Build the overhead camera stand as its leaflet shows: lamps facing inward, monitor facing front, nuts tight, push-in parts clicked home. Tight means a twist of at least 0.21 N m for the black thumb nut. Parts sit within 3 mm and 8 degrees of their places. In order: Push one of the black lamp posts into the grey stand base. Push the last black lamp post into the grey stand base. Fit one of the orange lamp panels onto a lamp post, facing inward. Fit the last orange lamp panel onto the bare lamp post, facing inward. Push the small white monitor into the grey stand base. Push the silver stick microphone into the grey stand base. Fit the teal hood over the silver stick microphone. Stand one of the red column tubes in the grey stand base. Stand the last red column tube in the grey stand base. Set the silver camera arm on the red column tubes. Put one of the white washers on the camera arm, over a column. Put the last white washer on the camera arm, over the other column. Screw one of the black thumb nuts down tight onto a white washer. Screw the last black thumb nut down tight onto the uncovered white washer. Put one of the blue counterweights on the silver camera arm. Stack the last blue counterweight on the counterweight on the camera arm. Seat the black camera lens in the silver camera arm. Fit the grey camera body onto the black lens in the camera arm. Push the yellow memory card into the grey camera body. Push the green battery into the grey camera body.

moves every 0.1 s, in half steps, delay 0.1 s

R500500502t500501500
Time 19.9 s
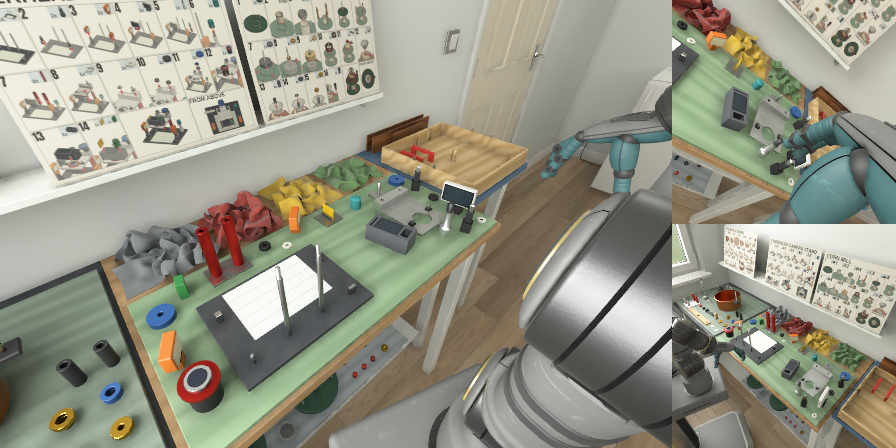C538 R582557341501600503460498592081t513490603i518589604m503589605e535529271

R505516512500496500500t500506501i500494501m500494500
R514540529500492500500t500511501i500489501m500488500
R526570548500486500500t500515501i500487501m500488500
R535596565500480500500t500513500i500489500m500488500
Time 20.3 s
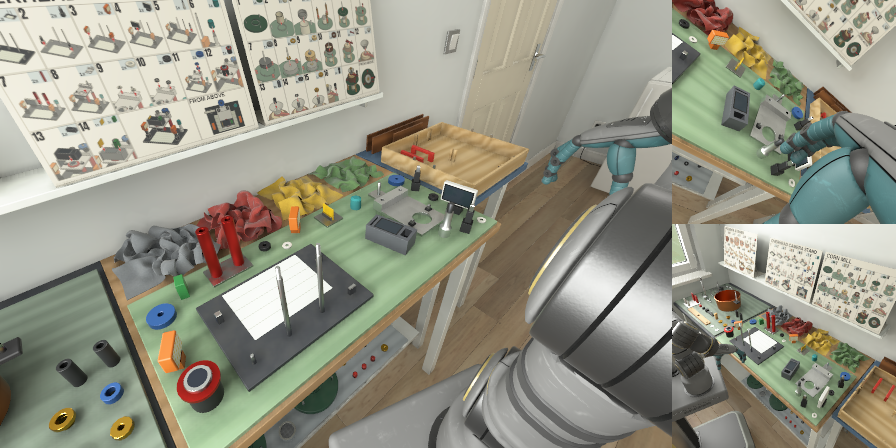C538 R583560343501600503458498591070t513498605i518580606m503581605e536529271

R540612575500476500500t500511500i500489500m500488500
R543620581500476500500t500505500i500497500m500497500
R541622583500476500500t501520498i500487499m500493499
R541624585500474498500t500502500i500497500m500496500
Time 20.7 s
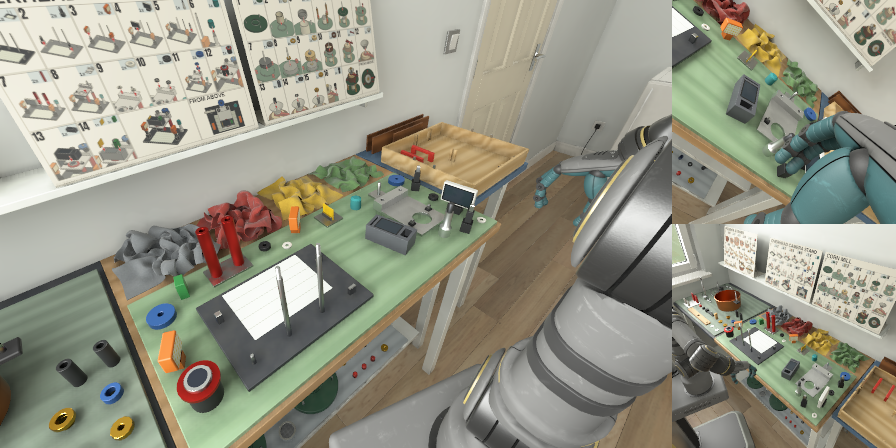C538 R589577354500600502447498585047t513510605i518570606m503571605e546526280

R541624585500474498500t501512498i500491499m500493499
R543624585502474498500t500493500i500503500m500499500
R538618577502476500500
R536604567502480500500t499493501
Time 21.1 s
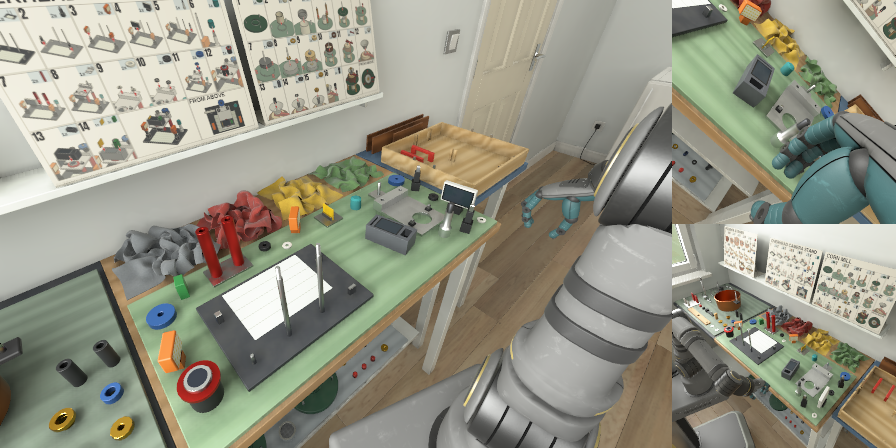C538 R597598368499600502435498576038t513515604i518565605m503566605e562528299

R526578550502484500500
R515546531
hold
hold
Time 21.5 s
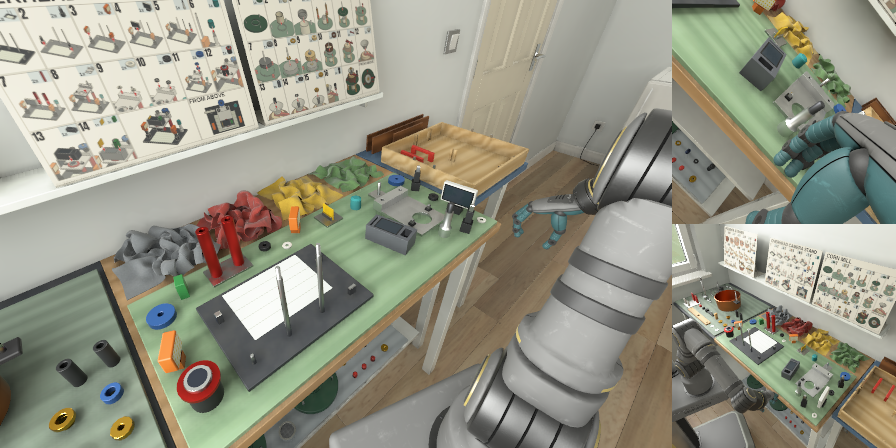C538 R600608374499600503429497571042t513512605i518566605m503566605e568532307

hold
hold
B501499502
B504492511
R500500502 B511480527
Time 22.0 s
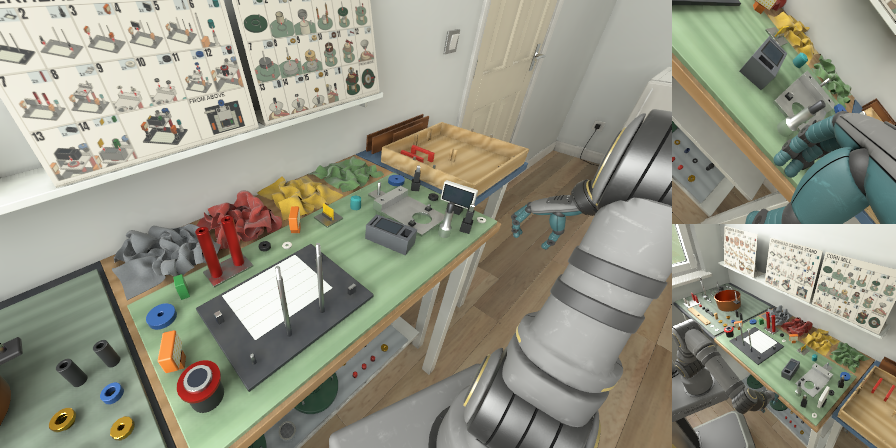C538 R600608375499600503429497570042t513512605i518566605m503566605e568532307

B518467544
B524458556
B527453563
B528453565
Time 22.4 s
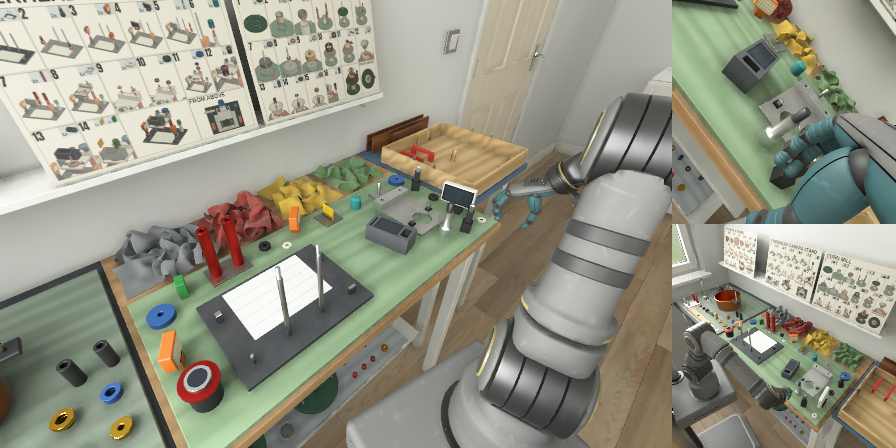C538 R594608397499600503419497558042t513512605i518566605m503566605e574532325

B526457561
B521464550
B514475534
B506488516
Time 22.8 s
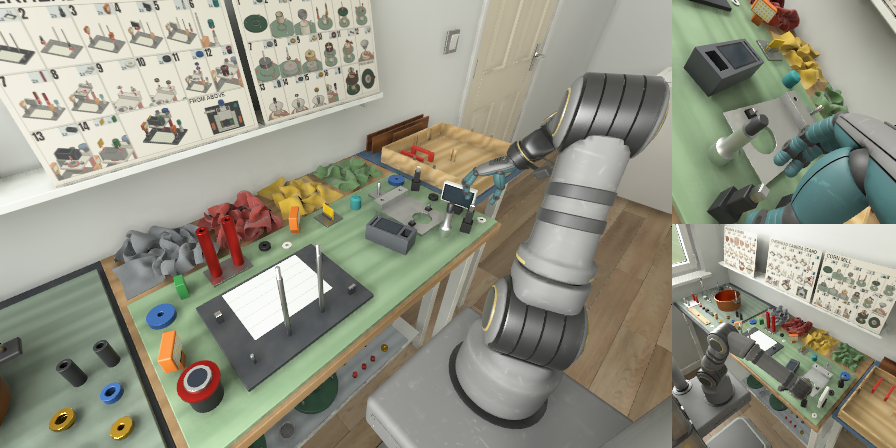C538 R586608416498600502411498546042t513512605i518567605m503566605e576532341

hold
hold
hold
hold
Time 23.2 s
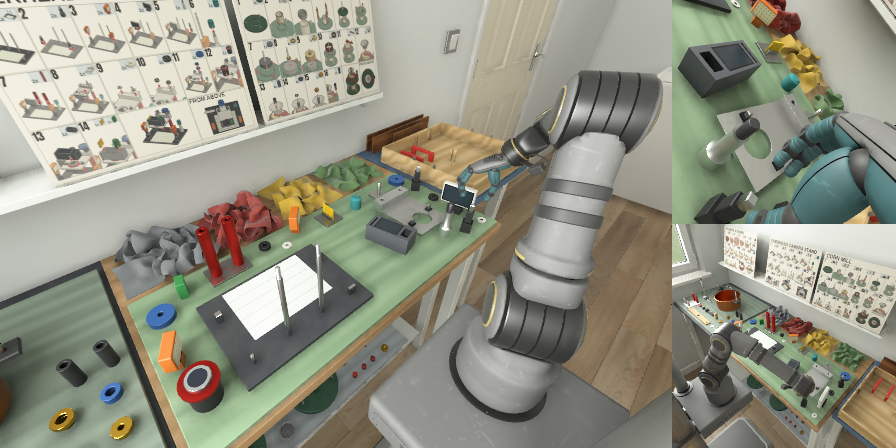C538 R585608416499600503411497545042t513512605i518567605m503566605e577532342

hold
hold
R498528500500502500500
R498558498500504500500
R498590498
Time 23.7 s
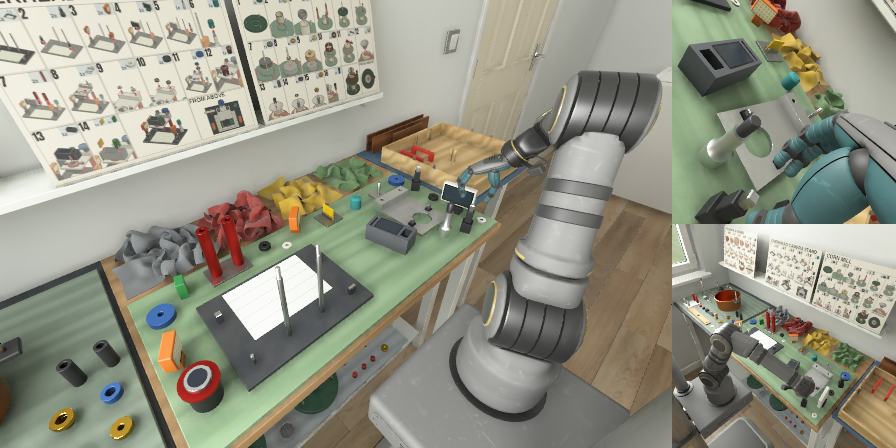C538 R585611416498600503411497546042t513512605i518567605m503566605e577533343

R500606498500504500500
R500604500
R500590500500502498500
R498560500
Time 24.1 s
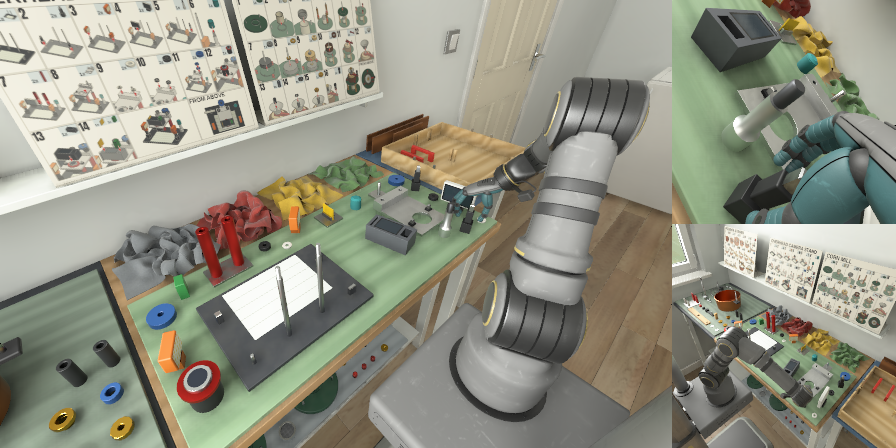C538 R585627416498600502412497547042t513512605i518567605m503566605e580536348

hold
hold
hold
hold
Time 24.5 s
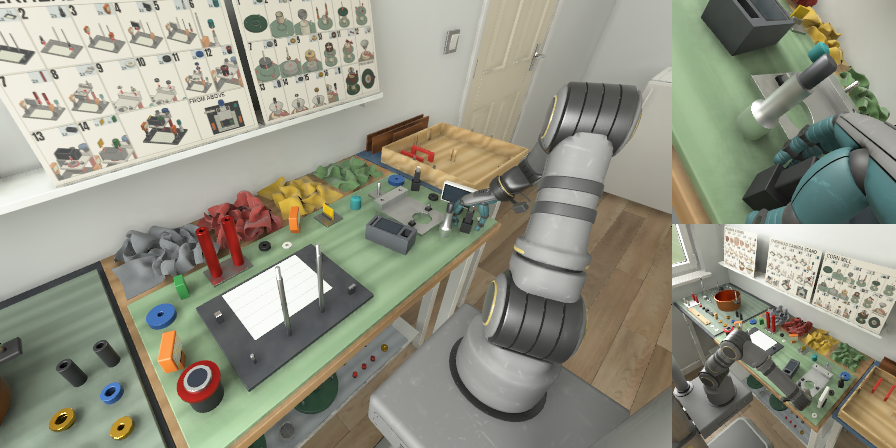C538 R585631416499600503412498547042t513512605i518567605m503566605e580537350

hold
hold
hold
R498498502
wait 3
Rt500504500i500497500m500498500
Rt500507500i500495500m500496500
Ri500495500m500496500
Rt500505500i500495500m500496501
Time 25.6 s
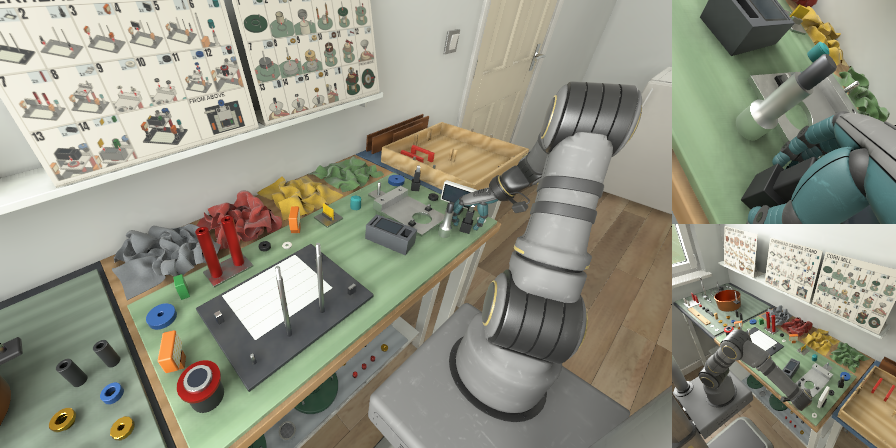C538 R585631416499600503412498547033t513518605i518562605m503563605e580537350

Rt500505500i500495500m500496501
Rt500505500i500495500m500495500
Rt500505500i500495500m500494500
Rt500500499i500497500m500494500
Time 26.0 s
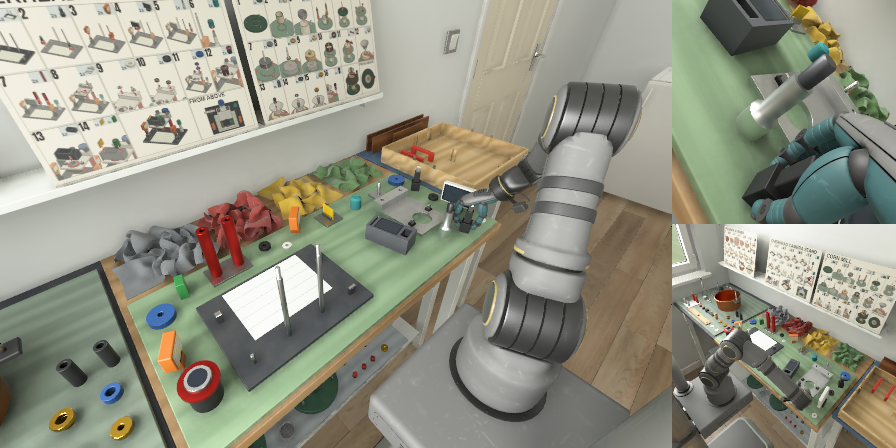C538 R585631416499600503412498547024t513521605i518558606m503558606e580537350

Rt500504499i500497499m500499499
Rt501513496i500493498m500497498
R500496500t502522493i499489496m500496497
R498472500t502523493i499487496m500494498
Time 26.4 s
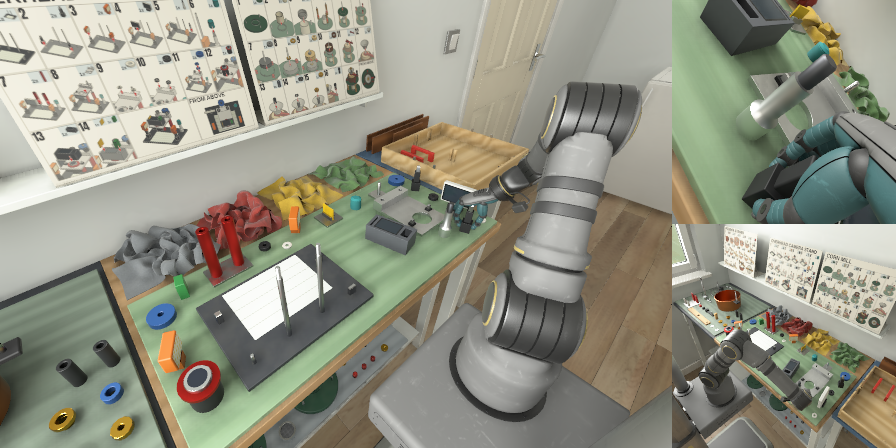C538 R585631416499600503412498547022t513522604i518556605m503557605e580537350

R496442500500502500500m500493498
R484406497500508500500t502521493i500486496
R473384492500514500500
R463368487500520500500
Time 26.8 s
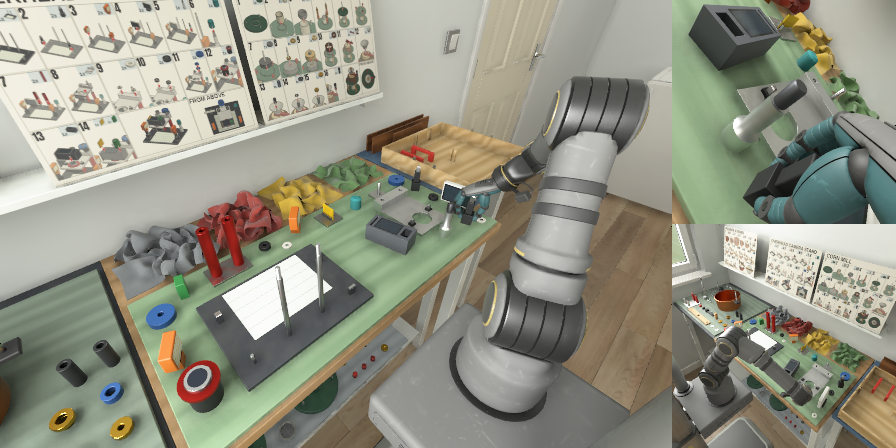C538 R583619416499600503413498550021t513524604i518557605m503557605e577533344

R457368484500524500500
R442390479500534500500
R424418476500542502500
R401454470500556502500
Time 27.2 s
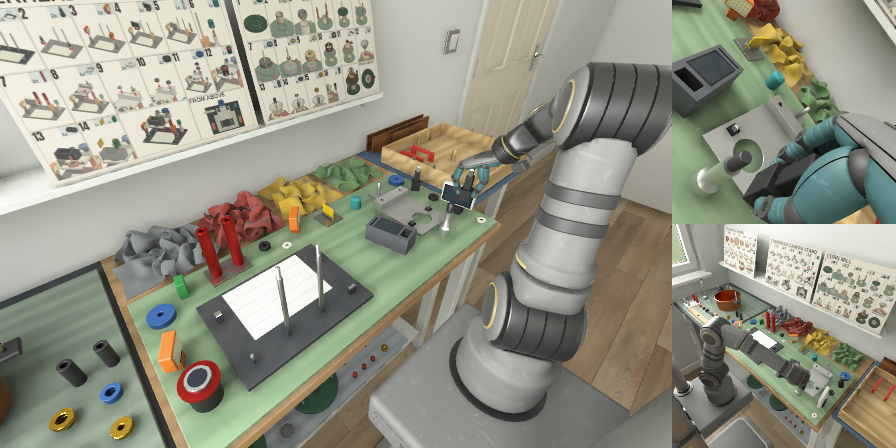C538 R577602414500600503421498561021t513524604i518557605m503557605e572529333

R383482463498566502500
R370504458498572502500
R364516455500576500500
R364522455502578500500
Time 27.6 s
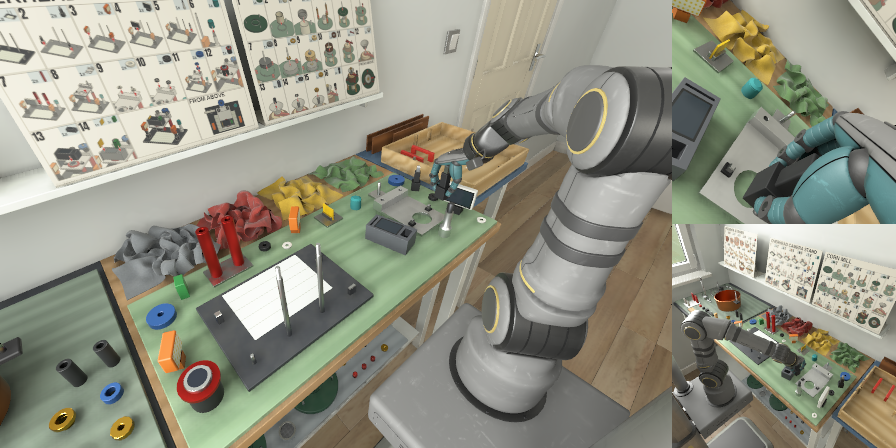C538 R557600407501600502451499587021t513524604i518557605m503557605e564526313

R362522455502578500500e436514427
R362522457502578502500e411522439
R364524459502578502500e387532447
R362528457502578502500e370548451
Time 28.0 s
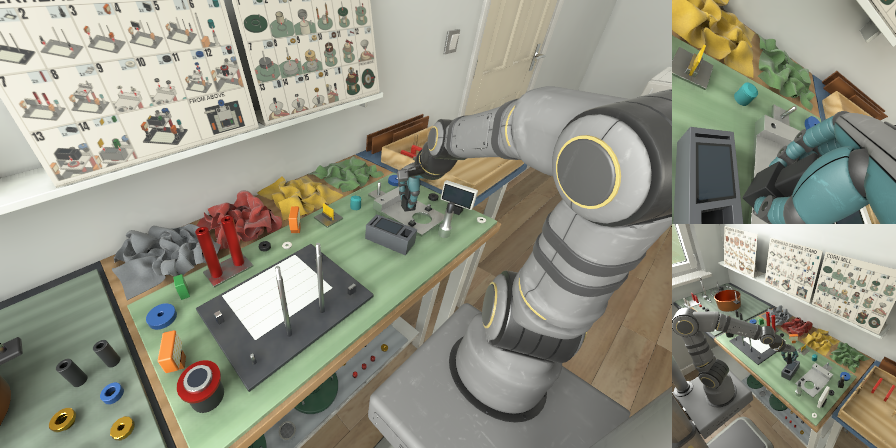C538 R536603400502600502490498600021t513524604i518556605m503557605e552529302

R362530457500578502500e360564455
R362534455500578502500
R364536455498578502500
R364536453498578500500
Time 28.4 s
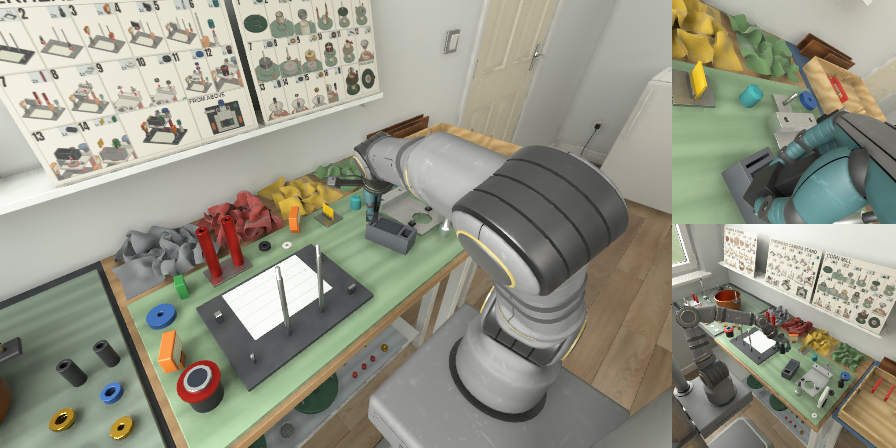C538 R517606395502600502527497596021t513524604i518556605m503557605e536536296

R366536455498578500500
R374540456498572500500
R388546461498564500500
R421552472498546500500
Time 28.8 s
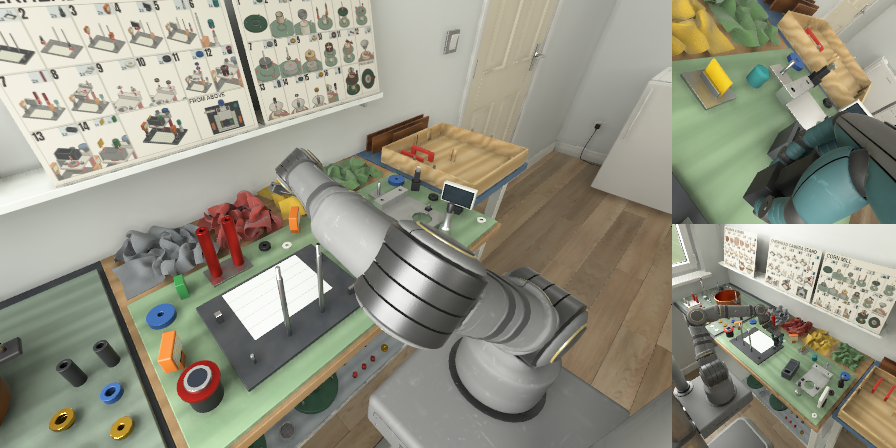C538 R496611388503600501563497578021t513524604i518556605m503557605e517551296

R455554484
R481542493500512502500
hold
R498510500500502502500
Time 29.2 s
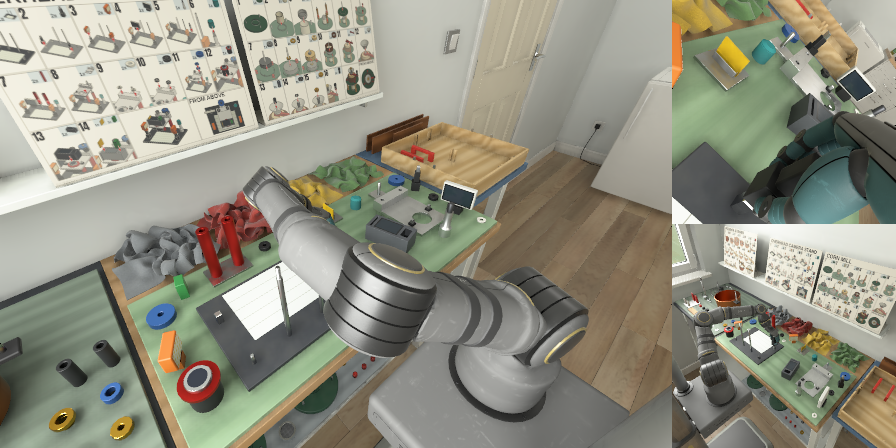C538 R489619385503600500574497567021t513524604i518556605m503557605e510560299

hold
hold
R502498502
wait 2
R502498502
R504498502
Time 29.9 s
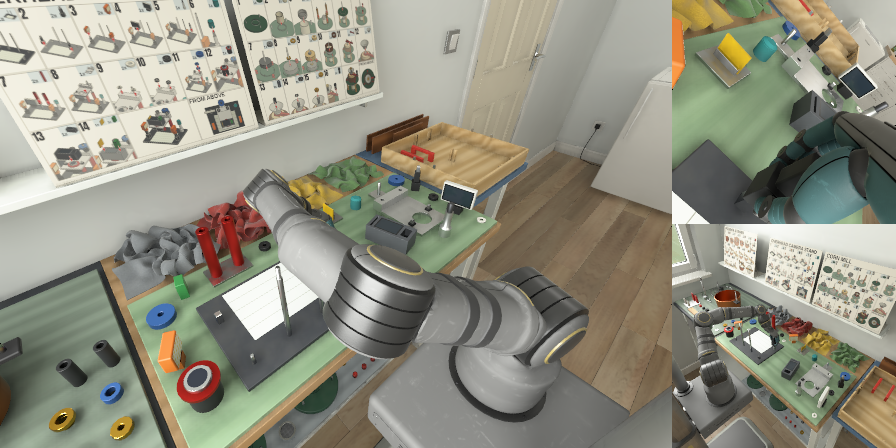C538 R488619385502600500575498567021t513524604i518556605m503557605e510561299

hold
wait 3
R502504500502502500500
R502508500
R502512500
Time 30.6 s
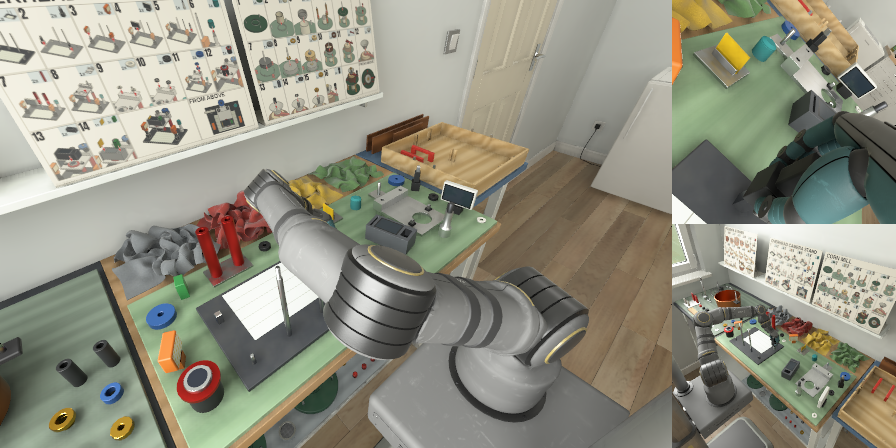C538 R489620385502600501575497566021t513524604i518556605m503557605e510561298

R502514502502500500500
R502516502
R502516502
R502514502
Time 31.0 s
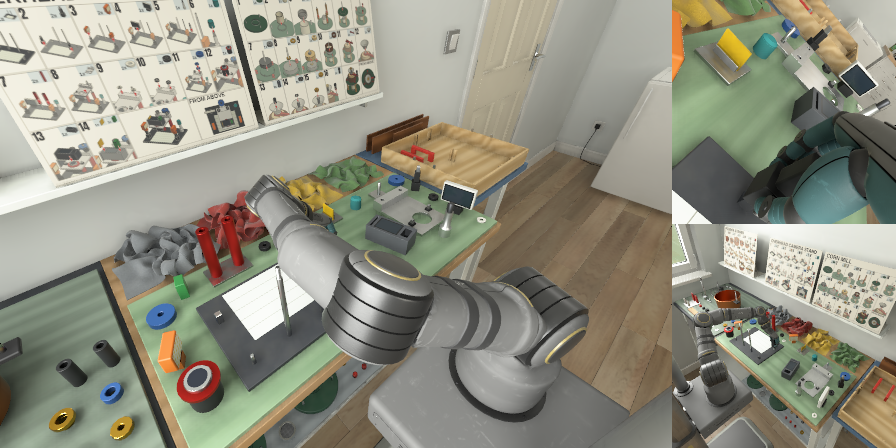C538 R489622385503600502575497566021t513524604i518556605m503557605e509562298

R502514502
R502514502
R502516502
R502514502
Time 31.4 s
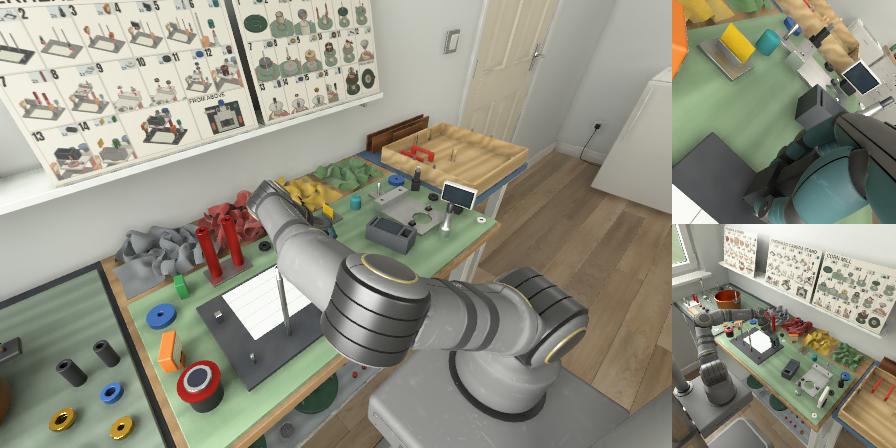C538 R489625385503600502575497566021t513524604i518556605m503557605e509563298

R502514502
R500514502
R500514502
hold
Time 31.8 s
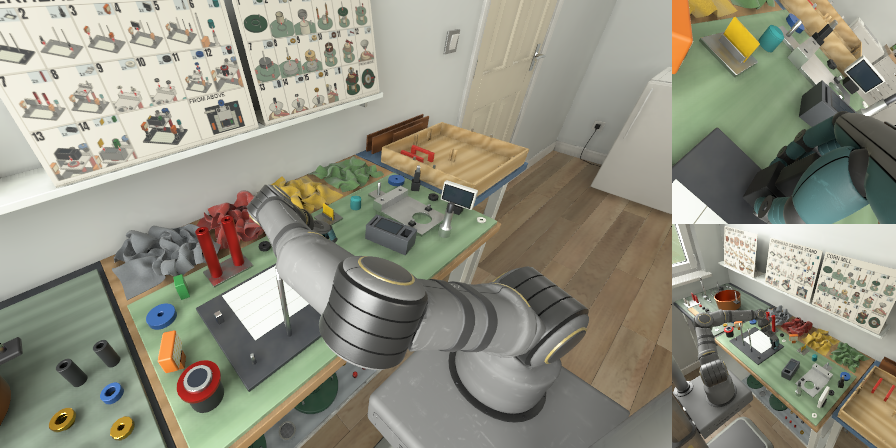C538 R489627385503600502575497566021t513524604i518556605m503557605e508564298

hold
R502502502
hold
hold
hold
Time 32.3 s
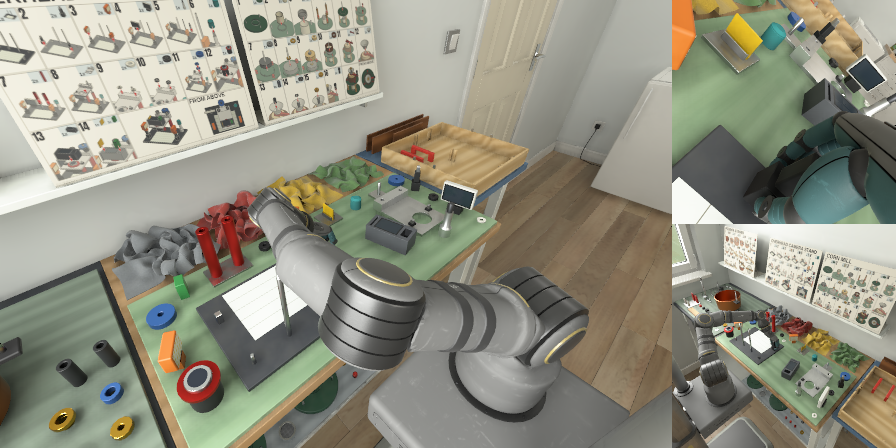C538 R489628385503600502575497566021t513524604i518556605m503557605e508565298

hold
Rt501515496i499489497m501494498
Rt500505499i500496499m500498499
Rt500499500i500501500m500501500
Rt500499500
Rt500499500i500502500m500502500
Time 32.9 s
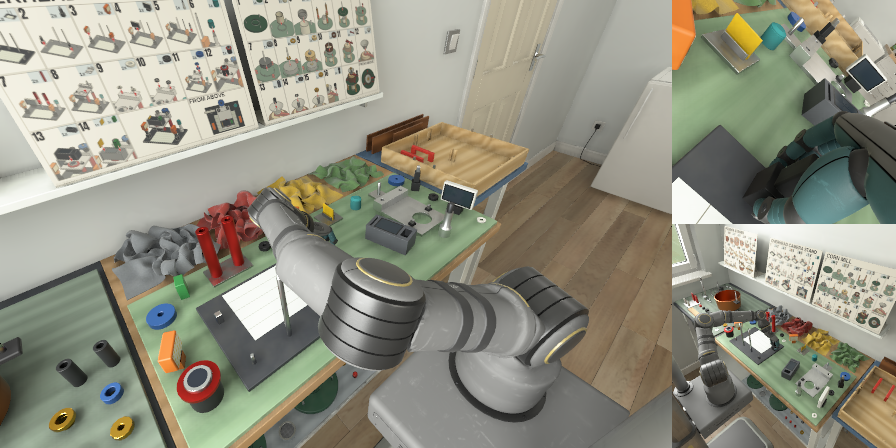C538 R489628385503600502575497566024t512521605i518558605m503558605e508565298

Rt500498500i500502500m500503500
Rt500494500i500506500m500506500
Rt500491500i500508500m500508500
Rm500505500
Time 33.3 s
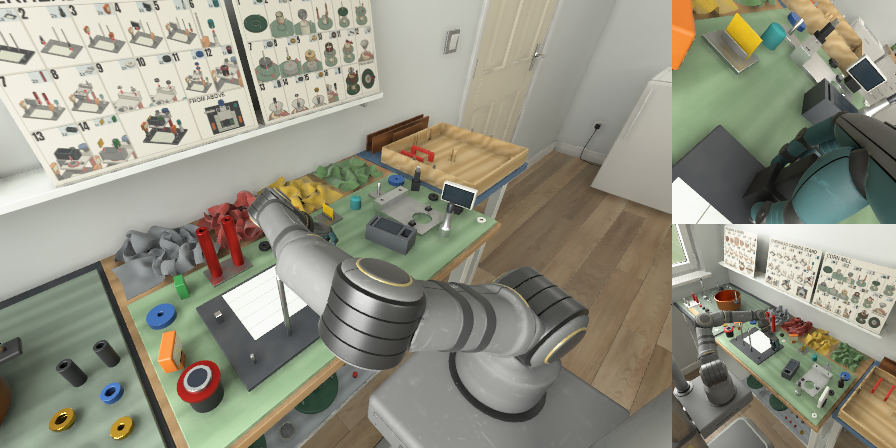C538 R489628385503600502575497566032t512518605i518562606m503563605e508565298

hold
hold
hold
R500494502
R500468502
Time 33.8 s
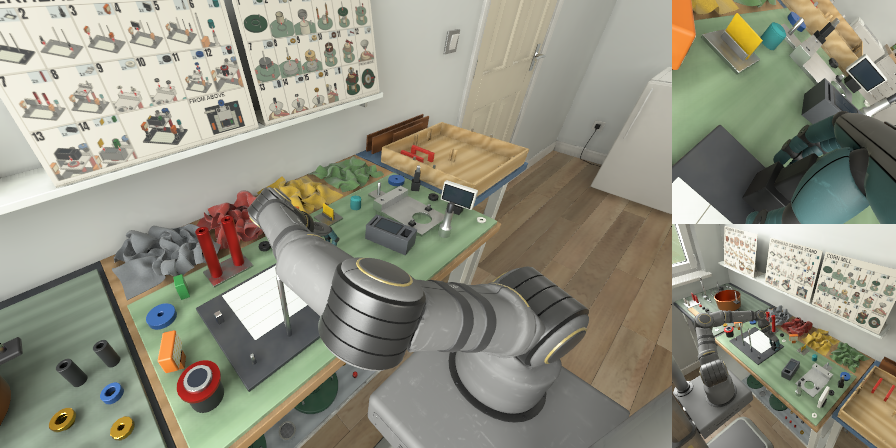C538 R489628385503600502575497566042t512512605i518567605m503566605e508565298

R502436502
R510400501500498500500
R522380502500496500500
R548388502500490498500
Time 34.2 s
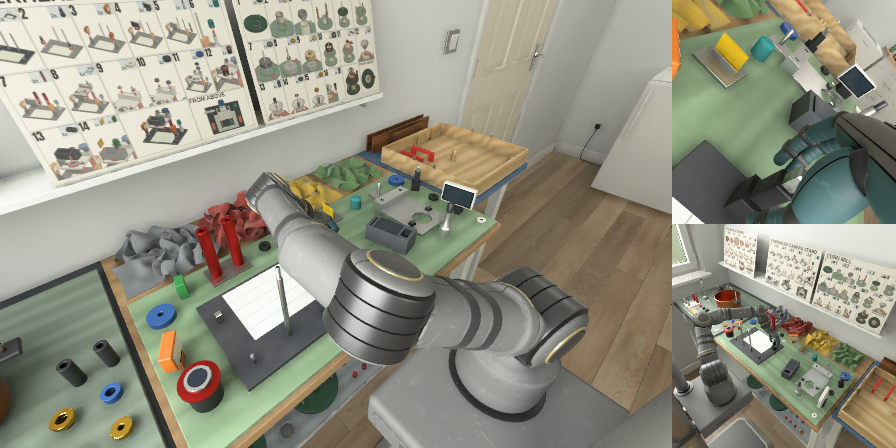C538 R490615385502600502574497567042t512512605i518567605m503566605e511560297

R577414504498484498500
R609448505498478498500
R633474507498472500500
R649488510500470500500
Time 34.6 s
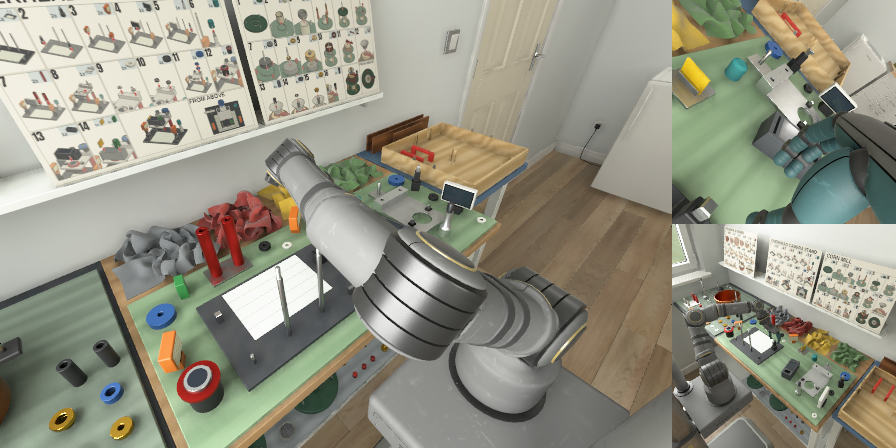C538 R501604385502600502569497573042t512512605i518567605m503566605e517553294

R656496513500470500500
R656500519500470498500
R655502525498470498500
R650502538498470498500
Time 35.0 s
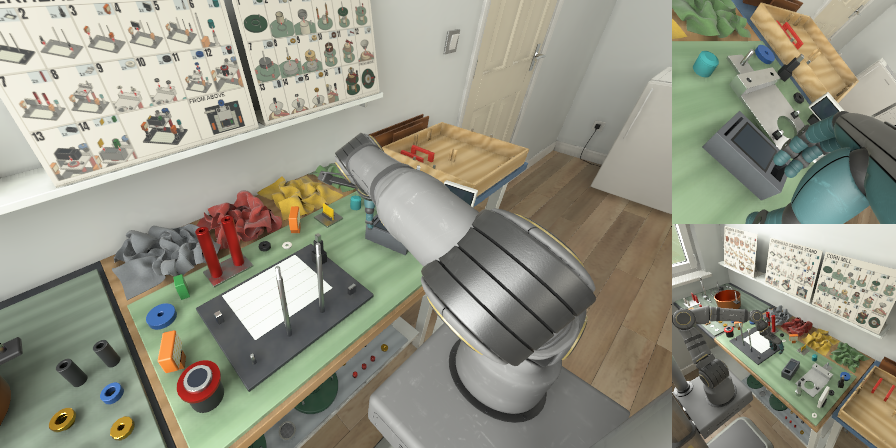C538 R528603387502600502554497584042t512512605i518567605m503566605e532542288

R647502550498470498500
R638502567500470498500
R627502584500470498500
R611502603502472498500
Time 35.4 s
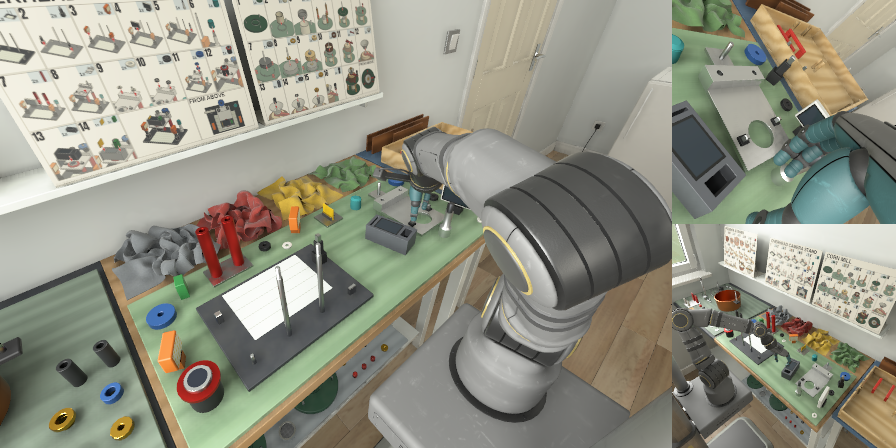C538 R550603396501600501539498592042t512512605i518567605m503566605e543533296

R596500621502476498500
R575500634502480498500
R556500644502482498500
R535496652502484500500
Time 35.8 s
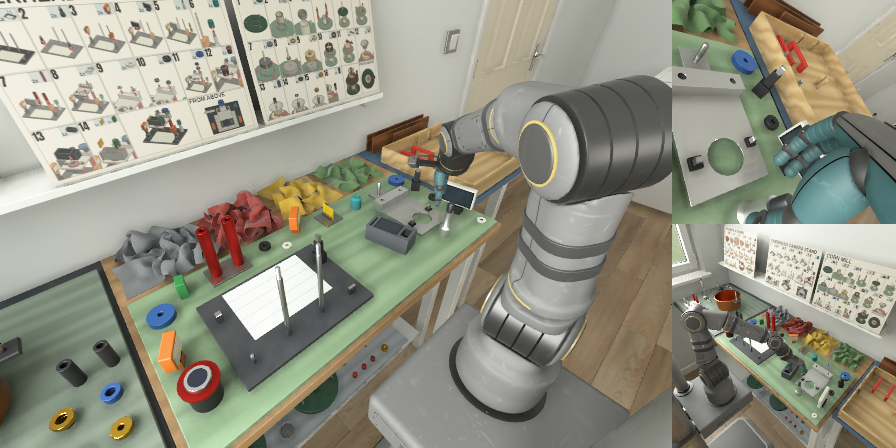C538 R563604415503600500527499596042t512512605i518567605m503566605e557526317

R521492659504488502500
R511490662504490502500
R503494664
R495498663504496500500
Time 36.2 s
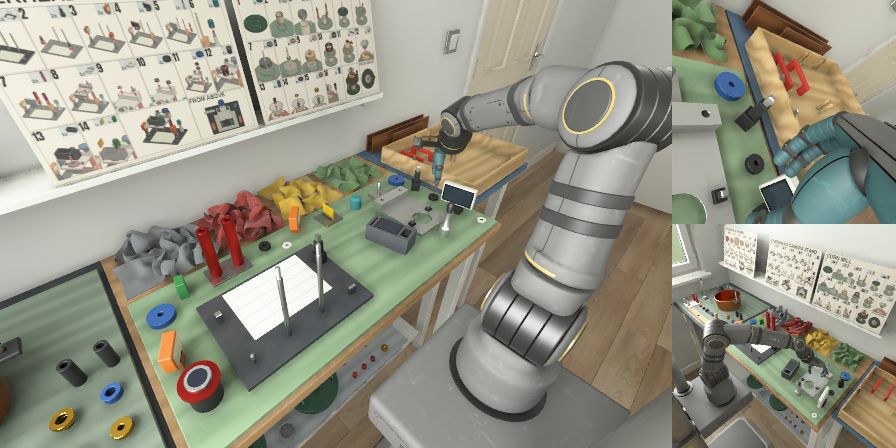C538 R565603438502600500520499598042t512512605i518567605m503566605e579532340

R491500659
R488504649
R487512634502500500500
R490528595
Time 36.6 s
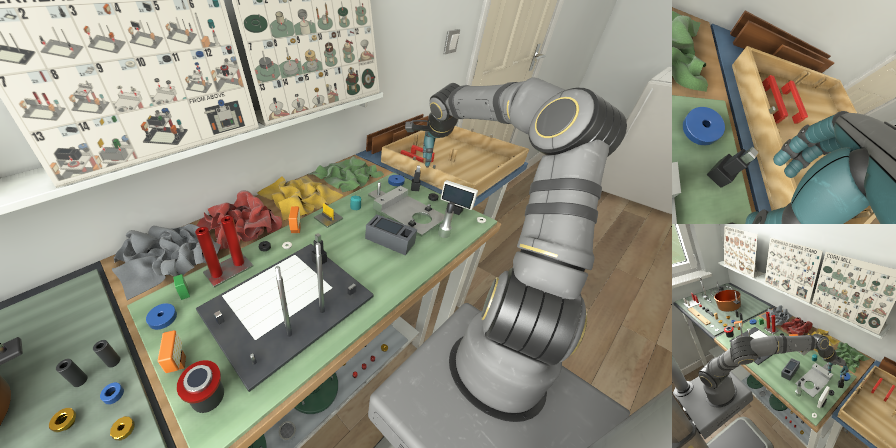C538 R564604462502600501518499598042t512512605i518567605m503566605e582547361

R493540559
R496534528
hold
hold
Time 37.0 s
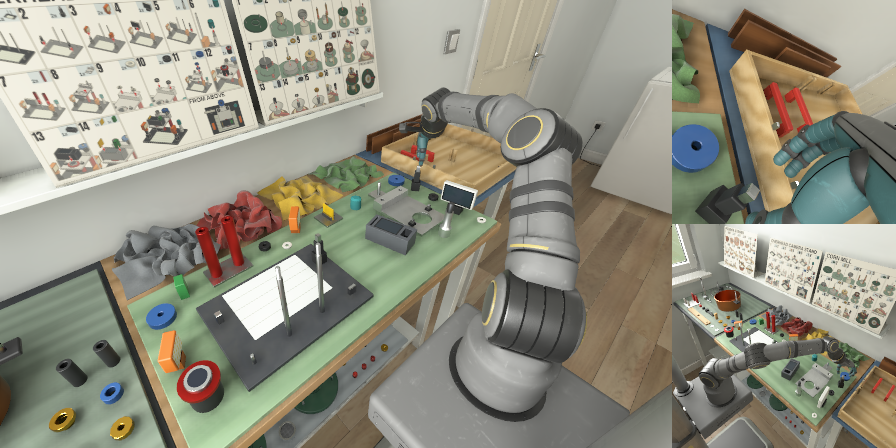C538 R563609469502600501518499598042t512512605i518567605m503566605e580553367

R500500502
hold
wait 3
R496500500
hold
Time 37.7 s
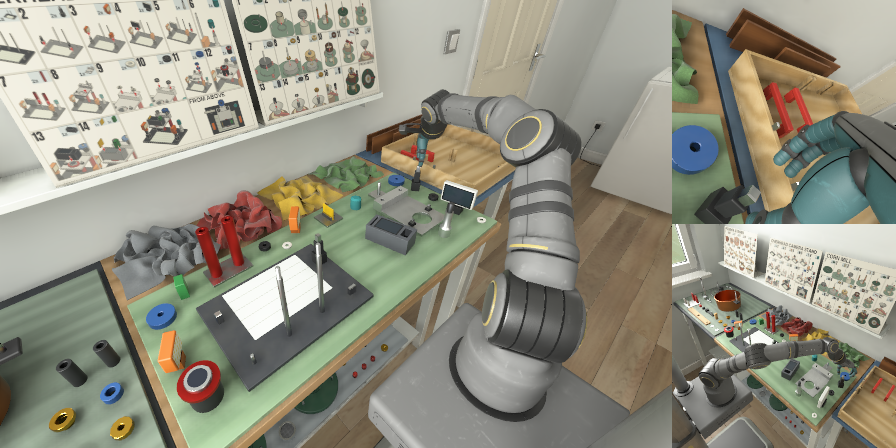C538 R564610469502600502519498598042t512512605i518567605m503566605e580554367

hold
hold
hold
R498524500
R494550500
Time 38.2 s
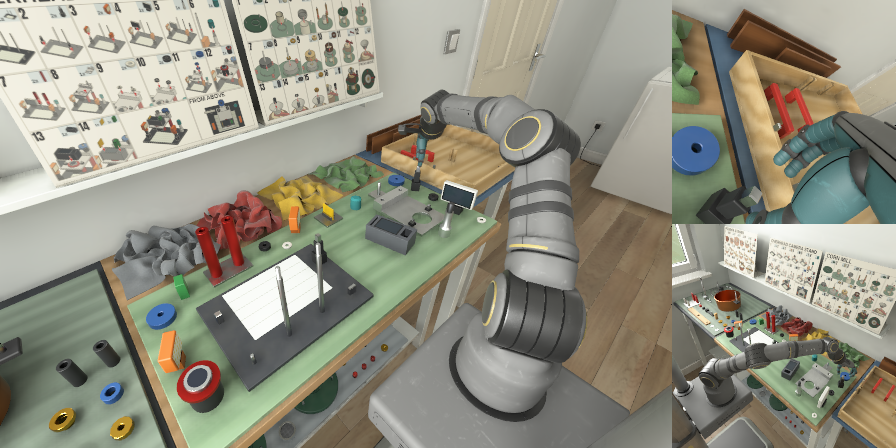C538 R563610469502600502519498598042t512512605i518567605m503566605e579554367

R494580500e503520514
R496598500e503526516
R498594500e503528518
R498582500e499524514
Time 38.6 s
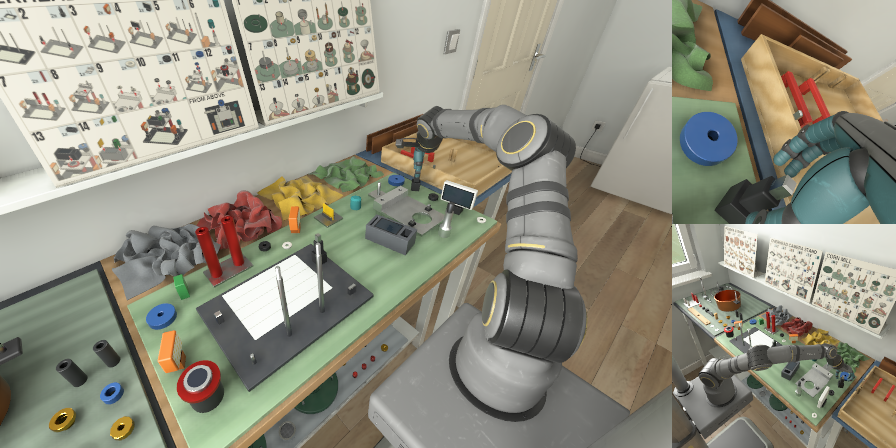C538 R562622469502600501519498598042t512512605i518567605m503566605e580556369

R498554500502500500500e499516510
hold
hold
hold
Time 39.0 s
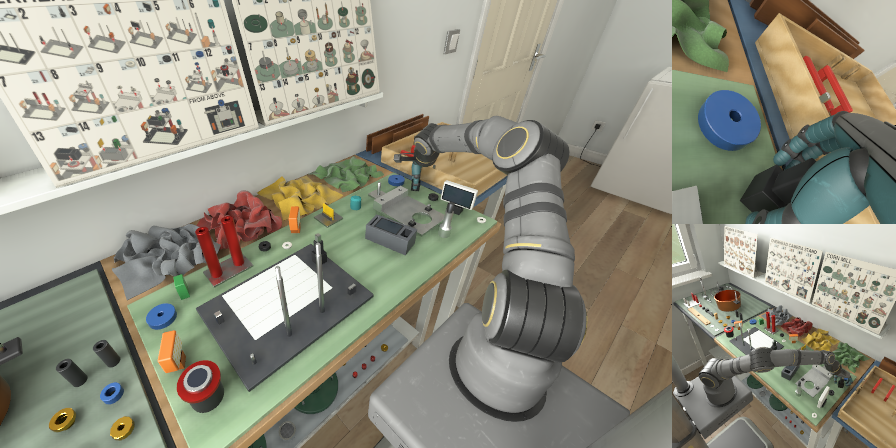C538 R562630470502600502519498598042t512512605i518567605m503566605e580559371

hold
hold
Rt500506500i500495500m500495500
hold
Rt500506500i500495500m500495500
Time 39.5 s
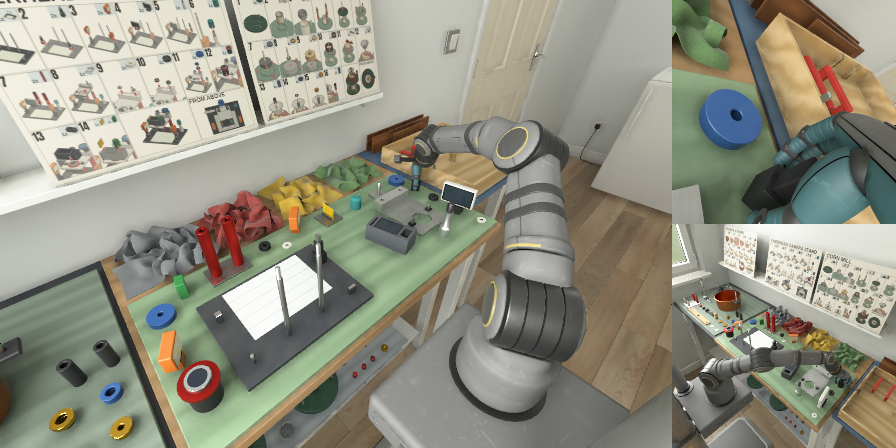C538 R562631470502600502519497598035t512515605i518563606m503563605e580559371

Rt500505500i500494500m500495500
Rt500505500i500494500m500495500
Rt500505500i500494500m500495500
Rt500505500i500494500m500495500
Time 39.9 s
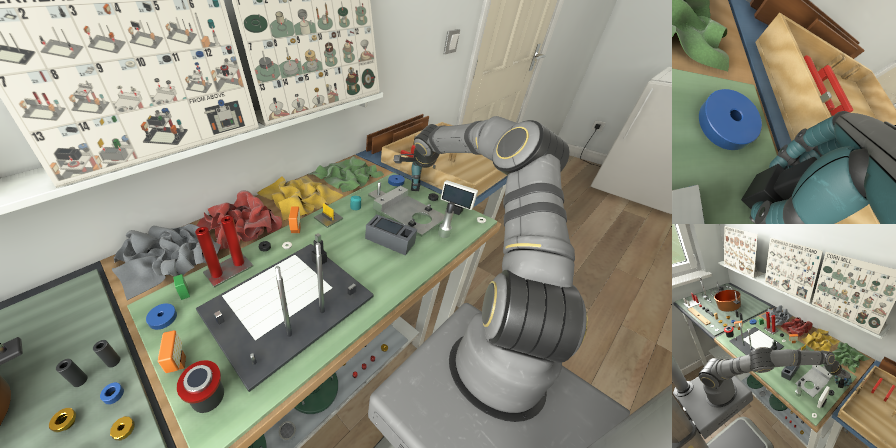C538 R562631470502600502519497598024t513520605i518557606m503557606e580559371

Rt500501500i500499500m500499500
Rt501509497i499494498m500497498
Rt502518494i499489496m500495497
Rt502523492i499486495m500493497
hold
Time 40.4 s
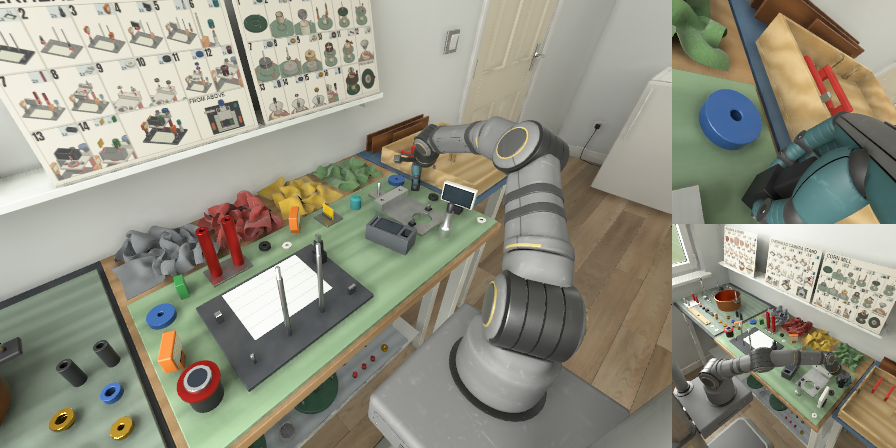C538 R562631470502600502519497598021t513522604i517555605m503556605e580559371

Ri500486495m501493498
hold
R498482498
R496456494500498500500
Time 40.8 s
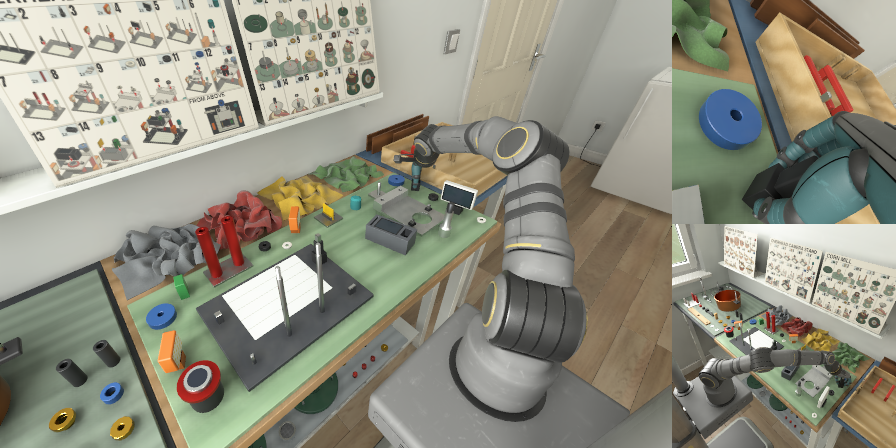C538 R562631470502600502519497598021t512522604i518555605m504556605e580559371

R480430480500490500500
R460414455500476500500
R436420429500462500500
R420436408500450500500e523434438
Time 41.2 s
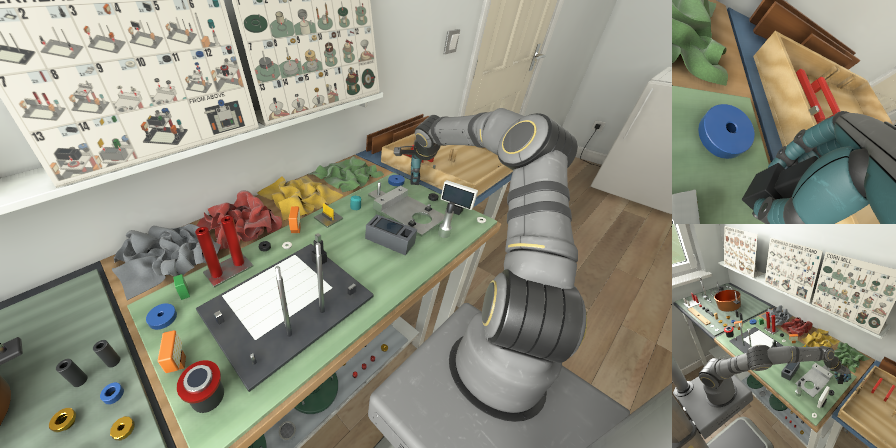C538 R560622467502600503514497599021t512522604i518555605m504556605e580554368

R407454397498442500500e523444438
R401466392498438498500e523454442
R397472388498436498500e522462448
R394474386498436500500e522470452
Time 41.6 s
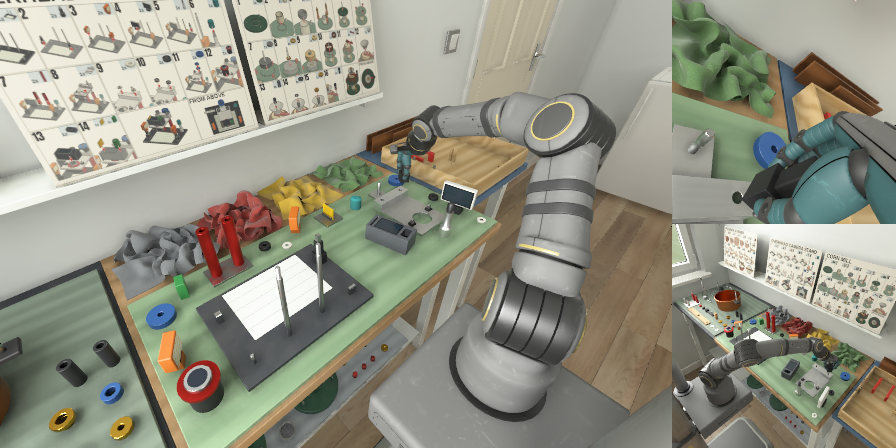C538 R547614453501600503486497599021t512522604i518555605m504556605e583545358

R394476386498436500500e523478460
R394476386498436500500e523486468
R394476386500436500500e524494476
R396476384498436500500e525500486
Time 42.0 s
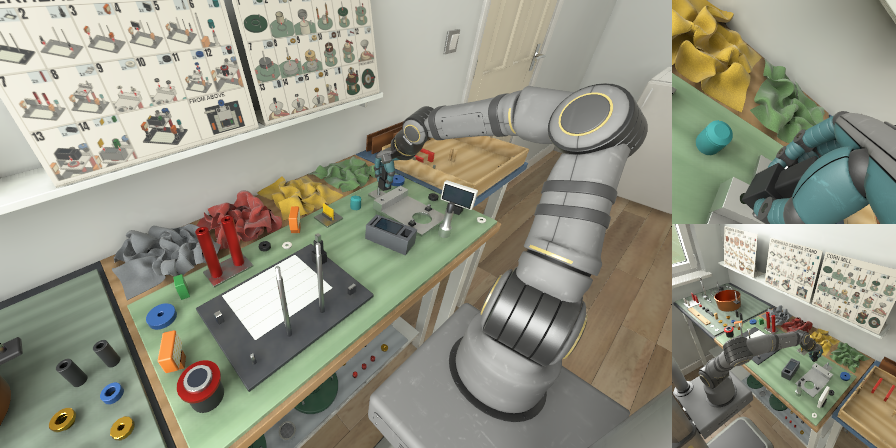C538 R528609434501600503451498587021t512522604i518555605m504556605e587540350

R396474384498436500500e522508496
R396474386498436500500e519512507
R395474388498436502500e511518517
R393474388498436502500e502520528
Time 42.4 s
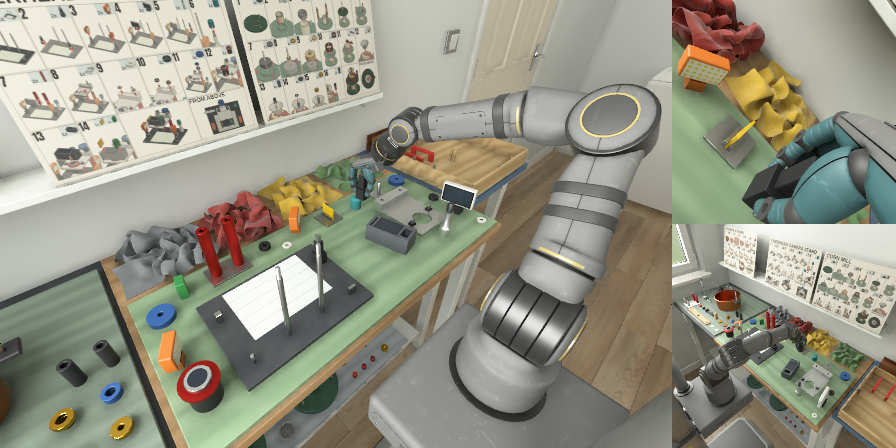C538 R511606416501600503425498566021t512522604i518555605m504556605e589541350

R394474386498436502500e493522535
R397474388500436500500t504521493e483524540
R397478388500436500500
R397486388498436500500
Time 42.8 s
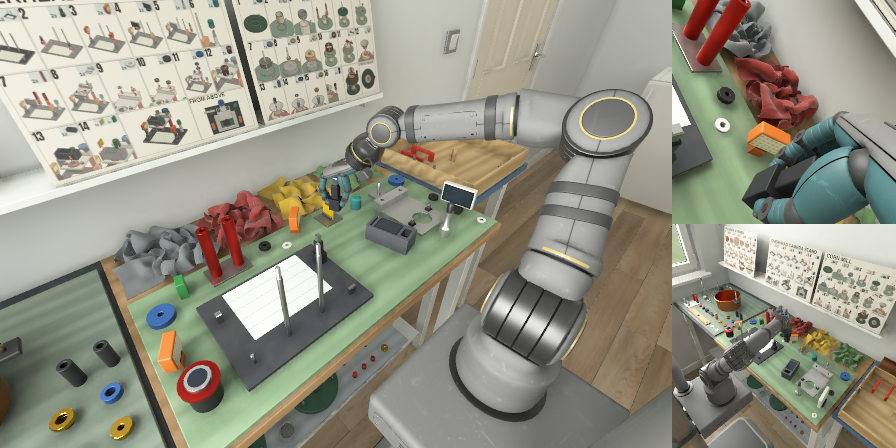C538 R494602399499600503407498536021t513522604i518555605m504556605e587544355

R397498388498436500500
R396514386498438500500
R398524388498438502500
R400530388500438502500
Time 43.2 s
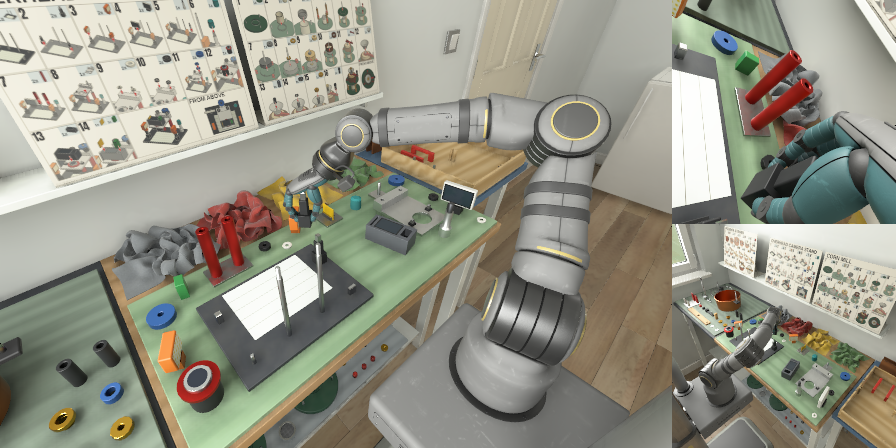C538 R480601384499600502400499507021t514522604i518555605m504556605e581547361

R401532390500438500500e404546550
R400534388500438500500
R398534388498438500500
R398536388498438500500
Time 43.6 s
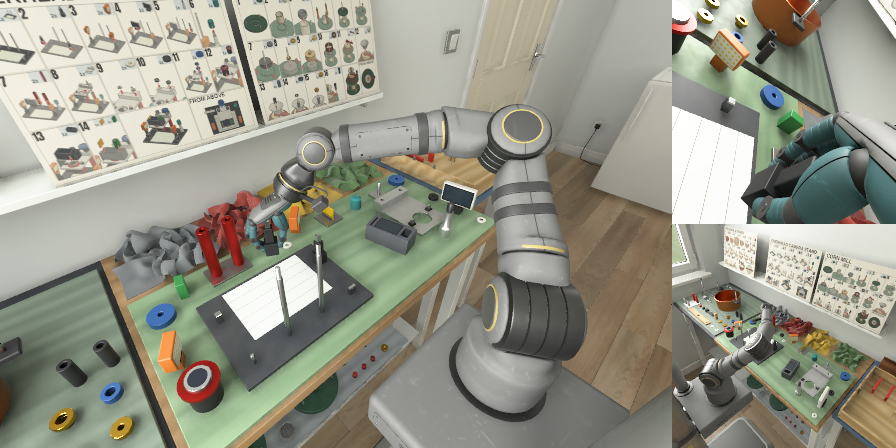C538 R462607365498600502405499470021t514522604i518555605m504556605e562555370

R401536392500440502500
R407540399500444502500
R425546418500454502500
R451554444500470500500
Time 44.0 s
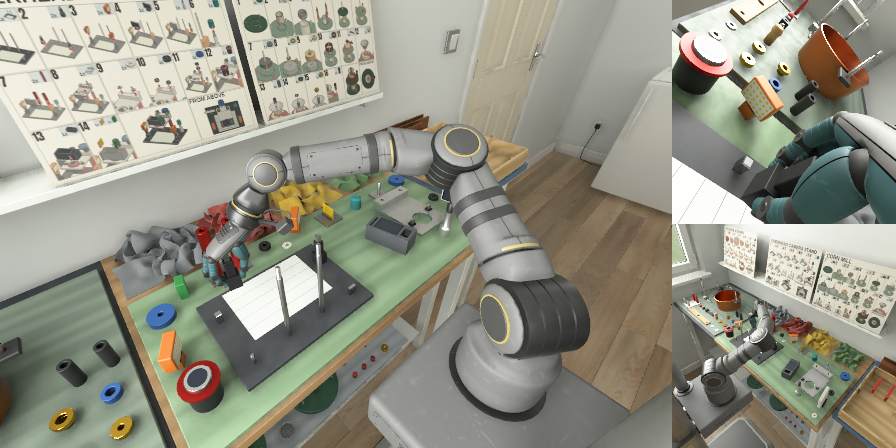C538 R446613348498600500419499441021t514522604i518555605m504556605e542564371

R475550468500484500500
Rt501521493
R498516496
hold
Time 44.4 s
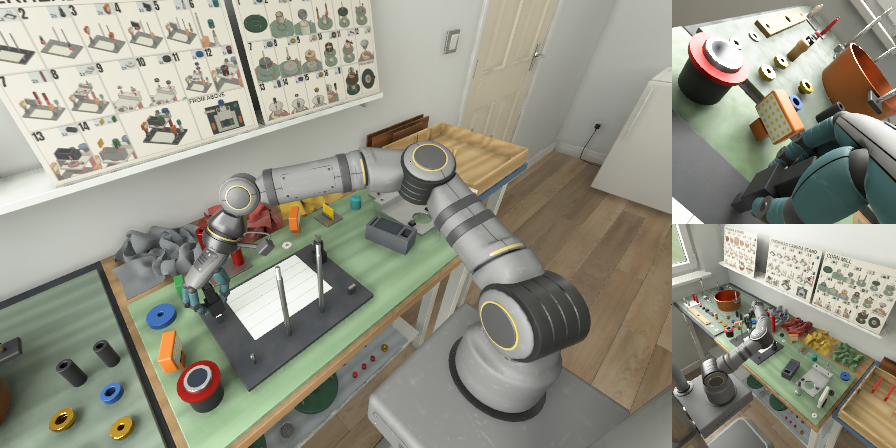C538 R441620343498600500425499434021t513522604i518555605m504556605e537567370

hold
R502498500500500502500
R502498500
hold
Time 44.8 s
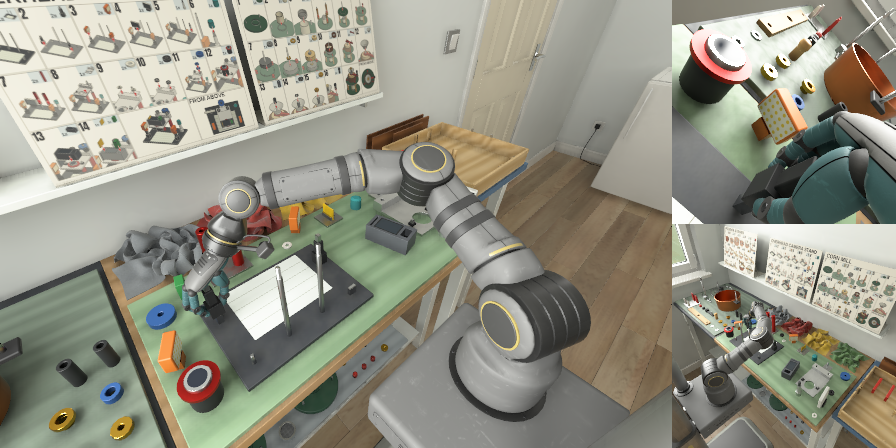C538 R441620343498600500425499434021t513522604i518555605m504556605e537568370

hold
R502500502498498500500
R502502504496496502500e503516508
R502506506e501518508
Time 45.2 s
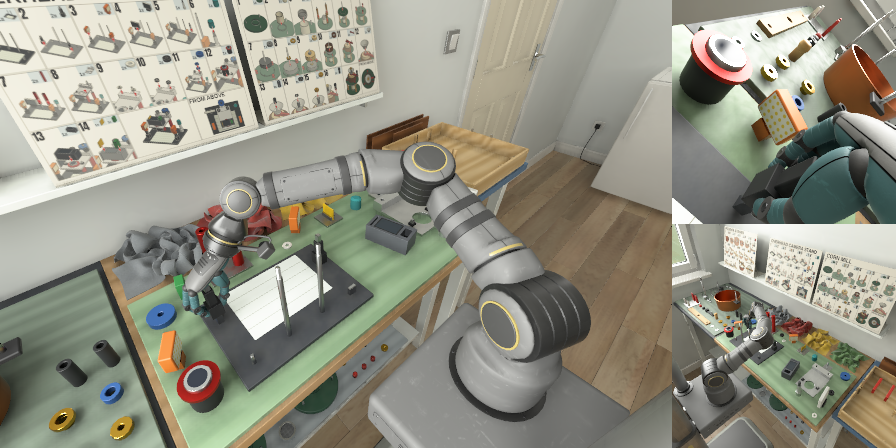C538 R441620343497600500426498433021t513522604i518555605m504556605e537568370

R502508506e503516508
R502512504
R502512502
R502514502
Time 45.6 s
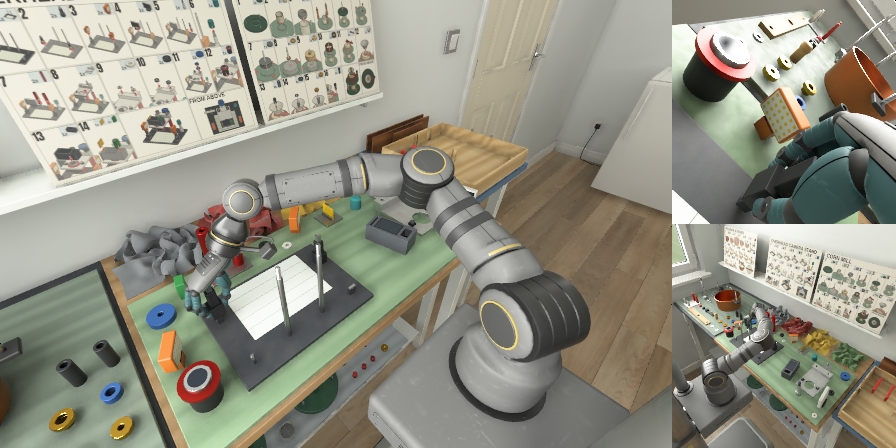C538 R441622343496600499427496432021t513522604i518555605m504556605e538570371

R502512502
R502514502
R500514502
R500514502
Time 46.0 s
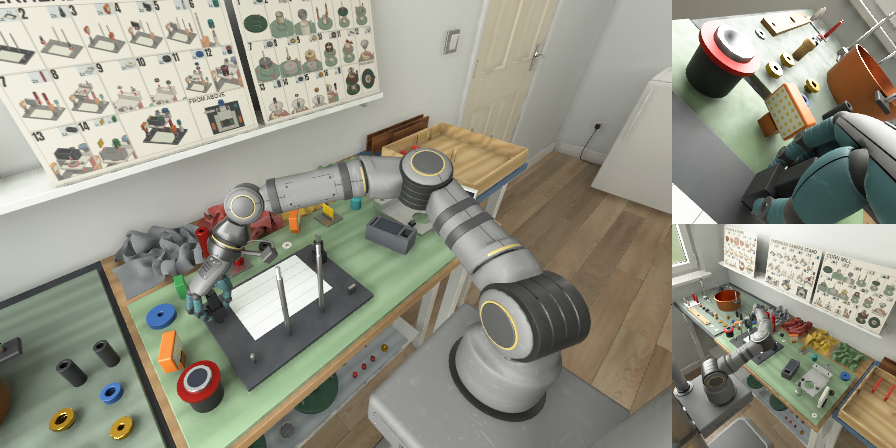C538 R441624343496600499427496432021t513522604i518555605m504556605e538571372

R500514502
R502514502
R502514502
R502512502
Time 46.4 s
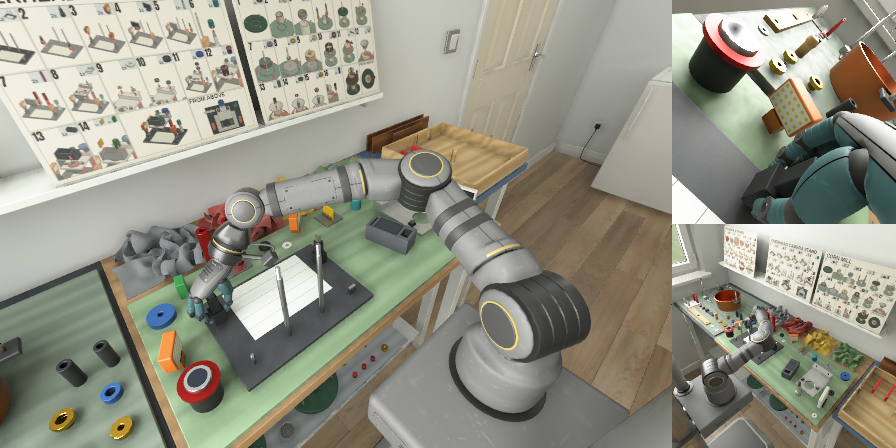C538 R441626343496600499427496432021t513522604i518555605m504556605e538572372

hold
hold
hold
hold
Rt501511497i499493498m500496498
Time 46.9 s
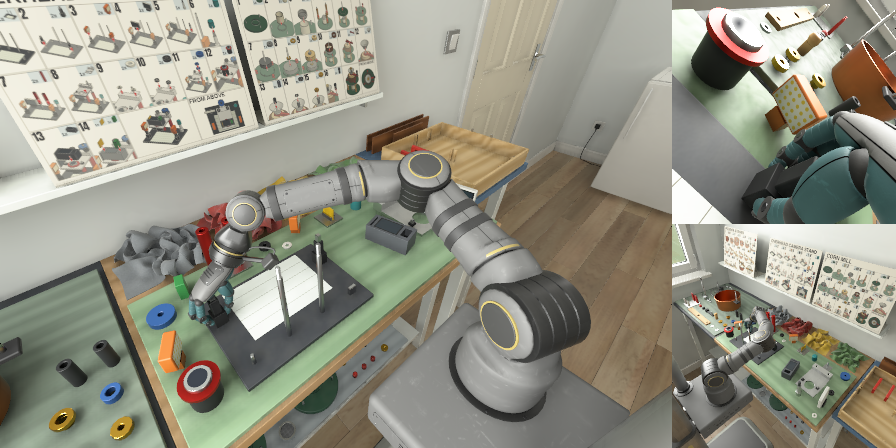C538 R441628343496600499427496432021t513522604i518555605m504556605e537572372

Rt500499500i500499500m500499500
Ri500501500m500501500
Rt500498500i500501500m500501500
Rt500498500i500502500m500502500
Rt500497500i500502500m500503500
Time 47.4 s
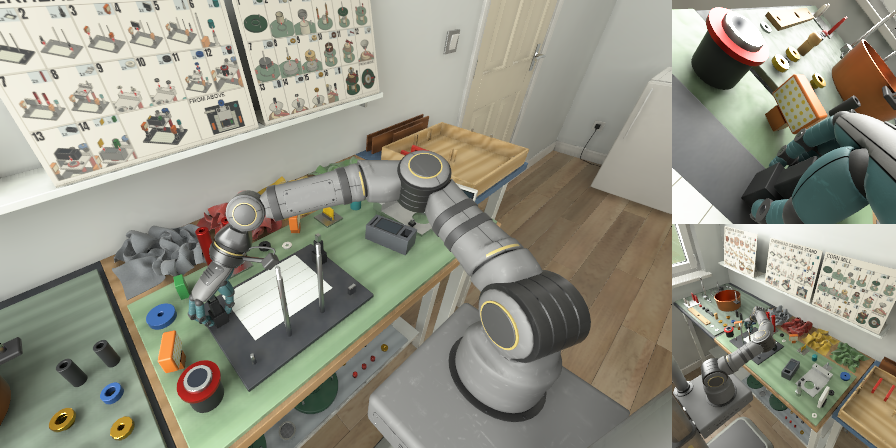C538 R441628343496600499427496432025t513520604i518558605m504558605e538572372

Rt500492500i500508500m500509500
Ri500508500
hold
hold
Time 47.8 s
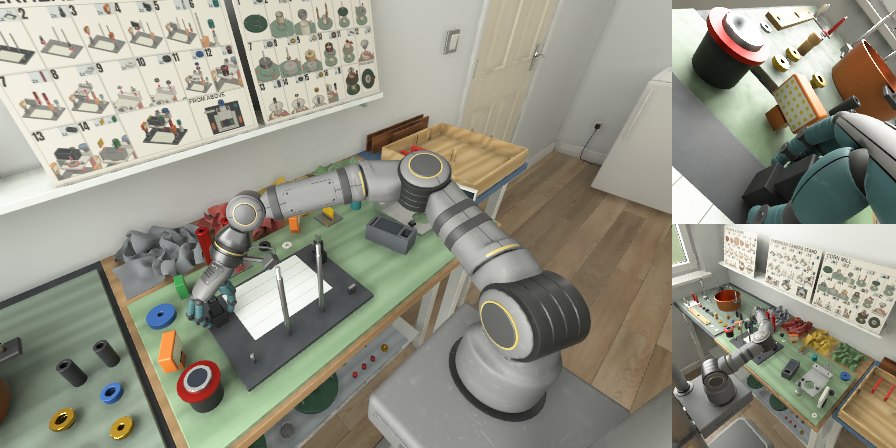C538 R442628343496600499427496432040t513514604i518565606m504566606e538572372

hold
Ri499500500
R500484500
R500460500
R498426498500502500500
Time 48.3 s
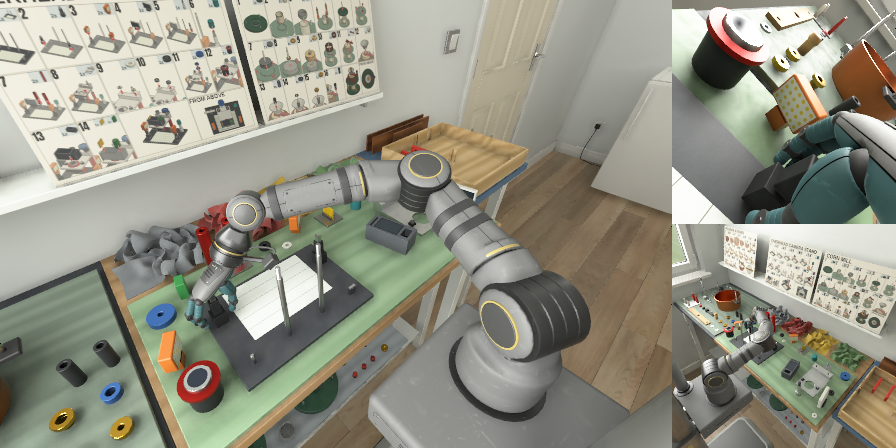C538 R441627343496600499427496432042t513512604i518567605m504567606e538572372

R496396494500504500500
R489384485500510500500
R482392471500518500500e491448469
R468420450500532500500e483446459
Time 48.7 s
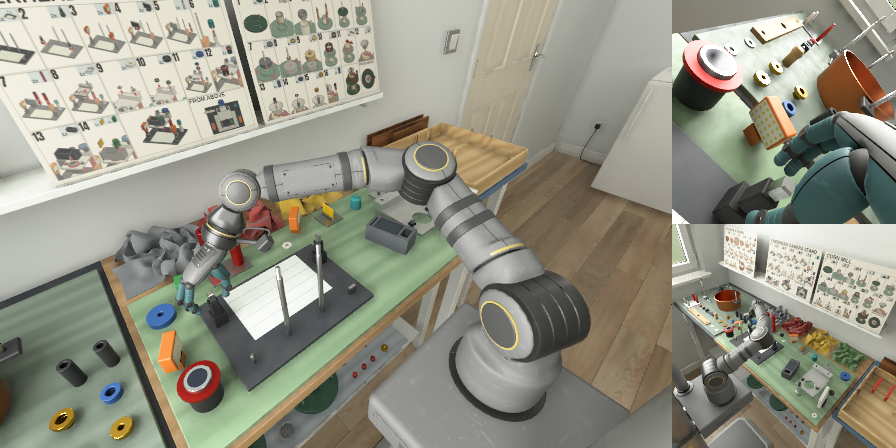C538 R440612342496600499424497435042t513512604i517567605m504567606e537564368

R452458428500548498500e469442444
R441492413500558498500e458442429
R436516409502560498500e451448420
R448532424500550500500
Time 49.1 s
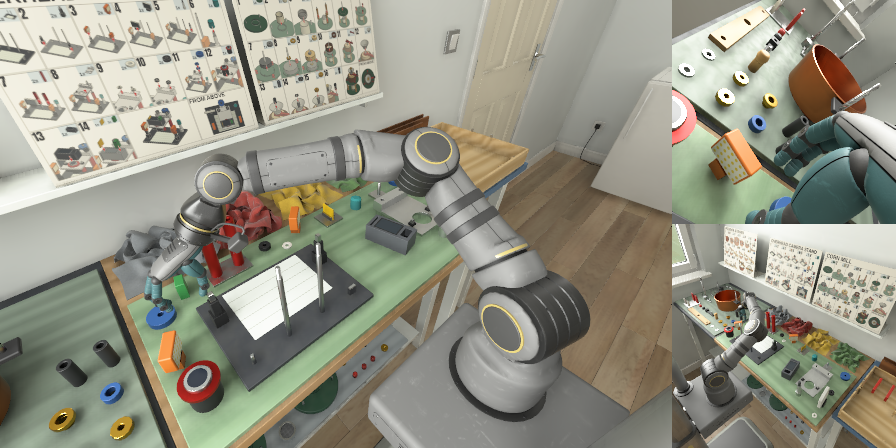C538 R433605332498600500411498455042t513512604i517567605m504567606e531556359

R466542451500534502500
R484542475
R495530490
hold
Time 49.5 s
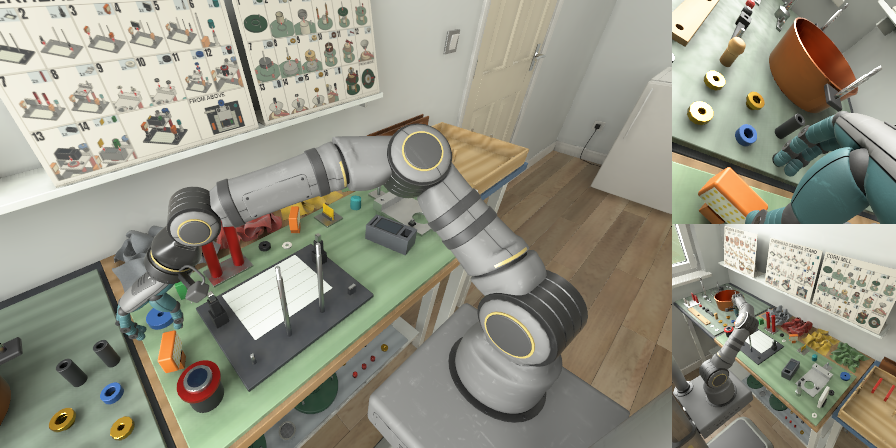C538 R427611324498600501404498472042t513512604i517567605m504567606e527553353

hold
hold
hold
hold
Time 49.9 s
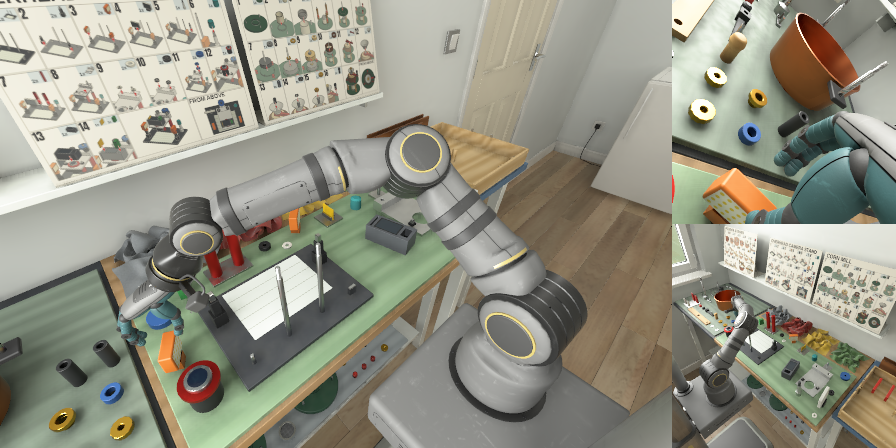C538 R427613323498600501404498472042t513512604i517567605m504567606e527553353

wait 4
R504514502500502500500t500502500i500499500m499499500
R504532502500504500500t500509499i500494499m500497499
R504552502t500502500i500498500m500499500
R502564500t500509499i500494499m500496499
R504562500t500497500i500501500m500499500
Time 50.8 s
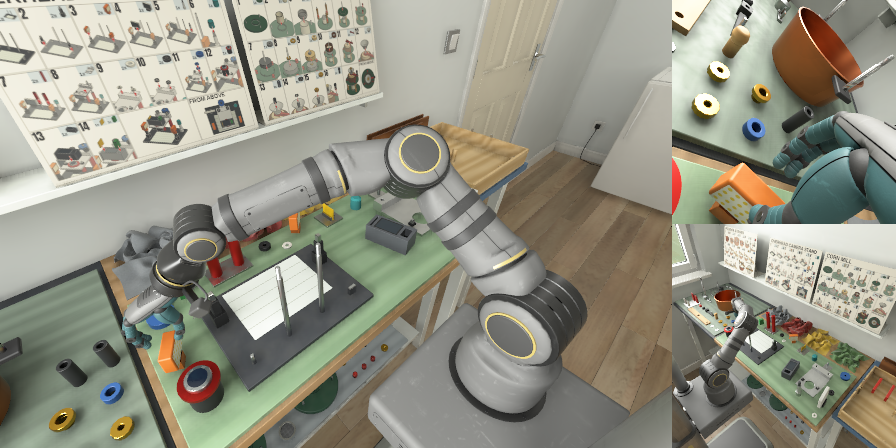C538 R427617323498600501404498474034t513517604i517563605m504565605e527554353

R504552502
R502534502
hold
hold
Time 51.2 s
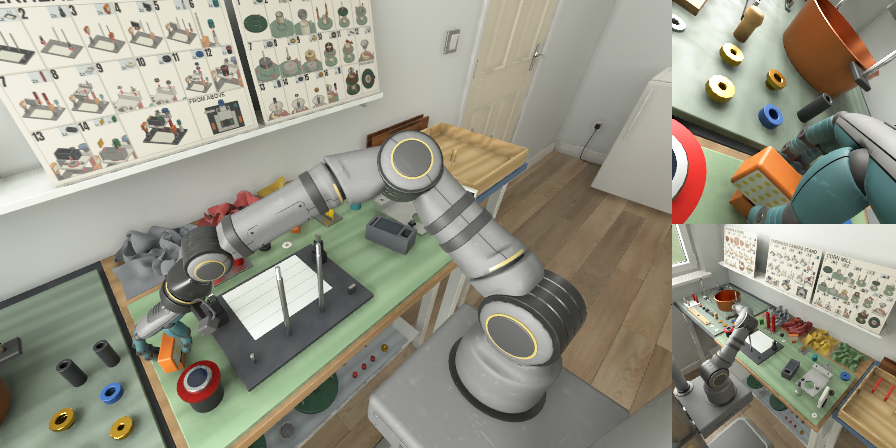C538 R428625323498600501403498474036t513515604i517563605m504564605e525555353

hold
hold
Rt500502500i500498500m500498500
R502498502t500504500i500496500m500495500
Ri500496500
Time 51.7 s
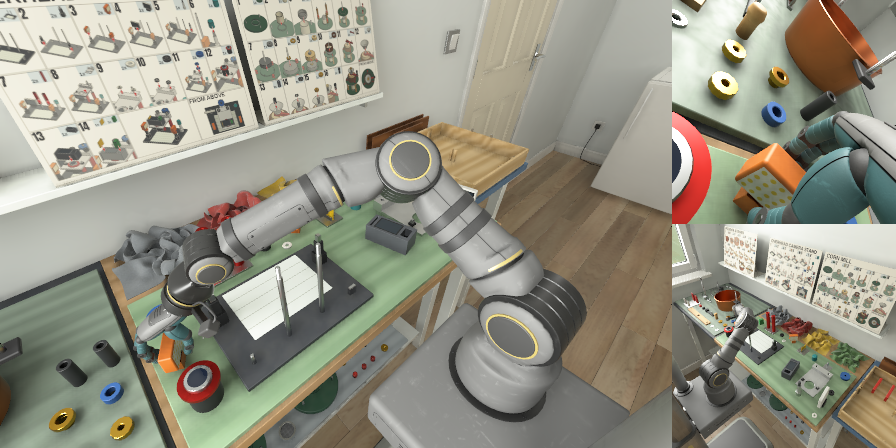C538 R428626323498600501403498474035t513515604i517563605m504563605e525556353

Rt500504500i500496500m500495500
Ri500496500m500496500
Rt500503500i500496500m500496500
Rt500503500i500496500m500495500
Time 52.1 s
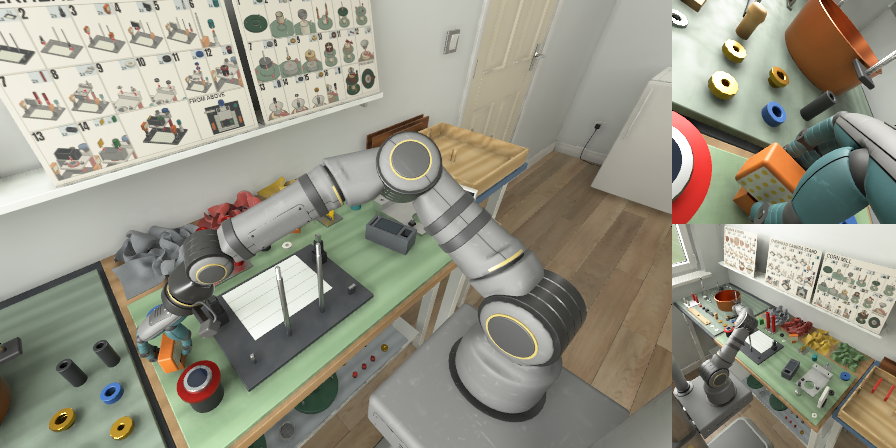C538 R428626323498600501403498474026t513519604i517558605m504558605e525555353

Rt499503500i500496500m500495500
Rt499503500i500496500m500495500
Rt500499500i500496500m500501500
Rt500503500i500499500m500499500
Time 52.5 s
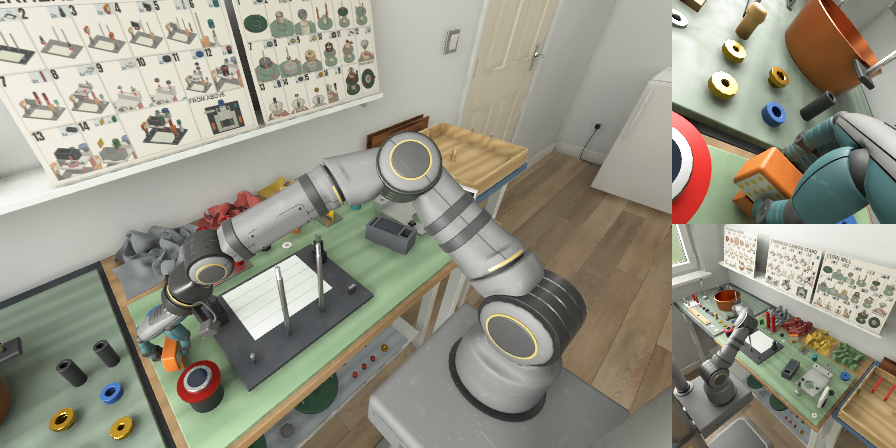C538 R428626323498600501403498474020t513521604i517554605m504553606e525555353

Rt501511497i500495498m500496498
R502496502t502520494i500490496m500493497
R502474502t502521493i500488495m500492497
R504448504500496500500i499487495m500492497
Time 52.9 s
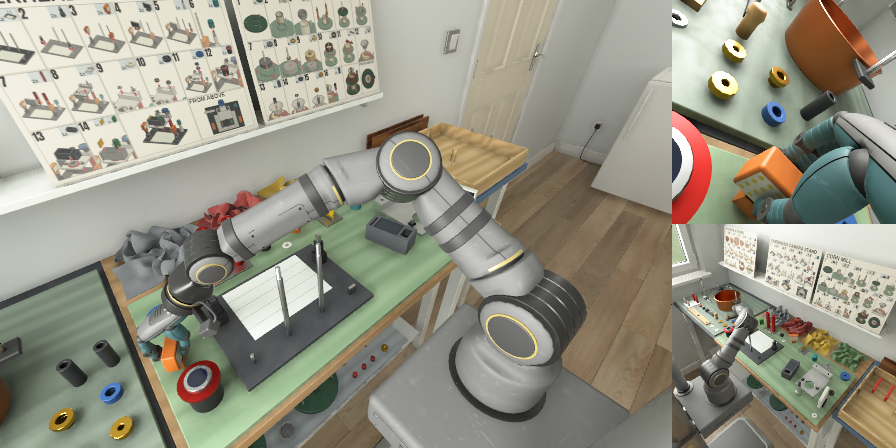C538 R428626323498600501403498474018t513523604i518553605m504553605e525555353

R514420519500488500500e528494522
R525404536502476500500e539500537
R534394553500468500500e544508549
R541392563500460500500e544514549
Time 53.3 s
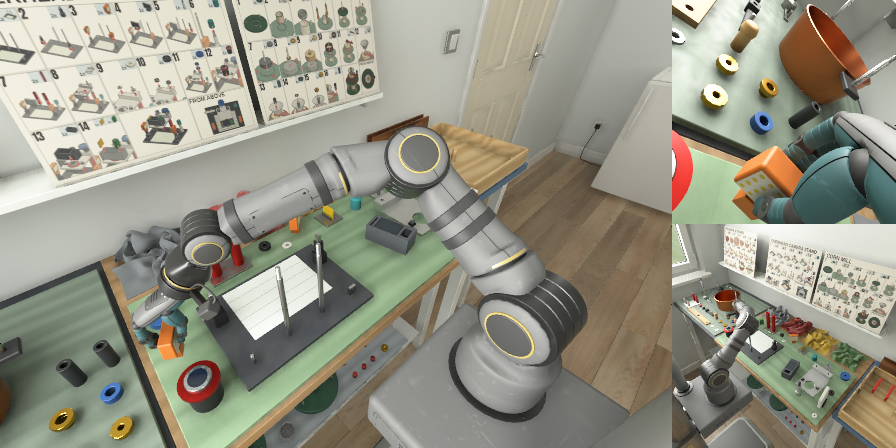C538 R430615326498600501406498467017t513523604i517552605m503552605e530554357

R546394568500456500500e540520547
R548402572500452500500e531522540
R548428568498454500500
R543460563498458500500
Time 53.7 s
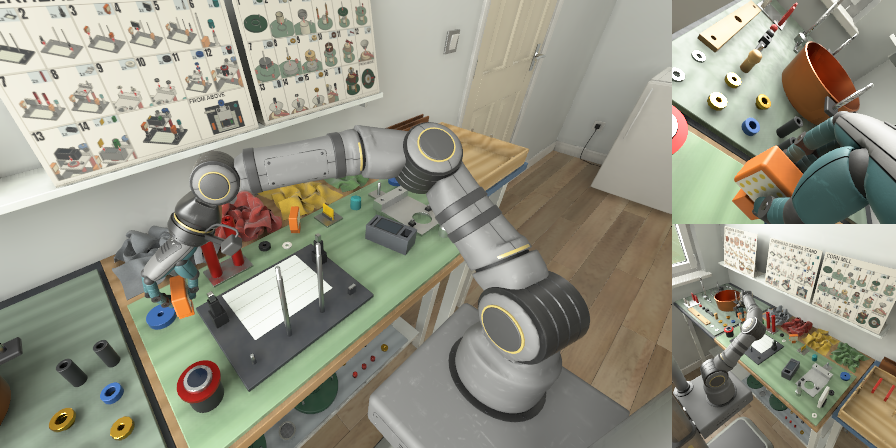C538 R437599336497600501415498447017t513523604i517552605m503552605e536557364

R532496546498470500500
R520522528500482498500
R509526513
hold
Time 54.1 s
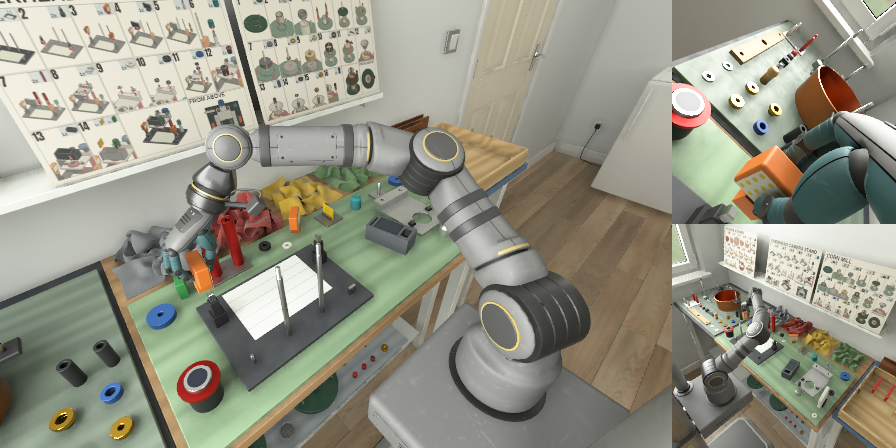C538 R441598343497600500425498434017t513523604i517552605m503552605e538561367

hold
Rt500520493
hold
hold
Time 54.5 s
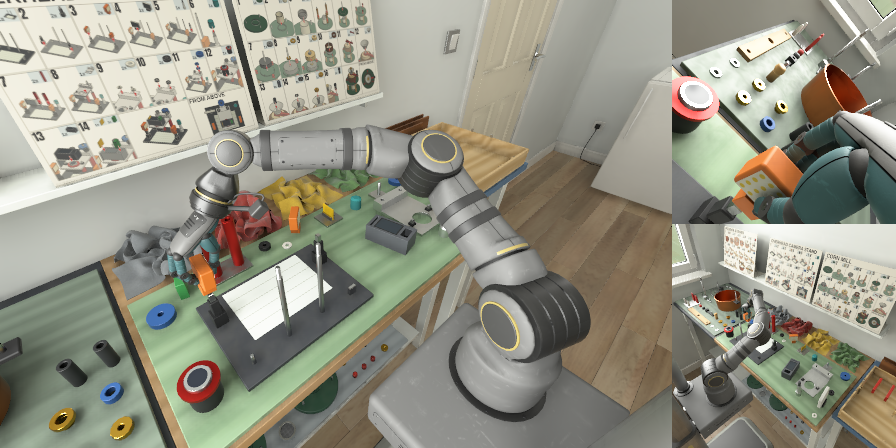C538 R442600343498600500425498433017t513523604i517552605m503553605e538561367

R500500500502498500500
R500502502504496498500
R500504502506496496500
R500508502
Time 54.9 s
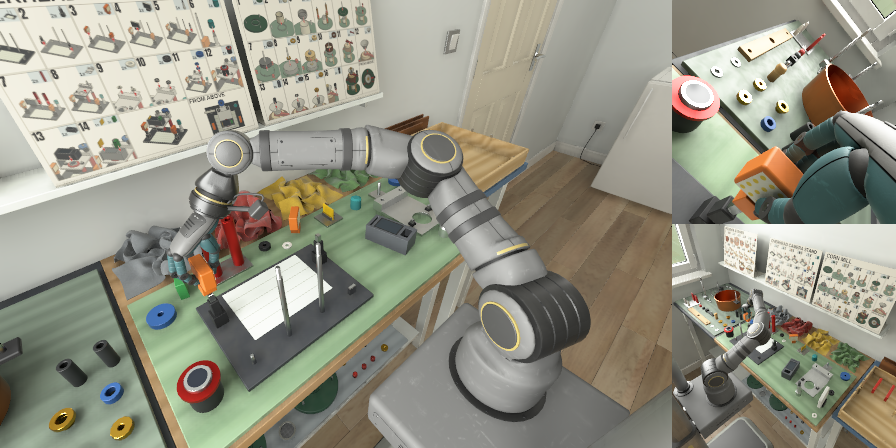C538 R441600343498600501426499433017t512523604i517552605m503553605e537561367

R500512500
R502514500
R502514500
R502512502
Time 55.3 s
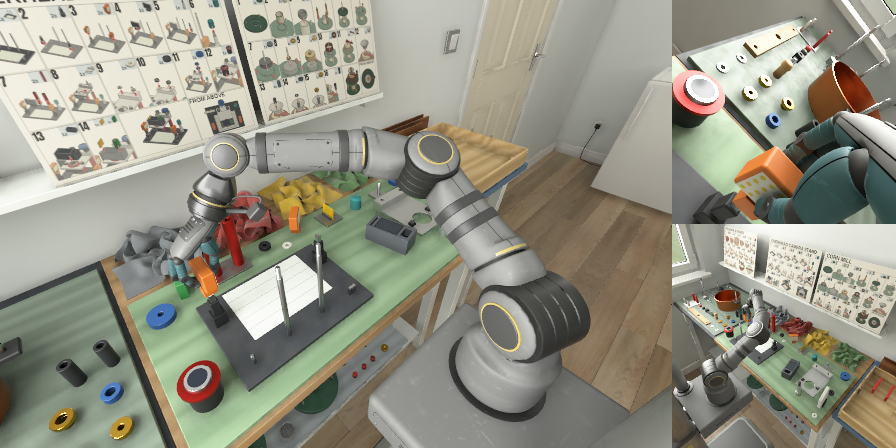C538 R441602343500600503427502432017t512523604i517552605m503553605e536562367

R502512502
R502514502
R500514500
R500514500
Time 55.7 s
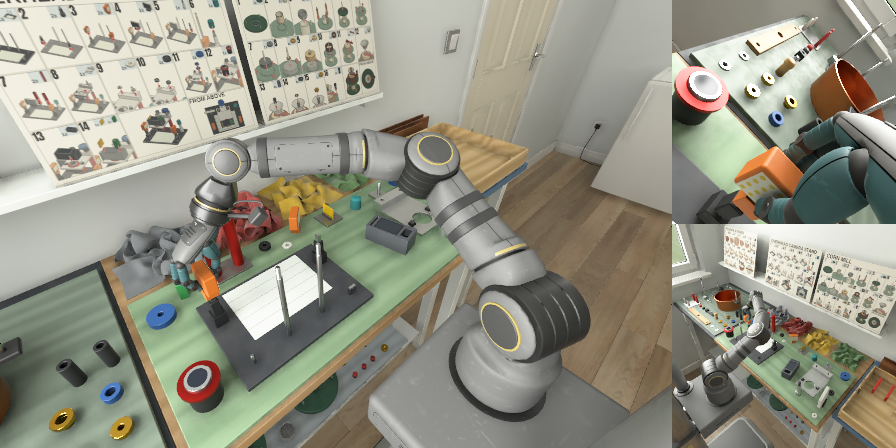C538 R442604343500600503427501432017t512523604i517552605m503553605e537562367

R500514500
R500514502
R502510502
R502506502
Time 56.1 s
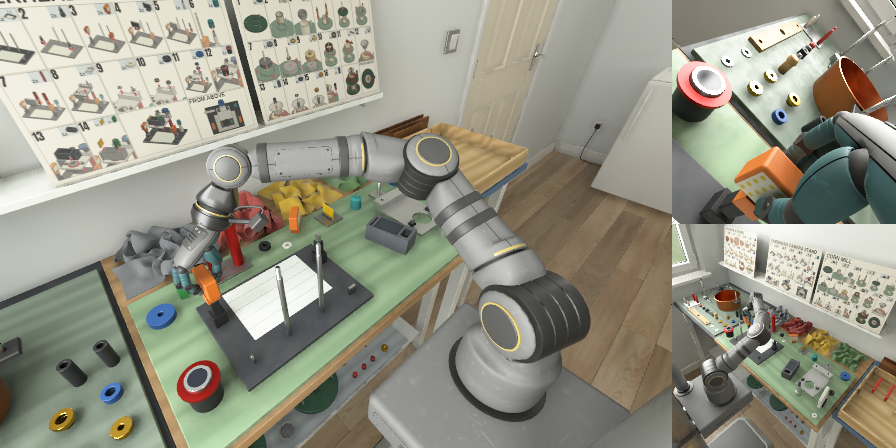C538 R441607343500600503427502432017t512523604i517552605m503553605e536563367

hold
hold
hold
Rt501515496i500491498m500494498
Rt500505499i500497499m500498499
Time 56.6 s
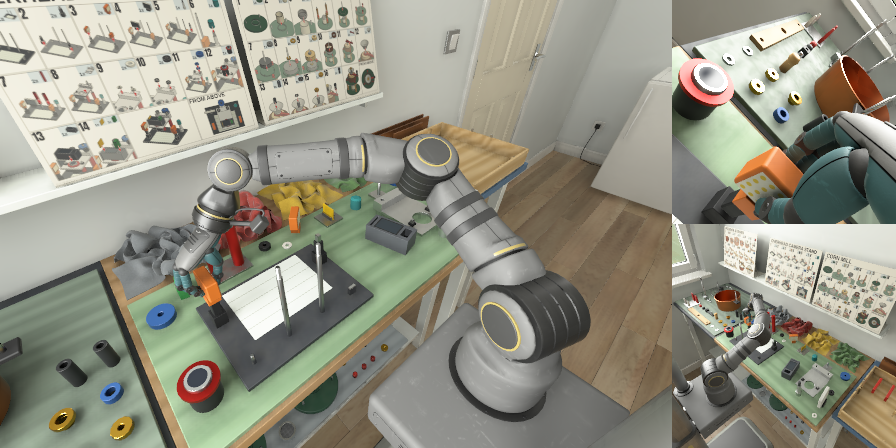C538 R441607343500600503427502432017t512523604i517552605m503553605e537563367

Rt500499500i500501500m500501500
Rt500499500m500501500
Rt500499500i500502500m500502500
Rt500498500i500502500m500502500
Rt500495500i500506500m500507500
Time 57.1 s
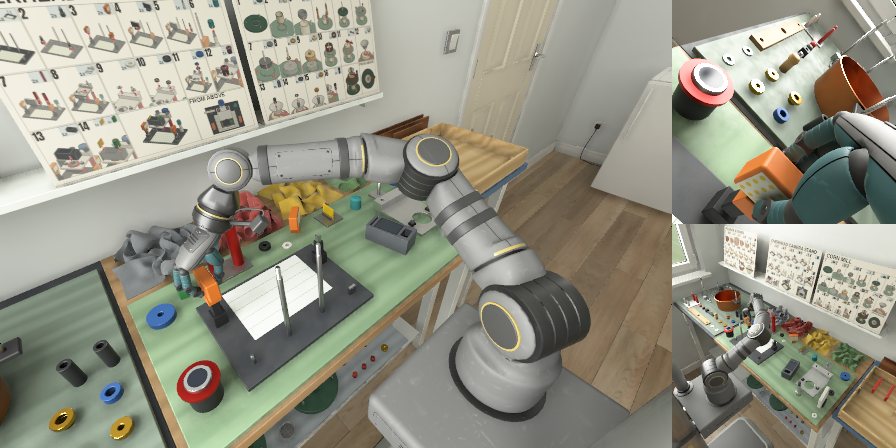C538 R441607343500600503427502432022t512521604i517555605m503555605e537563367

Rt500493500i500508500m500509500
Rt500495500i501507500
hold
Rt501499500
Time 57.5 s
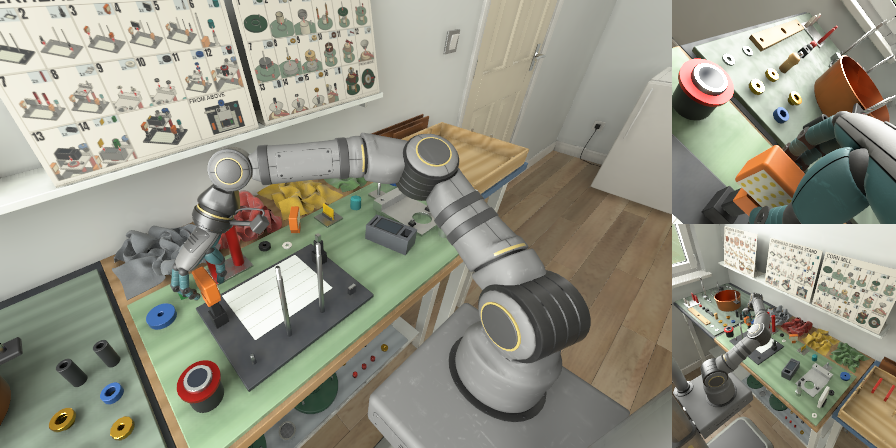C538 R442607343500600503427502432036t512515604i517563605m503564606e537563367

hold
R500494500
R500470500
R502442502
R507420513500502500500e503480490
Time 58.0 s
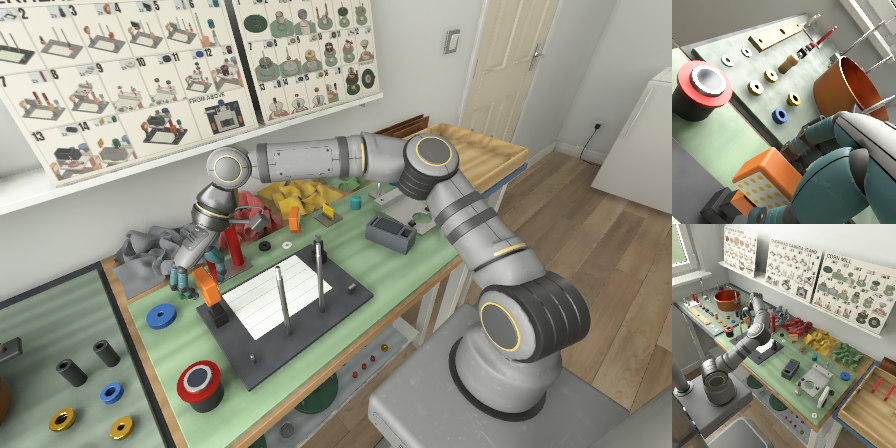C538 R441605343500600503427502432037t513515604i518564605m503564606e536563367

R512414529500508500500e509478491
R523434560498518500500
R536462591498526502500
R546492617498532502500
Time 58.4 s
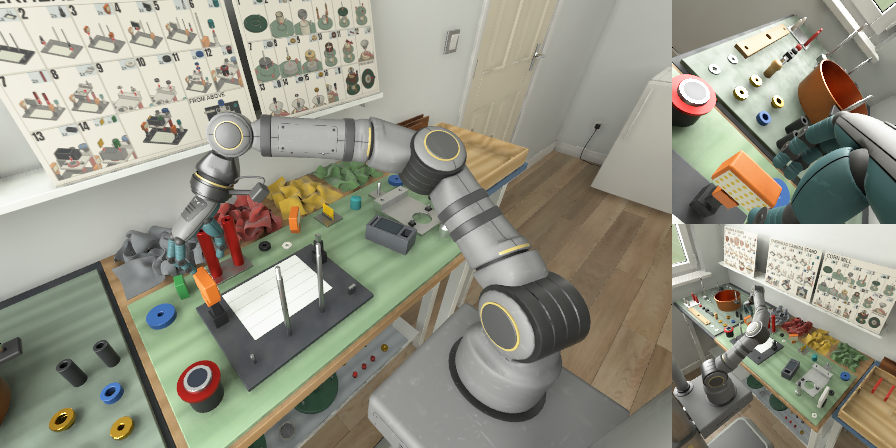C538 R444593350499600502422501438037t513515604i518564605m503564606e540559367

R551512630498536502500
R551524636498538500500
R553528638498538500500e564512527
R553530636500538500500e558514523
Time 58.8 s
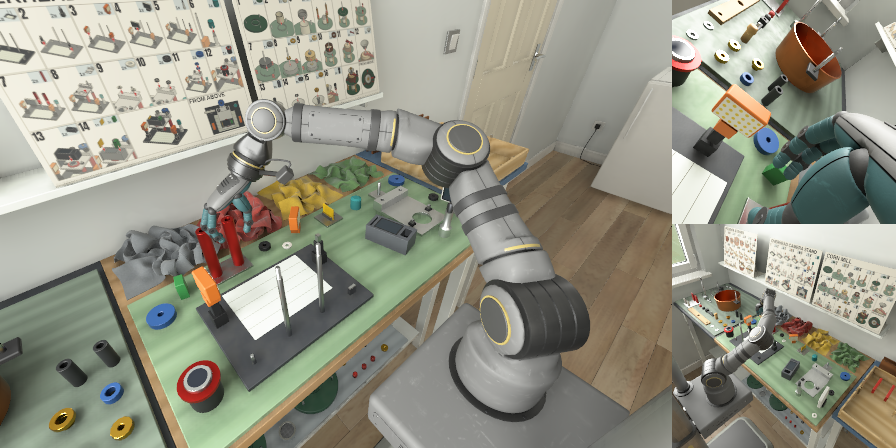C538 R452596371499600501411500454037t513515604i518564605m503564606e550559371

R553532636500538502500e554516522
R553532636500540502500e548516518
R553532636500540502500
R553530638500540502500
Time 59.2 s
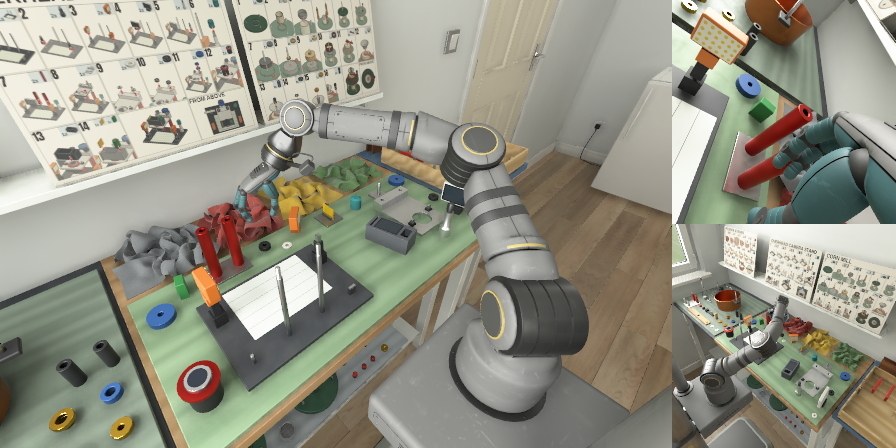C538 R461601392498600501404499474037t513515604i518564605m503564606e558561374

R551530636500538502500
R549534628500536502500
R544540615500532500500
R531548582500524500500
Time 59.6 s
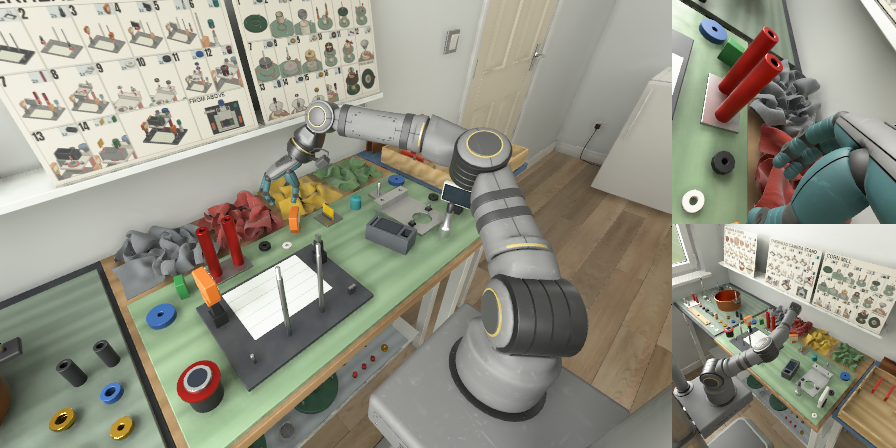C538 R468605410497600501400498491037t513515604i518564605m503564606e561564375

R520552551
R510540523
hold
R502510502
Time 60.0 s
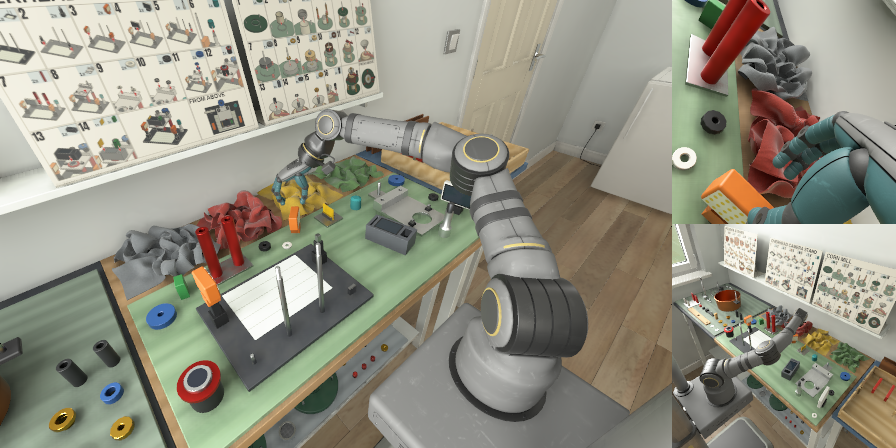C538 R471613418498600501400498499037t513515604i518564605m503564606e563567377

hold
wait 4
R498498500
hold
hold
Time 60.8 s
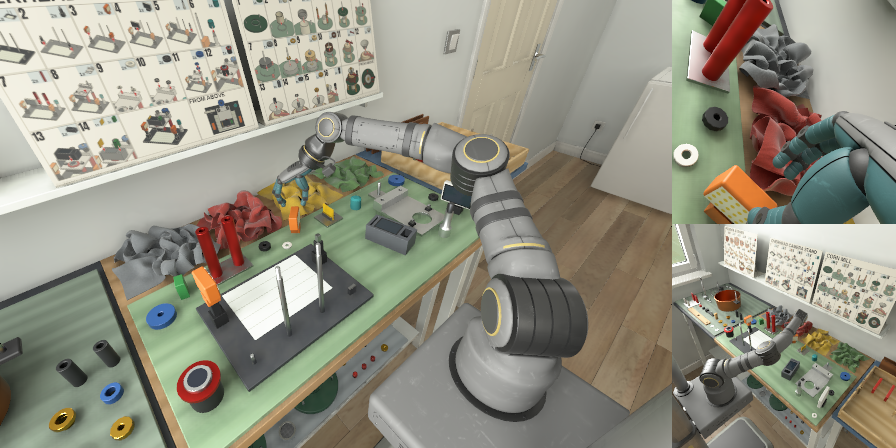C538 R471613418498600501400498499037t513515604i518564605m503564606e563567377

hold
R500516498
R502534494500502500500e510514505
R502554496
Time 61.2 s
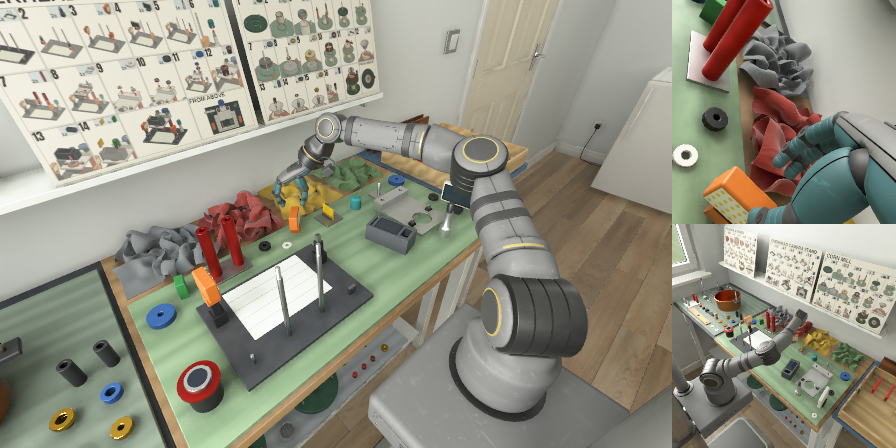C538 R471615418498600502400498499037t513515604i518564605m503564606e563568377

R502564496
R500562498
R500552498502500500500
R500534500
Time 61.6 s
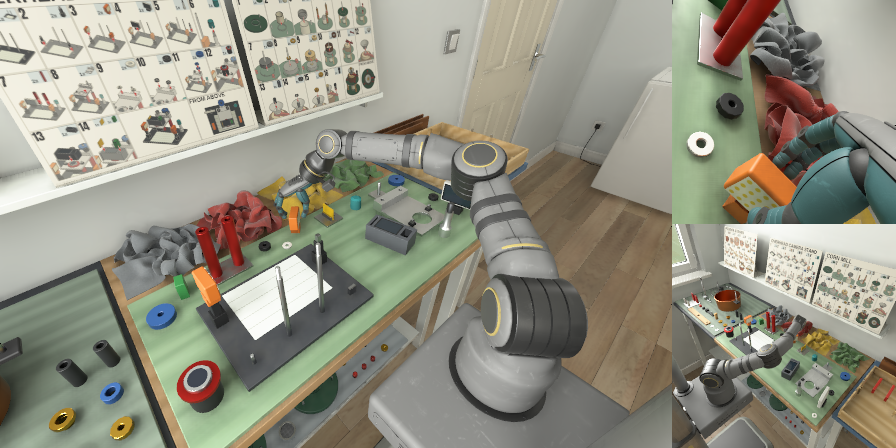C538 R471623417498600501400498500037t513515604i518564605m503564606e564571378

R500518500
hold
hold
hold
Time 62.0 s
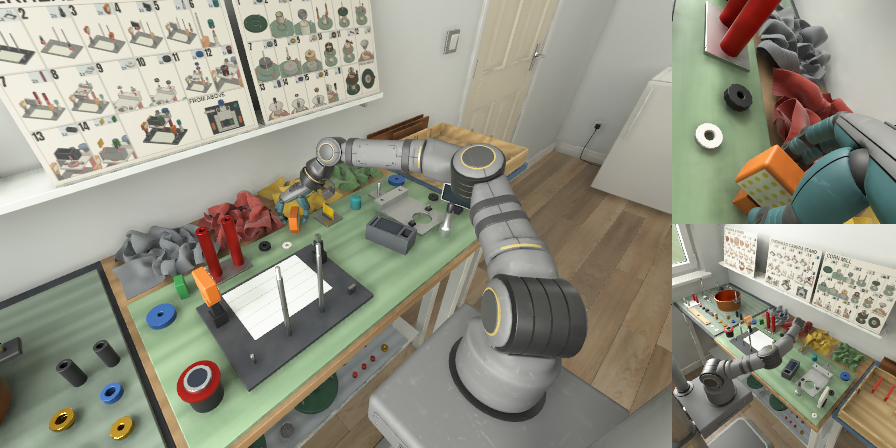C538 R471627417498600502400498500037t513515604i518564605m503564606e564572378

hold
Rt500505500i500496500m501494499
hold
Ri500496500m500495500
Rt500504500i500496500m500496500
Ri500496500m500496500
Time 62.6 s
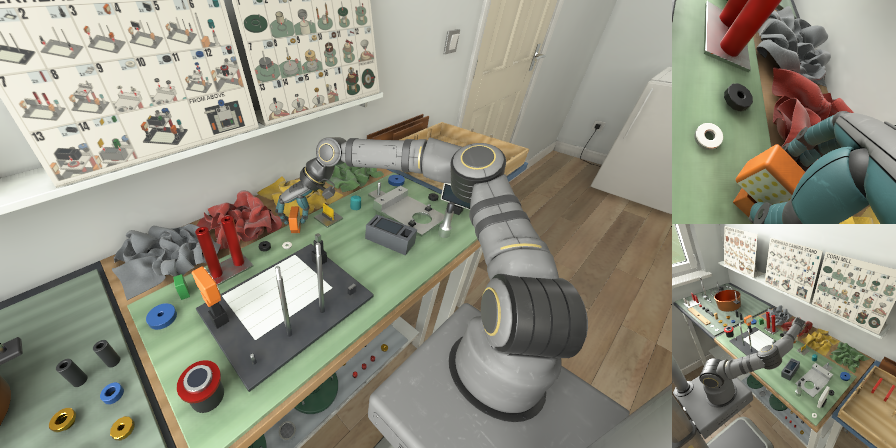C538 R471627417498600502400498500028t513519604i518560605m504559605e564572378

Rt500503500i500496500m500495500
Rt500503500i500496500m500496500
Rt500504500i500496500m500495500
Rt500499500i500496500m500501500
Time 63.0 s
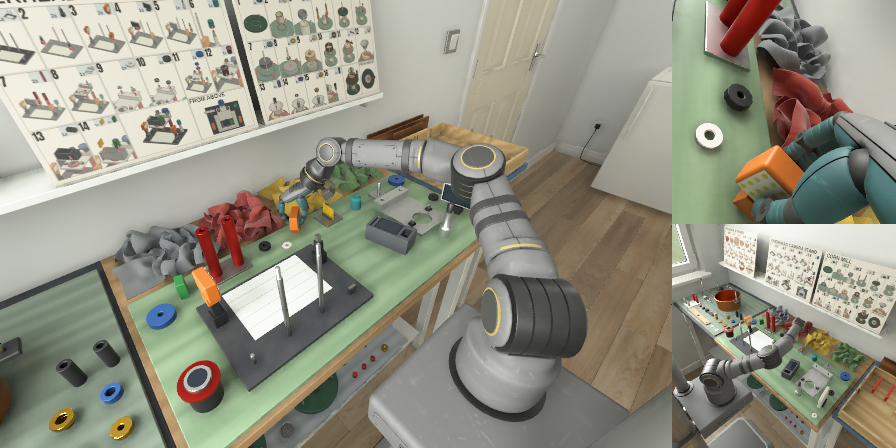C538 R471627417498600502400498500021t513522604i518555605m503554605e564572378

Rt500504499i500498499m500499499
Rt501512497i500494498m500496498
Rt502521493i500490496m500493497
Rt502521493i499488496
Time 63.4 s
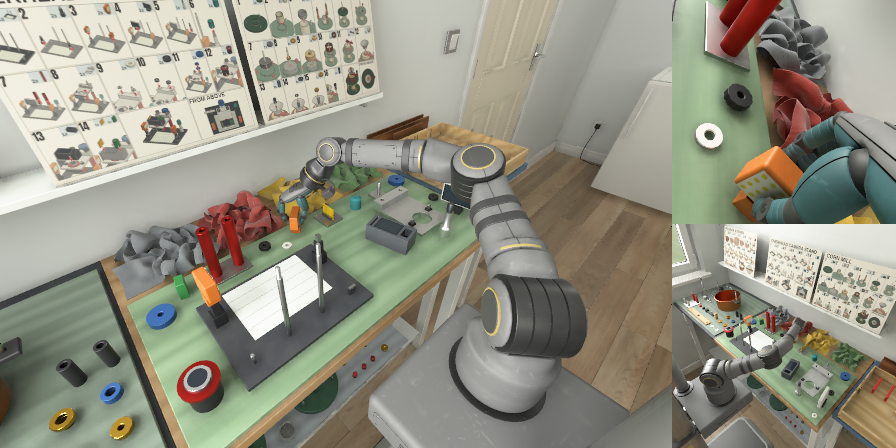C538 R471627417498600502400498500018t513523604i518554605m503554605e564572378

Ri499487495m500492497
R502484500500502500500
R502456496500508500500i500487496
R505438490500524500500t501520493
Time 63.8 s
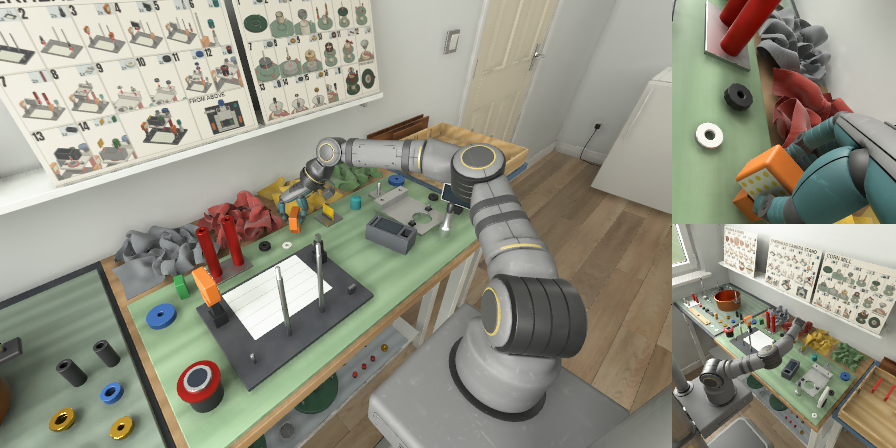C538 R471626417498600502400498500017t513524604i517553605m503553605e564571378

R510434479500546500500
R517444468500564500500e526396448
R521454462498578500500
R523460460498584502500
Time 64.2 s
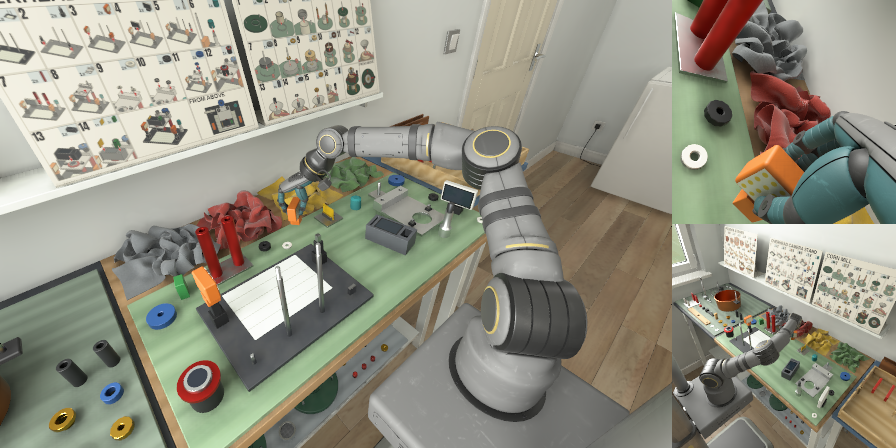C538 R472617415499600503402498519017t513524604i518553605m503553605e567561374

R523464460498588502500
R523464458500588502500
R523462460500588500500
R523460460500588500500e455430391
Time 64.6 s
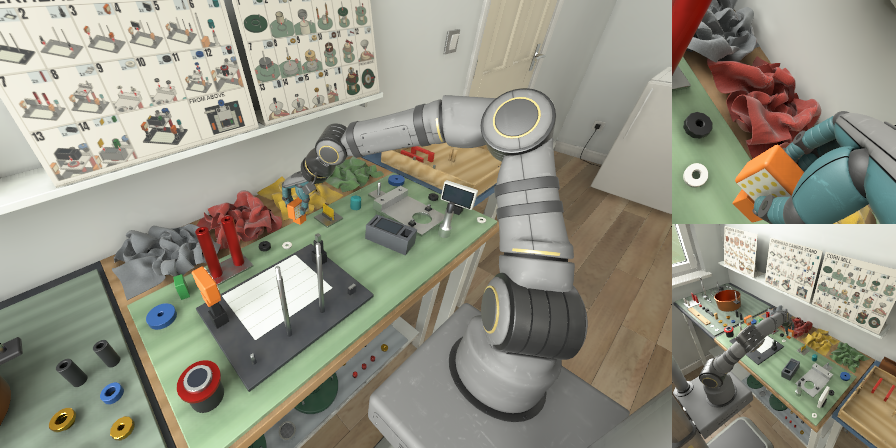C538 R476611407500600503424498565017t513524604i518553605m503553605e562538354

R525460462500590500500e460452409
R523460462502590502500e468466426
R523460462502590502500
R523462460502590500500
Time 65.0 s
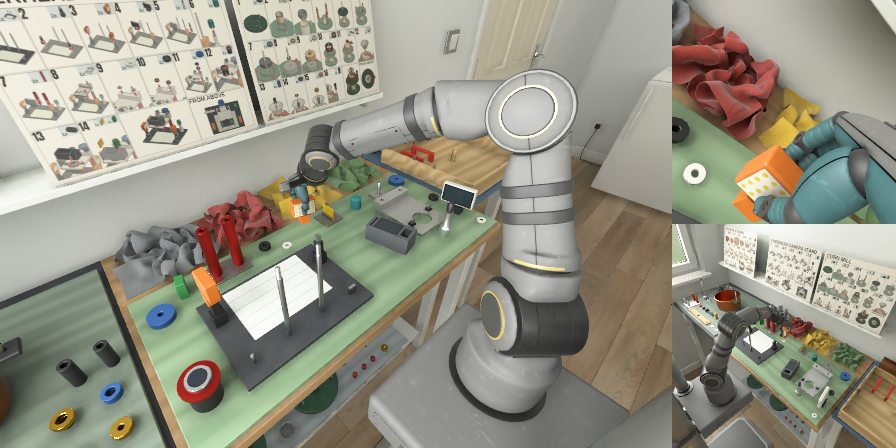C538 R480605401501600502462498593017t513524604i518553605m503553605e556531341

R523462460500590500500
R523462460500590500500
R523464460500590500500
R523468460500588498500
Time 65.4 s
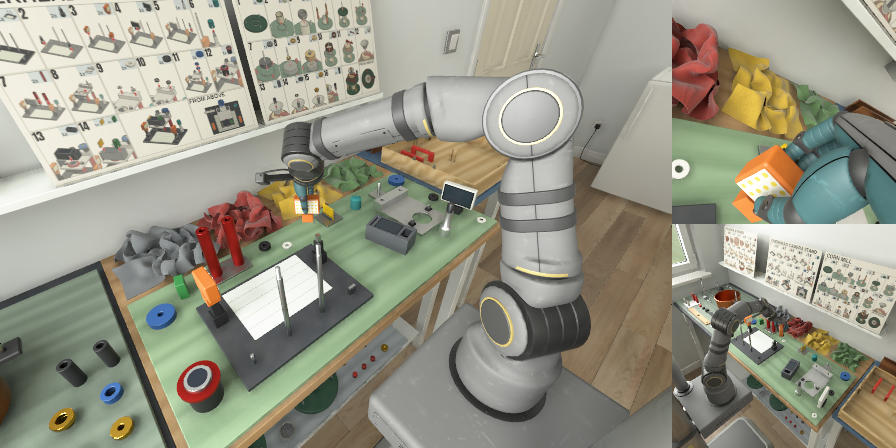C538 R483600396501600502503498600017t513524604i518553605m503553605e553531338

R523474460498588498500
R521482460498586498500
R521492462498584498500e464524527
R517510468498570498500
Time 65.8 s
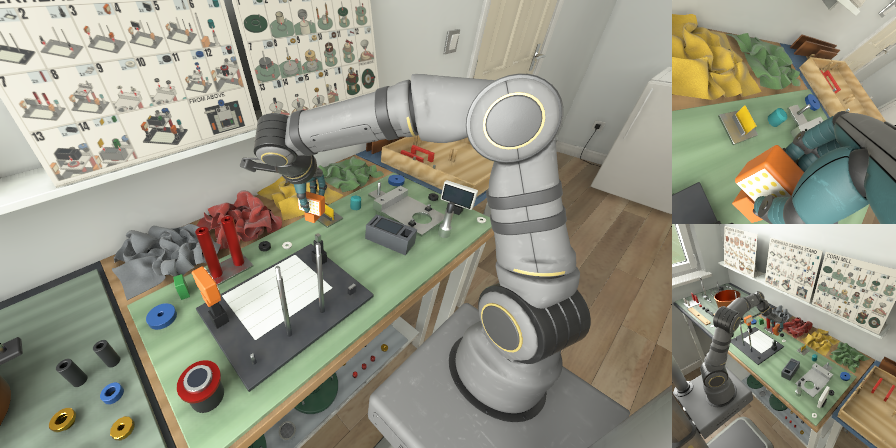C538 R487595388501600502553498585017t513524604i518553605m503553605e547533340

R512532479498550498500
R507540487498528498500
hold
R504516498
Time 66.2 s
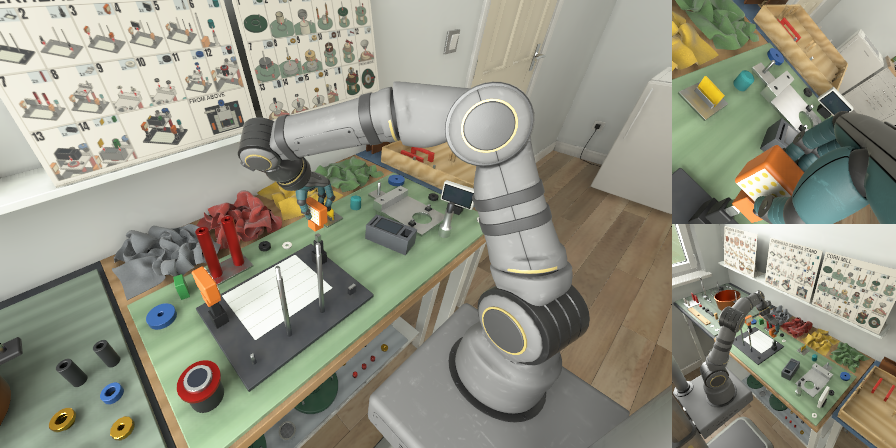C538 R489599385502600501574498568017t513524604i518553605m503553605e544536343

R502506500500502500500
hold
hold
hold
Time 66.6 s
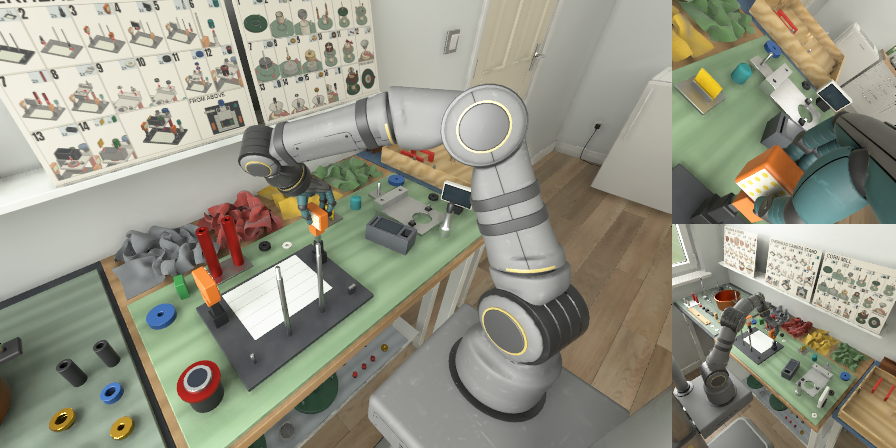C538 R489601384503600501575498566017t513524604i518553605m503553605e544536343

R500500502500498500500
R502502504500494498500
R502506506500492498500
R502508504
R502510504
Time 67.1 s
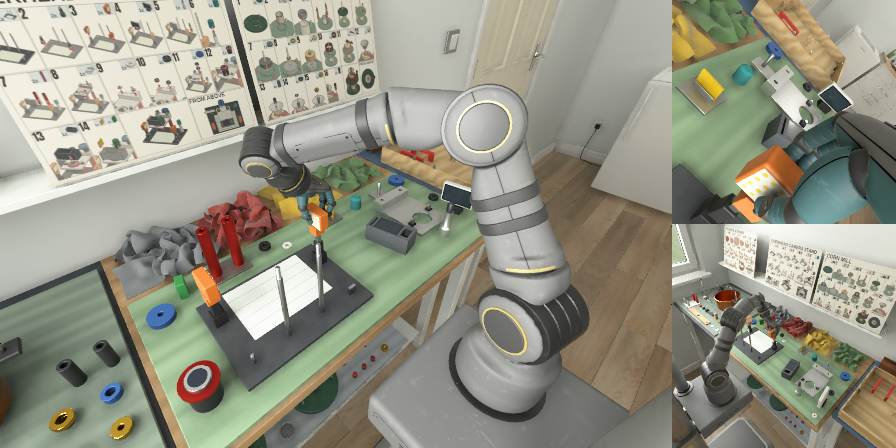C538 R489601385503600501573497568017t513524604i518553605m503553605e544536343

R500512502
R500514502
R500514502
R502512502
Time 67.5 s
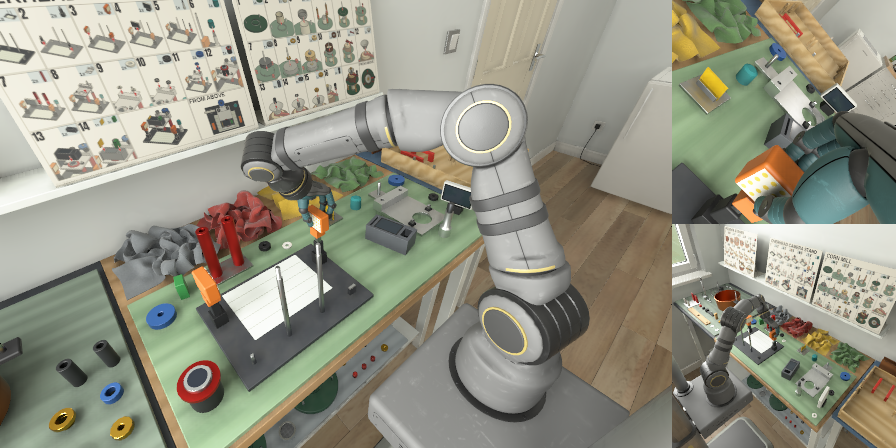C538 R489603385503600501572497569017t513524604i518553605m503553605e544536344

R502512500
R502512500
R500514500
R500514502
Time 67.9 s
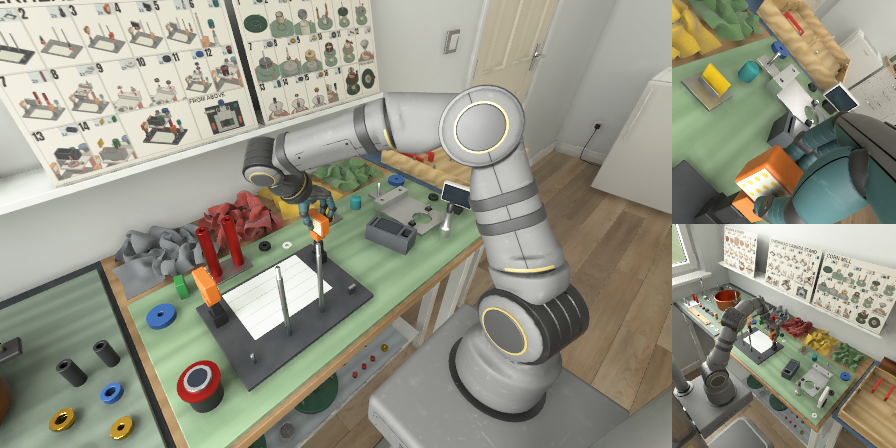C538 R489605385503600501572497569017t513524604i518553605m503553605e543537344

R500514502
R502510502
hold
hold
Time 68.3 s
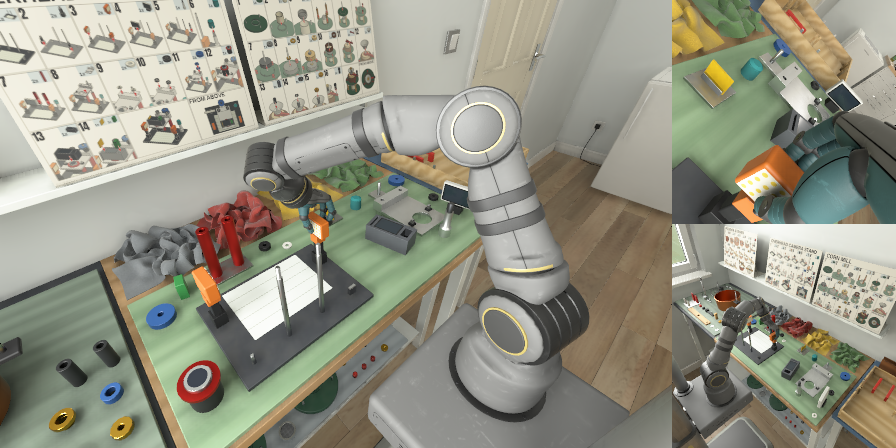C538 R489607385503600501572497569017t513524604i518553605m503553605e543537344

hold
hold
R500502502
hold
R502502502
R502502502
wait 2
Rt501510497i499493498m501496499
Rt500501500i500499500m500499500
Rt500499500i500501500m500501500
Rt500499500i500502500m500502500
Rt500499500i500503500m500503500
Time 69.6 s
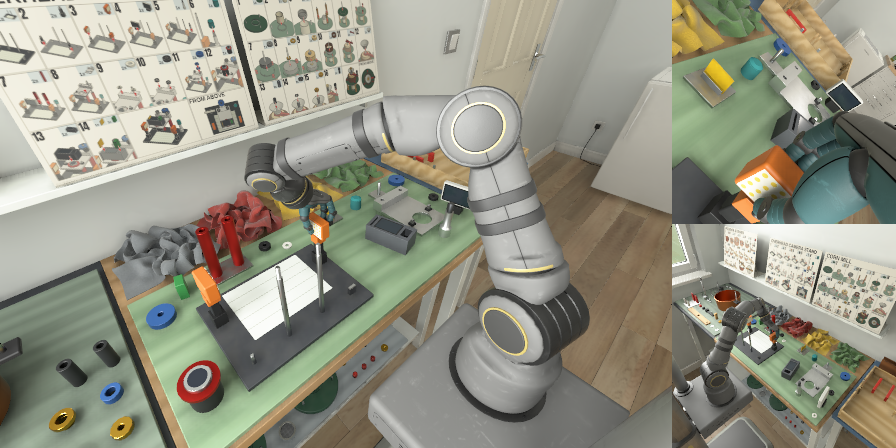C538 R489608385503600501572497569019t513522604i518554605m503554605e543537344

Rt500498500i500503500m500503500
Rt500492500i500508500m500508500
Rm500508500
Rt500495500i500506500
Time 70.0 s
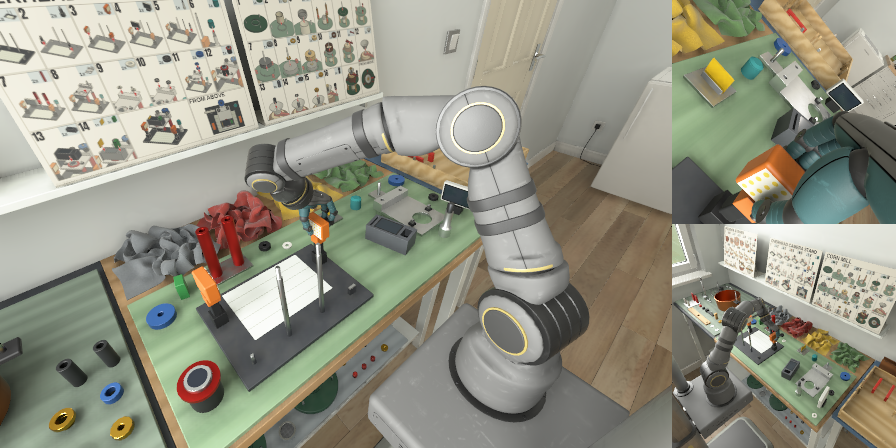C538 R490608385503600501572497569030t513517604i518560605m503560605e543537344

Rt500499500
hold
hold
R500484502
R500454502
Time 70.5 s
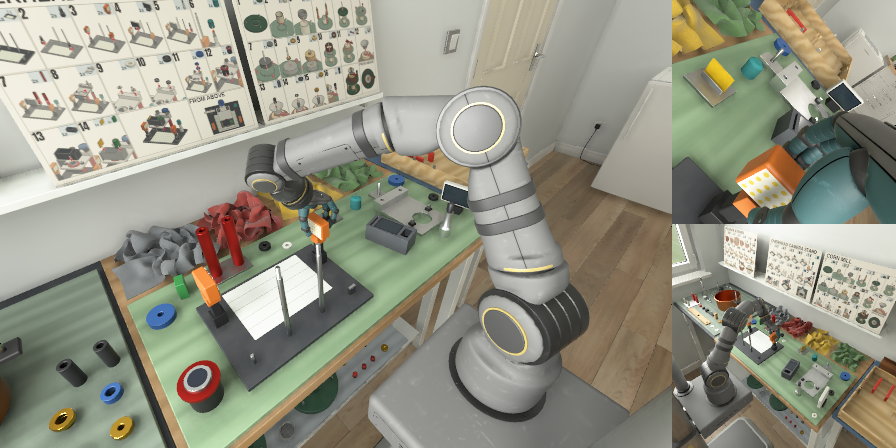C538 R489608385503600501572497569037t513515604i518564605m503564605e543537344

R504428504500492500500
R510412505500478500500
R521422510500456500500
R529448514500436500500
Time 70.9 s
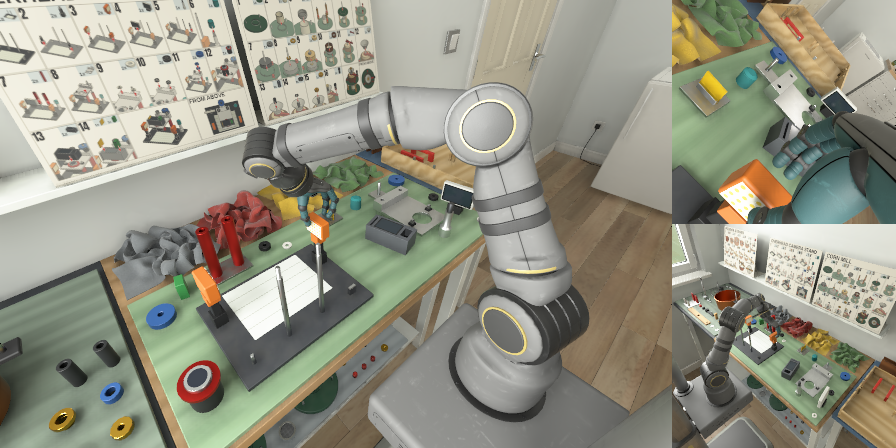C538 R490599386503600501570497572037t513515604i518564605m503564605e545535341

R538474517500420500500
R540492521500412500500
R542502521500410500500
R542508521500408500500
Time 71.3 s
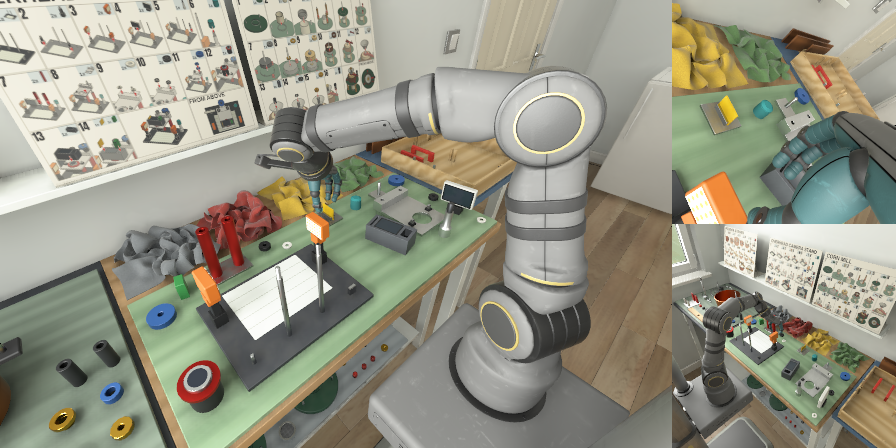C538 R495593388502600501532498595037t513515604i518564605m503564605e557527324

R542512521500408500500
R542514523502408500500
R542514523502408502500
R540514525502408502500
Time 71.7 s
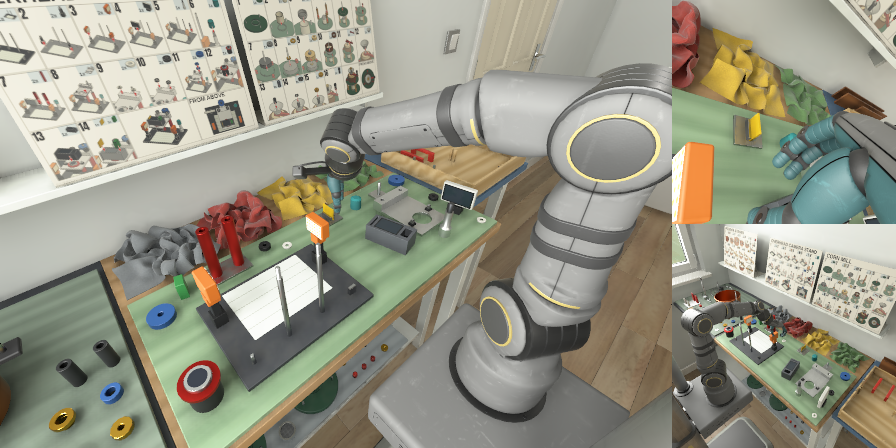C538 R502596391502600501484499599037t513515604i518564605m503564605e561526312

R540512525502408502500
R542514527502408502500
R542514525502408502500
R542516525502408502500
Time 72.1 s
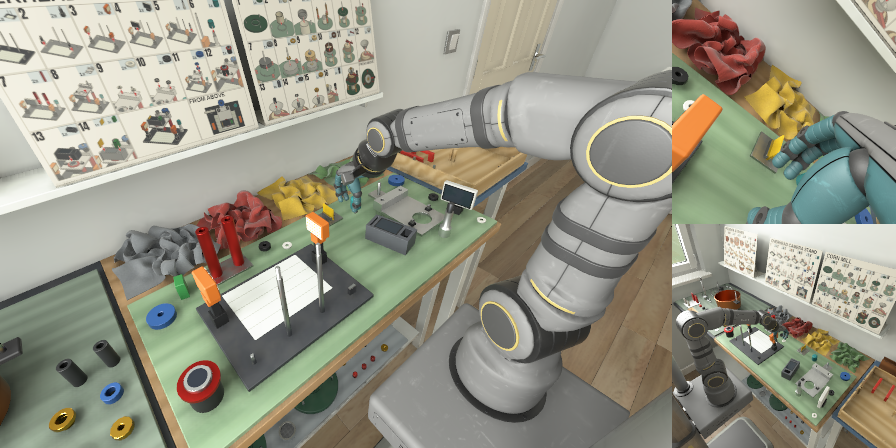C538 R508598394500600502439499579037t513515604i518564605m503564605e565526313

R540516525502406502500
R538514525502406502500
R538514525502406502500
R538516525502406502500
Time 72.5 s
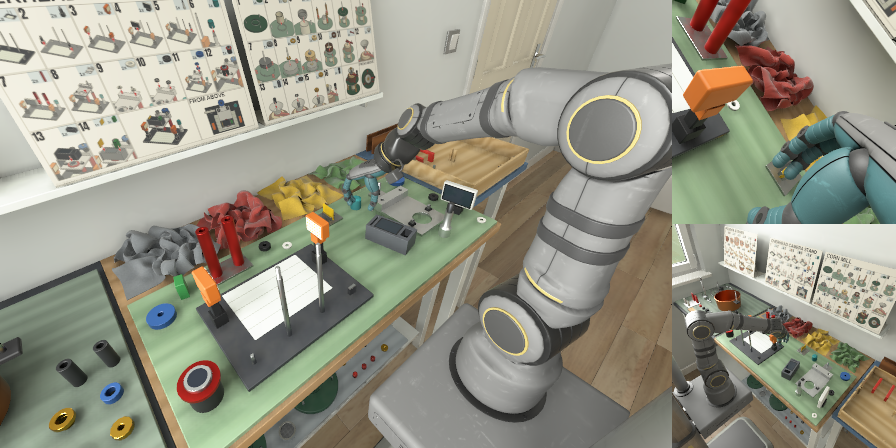C538 R514600398500600501409499541037t513515604i518564605m503564605e564526322

R540518525500406502500
R540518523500406502500
R542518521500408502500
R540518521500408500500
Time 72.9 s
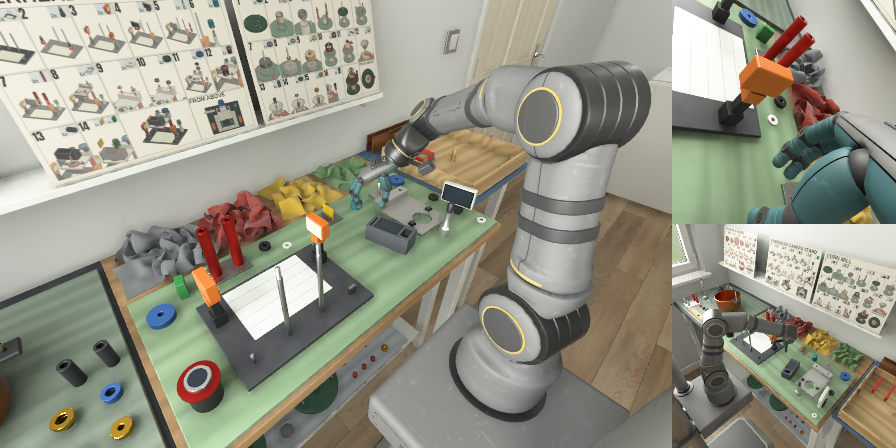C538 R520603401498600501400498492037t513515604i518564605m503564605e559529335

R540518521500408500500
R540518521500408500500
R538518521498414500500
R534516517498424500500
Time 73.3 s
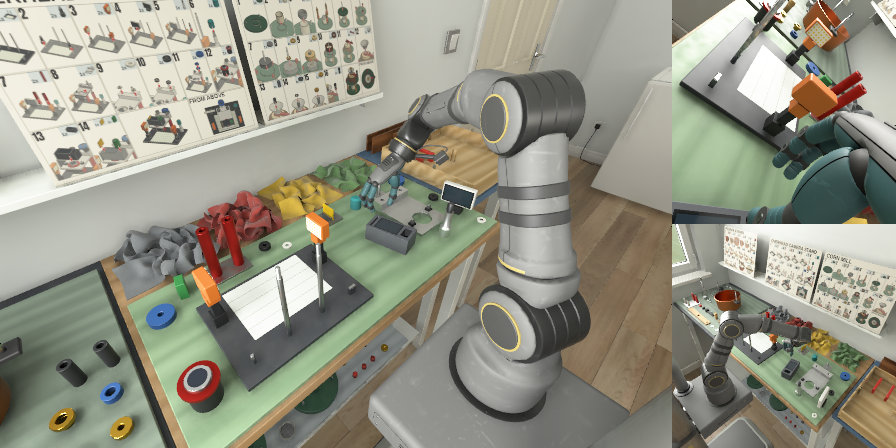C538 R526606404497600501416498445037t513515604i518564605m503564605e556535348

R525512514498442500500
R517506509500464500500
hold
R502500502
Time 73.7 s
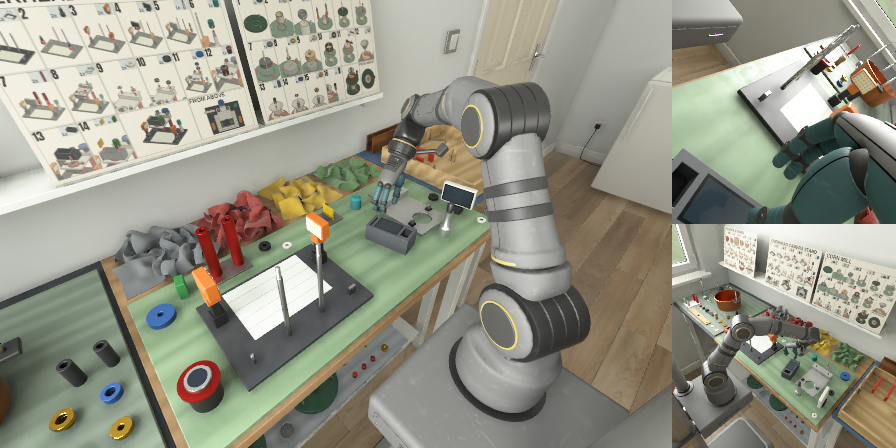C538 R530608405497600499436497424037t513515604i518564605m503564605e555539353

hold
hold
hold
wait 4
B500497500
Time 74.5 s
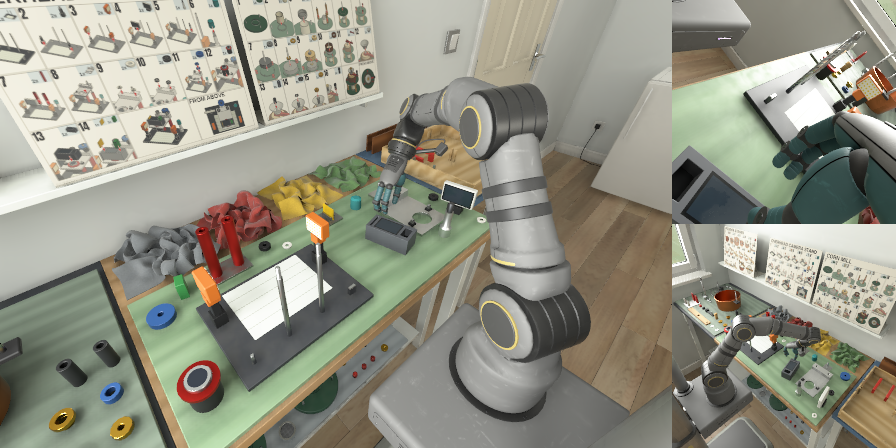C538 R530608406497600499438498422037t513515604i518564605m503564605e555539354

B498488500
B495476500
R504500502 B493463500
B492453500
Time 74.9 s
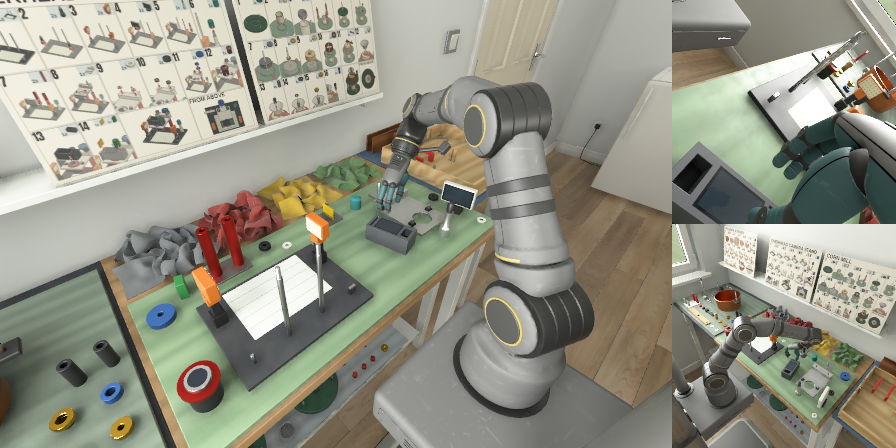C538 R536608409498600500438498422037t513515604i518564605m503564605e563539358

B490445500
B489439500
B488436500
B488437500
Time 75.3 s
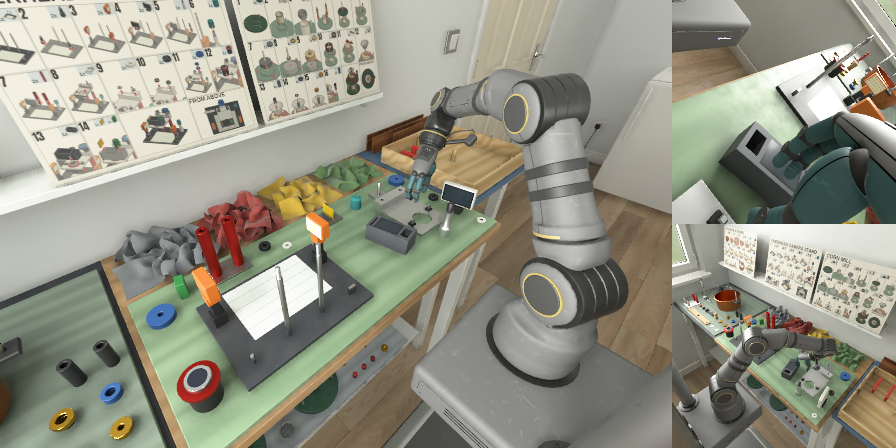C538 R557608421497600499438498422037t513515604i518564605m503564605e585539371

B489440499
B490445499
B492454500
B494464500
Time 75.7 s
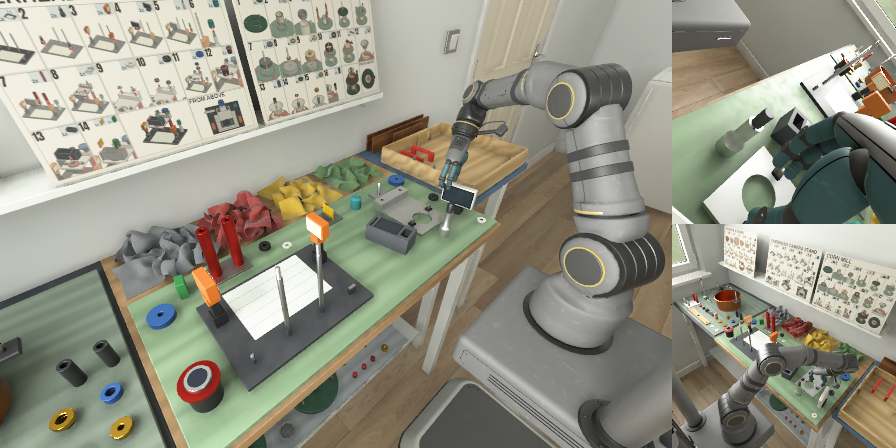C538 R579608434497600499438498422037t513515604i518564605m503564605e605539383

R496498498 B496476500
hold
hold
hold
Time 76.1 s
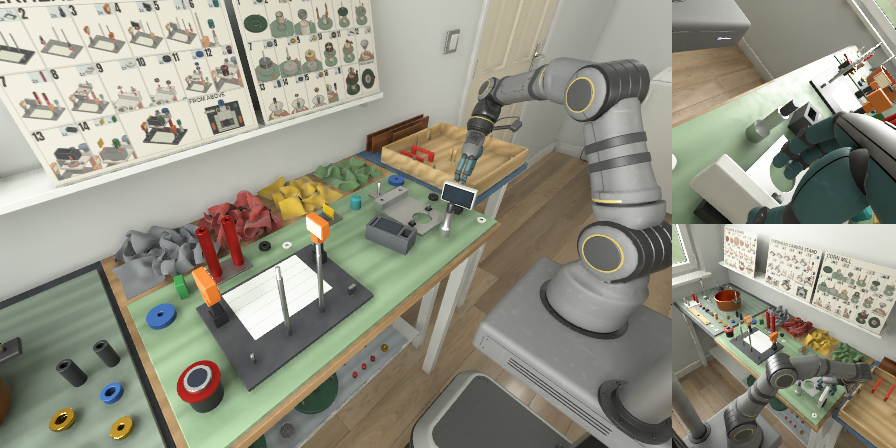C538 R586608439497600499438498422037t513515604i518564605m503564605e610539387

hold
hold
R500520500500498500500t500502500i500499500
R498544500t500507499i500496499m500498499
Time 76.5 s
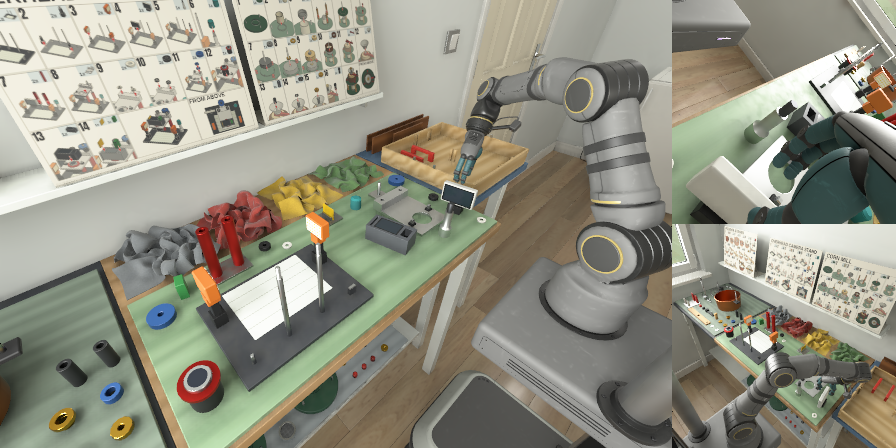C538 R586608439497600499438498422037t513515604i518564605m503564605e610539387

R498570500t500502500i500498500m500498500
R500584500t500505500i500497500
R500582500t501512498i500493499m500496500
R500570500t500498500i500500501m500499500
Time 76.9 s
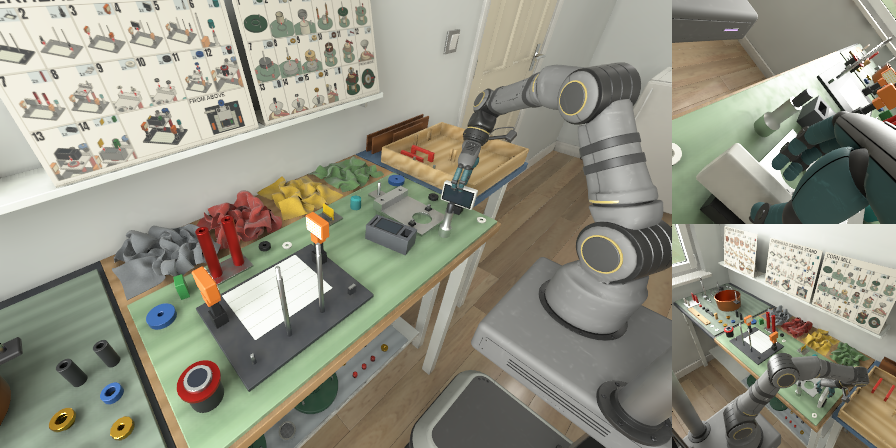C538 R585618438497600499438498421029t513520604i518561605m503562605e609542390

R500546500i500502500
R500524500
Ri500502500
hold
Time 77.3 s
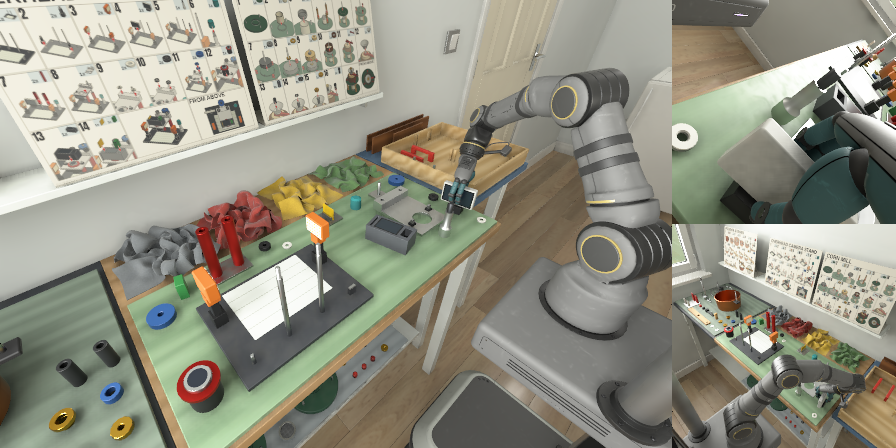C538 R585625438497600499438498421031t513518604i518561605m503561605e609543392

hold
hold
Rt500505500i500495500m500496500
R498500502
Ri500495500m500496500
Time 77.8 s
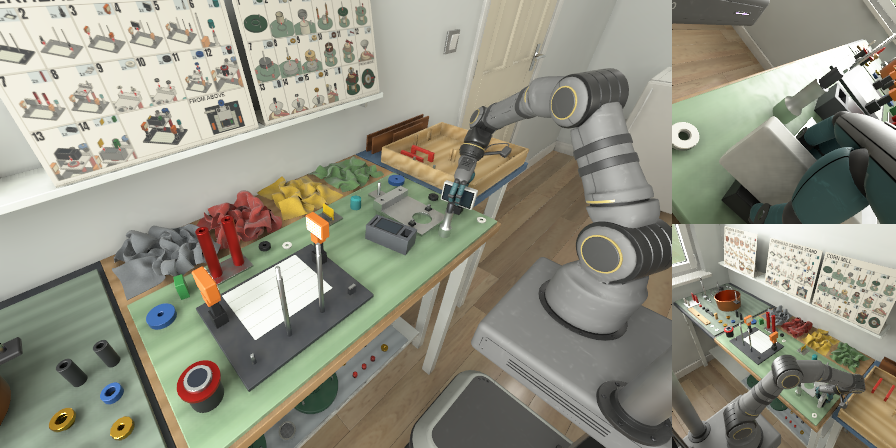C538 R585625438497600499438498421028t513519604i518560605m503559605e609543392

Rt500504500i500495500m500496500
Ri500495500m500496500
Rt500503500i500495500m500496500
Rt500503500i500495500m500496500
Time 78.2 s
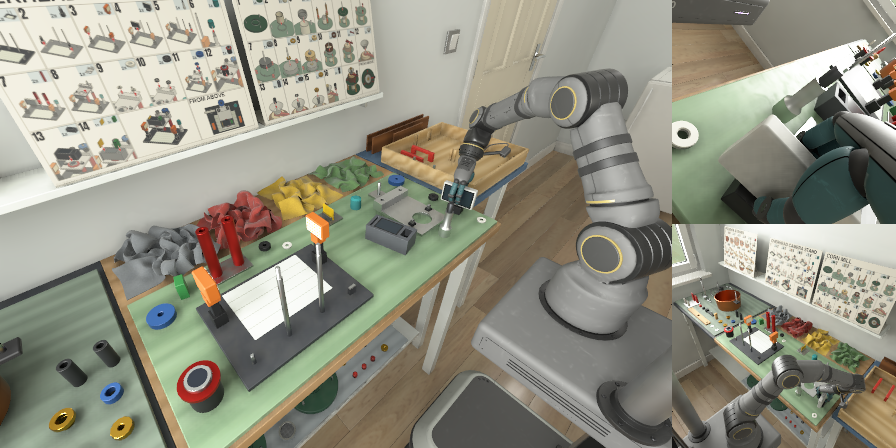C538 R585626439497600499438498421017t513524604i518553606m503554605e609544392

Rt500503500i500499500m500496500
Rt500504500m500495500
Rt500503500i500496499m500499500
Rt501511496i499489496m501497498
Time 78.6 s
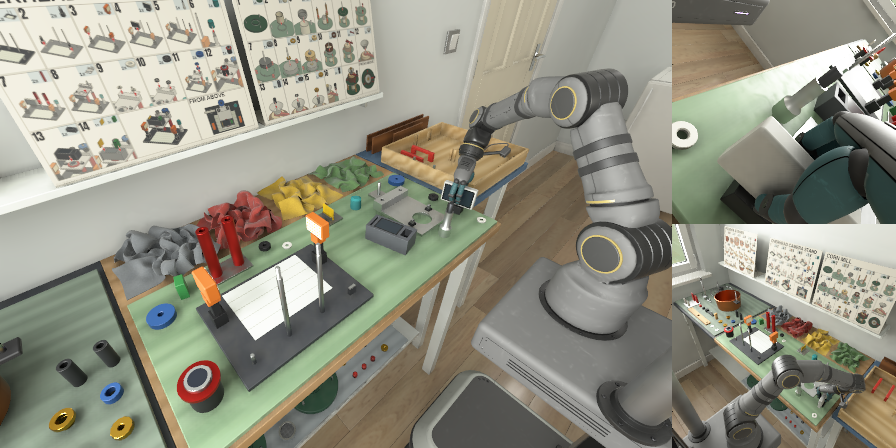C538 R585626439497600499438498421014t513526605i518552606m503551606e609544392

R500494500t502520492i499484494m501494496
R498472498t502522490i499484493m501493496
R493444493500504500500t502522491i499484494m500493497
R476420476500514500500
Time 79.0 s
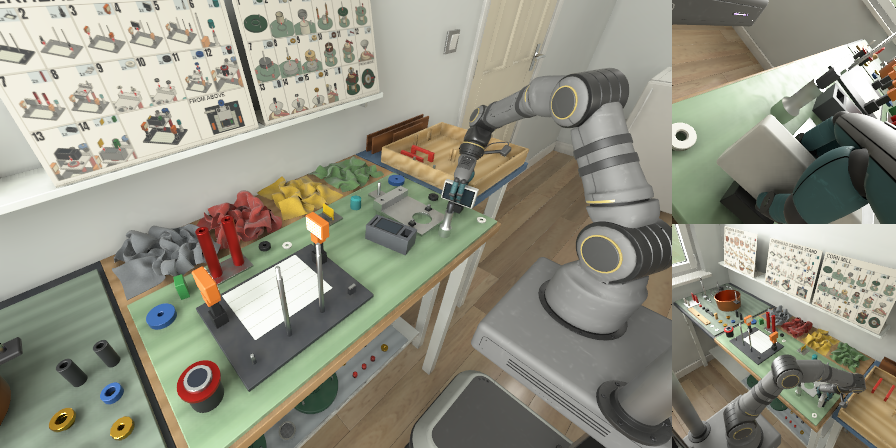C538 R585624439497600499438498421011t513527604i518550605m504551604e609543392

R458406457500526500500
R441402441500538500500
R432402431500544500500
R428402426498548500500
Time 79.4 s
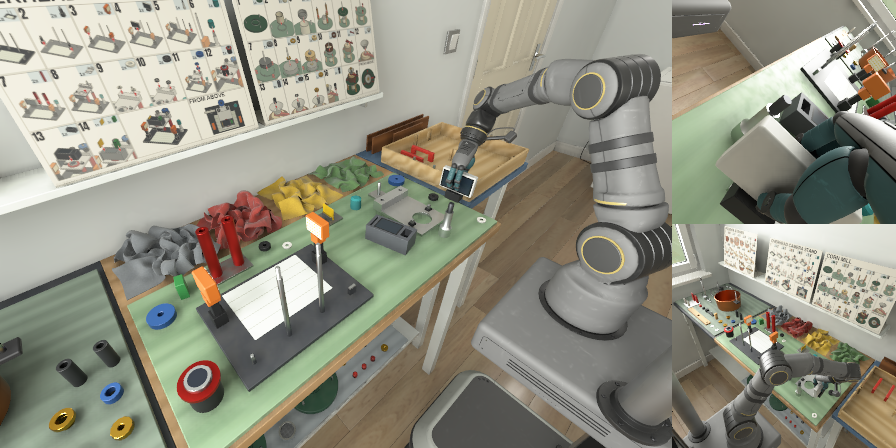C538 R577608431498600501426499433011t512527604i518550605m503551605e611534379

R423406422498550502500
R417424417498554502500
R410446411498558502500
R406476405498560502500
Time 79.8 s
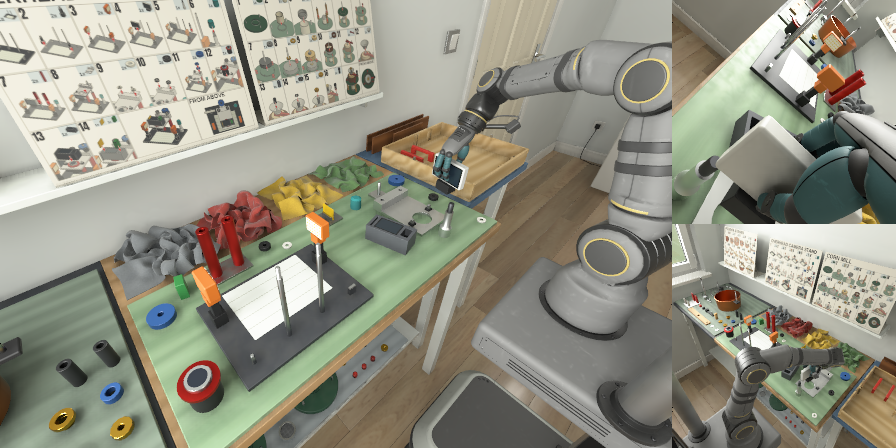C538 R564596419498600501410498457011t512527604i518550605m503551605e615528362

R404500402498562500500
R404518402500564500500
R404526402500564500500
R404528402500564502500t504522491i498484493
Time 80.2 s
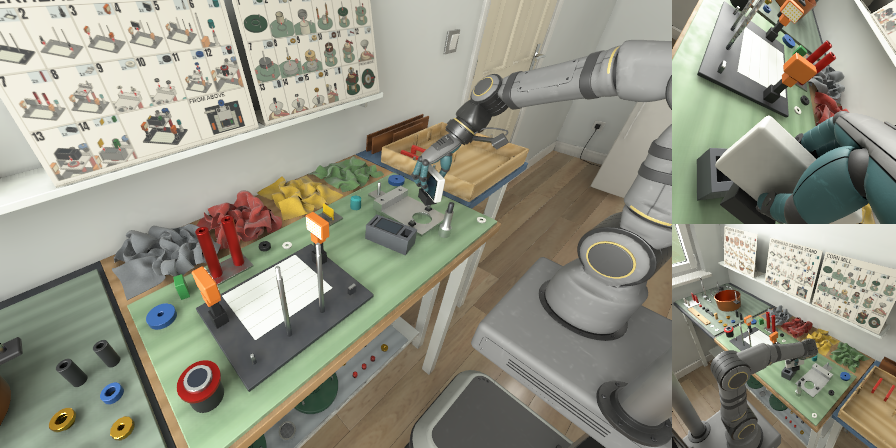C538 R549597404499600501401499489011t512527604i518550605m503551605e620526350

R403528400500564502500
R401526400500566502500
R401524400500564502500
R406522405500560502500
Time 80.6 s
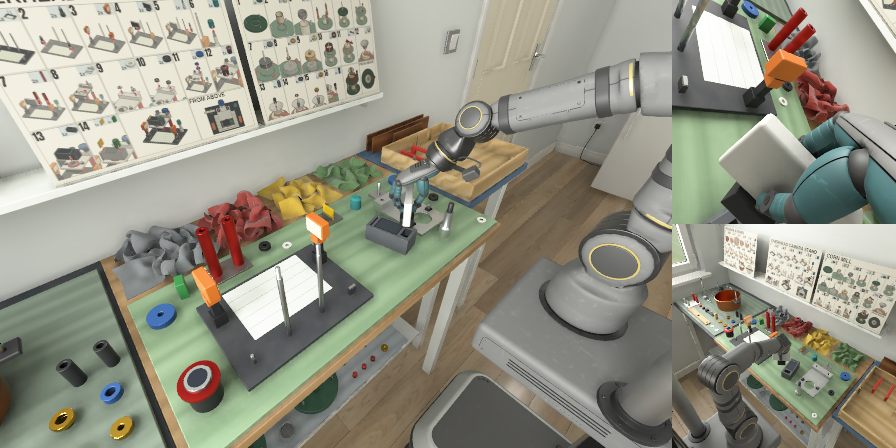C538 R536601391500600502402500520010t513527604i516550605m503550604e621526345

R410522411502554504500
R417522417500550504500
R419520420500550504500
R419516422498550504500
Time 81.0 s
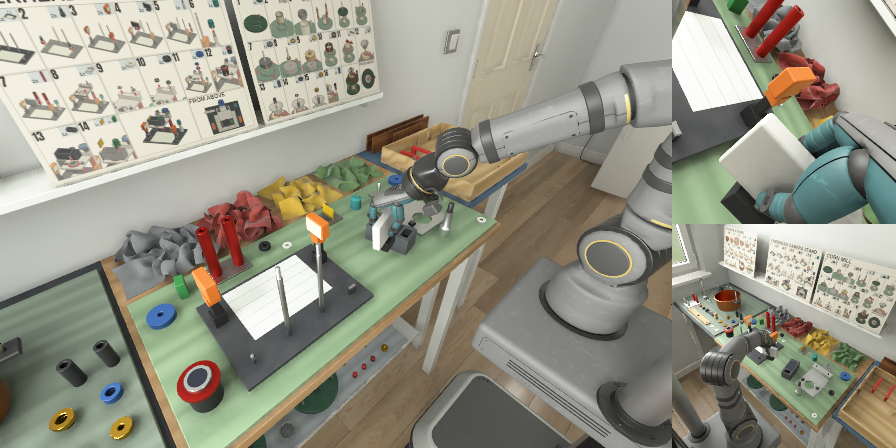C538 R523605377502600503412500547010t514527604i516550605m503550604e616526345

R418516426500550506500
R418522430503550508500
R433536445503540508500
R457548463502528506500
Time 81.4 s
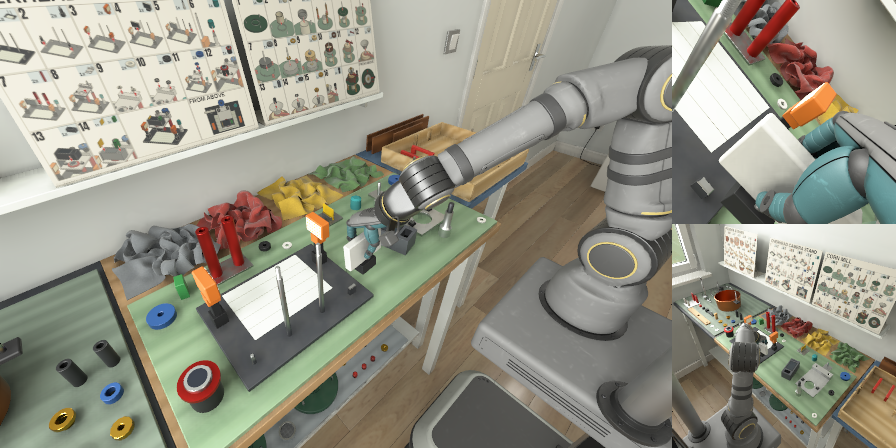C538 R509609364501600502429499570010t514527604i516550605m503550604e600531362

R478544482
Rt501522491
hold
hold
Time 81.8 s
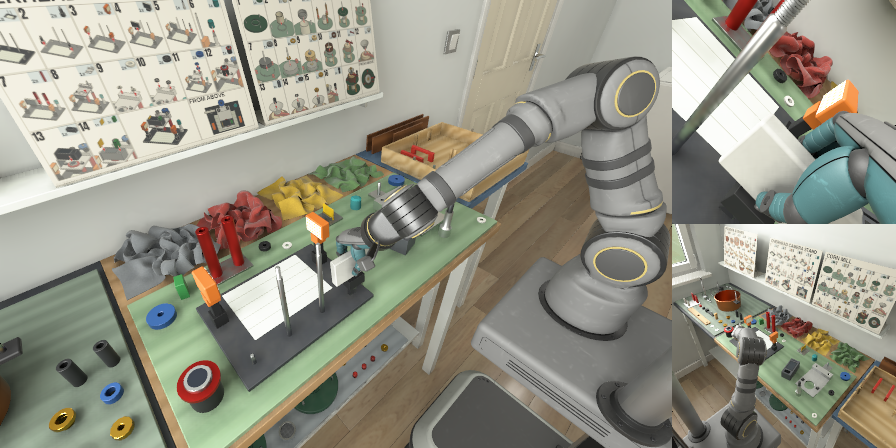C538 R506615361500600503433498575010t513527604i516550605m503550604e593534364

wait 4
R502498504
hold
R502496504
hold
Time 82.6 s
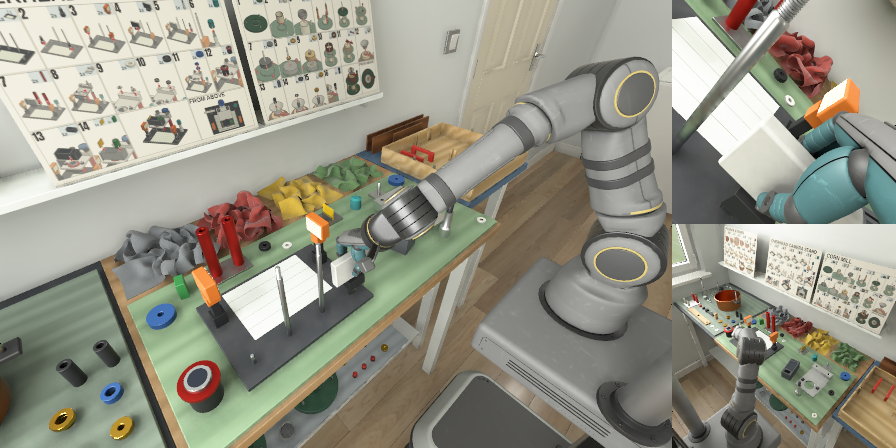C538 R506615362500600503433498575010t513527604i516550605m503550604e593534364

hold
R502498502
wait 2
R502500500500496504500e504500506
R502502498499490508500e512494503
R502506498499488510500
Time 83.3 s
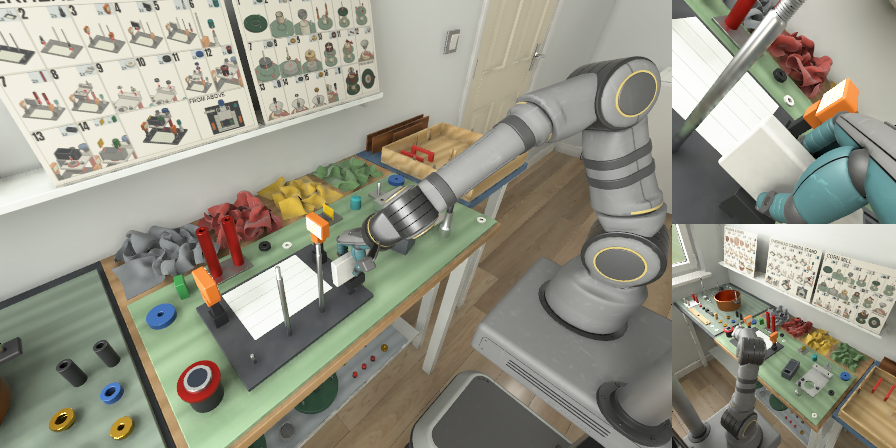C538 R507615362499600503433497574010t513527604i516550605m503550604e594534364

R502510498
R502512500
R502514500t500522491i501483493m500495498
R502514502
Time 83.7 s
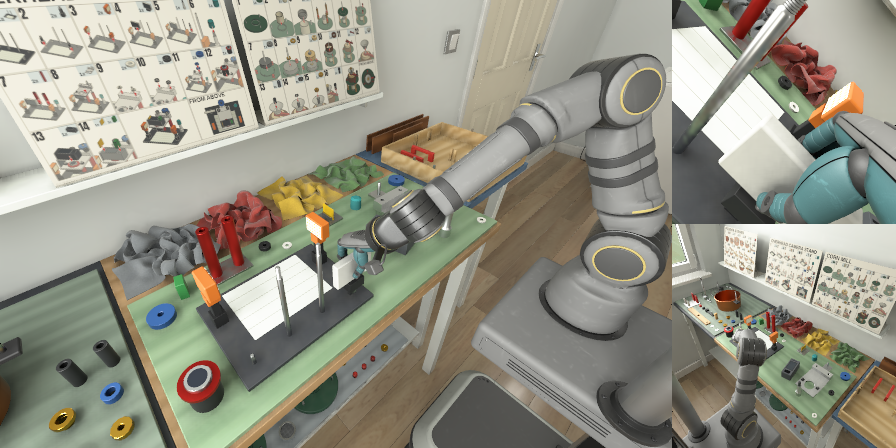C538 R507617361495600502430495571010t513527604i516550605m503550604e595533364

R502514502
R500514502i499485494m500493497
R500498502
hold
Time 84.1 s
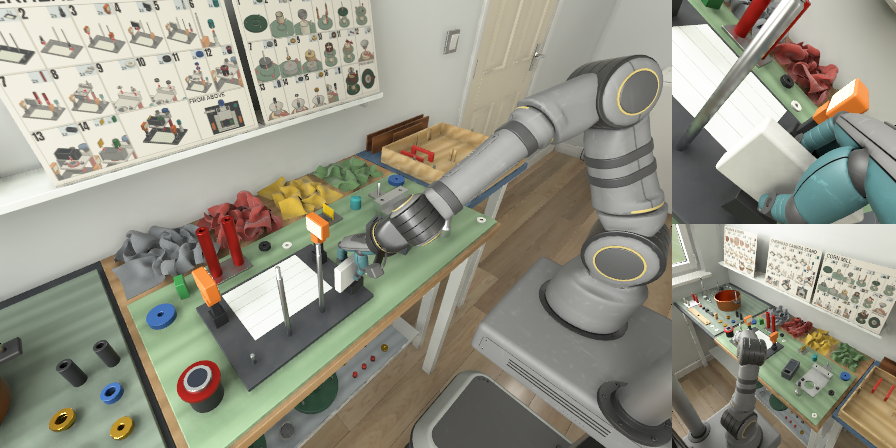C538 R507618361494600502430494571010t511527604i518549605m503551605e594533365

hold
Rt503521491
hold
hold
R502494500
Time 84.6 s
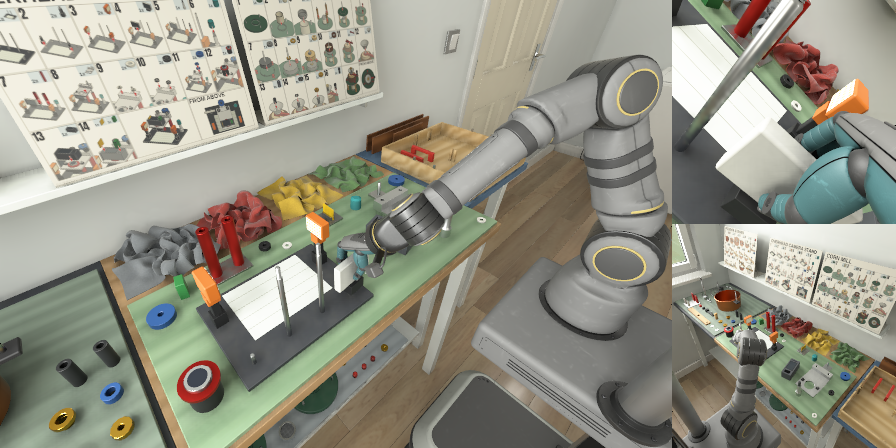C538 R507618361495600502430495571011t511527604i518549605m502551605e594533365

R502490500
R502486500
R502484502
hold
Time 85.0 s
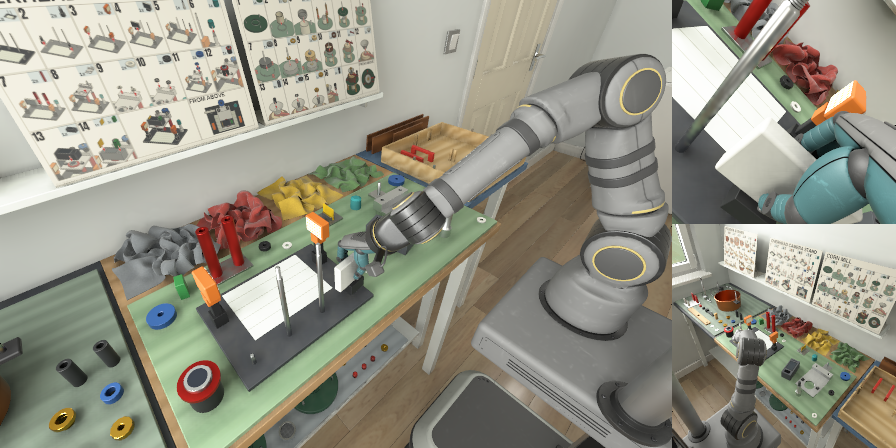C538 R507617361495600502429495571011t511527604i518549605m502551605e595533364

hold
Rt504522491m501493497
hold
hold
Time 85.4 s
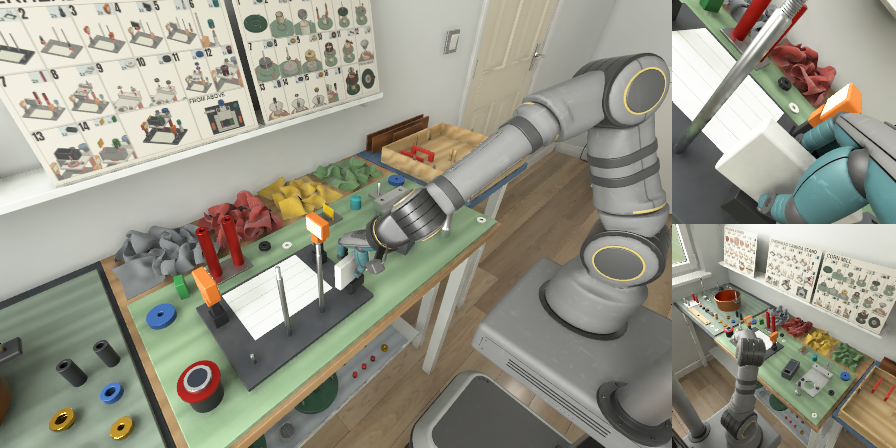C538 R507616361495600502429495571011t512527604i518549605m503551605e596533364

R500500502502508500500
R500502502504522502500
R500506502504526502500
R500508502
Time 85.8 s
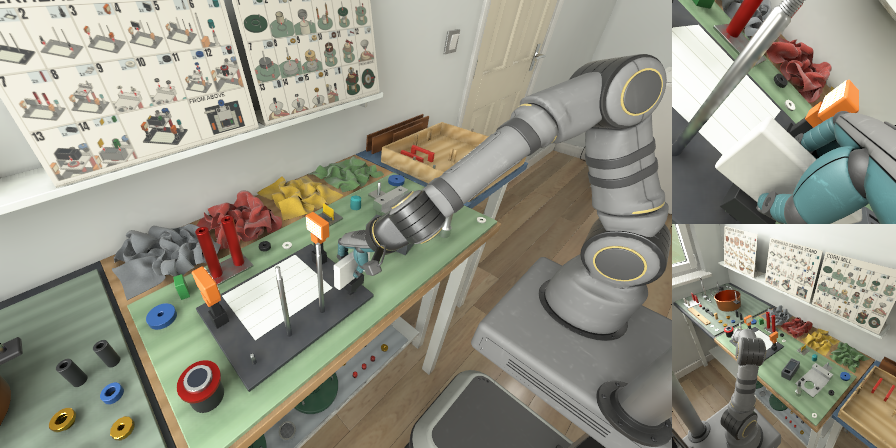C538 R507616361495600504435493576011t512527604i518549606m503551605e594533364

R500510502
R500510502
R500512502500502500500
R500512502
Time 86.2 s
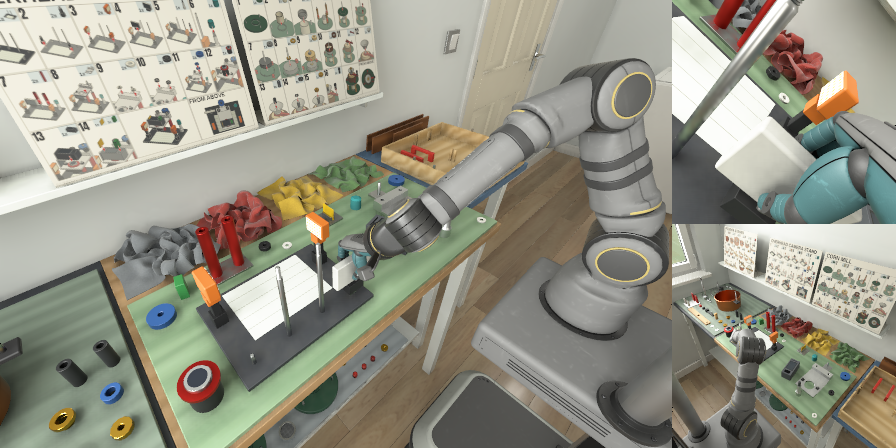C538 R507618361495600505439493579011t512527604i518549606m503551605e592534364

R500512502
R500512502t505522492
R500512502
R500512502
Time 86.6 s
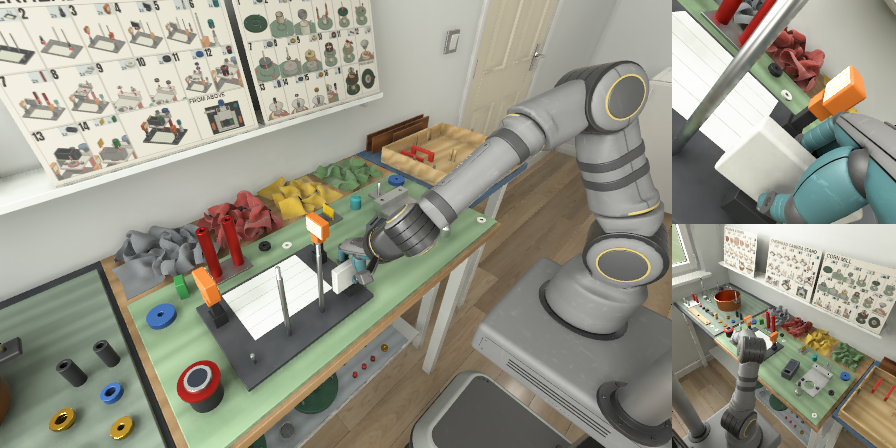C538 R506620361495600505439493579011t513527604i518550606m503551605e591535364

R500512502
R502514502
R502512502
hold
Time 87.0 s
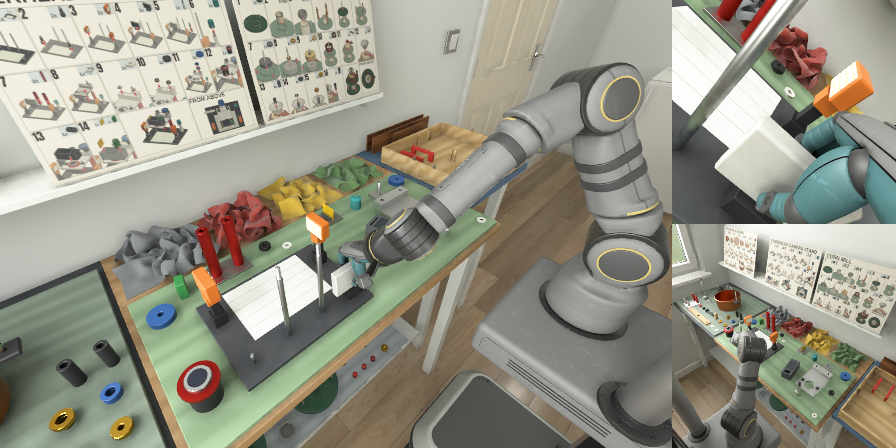C538 R507622361495600505439493579011t513527604i518550606m503551605e590536364

hold
hold
Rt503517494i499488495m500495498
Rt501506498i500496498m500498499
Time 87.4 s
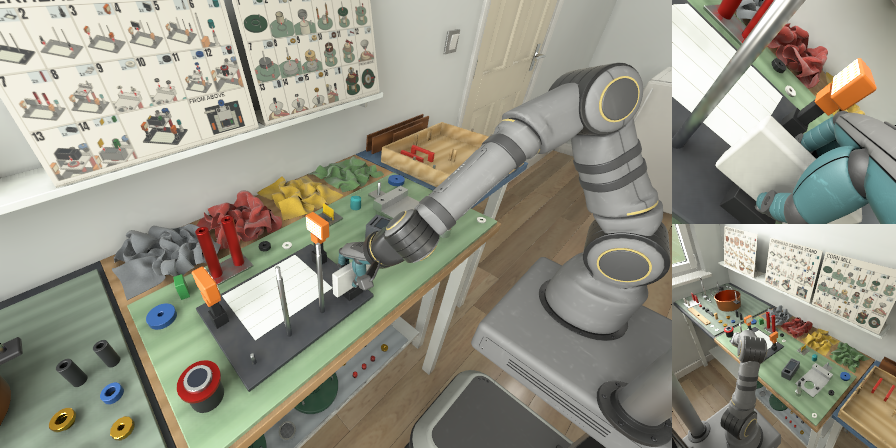C538 R507623361495600505439493579011t513527604i518550606m503551605e590536365

Rt500499500i500501500m500501500
Rt500499500i500501500m500501500
Rt500498500i500502500m500502500
Rt500498500i500502500m500503500
R500500502t500495500i500507500m500506500
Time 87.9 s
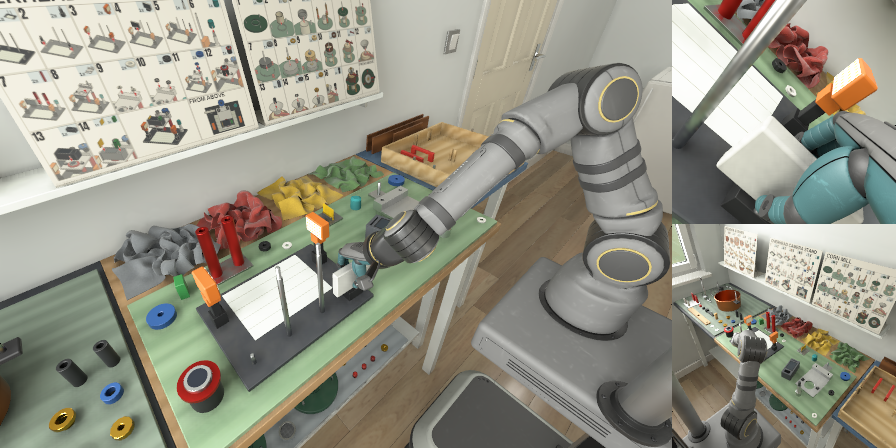C538 R507623361495600505439493579016t512524604i519552606m503553605e589536365

Rt500490500i499512500m500511500
Rt500492500i499510500m500508500
hold
hold
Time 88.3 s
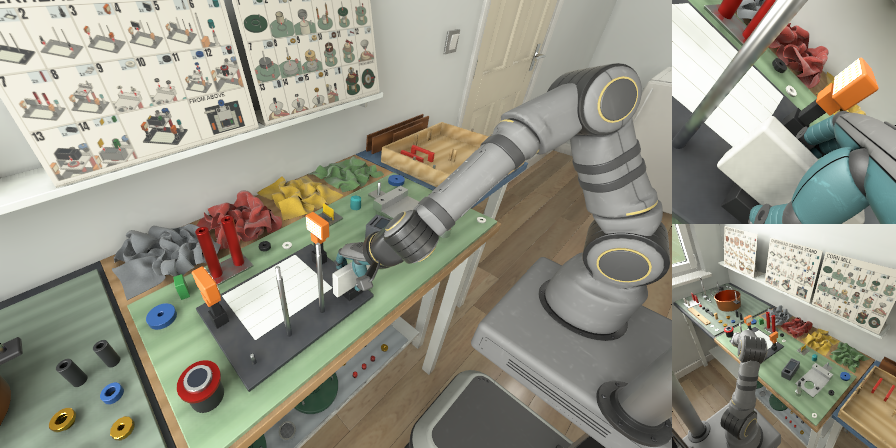C538 R507623361495600505439493579035t512515604i518564606m503563605e589536365

hold
R500494502
R500468502
R500438502
R506408505500498500500
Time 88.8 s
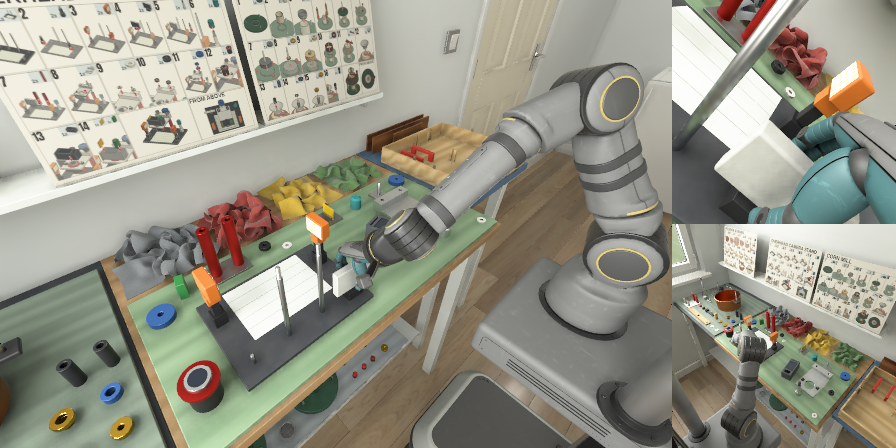C538 R506621361495600505439493579036t512515604i518564606m503563605e590536364

R515394513500494500500
R541410535500480498500
R571440556498466496500
R592470573500456496500
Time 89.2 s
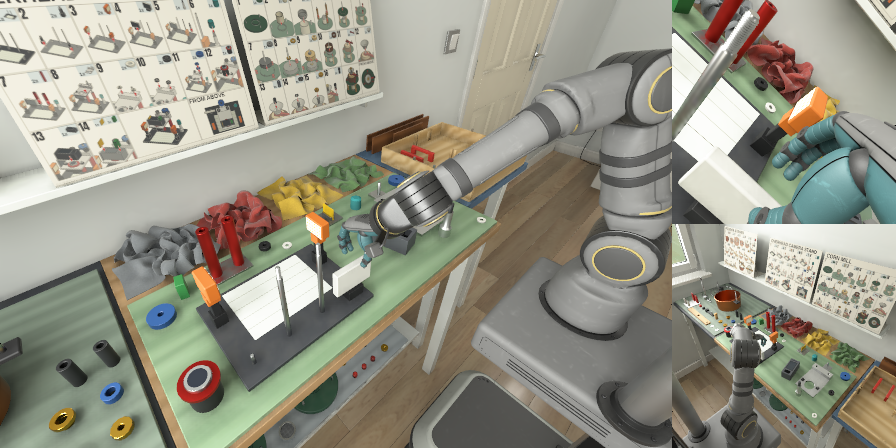C538 R511605365495600504432494573036t512515604i518564606m503563605e605528357

R599484582500450496500
R599486586502448500500
R598482592502448502500
R604480594500446502500
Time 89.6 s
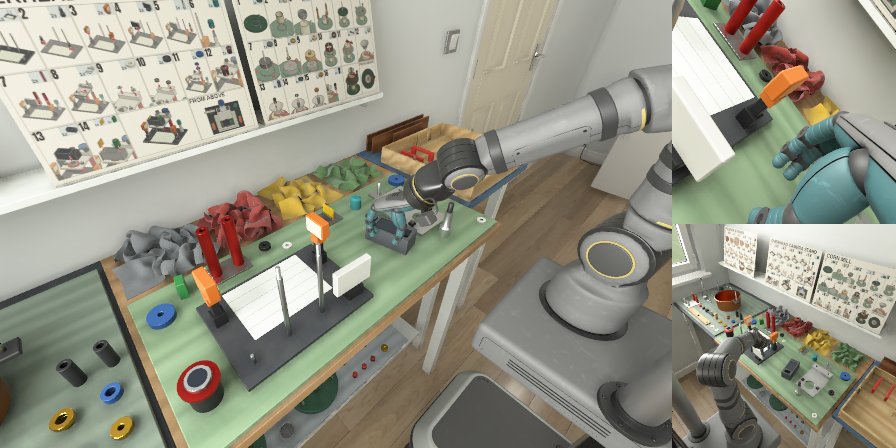C538 R527604377497600503415496553036t512515604i518564606m503563605e620526341

R610482595500444500500
R614486597500440498500
R614488599500440500500
R614490599500438498500
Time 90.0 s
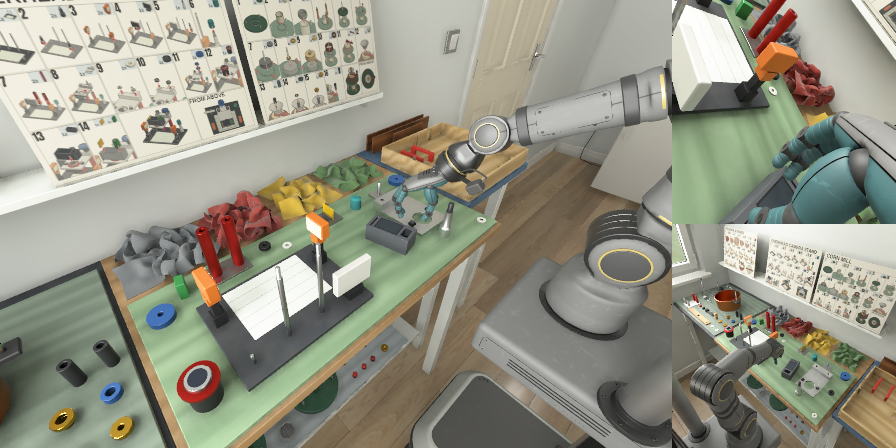C538 R543601390497600502404496529036t512515604i518564606m503563605e629527343

R617490601502438498500
R614494597502440498500
R608498591502444498500
R588512575502456498500
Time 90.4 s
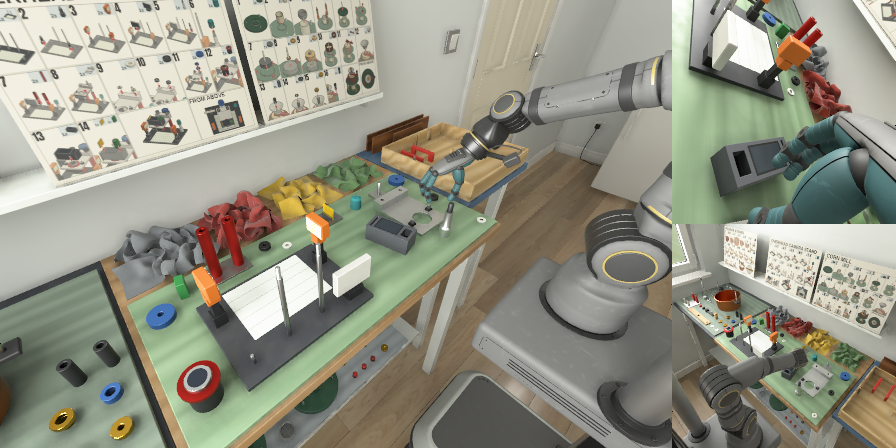C538 R560600404497600501400497497036t512515604i518564606m503563605e631527347

R560532551502470496500
R534538527
R517530513
hold
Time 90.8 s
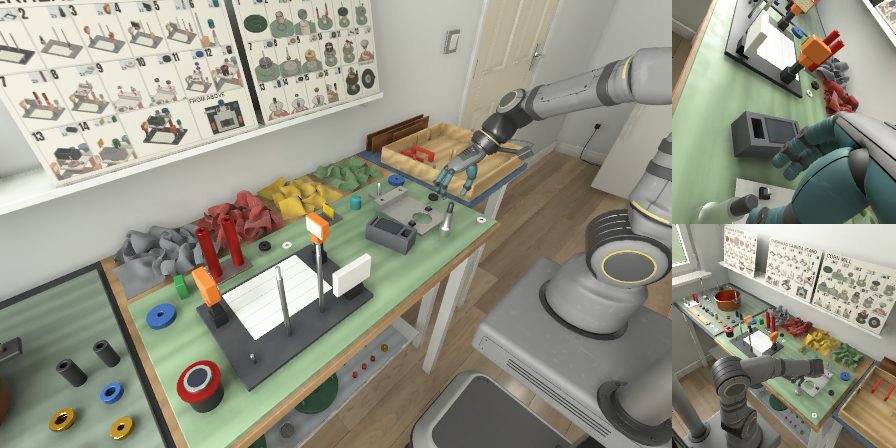C538 R570605411497600501402498480036t512515604i518564606m503563605e623526353

hold
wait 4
R498500500
hold
hold
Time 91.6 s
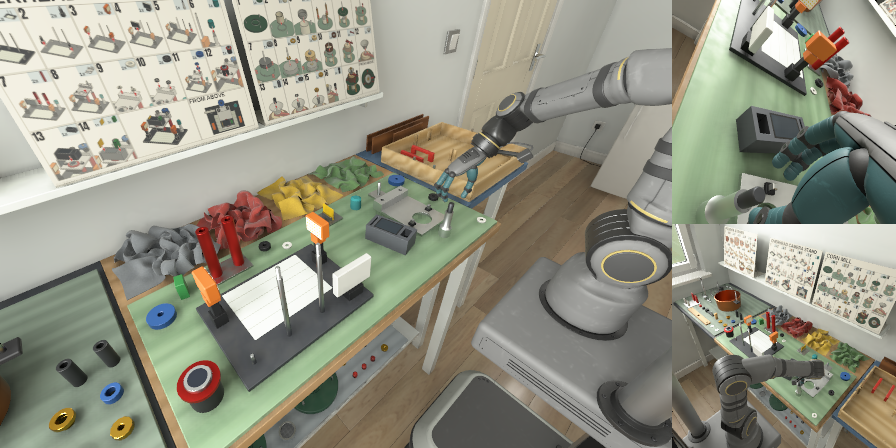C538 R570605412498600501402498480036t512515604i518564606m503563605e623526354

R498500502
hold
hold
hold
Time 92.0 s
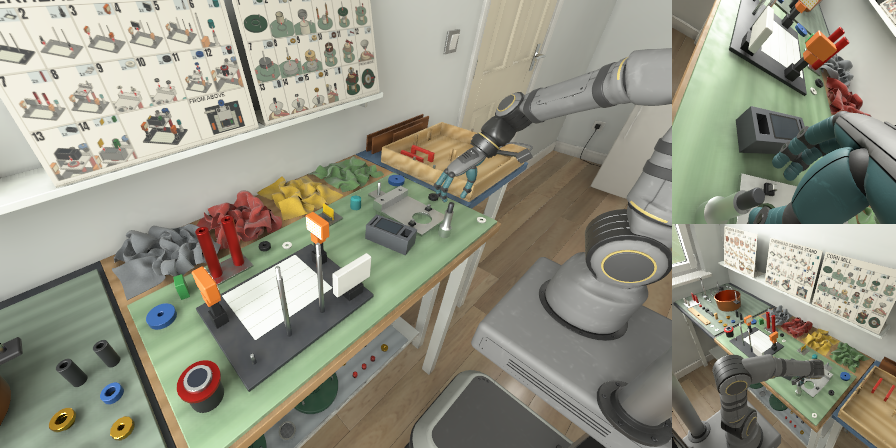C538 R570605412498600501402498480036t512515604i518564606m503563605e623526354

R500524500500498502500
R500550500
R500580500
R498594500
R500592500
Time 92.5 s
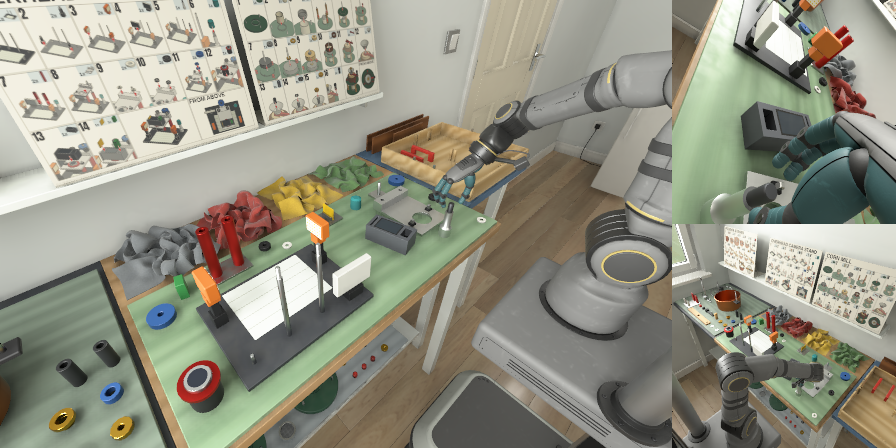C538 R570613411497600501402498479036t512515604i518564606m503563605e617526357

R502578500
R502552502500500500500
hold
hold
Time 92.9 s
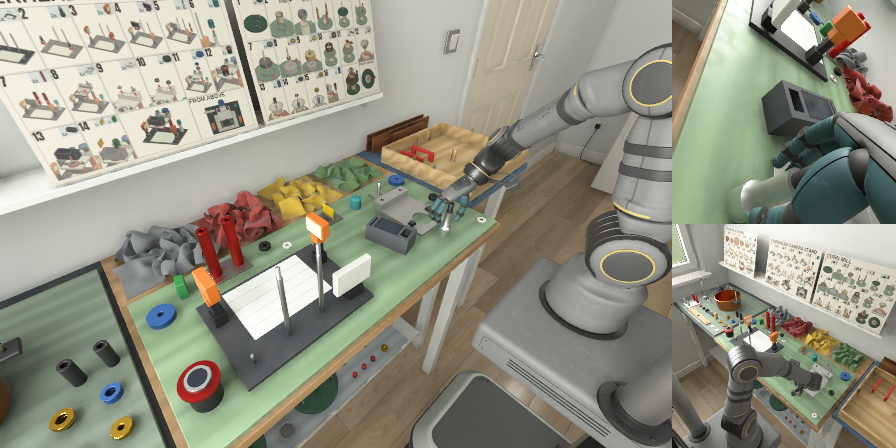C538 R570625411497600501402498479036t512515604i518564606m503563605e611528362

R500504500
hold
hold
Rt500503500i500496499m501498500
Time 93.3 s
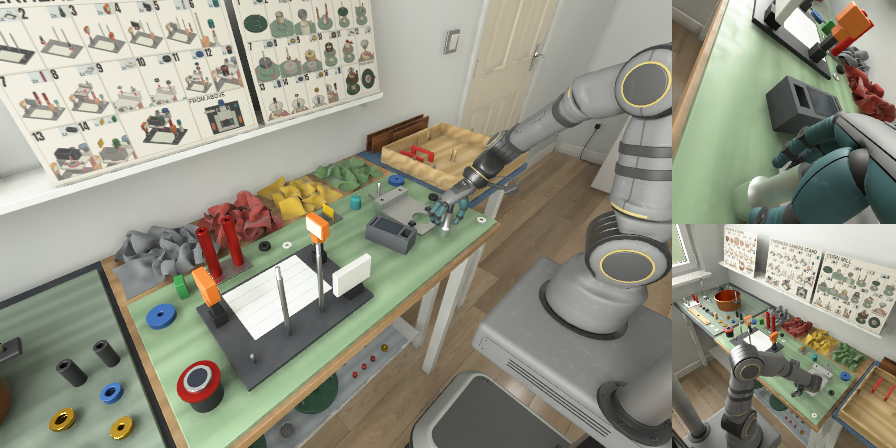C538 R570626411497600501402497479036t512515604i518564606m503563605e610528362

Rt500505500i500494499m501495500
Ri500495500
Rt500504500i500496500m500495500
Rt500504500i500496500m500495500
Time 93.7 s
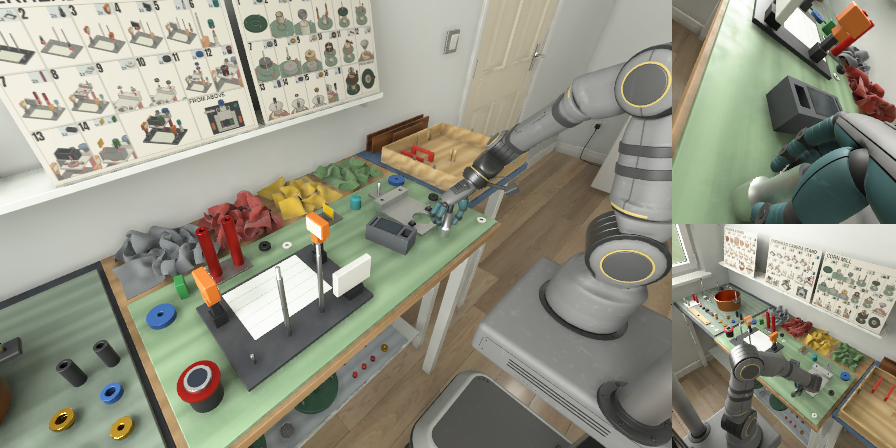C538 R570626411497600501402497479026t512520604i518558605m504558605e610528362

Ri500496500m500495500
Rt500504500i500496500m500495500
Rt500504500i500496500m500495500
Rt500504500i500496500m500495500
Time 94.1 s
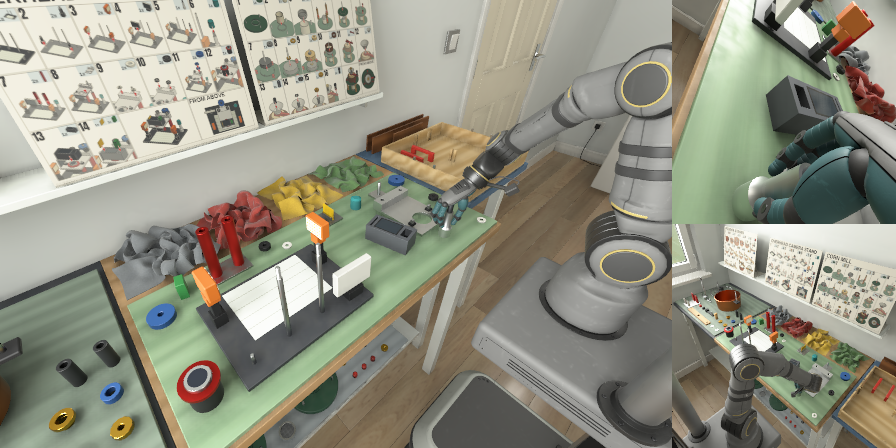C538 R570626411497600501402497479017t513523604i518553605m504552605e610528362

Rt500499500i500496500m499500500
Ri500496500m500501500
R500500502t500502500i500499500m500498500
R500496502t501511498i500496499m500495499
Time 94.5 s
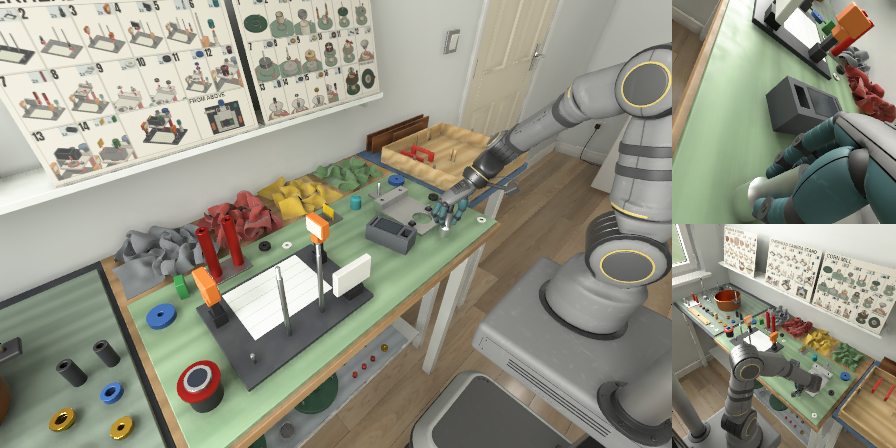C538 R570626411497600501402497479016t512522605i518550605m503552606e610528362

R498474500t501515496i500494497m500494498
R494446495500502500500t501516495i499492497m500494497
R478422478500506500500i499492497
R461410459500512500500
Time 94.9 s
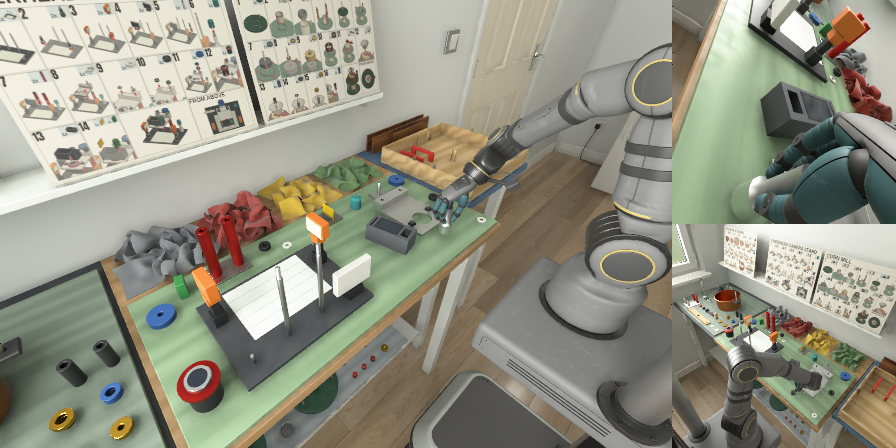C538 R569620410497600501402498480012t513526604i518550605m503551606e615527358

R445406440500516500500t501516495i499490497m501493497
R438406429500518500500t501518494i499489496m501492497
R434406425500520500500t501520493i499488495m501491496
R431406421498520502500
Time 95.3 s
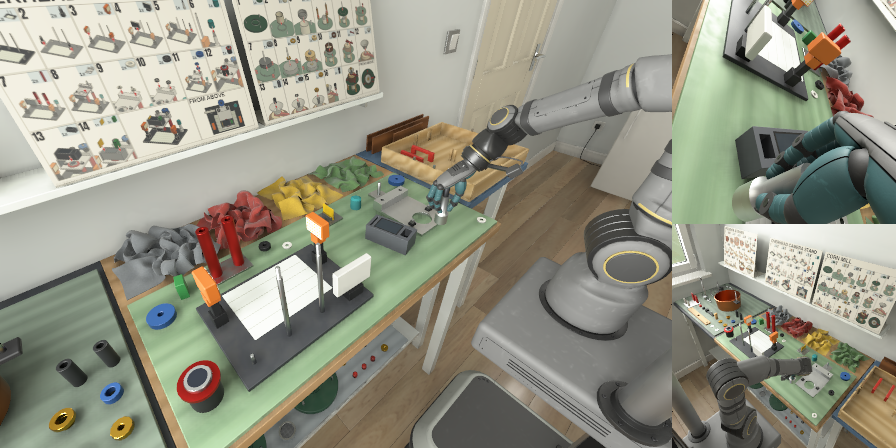C538 R560605401498600502401498489012t513526604i517549605m503551606e629526349

R429406422498522502500
R429406422498522502500
R429408422500522500500
R429408422500520500500
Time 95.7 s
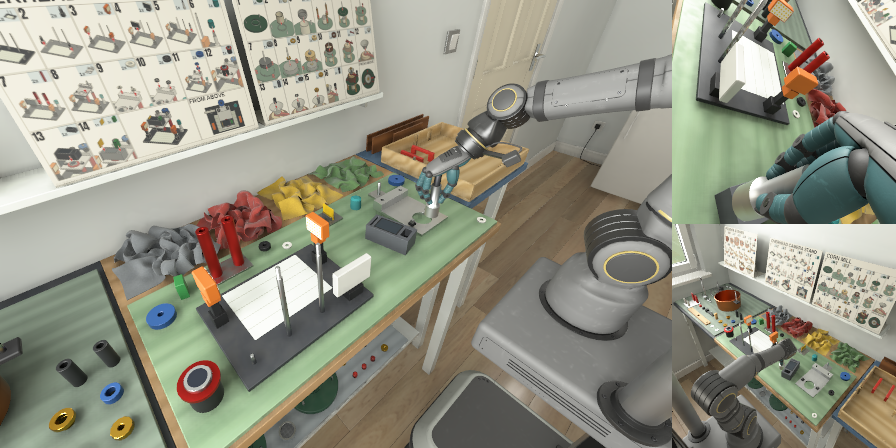C538 R548591389498600502400498500012t513526604i517549605m503551606e635528343

R429408422498520502500
R432410425498520502500
R438418431498518502500
R449432442498516500500
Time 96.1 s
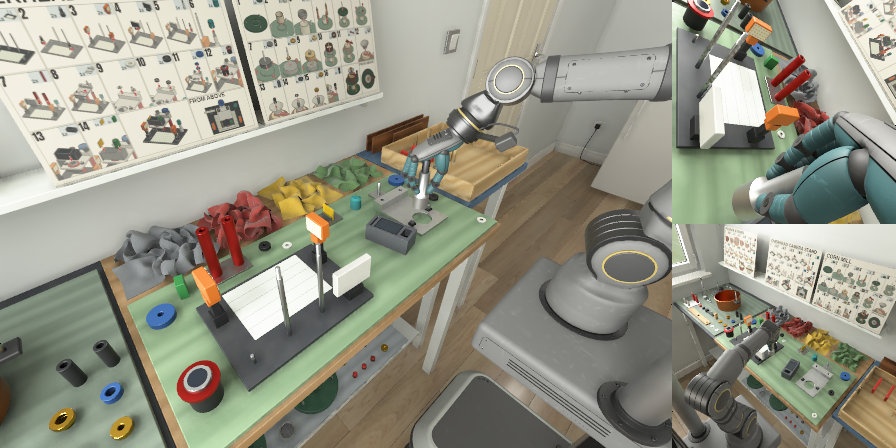C538 R538577377498600502401498511012t513526604i517549605m503551606e634528340

R467454463
R482476481
hold
hold
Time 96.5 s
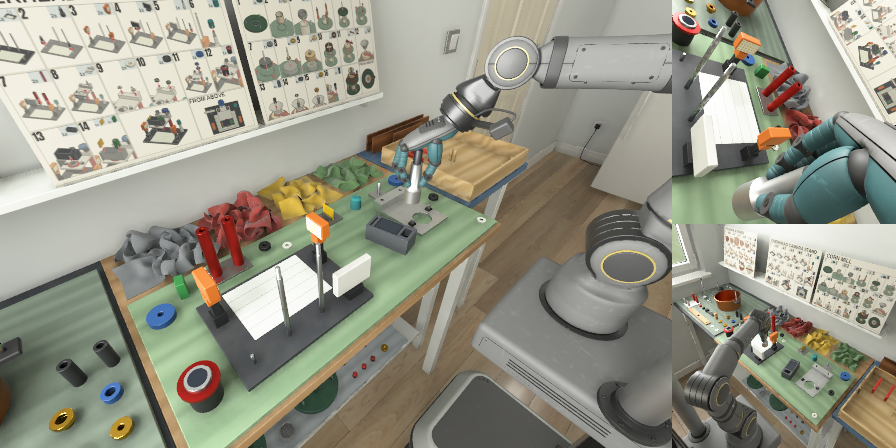C538 R533571372498600502401498515012t513526604i517549605m503551606e632527340

R500498500500500502500
hold
hold
hold
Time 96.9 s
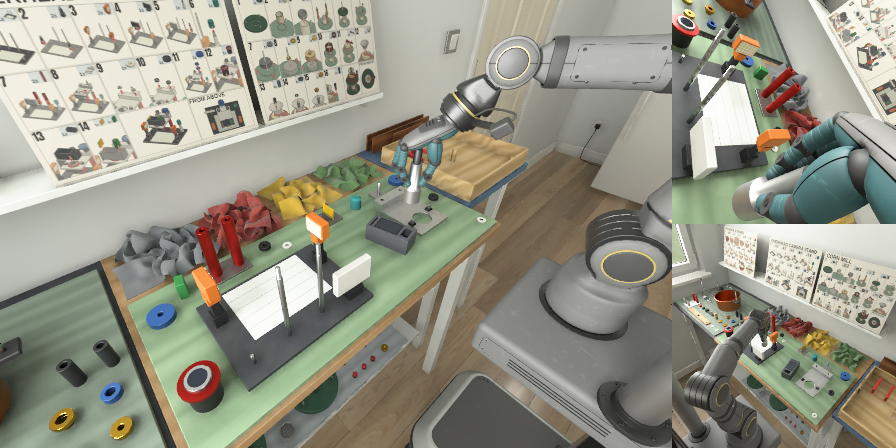C538 R533571372497600502401497515012t513526604i517549605m503551606e633528340

B501507500
B503518500
B505531500
B507542500
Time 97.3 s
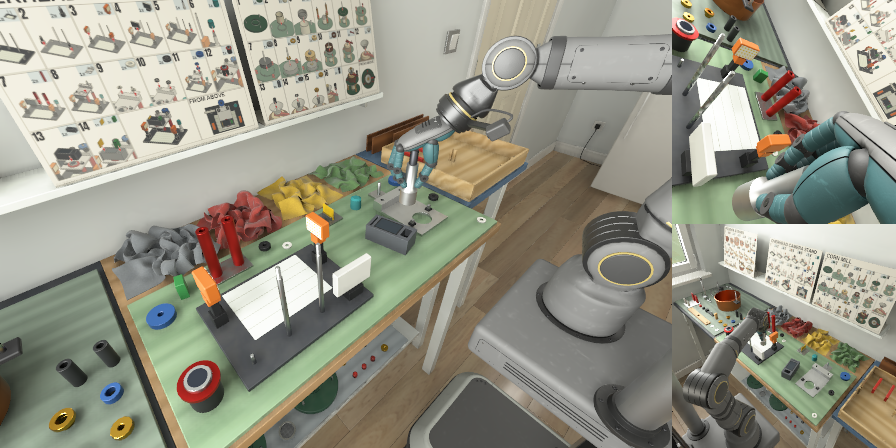C538 R528571368497600502401497515012t513526604i517549605m503551606e627528336

B509551500
B511558500
B511562500
B511564500
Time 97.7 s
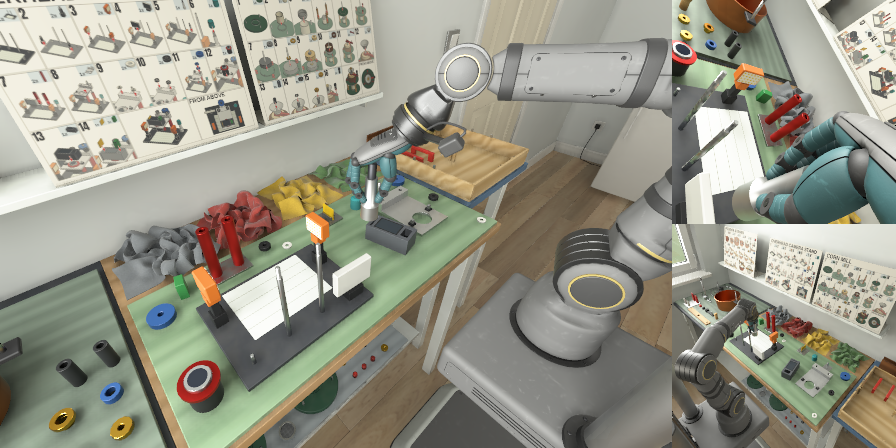C538 R507571356497600502401497515012t513526604i517549605m503551606e606528324

B511563500
B510558500
B509551500
B507542500
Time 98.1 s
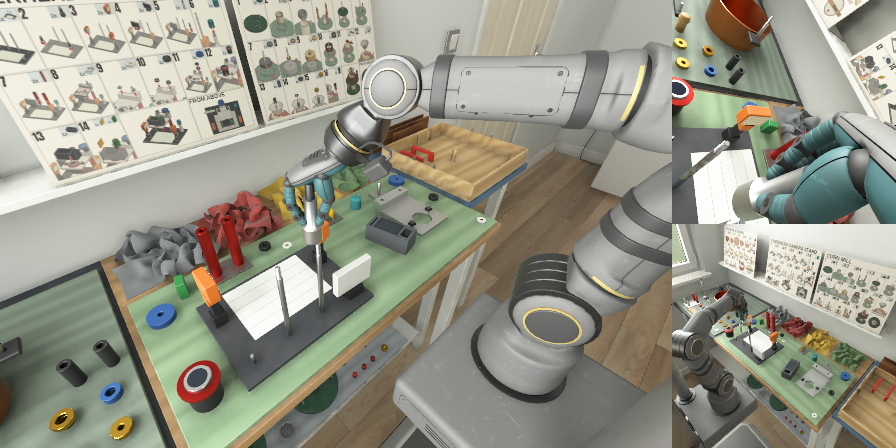C538 R485571342497600502401497515012t513526604i517549605m503551606e585528311

B506531500
Rt500520492i500490496 B503518500
hold
hold
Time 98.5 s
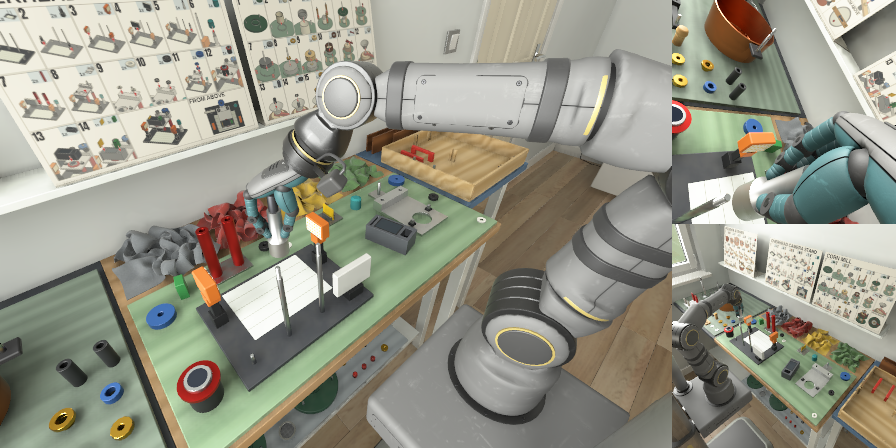C538 R477571338497600502401497515011t512526604i518549605m503551606e577528306

hold
hold
R480504482500506500500t501519493m501490495
R463512465500510500500
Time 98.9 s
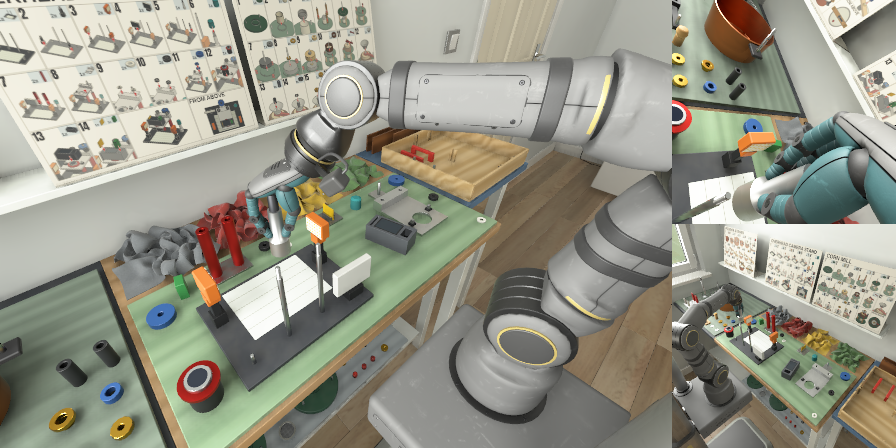C538 R477571338497600502401497516011t512526604i518549605m503552606e577528306

R452536452500514500500
R450562450500514500500
R454592454500514500500
R459612459498512502500
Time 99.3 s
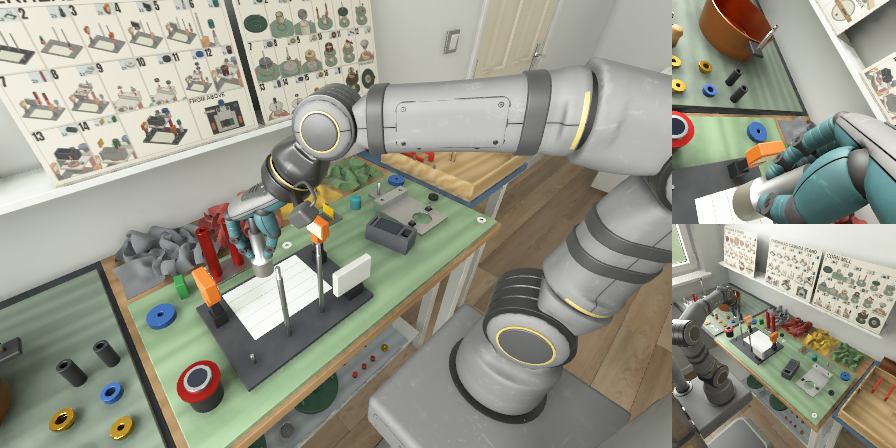C538 R470579330498600502403498523011t512526604i518549605m503552606e572527307

R463624463498510502500
R467628467500510502500
R471628468500510500500
R476622472500508500500
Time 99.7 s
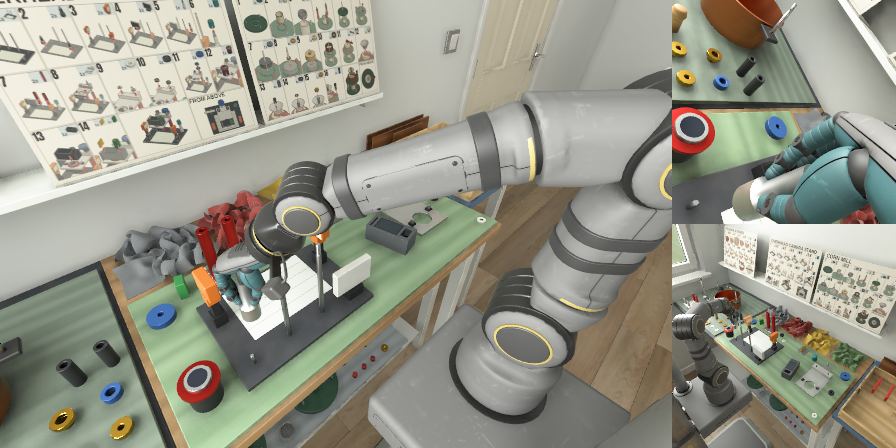C538 R464599325498600503404497529011t512526604i518549605m503552606e564526310

R482604479
R489582487498502502500
R495552492
Rt503519493m500489495
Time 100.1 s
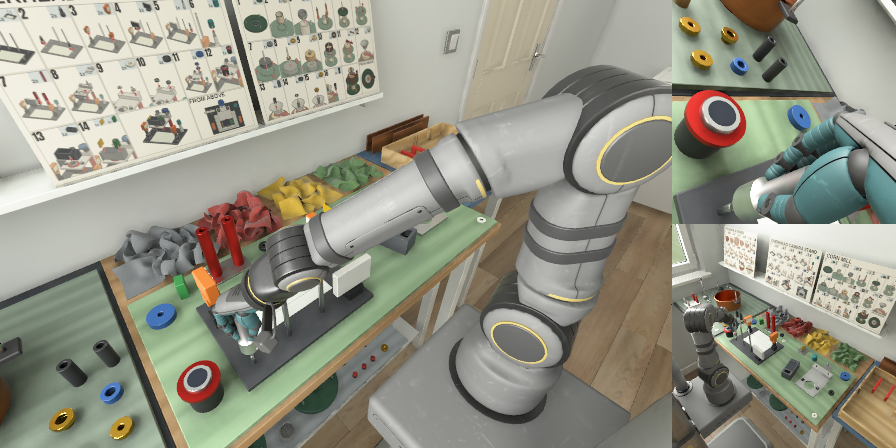C538 R462612322498600503405498531011t512526604i518548604m503552606e557526315

hold
hold
hold
hold
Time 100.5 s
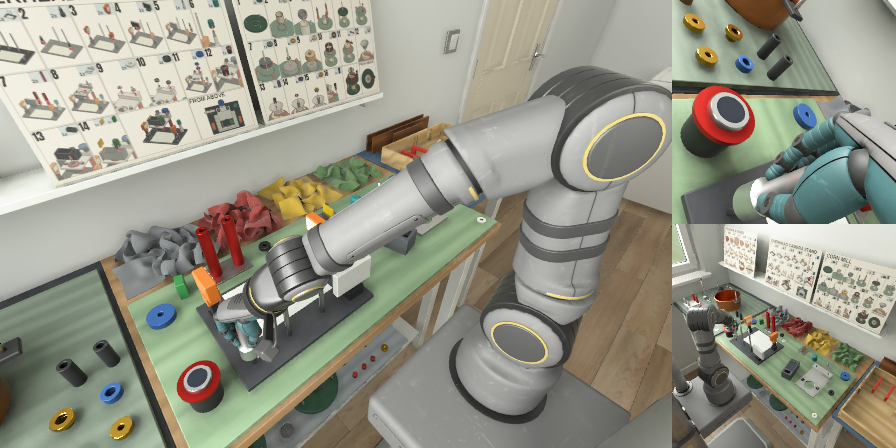C538 R462615322498600502405497531011t513526604i518548604m502552605e555527317

hold
R502502502504500500500
R504504500506500498500
R504508500
R502510500
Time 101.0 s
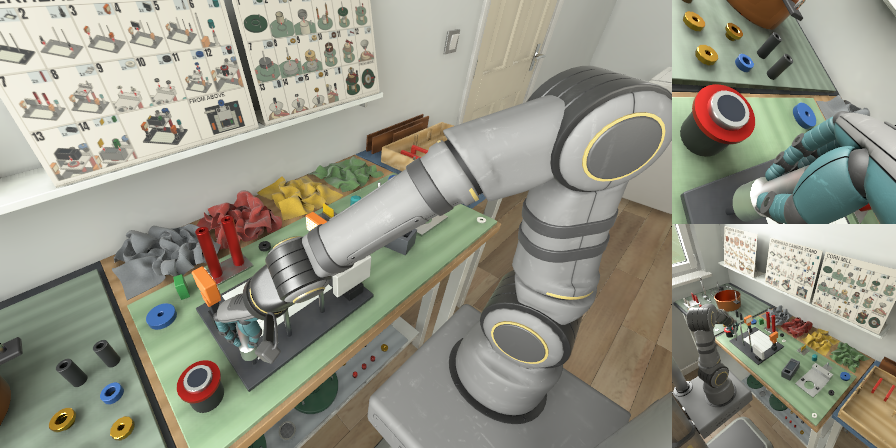C538 R462615322498600504405497531011t513527604i518548604m502552605e554527317

R502512502
R500514502
R500512502
R500512502
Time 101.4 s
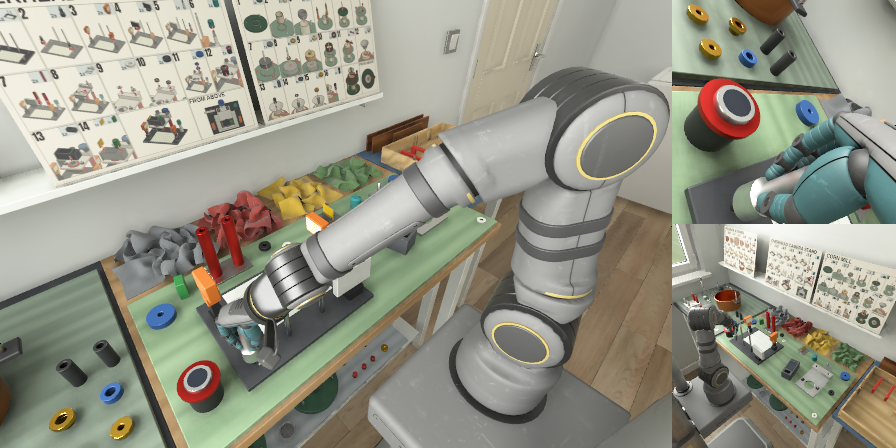C538 R462617321499600505405497531011t513527604i518548604m502552605e553527318

R500512502
R500514502t500519493m502489494
R500514502
R500512502
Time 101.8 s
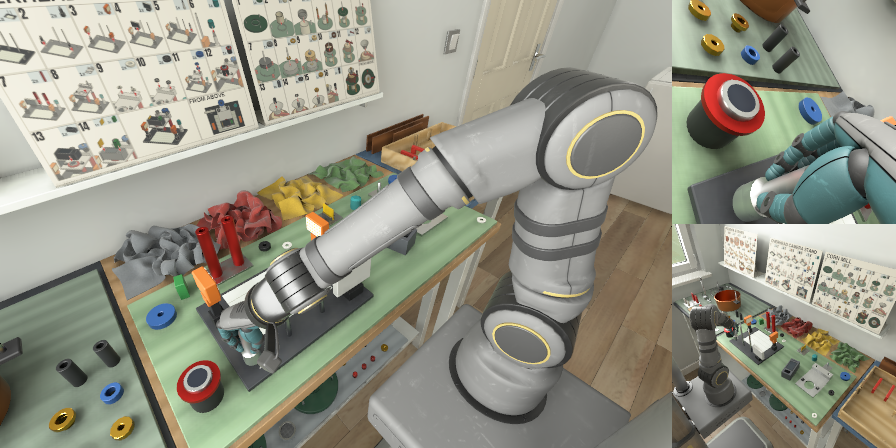C538 R462619322499600505405497531011t513526604i518548604m503552605e552527319

R500512502
R500512502
R500514502
R500514502
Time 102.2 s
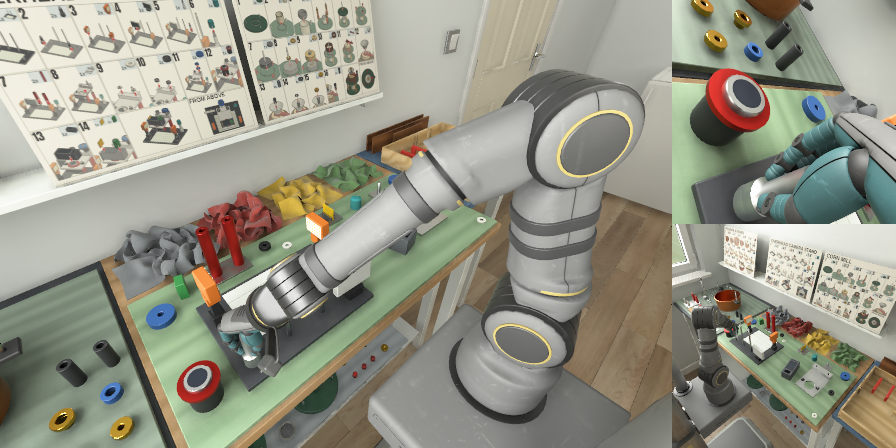C538 R462621322499600505405497531011t512527604i518548604m504552605e550528320

hold
hold
R502502502
hold
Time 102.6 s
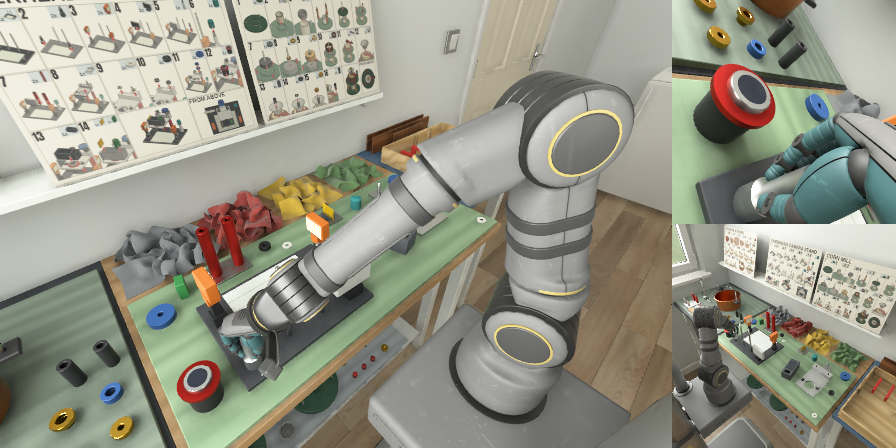C538 R462623321499600505405497531011t512526604i518548604m504552605e549528320

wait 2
Rt501515496i499494498m500491497
Rt500505499i500498499m500497499
Rt500499500i500501500m500501500
Ri500501500
Rt500498500i500502500m500502500
Rt500498500i500502500m500502500
Rt500495500i500507501m500506500
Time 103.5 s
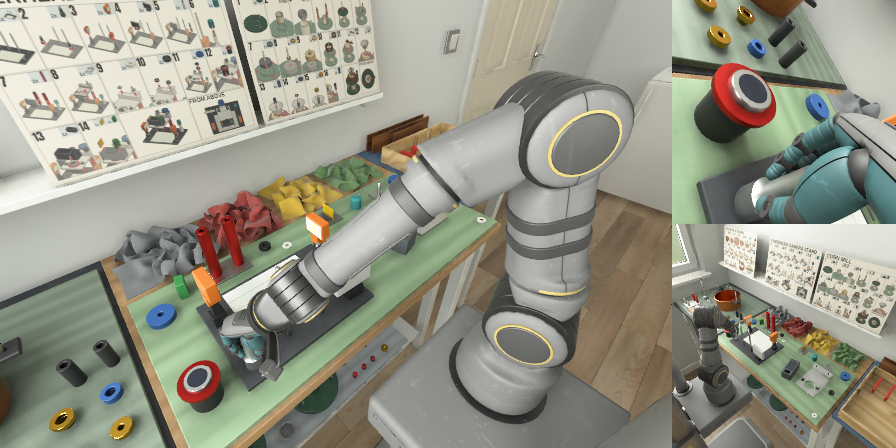C538 R462623321499600505405497531016t512524604i518550604m503554605e549528320

Rt500490500i500514501m500511500
Rt501487500i500516501m500513500
Ri500512500
hold
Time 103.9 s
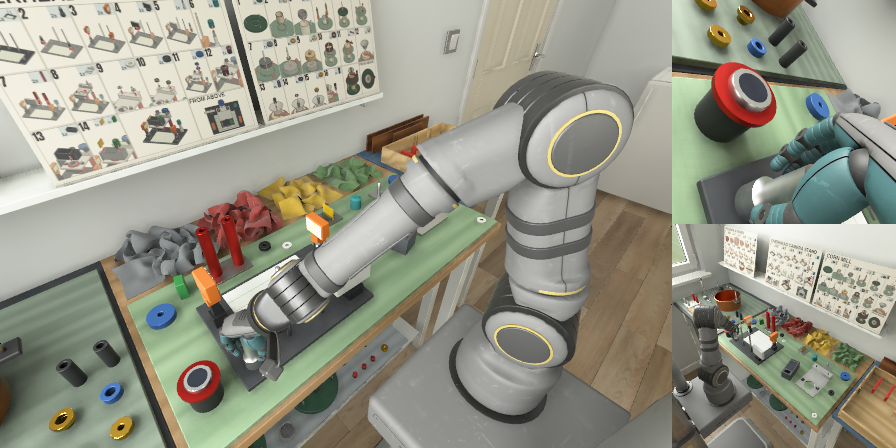C538 R462623321499600505405497531040t512513604i518565606m503566605e549528320

hold
hold
hold
R500494502
R500470504
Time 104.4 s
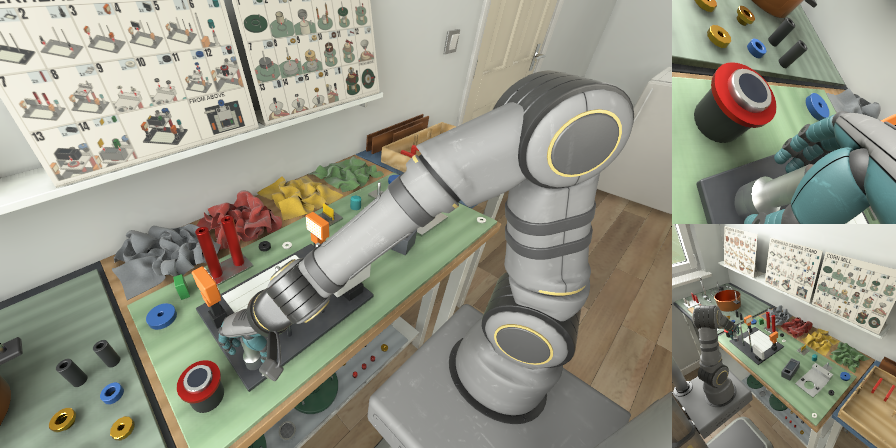C538 R462623321499600505405497531047t513510604i518569605m503569605e549528320

R503438508
R508404519
R513380533500500500500
R516366543
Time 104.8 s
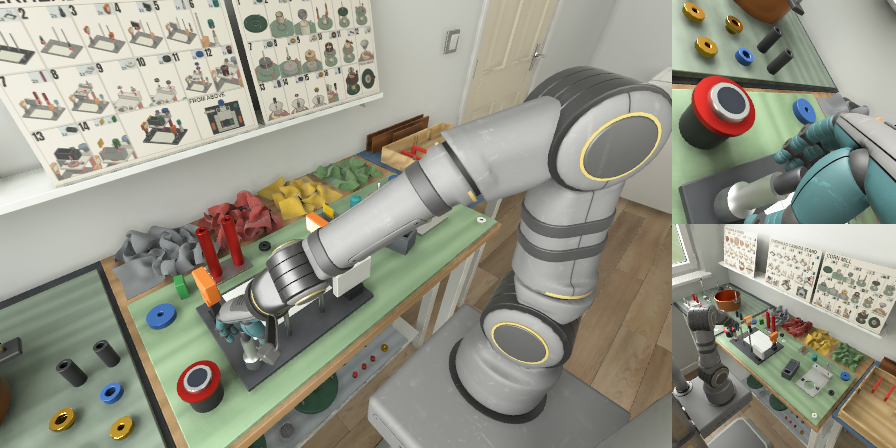C538 R463614323499600505405497532047t513509604i518569605m503569605e554527317

R520360549
R520358551
R523364554498498500500
R527386566
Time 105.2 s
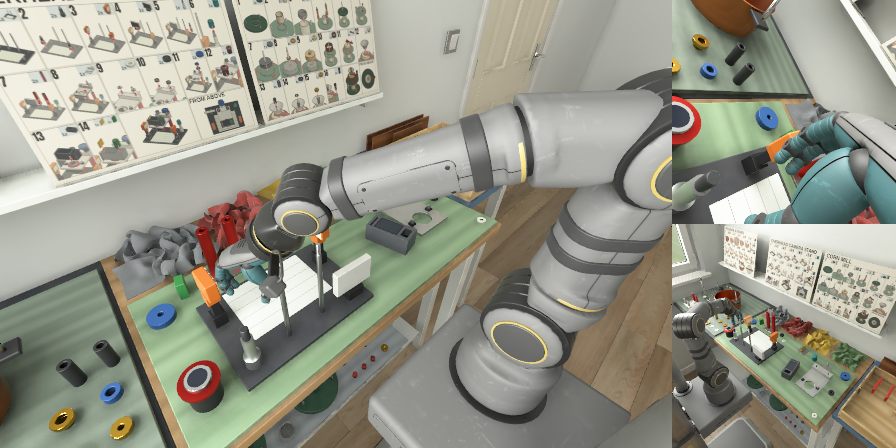C538 R465592331499600505405497532047t513509604i518569605m503569605e565526309

R533418580
R540460601
R546496619
R551520632
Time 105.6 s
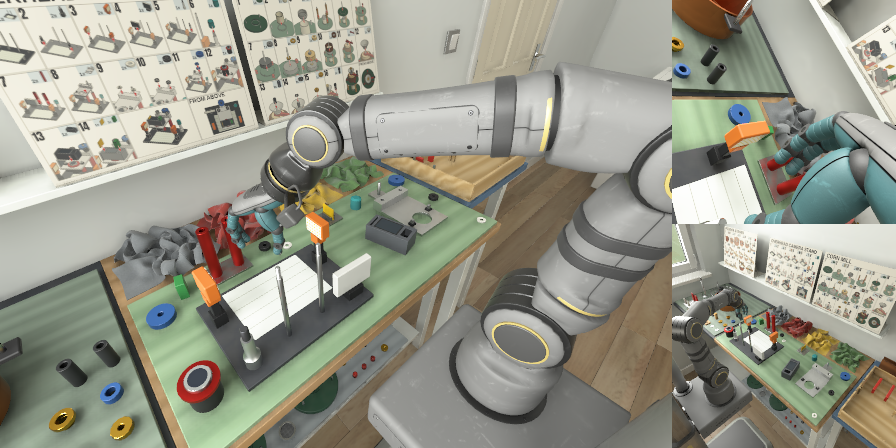C538 R472580345499600505405497531047t513509604i518569605m503569605e570526308

R553532636498500500500
R555536638
R556536640
R556536640
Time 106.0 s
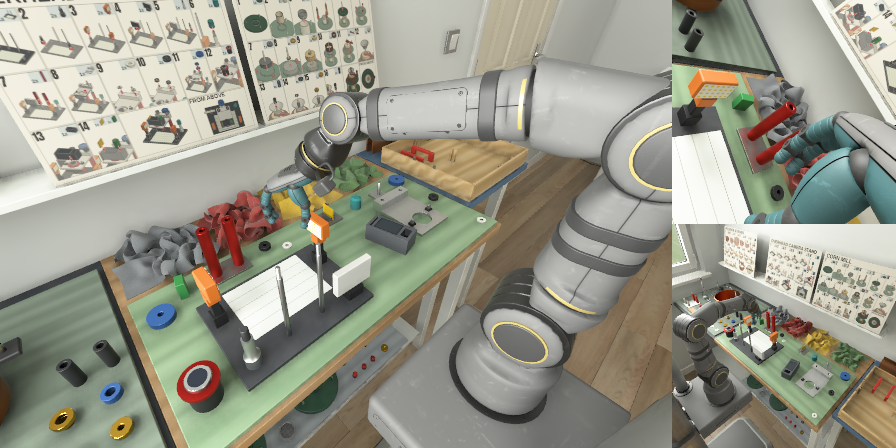C538 R479585363498600503405497531047t513509604i518569605m503569605e568526311

R555536638
R555536638
R555538638
R555542638500500500500
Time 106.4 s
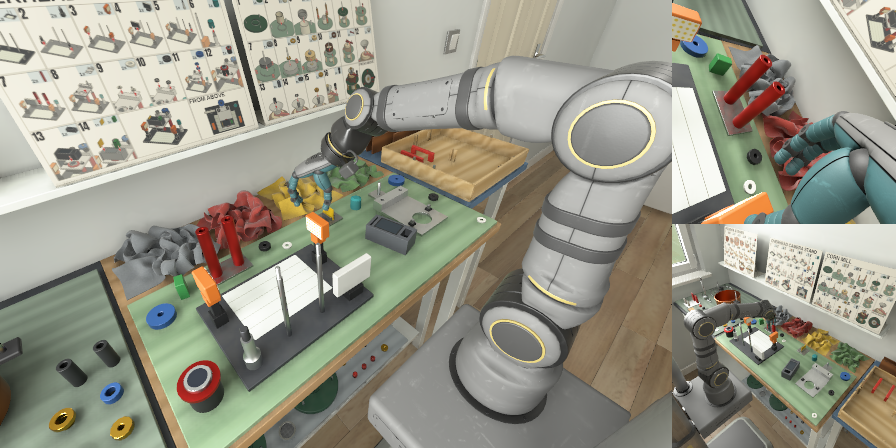C538 R489591387498600503405498531047t513509604i518569605m503569605e561526321

R555546638
R555548636
R555548636
R555548634500500500500
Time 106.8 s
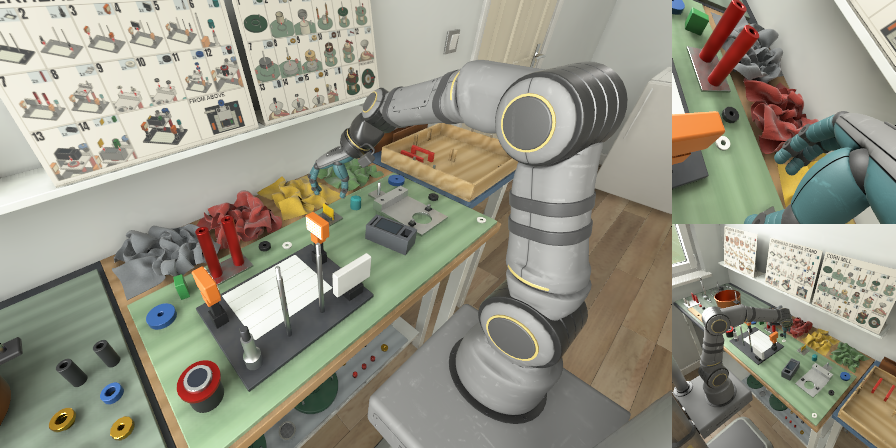C538 R497597406498600503405498531047t513509604i518569605m503569605e556528330

R557546636
R557546636
R555548634
R552552626
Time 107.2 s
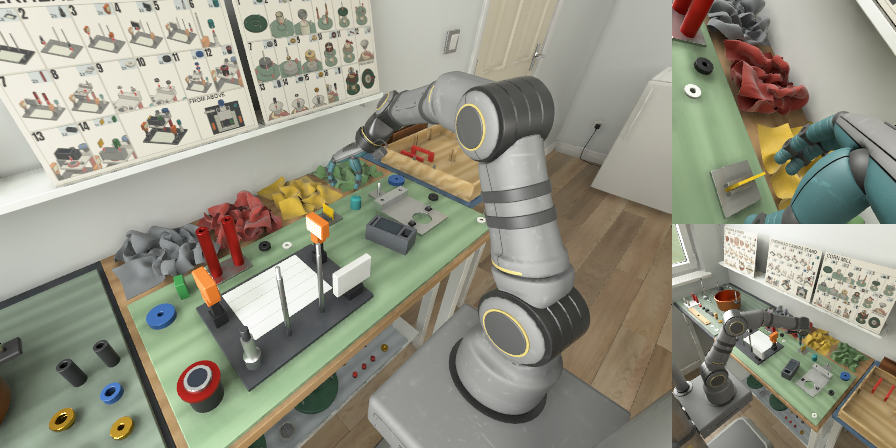C538 R505604427499600502405498531047t513509604i518569605m503569605e550535345

R545556611
R533560580
R520560549
R510544523
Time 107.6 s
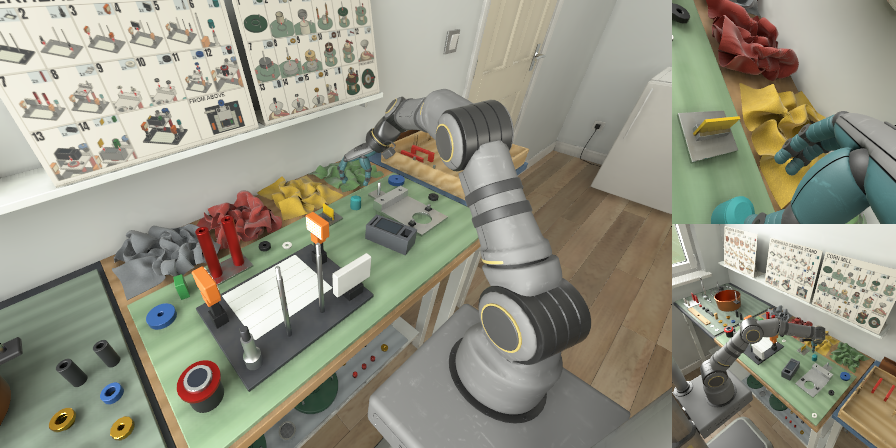C538 R513614443499600502405498531047t513509604i518569605m503569605e550548362

R503524510500502500500
hold
hold
R500500500500500500500
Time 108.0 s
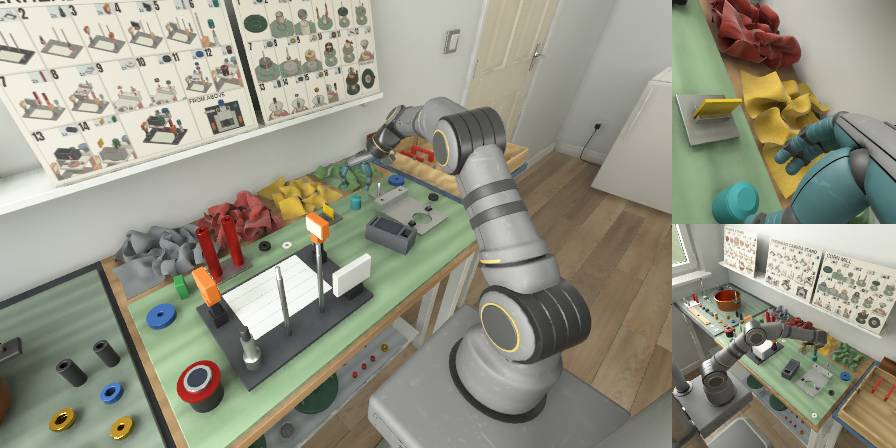C538 R513617445499600502405498531047t513509604i518569605m503569605e550550364

hold
R500502500
R500516498
R500534498
R500552496
R498564498
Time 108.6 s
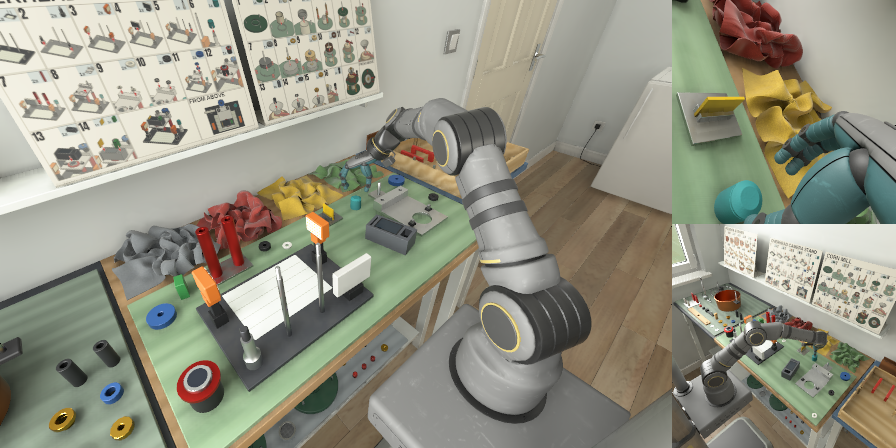C538 R513620444499600502405498531047t513509604i518569605m503569605e550551364

R498562498
R498552498
R500534498
hold
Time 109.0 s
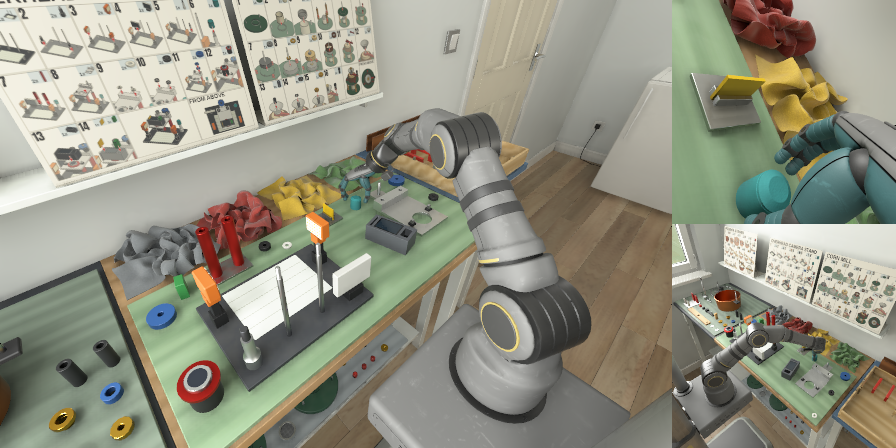C538 R513630444499600502405498531047t513509604i518569605m503569605e550553366

hold
hold
hold
hold
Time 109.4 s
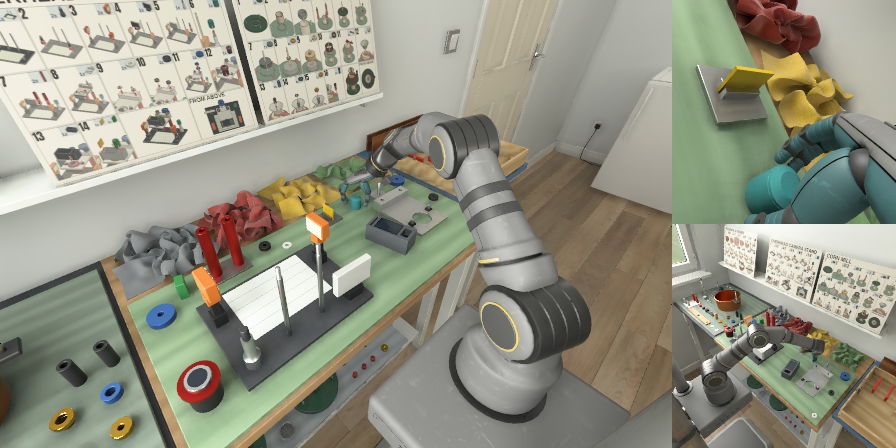C538 R513631444499600502405498531047t513509604i518569605m503569605e550554367

hold
Rt500506500i500495500m500495500
hold
Ri500495500m500495500
Rt500504500i500495500m500495500
Rt500504500i500495500m500495500
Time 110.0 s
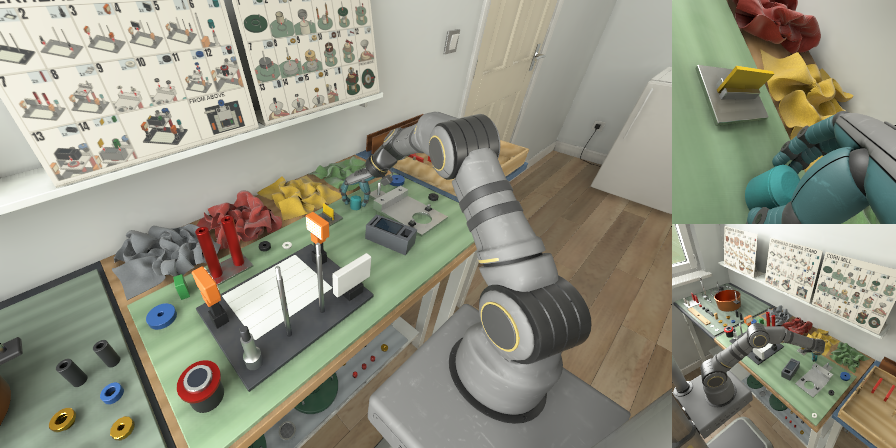C538 R513631444499600502405498531035t513515604i518563605m503563605e550554367

Ri500495500m500495500
Rt500504500i500495500m500495500
Rt500504500i500495500m500494500
Rt500499500i500495500m500500499
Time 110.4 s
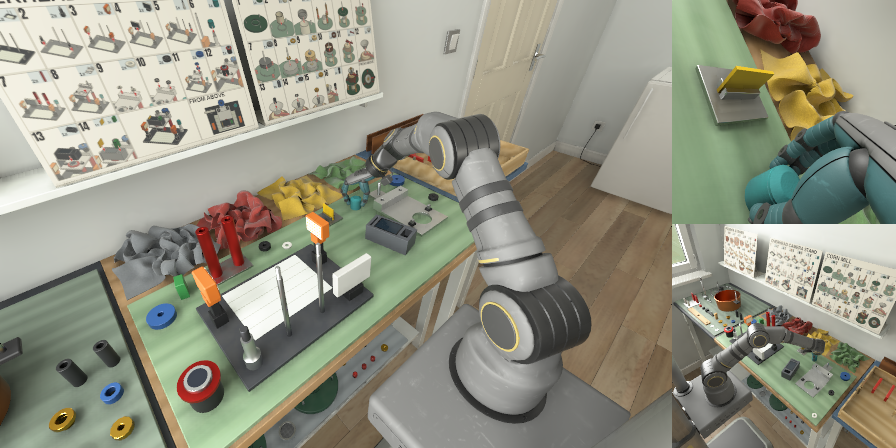C538 R513631444499600502405498531028t513518605i518558605m503558606e550554367

Rt500504499i500497499m500498499
R500486498t501513497i499494498m500496498
R498458494t501519495i499491497m500494498
R490434477t501514497i500493498m500496499
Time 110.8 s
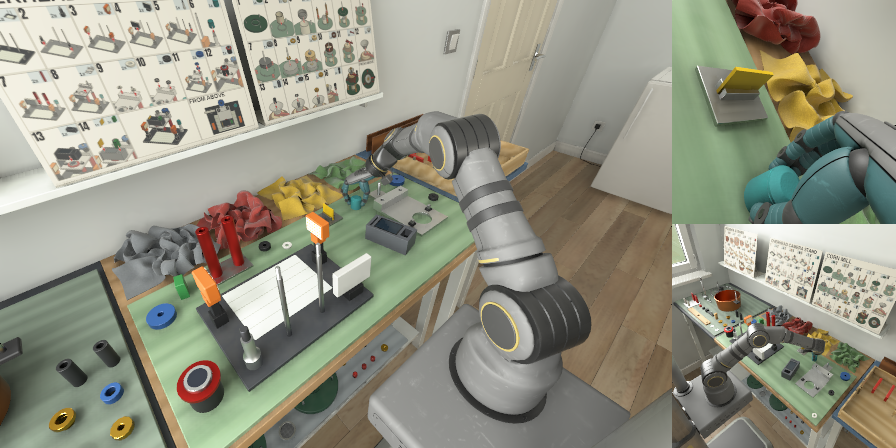C538 R513629444499600502405498531025t513519604i518556605m503557605e550553366

R478420448i500492498m501495499
R467416418
R461416397t501515496i499490497m501494498
R458418385t501517496i499489497
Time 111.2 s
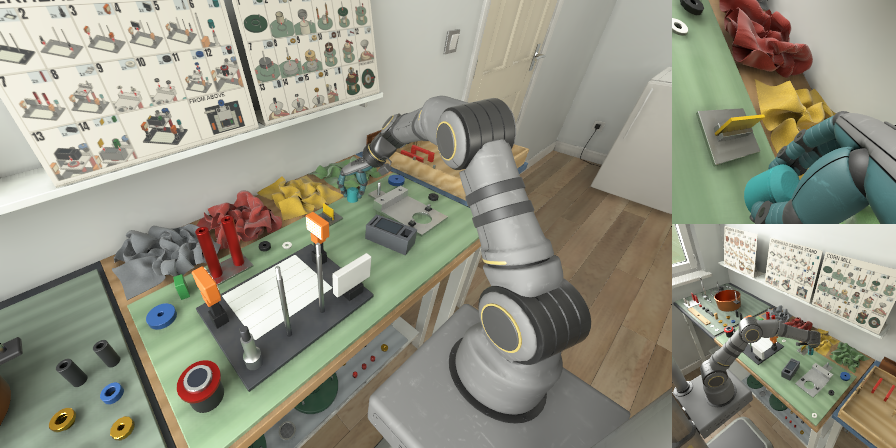C538 R509618436498600502405498532025t513519604i518556605m504557605e549546359

R456420381t502519495i499488496m500493497
R454420379
R452422380m500493498
R452422380
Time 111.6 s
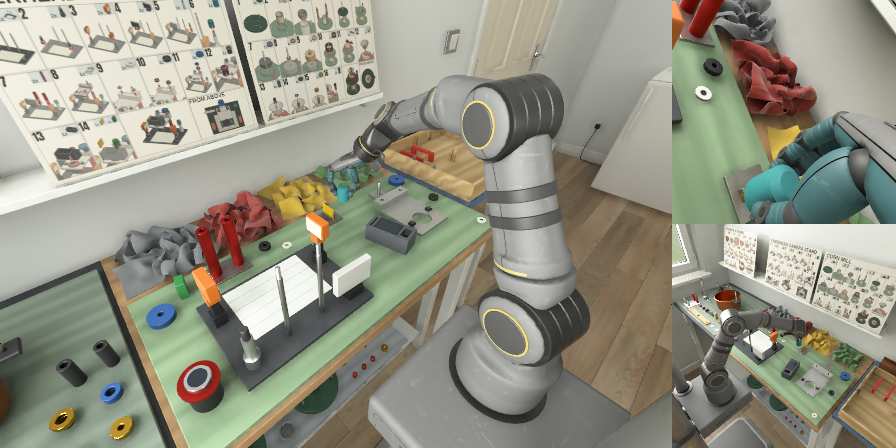C538 R501604415498600503405498532024t513519604i518556605m503557605e552532340

R452420380
R454424379
R454430377
R453442373
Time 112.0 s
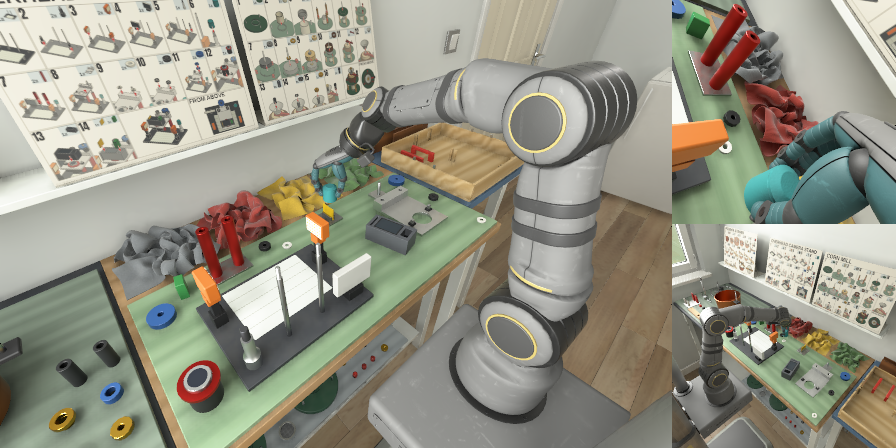C538 R494594399498600503405498532024t513519604i518556605m503556605e557528328

R449452370
R447462368
R447466366
R447468366
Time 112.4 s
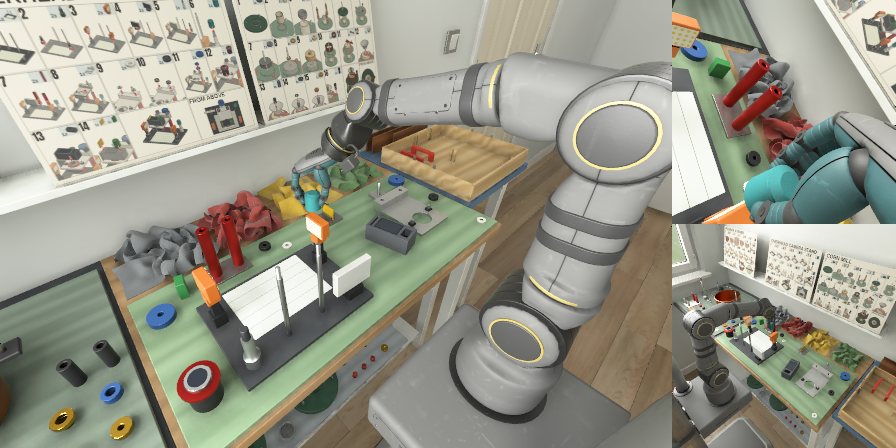C538 R485586376499600502405498531024t513519604i518556605m503556605e565526315

R447466364
R445468364
R445468362
R445476366
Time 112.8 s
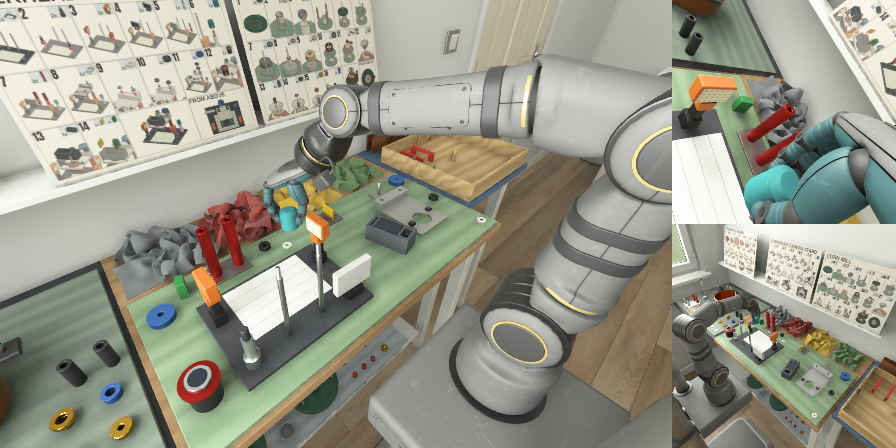C538 R476581355499600502405498531024t513519604i518556605m503556605e569526310

R447486370
R450512378
R455546387
R459576397
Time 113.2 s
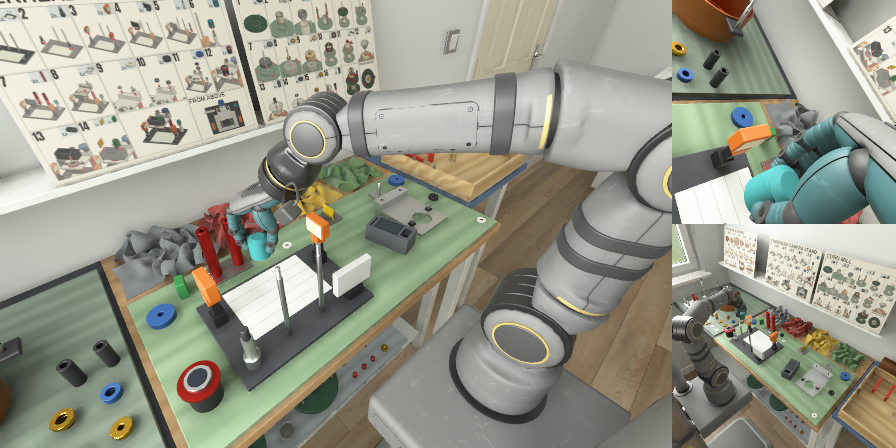C538 R468581335499600503405498532024t513519604i518556605m503556605e568526308

R464594407
R472594426
R482586451
R492564475
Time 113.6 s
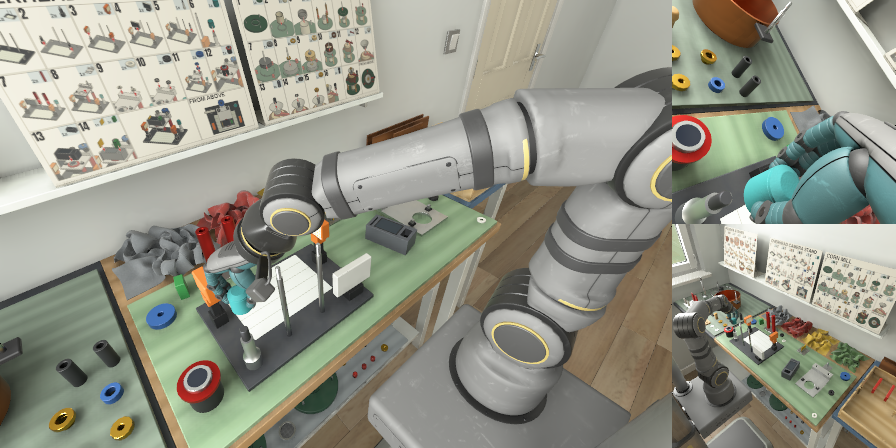C538 R462595323499600503405498532024t513519604i518556605m503556605e563526310

R497540490
hold
hold
hold
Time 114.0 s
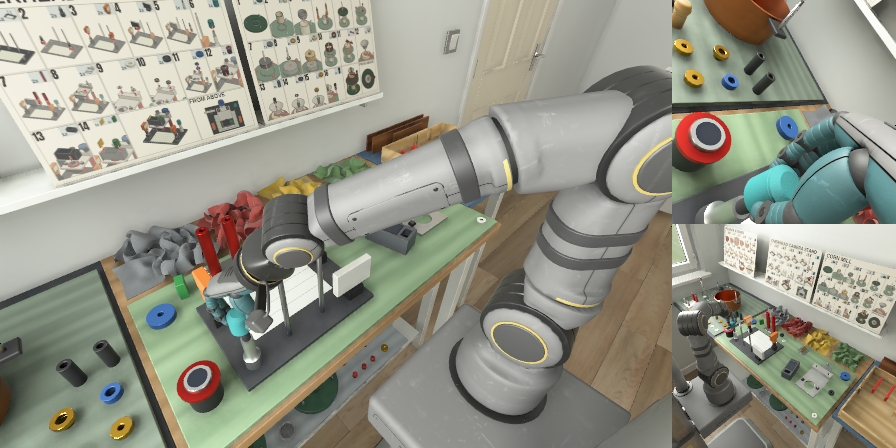C538 R462601321499600502405498531024t513519604i518556605m503556605e561526311

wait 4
R500498504
hold
hold
hold
R500500504
R502502506502500500500
R503504510504500500500
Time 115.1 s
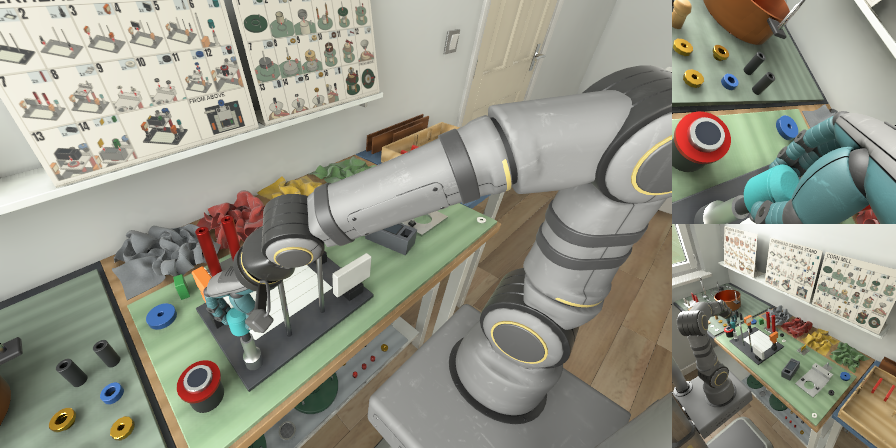C538 R462601322499600502405498531024t513519604i518556605m503556605e561526311

R503508508
R500510506
R500512504
R500512502
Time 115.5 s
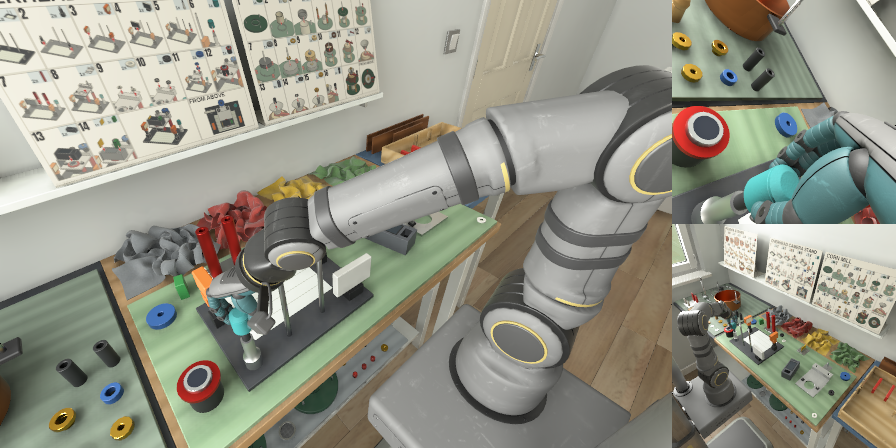C538 R462602322499600504405498531024t513519604i518556605m503556605e561526312

R500514502
R500514502
R500514502
R500514502
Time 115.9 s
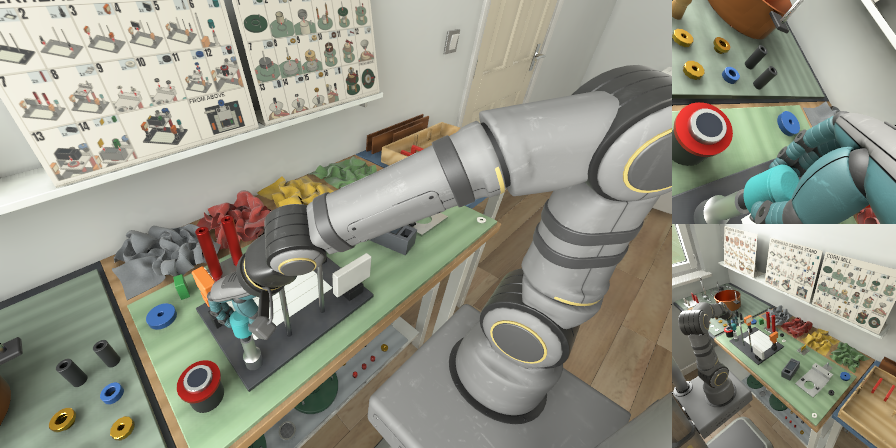C538 R462604322499600504405498531024t513519604i518556605m503556605e560526312

R500514502
R500514502
R500514502
R500514502
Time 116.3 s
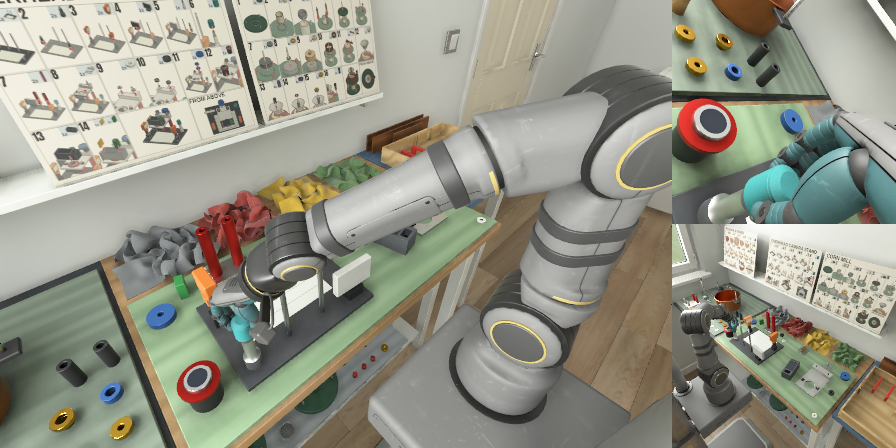C538 R462607322499600504405498531024t513519604i518556605m503556605e559526313

R500514502
R500514502
R500512502
R502512502
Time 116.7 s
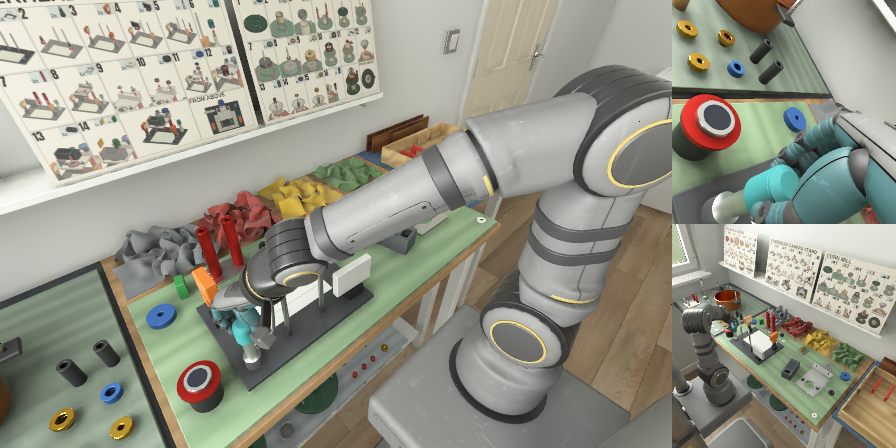C538 R462609322499600504405498531024t513519604i518556605m503556605e558526314

R502510502
hold
hold
hold
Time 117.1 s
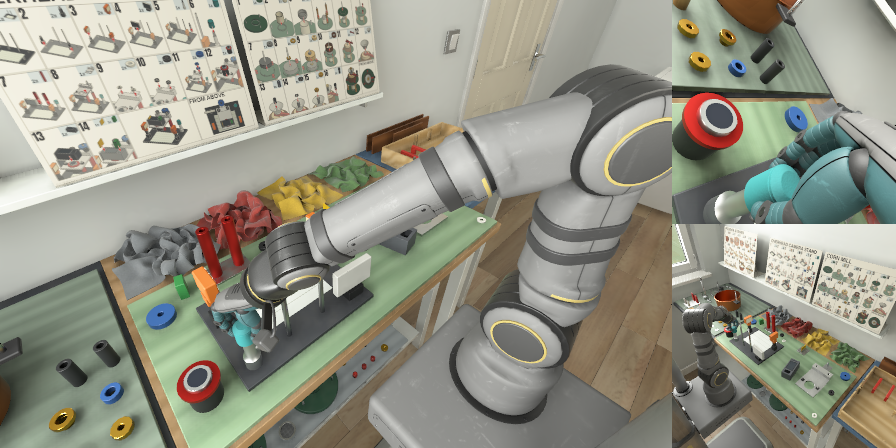C538 R462609322498600504405497531024t513519604i518556605m503556605e557526314

hold
R500502504t500510498i500495499m500497499
R502500504t501500500i500499500m500499500
Rt500499500i500501500m500501500
R502496504t500499500i500502500m500502500
R500472504t500499500i500502500m500503500
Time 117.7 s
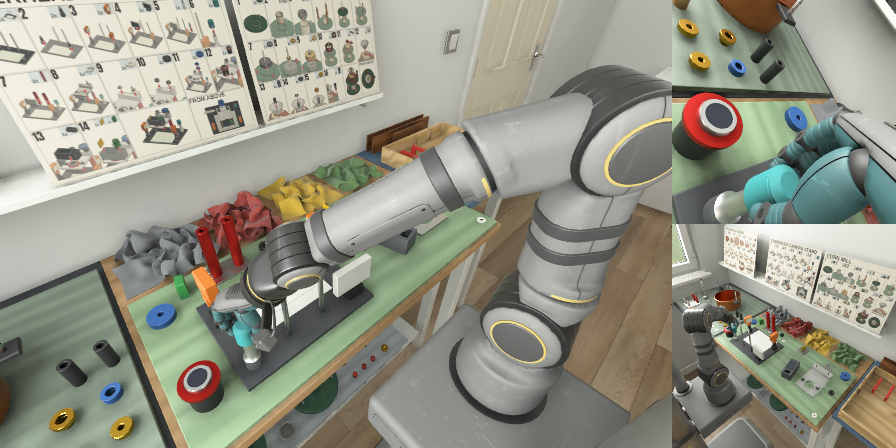C538 R462609322499600504405497531027t513517604i518557605m503557605e558526314

R498442506t500498500i500502500m500503500
R486420523t500492500i500509500m500509500
R470414547t500492500i500510500m500510500
R450422578t500494500
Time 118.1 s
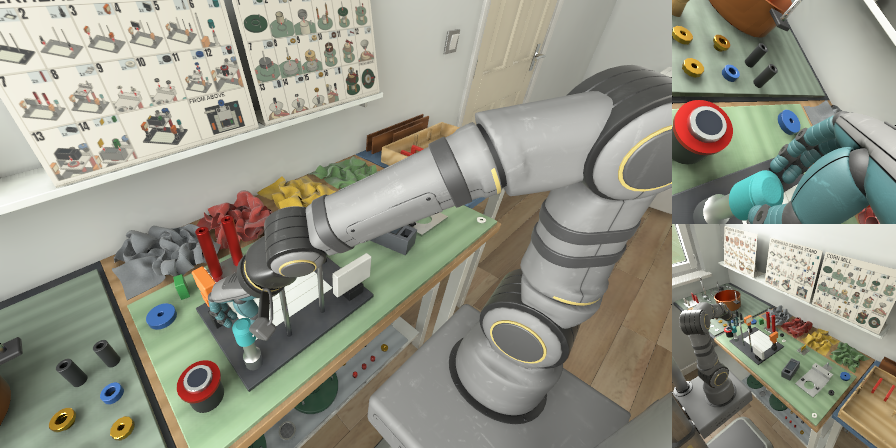C538 R461601324499600504405497532038t513513604i518563605m503564605e560526313

R436436602t500498500
R427454618m501501500
R422468625i500501500
R420476629498500502500
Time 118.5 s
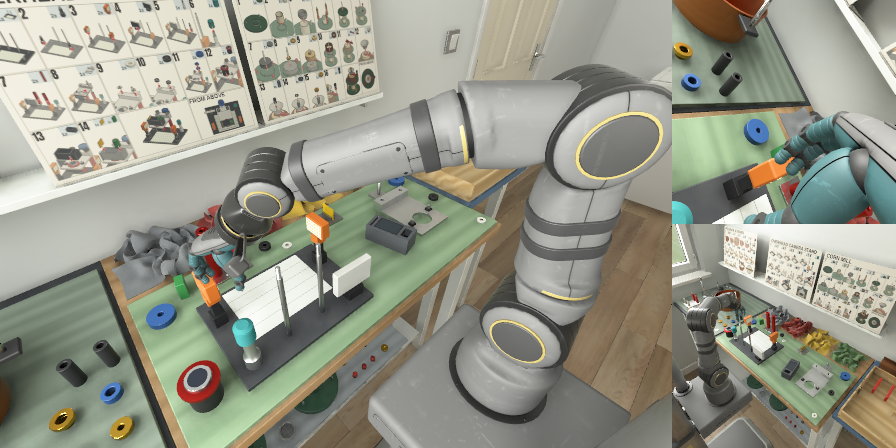C538 R453592336499600504405498531047t513509604i518568605m503569605e554527319

R420480631
R420482631
R420484629
R426490622
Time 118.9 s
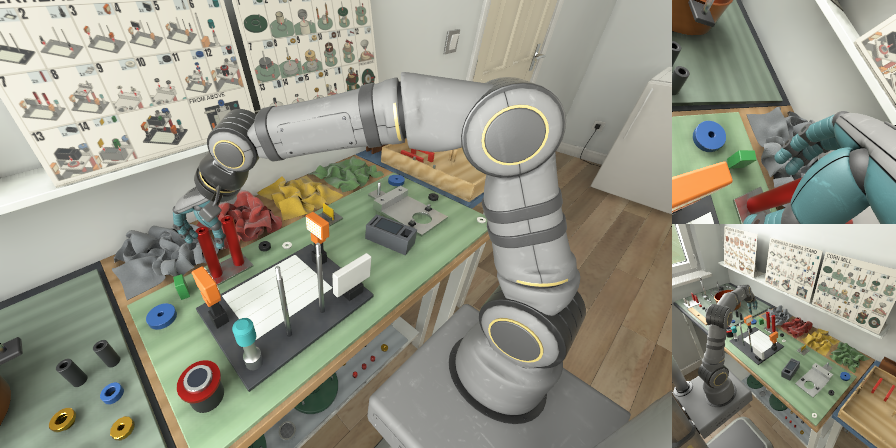C538 R441588356499600503405498531047t513509604i518569605m504569605e542532332

R435500610
R454520580
R472536550
R488534525
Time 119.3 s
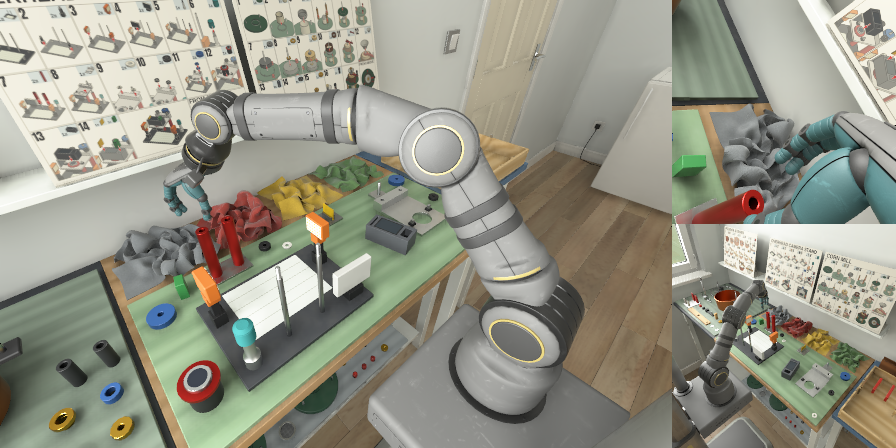C538 R430589375499600502405498531047t513509604i518569605m504569605e529544343

hold
hold
hold
hold
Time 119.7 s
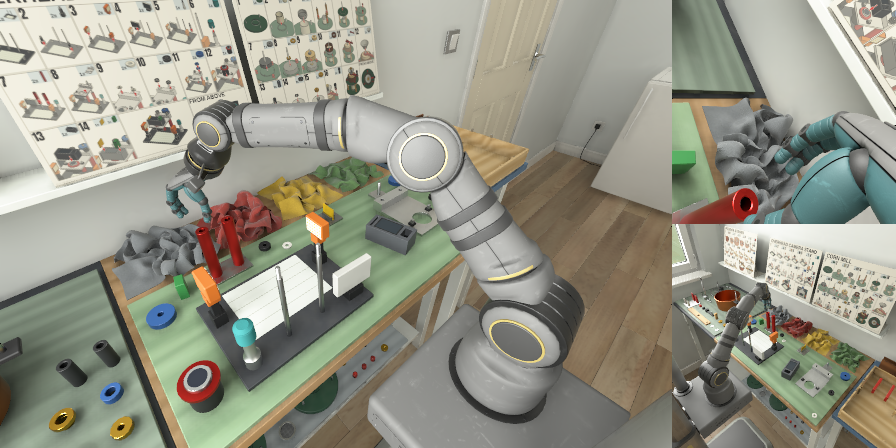C538 R429592377498600503405497531047t513509604i518569605m504569605e529545344

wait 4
R502498498
hold
hold
hold
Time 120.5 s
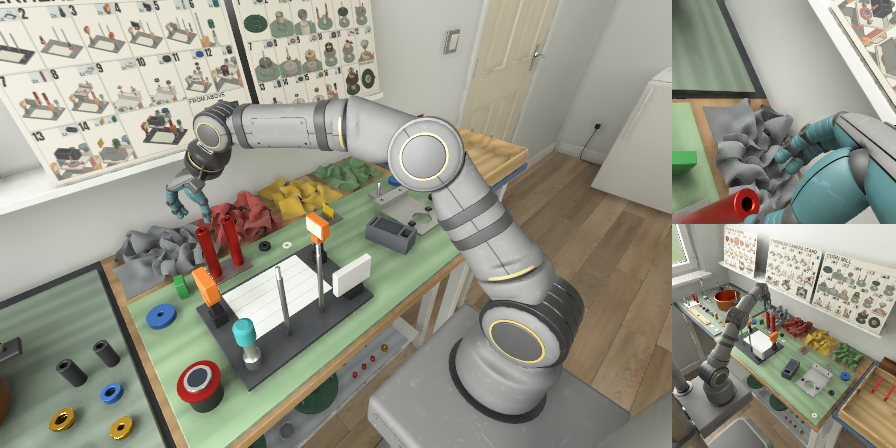C538 R429592376498600503405497531047t513509604i518569605m504569605e529545344

hold
R504526502498500500500t500502500i500499500m500499500
R506552503t500508500i500495500m500497500
R506570503t500502500i500499500m500499500
R504570504t500509499i500494499m500497499
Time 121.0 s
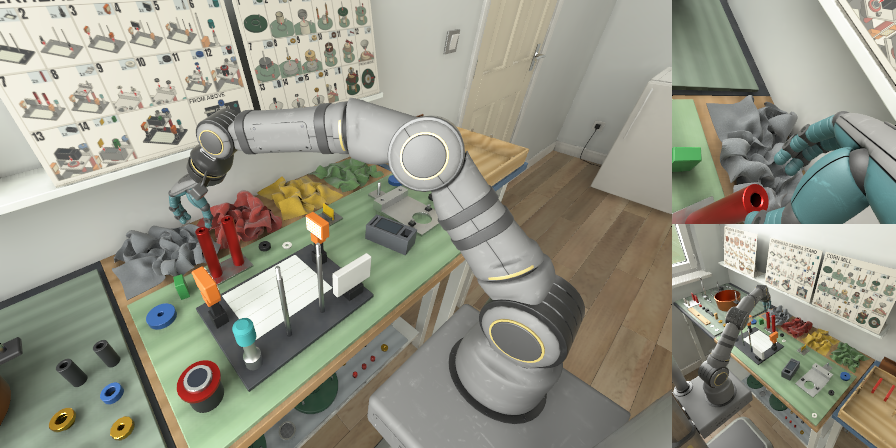C538 R429598376498600502405498531040t513514605i518566605m504567605e529545345

R504552502t500499500i499500500m500499500
Ri500501500
hold
Ri500501500
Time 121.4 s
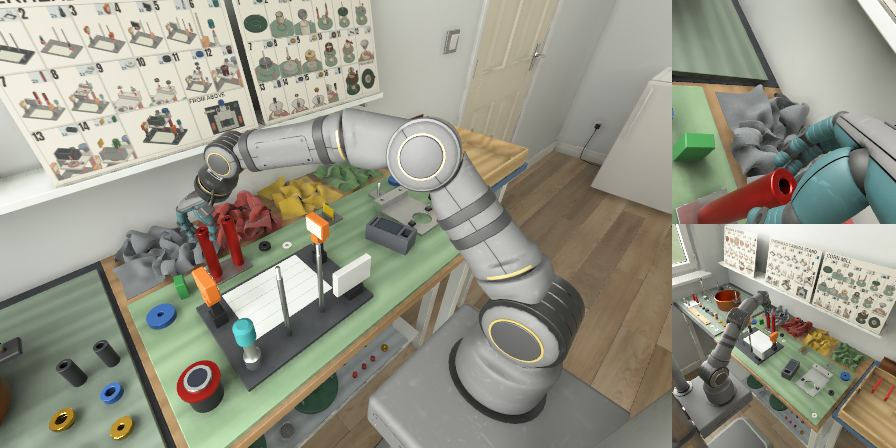C538 R429605376498600502405498531040t513514604i518566605m504566605e529546345

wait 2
Rt500503500i500498500m500497500
Rt500505500i500495500m500495500
Rm500495500
Rt500505500i500496500m500495500
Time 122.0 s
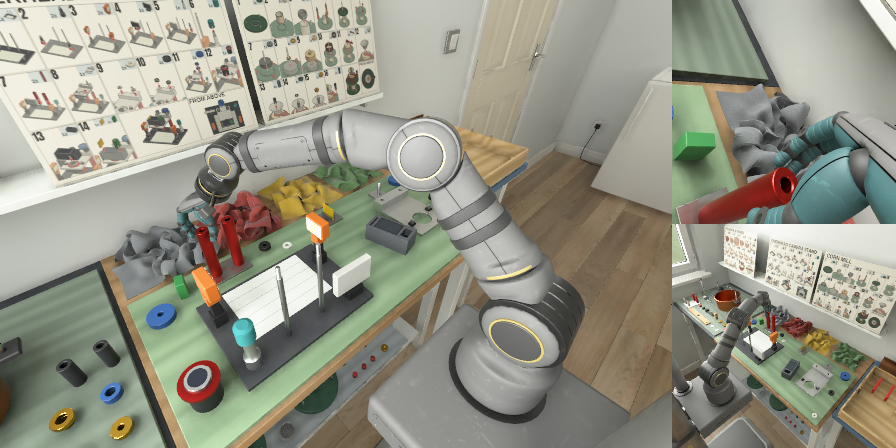C538 R429605376498600502405498531035t513516605i517563605m504563605e529546345

Rt500504500i500496500m500495500
Rt500504500i500496500m500495500
Rt500504500i500496500m500495500
Rt500504500i500496500m500495500
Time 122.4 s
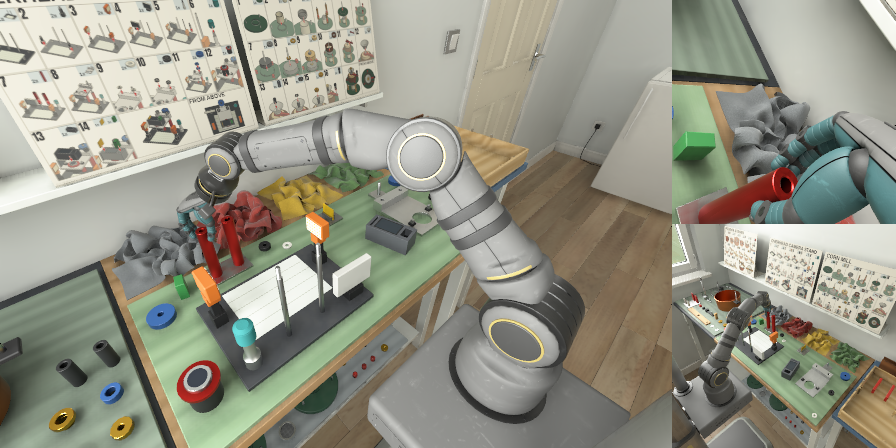C538 R429605376498600502405498531026t513520605i517559605m504558605e529546345

Rt500505500i500496500m500495500
Rt499500500i500496501m499500500
Ri500496500m500501499
Rt500505499i500499500m500497499
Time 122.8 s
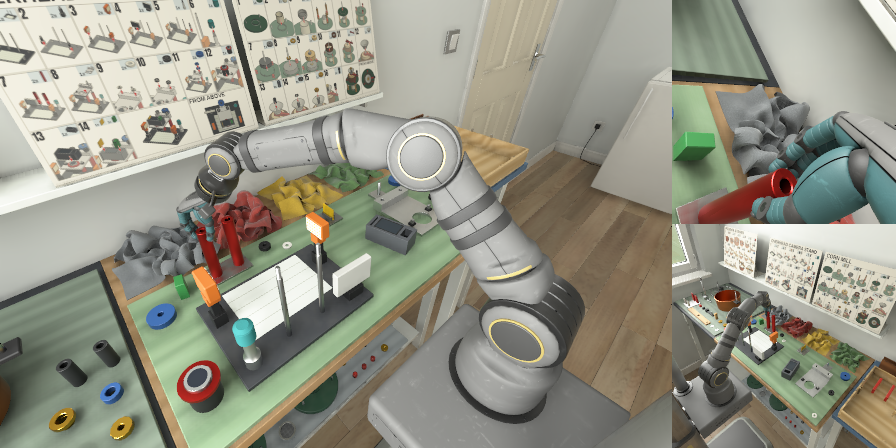C538 R429605376498600502405498531021t513522605i517555606m503555606e529546345

R500494502t501513497i500496498m500494499
R500470502t502516496i500494498m500494499
R504440500i500493498m500494498
R519410484500494500500t501513496m501493497
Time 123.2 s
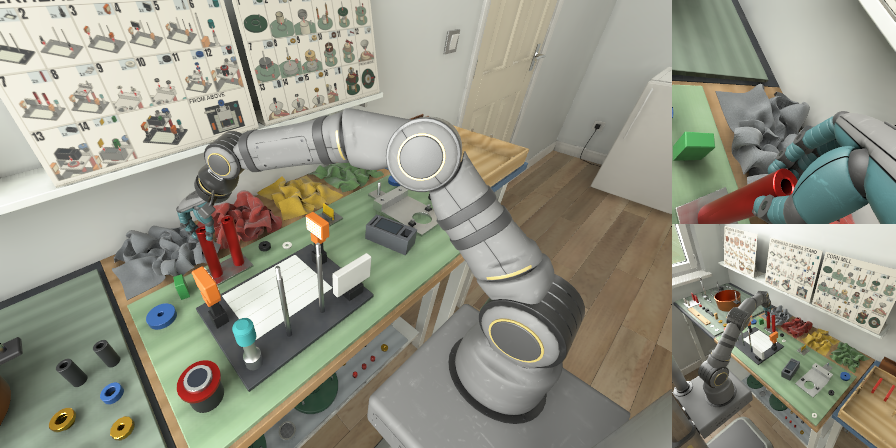C538 R429603377498600502405498531017t514524605i518554605m503555606e529545345

R540398469500488498500
R562394449500480498500t500514496i499492497m500492497
R579400435500476500500t500516495i499491497
R588404427500472500500t500518494i499490496m500491496
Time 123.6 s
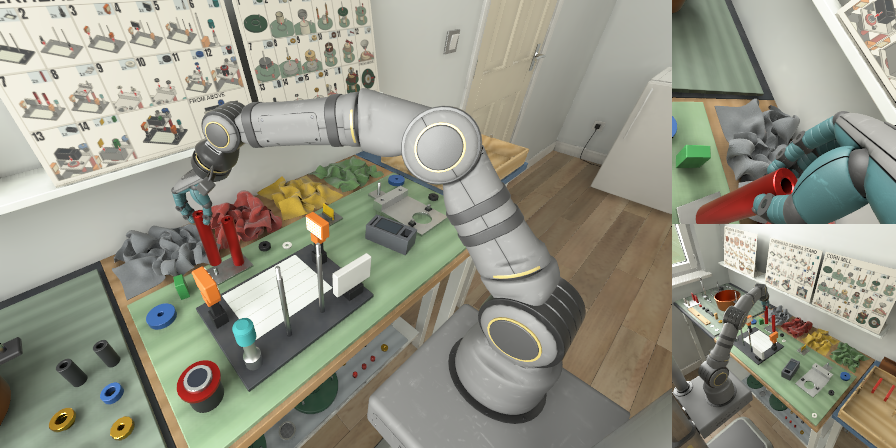C538 R435588371499600502403498525017t514524605i518553605m503555606e537538341

R594408422500470500500
R596408420498470498500i500491497
R594408420498470498500m501492497
R594408420498470498500
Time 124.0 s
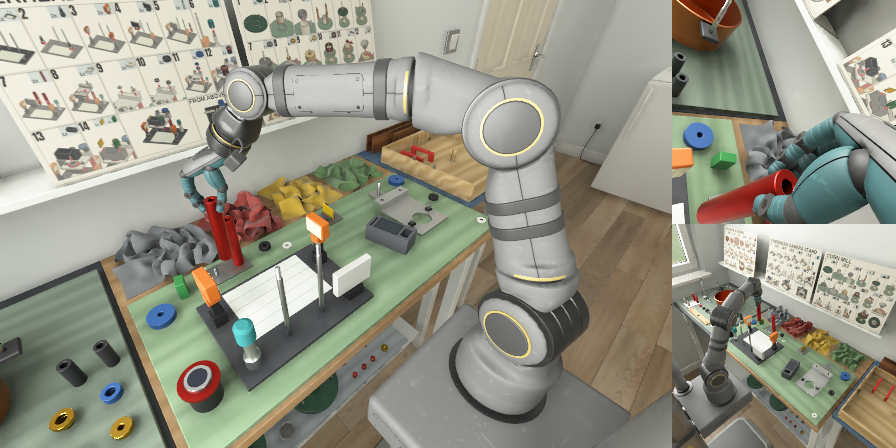C538 R449574359498600502401497510016t514524605i518553605m503554605e551529330

R594408420500470498500
R594410420500470498500
R594412422500470498500
R590426426498470500500
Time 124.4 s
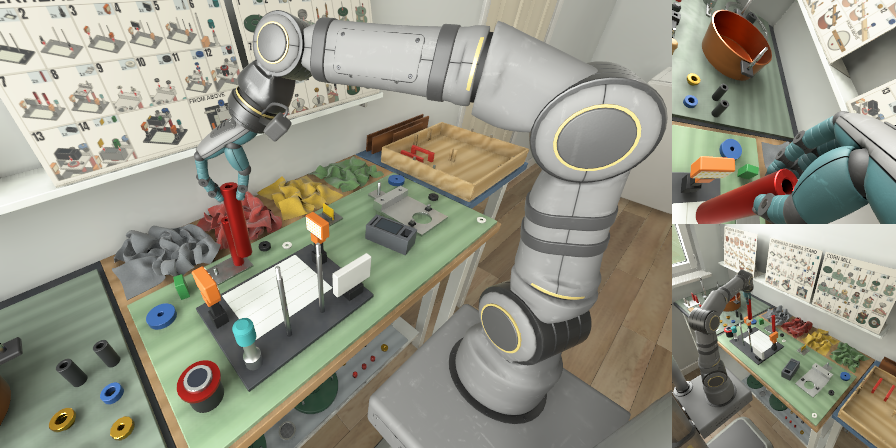C538 R461561348498600502400498497016t514525604i518553605m503554606e558526318

R583446435498474500500
R560482453498480500500
R538512471
R519522486
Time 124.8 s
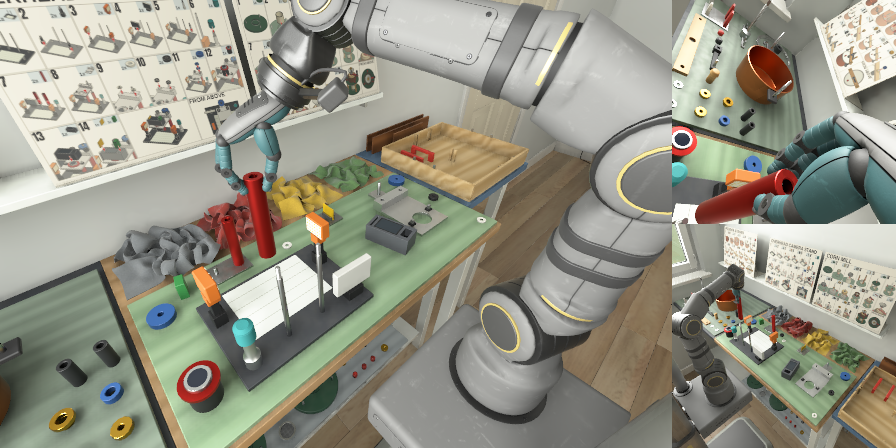C538 R474552337497600502402497483016t514525604i518553605m503554606e564527304

R508516497
hold
Rm501491496
hold
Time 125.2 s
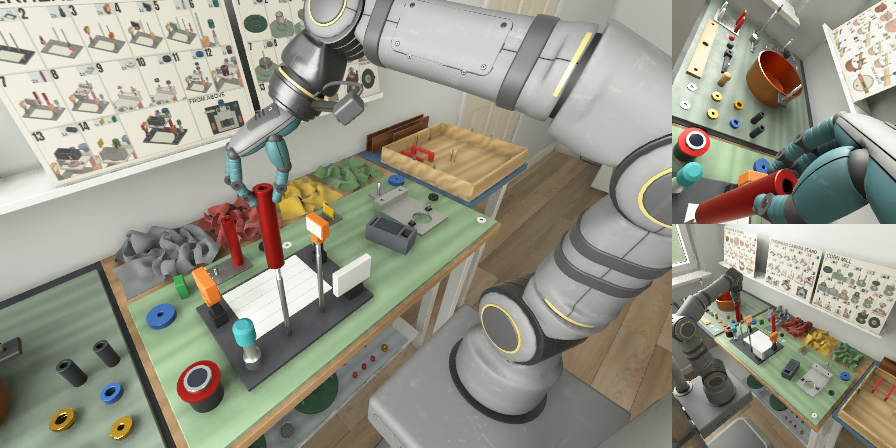C538 R476555335497600501402498480016t514525604i518553605m503554606e565527301

hold
hold
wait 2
R500500504
hold
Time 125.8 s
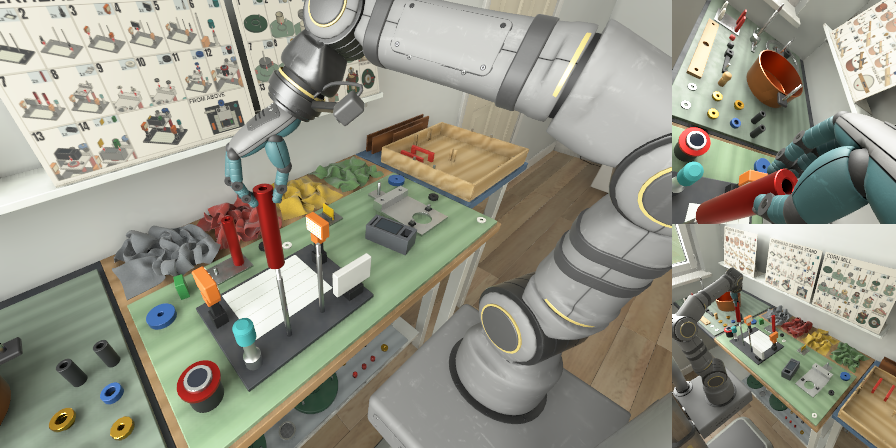C538 R476555335498600501402498480016t514525604i518553605m504554606e565527302

hold
R500500502502498500500
R500500502504498500500
R502504502506500502500
R502508502
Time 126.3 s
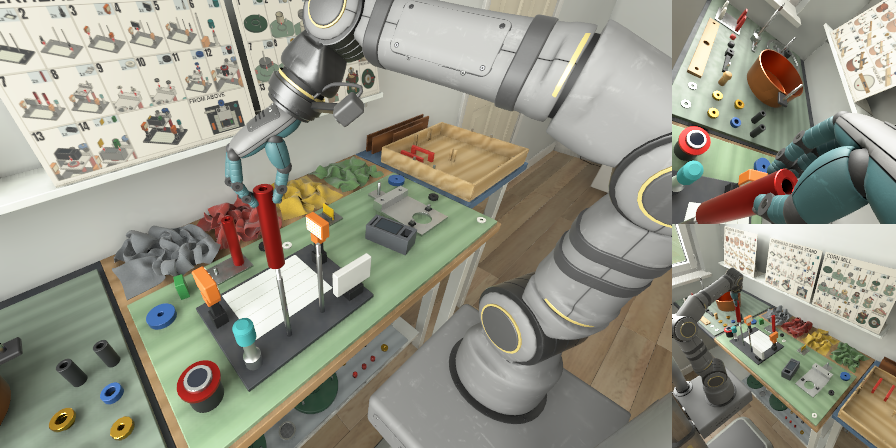C538 R476555336498600502402498480016t514525604i518553605m504554606e565527302

R502510502
R500512502
R500512502
R500512502
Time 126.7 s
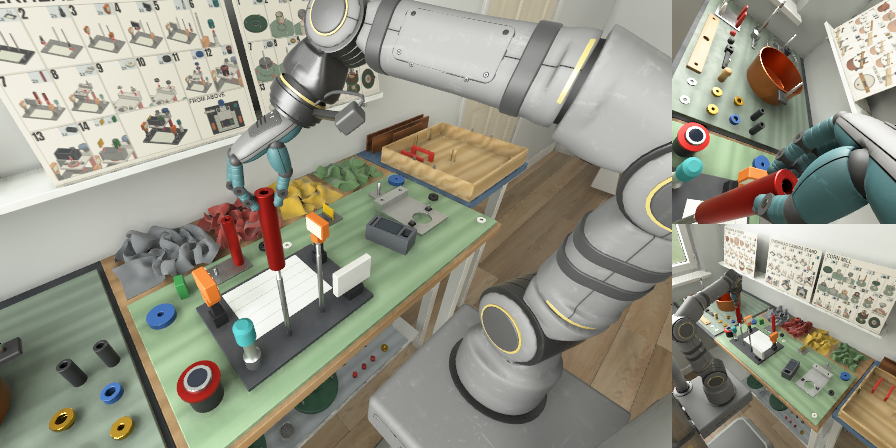C538 R476557336497600504402498480016t514525604i518553605m504554606e566528300

R500512504
R500512504
R500512504
R500512502t499517494m500490495
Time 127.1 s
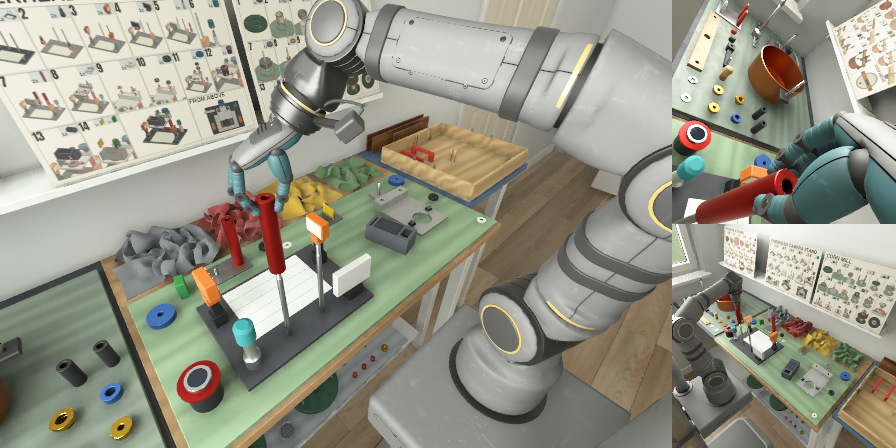C538 R476559336497600504402498480016t514525604i518553605m504554606e566528300

R502510502
hold
hold
hold
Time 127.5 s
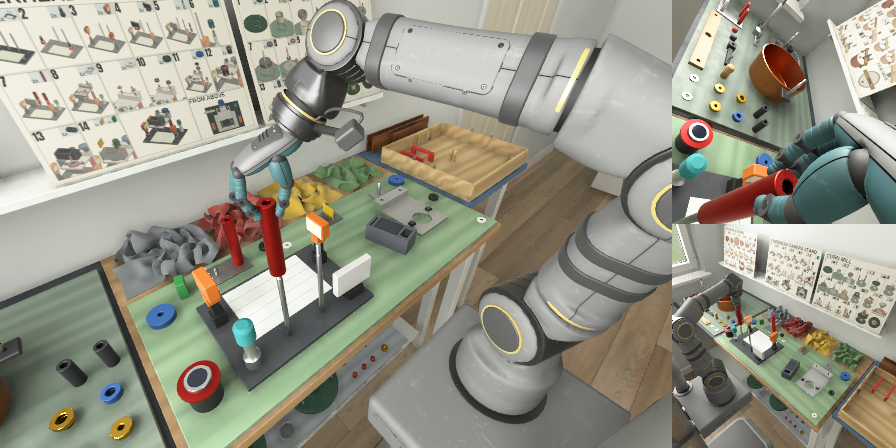C538 R476561336497600504402498480016t513524604i518552605m503554605e566528299

hold
R500522502
R500548504
R500574504
R500586502e501502490
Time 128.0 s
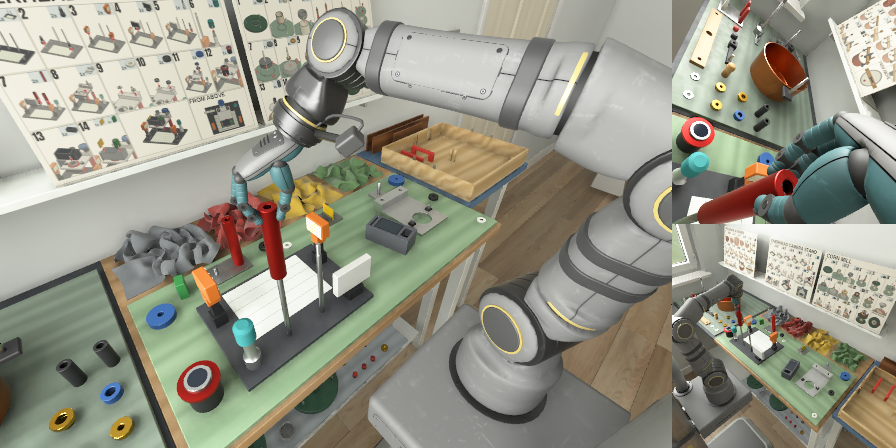C538 R476565336497600504402498480016t513524604i518552605m503554605e567528299

R500594502
R500596502
R502598502
R502600504
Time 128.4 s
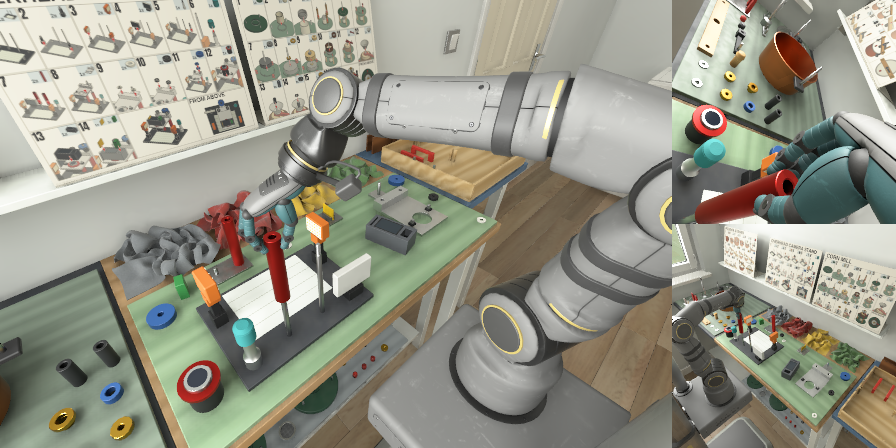C538 R476580336497600504402498480016t513524604i518552605m503554605e567528299

R502600504
R502598504
R502586504
R502570504
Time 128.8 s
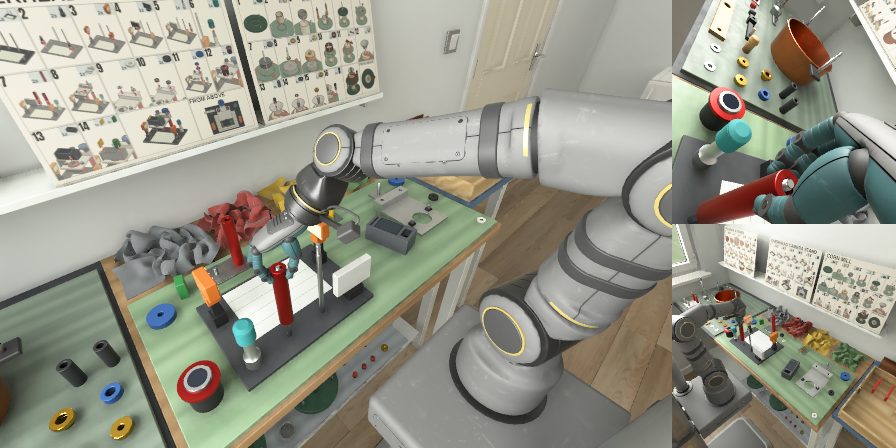C538 R476595335497600504402498480016t513524604i518552605m503554605e566527302

R502546504
hold
hold
hold
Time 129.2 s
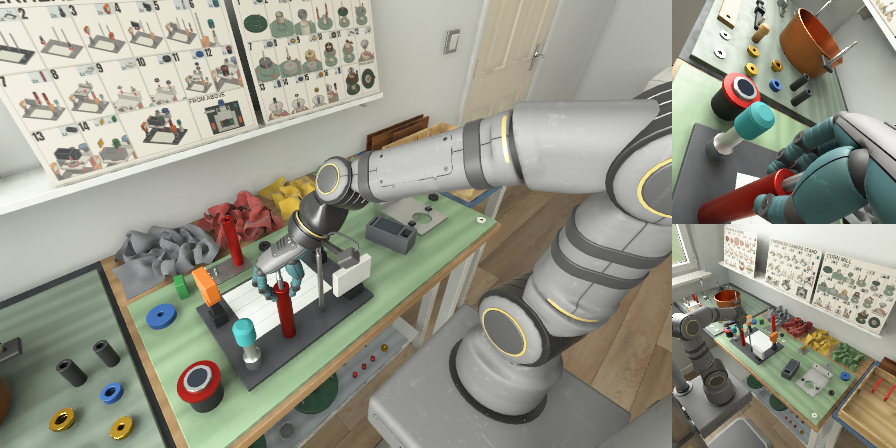C538 R476603335497600504402498480016t513525604i518552605m503554605e565527305

R500500506
hold
hold
R500498504
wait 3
R500498504t499515496i499493498m501491497
Rt500506499i499497500m501496499
Rt500499500i500501500m500501500
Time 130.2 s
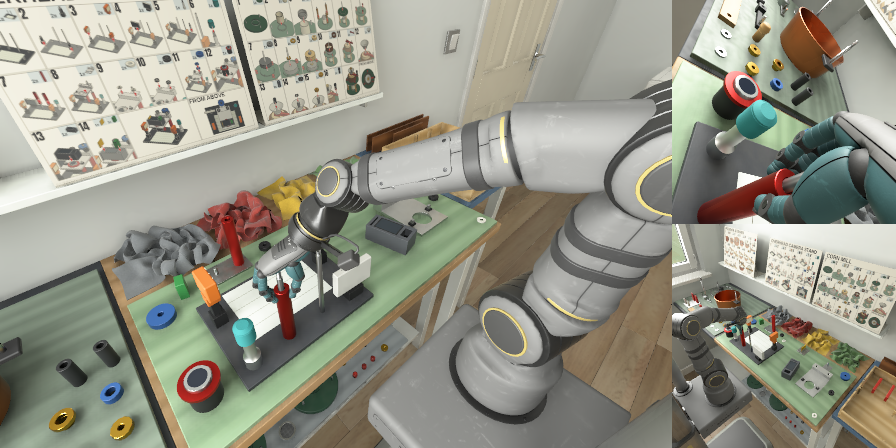C538 R476603335497600504402498480016t513525604i518552605m503554605e565527305

hold
Rt500498499i500501499m500501499
Rt500498500i500502500m500502500
Rt500496500i500504500m500504500
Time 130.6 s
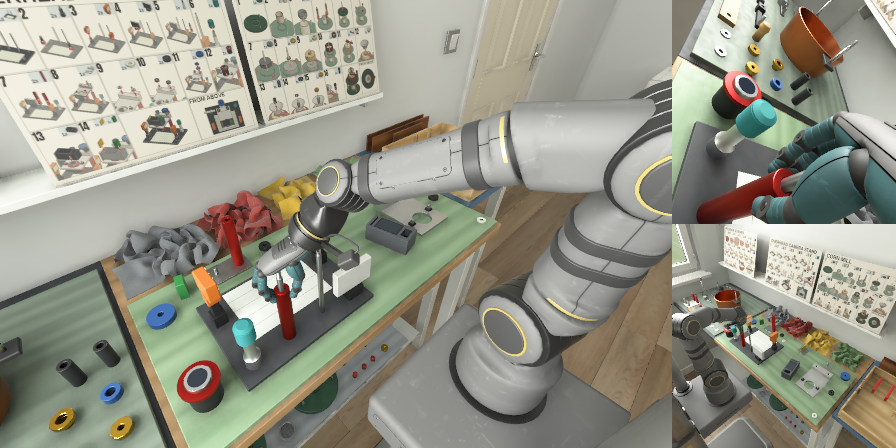C538 R476603336497600504402498480021t514522604i518555605m503556605e565527305

Rt499491500i500512500m500510500
Ri500510500m500508500
hold
hold
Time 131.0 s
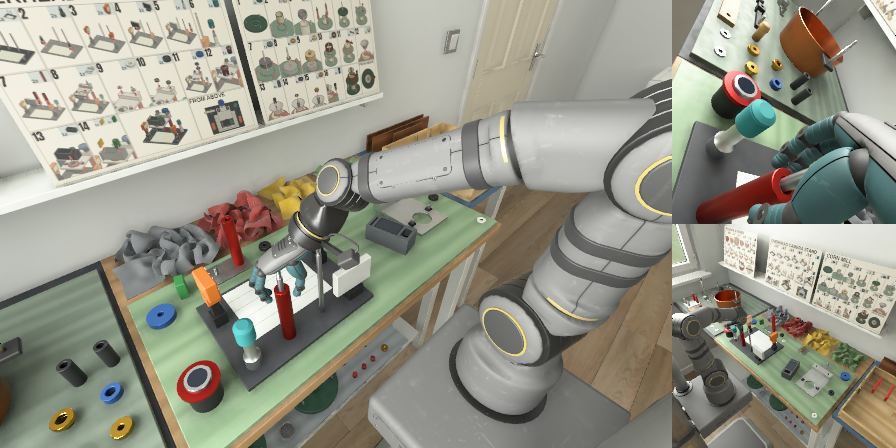C538 R476603336497600504402498480038t513514604i518565605m503565605e565527305

hold
hold
R500478502
R498450504
R486434519500502500500
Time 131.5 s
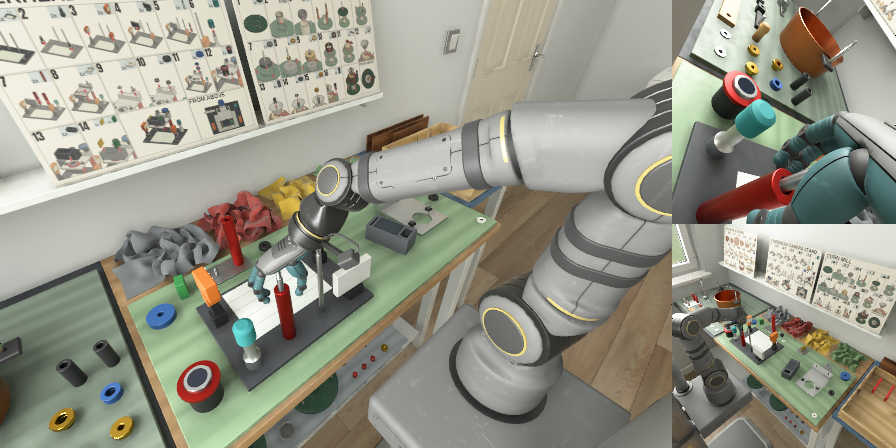C538 R476602336497600504402498480040t513513604i518566605m503566605e565527305

R469432539500504500500
R449448566498510498500
R431464592498514498500
R419478609498516500500
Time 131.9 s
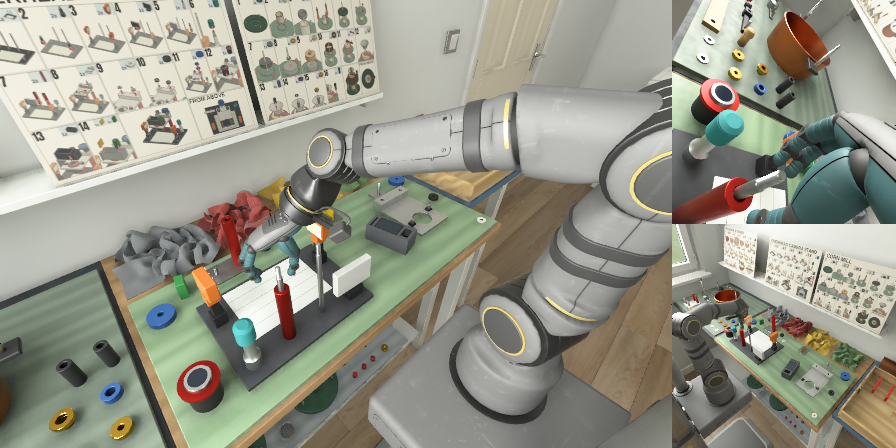C538 R473593340497600504402498482040t513513604i518566605m503566605e563526307

R413484617498518500500
R409484620500518502500
R409484620500518502500
R409484620500518502500
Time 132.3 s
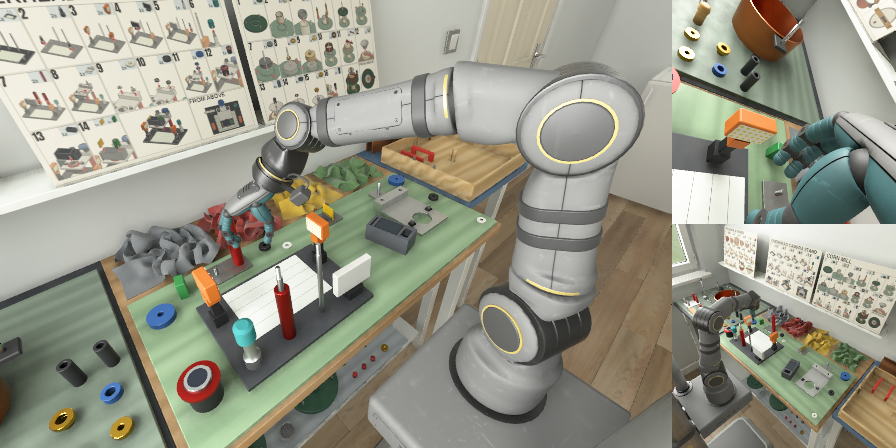C538 R459589359499600502400499492040t513513604i518566605m503566605e552529331

R409486620498518502500
R415494615500518502500
R422502605500516500500
R444520577500512500500
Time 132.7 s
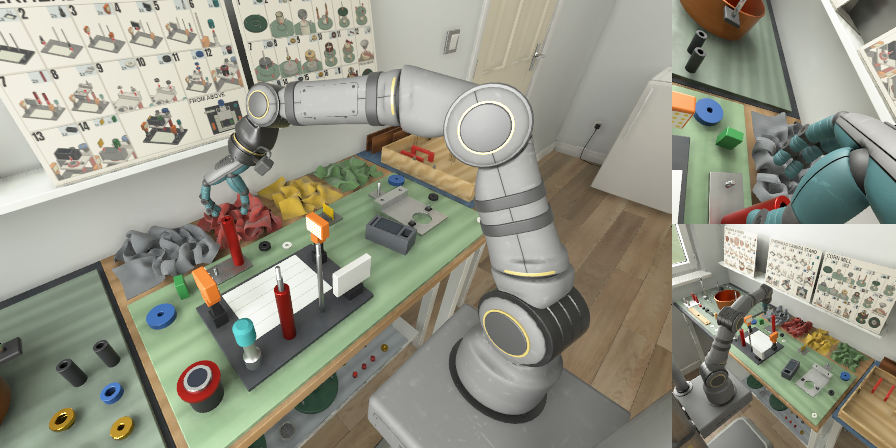C538 R447587375498600501400498500040t513513604i518566605m503566605e543536342

R466538549
R484536523
R495524510
hold
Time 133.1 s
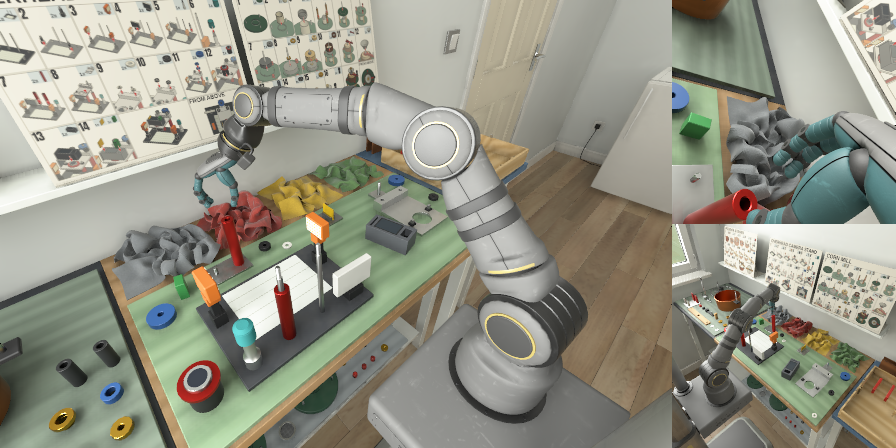C538 R440591385499600501400499505040t513513604i518566605m503566605e535544349

hold
hold
hold
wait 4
R502526500
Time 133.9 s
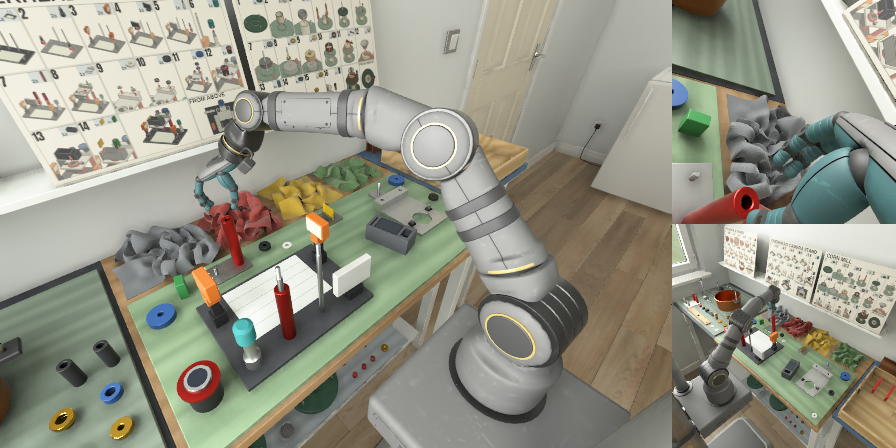C538 R439592386498600502400498505040t513513604i518566605m503566605e535544349

R504552500500502502500
R506572500
R506572502
R504552500
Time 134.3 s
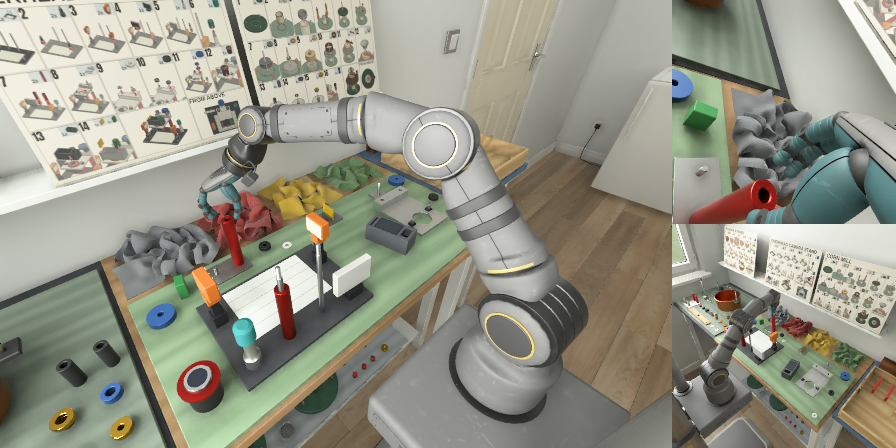C538 R440601386498600502400498506040t513513604i518566605m503566605e535544350

R502530500
hold
hold
hold
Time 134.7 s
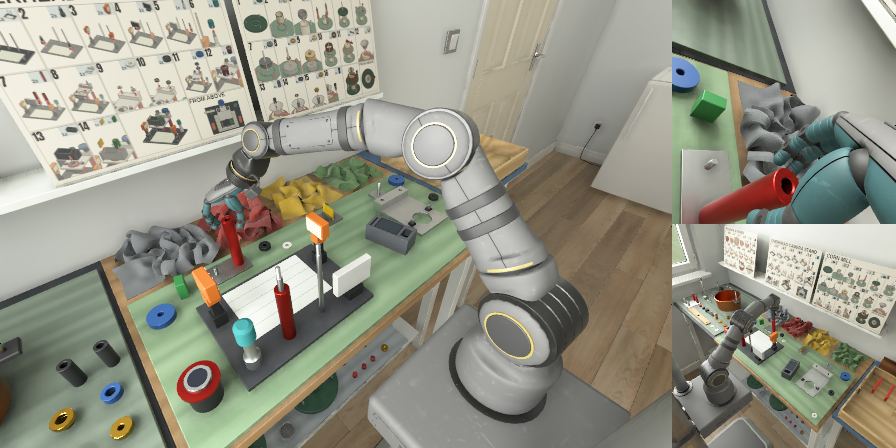C538 R440605385498600502400498506040t513513604i518566605m503566605e535545351

hold
Rt500503500i499498500m500497500
Rt500505500i499495500m500495500
hold
Rt500504500i500496500m500495500
Rt500504500i500496500m500495500
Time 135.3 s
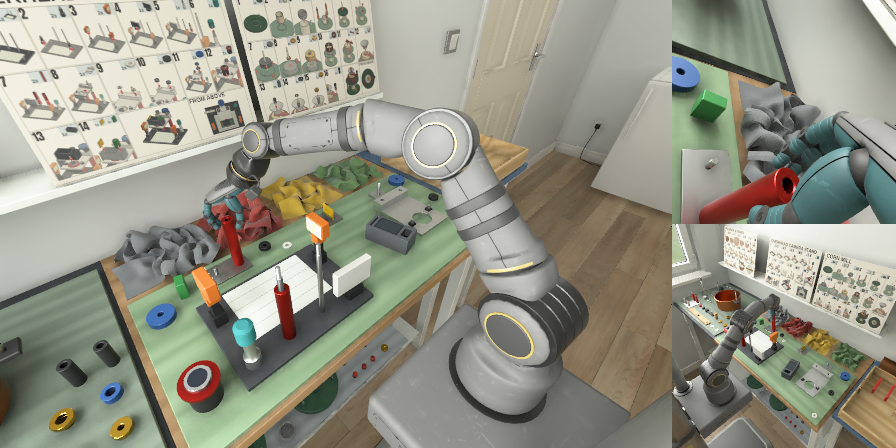C538 R440605385498600502400498506032t513517604i517562605m503561605e535545351

Ri500496500m500495500
Rt500503500i500496500m500495500
Rt500504500i500496500m500495500
Ri500496500m500495500
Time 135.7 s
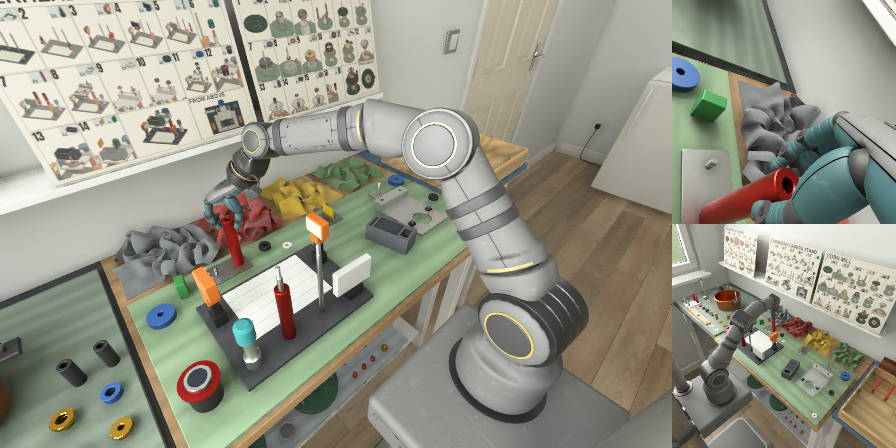C538 R440605385498600502400498506023t513521604i517557605m503555605e535545351

Rt500499500i500496500m501500500
Ri500496500
Ri500496500
R500494502t500506499i500499500m500497499
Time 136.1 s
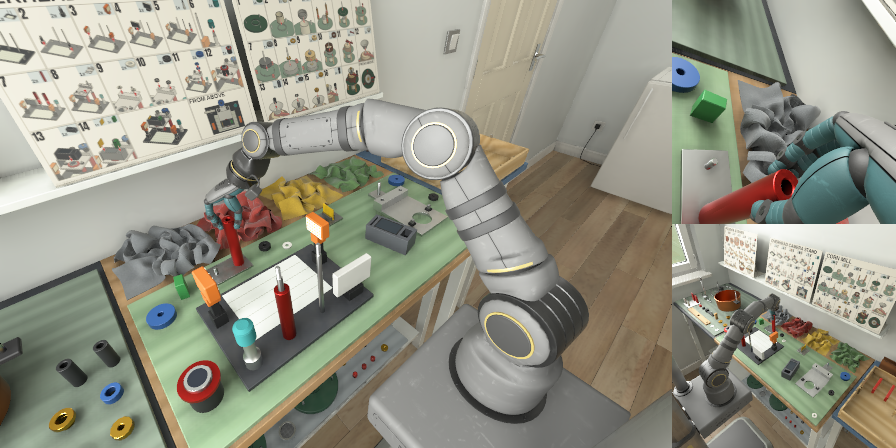C538 R440605385498600502400498506021t513520604i517552605m504555606e535545351

R500468502t501512498i500497499m500495499
R504438498t501510498i500498499m500496499
R521412486502494500500t500509498i500496498m500495498
R542396470502488500500t500510498i500494498m500494498
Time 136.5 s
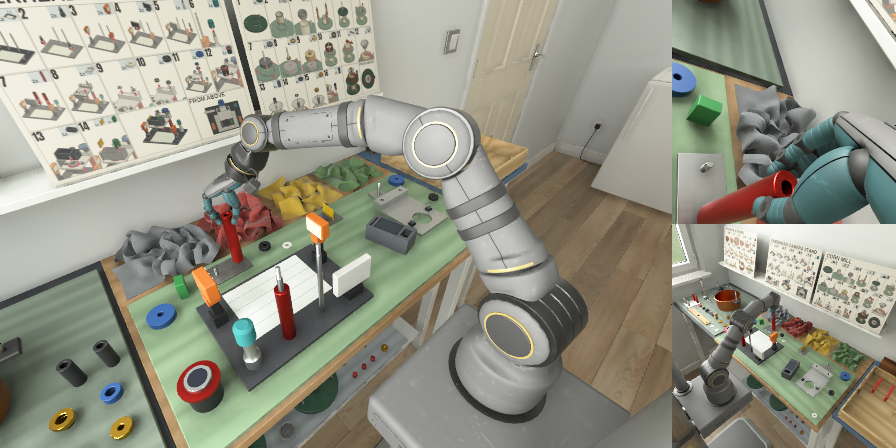C538 R440598385498600502400498505018t513523604i518553605m504554606e536543349

R568398454500480500500t500512497i500493498
R587402441500476500500t500514496m500493497
R599406434500472500500t501516495i499492497
R603408429500470498500m500492497
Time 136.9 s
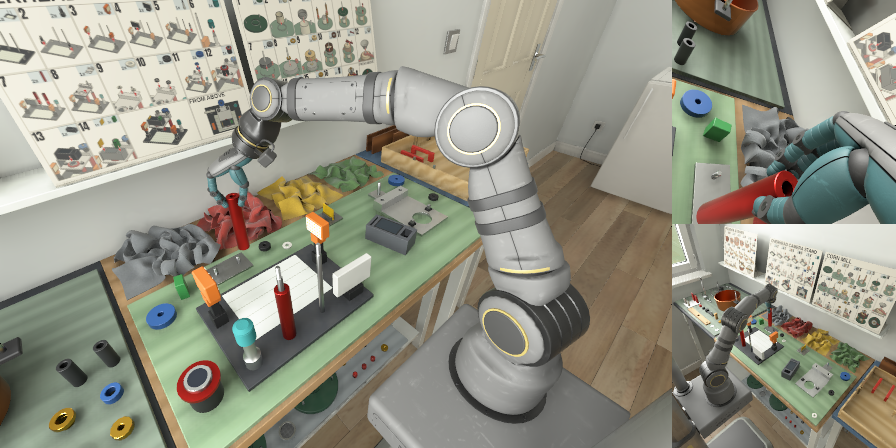C538 R452583377497600502400497494017t513523604i518552605m503554606e547534342

R604408427500470498500
R602408427498470498500
R602408427498470498500
R603408429498470498500
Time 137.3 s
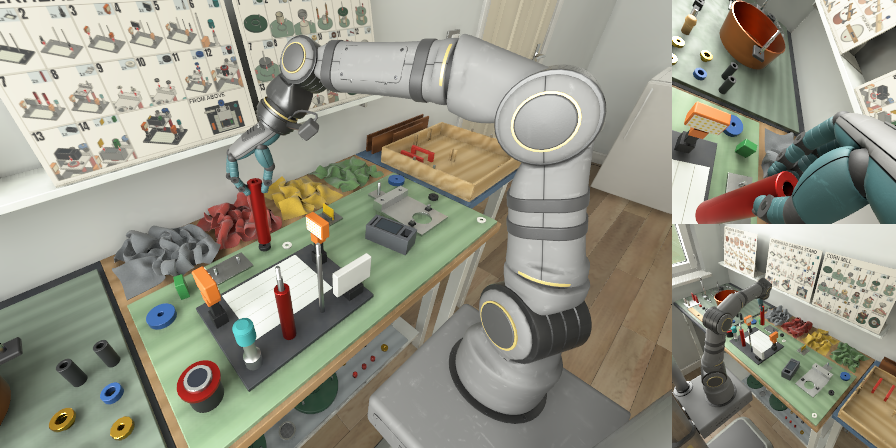C538 R465570367497600502402497481016t514524604i517552604m503553606e555529331

R603408429498470498500
R601410430498470498500
R597424432498470498500
R587446441498472500500
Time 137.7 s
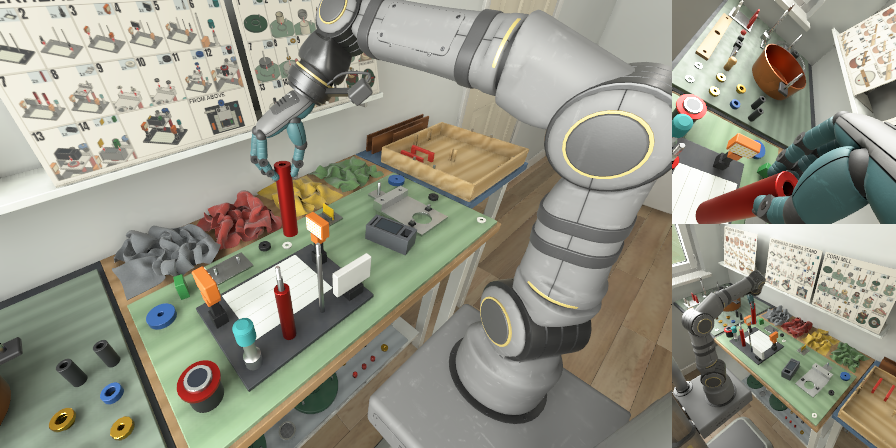C538 R483555354497600502407498464016t514524604i517552604m503553606e561526312

R567484456498480500500
R542518474t499515495
R521526488500494498500
hold
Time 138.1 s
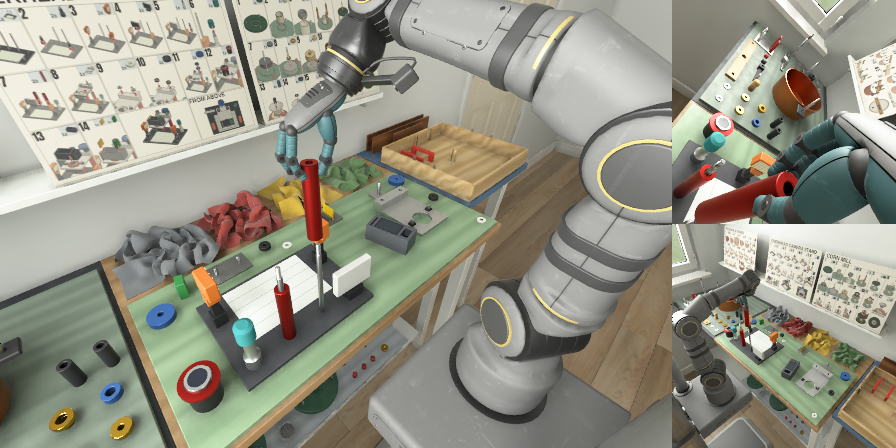C538 R490554348496600501410497456016t513524604i517551604m503554606e562527305

R504508500
R502502502
hold
hold
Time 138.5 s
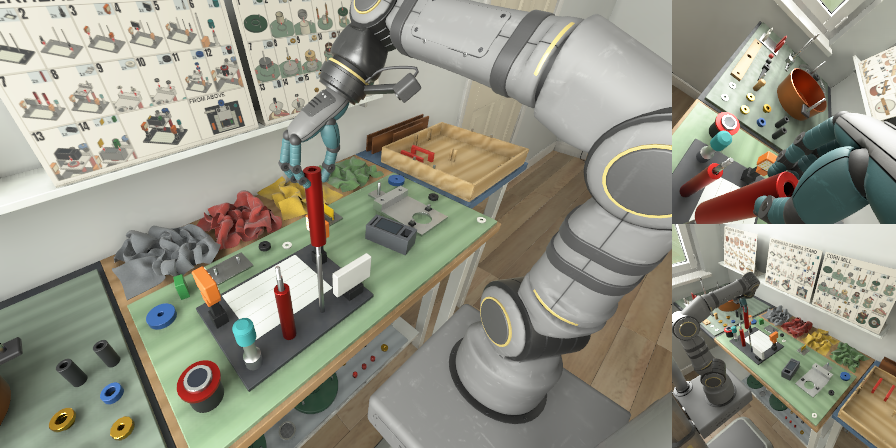C538 R491556348497600501411498455016t513524604i517551604m503554606e563527303

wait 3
R500500504m501491496
hold
hold
R500500502502500502500
R500502504506500503500
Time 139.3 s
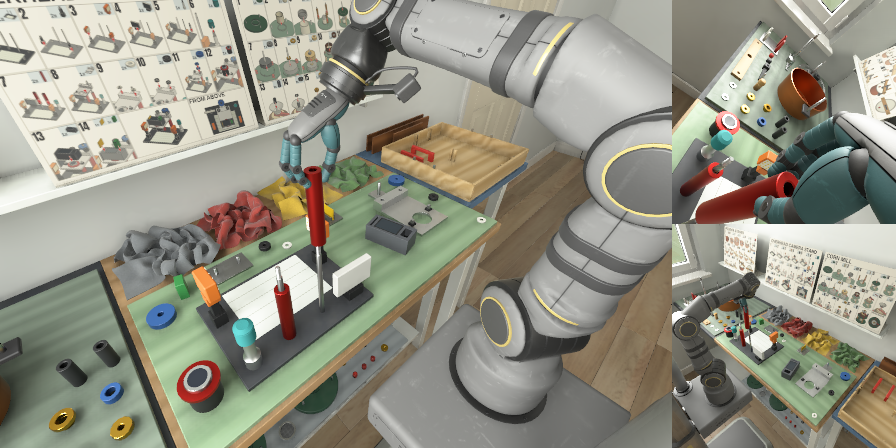C538 R491556348497600501411498455016t513523604i517551604m503553606e563527304

R500504504
R500508504506500503500
R500510502
R502512502
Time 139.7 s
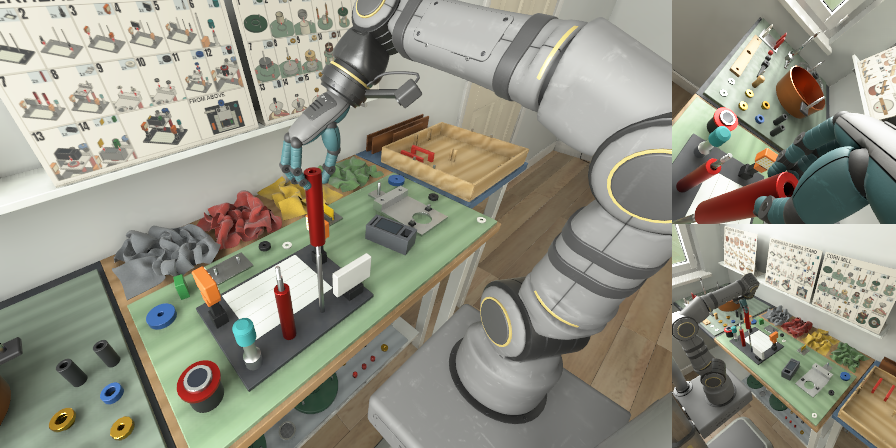C538 R491557348496600504411498455016t513523604i517551604m503553606e563527302

R502514502500500500500
R500514502
R500514502
R500514502e495502492
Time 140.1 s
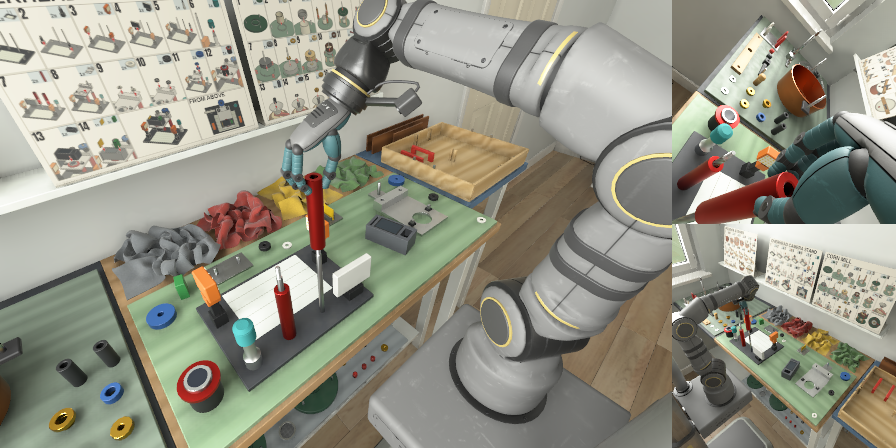C538 R491560348495600505411498455016t513523604i517551604m503553606e563527301

R500512502
hold
hold
hold
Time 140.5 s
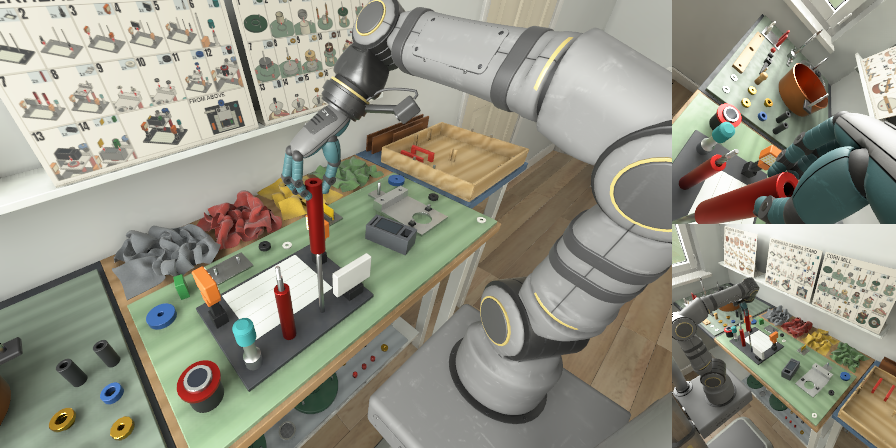C538 R491561348495600505411498455016t513523604i517551604m503553606e563527300

hold
R500522502
R500548502
R500574502
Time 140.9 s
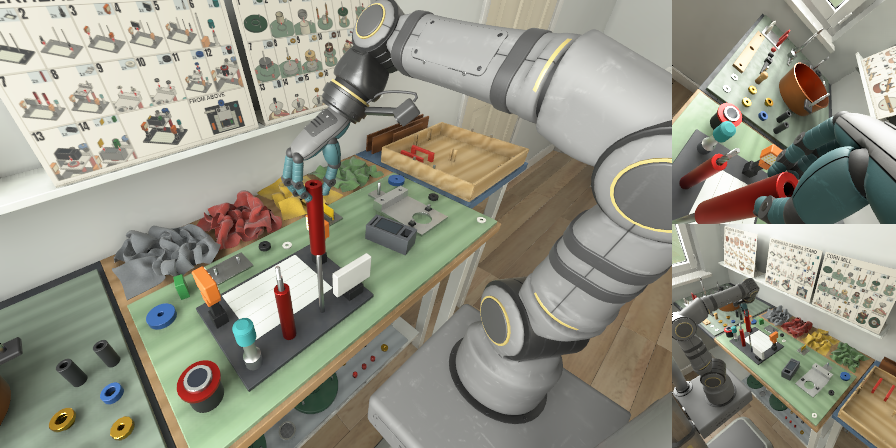C538 R491564348495600505411498455016t513523604i517551604m503553606e563528300

R502588502
R502594502
R502596500
R500596500
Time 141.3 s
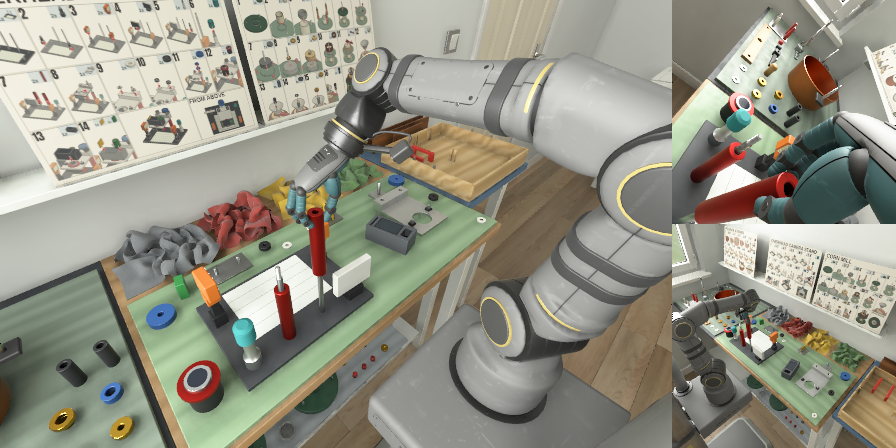C538 R491576348495600504411498455016t513523604i517551604m503553606e563528299

R500598500
R500598502
R500598502
R500586502
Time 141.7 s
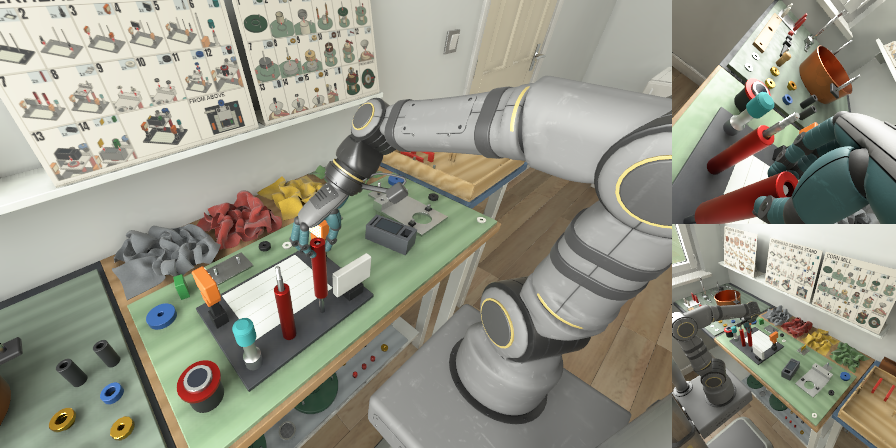C538 R491594348495600504411498455016t513523604i517551604m503553605e563527302

R500570502
R500546502
hold
hold
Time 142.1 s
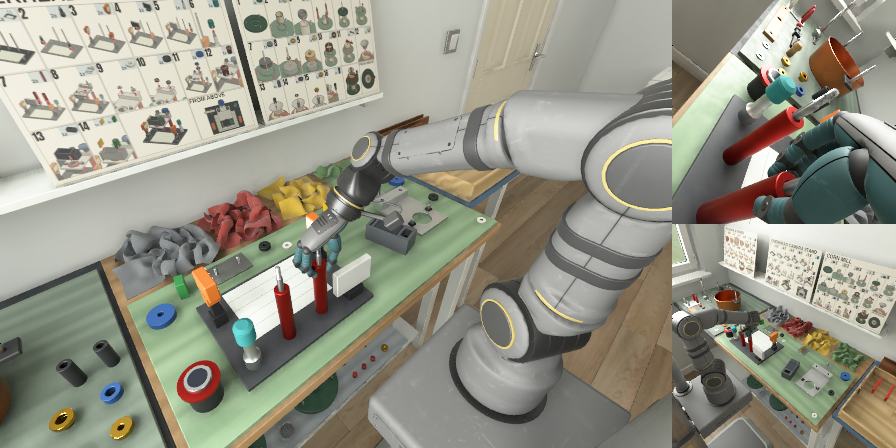C538 R491603348495600505411498455016t513523604i517551604m503553605e563526306

hold
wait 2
Rt499515495i500494498m501491495
hold
hold
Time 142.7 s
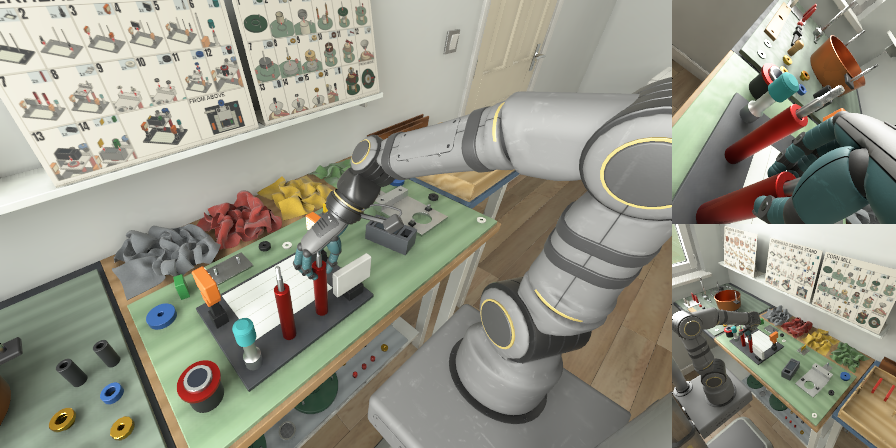C538 R491603348495600505411498455016t513523604i517551604m503553605e563526306

R500500502
hold
hold
R498500502t499508498i500497499m500495498
Rt501500500i500500501m500499500
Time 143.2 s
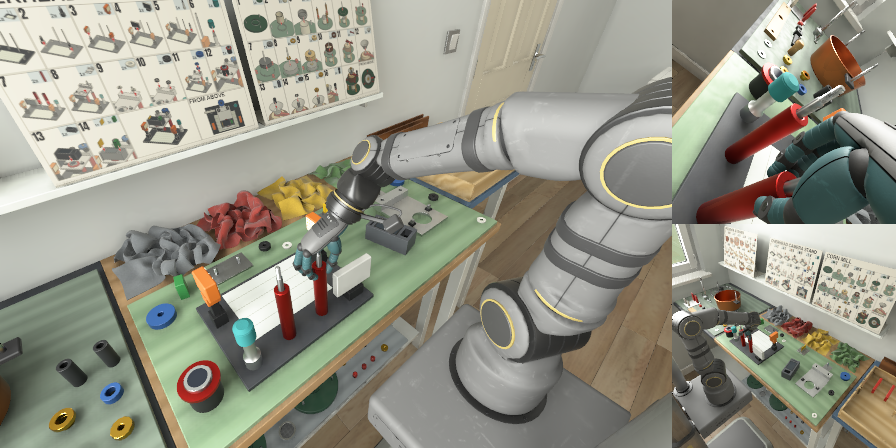C538 R491603348495600505411498455017t513523604i518551604m504554605e563526306

Rt500499500i500501500m500501500
Rt500499500i500502500m500502500
R500500502t500499500i500502500m500502500
Rt500498500i500503500m500503500
Rt499491500i500510500m500509500
Ri500511500m500510500
Rt500494500
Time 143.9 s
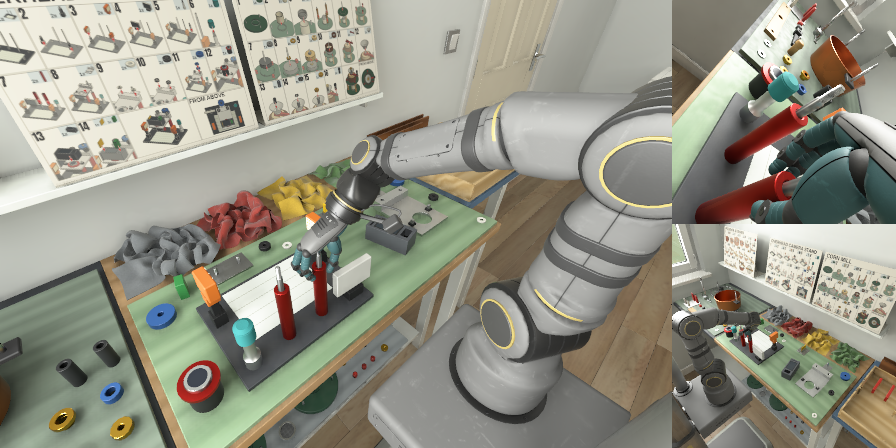C538 R491603348495600505411498455027t513518604i518556605m503559605e563526306

Ri500505500
hold
hold
R500484502e495502488
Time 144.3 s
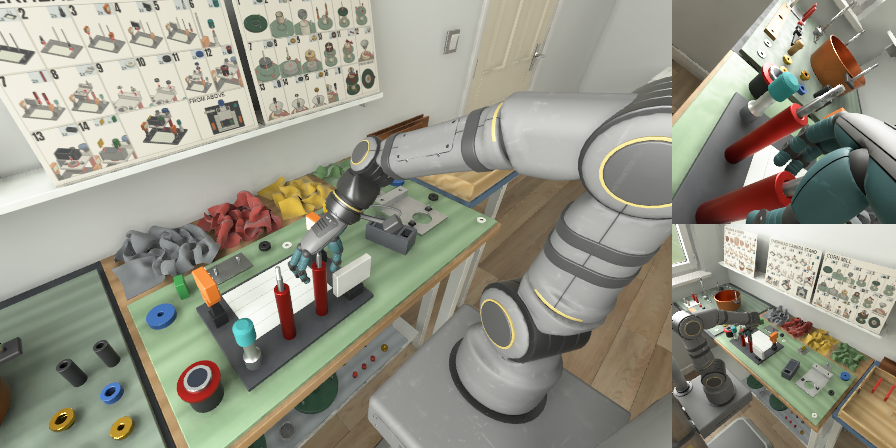C538 R491603348495600505411498455041t513512604i518566605m503566605e563526306

R500454502
R503418508500502500500
R507386517500504500500
R515380533498510500500
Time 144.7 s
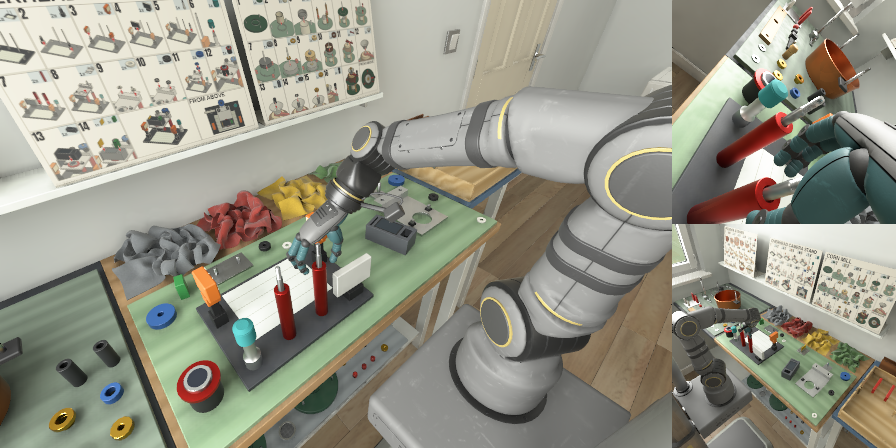C538 R491596348495600505410498456041t513512604i518566605m503566605e562527303

R522394550498518500500
R534432573498526498500
R544476599498536498500
R552512620498542498500
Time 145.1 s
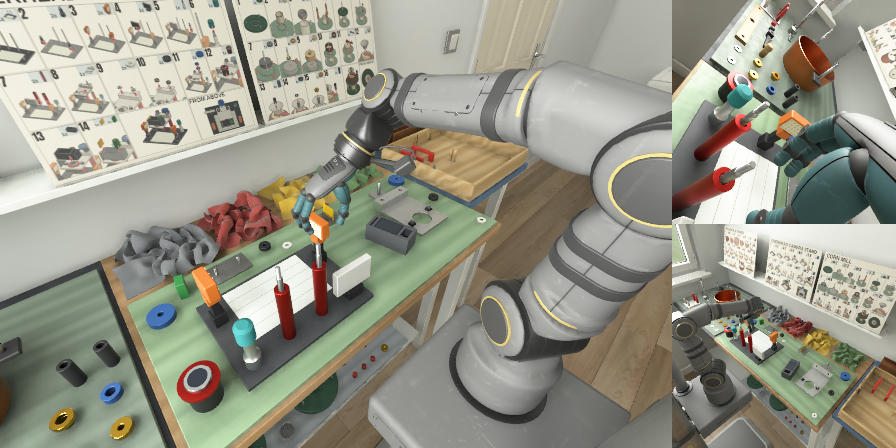C538 R495581356496600505407498464041t513512604i518566605m503566605e563527301

R557532630498548500500
R561538635500550500500
R563542637500550500500
R563542637500550498500
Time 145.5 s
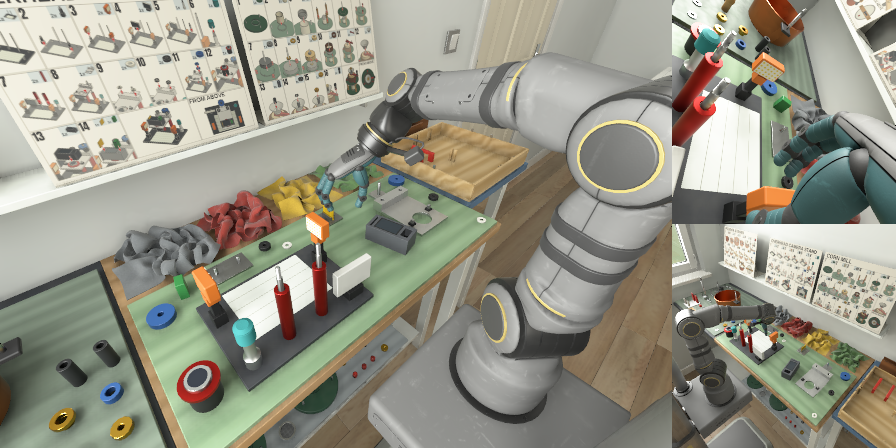C538 R504585376497600504401498489041t513512604i518566605m503566605e562526308

R566544639500550498500
R566544639500550500500
R563544637500550500500
R563542637500550500500
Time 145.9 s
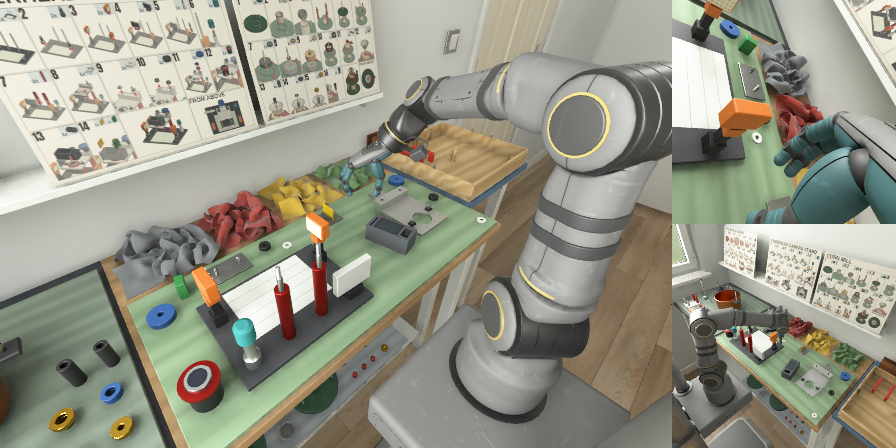C538 R514592397498600504401498515041t513512604i518566605m503566605e562526320

R561542637500550500500
R563542637500552500500
R561542637500552500500e517530589
R561542637500552500500
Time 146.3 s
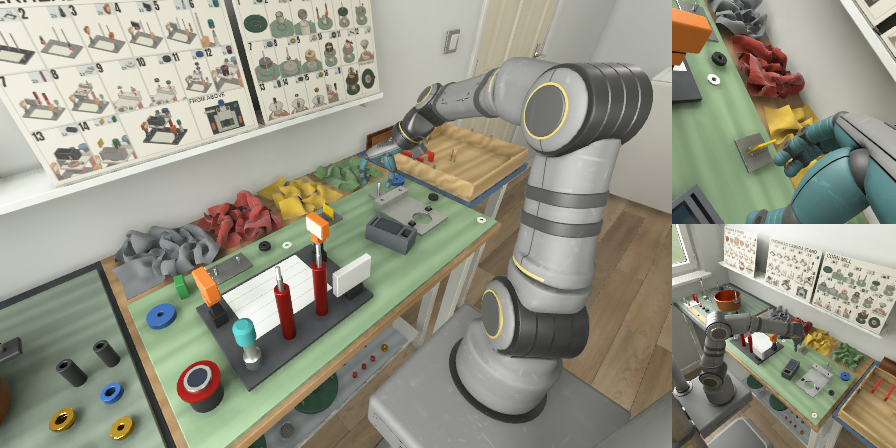C538 R525598418499600503409498541041t513512604i518566605m503566605e564528334

R559542638500550500500
R557544634500548502500
R554550626500546502500
R545556603502538500500
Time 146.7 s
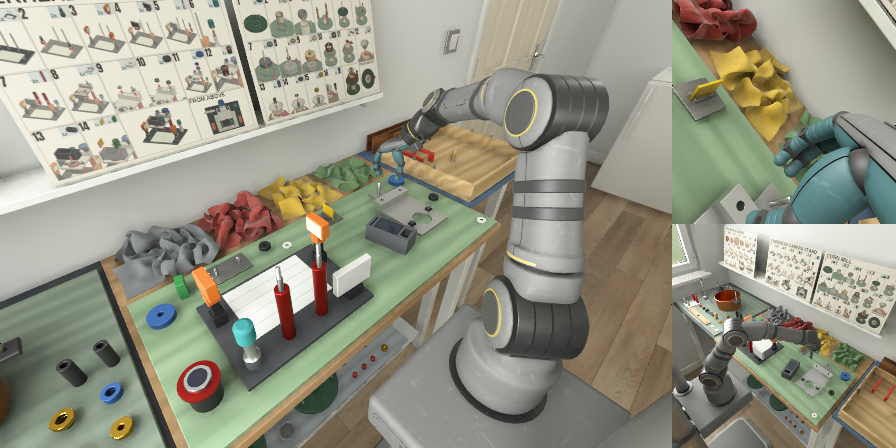C538 R535605439500600502423499564041t513512604i518566605m503566605e567535348

R528560570502526500500
R513552537
R505536516
hold
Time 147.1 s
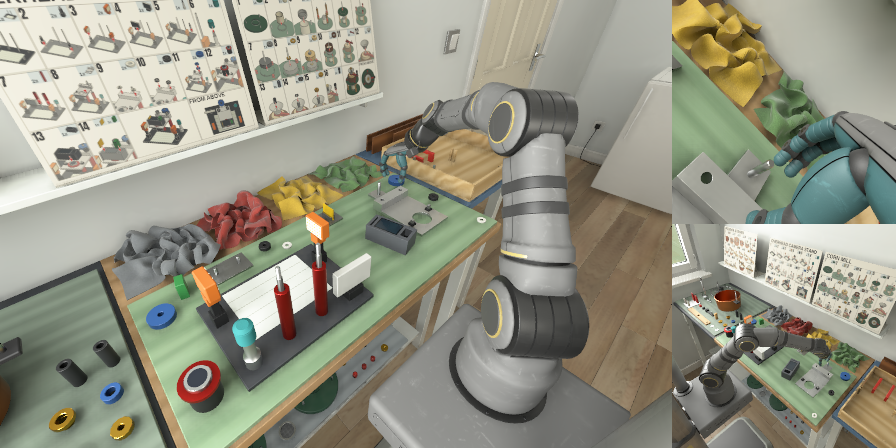C538 R540614450500600502433498574041t513512604i518566605m503566605e567542358

hold
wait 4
R498498500
hold
hold
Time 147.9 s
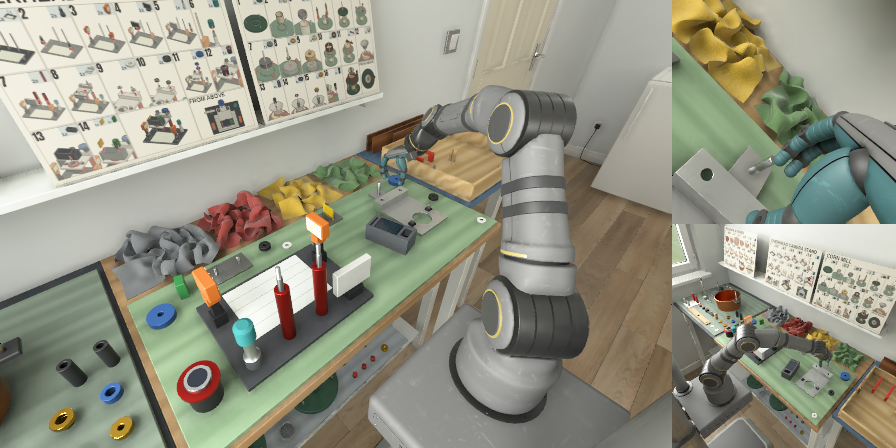C538 R540615450500600502433498574041t513512604i518566605m503566605e567542358

hold
R500518498500502500500t500498500i500502500m500502500
R502538498
R504562498
R504574500
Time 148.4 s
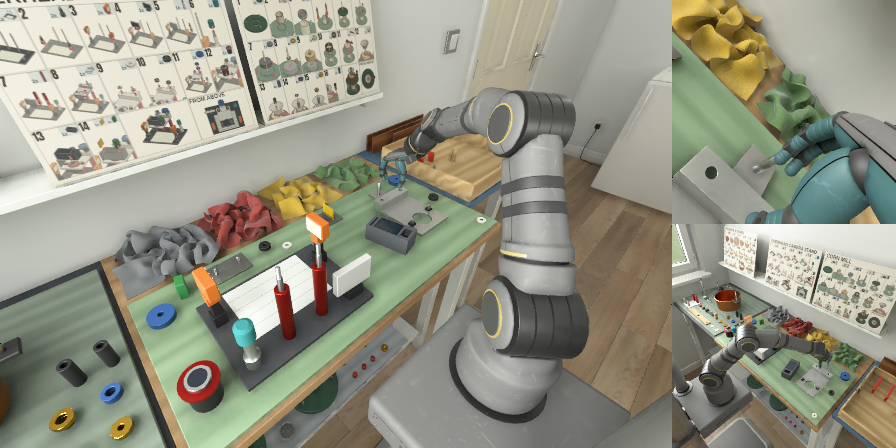C538 R540618449500600502433498575044t513511604i518567605m503568605e567542359

R502570500
R500560500
R500540500
hold
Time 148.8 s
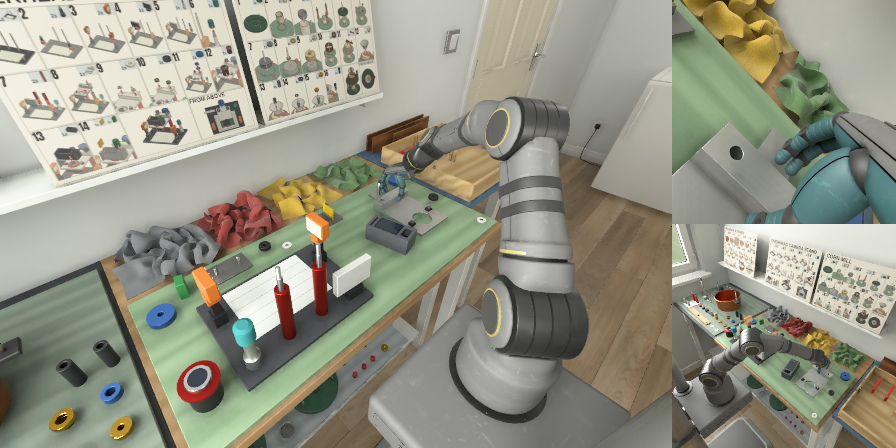C538 R540629450500600502434498575045t513511604i518568605m503568605e569546362

hold
hold
hold
R496500498t500503500i500497500m500497500
Rt500506500i500495500m500495500
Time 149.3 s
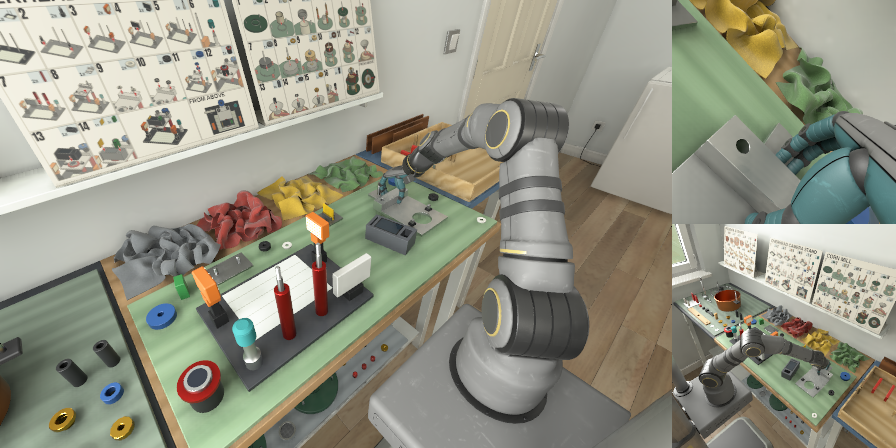C538 R540630449500600502434498575044t513511604i518567605m503567605e569546363

hold
Rt500505500i500496500m501495500
Rt500504500i500496500m501495500
Rt500504500i500496500m500495500
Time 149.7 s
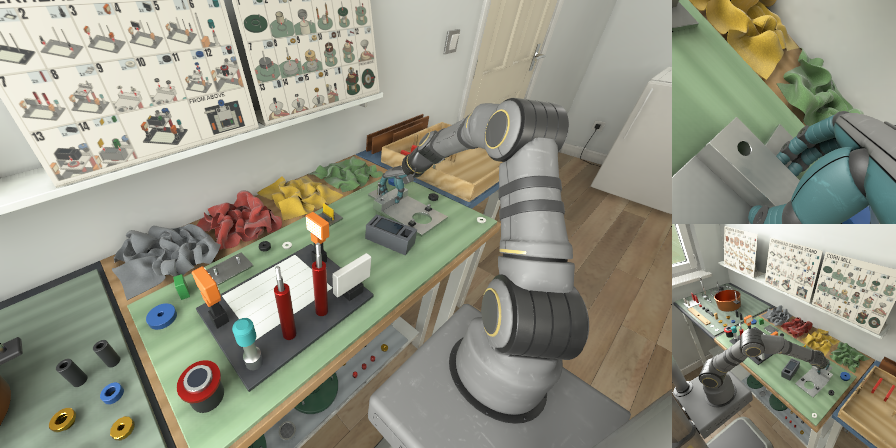C538 R540630449500600502434498575033t513517604i518562605m503562605e569546363

Rt500504500m500501500
Rt500499500i500501500m500499500
Rt501510498i500494499m501496499
Rt502520494i499487497m501491497
Rt503528490i499481495m501489496
Rm500489496
Rt502527490i499482494m500488496
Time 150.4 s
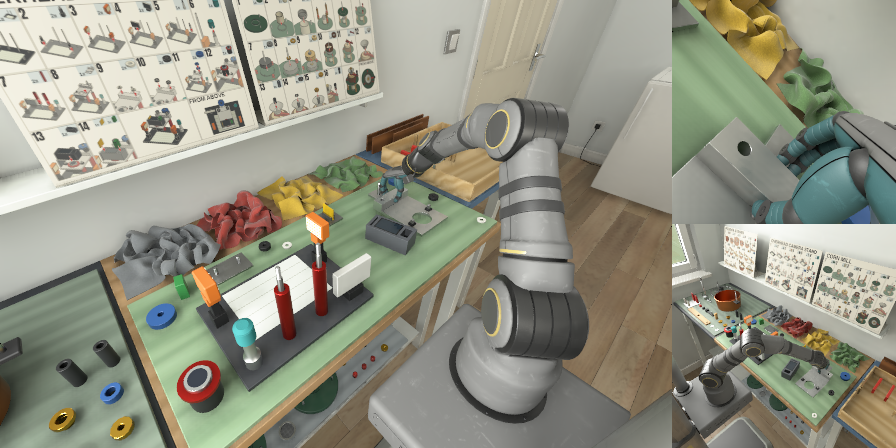C538 R540630449500600502434498575026t513521604i517559605m503560605e569546363

R500494500t502524492i500484495m500489497
R500472500t502519495i500487497m500491498
R500444500
R496422498500492498500t502523493i499486496m501490497
R489416493500480498500t502526491i499484495m501490496
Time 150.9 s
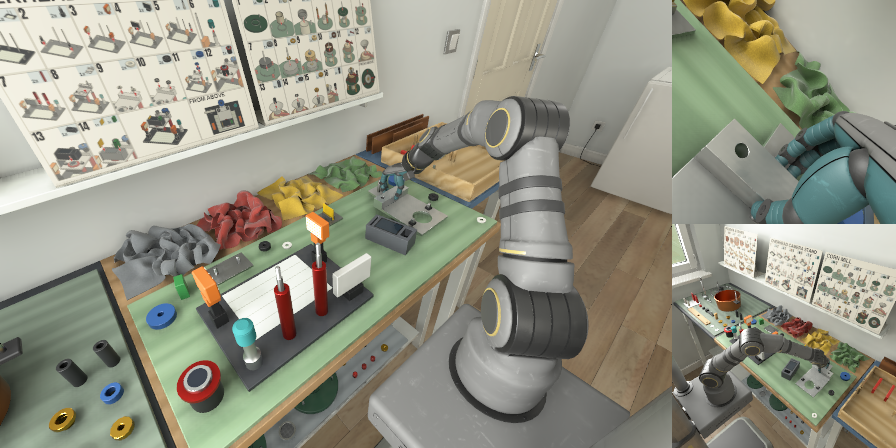C538 R540625449500600502433498574027t513520605i518559605m503559606e568544361

R483430491498468496500t503529489i499483495m501489496
R479452488498458496500
R477472486498454496500
R475486486498450496500
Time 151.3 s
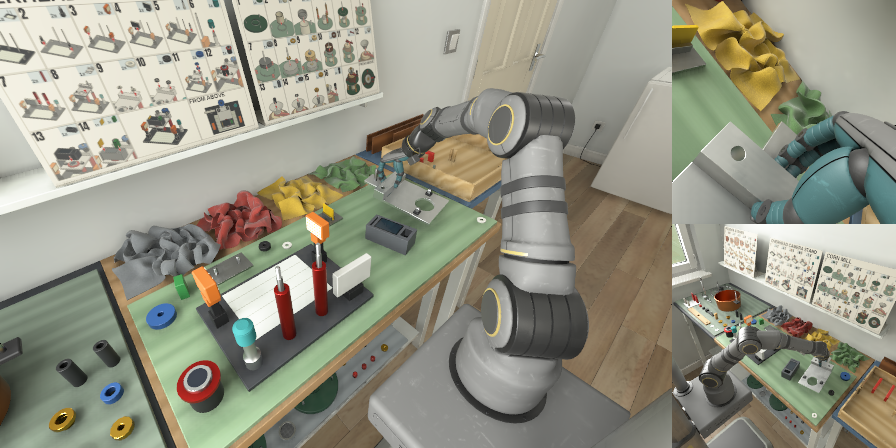C538 R537616448501600502420499560027t513520605i518558605m504559606e569544360

R475490484498450496500
R473492484498450494500
R475492484498450494500
R473494484498450494500
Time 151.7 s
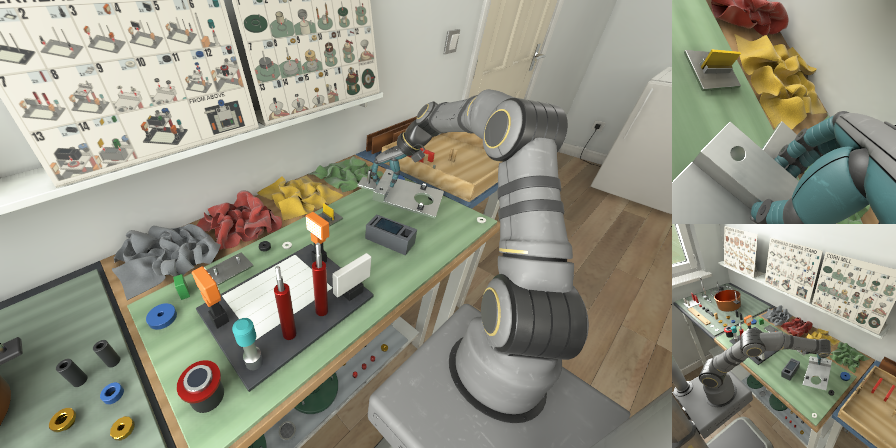C538 R532616446502600501407502536027t513520605i518558605m504559606e569547364

R475498484498450494500
R475500484498450496500
R475506484500450496500
R475512484500450496500
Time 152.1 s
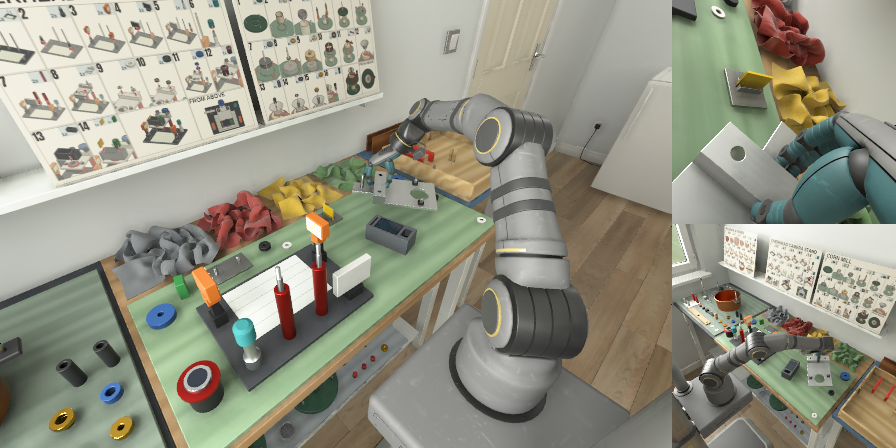C538 R528616443504600501401504510027t513520605i518558605m504559606e567552368

R475524484500450494500
R477536486500454494500
R481546490500466494500
R487550493500478496500
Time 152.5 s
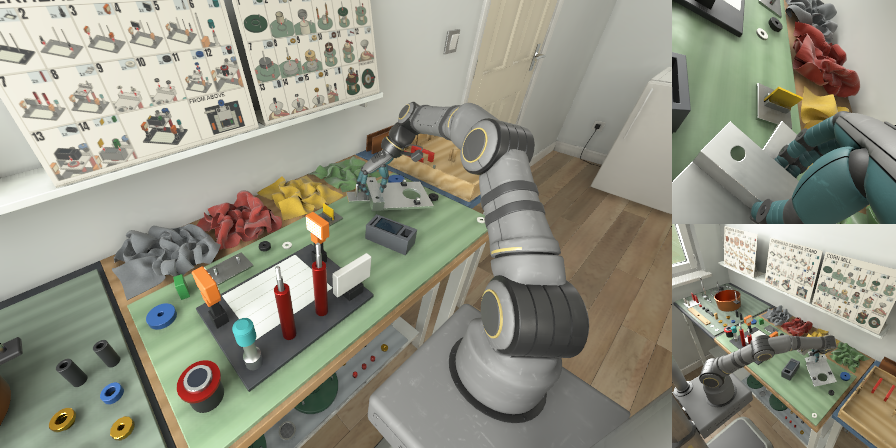C538 R525622441506600502401506485027t513520605i518559605m504559606e565559372

R494538495
hold
R500506498502498498500
hold
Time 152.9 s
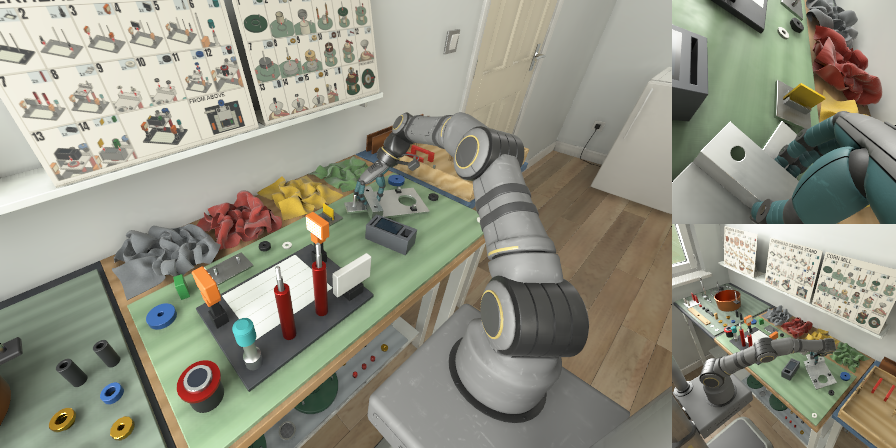C538 R524627441506600502402506480027t513520605i518559605m504559606e564561374

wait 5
R502494498
hold
hold
hold
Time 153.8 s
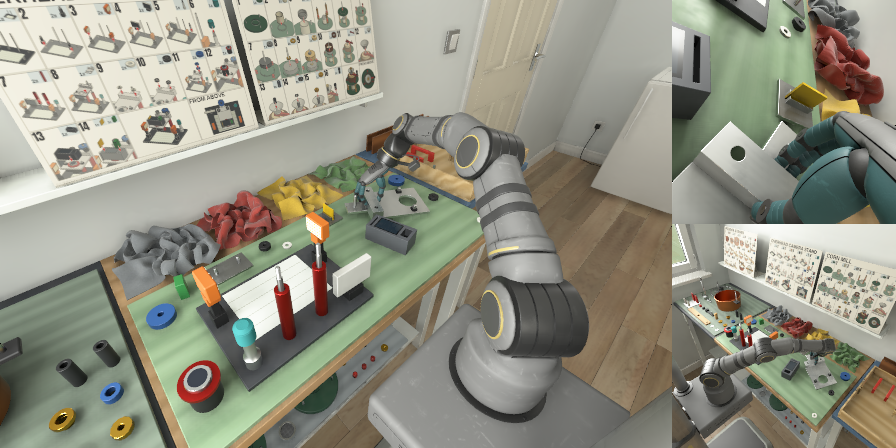C538 R524627441506600503402507480027t513520605i517559605m504559606e564561373

R500494500500500498500
R498498500493500493500
R496502502489500489500
R496504502489500489500
R498506502
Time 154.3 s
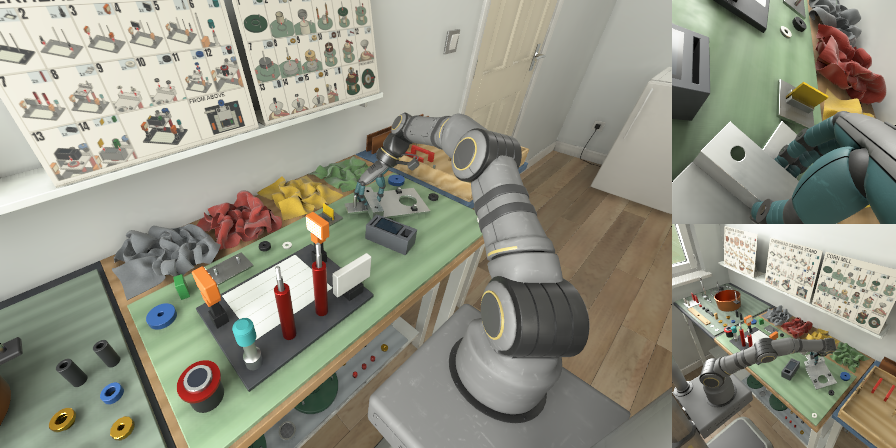C538 R524628441508600500402508480027t513520605i517559605m504559606e563563374

R500506500
R500506500
hold
hold
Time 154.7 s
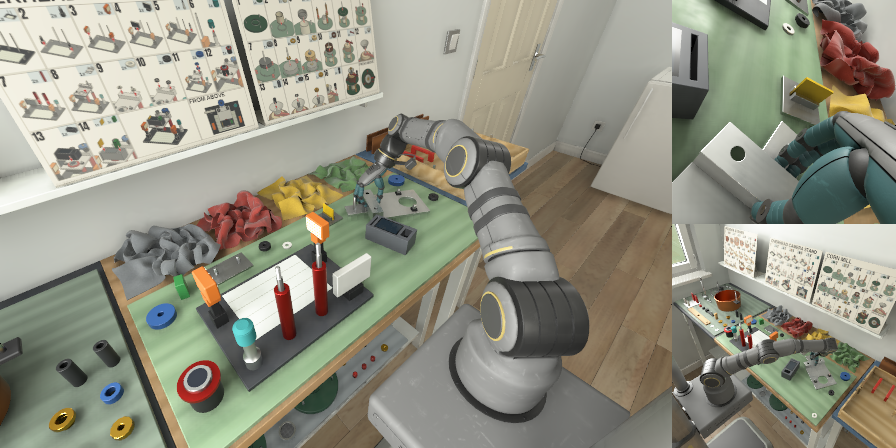C538 R524630441511599497403510479027t513520605i517559605m504559606e561567376

hold
R500500500500500500500t503522492i500487496m500492497
Rt501508498i500496499m500497499
Rt500499500i500501500m500501500
Rt500499500
Rt500499500i500502500m500502500
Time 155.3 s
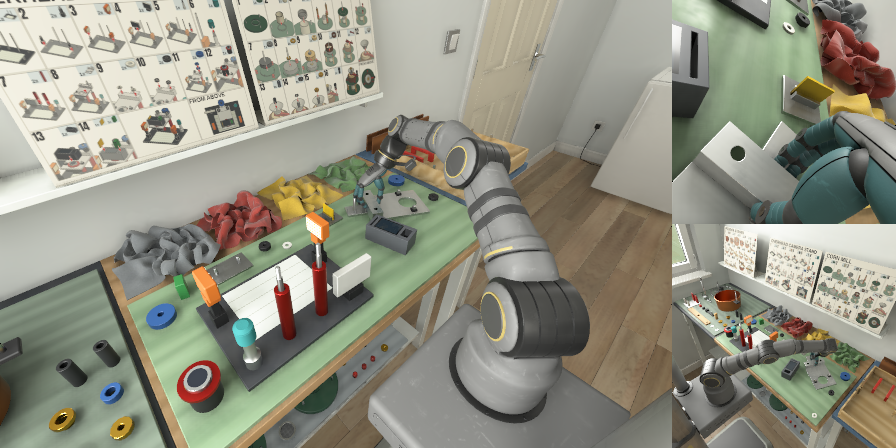C538 R524630441511599497403510479031t513517605i518561605m503561606e561567376

Rt500498500i500502500m500503500
Rt500494500i500506500m500506500
Rt500492500i500509500m500510500
Rt500494500i500506500m500510499
Rt500497500i500502500
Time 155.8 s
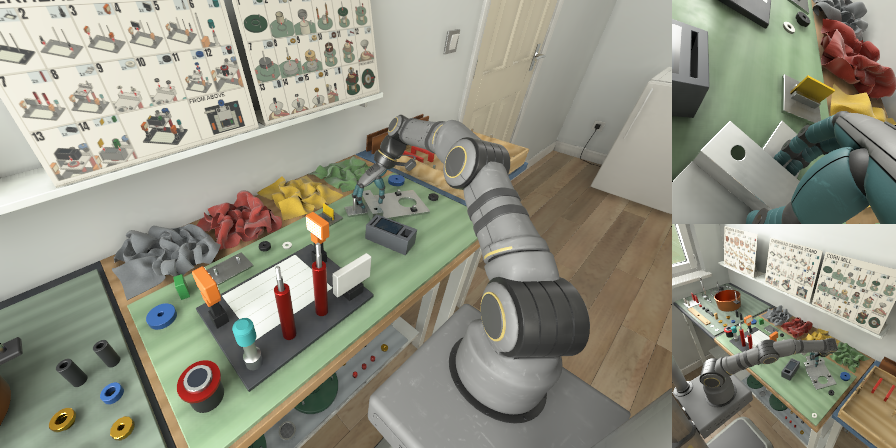C538 R524630441511599497403510480046t512511605i518568605m503570605e561567376

R498494498
R498470498t500501500
R498440498500502500500t500501500
R500422500500516502500m501499500
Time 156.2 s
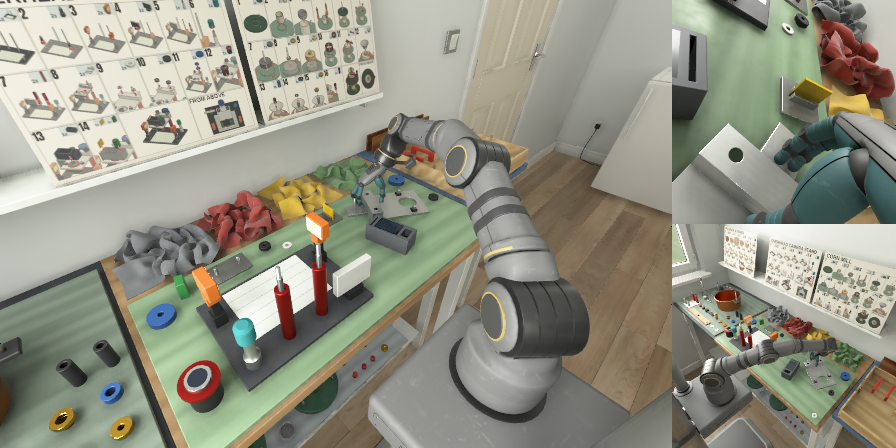C538 R524628441511599497403510480048t512510605i518568605m503573605e561567376

R500420500500534502500
R502438500502556502500m500497501
R502460500502574502500m500496501
R502478502502584504500
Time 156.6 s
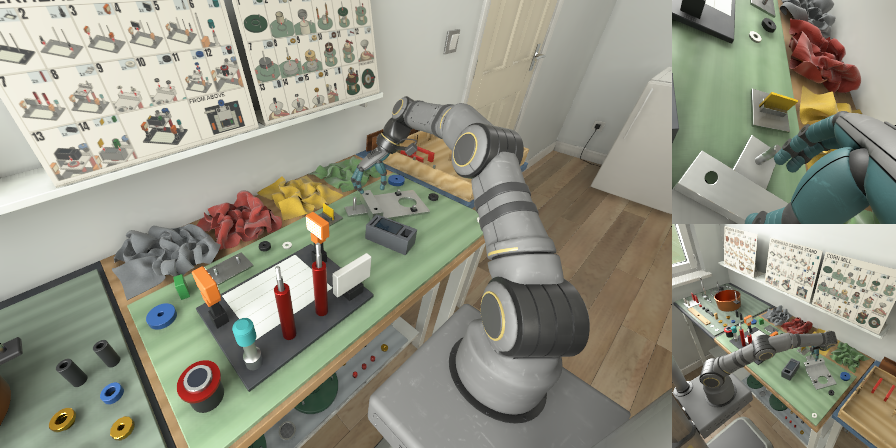C538 R524617441510599495400510498046t512511605i518568605m504571605e562559372

R502486502502590504500m500498500
R502490502504590504500
R504490500504592502500
R504492500504590502500
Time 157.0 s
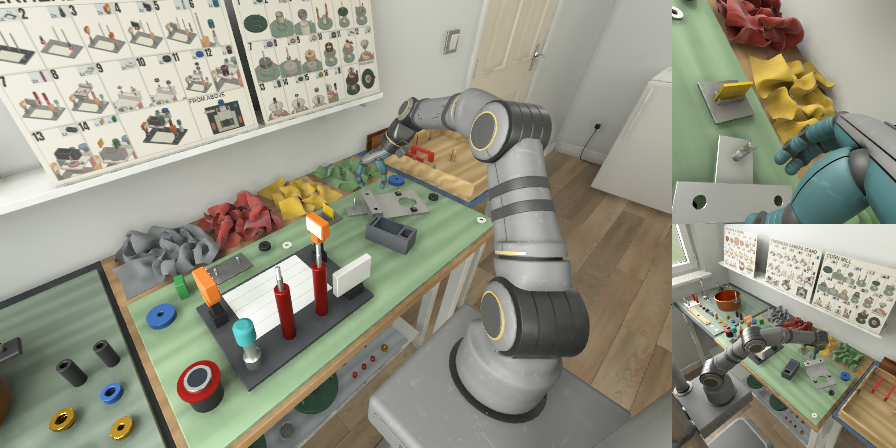C538 R524614441505600493414508550045t512511605i518568605m504569605e563545361

R502490500504590502500
R502490502506590502500
R500490502506592502500
R500490500506592500500
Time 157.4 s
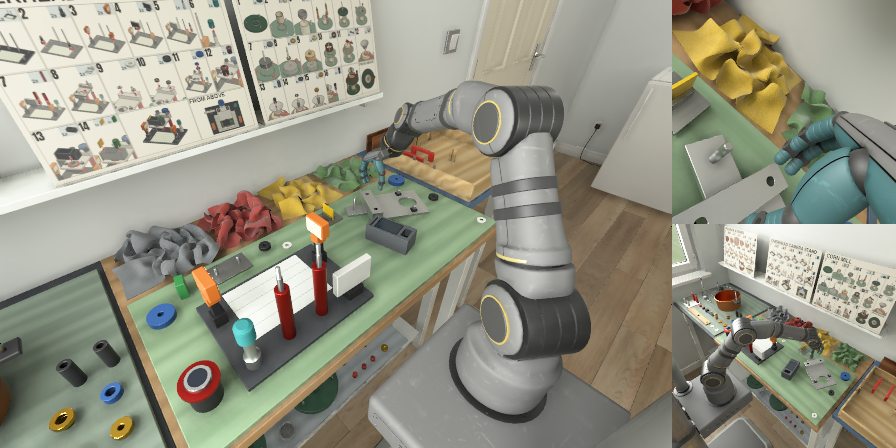C538 R525613441501600494447506585045t512511605i518568605m504569605e558538353

R498490500506592500500
R498490500504590500500
R498490502506590498500
R500490502506590498500
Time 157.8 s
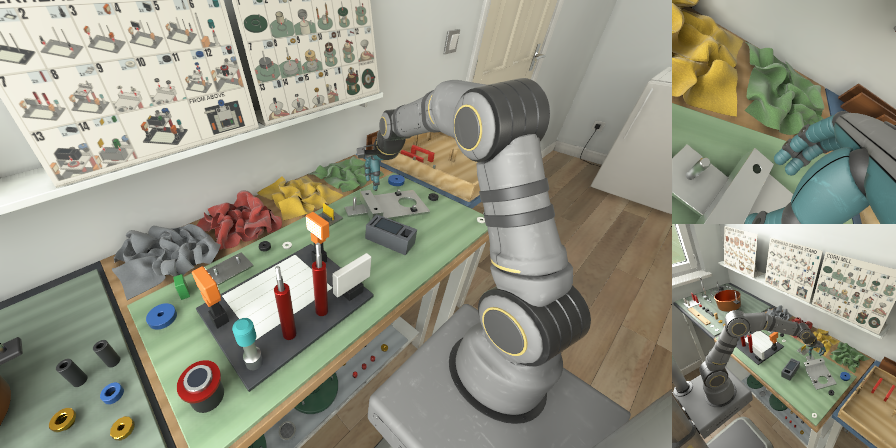C538 R525612441499600495487504599045t512511605i518568605m504569605e551536348

R500488502506592496500
R500488502506592496500
R500488502503592494500
R500488502503592494500
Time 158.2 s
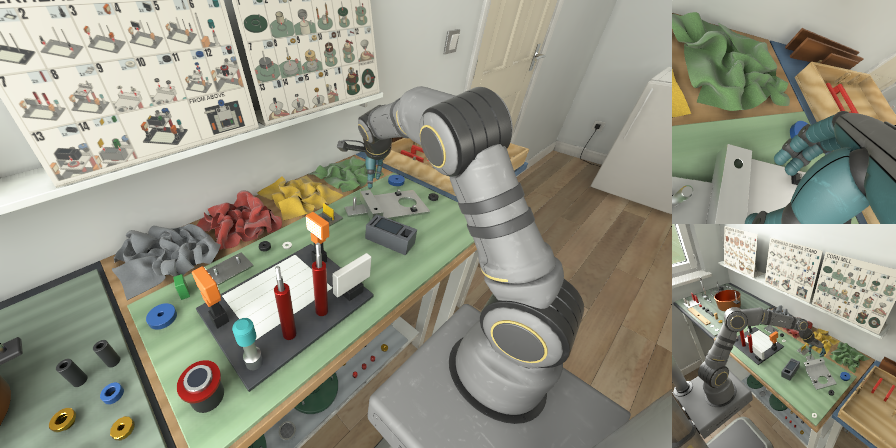C538 R525611441498600498541502591045t512511605i518568605m504569605e536540344

R498490502502592494500
R498492500502592494500
R498494500502592494500
R498498500502588494500
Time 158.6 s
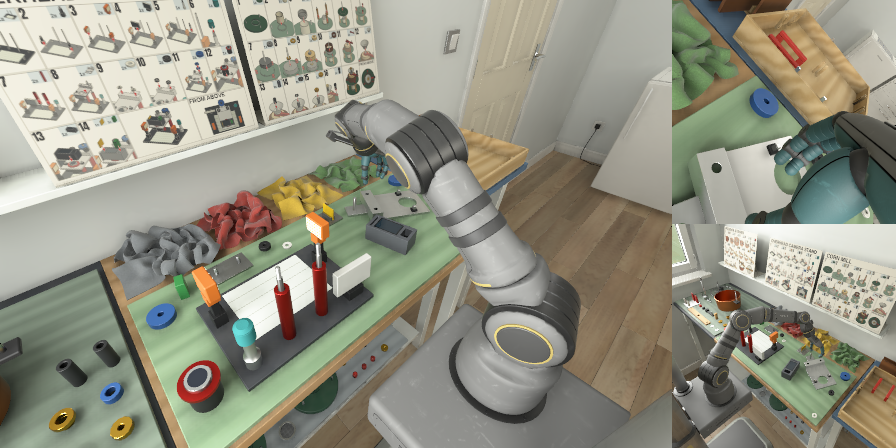C538 R525609441500600499576500566045t512511605i518568605m504569605e529547347

R498506500500580496500
R500524500500562496500
R500540498500540498500
R502538498
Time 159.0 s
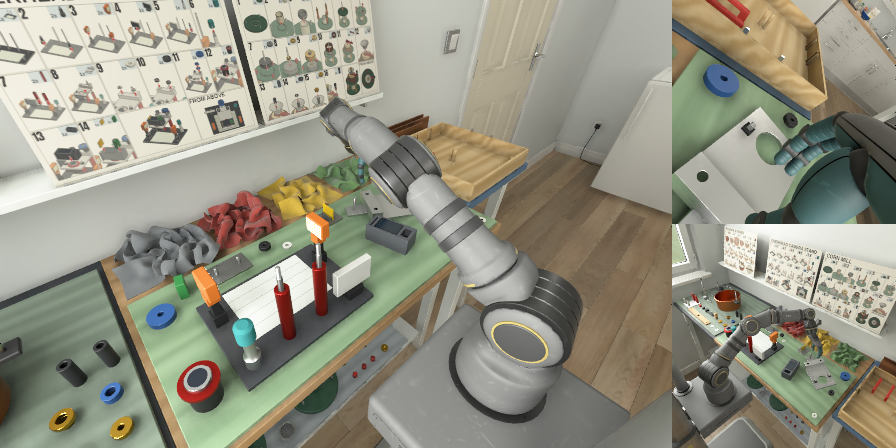C538 R524611441502600499595498530045t512511605i518568605m504569605e526559356

R500524498500510500500
hold
hold
hold
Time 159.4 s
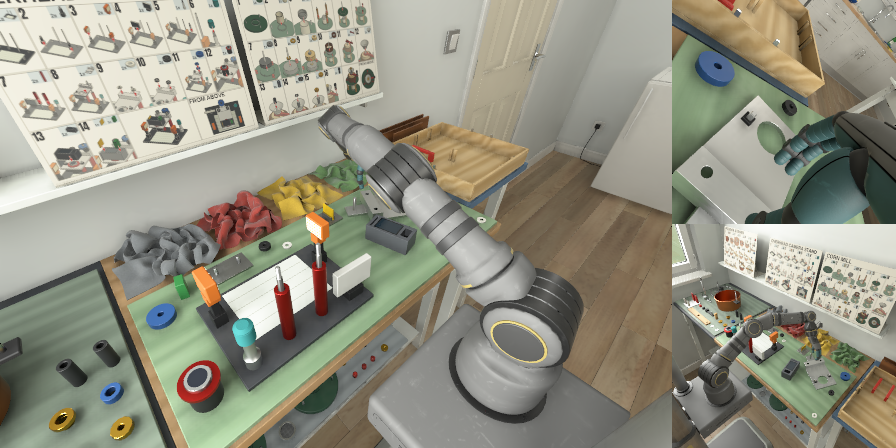C538 R524615441503600499597498523045t512511605i518568605m504569605e525563359

hold
R504518504500498500500
R506538503
R506560503
R502572502
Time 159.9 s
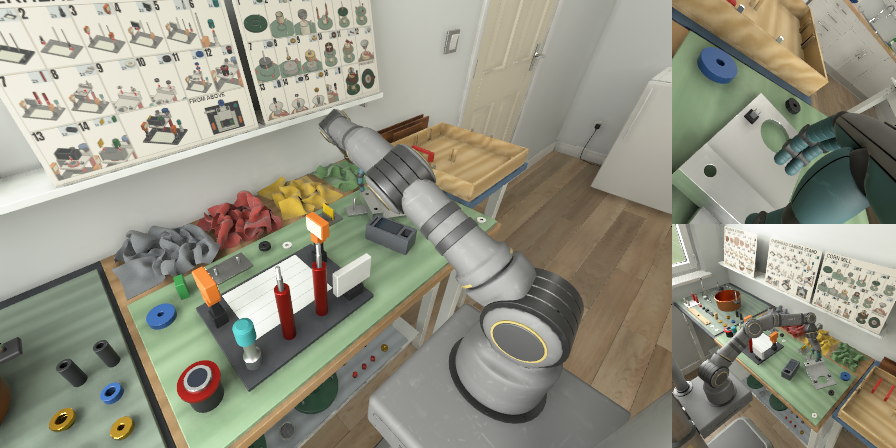C538 R525619441503600499597498524045t512511605i518568605m504569605e524564359

R502570502498500500500
R500558500
R500538500
hold
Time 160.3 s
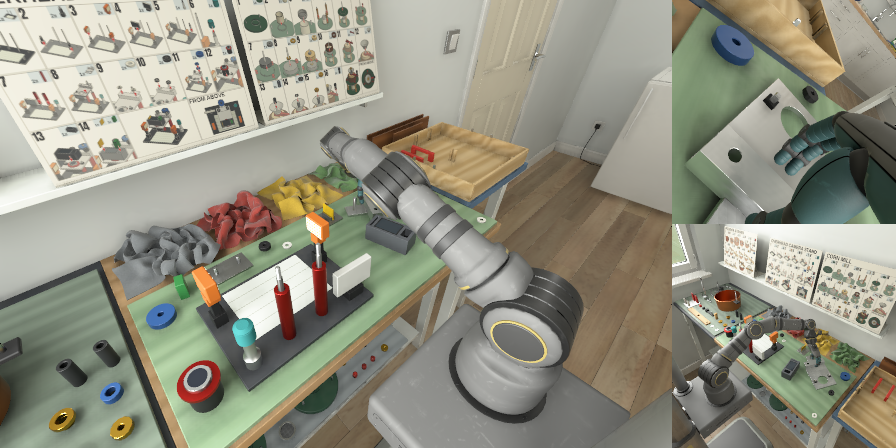C538 R525629441503600498597498524045t512511605i518568605m504569605e523567360

hold
hold
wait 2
Rt500504500i500495500m500495500
hold
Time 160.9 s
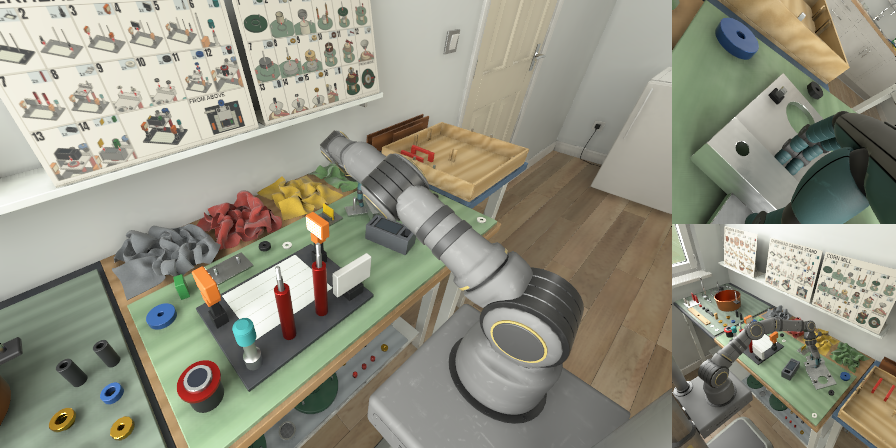C538 R525630441503600498597498524045t512511605i518568605m504569605e523568360

Rt500504500i500495500m500495500
Rt500504500i500495500m500495500
Rt500505500i500495500m500495500
Ri500495500m500495500
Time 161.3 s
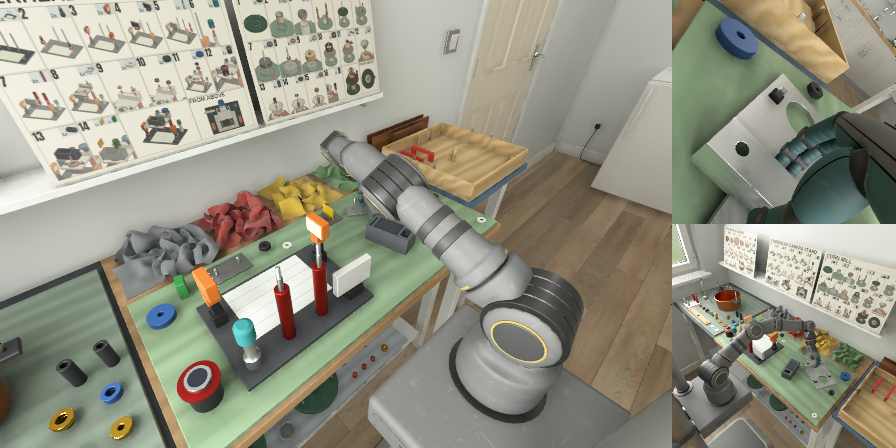C538 R525630441503600498597498524035t513515605i518562605m504562605e523568360

Rt500505500i500495500m500495500
Rt500506499i500496499m500498499
Rt501517496i499490497m500495498
Rt503527490i499483494m500492496
Rt503530489i499481494m500490496
Rt503530489i499480493m500489496
Rt503529489
Ri500480493
R502482500
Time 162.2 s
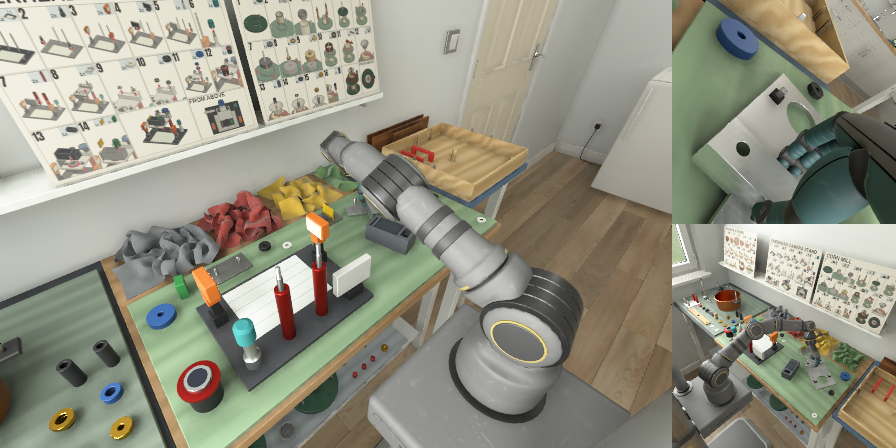C538 R525630441503600498597498524026t512520604i517558605m503559605e523568360

R502454500
R500420496500496500500
R497392488502492500500
R489382469502482498500
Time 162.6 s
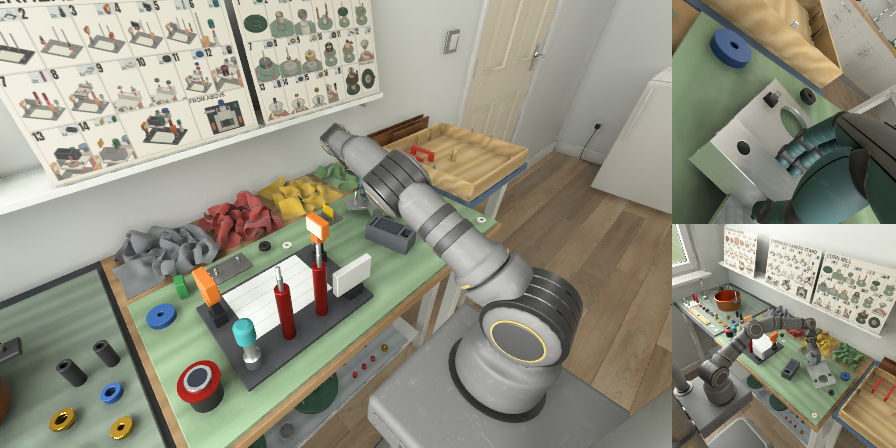C538 R525621441502600498597498526026t513520604i518559605m503559606e524564358

R481396445502470496500
R472414426502458496500
R469432414502450496500
R469440410502448496500
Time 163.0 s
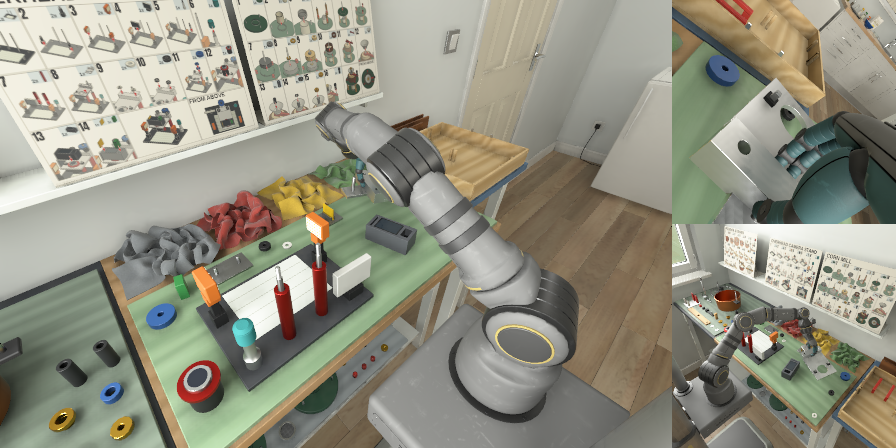C538 R521608433503600500591497540026t513520604i518559605m503559606e524553349

R470442408502446494500
R468444408502446494500
R468444408502446496500
R466444408502448496500
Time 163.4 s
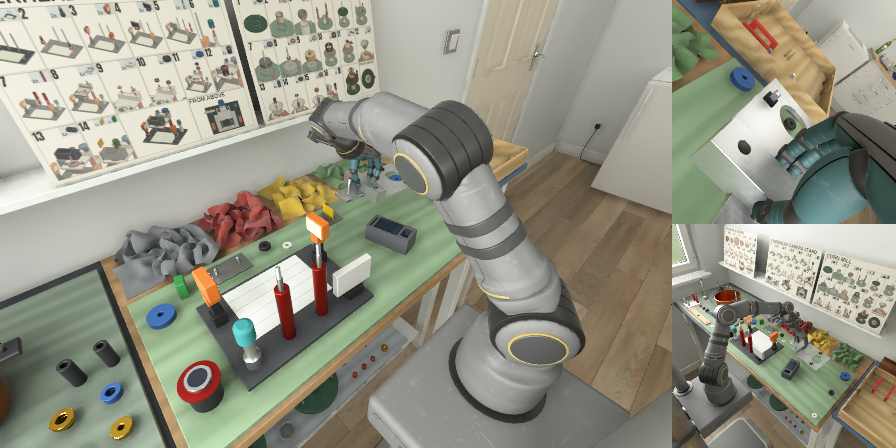C538 R516599418505600503574494567026t513520604i518559605m503559606e532536329

R466444408502448496500
R467446410504448496500
R467446410504446496500
R469448410504446498500
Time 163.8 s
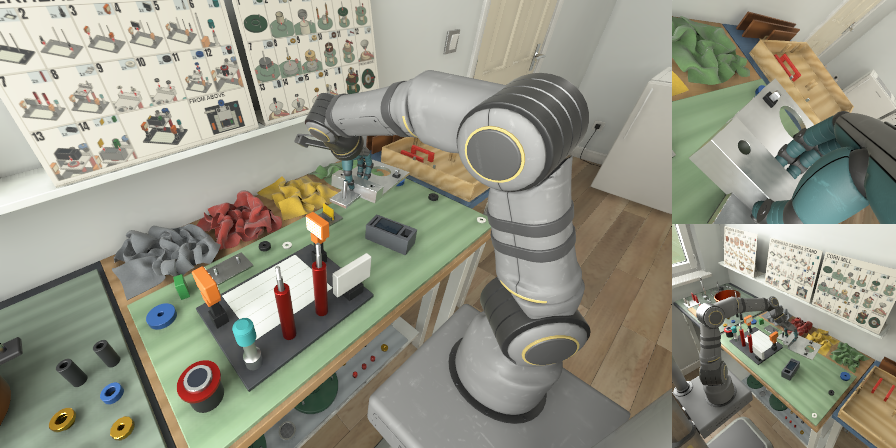C538 R510591404506600506552492585026t513520604i518559605m503559606e548528321

R469448410504446498500
R469450410504448498500
R467450412504448498500
R467450412504448500500e590506525
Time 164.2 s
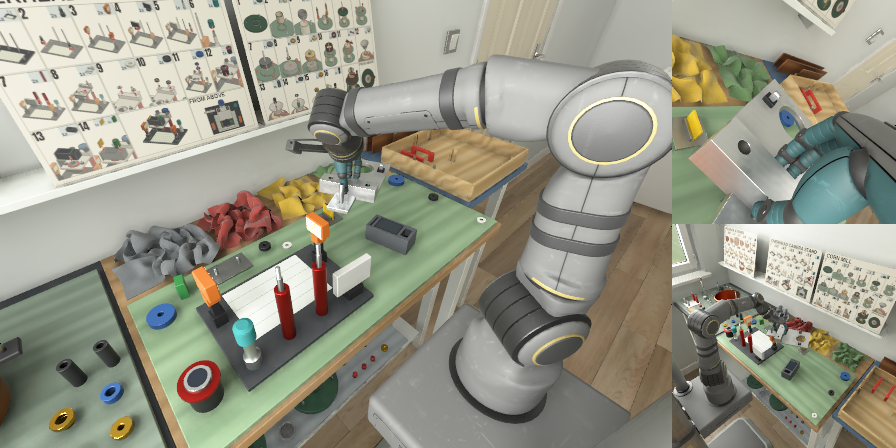C538 R505584392505600508528491595026t513520604i518559605m503559606e562526321

R467452412504446500500
R469452410504446500500
R467454410504446500500
R467458410506448500500i498479492m501487495
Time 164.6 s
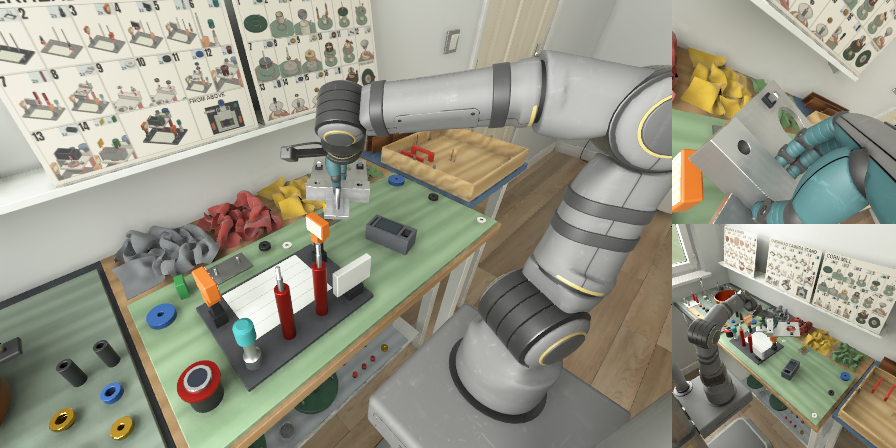C538 R500577378502599511500489599026t513520604i518559605m503559606e576527324

R467468410506448502500
R469476410504448502500
R469484410504446502500e532514525
R469486410504446502500
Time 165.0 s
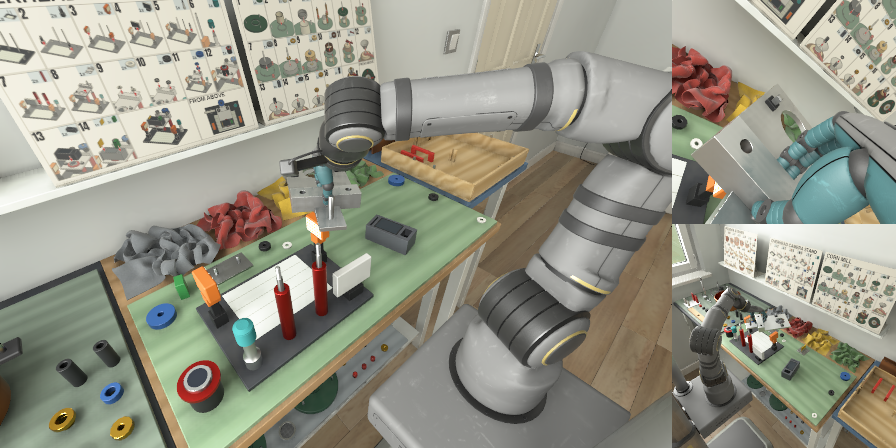C538 R493573362497599514469486594026t513520604i516559605m504559606e584530327

R469488412504446502500
R469492412504448504500
R471498416504450504500
R476510430502458504500
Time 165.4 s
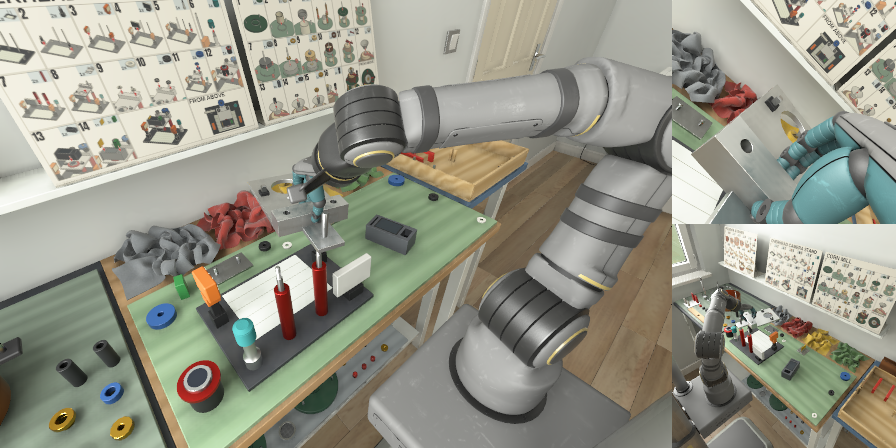C538 R488572349492599514444484581026t513520604i516559605m504559605e586531331

R484530451502470502500e503504514
R492534473e501504510
R497526488t502528490i501479493
hold
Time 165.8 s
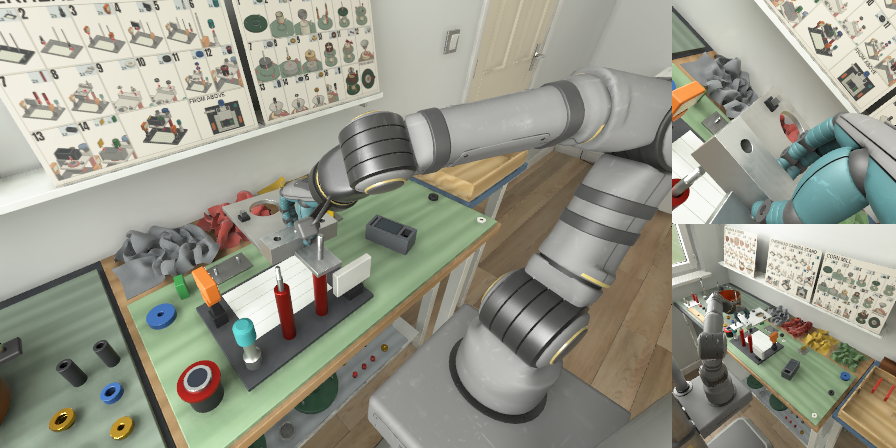C538 R486577342490599514434483573026t513520604i516559605m504559605e587532332

hold
hold
R500496502
hold
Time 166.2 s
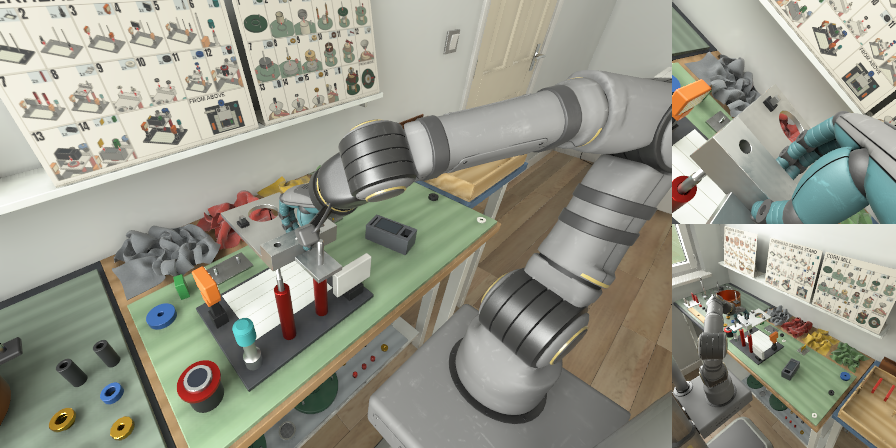C538 R486578342490599514434483573026t513520604i516559605m504559606e587532332

hold
hold
R500496504502500502500
hold
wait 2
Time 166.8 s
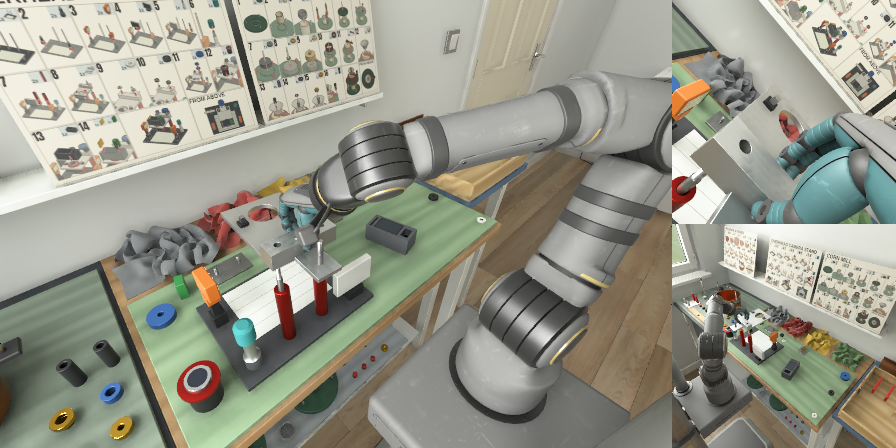C538 R485578342490599514434483573026t513520604i516559605m504559606e587532332

R500494502t501528490
hold
hold
R494496500504498496500
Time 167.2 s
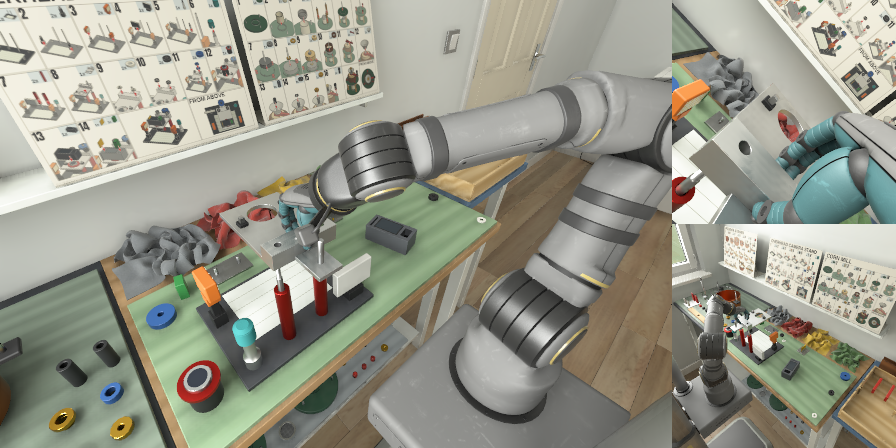C538 R485578343490599514434483573026t512520604i516558605m504559606e587532332

R490496499507496491500
R490496499507496491500
R494496500
hold
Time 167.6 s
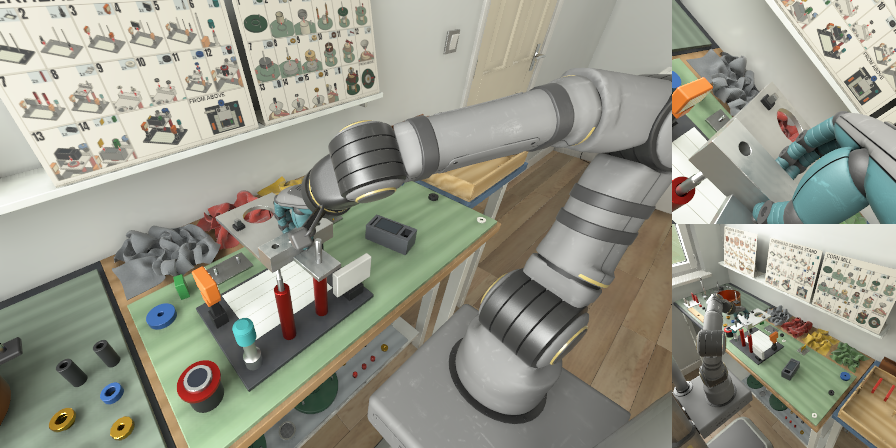C538 R484578342494598516432484571026t511520604i517558605m504559606e584531331

hold
hold
R500496500502502502500
R498498500502506502500
R498502500502508502500
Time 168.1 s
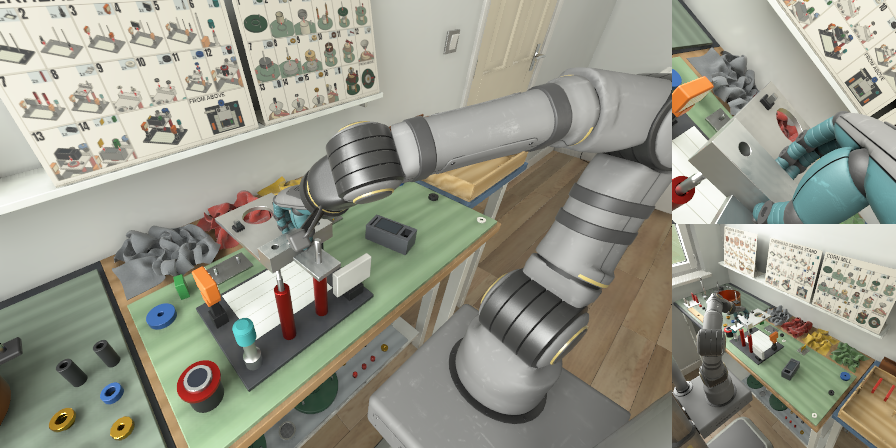C538 R484578342494598517432484572026t511520604i517558605m504559606e583530331

R500506502
R500508502500504502500
R502510502
R502510502
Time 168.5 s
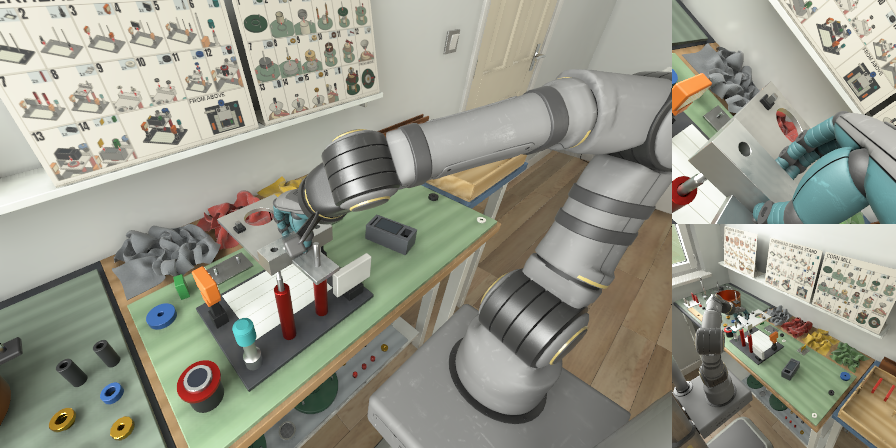C538 R484580342495598517435484574026t511520604i517558605m504559606e583530330

R502512502
R500510502
R500510502
R500510502t504528490m499488495
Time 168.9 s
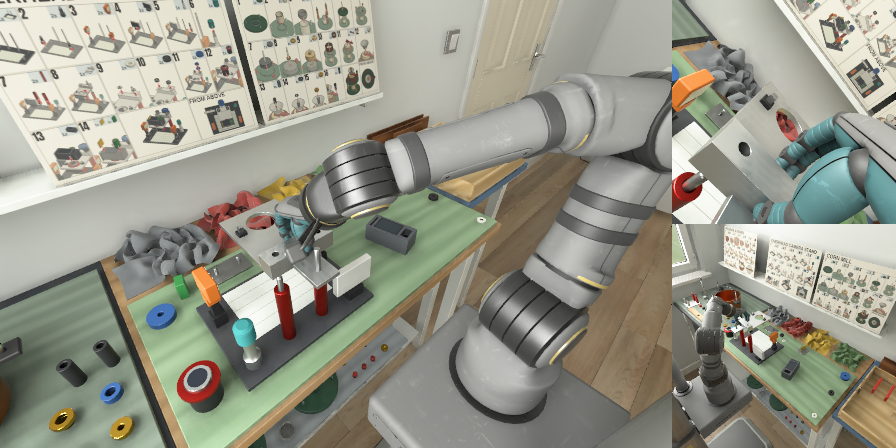C538 R484582343494598517435484574026t511520604i517558605m504559606e583530330

R500510502
R500510502
R500510500
R500510500
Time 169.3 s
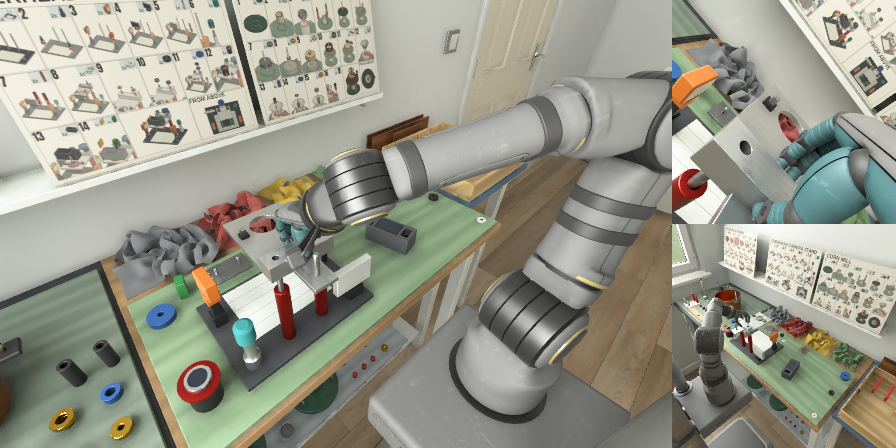C538 R484585343495598517435484574026t512520604i516558605m502559605e582530329

R502510500
R502510502
R502510502
R500510502
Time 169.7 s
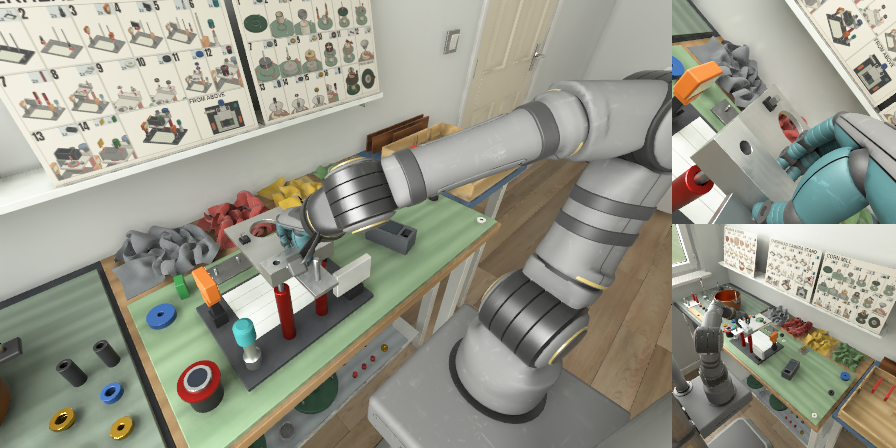C538 R484587342495598517435484574026t512520604i516558605m502559605e582529329

R500510502
R500512502
R502512502
R502512502
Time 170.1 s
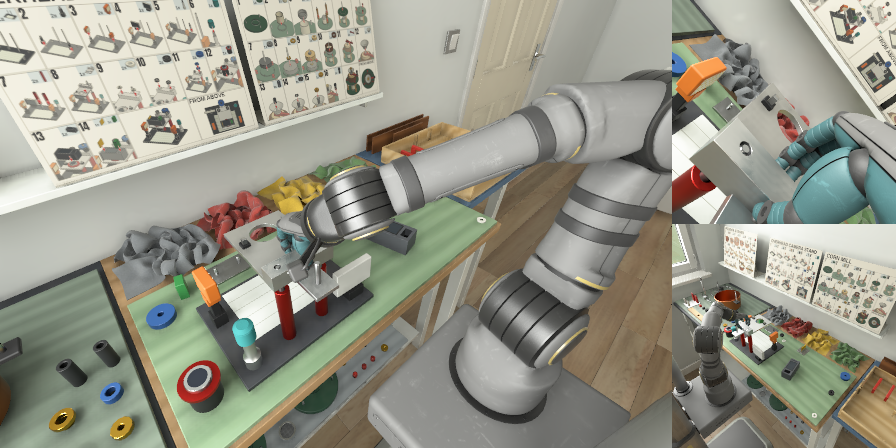C538 R484590342495598517435484574026t512520604i516558605m502559605e581529328

R500510502
R500510502
R500510502
R500510502
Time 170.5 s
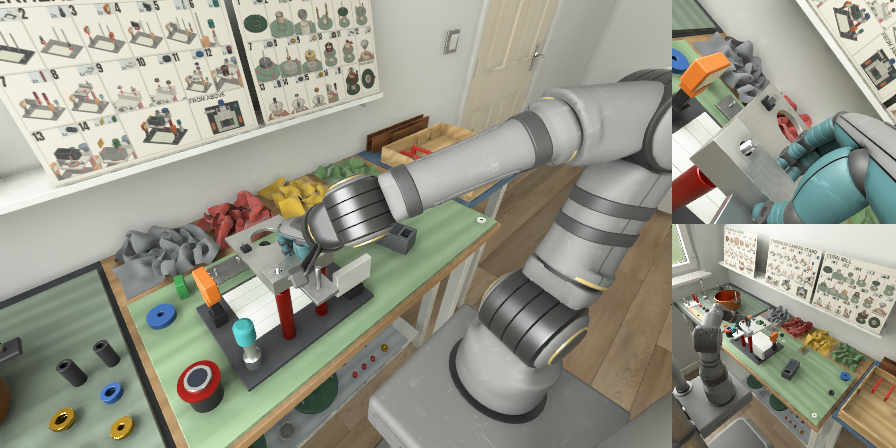C538 R484592343494598517435484574026t512520604i516558605m502559605e581529328

R500510502
R500508502
hold
hold
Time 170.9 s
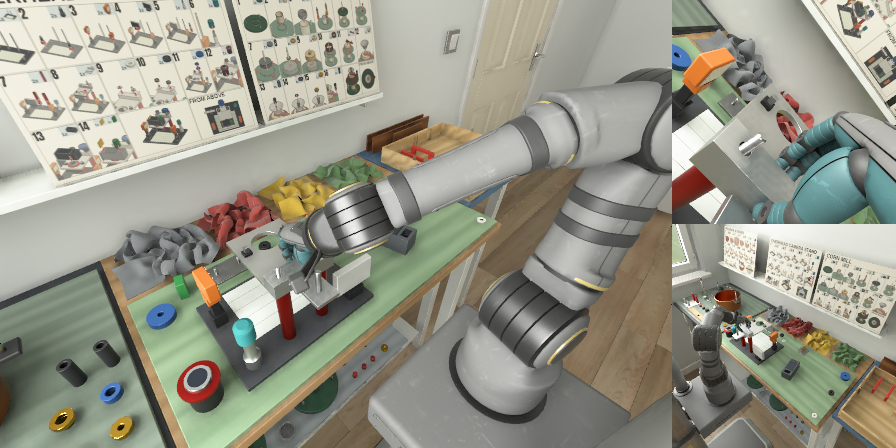C538 R484594343494598517435484574026t512520604i516558605m502559605e580529327

hold
R500502502500500500500t502522494i501484495m501491497
Rt500508499i501495499m500497499
Rt500499500i500501500m500501500
Rt500499500
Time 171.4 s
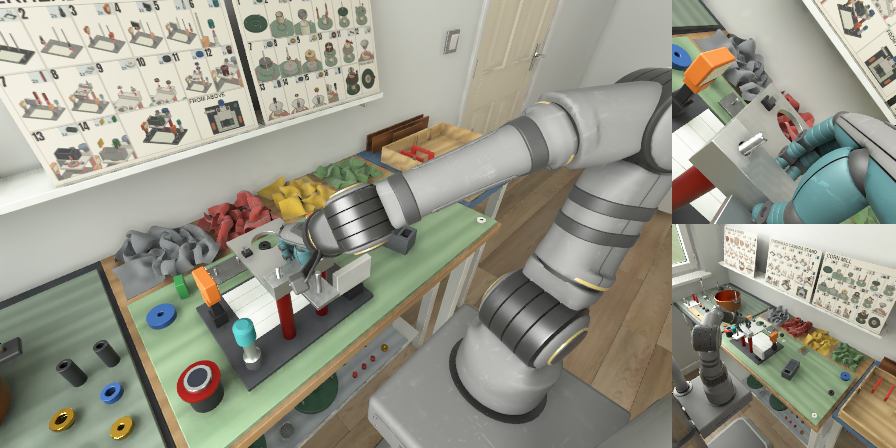C538 R484594343494598517435484574028t511518605i517559606m503559606e580529327

Rt500499500i499502500m500502500
Rt500498500i499502500m500502500
Rt501495500i500505500m500505500
Rt501491500i501508500m500508500
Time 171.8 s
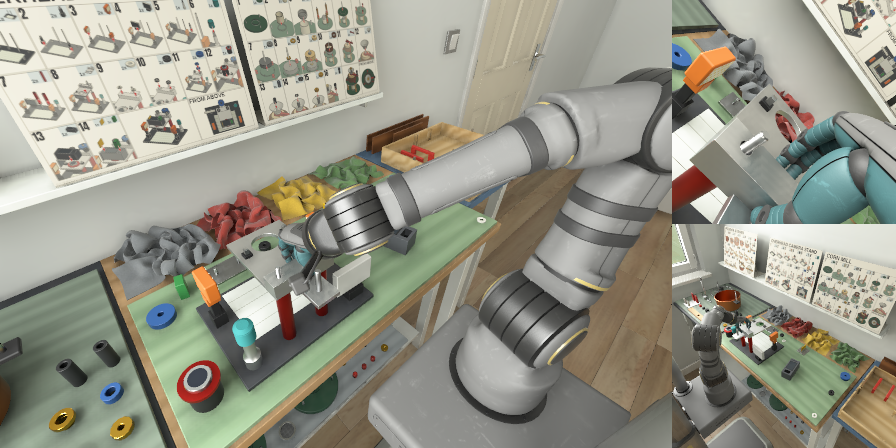C538 R484594343494598517435484574035t511515605i516562606m502563606e580529327

Rt501494500i501506500m501506500
hold
Rt501496500
hold
R502494500t501496499
R502470500e509504513
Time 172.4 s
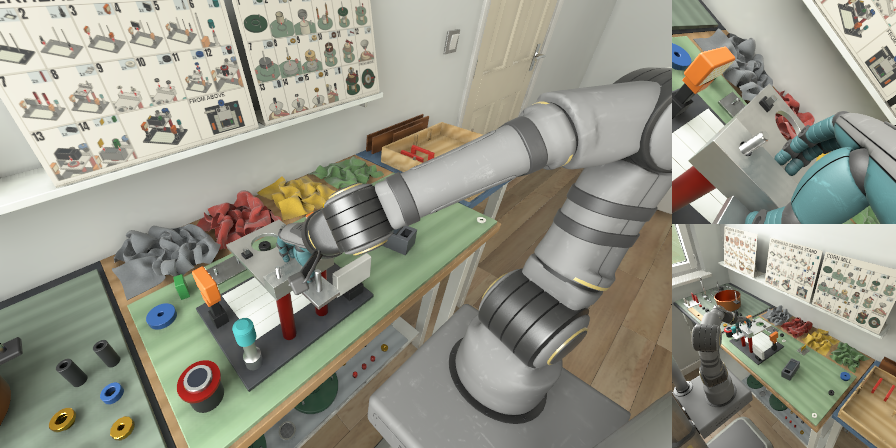C538 R484594343495598517435484574045t513511605i517568606m503569606e580529327

R502444504m500499499e516508519
R511424511t499497500
R520424526t498497500
R540448553498500500500t499500500
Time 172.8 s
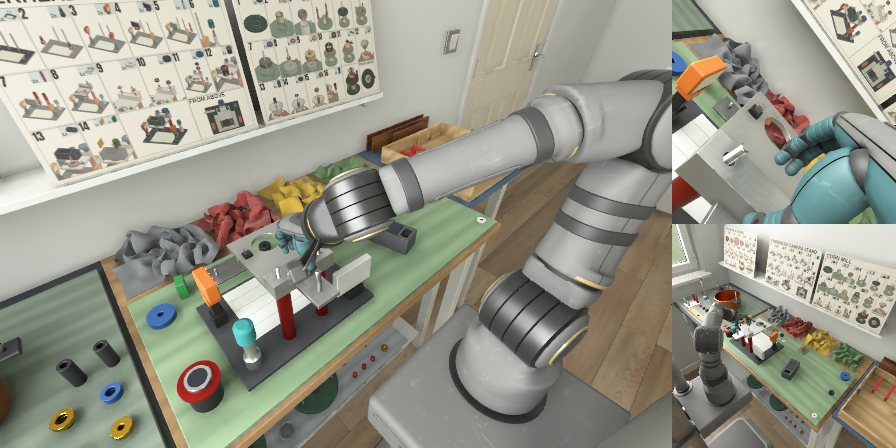C538 R484588343494598517435483574046t514509604i517568606m503568605e582529329

R559480579498498498500t499502500e571536532
R576506600496498498500e585548533
R585522609496496498500e591558531
R589532611496494498500e594564522
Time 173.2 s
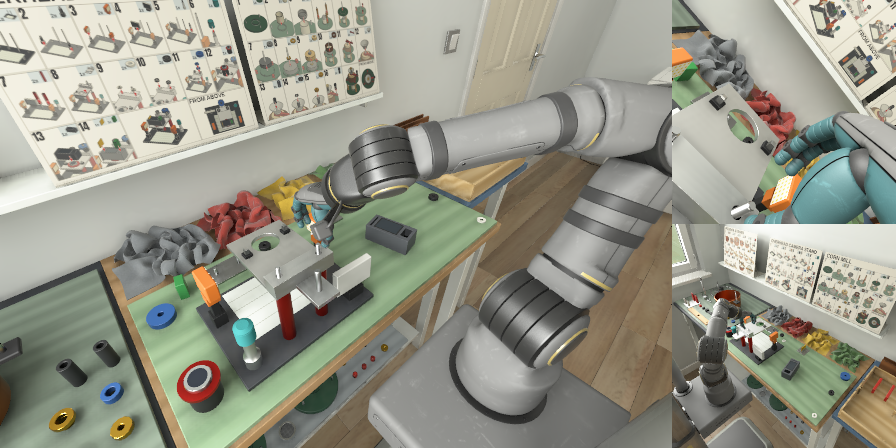C538 R494583355495599515434485573046t513510604i517568606m503568605e595537335

R591536609496492498500e592570517
R595536607496490496500e587574509
R597536604496488496500e583580503
R599536602498486496500e576584500
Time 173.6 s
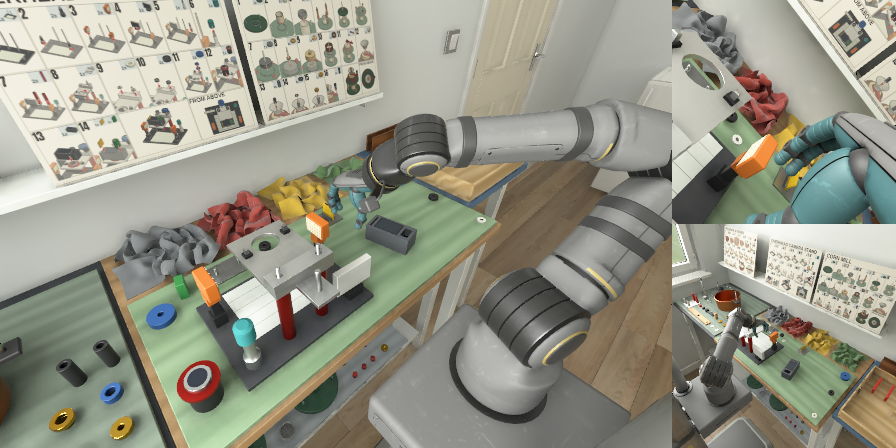C538 R506587369494599513431487571045t512510604i517568606m503568605e606545337

R601538600498486498500e570588498
R605538600498484496500
R608538597496482496500e549566480
R610538595496480496500e535542467
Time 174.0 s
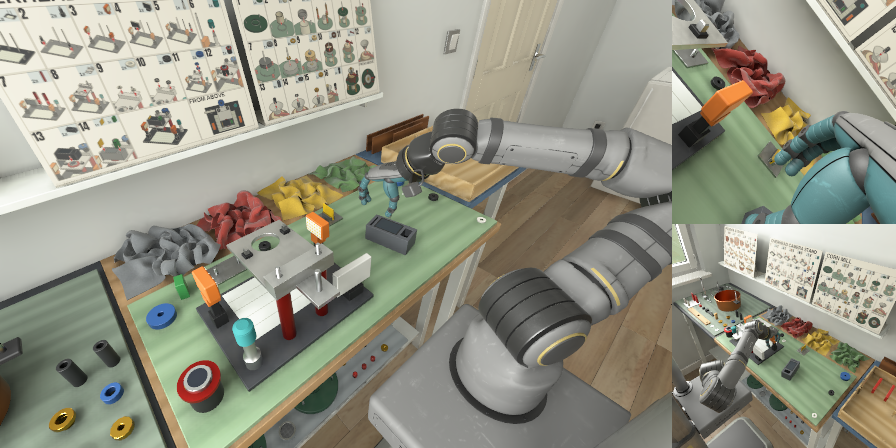C538 R524594387495599510425489565045t512510604i517568606m503568605e620561336

R612538591498478496500e525522462
R615538587498476496500e515510469
R619536583498474496500e510506477
R623536578498474496500e507508489
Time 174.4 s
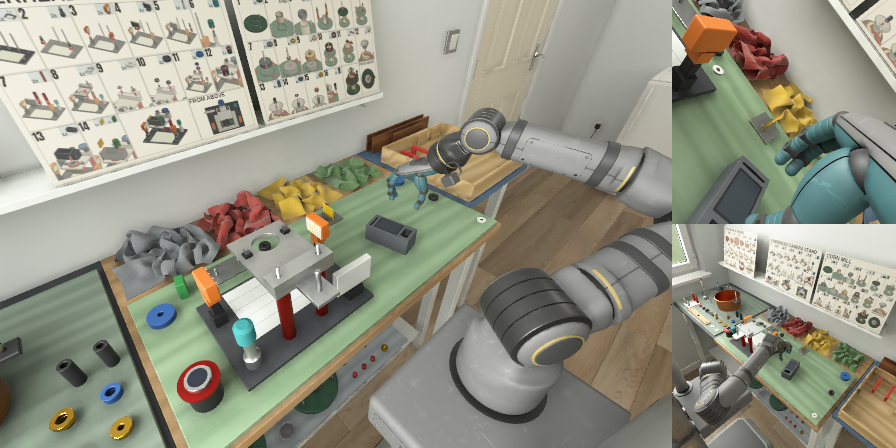C538 R542600400495600507417492556045t512510604i517568606m503568605e623564331

R626536574498472496500e506512502
R626536570500470496500e501508512
R626538566500466496500e498510522
R628538564500466496500e493510535
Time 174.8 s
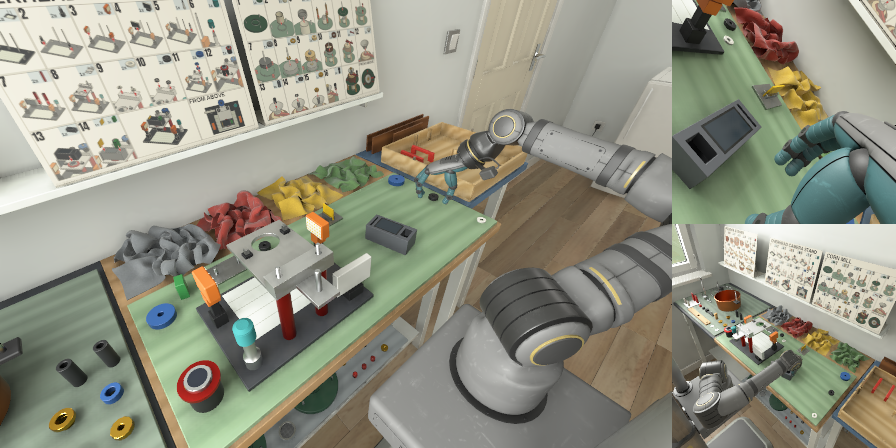C538 R562605411495600505410494543045t512510604i517568606m503568605e623566332

R630538564498464496500e486510547
R631538561498462496500e483518560
R629540558498462496500e476518570
R621542552500462494500e472524575
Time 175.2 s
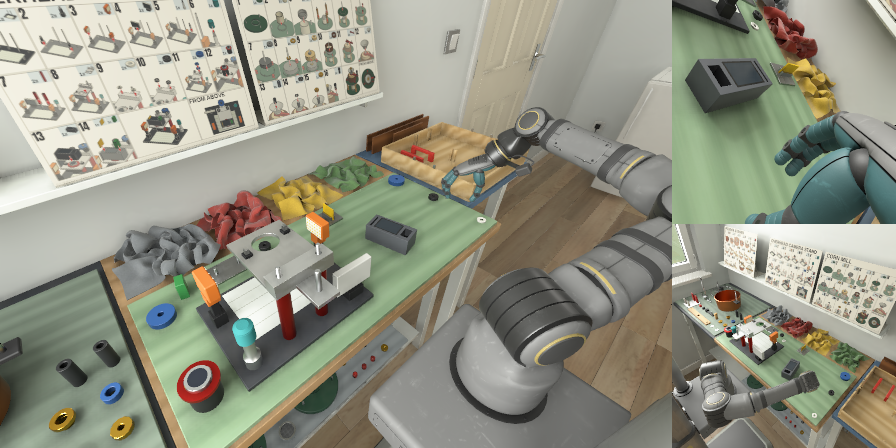C538 R582611421496600503403495524045t512510604i517568606m503568605e621569340

R606546545500466494500e470530573
R575550532500474496500e475528558
R544554520500484496500e481518540
R519542508
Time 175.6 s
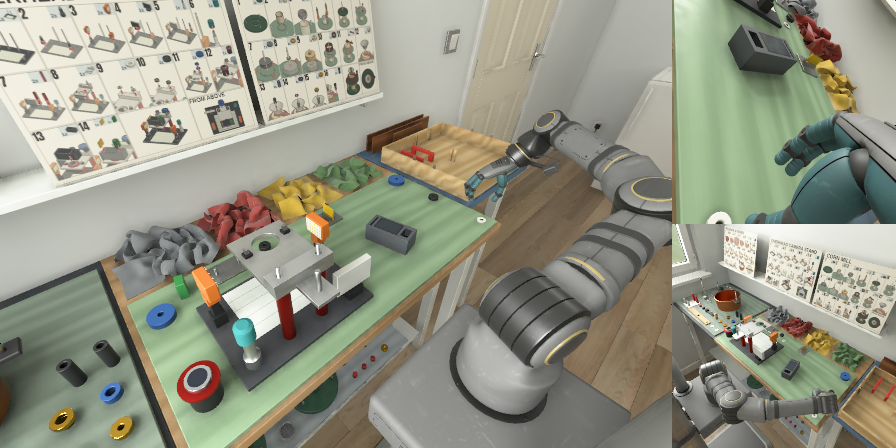C538 R597618427497600502400496509045t512510604i517568606m503568605e618573349

hold
hold
hold
hold
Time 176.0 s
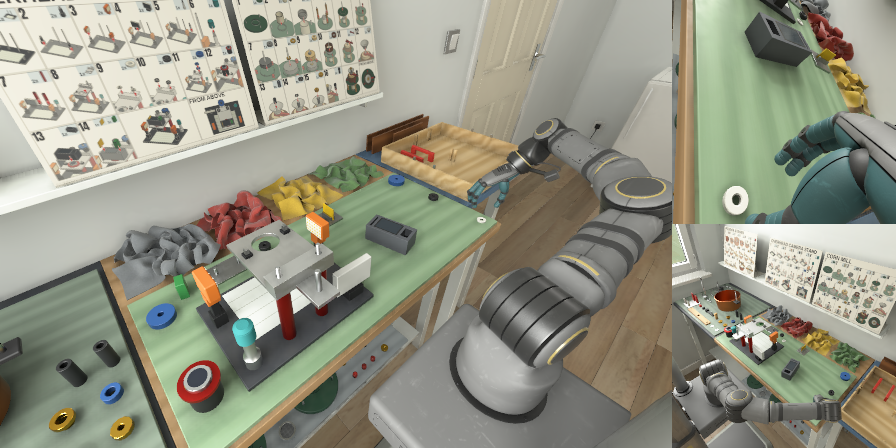C538 R600623428498600502400498505045t512510604i517568606m503568605e617574351

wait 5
Ri500501500
Rt500496501i499506500m500492498
Rt500488501i498514500m501476483
Rt500483500i496518499m501471468
Rt500484498i496514498m501480464
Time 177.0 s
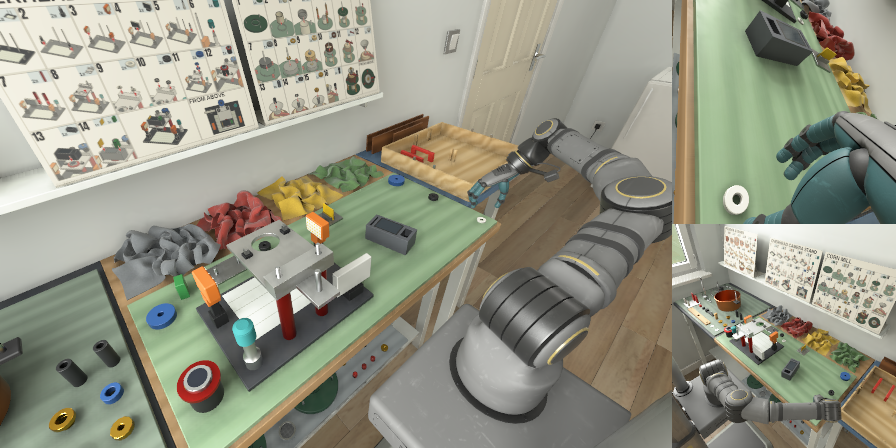C538 R600623428498600502400498505048t512505605i516575606m504557600e617574351

Ri498507498m500492475
Rm501499490
Rm501499496
hold
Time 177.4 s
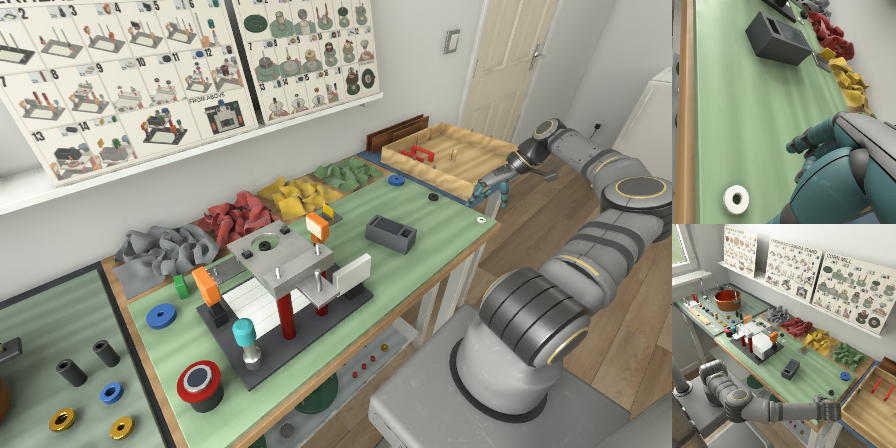C538 R600623428498600502400498505059t512490603i513586605m505537564e617574351

hold
Rm500500499
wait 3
R498500500
R498502500t500508501i499495500
R498512498t501512497i500490493
R498520498t500515491i500489491e500498498
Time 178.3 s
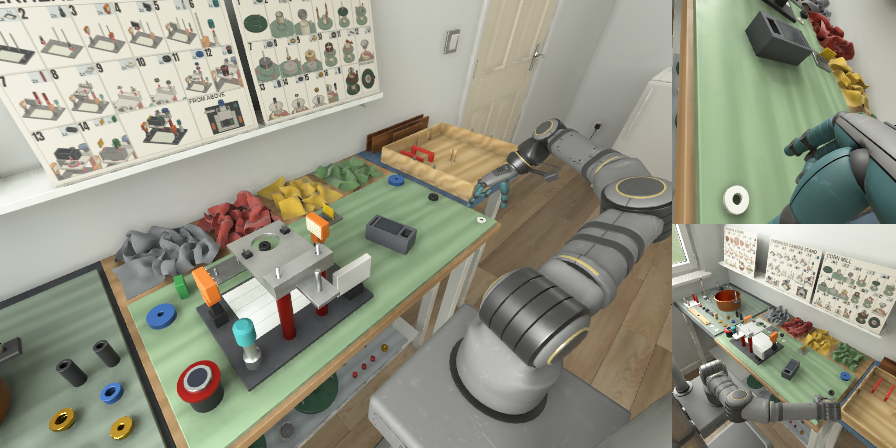C538 R600623428498600502400498505049t513497604i512579606m505536562e617574351

R500526498t500513487i500492488e500498498
R500528498t500510490i500492490e500498498
R500528498t500507496i500494497e502502498
R500528498t500505499i501495499m500500499e502504498
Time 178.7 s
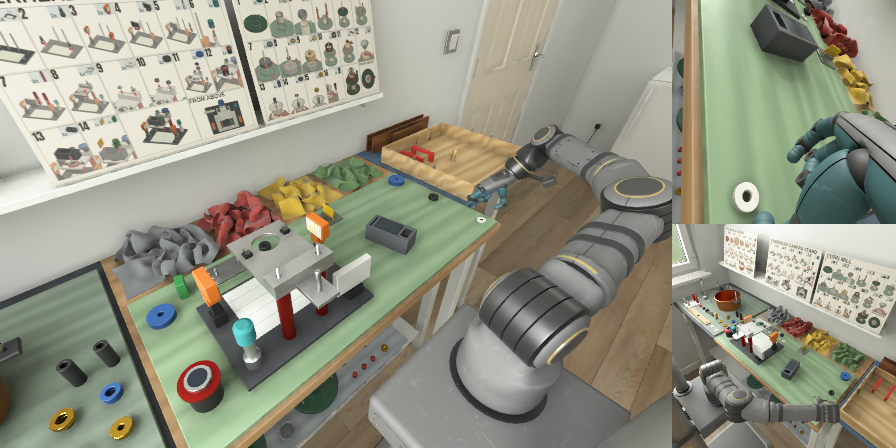C538 R600628427498600502400498505028t513511592i513567593m505536562e617574351

R500528498t500501499i500500499m499500500
R498528500t500503499i500500498
R498528500i500498498m500500501
R498530500t500504499i501494498m501500500e500506500
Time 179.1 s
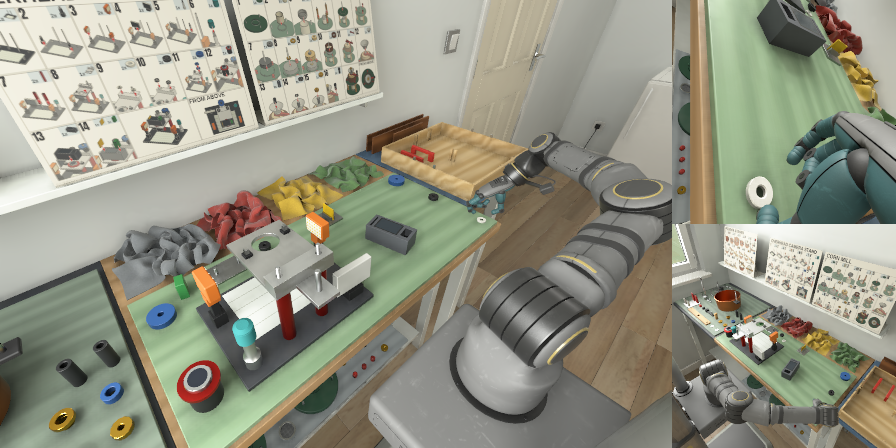C538 R600632427498600502400498505025t513514591i513566592m505536562e618575351

R498530500t500499500i500499500e497500506
R498526500t500501499i500497499e496498504
Rt501507498i501493498m500500498
Rt500499500i500500501m499500500
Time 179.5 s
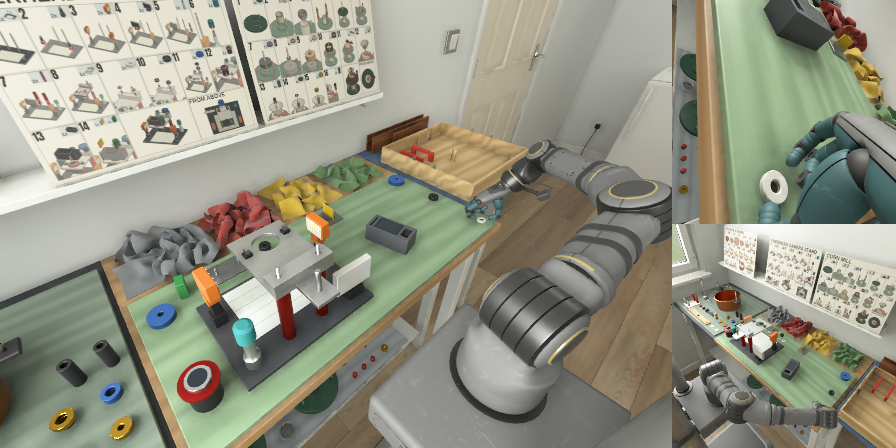C538 R600636427498600502400498505019t513517590i514560590m506536562e617575352

Rt500498500
Rt500497501i499504501m500500501
Ri500502500
hold
R498502502t501503500i501495500
Rt501505500
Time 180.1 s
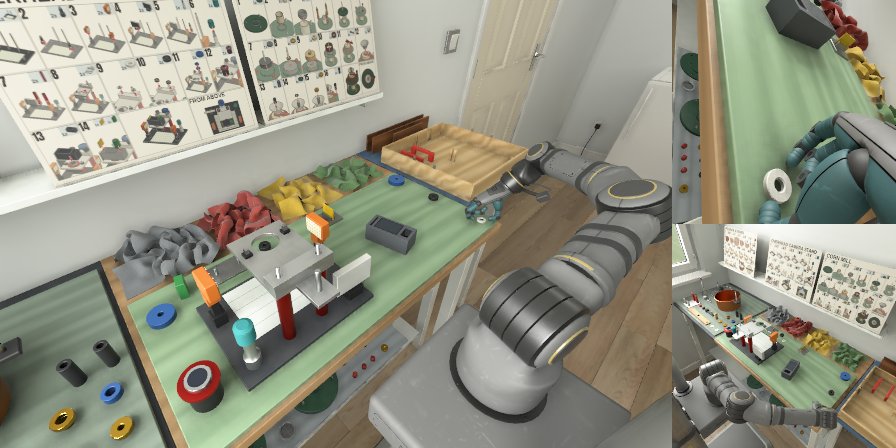C538 R600637427498600502400498505021t513516591i514563591m505536562e617575352

R498504502i500495500
Rt500503500i500495500
Rt500502500i500495500
Rt500502500
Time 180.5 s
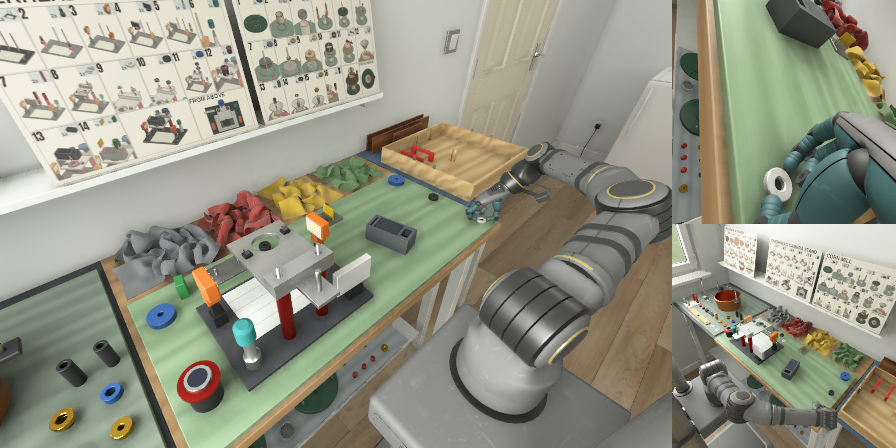C538 R600637427498600502400498505013t514521591i514556591m505536562e617575352

R500502500t500503500i500495500
Rt500500499i500499500
Ri500499499m500500498
R500502500t500501499i500497499
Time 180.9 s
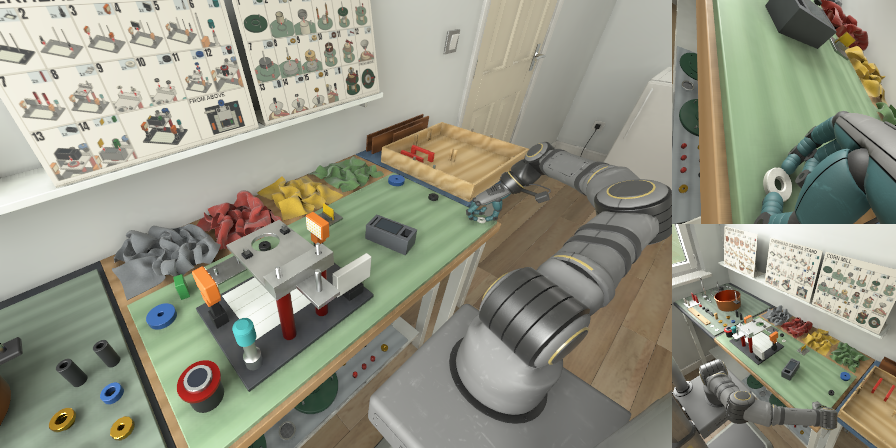C538 R599637427498600502400498505011t514522591i515554592m505536562e617575352

R500500500m500500498
Rm500500498
hold
hold
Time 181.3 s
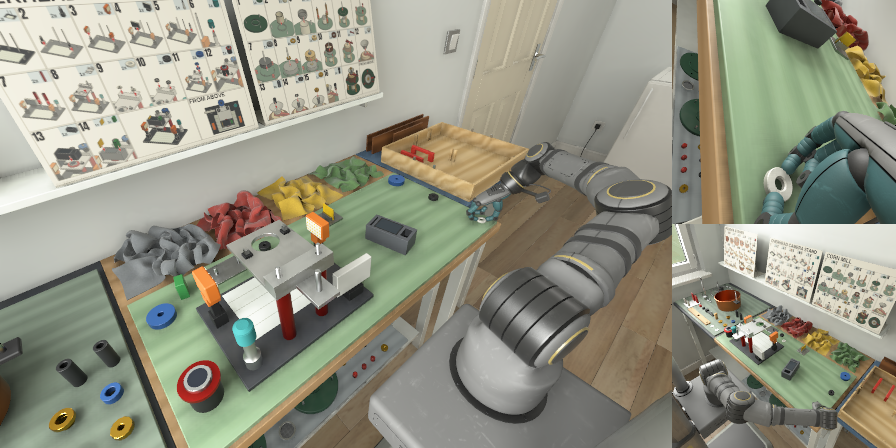C538 R600637427498600502400498505011t514522590i515554591m505536559e617575352

R500498500500502500500m500500499
R500494500
R500490500
R498486500
R498482500
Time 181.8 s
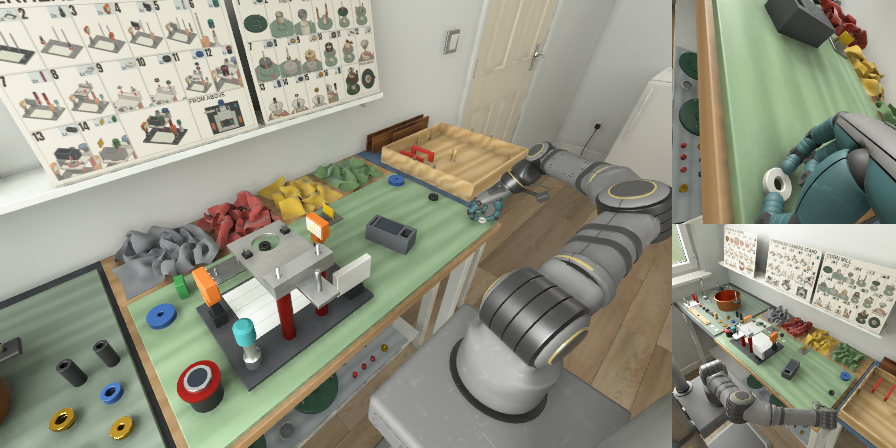C538 R600637427498600502400498506010t514522590i515554591m505536558e617575351

R498474500i500498500
R496458496m500500501
R487440491500498500500
R460434471500496500500i500498499
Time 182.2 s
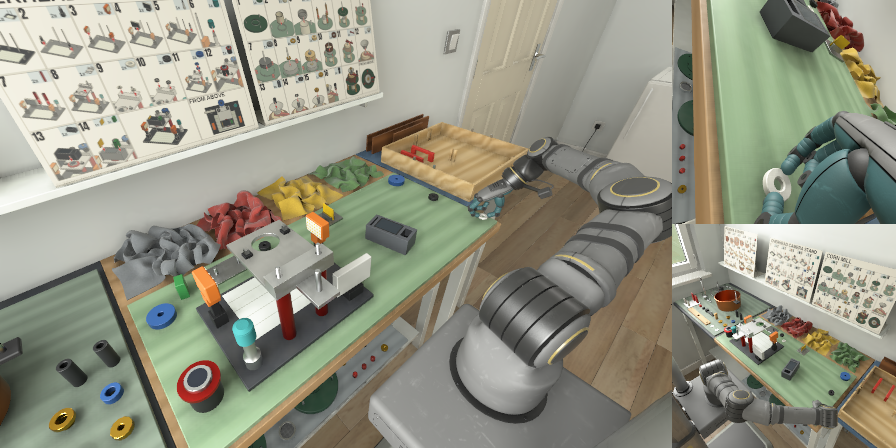C538 R600632427498600502400498506010t514522590i515554592m505536559e617572350

R430436452500494500500
R404442434500494500500t500501500i500498499
R500502502500500500500t500502500i500498500m500500503
Rt501504501i501496501
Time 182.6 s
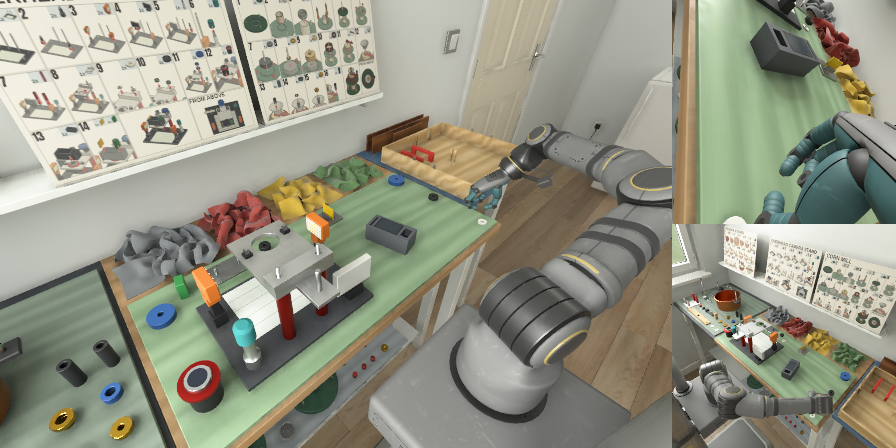C538 R590622420498600503400498504008t514523590i515551591m505536559e618564344

Rt500505501i500496501m500500503
R517512513i500495500
Rt500503500i500495500
Rt501503499i501495499
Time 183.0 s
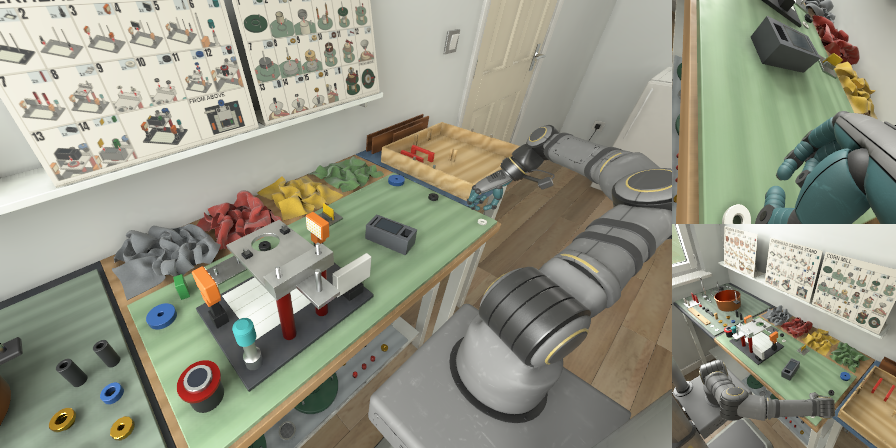C538 R595625424498600502400498505002t514527591i515547592m505536562e618569347

Rt500504499
R502492502t500497500i499509500
R510476503t499490500i498516500
R518466505t499486501i497518500
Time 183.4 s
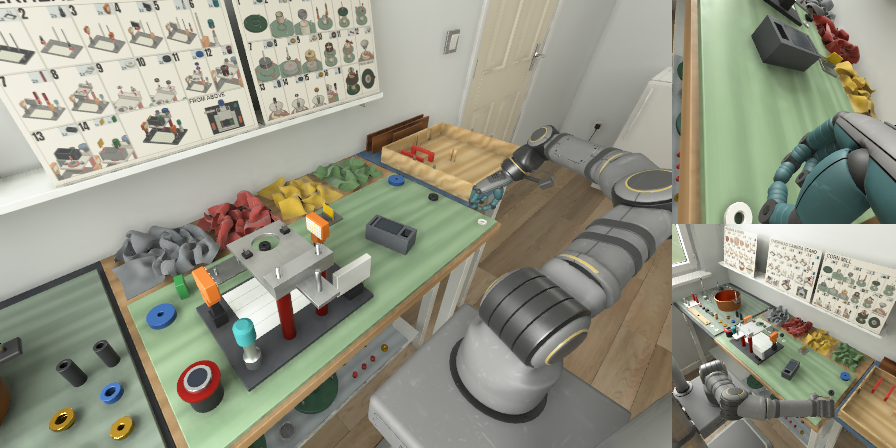C538 R596625424498600502400498505000t515530590i516545592m505536562e618569347

R525468506t499489501
R523484506500502498500t499494500i499506500
R514506505
R506518503t500499499
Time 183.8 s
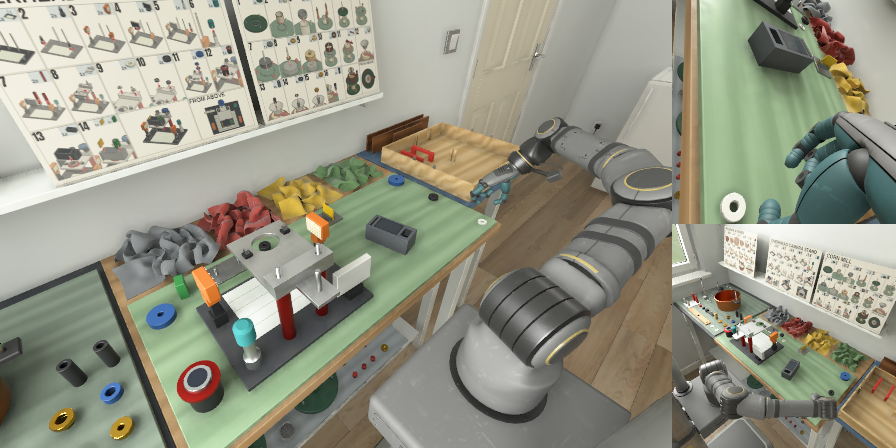C538 R599621425498600502400498505021t513516591i513563592m505536563e617568348

hold
hold
hold
hold
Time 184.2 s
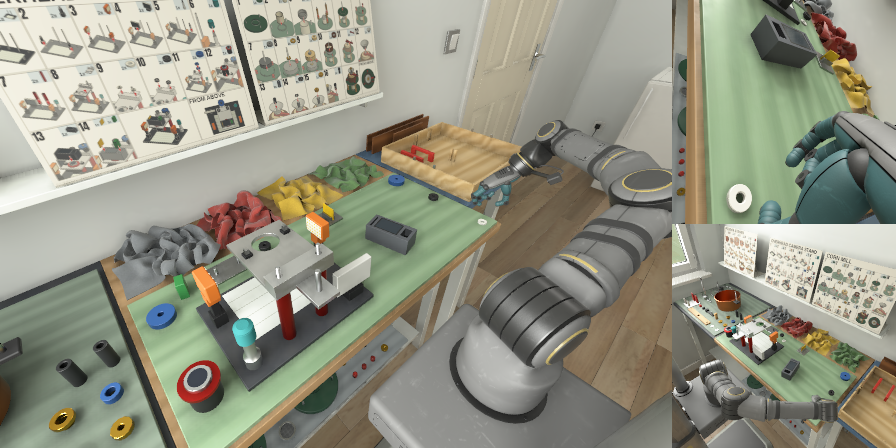C538 R600623425499600502400498506021t513516590i513563592m505536563e617569348

R498518500
R496534500
R496554498498500502500
R496566498
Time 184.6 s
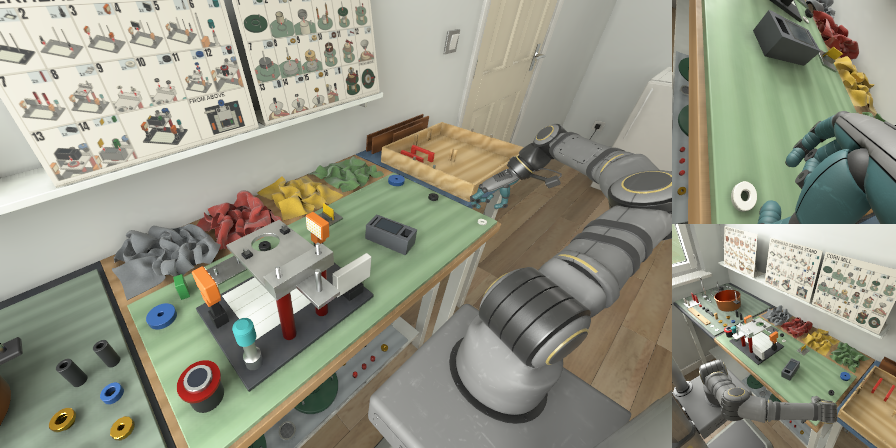C538 R600627425498600502400498506021t513516590i513563592m505536563e618571349

R496564498
R498554500
R498534500
hold
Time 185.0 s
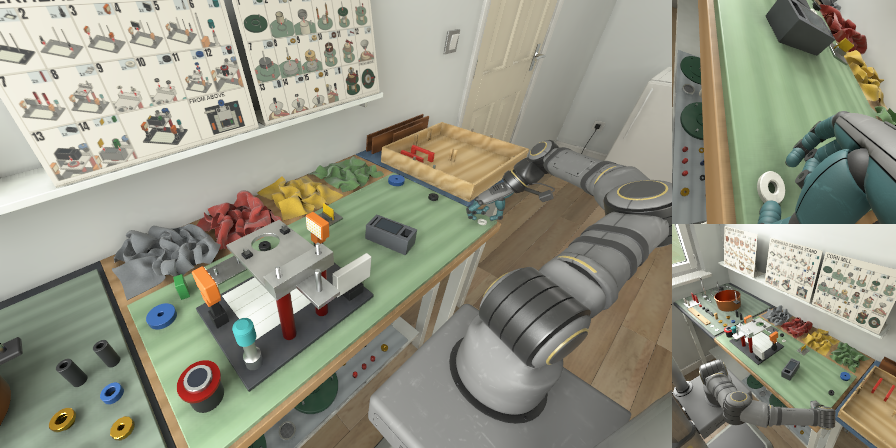C538 R600636425497600501400497506021t513516590i513563592m505536563e619575349

hold
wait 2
Rt501505500i501495500
R500502500
R500504500i501495500
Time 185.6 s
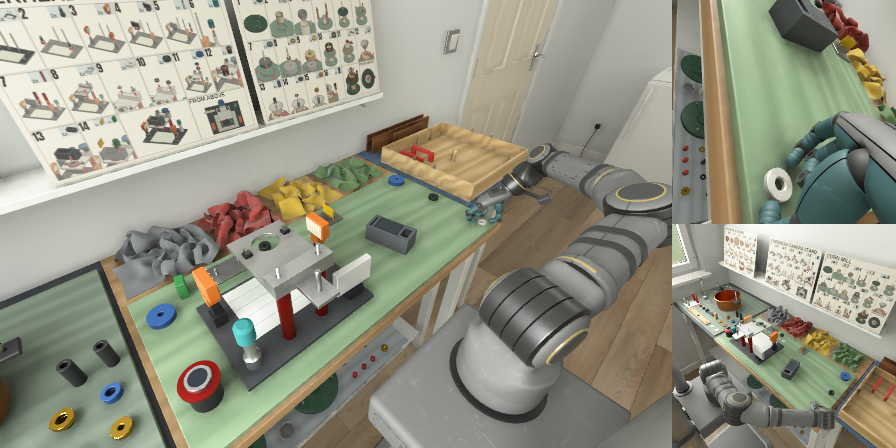C538 R600637425498600501400497506020t513517590i514563592m505536563e619575349

R500502500i500495500
Rt500501500i500495500
Rt500502500i500495500
Rt500503500i500495500
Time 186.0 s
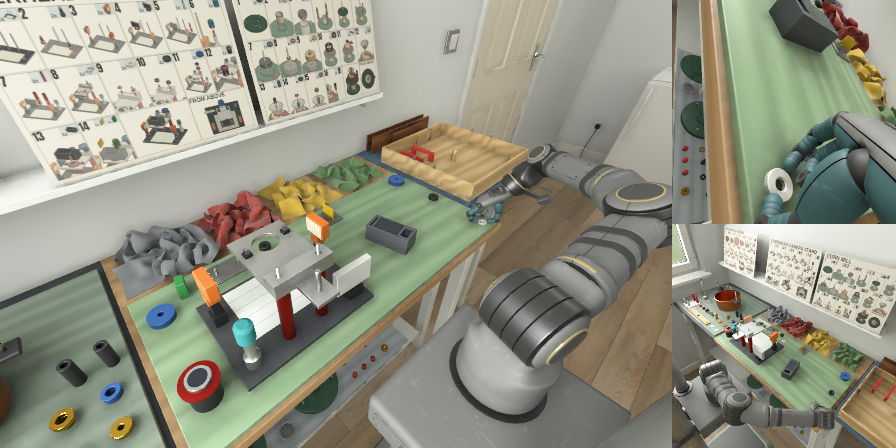C538 R599637425497600501400497506012t514521590i514556591m505536563e619575349

Rt500503500i500495500
Rt500499500i500499500
Rt500500499i500499499m500500498
hold
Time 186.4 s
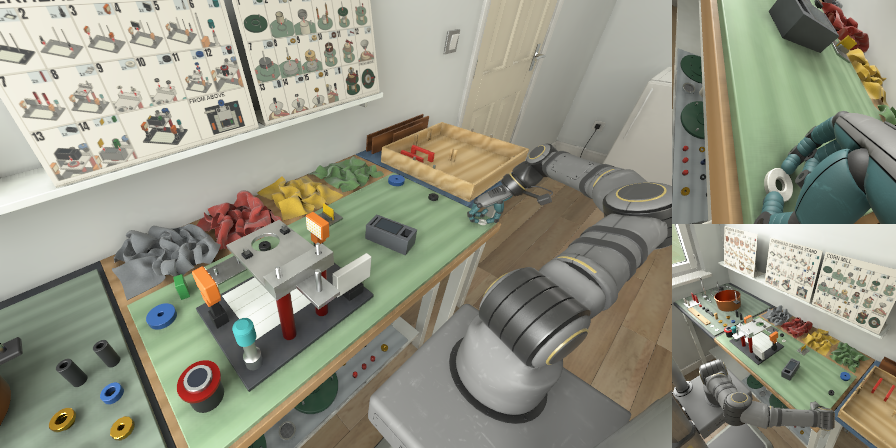C538 R600637425498600501400497506011t514522590i515554591m505536562e619575349

Rt500502499i500498499m500500497
hold
Rt500501500m500500498
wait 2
R496496502500498500500i500498500
R496494502
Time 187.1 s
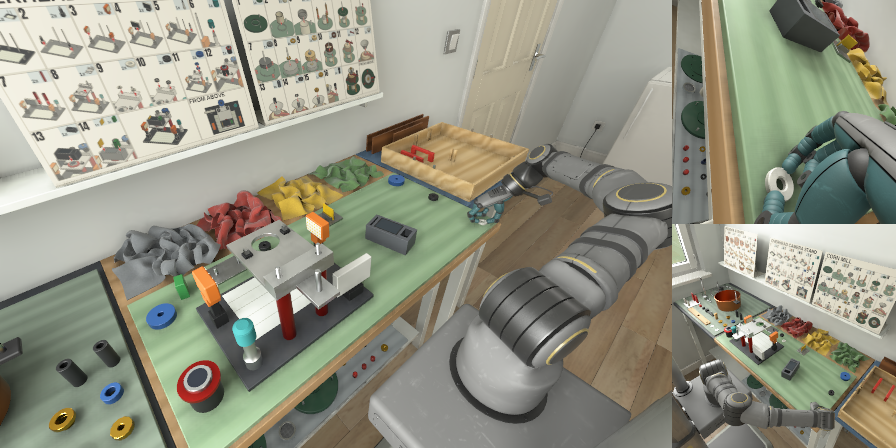C538 R600637425498600501400498506010t514523590i515554591m506536559e619575349

R496490502
R496486500
R498482500
R498478500
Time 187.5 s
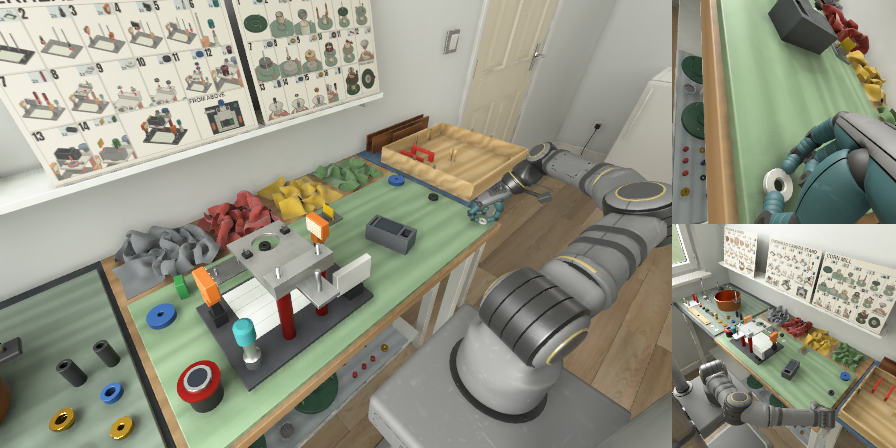C538 R599635425498600501400498505010t514523590i515554591m506536559e619575349

hold
hold
R498496500
hold
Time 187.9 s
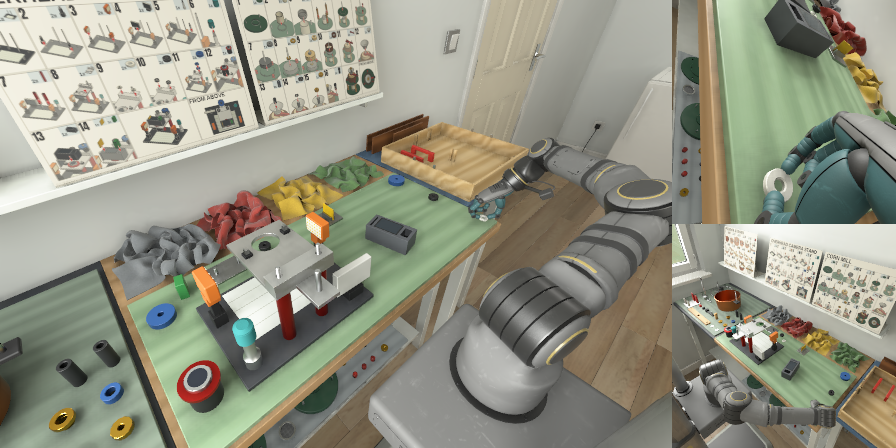C538 R599633425498600502400497505010t514523590i515554591m506536559e618574349

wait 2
R490476495
R477454484502498498500
R449440464502496498500
R419440444500494500500
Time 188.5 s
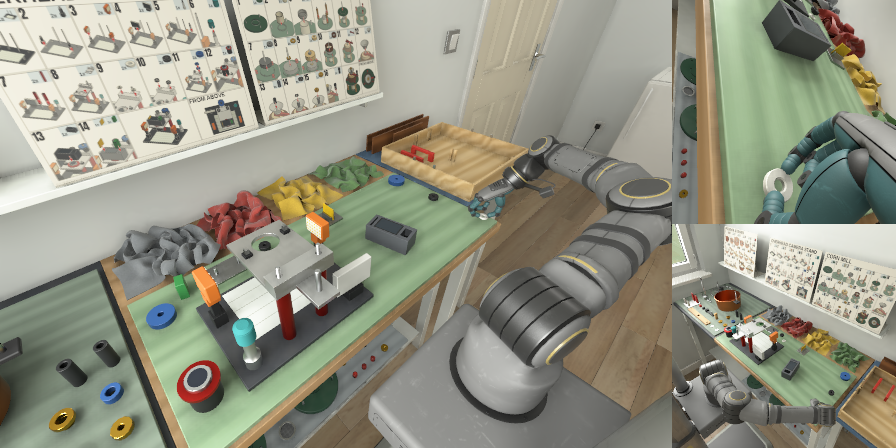C538 R598629424498600502400498504010t514523590i515554591m506536559e619570347

R400444430500494500500
R391446423498492500500
R385446419498492500500
R385448417498492500500
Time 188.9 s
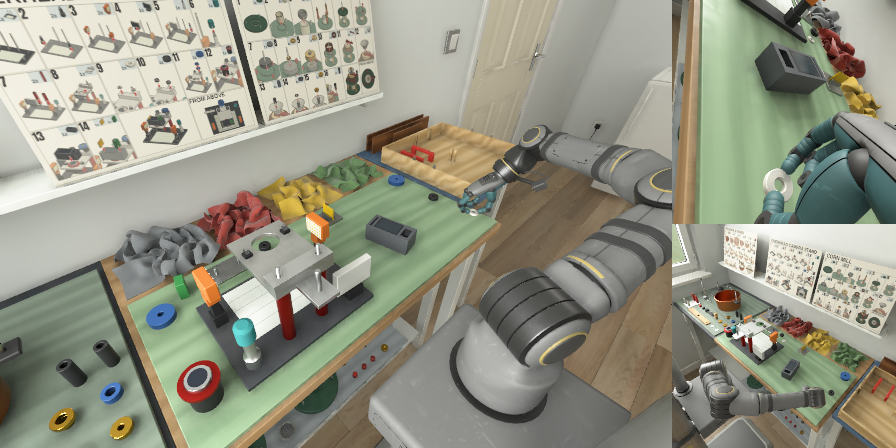C538 R583620413499600502400499501010t514523590i515554591m506536559e618560338

R383448415498492502500
R385450415498492502500
R385450415498492502500
R385450417498492502500
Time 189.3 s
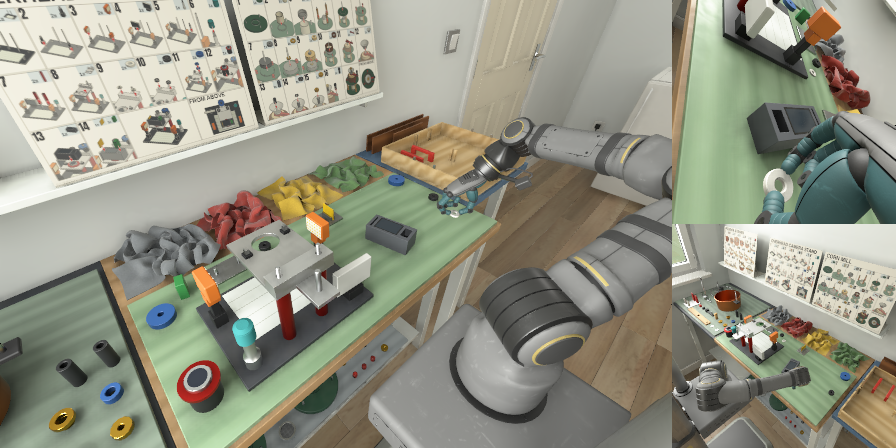C538 R567613402498600502400498497010t514523590i515554591m506536559e617554332

R385448417500492500500
R385448417500490500500
R383448417498490500500
R383448417498492502500
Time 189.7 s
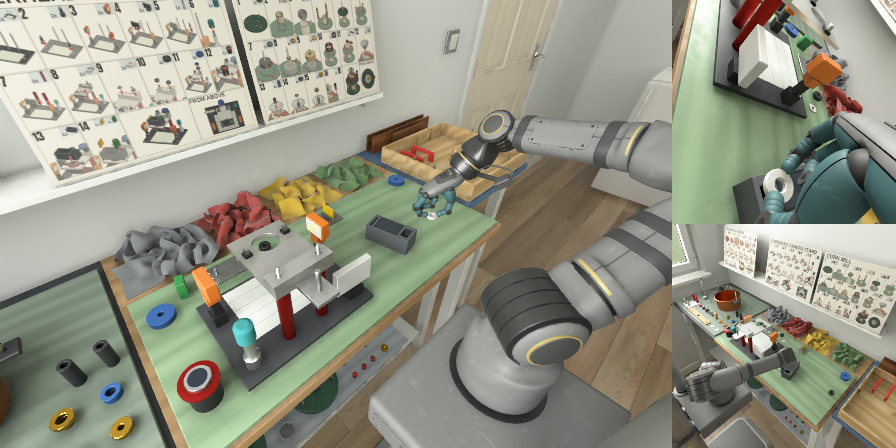C538 R547604388499600502400499492010t514523590i515554591m506536559e612546325

R383448417498492502500
R385448417498492502500
R387448417498492502500
R387446419500492502500
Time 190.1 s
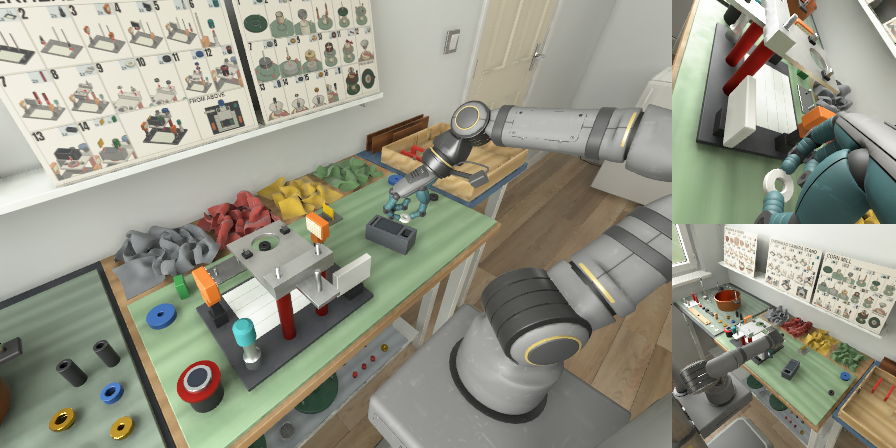C538 R531597377499600502401499489010t514523590i515554591m506536559e608543324

R387446417500492502500
R387446417500490502500
R387446417498490502500
R387448417498492502500
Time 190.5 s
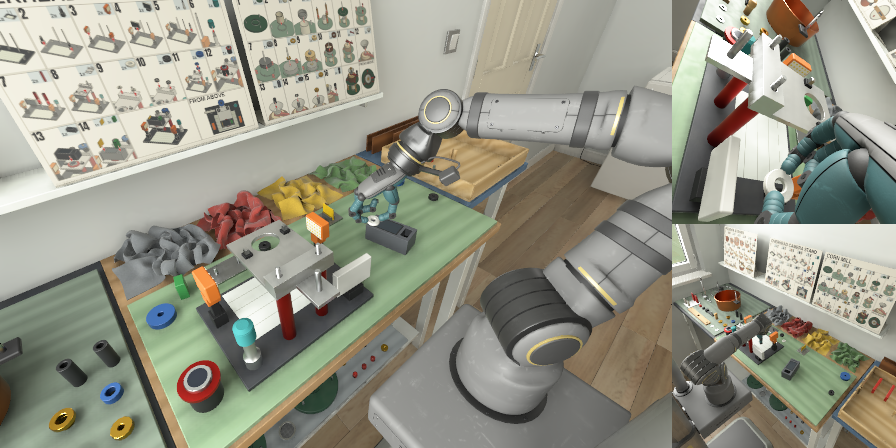C538 R514589365498600502401499484010t514523590i515554591m506536559e602538325

R393454422498492502500
R404468430
R432496449498494502500
R457522469
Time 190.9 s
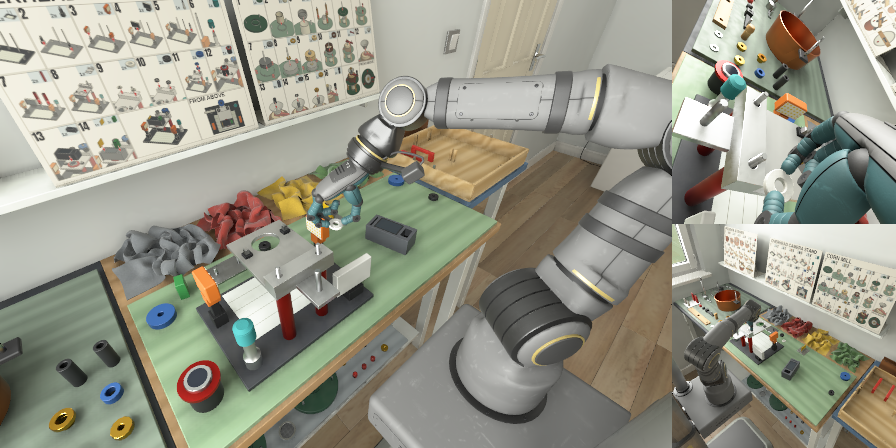C538 R497582353498600502402499480010t514523590i515554591m506536559e592533326

R481526488
R492520497
R498508500500500500500
hold
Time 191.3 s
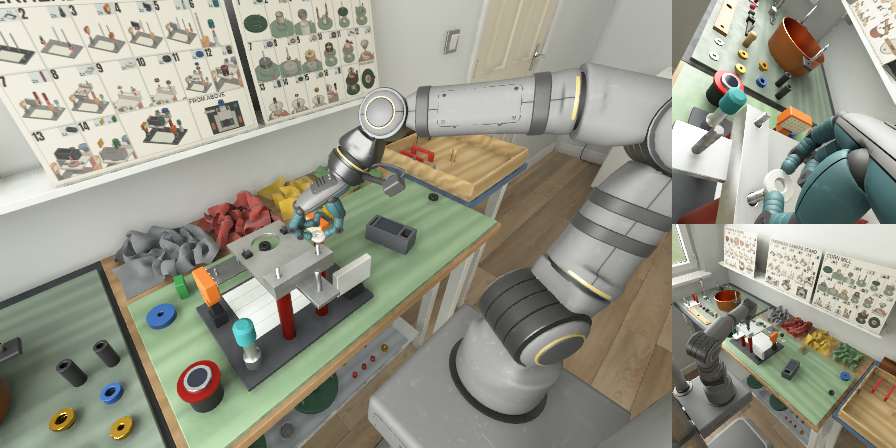C538 R491585349498600501402498479010t514523590i515554591m506536559e588531326

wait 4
R500500504
hold
hold
hold
R500500502
R500502504
R498504504
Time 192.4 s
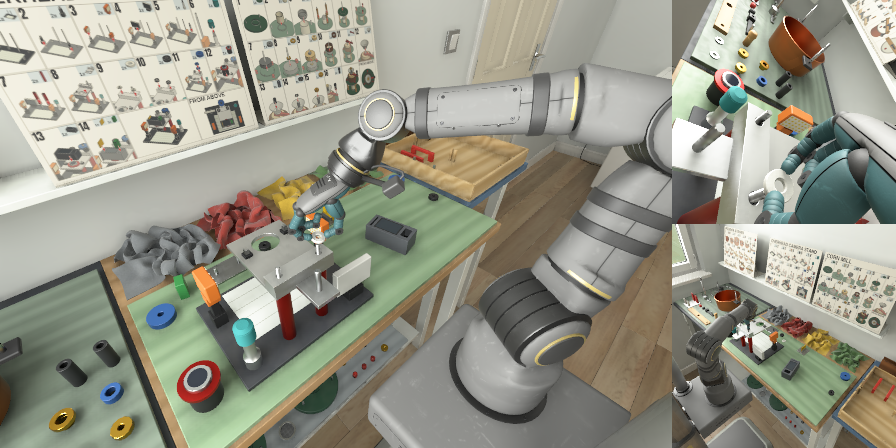C538 R491585349498600501402498479010t514523590i515554591m506536559e588531326

R498508504
R498512504
R498514502
R498514502
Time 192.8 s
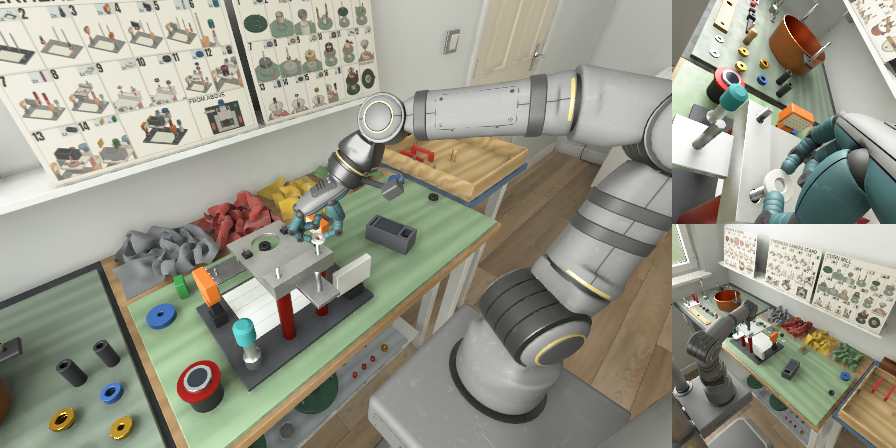C538 R491587349498600501402498479010t514523590i515554591m506536559e588531327

R500514502
R500514502
R500514502
R500512502
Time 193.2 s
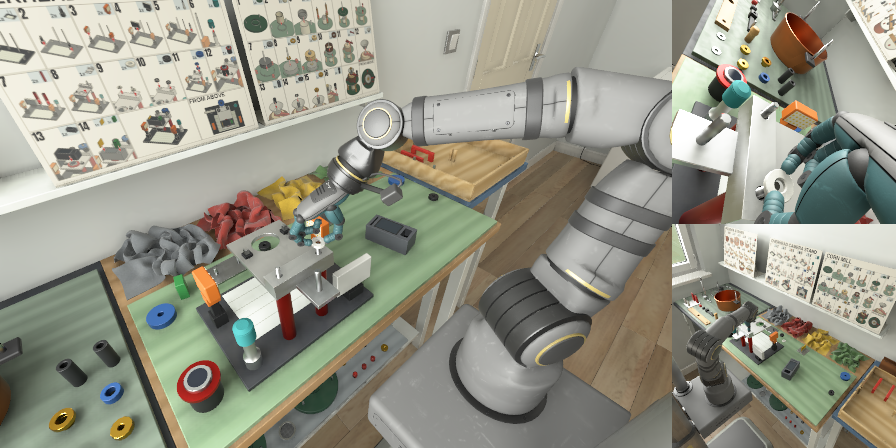C538 R491589349498600501402498479010t514523590i515554591m506536559e588531327

R500512502
R500514502
R500514500
R500514500
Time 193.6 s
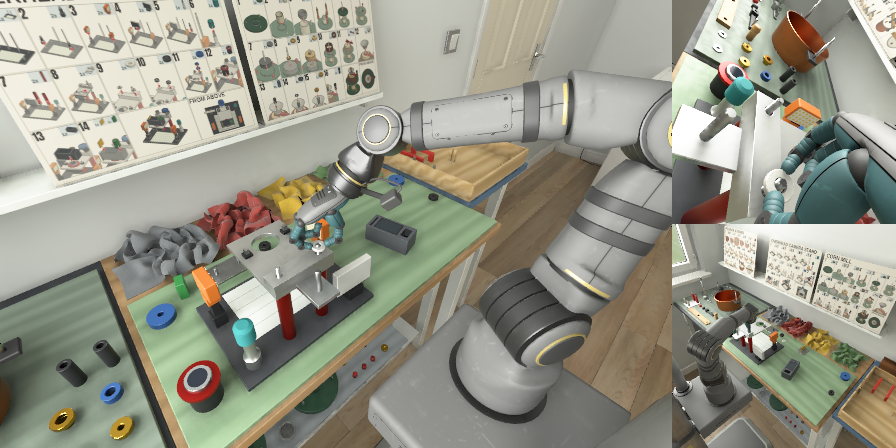C538 R491591349498600501402498479010t514523590i515554591m506536559e587531327

R500514502
R500512502
hold
R500506502
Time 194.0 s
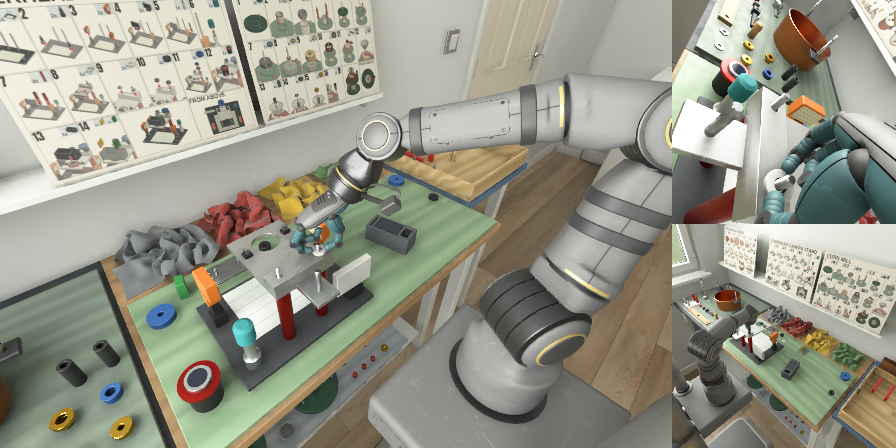C538 R491593349498600501402498479010t514523590i515554591m506536559e587531327

hold
hold
hold
Rt501500500
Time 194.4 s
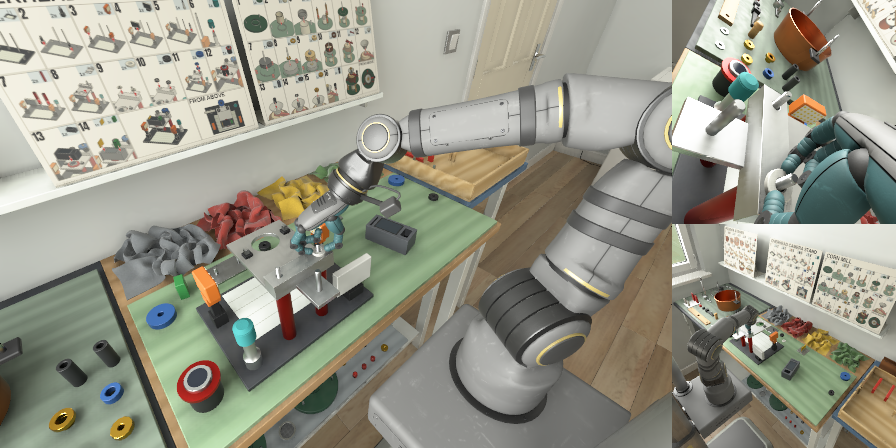C538 R491593349498600501402498479010t514523590i515554592m506536559e587531327

Rt501500500i500499500
Rt500499500i500501500
Rt500498500
Rt499497500i500502500
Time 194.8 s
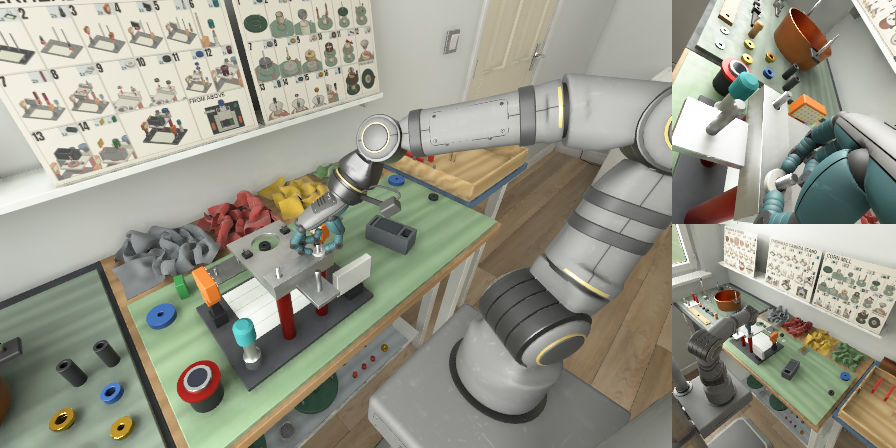C538 R491594349498600501402498479011t514522590i515555592m506536559e587531327

Rt499497500i499503500
Rt499494500i499507500m500500501
Ri499507500m500500502
Rm500500503
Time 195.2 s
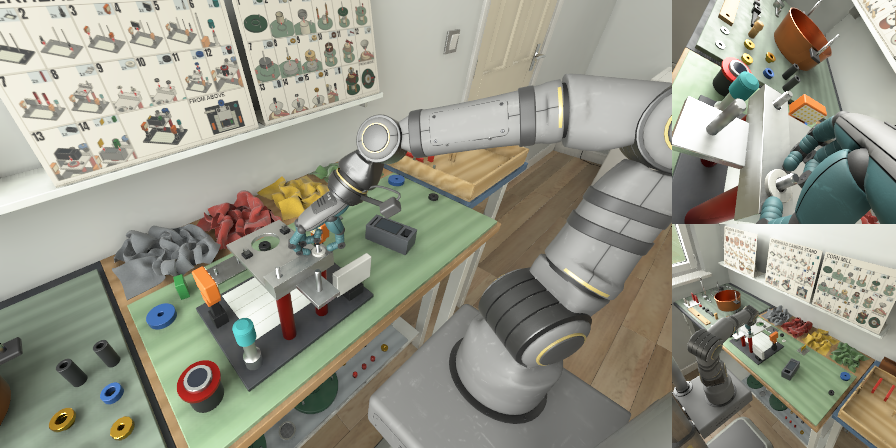C538 R491594349498600501402498479020t513516590i514561592m506536559e587531327

hold
R498494502m500500502
R496472502e502502504
R489450507
R468444521500496500500
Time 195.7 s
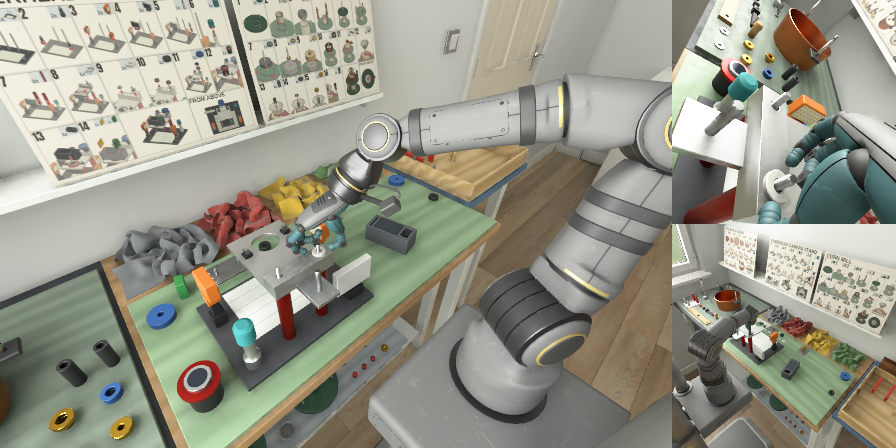C538 R491592349498600501402498479022t513515590i513563592m506536562e587531327

R445452537500494500500t500500501
R430476548500490500500
R426494552500490500500
R430508554500490500500
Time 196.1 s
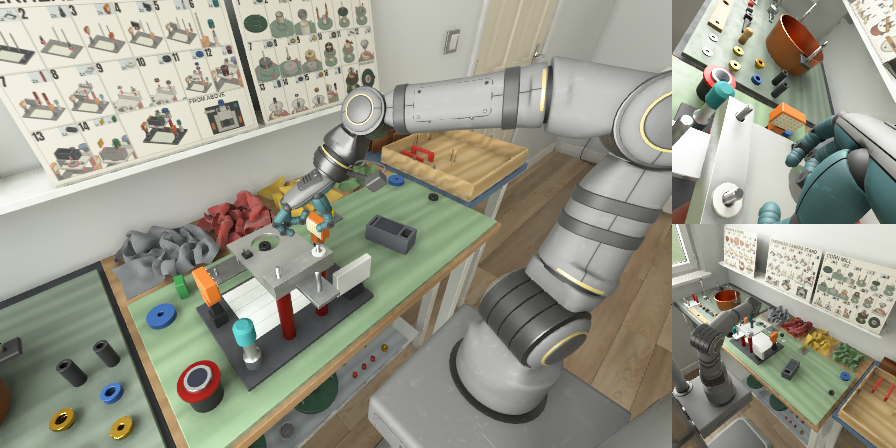C538 R483585355498600500403498475022t513515591i513563592m506536562e574527327

R435508560502490502500e318498413
R437508565504490504500e306520414
R438508571504490506500e319542449
R441522583502488504500e339558499
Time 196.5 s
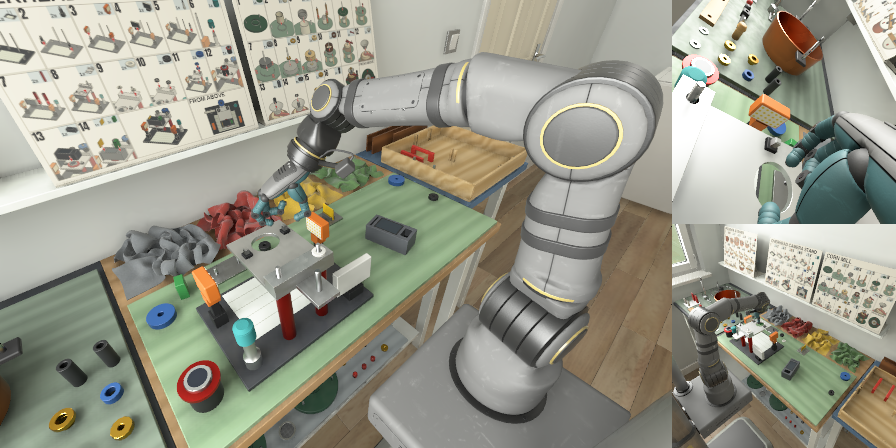C538 R473586364499600501405499470022t513515591i513563592m506536562e546529316

R448538603500486502500
R461560616498486502500
R474580619498486502500
R489594613498488502500
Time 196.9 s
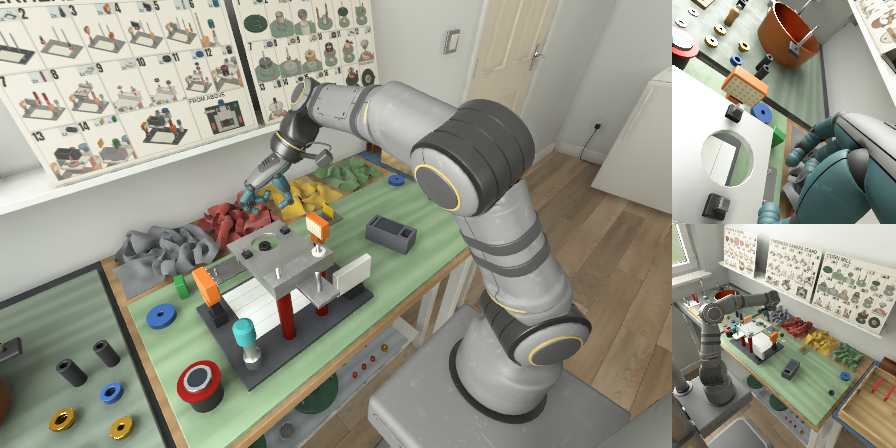C538 R465592379498600501407499463022t513515591i513563592m506536562e526540325

R501604606500488502500
R508608598500490502500
R511610589500492502500e469578583
R512604571500494502500e475572566
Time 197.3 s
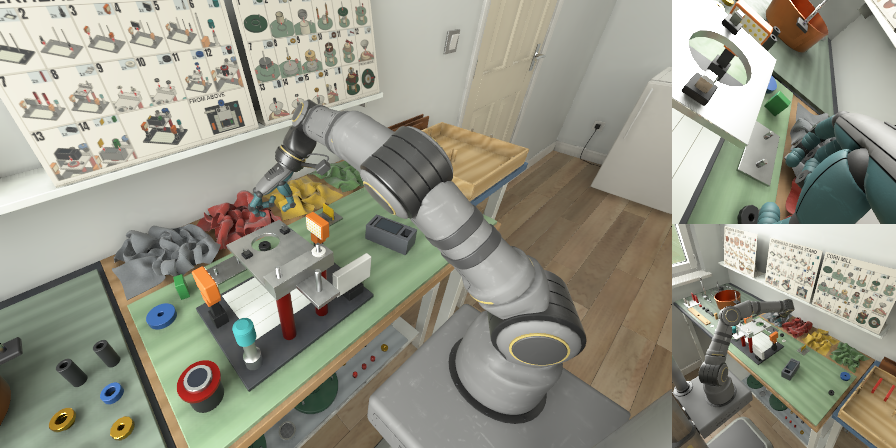C538 R465608395497600501410498457022t513515591i513563592m506536562e519551339

R508592546
R506568524
R503540510
R502518504500500500500
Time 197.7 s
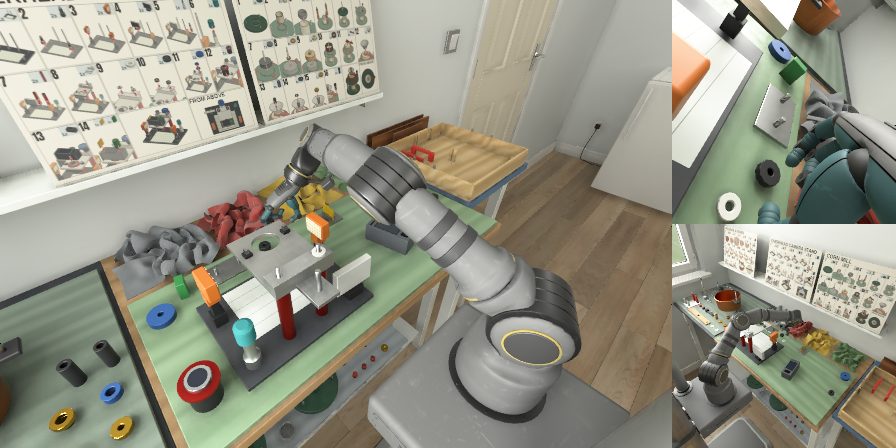C538 R466621402497600501411497455022t513515591i513563592m506536562e517559345

hold
hold
hold
hold
hold
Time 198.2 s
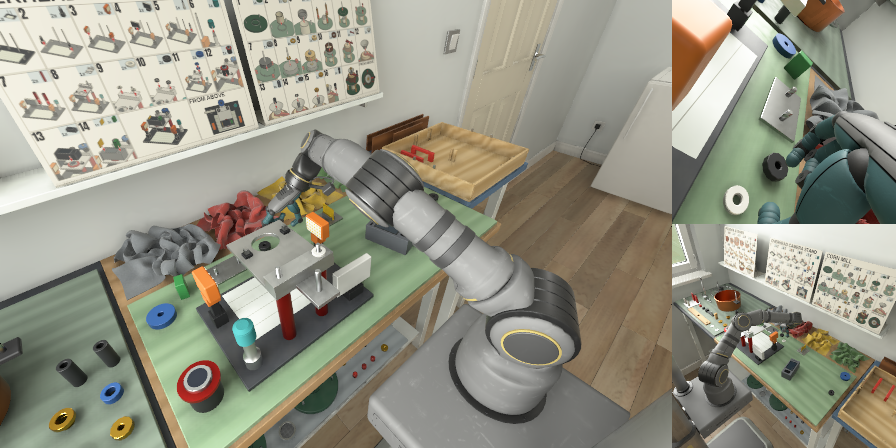C538 R466623402497600501411498455022t513515591i513563592m506536562e517559345

hold
R502498500
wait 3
R502516500
R502534500
R502556500
R502566500
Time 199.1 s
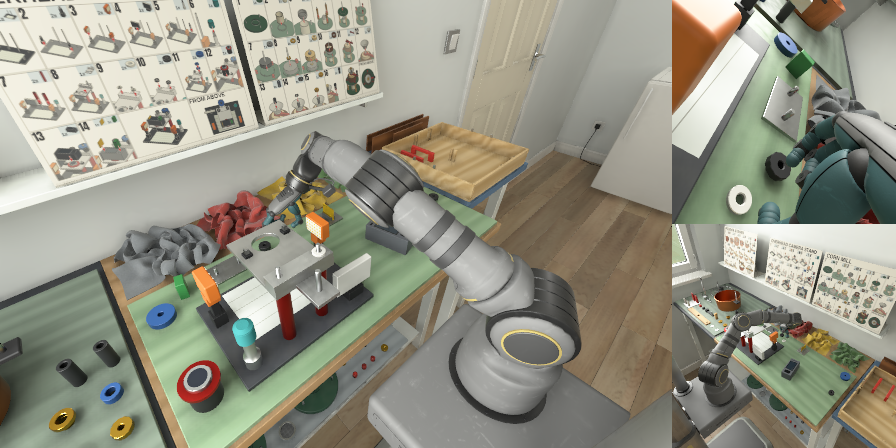C538 R466626402497600501411498455022t513515591i513563592m506536562e516560346

R502564500
R502554500
R502536500
hold
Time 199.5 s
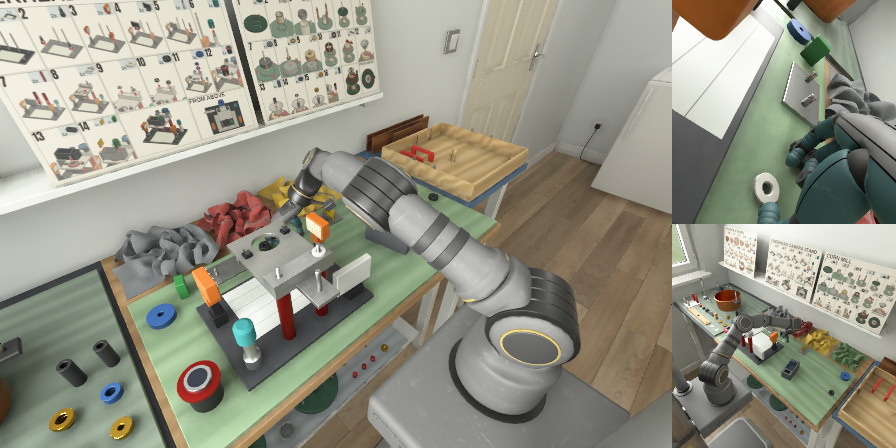C538 R466634402497600501411498455022t513515591i513563592m506536562e515563347

hold
hold
hold
Rt501503500i501497500
R502502500t501506500i501495500
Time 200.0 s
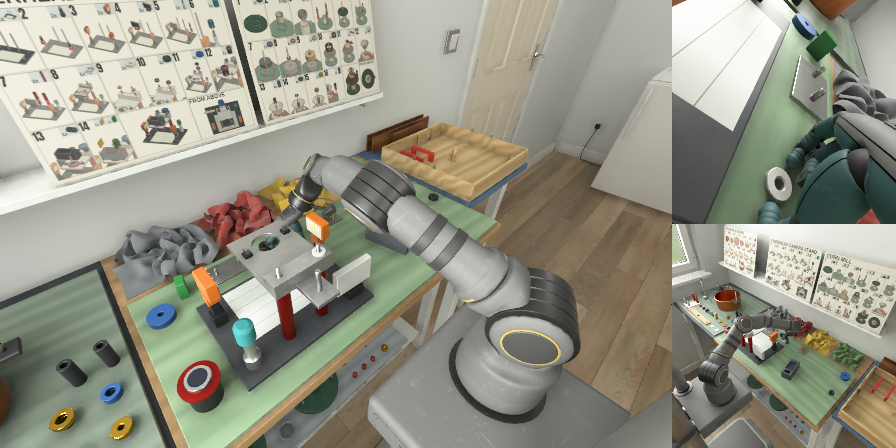C538 R466637402497600501411498455021t513516591i514563592m506536562e515564347

Ri501495500
Ri500495500
R502502502500498498500i500495500
Rt500501500i500495500
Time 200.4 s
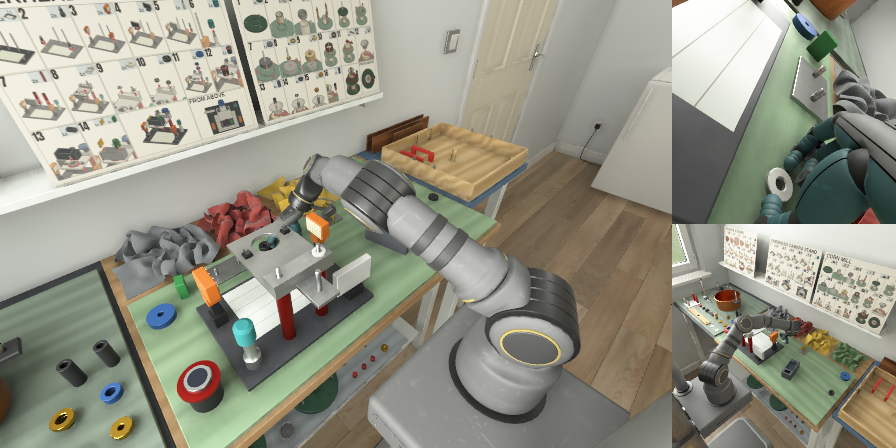C538 R466637402497600501411498455013t514521591i514557592m506536562e515564347

Rt500502499i501495500
R502500502500500500500t500503499i500495500
Rt500500499i500499499
R502502502i500499499m500500498
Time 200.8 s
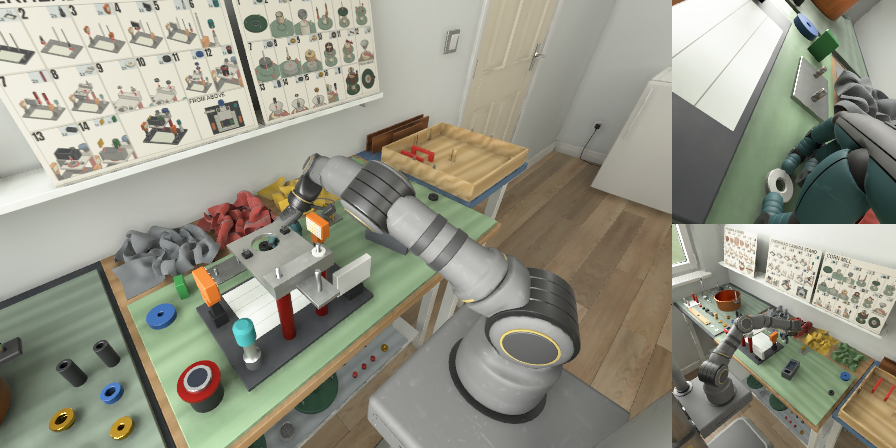C538 R466637402498600501411498454011t514522591i514555592m506536562e515564347

Rt500501499i500498499
Rt500502500m500500498
Rm500500498
hold
Rm500500498
hold
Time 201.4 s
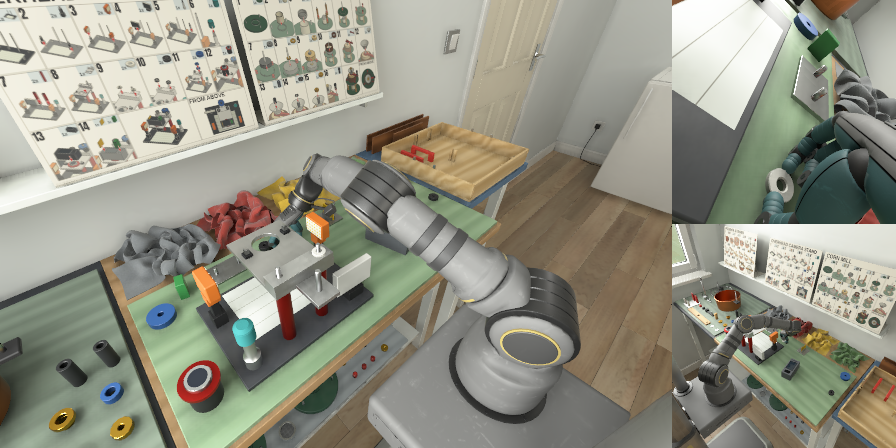C538 R467637402497600501411498455011t514522590i515555591m506536558e515564347

hold
R498498500
R498496498
R498492498
R500488498m500500501
R500482500
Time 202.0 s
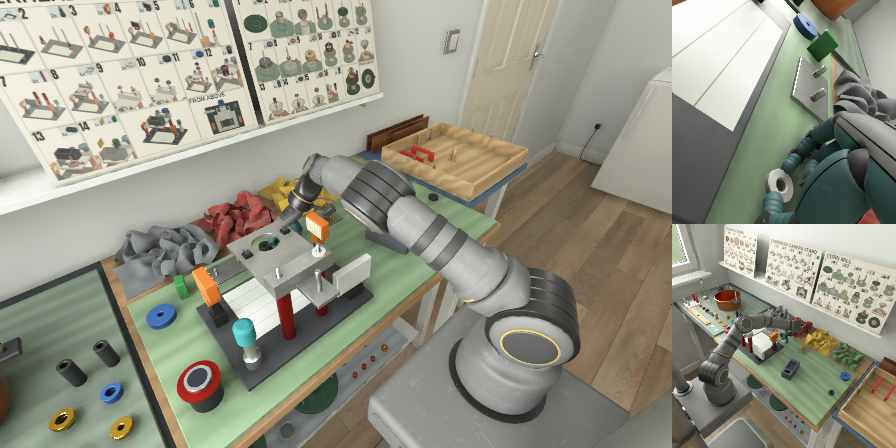C538 R466637402497600501411498455010t514522591i515555591m506536558e515564347

R500478500
R500482500
R502488500
hold
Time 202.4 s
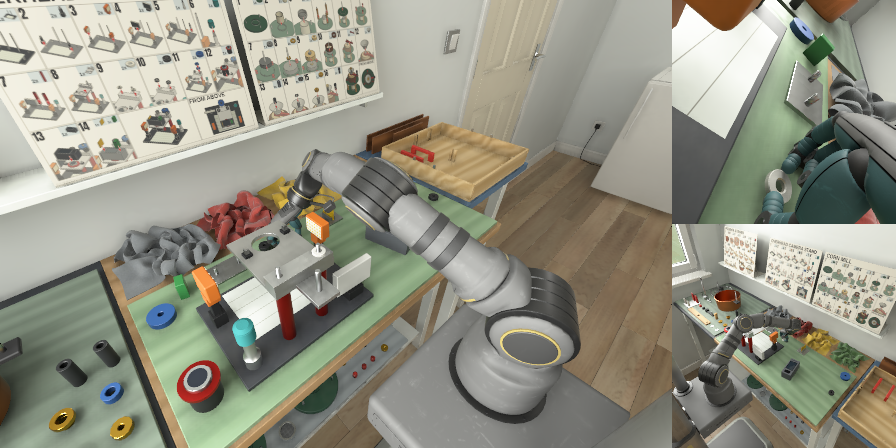C538 R466634402497600501411498455010t514523591i515555591m506536559e515562347

hold
hold
R501472492
R502444480
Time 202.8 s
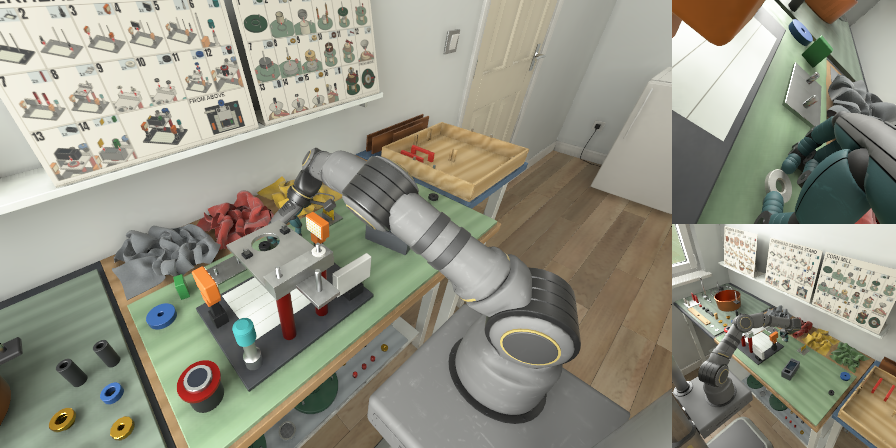C538 R466633402497600501411498455010t514523591i515555591m506536559e516562346

R505408465
R507388457e520434448
R508374451e525430444
R508368447e531432443
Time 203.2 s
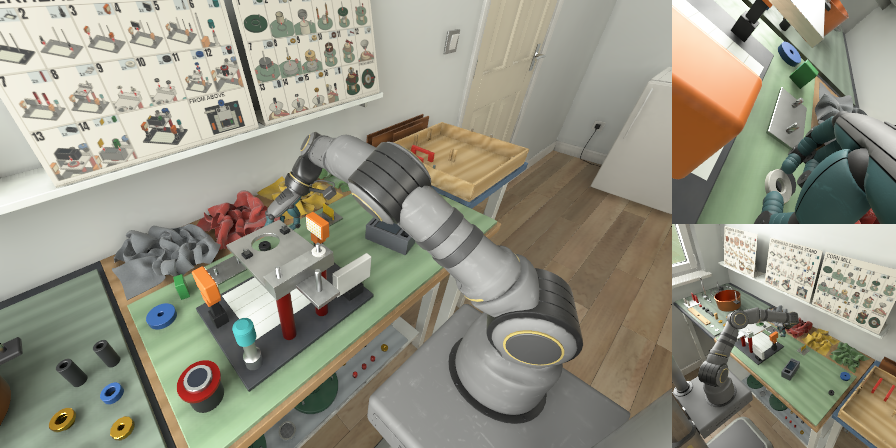C538 R467620397497600501411498455010t514523591i515555591m506536559e517555342

R510368445e538436445
R511374441
R516390424
R518410404
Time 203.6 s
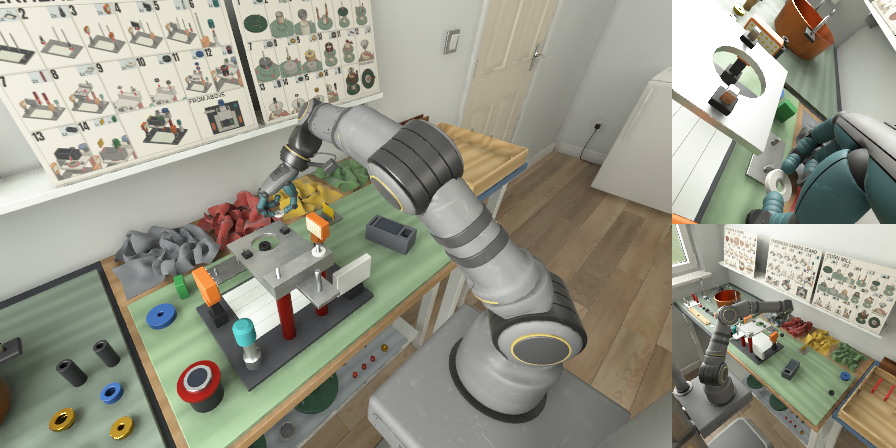C538 R468598386497600501411498455010t514523591i515555591m506536559e525542330

R521430384
R522444372
R523454366
R525458364
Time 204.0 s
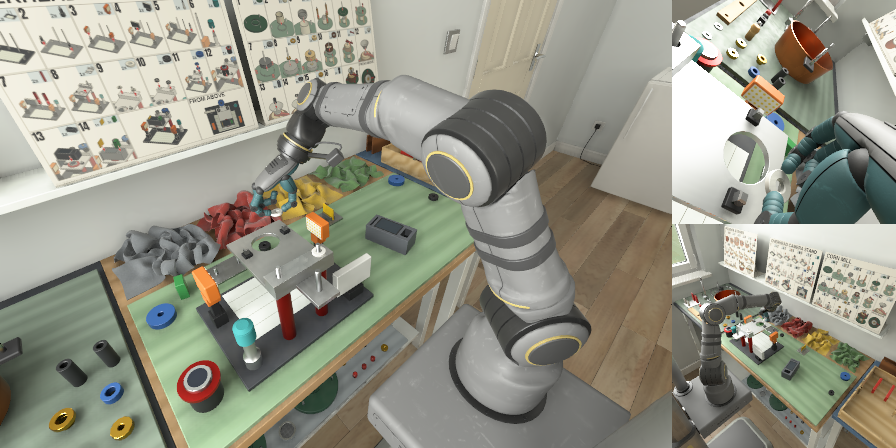C538 R471588367497600501411498455010t514523591i515555591m506536559e540531319

R525462364498500498500
R523466366
R520472374
R517482390i500498500
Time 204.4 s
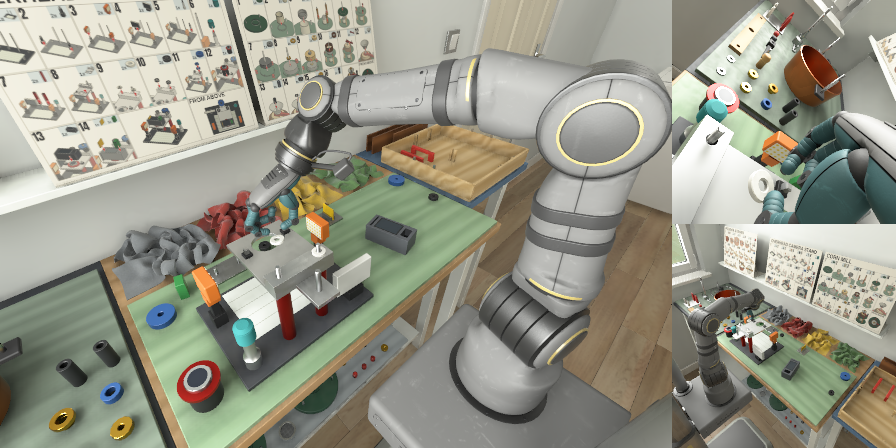C538 R474583348498600501411499455009t514523590i515553591m506536559e560526321

R514504423t500501500e561508533
R498500504t500505500i500496501m500500504e498500498
Ri500496500
Ri500495500
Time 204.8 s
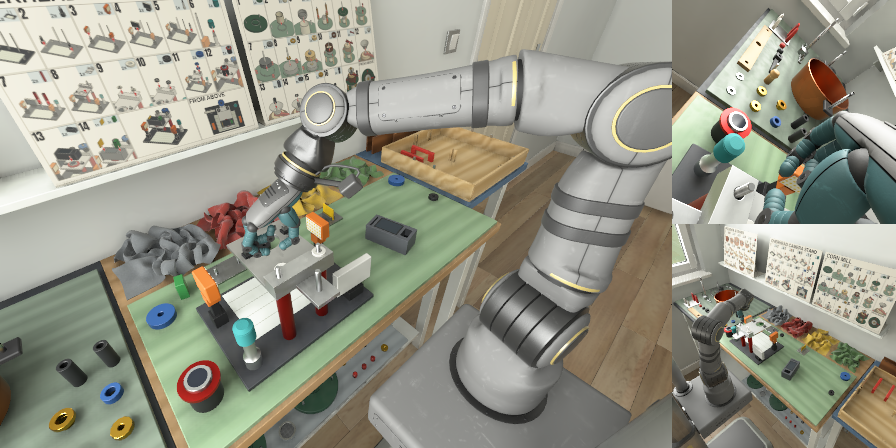C538 R475582340498600501411499455004t514527590i515550592m506536562e570527326

Rt501503500i501495500
Ri500495500
Rt500503500i500495500
R500498504500498500500t500498500i499506500
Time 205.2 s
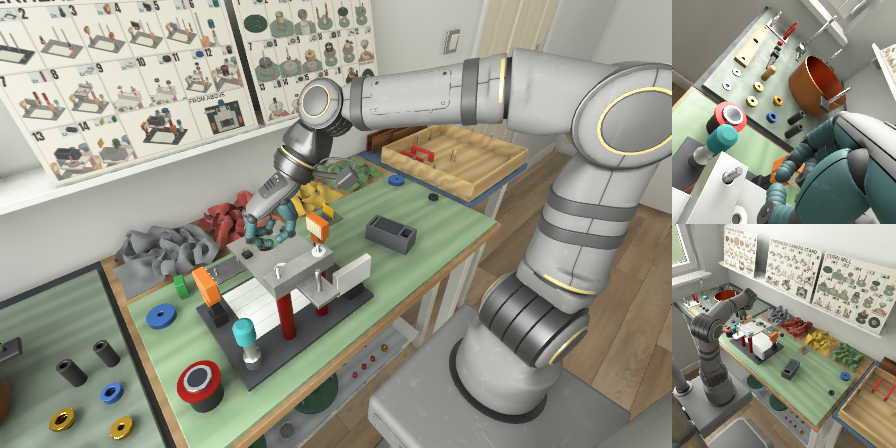C538 R475582342498600501411498455000t515529590i516545592m506536563e568527325

R503496508500490500500t499492500i498513500
R503494514500478500500t499486500i498518499
R504498520500468500500
R504506522500464500500i499507500
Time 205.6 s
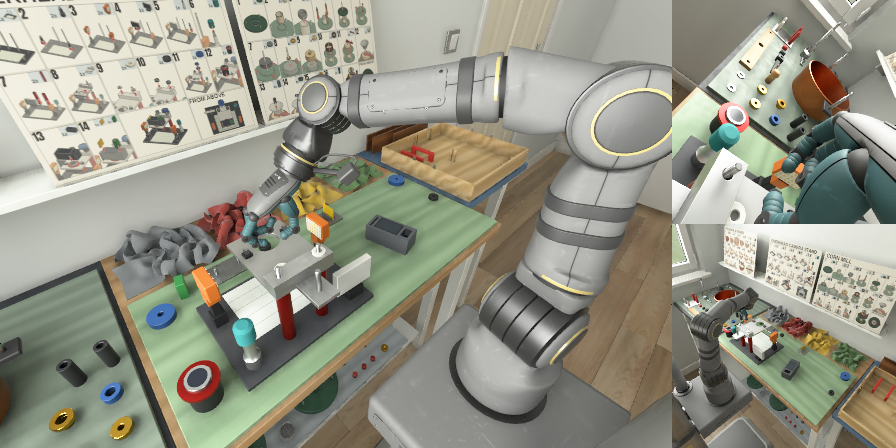C538 R475581343498600500415498447017t514518590i514560591m506536563e565526324

R501520518500470500500
R501528512
R500524506
hold
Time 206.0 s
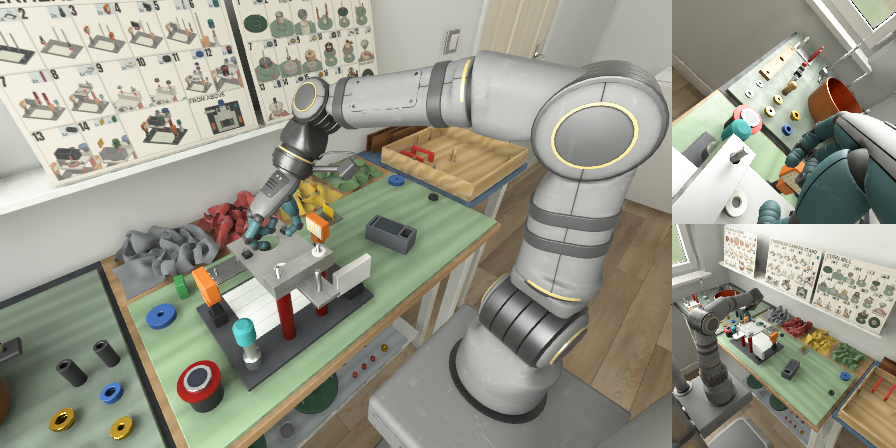C538 R475585345498600500423498437021t514516590i513563592m506536563e557526320

hold
hold
hold
R500516502
R500534502
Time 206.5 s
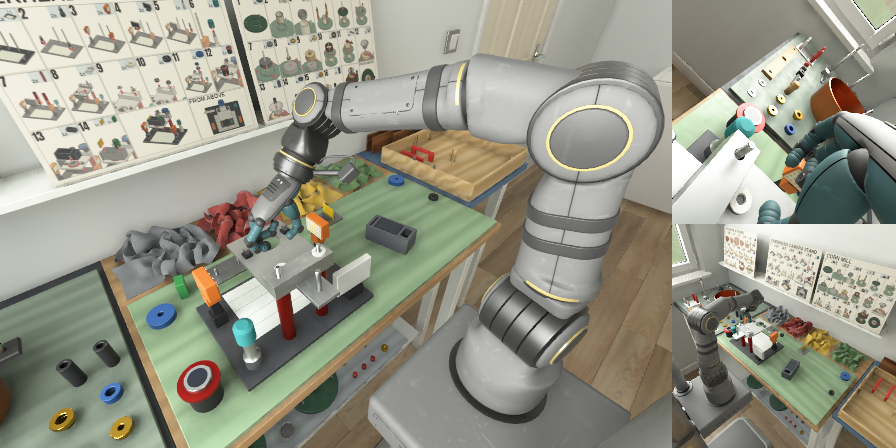C538 R475585345498600500423498437021t514516590i513563592m506536563e557526320

R498554502500500502500
R498564500
R500564500
R500554502
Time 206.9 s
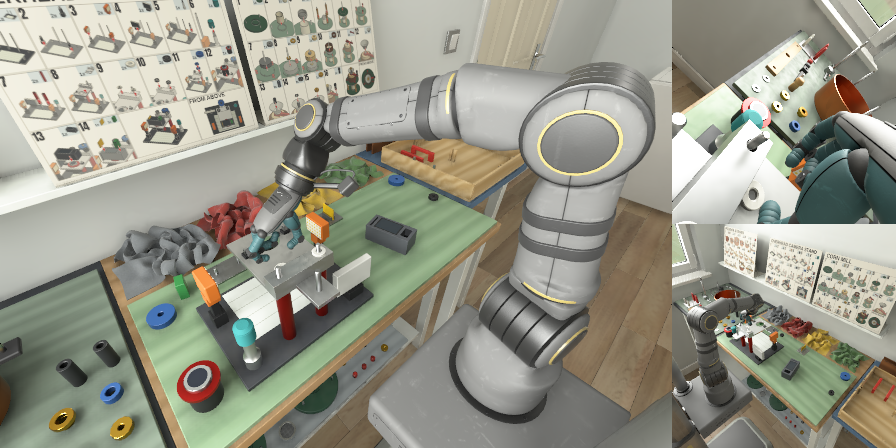C538 R475592345497600500423498436021t514516590i513563592m506536563e555527318

R500536502
hold
hold
hold
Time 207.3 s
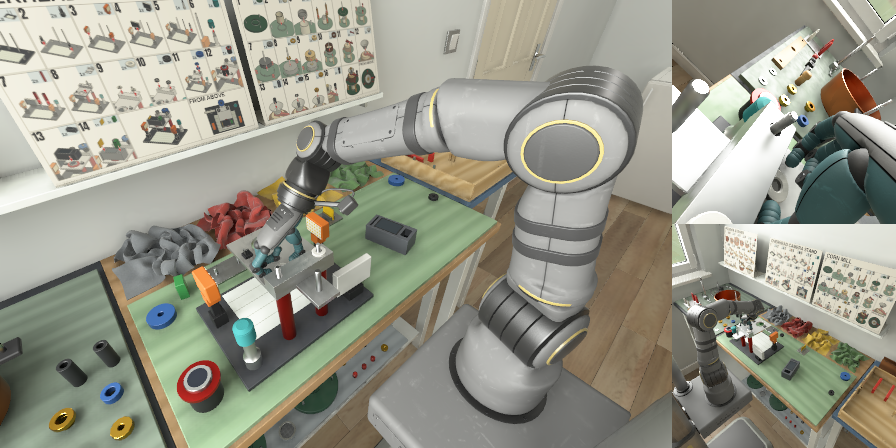C538 R475599345497600500423498437021t514516590i513563592m506536563e551527317

hold
Rt500503500i500497500
R500502502t501505500i501495500
R500504502i501495500
Ri500495500
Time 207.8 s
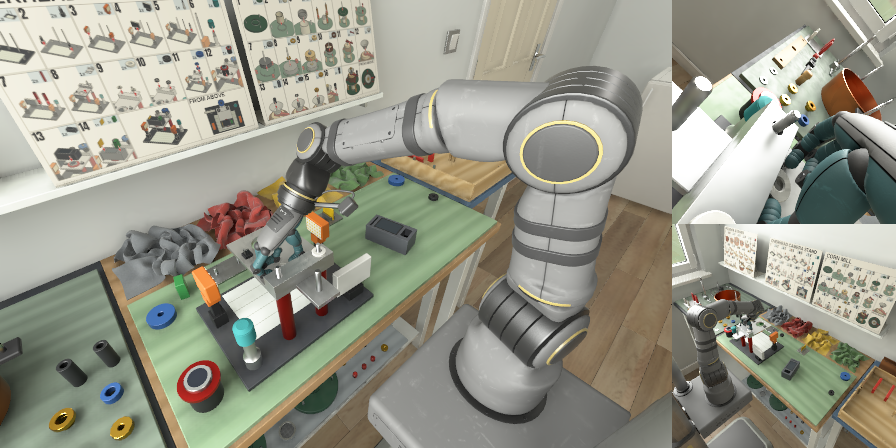C538 R475599345497600500423498437016t514519590i514559592m506536563e551527317

Rt500502500i500495500
Rt500502500i501495500
Rt500502500i501495500
Rt500499500i500499500
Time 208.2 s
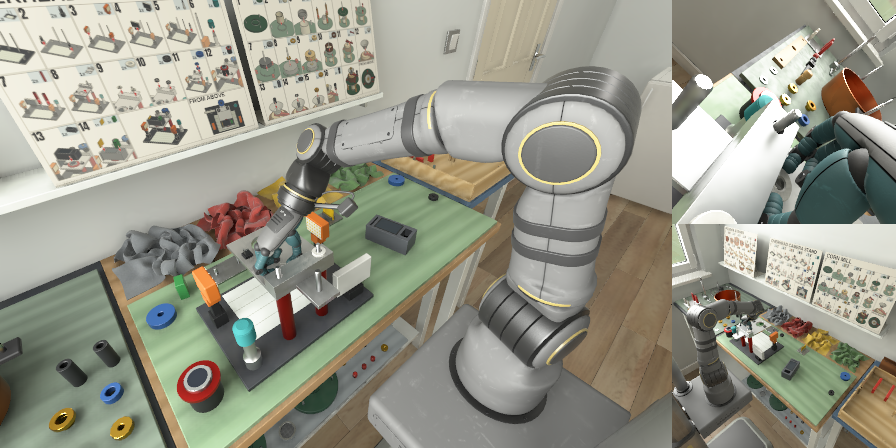C538 R475600345497600500423498437011t514521591i515554591m506536563e551527317

Rt500500499m500500498
hold
Rt500503499i500498499m500500497
Ri500498500
Rt500502500m500500498
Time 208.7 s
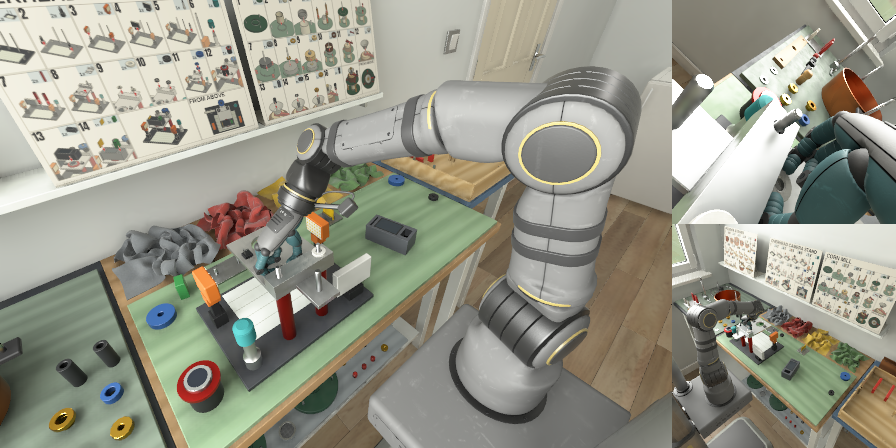C538 R475600345497600500423498437010t514522590i515554591m506536560e551527317

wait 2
Ri500499500
Rt500500499i500500499m500500501
Rt500499500i500501500
Rt500498500i500502500
Rt500497500i500503500
Rt499496500i499504500
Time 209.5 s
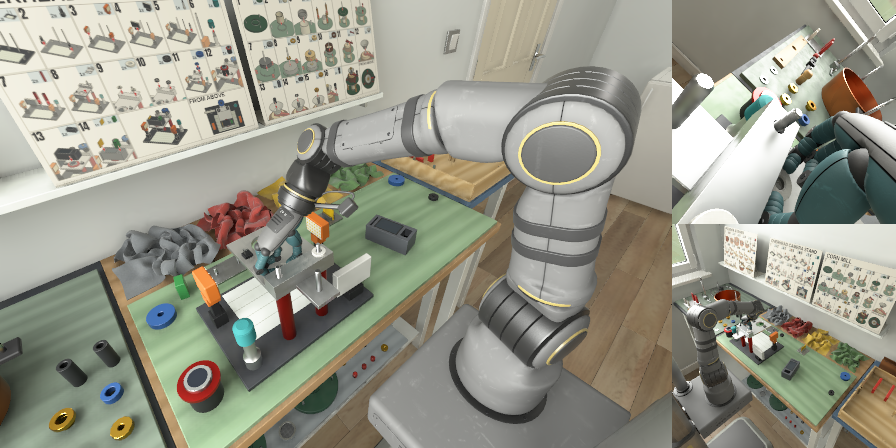C538 R475600345497600500423498437012t514521590i515555591m506536560e551527317

hold
Rt500499500i499503501
Rt500501500
R500502500
Ri499502501
hold
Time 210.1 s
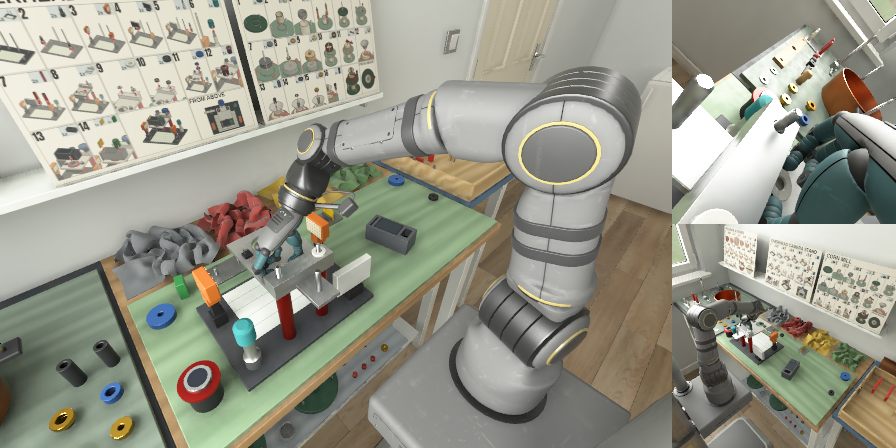C538 R475600345497600500423498437015t514519590i514558591m506536560e551527317

R502504500
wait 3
R500502500t500505500i500496501m500500503
Rt501505500
R502502500
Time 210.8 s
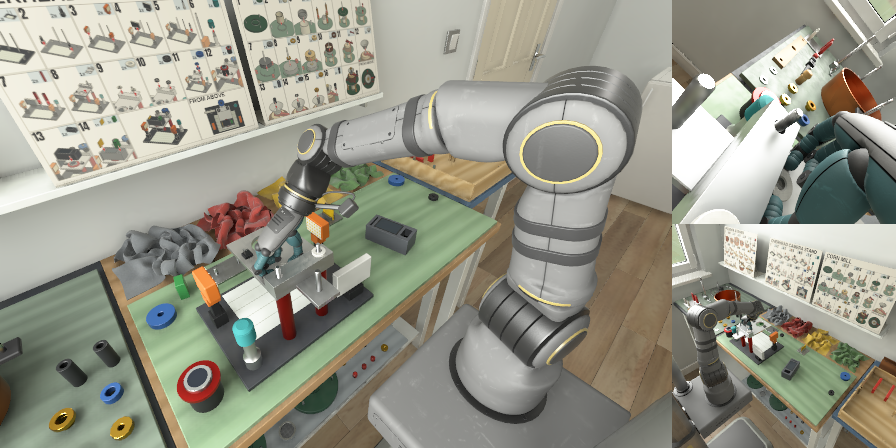C538 R475600345497600500423498437013t514521590i514557591m506536561e551527317

Ri501496500
Rt500499500i500499500m500500499
Rm500500498
Rt500501500i500498500
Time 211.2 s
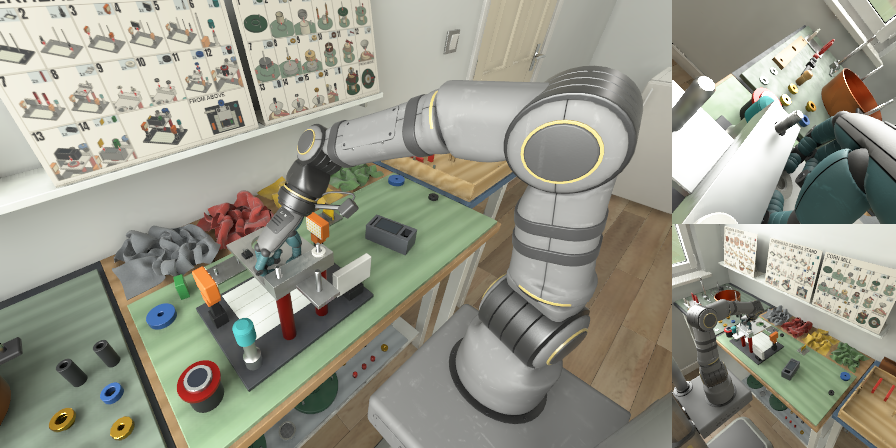C538 R475600345497600500423498437010t515523590i515555591m506536562e551527317

Rm500500498
Rm500500498
R500502502
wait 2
R500500502
R500496502
R498492504
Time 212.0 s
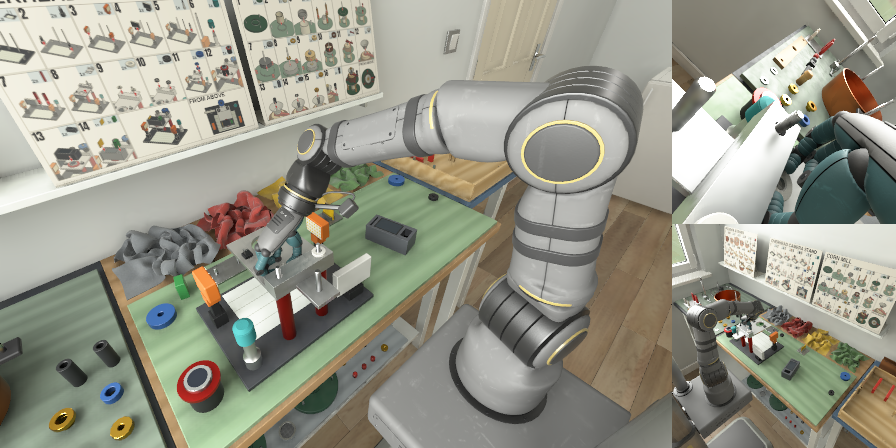C538 R475600345497600500423498437010t514523591i515554591m506536559e551527317

R498486506
R498482506t500502499
R498478506
hold
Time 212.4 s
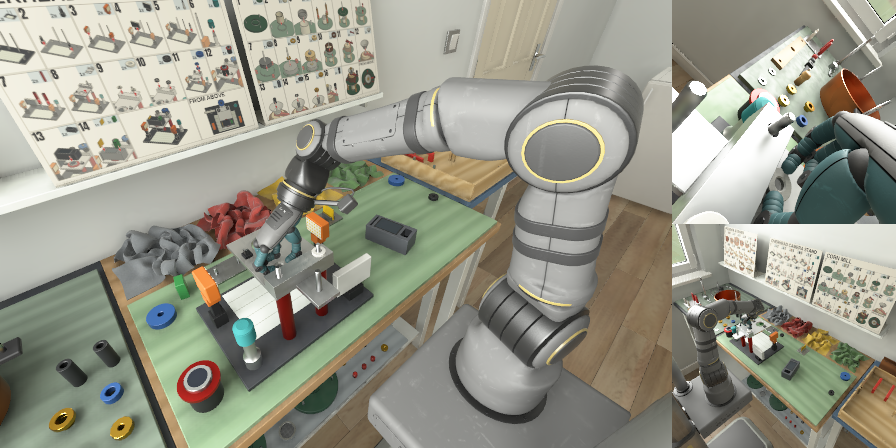C538 R475597346497600500423498437009t514523590i515554592m506536559e552527317

hold
Ri500499500
Rt500501501i500498501m500500503
Rt500504501i500496501
Ri500495500
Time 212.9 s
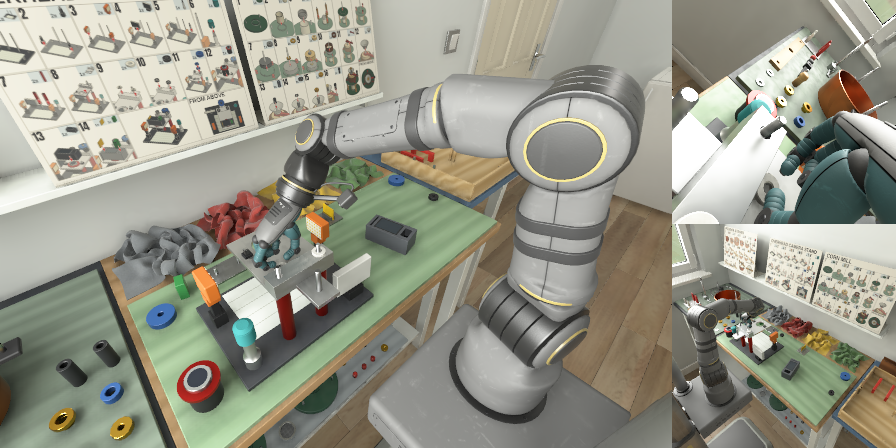C538 R474596346497600500423498437007t514525590i515552592m506536560e552527317

Rt500504500i501494500
Ri501494500
Rt500503500i501495500
R500500502498500498500t500494500i499510500
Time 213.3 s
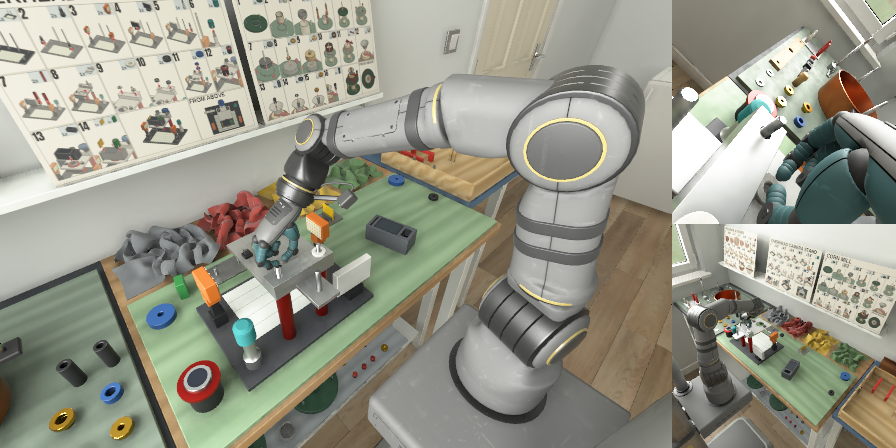C538 R474596346497600500423498437000t515529591i516546592m506536562e552527317

R500500502496500496500t499489500i498516499
R500502502494500495500t499489500
R500504502492500495500
R500510502492500495500
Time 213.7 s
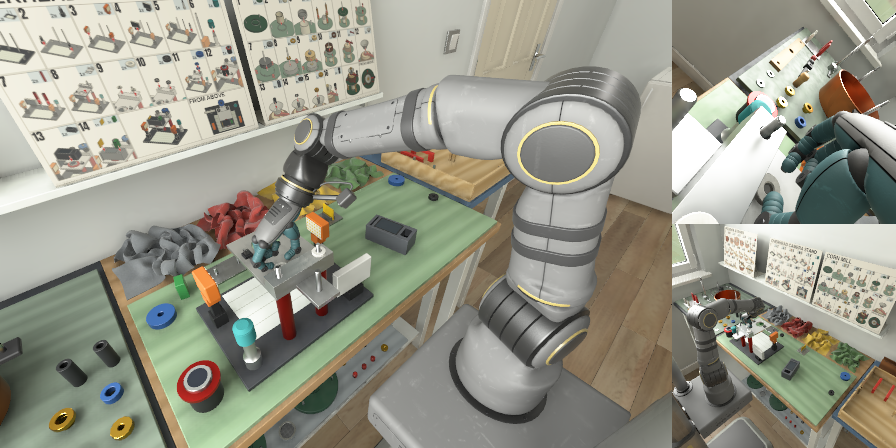C538 R474596346498600499423498437014t514521591i514558592m506536562e550527317

R500512502
R500516502
R502514502
R502514502
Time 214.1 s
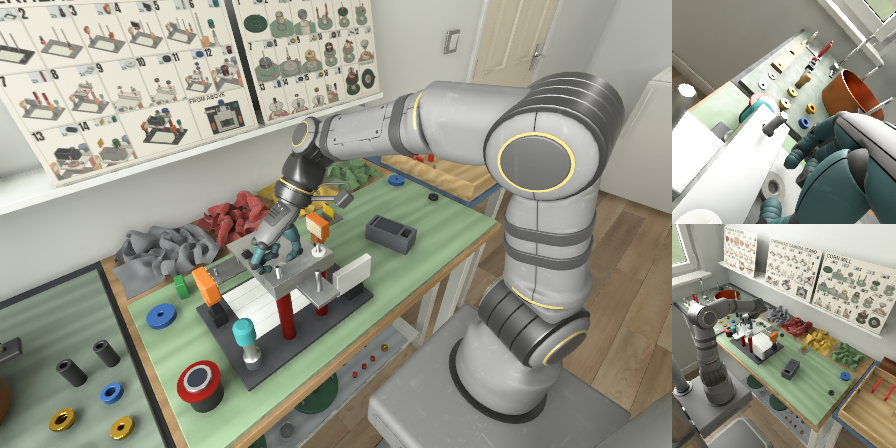C538 R474598346501600495423497437018t514518591i514560591m506536562e547528316

R500510502
R500506502
hold
hold
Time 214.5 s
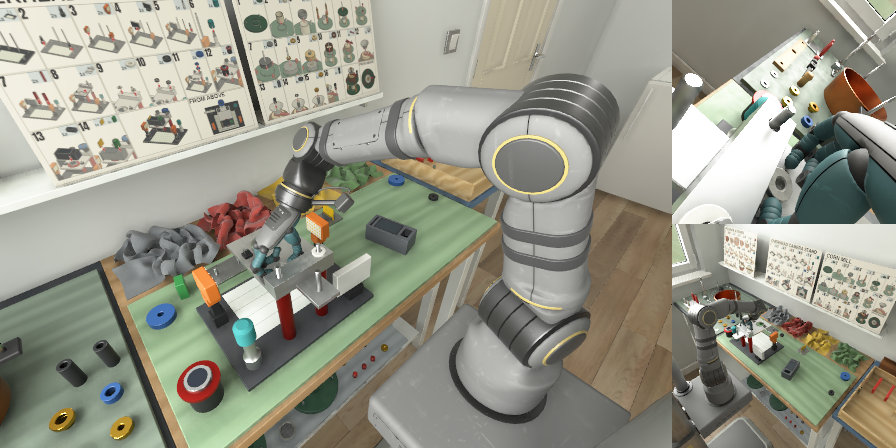C538 R475600346501600495423497437018t514518590i514560591m506536562e546529316

Rt501503500i500498501
Rt501505500i500496501
Ri501495500
Ri500495500
Rt500502500i500495500
Rt500499500i500500501
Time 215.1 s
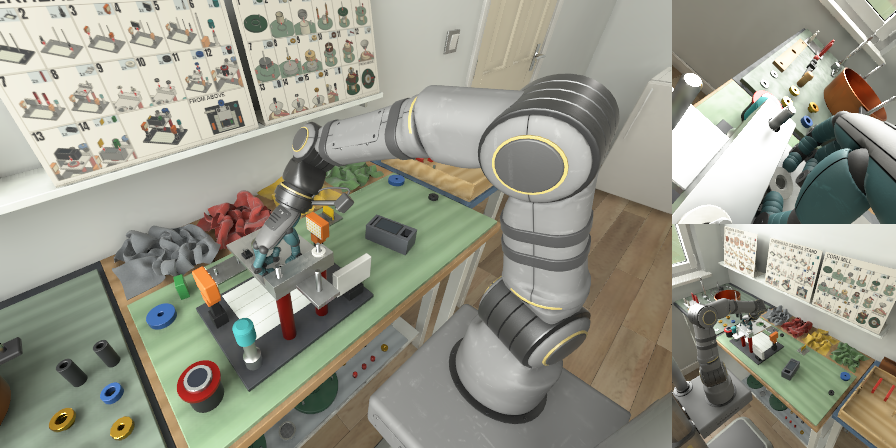C538 R475600346501600495423497437011t514523590i514555591m506536562e546529316

Ri500499499
R502502500t500500499m500500498
Rt500502499i500498499m500500497
Ri500498500
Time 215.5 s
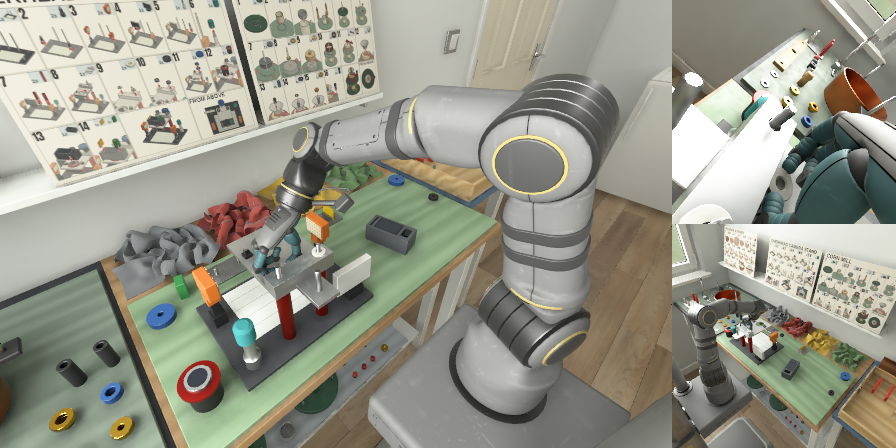C538 R475600345501600495423497437010t514522590i515554591m506536560e546529316

Rm500500498
R500502502i500498500m500500498
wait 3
R500500502
R500496502
R500494502
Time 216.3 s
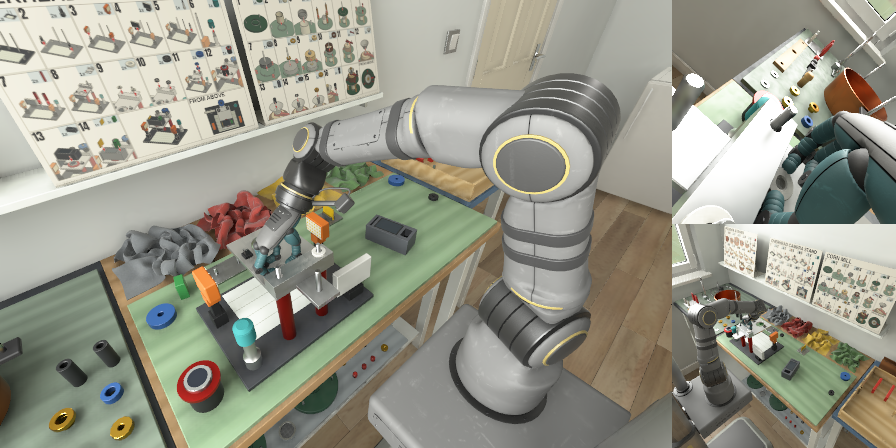C538 R475600345501600495423497437010t514523590i515554591m506536557e546529316

R500490502
R500486502
R500484504
hold
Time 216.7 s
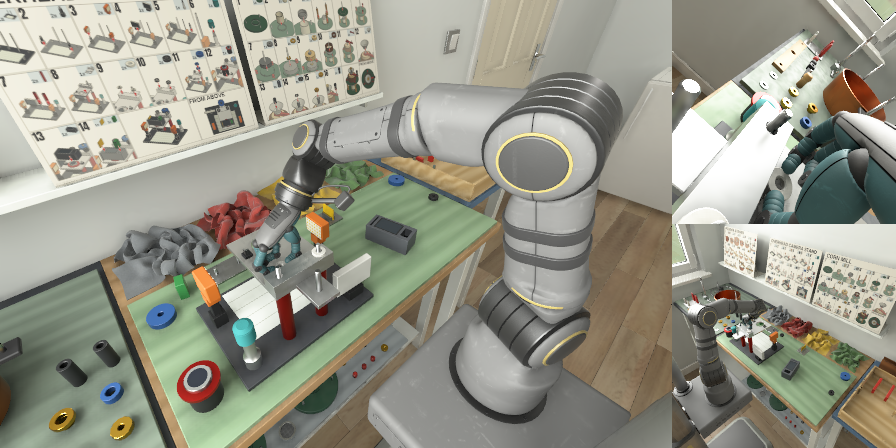C538 R475598345501600495423497437010t514523590i515554591m506536557e547528316

R500492502
hold
hold
hold
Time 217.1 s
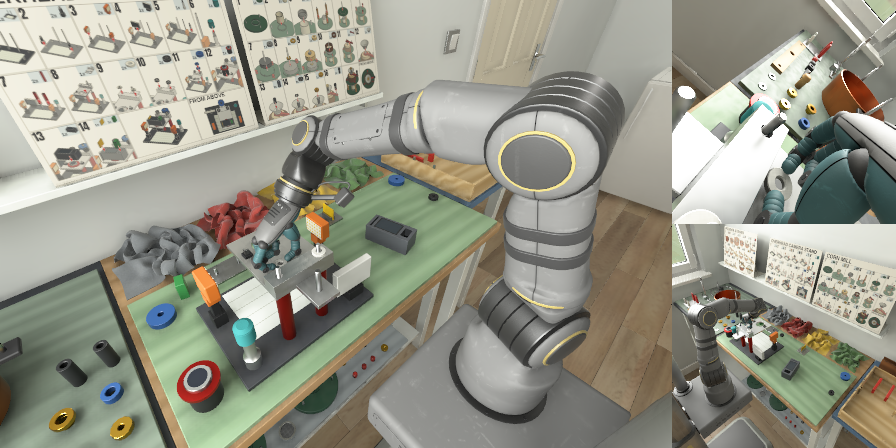C538 R475597346501600495423497437010t514523590i515554591m506536557e547528316

hold
hold
hold
Rt500501500i500497499
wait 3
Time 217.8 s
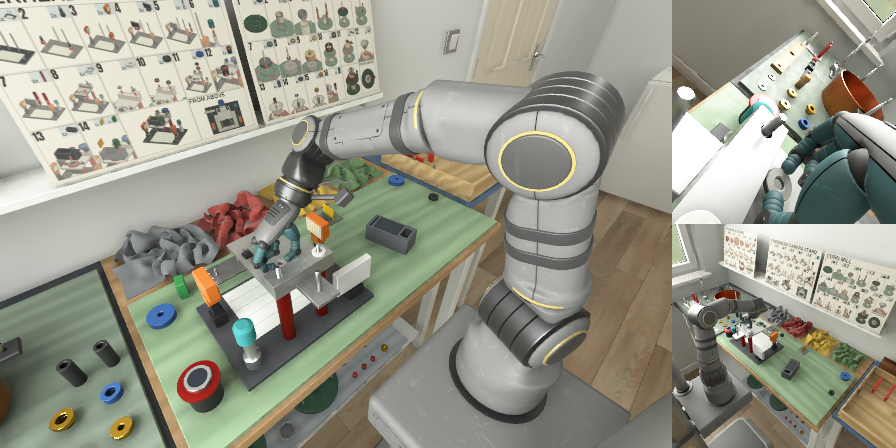C538 R475597346501600495423497437009t515523591i515554591m506536557e547528316

R500490502
R500482502
R502470500
R502462498
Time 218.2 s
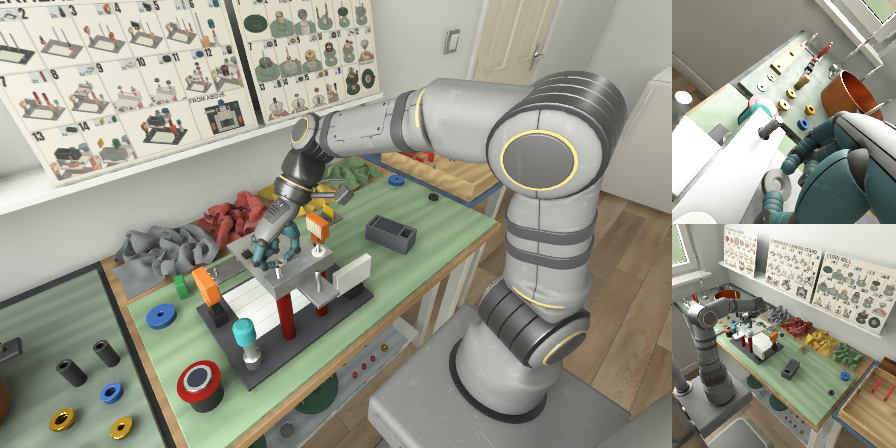C538 R474595346501600495423497437009t515523591i515554591m506536557e548528316

R503458490
R503458482
R506464471
R505470463
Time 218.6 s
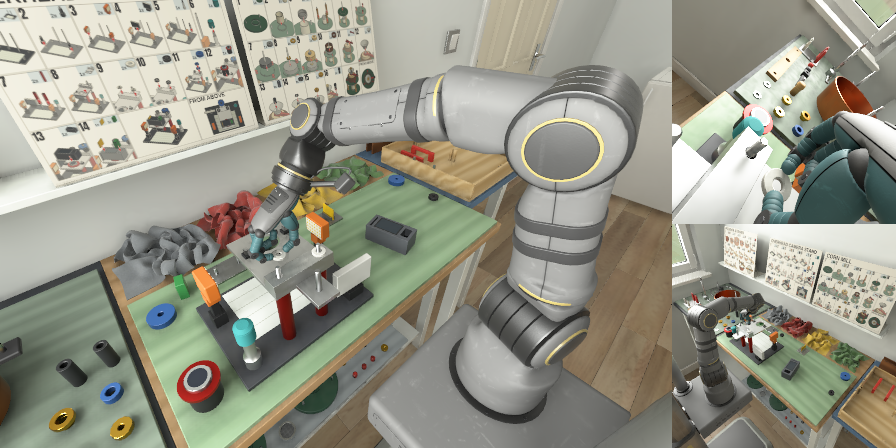C538 R475589343501600495423497437009t515523591i515554591m506536557e554527318

R507480461
R507488465
R506496473
R503500484
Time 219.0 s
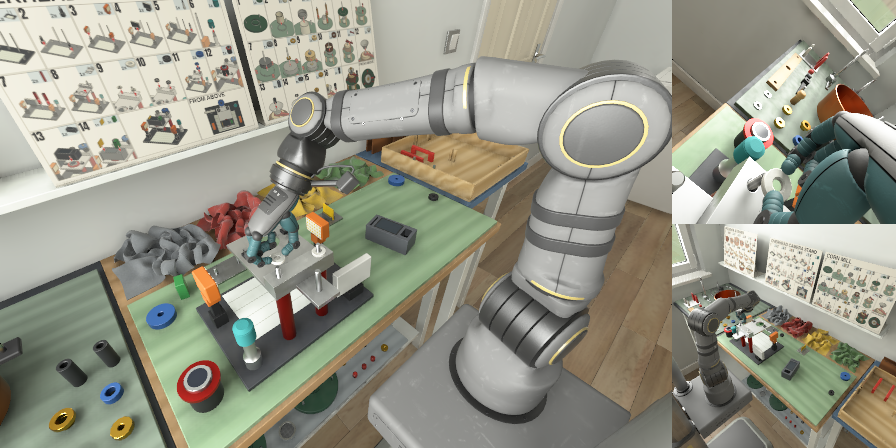C538 R476587338501600495423498437009t515523591i515554591m506536557e559526320

hold
hold
hold
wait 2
R500502502
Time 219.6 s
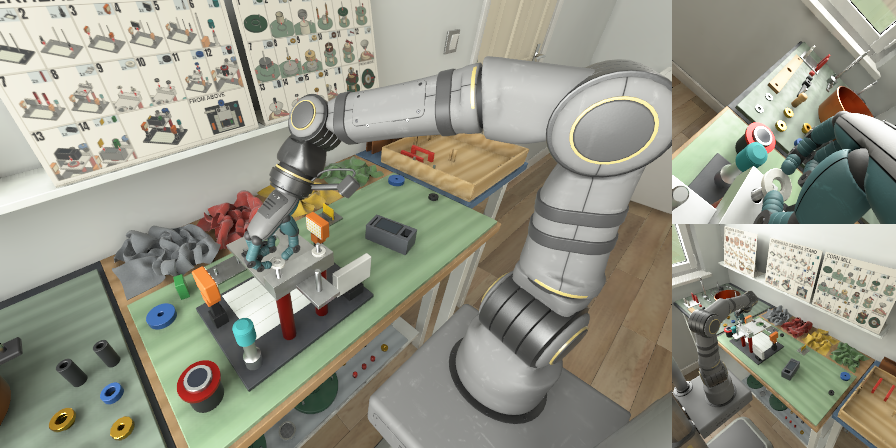C538 R476587336501600495423497437009t515523591i515554591m506536557e561526321

R500506502
R502510502
R502512502
R502514502
R500514502
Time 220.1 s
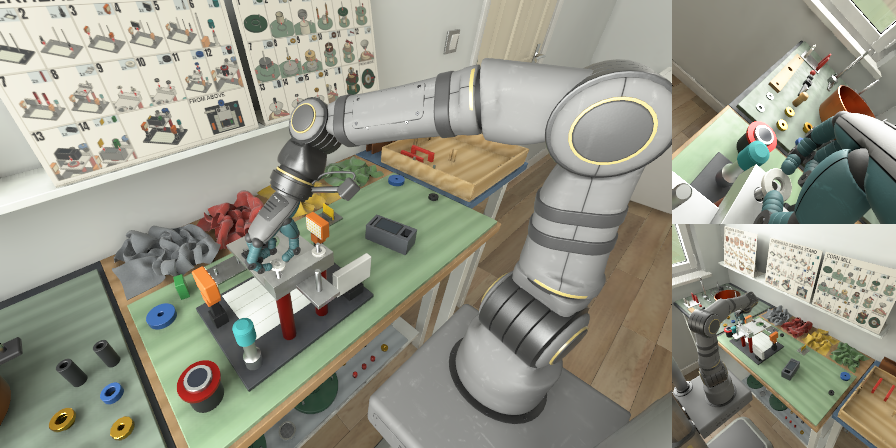C538 R476588336501600495423497437009t515523591i515554591m506536557e561526321

R500516502
R500498502
hold
hold
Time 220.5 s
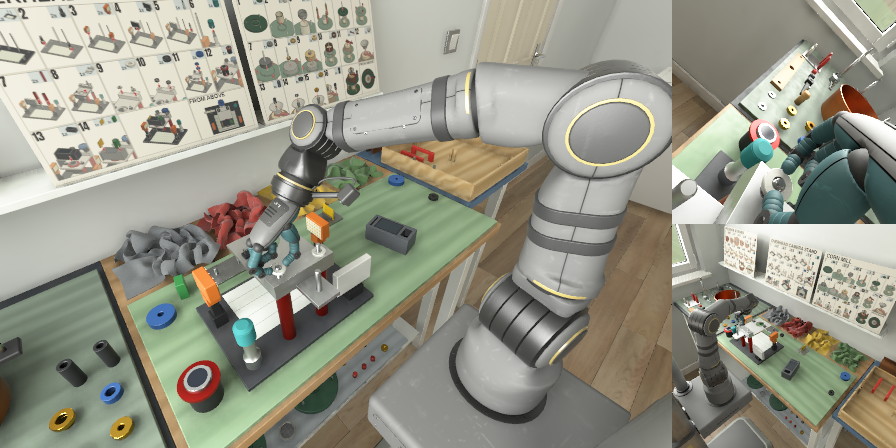C538 R476590336501600495423497437009t515523591i515554591m506536557e561526321

hold
hold
hold
R500496502
R500492502
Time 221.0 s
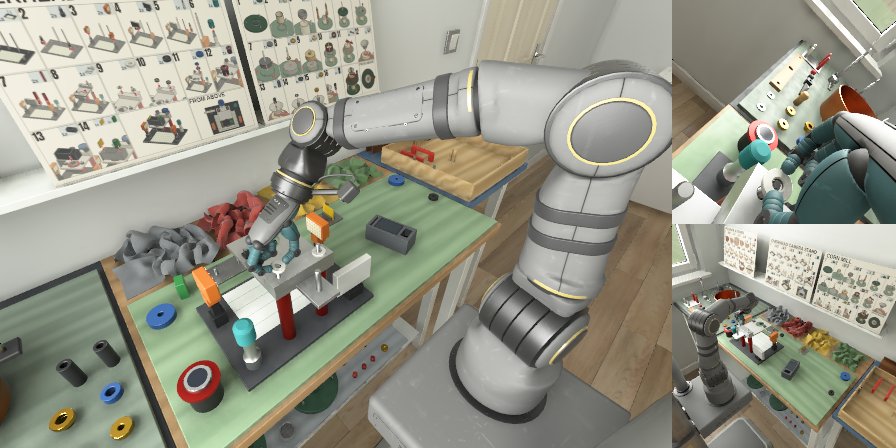C538 R476589336501600495423497437009t515523591i515554591m506536557e561526321

R500488502
R500486502
R500488502
hold
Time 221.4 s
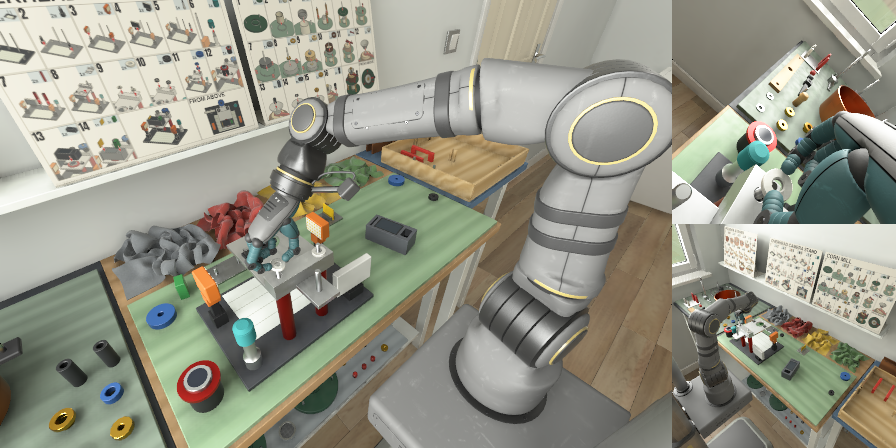C538 R476587336501600495423498437009t515523591i515554591m506536557e561526321

hold
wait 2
R502500502
R502504502
R502508502
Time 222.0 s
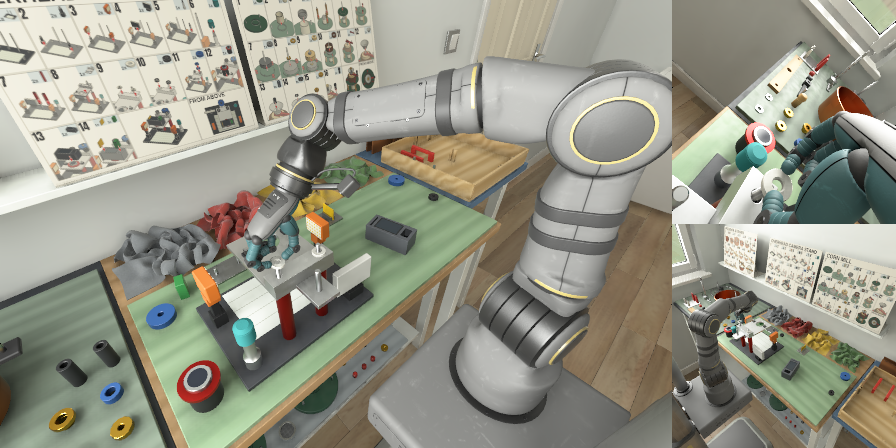C538 R476587336501600495423497437009t515523591i515554591m506536557e561526321

R502510502
R500512502
R500514502
R500514502
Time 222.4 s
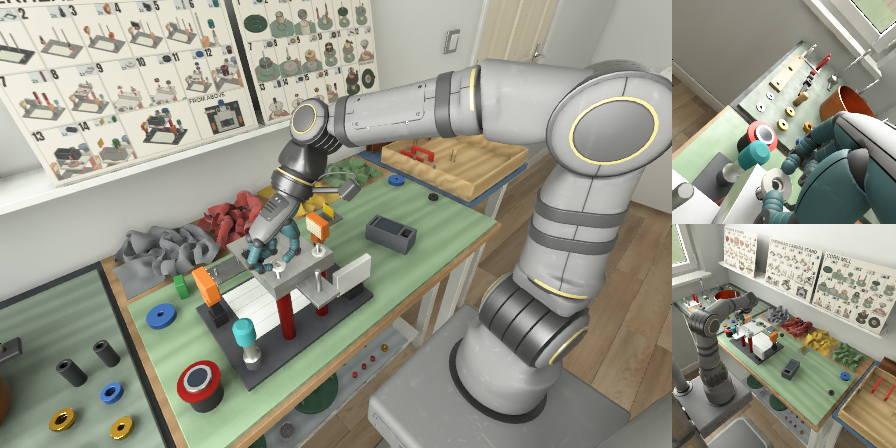C538 R476589336501600495423497437009t515523591i515554591m506536557e561526321

R502516502
R500498502
Rt500502499
hold
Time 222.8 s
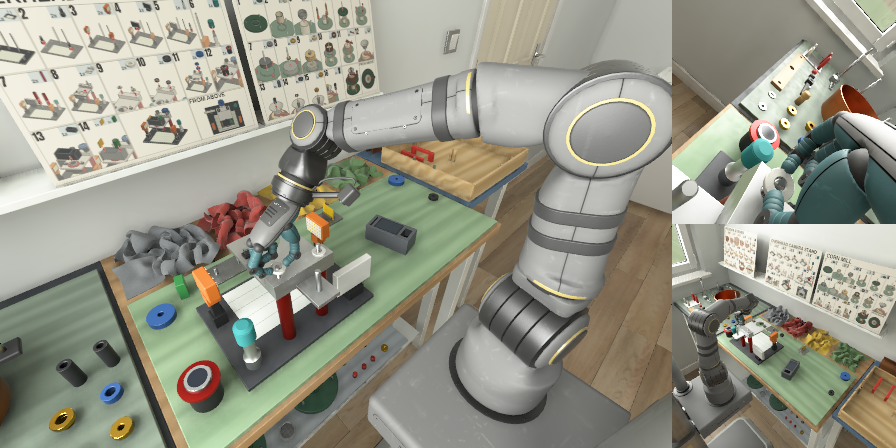C538 R476589336501600495423497437009t515523591i515553591m506536557e561526321

R502496502i500497500
hold
hold
R500496502
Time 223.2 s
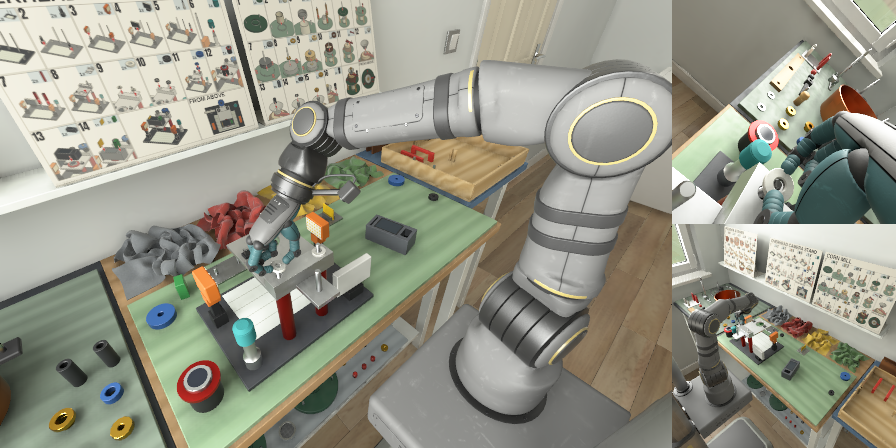C538 R476589336501600495423497437009t515523591i515553592m506536557e561526321

R500492502
R500488502
R500486502
R500488502
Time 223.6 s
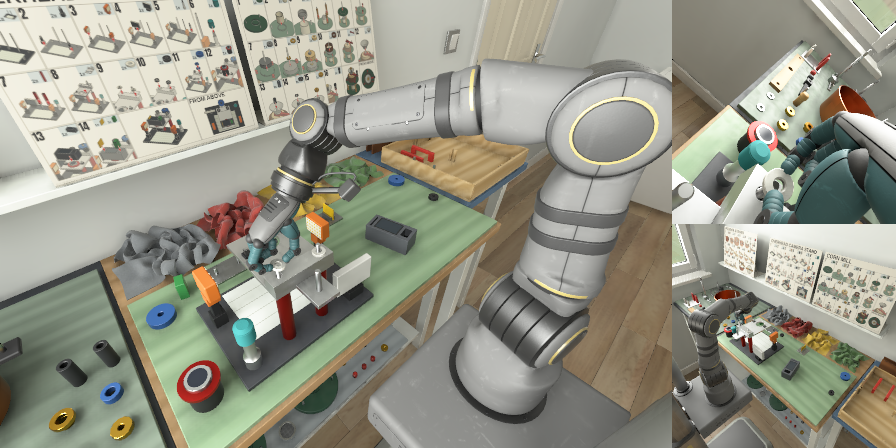C538 R476588336501600495423497437009t515523591i515553592m506536557e561526321

hold
hold
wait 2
R500500502
R500504502
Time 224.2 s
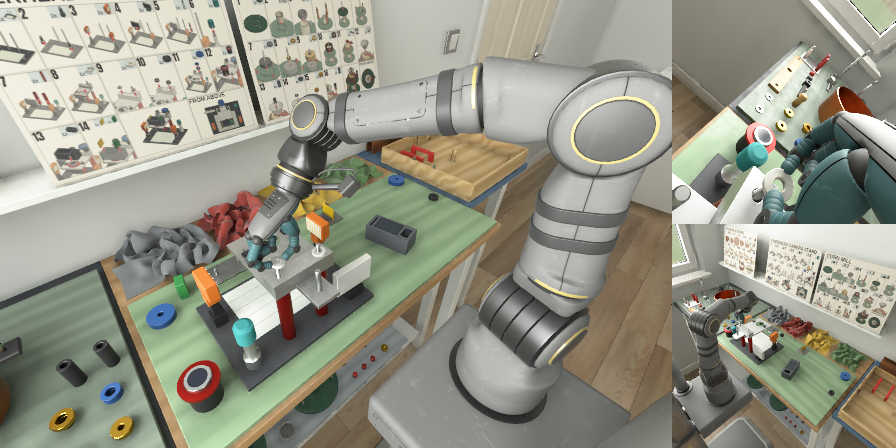C538 R476587336501600495423497437009t515523591i515553592m506536557e562526321

R500508500
R502512500
R502514500
R502514502
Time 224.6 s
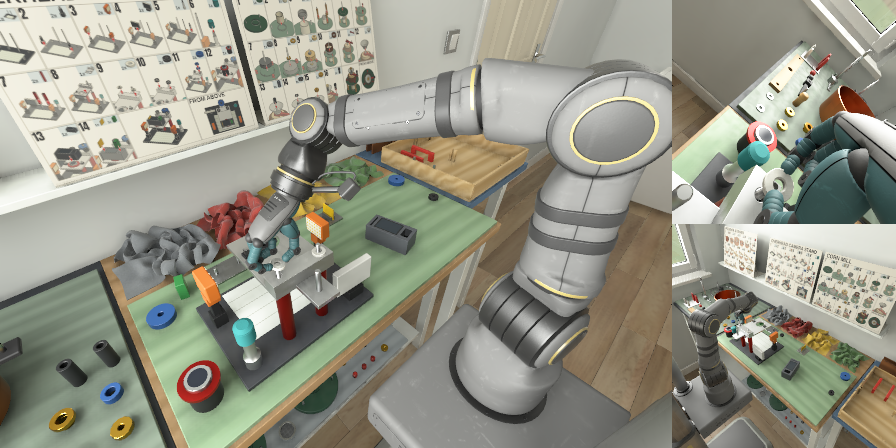C538 R476588336501600495423497437009t515523591i515553592m506536557e561526321

R500516502
R500516502
R500516502
R500498502
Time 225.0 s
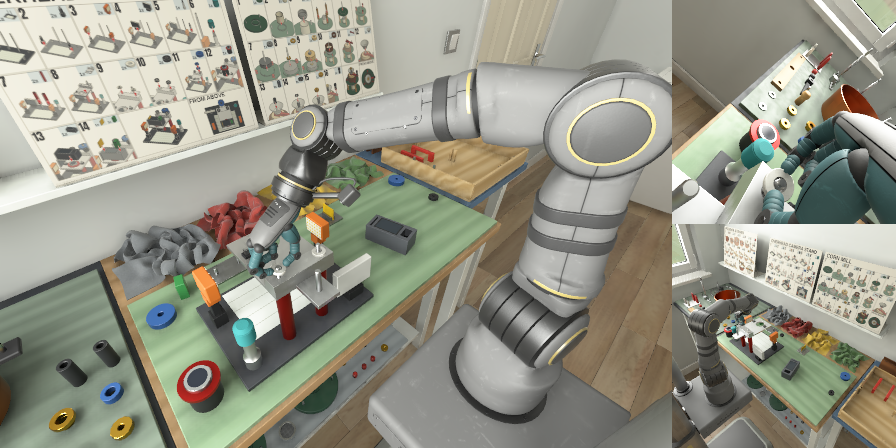C538 R476591336501600495423497437009t514524591i515553592m506536557e561526321

hold
hold
hold
hold
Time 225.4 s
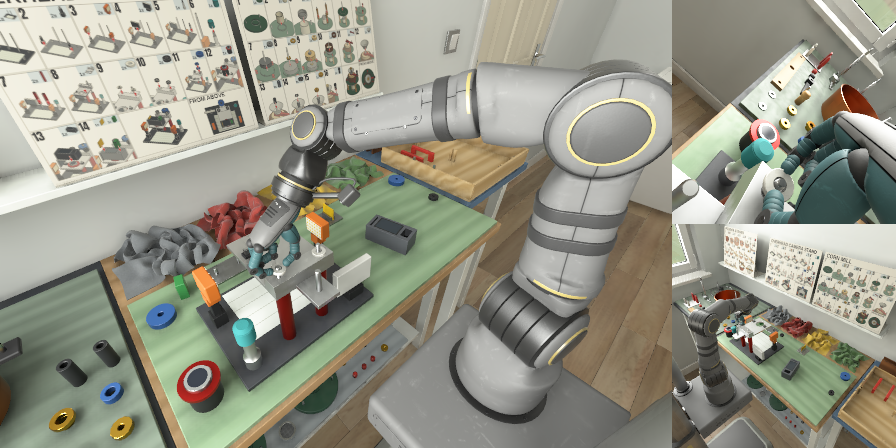C538 R476590336501600495423497437009t514524591i515553592m506536557e561526321

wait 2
R500500502
R500502502
R500506502i501496498
R502510502
R502512502
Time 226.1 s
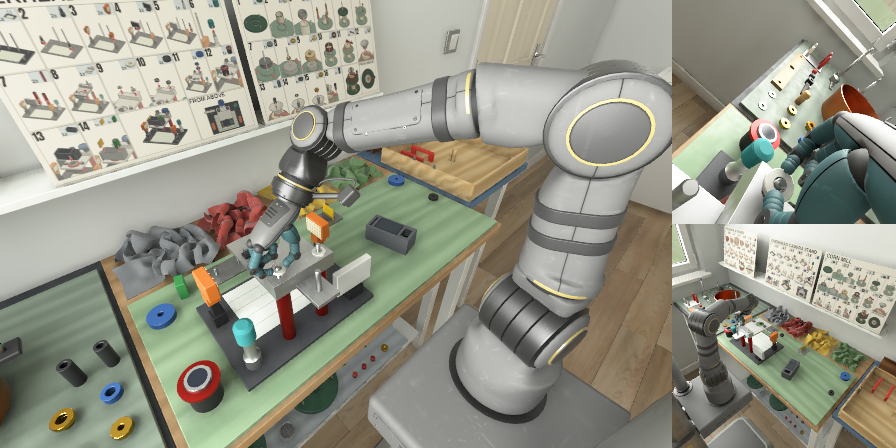C538 R476591336501600495423497437009t514524591i515553592m506536557e561526321

R502512502
R502512502
R502512502
R502510502
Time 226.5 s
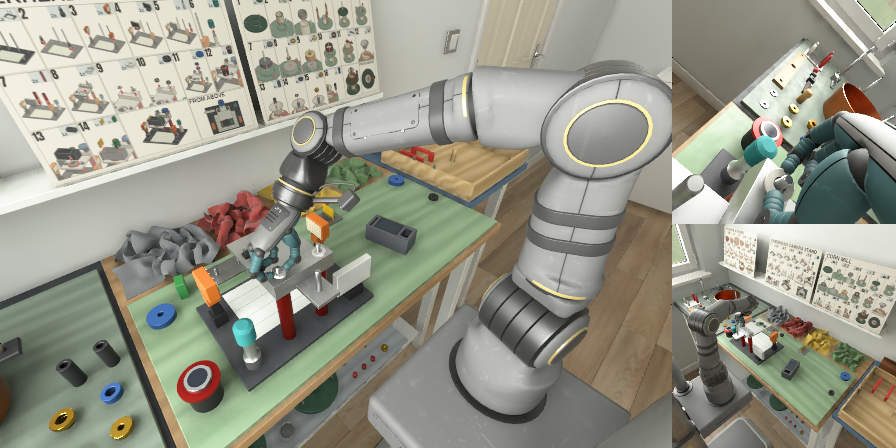C538 R476593336501600495423497437009t514524591i515553591m506536557e560526321

hold
hold
R500498502
hold
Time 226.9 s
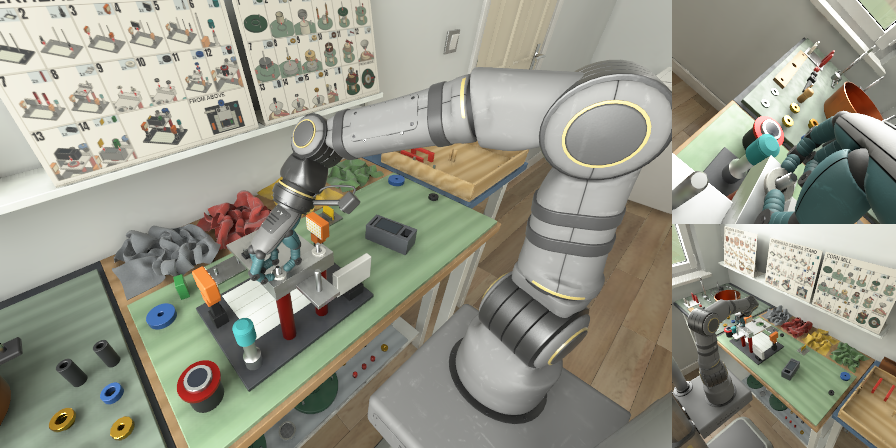C538 R476593336501600495423497437008t514524590i515553591m506536557e560526320

hold
hold
hold
hold
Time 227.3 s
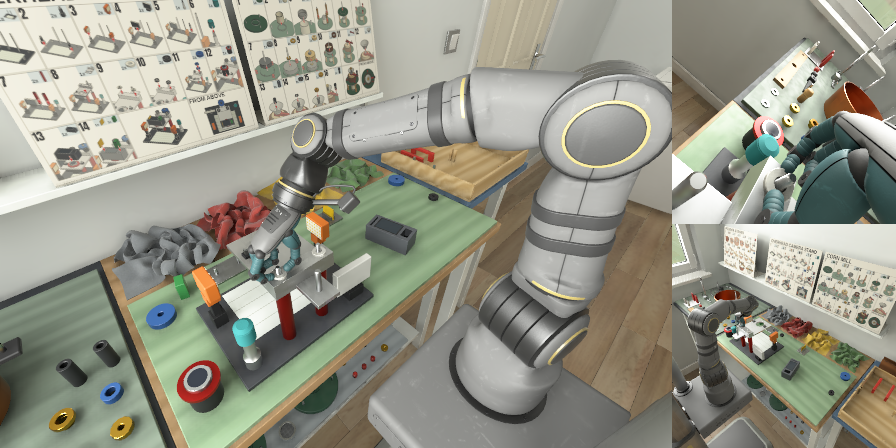C538 R476593336501600495423498437009t514524591i515553591m506536557e560526320

Rt500501500i500498499
Rt500501500i500499500
Rt500499500i500501500
Rt500498500i500502500
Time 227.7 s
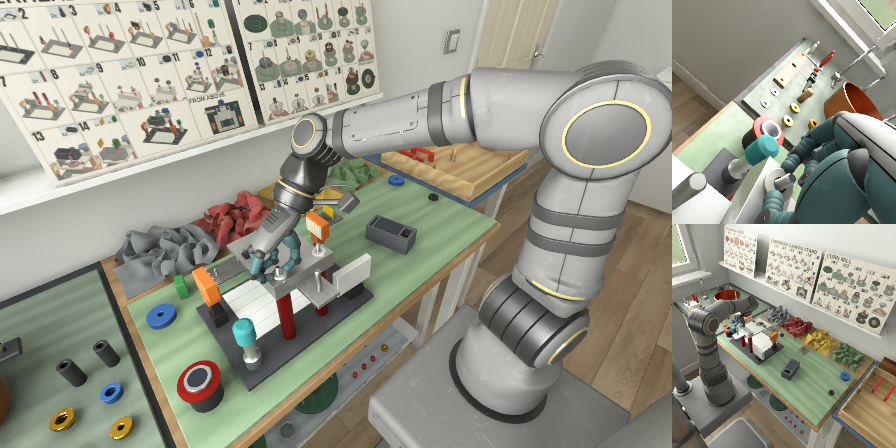C538 R476593336501600495423497437009t514524591i515554592m506536557e560526320

Rt500497500i500502500
Rt500497500i500503500
Rt499494500i499507500m500500501
R500500502i499507500m500500503
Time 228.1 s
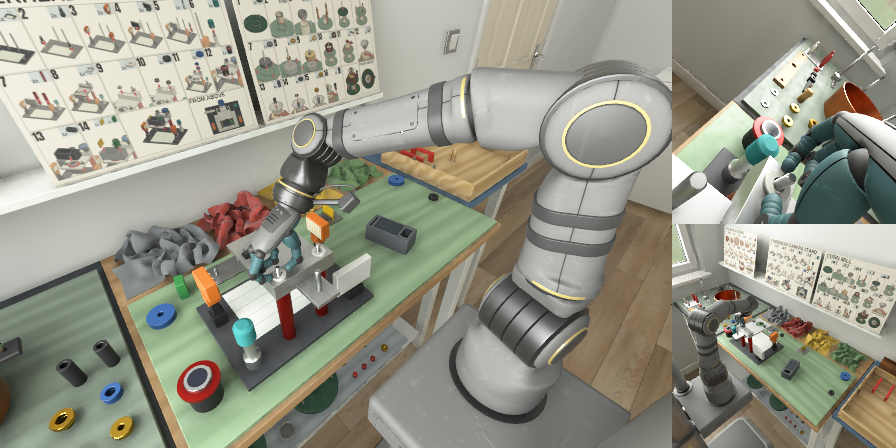C538 R476593336501600495423497437014t514520591i515557592m506536557e560526320

Rm500500504
hold
R500494504
R499472508m499500501
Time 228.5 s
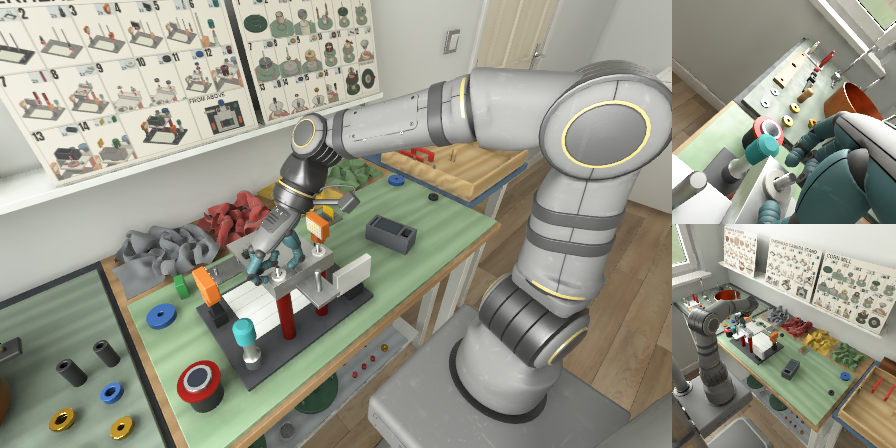C538 R476593336501600495423497437021t513516591i514563592m506536561e560526320

R494458521
R482460548502498500500m500500501
R470476579
R459492606502498502500
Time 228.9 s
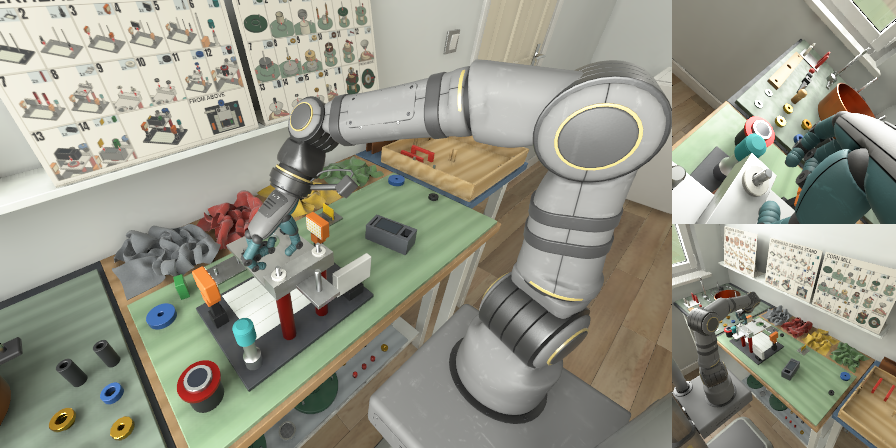C538 R474587342501600496423498436021t513516591i514563592m505536562e554527318

R452504622502498502500
R449514631502496504500
R449522635504496504500
R449530635
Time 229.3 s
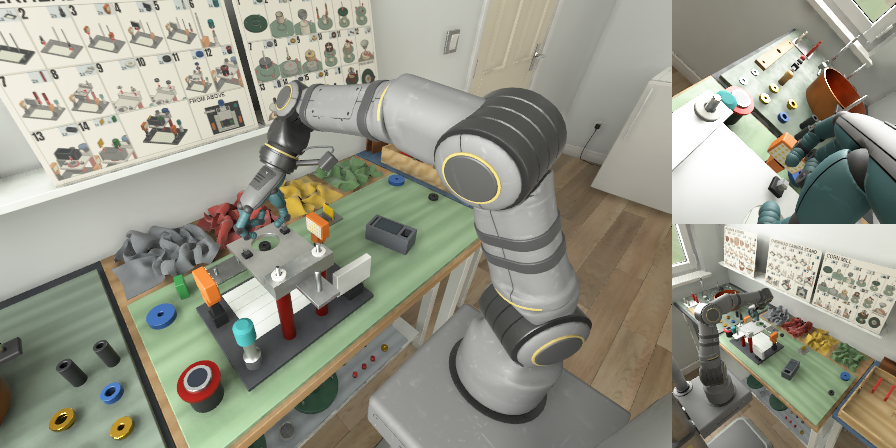C538 R466588361500600497424498435021t513516591i514563592m505536562e532535320

R451542632e409588592
R456558624502498504500e426592596
R459574618
R463586609502498504500
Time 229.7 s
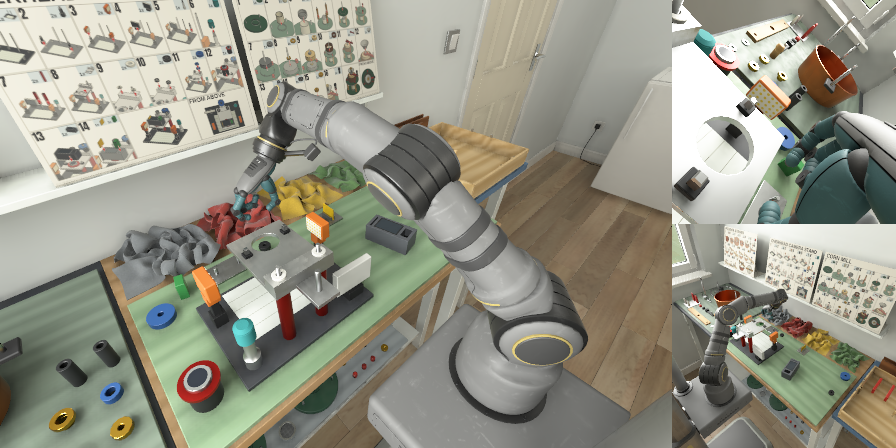C538 R459596380499600499425498434021t513516591i514563592m505536562e519549335

R464592603502498504500
R468596595
R472594581
R480586554502500504500
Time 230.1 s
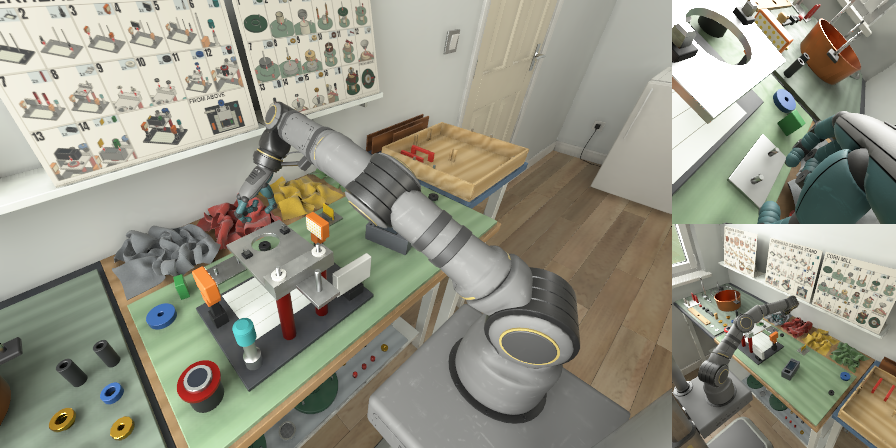C538 R454610395499600499426498433021t513516591i514563592m505536562e517566352

R488570531
R493544513
hold
hold
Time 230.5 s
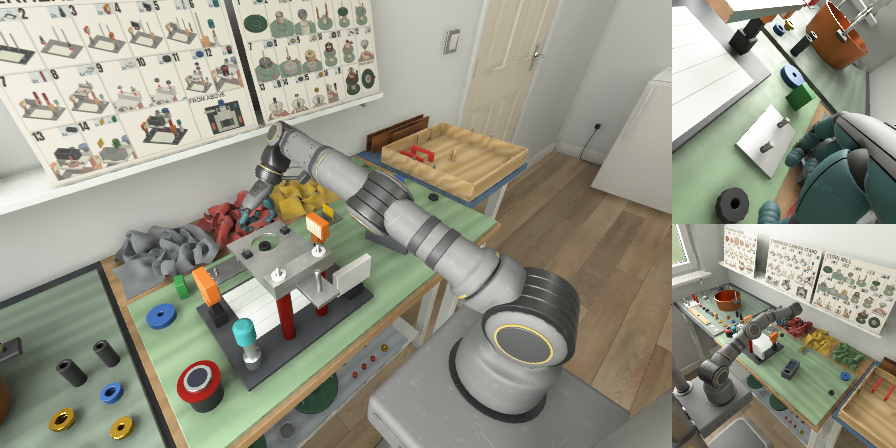C538 R453619399498600500426498433021t513516591i514563592m505536562e517573356

R500502502500500500500
hold
hold
R502498500
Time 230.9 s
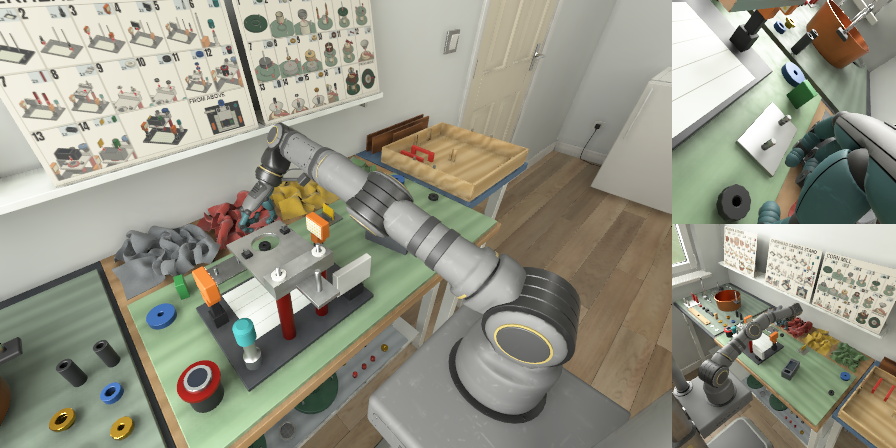C538 R452620399498600500426498433021t513516591i514563592m505536562e517573356

hold
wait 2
Ri500501500
Rt500498504i499504505m499500505
Rt501490511i500513512m499506522
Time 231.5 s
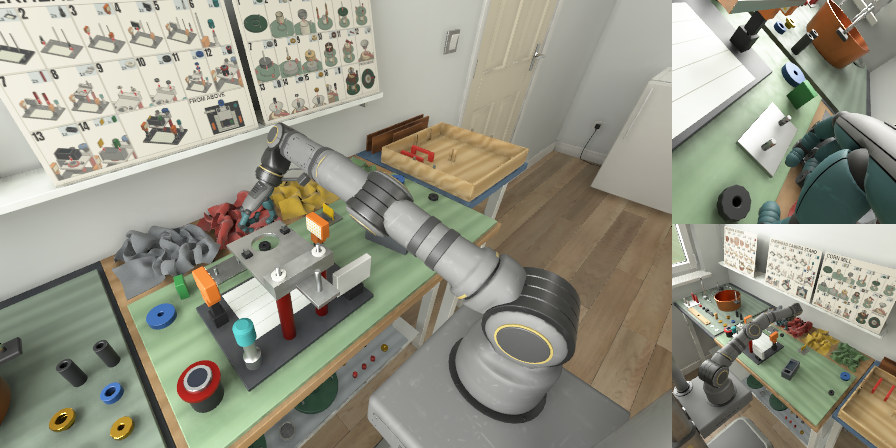C538 R452620399498600500426498433022t513516591i514563592m505536563e517573356

Rt501481513i502521512m498527538
Rt501478508i504520506m499547535
Rt499485502m501542520
Ri502503499m499527504
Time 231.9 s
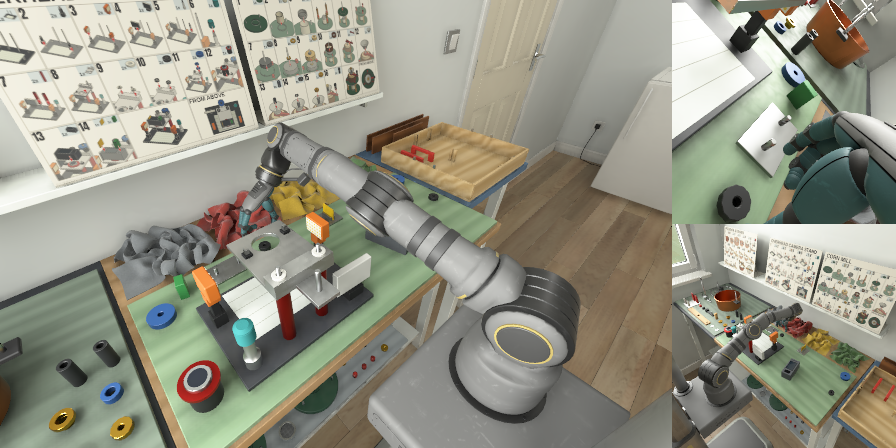C538 R452620399498600500426498433071t514495604i516588604m504569604e517573356

Rt499496499i501501500m499514500
Rm499508500
hold
hold
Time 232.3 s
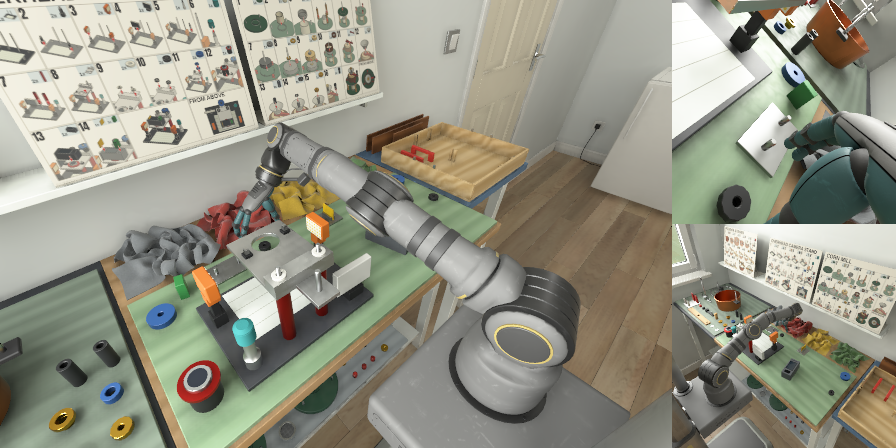C538 R453620399498600500426498433081t513489603i517590604m503589605e517573356

R502510500t499510501i500495501m500495500
R502520500t499515501i500489501m500489500
R502530500t500515501i500487501m500488500
R504532500t500512500i500488500m500488500
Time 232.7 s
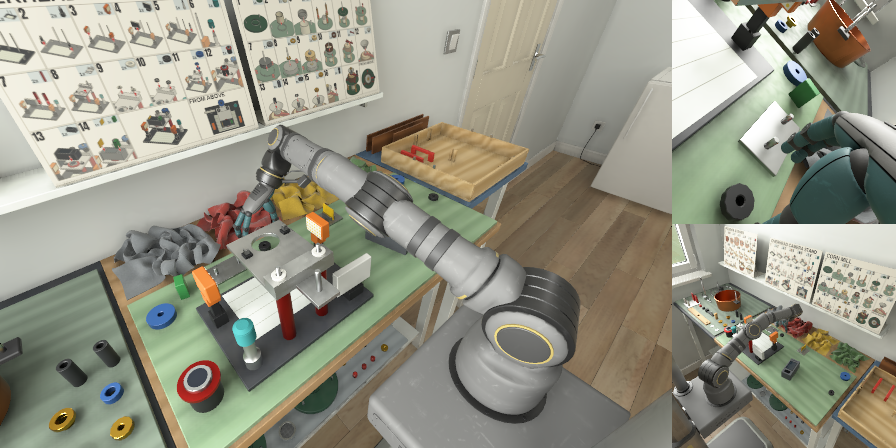C538 R453621399498600500426498433068t513500605i517581605m503582605e517573356

R504534500t500505500i500489500m500488500
R504534500t500505500i500496500m500495500
R504534500i501496500m500495500
R502534502t500505500m500500499
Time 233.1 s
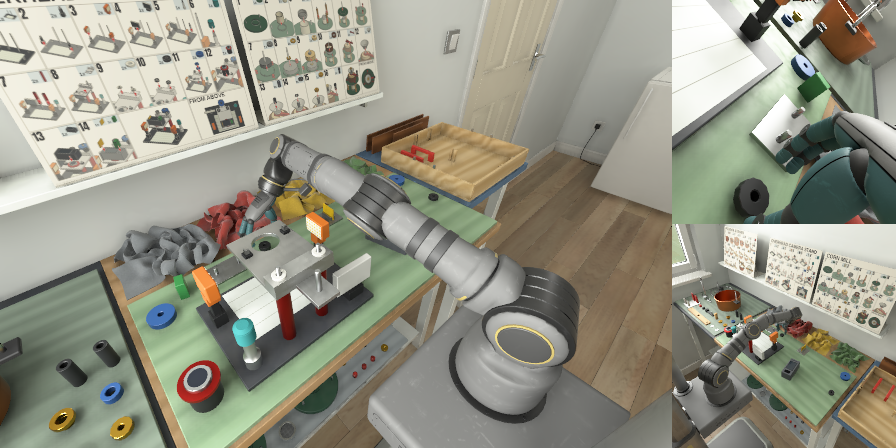C538 R453627399497600500426498433049t513509605i517570605m503571605e516574355

R502534502t500501500i500498500m500498500
R502534500500502500500t500502500i500498500
R502524500t500499500i500499500
hold
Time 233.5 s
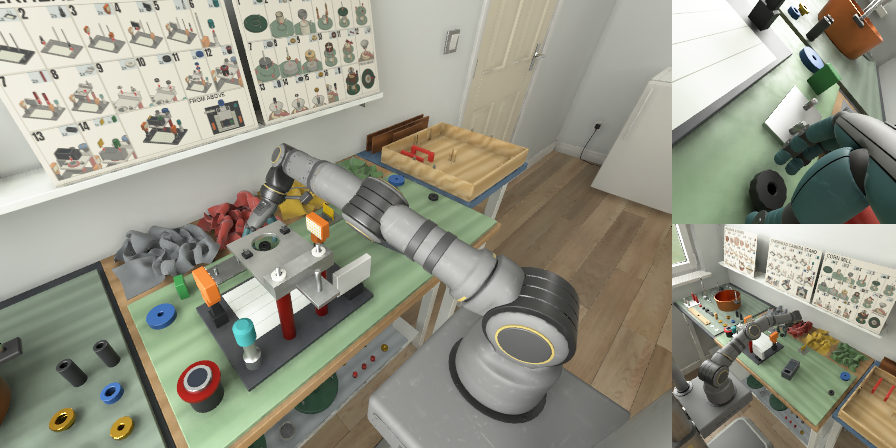C538 R453632399498600500426498433044t513511605i518568605m503569605e515575355

R500504500i500501500
hold
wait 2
Rt500505500i500495500m500495500
hold
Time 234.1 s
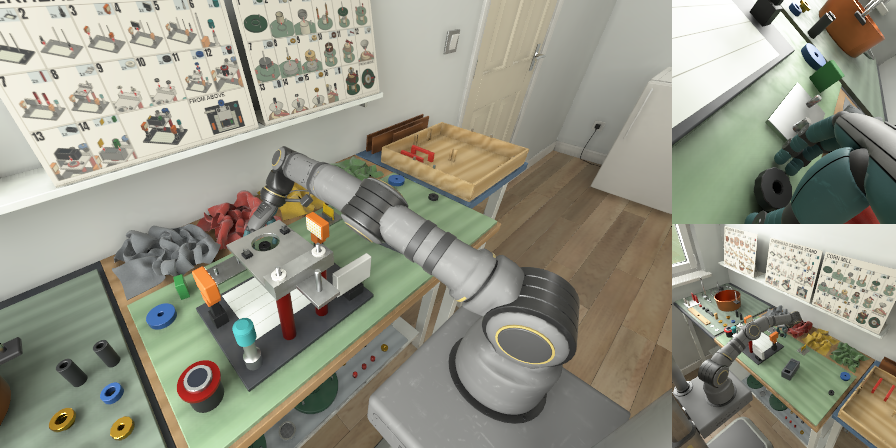C538 R453633399497600500425498434044t513511605i518567605m503567605e515575355

Rt500505500i500495500m500495500
Rt500504500i500495500m500495500
Rt500504500i500495500m500495500
Rt500504500i500495500m500495500
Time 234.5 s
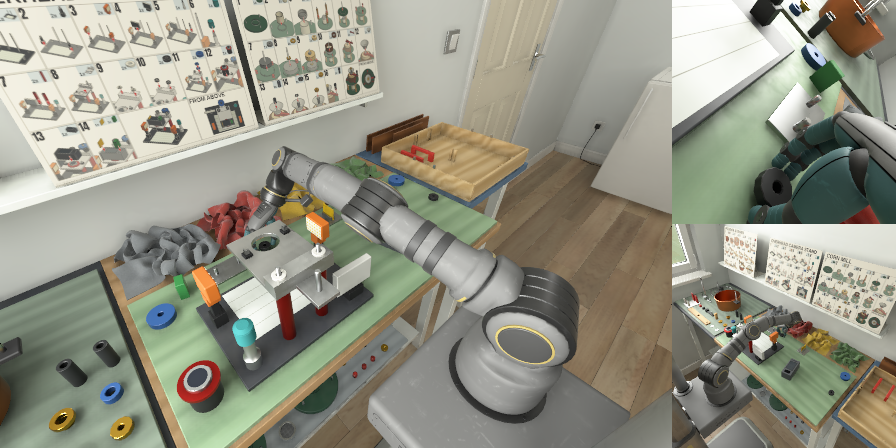C538 R453633399497600500425498434032t513516605i518561605m503562605e515575355

Rt500504500i500495500m500495500
Rt500505500i500495500m500495500
Rt499500500i500499500m500495500
Rt500504499i500497499m500499499
Rt501511497i500493498m500497498
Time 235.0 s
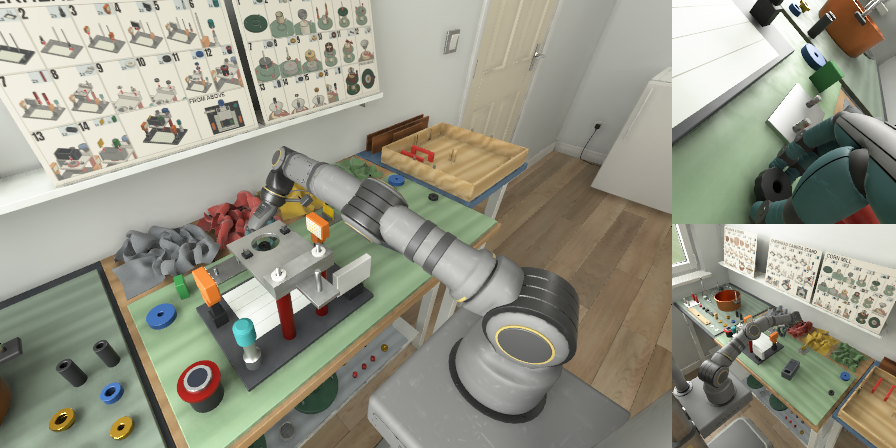C538 R453633399497600500425498433025t513519605i518557606m503556606e515575355

Rt502519495i499489497m500496498
Rt502520494i499488496m500494498
Ri499487496m500493498
hold
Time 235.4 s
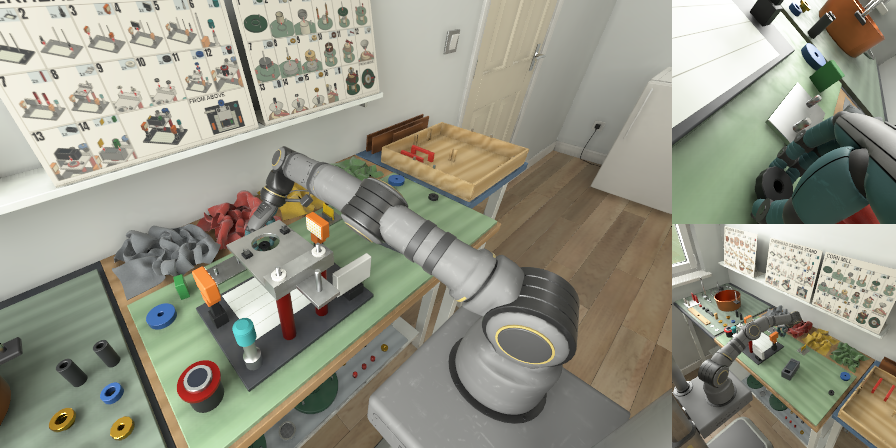C538 R453633399497600500425498434022t513521604i518556605m503556605e515575355

hold
hold
Rt500513497i500490498m501496499
R502486500
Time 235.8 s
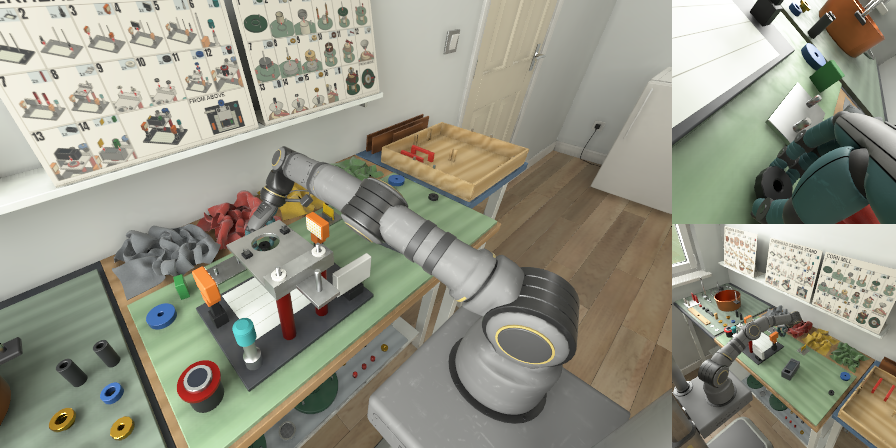C538 R453633399497600500425498434022t513521604i518556605m503555605e515575355

R502458498
R505426490e500462480
R512396473e499436460
R518378456e501414444
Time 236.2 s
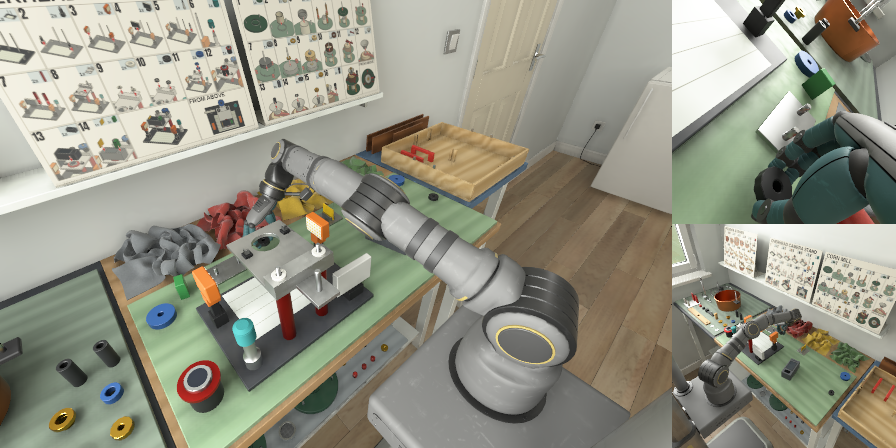C538 R453625398497600500425498433022t512521604i518556606m504555605e515571352

R524368446t502515496i499490497e509404433
R527366438t502517495i499489496e517406432
R527368436t502519495i499488496m500494498e523414434
R528374429t502519494m500494497
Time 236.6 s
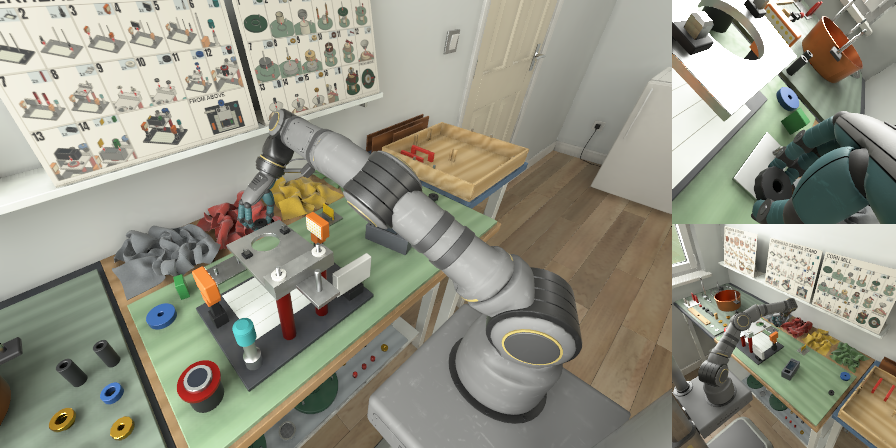C538 R456607390497600501425498434022t513521604i518556605m504555605e516559344

R531386419i499487496
R538402405
R545424388
R550442377
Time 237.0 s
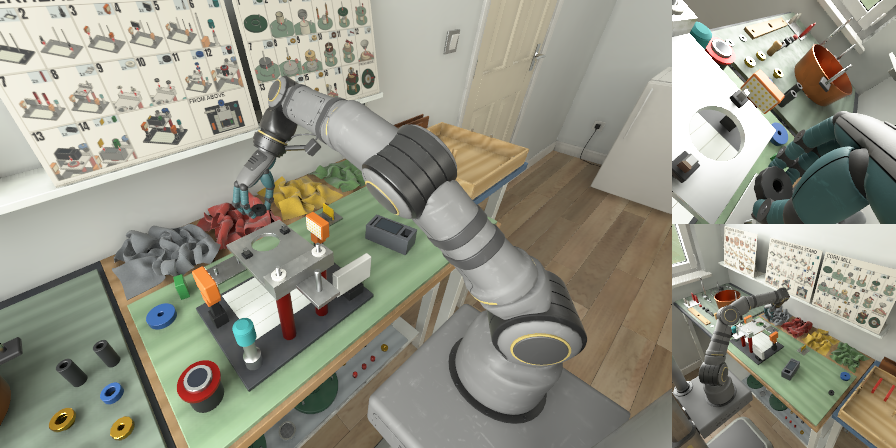C538 R462588375497600501425498434022t513521604i518556605m503555605e524542329

R554452371e605420413
R555458369
R557460367
R556468371
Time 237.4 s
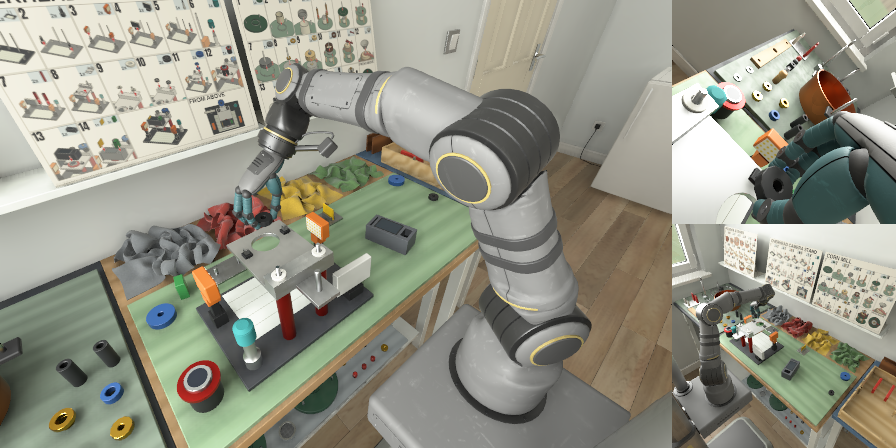C538 R469581354497600501425498434021t513521604i518556605m503555605e542530317

R550476381
R540494404
R525516436
R515530463
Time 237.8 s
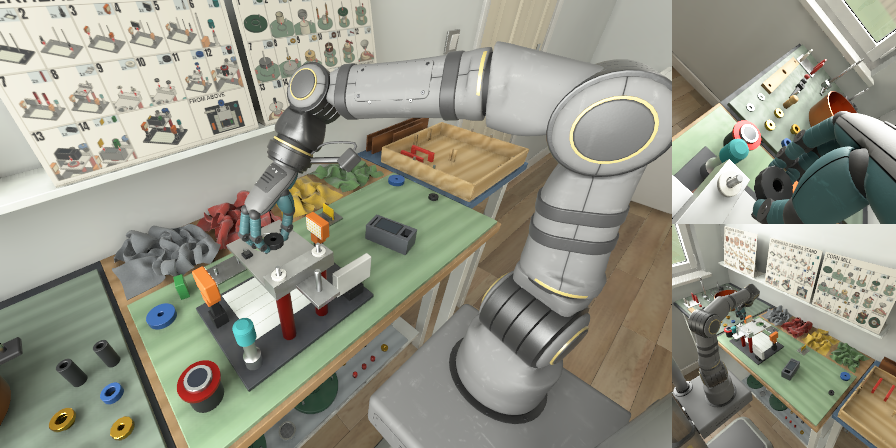C538 R476578339497600500425498434021t513521604i518556605m503555605e562526322

R507526483
Rt502513497i499490497m500496499
Rm500497499
hold
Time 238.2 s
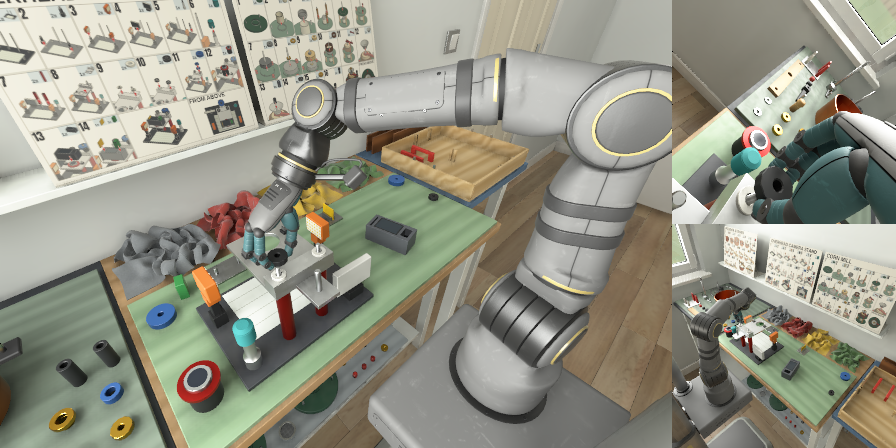C538 R477582335497600500425498434022t513521604i518556605m503555605e567526325

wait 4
R498500504
hold
hold
hold
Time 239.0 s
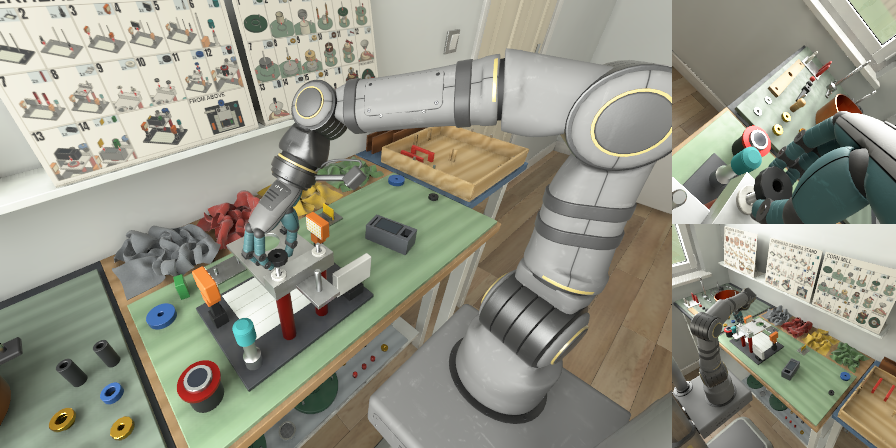C538 R477582336497600500425498433022t513521604i518556605m503555605e566526324

hold
R500502502
R500506502
R500510502500500498500
R500514502
R500514502
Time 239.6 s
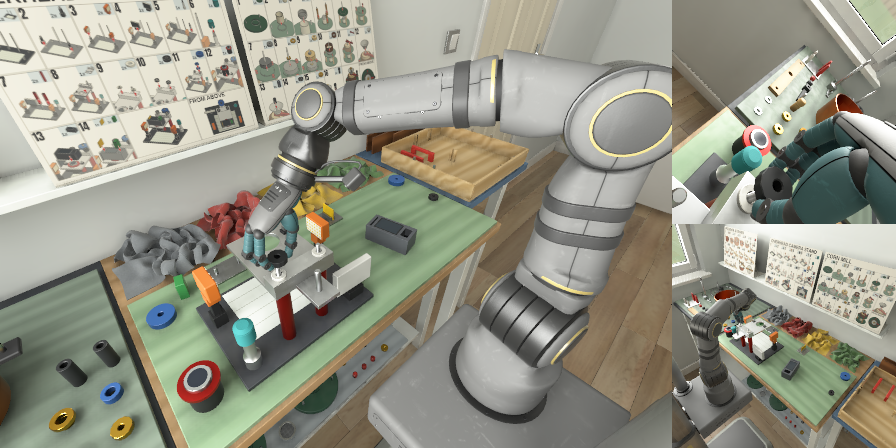C538 R477583336498600500425498434022t513521604i518556605m503555605e566526324

R500516502
R500514502
R500514502
R500514502
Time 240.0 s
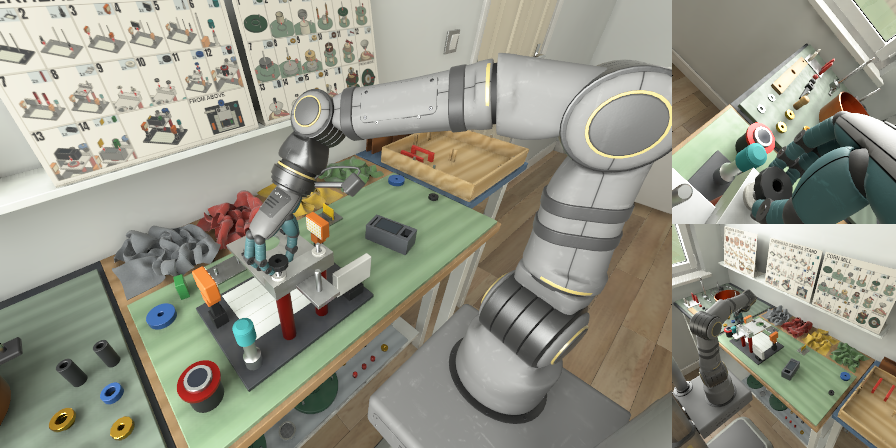C538 R477585336498600500425499433022t513521604i518556605m503555605e565526324

R500498502t502517495i499489496
Rt502518495i499488496m501496499
hold
hold
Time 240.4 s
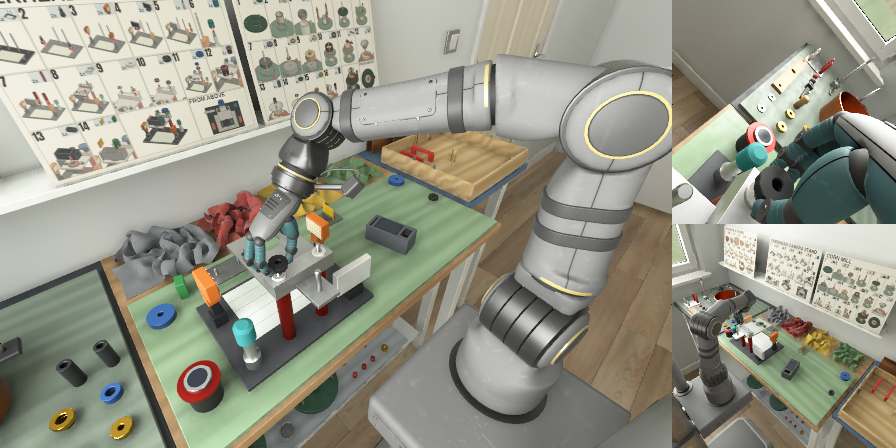C538 R476586336498600500425499434022t513521604i518556605m503555605e565526323

hold
hold
R500496502t501515496i499489497m500496499
R500492502t501514496
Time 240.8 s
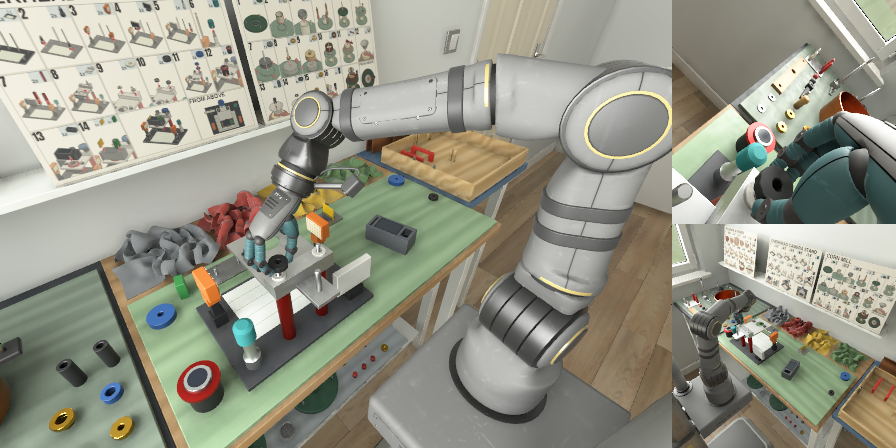C538 R476586336498600500425499433022t513521604i518556605m504555605e565526323

R500488502
R500486502t501513497i500490497m500497499
hold
hold
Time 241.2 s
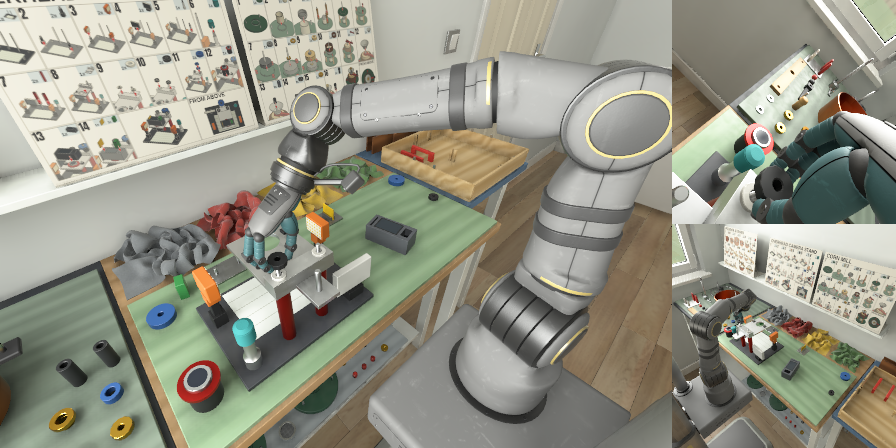C538 R476584336498600500425499434022t513521604i518556605m503555605e565526324

hold
R500498502
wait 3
R500502504496500494500
R500504504493500491500
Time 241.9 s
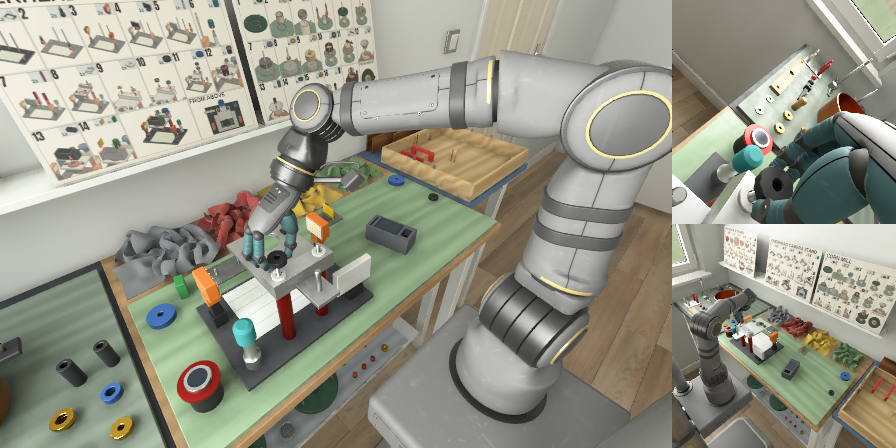C538 R476584336499600500425499434022t513521604i518556605m503555605e565526323

R500508504493500491500
R500510504
R500512502
R500512502
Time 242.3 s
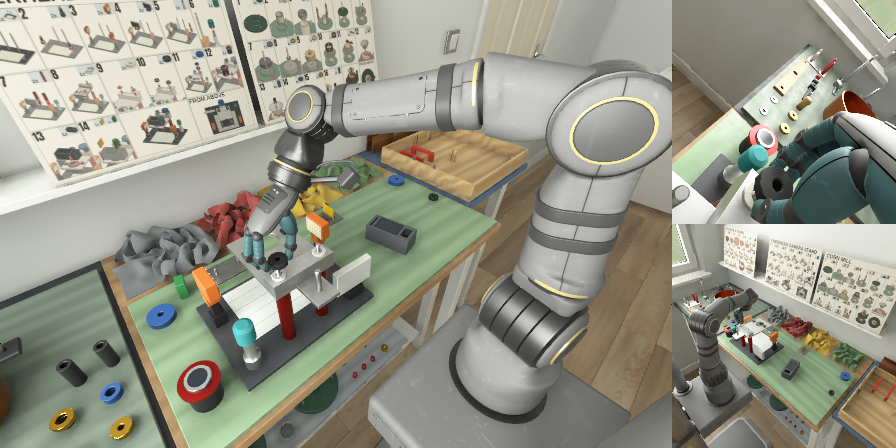C538 R477585336503600497425500434022t513521604i518556605m503555605e561526321

R500512502
R500512502
R502514502t501514496i499489497
R500498502t501517495i499488496m501496499
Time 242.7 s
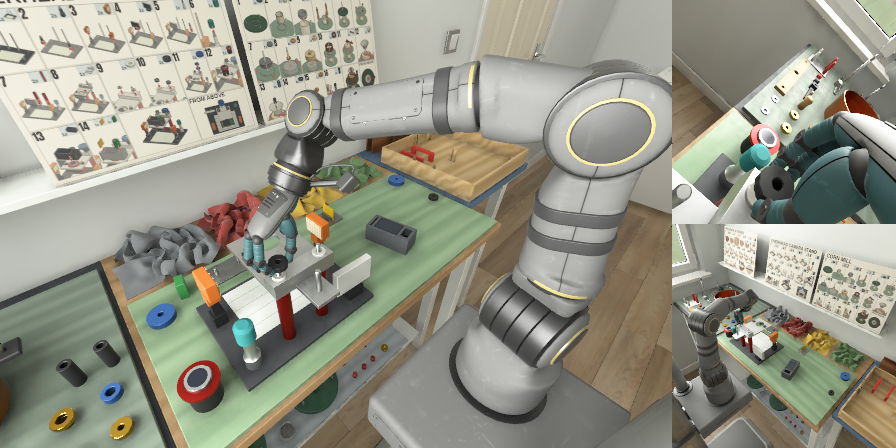C538 R476586336503600497425500434022t513521604i518556605m503555605e560526321

R500494504t502517495
Ri499487496
Rm500495498
hold
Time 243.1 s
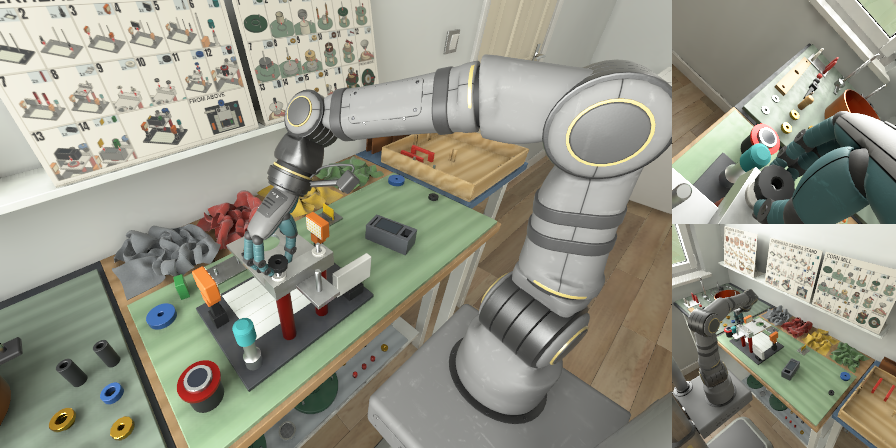C538 R476586336503600497425500434022t512522604i518556605m504555605e560526321

hold
R502496502
R502492502
R502488502
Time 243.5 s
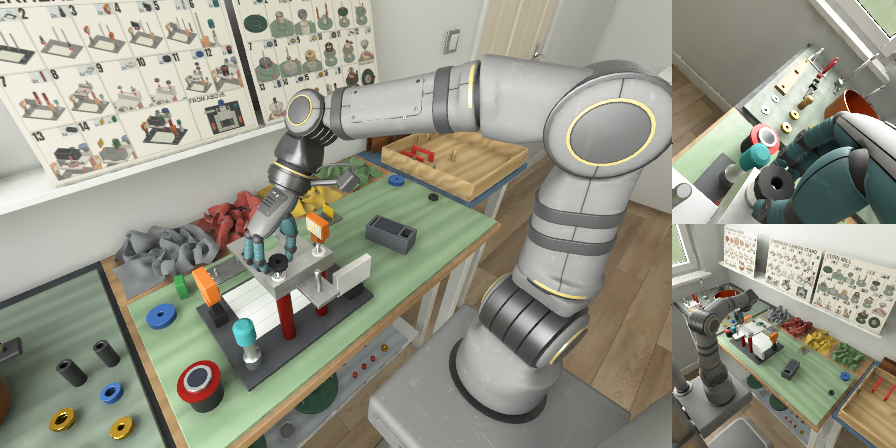C538 R477585336503600497425500434021t512522604i518556605m503555605e561526321

R500486502
R500488502t502514497i499489497m501497499
Rt502513497
hold
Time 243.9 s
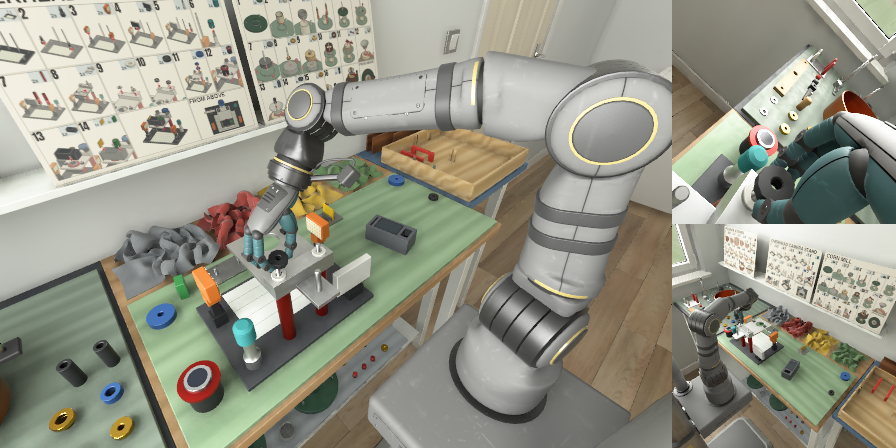C538 R477584336503600497425500434022t513521604i517556605m504555605e561526321

Ri500490497m500497499
hold
hold
R498496504493500485500
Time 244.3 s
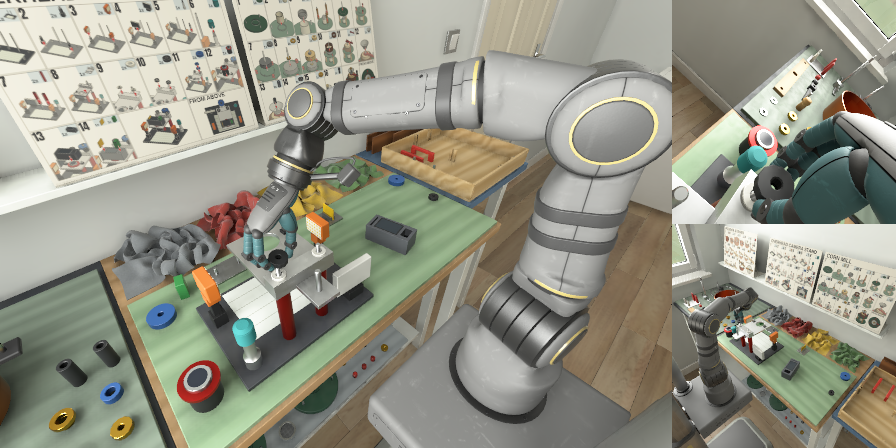C538 R477584336503600497425500434022t513521604i518556605m504555605e561526321

R494494504486500473500
R494496504486498473500
Rt502514496i499489497m500496499
Rt502515496
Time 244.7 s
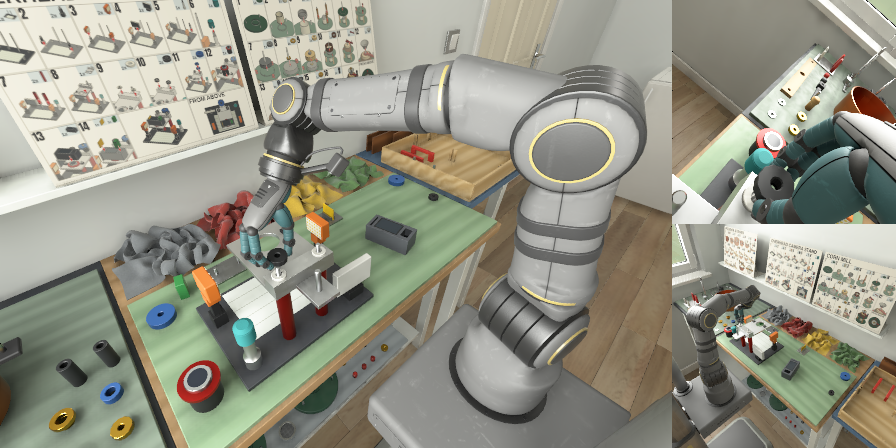C538 R476583336514599491426504433022t513521604i518556605m504555605e552527317

hold
hold
hold
Rt502513496i499490497
R500502502496500494500
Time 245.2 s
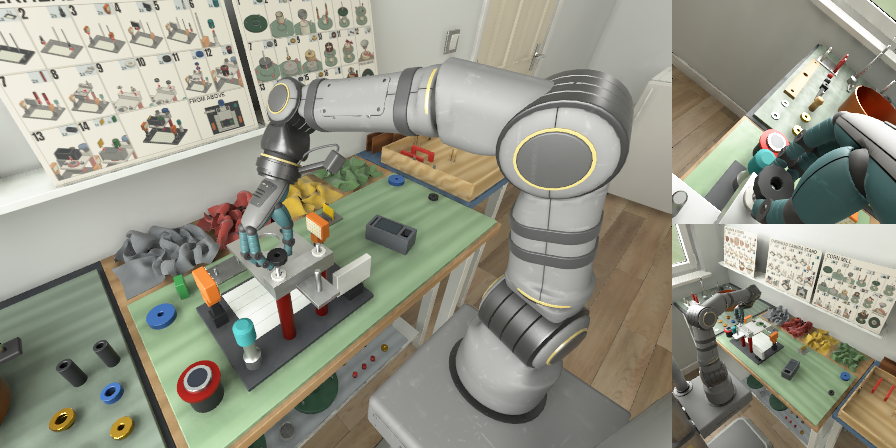C538 R476583336516598490426505433022t513521604i518556605m503555606e549528316

R498504502493500491500
R498508502
R498510502
R500512500
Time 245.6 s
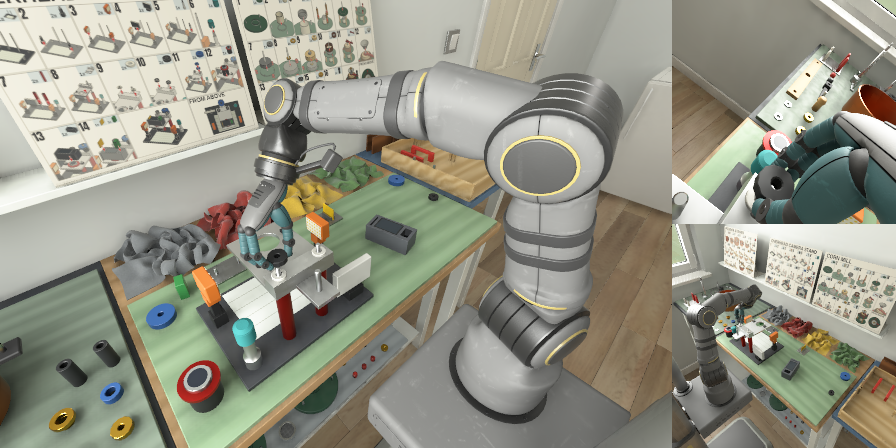C538 R476584336519597488426506433022t514521604i517556605m503555605e546529315

R500512502
R500512502
R500512502
R500512502t500513497
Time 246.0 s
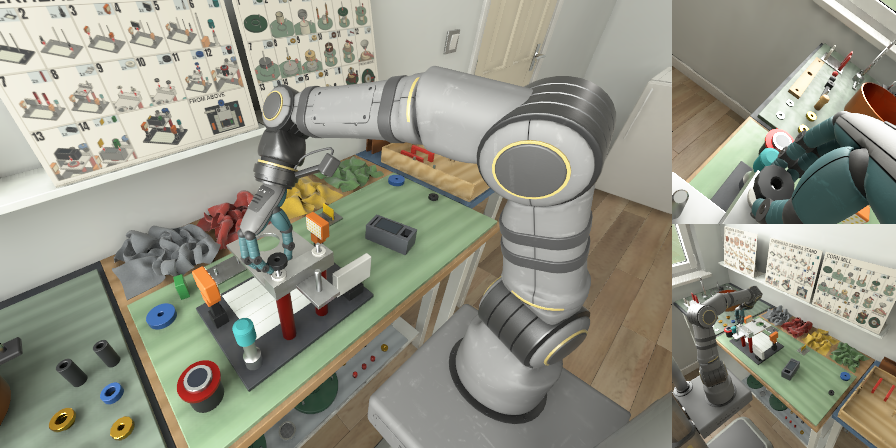C538 R476585336520597487426506433022t514521604i517556605m503555605e545529315

R502512502
R502514502t500514497i500489497
R502514502i500488497m501496498
Rt502515496
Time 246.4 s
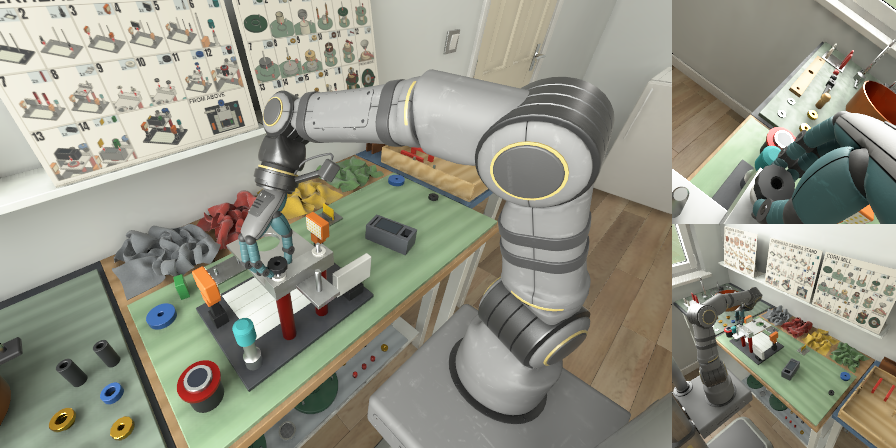C538 R476588336520597487426506433022t512521604i518556605m503555606e545529314

hold
Rt503516496i499487496m500495498
Rt503518495i499486496m500494498
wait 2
R506496503507502511500t502509498i499493498m500497499
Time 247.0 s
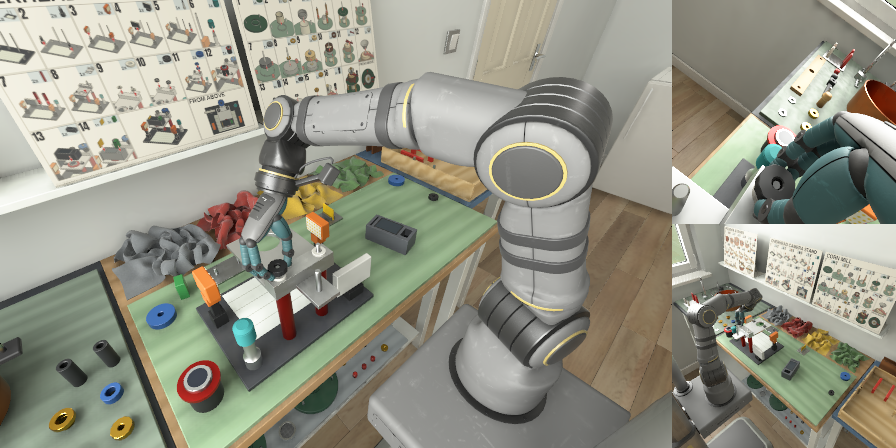C538 R476589336520597487426506433021t512522604i518556605m504555605e544529314

R512494503514502525500t500499500i500499500m500500499
R518494503521502534500i500501500m500501500
R520492504521500538500t500498500i500501500m500501500
R521494508516498529500t500497500i500501499m500500499
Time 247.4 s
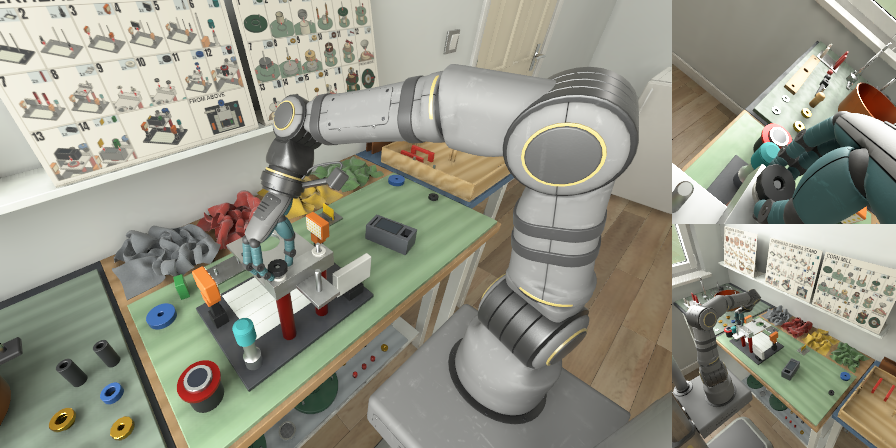C538 R477588336508599494425502434026t512521604i518560606m503560607e559526320

R519494516510498519500t500496500i500500499m501499498
R511496531t501492500i500504499m501504498
R504496544t501487500i499509499m501508497
R505496556t501484500i499513499m501513497
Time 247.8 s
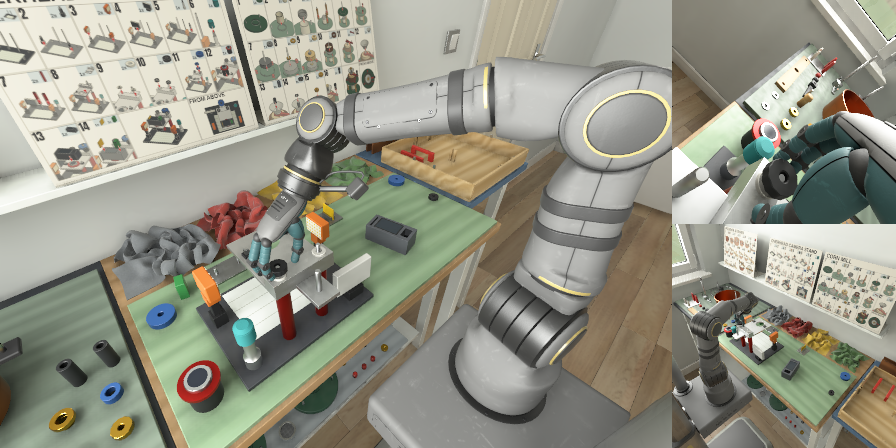C538 R479588338498600500426498433042t512515604i519570605m503569606e565526324

R511498559i498510499m501512497
R528500552m500507500e505500508
R543500537i498498501m499500501e538504527
R549500514i499493502e565506539
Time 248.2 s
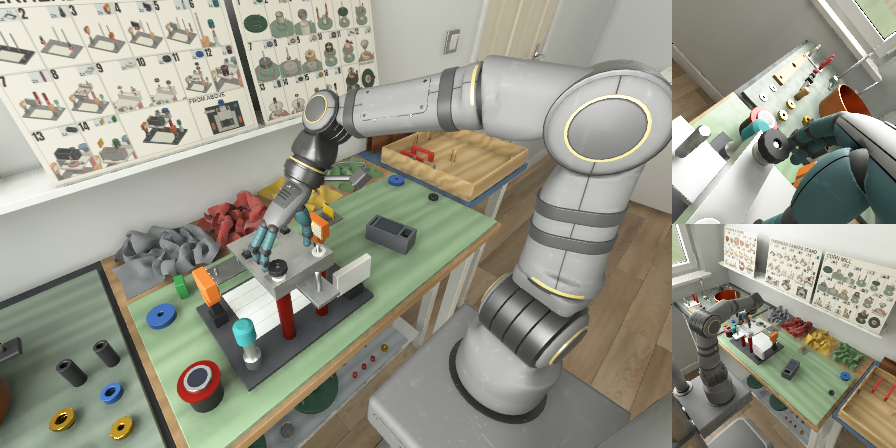C538 R480588346497600500426498433070t513502604i516589603m504581604e564526324

R552498494i501489503m500497501e578510540
R548498472i503488503e577512532
R540498455i506489502e568514523
R520498448i504495501
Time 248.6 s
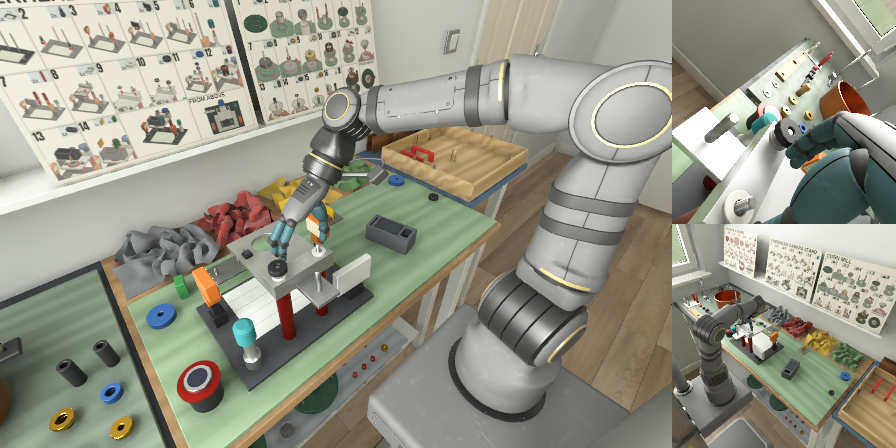C538 R488588345497600500425498434064t513501604i514578605m503577605e576528329

R498500448i503500500
R474500454500498498500i502502500m501505500
R457502467m501508500
R447502490m500511500
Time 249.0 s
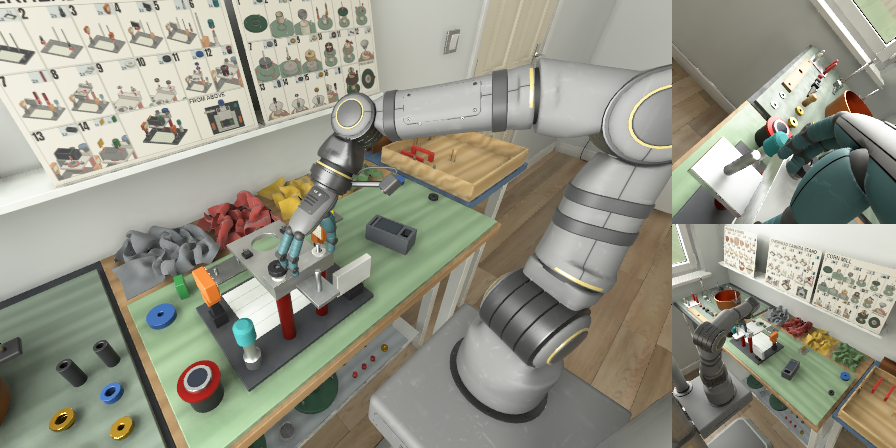C538 R489587339497600500426498433059t513501604i518576606m504570605e578528329

R447502512i500501500m499511500
R452500532m497509500
R463500543
R484500547m498498500
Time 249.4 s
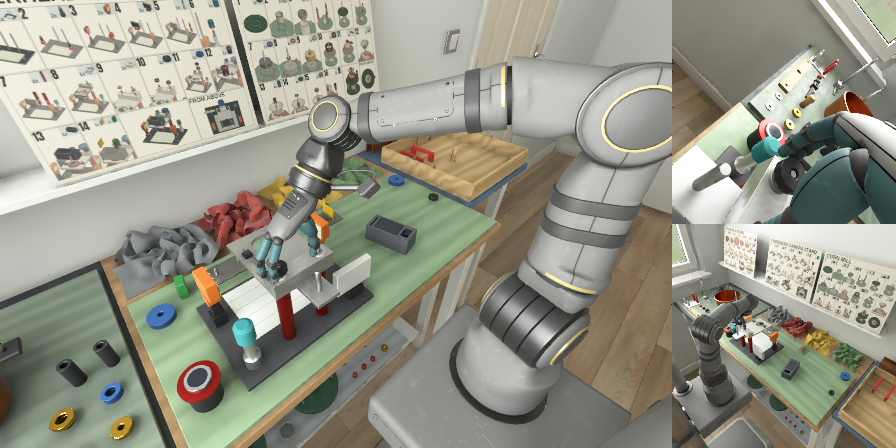C538 R480588339498600500426498433067t513501604i519578605m504583605e566526324

R502498554m499495500
R524500548i498496500m500495500
R541498539i498492501
R551500516i500489501
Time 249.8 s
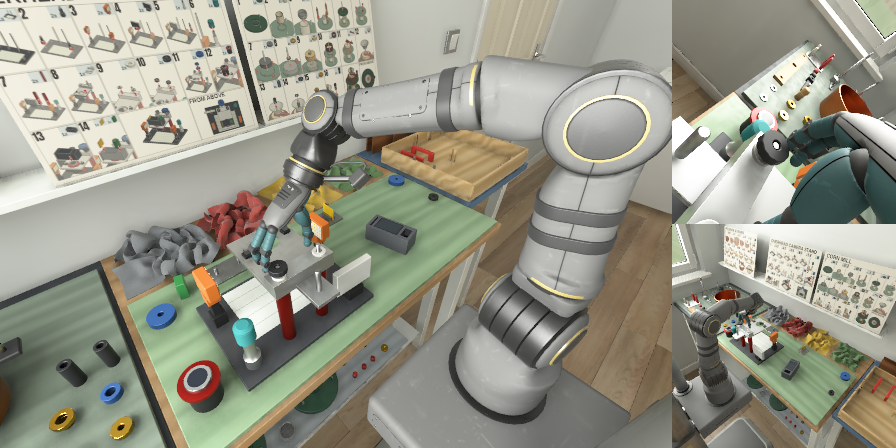C538 R480588346498600500426498433068t513501604i516586604m503578605e563526323

R553498492i501488501
R548500470i504491501
R535498459i502498501
R516500453i501503500
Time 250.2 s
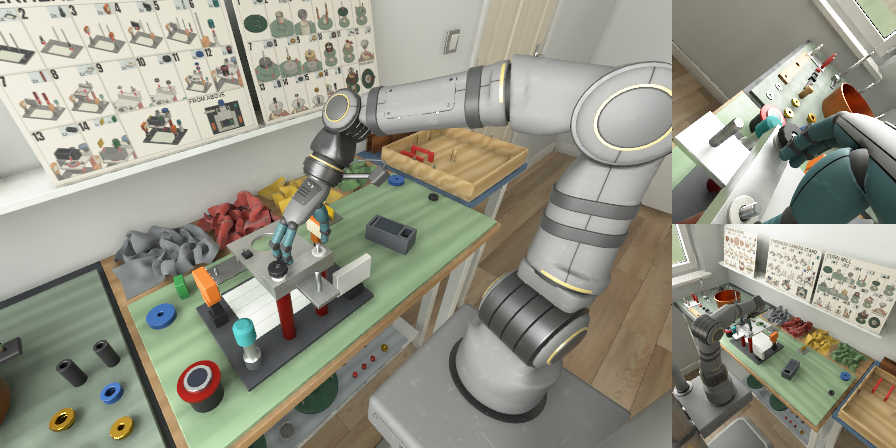C538 R487588346497600500425498434062t513501604i516574605m503577605e572527327

R496500448
R474502454i500503500m501505501
R457502467m501508501
R447504492m500511501
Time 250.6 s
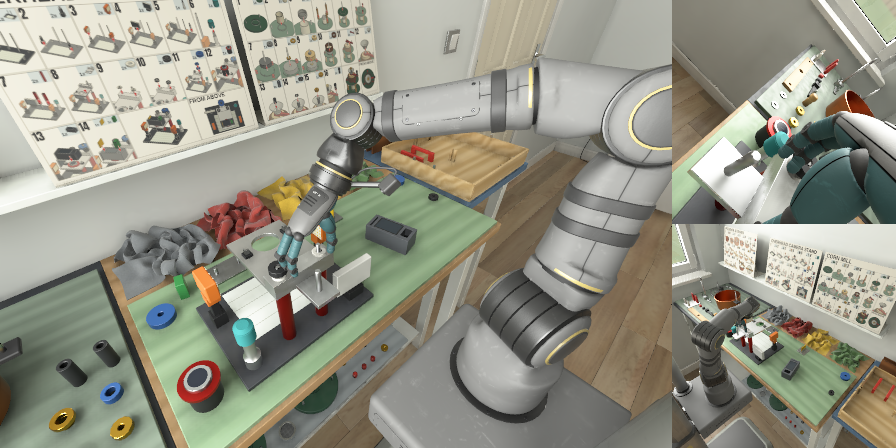C538 R489587339497600500425498433060t513501604i517577605m504570604e578528328

R447502514m499511500
R453502534m499509500
R463500543m498503500
R484500549m498498500
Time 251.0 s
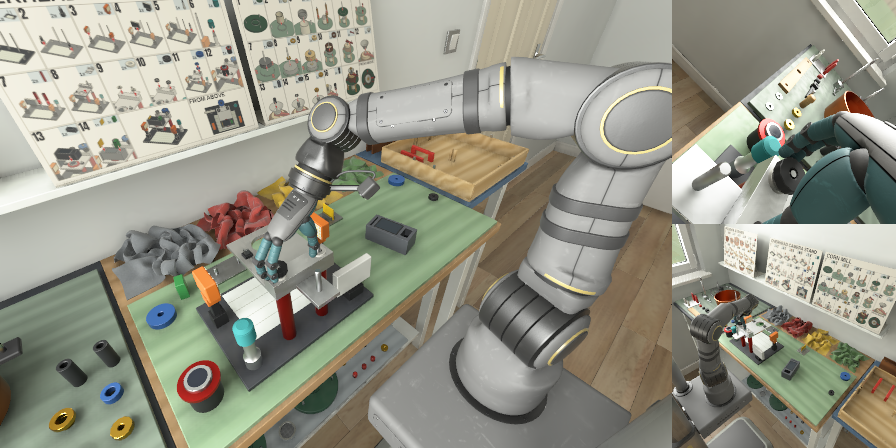C538 R481588339498600500426498433066t513501604i517578605m505582605e568526325

R502500554m499495500
R524500548
R541500537i499493501m500497500e538502525
R551500514i501490501e567506539
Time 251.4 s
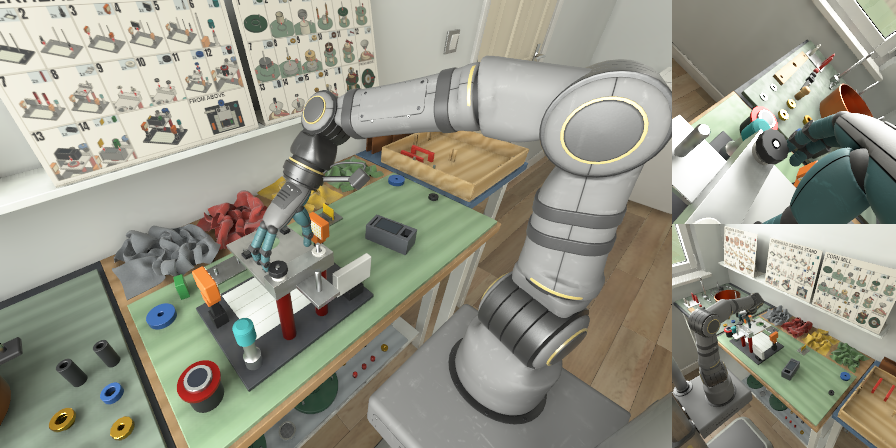C538 R479588345498600500426498433068t513501604i517584604m504579605e561526322

R553498490i502490501
R548500468i504492501
R537498459i502499501
R518500452i501503500
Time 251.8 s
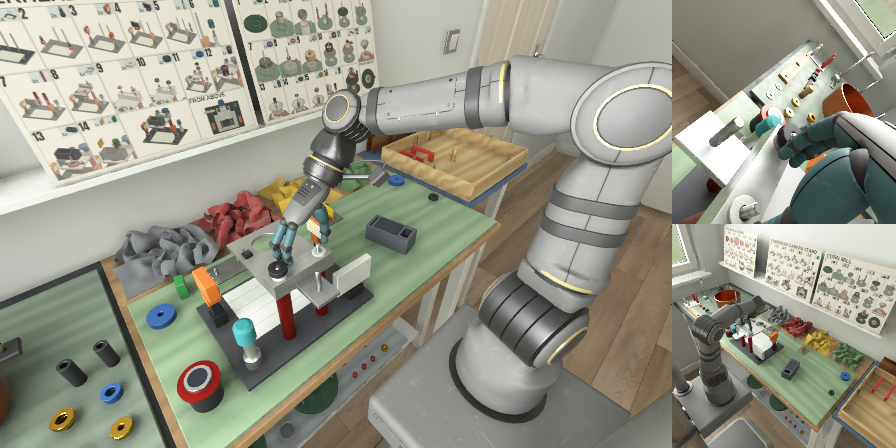C538 R488588345497600500425498434061t513501604i518574605m502576605e575528328

R498500450
R474502454m501505500
R457502467m501507500
R447502490m500510500
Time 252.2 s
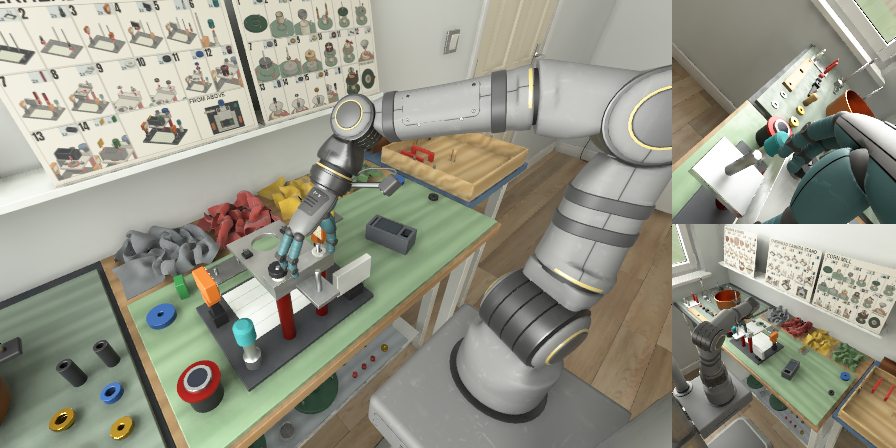C538 R489588339497600500425498433060t513501604i518577605m504571605e578528328

R447502512m499511500
R453502534m499509500
R464500545m498503500
R484500549m498498500
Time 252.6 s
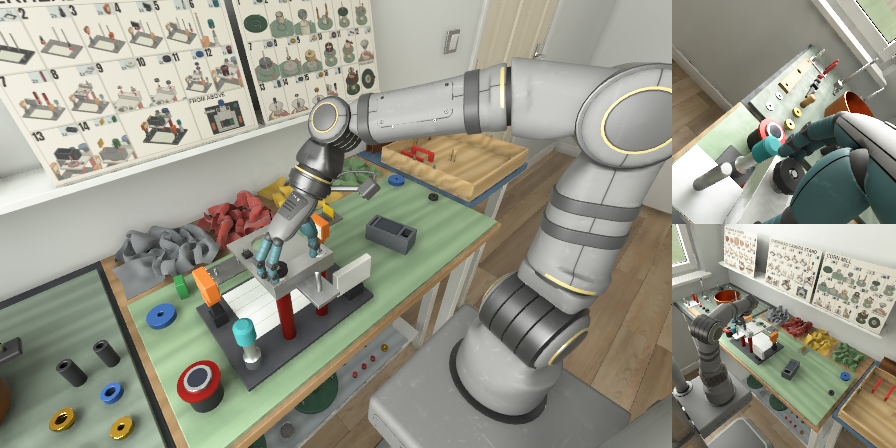C538 R481588338498600500426498433066t513501604i518577605m505582605e568527325

R502500554i498498500m499496500
R524500548m499496500
R543500537i498492501m500497500
R551500514i500490502
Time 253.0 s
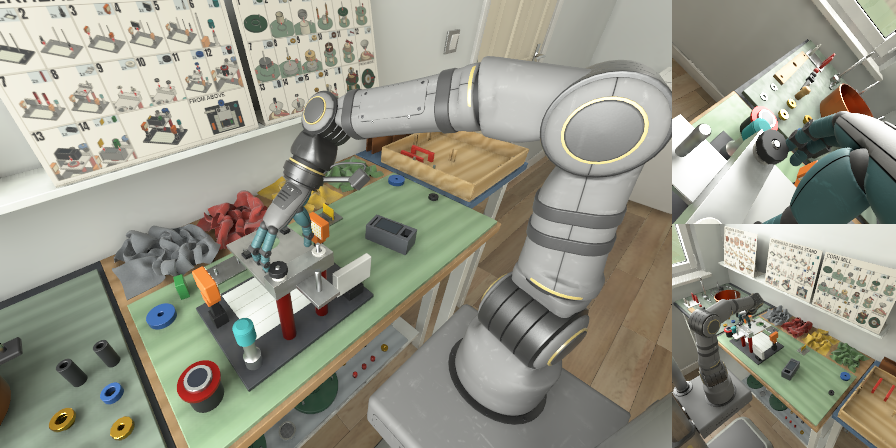C538 R480588346498600500426498433068t513501604i516585604m503579605e563526322

R553498492i501489502
R546498470i503492501
R535498459i502499500
R516500455i502503500
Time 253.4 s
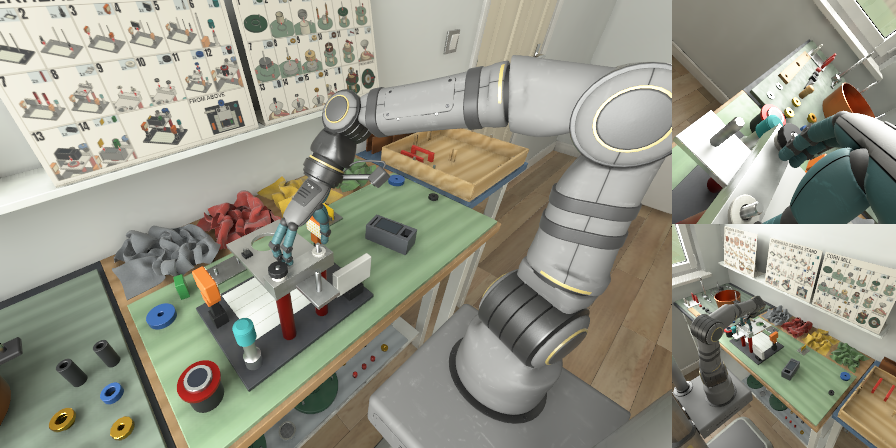C538 R487588346498600500425498434062t513501604i516574605m503577605e572527326

R498500450i501504500m501502501
R476502454m501504501
R459504465m501508501
R449504490m500511501
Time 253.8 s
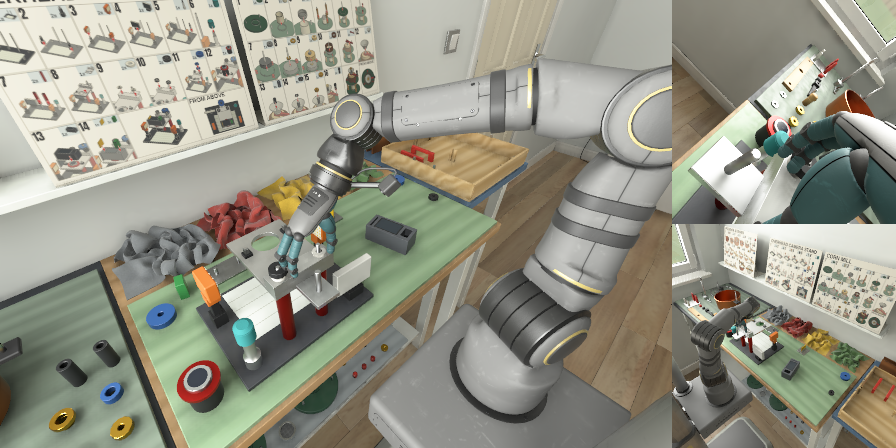C538 R488588338497600500425498433060t513501604i518577605m504569605e576528327

R445504513m499513501
R450504532m499511500
R459502541m498505500
R477500532m498499500
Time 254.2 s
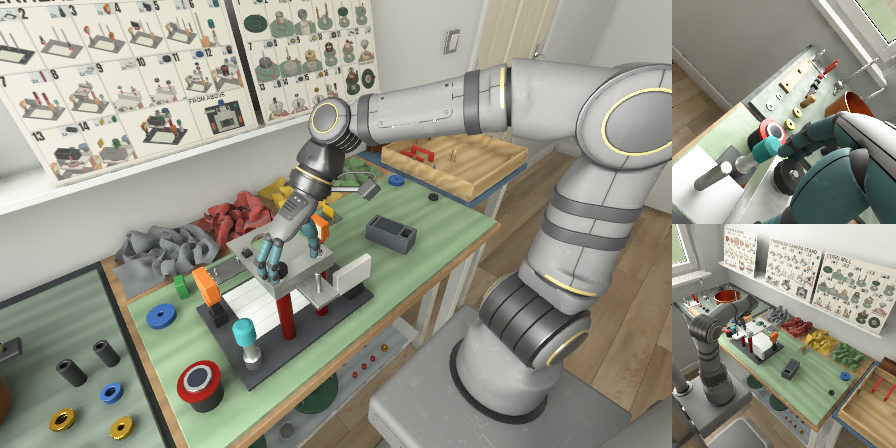C538 R480588339498600499426498433067t513501604i519578605m505583606e565526323

Rm499495500
Ri499497500
hold
Ri498496500
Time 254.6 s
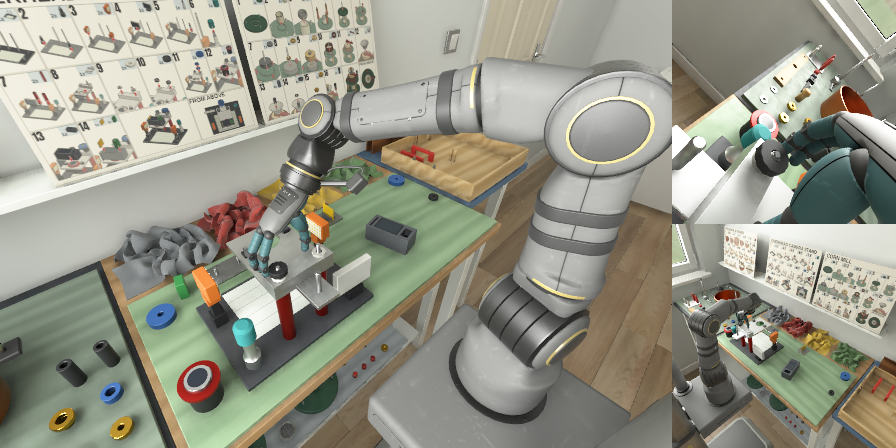C538 R478588342498600500426498433066t513501604i519580605m504579606e562526322

Ri499495501m500499500
R498498506i499495501
R493500511i500495501
R487500517
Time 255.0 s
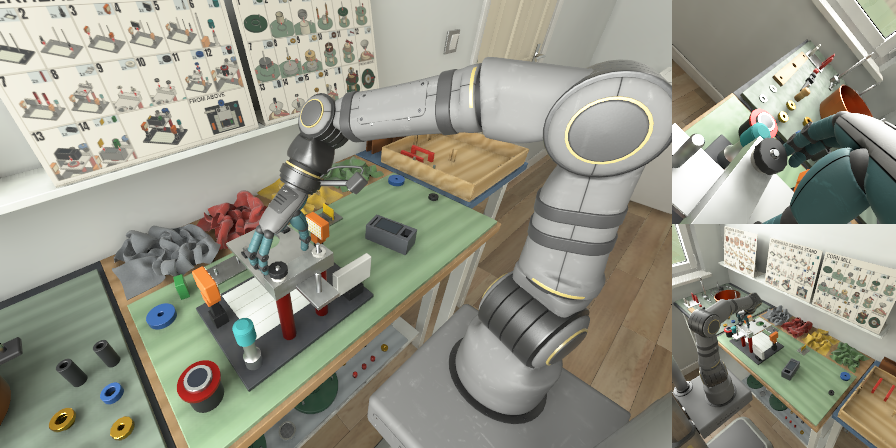C538 R478588342498600500426498433065t513501604i517578605m504578606e561526321

hold
R493500511i500499500
Ri501502500
hold
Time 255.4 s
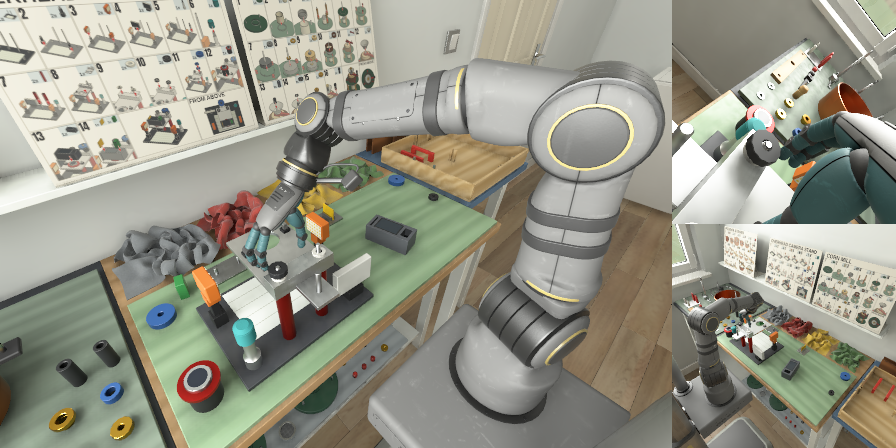C538 R476588344498600500426498433063t513501604i517575606m504578606e557526320

hold
R522500524
R543500541
R565500533e567500537
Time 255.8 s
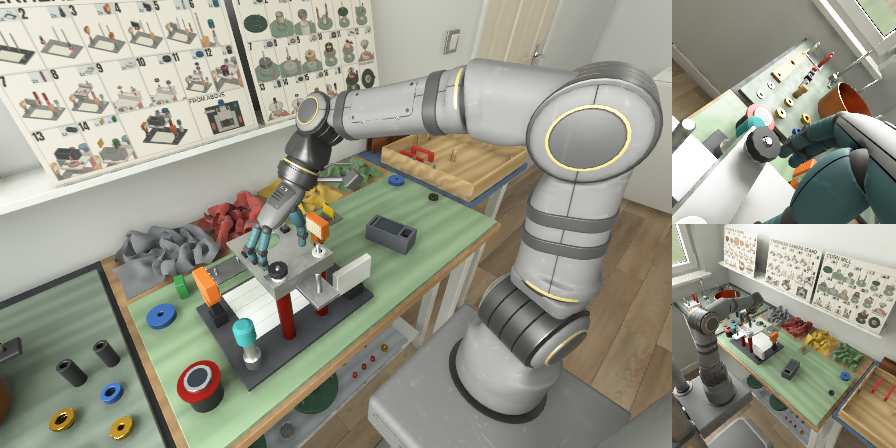C538 R479589347498600500426498433064t513501604i518577606m504578606e558526320

R573500512
R555500489
R532500477
R517498468
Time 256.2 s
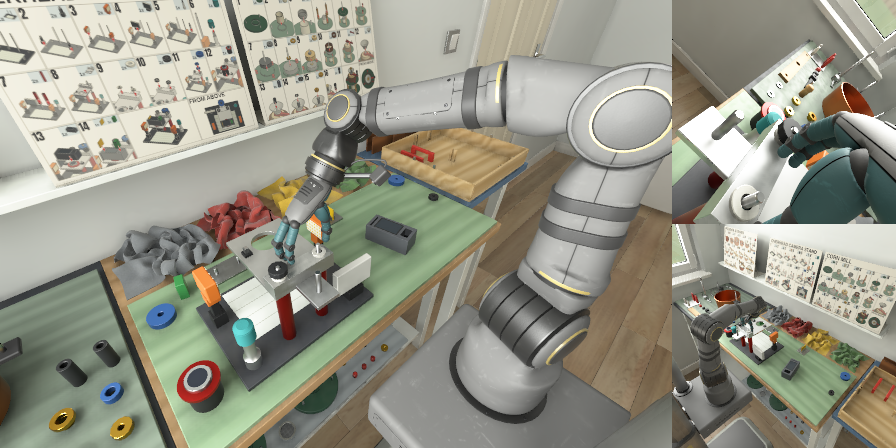C538 R488589347497600500426498433064t513501604i518577606m504578606e571527326

R515500461
R508500453
R494500450
R474502454i500501500m501505500
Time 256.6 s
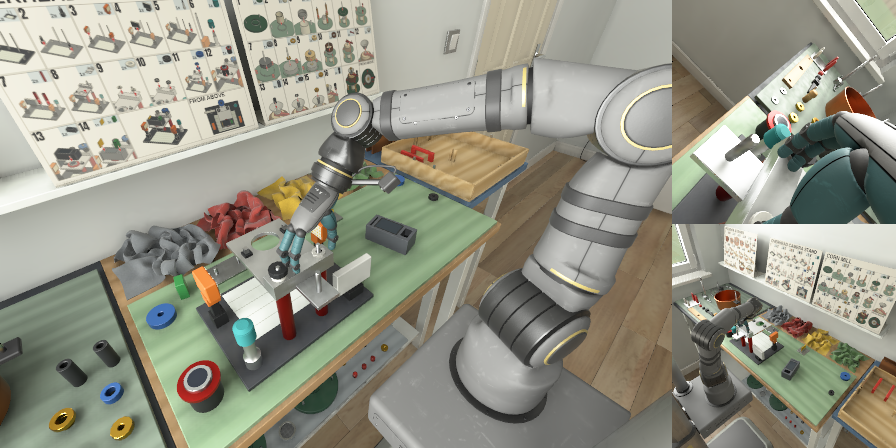C538 R489588341497600500425498434060t513501604i518577606m503571605e577528328

R457502467m500508500
R447502490m500511500
R445502509m499514500
R447504512m498516500
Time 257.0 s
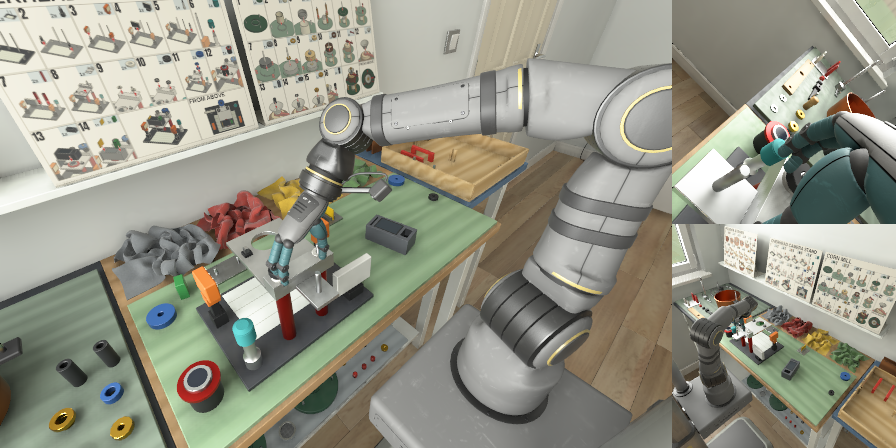C538 R485588336498600499426498432060t513501604i518578606m508569604e572527326

R447504508m496518500
R458504497m495510499
R476500482500496500500m498497500
R487498483500462500500m499493501
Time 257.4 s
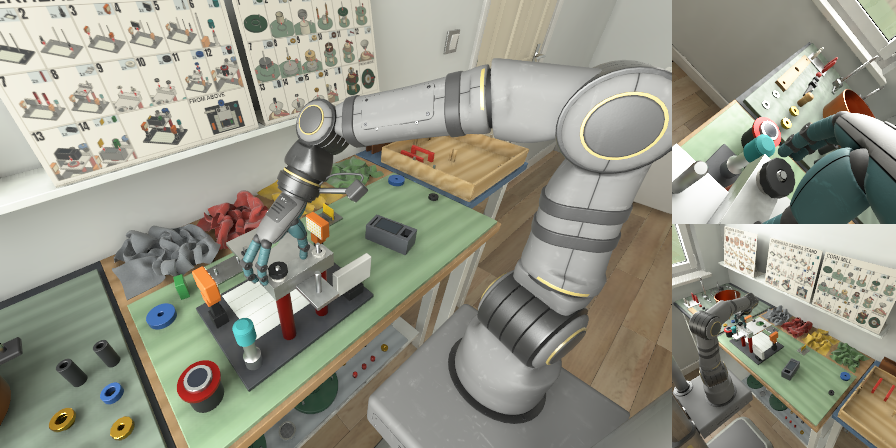C538 R478589337498600500426498433068t513501604i518578606m504586604e565526323

R491498491500424500500m500492501
R494498497500394502500
R496500500498378502500
R500500500496372500500
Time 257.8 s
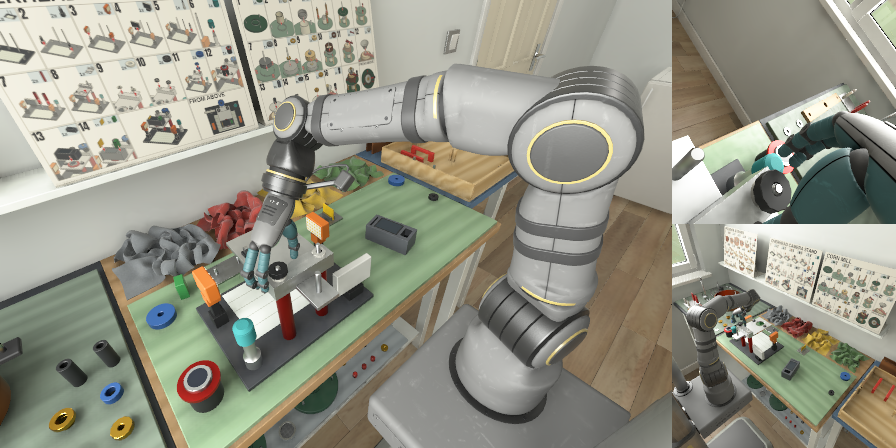C538 R476588335498600500464499407064t513501604i518578606m504578605e546529315

R500502502496370498500
R502502502496370498500
R500502502496376498500e434538522
R500500502498410498500
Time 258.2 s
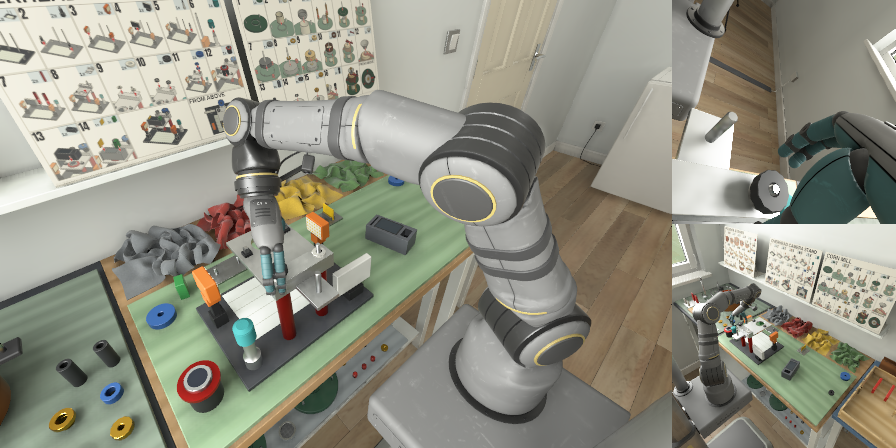C538 R476589335499600498532498405064t513501604i518578606m504578605e530536315

R500500504498448500500
hold
hold
R502498502500498500500
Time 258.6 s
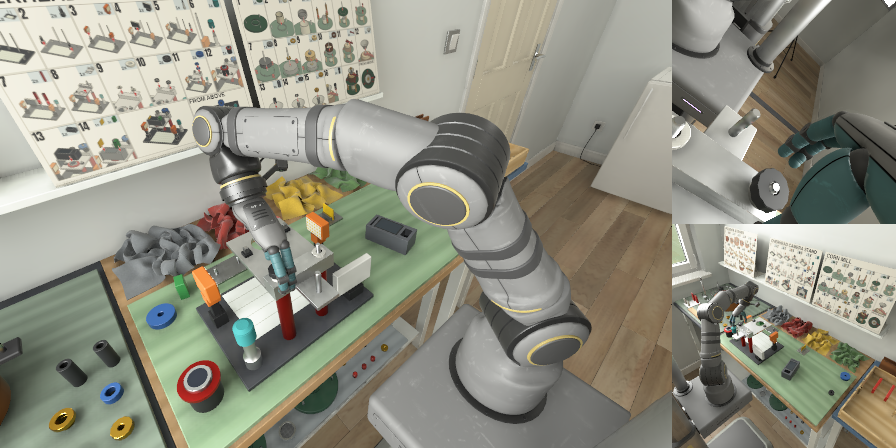C538 R476589335500600497552498415064t513501604i518578606m504578605e528537317

hold
Rt500504500i500499500m500497500
Rt500506500i500497500m500495500
R500498504t500506500m500495500e503498508
Rt500506500i500497500m500495500
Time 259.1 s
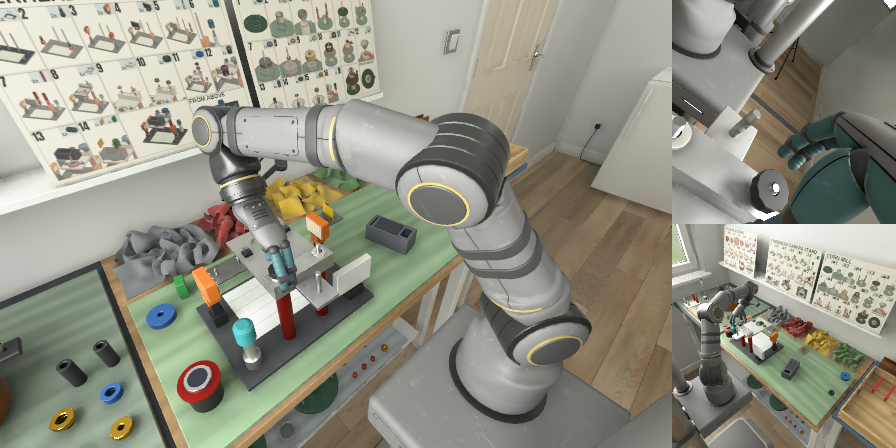C538 R477589335500600497553498415057t513505604i518576606m504574605e528537317

Rt500505500i500497500m500495500
Rt500505500i500497500m500495500
Rt500505500i500497500m500495500
R502500502i500497500m500495500
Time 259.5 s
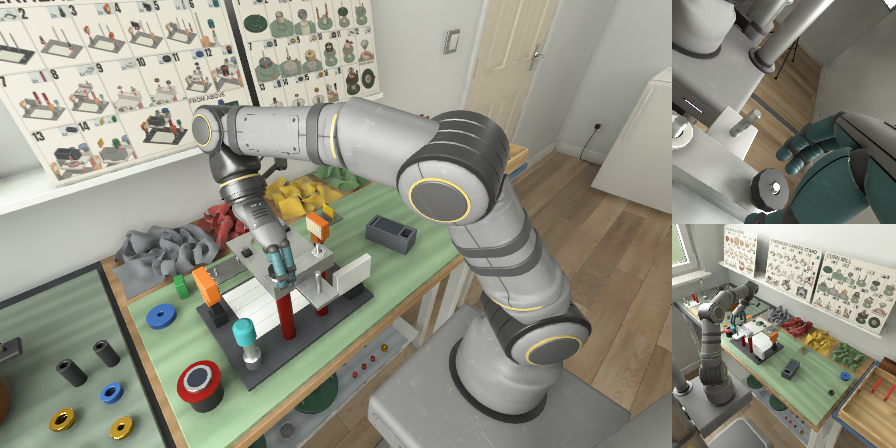C538 R476588335500600497553498415047t513511604i518573606m504568605e528537318

R502500502500506500500t500504500i500497500m500495500
R502500502500538500500t500503500i500496500m500495500
R500500502500574500500t500503500i500496500m500495500
R500498502500602500500t500503500i500496500m500495500
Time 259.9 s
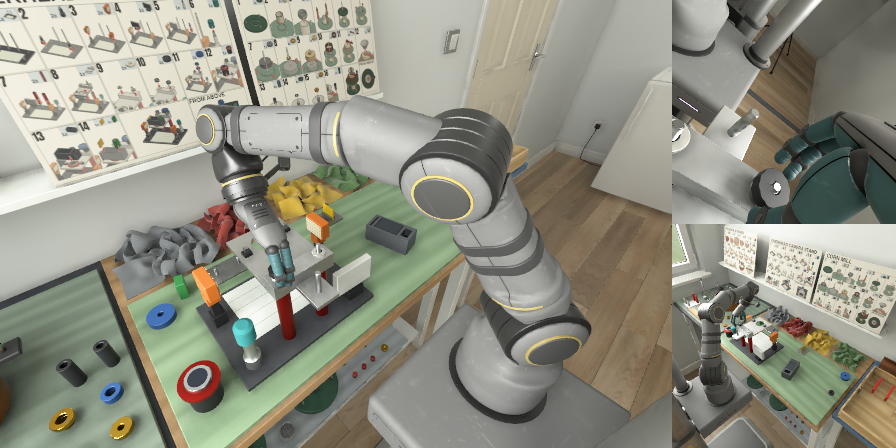C538 R476589335500600498539498408037t513515604i518568606m504561605e530536318

R500498502500618500500t500503500i500495500m500495500
R500498502500624500500t500504500i500494500m500495500
R502498502498624502500i500494500m500495500
R502498502498612502500t500504500i500493500m500495500
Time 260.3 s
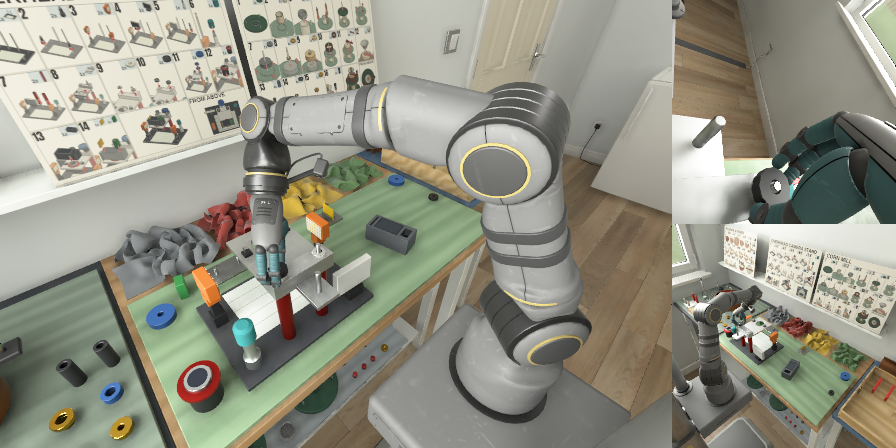C538 R476589335498600499477499403028t513519604i518561606m504556606e544529318

R502498502498596502500t500499500i500493499m500499499
R502498502498586500500i500493499
R500498502498580500500i500496500m500500499
R500498502500578500500t501513497i499494498m500494498
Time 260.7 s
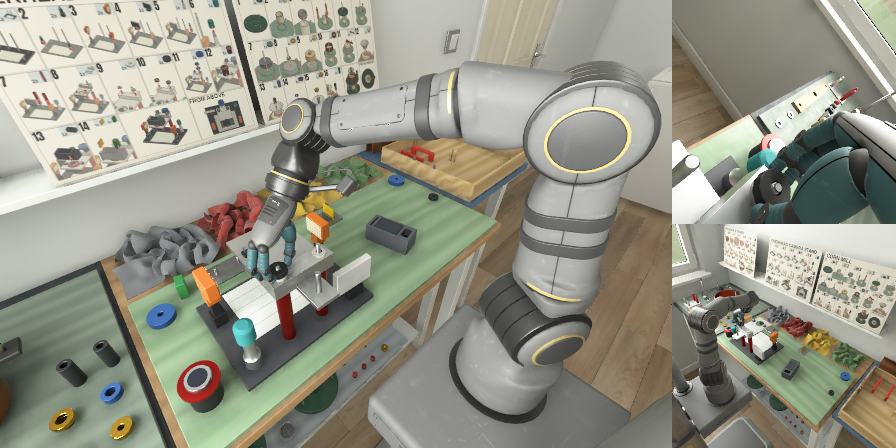C538 R476589335498600499436498423026t512518604i518556605m504556605e556526319

R500498504500578502500t502524493i499486495m500490497
R500498504500578502500t502525492i499485494m500490496
R500496506500578502500t504526491i499484494m500488496
R498496506500578502500t506528490i499483493m500487495
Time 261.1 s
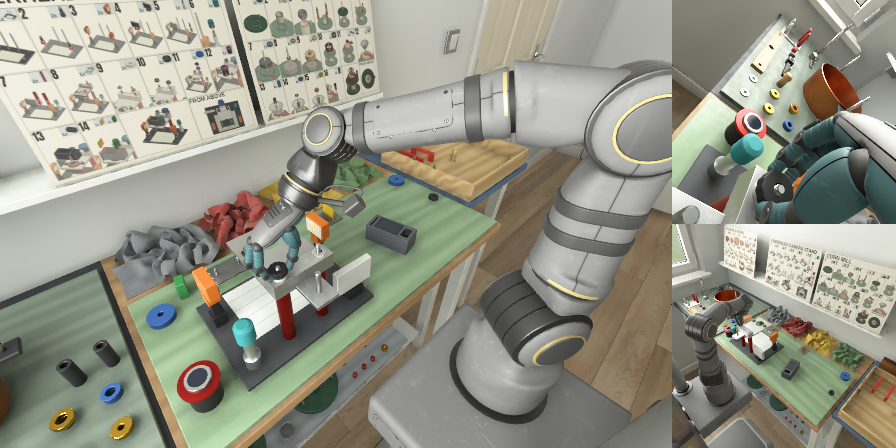C538 R476589335498600500408498460020t509522604i518553605m503556605e571526321

R499496508500576502500t508529489i499483493m501486495
R499496508500564502500i498483493m501485494
R499498508500548500500t510529488
R501498508502536500500
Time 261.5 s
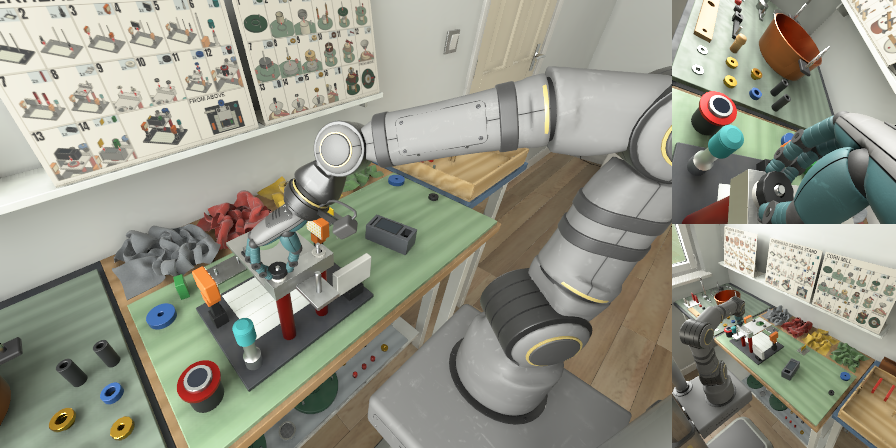C538 R476589335497600501400497494020t508522604i519552604m504556606e577527318

R501498510502530500500
R500500504500494500500
R500500504498486500500t512529488
hold
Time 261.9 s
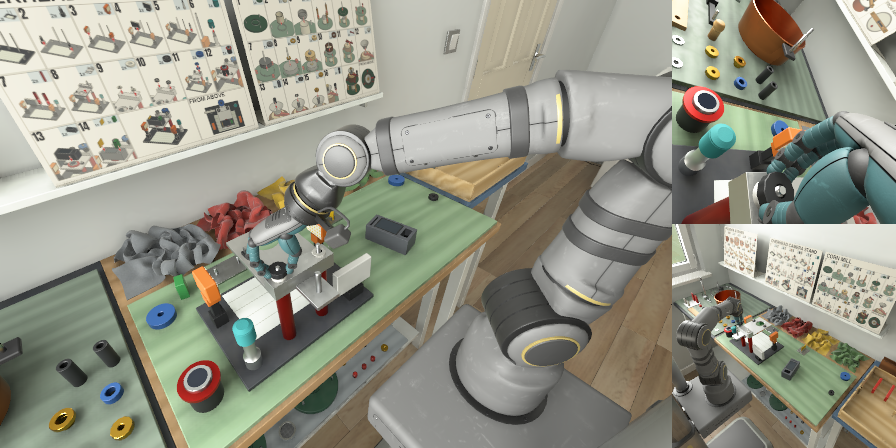C538 R476589335497600501400497498020t508522604i518552605m504556606e577527318

hold
hold
R500500506500518498500t512530487m500485493
R500500506500532498500
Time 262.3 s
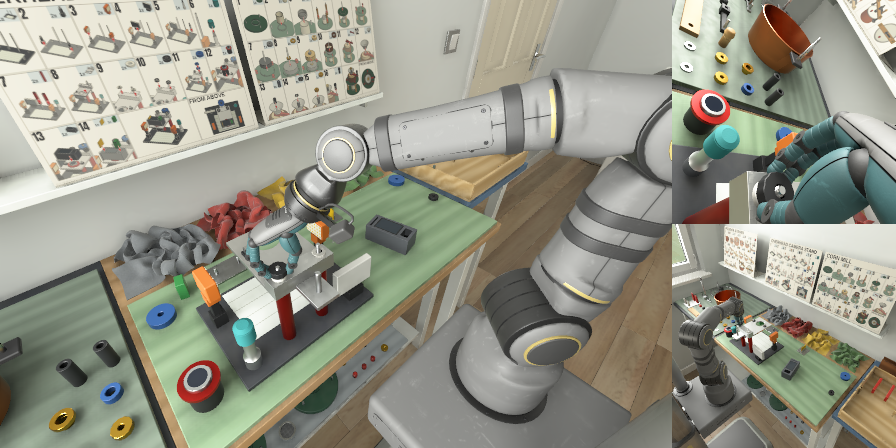C538 R476589335497600501400497497020t509522604i518552605m504556606e577527318

R500500506500534500500
hold
hold
hold
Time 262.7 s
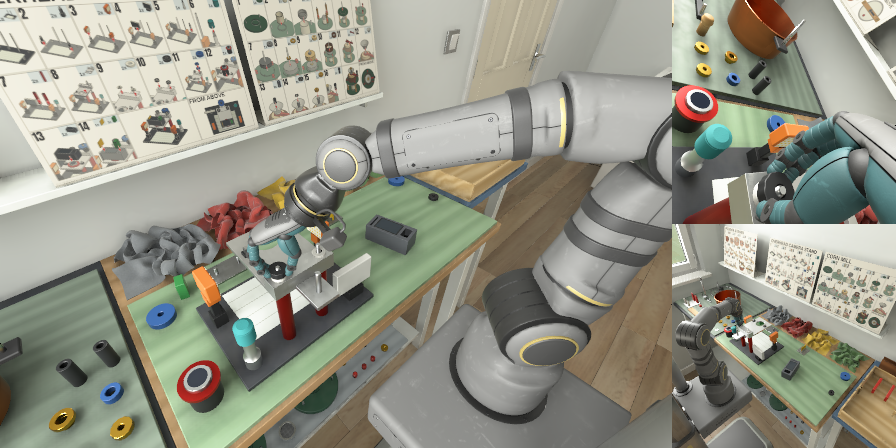C538 R476589335497600501401497510020t510522604i518552604m504556606e578527316

Rt512530487m500484493
hold
hold
R500500504500500500500
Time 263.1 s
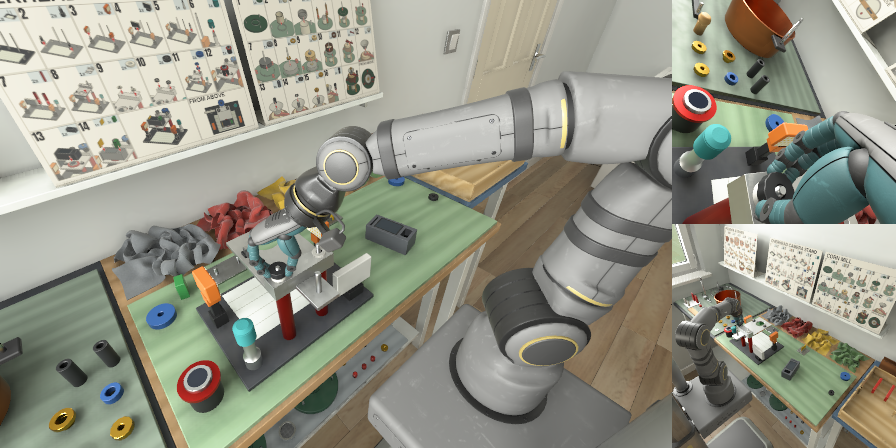C538 R476589335497600501401497511020t511522604i518552604m503556606e578527316

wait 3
Rt508519494i499490496m500490496
Rt501503500i500498500m500498500
Rt500499500i500501500m500501500
Rt500499500i500502500m500502500
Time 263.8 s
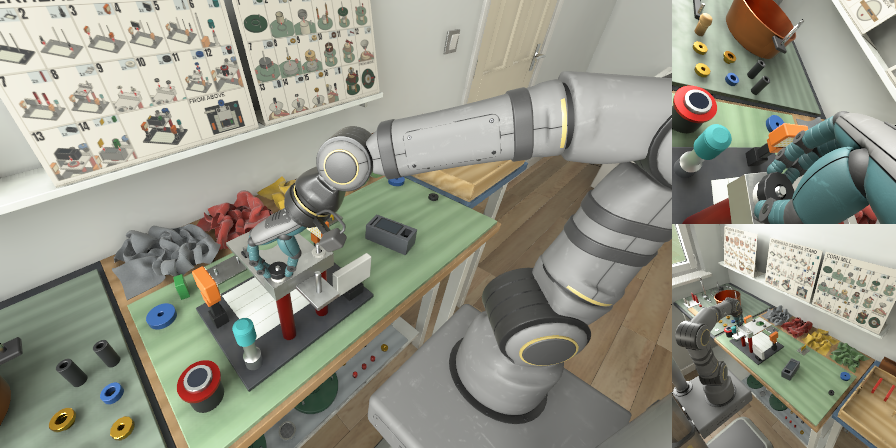C538 R476589335497600501401497510021t511521604i518553605m503557606e578527316

Rt501499500i500502500m500502500
Rt501498500i500502500m500502500
Rt501493499i499508500m500506499
Rt501490500i499515500m500509499
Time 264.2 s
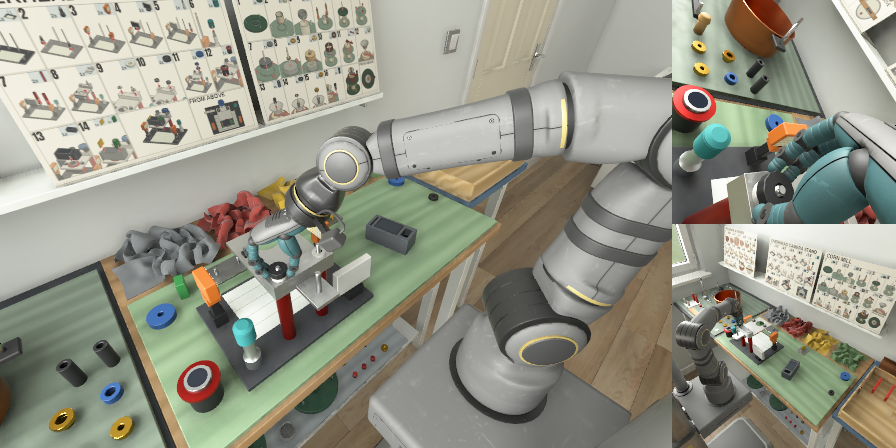C538 R476589335497600501401497511029t511517604i519557605m503561606e578527316

Rt501493500
Ri500506500
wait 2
R500490502
R502464506500502498500
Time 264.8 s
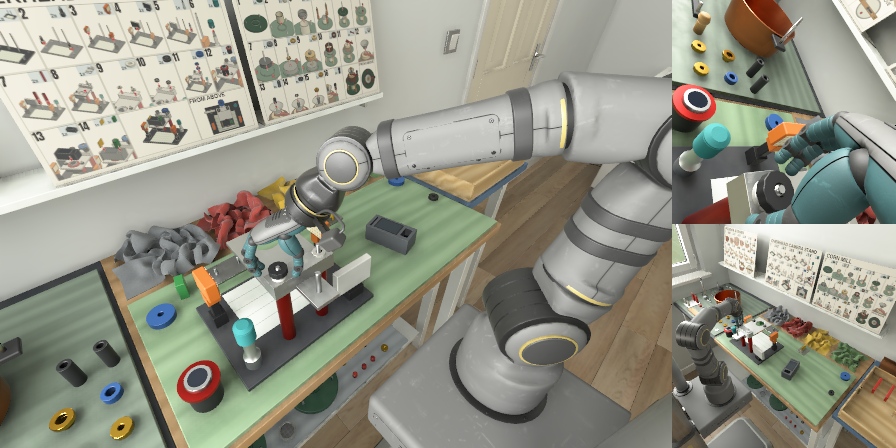C538 R476589335497600501401497511046t512510604i518569605m503568605e578527316

R510444521500504498500
R522442550500506500500
R537454581500508500500
R549470606500510500500
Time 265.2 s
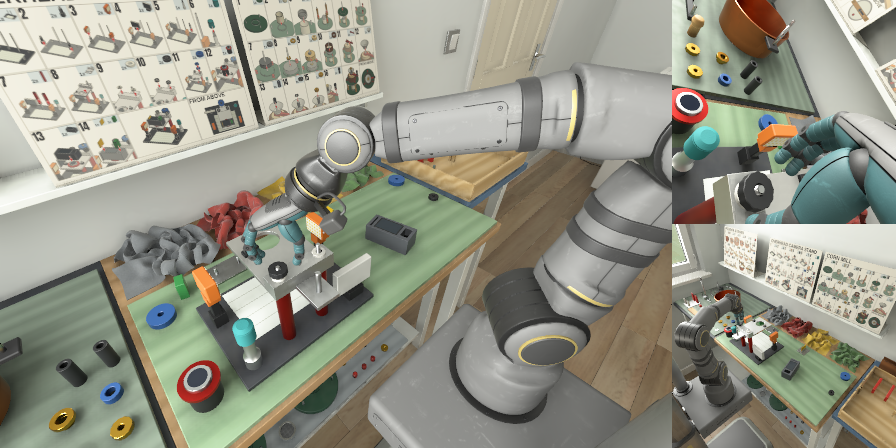C538 R478582339498600502401497513046t512510604i518568605m503568605e580527316

R558488624500512500500
R563508631500512500500
R565522633500512500500
R567530631500512498500
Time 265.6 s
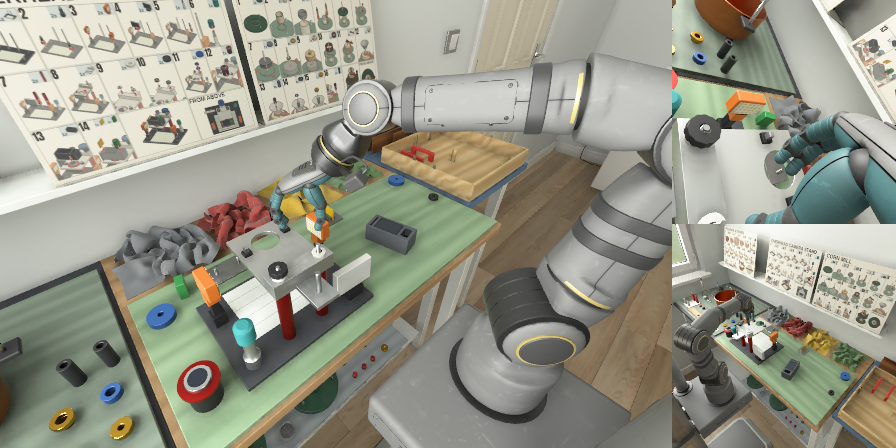C538 R486580355497600501402497518046t512510604i518568605m503568605e582528316

R567534629500514498500
R569534629502514498500
R571536629502514500500
R577536626502514500500
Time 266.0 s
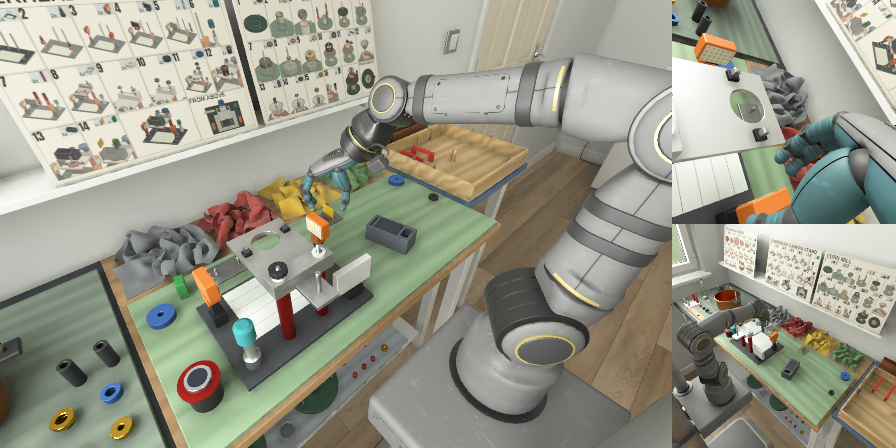C538 R496584375498600501403498524046t512510604i518568605m503568605e579527318

R580536624502512500500
R584538620500512498500
R588538617502514498500
R592536617502514498500
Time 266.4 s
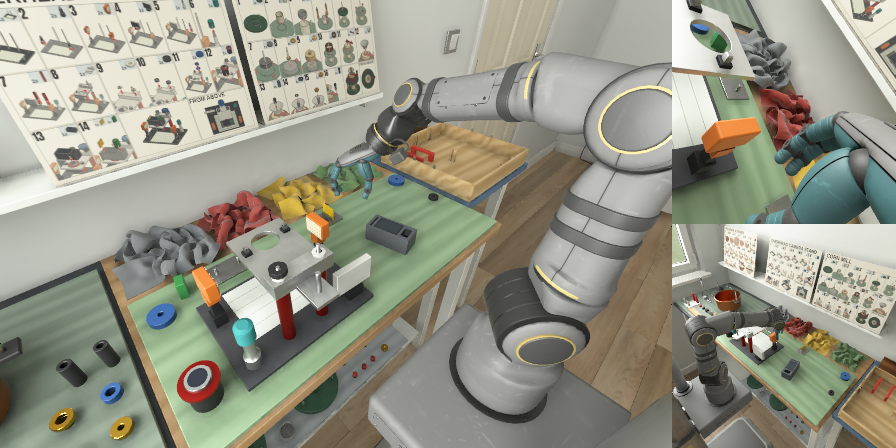C538 R510591396498600501405498532046t512510604i518568605m503568605e567526322

R596536615504514500500e356524550
R598536612504512500500
R597536610504512500500
R601538606502512500500
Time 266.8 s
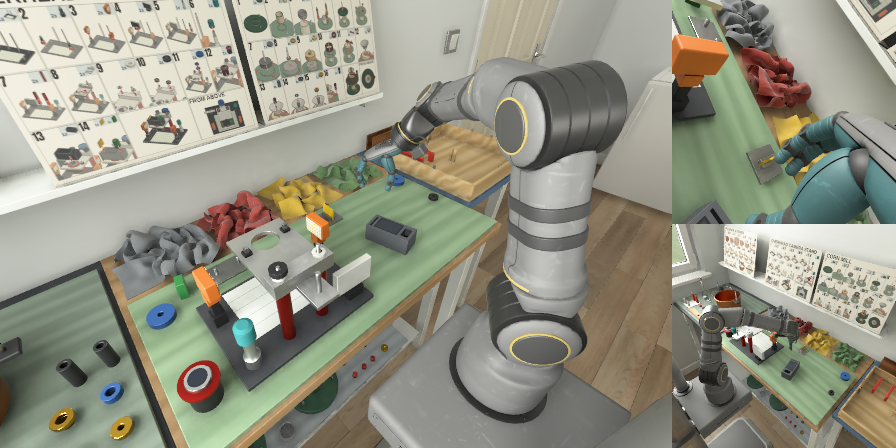C538 R525597413499600501408498538046t512510604i518568605m503568605e547530332

R605538602502514500500
R608538599500514500500
R610536595500514500500e505562606
R612536593500512500500e521566605
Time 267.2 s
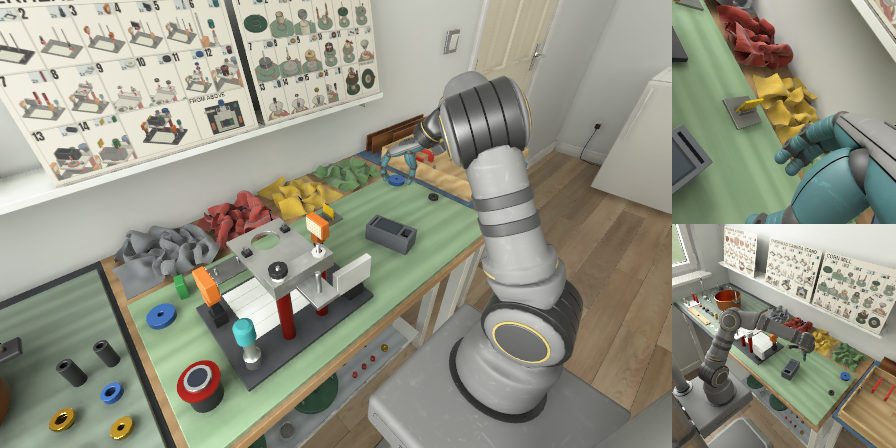C538 R542602429499600502411499545046t512510604i518568605m503568605e544539349

R614538591502512500500e534570602
R616538591502512500500
R616540589502514500500
R607544582502512500500
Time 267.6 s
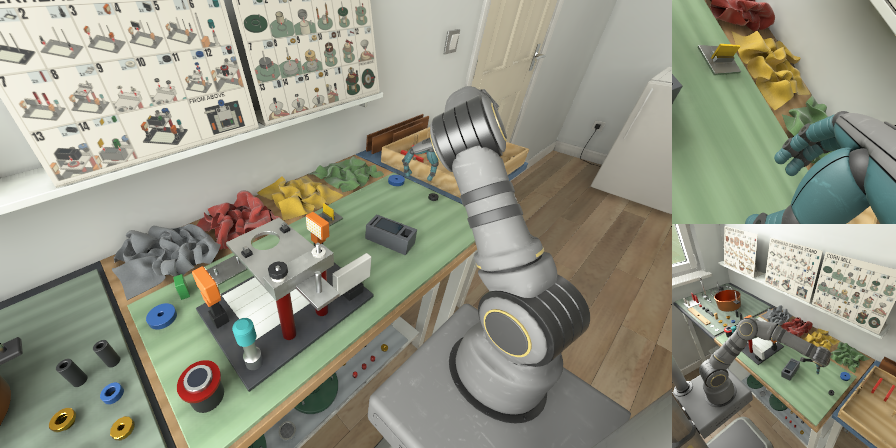C538 R560608443500600502414499550046t512510604i518568605m503568605e551550364

R592548567502510500500
R562554545502508500500
R534552525
R515536511
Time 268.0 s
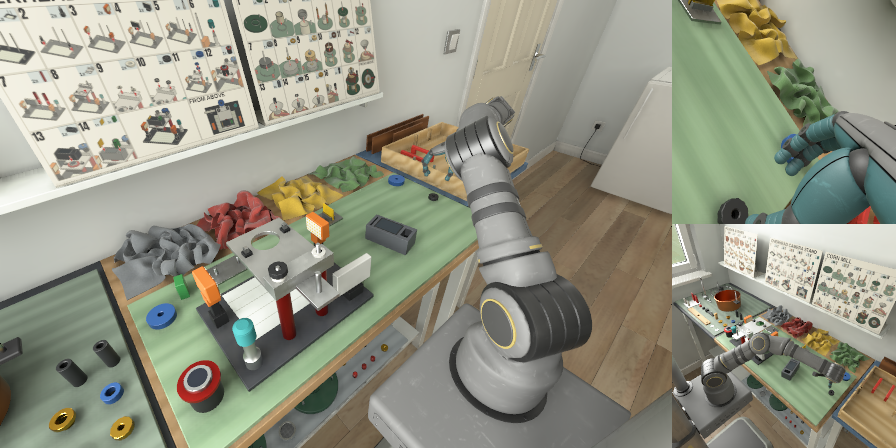C538 R573614452500600502416499554046t512510604i518568605m503568605e559558372

hold
hold
hold
R498500500
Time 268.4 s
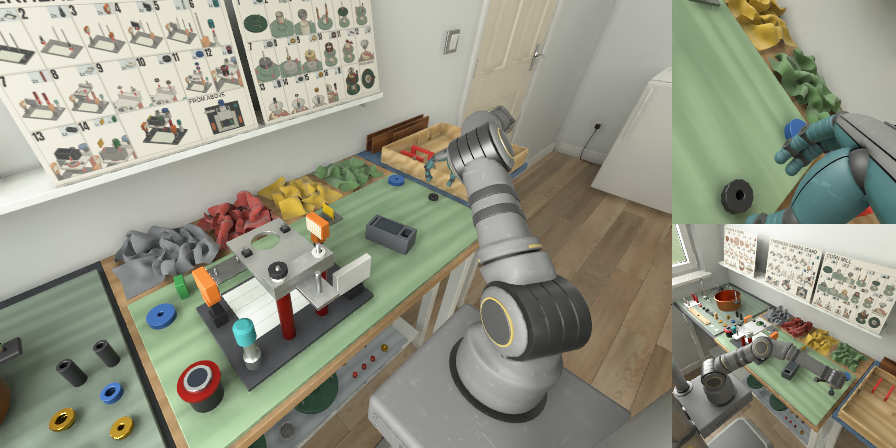C538 R575619453500600502417498555046t512510604i518568605m503568605e560561373

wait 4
R498498498
hold
hold
hold
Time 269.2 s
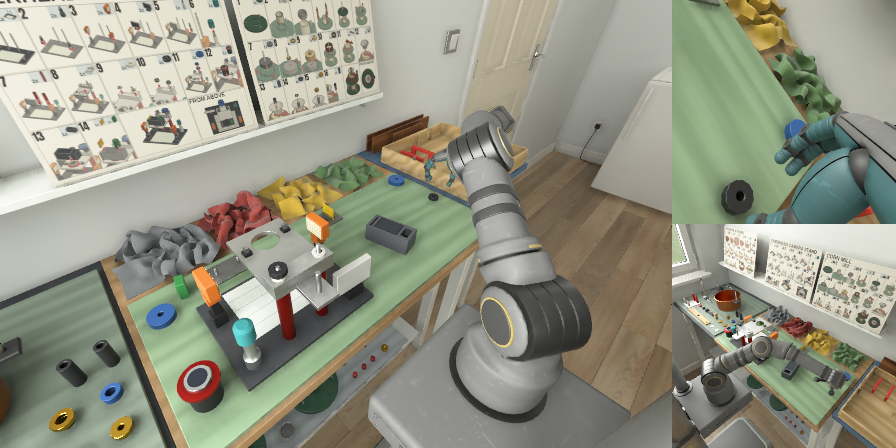C538 R574619453500600503417498555046t512510604i518568605m503568605e560560373

R498518500
R496536502
R494558504500498500500e495526512
R492568505e495530514
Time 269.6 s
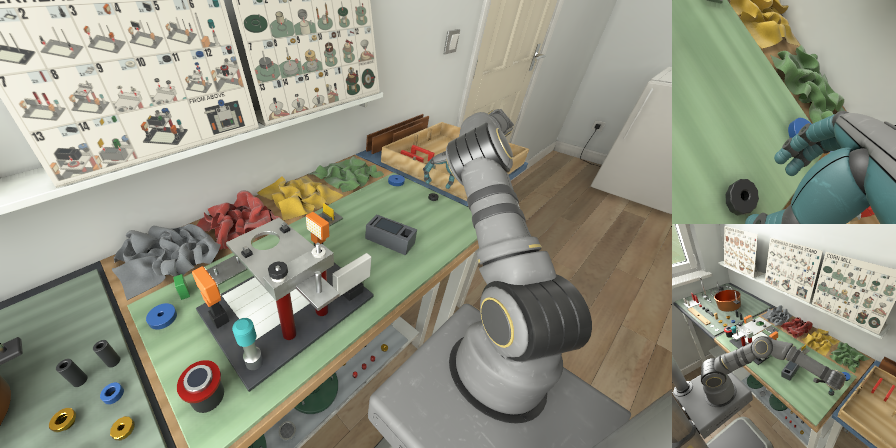C538 R574623454500600503417498555046t512510604i518568605m503568605e560562374

R494566502e495530514
R496554502
R498536502
hold
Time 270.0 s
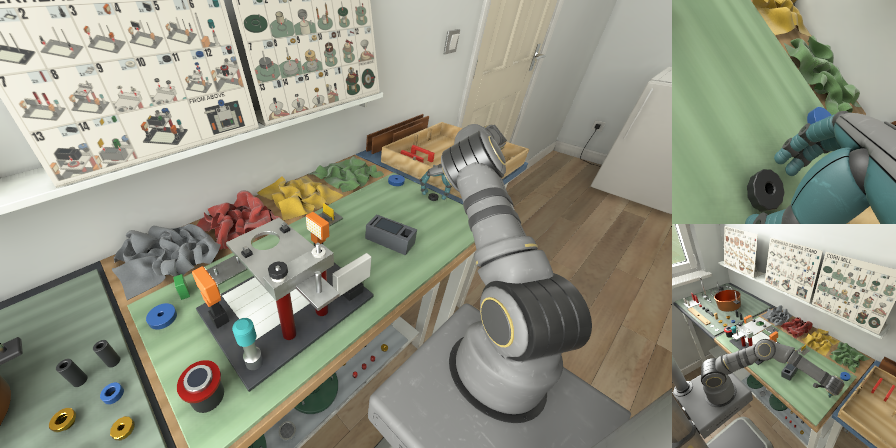C538 R573632454500600503416498555046t512510604i518568605m503568605e559566375

R500508500
hold
hold
hold
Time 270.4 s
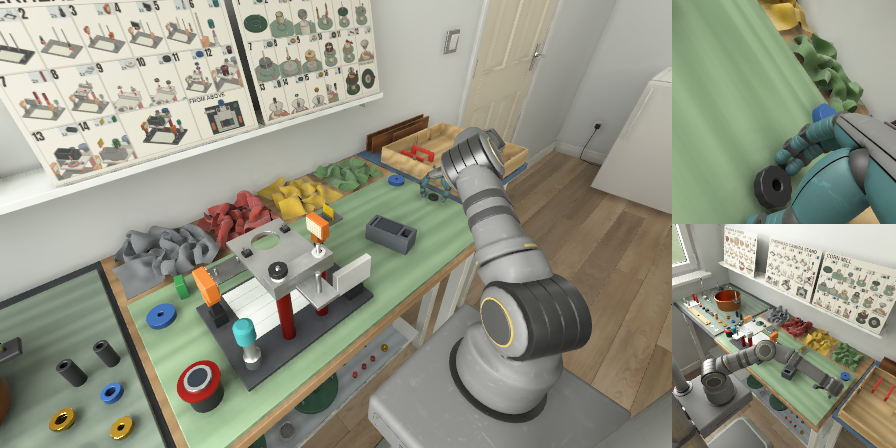C538 R573633454500600503416498555046t512510604i518568605m503568605e559566376

Rt501504500i500497500m500497500
Rt501506500i500495500m500495500
Ri500495500
Rt500504500i500495500m500495500
Rt500504500i500496500m500495500
Ri500496500m500495500
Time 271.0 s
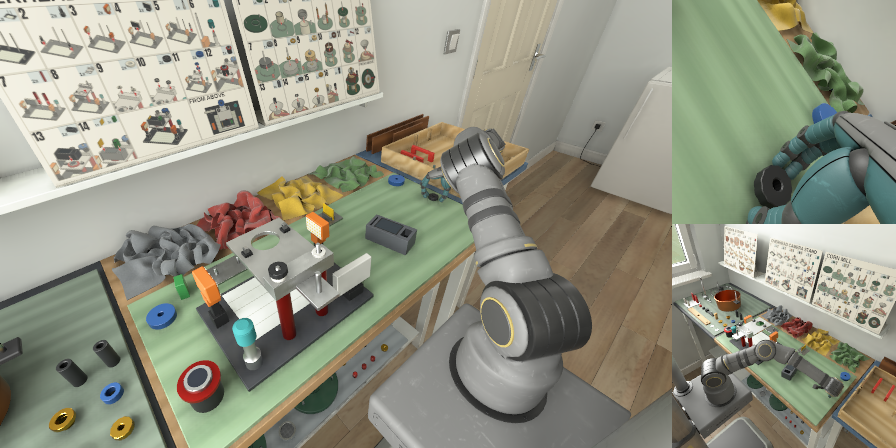C538 R573633454500600503416498555034t513516604i518562605m503562605e559566376

Rt500503500i500496500m500495500
Rt500503500i500496500m500495500
Rt500504500i500496500m500495500
Ri500496500m500495500
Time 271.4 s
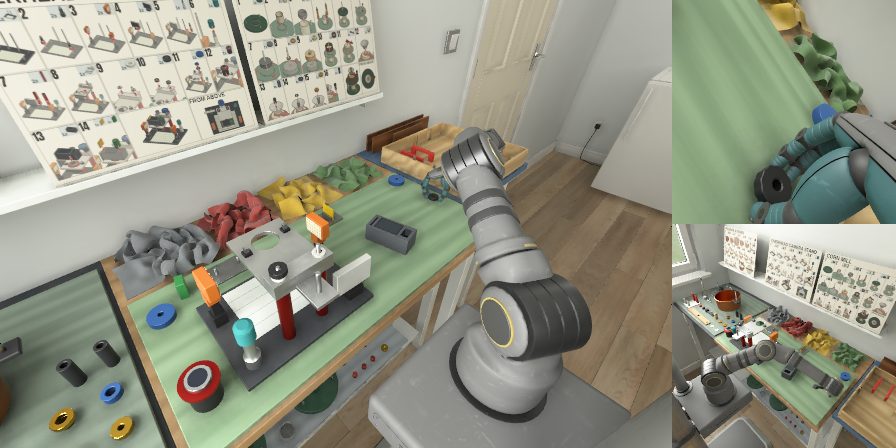C538 R573633454500600503416498555026t513519604i518559605m503557605e559566376

Rt500501500i500499500m501500500
Rt500508499i499496499m500498499
Rt501515496i499491497m500496498
Rt501519494i499488496m500494497
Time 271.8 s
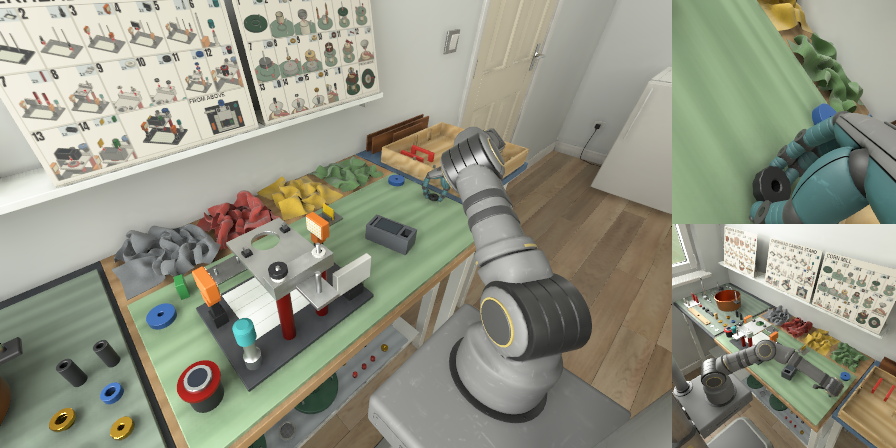C538 R573633454500600503416498555023t513520605i518557605m503555605e559566376

hold
Rt501518495i500487497m500493498
R498494500
R498472496500498500500
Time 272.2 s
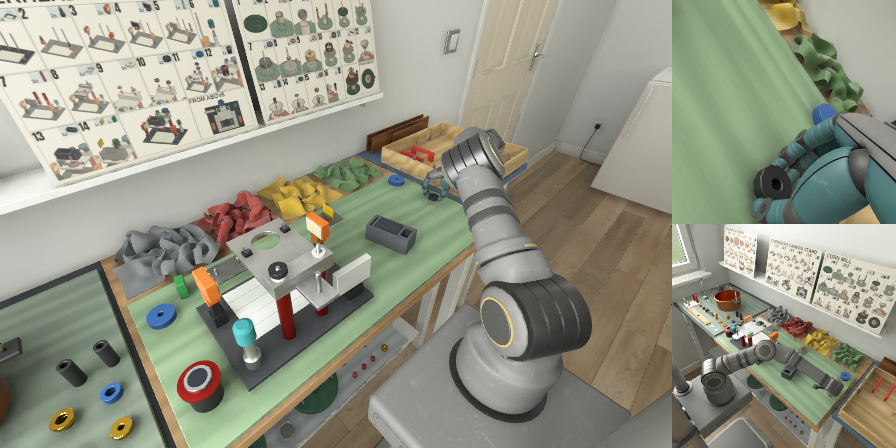C538 R573633454500600503416498555021t513522604i518557605m503554605e559566376

R493448489500494500500
R473434464500484500500
R451432436498472500500
R432436409498462500500e449426446
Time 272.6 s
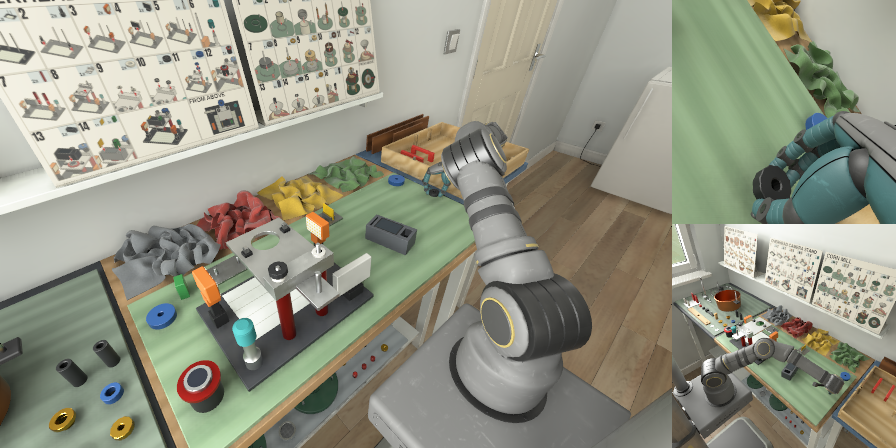C538 R571626451500600503414498551021t513521604i518556606m503554605e557560372

R421440394498456500500e447424436
R414442387498452502500e450424428
R412444385498450502500e457426421
R412444383498450500500e467430414
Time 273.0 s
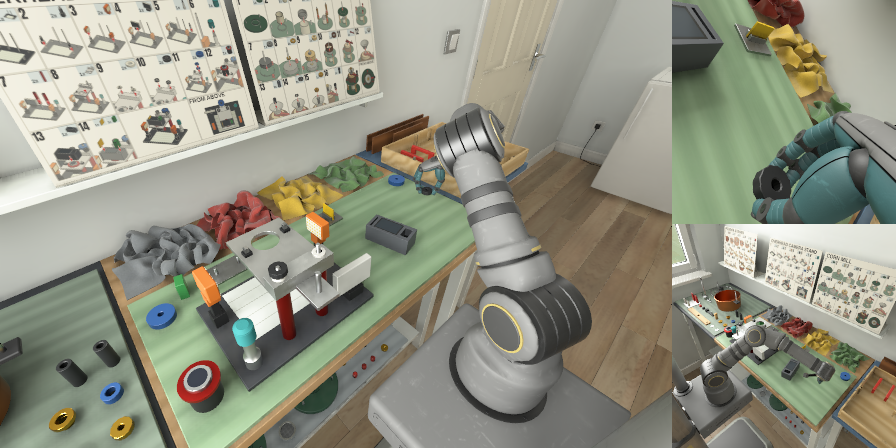C538 R561618438499600503406498533021t513521604i518556606m503554605e550551365

R412444383498450500500e477432410
R412444383498450500500e488436405
R412446383498450500500e500440404
R414446383498450500500e514444403
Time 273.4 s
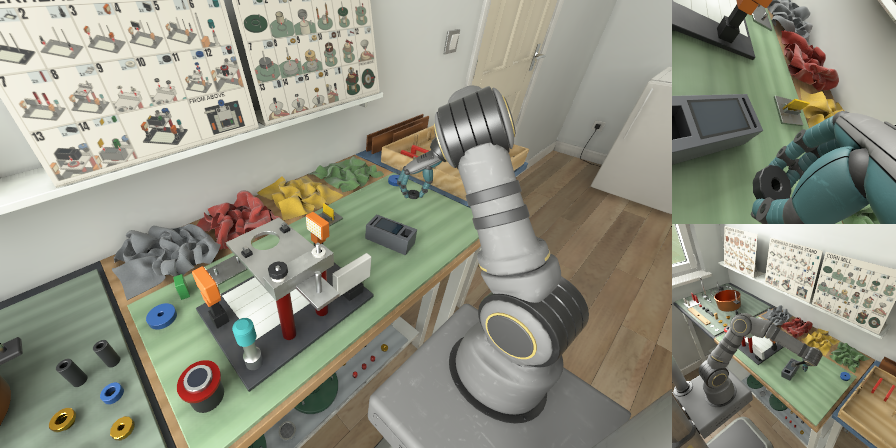C538 R547609420498600503400498508021t513521604i518556606m503554605e546540351

R412446381498448500500e528448403
R412446383498448500500
R412446383498448500500
R414446385498450500500
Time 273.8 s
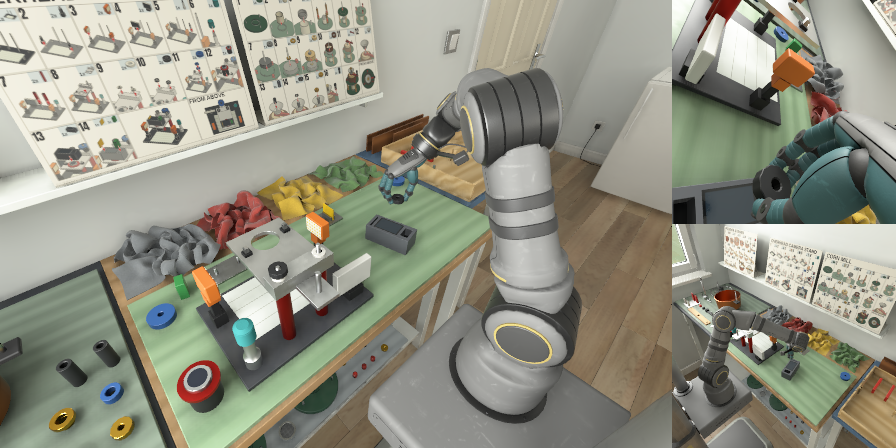C538 R533601402498600502402498481021t513522604i518556606m503554605e549531335

R414446385498450500500
R414446385498450500500
R414444383498450500500
R414444383498450500500
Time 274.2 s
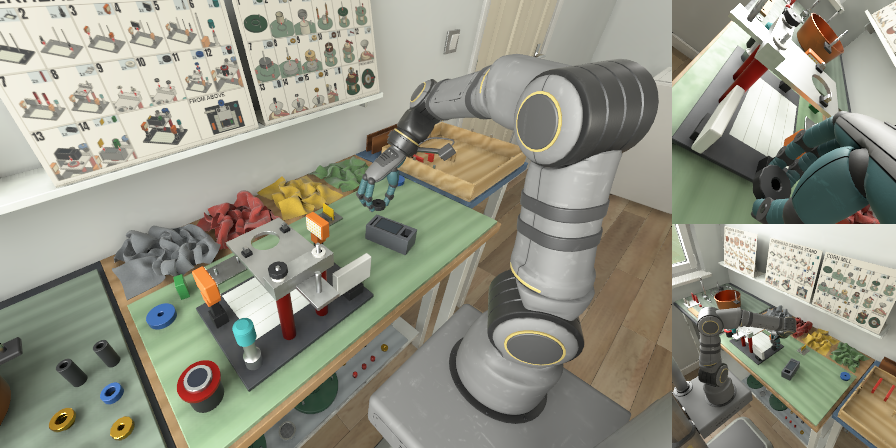C538 R517592382498600501412498453021t513522604i518556606m503554605e562526323

R414444385498450500500
R414446387498450500500
R415448389498452500500
R421456394498454500500
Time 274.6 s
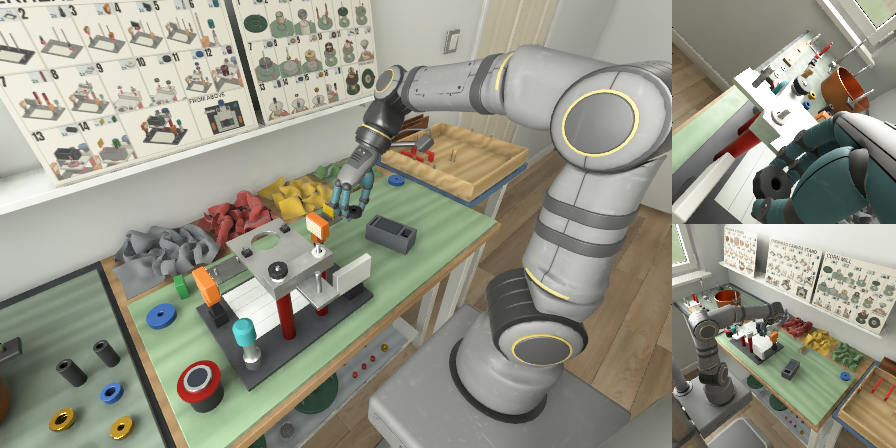C538 R503583364498600500428498431021t513522604i518556606m503554605e565526321

R430468403498460500500
R448496430498470502500
R468522456
R486528481500490502500
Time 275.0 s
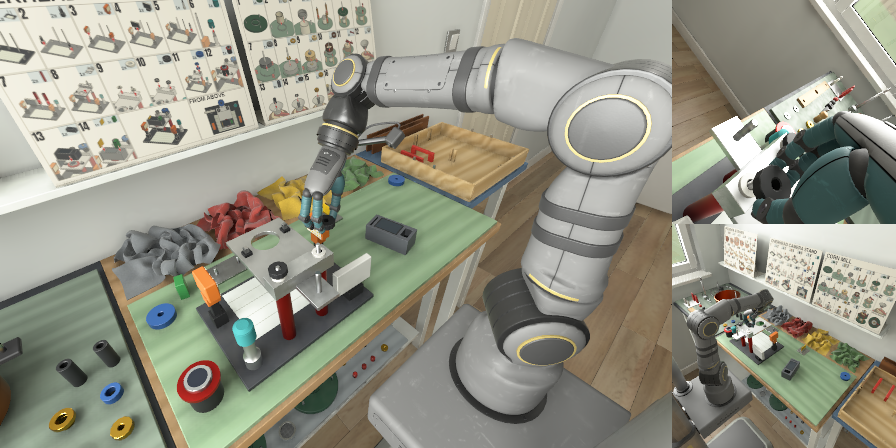C538 R493579350498600499443498418021t513522604i518556606m503554605e562526321

R495520492500496500500
hold
hold
hold
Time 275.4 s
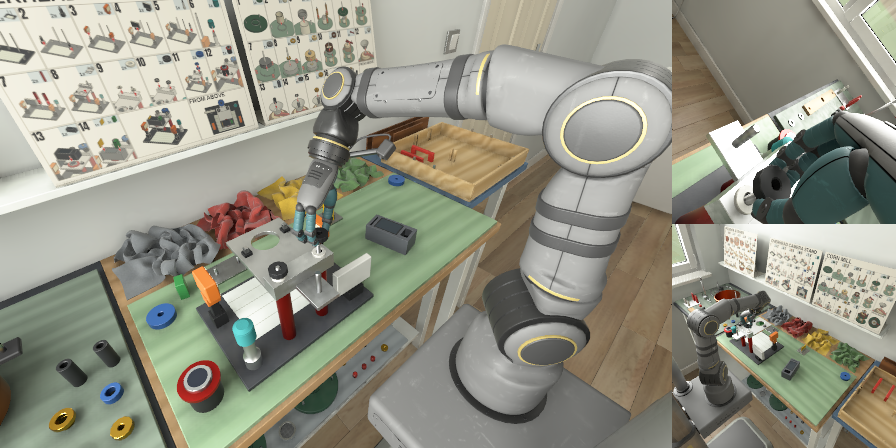C538 R492582348498600499446498416021t513522604i518556606m503554605e562526321

hold
hold
hold
R500500504
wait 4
R500502504498500500500t500518494i499487495m501495498
R498504506
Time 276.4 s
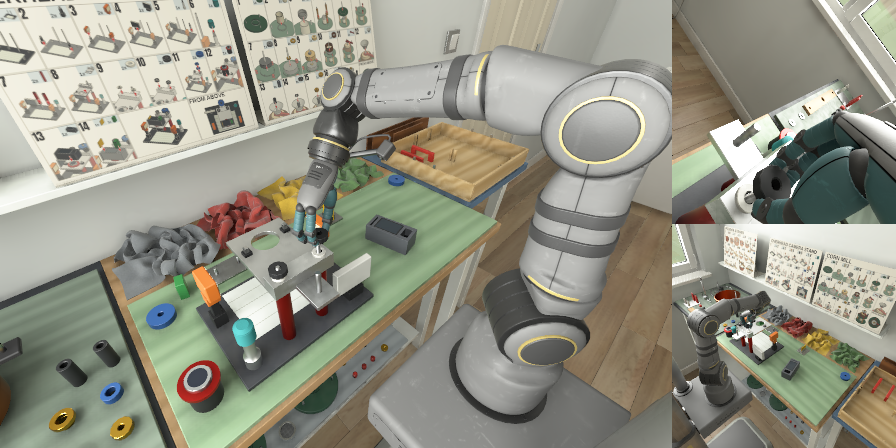C538 R492583349498600499446498416021t513522604i518556605m503554605e561526321

R498508506
R498510504498500500500
R498512502
R500512500
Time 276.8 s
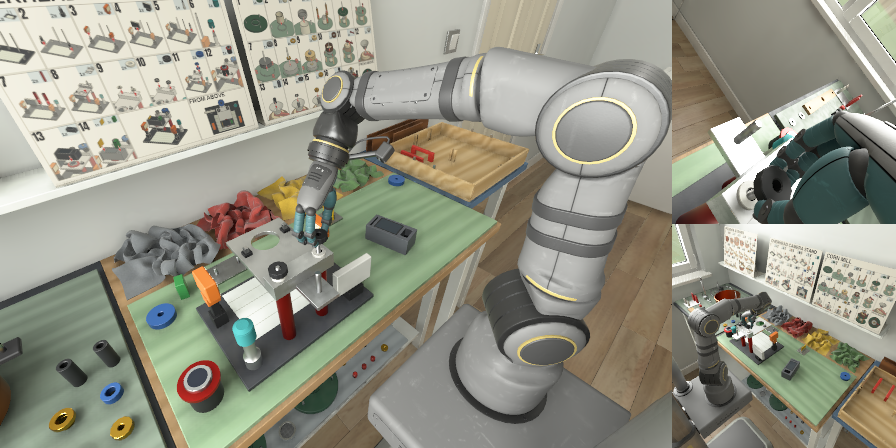C538 R491584349498600498446497416021t512521604i518556605m503554605e560526321

R500512500t503518495
R500512500
R500512502
R500514502
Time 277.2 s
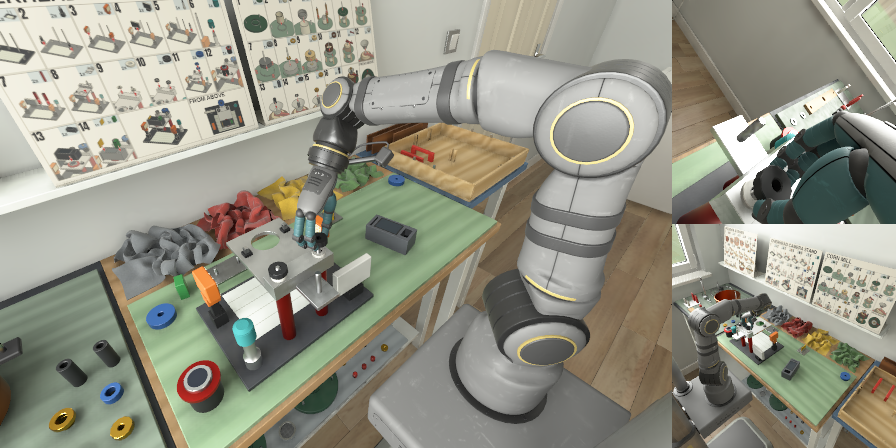C538 R491586349497600498446497416021t513521604i518556605m503554605e560526321

R502514502
R500494502
hold
hold
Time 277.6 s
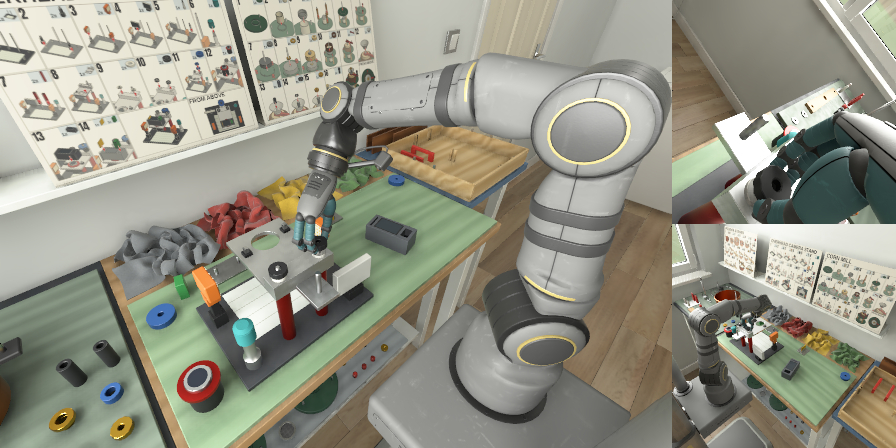C538 R491586349498600498446497416021t513521604i518556605m503554605e560526321

hold
hold
hold
R502496502
R502492502
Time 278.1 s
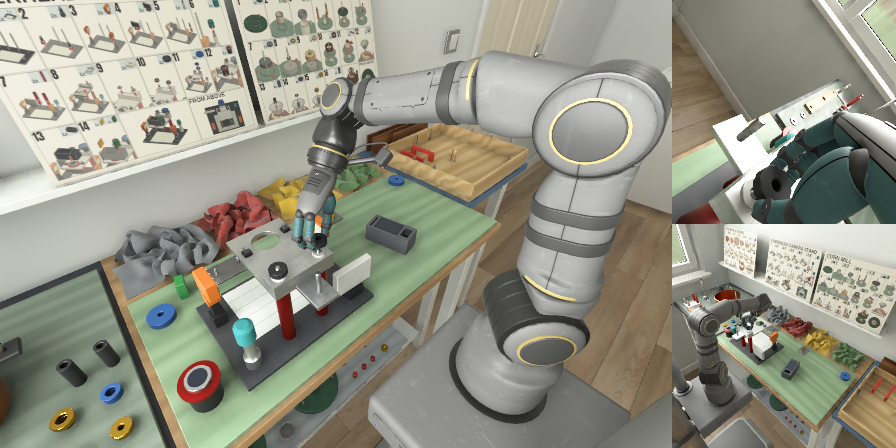C538 R491586349498600498446497416021t513521604i518556605m503554605e560526321

R502488502
R500486502
R500488502
hold
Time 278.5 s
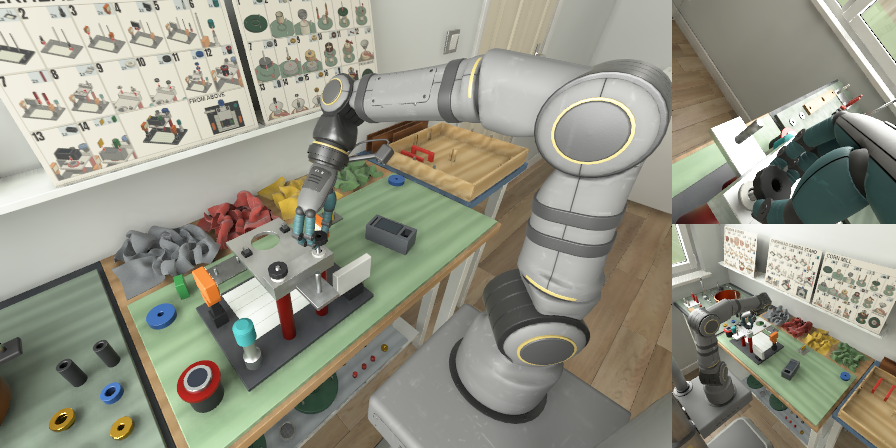C538 R491584349498600498446497416021t513521604i518556605m503554605e560526321

hold
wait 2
R500502502498500500500
R500504502496500500500
R500508502
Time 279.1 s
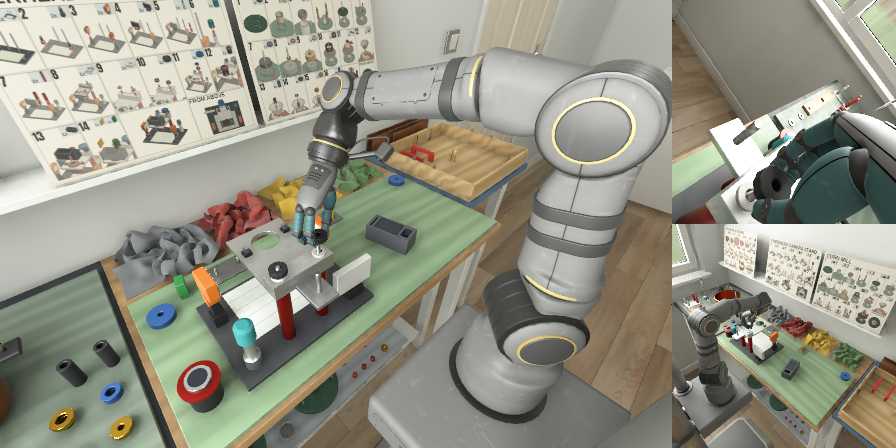C538 R491584349498600497446497416021t513521604i518556605m503554605e560526321

R500510502496500498500
R500510502
R500510502t503519494
R500512502
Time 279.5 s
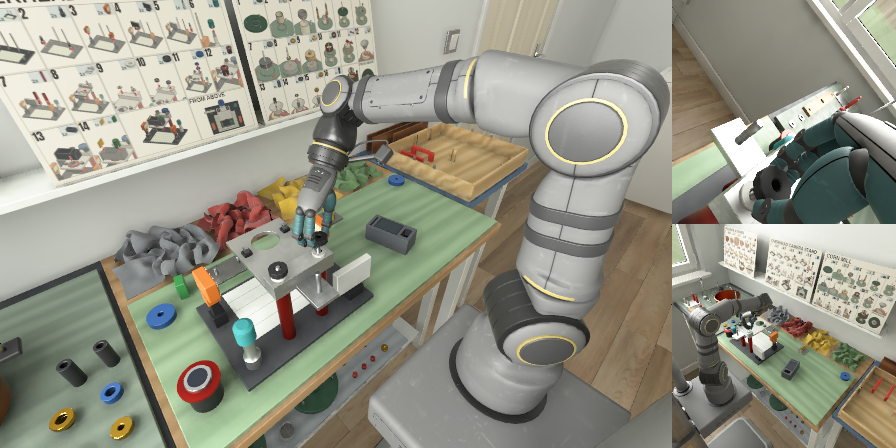C538 R491585349498600496446495416021t513521604i518556605m503554605e559526321

R500512502
R500514502
R500498502
hold
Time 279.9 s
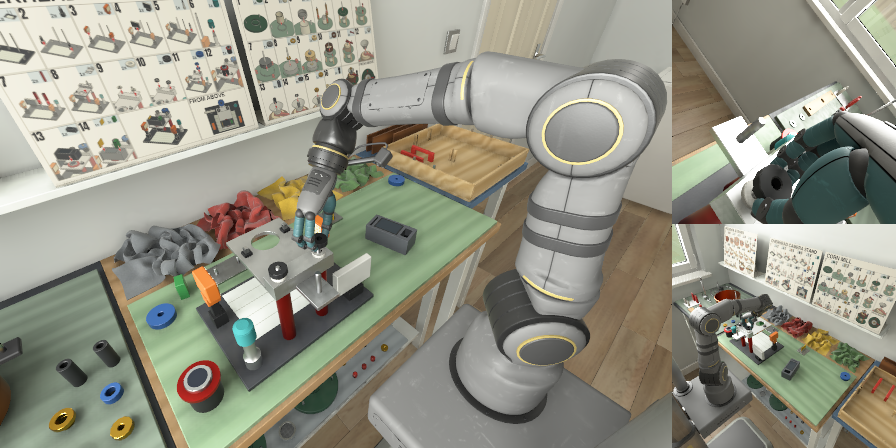C538 R491586349498600495446495416021t514522604i518556605m503554605e558526321

hold
hold
hold
hold
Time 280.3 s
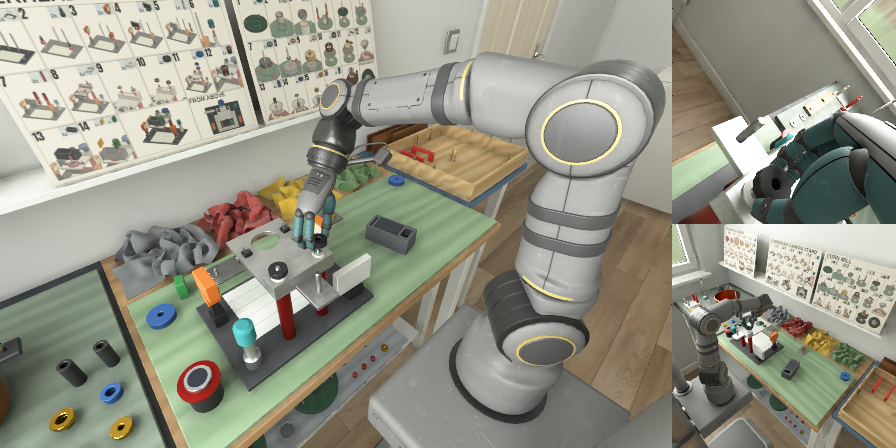C538 R491586349498600495446495416021t514522604i518556605m503554605e558526321

hold
R500502502
R500504502
R502508502
R502508502
R502510502
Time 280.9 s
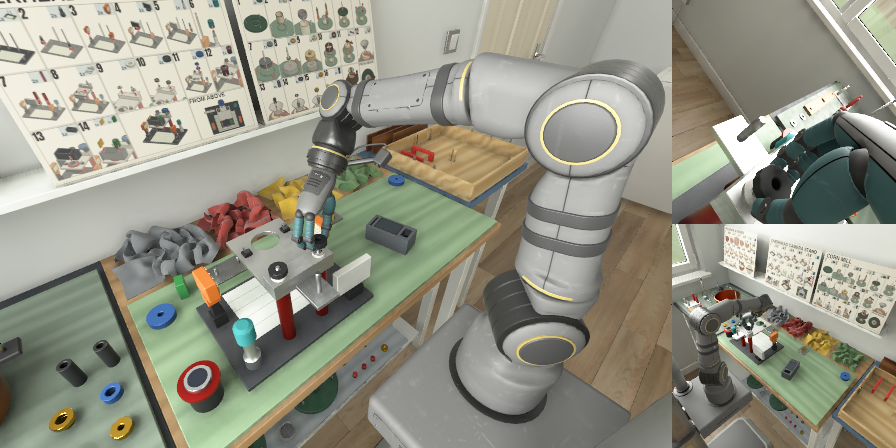C538 R491587349498600495446495416021t514522604i518556605m503554605e558526321

R502510502
hold
hold
hold
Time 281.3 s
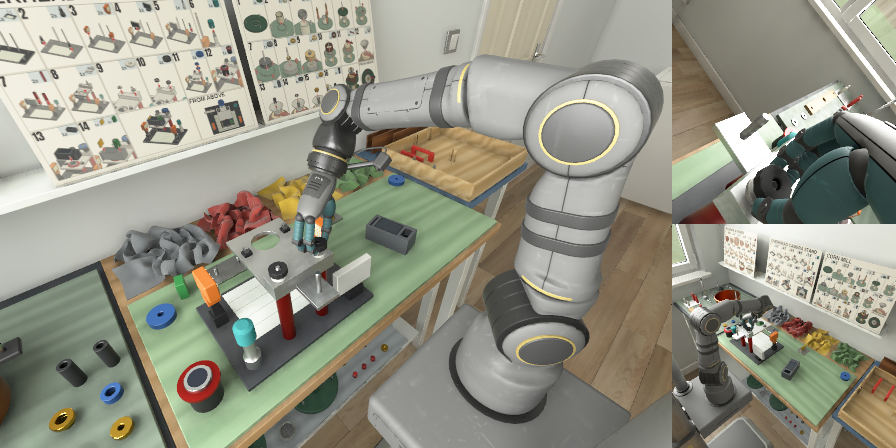C538 R491588349498600495446495416021t513522604i518557605m503554605e558526321

hold
R508496503504500502500t501516495i498488496
R515492509508500501500t501507499i499494499m500497500
R519492514t500499500i501500500m500499500
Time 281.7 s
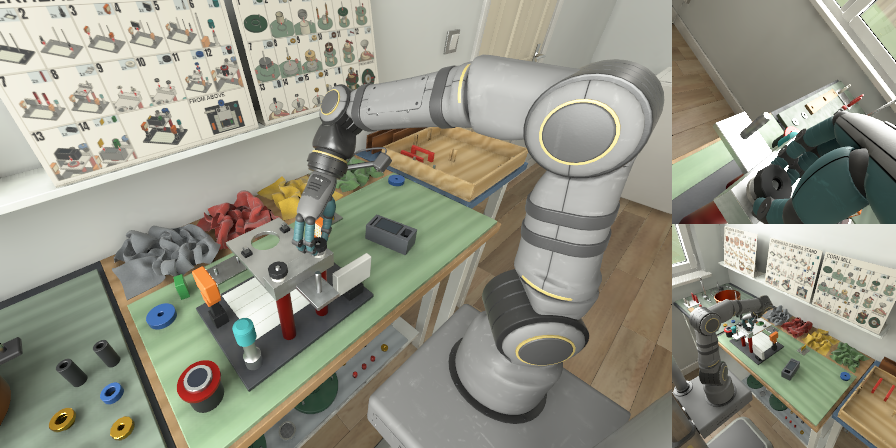C538 R491588349498600496446496416021t513522604i517557605m503555605e558526321

R518494525i501500500m500500499
R509496535t501497500i501499499m501499498
R496498545t500496500i500498499m501497498
R493498557t500495500i500496499m501496498
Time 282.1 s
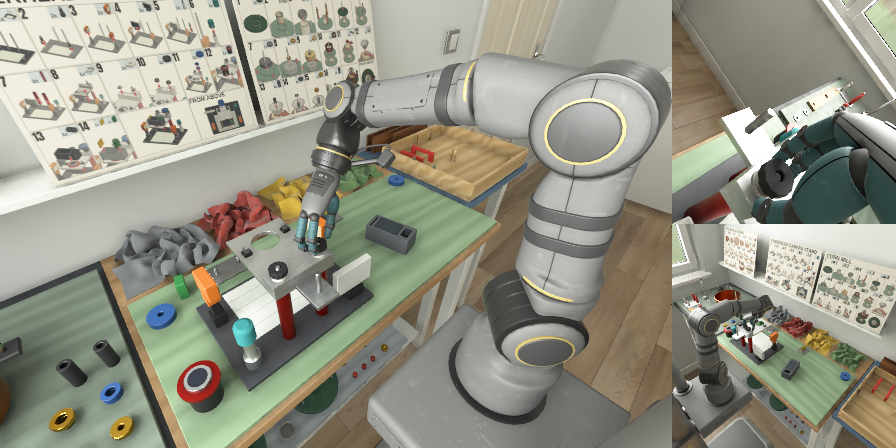C538 R492587352498600499446498416032t513521604i519568606m503564607e559526321

R499498564t500490500i498498499m501503498
R519498561t500486501i497499500m501513499
R536500549t500484501i498500501m500516500
R550500526
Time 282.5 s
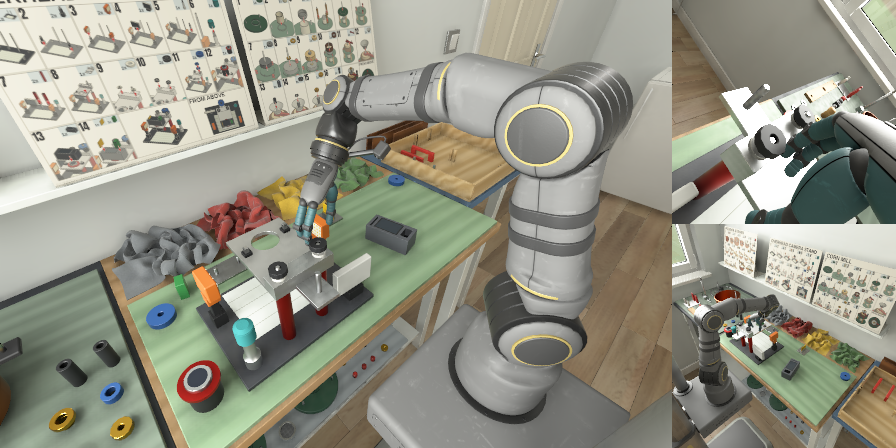C538 R492587360498600499445498416052t513509605i516578605m504570605e553527323

R552500504i501501500
R551500484
R544498470
R527498460i502500500
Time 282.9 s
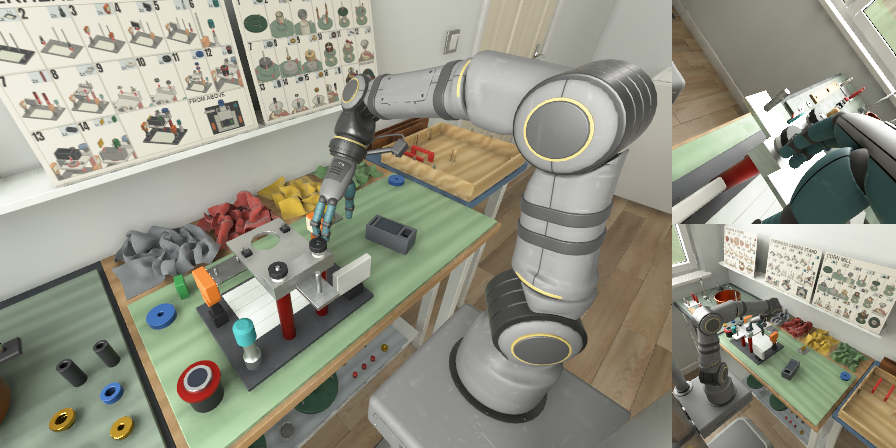C538 R501587360497600499445498417064t513501605i516579605m502575605e559526322

R510500451
R486500449i501499500m502505500
R466502457m501509501
R452504476m500512501
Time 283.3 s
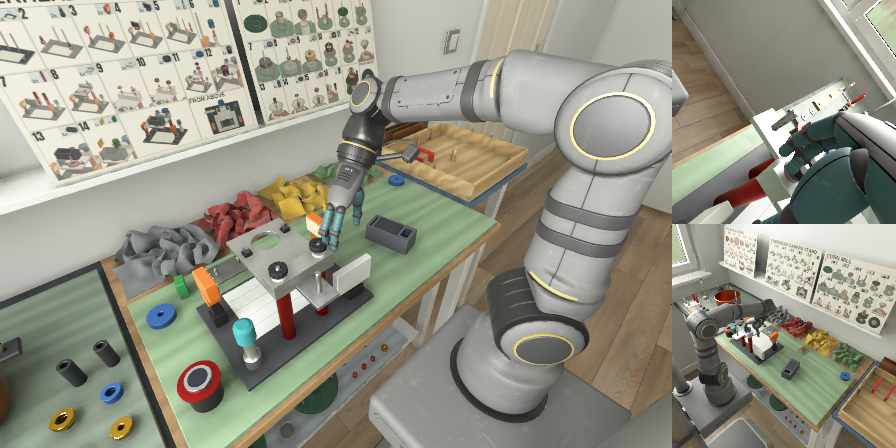C538 R502587354497600499445498416060t513501605i518578605m505569604e565526321

R444504497m499514501
R443502519m498511500
R454500532m498504499
R473498542m498497500
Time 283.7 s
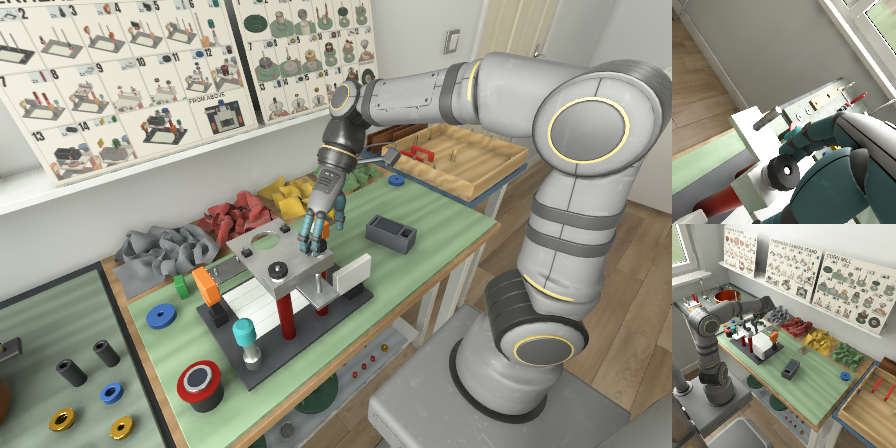C538 R494588353498600499446498416068t513501605i518579605m505583605e560526321

R492500551m499494500
R514500551
R532500546i499494501
R546500526i500492502
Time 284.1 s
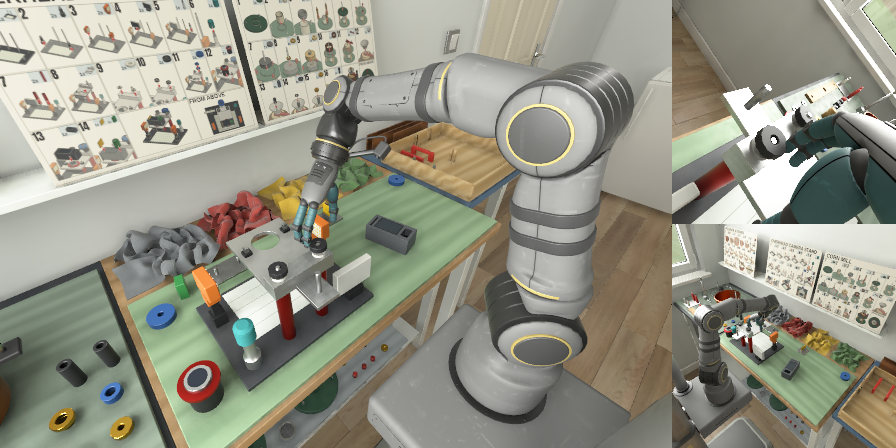C538 R493587361498600499445498416068t513501605i516583604m503578605e553527324

R555500506i502491502
R555500483i502493501
R546500470i502498500
R529500460i501502500
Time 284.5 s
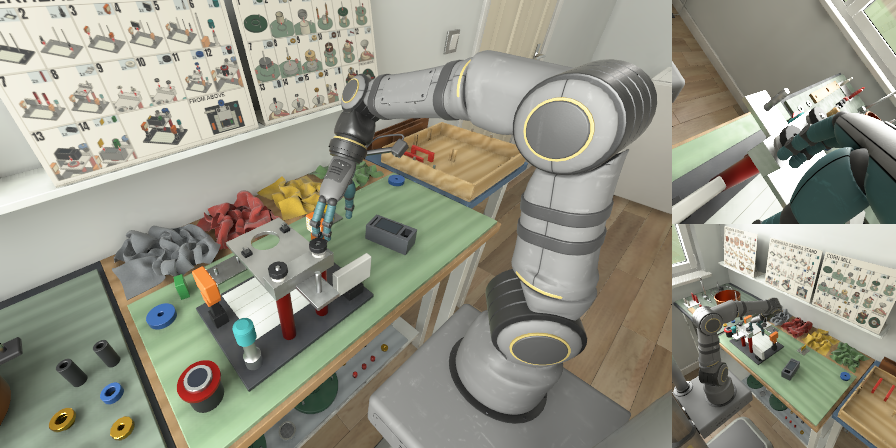C538 R500587361497600499445498416062t513501605i517574606m503577605e557527323

R510500449i501504499
R488502449
R468502456m501508501
R454504476m500511501
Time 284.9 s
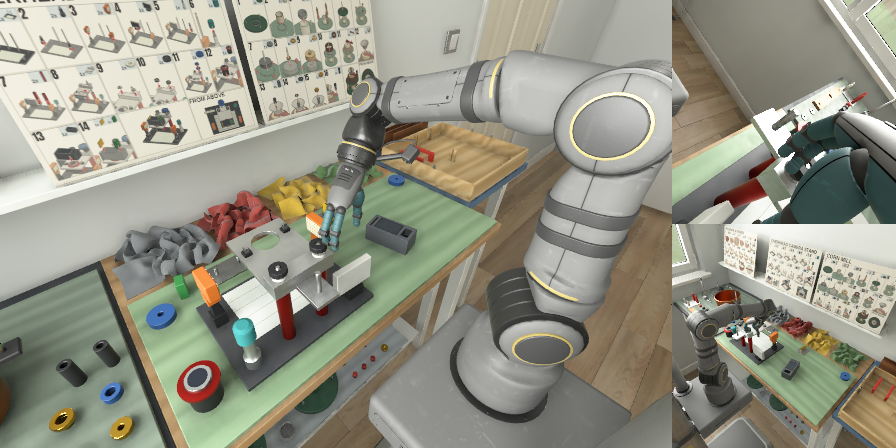C538 R502587354497600499445498416060t513501605i518577605m505569605e565526321

R444502497m499513500
R443502519m497511500
R452502532m498504499
R473502542m498499500
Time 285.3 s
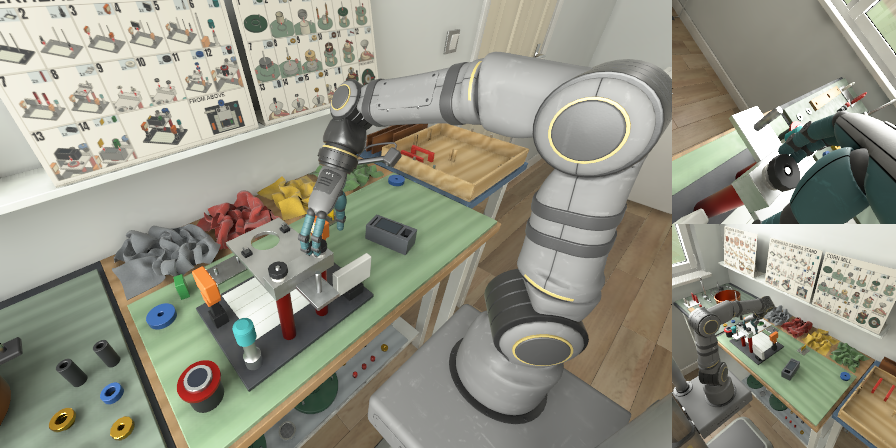C538 R494588353498600499446498416067t513501605i519578605m504583605e560526321

R492500551i498498501m499495500
R514500551i498496501
R534500545i498493501
R546500526i500490502
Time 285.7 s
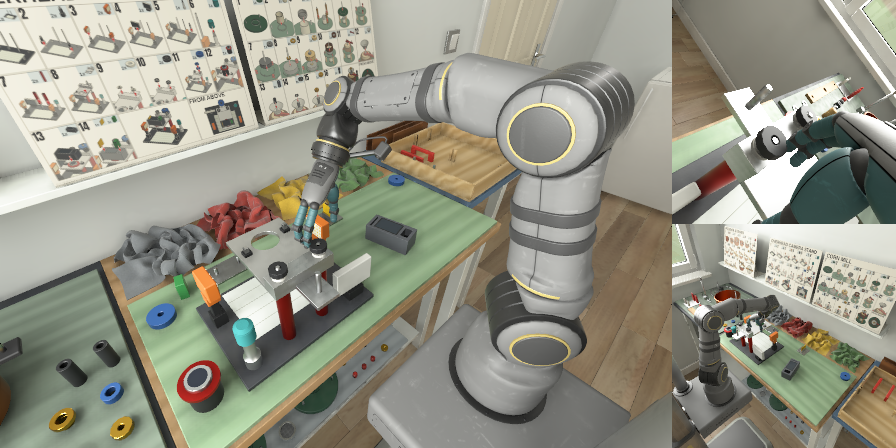C538 R493588361498600499445498416068t513501605i515584604m503578605e553527324

R552500504i501489502
R553502482500498500500i503491501
R546500468i503497500
R527500460i502503500
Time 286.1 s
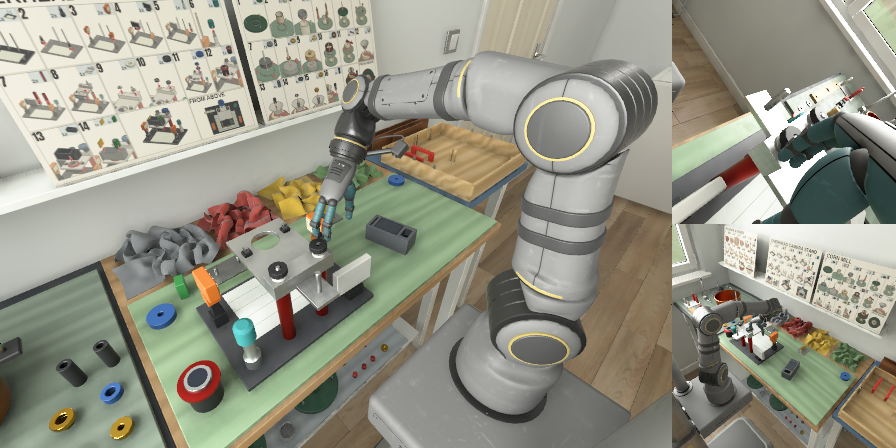C538 R501588360497600499445498416061t513501605i517573606m502576605e559526322

R510502451i501504500
R486502451m502505501
R468502456
R452502476i500501500m500511501
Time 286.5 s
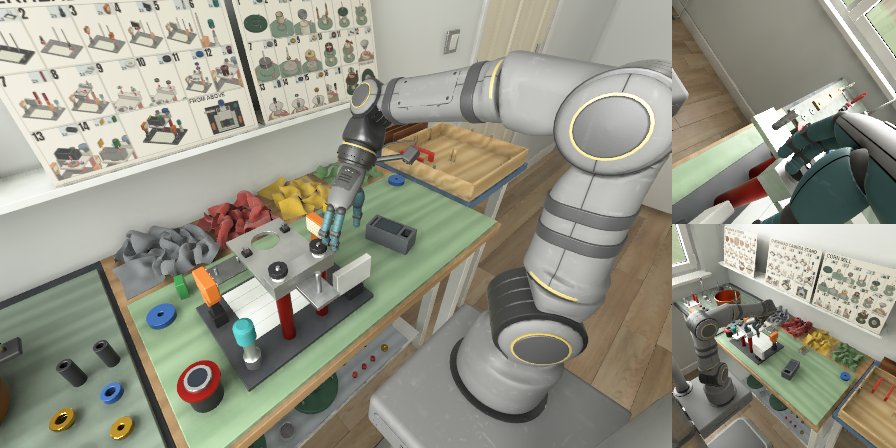C538 R502587354497600499445497416060t513501605i518577606m505569605e565526320

R444502497m499514501
R443502519m498512500
R452502532
R473500542m498498500
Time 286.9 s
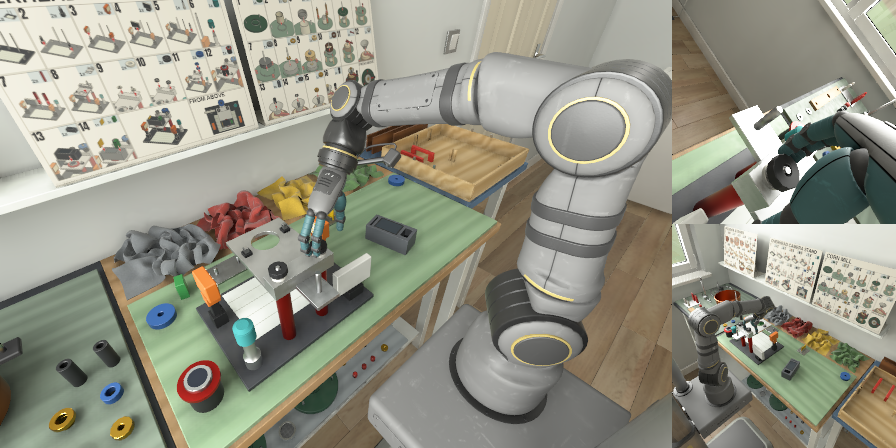C538 R493588354498600499446498416068t513501605i518579605m505584606e558526322

R492500551m499495500
R514500551m499495500
R534500543i499494501m500497500
R548500526i500491501
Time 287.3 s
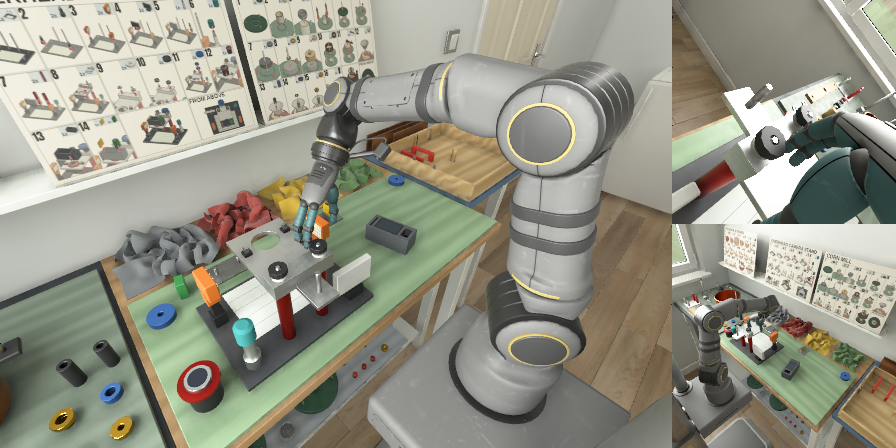C538 R492588360497600499446498416068t513501605i517584605m504579606e553527324

R556500503i502490501
R555502483i502494500
R544500470i502500500
R527502458i501503500
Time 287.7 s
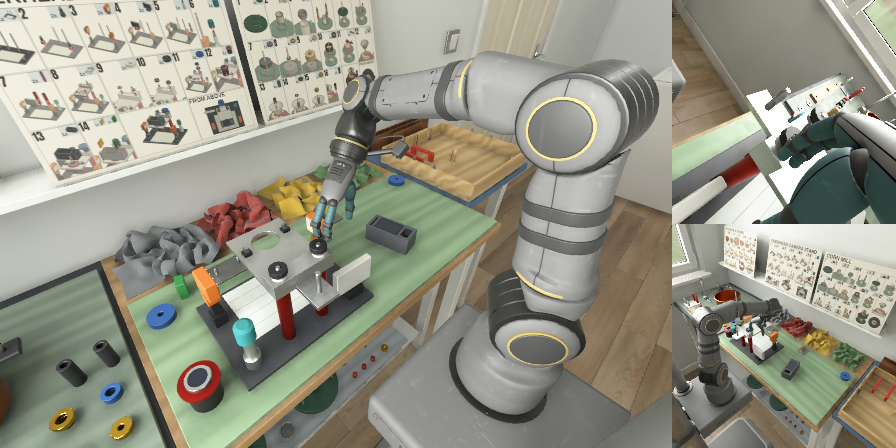C538 R500588361497600499445498416062t513501605i517574605m503577606e557527323

R510502449
R486502449i500502500m501504500
R466502457m501508500
R452502476m499510500
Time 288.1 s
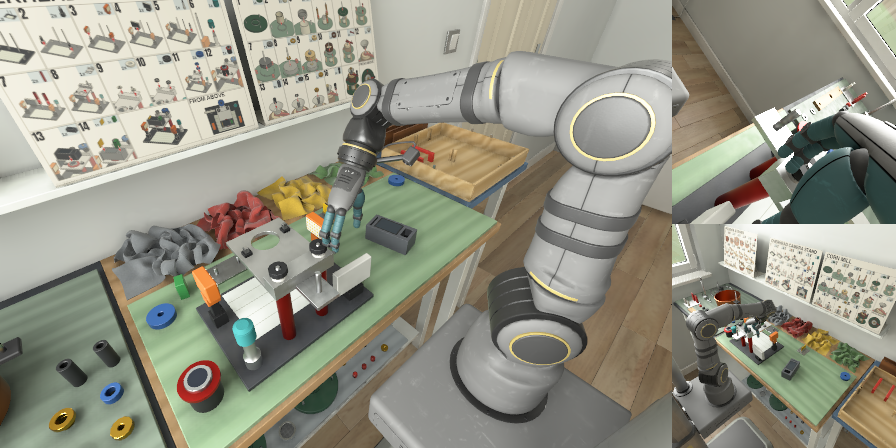C538 R502588354497600499445498416060t513501605i518577605m505570605e565526320

R446502498m499511500
R445502519m497509500
R452502530
R460500531m498498500
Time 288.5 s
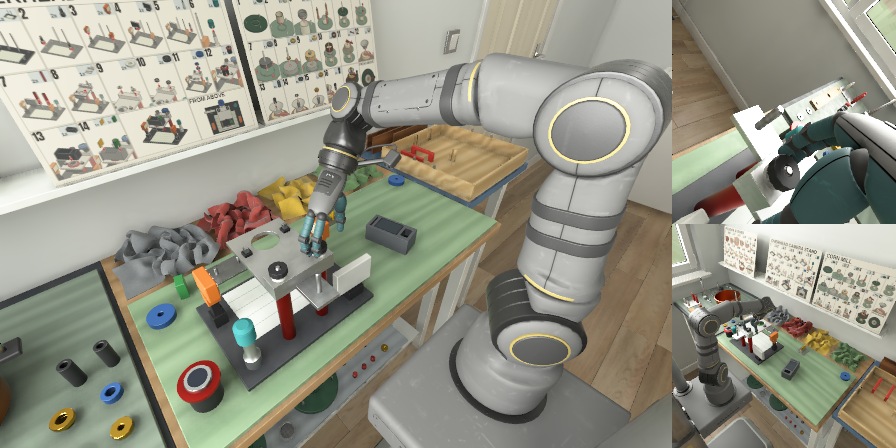C538 R493588354498600499446498416068t513501605i519579605m504583605e558526322

R466500529m499495500
R478500522m500495500
hold
hold
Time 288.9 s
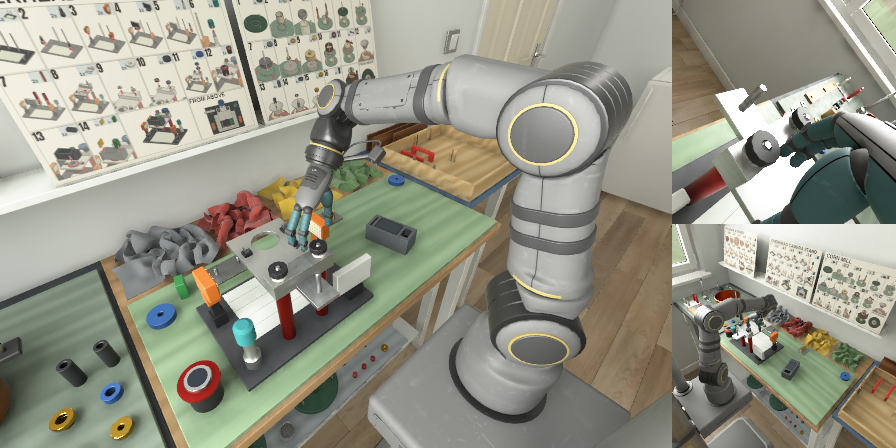C538 R489588357498600499446498416065t513501605i518577605m503578605e553527324

hold
hold
R514500527e488502501
R532500548
R554500548
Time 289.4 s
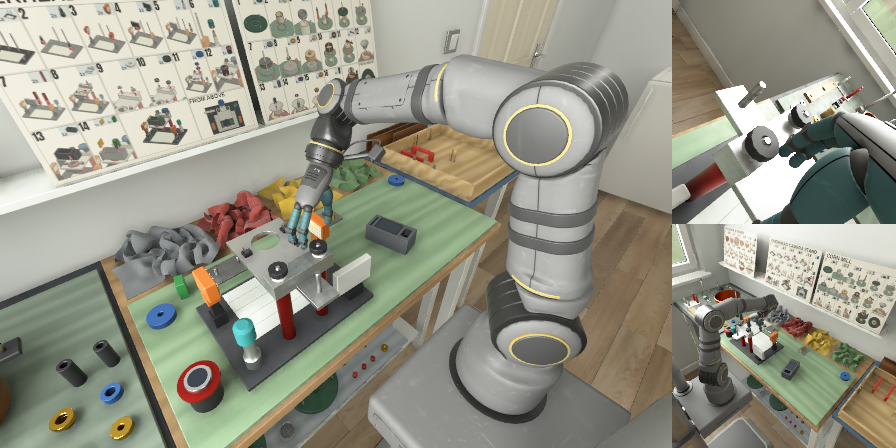C538 R491588360497600499446498416065t513501605i518577605m503578605e551528324

R567500531
R557500505
R537500487
R528500474
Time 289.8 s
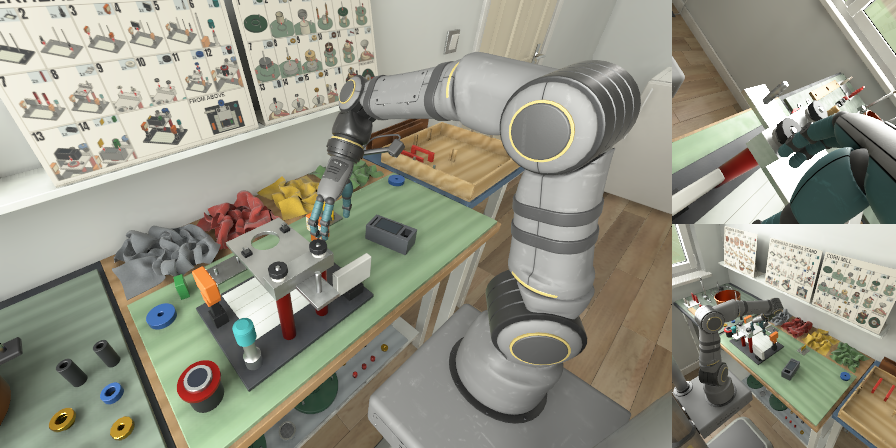C538 R499588363497600499446498416065t513501605i518577605m503578605e556527323

R525500466
R520498456
R508500449
R486500449m501505500
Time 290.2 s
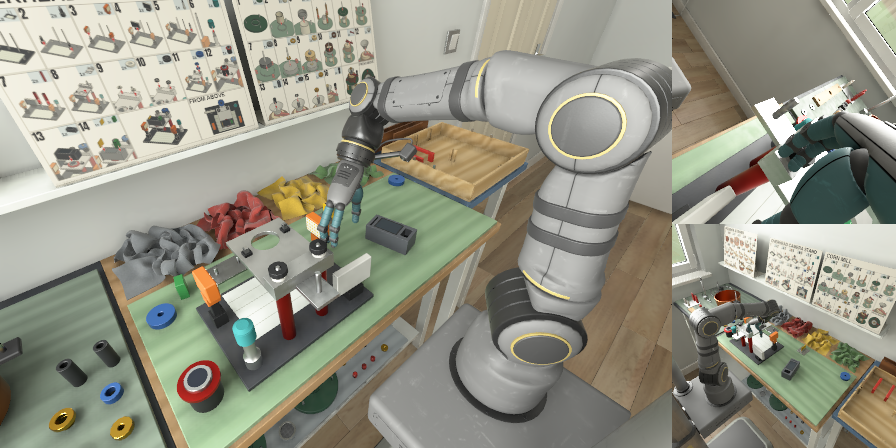C538 R503588357497600499445498416061t513501605i518577605m503571605e563526321

R466502457m501508501
R450502476m500511501
R445502494m499512501
R448502502m497509500
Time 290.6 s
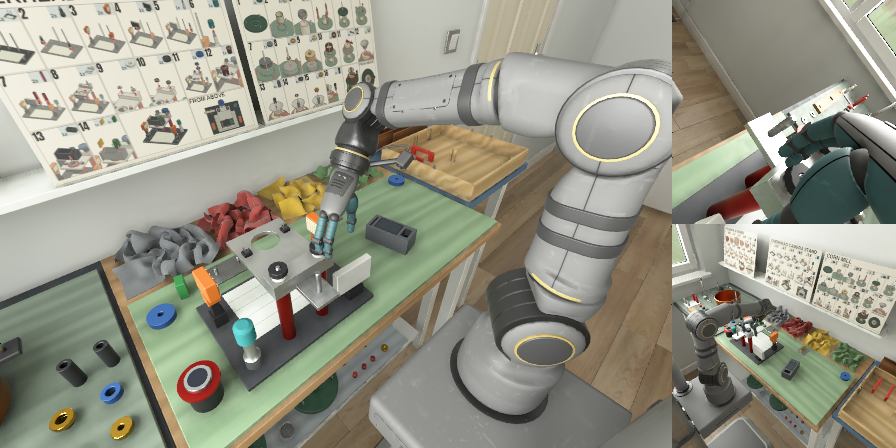C538 R497588352497600499446498416066t513501605i518577605m506580606e563526321

R461500495m498503499
R474500482m499497500
R484500475500494500500m500495500
R490500481500462500500
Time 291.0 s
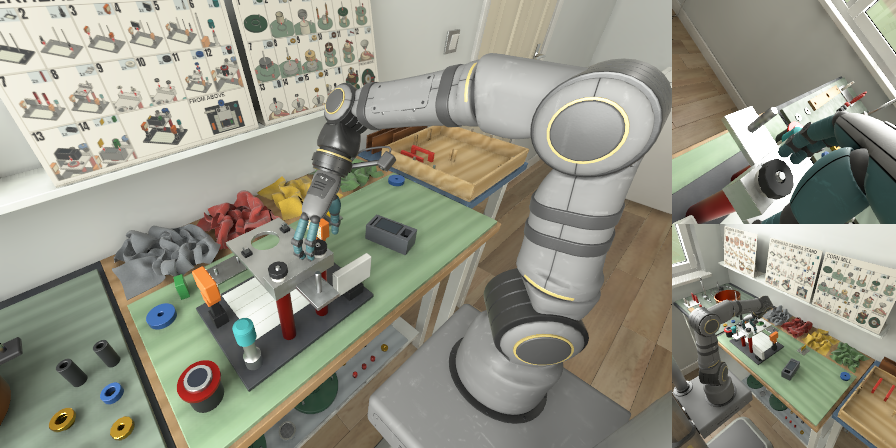C538 R492588350498600499446498416066t513501605i518577605m504581605e560526321

R495500488500424500500
R498500496500394500500
R498500500498378500500
R500500502498374500500
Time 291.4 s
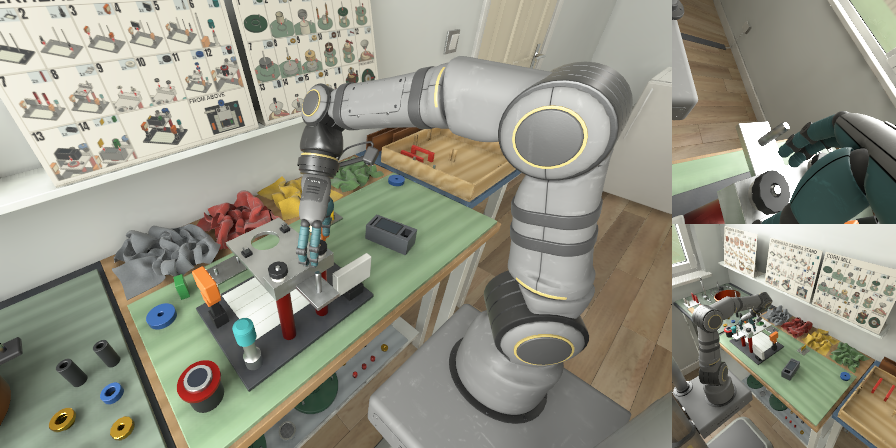C538 R491588348498600499482499402065t513501605i518577605m504578605e552527322

R500500502498378500500e424528504
R500500502498410500500
hold
hold
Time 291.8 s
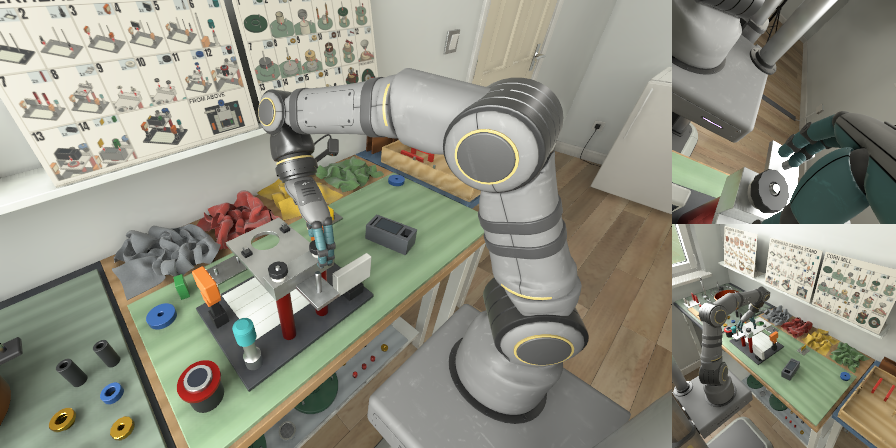C538 R492588348499600497540498408065t513501605i518577605m504578605e540531324

R502500502500492498500
hold
hold
R500500502t499501500i500498500m500498500
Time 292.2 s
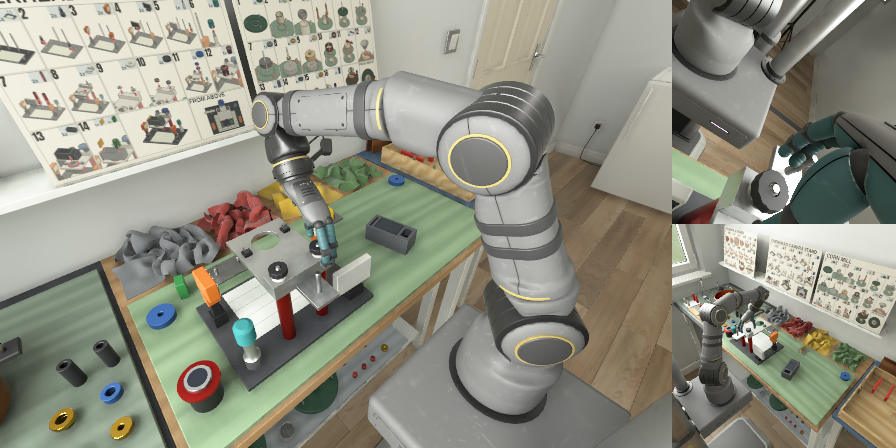C538 R492588348500600497546498411065t513501605i518577605m504578605e539532324

Rt499503500i500495500m500495500
R498502502
Rt500503500i500495500m500495500
R500500502t500503500i500495500m500495500
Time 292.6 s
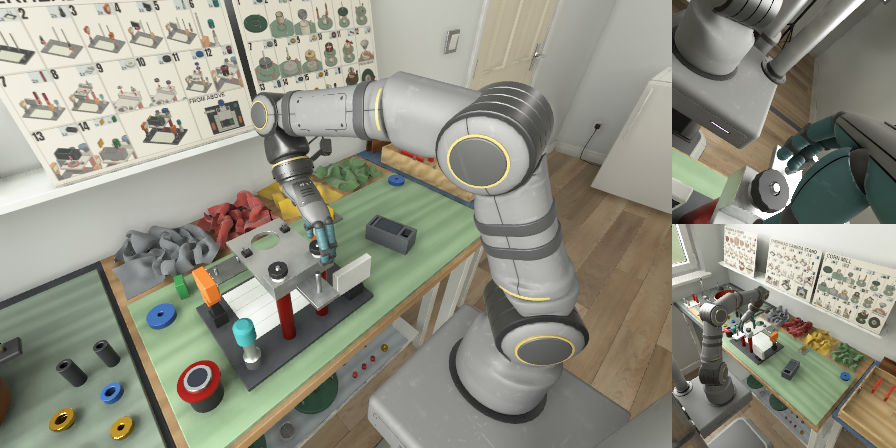C538 R492589348500600497545498411058t512503605i518573605m504574606e538532324

Rt500503500i500495500m500495500
Rt500503500i500495500m500495500
R500500502500508502500t500503500i500495500m500495500
R500500502500546502500t500503500i500495500m500495500
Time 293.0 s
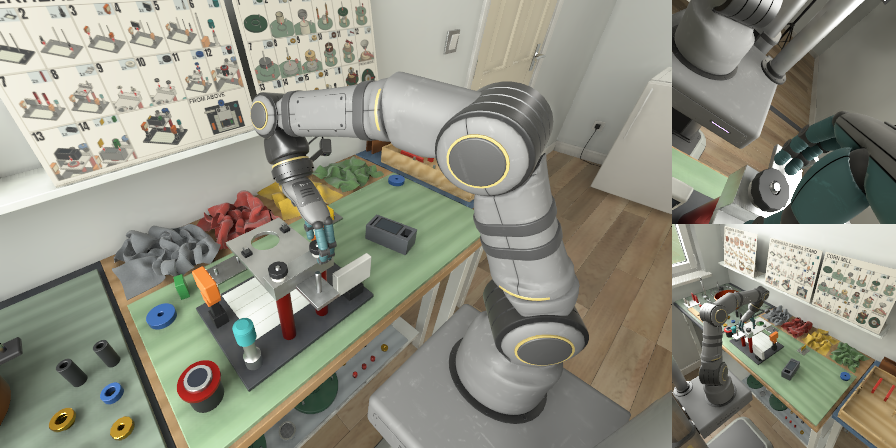C538 R491589348500600497545498411048t513506605i518566605m504567606e539532324

R500500502500590502500t500503500i500495500m500495500
R502498502500624500500t500504500i500495500m500494500
R502498502498642500500i500495500m500494500
R500498502498648500500t500504500i500495500m500494500
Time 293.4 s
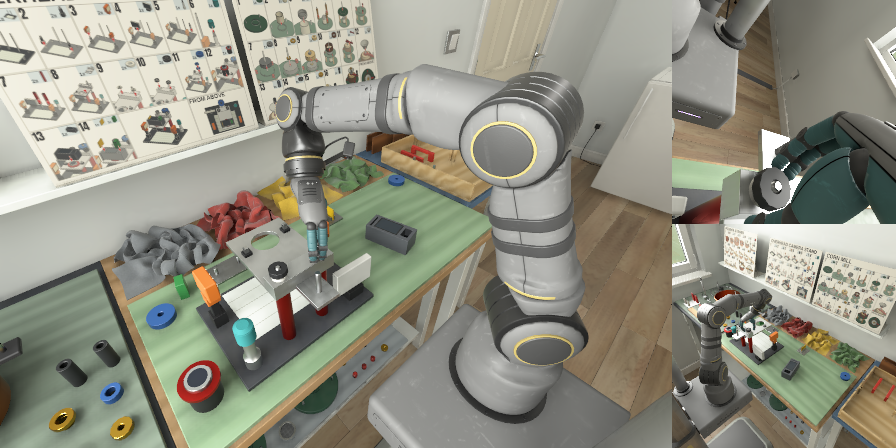C538 R491589348498600499492499400037t513510605i518560605m504560606e548528323

R500498502498652502500t500505500i500494500m500494500
R500498502498652502500t500505500i500497500m500494500
R500498502498652502500t500506500i500500499m500499500
R502498502498652502500t500506500i500501500
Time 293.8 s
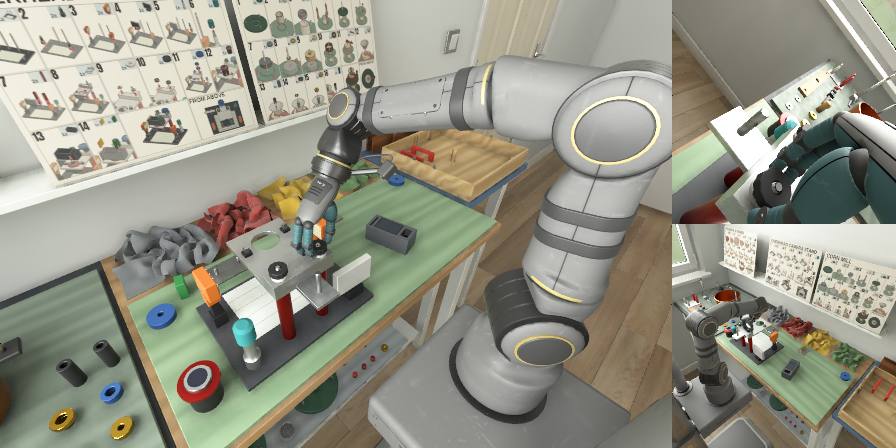C538 R491589349498600501422499438028t513516605i518557605m504556606e569526319

R500496502500648504500t500506500i500501500
R500496502500630504500t500507500
R498496504502608504500t500506500
R498498504502592504500t501507498i500495499m500495498
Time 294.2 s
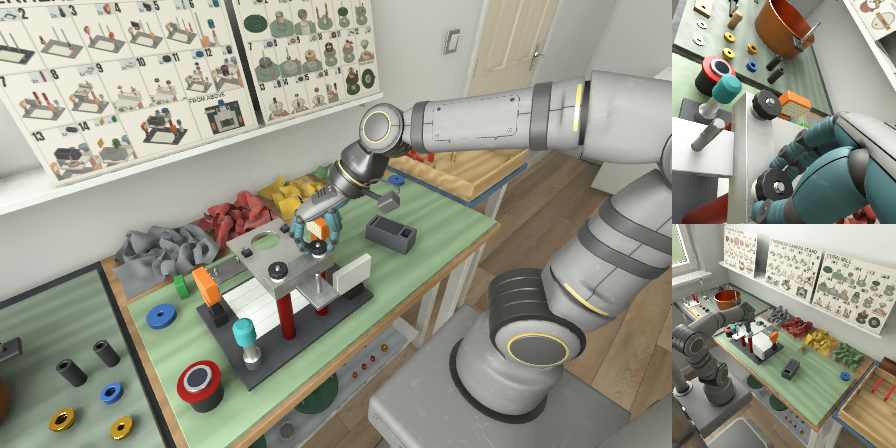C538 R491589349498600501400498499025t512521605i518558606m504558606e582528312

R498498502502582502500t503518494i499487496m500491497
R498498502502580500500t505529488i499480493m500488495
R500498502500578500500t506532486i499479492m500488495
R500498502500578500500i499479492m500488495
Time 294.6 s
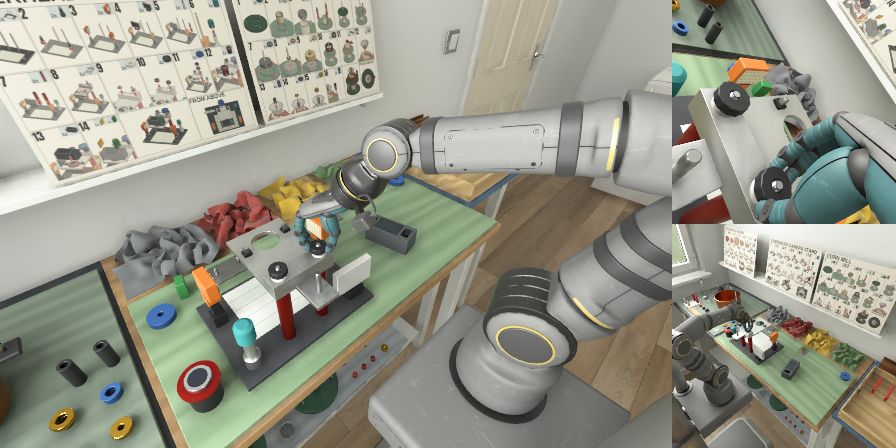C538 R492589349499600503410497543021t511523604i518556605m504556605e584530302

R500498502500578502500
R498498502500578502500
R500498504500578500500t508531486
R500498504500578500500
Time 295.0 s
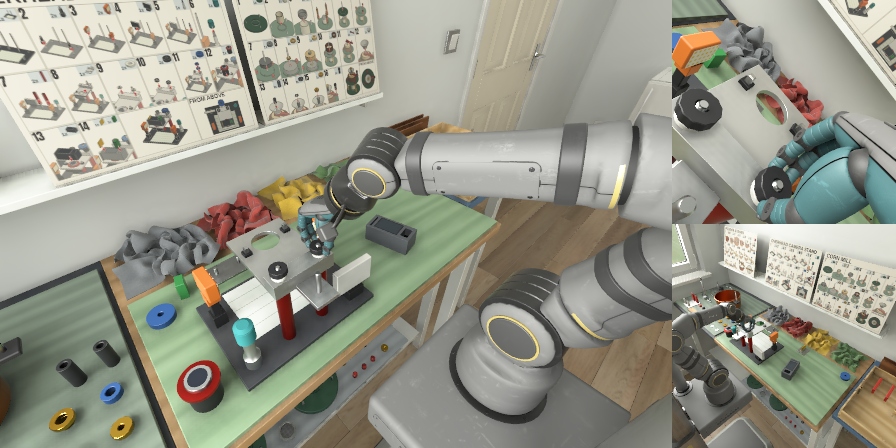C538 R492589349500600503438497579020t510523604i519556605m503556605e577532291

R500498504500580500500
R500498504500580500500
R500498502500580500500
R500498502500578500500e444494505
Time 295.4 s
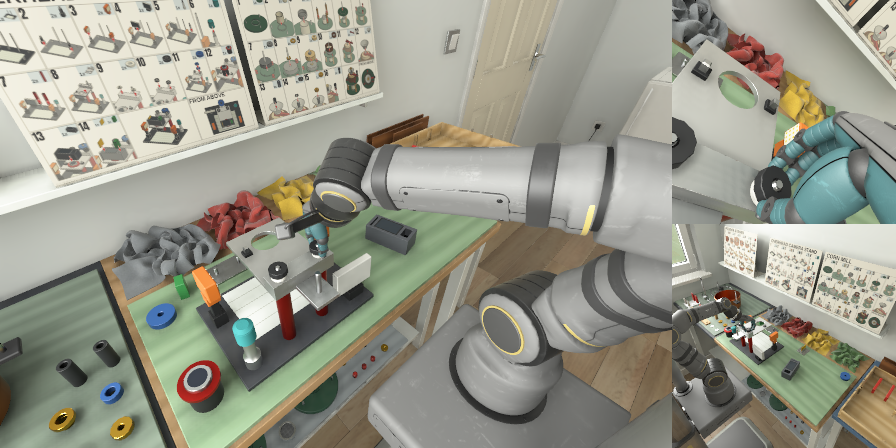C538 R492589349501600503476497597020t510523604i519556605m503555605e569532286

R500498502500578502500
R502498504500578502500
R502498504500576502500t511531486
R502498502500564500500
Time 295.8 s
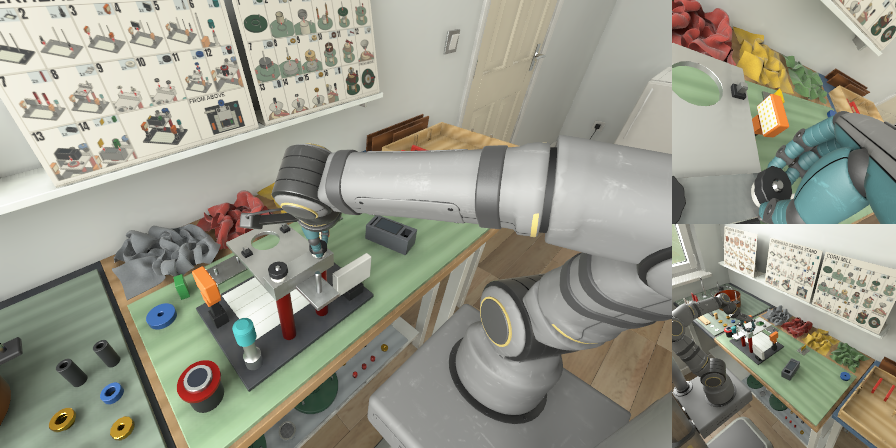C538 R492589349502600503517497599020t508523604i519555605m503556605e560532288

R502498502500548500500
R502498502500536500500
R502498502500498500500t514532486i497479492
hold
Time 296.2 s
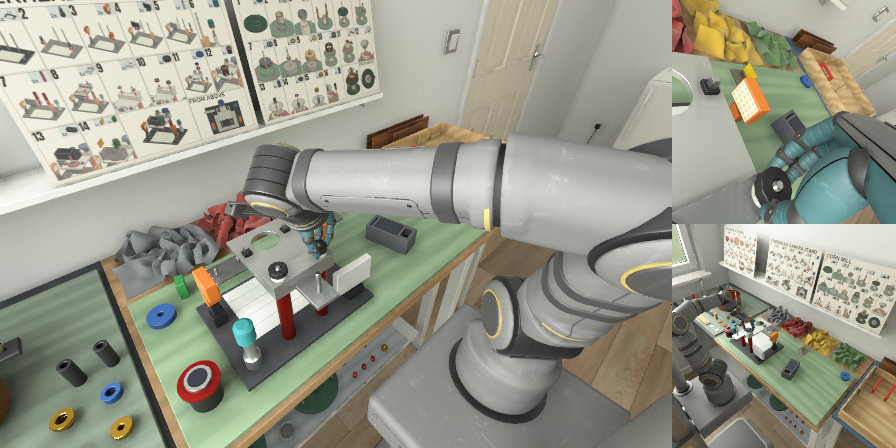C538 R492589349502600502537497593020t507523604i519555605m503556605e555532290

hold
hold
Rt515532485
Rt513528488i500481493m501490496
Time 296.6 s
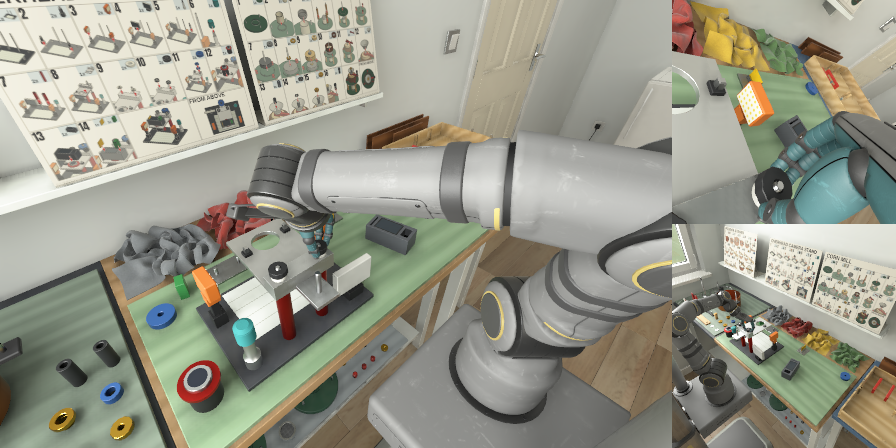C538 R492589349502600503530497595021t509523604i516556605m503556605e557531290

Rt505512497i500492498m500496499
Rt499500500i500501500m500501500
Rt499499500
R502500502t500499500i499502500m500502500
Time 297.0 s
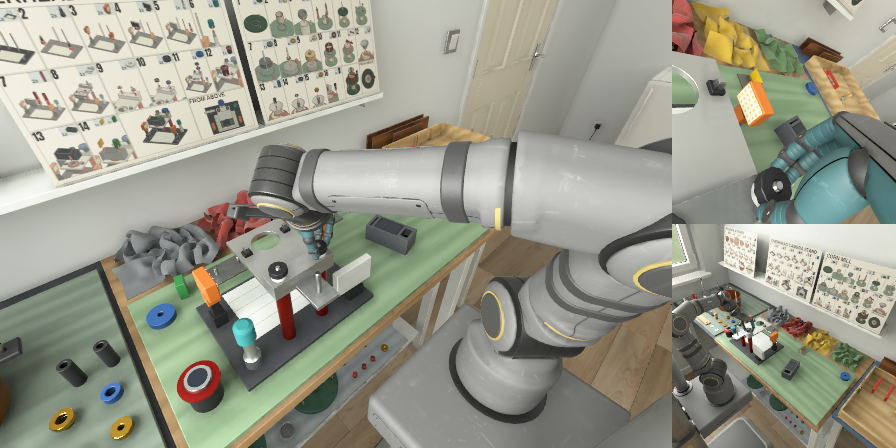C538 R492589349502600503530497595024t508521604i517558606m503557606e557531290

Rt500498500i499502500m500502500
Rt500496500i499504500m500504500
Rt502490500i500510500m500509500
Rt503487500i501514500m500513500
Rt504485500i501516500m500516500
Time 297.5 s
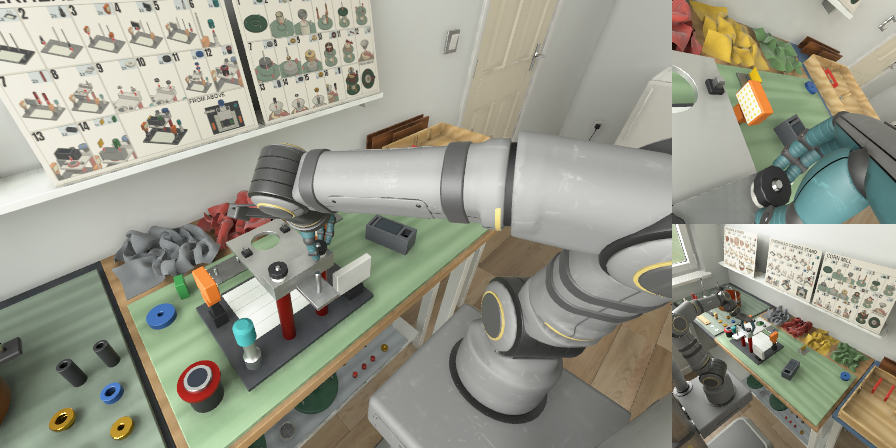C538 R492589349502600503531497595034t508516604i516563606m503562606e556531290

Rt503487500i501512500m500513500
Ri501505500
hold
hold
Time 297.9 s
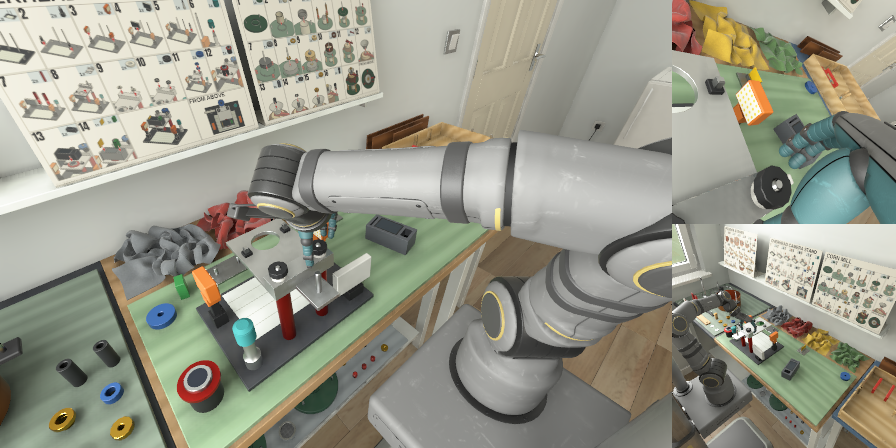C538 R492589349502600503531497595067t512499605i518579606m503579606e556531290

R500498502m501500499
R502478506
R505454512
R515440539500498500500
R526442568500496500500
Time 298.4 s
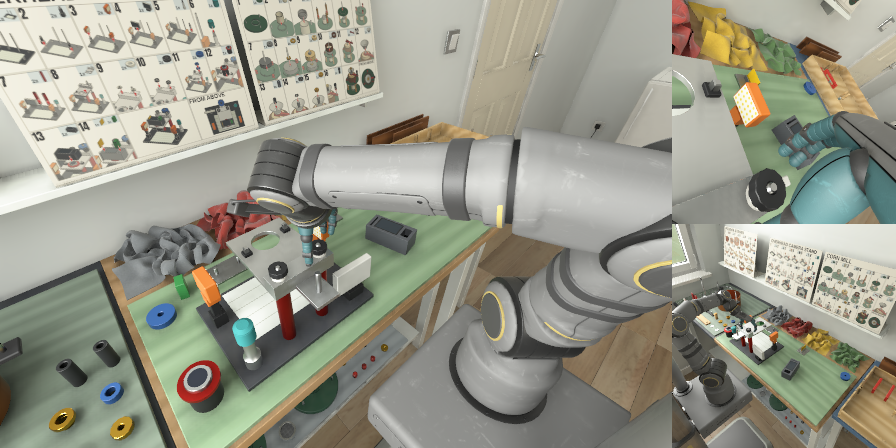C538 R493585350502600503531497595067t513499605i518579606m504579605e557531290

R540464599500494500500
R550492620500494500500
R555516630500494500500
R557530634500492500500
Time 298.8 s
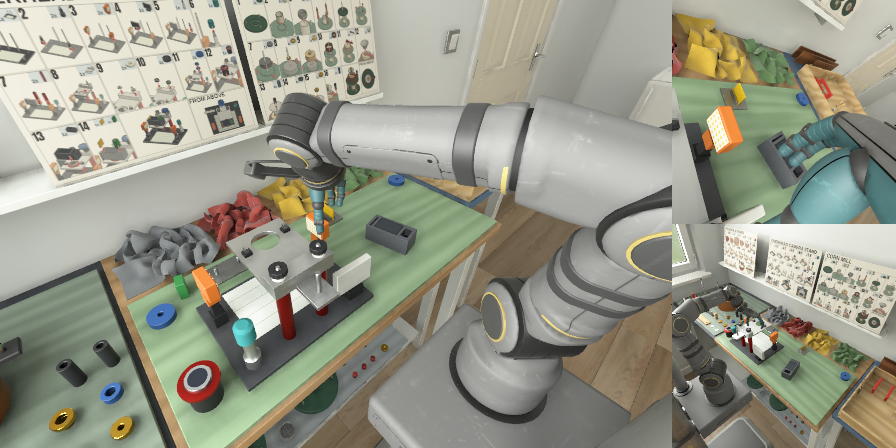C538 R499580364502600502528497596067t513499605i518579606m504579605e558529295

R559536634500492500500
R559540634500492500500
R559540634500492500500
R557540634
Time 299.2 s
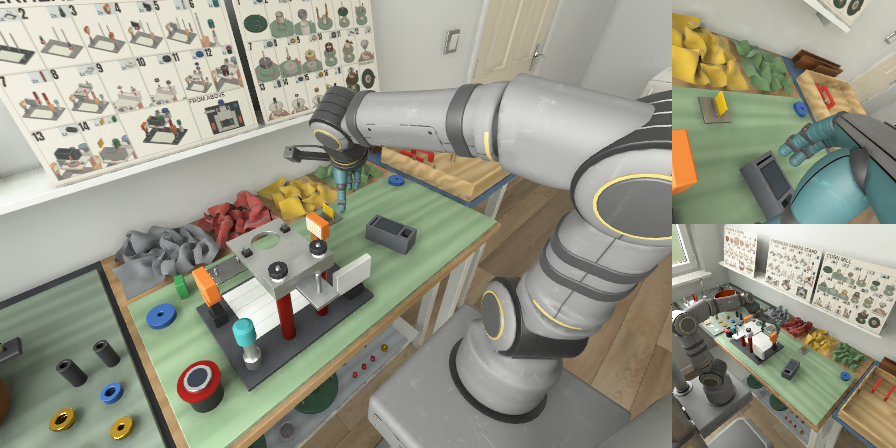C538 R508585384502600502524498597067t513499605i518579606m504579605e558527304

R557540634502492500500
R559538634502492500500
R559540636502492500500
R557540636500492502500
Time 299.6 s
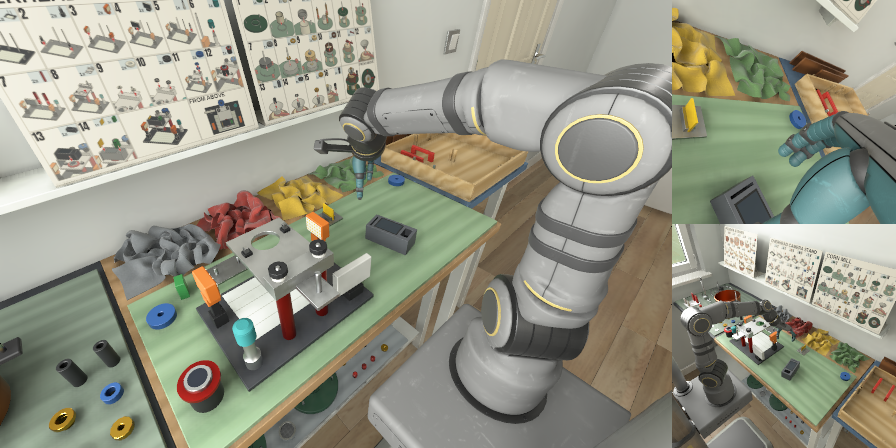C538 R517591405503600502520498598067t513499605i518579606m504579605e560526320

R557540636500494502500
R557540636500494502500
R557540636502492500500e535536613
R557540636502492500500
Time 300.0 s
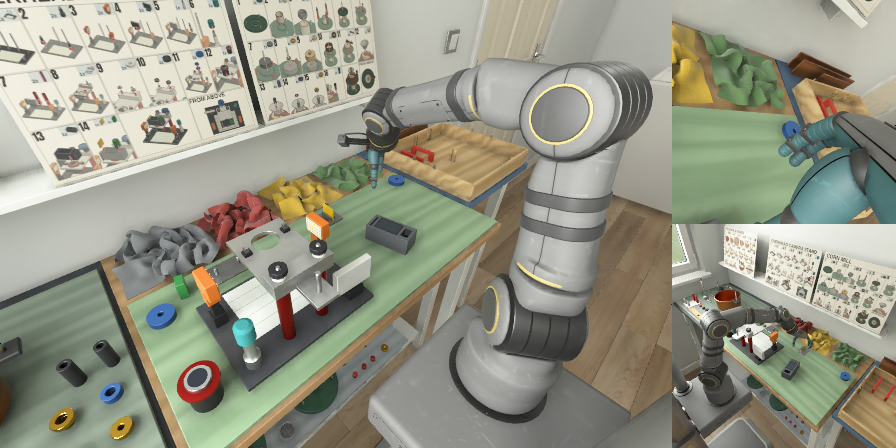C538 R525596423502600501517499599067t513499605i518579606m504579605e563528333

R557540636502492500500
R555538636
R555538636502494502500
R553538636502492500500
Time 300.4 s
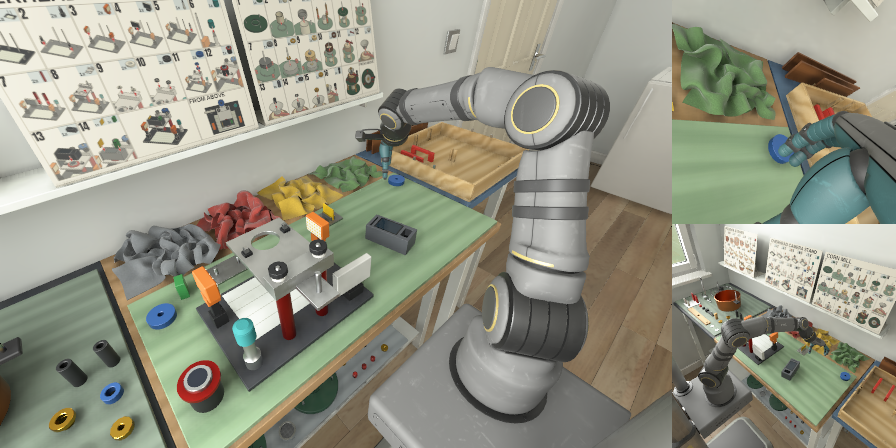C538 R535603446502600501512499599067t513499605i518579606m504579605e569539354

R553540636502492500500
R555542634502492500500
R552544626502494500500
R550548614502494502500
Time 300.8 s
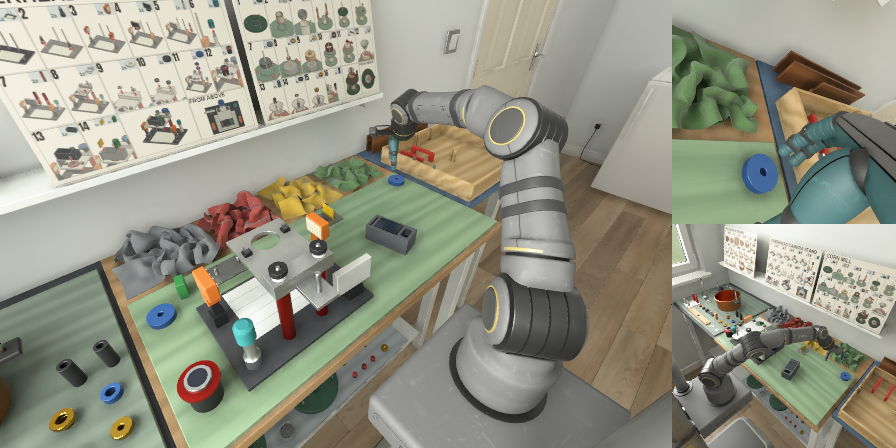C538 R542608464502600501508499600067t513499605i518579606m504579605e570550366

R539556585
R524560552
R512548525
hold
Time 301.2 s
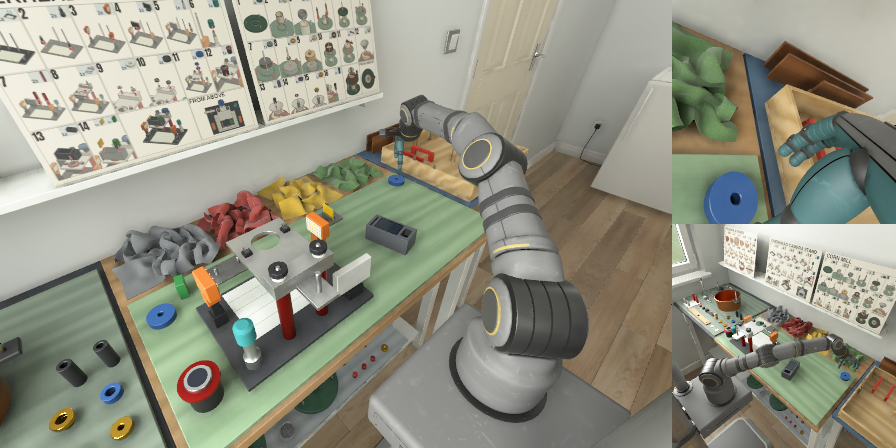C538 R549616479501600501506499600067t513499605i518579606m504579605e568567376

R502512504
hold
hold
hold
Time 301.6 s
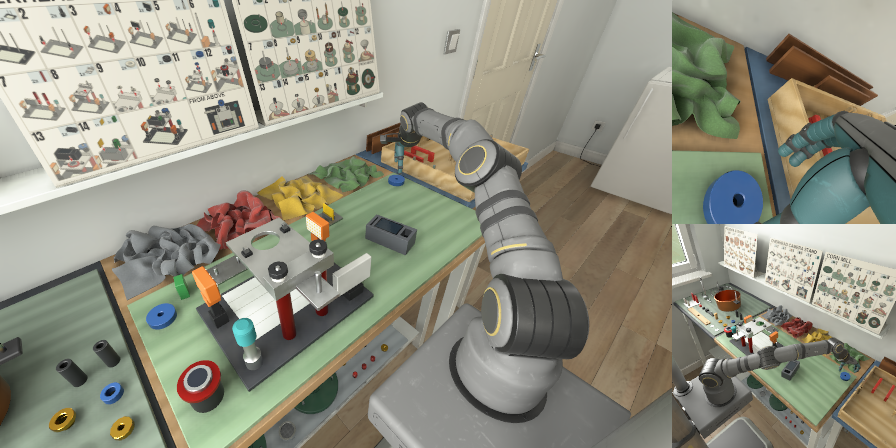C538 R550620480501600502506498600067t513499605i518579606m504579605e568570377

hold
hold
hold
R498498498
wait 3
R498514500
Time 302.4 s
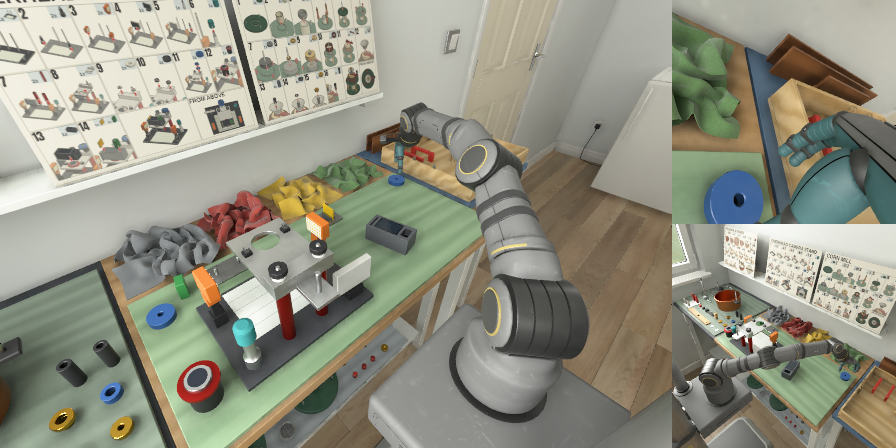C538 R550620480501600502506498600067t513499605i518579606m504579605e568569377

R496530500500500498500
R494550498
R492562501
R494560498e505522508
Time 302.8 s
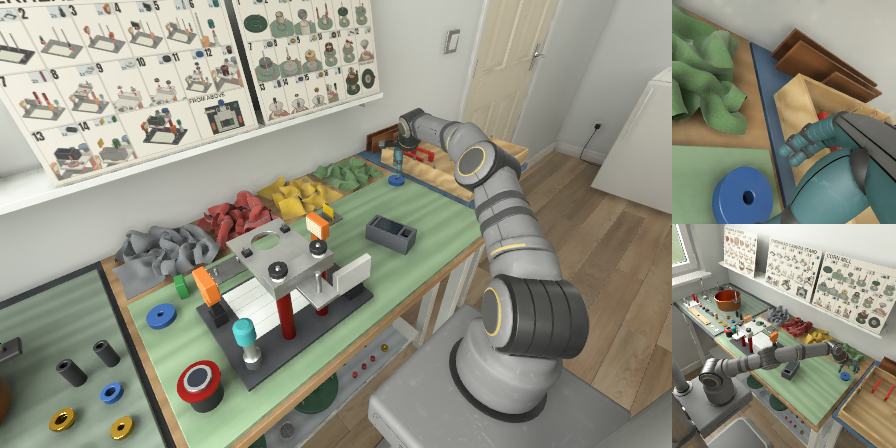C538 R549625480502600502506498600067t513499605i518579606m504579605e567570377

R496552500500498500500
R498532500
R500518500
hold
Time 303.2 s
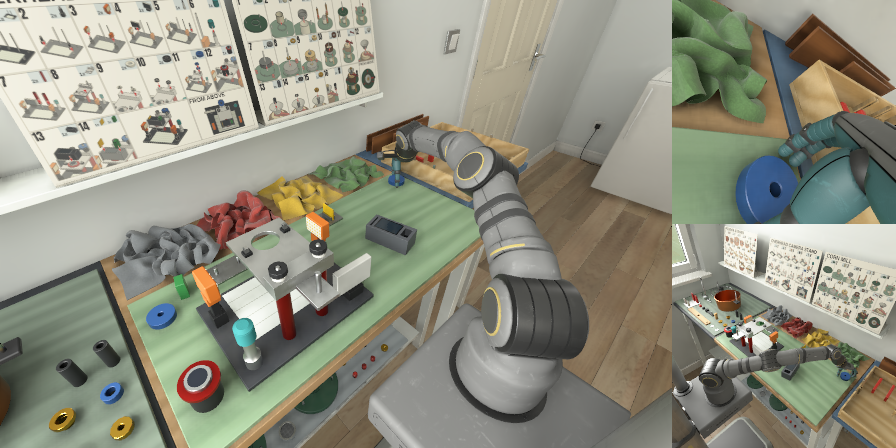C538 R549633480502600502505498600067t513499605i518579606m504579605e568574378

hold
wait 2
Rt500505500i500497499m500495500
hold
Ri500497500m500495500
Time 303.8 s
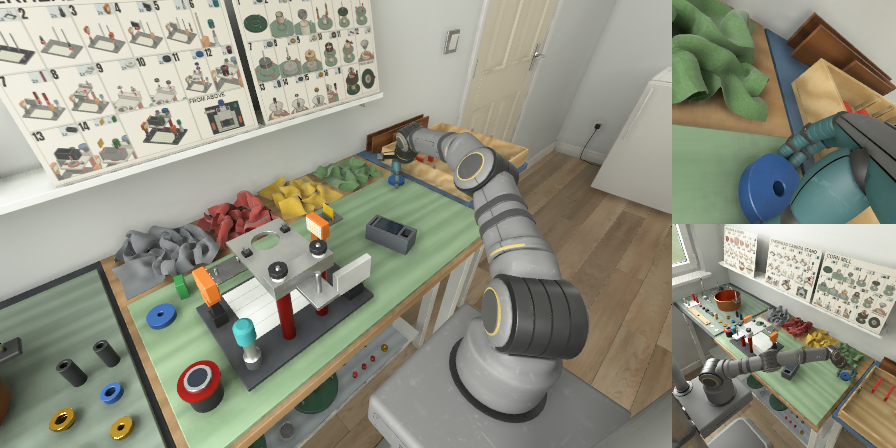C538 R549633480502600502505498600063t513501605i518577605m504577605e568574378

Rt500504500i500494500m500495500
Rt500505500m500495500
Ri500495500m500495500
Rt500504500i500495500m499500500
Rt500504500i500495500
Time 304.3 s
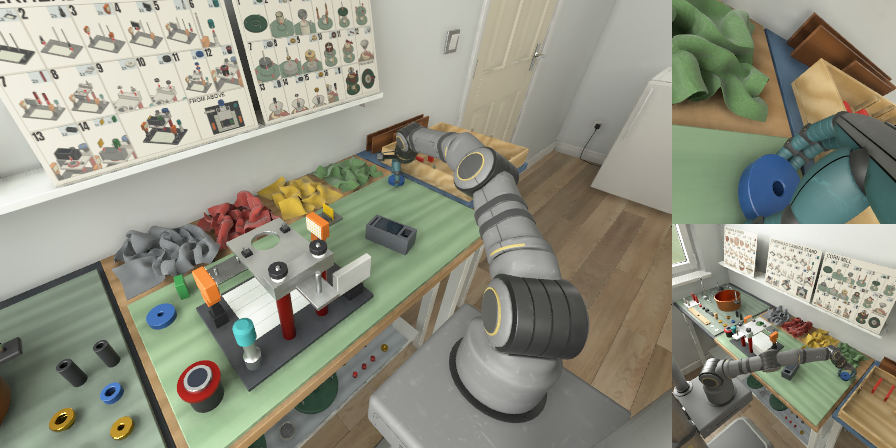C538 R549633480502600502505498600049t513509605i518569605m503570605e568574378

Rt500504500i500497500m500498500
Rt501514499i500491499m500494499
Rt501523497i499485498m500491499
Rt501524496i499484498
Rt501525495i499482497m501490498
hold
R500484498t501525495
R498458494500498500500
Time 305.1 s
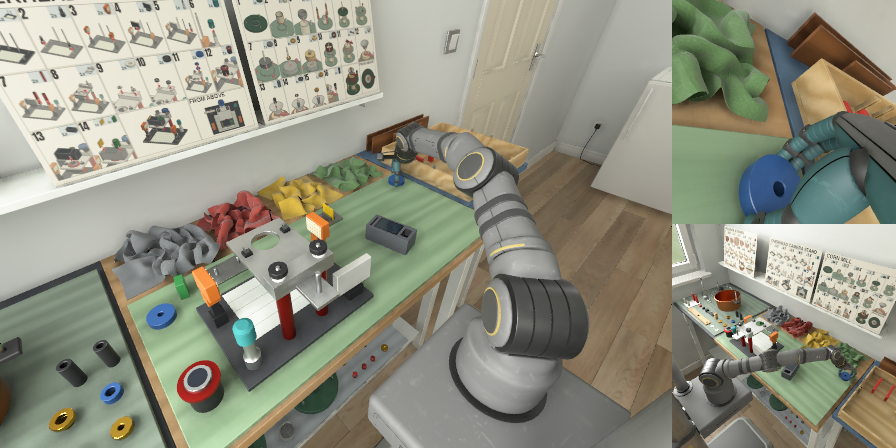C538 R549633480502600502505498600046t513510605i518568605m503569605e568574378

R490436477500488500500
R479428444500474500500
R468430408500458500500
R460438381500448500500
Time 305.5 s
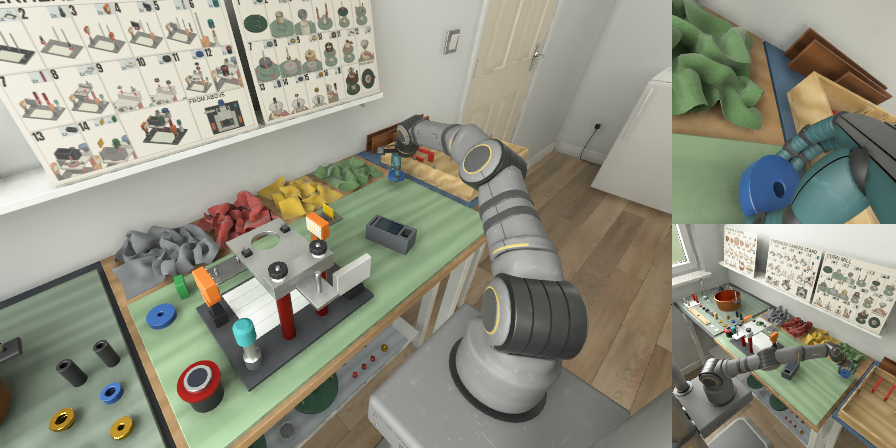C538 R547625476502600502498498600046t513510605i518568605m503569605e573563374

R455442367500442500500
R451446362498438500500e566418420
R448446360498436500500e564436423
R448446360498436498500e562450425
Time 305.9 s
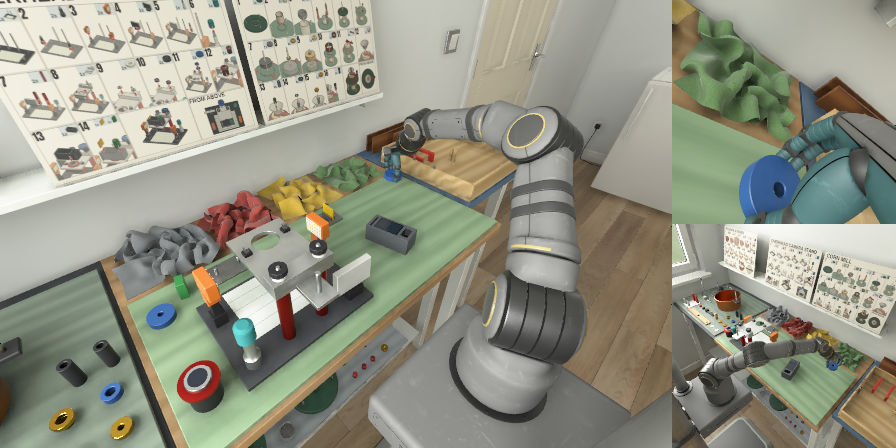C538 R541617459501600503472497596046t512510605i518568605m503569605e580550364

R448446360498436500500e560462429
R448446360498436500500e557472433
R449446362498436500500e555482439
R449444362498436500500e554492447
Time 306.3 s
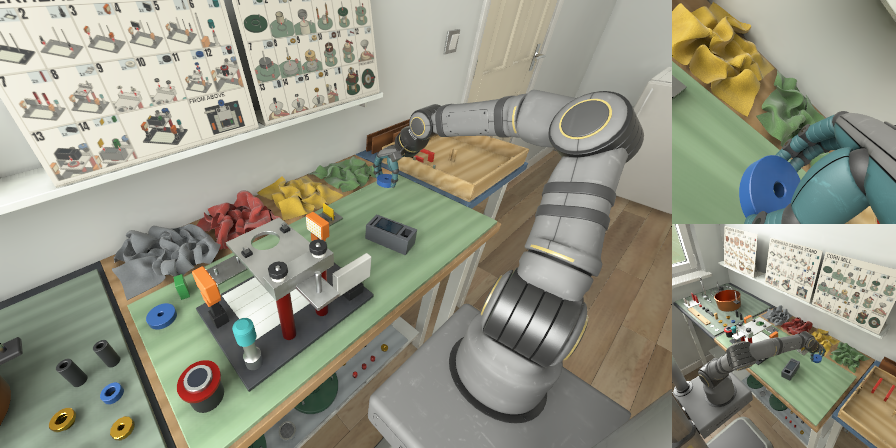C538 R531608435501600503438498579046t512510605i518568605m503569605e591542350

R449444362498436500500e555502455
R451444362498436500500
R451442362498436500500
R451442362498436500500
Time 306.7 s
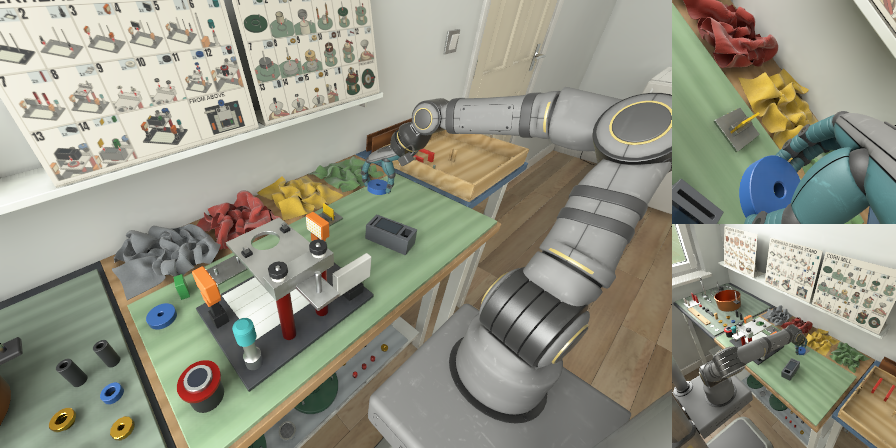C538 R523600414500600503416499554046t512510605i518568605m503569605e599542343

R451442362498436500500
R451444364498436502500
R453444363498436502500
R453446361498436502500
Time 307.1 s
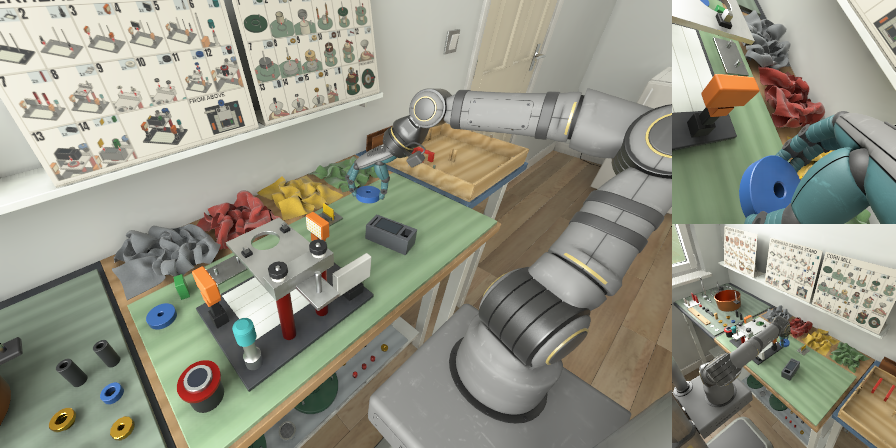C538 R515592392499600502403499523046t512510605i518568605m503569605e603545342

R452446359498436500500
R452446359498436500500
R450446360498436500500
R451446362498434500500
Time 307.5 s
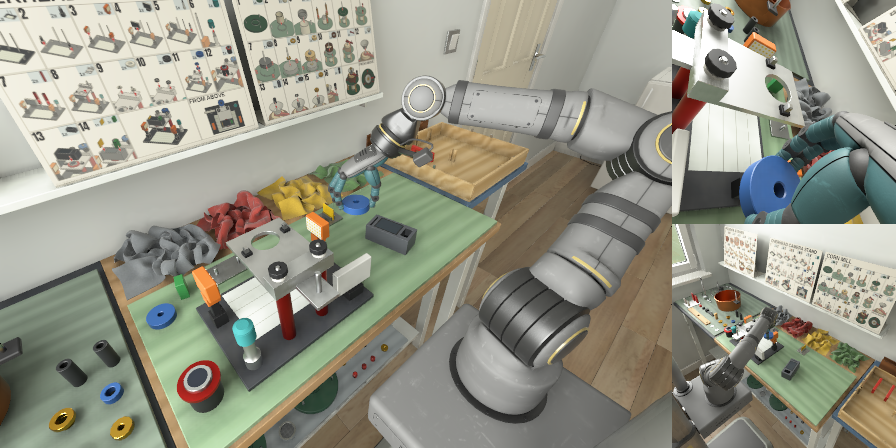C538 R507584371499600502401499489046t512510605i518568605m503569605e603547345

R449452362498434500500
R448462360498434502500
R451476364498436502500
R453490369498440502500t503525495
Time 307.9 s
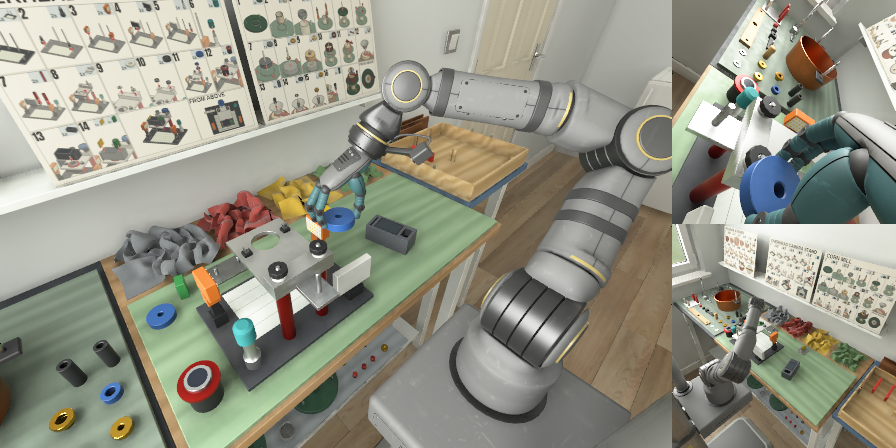C538 R499578352499600501408499460046t512510605i518568605m503569605e597546350

R463506393498450500500
R474528426498466500500
R487534461
R495526482
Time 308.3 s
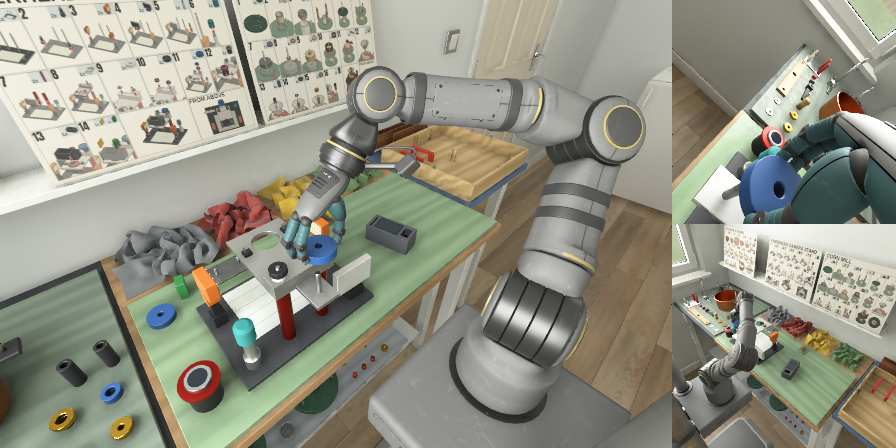C538 R492579333499600501424499435046t514510605i518568605m503569605e587545356

hold
R500504498
hold
hold
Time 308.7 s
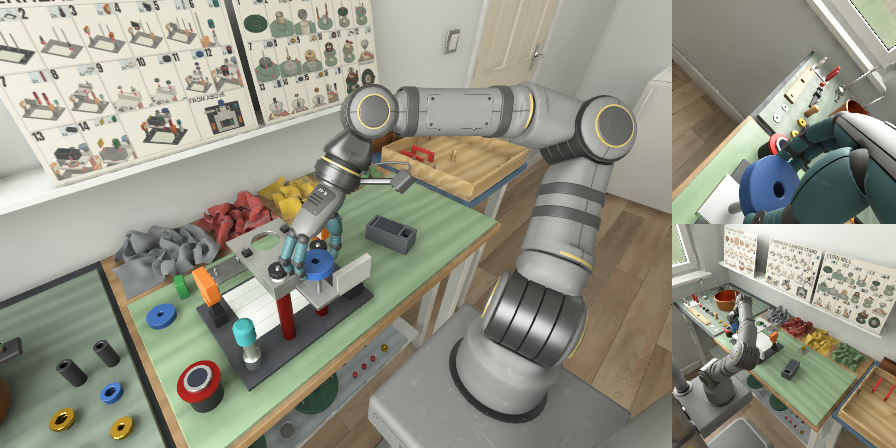C538 R492582332498600500425499434046t514510605i518568605m503569605e587545357

hold
hold
hold
R500498504
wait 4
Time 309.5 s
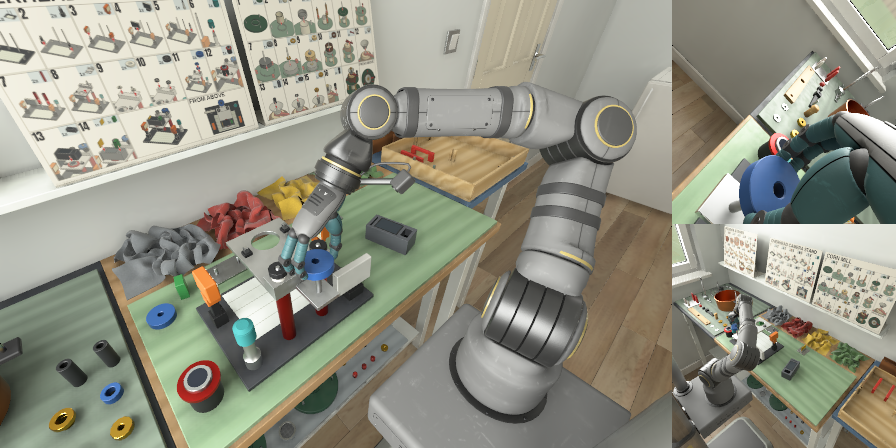C538 R492582332498600500425499434046t514510605i518568605m503569605e587545357

R500498502500498502500
R502502502502498506500t501525495m500491499
R504504502503500508500
R504508502
R502512502
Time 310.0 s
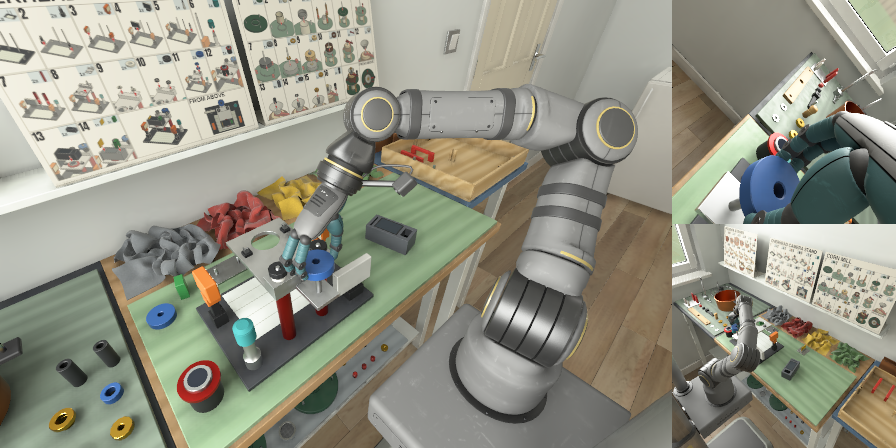C538 R492583332495600501426497433046t513510605i518568605m503569605e588546357

R500512502
R500514502
R500514500
R500514500
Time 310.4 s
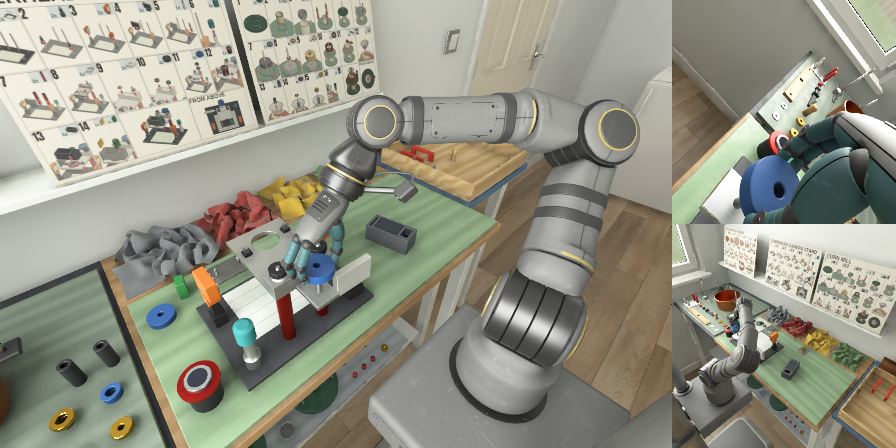C538 R492585332495600501425497433046t513510605i518568605m503569605e589547357

R500514500
R500514502
R500512502
R500512502
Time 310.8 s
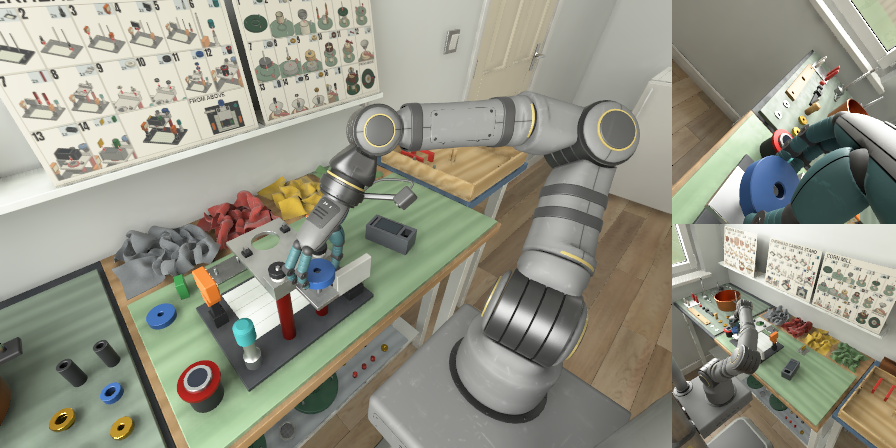C538 R492588332495600501426497433046t513510605i518568605m503569606e590547357

R498512502t500525495i500484497
R498514502
R498514500
R500514500
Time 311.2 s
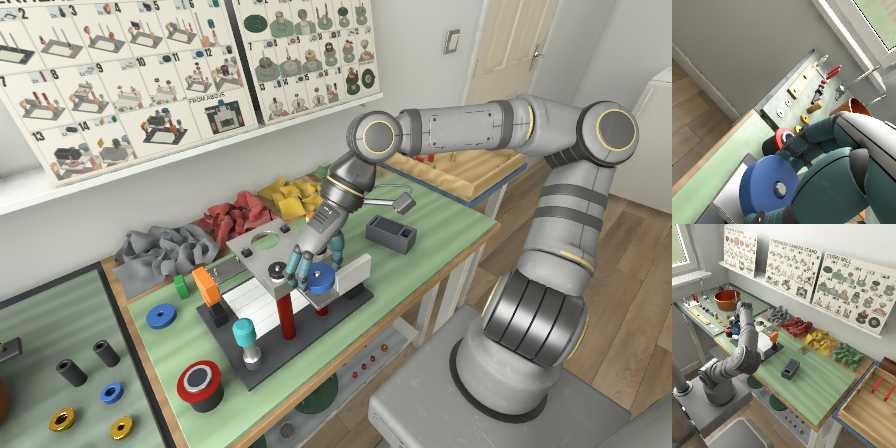C538 R492590332495600501425497433046t513510605i519567605m503569606e590548358

R500514502
R498512502
R498512502
R498512502
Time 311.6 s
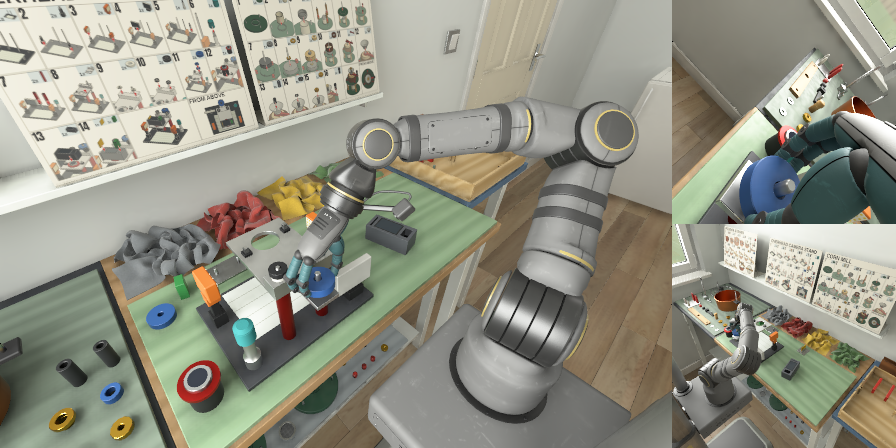C538 R492592332495600501425497433046t513510605i519567605m503569606e590548358

R500514502
R500514502
R498514502
R498510502
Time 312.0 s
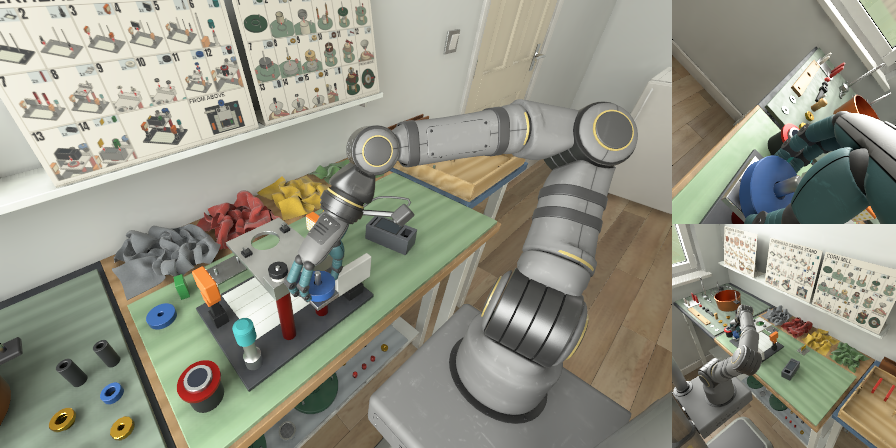C538 R492594332495600501426497433046t513510605i519567605m503569606e590548358

hold
hold
hold
R500502502t501519497i499488499m500493499
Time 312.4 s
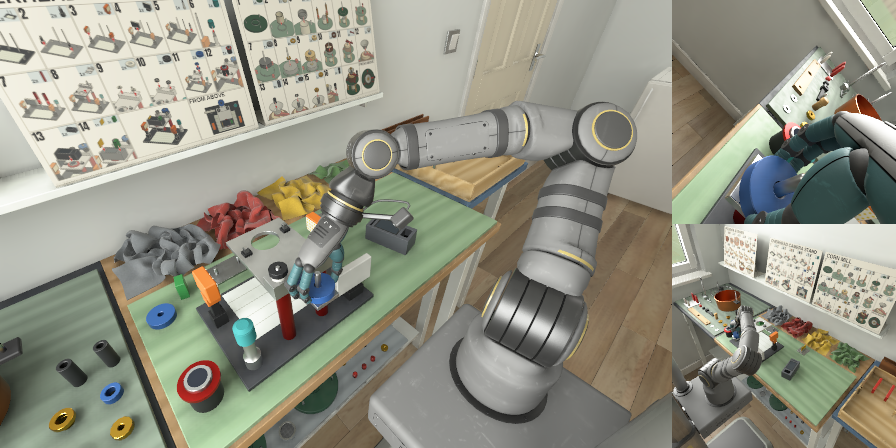C538 R492595332495600501425497433046t513510605i519567605m503569606e590548358

Rt500507500i500496500m500497500
Rt500499500i500501500m500501500
Rt500499500i500501500m500501500
Rt500499500i500502500m500502500
Rt500498500i500502500m500502500
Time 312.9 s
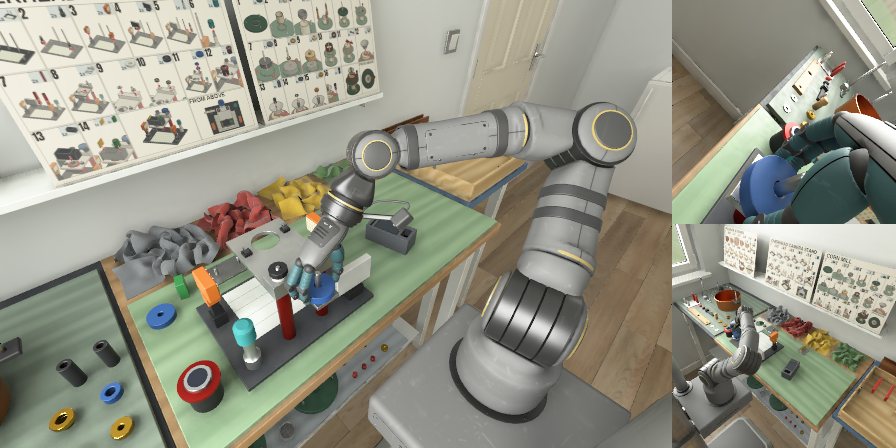C538 R492596332495600501425497433051t513507605i519570605m503572606e590548358

Rt500494500i500505500m500505500
Rt500491500i499509500m500509500
Rm500506500
Rt500496500
R498494500e500494494
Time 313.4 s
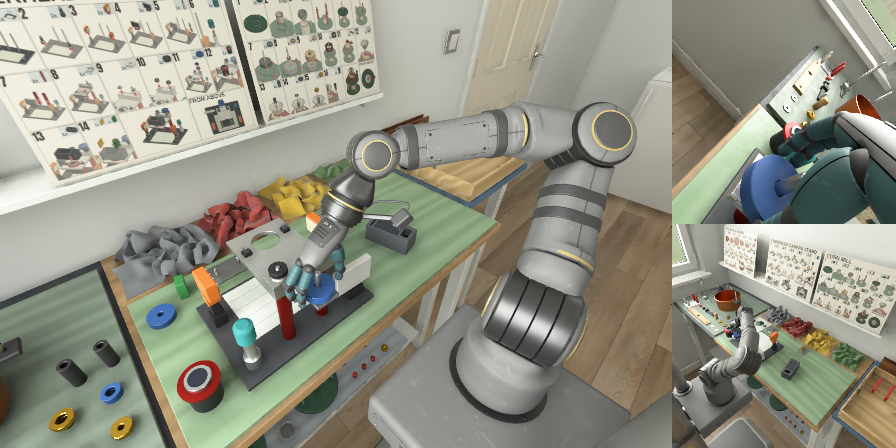C538 R492596332495600501425497433067t513499605i518579606m503579606e590548358

R498472500
R492444503500502500500t500501500
R474420506500514500500
R449410510498528500500
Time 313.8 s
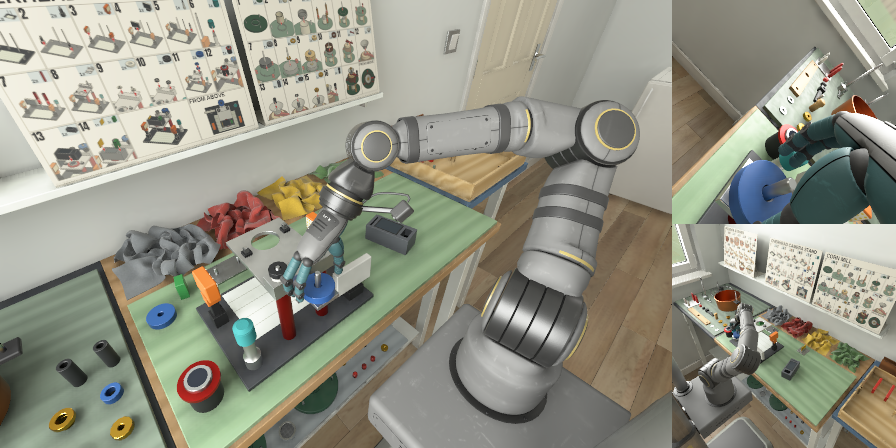C538 R492591332494600501425497434067t513499605i518579605m503579606e590547357

R415426513498546498500
R387448517498560498500
R367474519500570500500
R359490522500574500500
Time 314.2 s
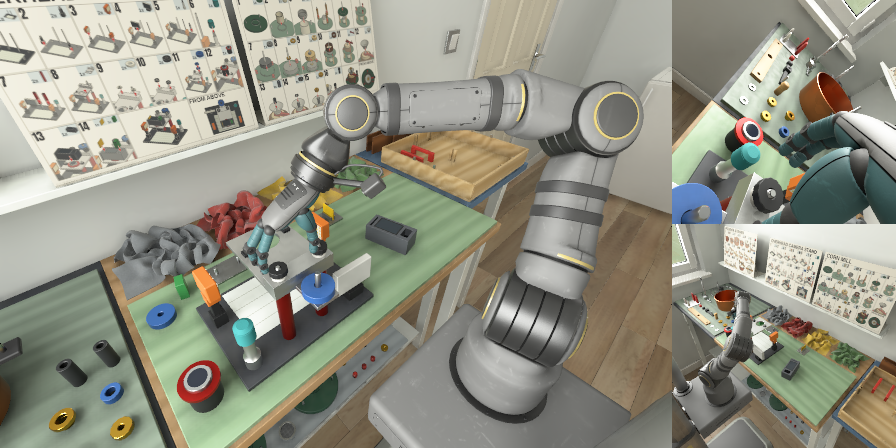C538 R476580335497600501409498458067t513500605i518579605m503579606e578536349

R371506521500568502500
R387516519500560502500
R403522518500552504500
R407524520502550504500e416494457
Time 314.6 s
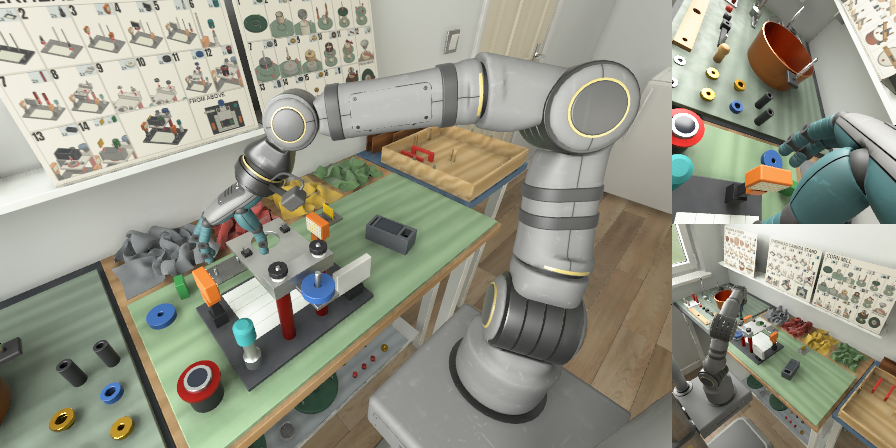C538 R460581338499600502401499487067t513500605i518579605m503579606e565530338

R405526520502552504500e415512497
R401534520500556502500e407526520
R389546521500562502500e389538517
R379556522500566502500e372550508
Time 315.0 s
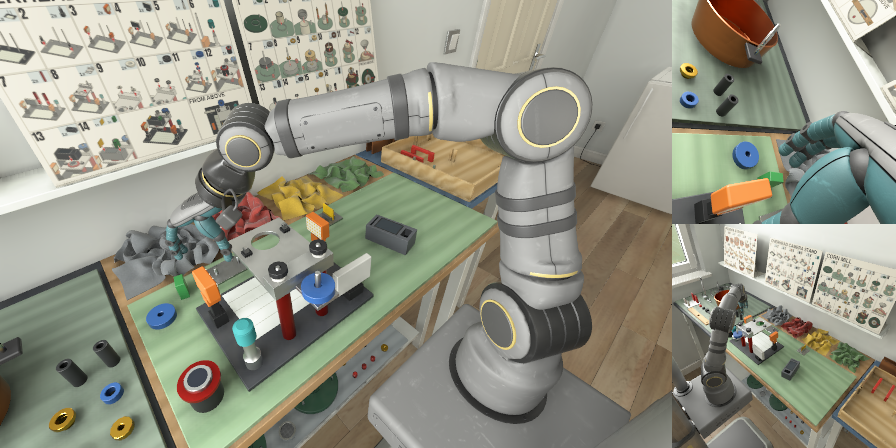C538 R443586341499600501402498519067t513500605i518579605m503579606e548532336

R377570520502566502500
R379584520502566502500
R387596519502562500500
R395604519502558500500
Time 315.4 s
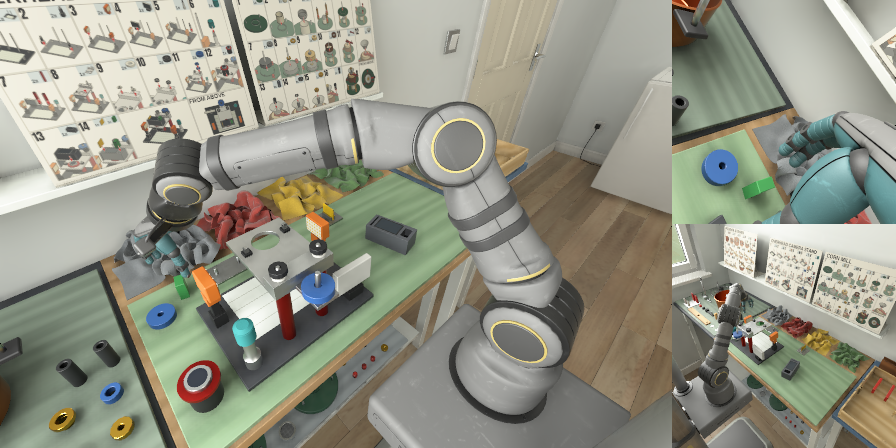C538 R425597345499600501414499552067t513500605i518579605m503579606e527542336

R405610516504552500500
R419608513504544502500
R445598509504532502500
R470582504
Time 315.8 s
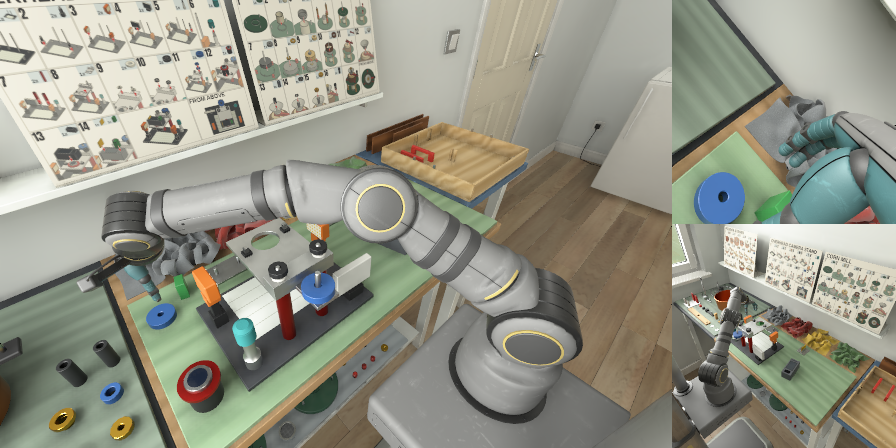C538 R411612347500600502430499571067t513500605i518579605m503579606e510560331

R488554503
R496530502
hold
hold
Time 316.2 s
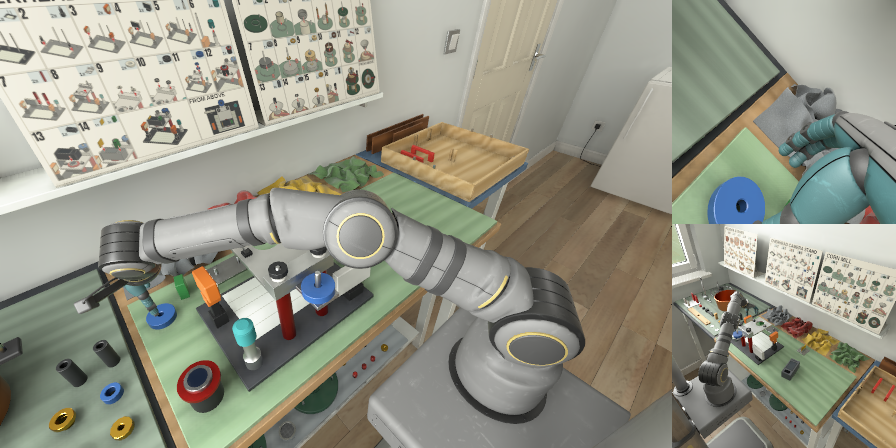C538 R409619347500600503433498574067t513500605i518579605m503579606e507564330

hold
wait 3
R502498502
R504498502
hold
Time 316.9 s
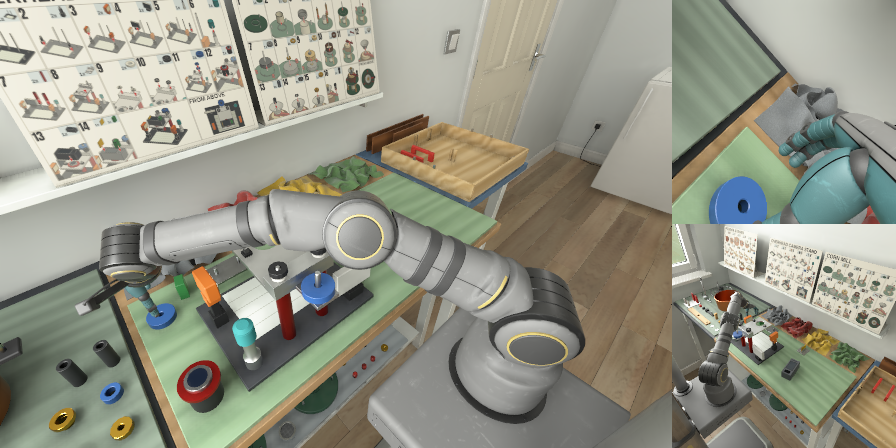C538 R409620347500600503433498574067t513500605i518579605m503579606e507564330

hold
hold
R502502502
R502516504
R502532504500502500500
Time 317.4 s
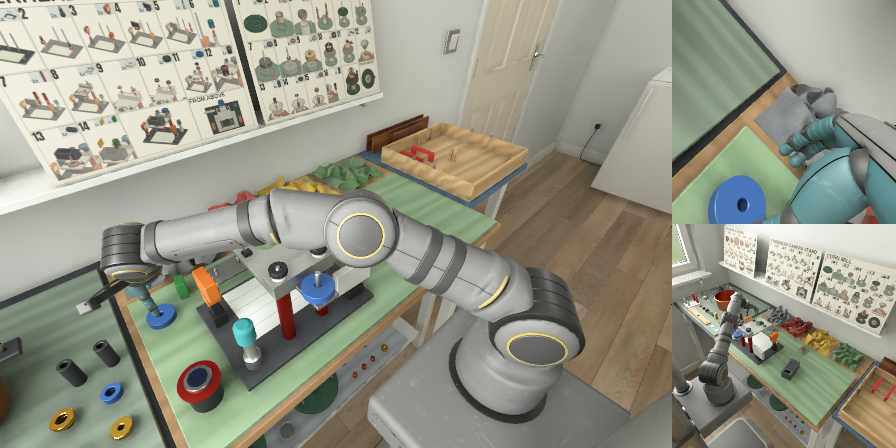C538 R410620347500600503433498574067t513500605i518579605m503579606e507564330

R502552506
R504564504
R504562502
R504552502
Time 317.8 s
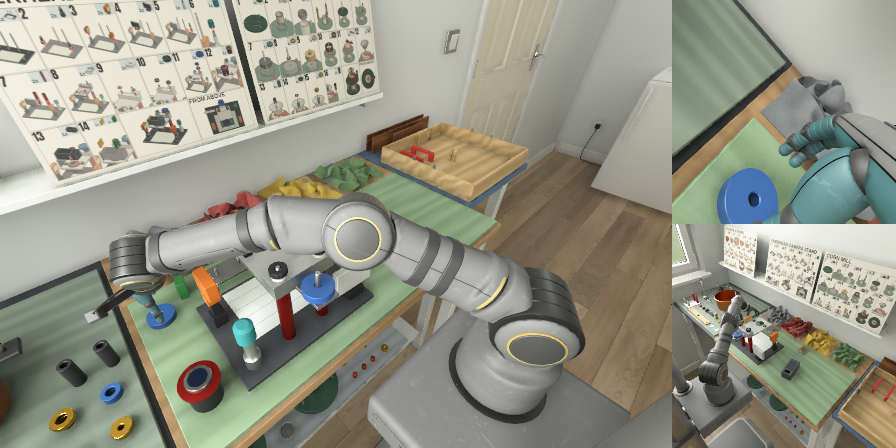C538 R410627348500600503433498574067t513500605i518579605m503579606e506566330

R502534502
hold
hold
hold
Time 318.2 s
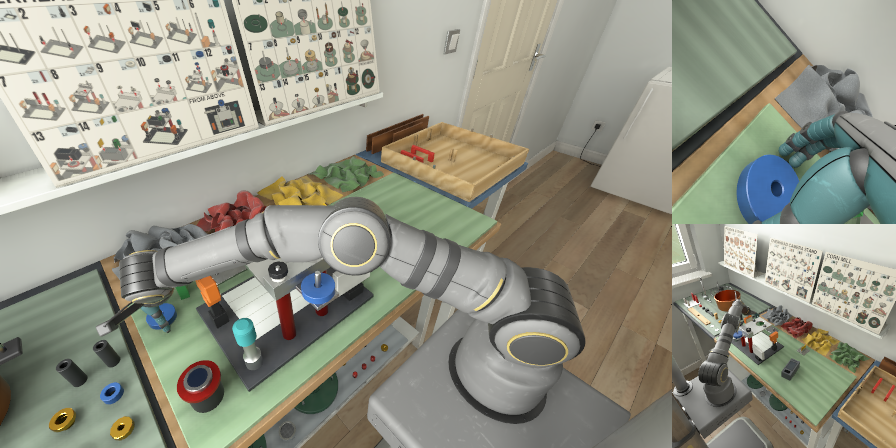C538 R410633348500600503433498574067t513500605i518579605m503579606e506567330

hold
Rt500501500i500498500m500498500
Rt500503500i500496500m500496500
Ri500496500m500496500
Rt500503500i500496500m500496500
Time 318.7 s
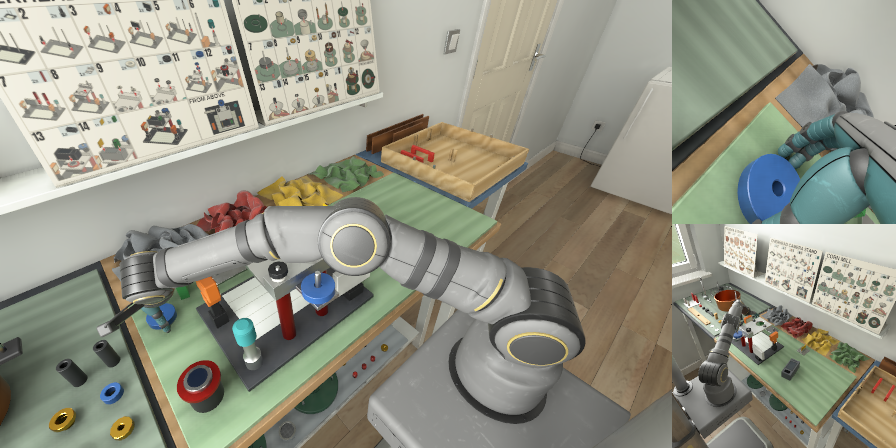C538 R410633348500600503433498574062t513502605i518577605m503576606e506567330

Rt500503500i500496500m500495500
Ri500495500m500495500
Rt500503500i500495500m500495500
Rt500503500i500495500m500494500
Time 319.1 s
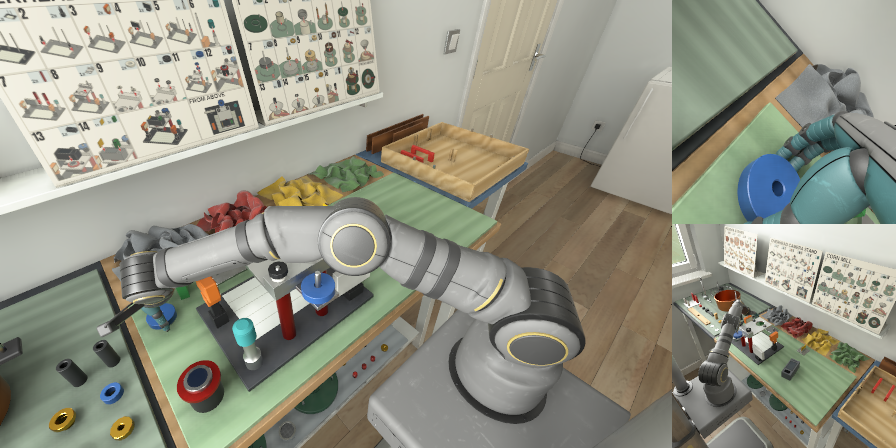C538 R410633348500600503433498574054t513505605i518571605m503571606e506567330

Ri500495500m500499500
Rt500503500i500501500
Ri500497500m500497499
R502498500t500512499i499491499m501493498
Rt501521497i499484497m501490497
Rt501524496i499484497m500490498
Rt502525496i500483497m500489498
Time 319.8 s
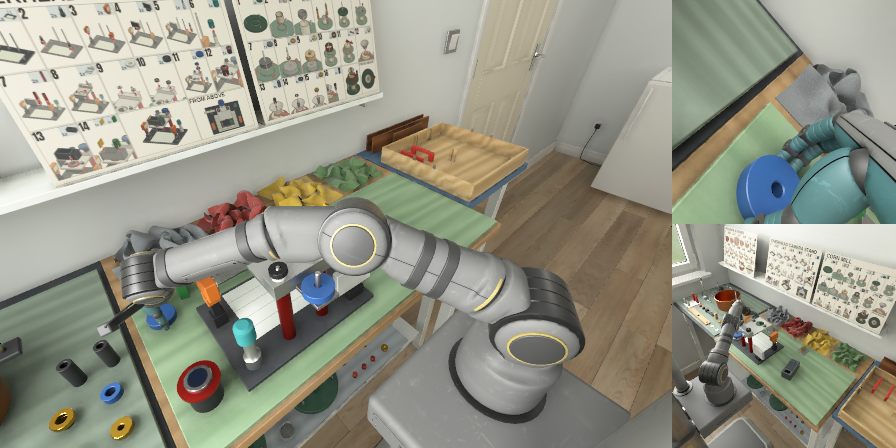C538 R410633348500600503433498574047t513508605i518567605m503568605e506567330

hold
hold
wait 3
R502492500
R502468500
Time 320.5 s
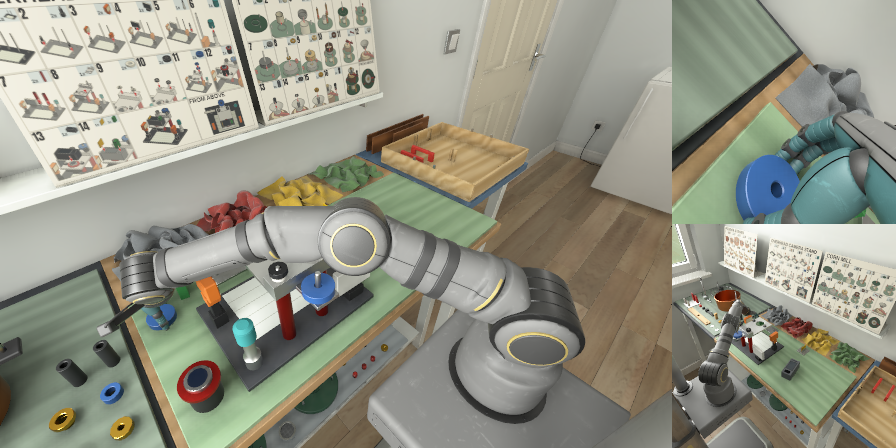C538 R410633348500600503433498574046t513508605i519567605m503567605e506567330

R506436500498498500500
R522400498498490500500
R542374495498482500500e556412523
R558360493500474500500e574398526
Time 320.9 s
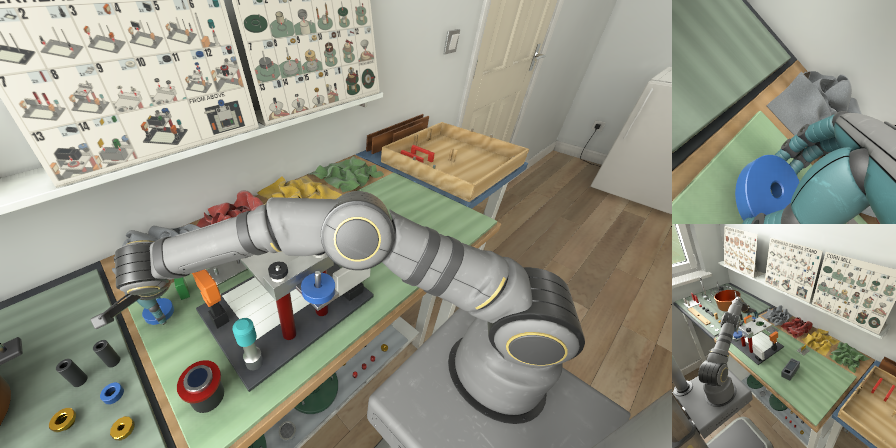C538 R411626348500600502432498574046t513508605i519566605m503567605e508564331

R567356490500472500500e584400525
R571358490500468500500
R575362490500466500500
R591380486500458498500
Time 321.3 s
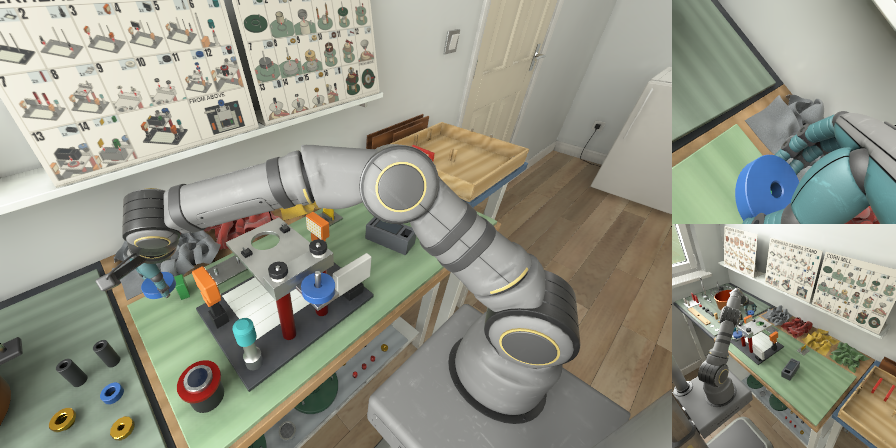C538 R421602346499600502421498562046t513508605i519566605m503567605e524545335

R611402483500450498500
R631424479500444498500
R641440478500440500500
R637452477500440498500
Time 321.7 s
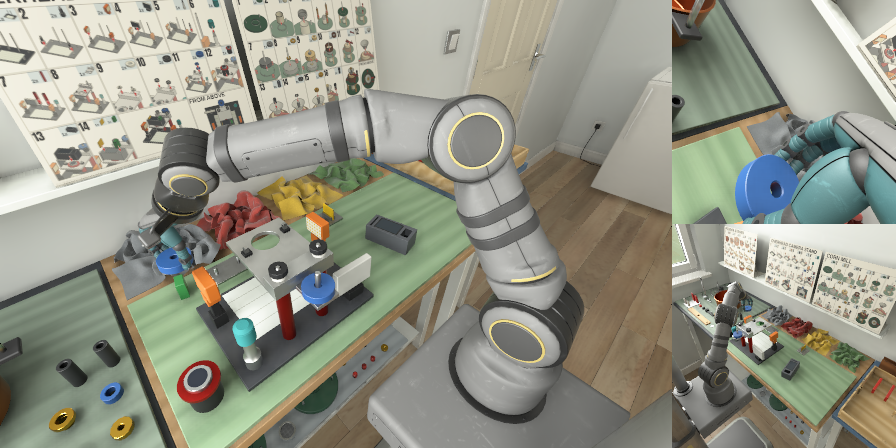C538 R435588344498600501410498543046t513508605i519566605m503566605e538535334

R627462480502444498500
R621468480502444496500e573476343
R625470480500442498500e557494341
R631466477498436502500e555506365
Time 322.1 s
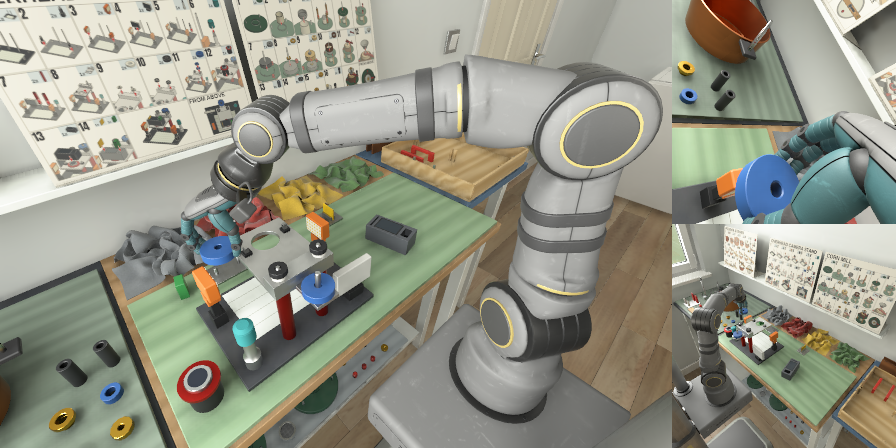C538 R456581340499600502401499513046t513508605i519566605m503566605e557526318

R641462476496432504500
R642470474497432506500
R637484477496434504500
R615502481498444502500
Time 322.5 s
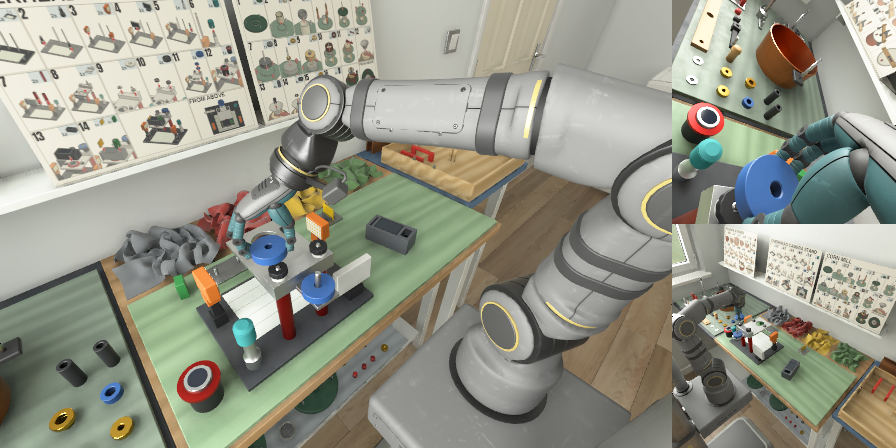C538 R479577335498600502403499475046t513508605i519566605m503566605e568528296

R579526487498462500500
R546536494498478500500
R522530498
hold
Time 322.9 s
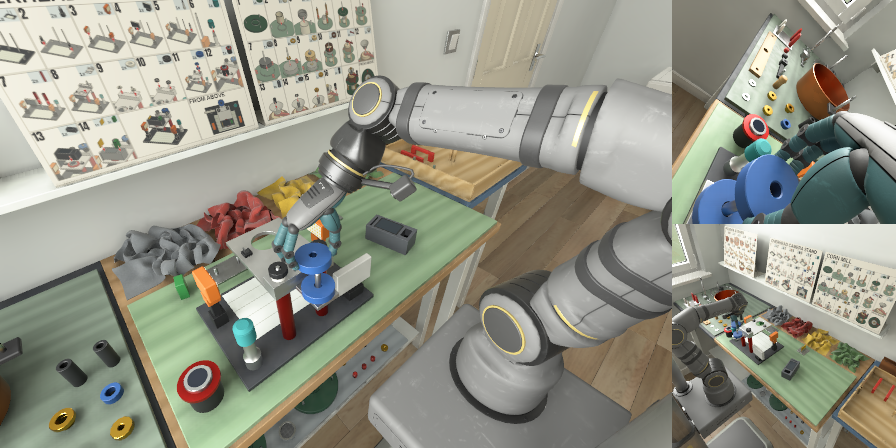C538 R491581333497600501410497456046t513508605i519566605m503566605e571530293

hold
hold
R500498502500500498500
hold
hold
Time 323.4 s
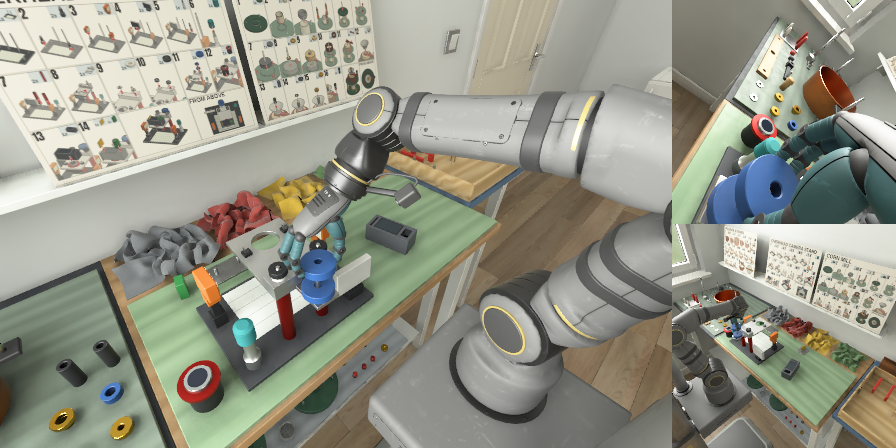C538 R492582332497600500411498455046t513508605i519566605m503566605e571529293

hold
R500500504
R498502504500500502500
R498504506
R498508504
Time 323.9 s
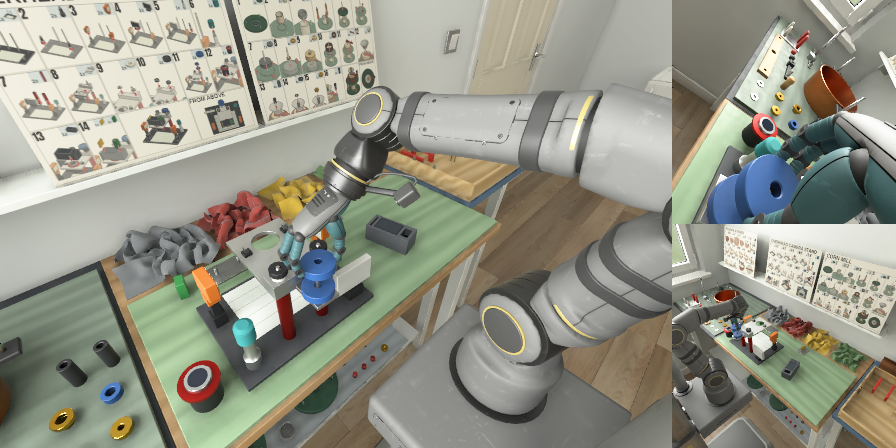C538 R492583333497600500411498455046t513508605i519566605m503566605e571529294

R498510504500500502500
R500512502
R500512502
R500512502
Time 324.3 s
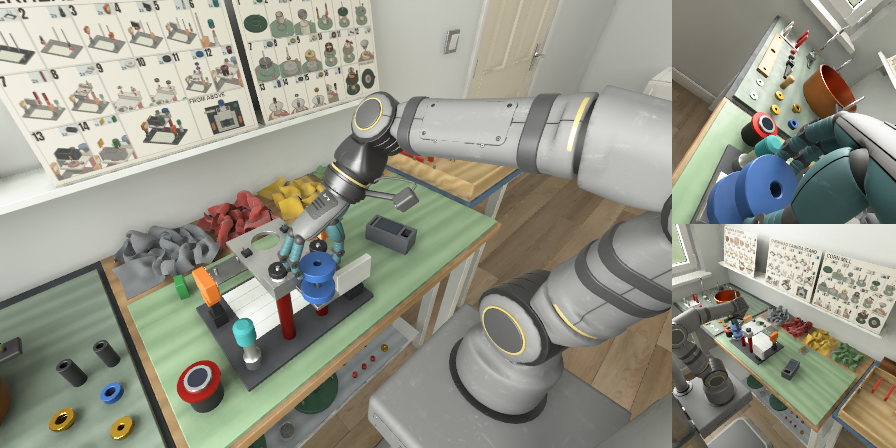C538 R491584333496600501411497455046t513508605i519566605m503566605e571529294

R500512502
R500514504
R500514504t502526495i498484497m501492499
R500514504
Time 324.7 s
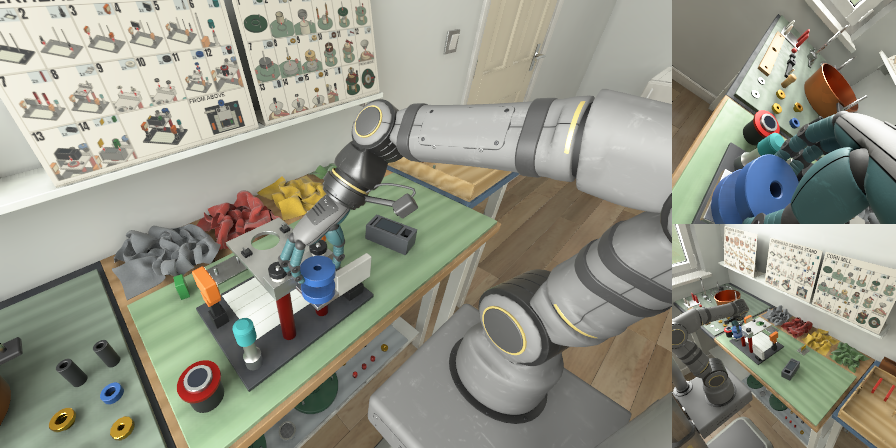C538 R491586333496600501411497455046t513508605i519566605m503566605e571529294

R500514504
R500512502
R498512502
R498512502
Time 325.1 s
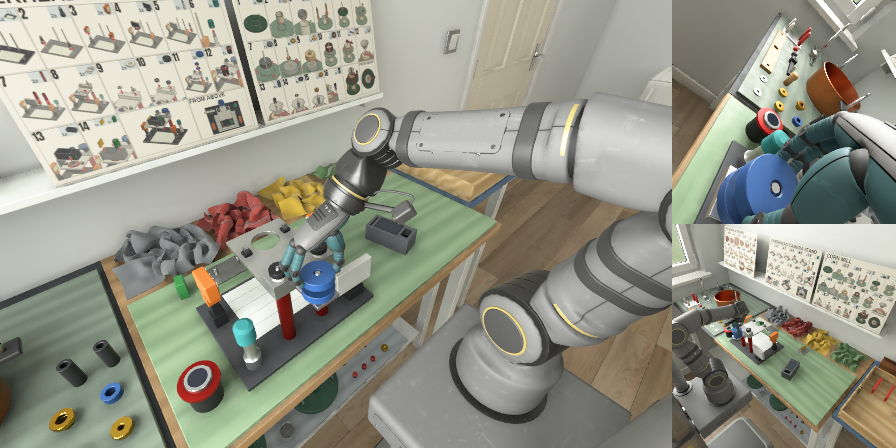C538 R491589333496600501411497455046t514508605i518567605m503567606e571529295

R500514502
R500514504
R500512504
hold
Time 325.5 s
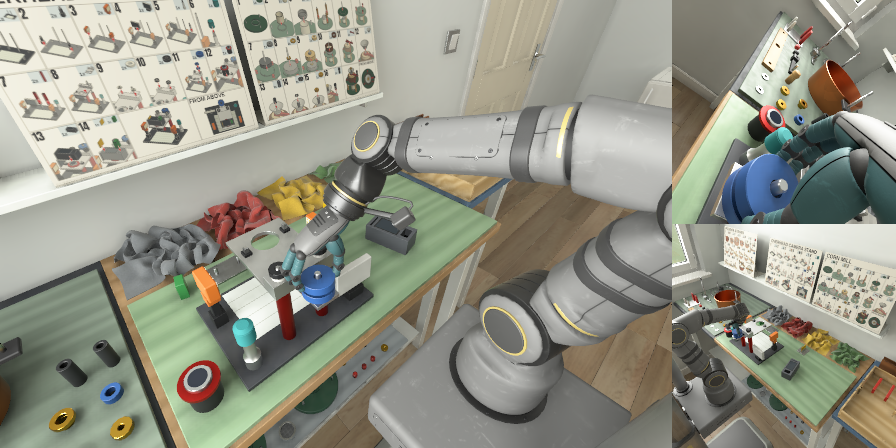C538 R491591333496600501411497455046t514508605i518567605m503567606e571529295

hold
hold
R500500502t500520497i499486498m501492498
Rt500508500i500495500m500497500
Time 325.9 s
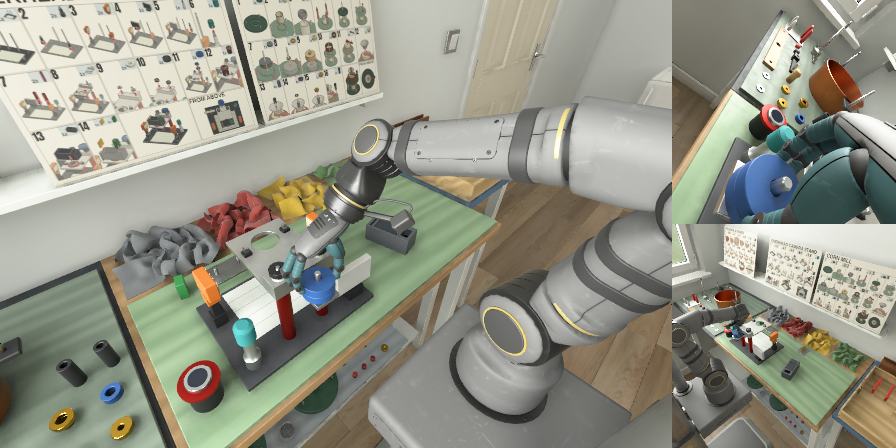C538 R491592333496600501411497455046t514508605i518567605m503567606e571529296

Rt500499500i500501500m500501500
Rt500499500i500501500
Rt500499500i500502500m500502500
Rt500498500i500502500m500502500
Rt500496500i500505500m500506500
Rt499492500i500510500m500511500
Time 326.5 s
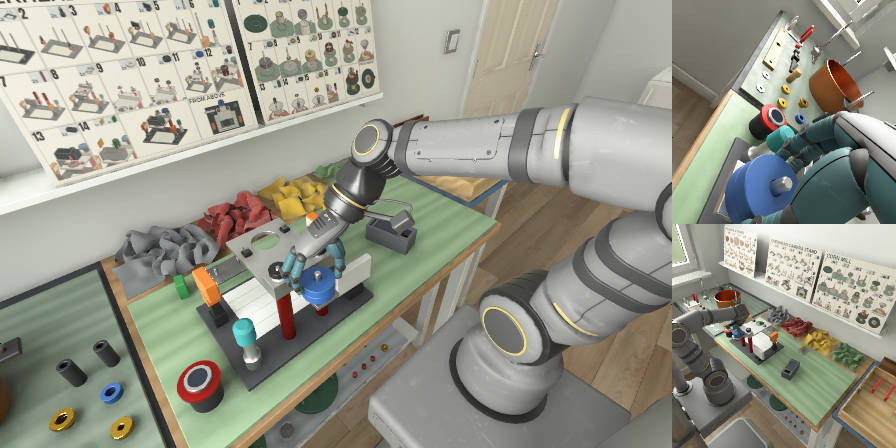C538 R491592333496600501411497455054t514504605i518571606m503571606e571529295

Rt499488500i500514500m501514500
Rt499492500m501510499
hold
hold
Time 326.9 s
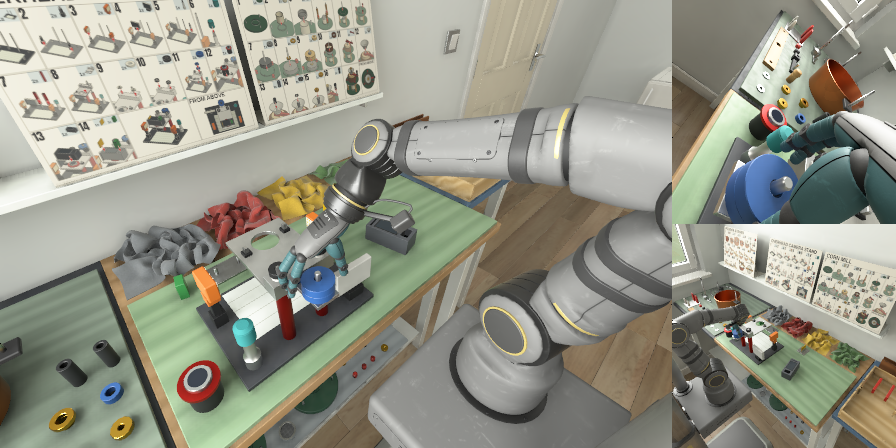C538 R491592333496600501411497455078t513494605i518585605m504584605e571529295

R500498502
R500476502
R498450500
R483432493e497504490
R464428483
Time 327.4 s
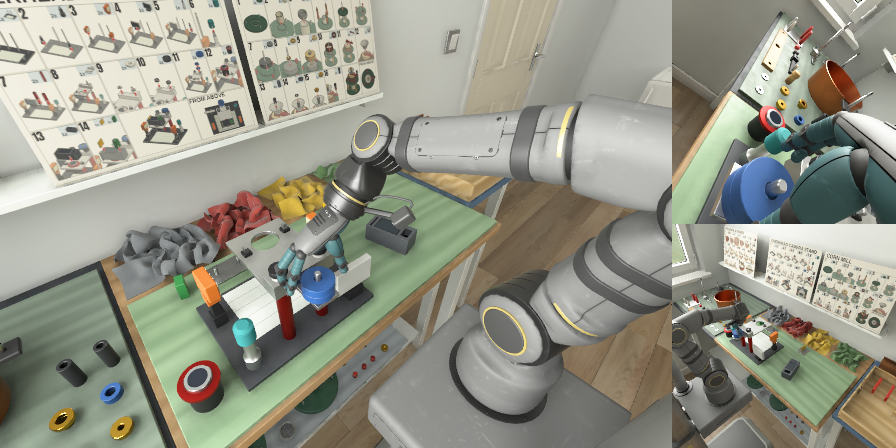C538 R491588333496600501411497455078t513494605i518585605m504584605e571529295

R435446467
R408472453
R393508445
R389538441
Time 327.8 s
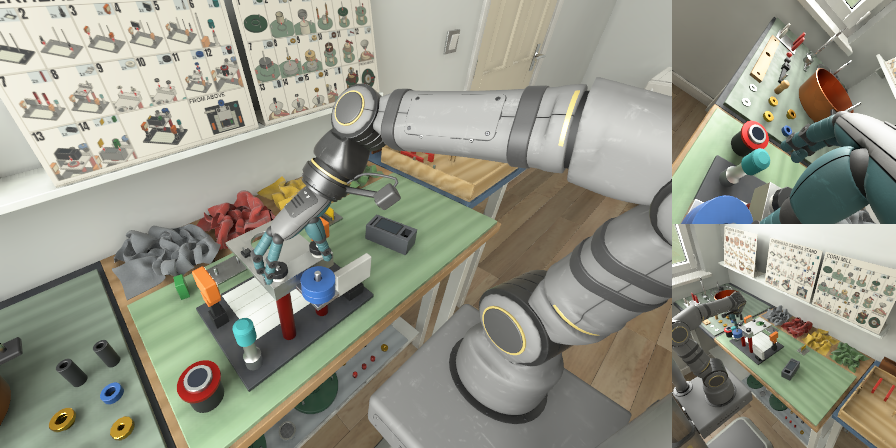C538 R481580328497600501411498455078t513494605i518585606m504584605e567528299

R389558441500500500500
R391566441
R391568441
R393568441
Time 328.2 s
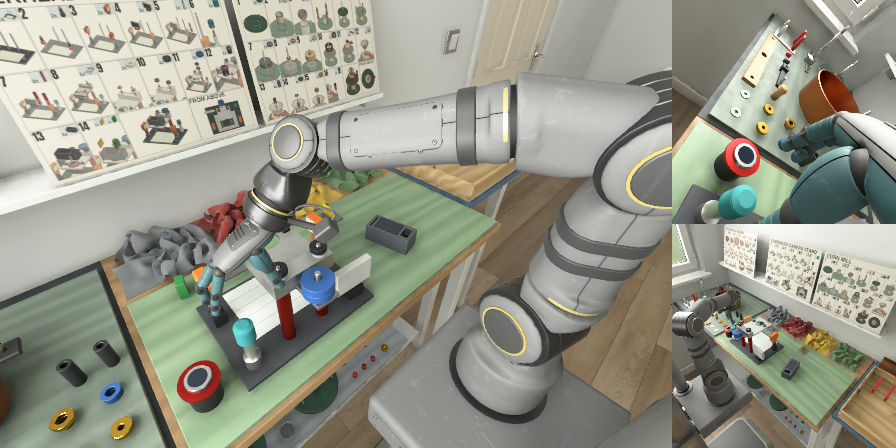C538 R464589319499600501411500455078t513494605i518585606m504584605e558526314

R399570444498498504500
R410576449
R433576461
R460570477
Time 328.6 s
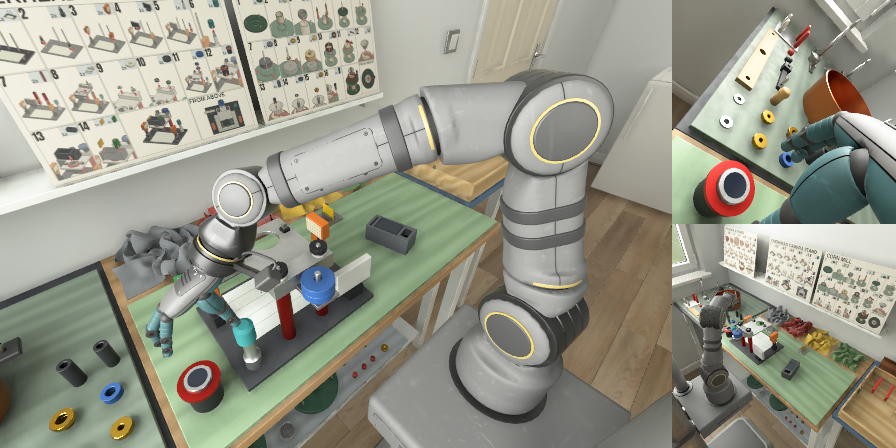C538 R449600311498600501411499455078t513494605i518585606m504584605e544531329

R481550490
hold
hold
hold
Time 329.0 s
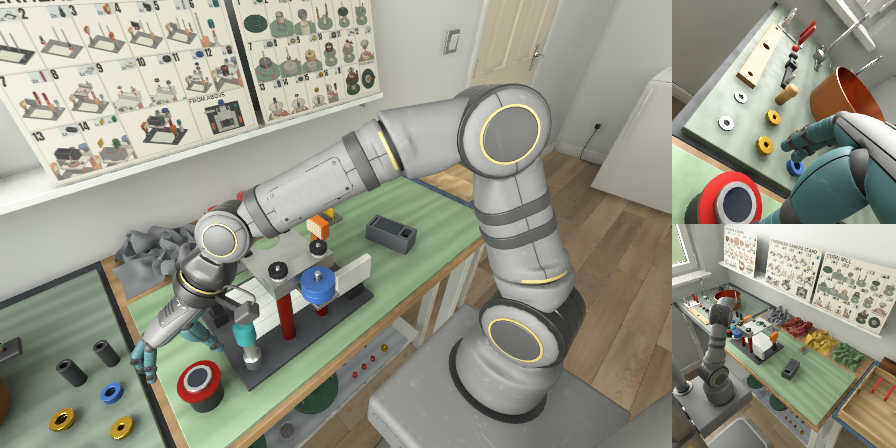C538 R445607309498600501411498455078t513494605i518585606m504584605e540533331

hold
hold
R502518502
R502536502
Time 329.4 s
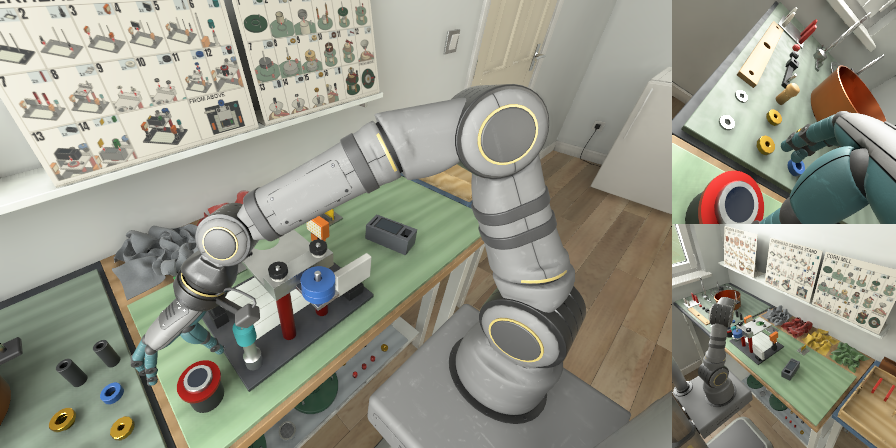C538 R445608309497600501411498455078t513494605i518585606m504584605e540533332

R502556502
R502566502
R504564500
R502554500
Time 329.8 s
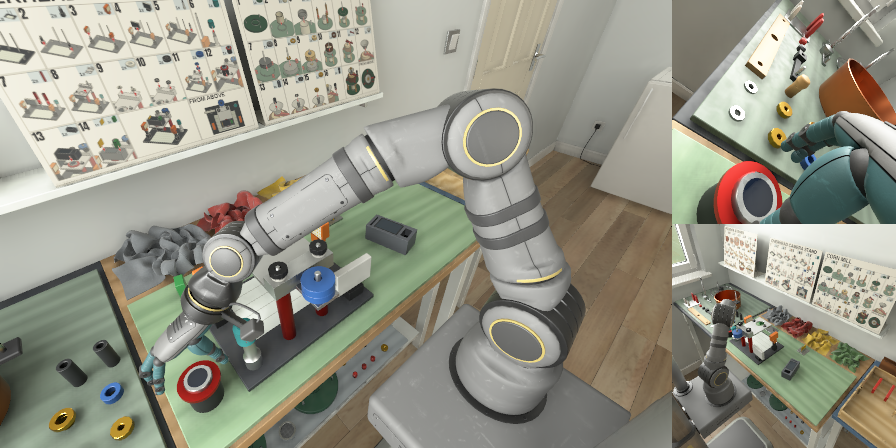C538 R445617309497600501411498455078t513494605i518585606m504584605e537535334

R502536500
hold
hold
hold
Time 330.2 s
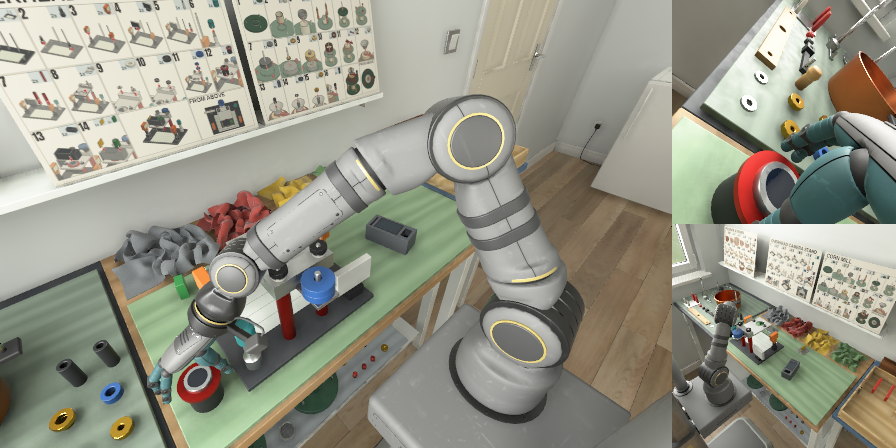C538 R445622309497600501411498454078t513494605i518585606m504584605e535536335

hold
Rt500502500i499498500m500497500
Rt500504500i499496500m500495500
Rt500504500i500496500m500495500
Rt500504500i500496500m500495500
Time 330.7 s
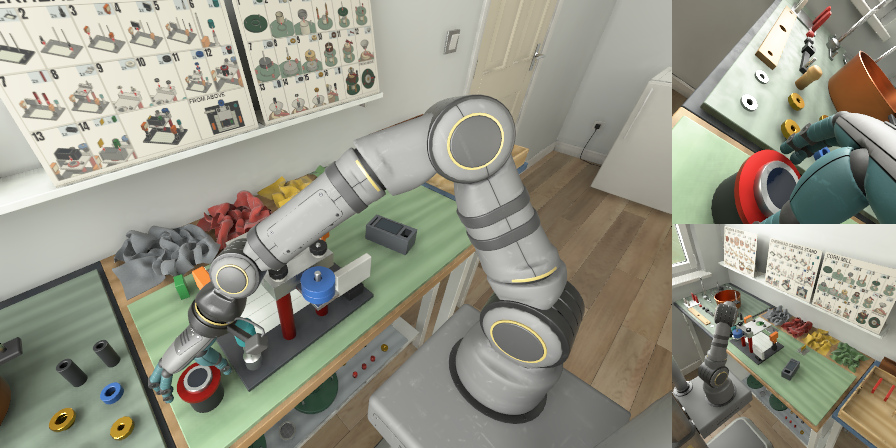C538 R445622309497600501411498455070t513497605i518581606m504580605e535536335

Rt500504500i500496500m500495500
Rt500504500i500496500m500495500
Rt500503500i500497500m500495500
Rt500501500i500496500m500495500
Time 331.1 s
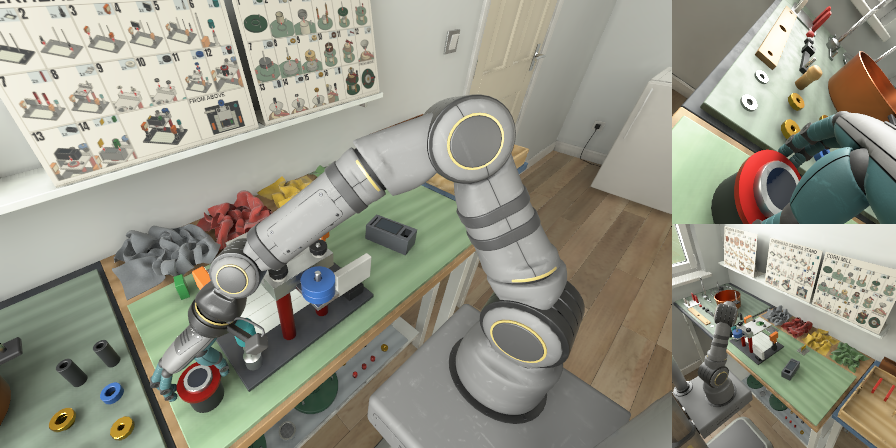C538 R445622309497600501411498455062t513501605i518576606m504575605e535536335

Rt500498500m499500500
Ri500497500m500501500
Ri500496500
Rt500504500i500499500m500498500
Rt500513501i500494500m500495500
Rt501521499i500488499m500492499
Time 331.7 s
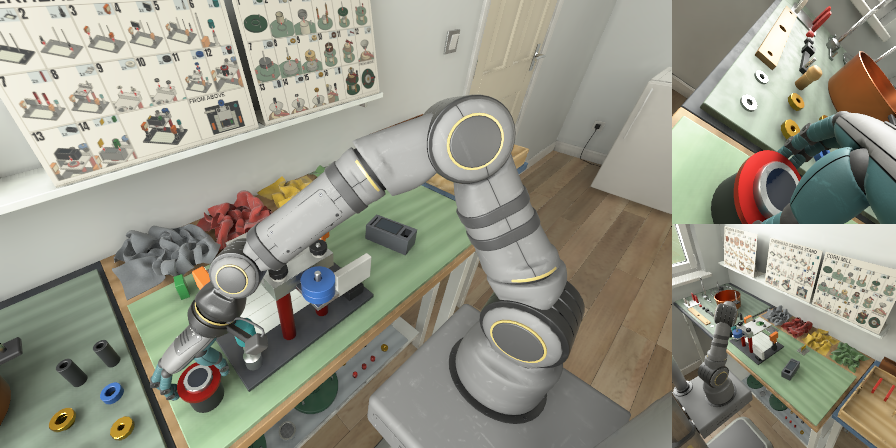C538 R445622309497600501411498455059t513502605i518573606m504574605e535536335

R502494502t501522499i500486499m500492499
R502468504t500522498i499485499m500491499
R503438508498502500500
R506400522
R511376535500504500500
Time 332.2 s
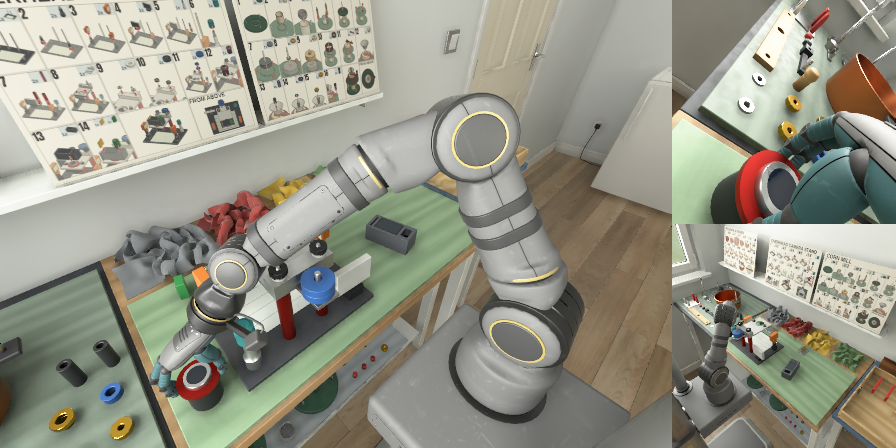C538 R445617309497600500411498455057t513503605i517572605m503573605e538534333

R516364549500506500500
R521360558500508500500
R526368572500510500500
R529380584500512500500
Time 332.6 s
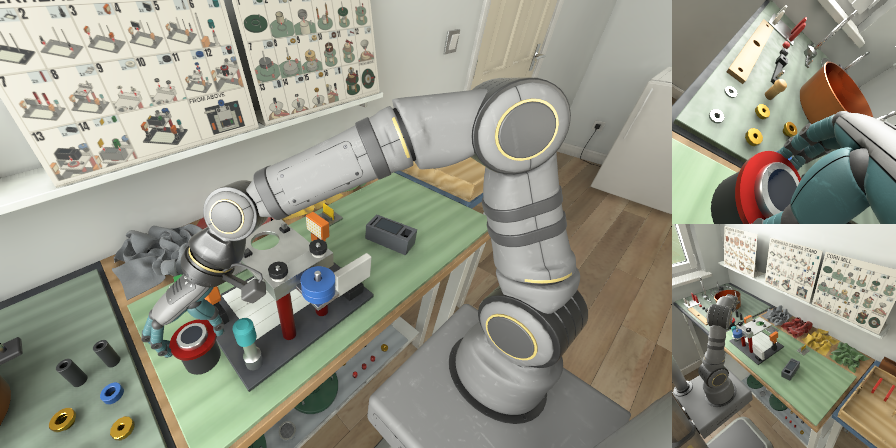C538 R448597316497600501409497458057t513503605i517572605m503573605e548529329

R536396601500514500500
R541410613500516498500
R546422625500516498500
R549432632500516498500
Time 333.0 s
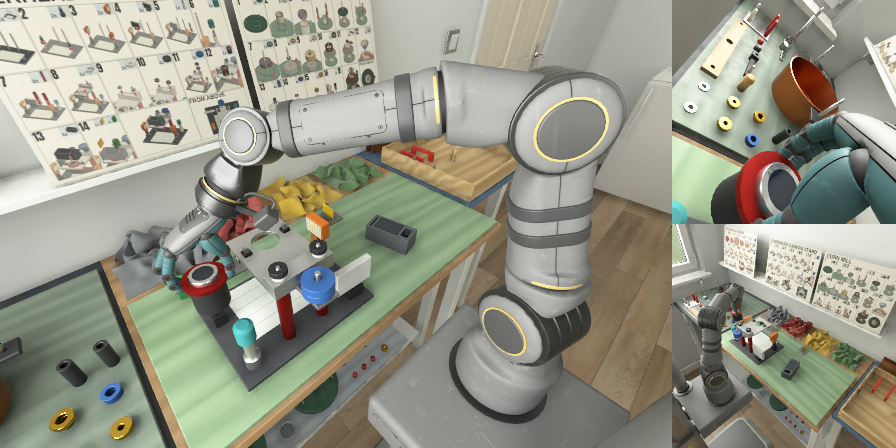C538 R453581331497600501406498465057t513503605i517572605m503573605e554527325

R549448638500518500500
R550468640500518500500
R545500629500518500500
R537526609500514500500
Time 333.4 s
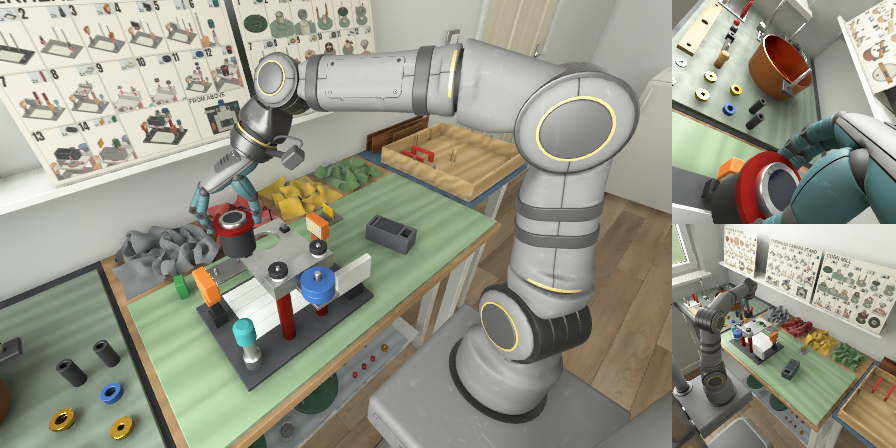C538 R461573352497600501404498474057t513503605i517572605m503573605e556527326

R526548576500510500500
R516556545
R508544519
hold
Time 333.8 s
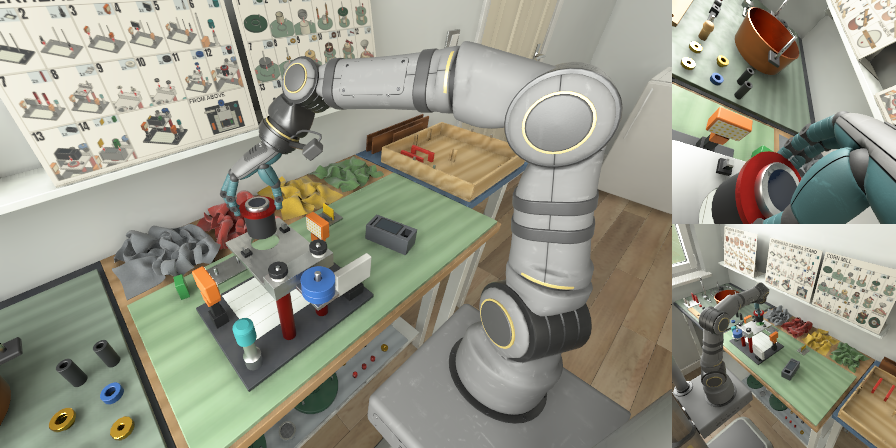C538 R465580364497600501402498479057t512503605i517572605m503573605e556528329

hold
hold
R502500500
hold
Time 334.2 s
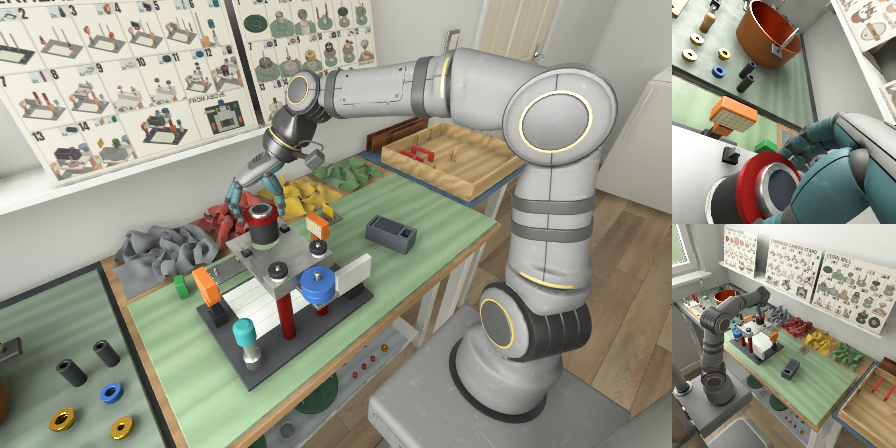C538 R465583364497600501402498479057t512503605i517572605m503573605e556528330

hold
hold
R498500498502500500500
R498504496506500500500
R498508496
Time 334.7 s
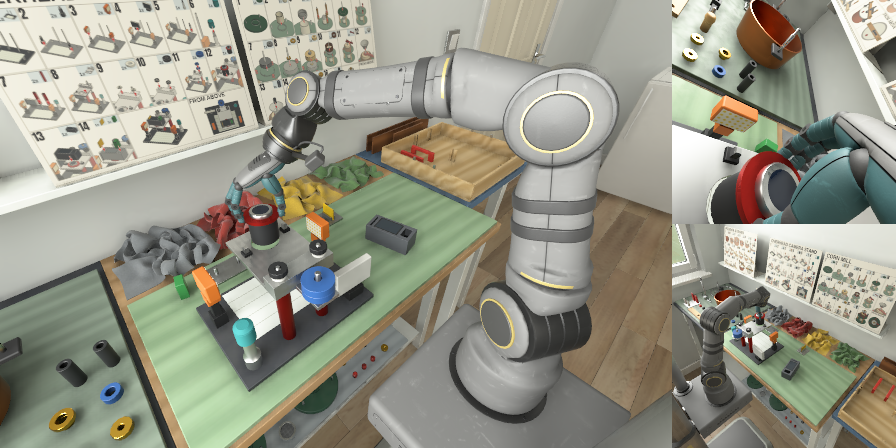C538 R465583364498600502402498479057t512503605i517572605m503573605e556528329

R500510498
R500512500
R500512500
R500514500
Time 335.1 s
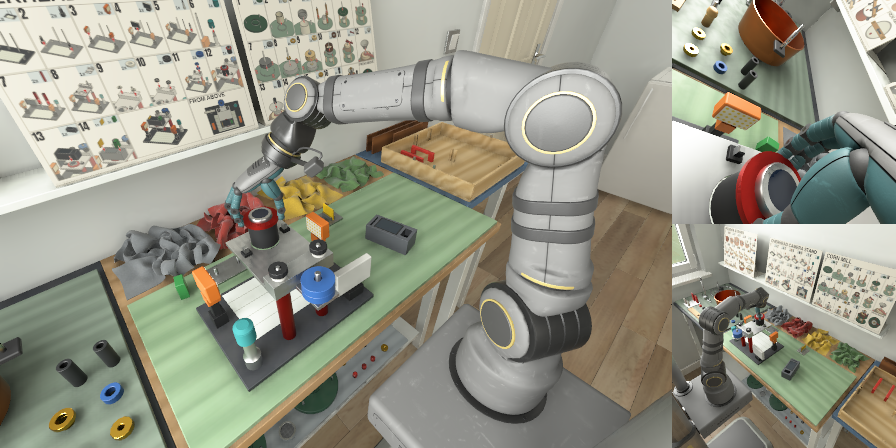C538 R465585364498600504402499479057t512503605i517572605m503573605e556528329

R500514500
R500514502
R502512502
R502512502
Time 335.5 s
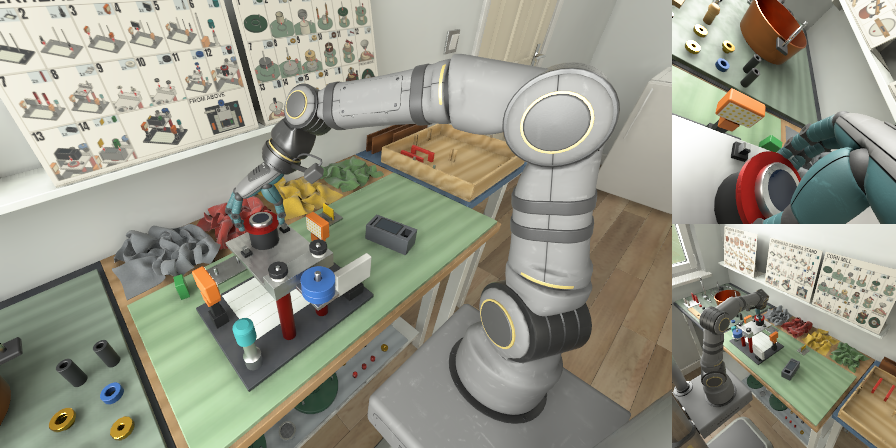C538 R465588364498600504402498479057t512503605i517572605m503573605e556528329

R502512502
R500514500
R500512500
R500512500
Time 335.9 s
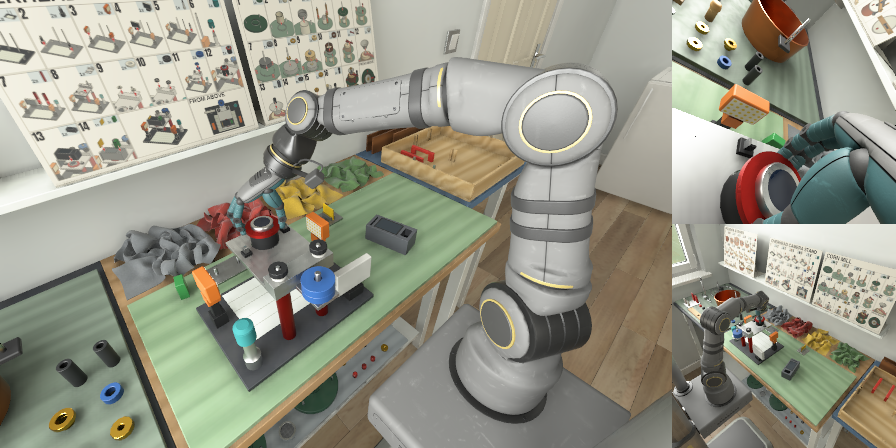C538 R465590364498600504402498479057t512503605i517572605m503573605e556528330

R502512502
R502512502
R500512502
R500512502
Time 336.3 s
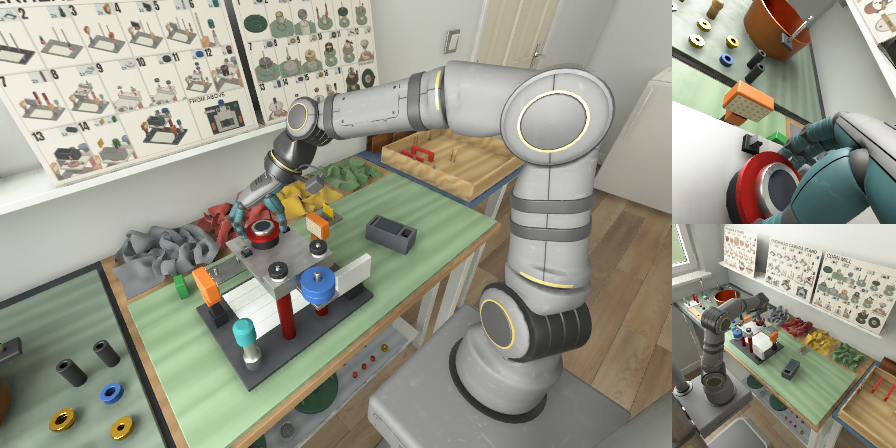C538 R465592364498600504402498479057t512503605i517572605m503573605e555528330

R500512502
R502514502t502522499
R502514500
R502514500
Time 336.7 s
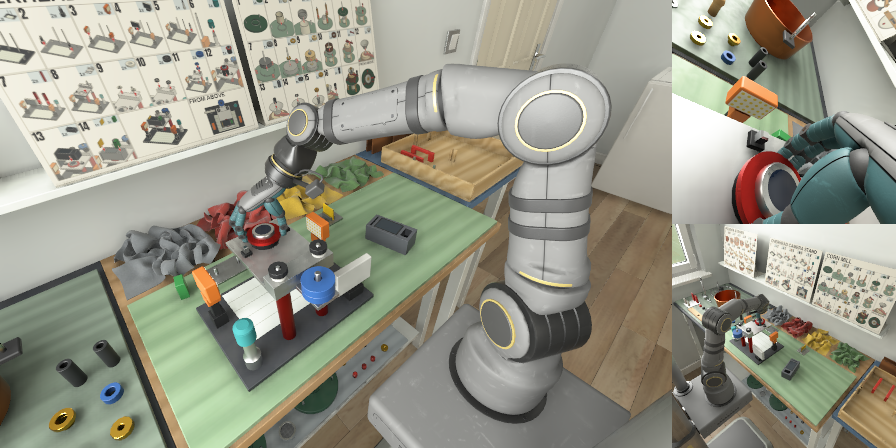C538 R465595364498600504402498479057t513503605i517572605m503573605e555528331

R502512500
hold
hold
R500502502t500522497i500487498m500491499
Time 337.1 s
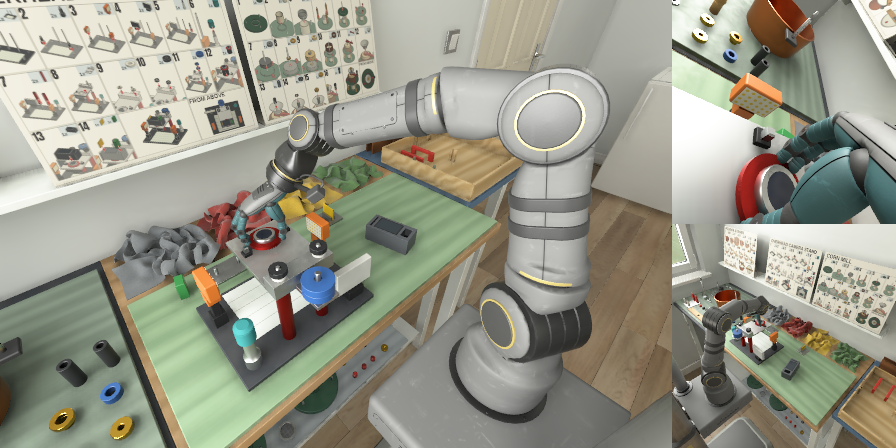C538 R465596363497600504402498479050t514507605i517568605m503571605e555528331

R500500502
hold
hold
hold
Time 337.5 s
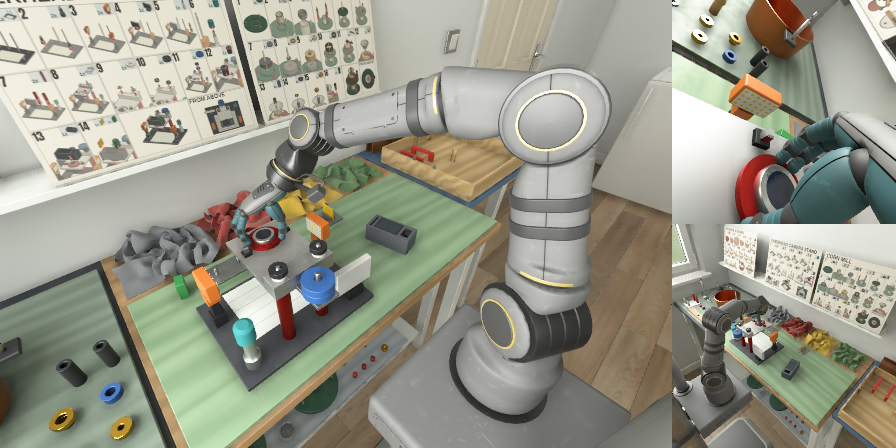C538 R465595363497600504402498479050t514507605i518568605m503571605e555528331

hold
hold
R500498502500500500500
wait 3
R500498502
hold
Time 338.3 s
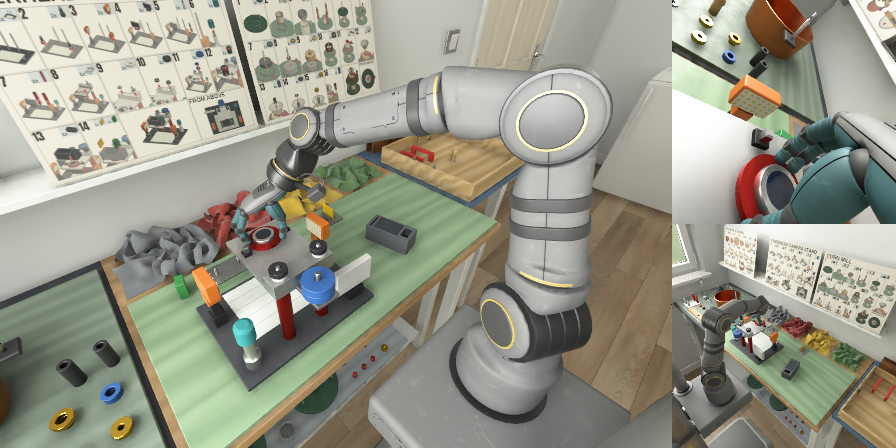C538 R465595363497600504402498479052t514505605i518569605m503572606e555528331

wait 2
R500500502t499521498i499488499m501490498
Rt500510500i500495500m501496500
Rt500499500i500501500m500501500
Rt500499500
Rt500498500i500502500m500502500
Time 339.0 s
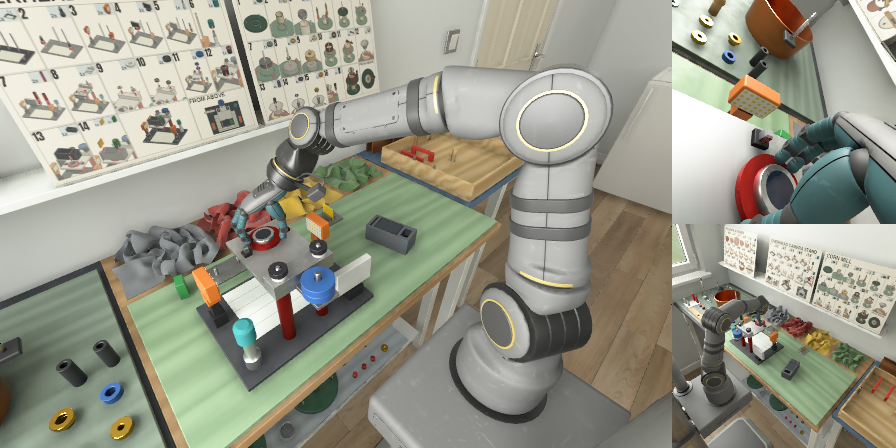C538 R465595363497600504402498479053t515505605i518569605m503572606e555528331

Rt500498500i500503500m500503500
Rt500496500i500506500m500505500
Rt499491500i500515500m500511500
Rt499494500i500517499m500509500
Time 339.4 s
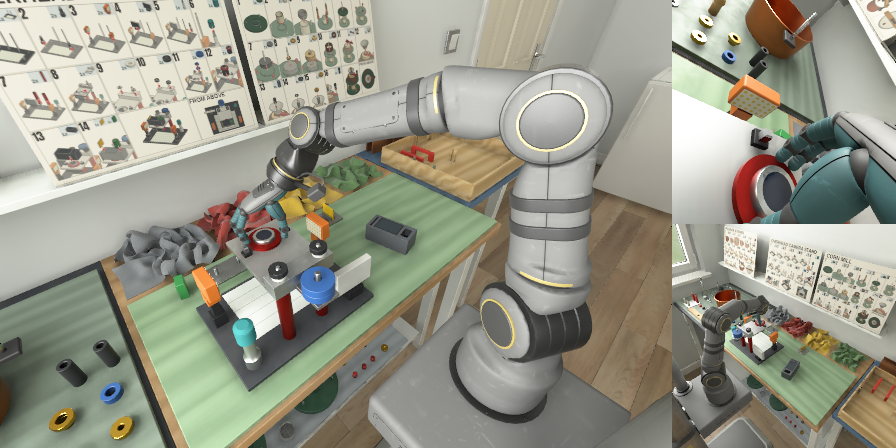C538 R465595363497600504402498479065t514499605i518576606m503578606e555528331

Ri500509499m501505499
Ri500501500
R502482502t499500500i500497501
R504460506500498498500
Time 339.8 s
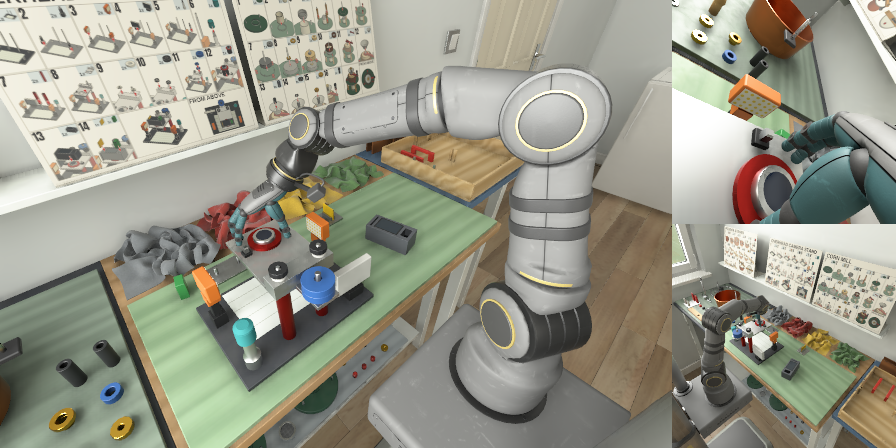C538 R465595363497600504402498479075t513496605i518584605m504583605e555528331

R524446518500492498500i500498500
R551444534500484498500
R578456552500476500500
R602470564498468500500
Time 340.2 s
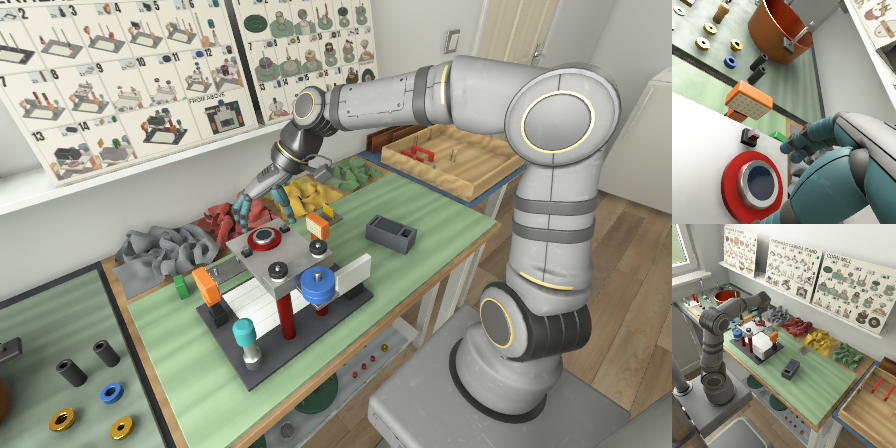C538 R469588366498600504403499474074t513496605i518582605m504583605e556528329

R612488573498464500500
R617506577498462500500
R619522577498462500500
R618534575498462498500
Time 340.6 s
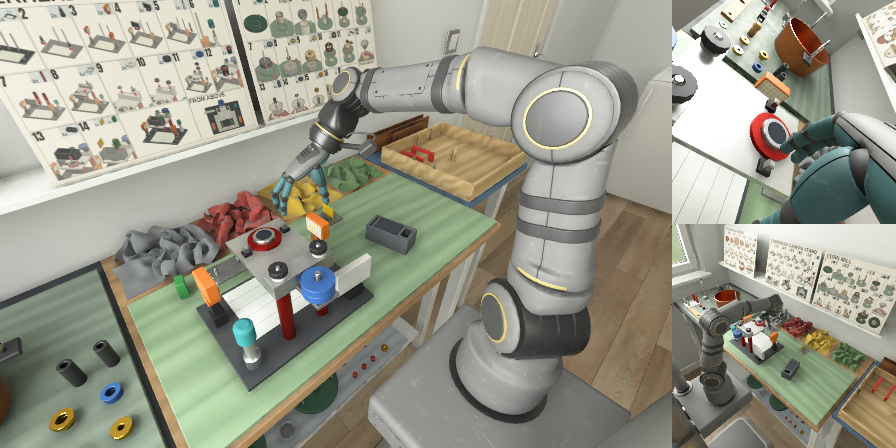C538 R488586378497600503411498455074t513496605i518582605m504583605e560528331

R618540575498462498500
R616546573498462498500
R614550573498464498500
R612552573498464498500
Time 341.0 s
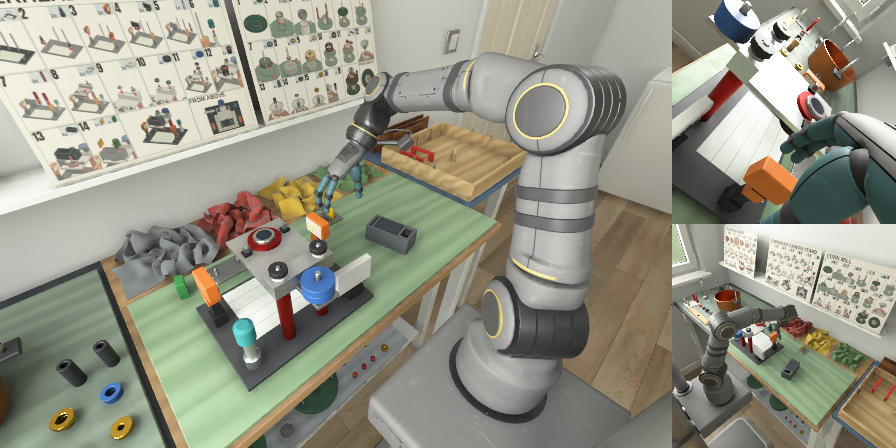C538 R504592388497600501420498440074t513496605i518582605m504583605e562529337

R612554573498464498500
R610556571498464498500
R606558568500466498500
R595562562500470498500
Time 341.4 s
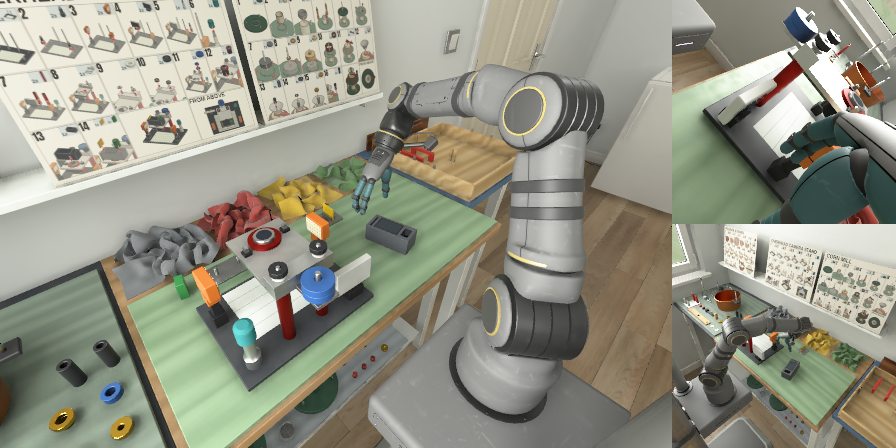C538 R524602400497600499435498424074t513496605i518582605m504583605e566536351

R572562546500476498500
R544562528
R521548512
hold
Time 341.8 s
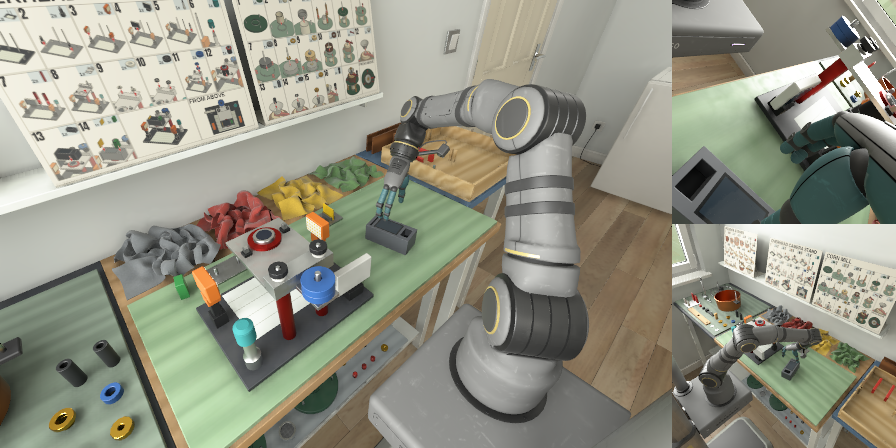C538 R533610405497600499443498418074t513496605i518582605m504583605e569541357

R504512502
hold
hold
hold
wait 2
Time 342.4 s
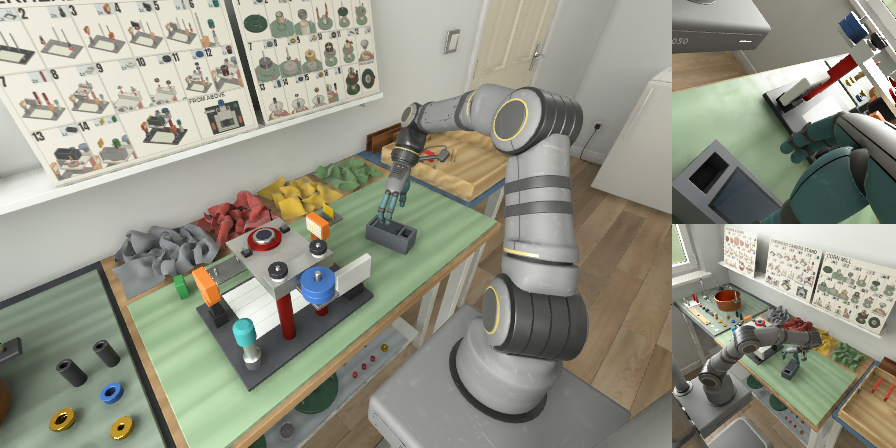C538 R533613405498600499443498418074t513496605i518582605m504583605e569542358

R498500500
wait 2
R498518500
R498538500500498502500
R498560498
R498570498
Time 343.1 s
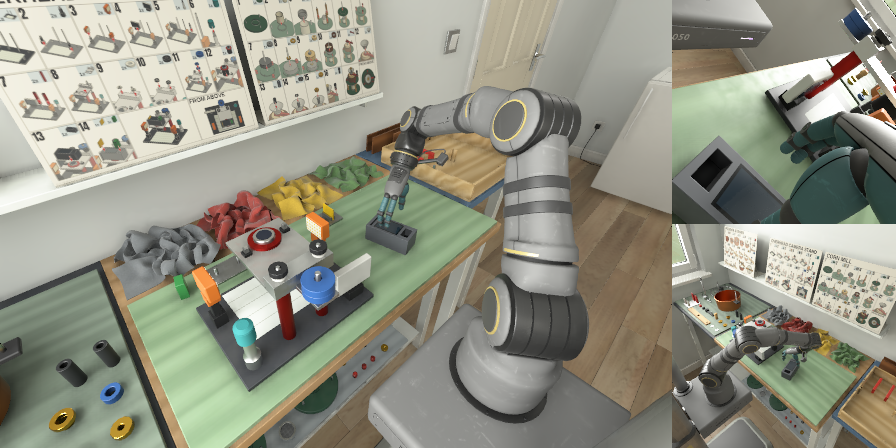C538 R533617405497600499444498417074t513496605i518582605m504583605e569543359

R498568498
R498558500
R498538500
hold
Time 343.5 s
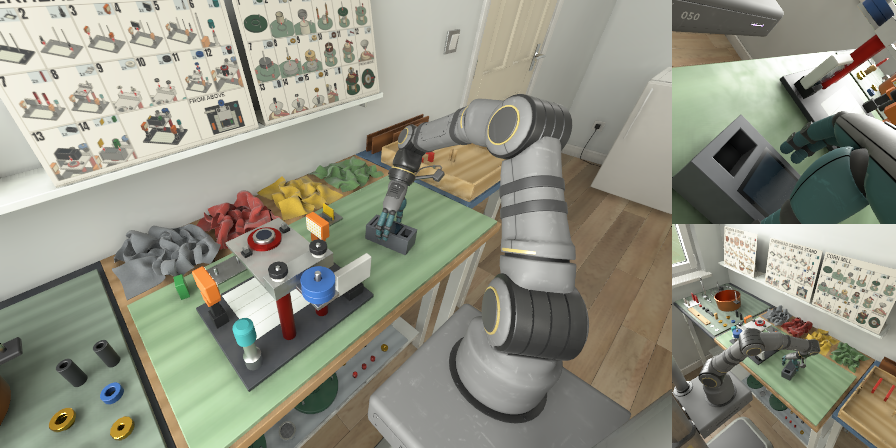C538 R533626405497600499444497417074t513496605i518582605m504583605e569545362

hold
hold
hold
Rt500501499i500497500m500497500
Rt500503499i500495500m500494500
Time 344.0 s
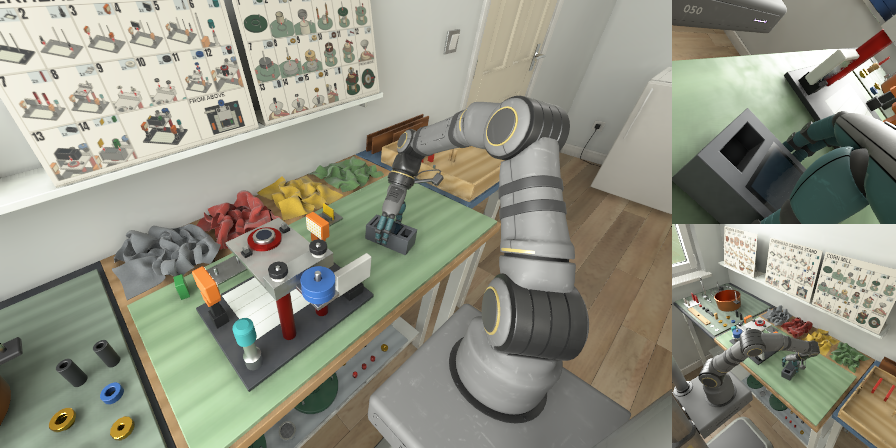C538 R533628405497600499444498417073t513497605i518582605m504583605e569546363

Ri500495500
Rt500505500i500495500m500494500
Rt500506500i500495500m500495500
Rt500506500i500495500m500495500
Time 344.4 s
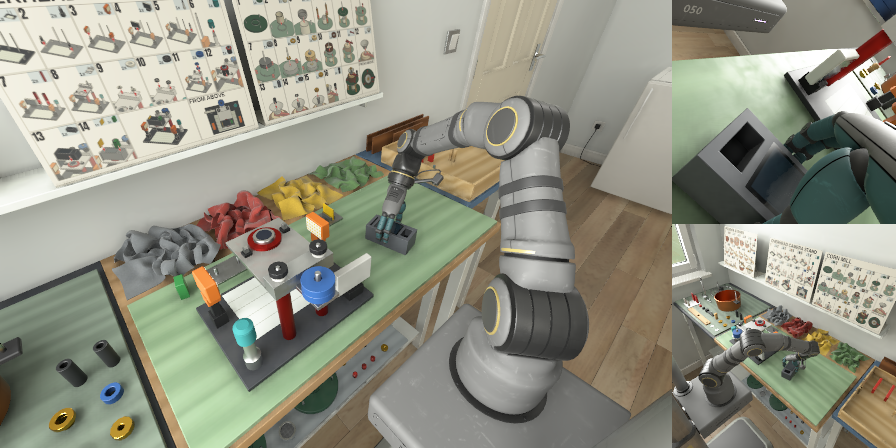C538 R533628405497600499444498417061t513502604i518575605m504575605e569546363

Rt500506500i500495500m500495500
Rt500501500i500495500m500495500
Ri500495500m500495500
Rt500501500i500499500m499500500
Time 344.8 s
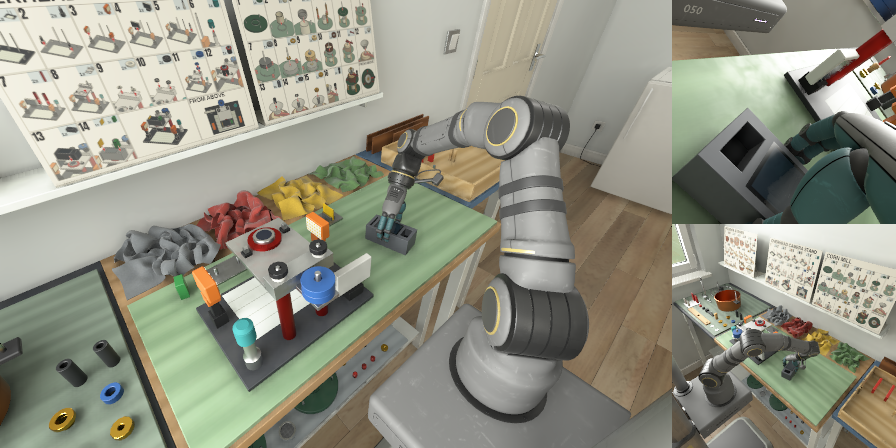C538 R533628405497600499444498417054t513504604i518570605m504570605e569546363

Rt500513500i500494500m500498500
Rt501524498i500488499m500495499
Rt502531495i499483497m500491498
Rt502529495i499482497
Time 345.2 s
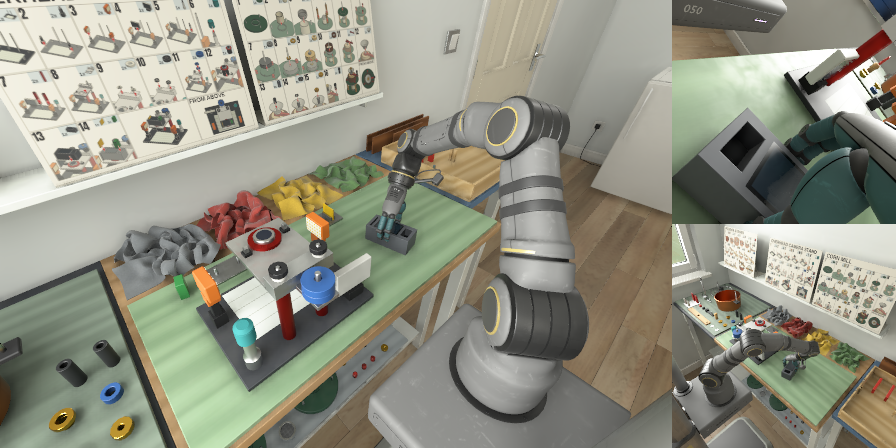C538 R533628405497600499444498417050t513506605i517569605m503569605e569546363

Rt502530495i499481497m500490499
hold
R500494500
R498474498500502500500
R492446495500506500500
R472420482500522500500
R451404470500538500500
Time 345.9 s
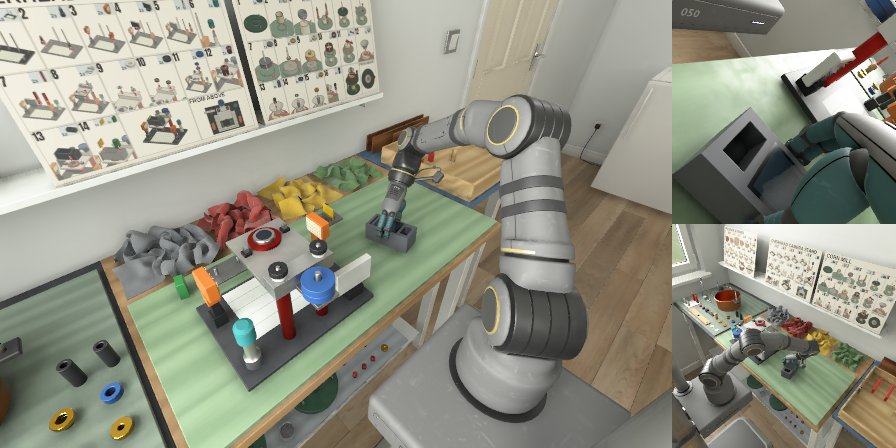C538 R532623405497600499443498418050t513506605i517569605m503569606e569543360

R432396457500552500500
R422394450500560500500
R415396445500564500500
R413398443498568500500
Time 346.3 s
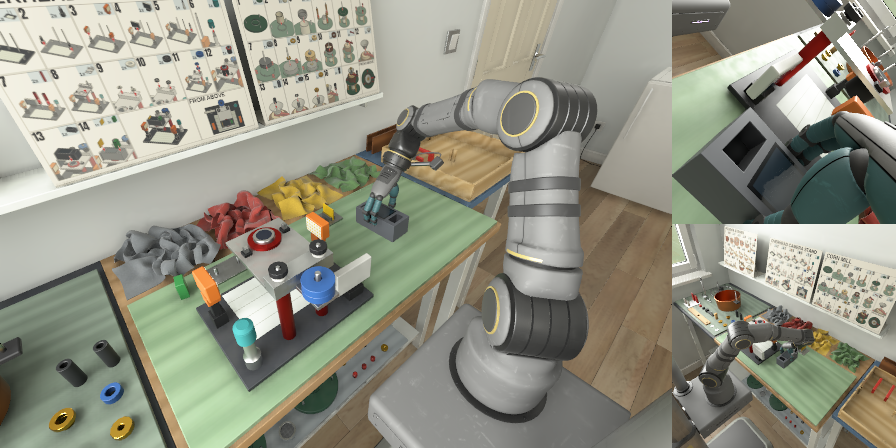C538 R522608399497600501423498436050t513506605i517569605m503569606e566534346

R413398443498568502500
R413400445498568502500
R409406443500570502500
R405416440500574502500
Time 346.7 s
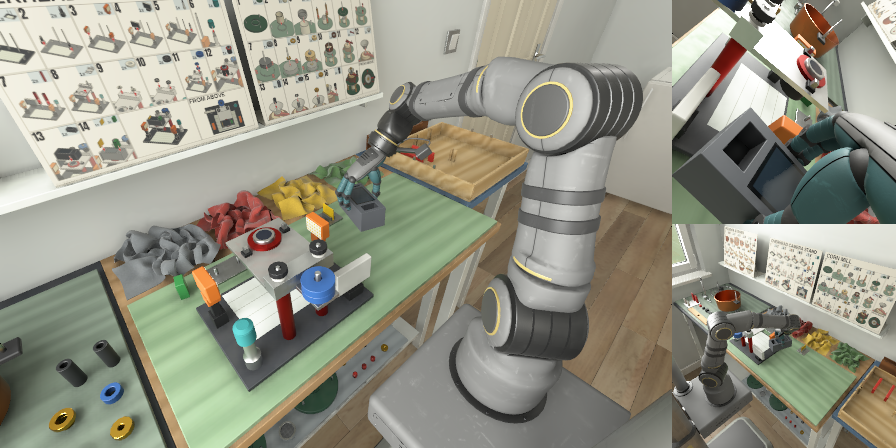C538 R508592391498600501405498468050t513506605i517569605m503569606e563527329

R400430436500580502500
R394442432498582502500
R392452433498584502500e482502405
R390460431500584502500
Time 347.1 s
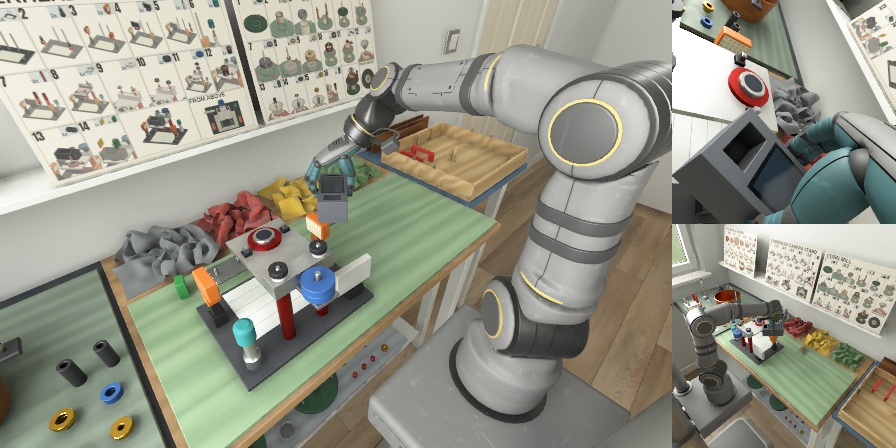C538 R495583382498600502400498504050t513506605i517569605m503569606e560526316

R390468431500586502500t501529495m501490498
R390476431500584502500e459516437
R396486436500580502500e443522442
R409500445500570502500
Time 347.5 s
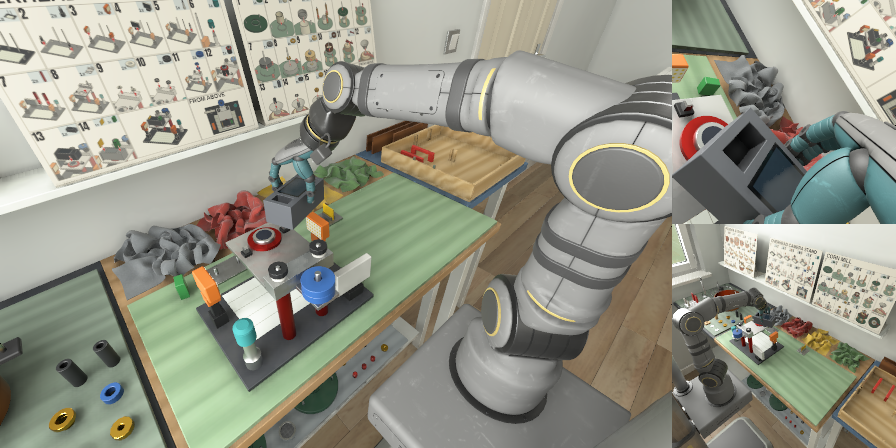C538 R478578372500600502412499548050t512506605i517569605m504569606e556527305

R435524461500552502500
R460540477500532502500
R481536492
hold
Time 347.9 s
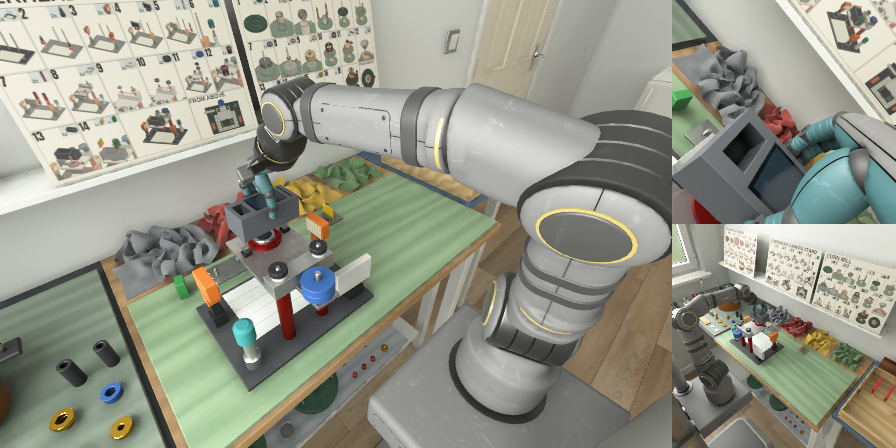C538 R466580364500600503431498573050t512506605i517569605m504570606e547531297

hold
hold
hold
hold
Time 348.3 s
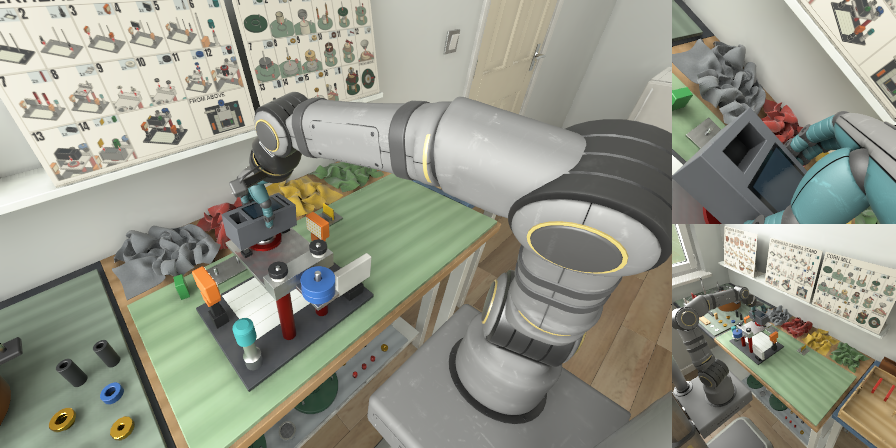C538 R465583364500600503433498574050t512506605i517569605m504570606e546532296

hold
hold
R502496504
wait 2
R502498504502500498500
R500500506506500496500
R498504506505500494500
R498508506
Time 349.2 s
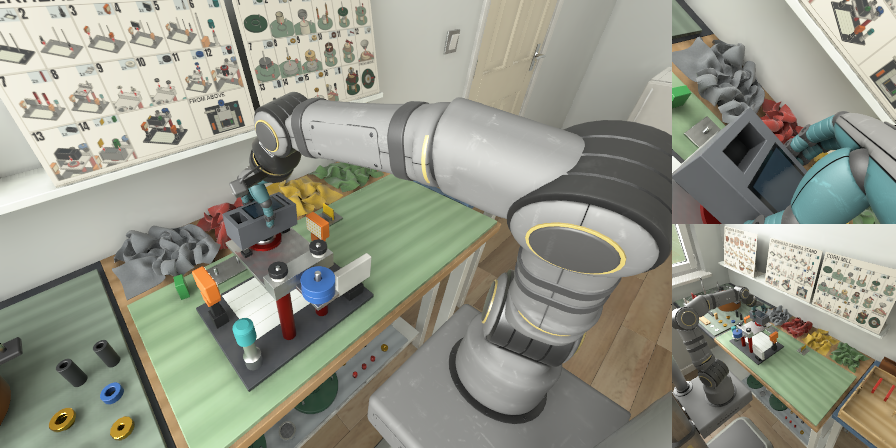C538 R465583365501600504433497574050t512506605i517569605m504570606e545532296

R500510504
R500510504
R502510502
R500510502
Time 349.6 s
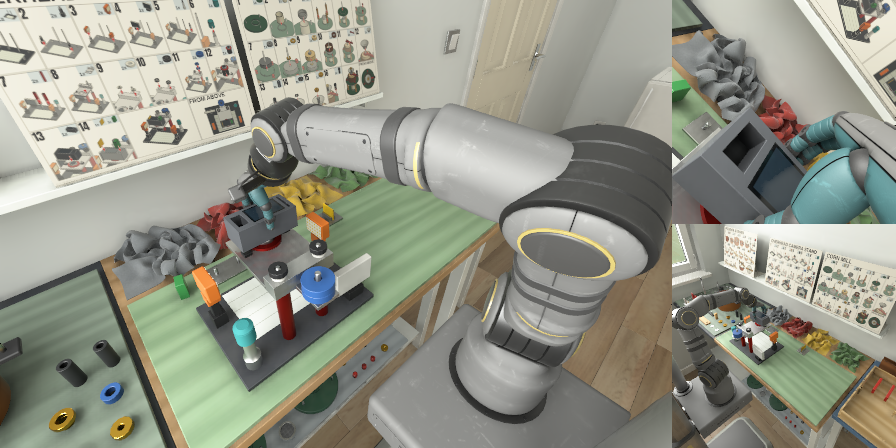C538 R465585365503600505433498574050t512506605i517569605m504570606e544532296

R500510502
R502510502
R502512502
R502512502
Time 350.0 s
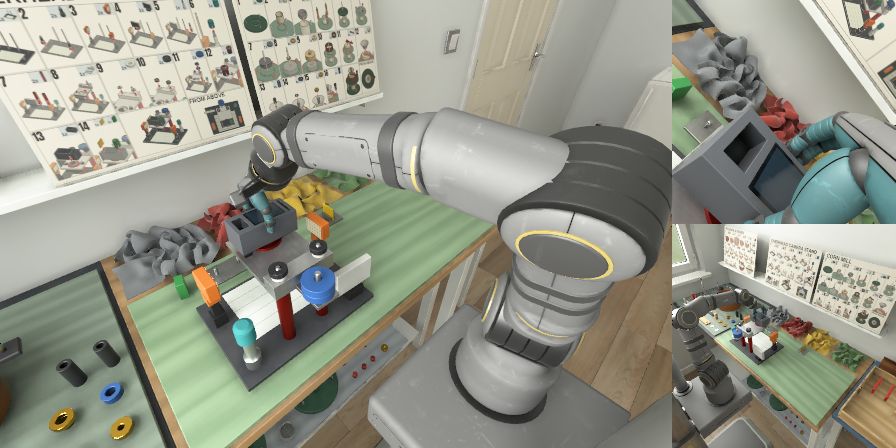C538 R465587365503600505433498574050t512506605i517569605m504570606e544532296

R500512502
R500510502
R502510502
hold
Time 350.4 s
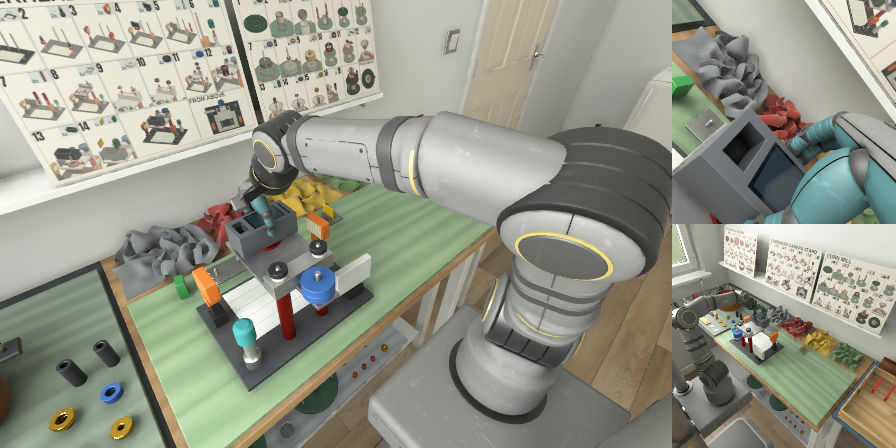C538 R465588365502600506433497574050t513506605i517569605m504569605e543533296

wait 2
Rt501523497i500486498m499492498
R502504502t500508500i500495500m500497500
Rt500499500i500501500m500501500
R502498502t500499500i500501500
R502476502t500498500i500502500m500502500
R504448506t500498500i500502500m500502500
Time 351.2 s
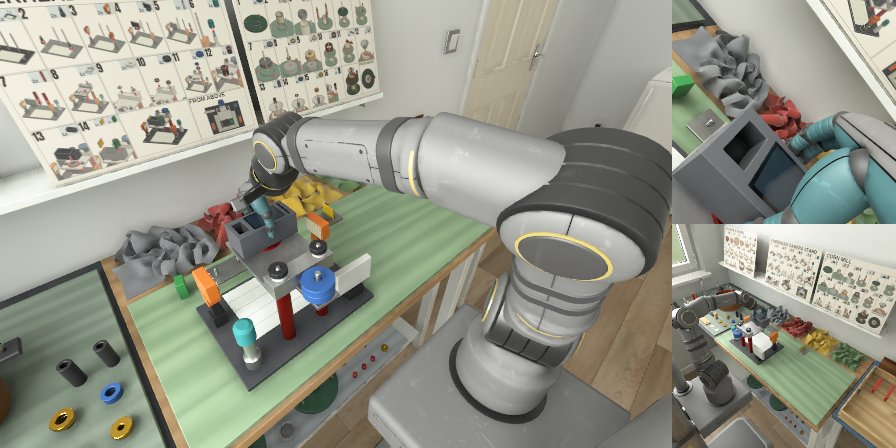C538 R465589365503600506433498574054t513504605i518571605m504571605e543533296

R510428519500510500500t500495500i500506500m500506500
R517426539500522500500t500491500i500510500m500510500
R530444570500544500500t500494500
R542466599500562502500
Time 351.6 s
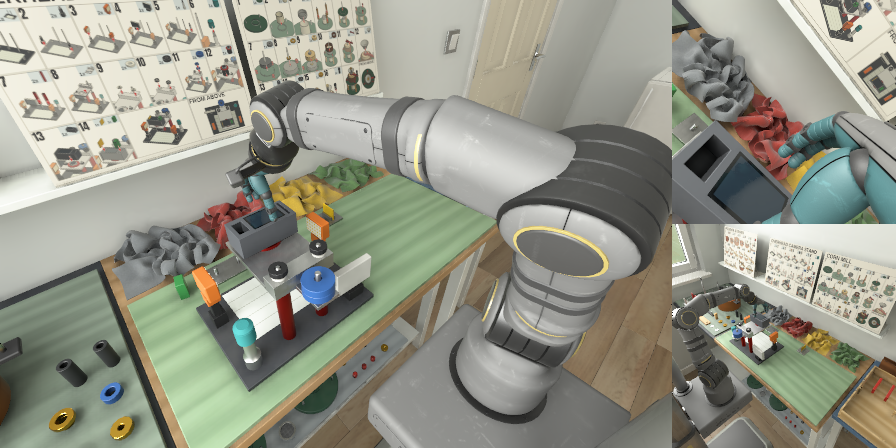C538 R467579368503600505438498578070t513497605i518579606m504579606e544532296

R550492618498576502500
R552514626498582502500
R552538626500580502500
R552556622500578502500
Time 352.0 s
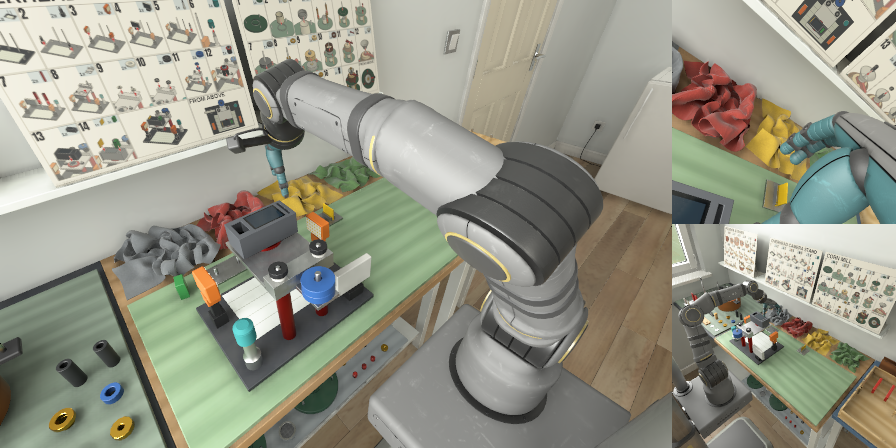C538 R474577385504600503473498596073t513496605i518582605m504582606e534536299

R550570618500574502500
R550576616500574502500
R550580616500574502500
R550580616502574502500
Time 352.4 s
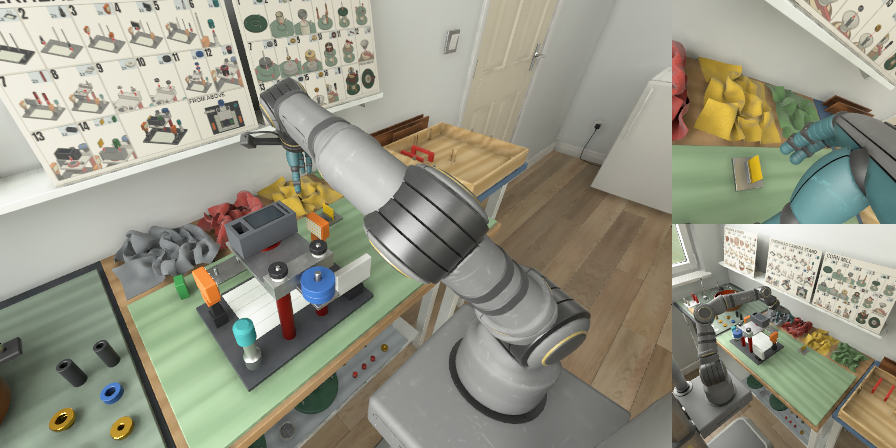C538 R483589405504600501518498598073t513496605i518582605m504582606e517547310

R552578616502572502500
R550578614502572502500
R549580606502568502500
R544582595502560502500
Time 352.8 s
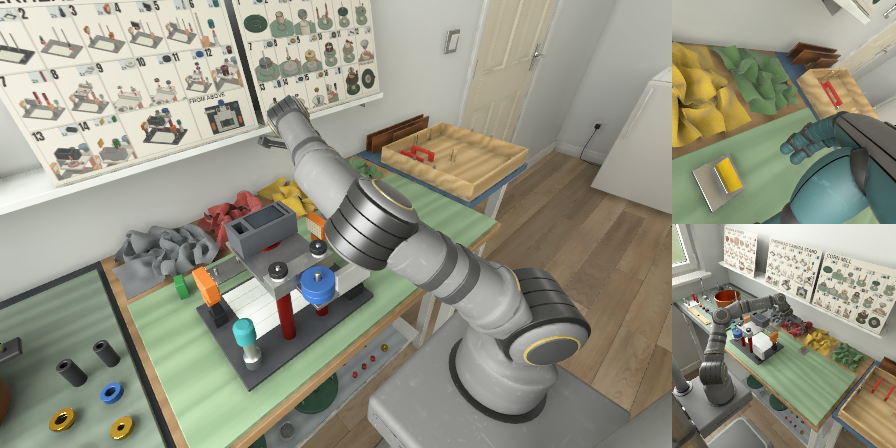C538 R490599420503600501551498586073t513496605i518582605m504582606e510557322

R532578568500542502500
R519568541500524502500
R510546519
R505526508
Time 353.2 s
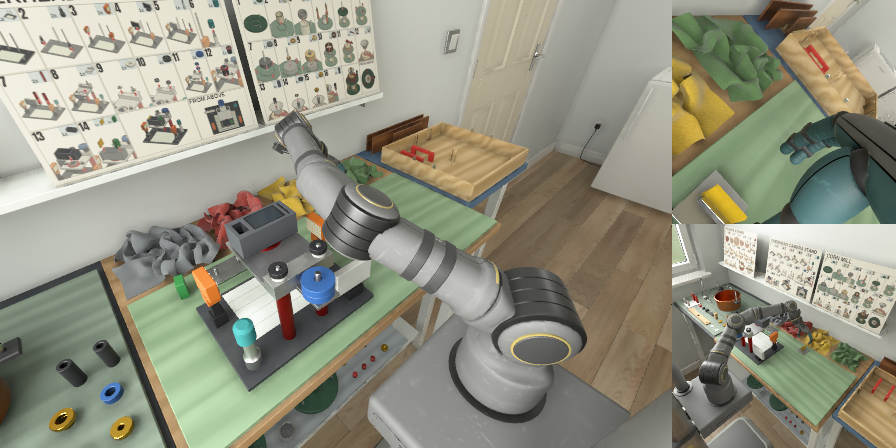C538 R495612430503600500569498572073t513496605i518582605m504582606e508568338

hold
hold
hold
hold
R500506500500502500500t500502500i500498500m500498500
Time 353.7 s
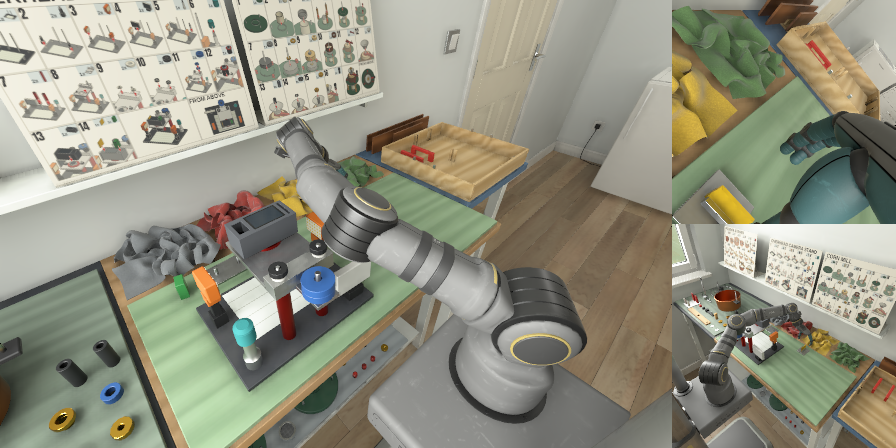C538 R495613431503600500569498572073t513496605i518582605m504582606e508569338

R500512500t500508500i500492500m500492500
R498518500500504500500t500511500i500489500m500489500
R498522500500506500500t500510500i500489500m500489500
R498522500500508500500t500510500i500489500m500488500
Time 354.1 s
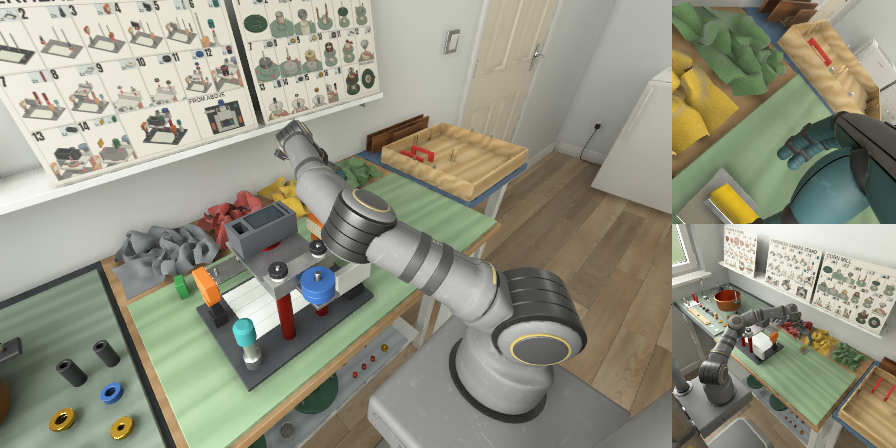C538 R495615431503600500570498571056t513505605i518573606m504573606e507570338

R498522500500508500500t500510500i500489500m500488500
R498522500500508500500t500509500i500488500m500488500
R498524500500508500500t500510500i500494500m500494500
R498522500t500506500i500497500
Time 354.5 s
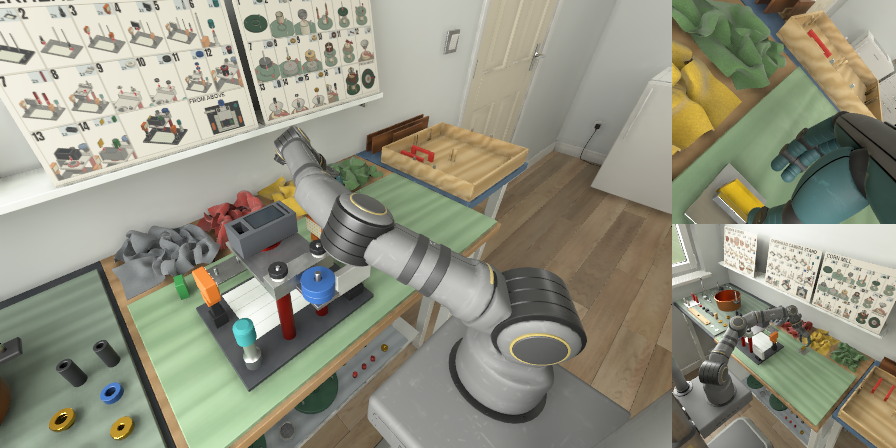C538 R494619430503600500574498568028t513517605i518558606m504558606e507573339

R498522500500504500500t500506499i500494499m500496499
R500522500t500502500i500497500m500497500
R500522500t500506499i500496499m500498499
R502522500t501514496i500492497m500496498
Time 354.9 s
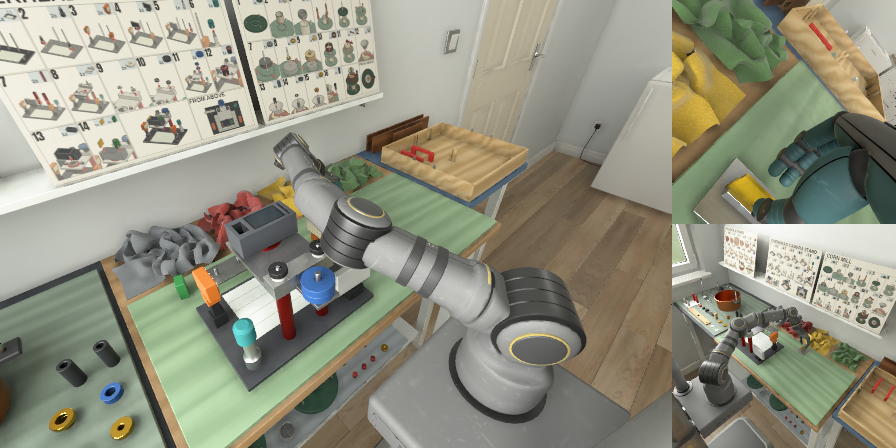C538 R494623430503600500575498566020t513522605i517555605m504555605e507574339

R502522500t500501500i500501500m499500500
R502516500t500496501m500501501
Rm500502501
hold
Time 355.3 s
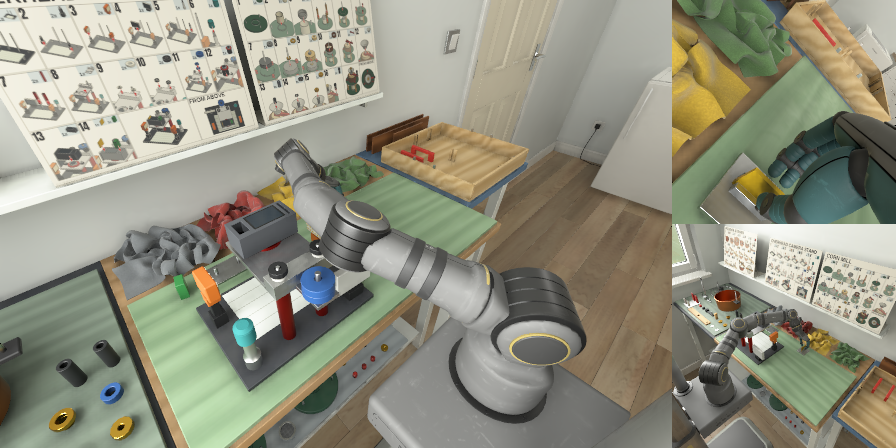C538 R494626430503600500575498566018t513524604i518555605m504555605e506575339

hold
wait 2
Rt500504500i500498500m500497500
Rt500506500i500496500m500495500
Ri500495500
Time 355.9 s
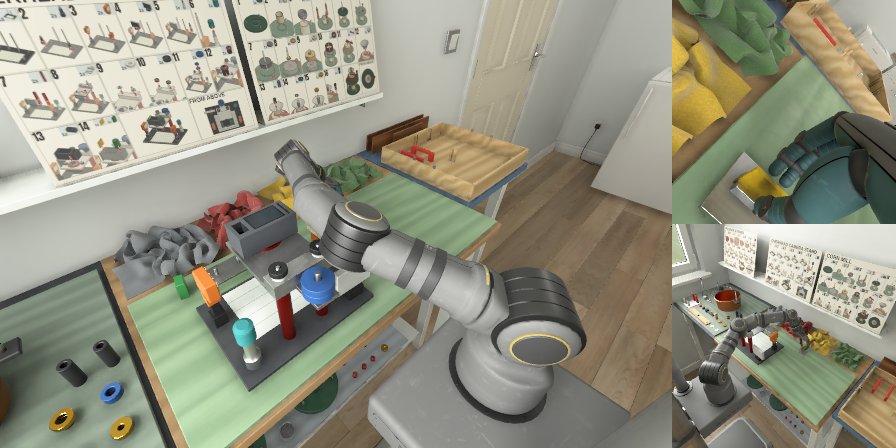C538 R494626430503600500575498566015t513526605i517553605m504553605e506576339

Rt500505500i500495500m500495500
Rt500505500i500495500m500495500
Rt500505500i500495500m500495500
Rt500505500i500495500m500495500
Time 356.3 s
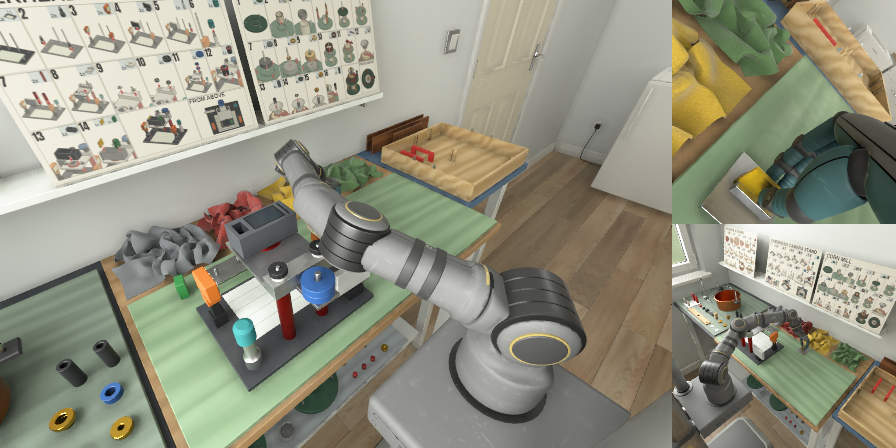C538 R494626430503600500575498566004t513531605i518548605m504548605e506576339

Rt500505500i500495500m500495500
Rt500503499i500498499m500499499
Rt500507497i500497498m500499498
Rt501512495i500495497m500498498
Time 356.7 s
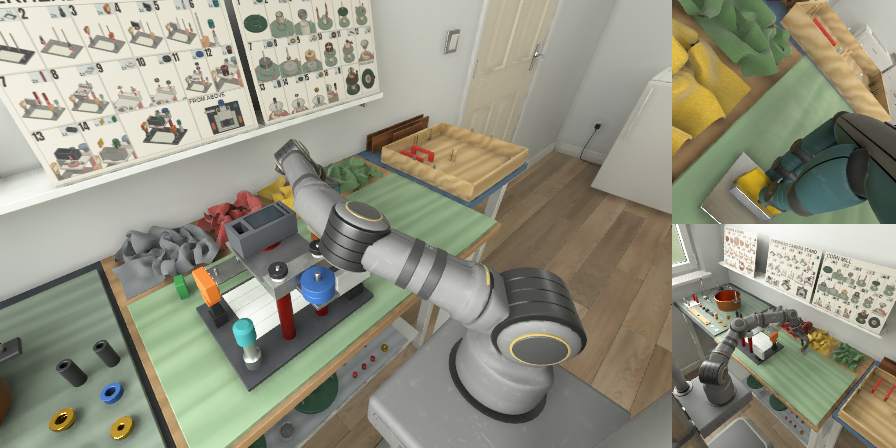C538 R494626430503600500575498566001t513532605i518545606m504546606e506575339

Ri499494497m500497498
Ri499493497m500496498
hold
R500494500
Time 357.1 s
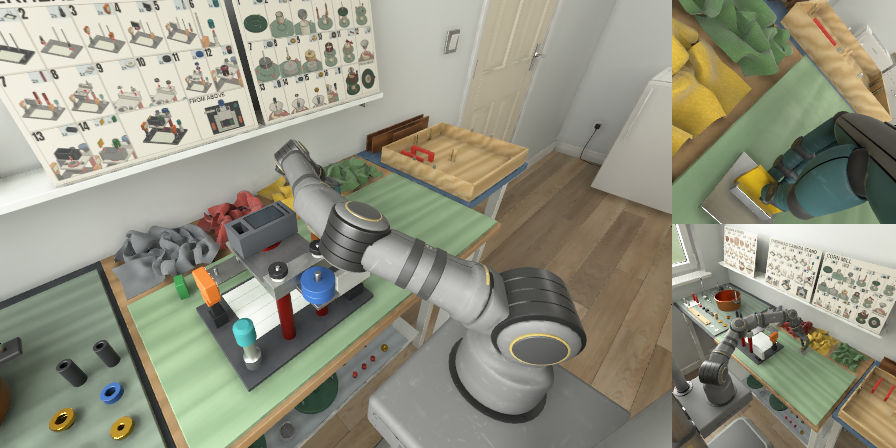C538 R494626430503600500575498566000t513534604i517546605m503546605e506576339

R502472500
R504442500
R509408489504500504500
R518384476506500505500
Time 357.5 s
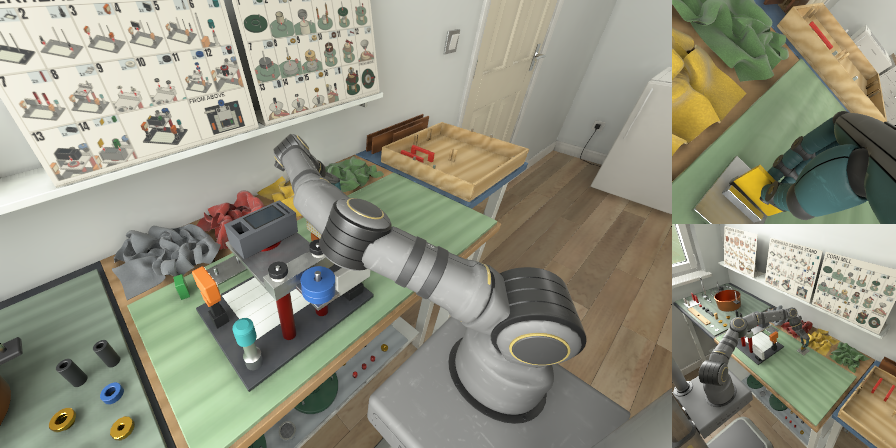C538 R494621430503600500575498566000t513534604i517546605m503546605e506574339

R525370464509500507500
R532366455511500507500
R536366449513498509500
R538368447513498509500
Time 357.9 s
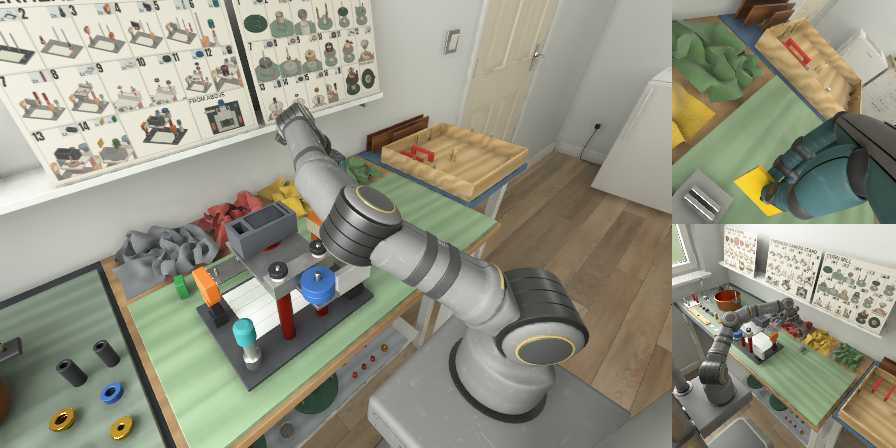C538 R497601425499600506575497566000t513534604i517546605m503546605e508564332

R538370447513498509500
R538372449511500509500
R534386455509500507500
R531404461508500505500
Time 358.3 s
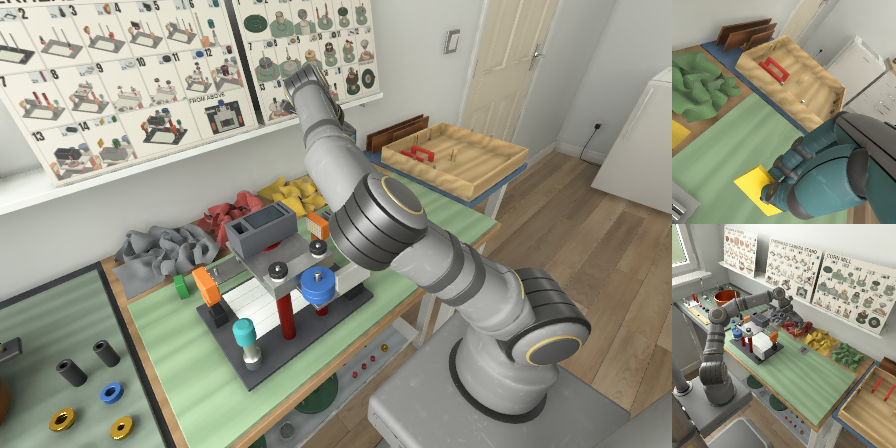C538 R503579416493599513574496567000t513534604i517546605m503546605e513552318

R522436474
R513464487502500502500
R506486496
hold
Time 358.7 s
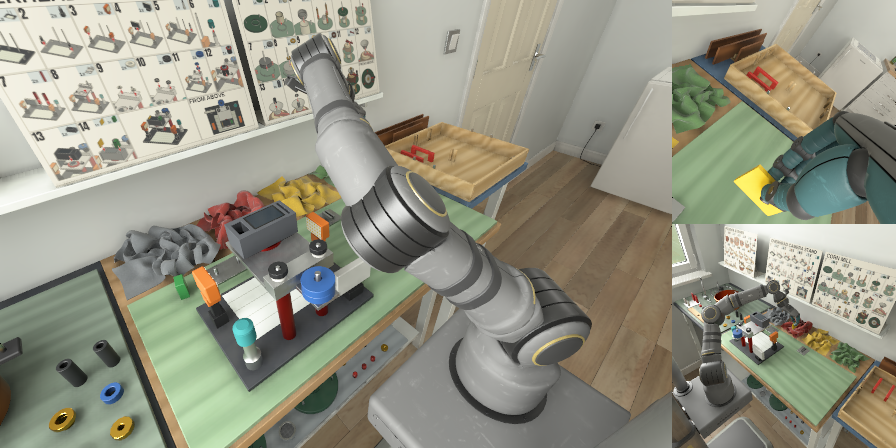C538 R506571412492598516574496567000t513534604i517546605m503546605e515549314

hold
hold
B499503500
B497513500
B494527500
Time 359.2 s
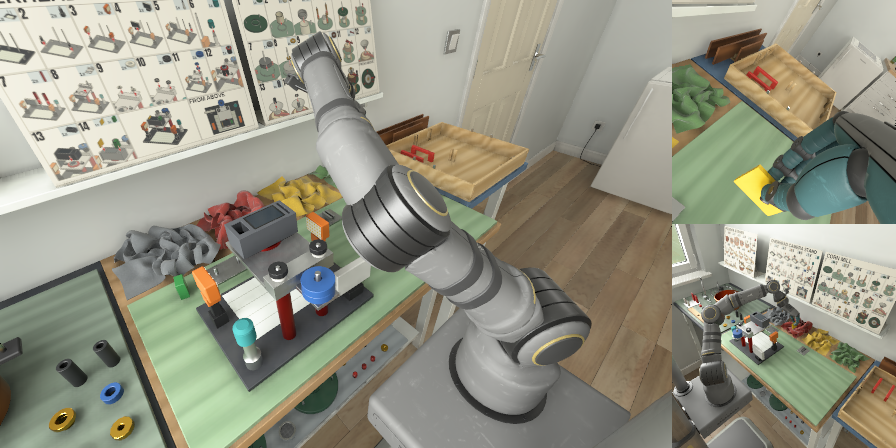C538 R505571412491598515574496567000t513534604i517546605m503546605e514549313

B491540500
B488550500
B487557500
B486560500
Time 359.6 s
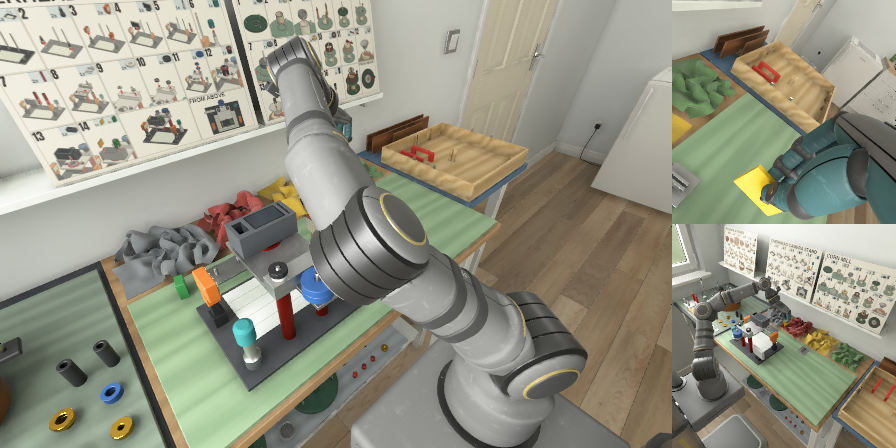C538 R494571397491598515574496567000t513534604i517546605m503546605e502549296

B486559500
B488554500
B490546500
B492534500
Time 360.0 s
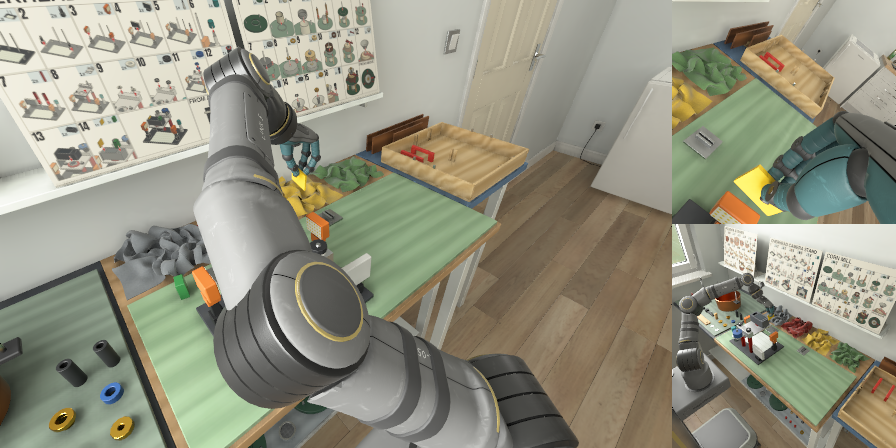C538 R479571376492598516574496567000t513534604i517546605m503546605e488549277

B495520499
hold
R502500506
hold
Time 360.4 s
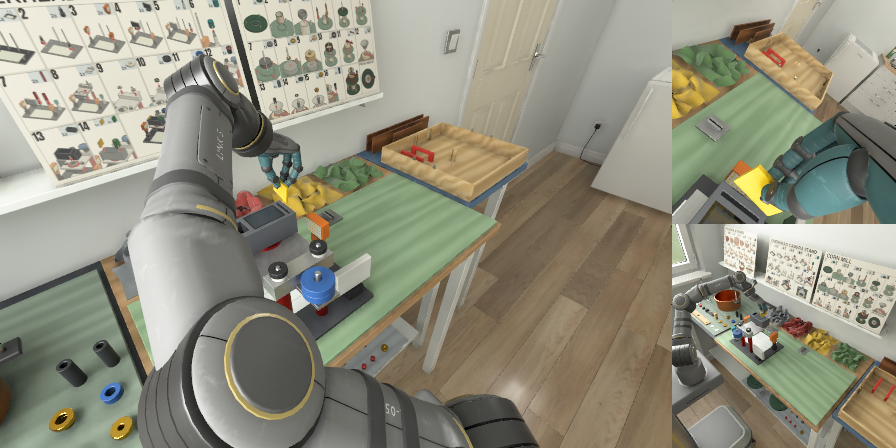C538 R476571371492598516574496567000t513534604i517546605m503546605e485549273

hold
R498502498
R498508500
R498516500
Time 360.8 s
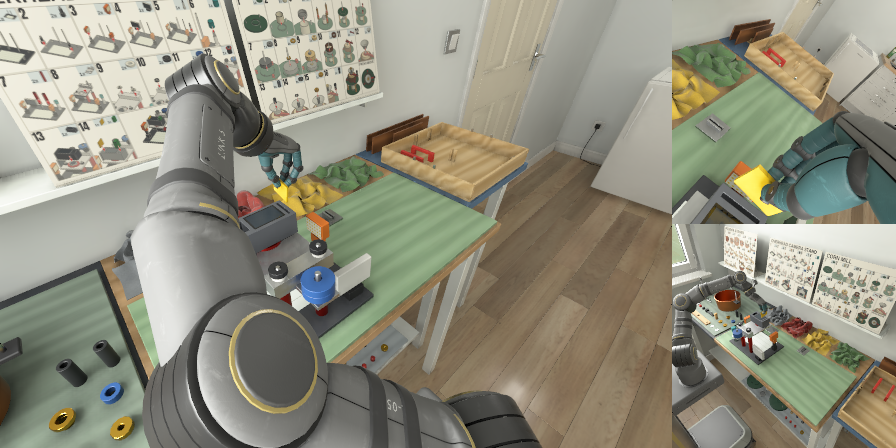C538 R475571371492598516574496567000t513534604i517546605m503546605e485549273

R498522500
R500518500
R502512502
hold
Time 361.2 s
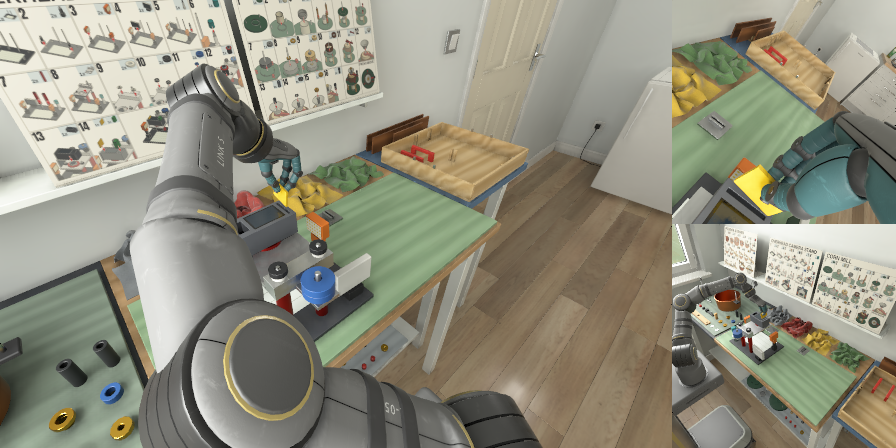C538 R475574371492598516574496567000t513534604i517546605m503546605e484550272

hold
Rt500510497
hold
hold
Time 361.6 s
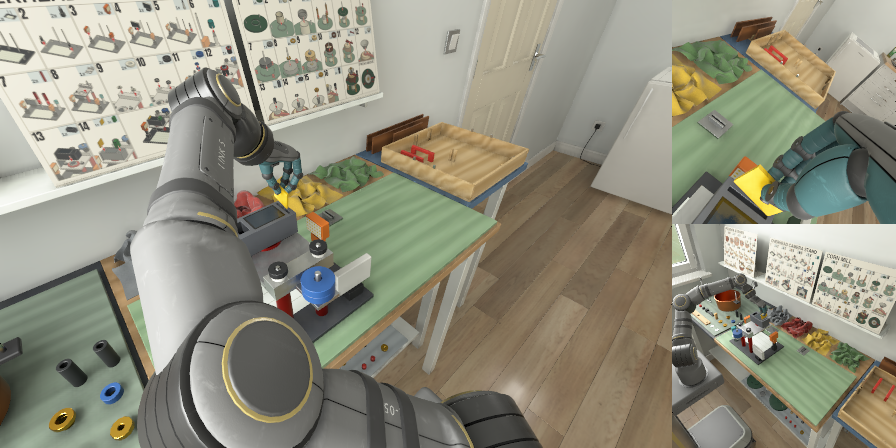C538 R475574371492598516574496567000t513534604i517546605m503546605e484550272

R502504502502498498500
R504508502504496498500
R502512502504496498500
R502512502
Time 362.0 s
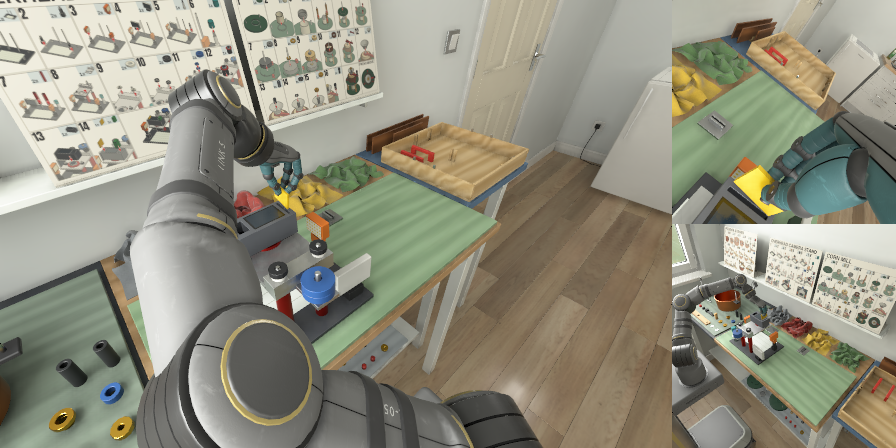C538 R475575371492598516573494568000t513534605i517546605m503546605e484550271

R500512502
R502510502
R502510500498498498500
R504508500
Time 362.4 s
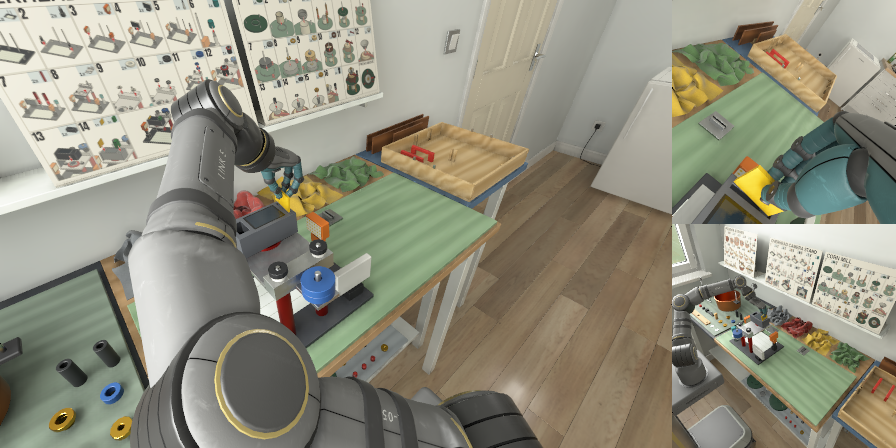C538 R475577371493598517573494568000t513534605i517546605m503546605e484551270

R502506502491500493500
R498506504485500487500
R495506508480500482500
R493508511478500480500
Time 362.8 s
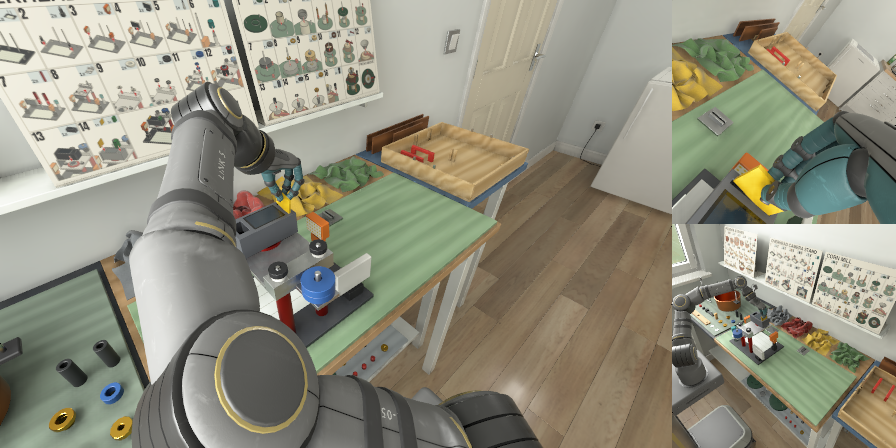C538 R475578371497599512572494569000t513534605i517546605m503546605e483551274

R495508510483500483500
R497508508
hold
hold
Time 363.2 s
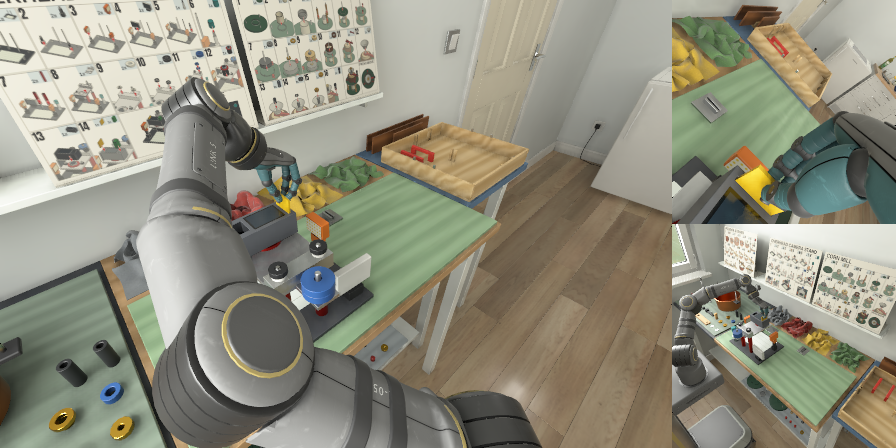C538 R475579372505600504572494569000t512534605i517546605m503546605e482553279

R500502502
hold
hold
Rt501515493i500490496m501495498
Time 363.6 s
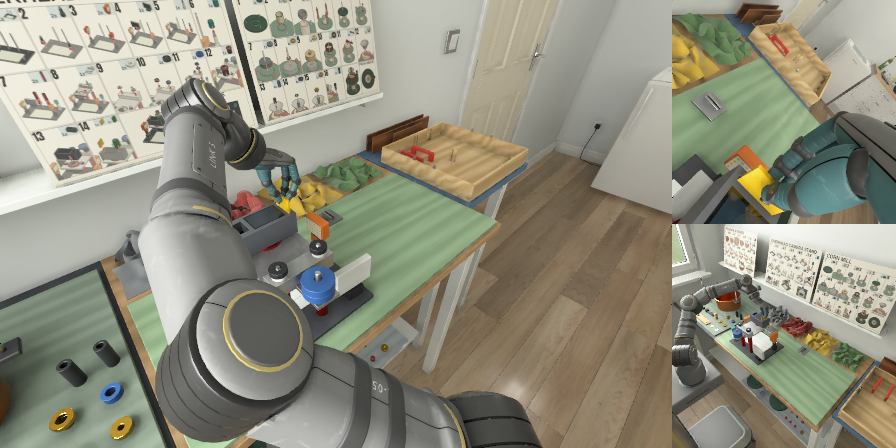C538 R475579372505600503572494569000t512534605i517546605m503546605e482553279

R500504502t502522489i499485494m501492497
R500506502t502523488i499485493m501492496
R500508502t502522489m500492496
R500510502
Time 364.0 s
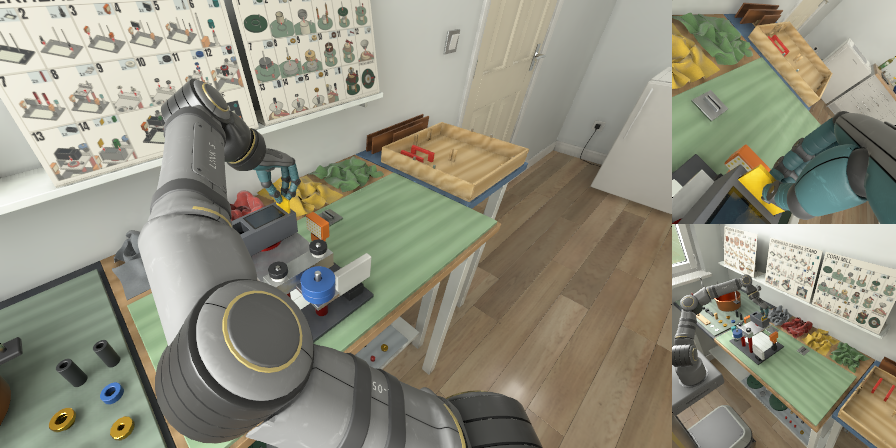C538 R475580372505600503572494569000t512535604i515545605m504545605e482553279

R502512502t503522489
R502512502
R502514500
R500514502
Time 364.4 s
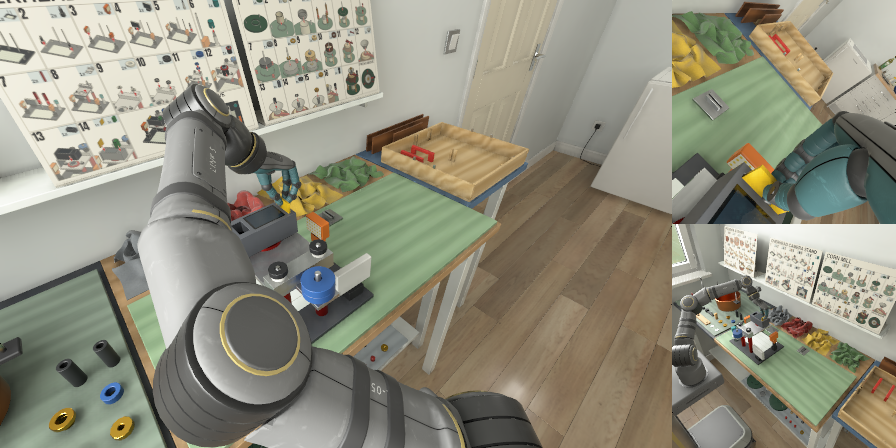C538 R475581372505600503572494569000t512535604i514545605m503545605e482553279

R500516502
R502516502498500500500
hold
hold
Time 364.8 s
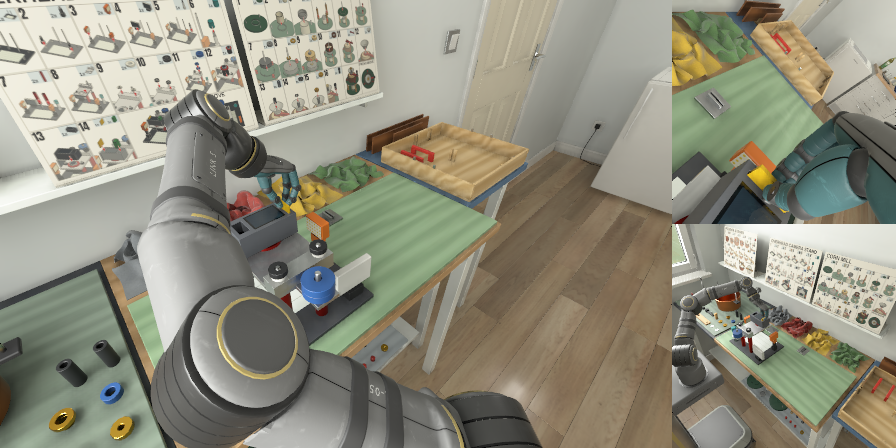C538 R475583372505600503572494570000t512535604i514545605m503545605e481554279

hold
R502504502t502514494i502490496m500495498
R502502502t500502500i501498500m500499500
Rt500499500i499501500m500501500
R500498500t500499500i499501500m500502500
R498478500500498500500t500498500i499502500m500502500
R492454501500494500500t500497500i499502500m500503500
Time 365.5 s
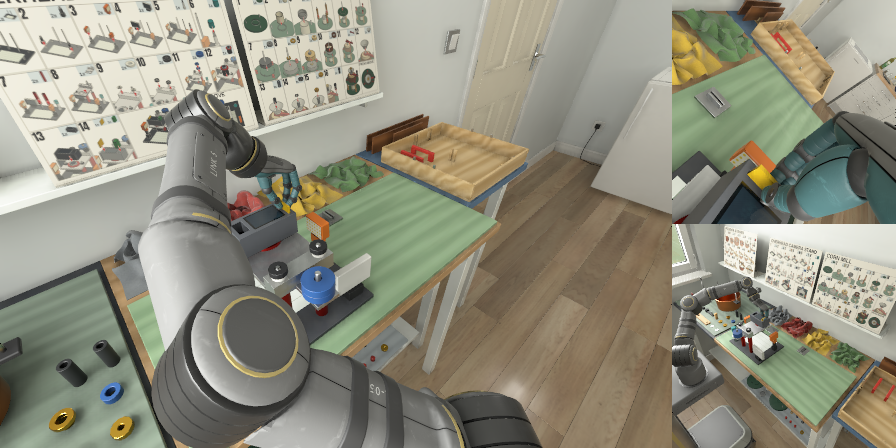C538 R475583372505600503572494570002t512533604i514547605m503547605e482554279

R468440497500478500500t500492500i500508500m500508500
R439444491498460500500t500487500i501514499m500513500
R409468485498440500500t501483500i501517500m500512500
R388496481498428502500t501484500i503514500m500514500
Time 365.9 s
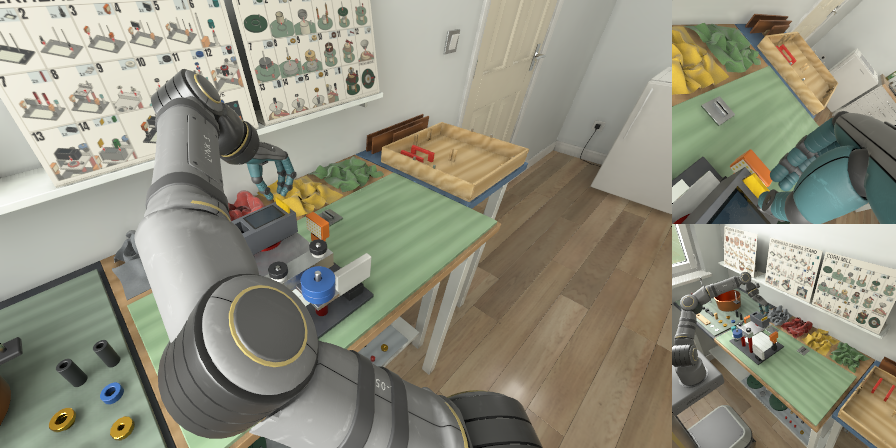C538 R469575371505600503562495578021t512524604i514558605m503557605e484551279

R378526480498424502500
R378546482498422502500
R382566482498426502500i501501500
R388580483498430502500
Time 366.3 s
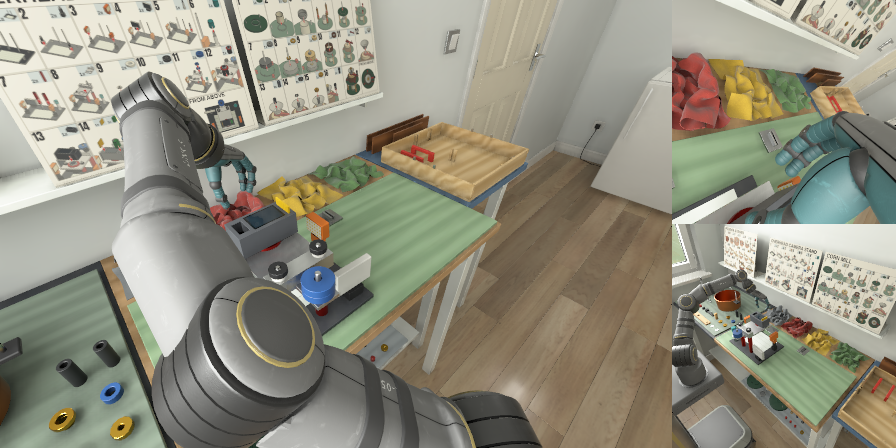C538 R450578369503600503526496596045t513511604i517569605m503568605e484550276

R392588483498432502500
R394592485498432500500
R397594486498434500500
R399594486498434502500
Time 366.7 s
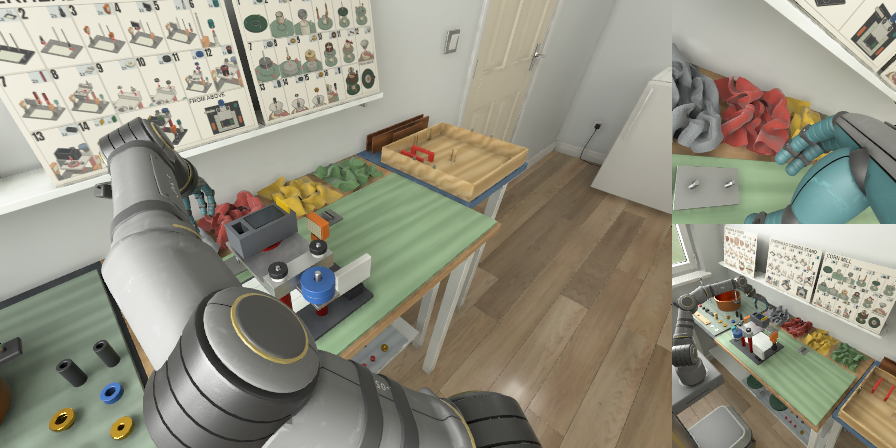C538 R433592366502600503490497599046t513510604i517569605m503569605e483552277

R407594486498440502500
R419592487498446502500
R443584491500462502500
R467572495
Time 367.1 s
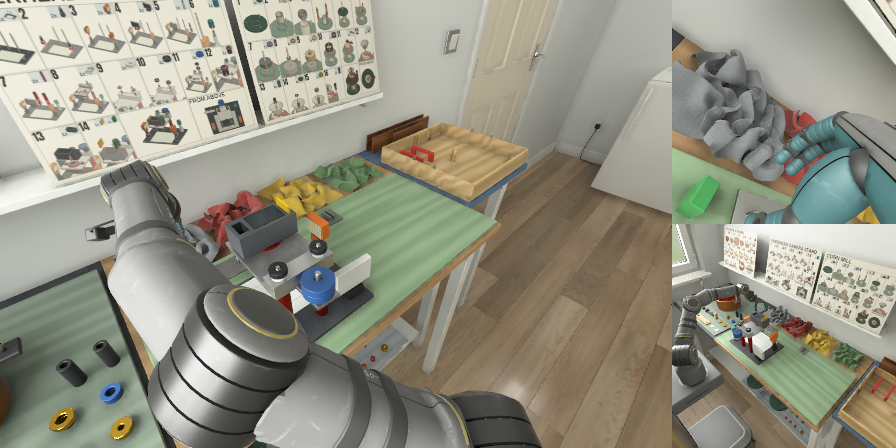C538 R418606364501600503459498591046t513510604i517569605m503569605e480556281

R486548499
hold
R500512502
hold
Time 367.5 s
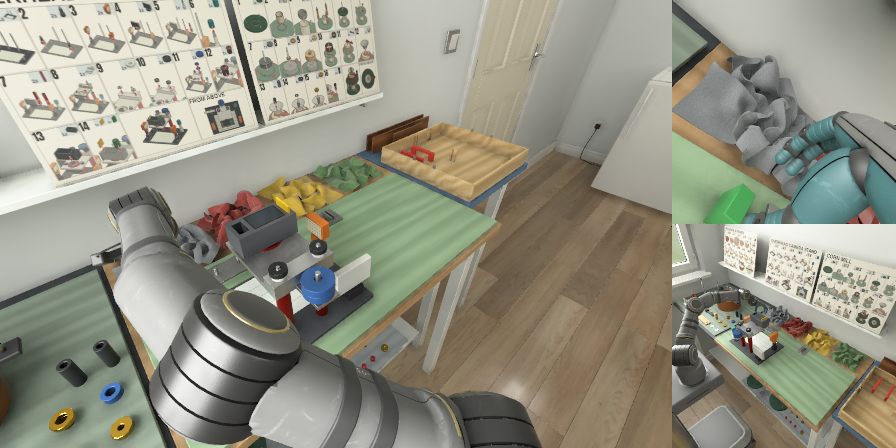C538 R415613364501600503453498588046t513510604i517569605m503569605e479557281

hold
hold
R502524498500496500500
R502550496500494500500
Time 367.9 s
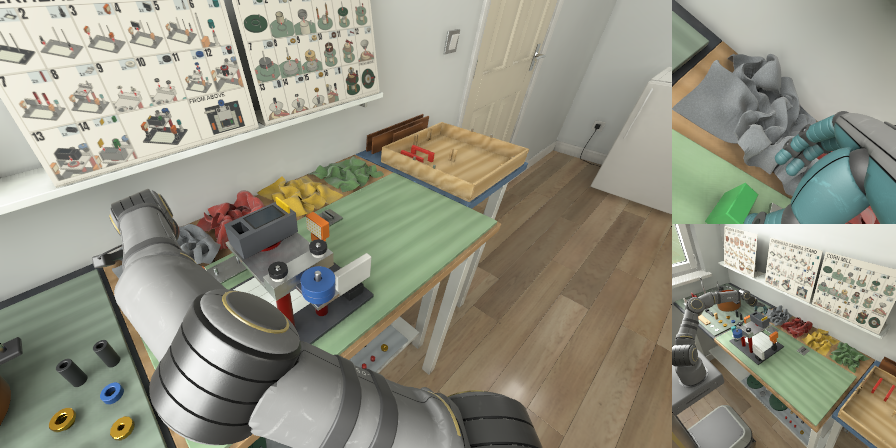C538 R415614364500600503453498588046t513510604i517569605m503569605e479558281

R502568496
R502570498
R502550500498498500500
hold
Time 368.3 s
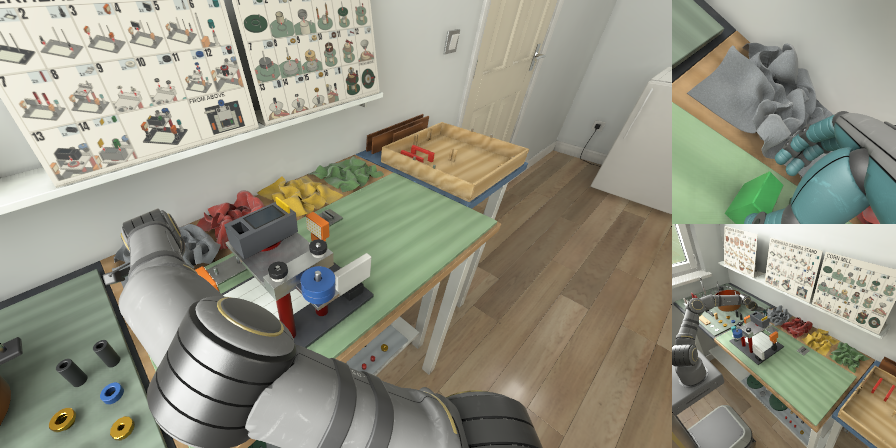C538 R415625363501600503451498587046t513510604i517569605m503569605e478560281

R502510502
R502504502500500500500
hold
hold
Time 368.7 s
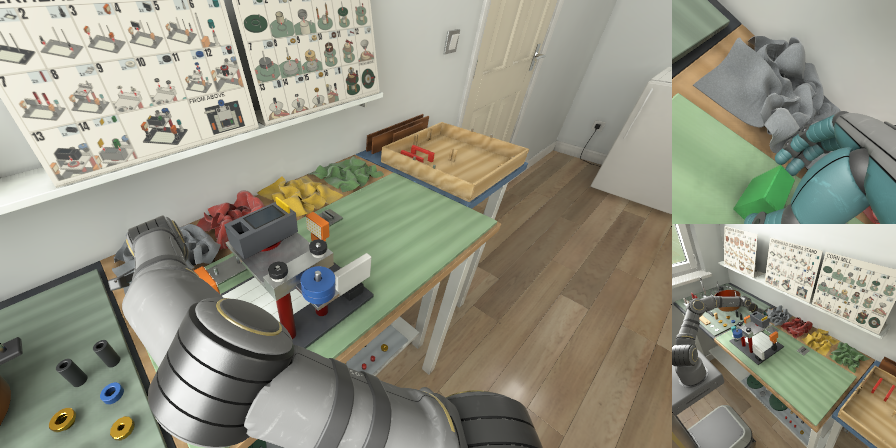C538 R415626363501600502451498587046t513510604i517569605m503569605e478560282

Rt500504500i500497500m501497500
Rt500506500i500495500m501495500
Ri500495500m500495500
Rt500504500i500495500m500495500
Rt500504500i500495500m500495500
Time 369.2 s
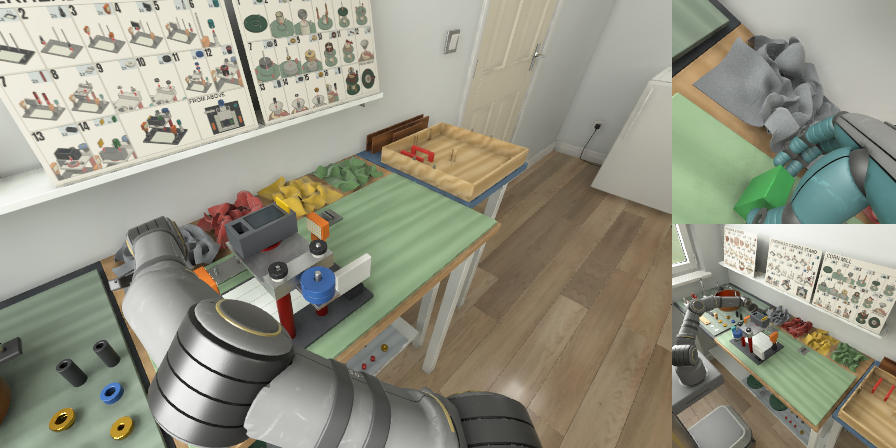C538 R415626363501600503451498587037t513515604i517564605m504564605e478560282

Rt500504500i500495500m500495500
Rt500504500i500495500m500495500
Rt499500500i501500500m499500500
Rt500508498i500496499m500498499
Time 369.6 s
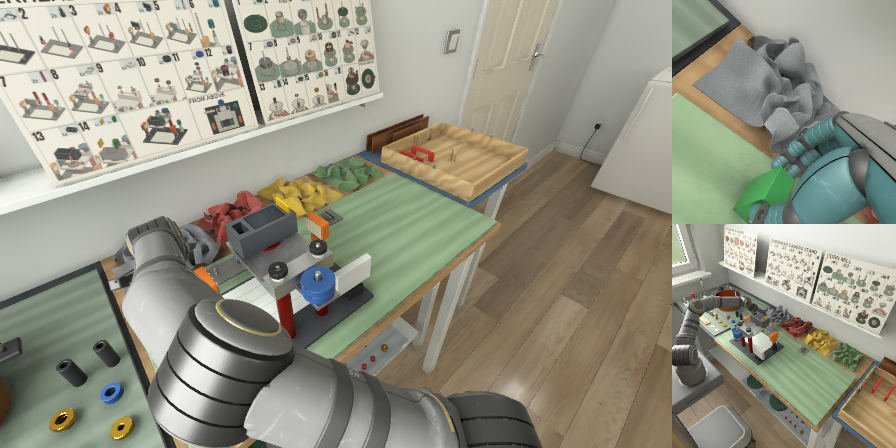C538 R415626363501600503451498587029t513517605i517559605m503559605e478560282

Rt501517495i500490497m500496498
Rt502521494i499487497m501493498
hold
Rt502520494i499486496m500492497
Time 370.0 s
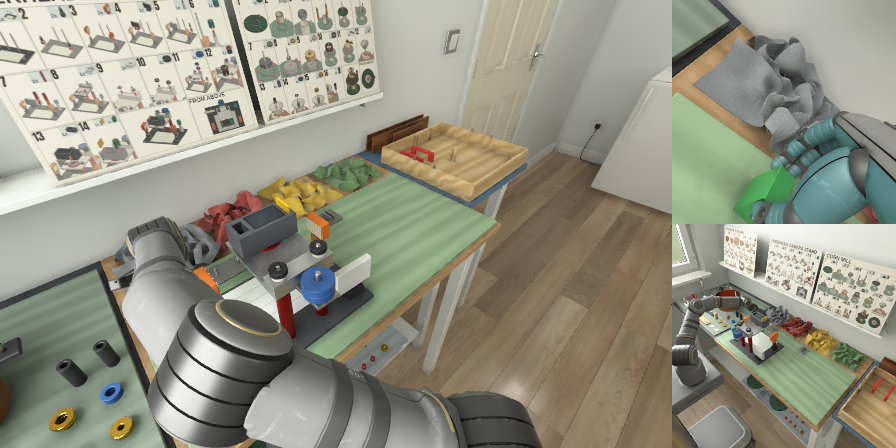C538 R415626363501600502451498587027t513520604i518559605m504560605e478560282

hold
R502492500i500486496m500492498
R504468500
R510436499
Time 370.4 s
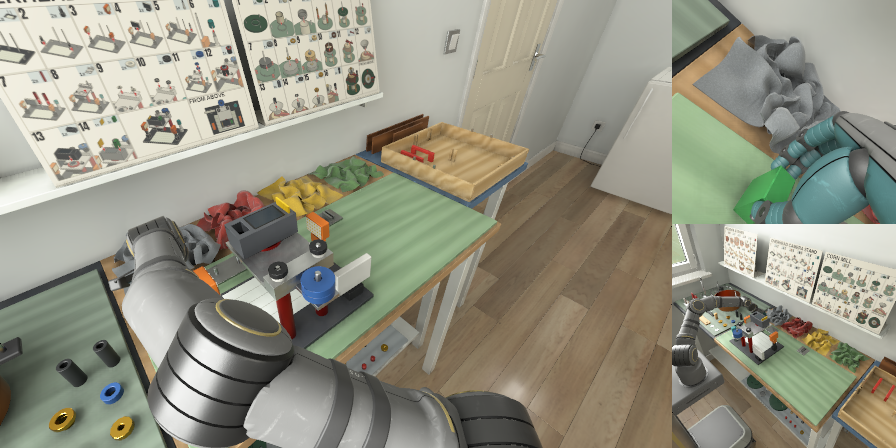C538 R415626363501600503451498587027t513520604i517559605m503559605e478560282

R528402498500496500500
R548380496500492500500e549426490
R566370495500490500500
R576366494500488500500
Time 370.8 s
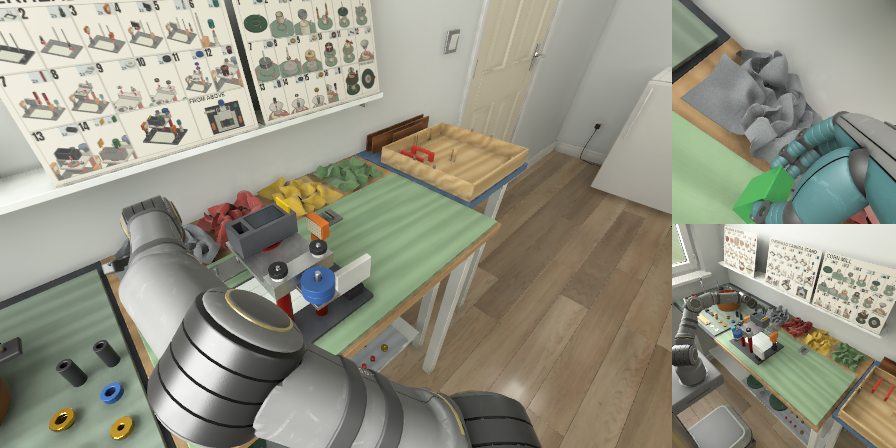C538 R419611363500600503449498586027t513520604i518559605m503559605e484550280

R580366491498488500500
R580366491498488500500
R580366491498488498500
R582368493500488498500
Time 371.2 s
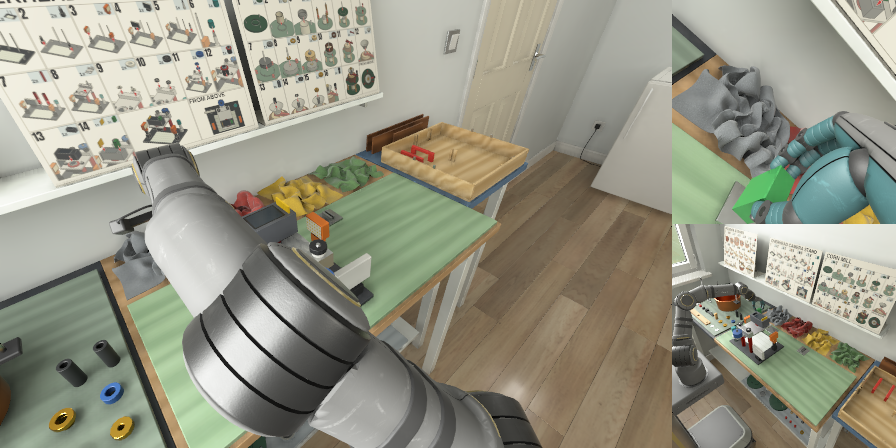C538 R431591361500600503443498582027t513520604i518559605m503559605e496539277

R586374493500488498500
R594384492500488500500
R601414490500486500500e609452503
R605450489498484500500
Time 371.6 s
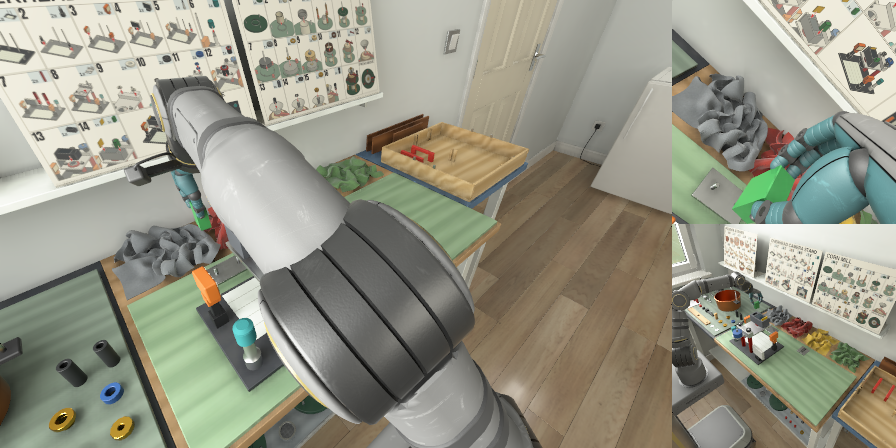C538 R442573360500600503439497579027t513520604i518559605m503559605e505533276

R586496493
R556530495498492498500
R526536498
hold
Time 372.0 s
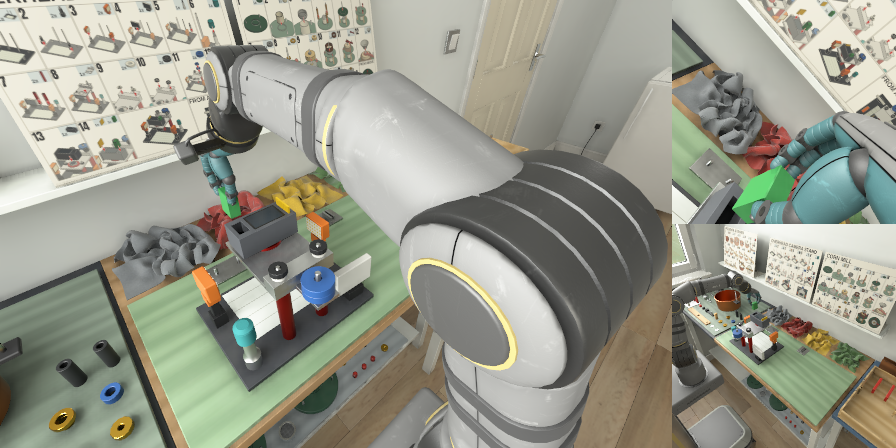C538 R456569358499600503434497575027t513520604i518559605m503559605e523527277

hold
R502504500
hold
hold
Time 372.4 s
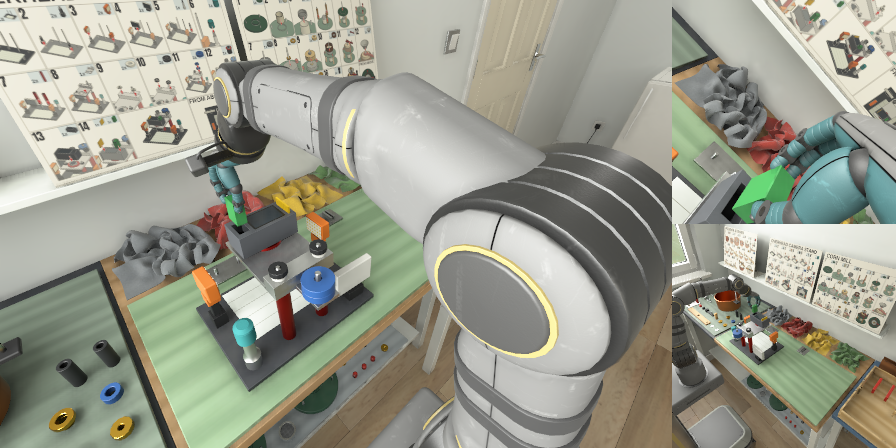C538 R457572358500600502433498574027t513520604i518559605m503559605e525527278

hold
hold
R500504502502498498500
R500508500
R500512500
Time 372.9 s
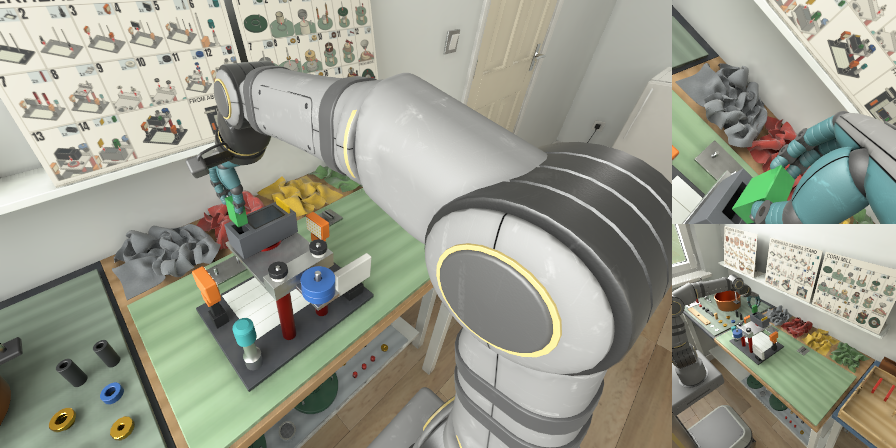C538 R457573358501600503433498574027t513520604i518559605m503559605e525527278

R500514500
R500514502
R500514502
R500514502
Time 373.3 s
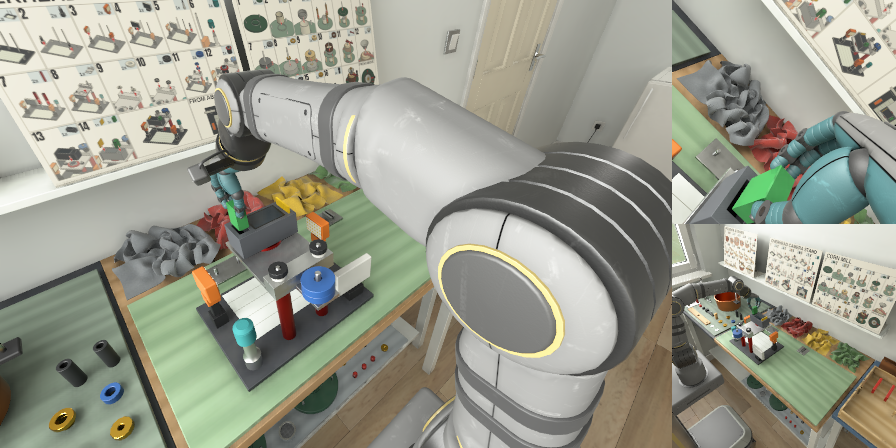C538 R457575357501600503432498574027t513520604i518559605m503559605e525527278

R500514502
R500514502
R500514502
R500514500
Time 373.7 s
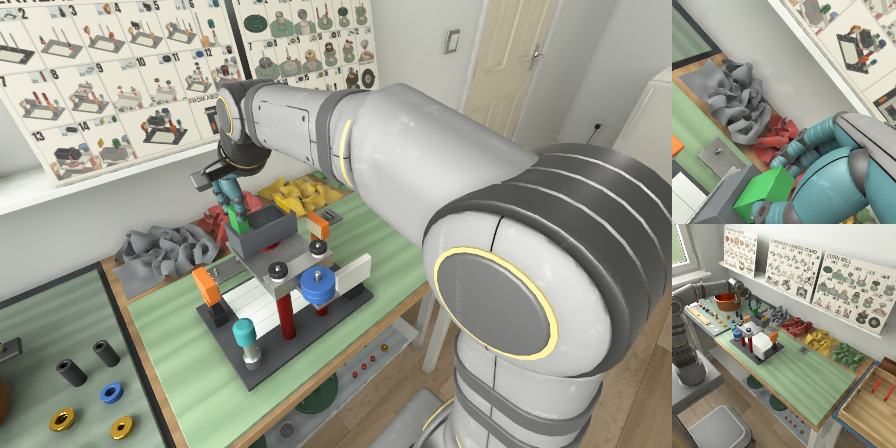C538 R457577358501600503432498574027t513520604i518559605m503559605e525527278

R500514500
R500514502
R500516502
R500516502
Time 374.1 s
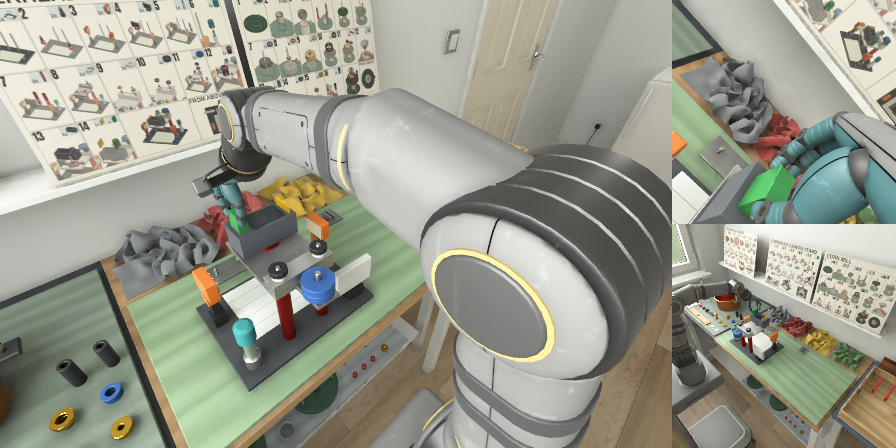C538 R457579358501600503432498574027t513520604i518559605m503559605e524527277

R500516500
R500516502
R500518502
hold
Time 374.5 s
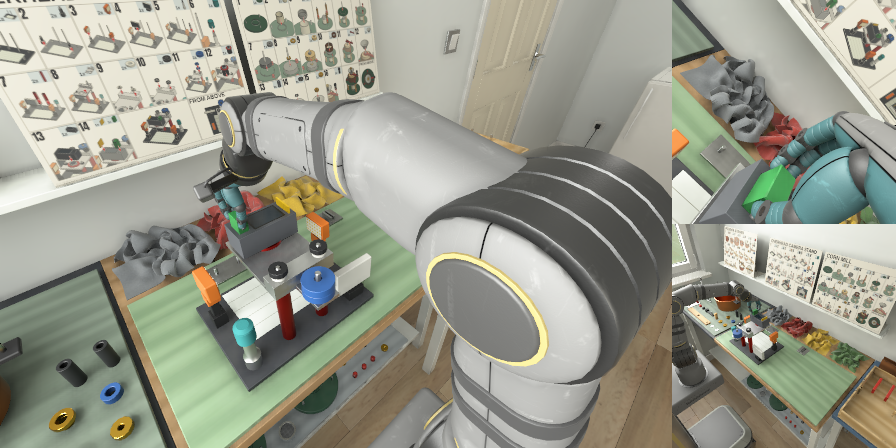C538 R457580358501600503432498574026t513520604i518559605m503559605e523527277

hold
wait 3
Rt501510498i500493499m500496499
R502502502t500501500i500499500m500499500
Rt500499500i500501500m500501500
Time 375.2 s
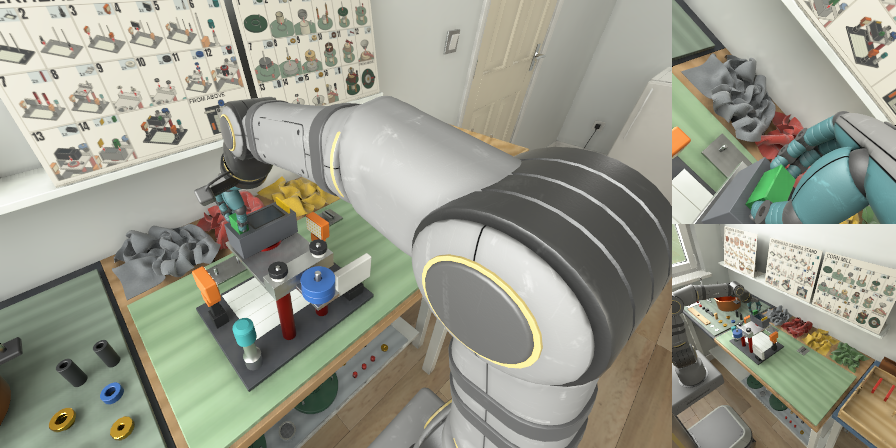C538 R457581358501600503432498574027t513519604i518559605m503559605e523527277

R502498502t500499500i500502500m500502500
R502476502t500498500i500502500m500502500
R502448498t500497500i500502500m500503500e523496510
R507424489t500492500i500508500m500508500e559494531
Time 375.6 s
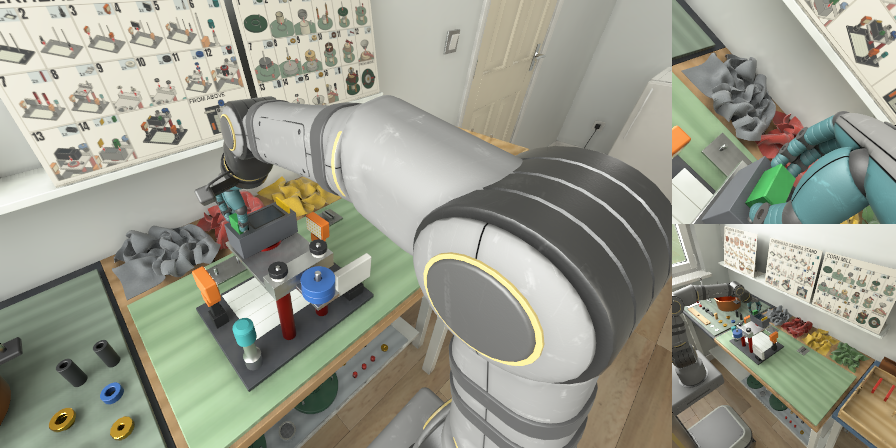C538 R457580358501600503432498574032t513517604i518562605m503562605e524527278

R518416478t500490500i500510500m500510500e592498551
R541428459498500500500
R561442439500500502500
R578454423
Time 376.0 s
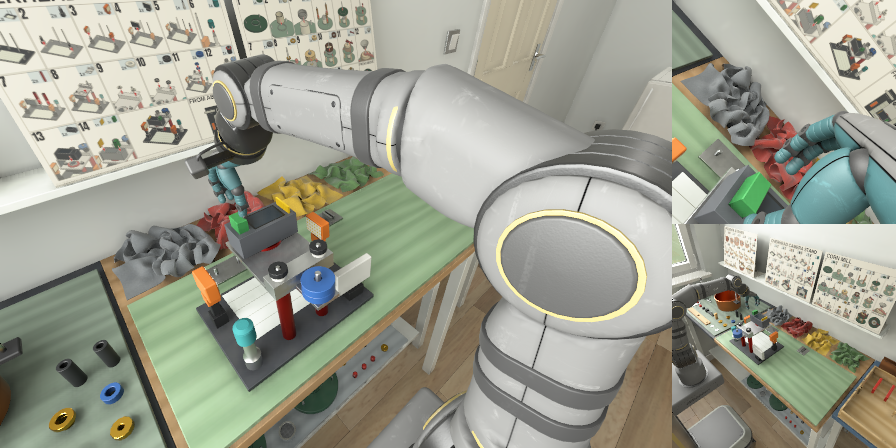C538 R459570354501600502432499573050t513508604i518571605m503571605e536526283

R583458417
R574466424
R559476437
R539486459
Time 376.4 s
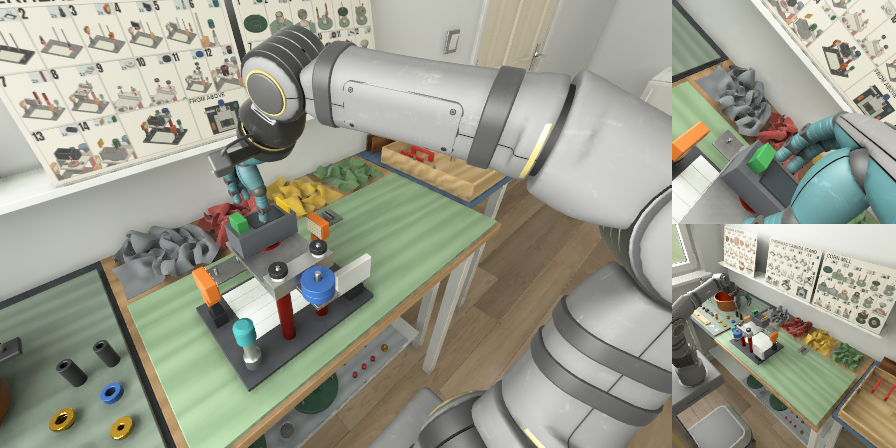C538 R472563341499600503432497573052t513507604i518572605m503572605e560532286

hold
R507500491498500500500
hold
hold
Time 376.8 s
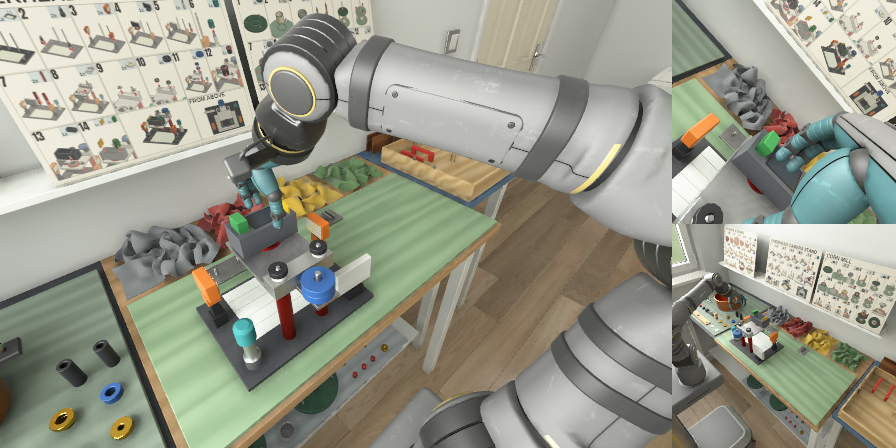C538 R475561337500600503432497574052t513507604i518572605m503572605e563533285

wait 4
R498502500
hold
hold
hold
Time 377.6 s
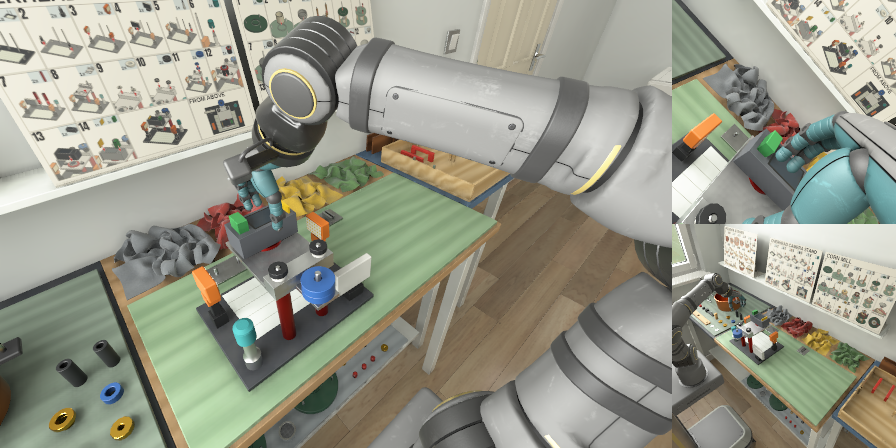C538 R475562336499600503432497574052t513507604i518572605m503572605e564533285

hold
hold
hold
hold
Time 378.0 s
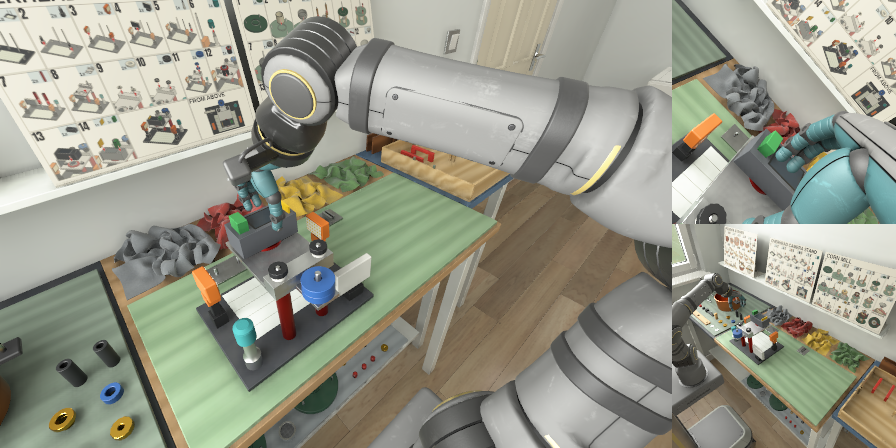C538 R475562336499600503432497574052t513507604i518572605m503572605e564533285

hold
hold
hold
hold
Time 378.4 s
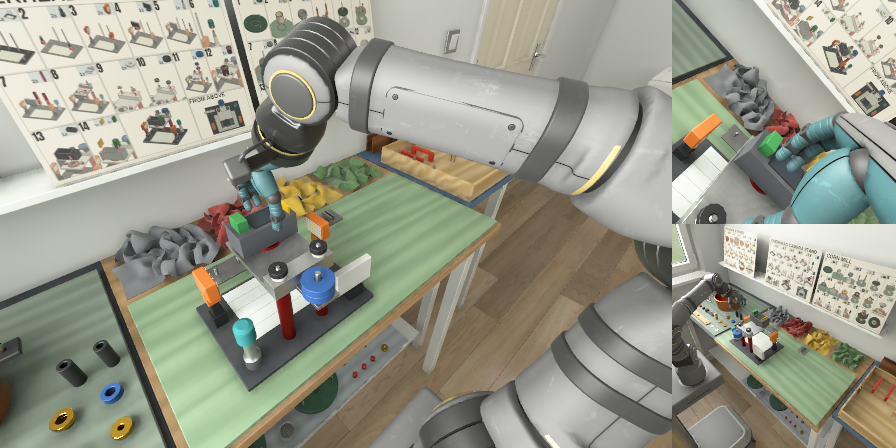C538 R475562336499600503432497573052t513507604i518572605m503572605e564533285

done
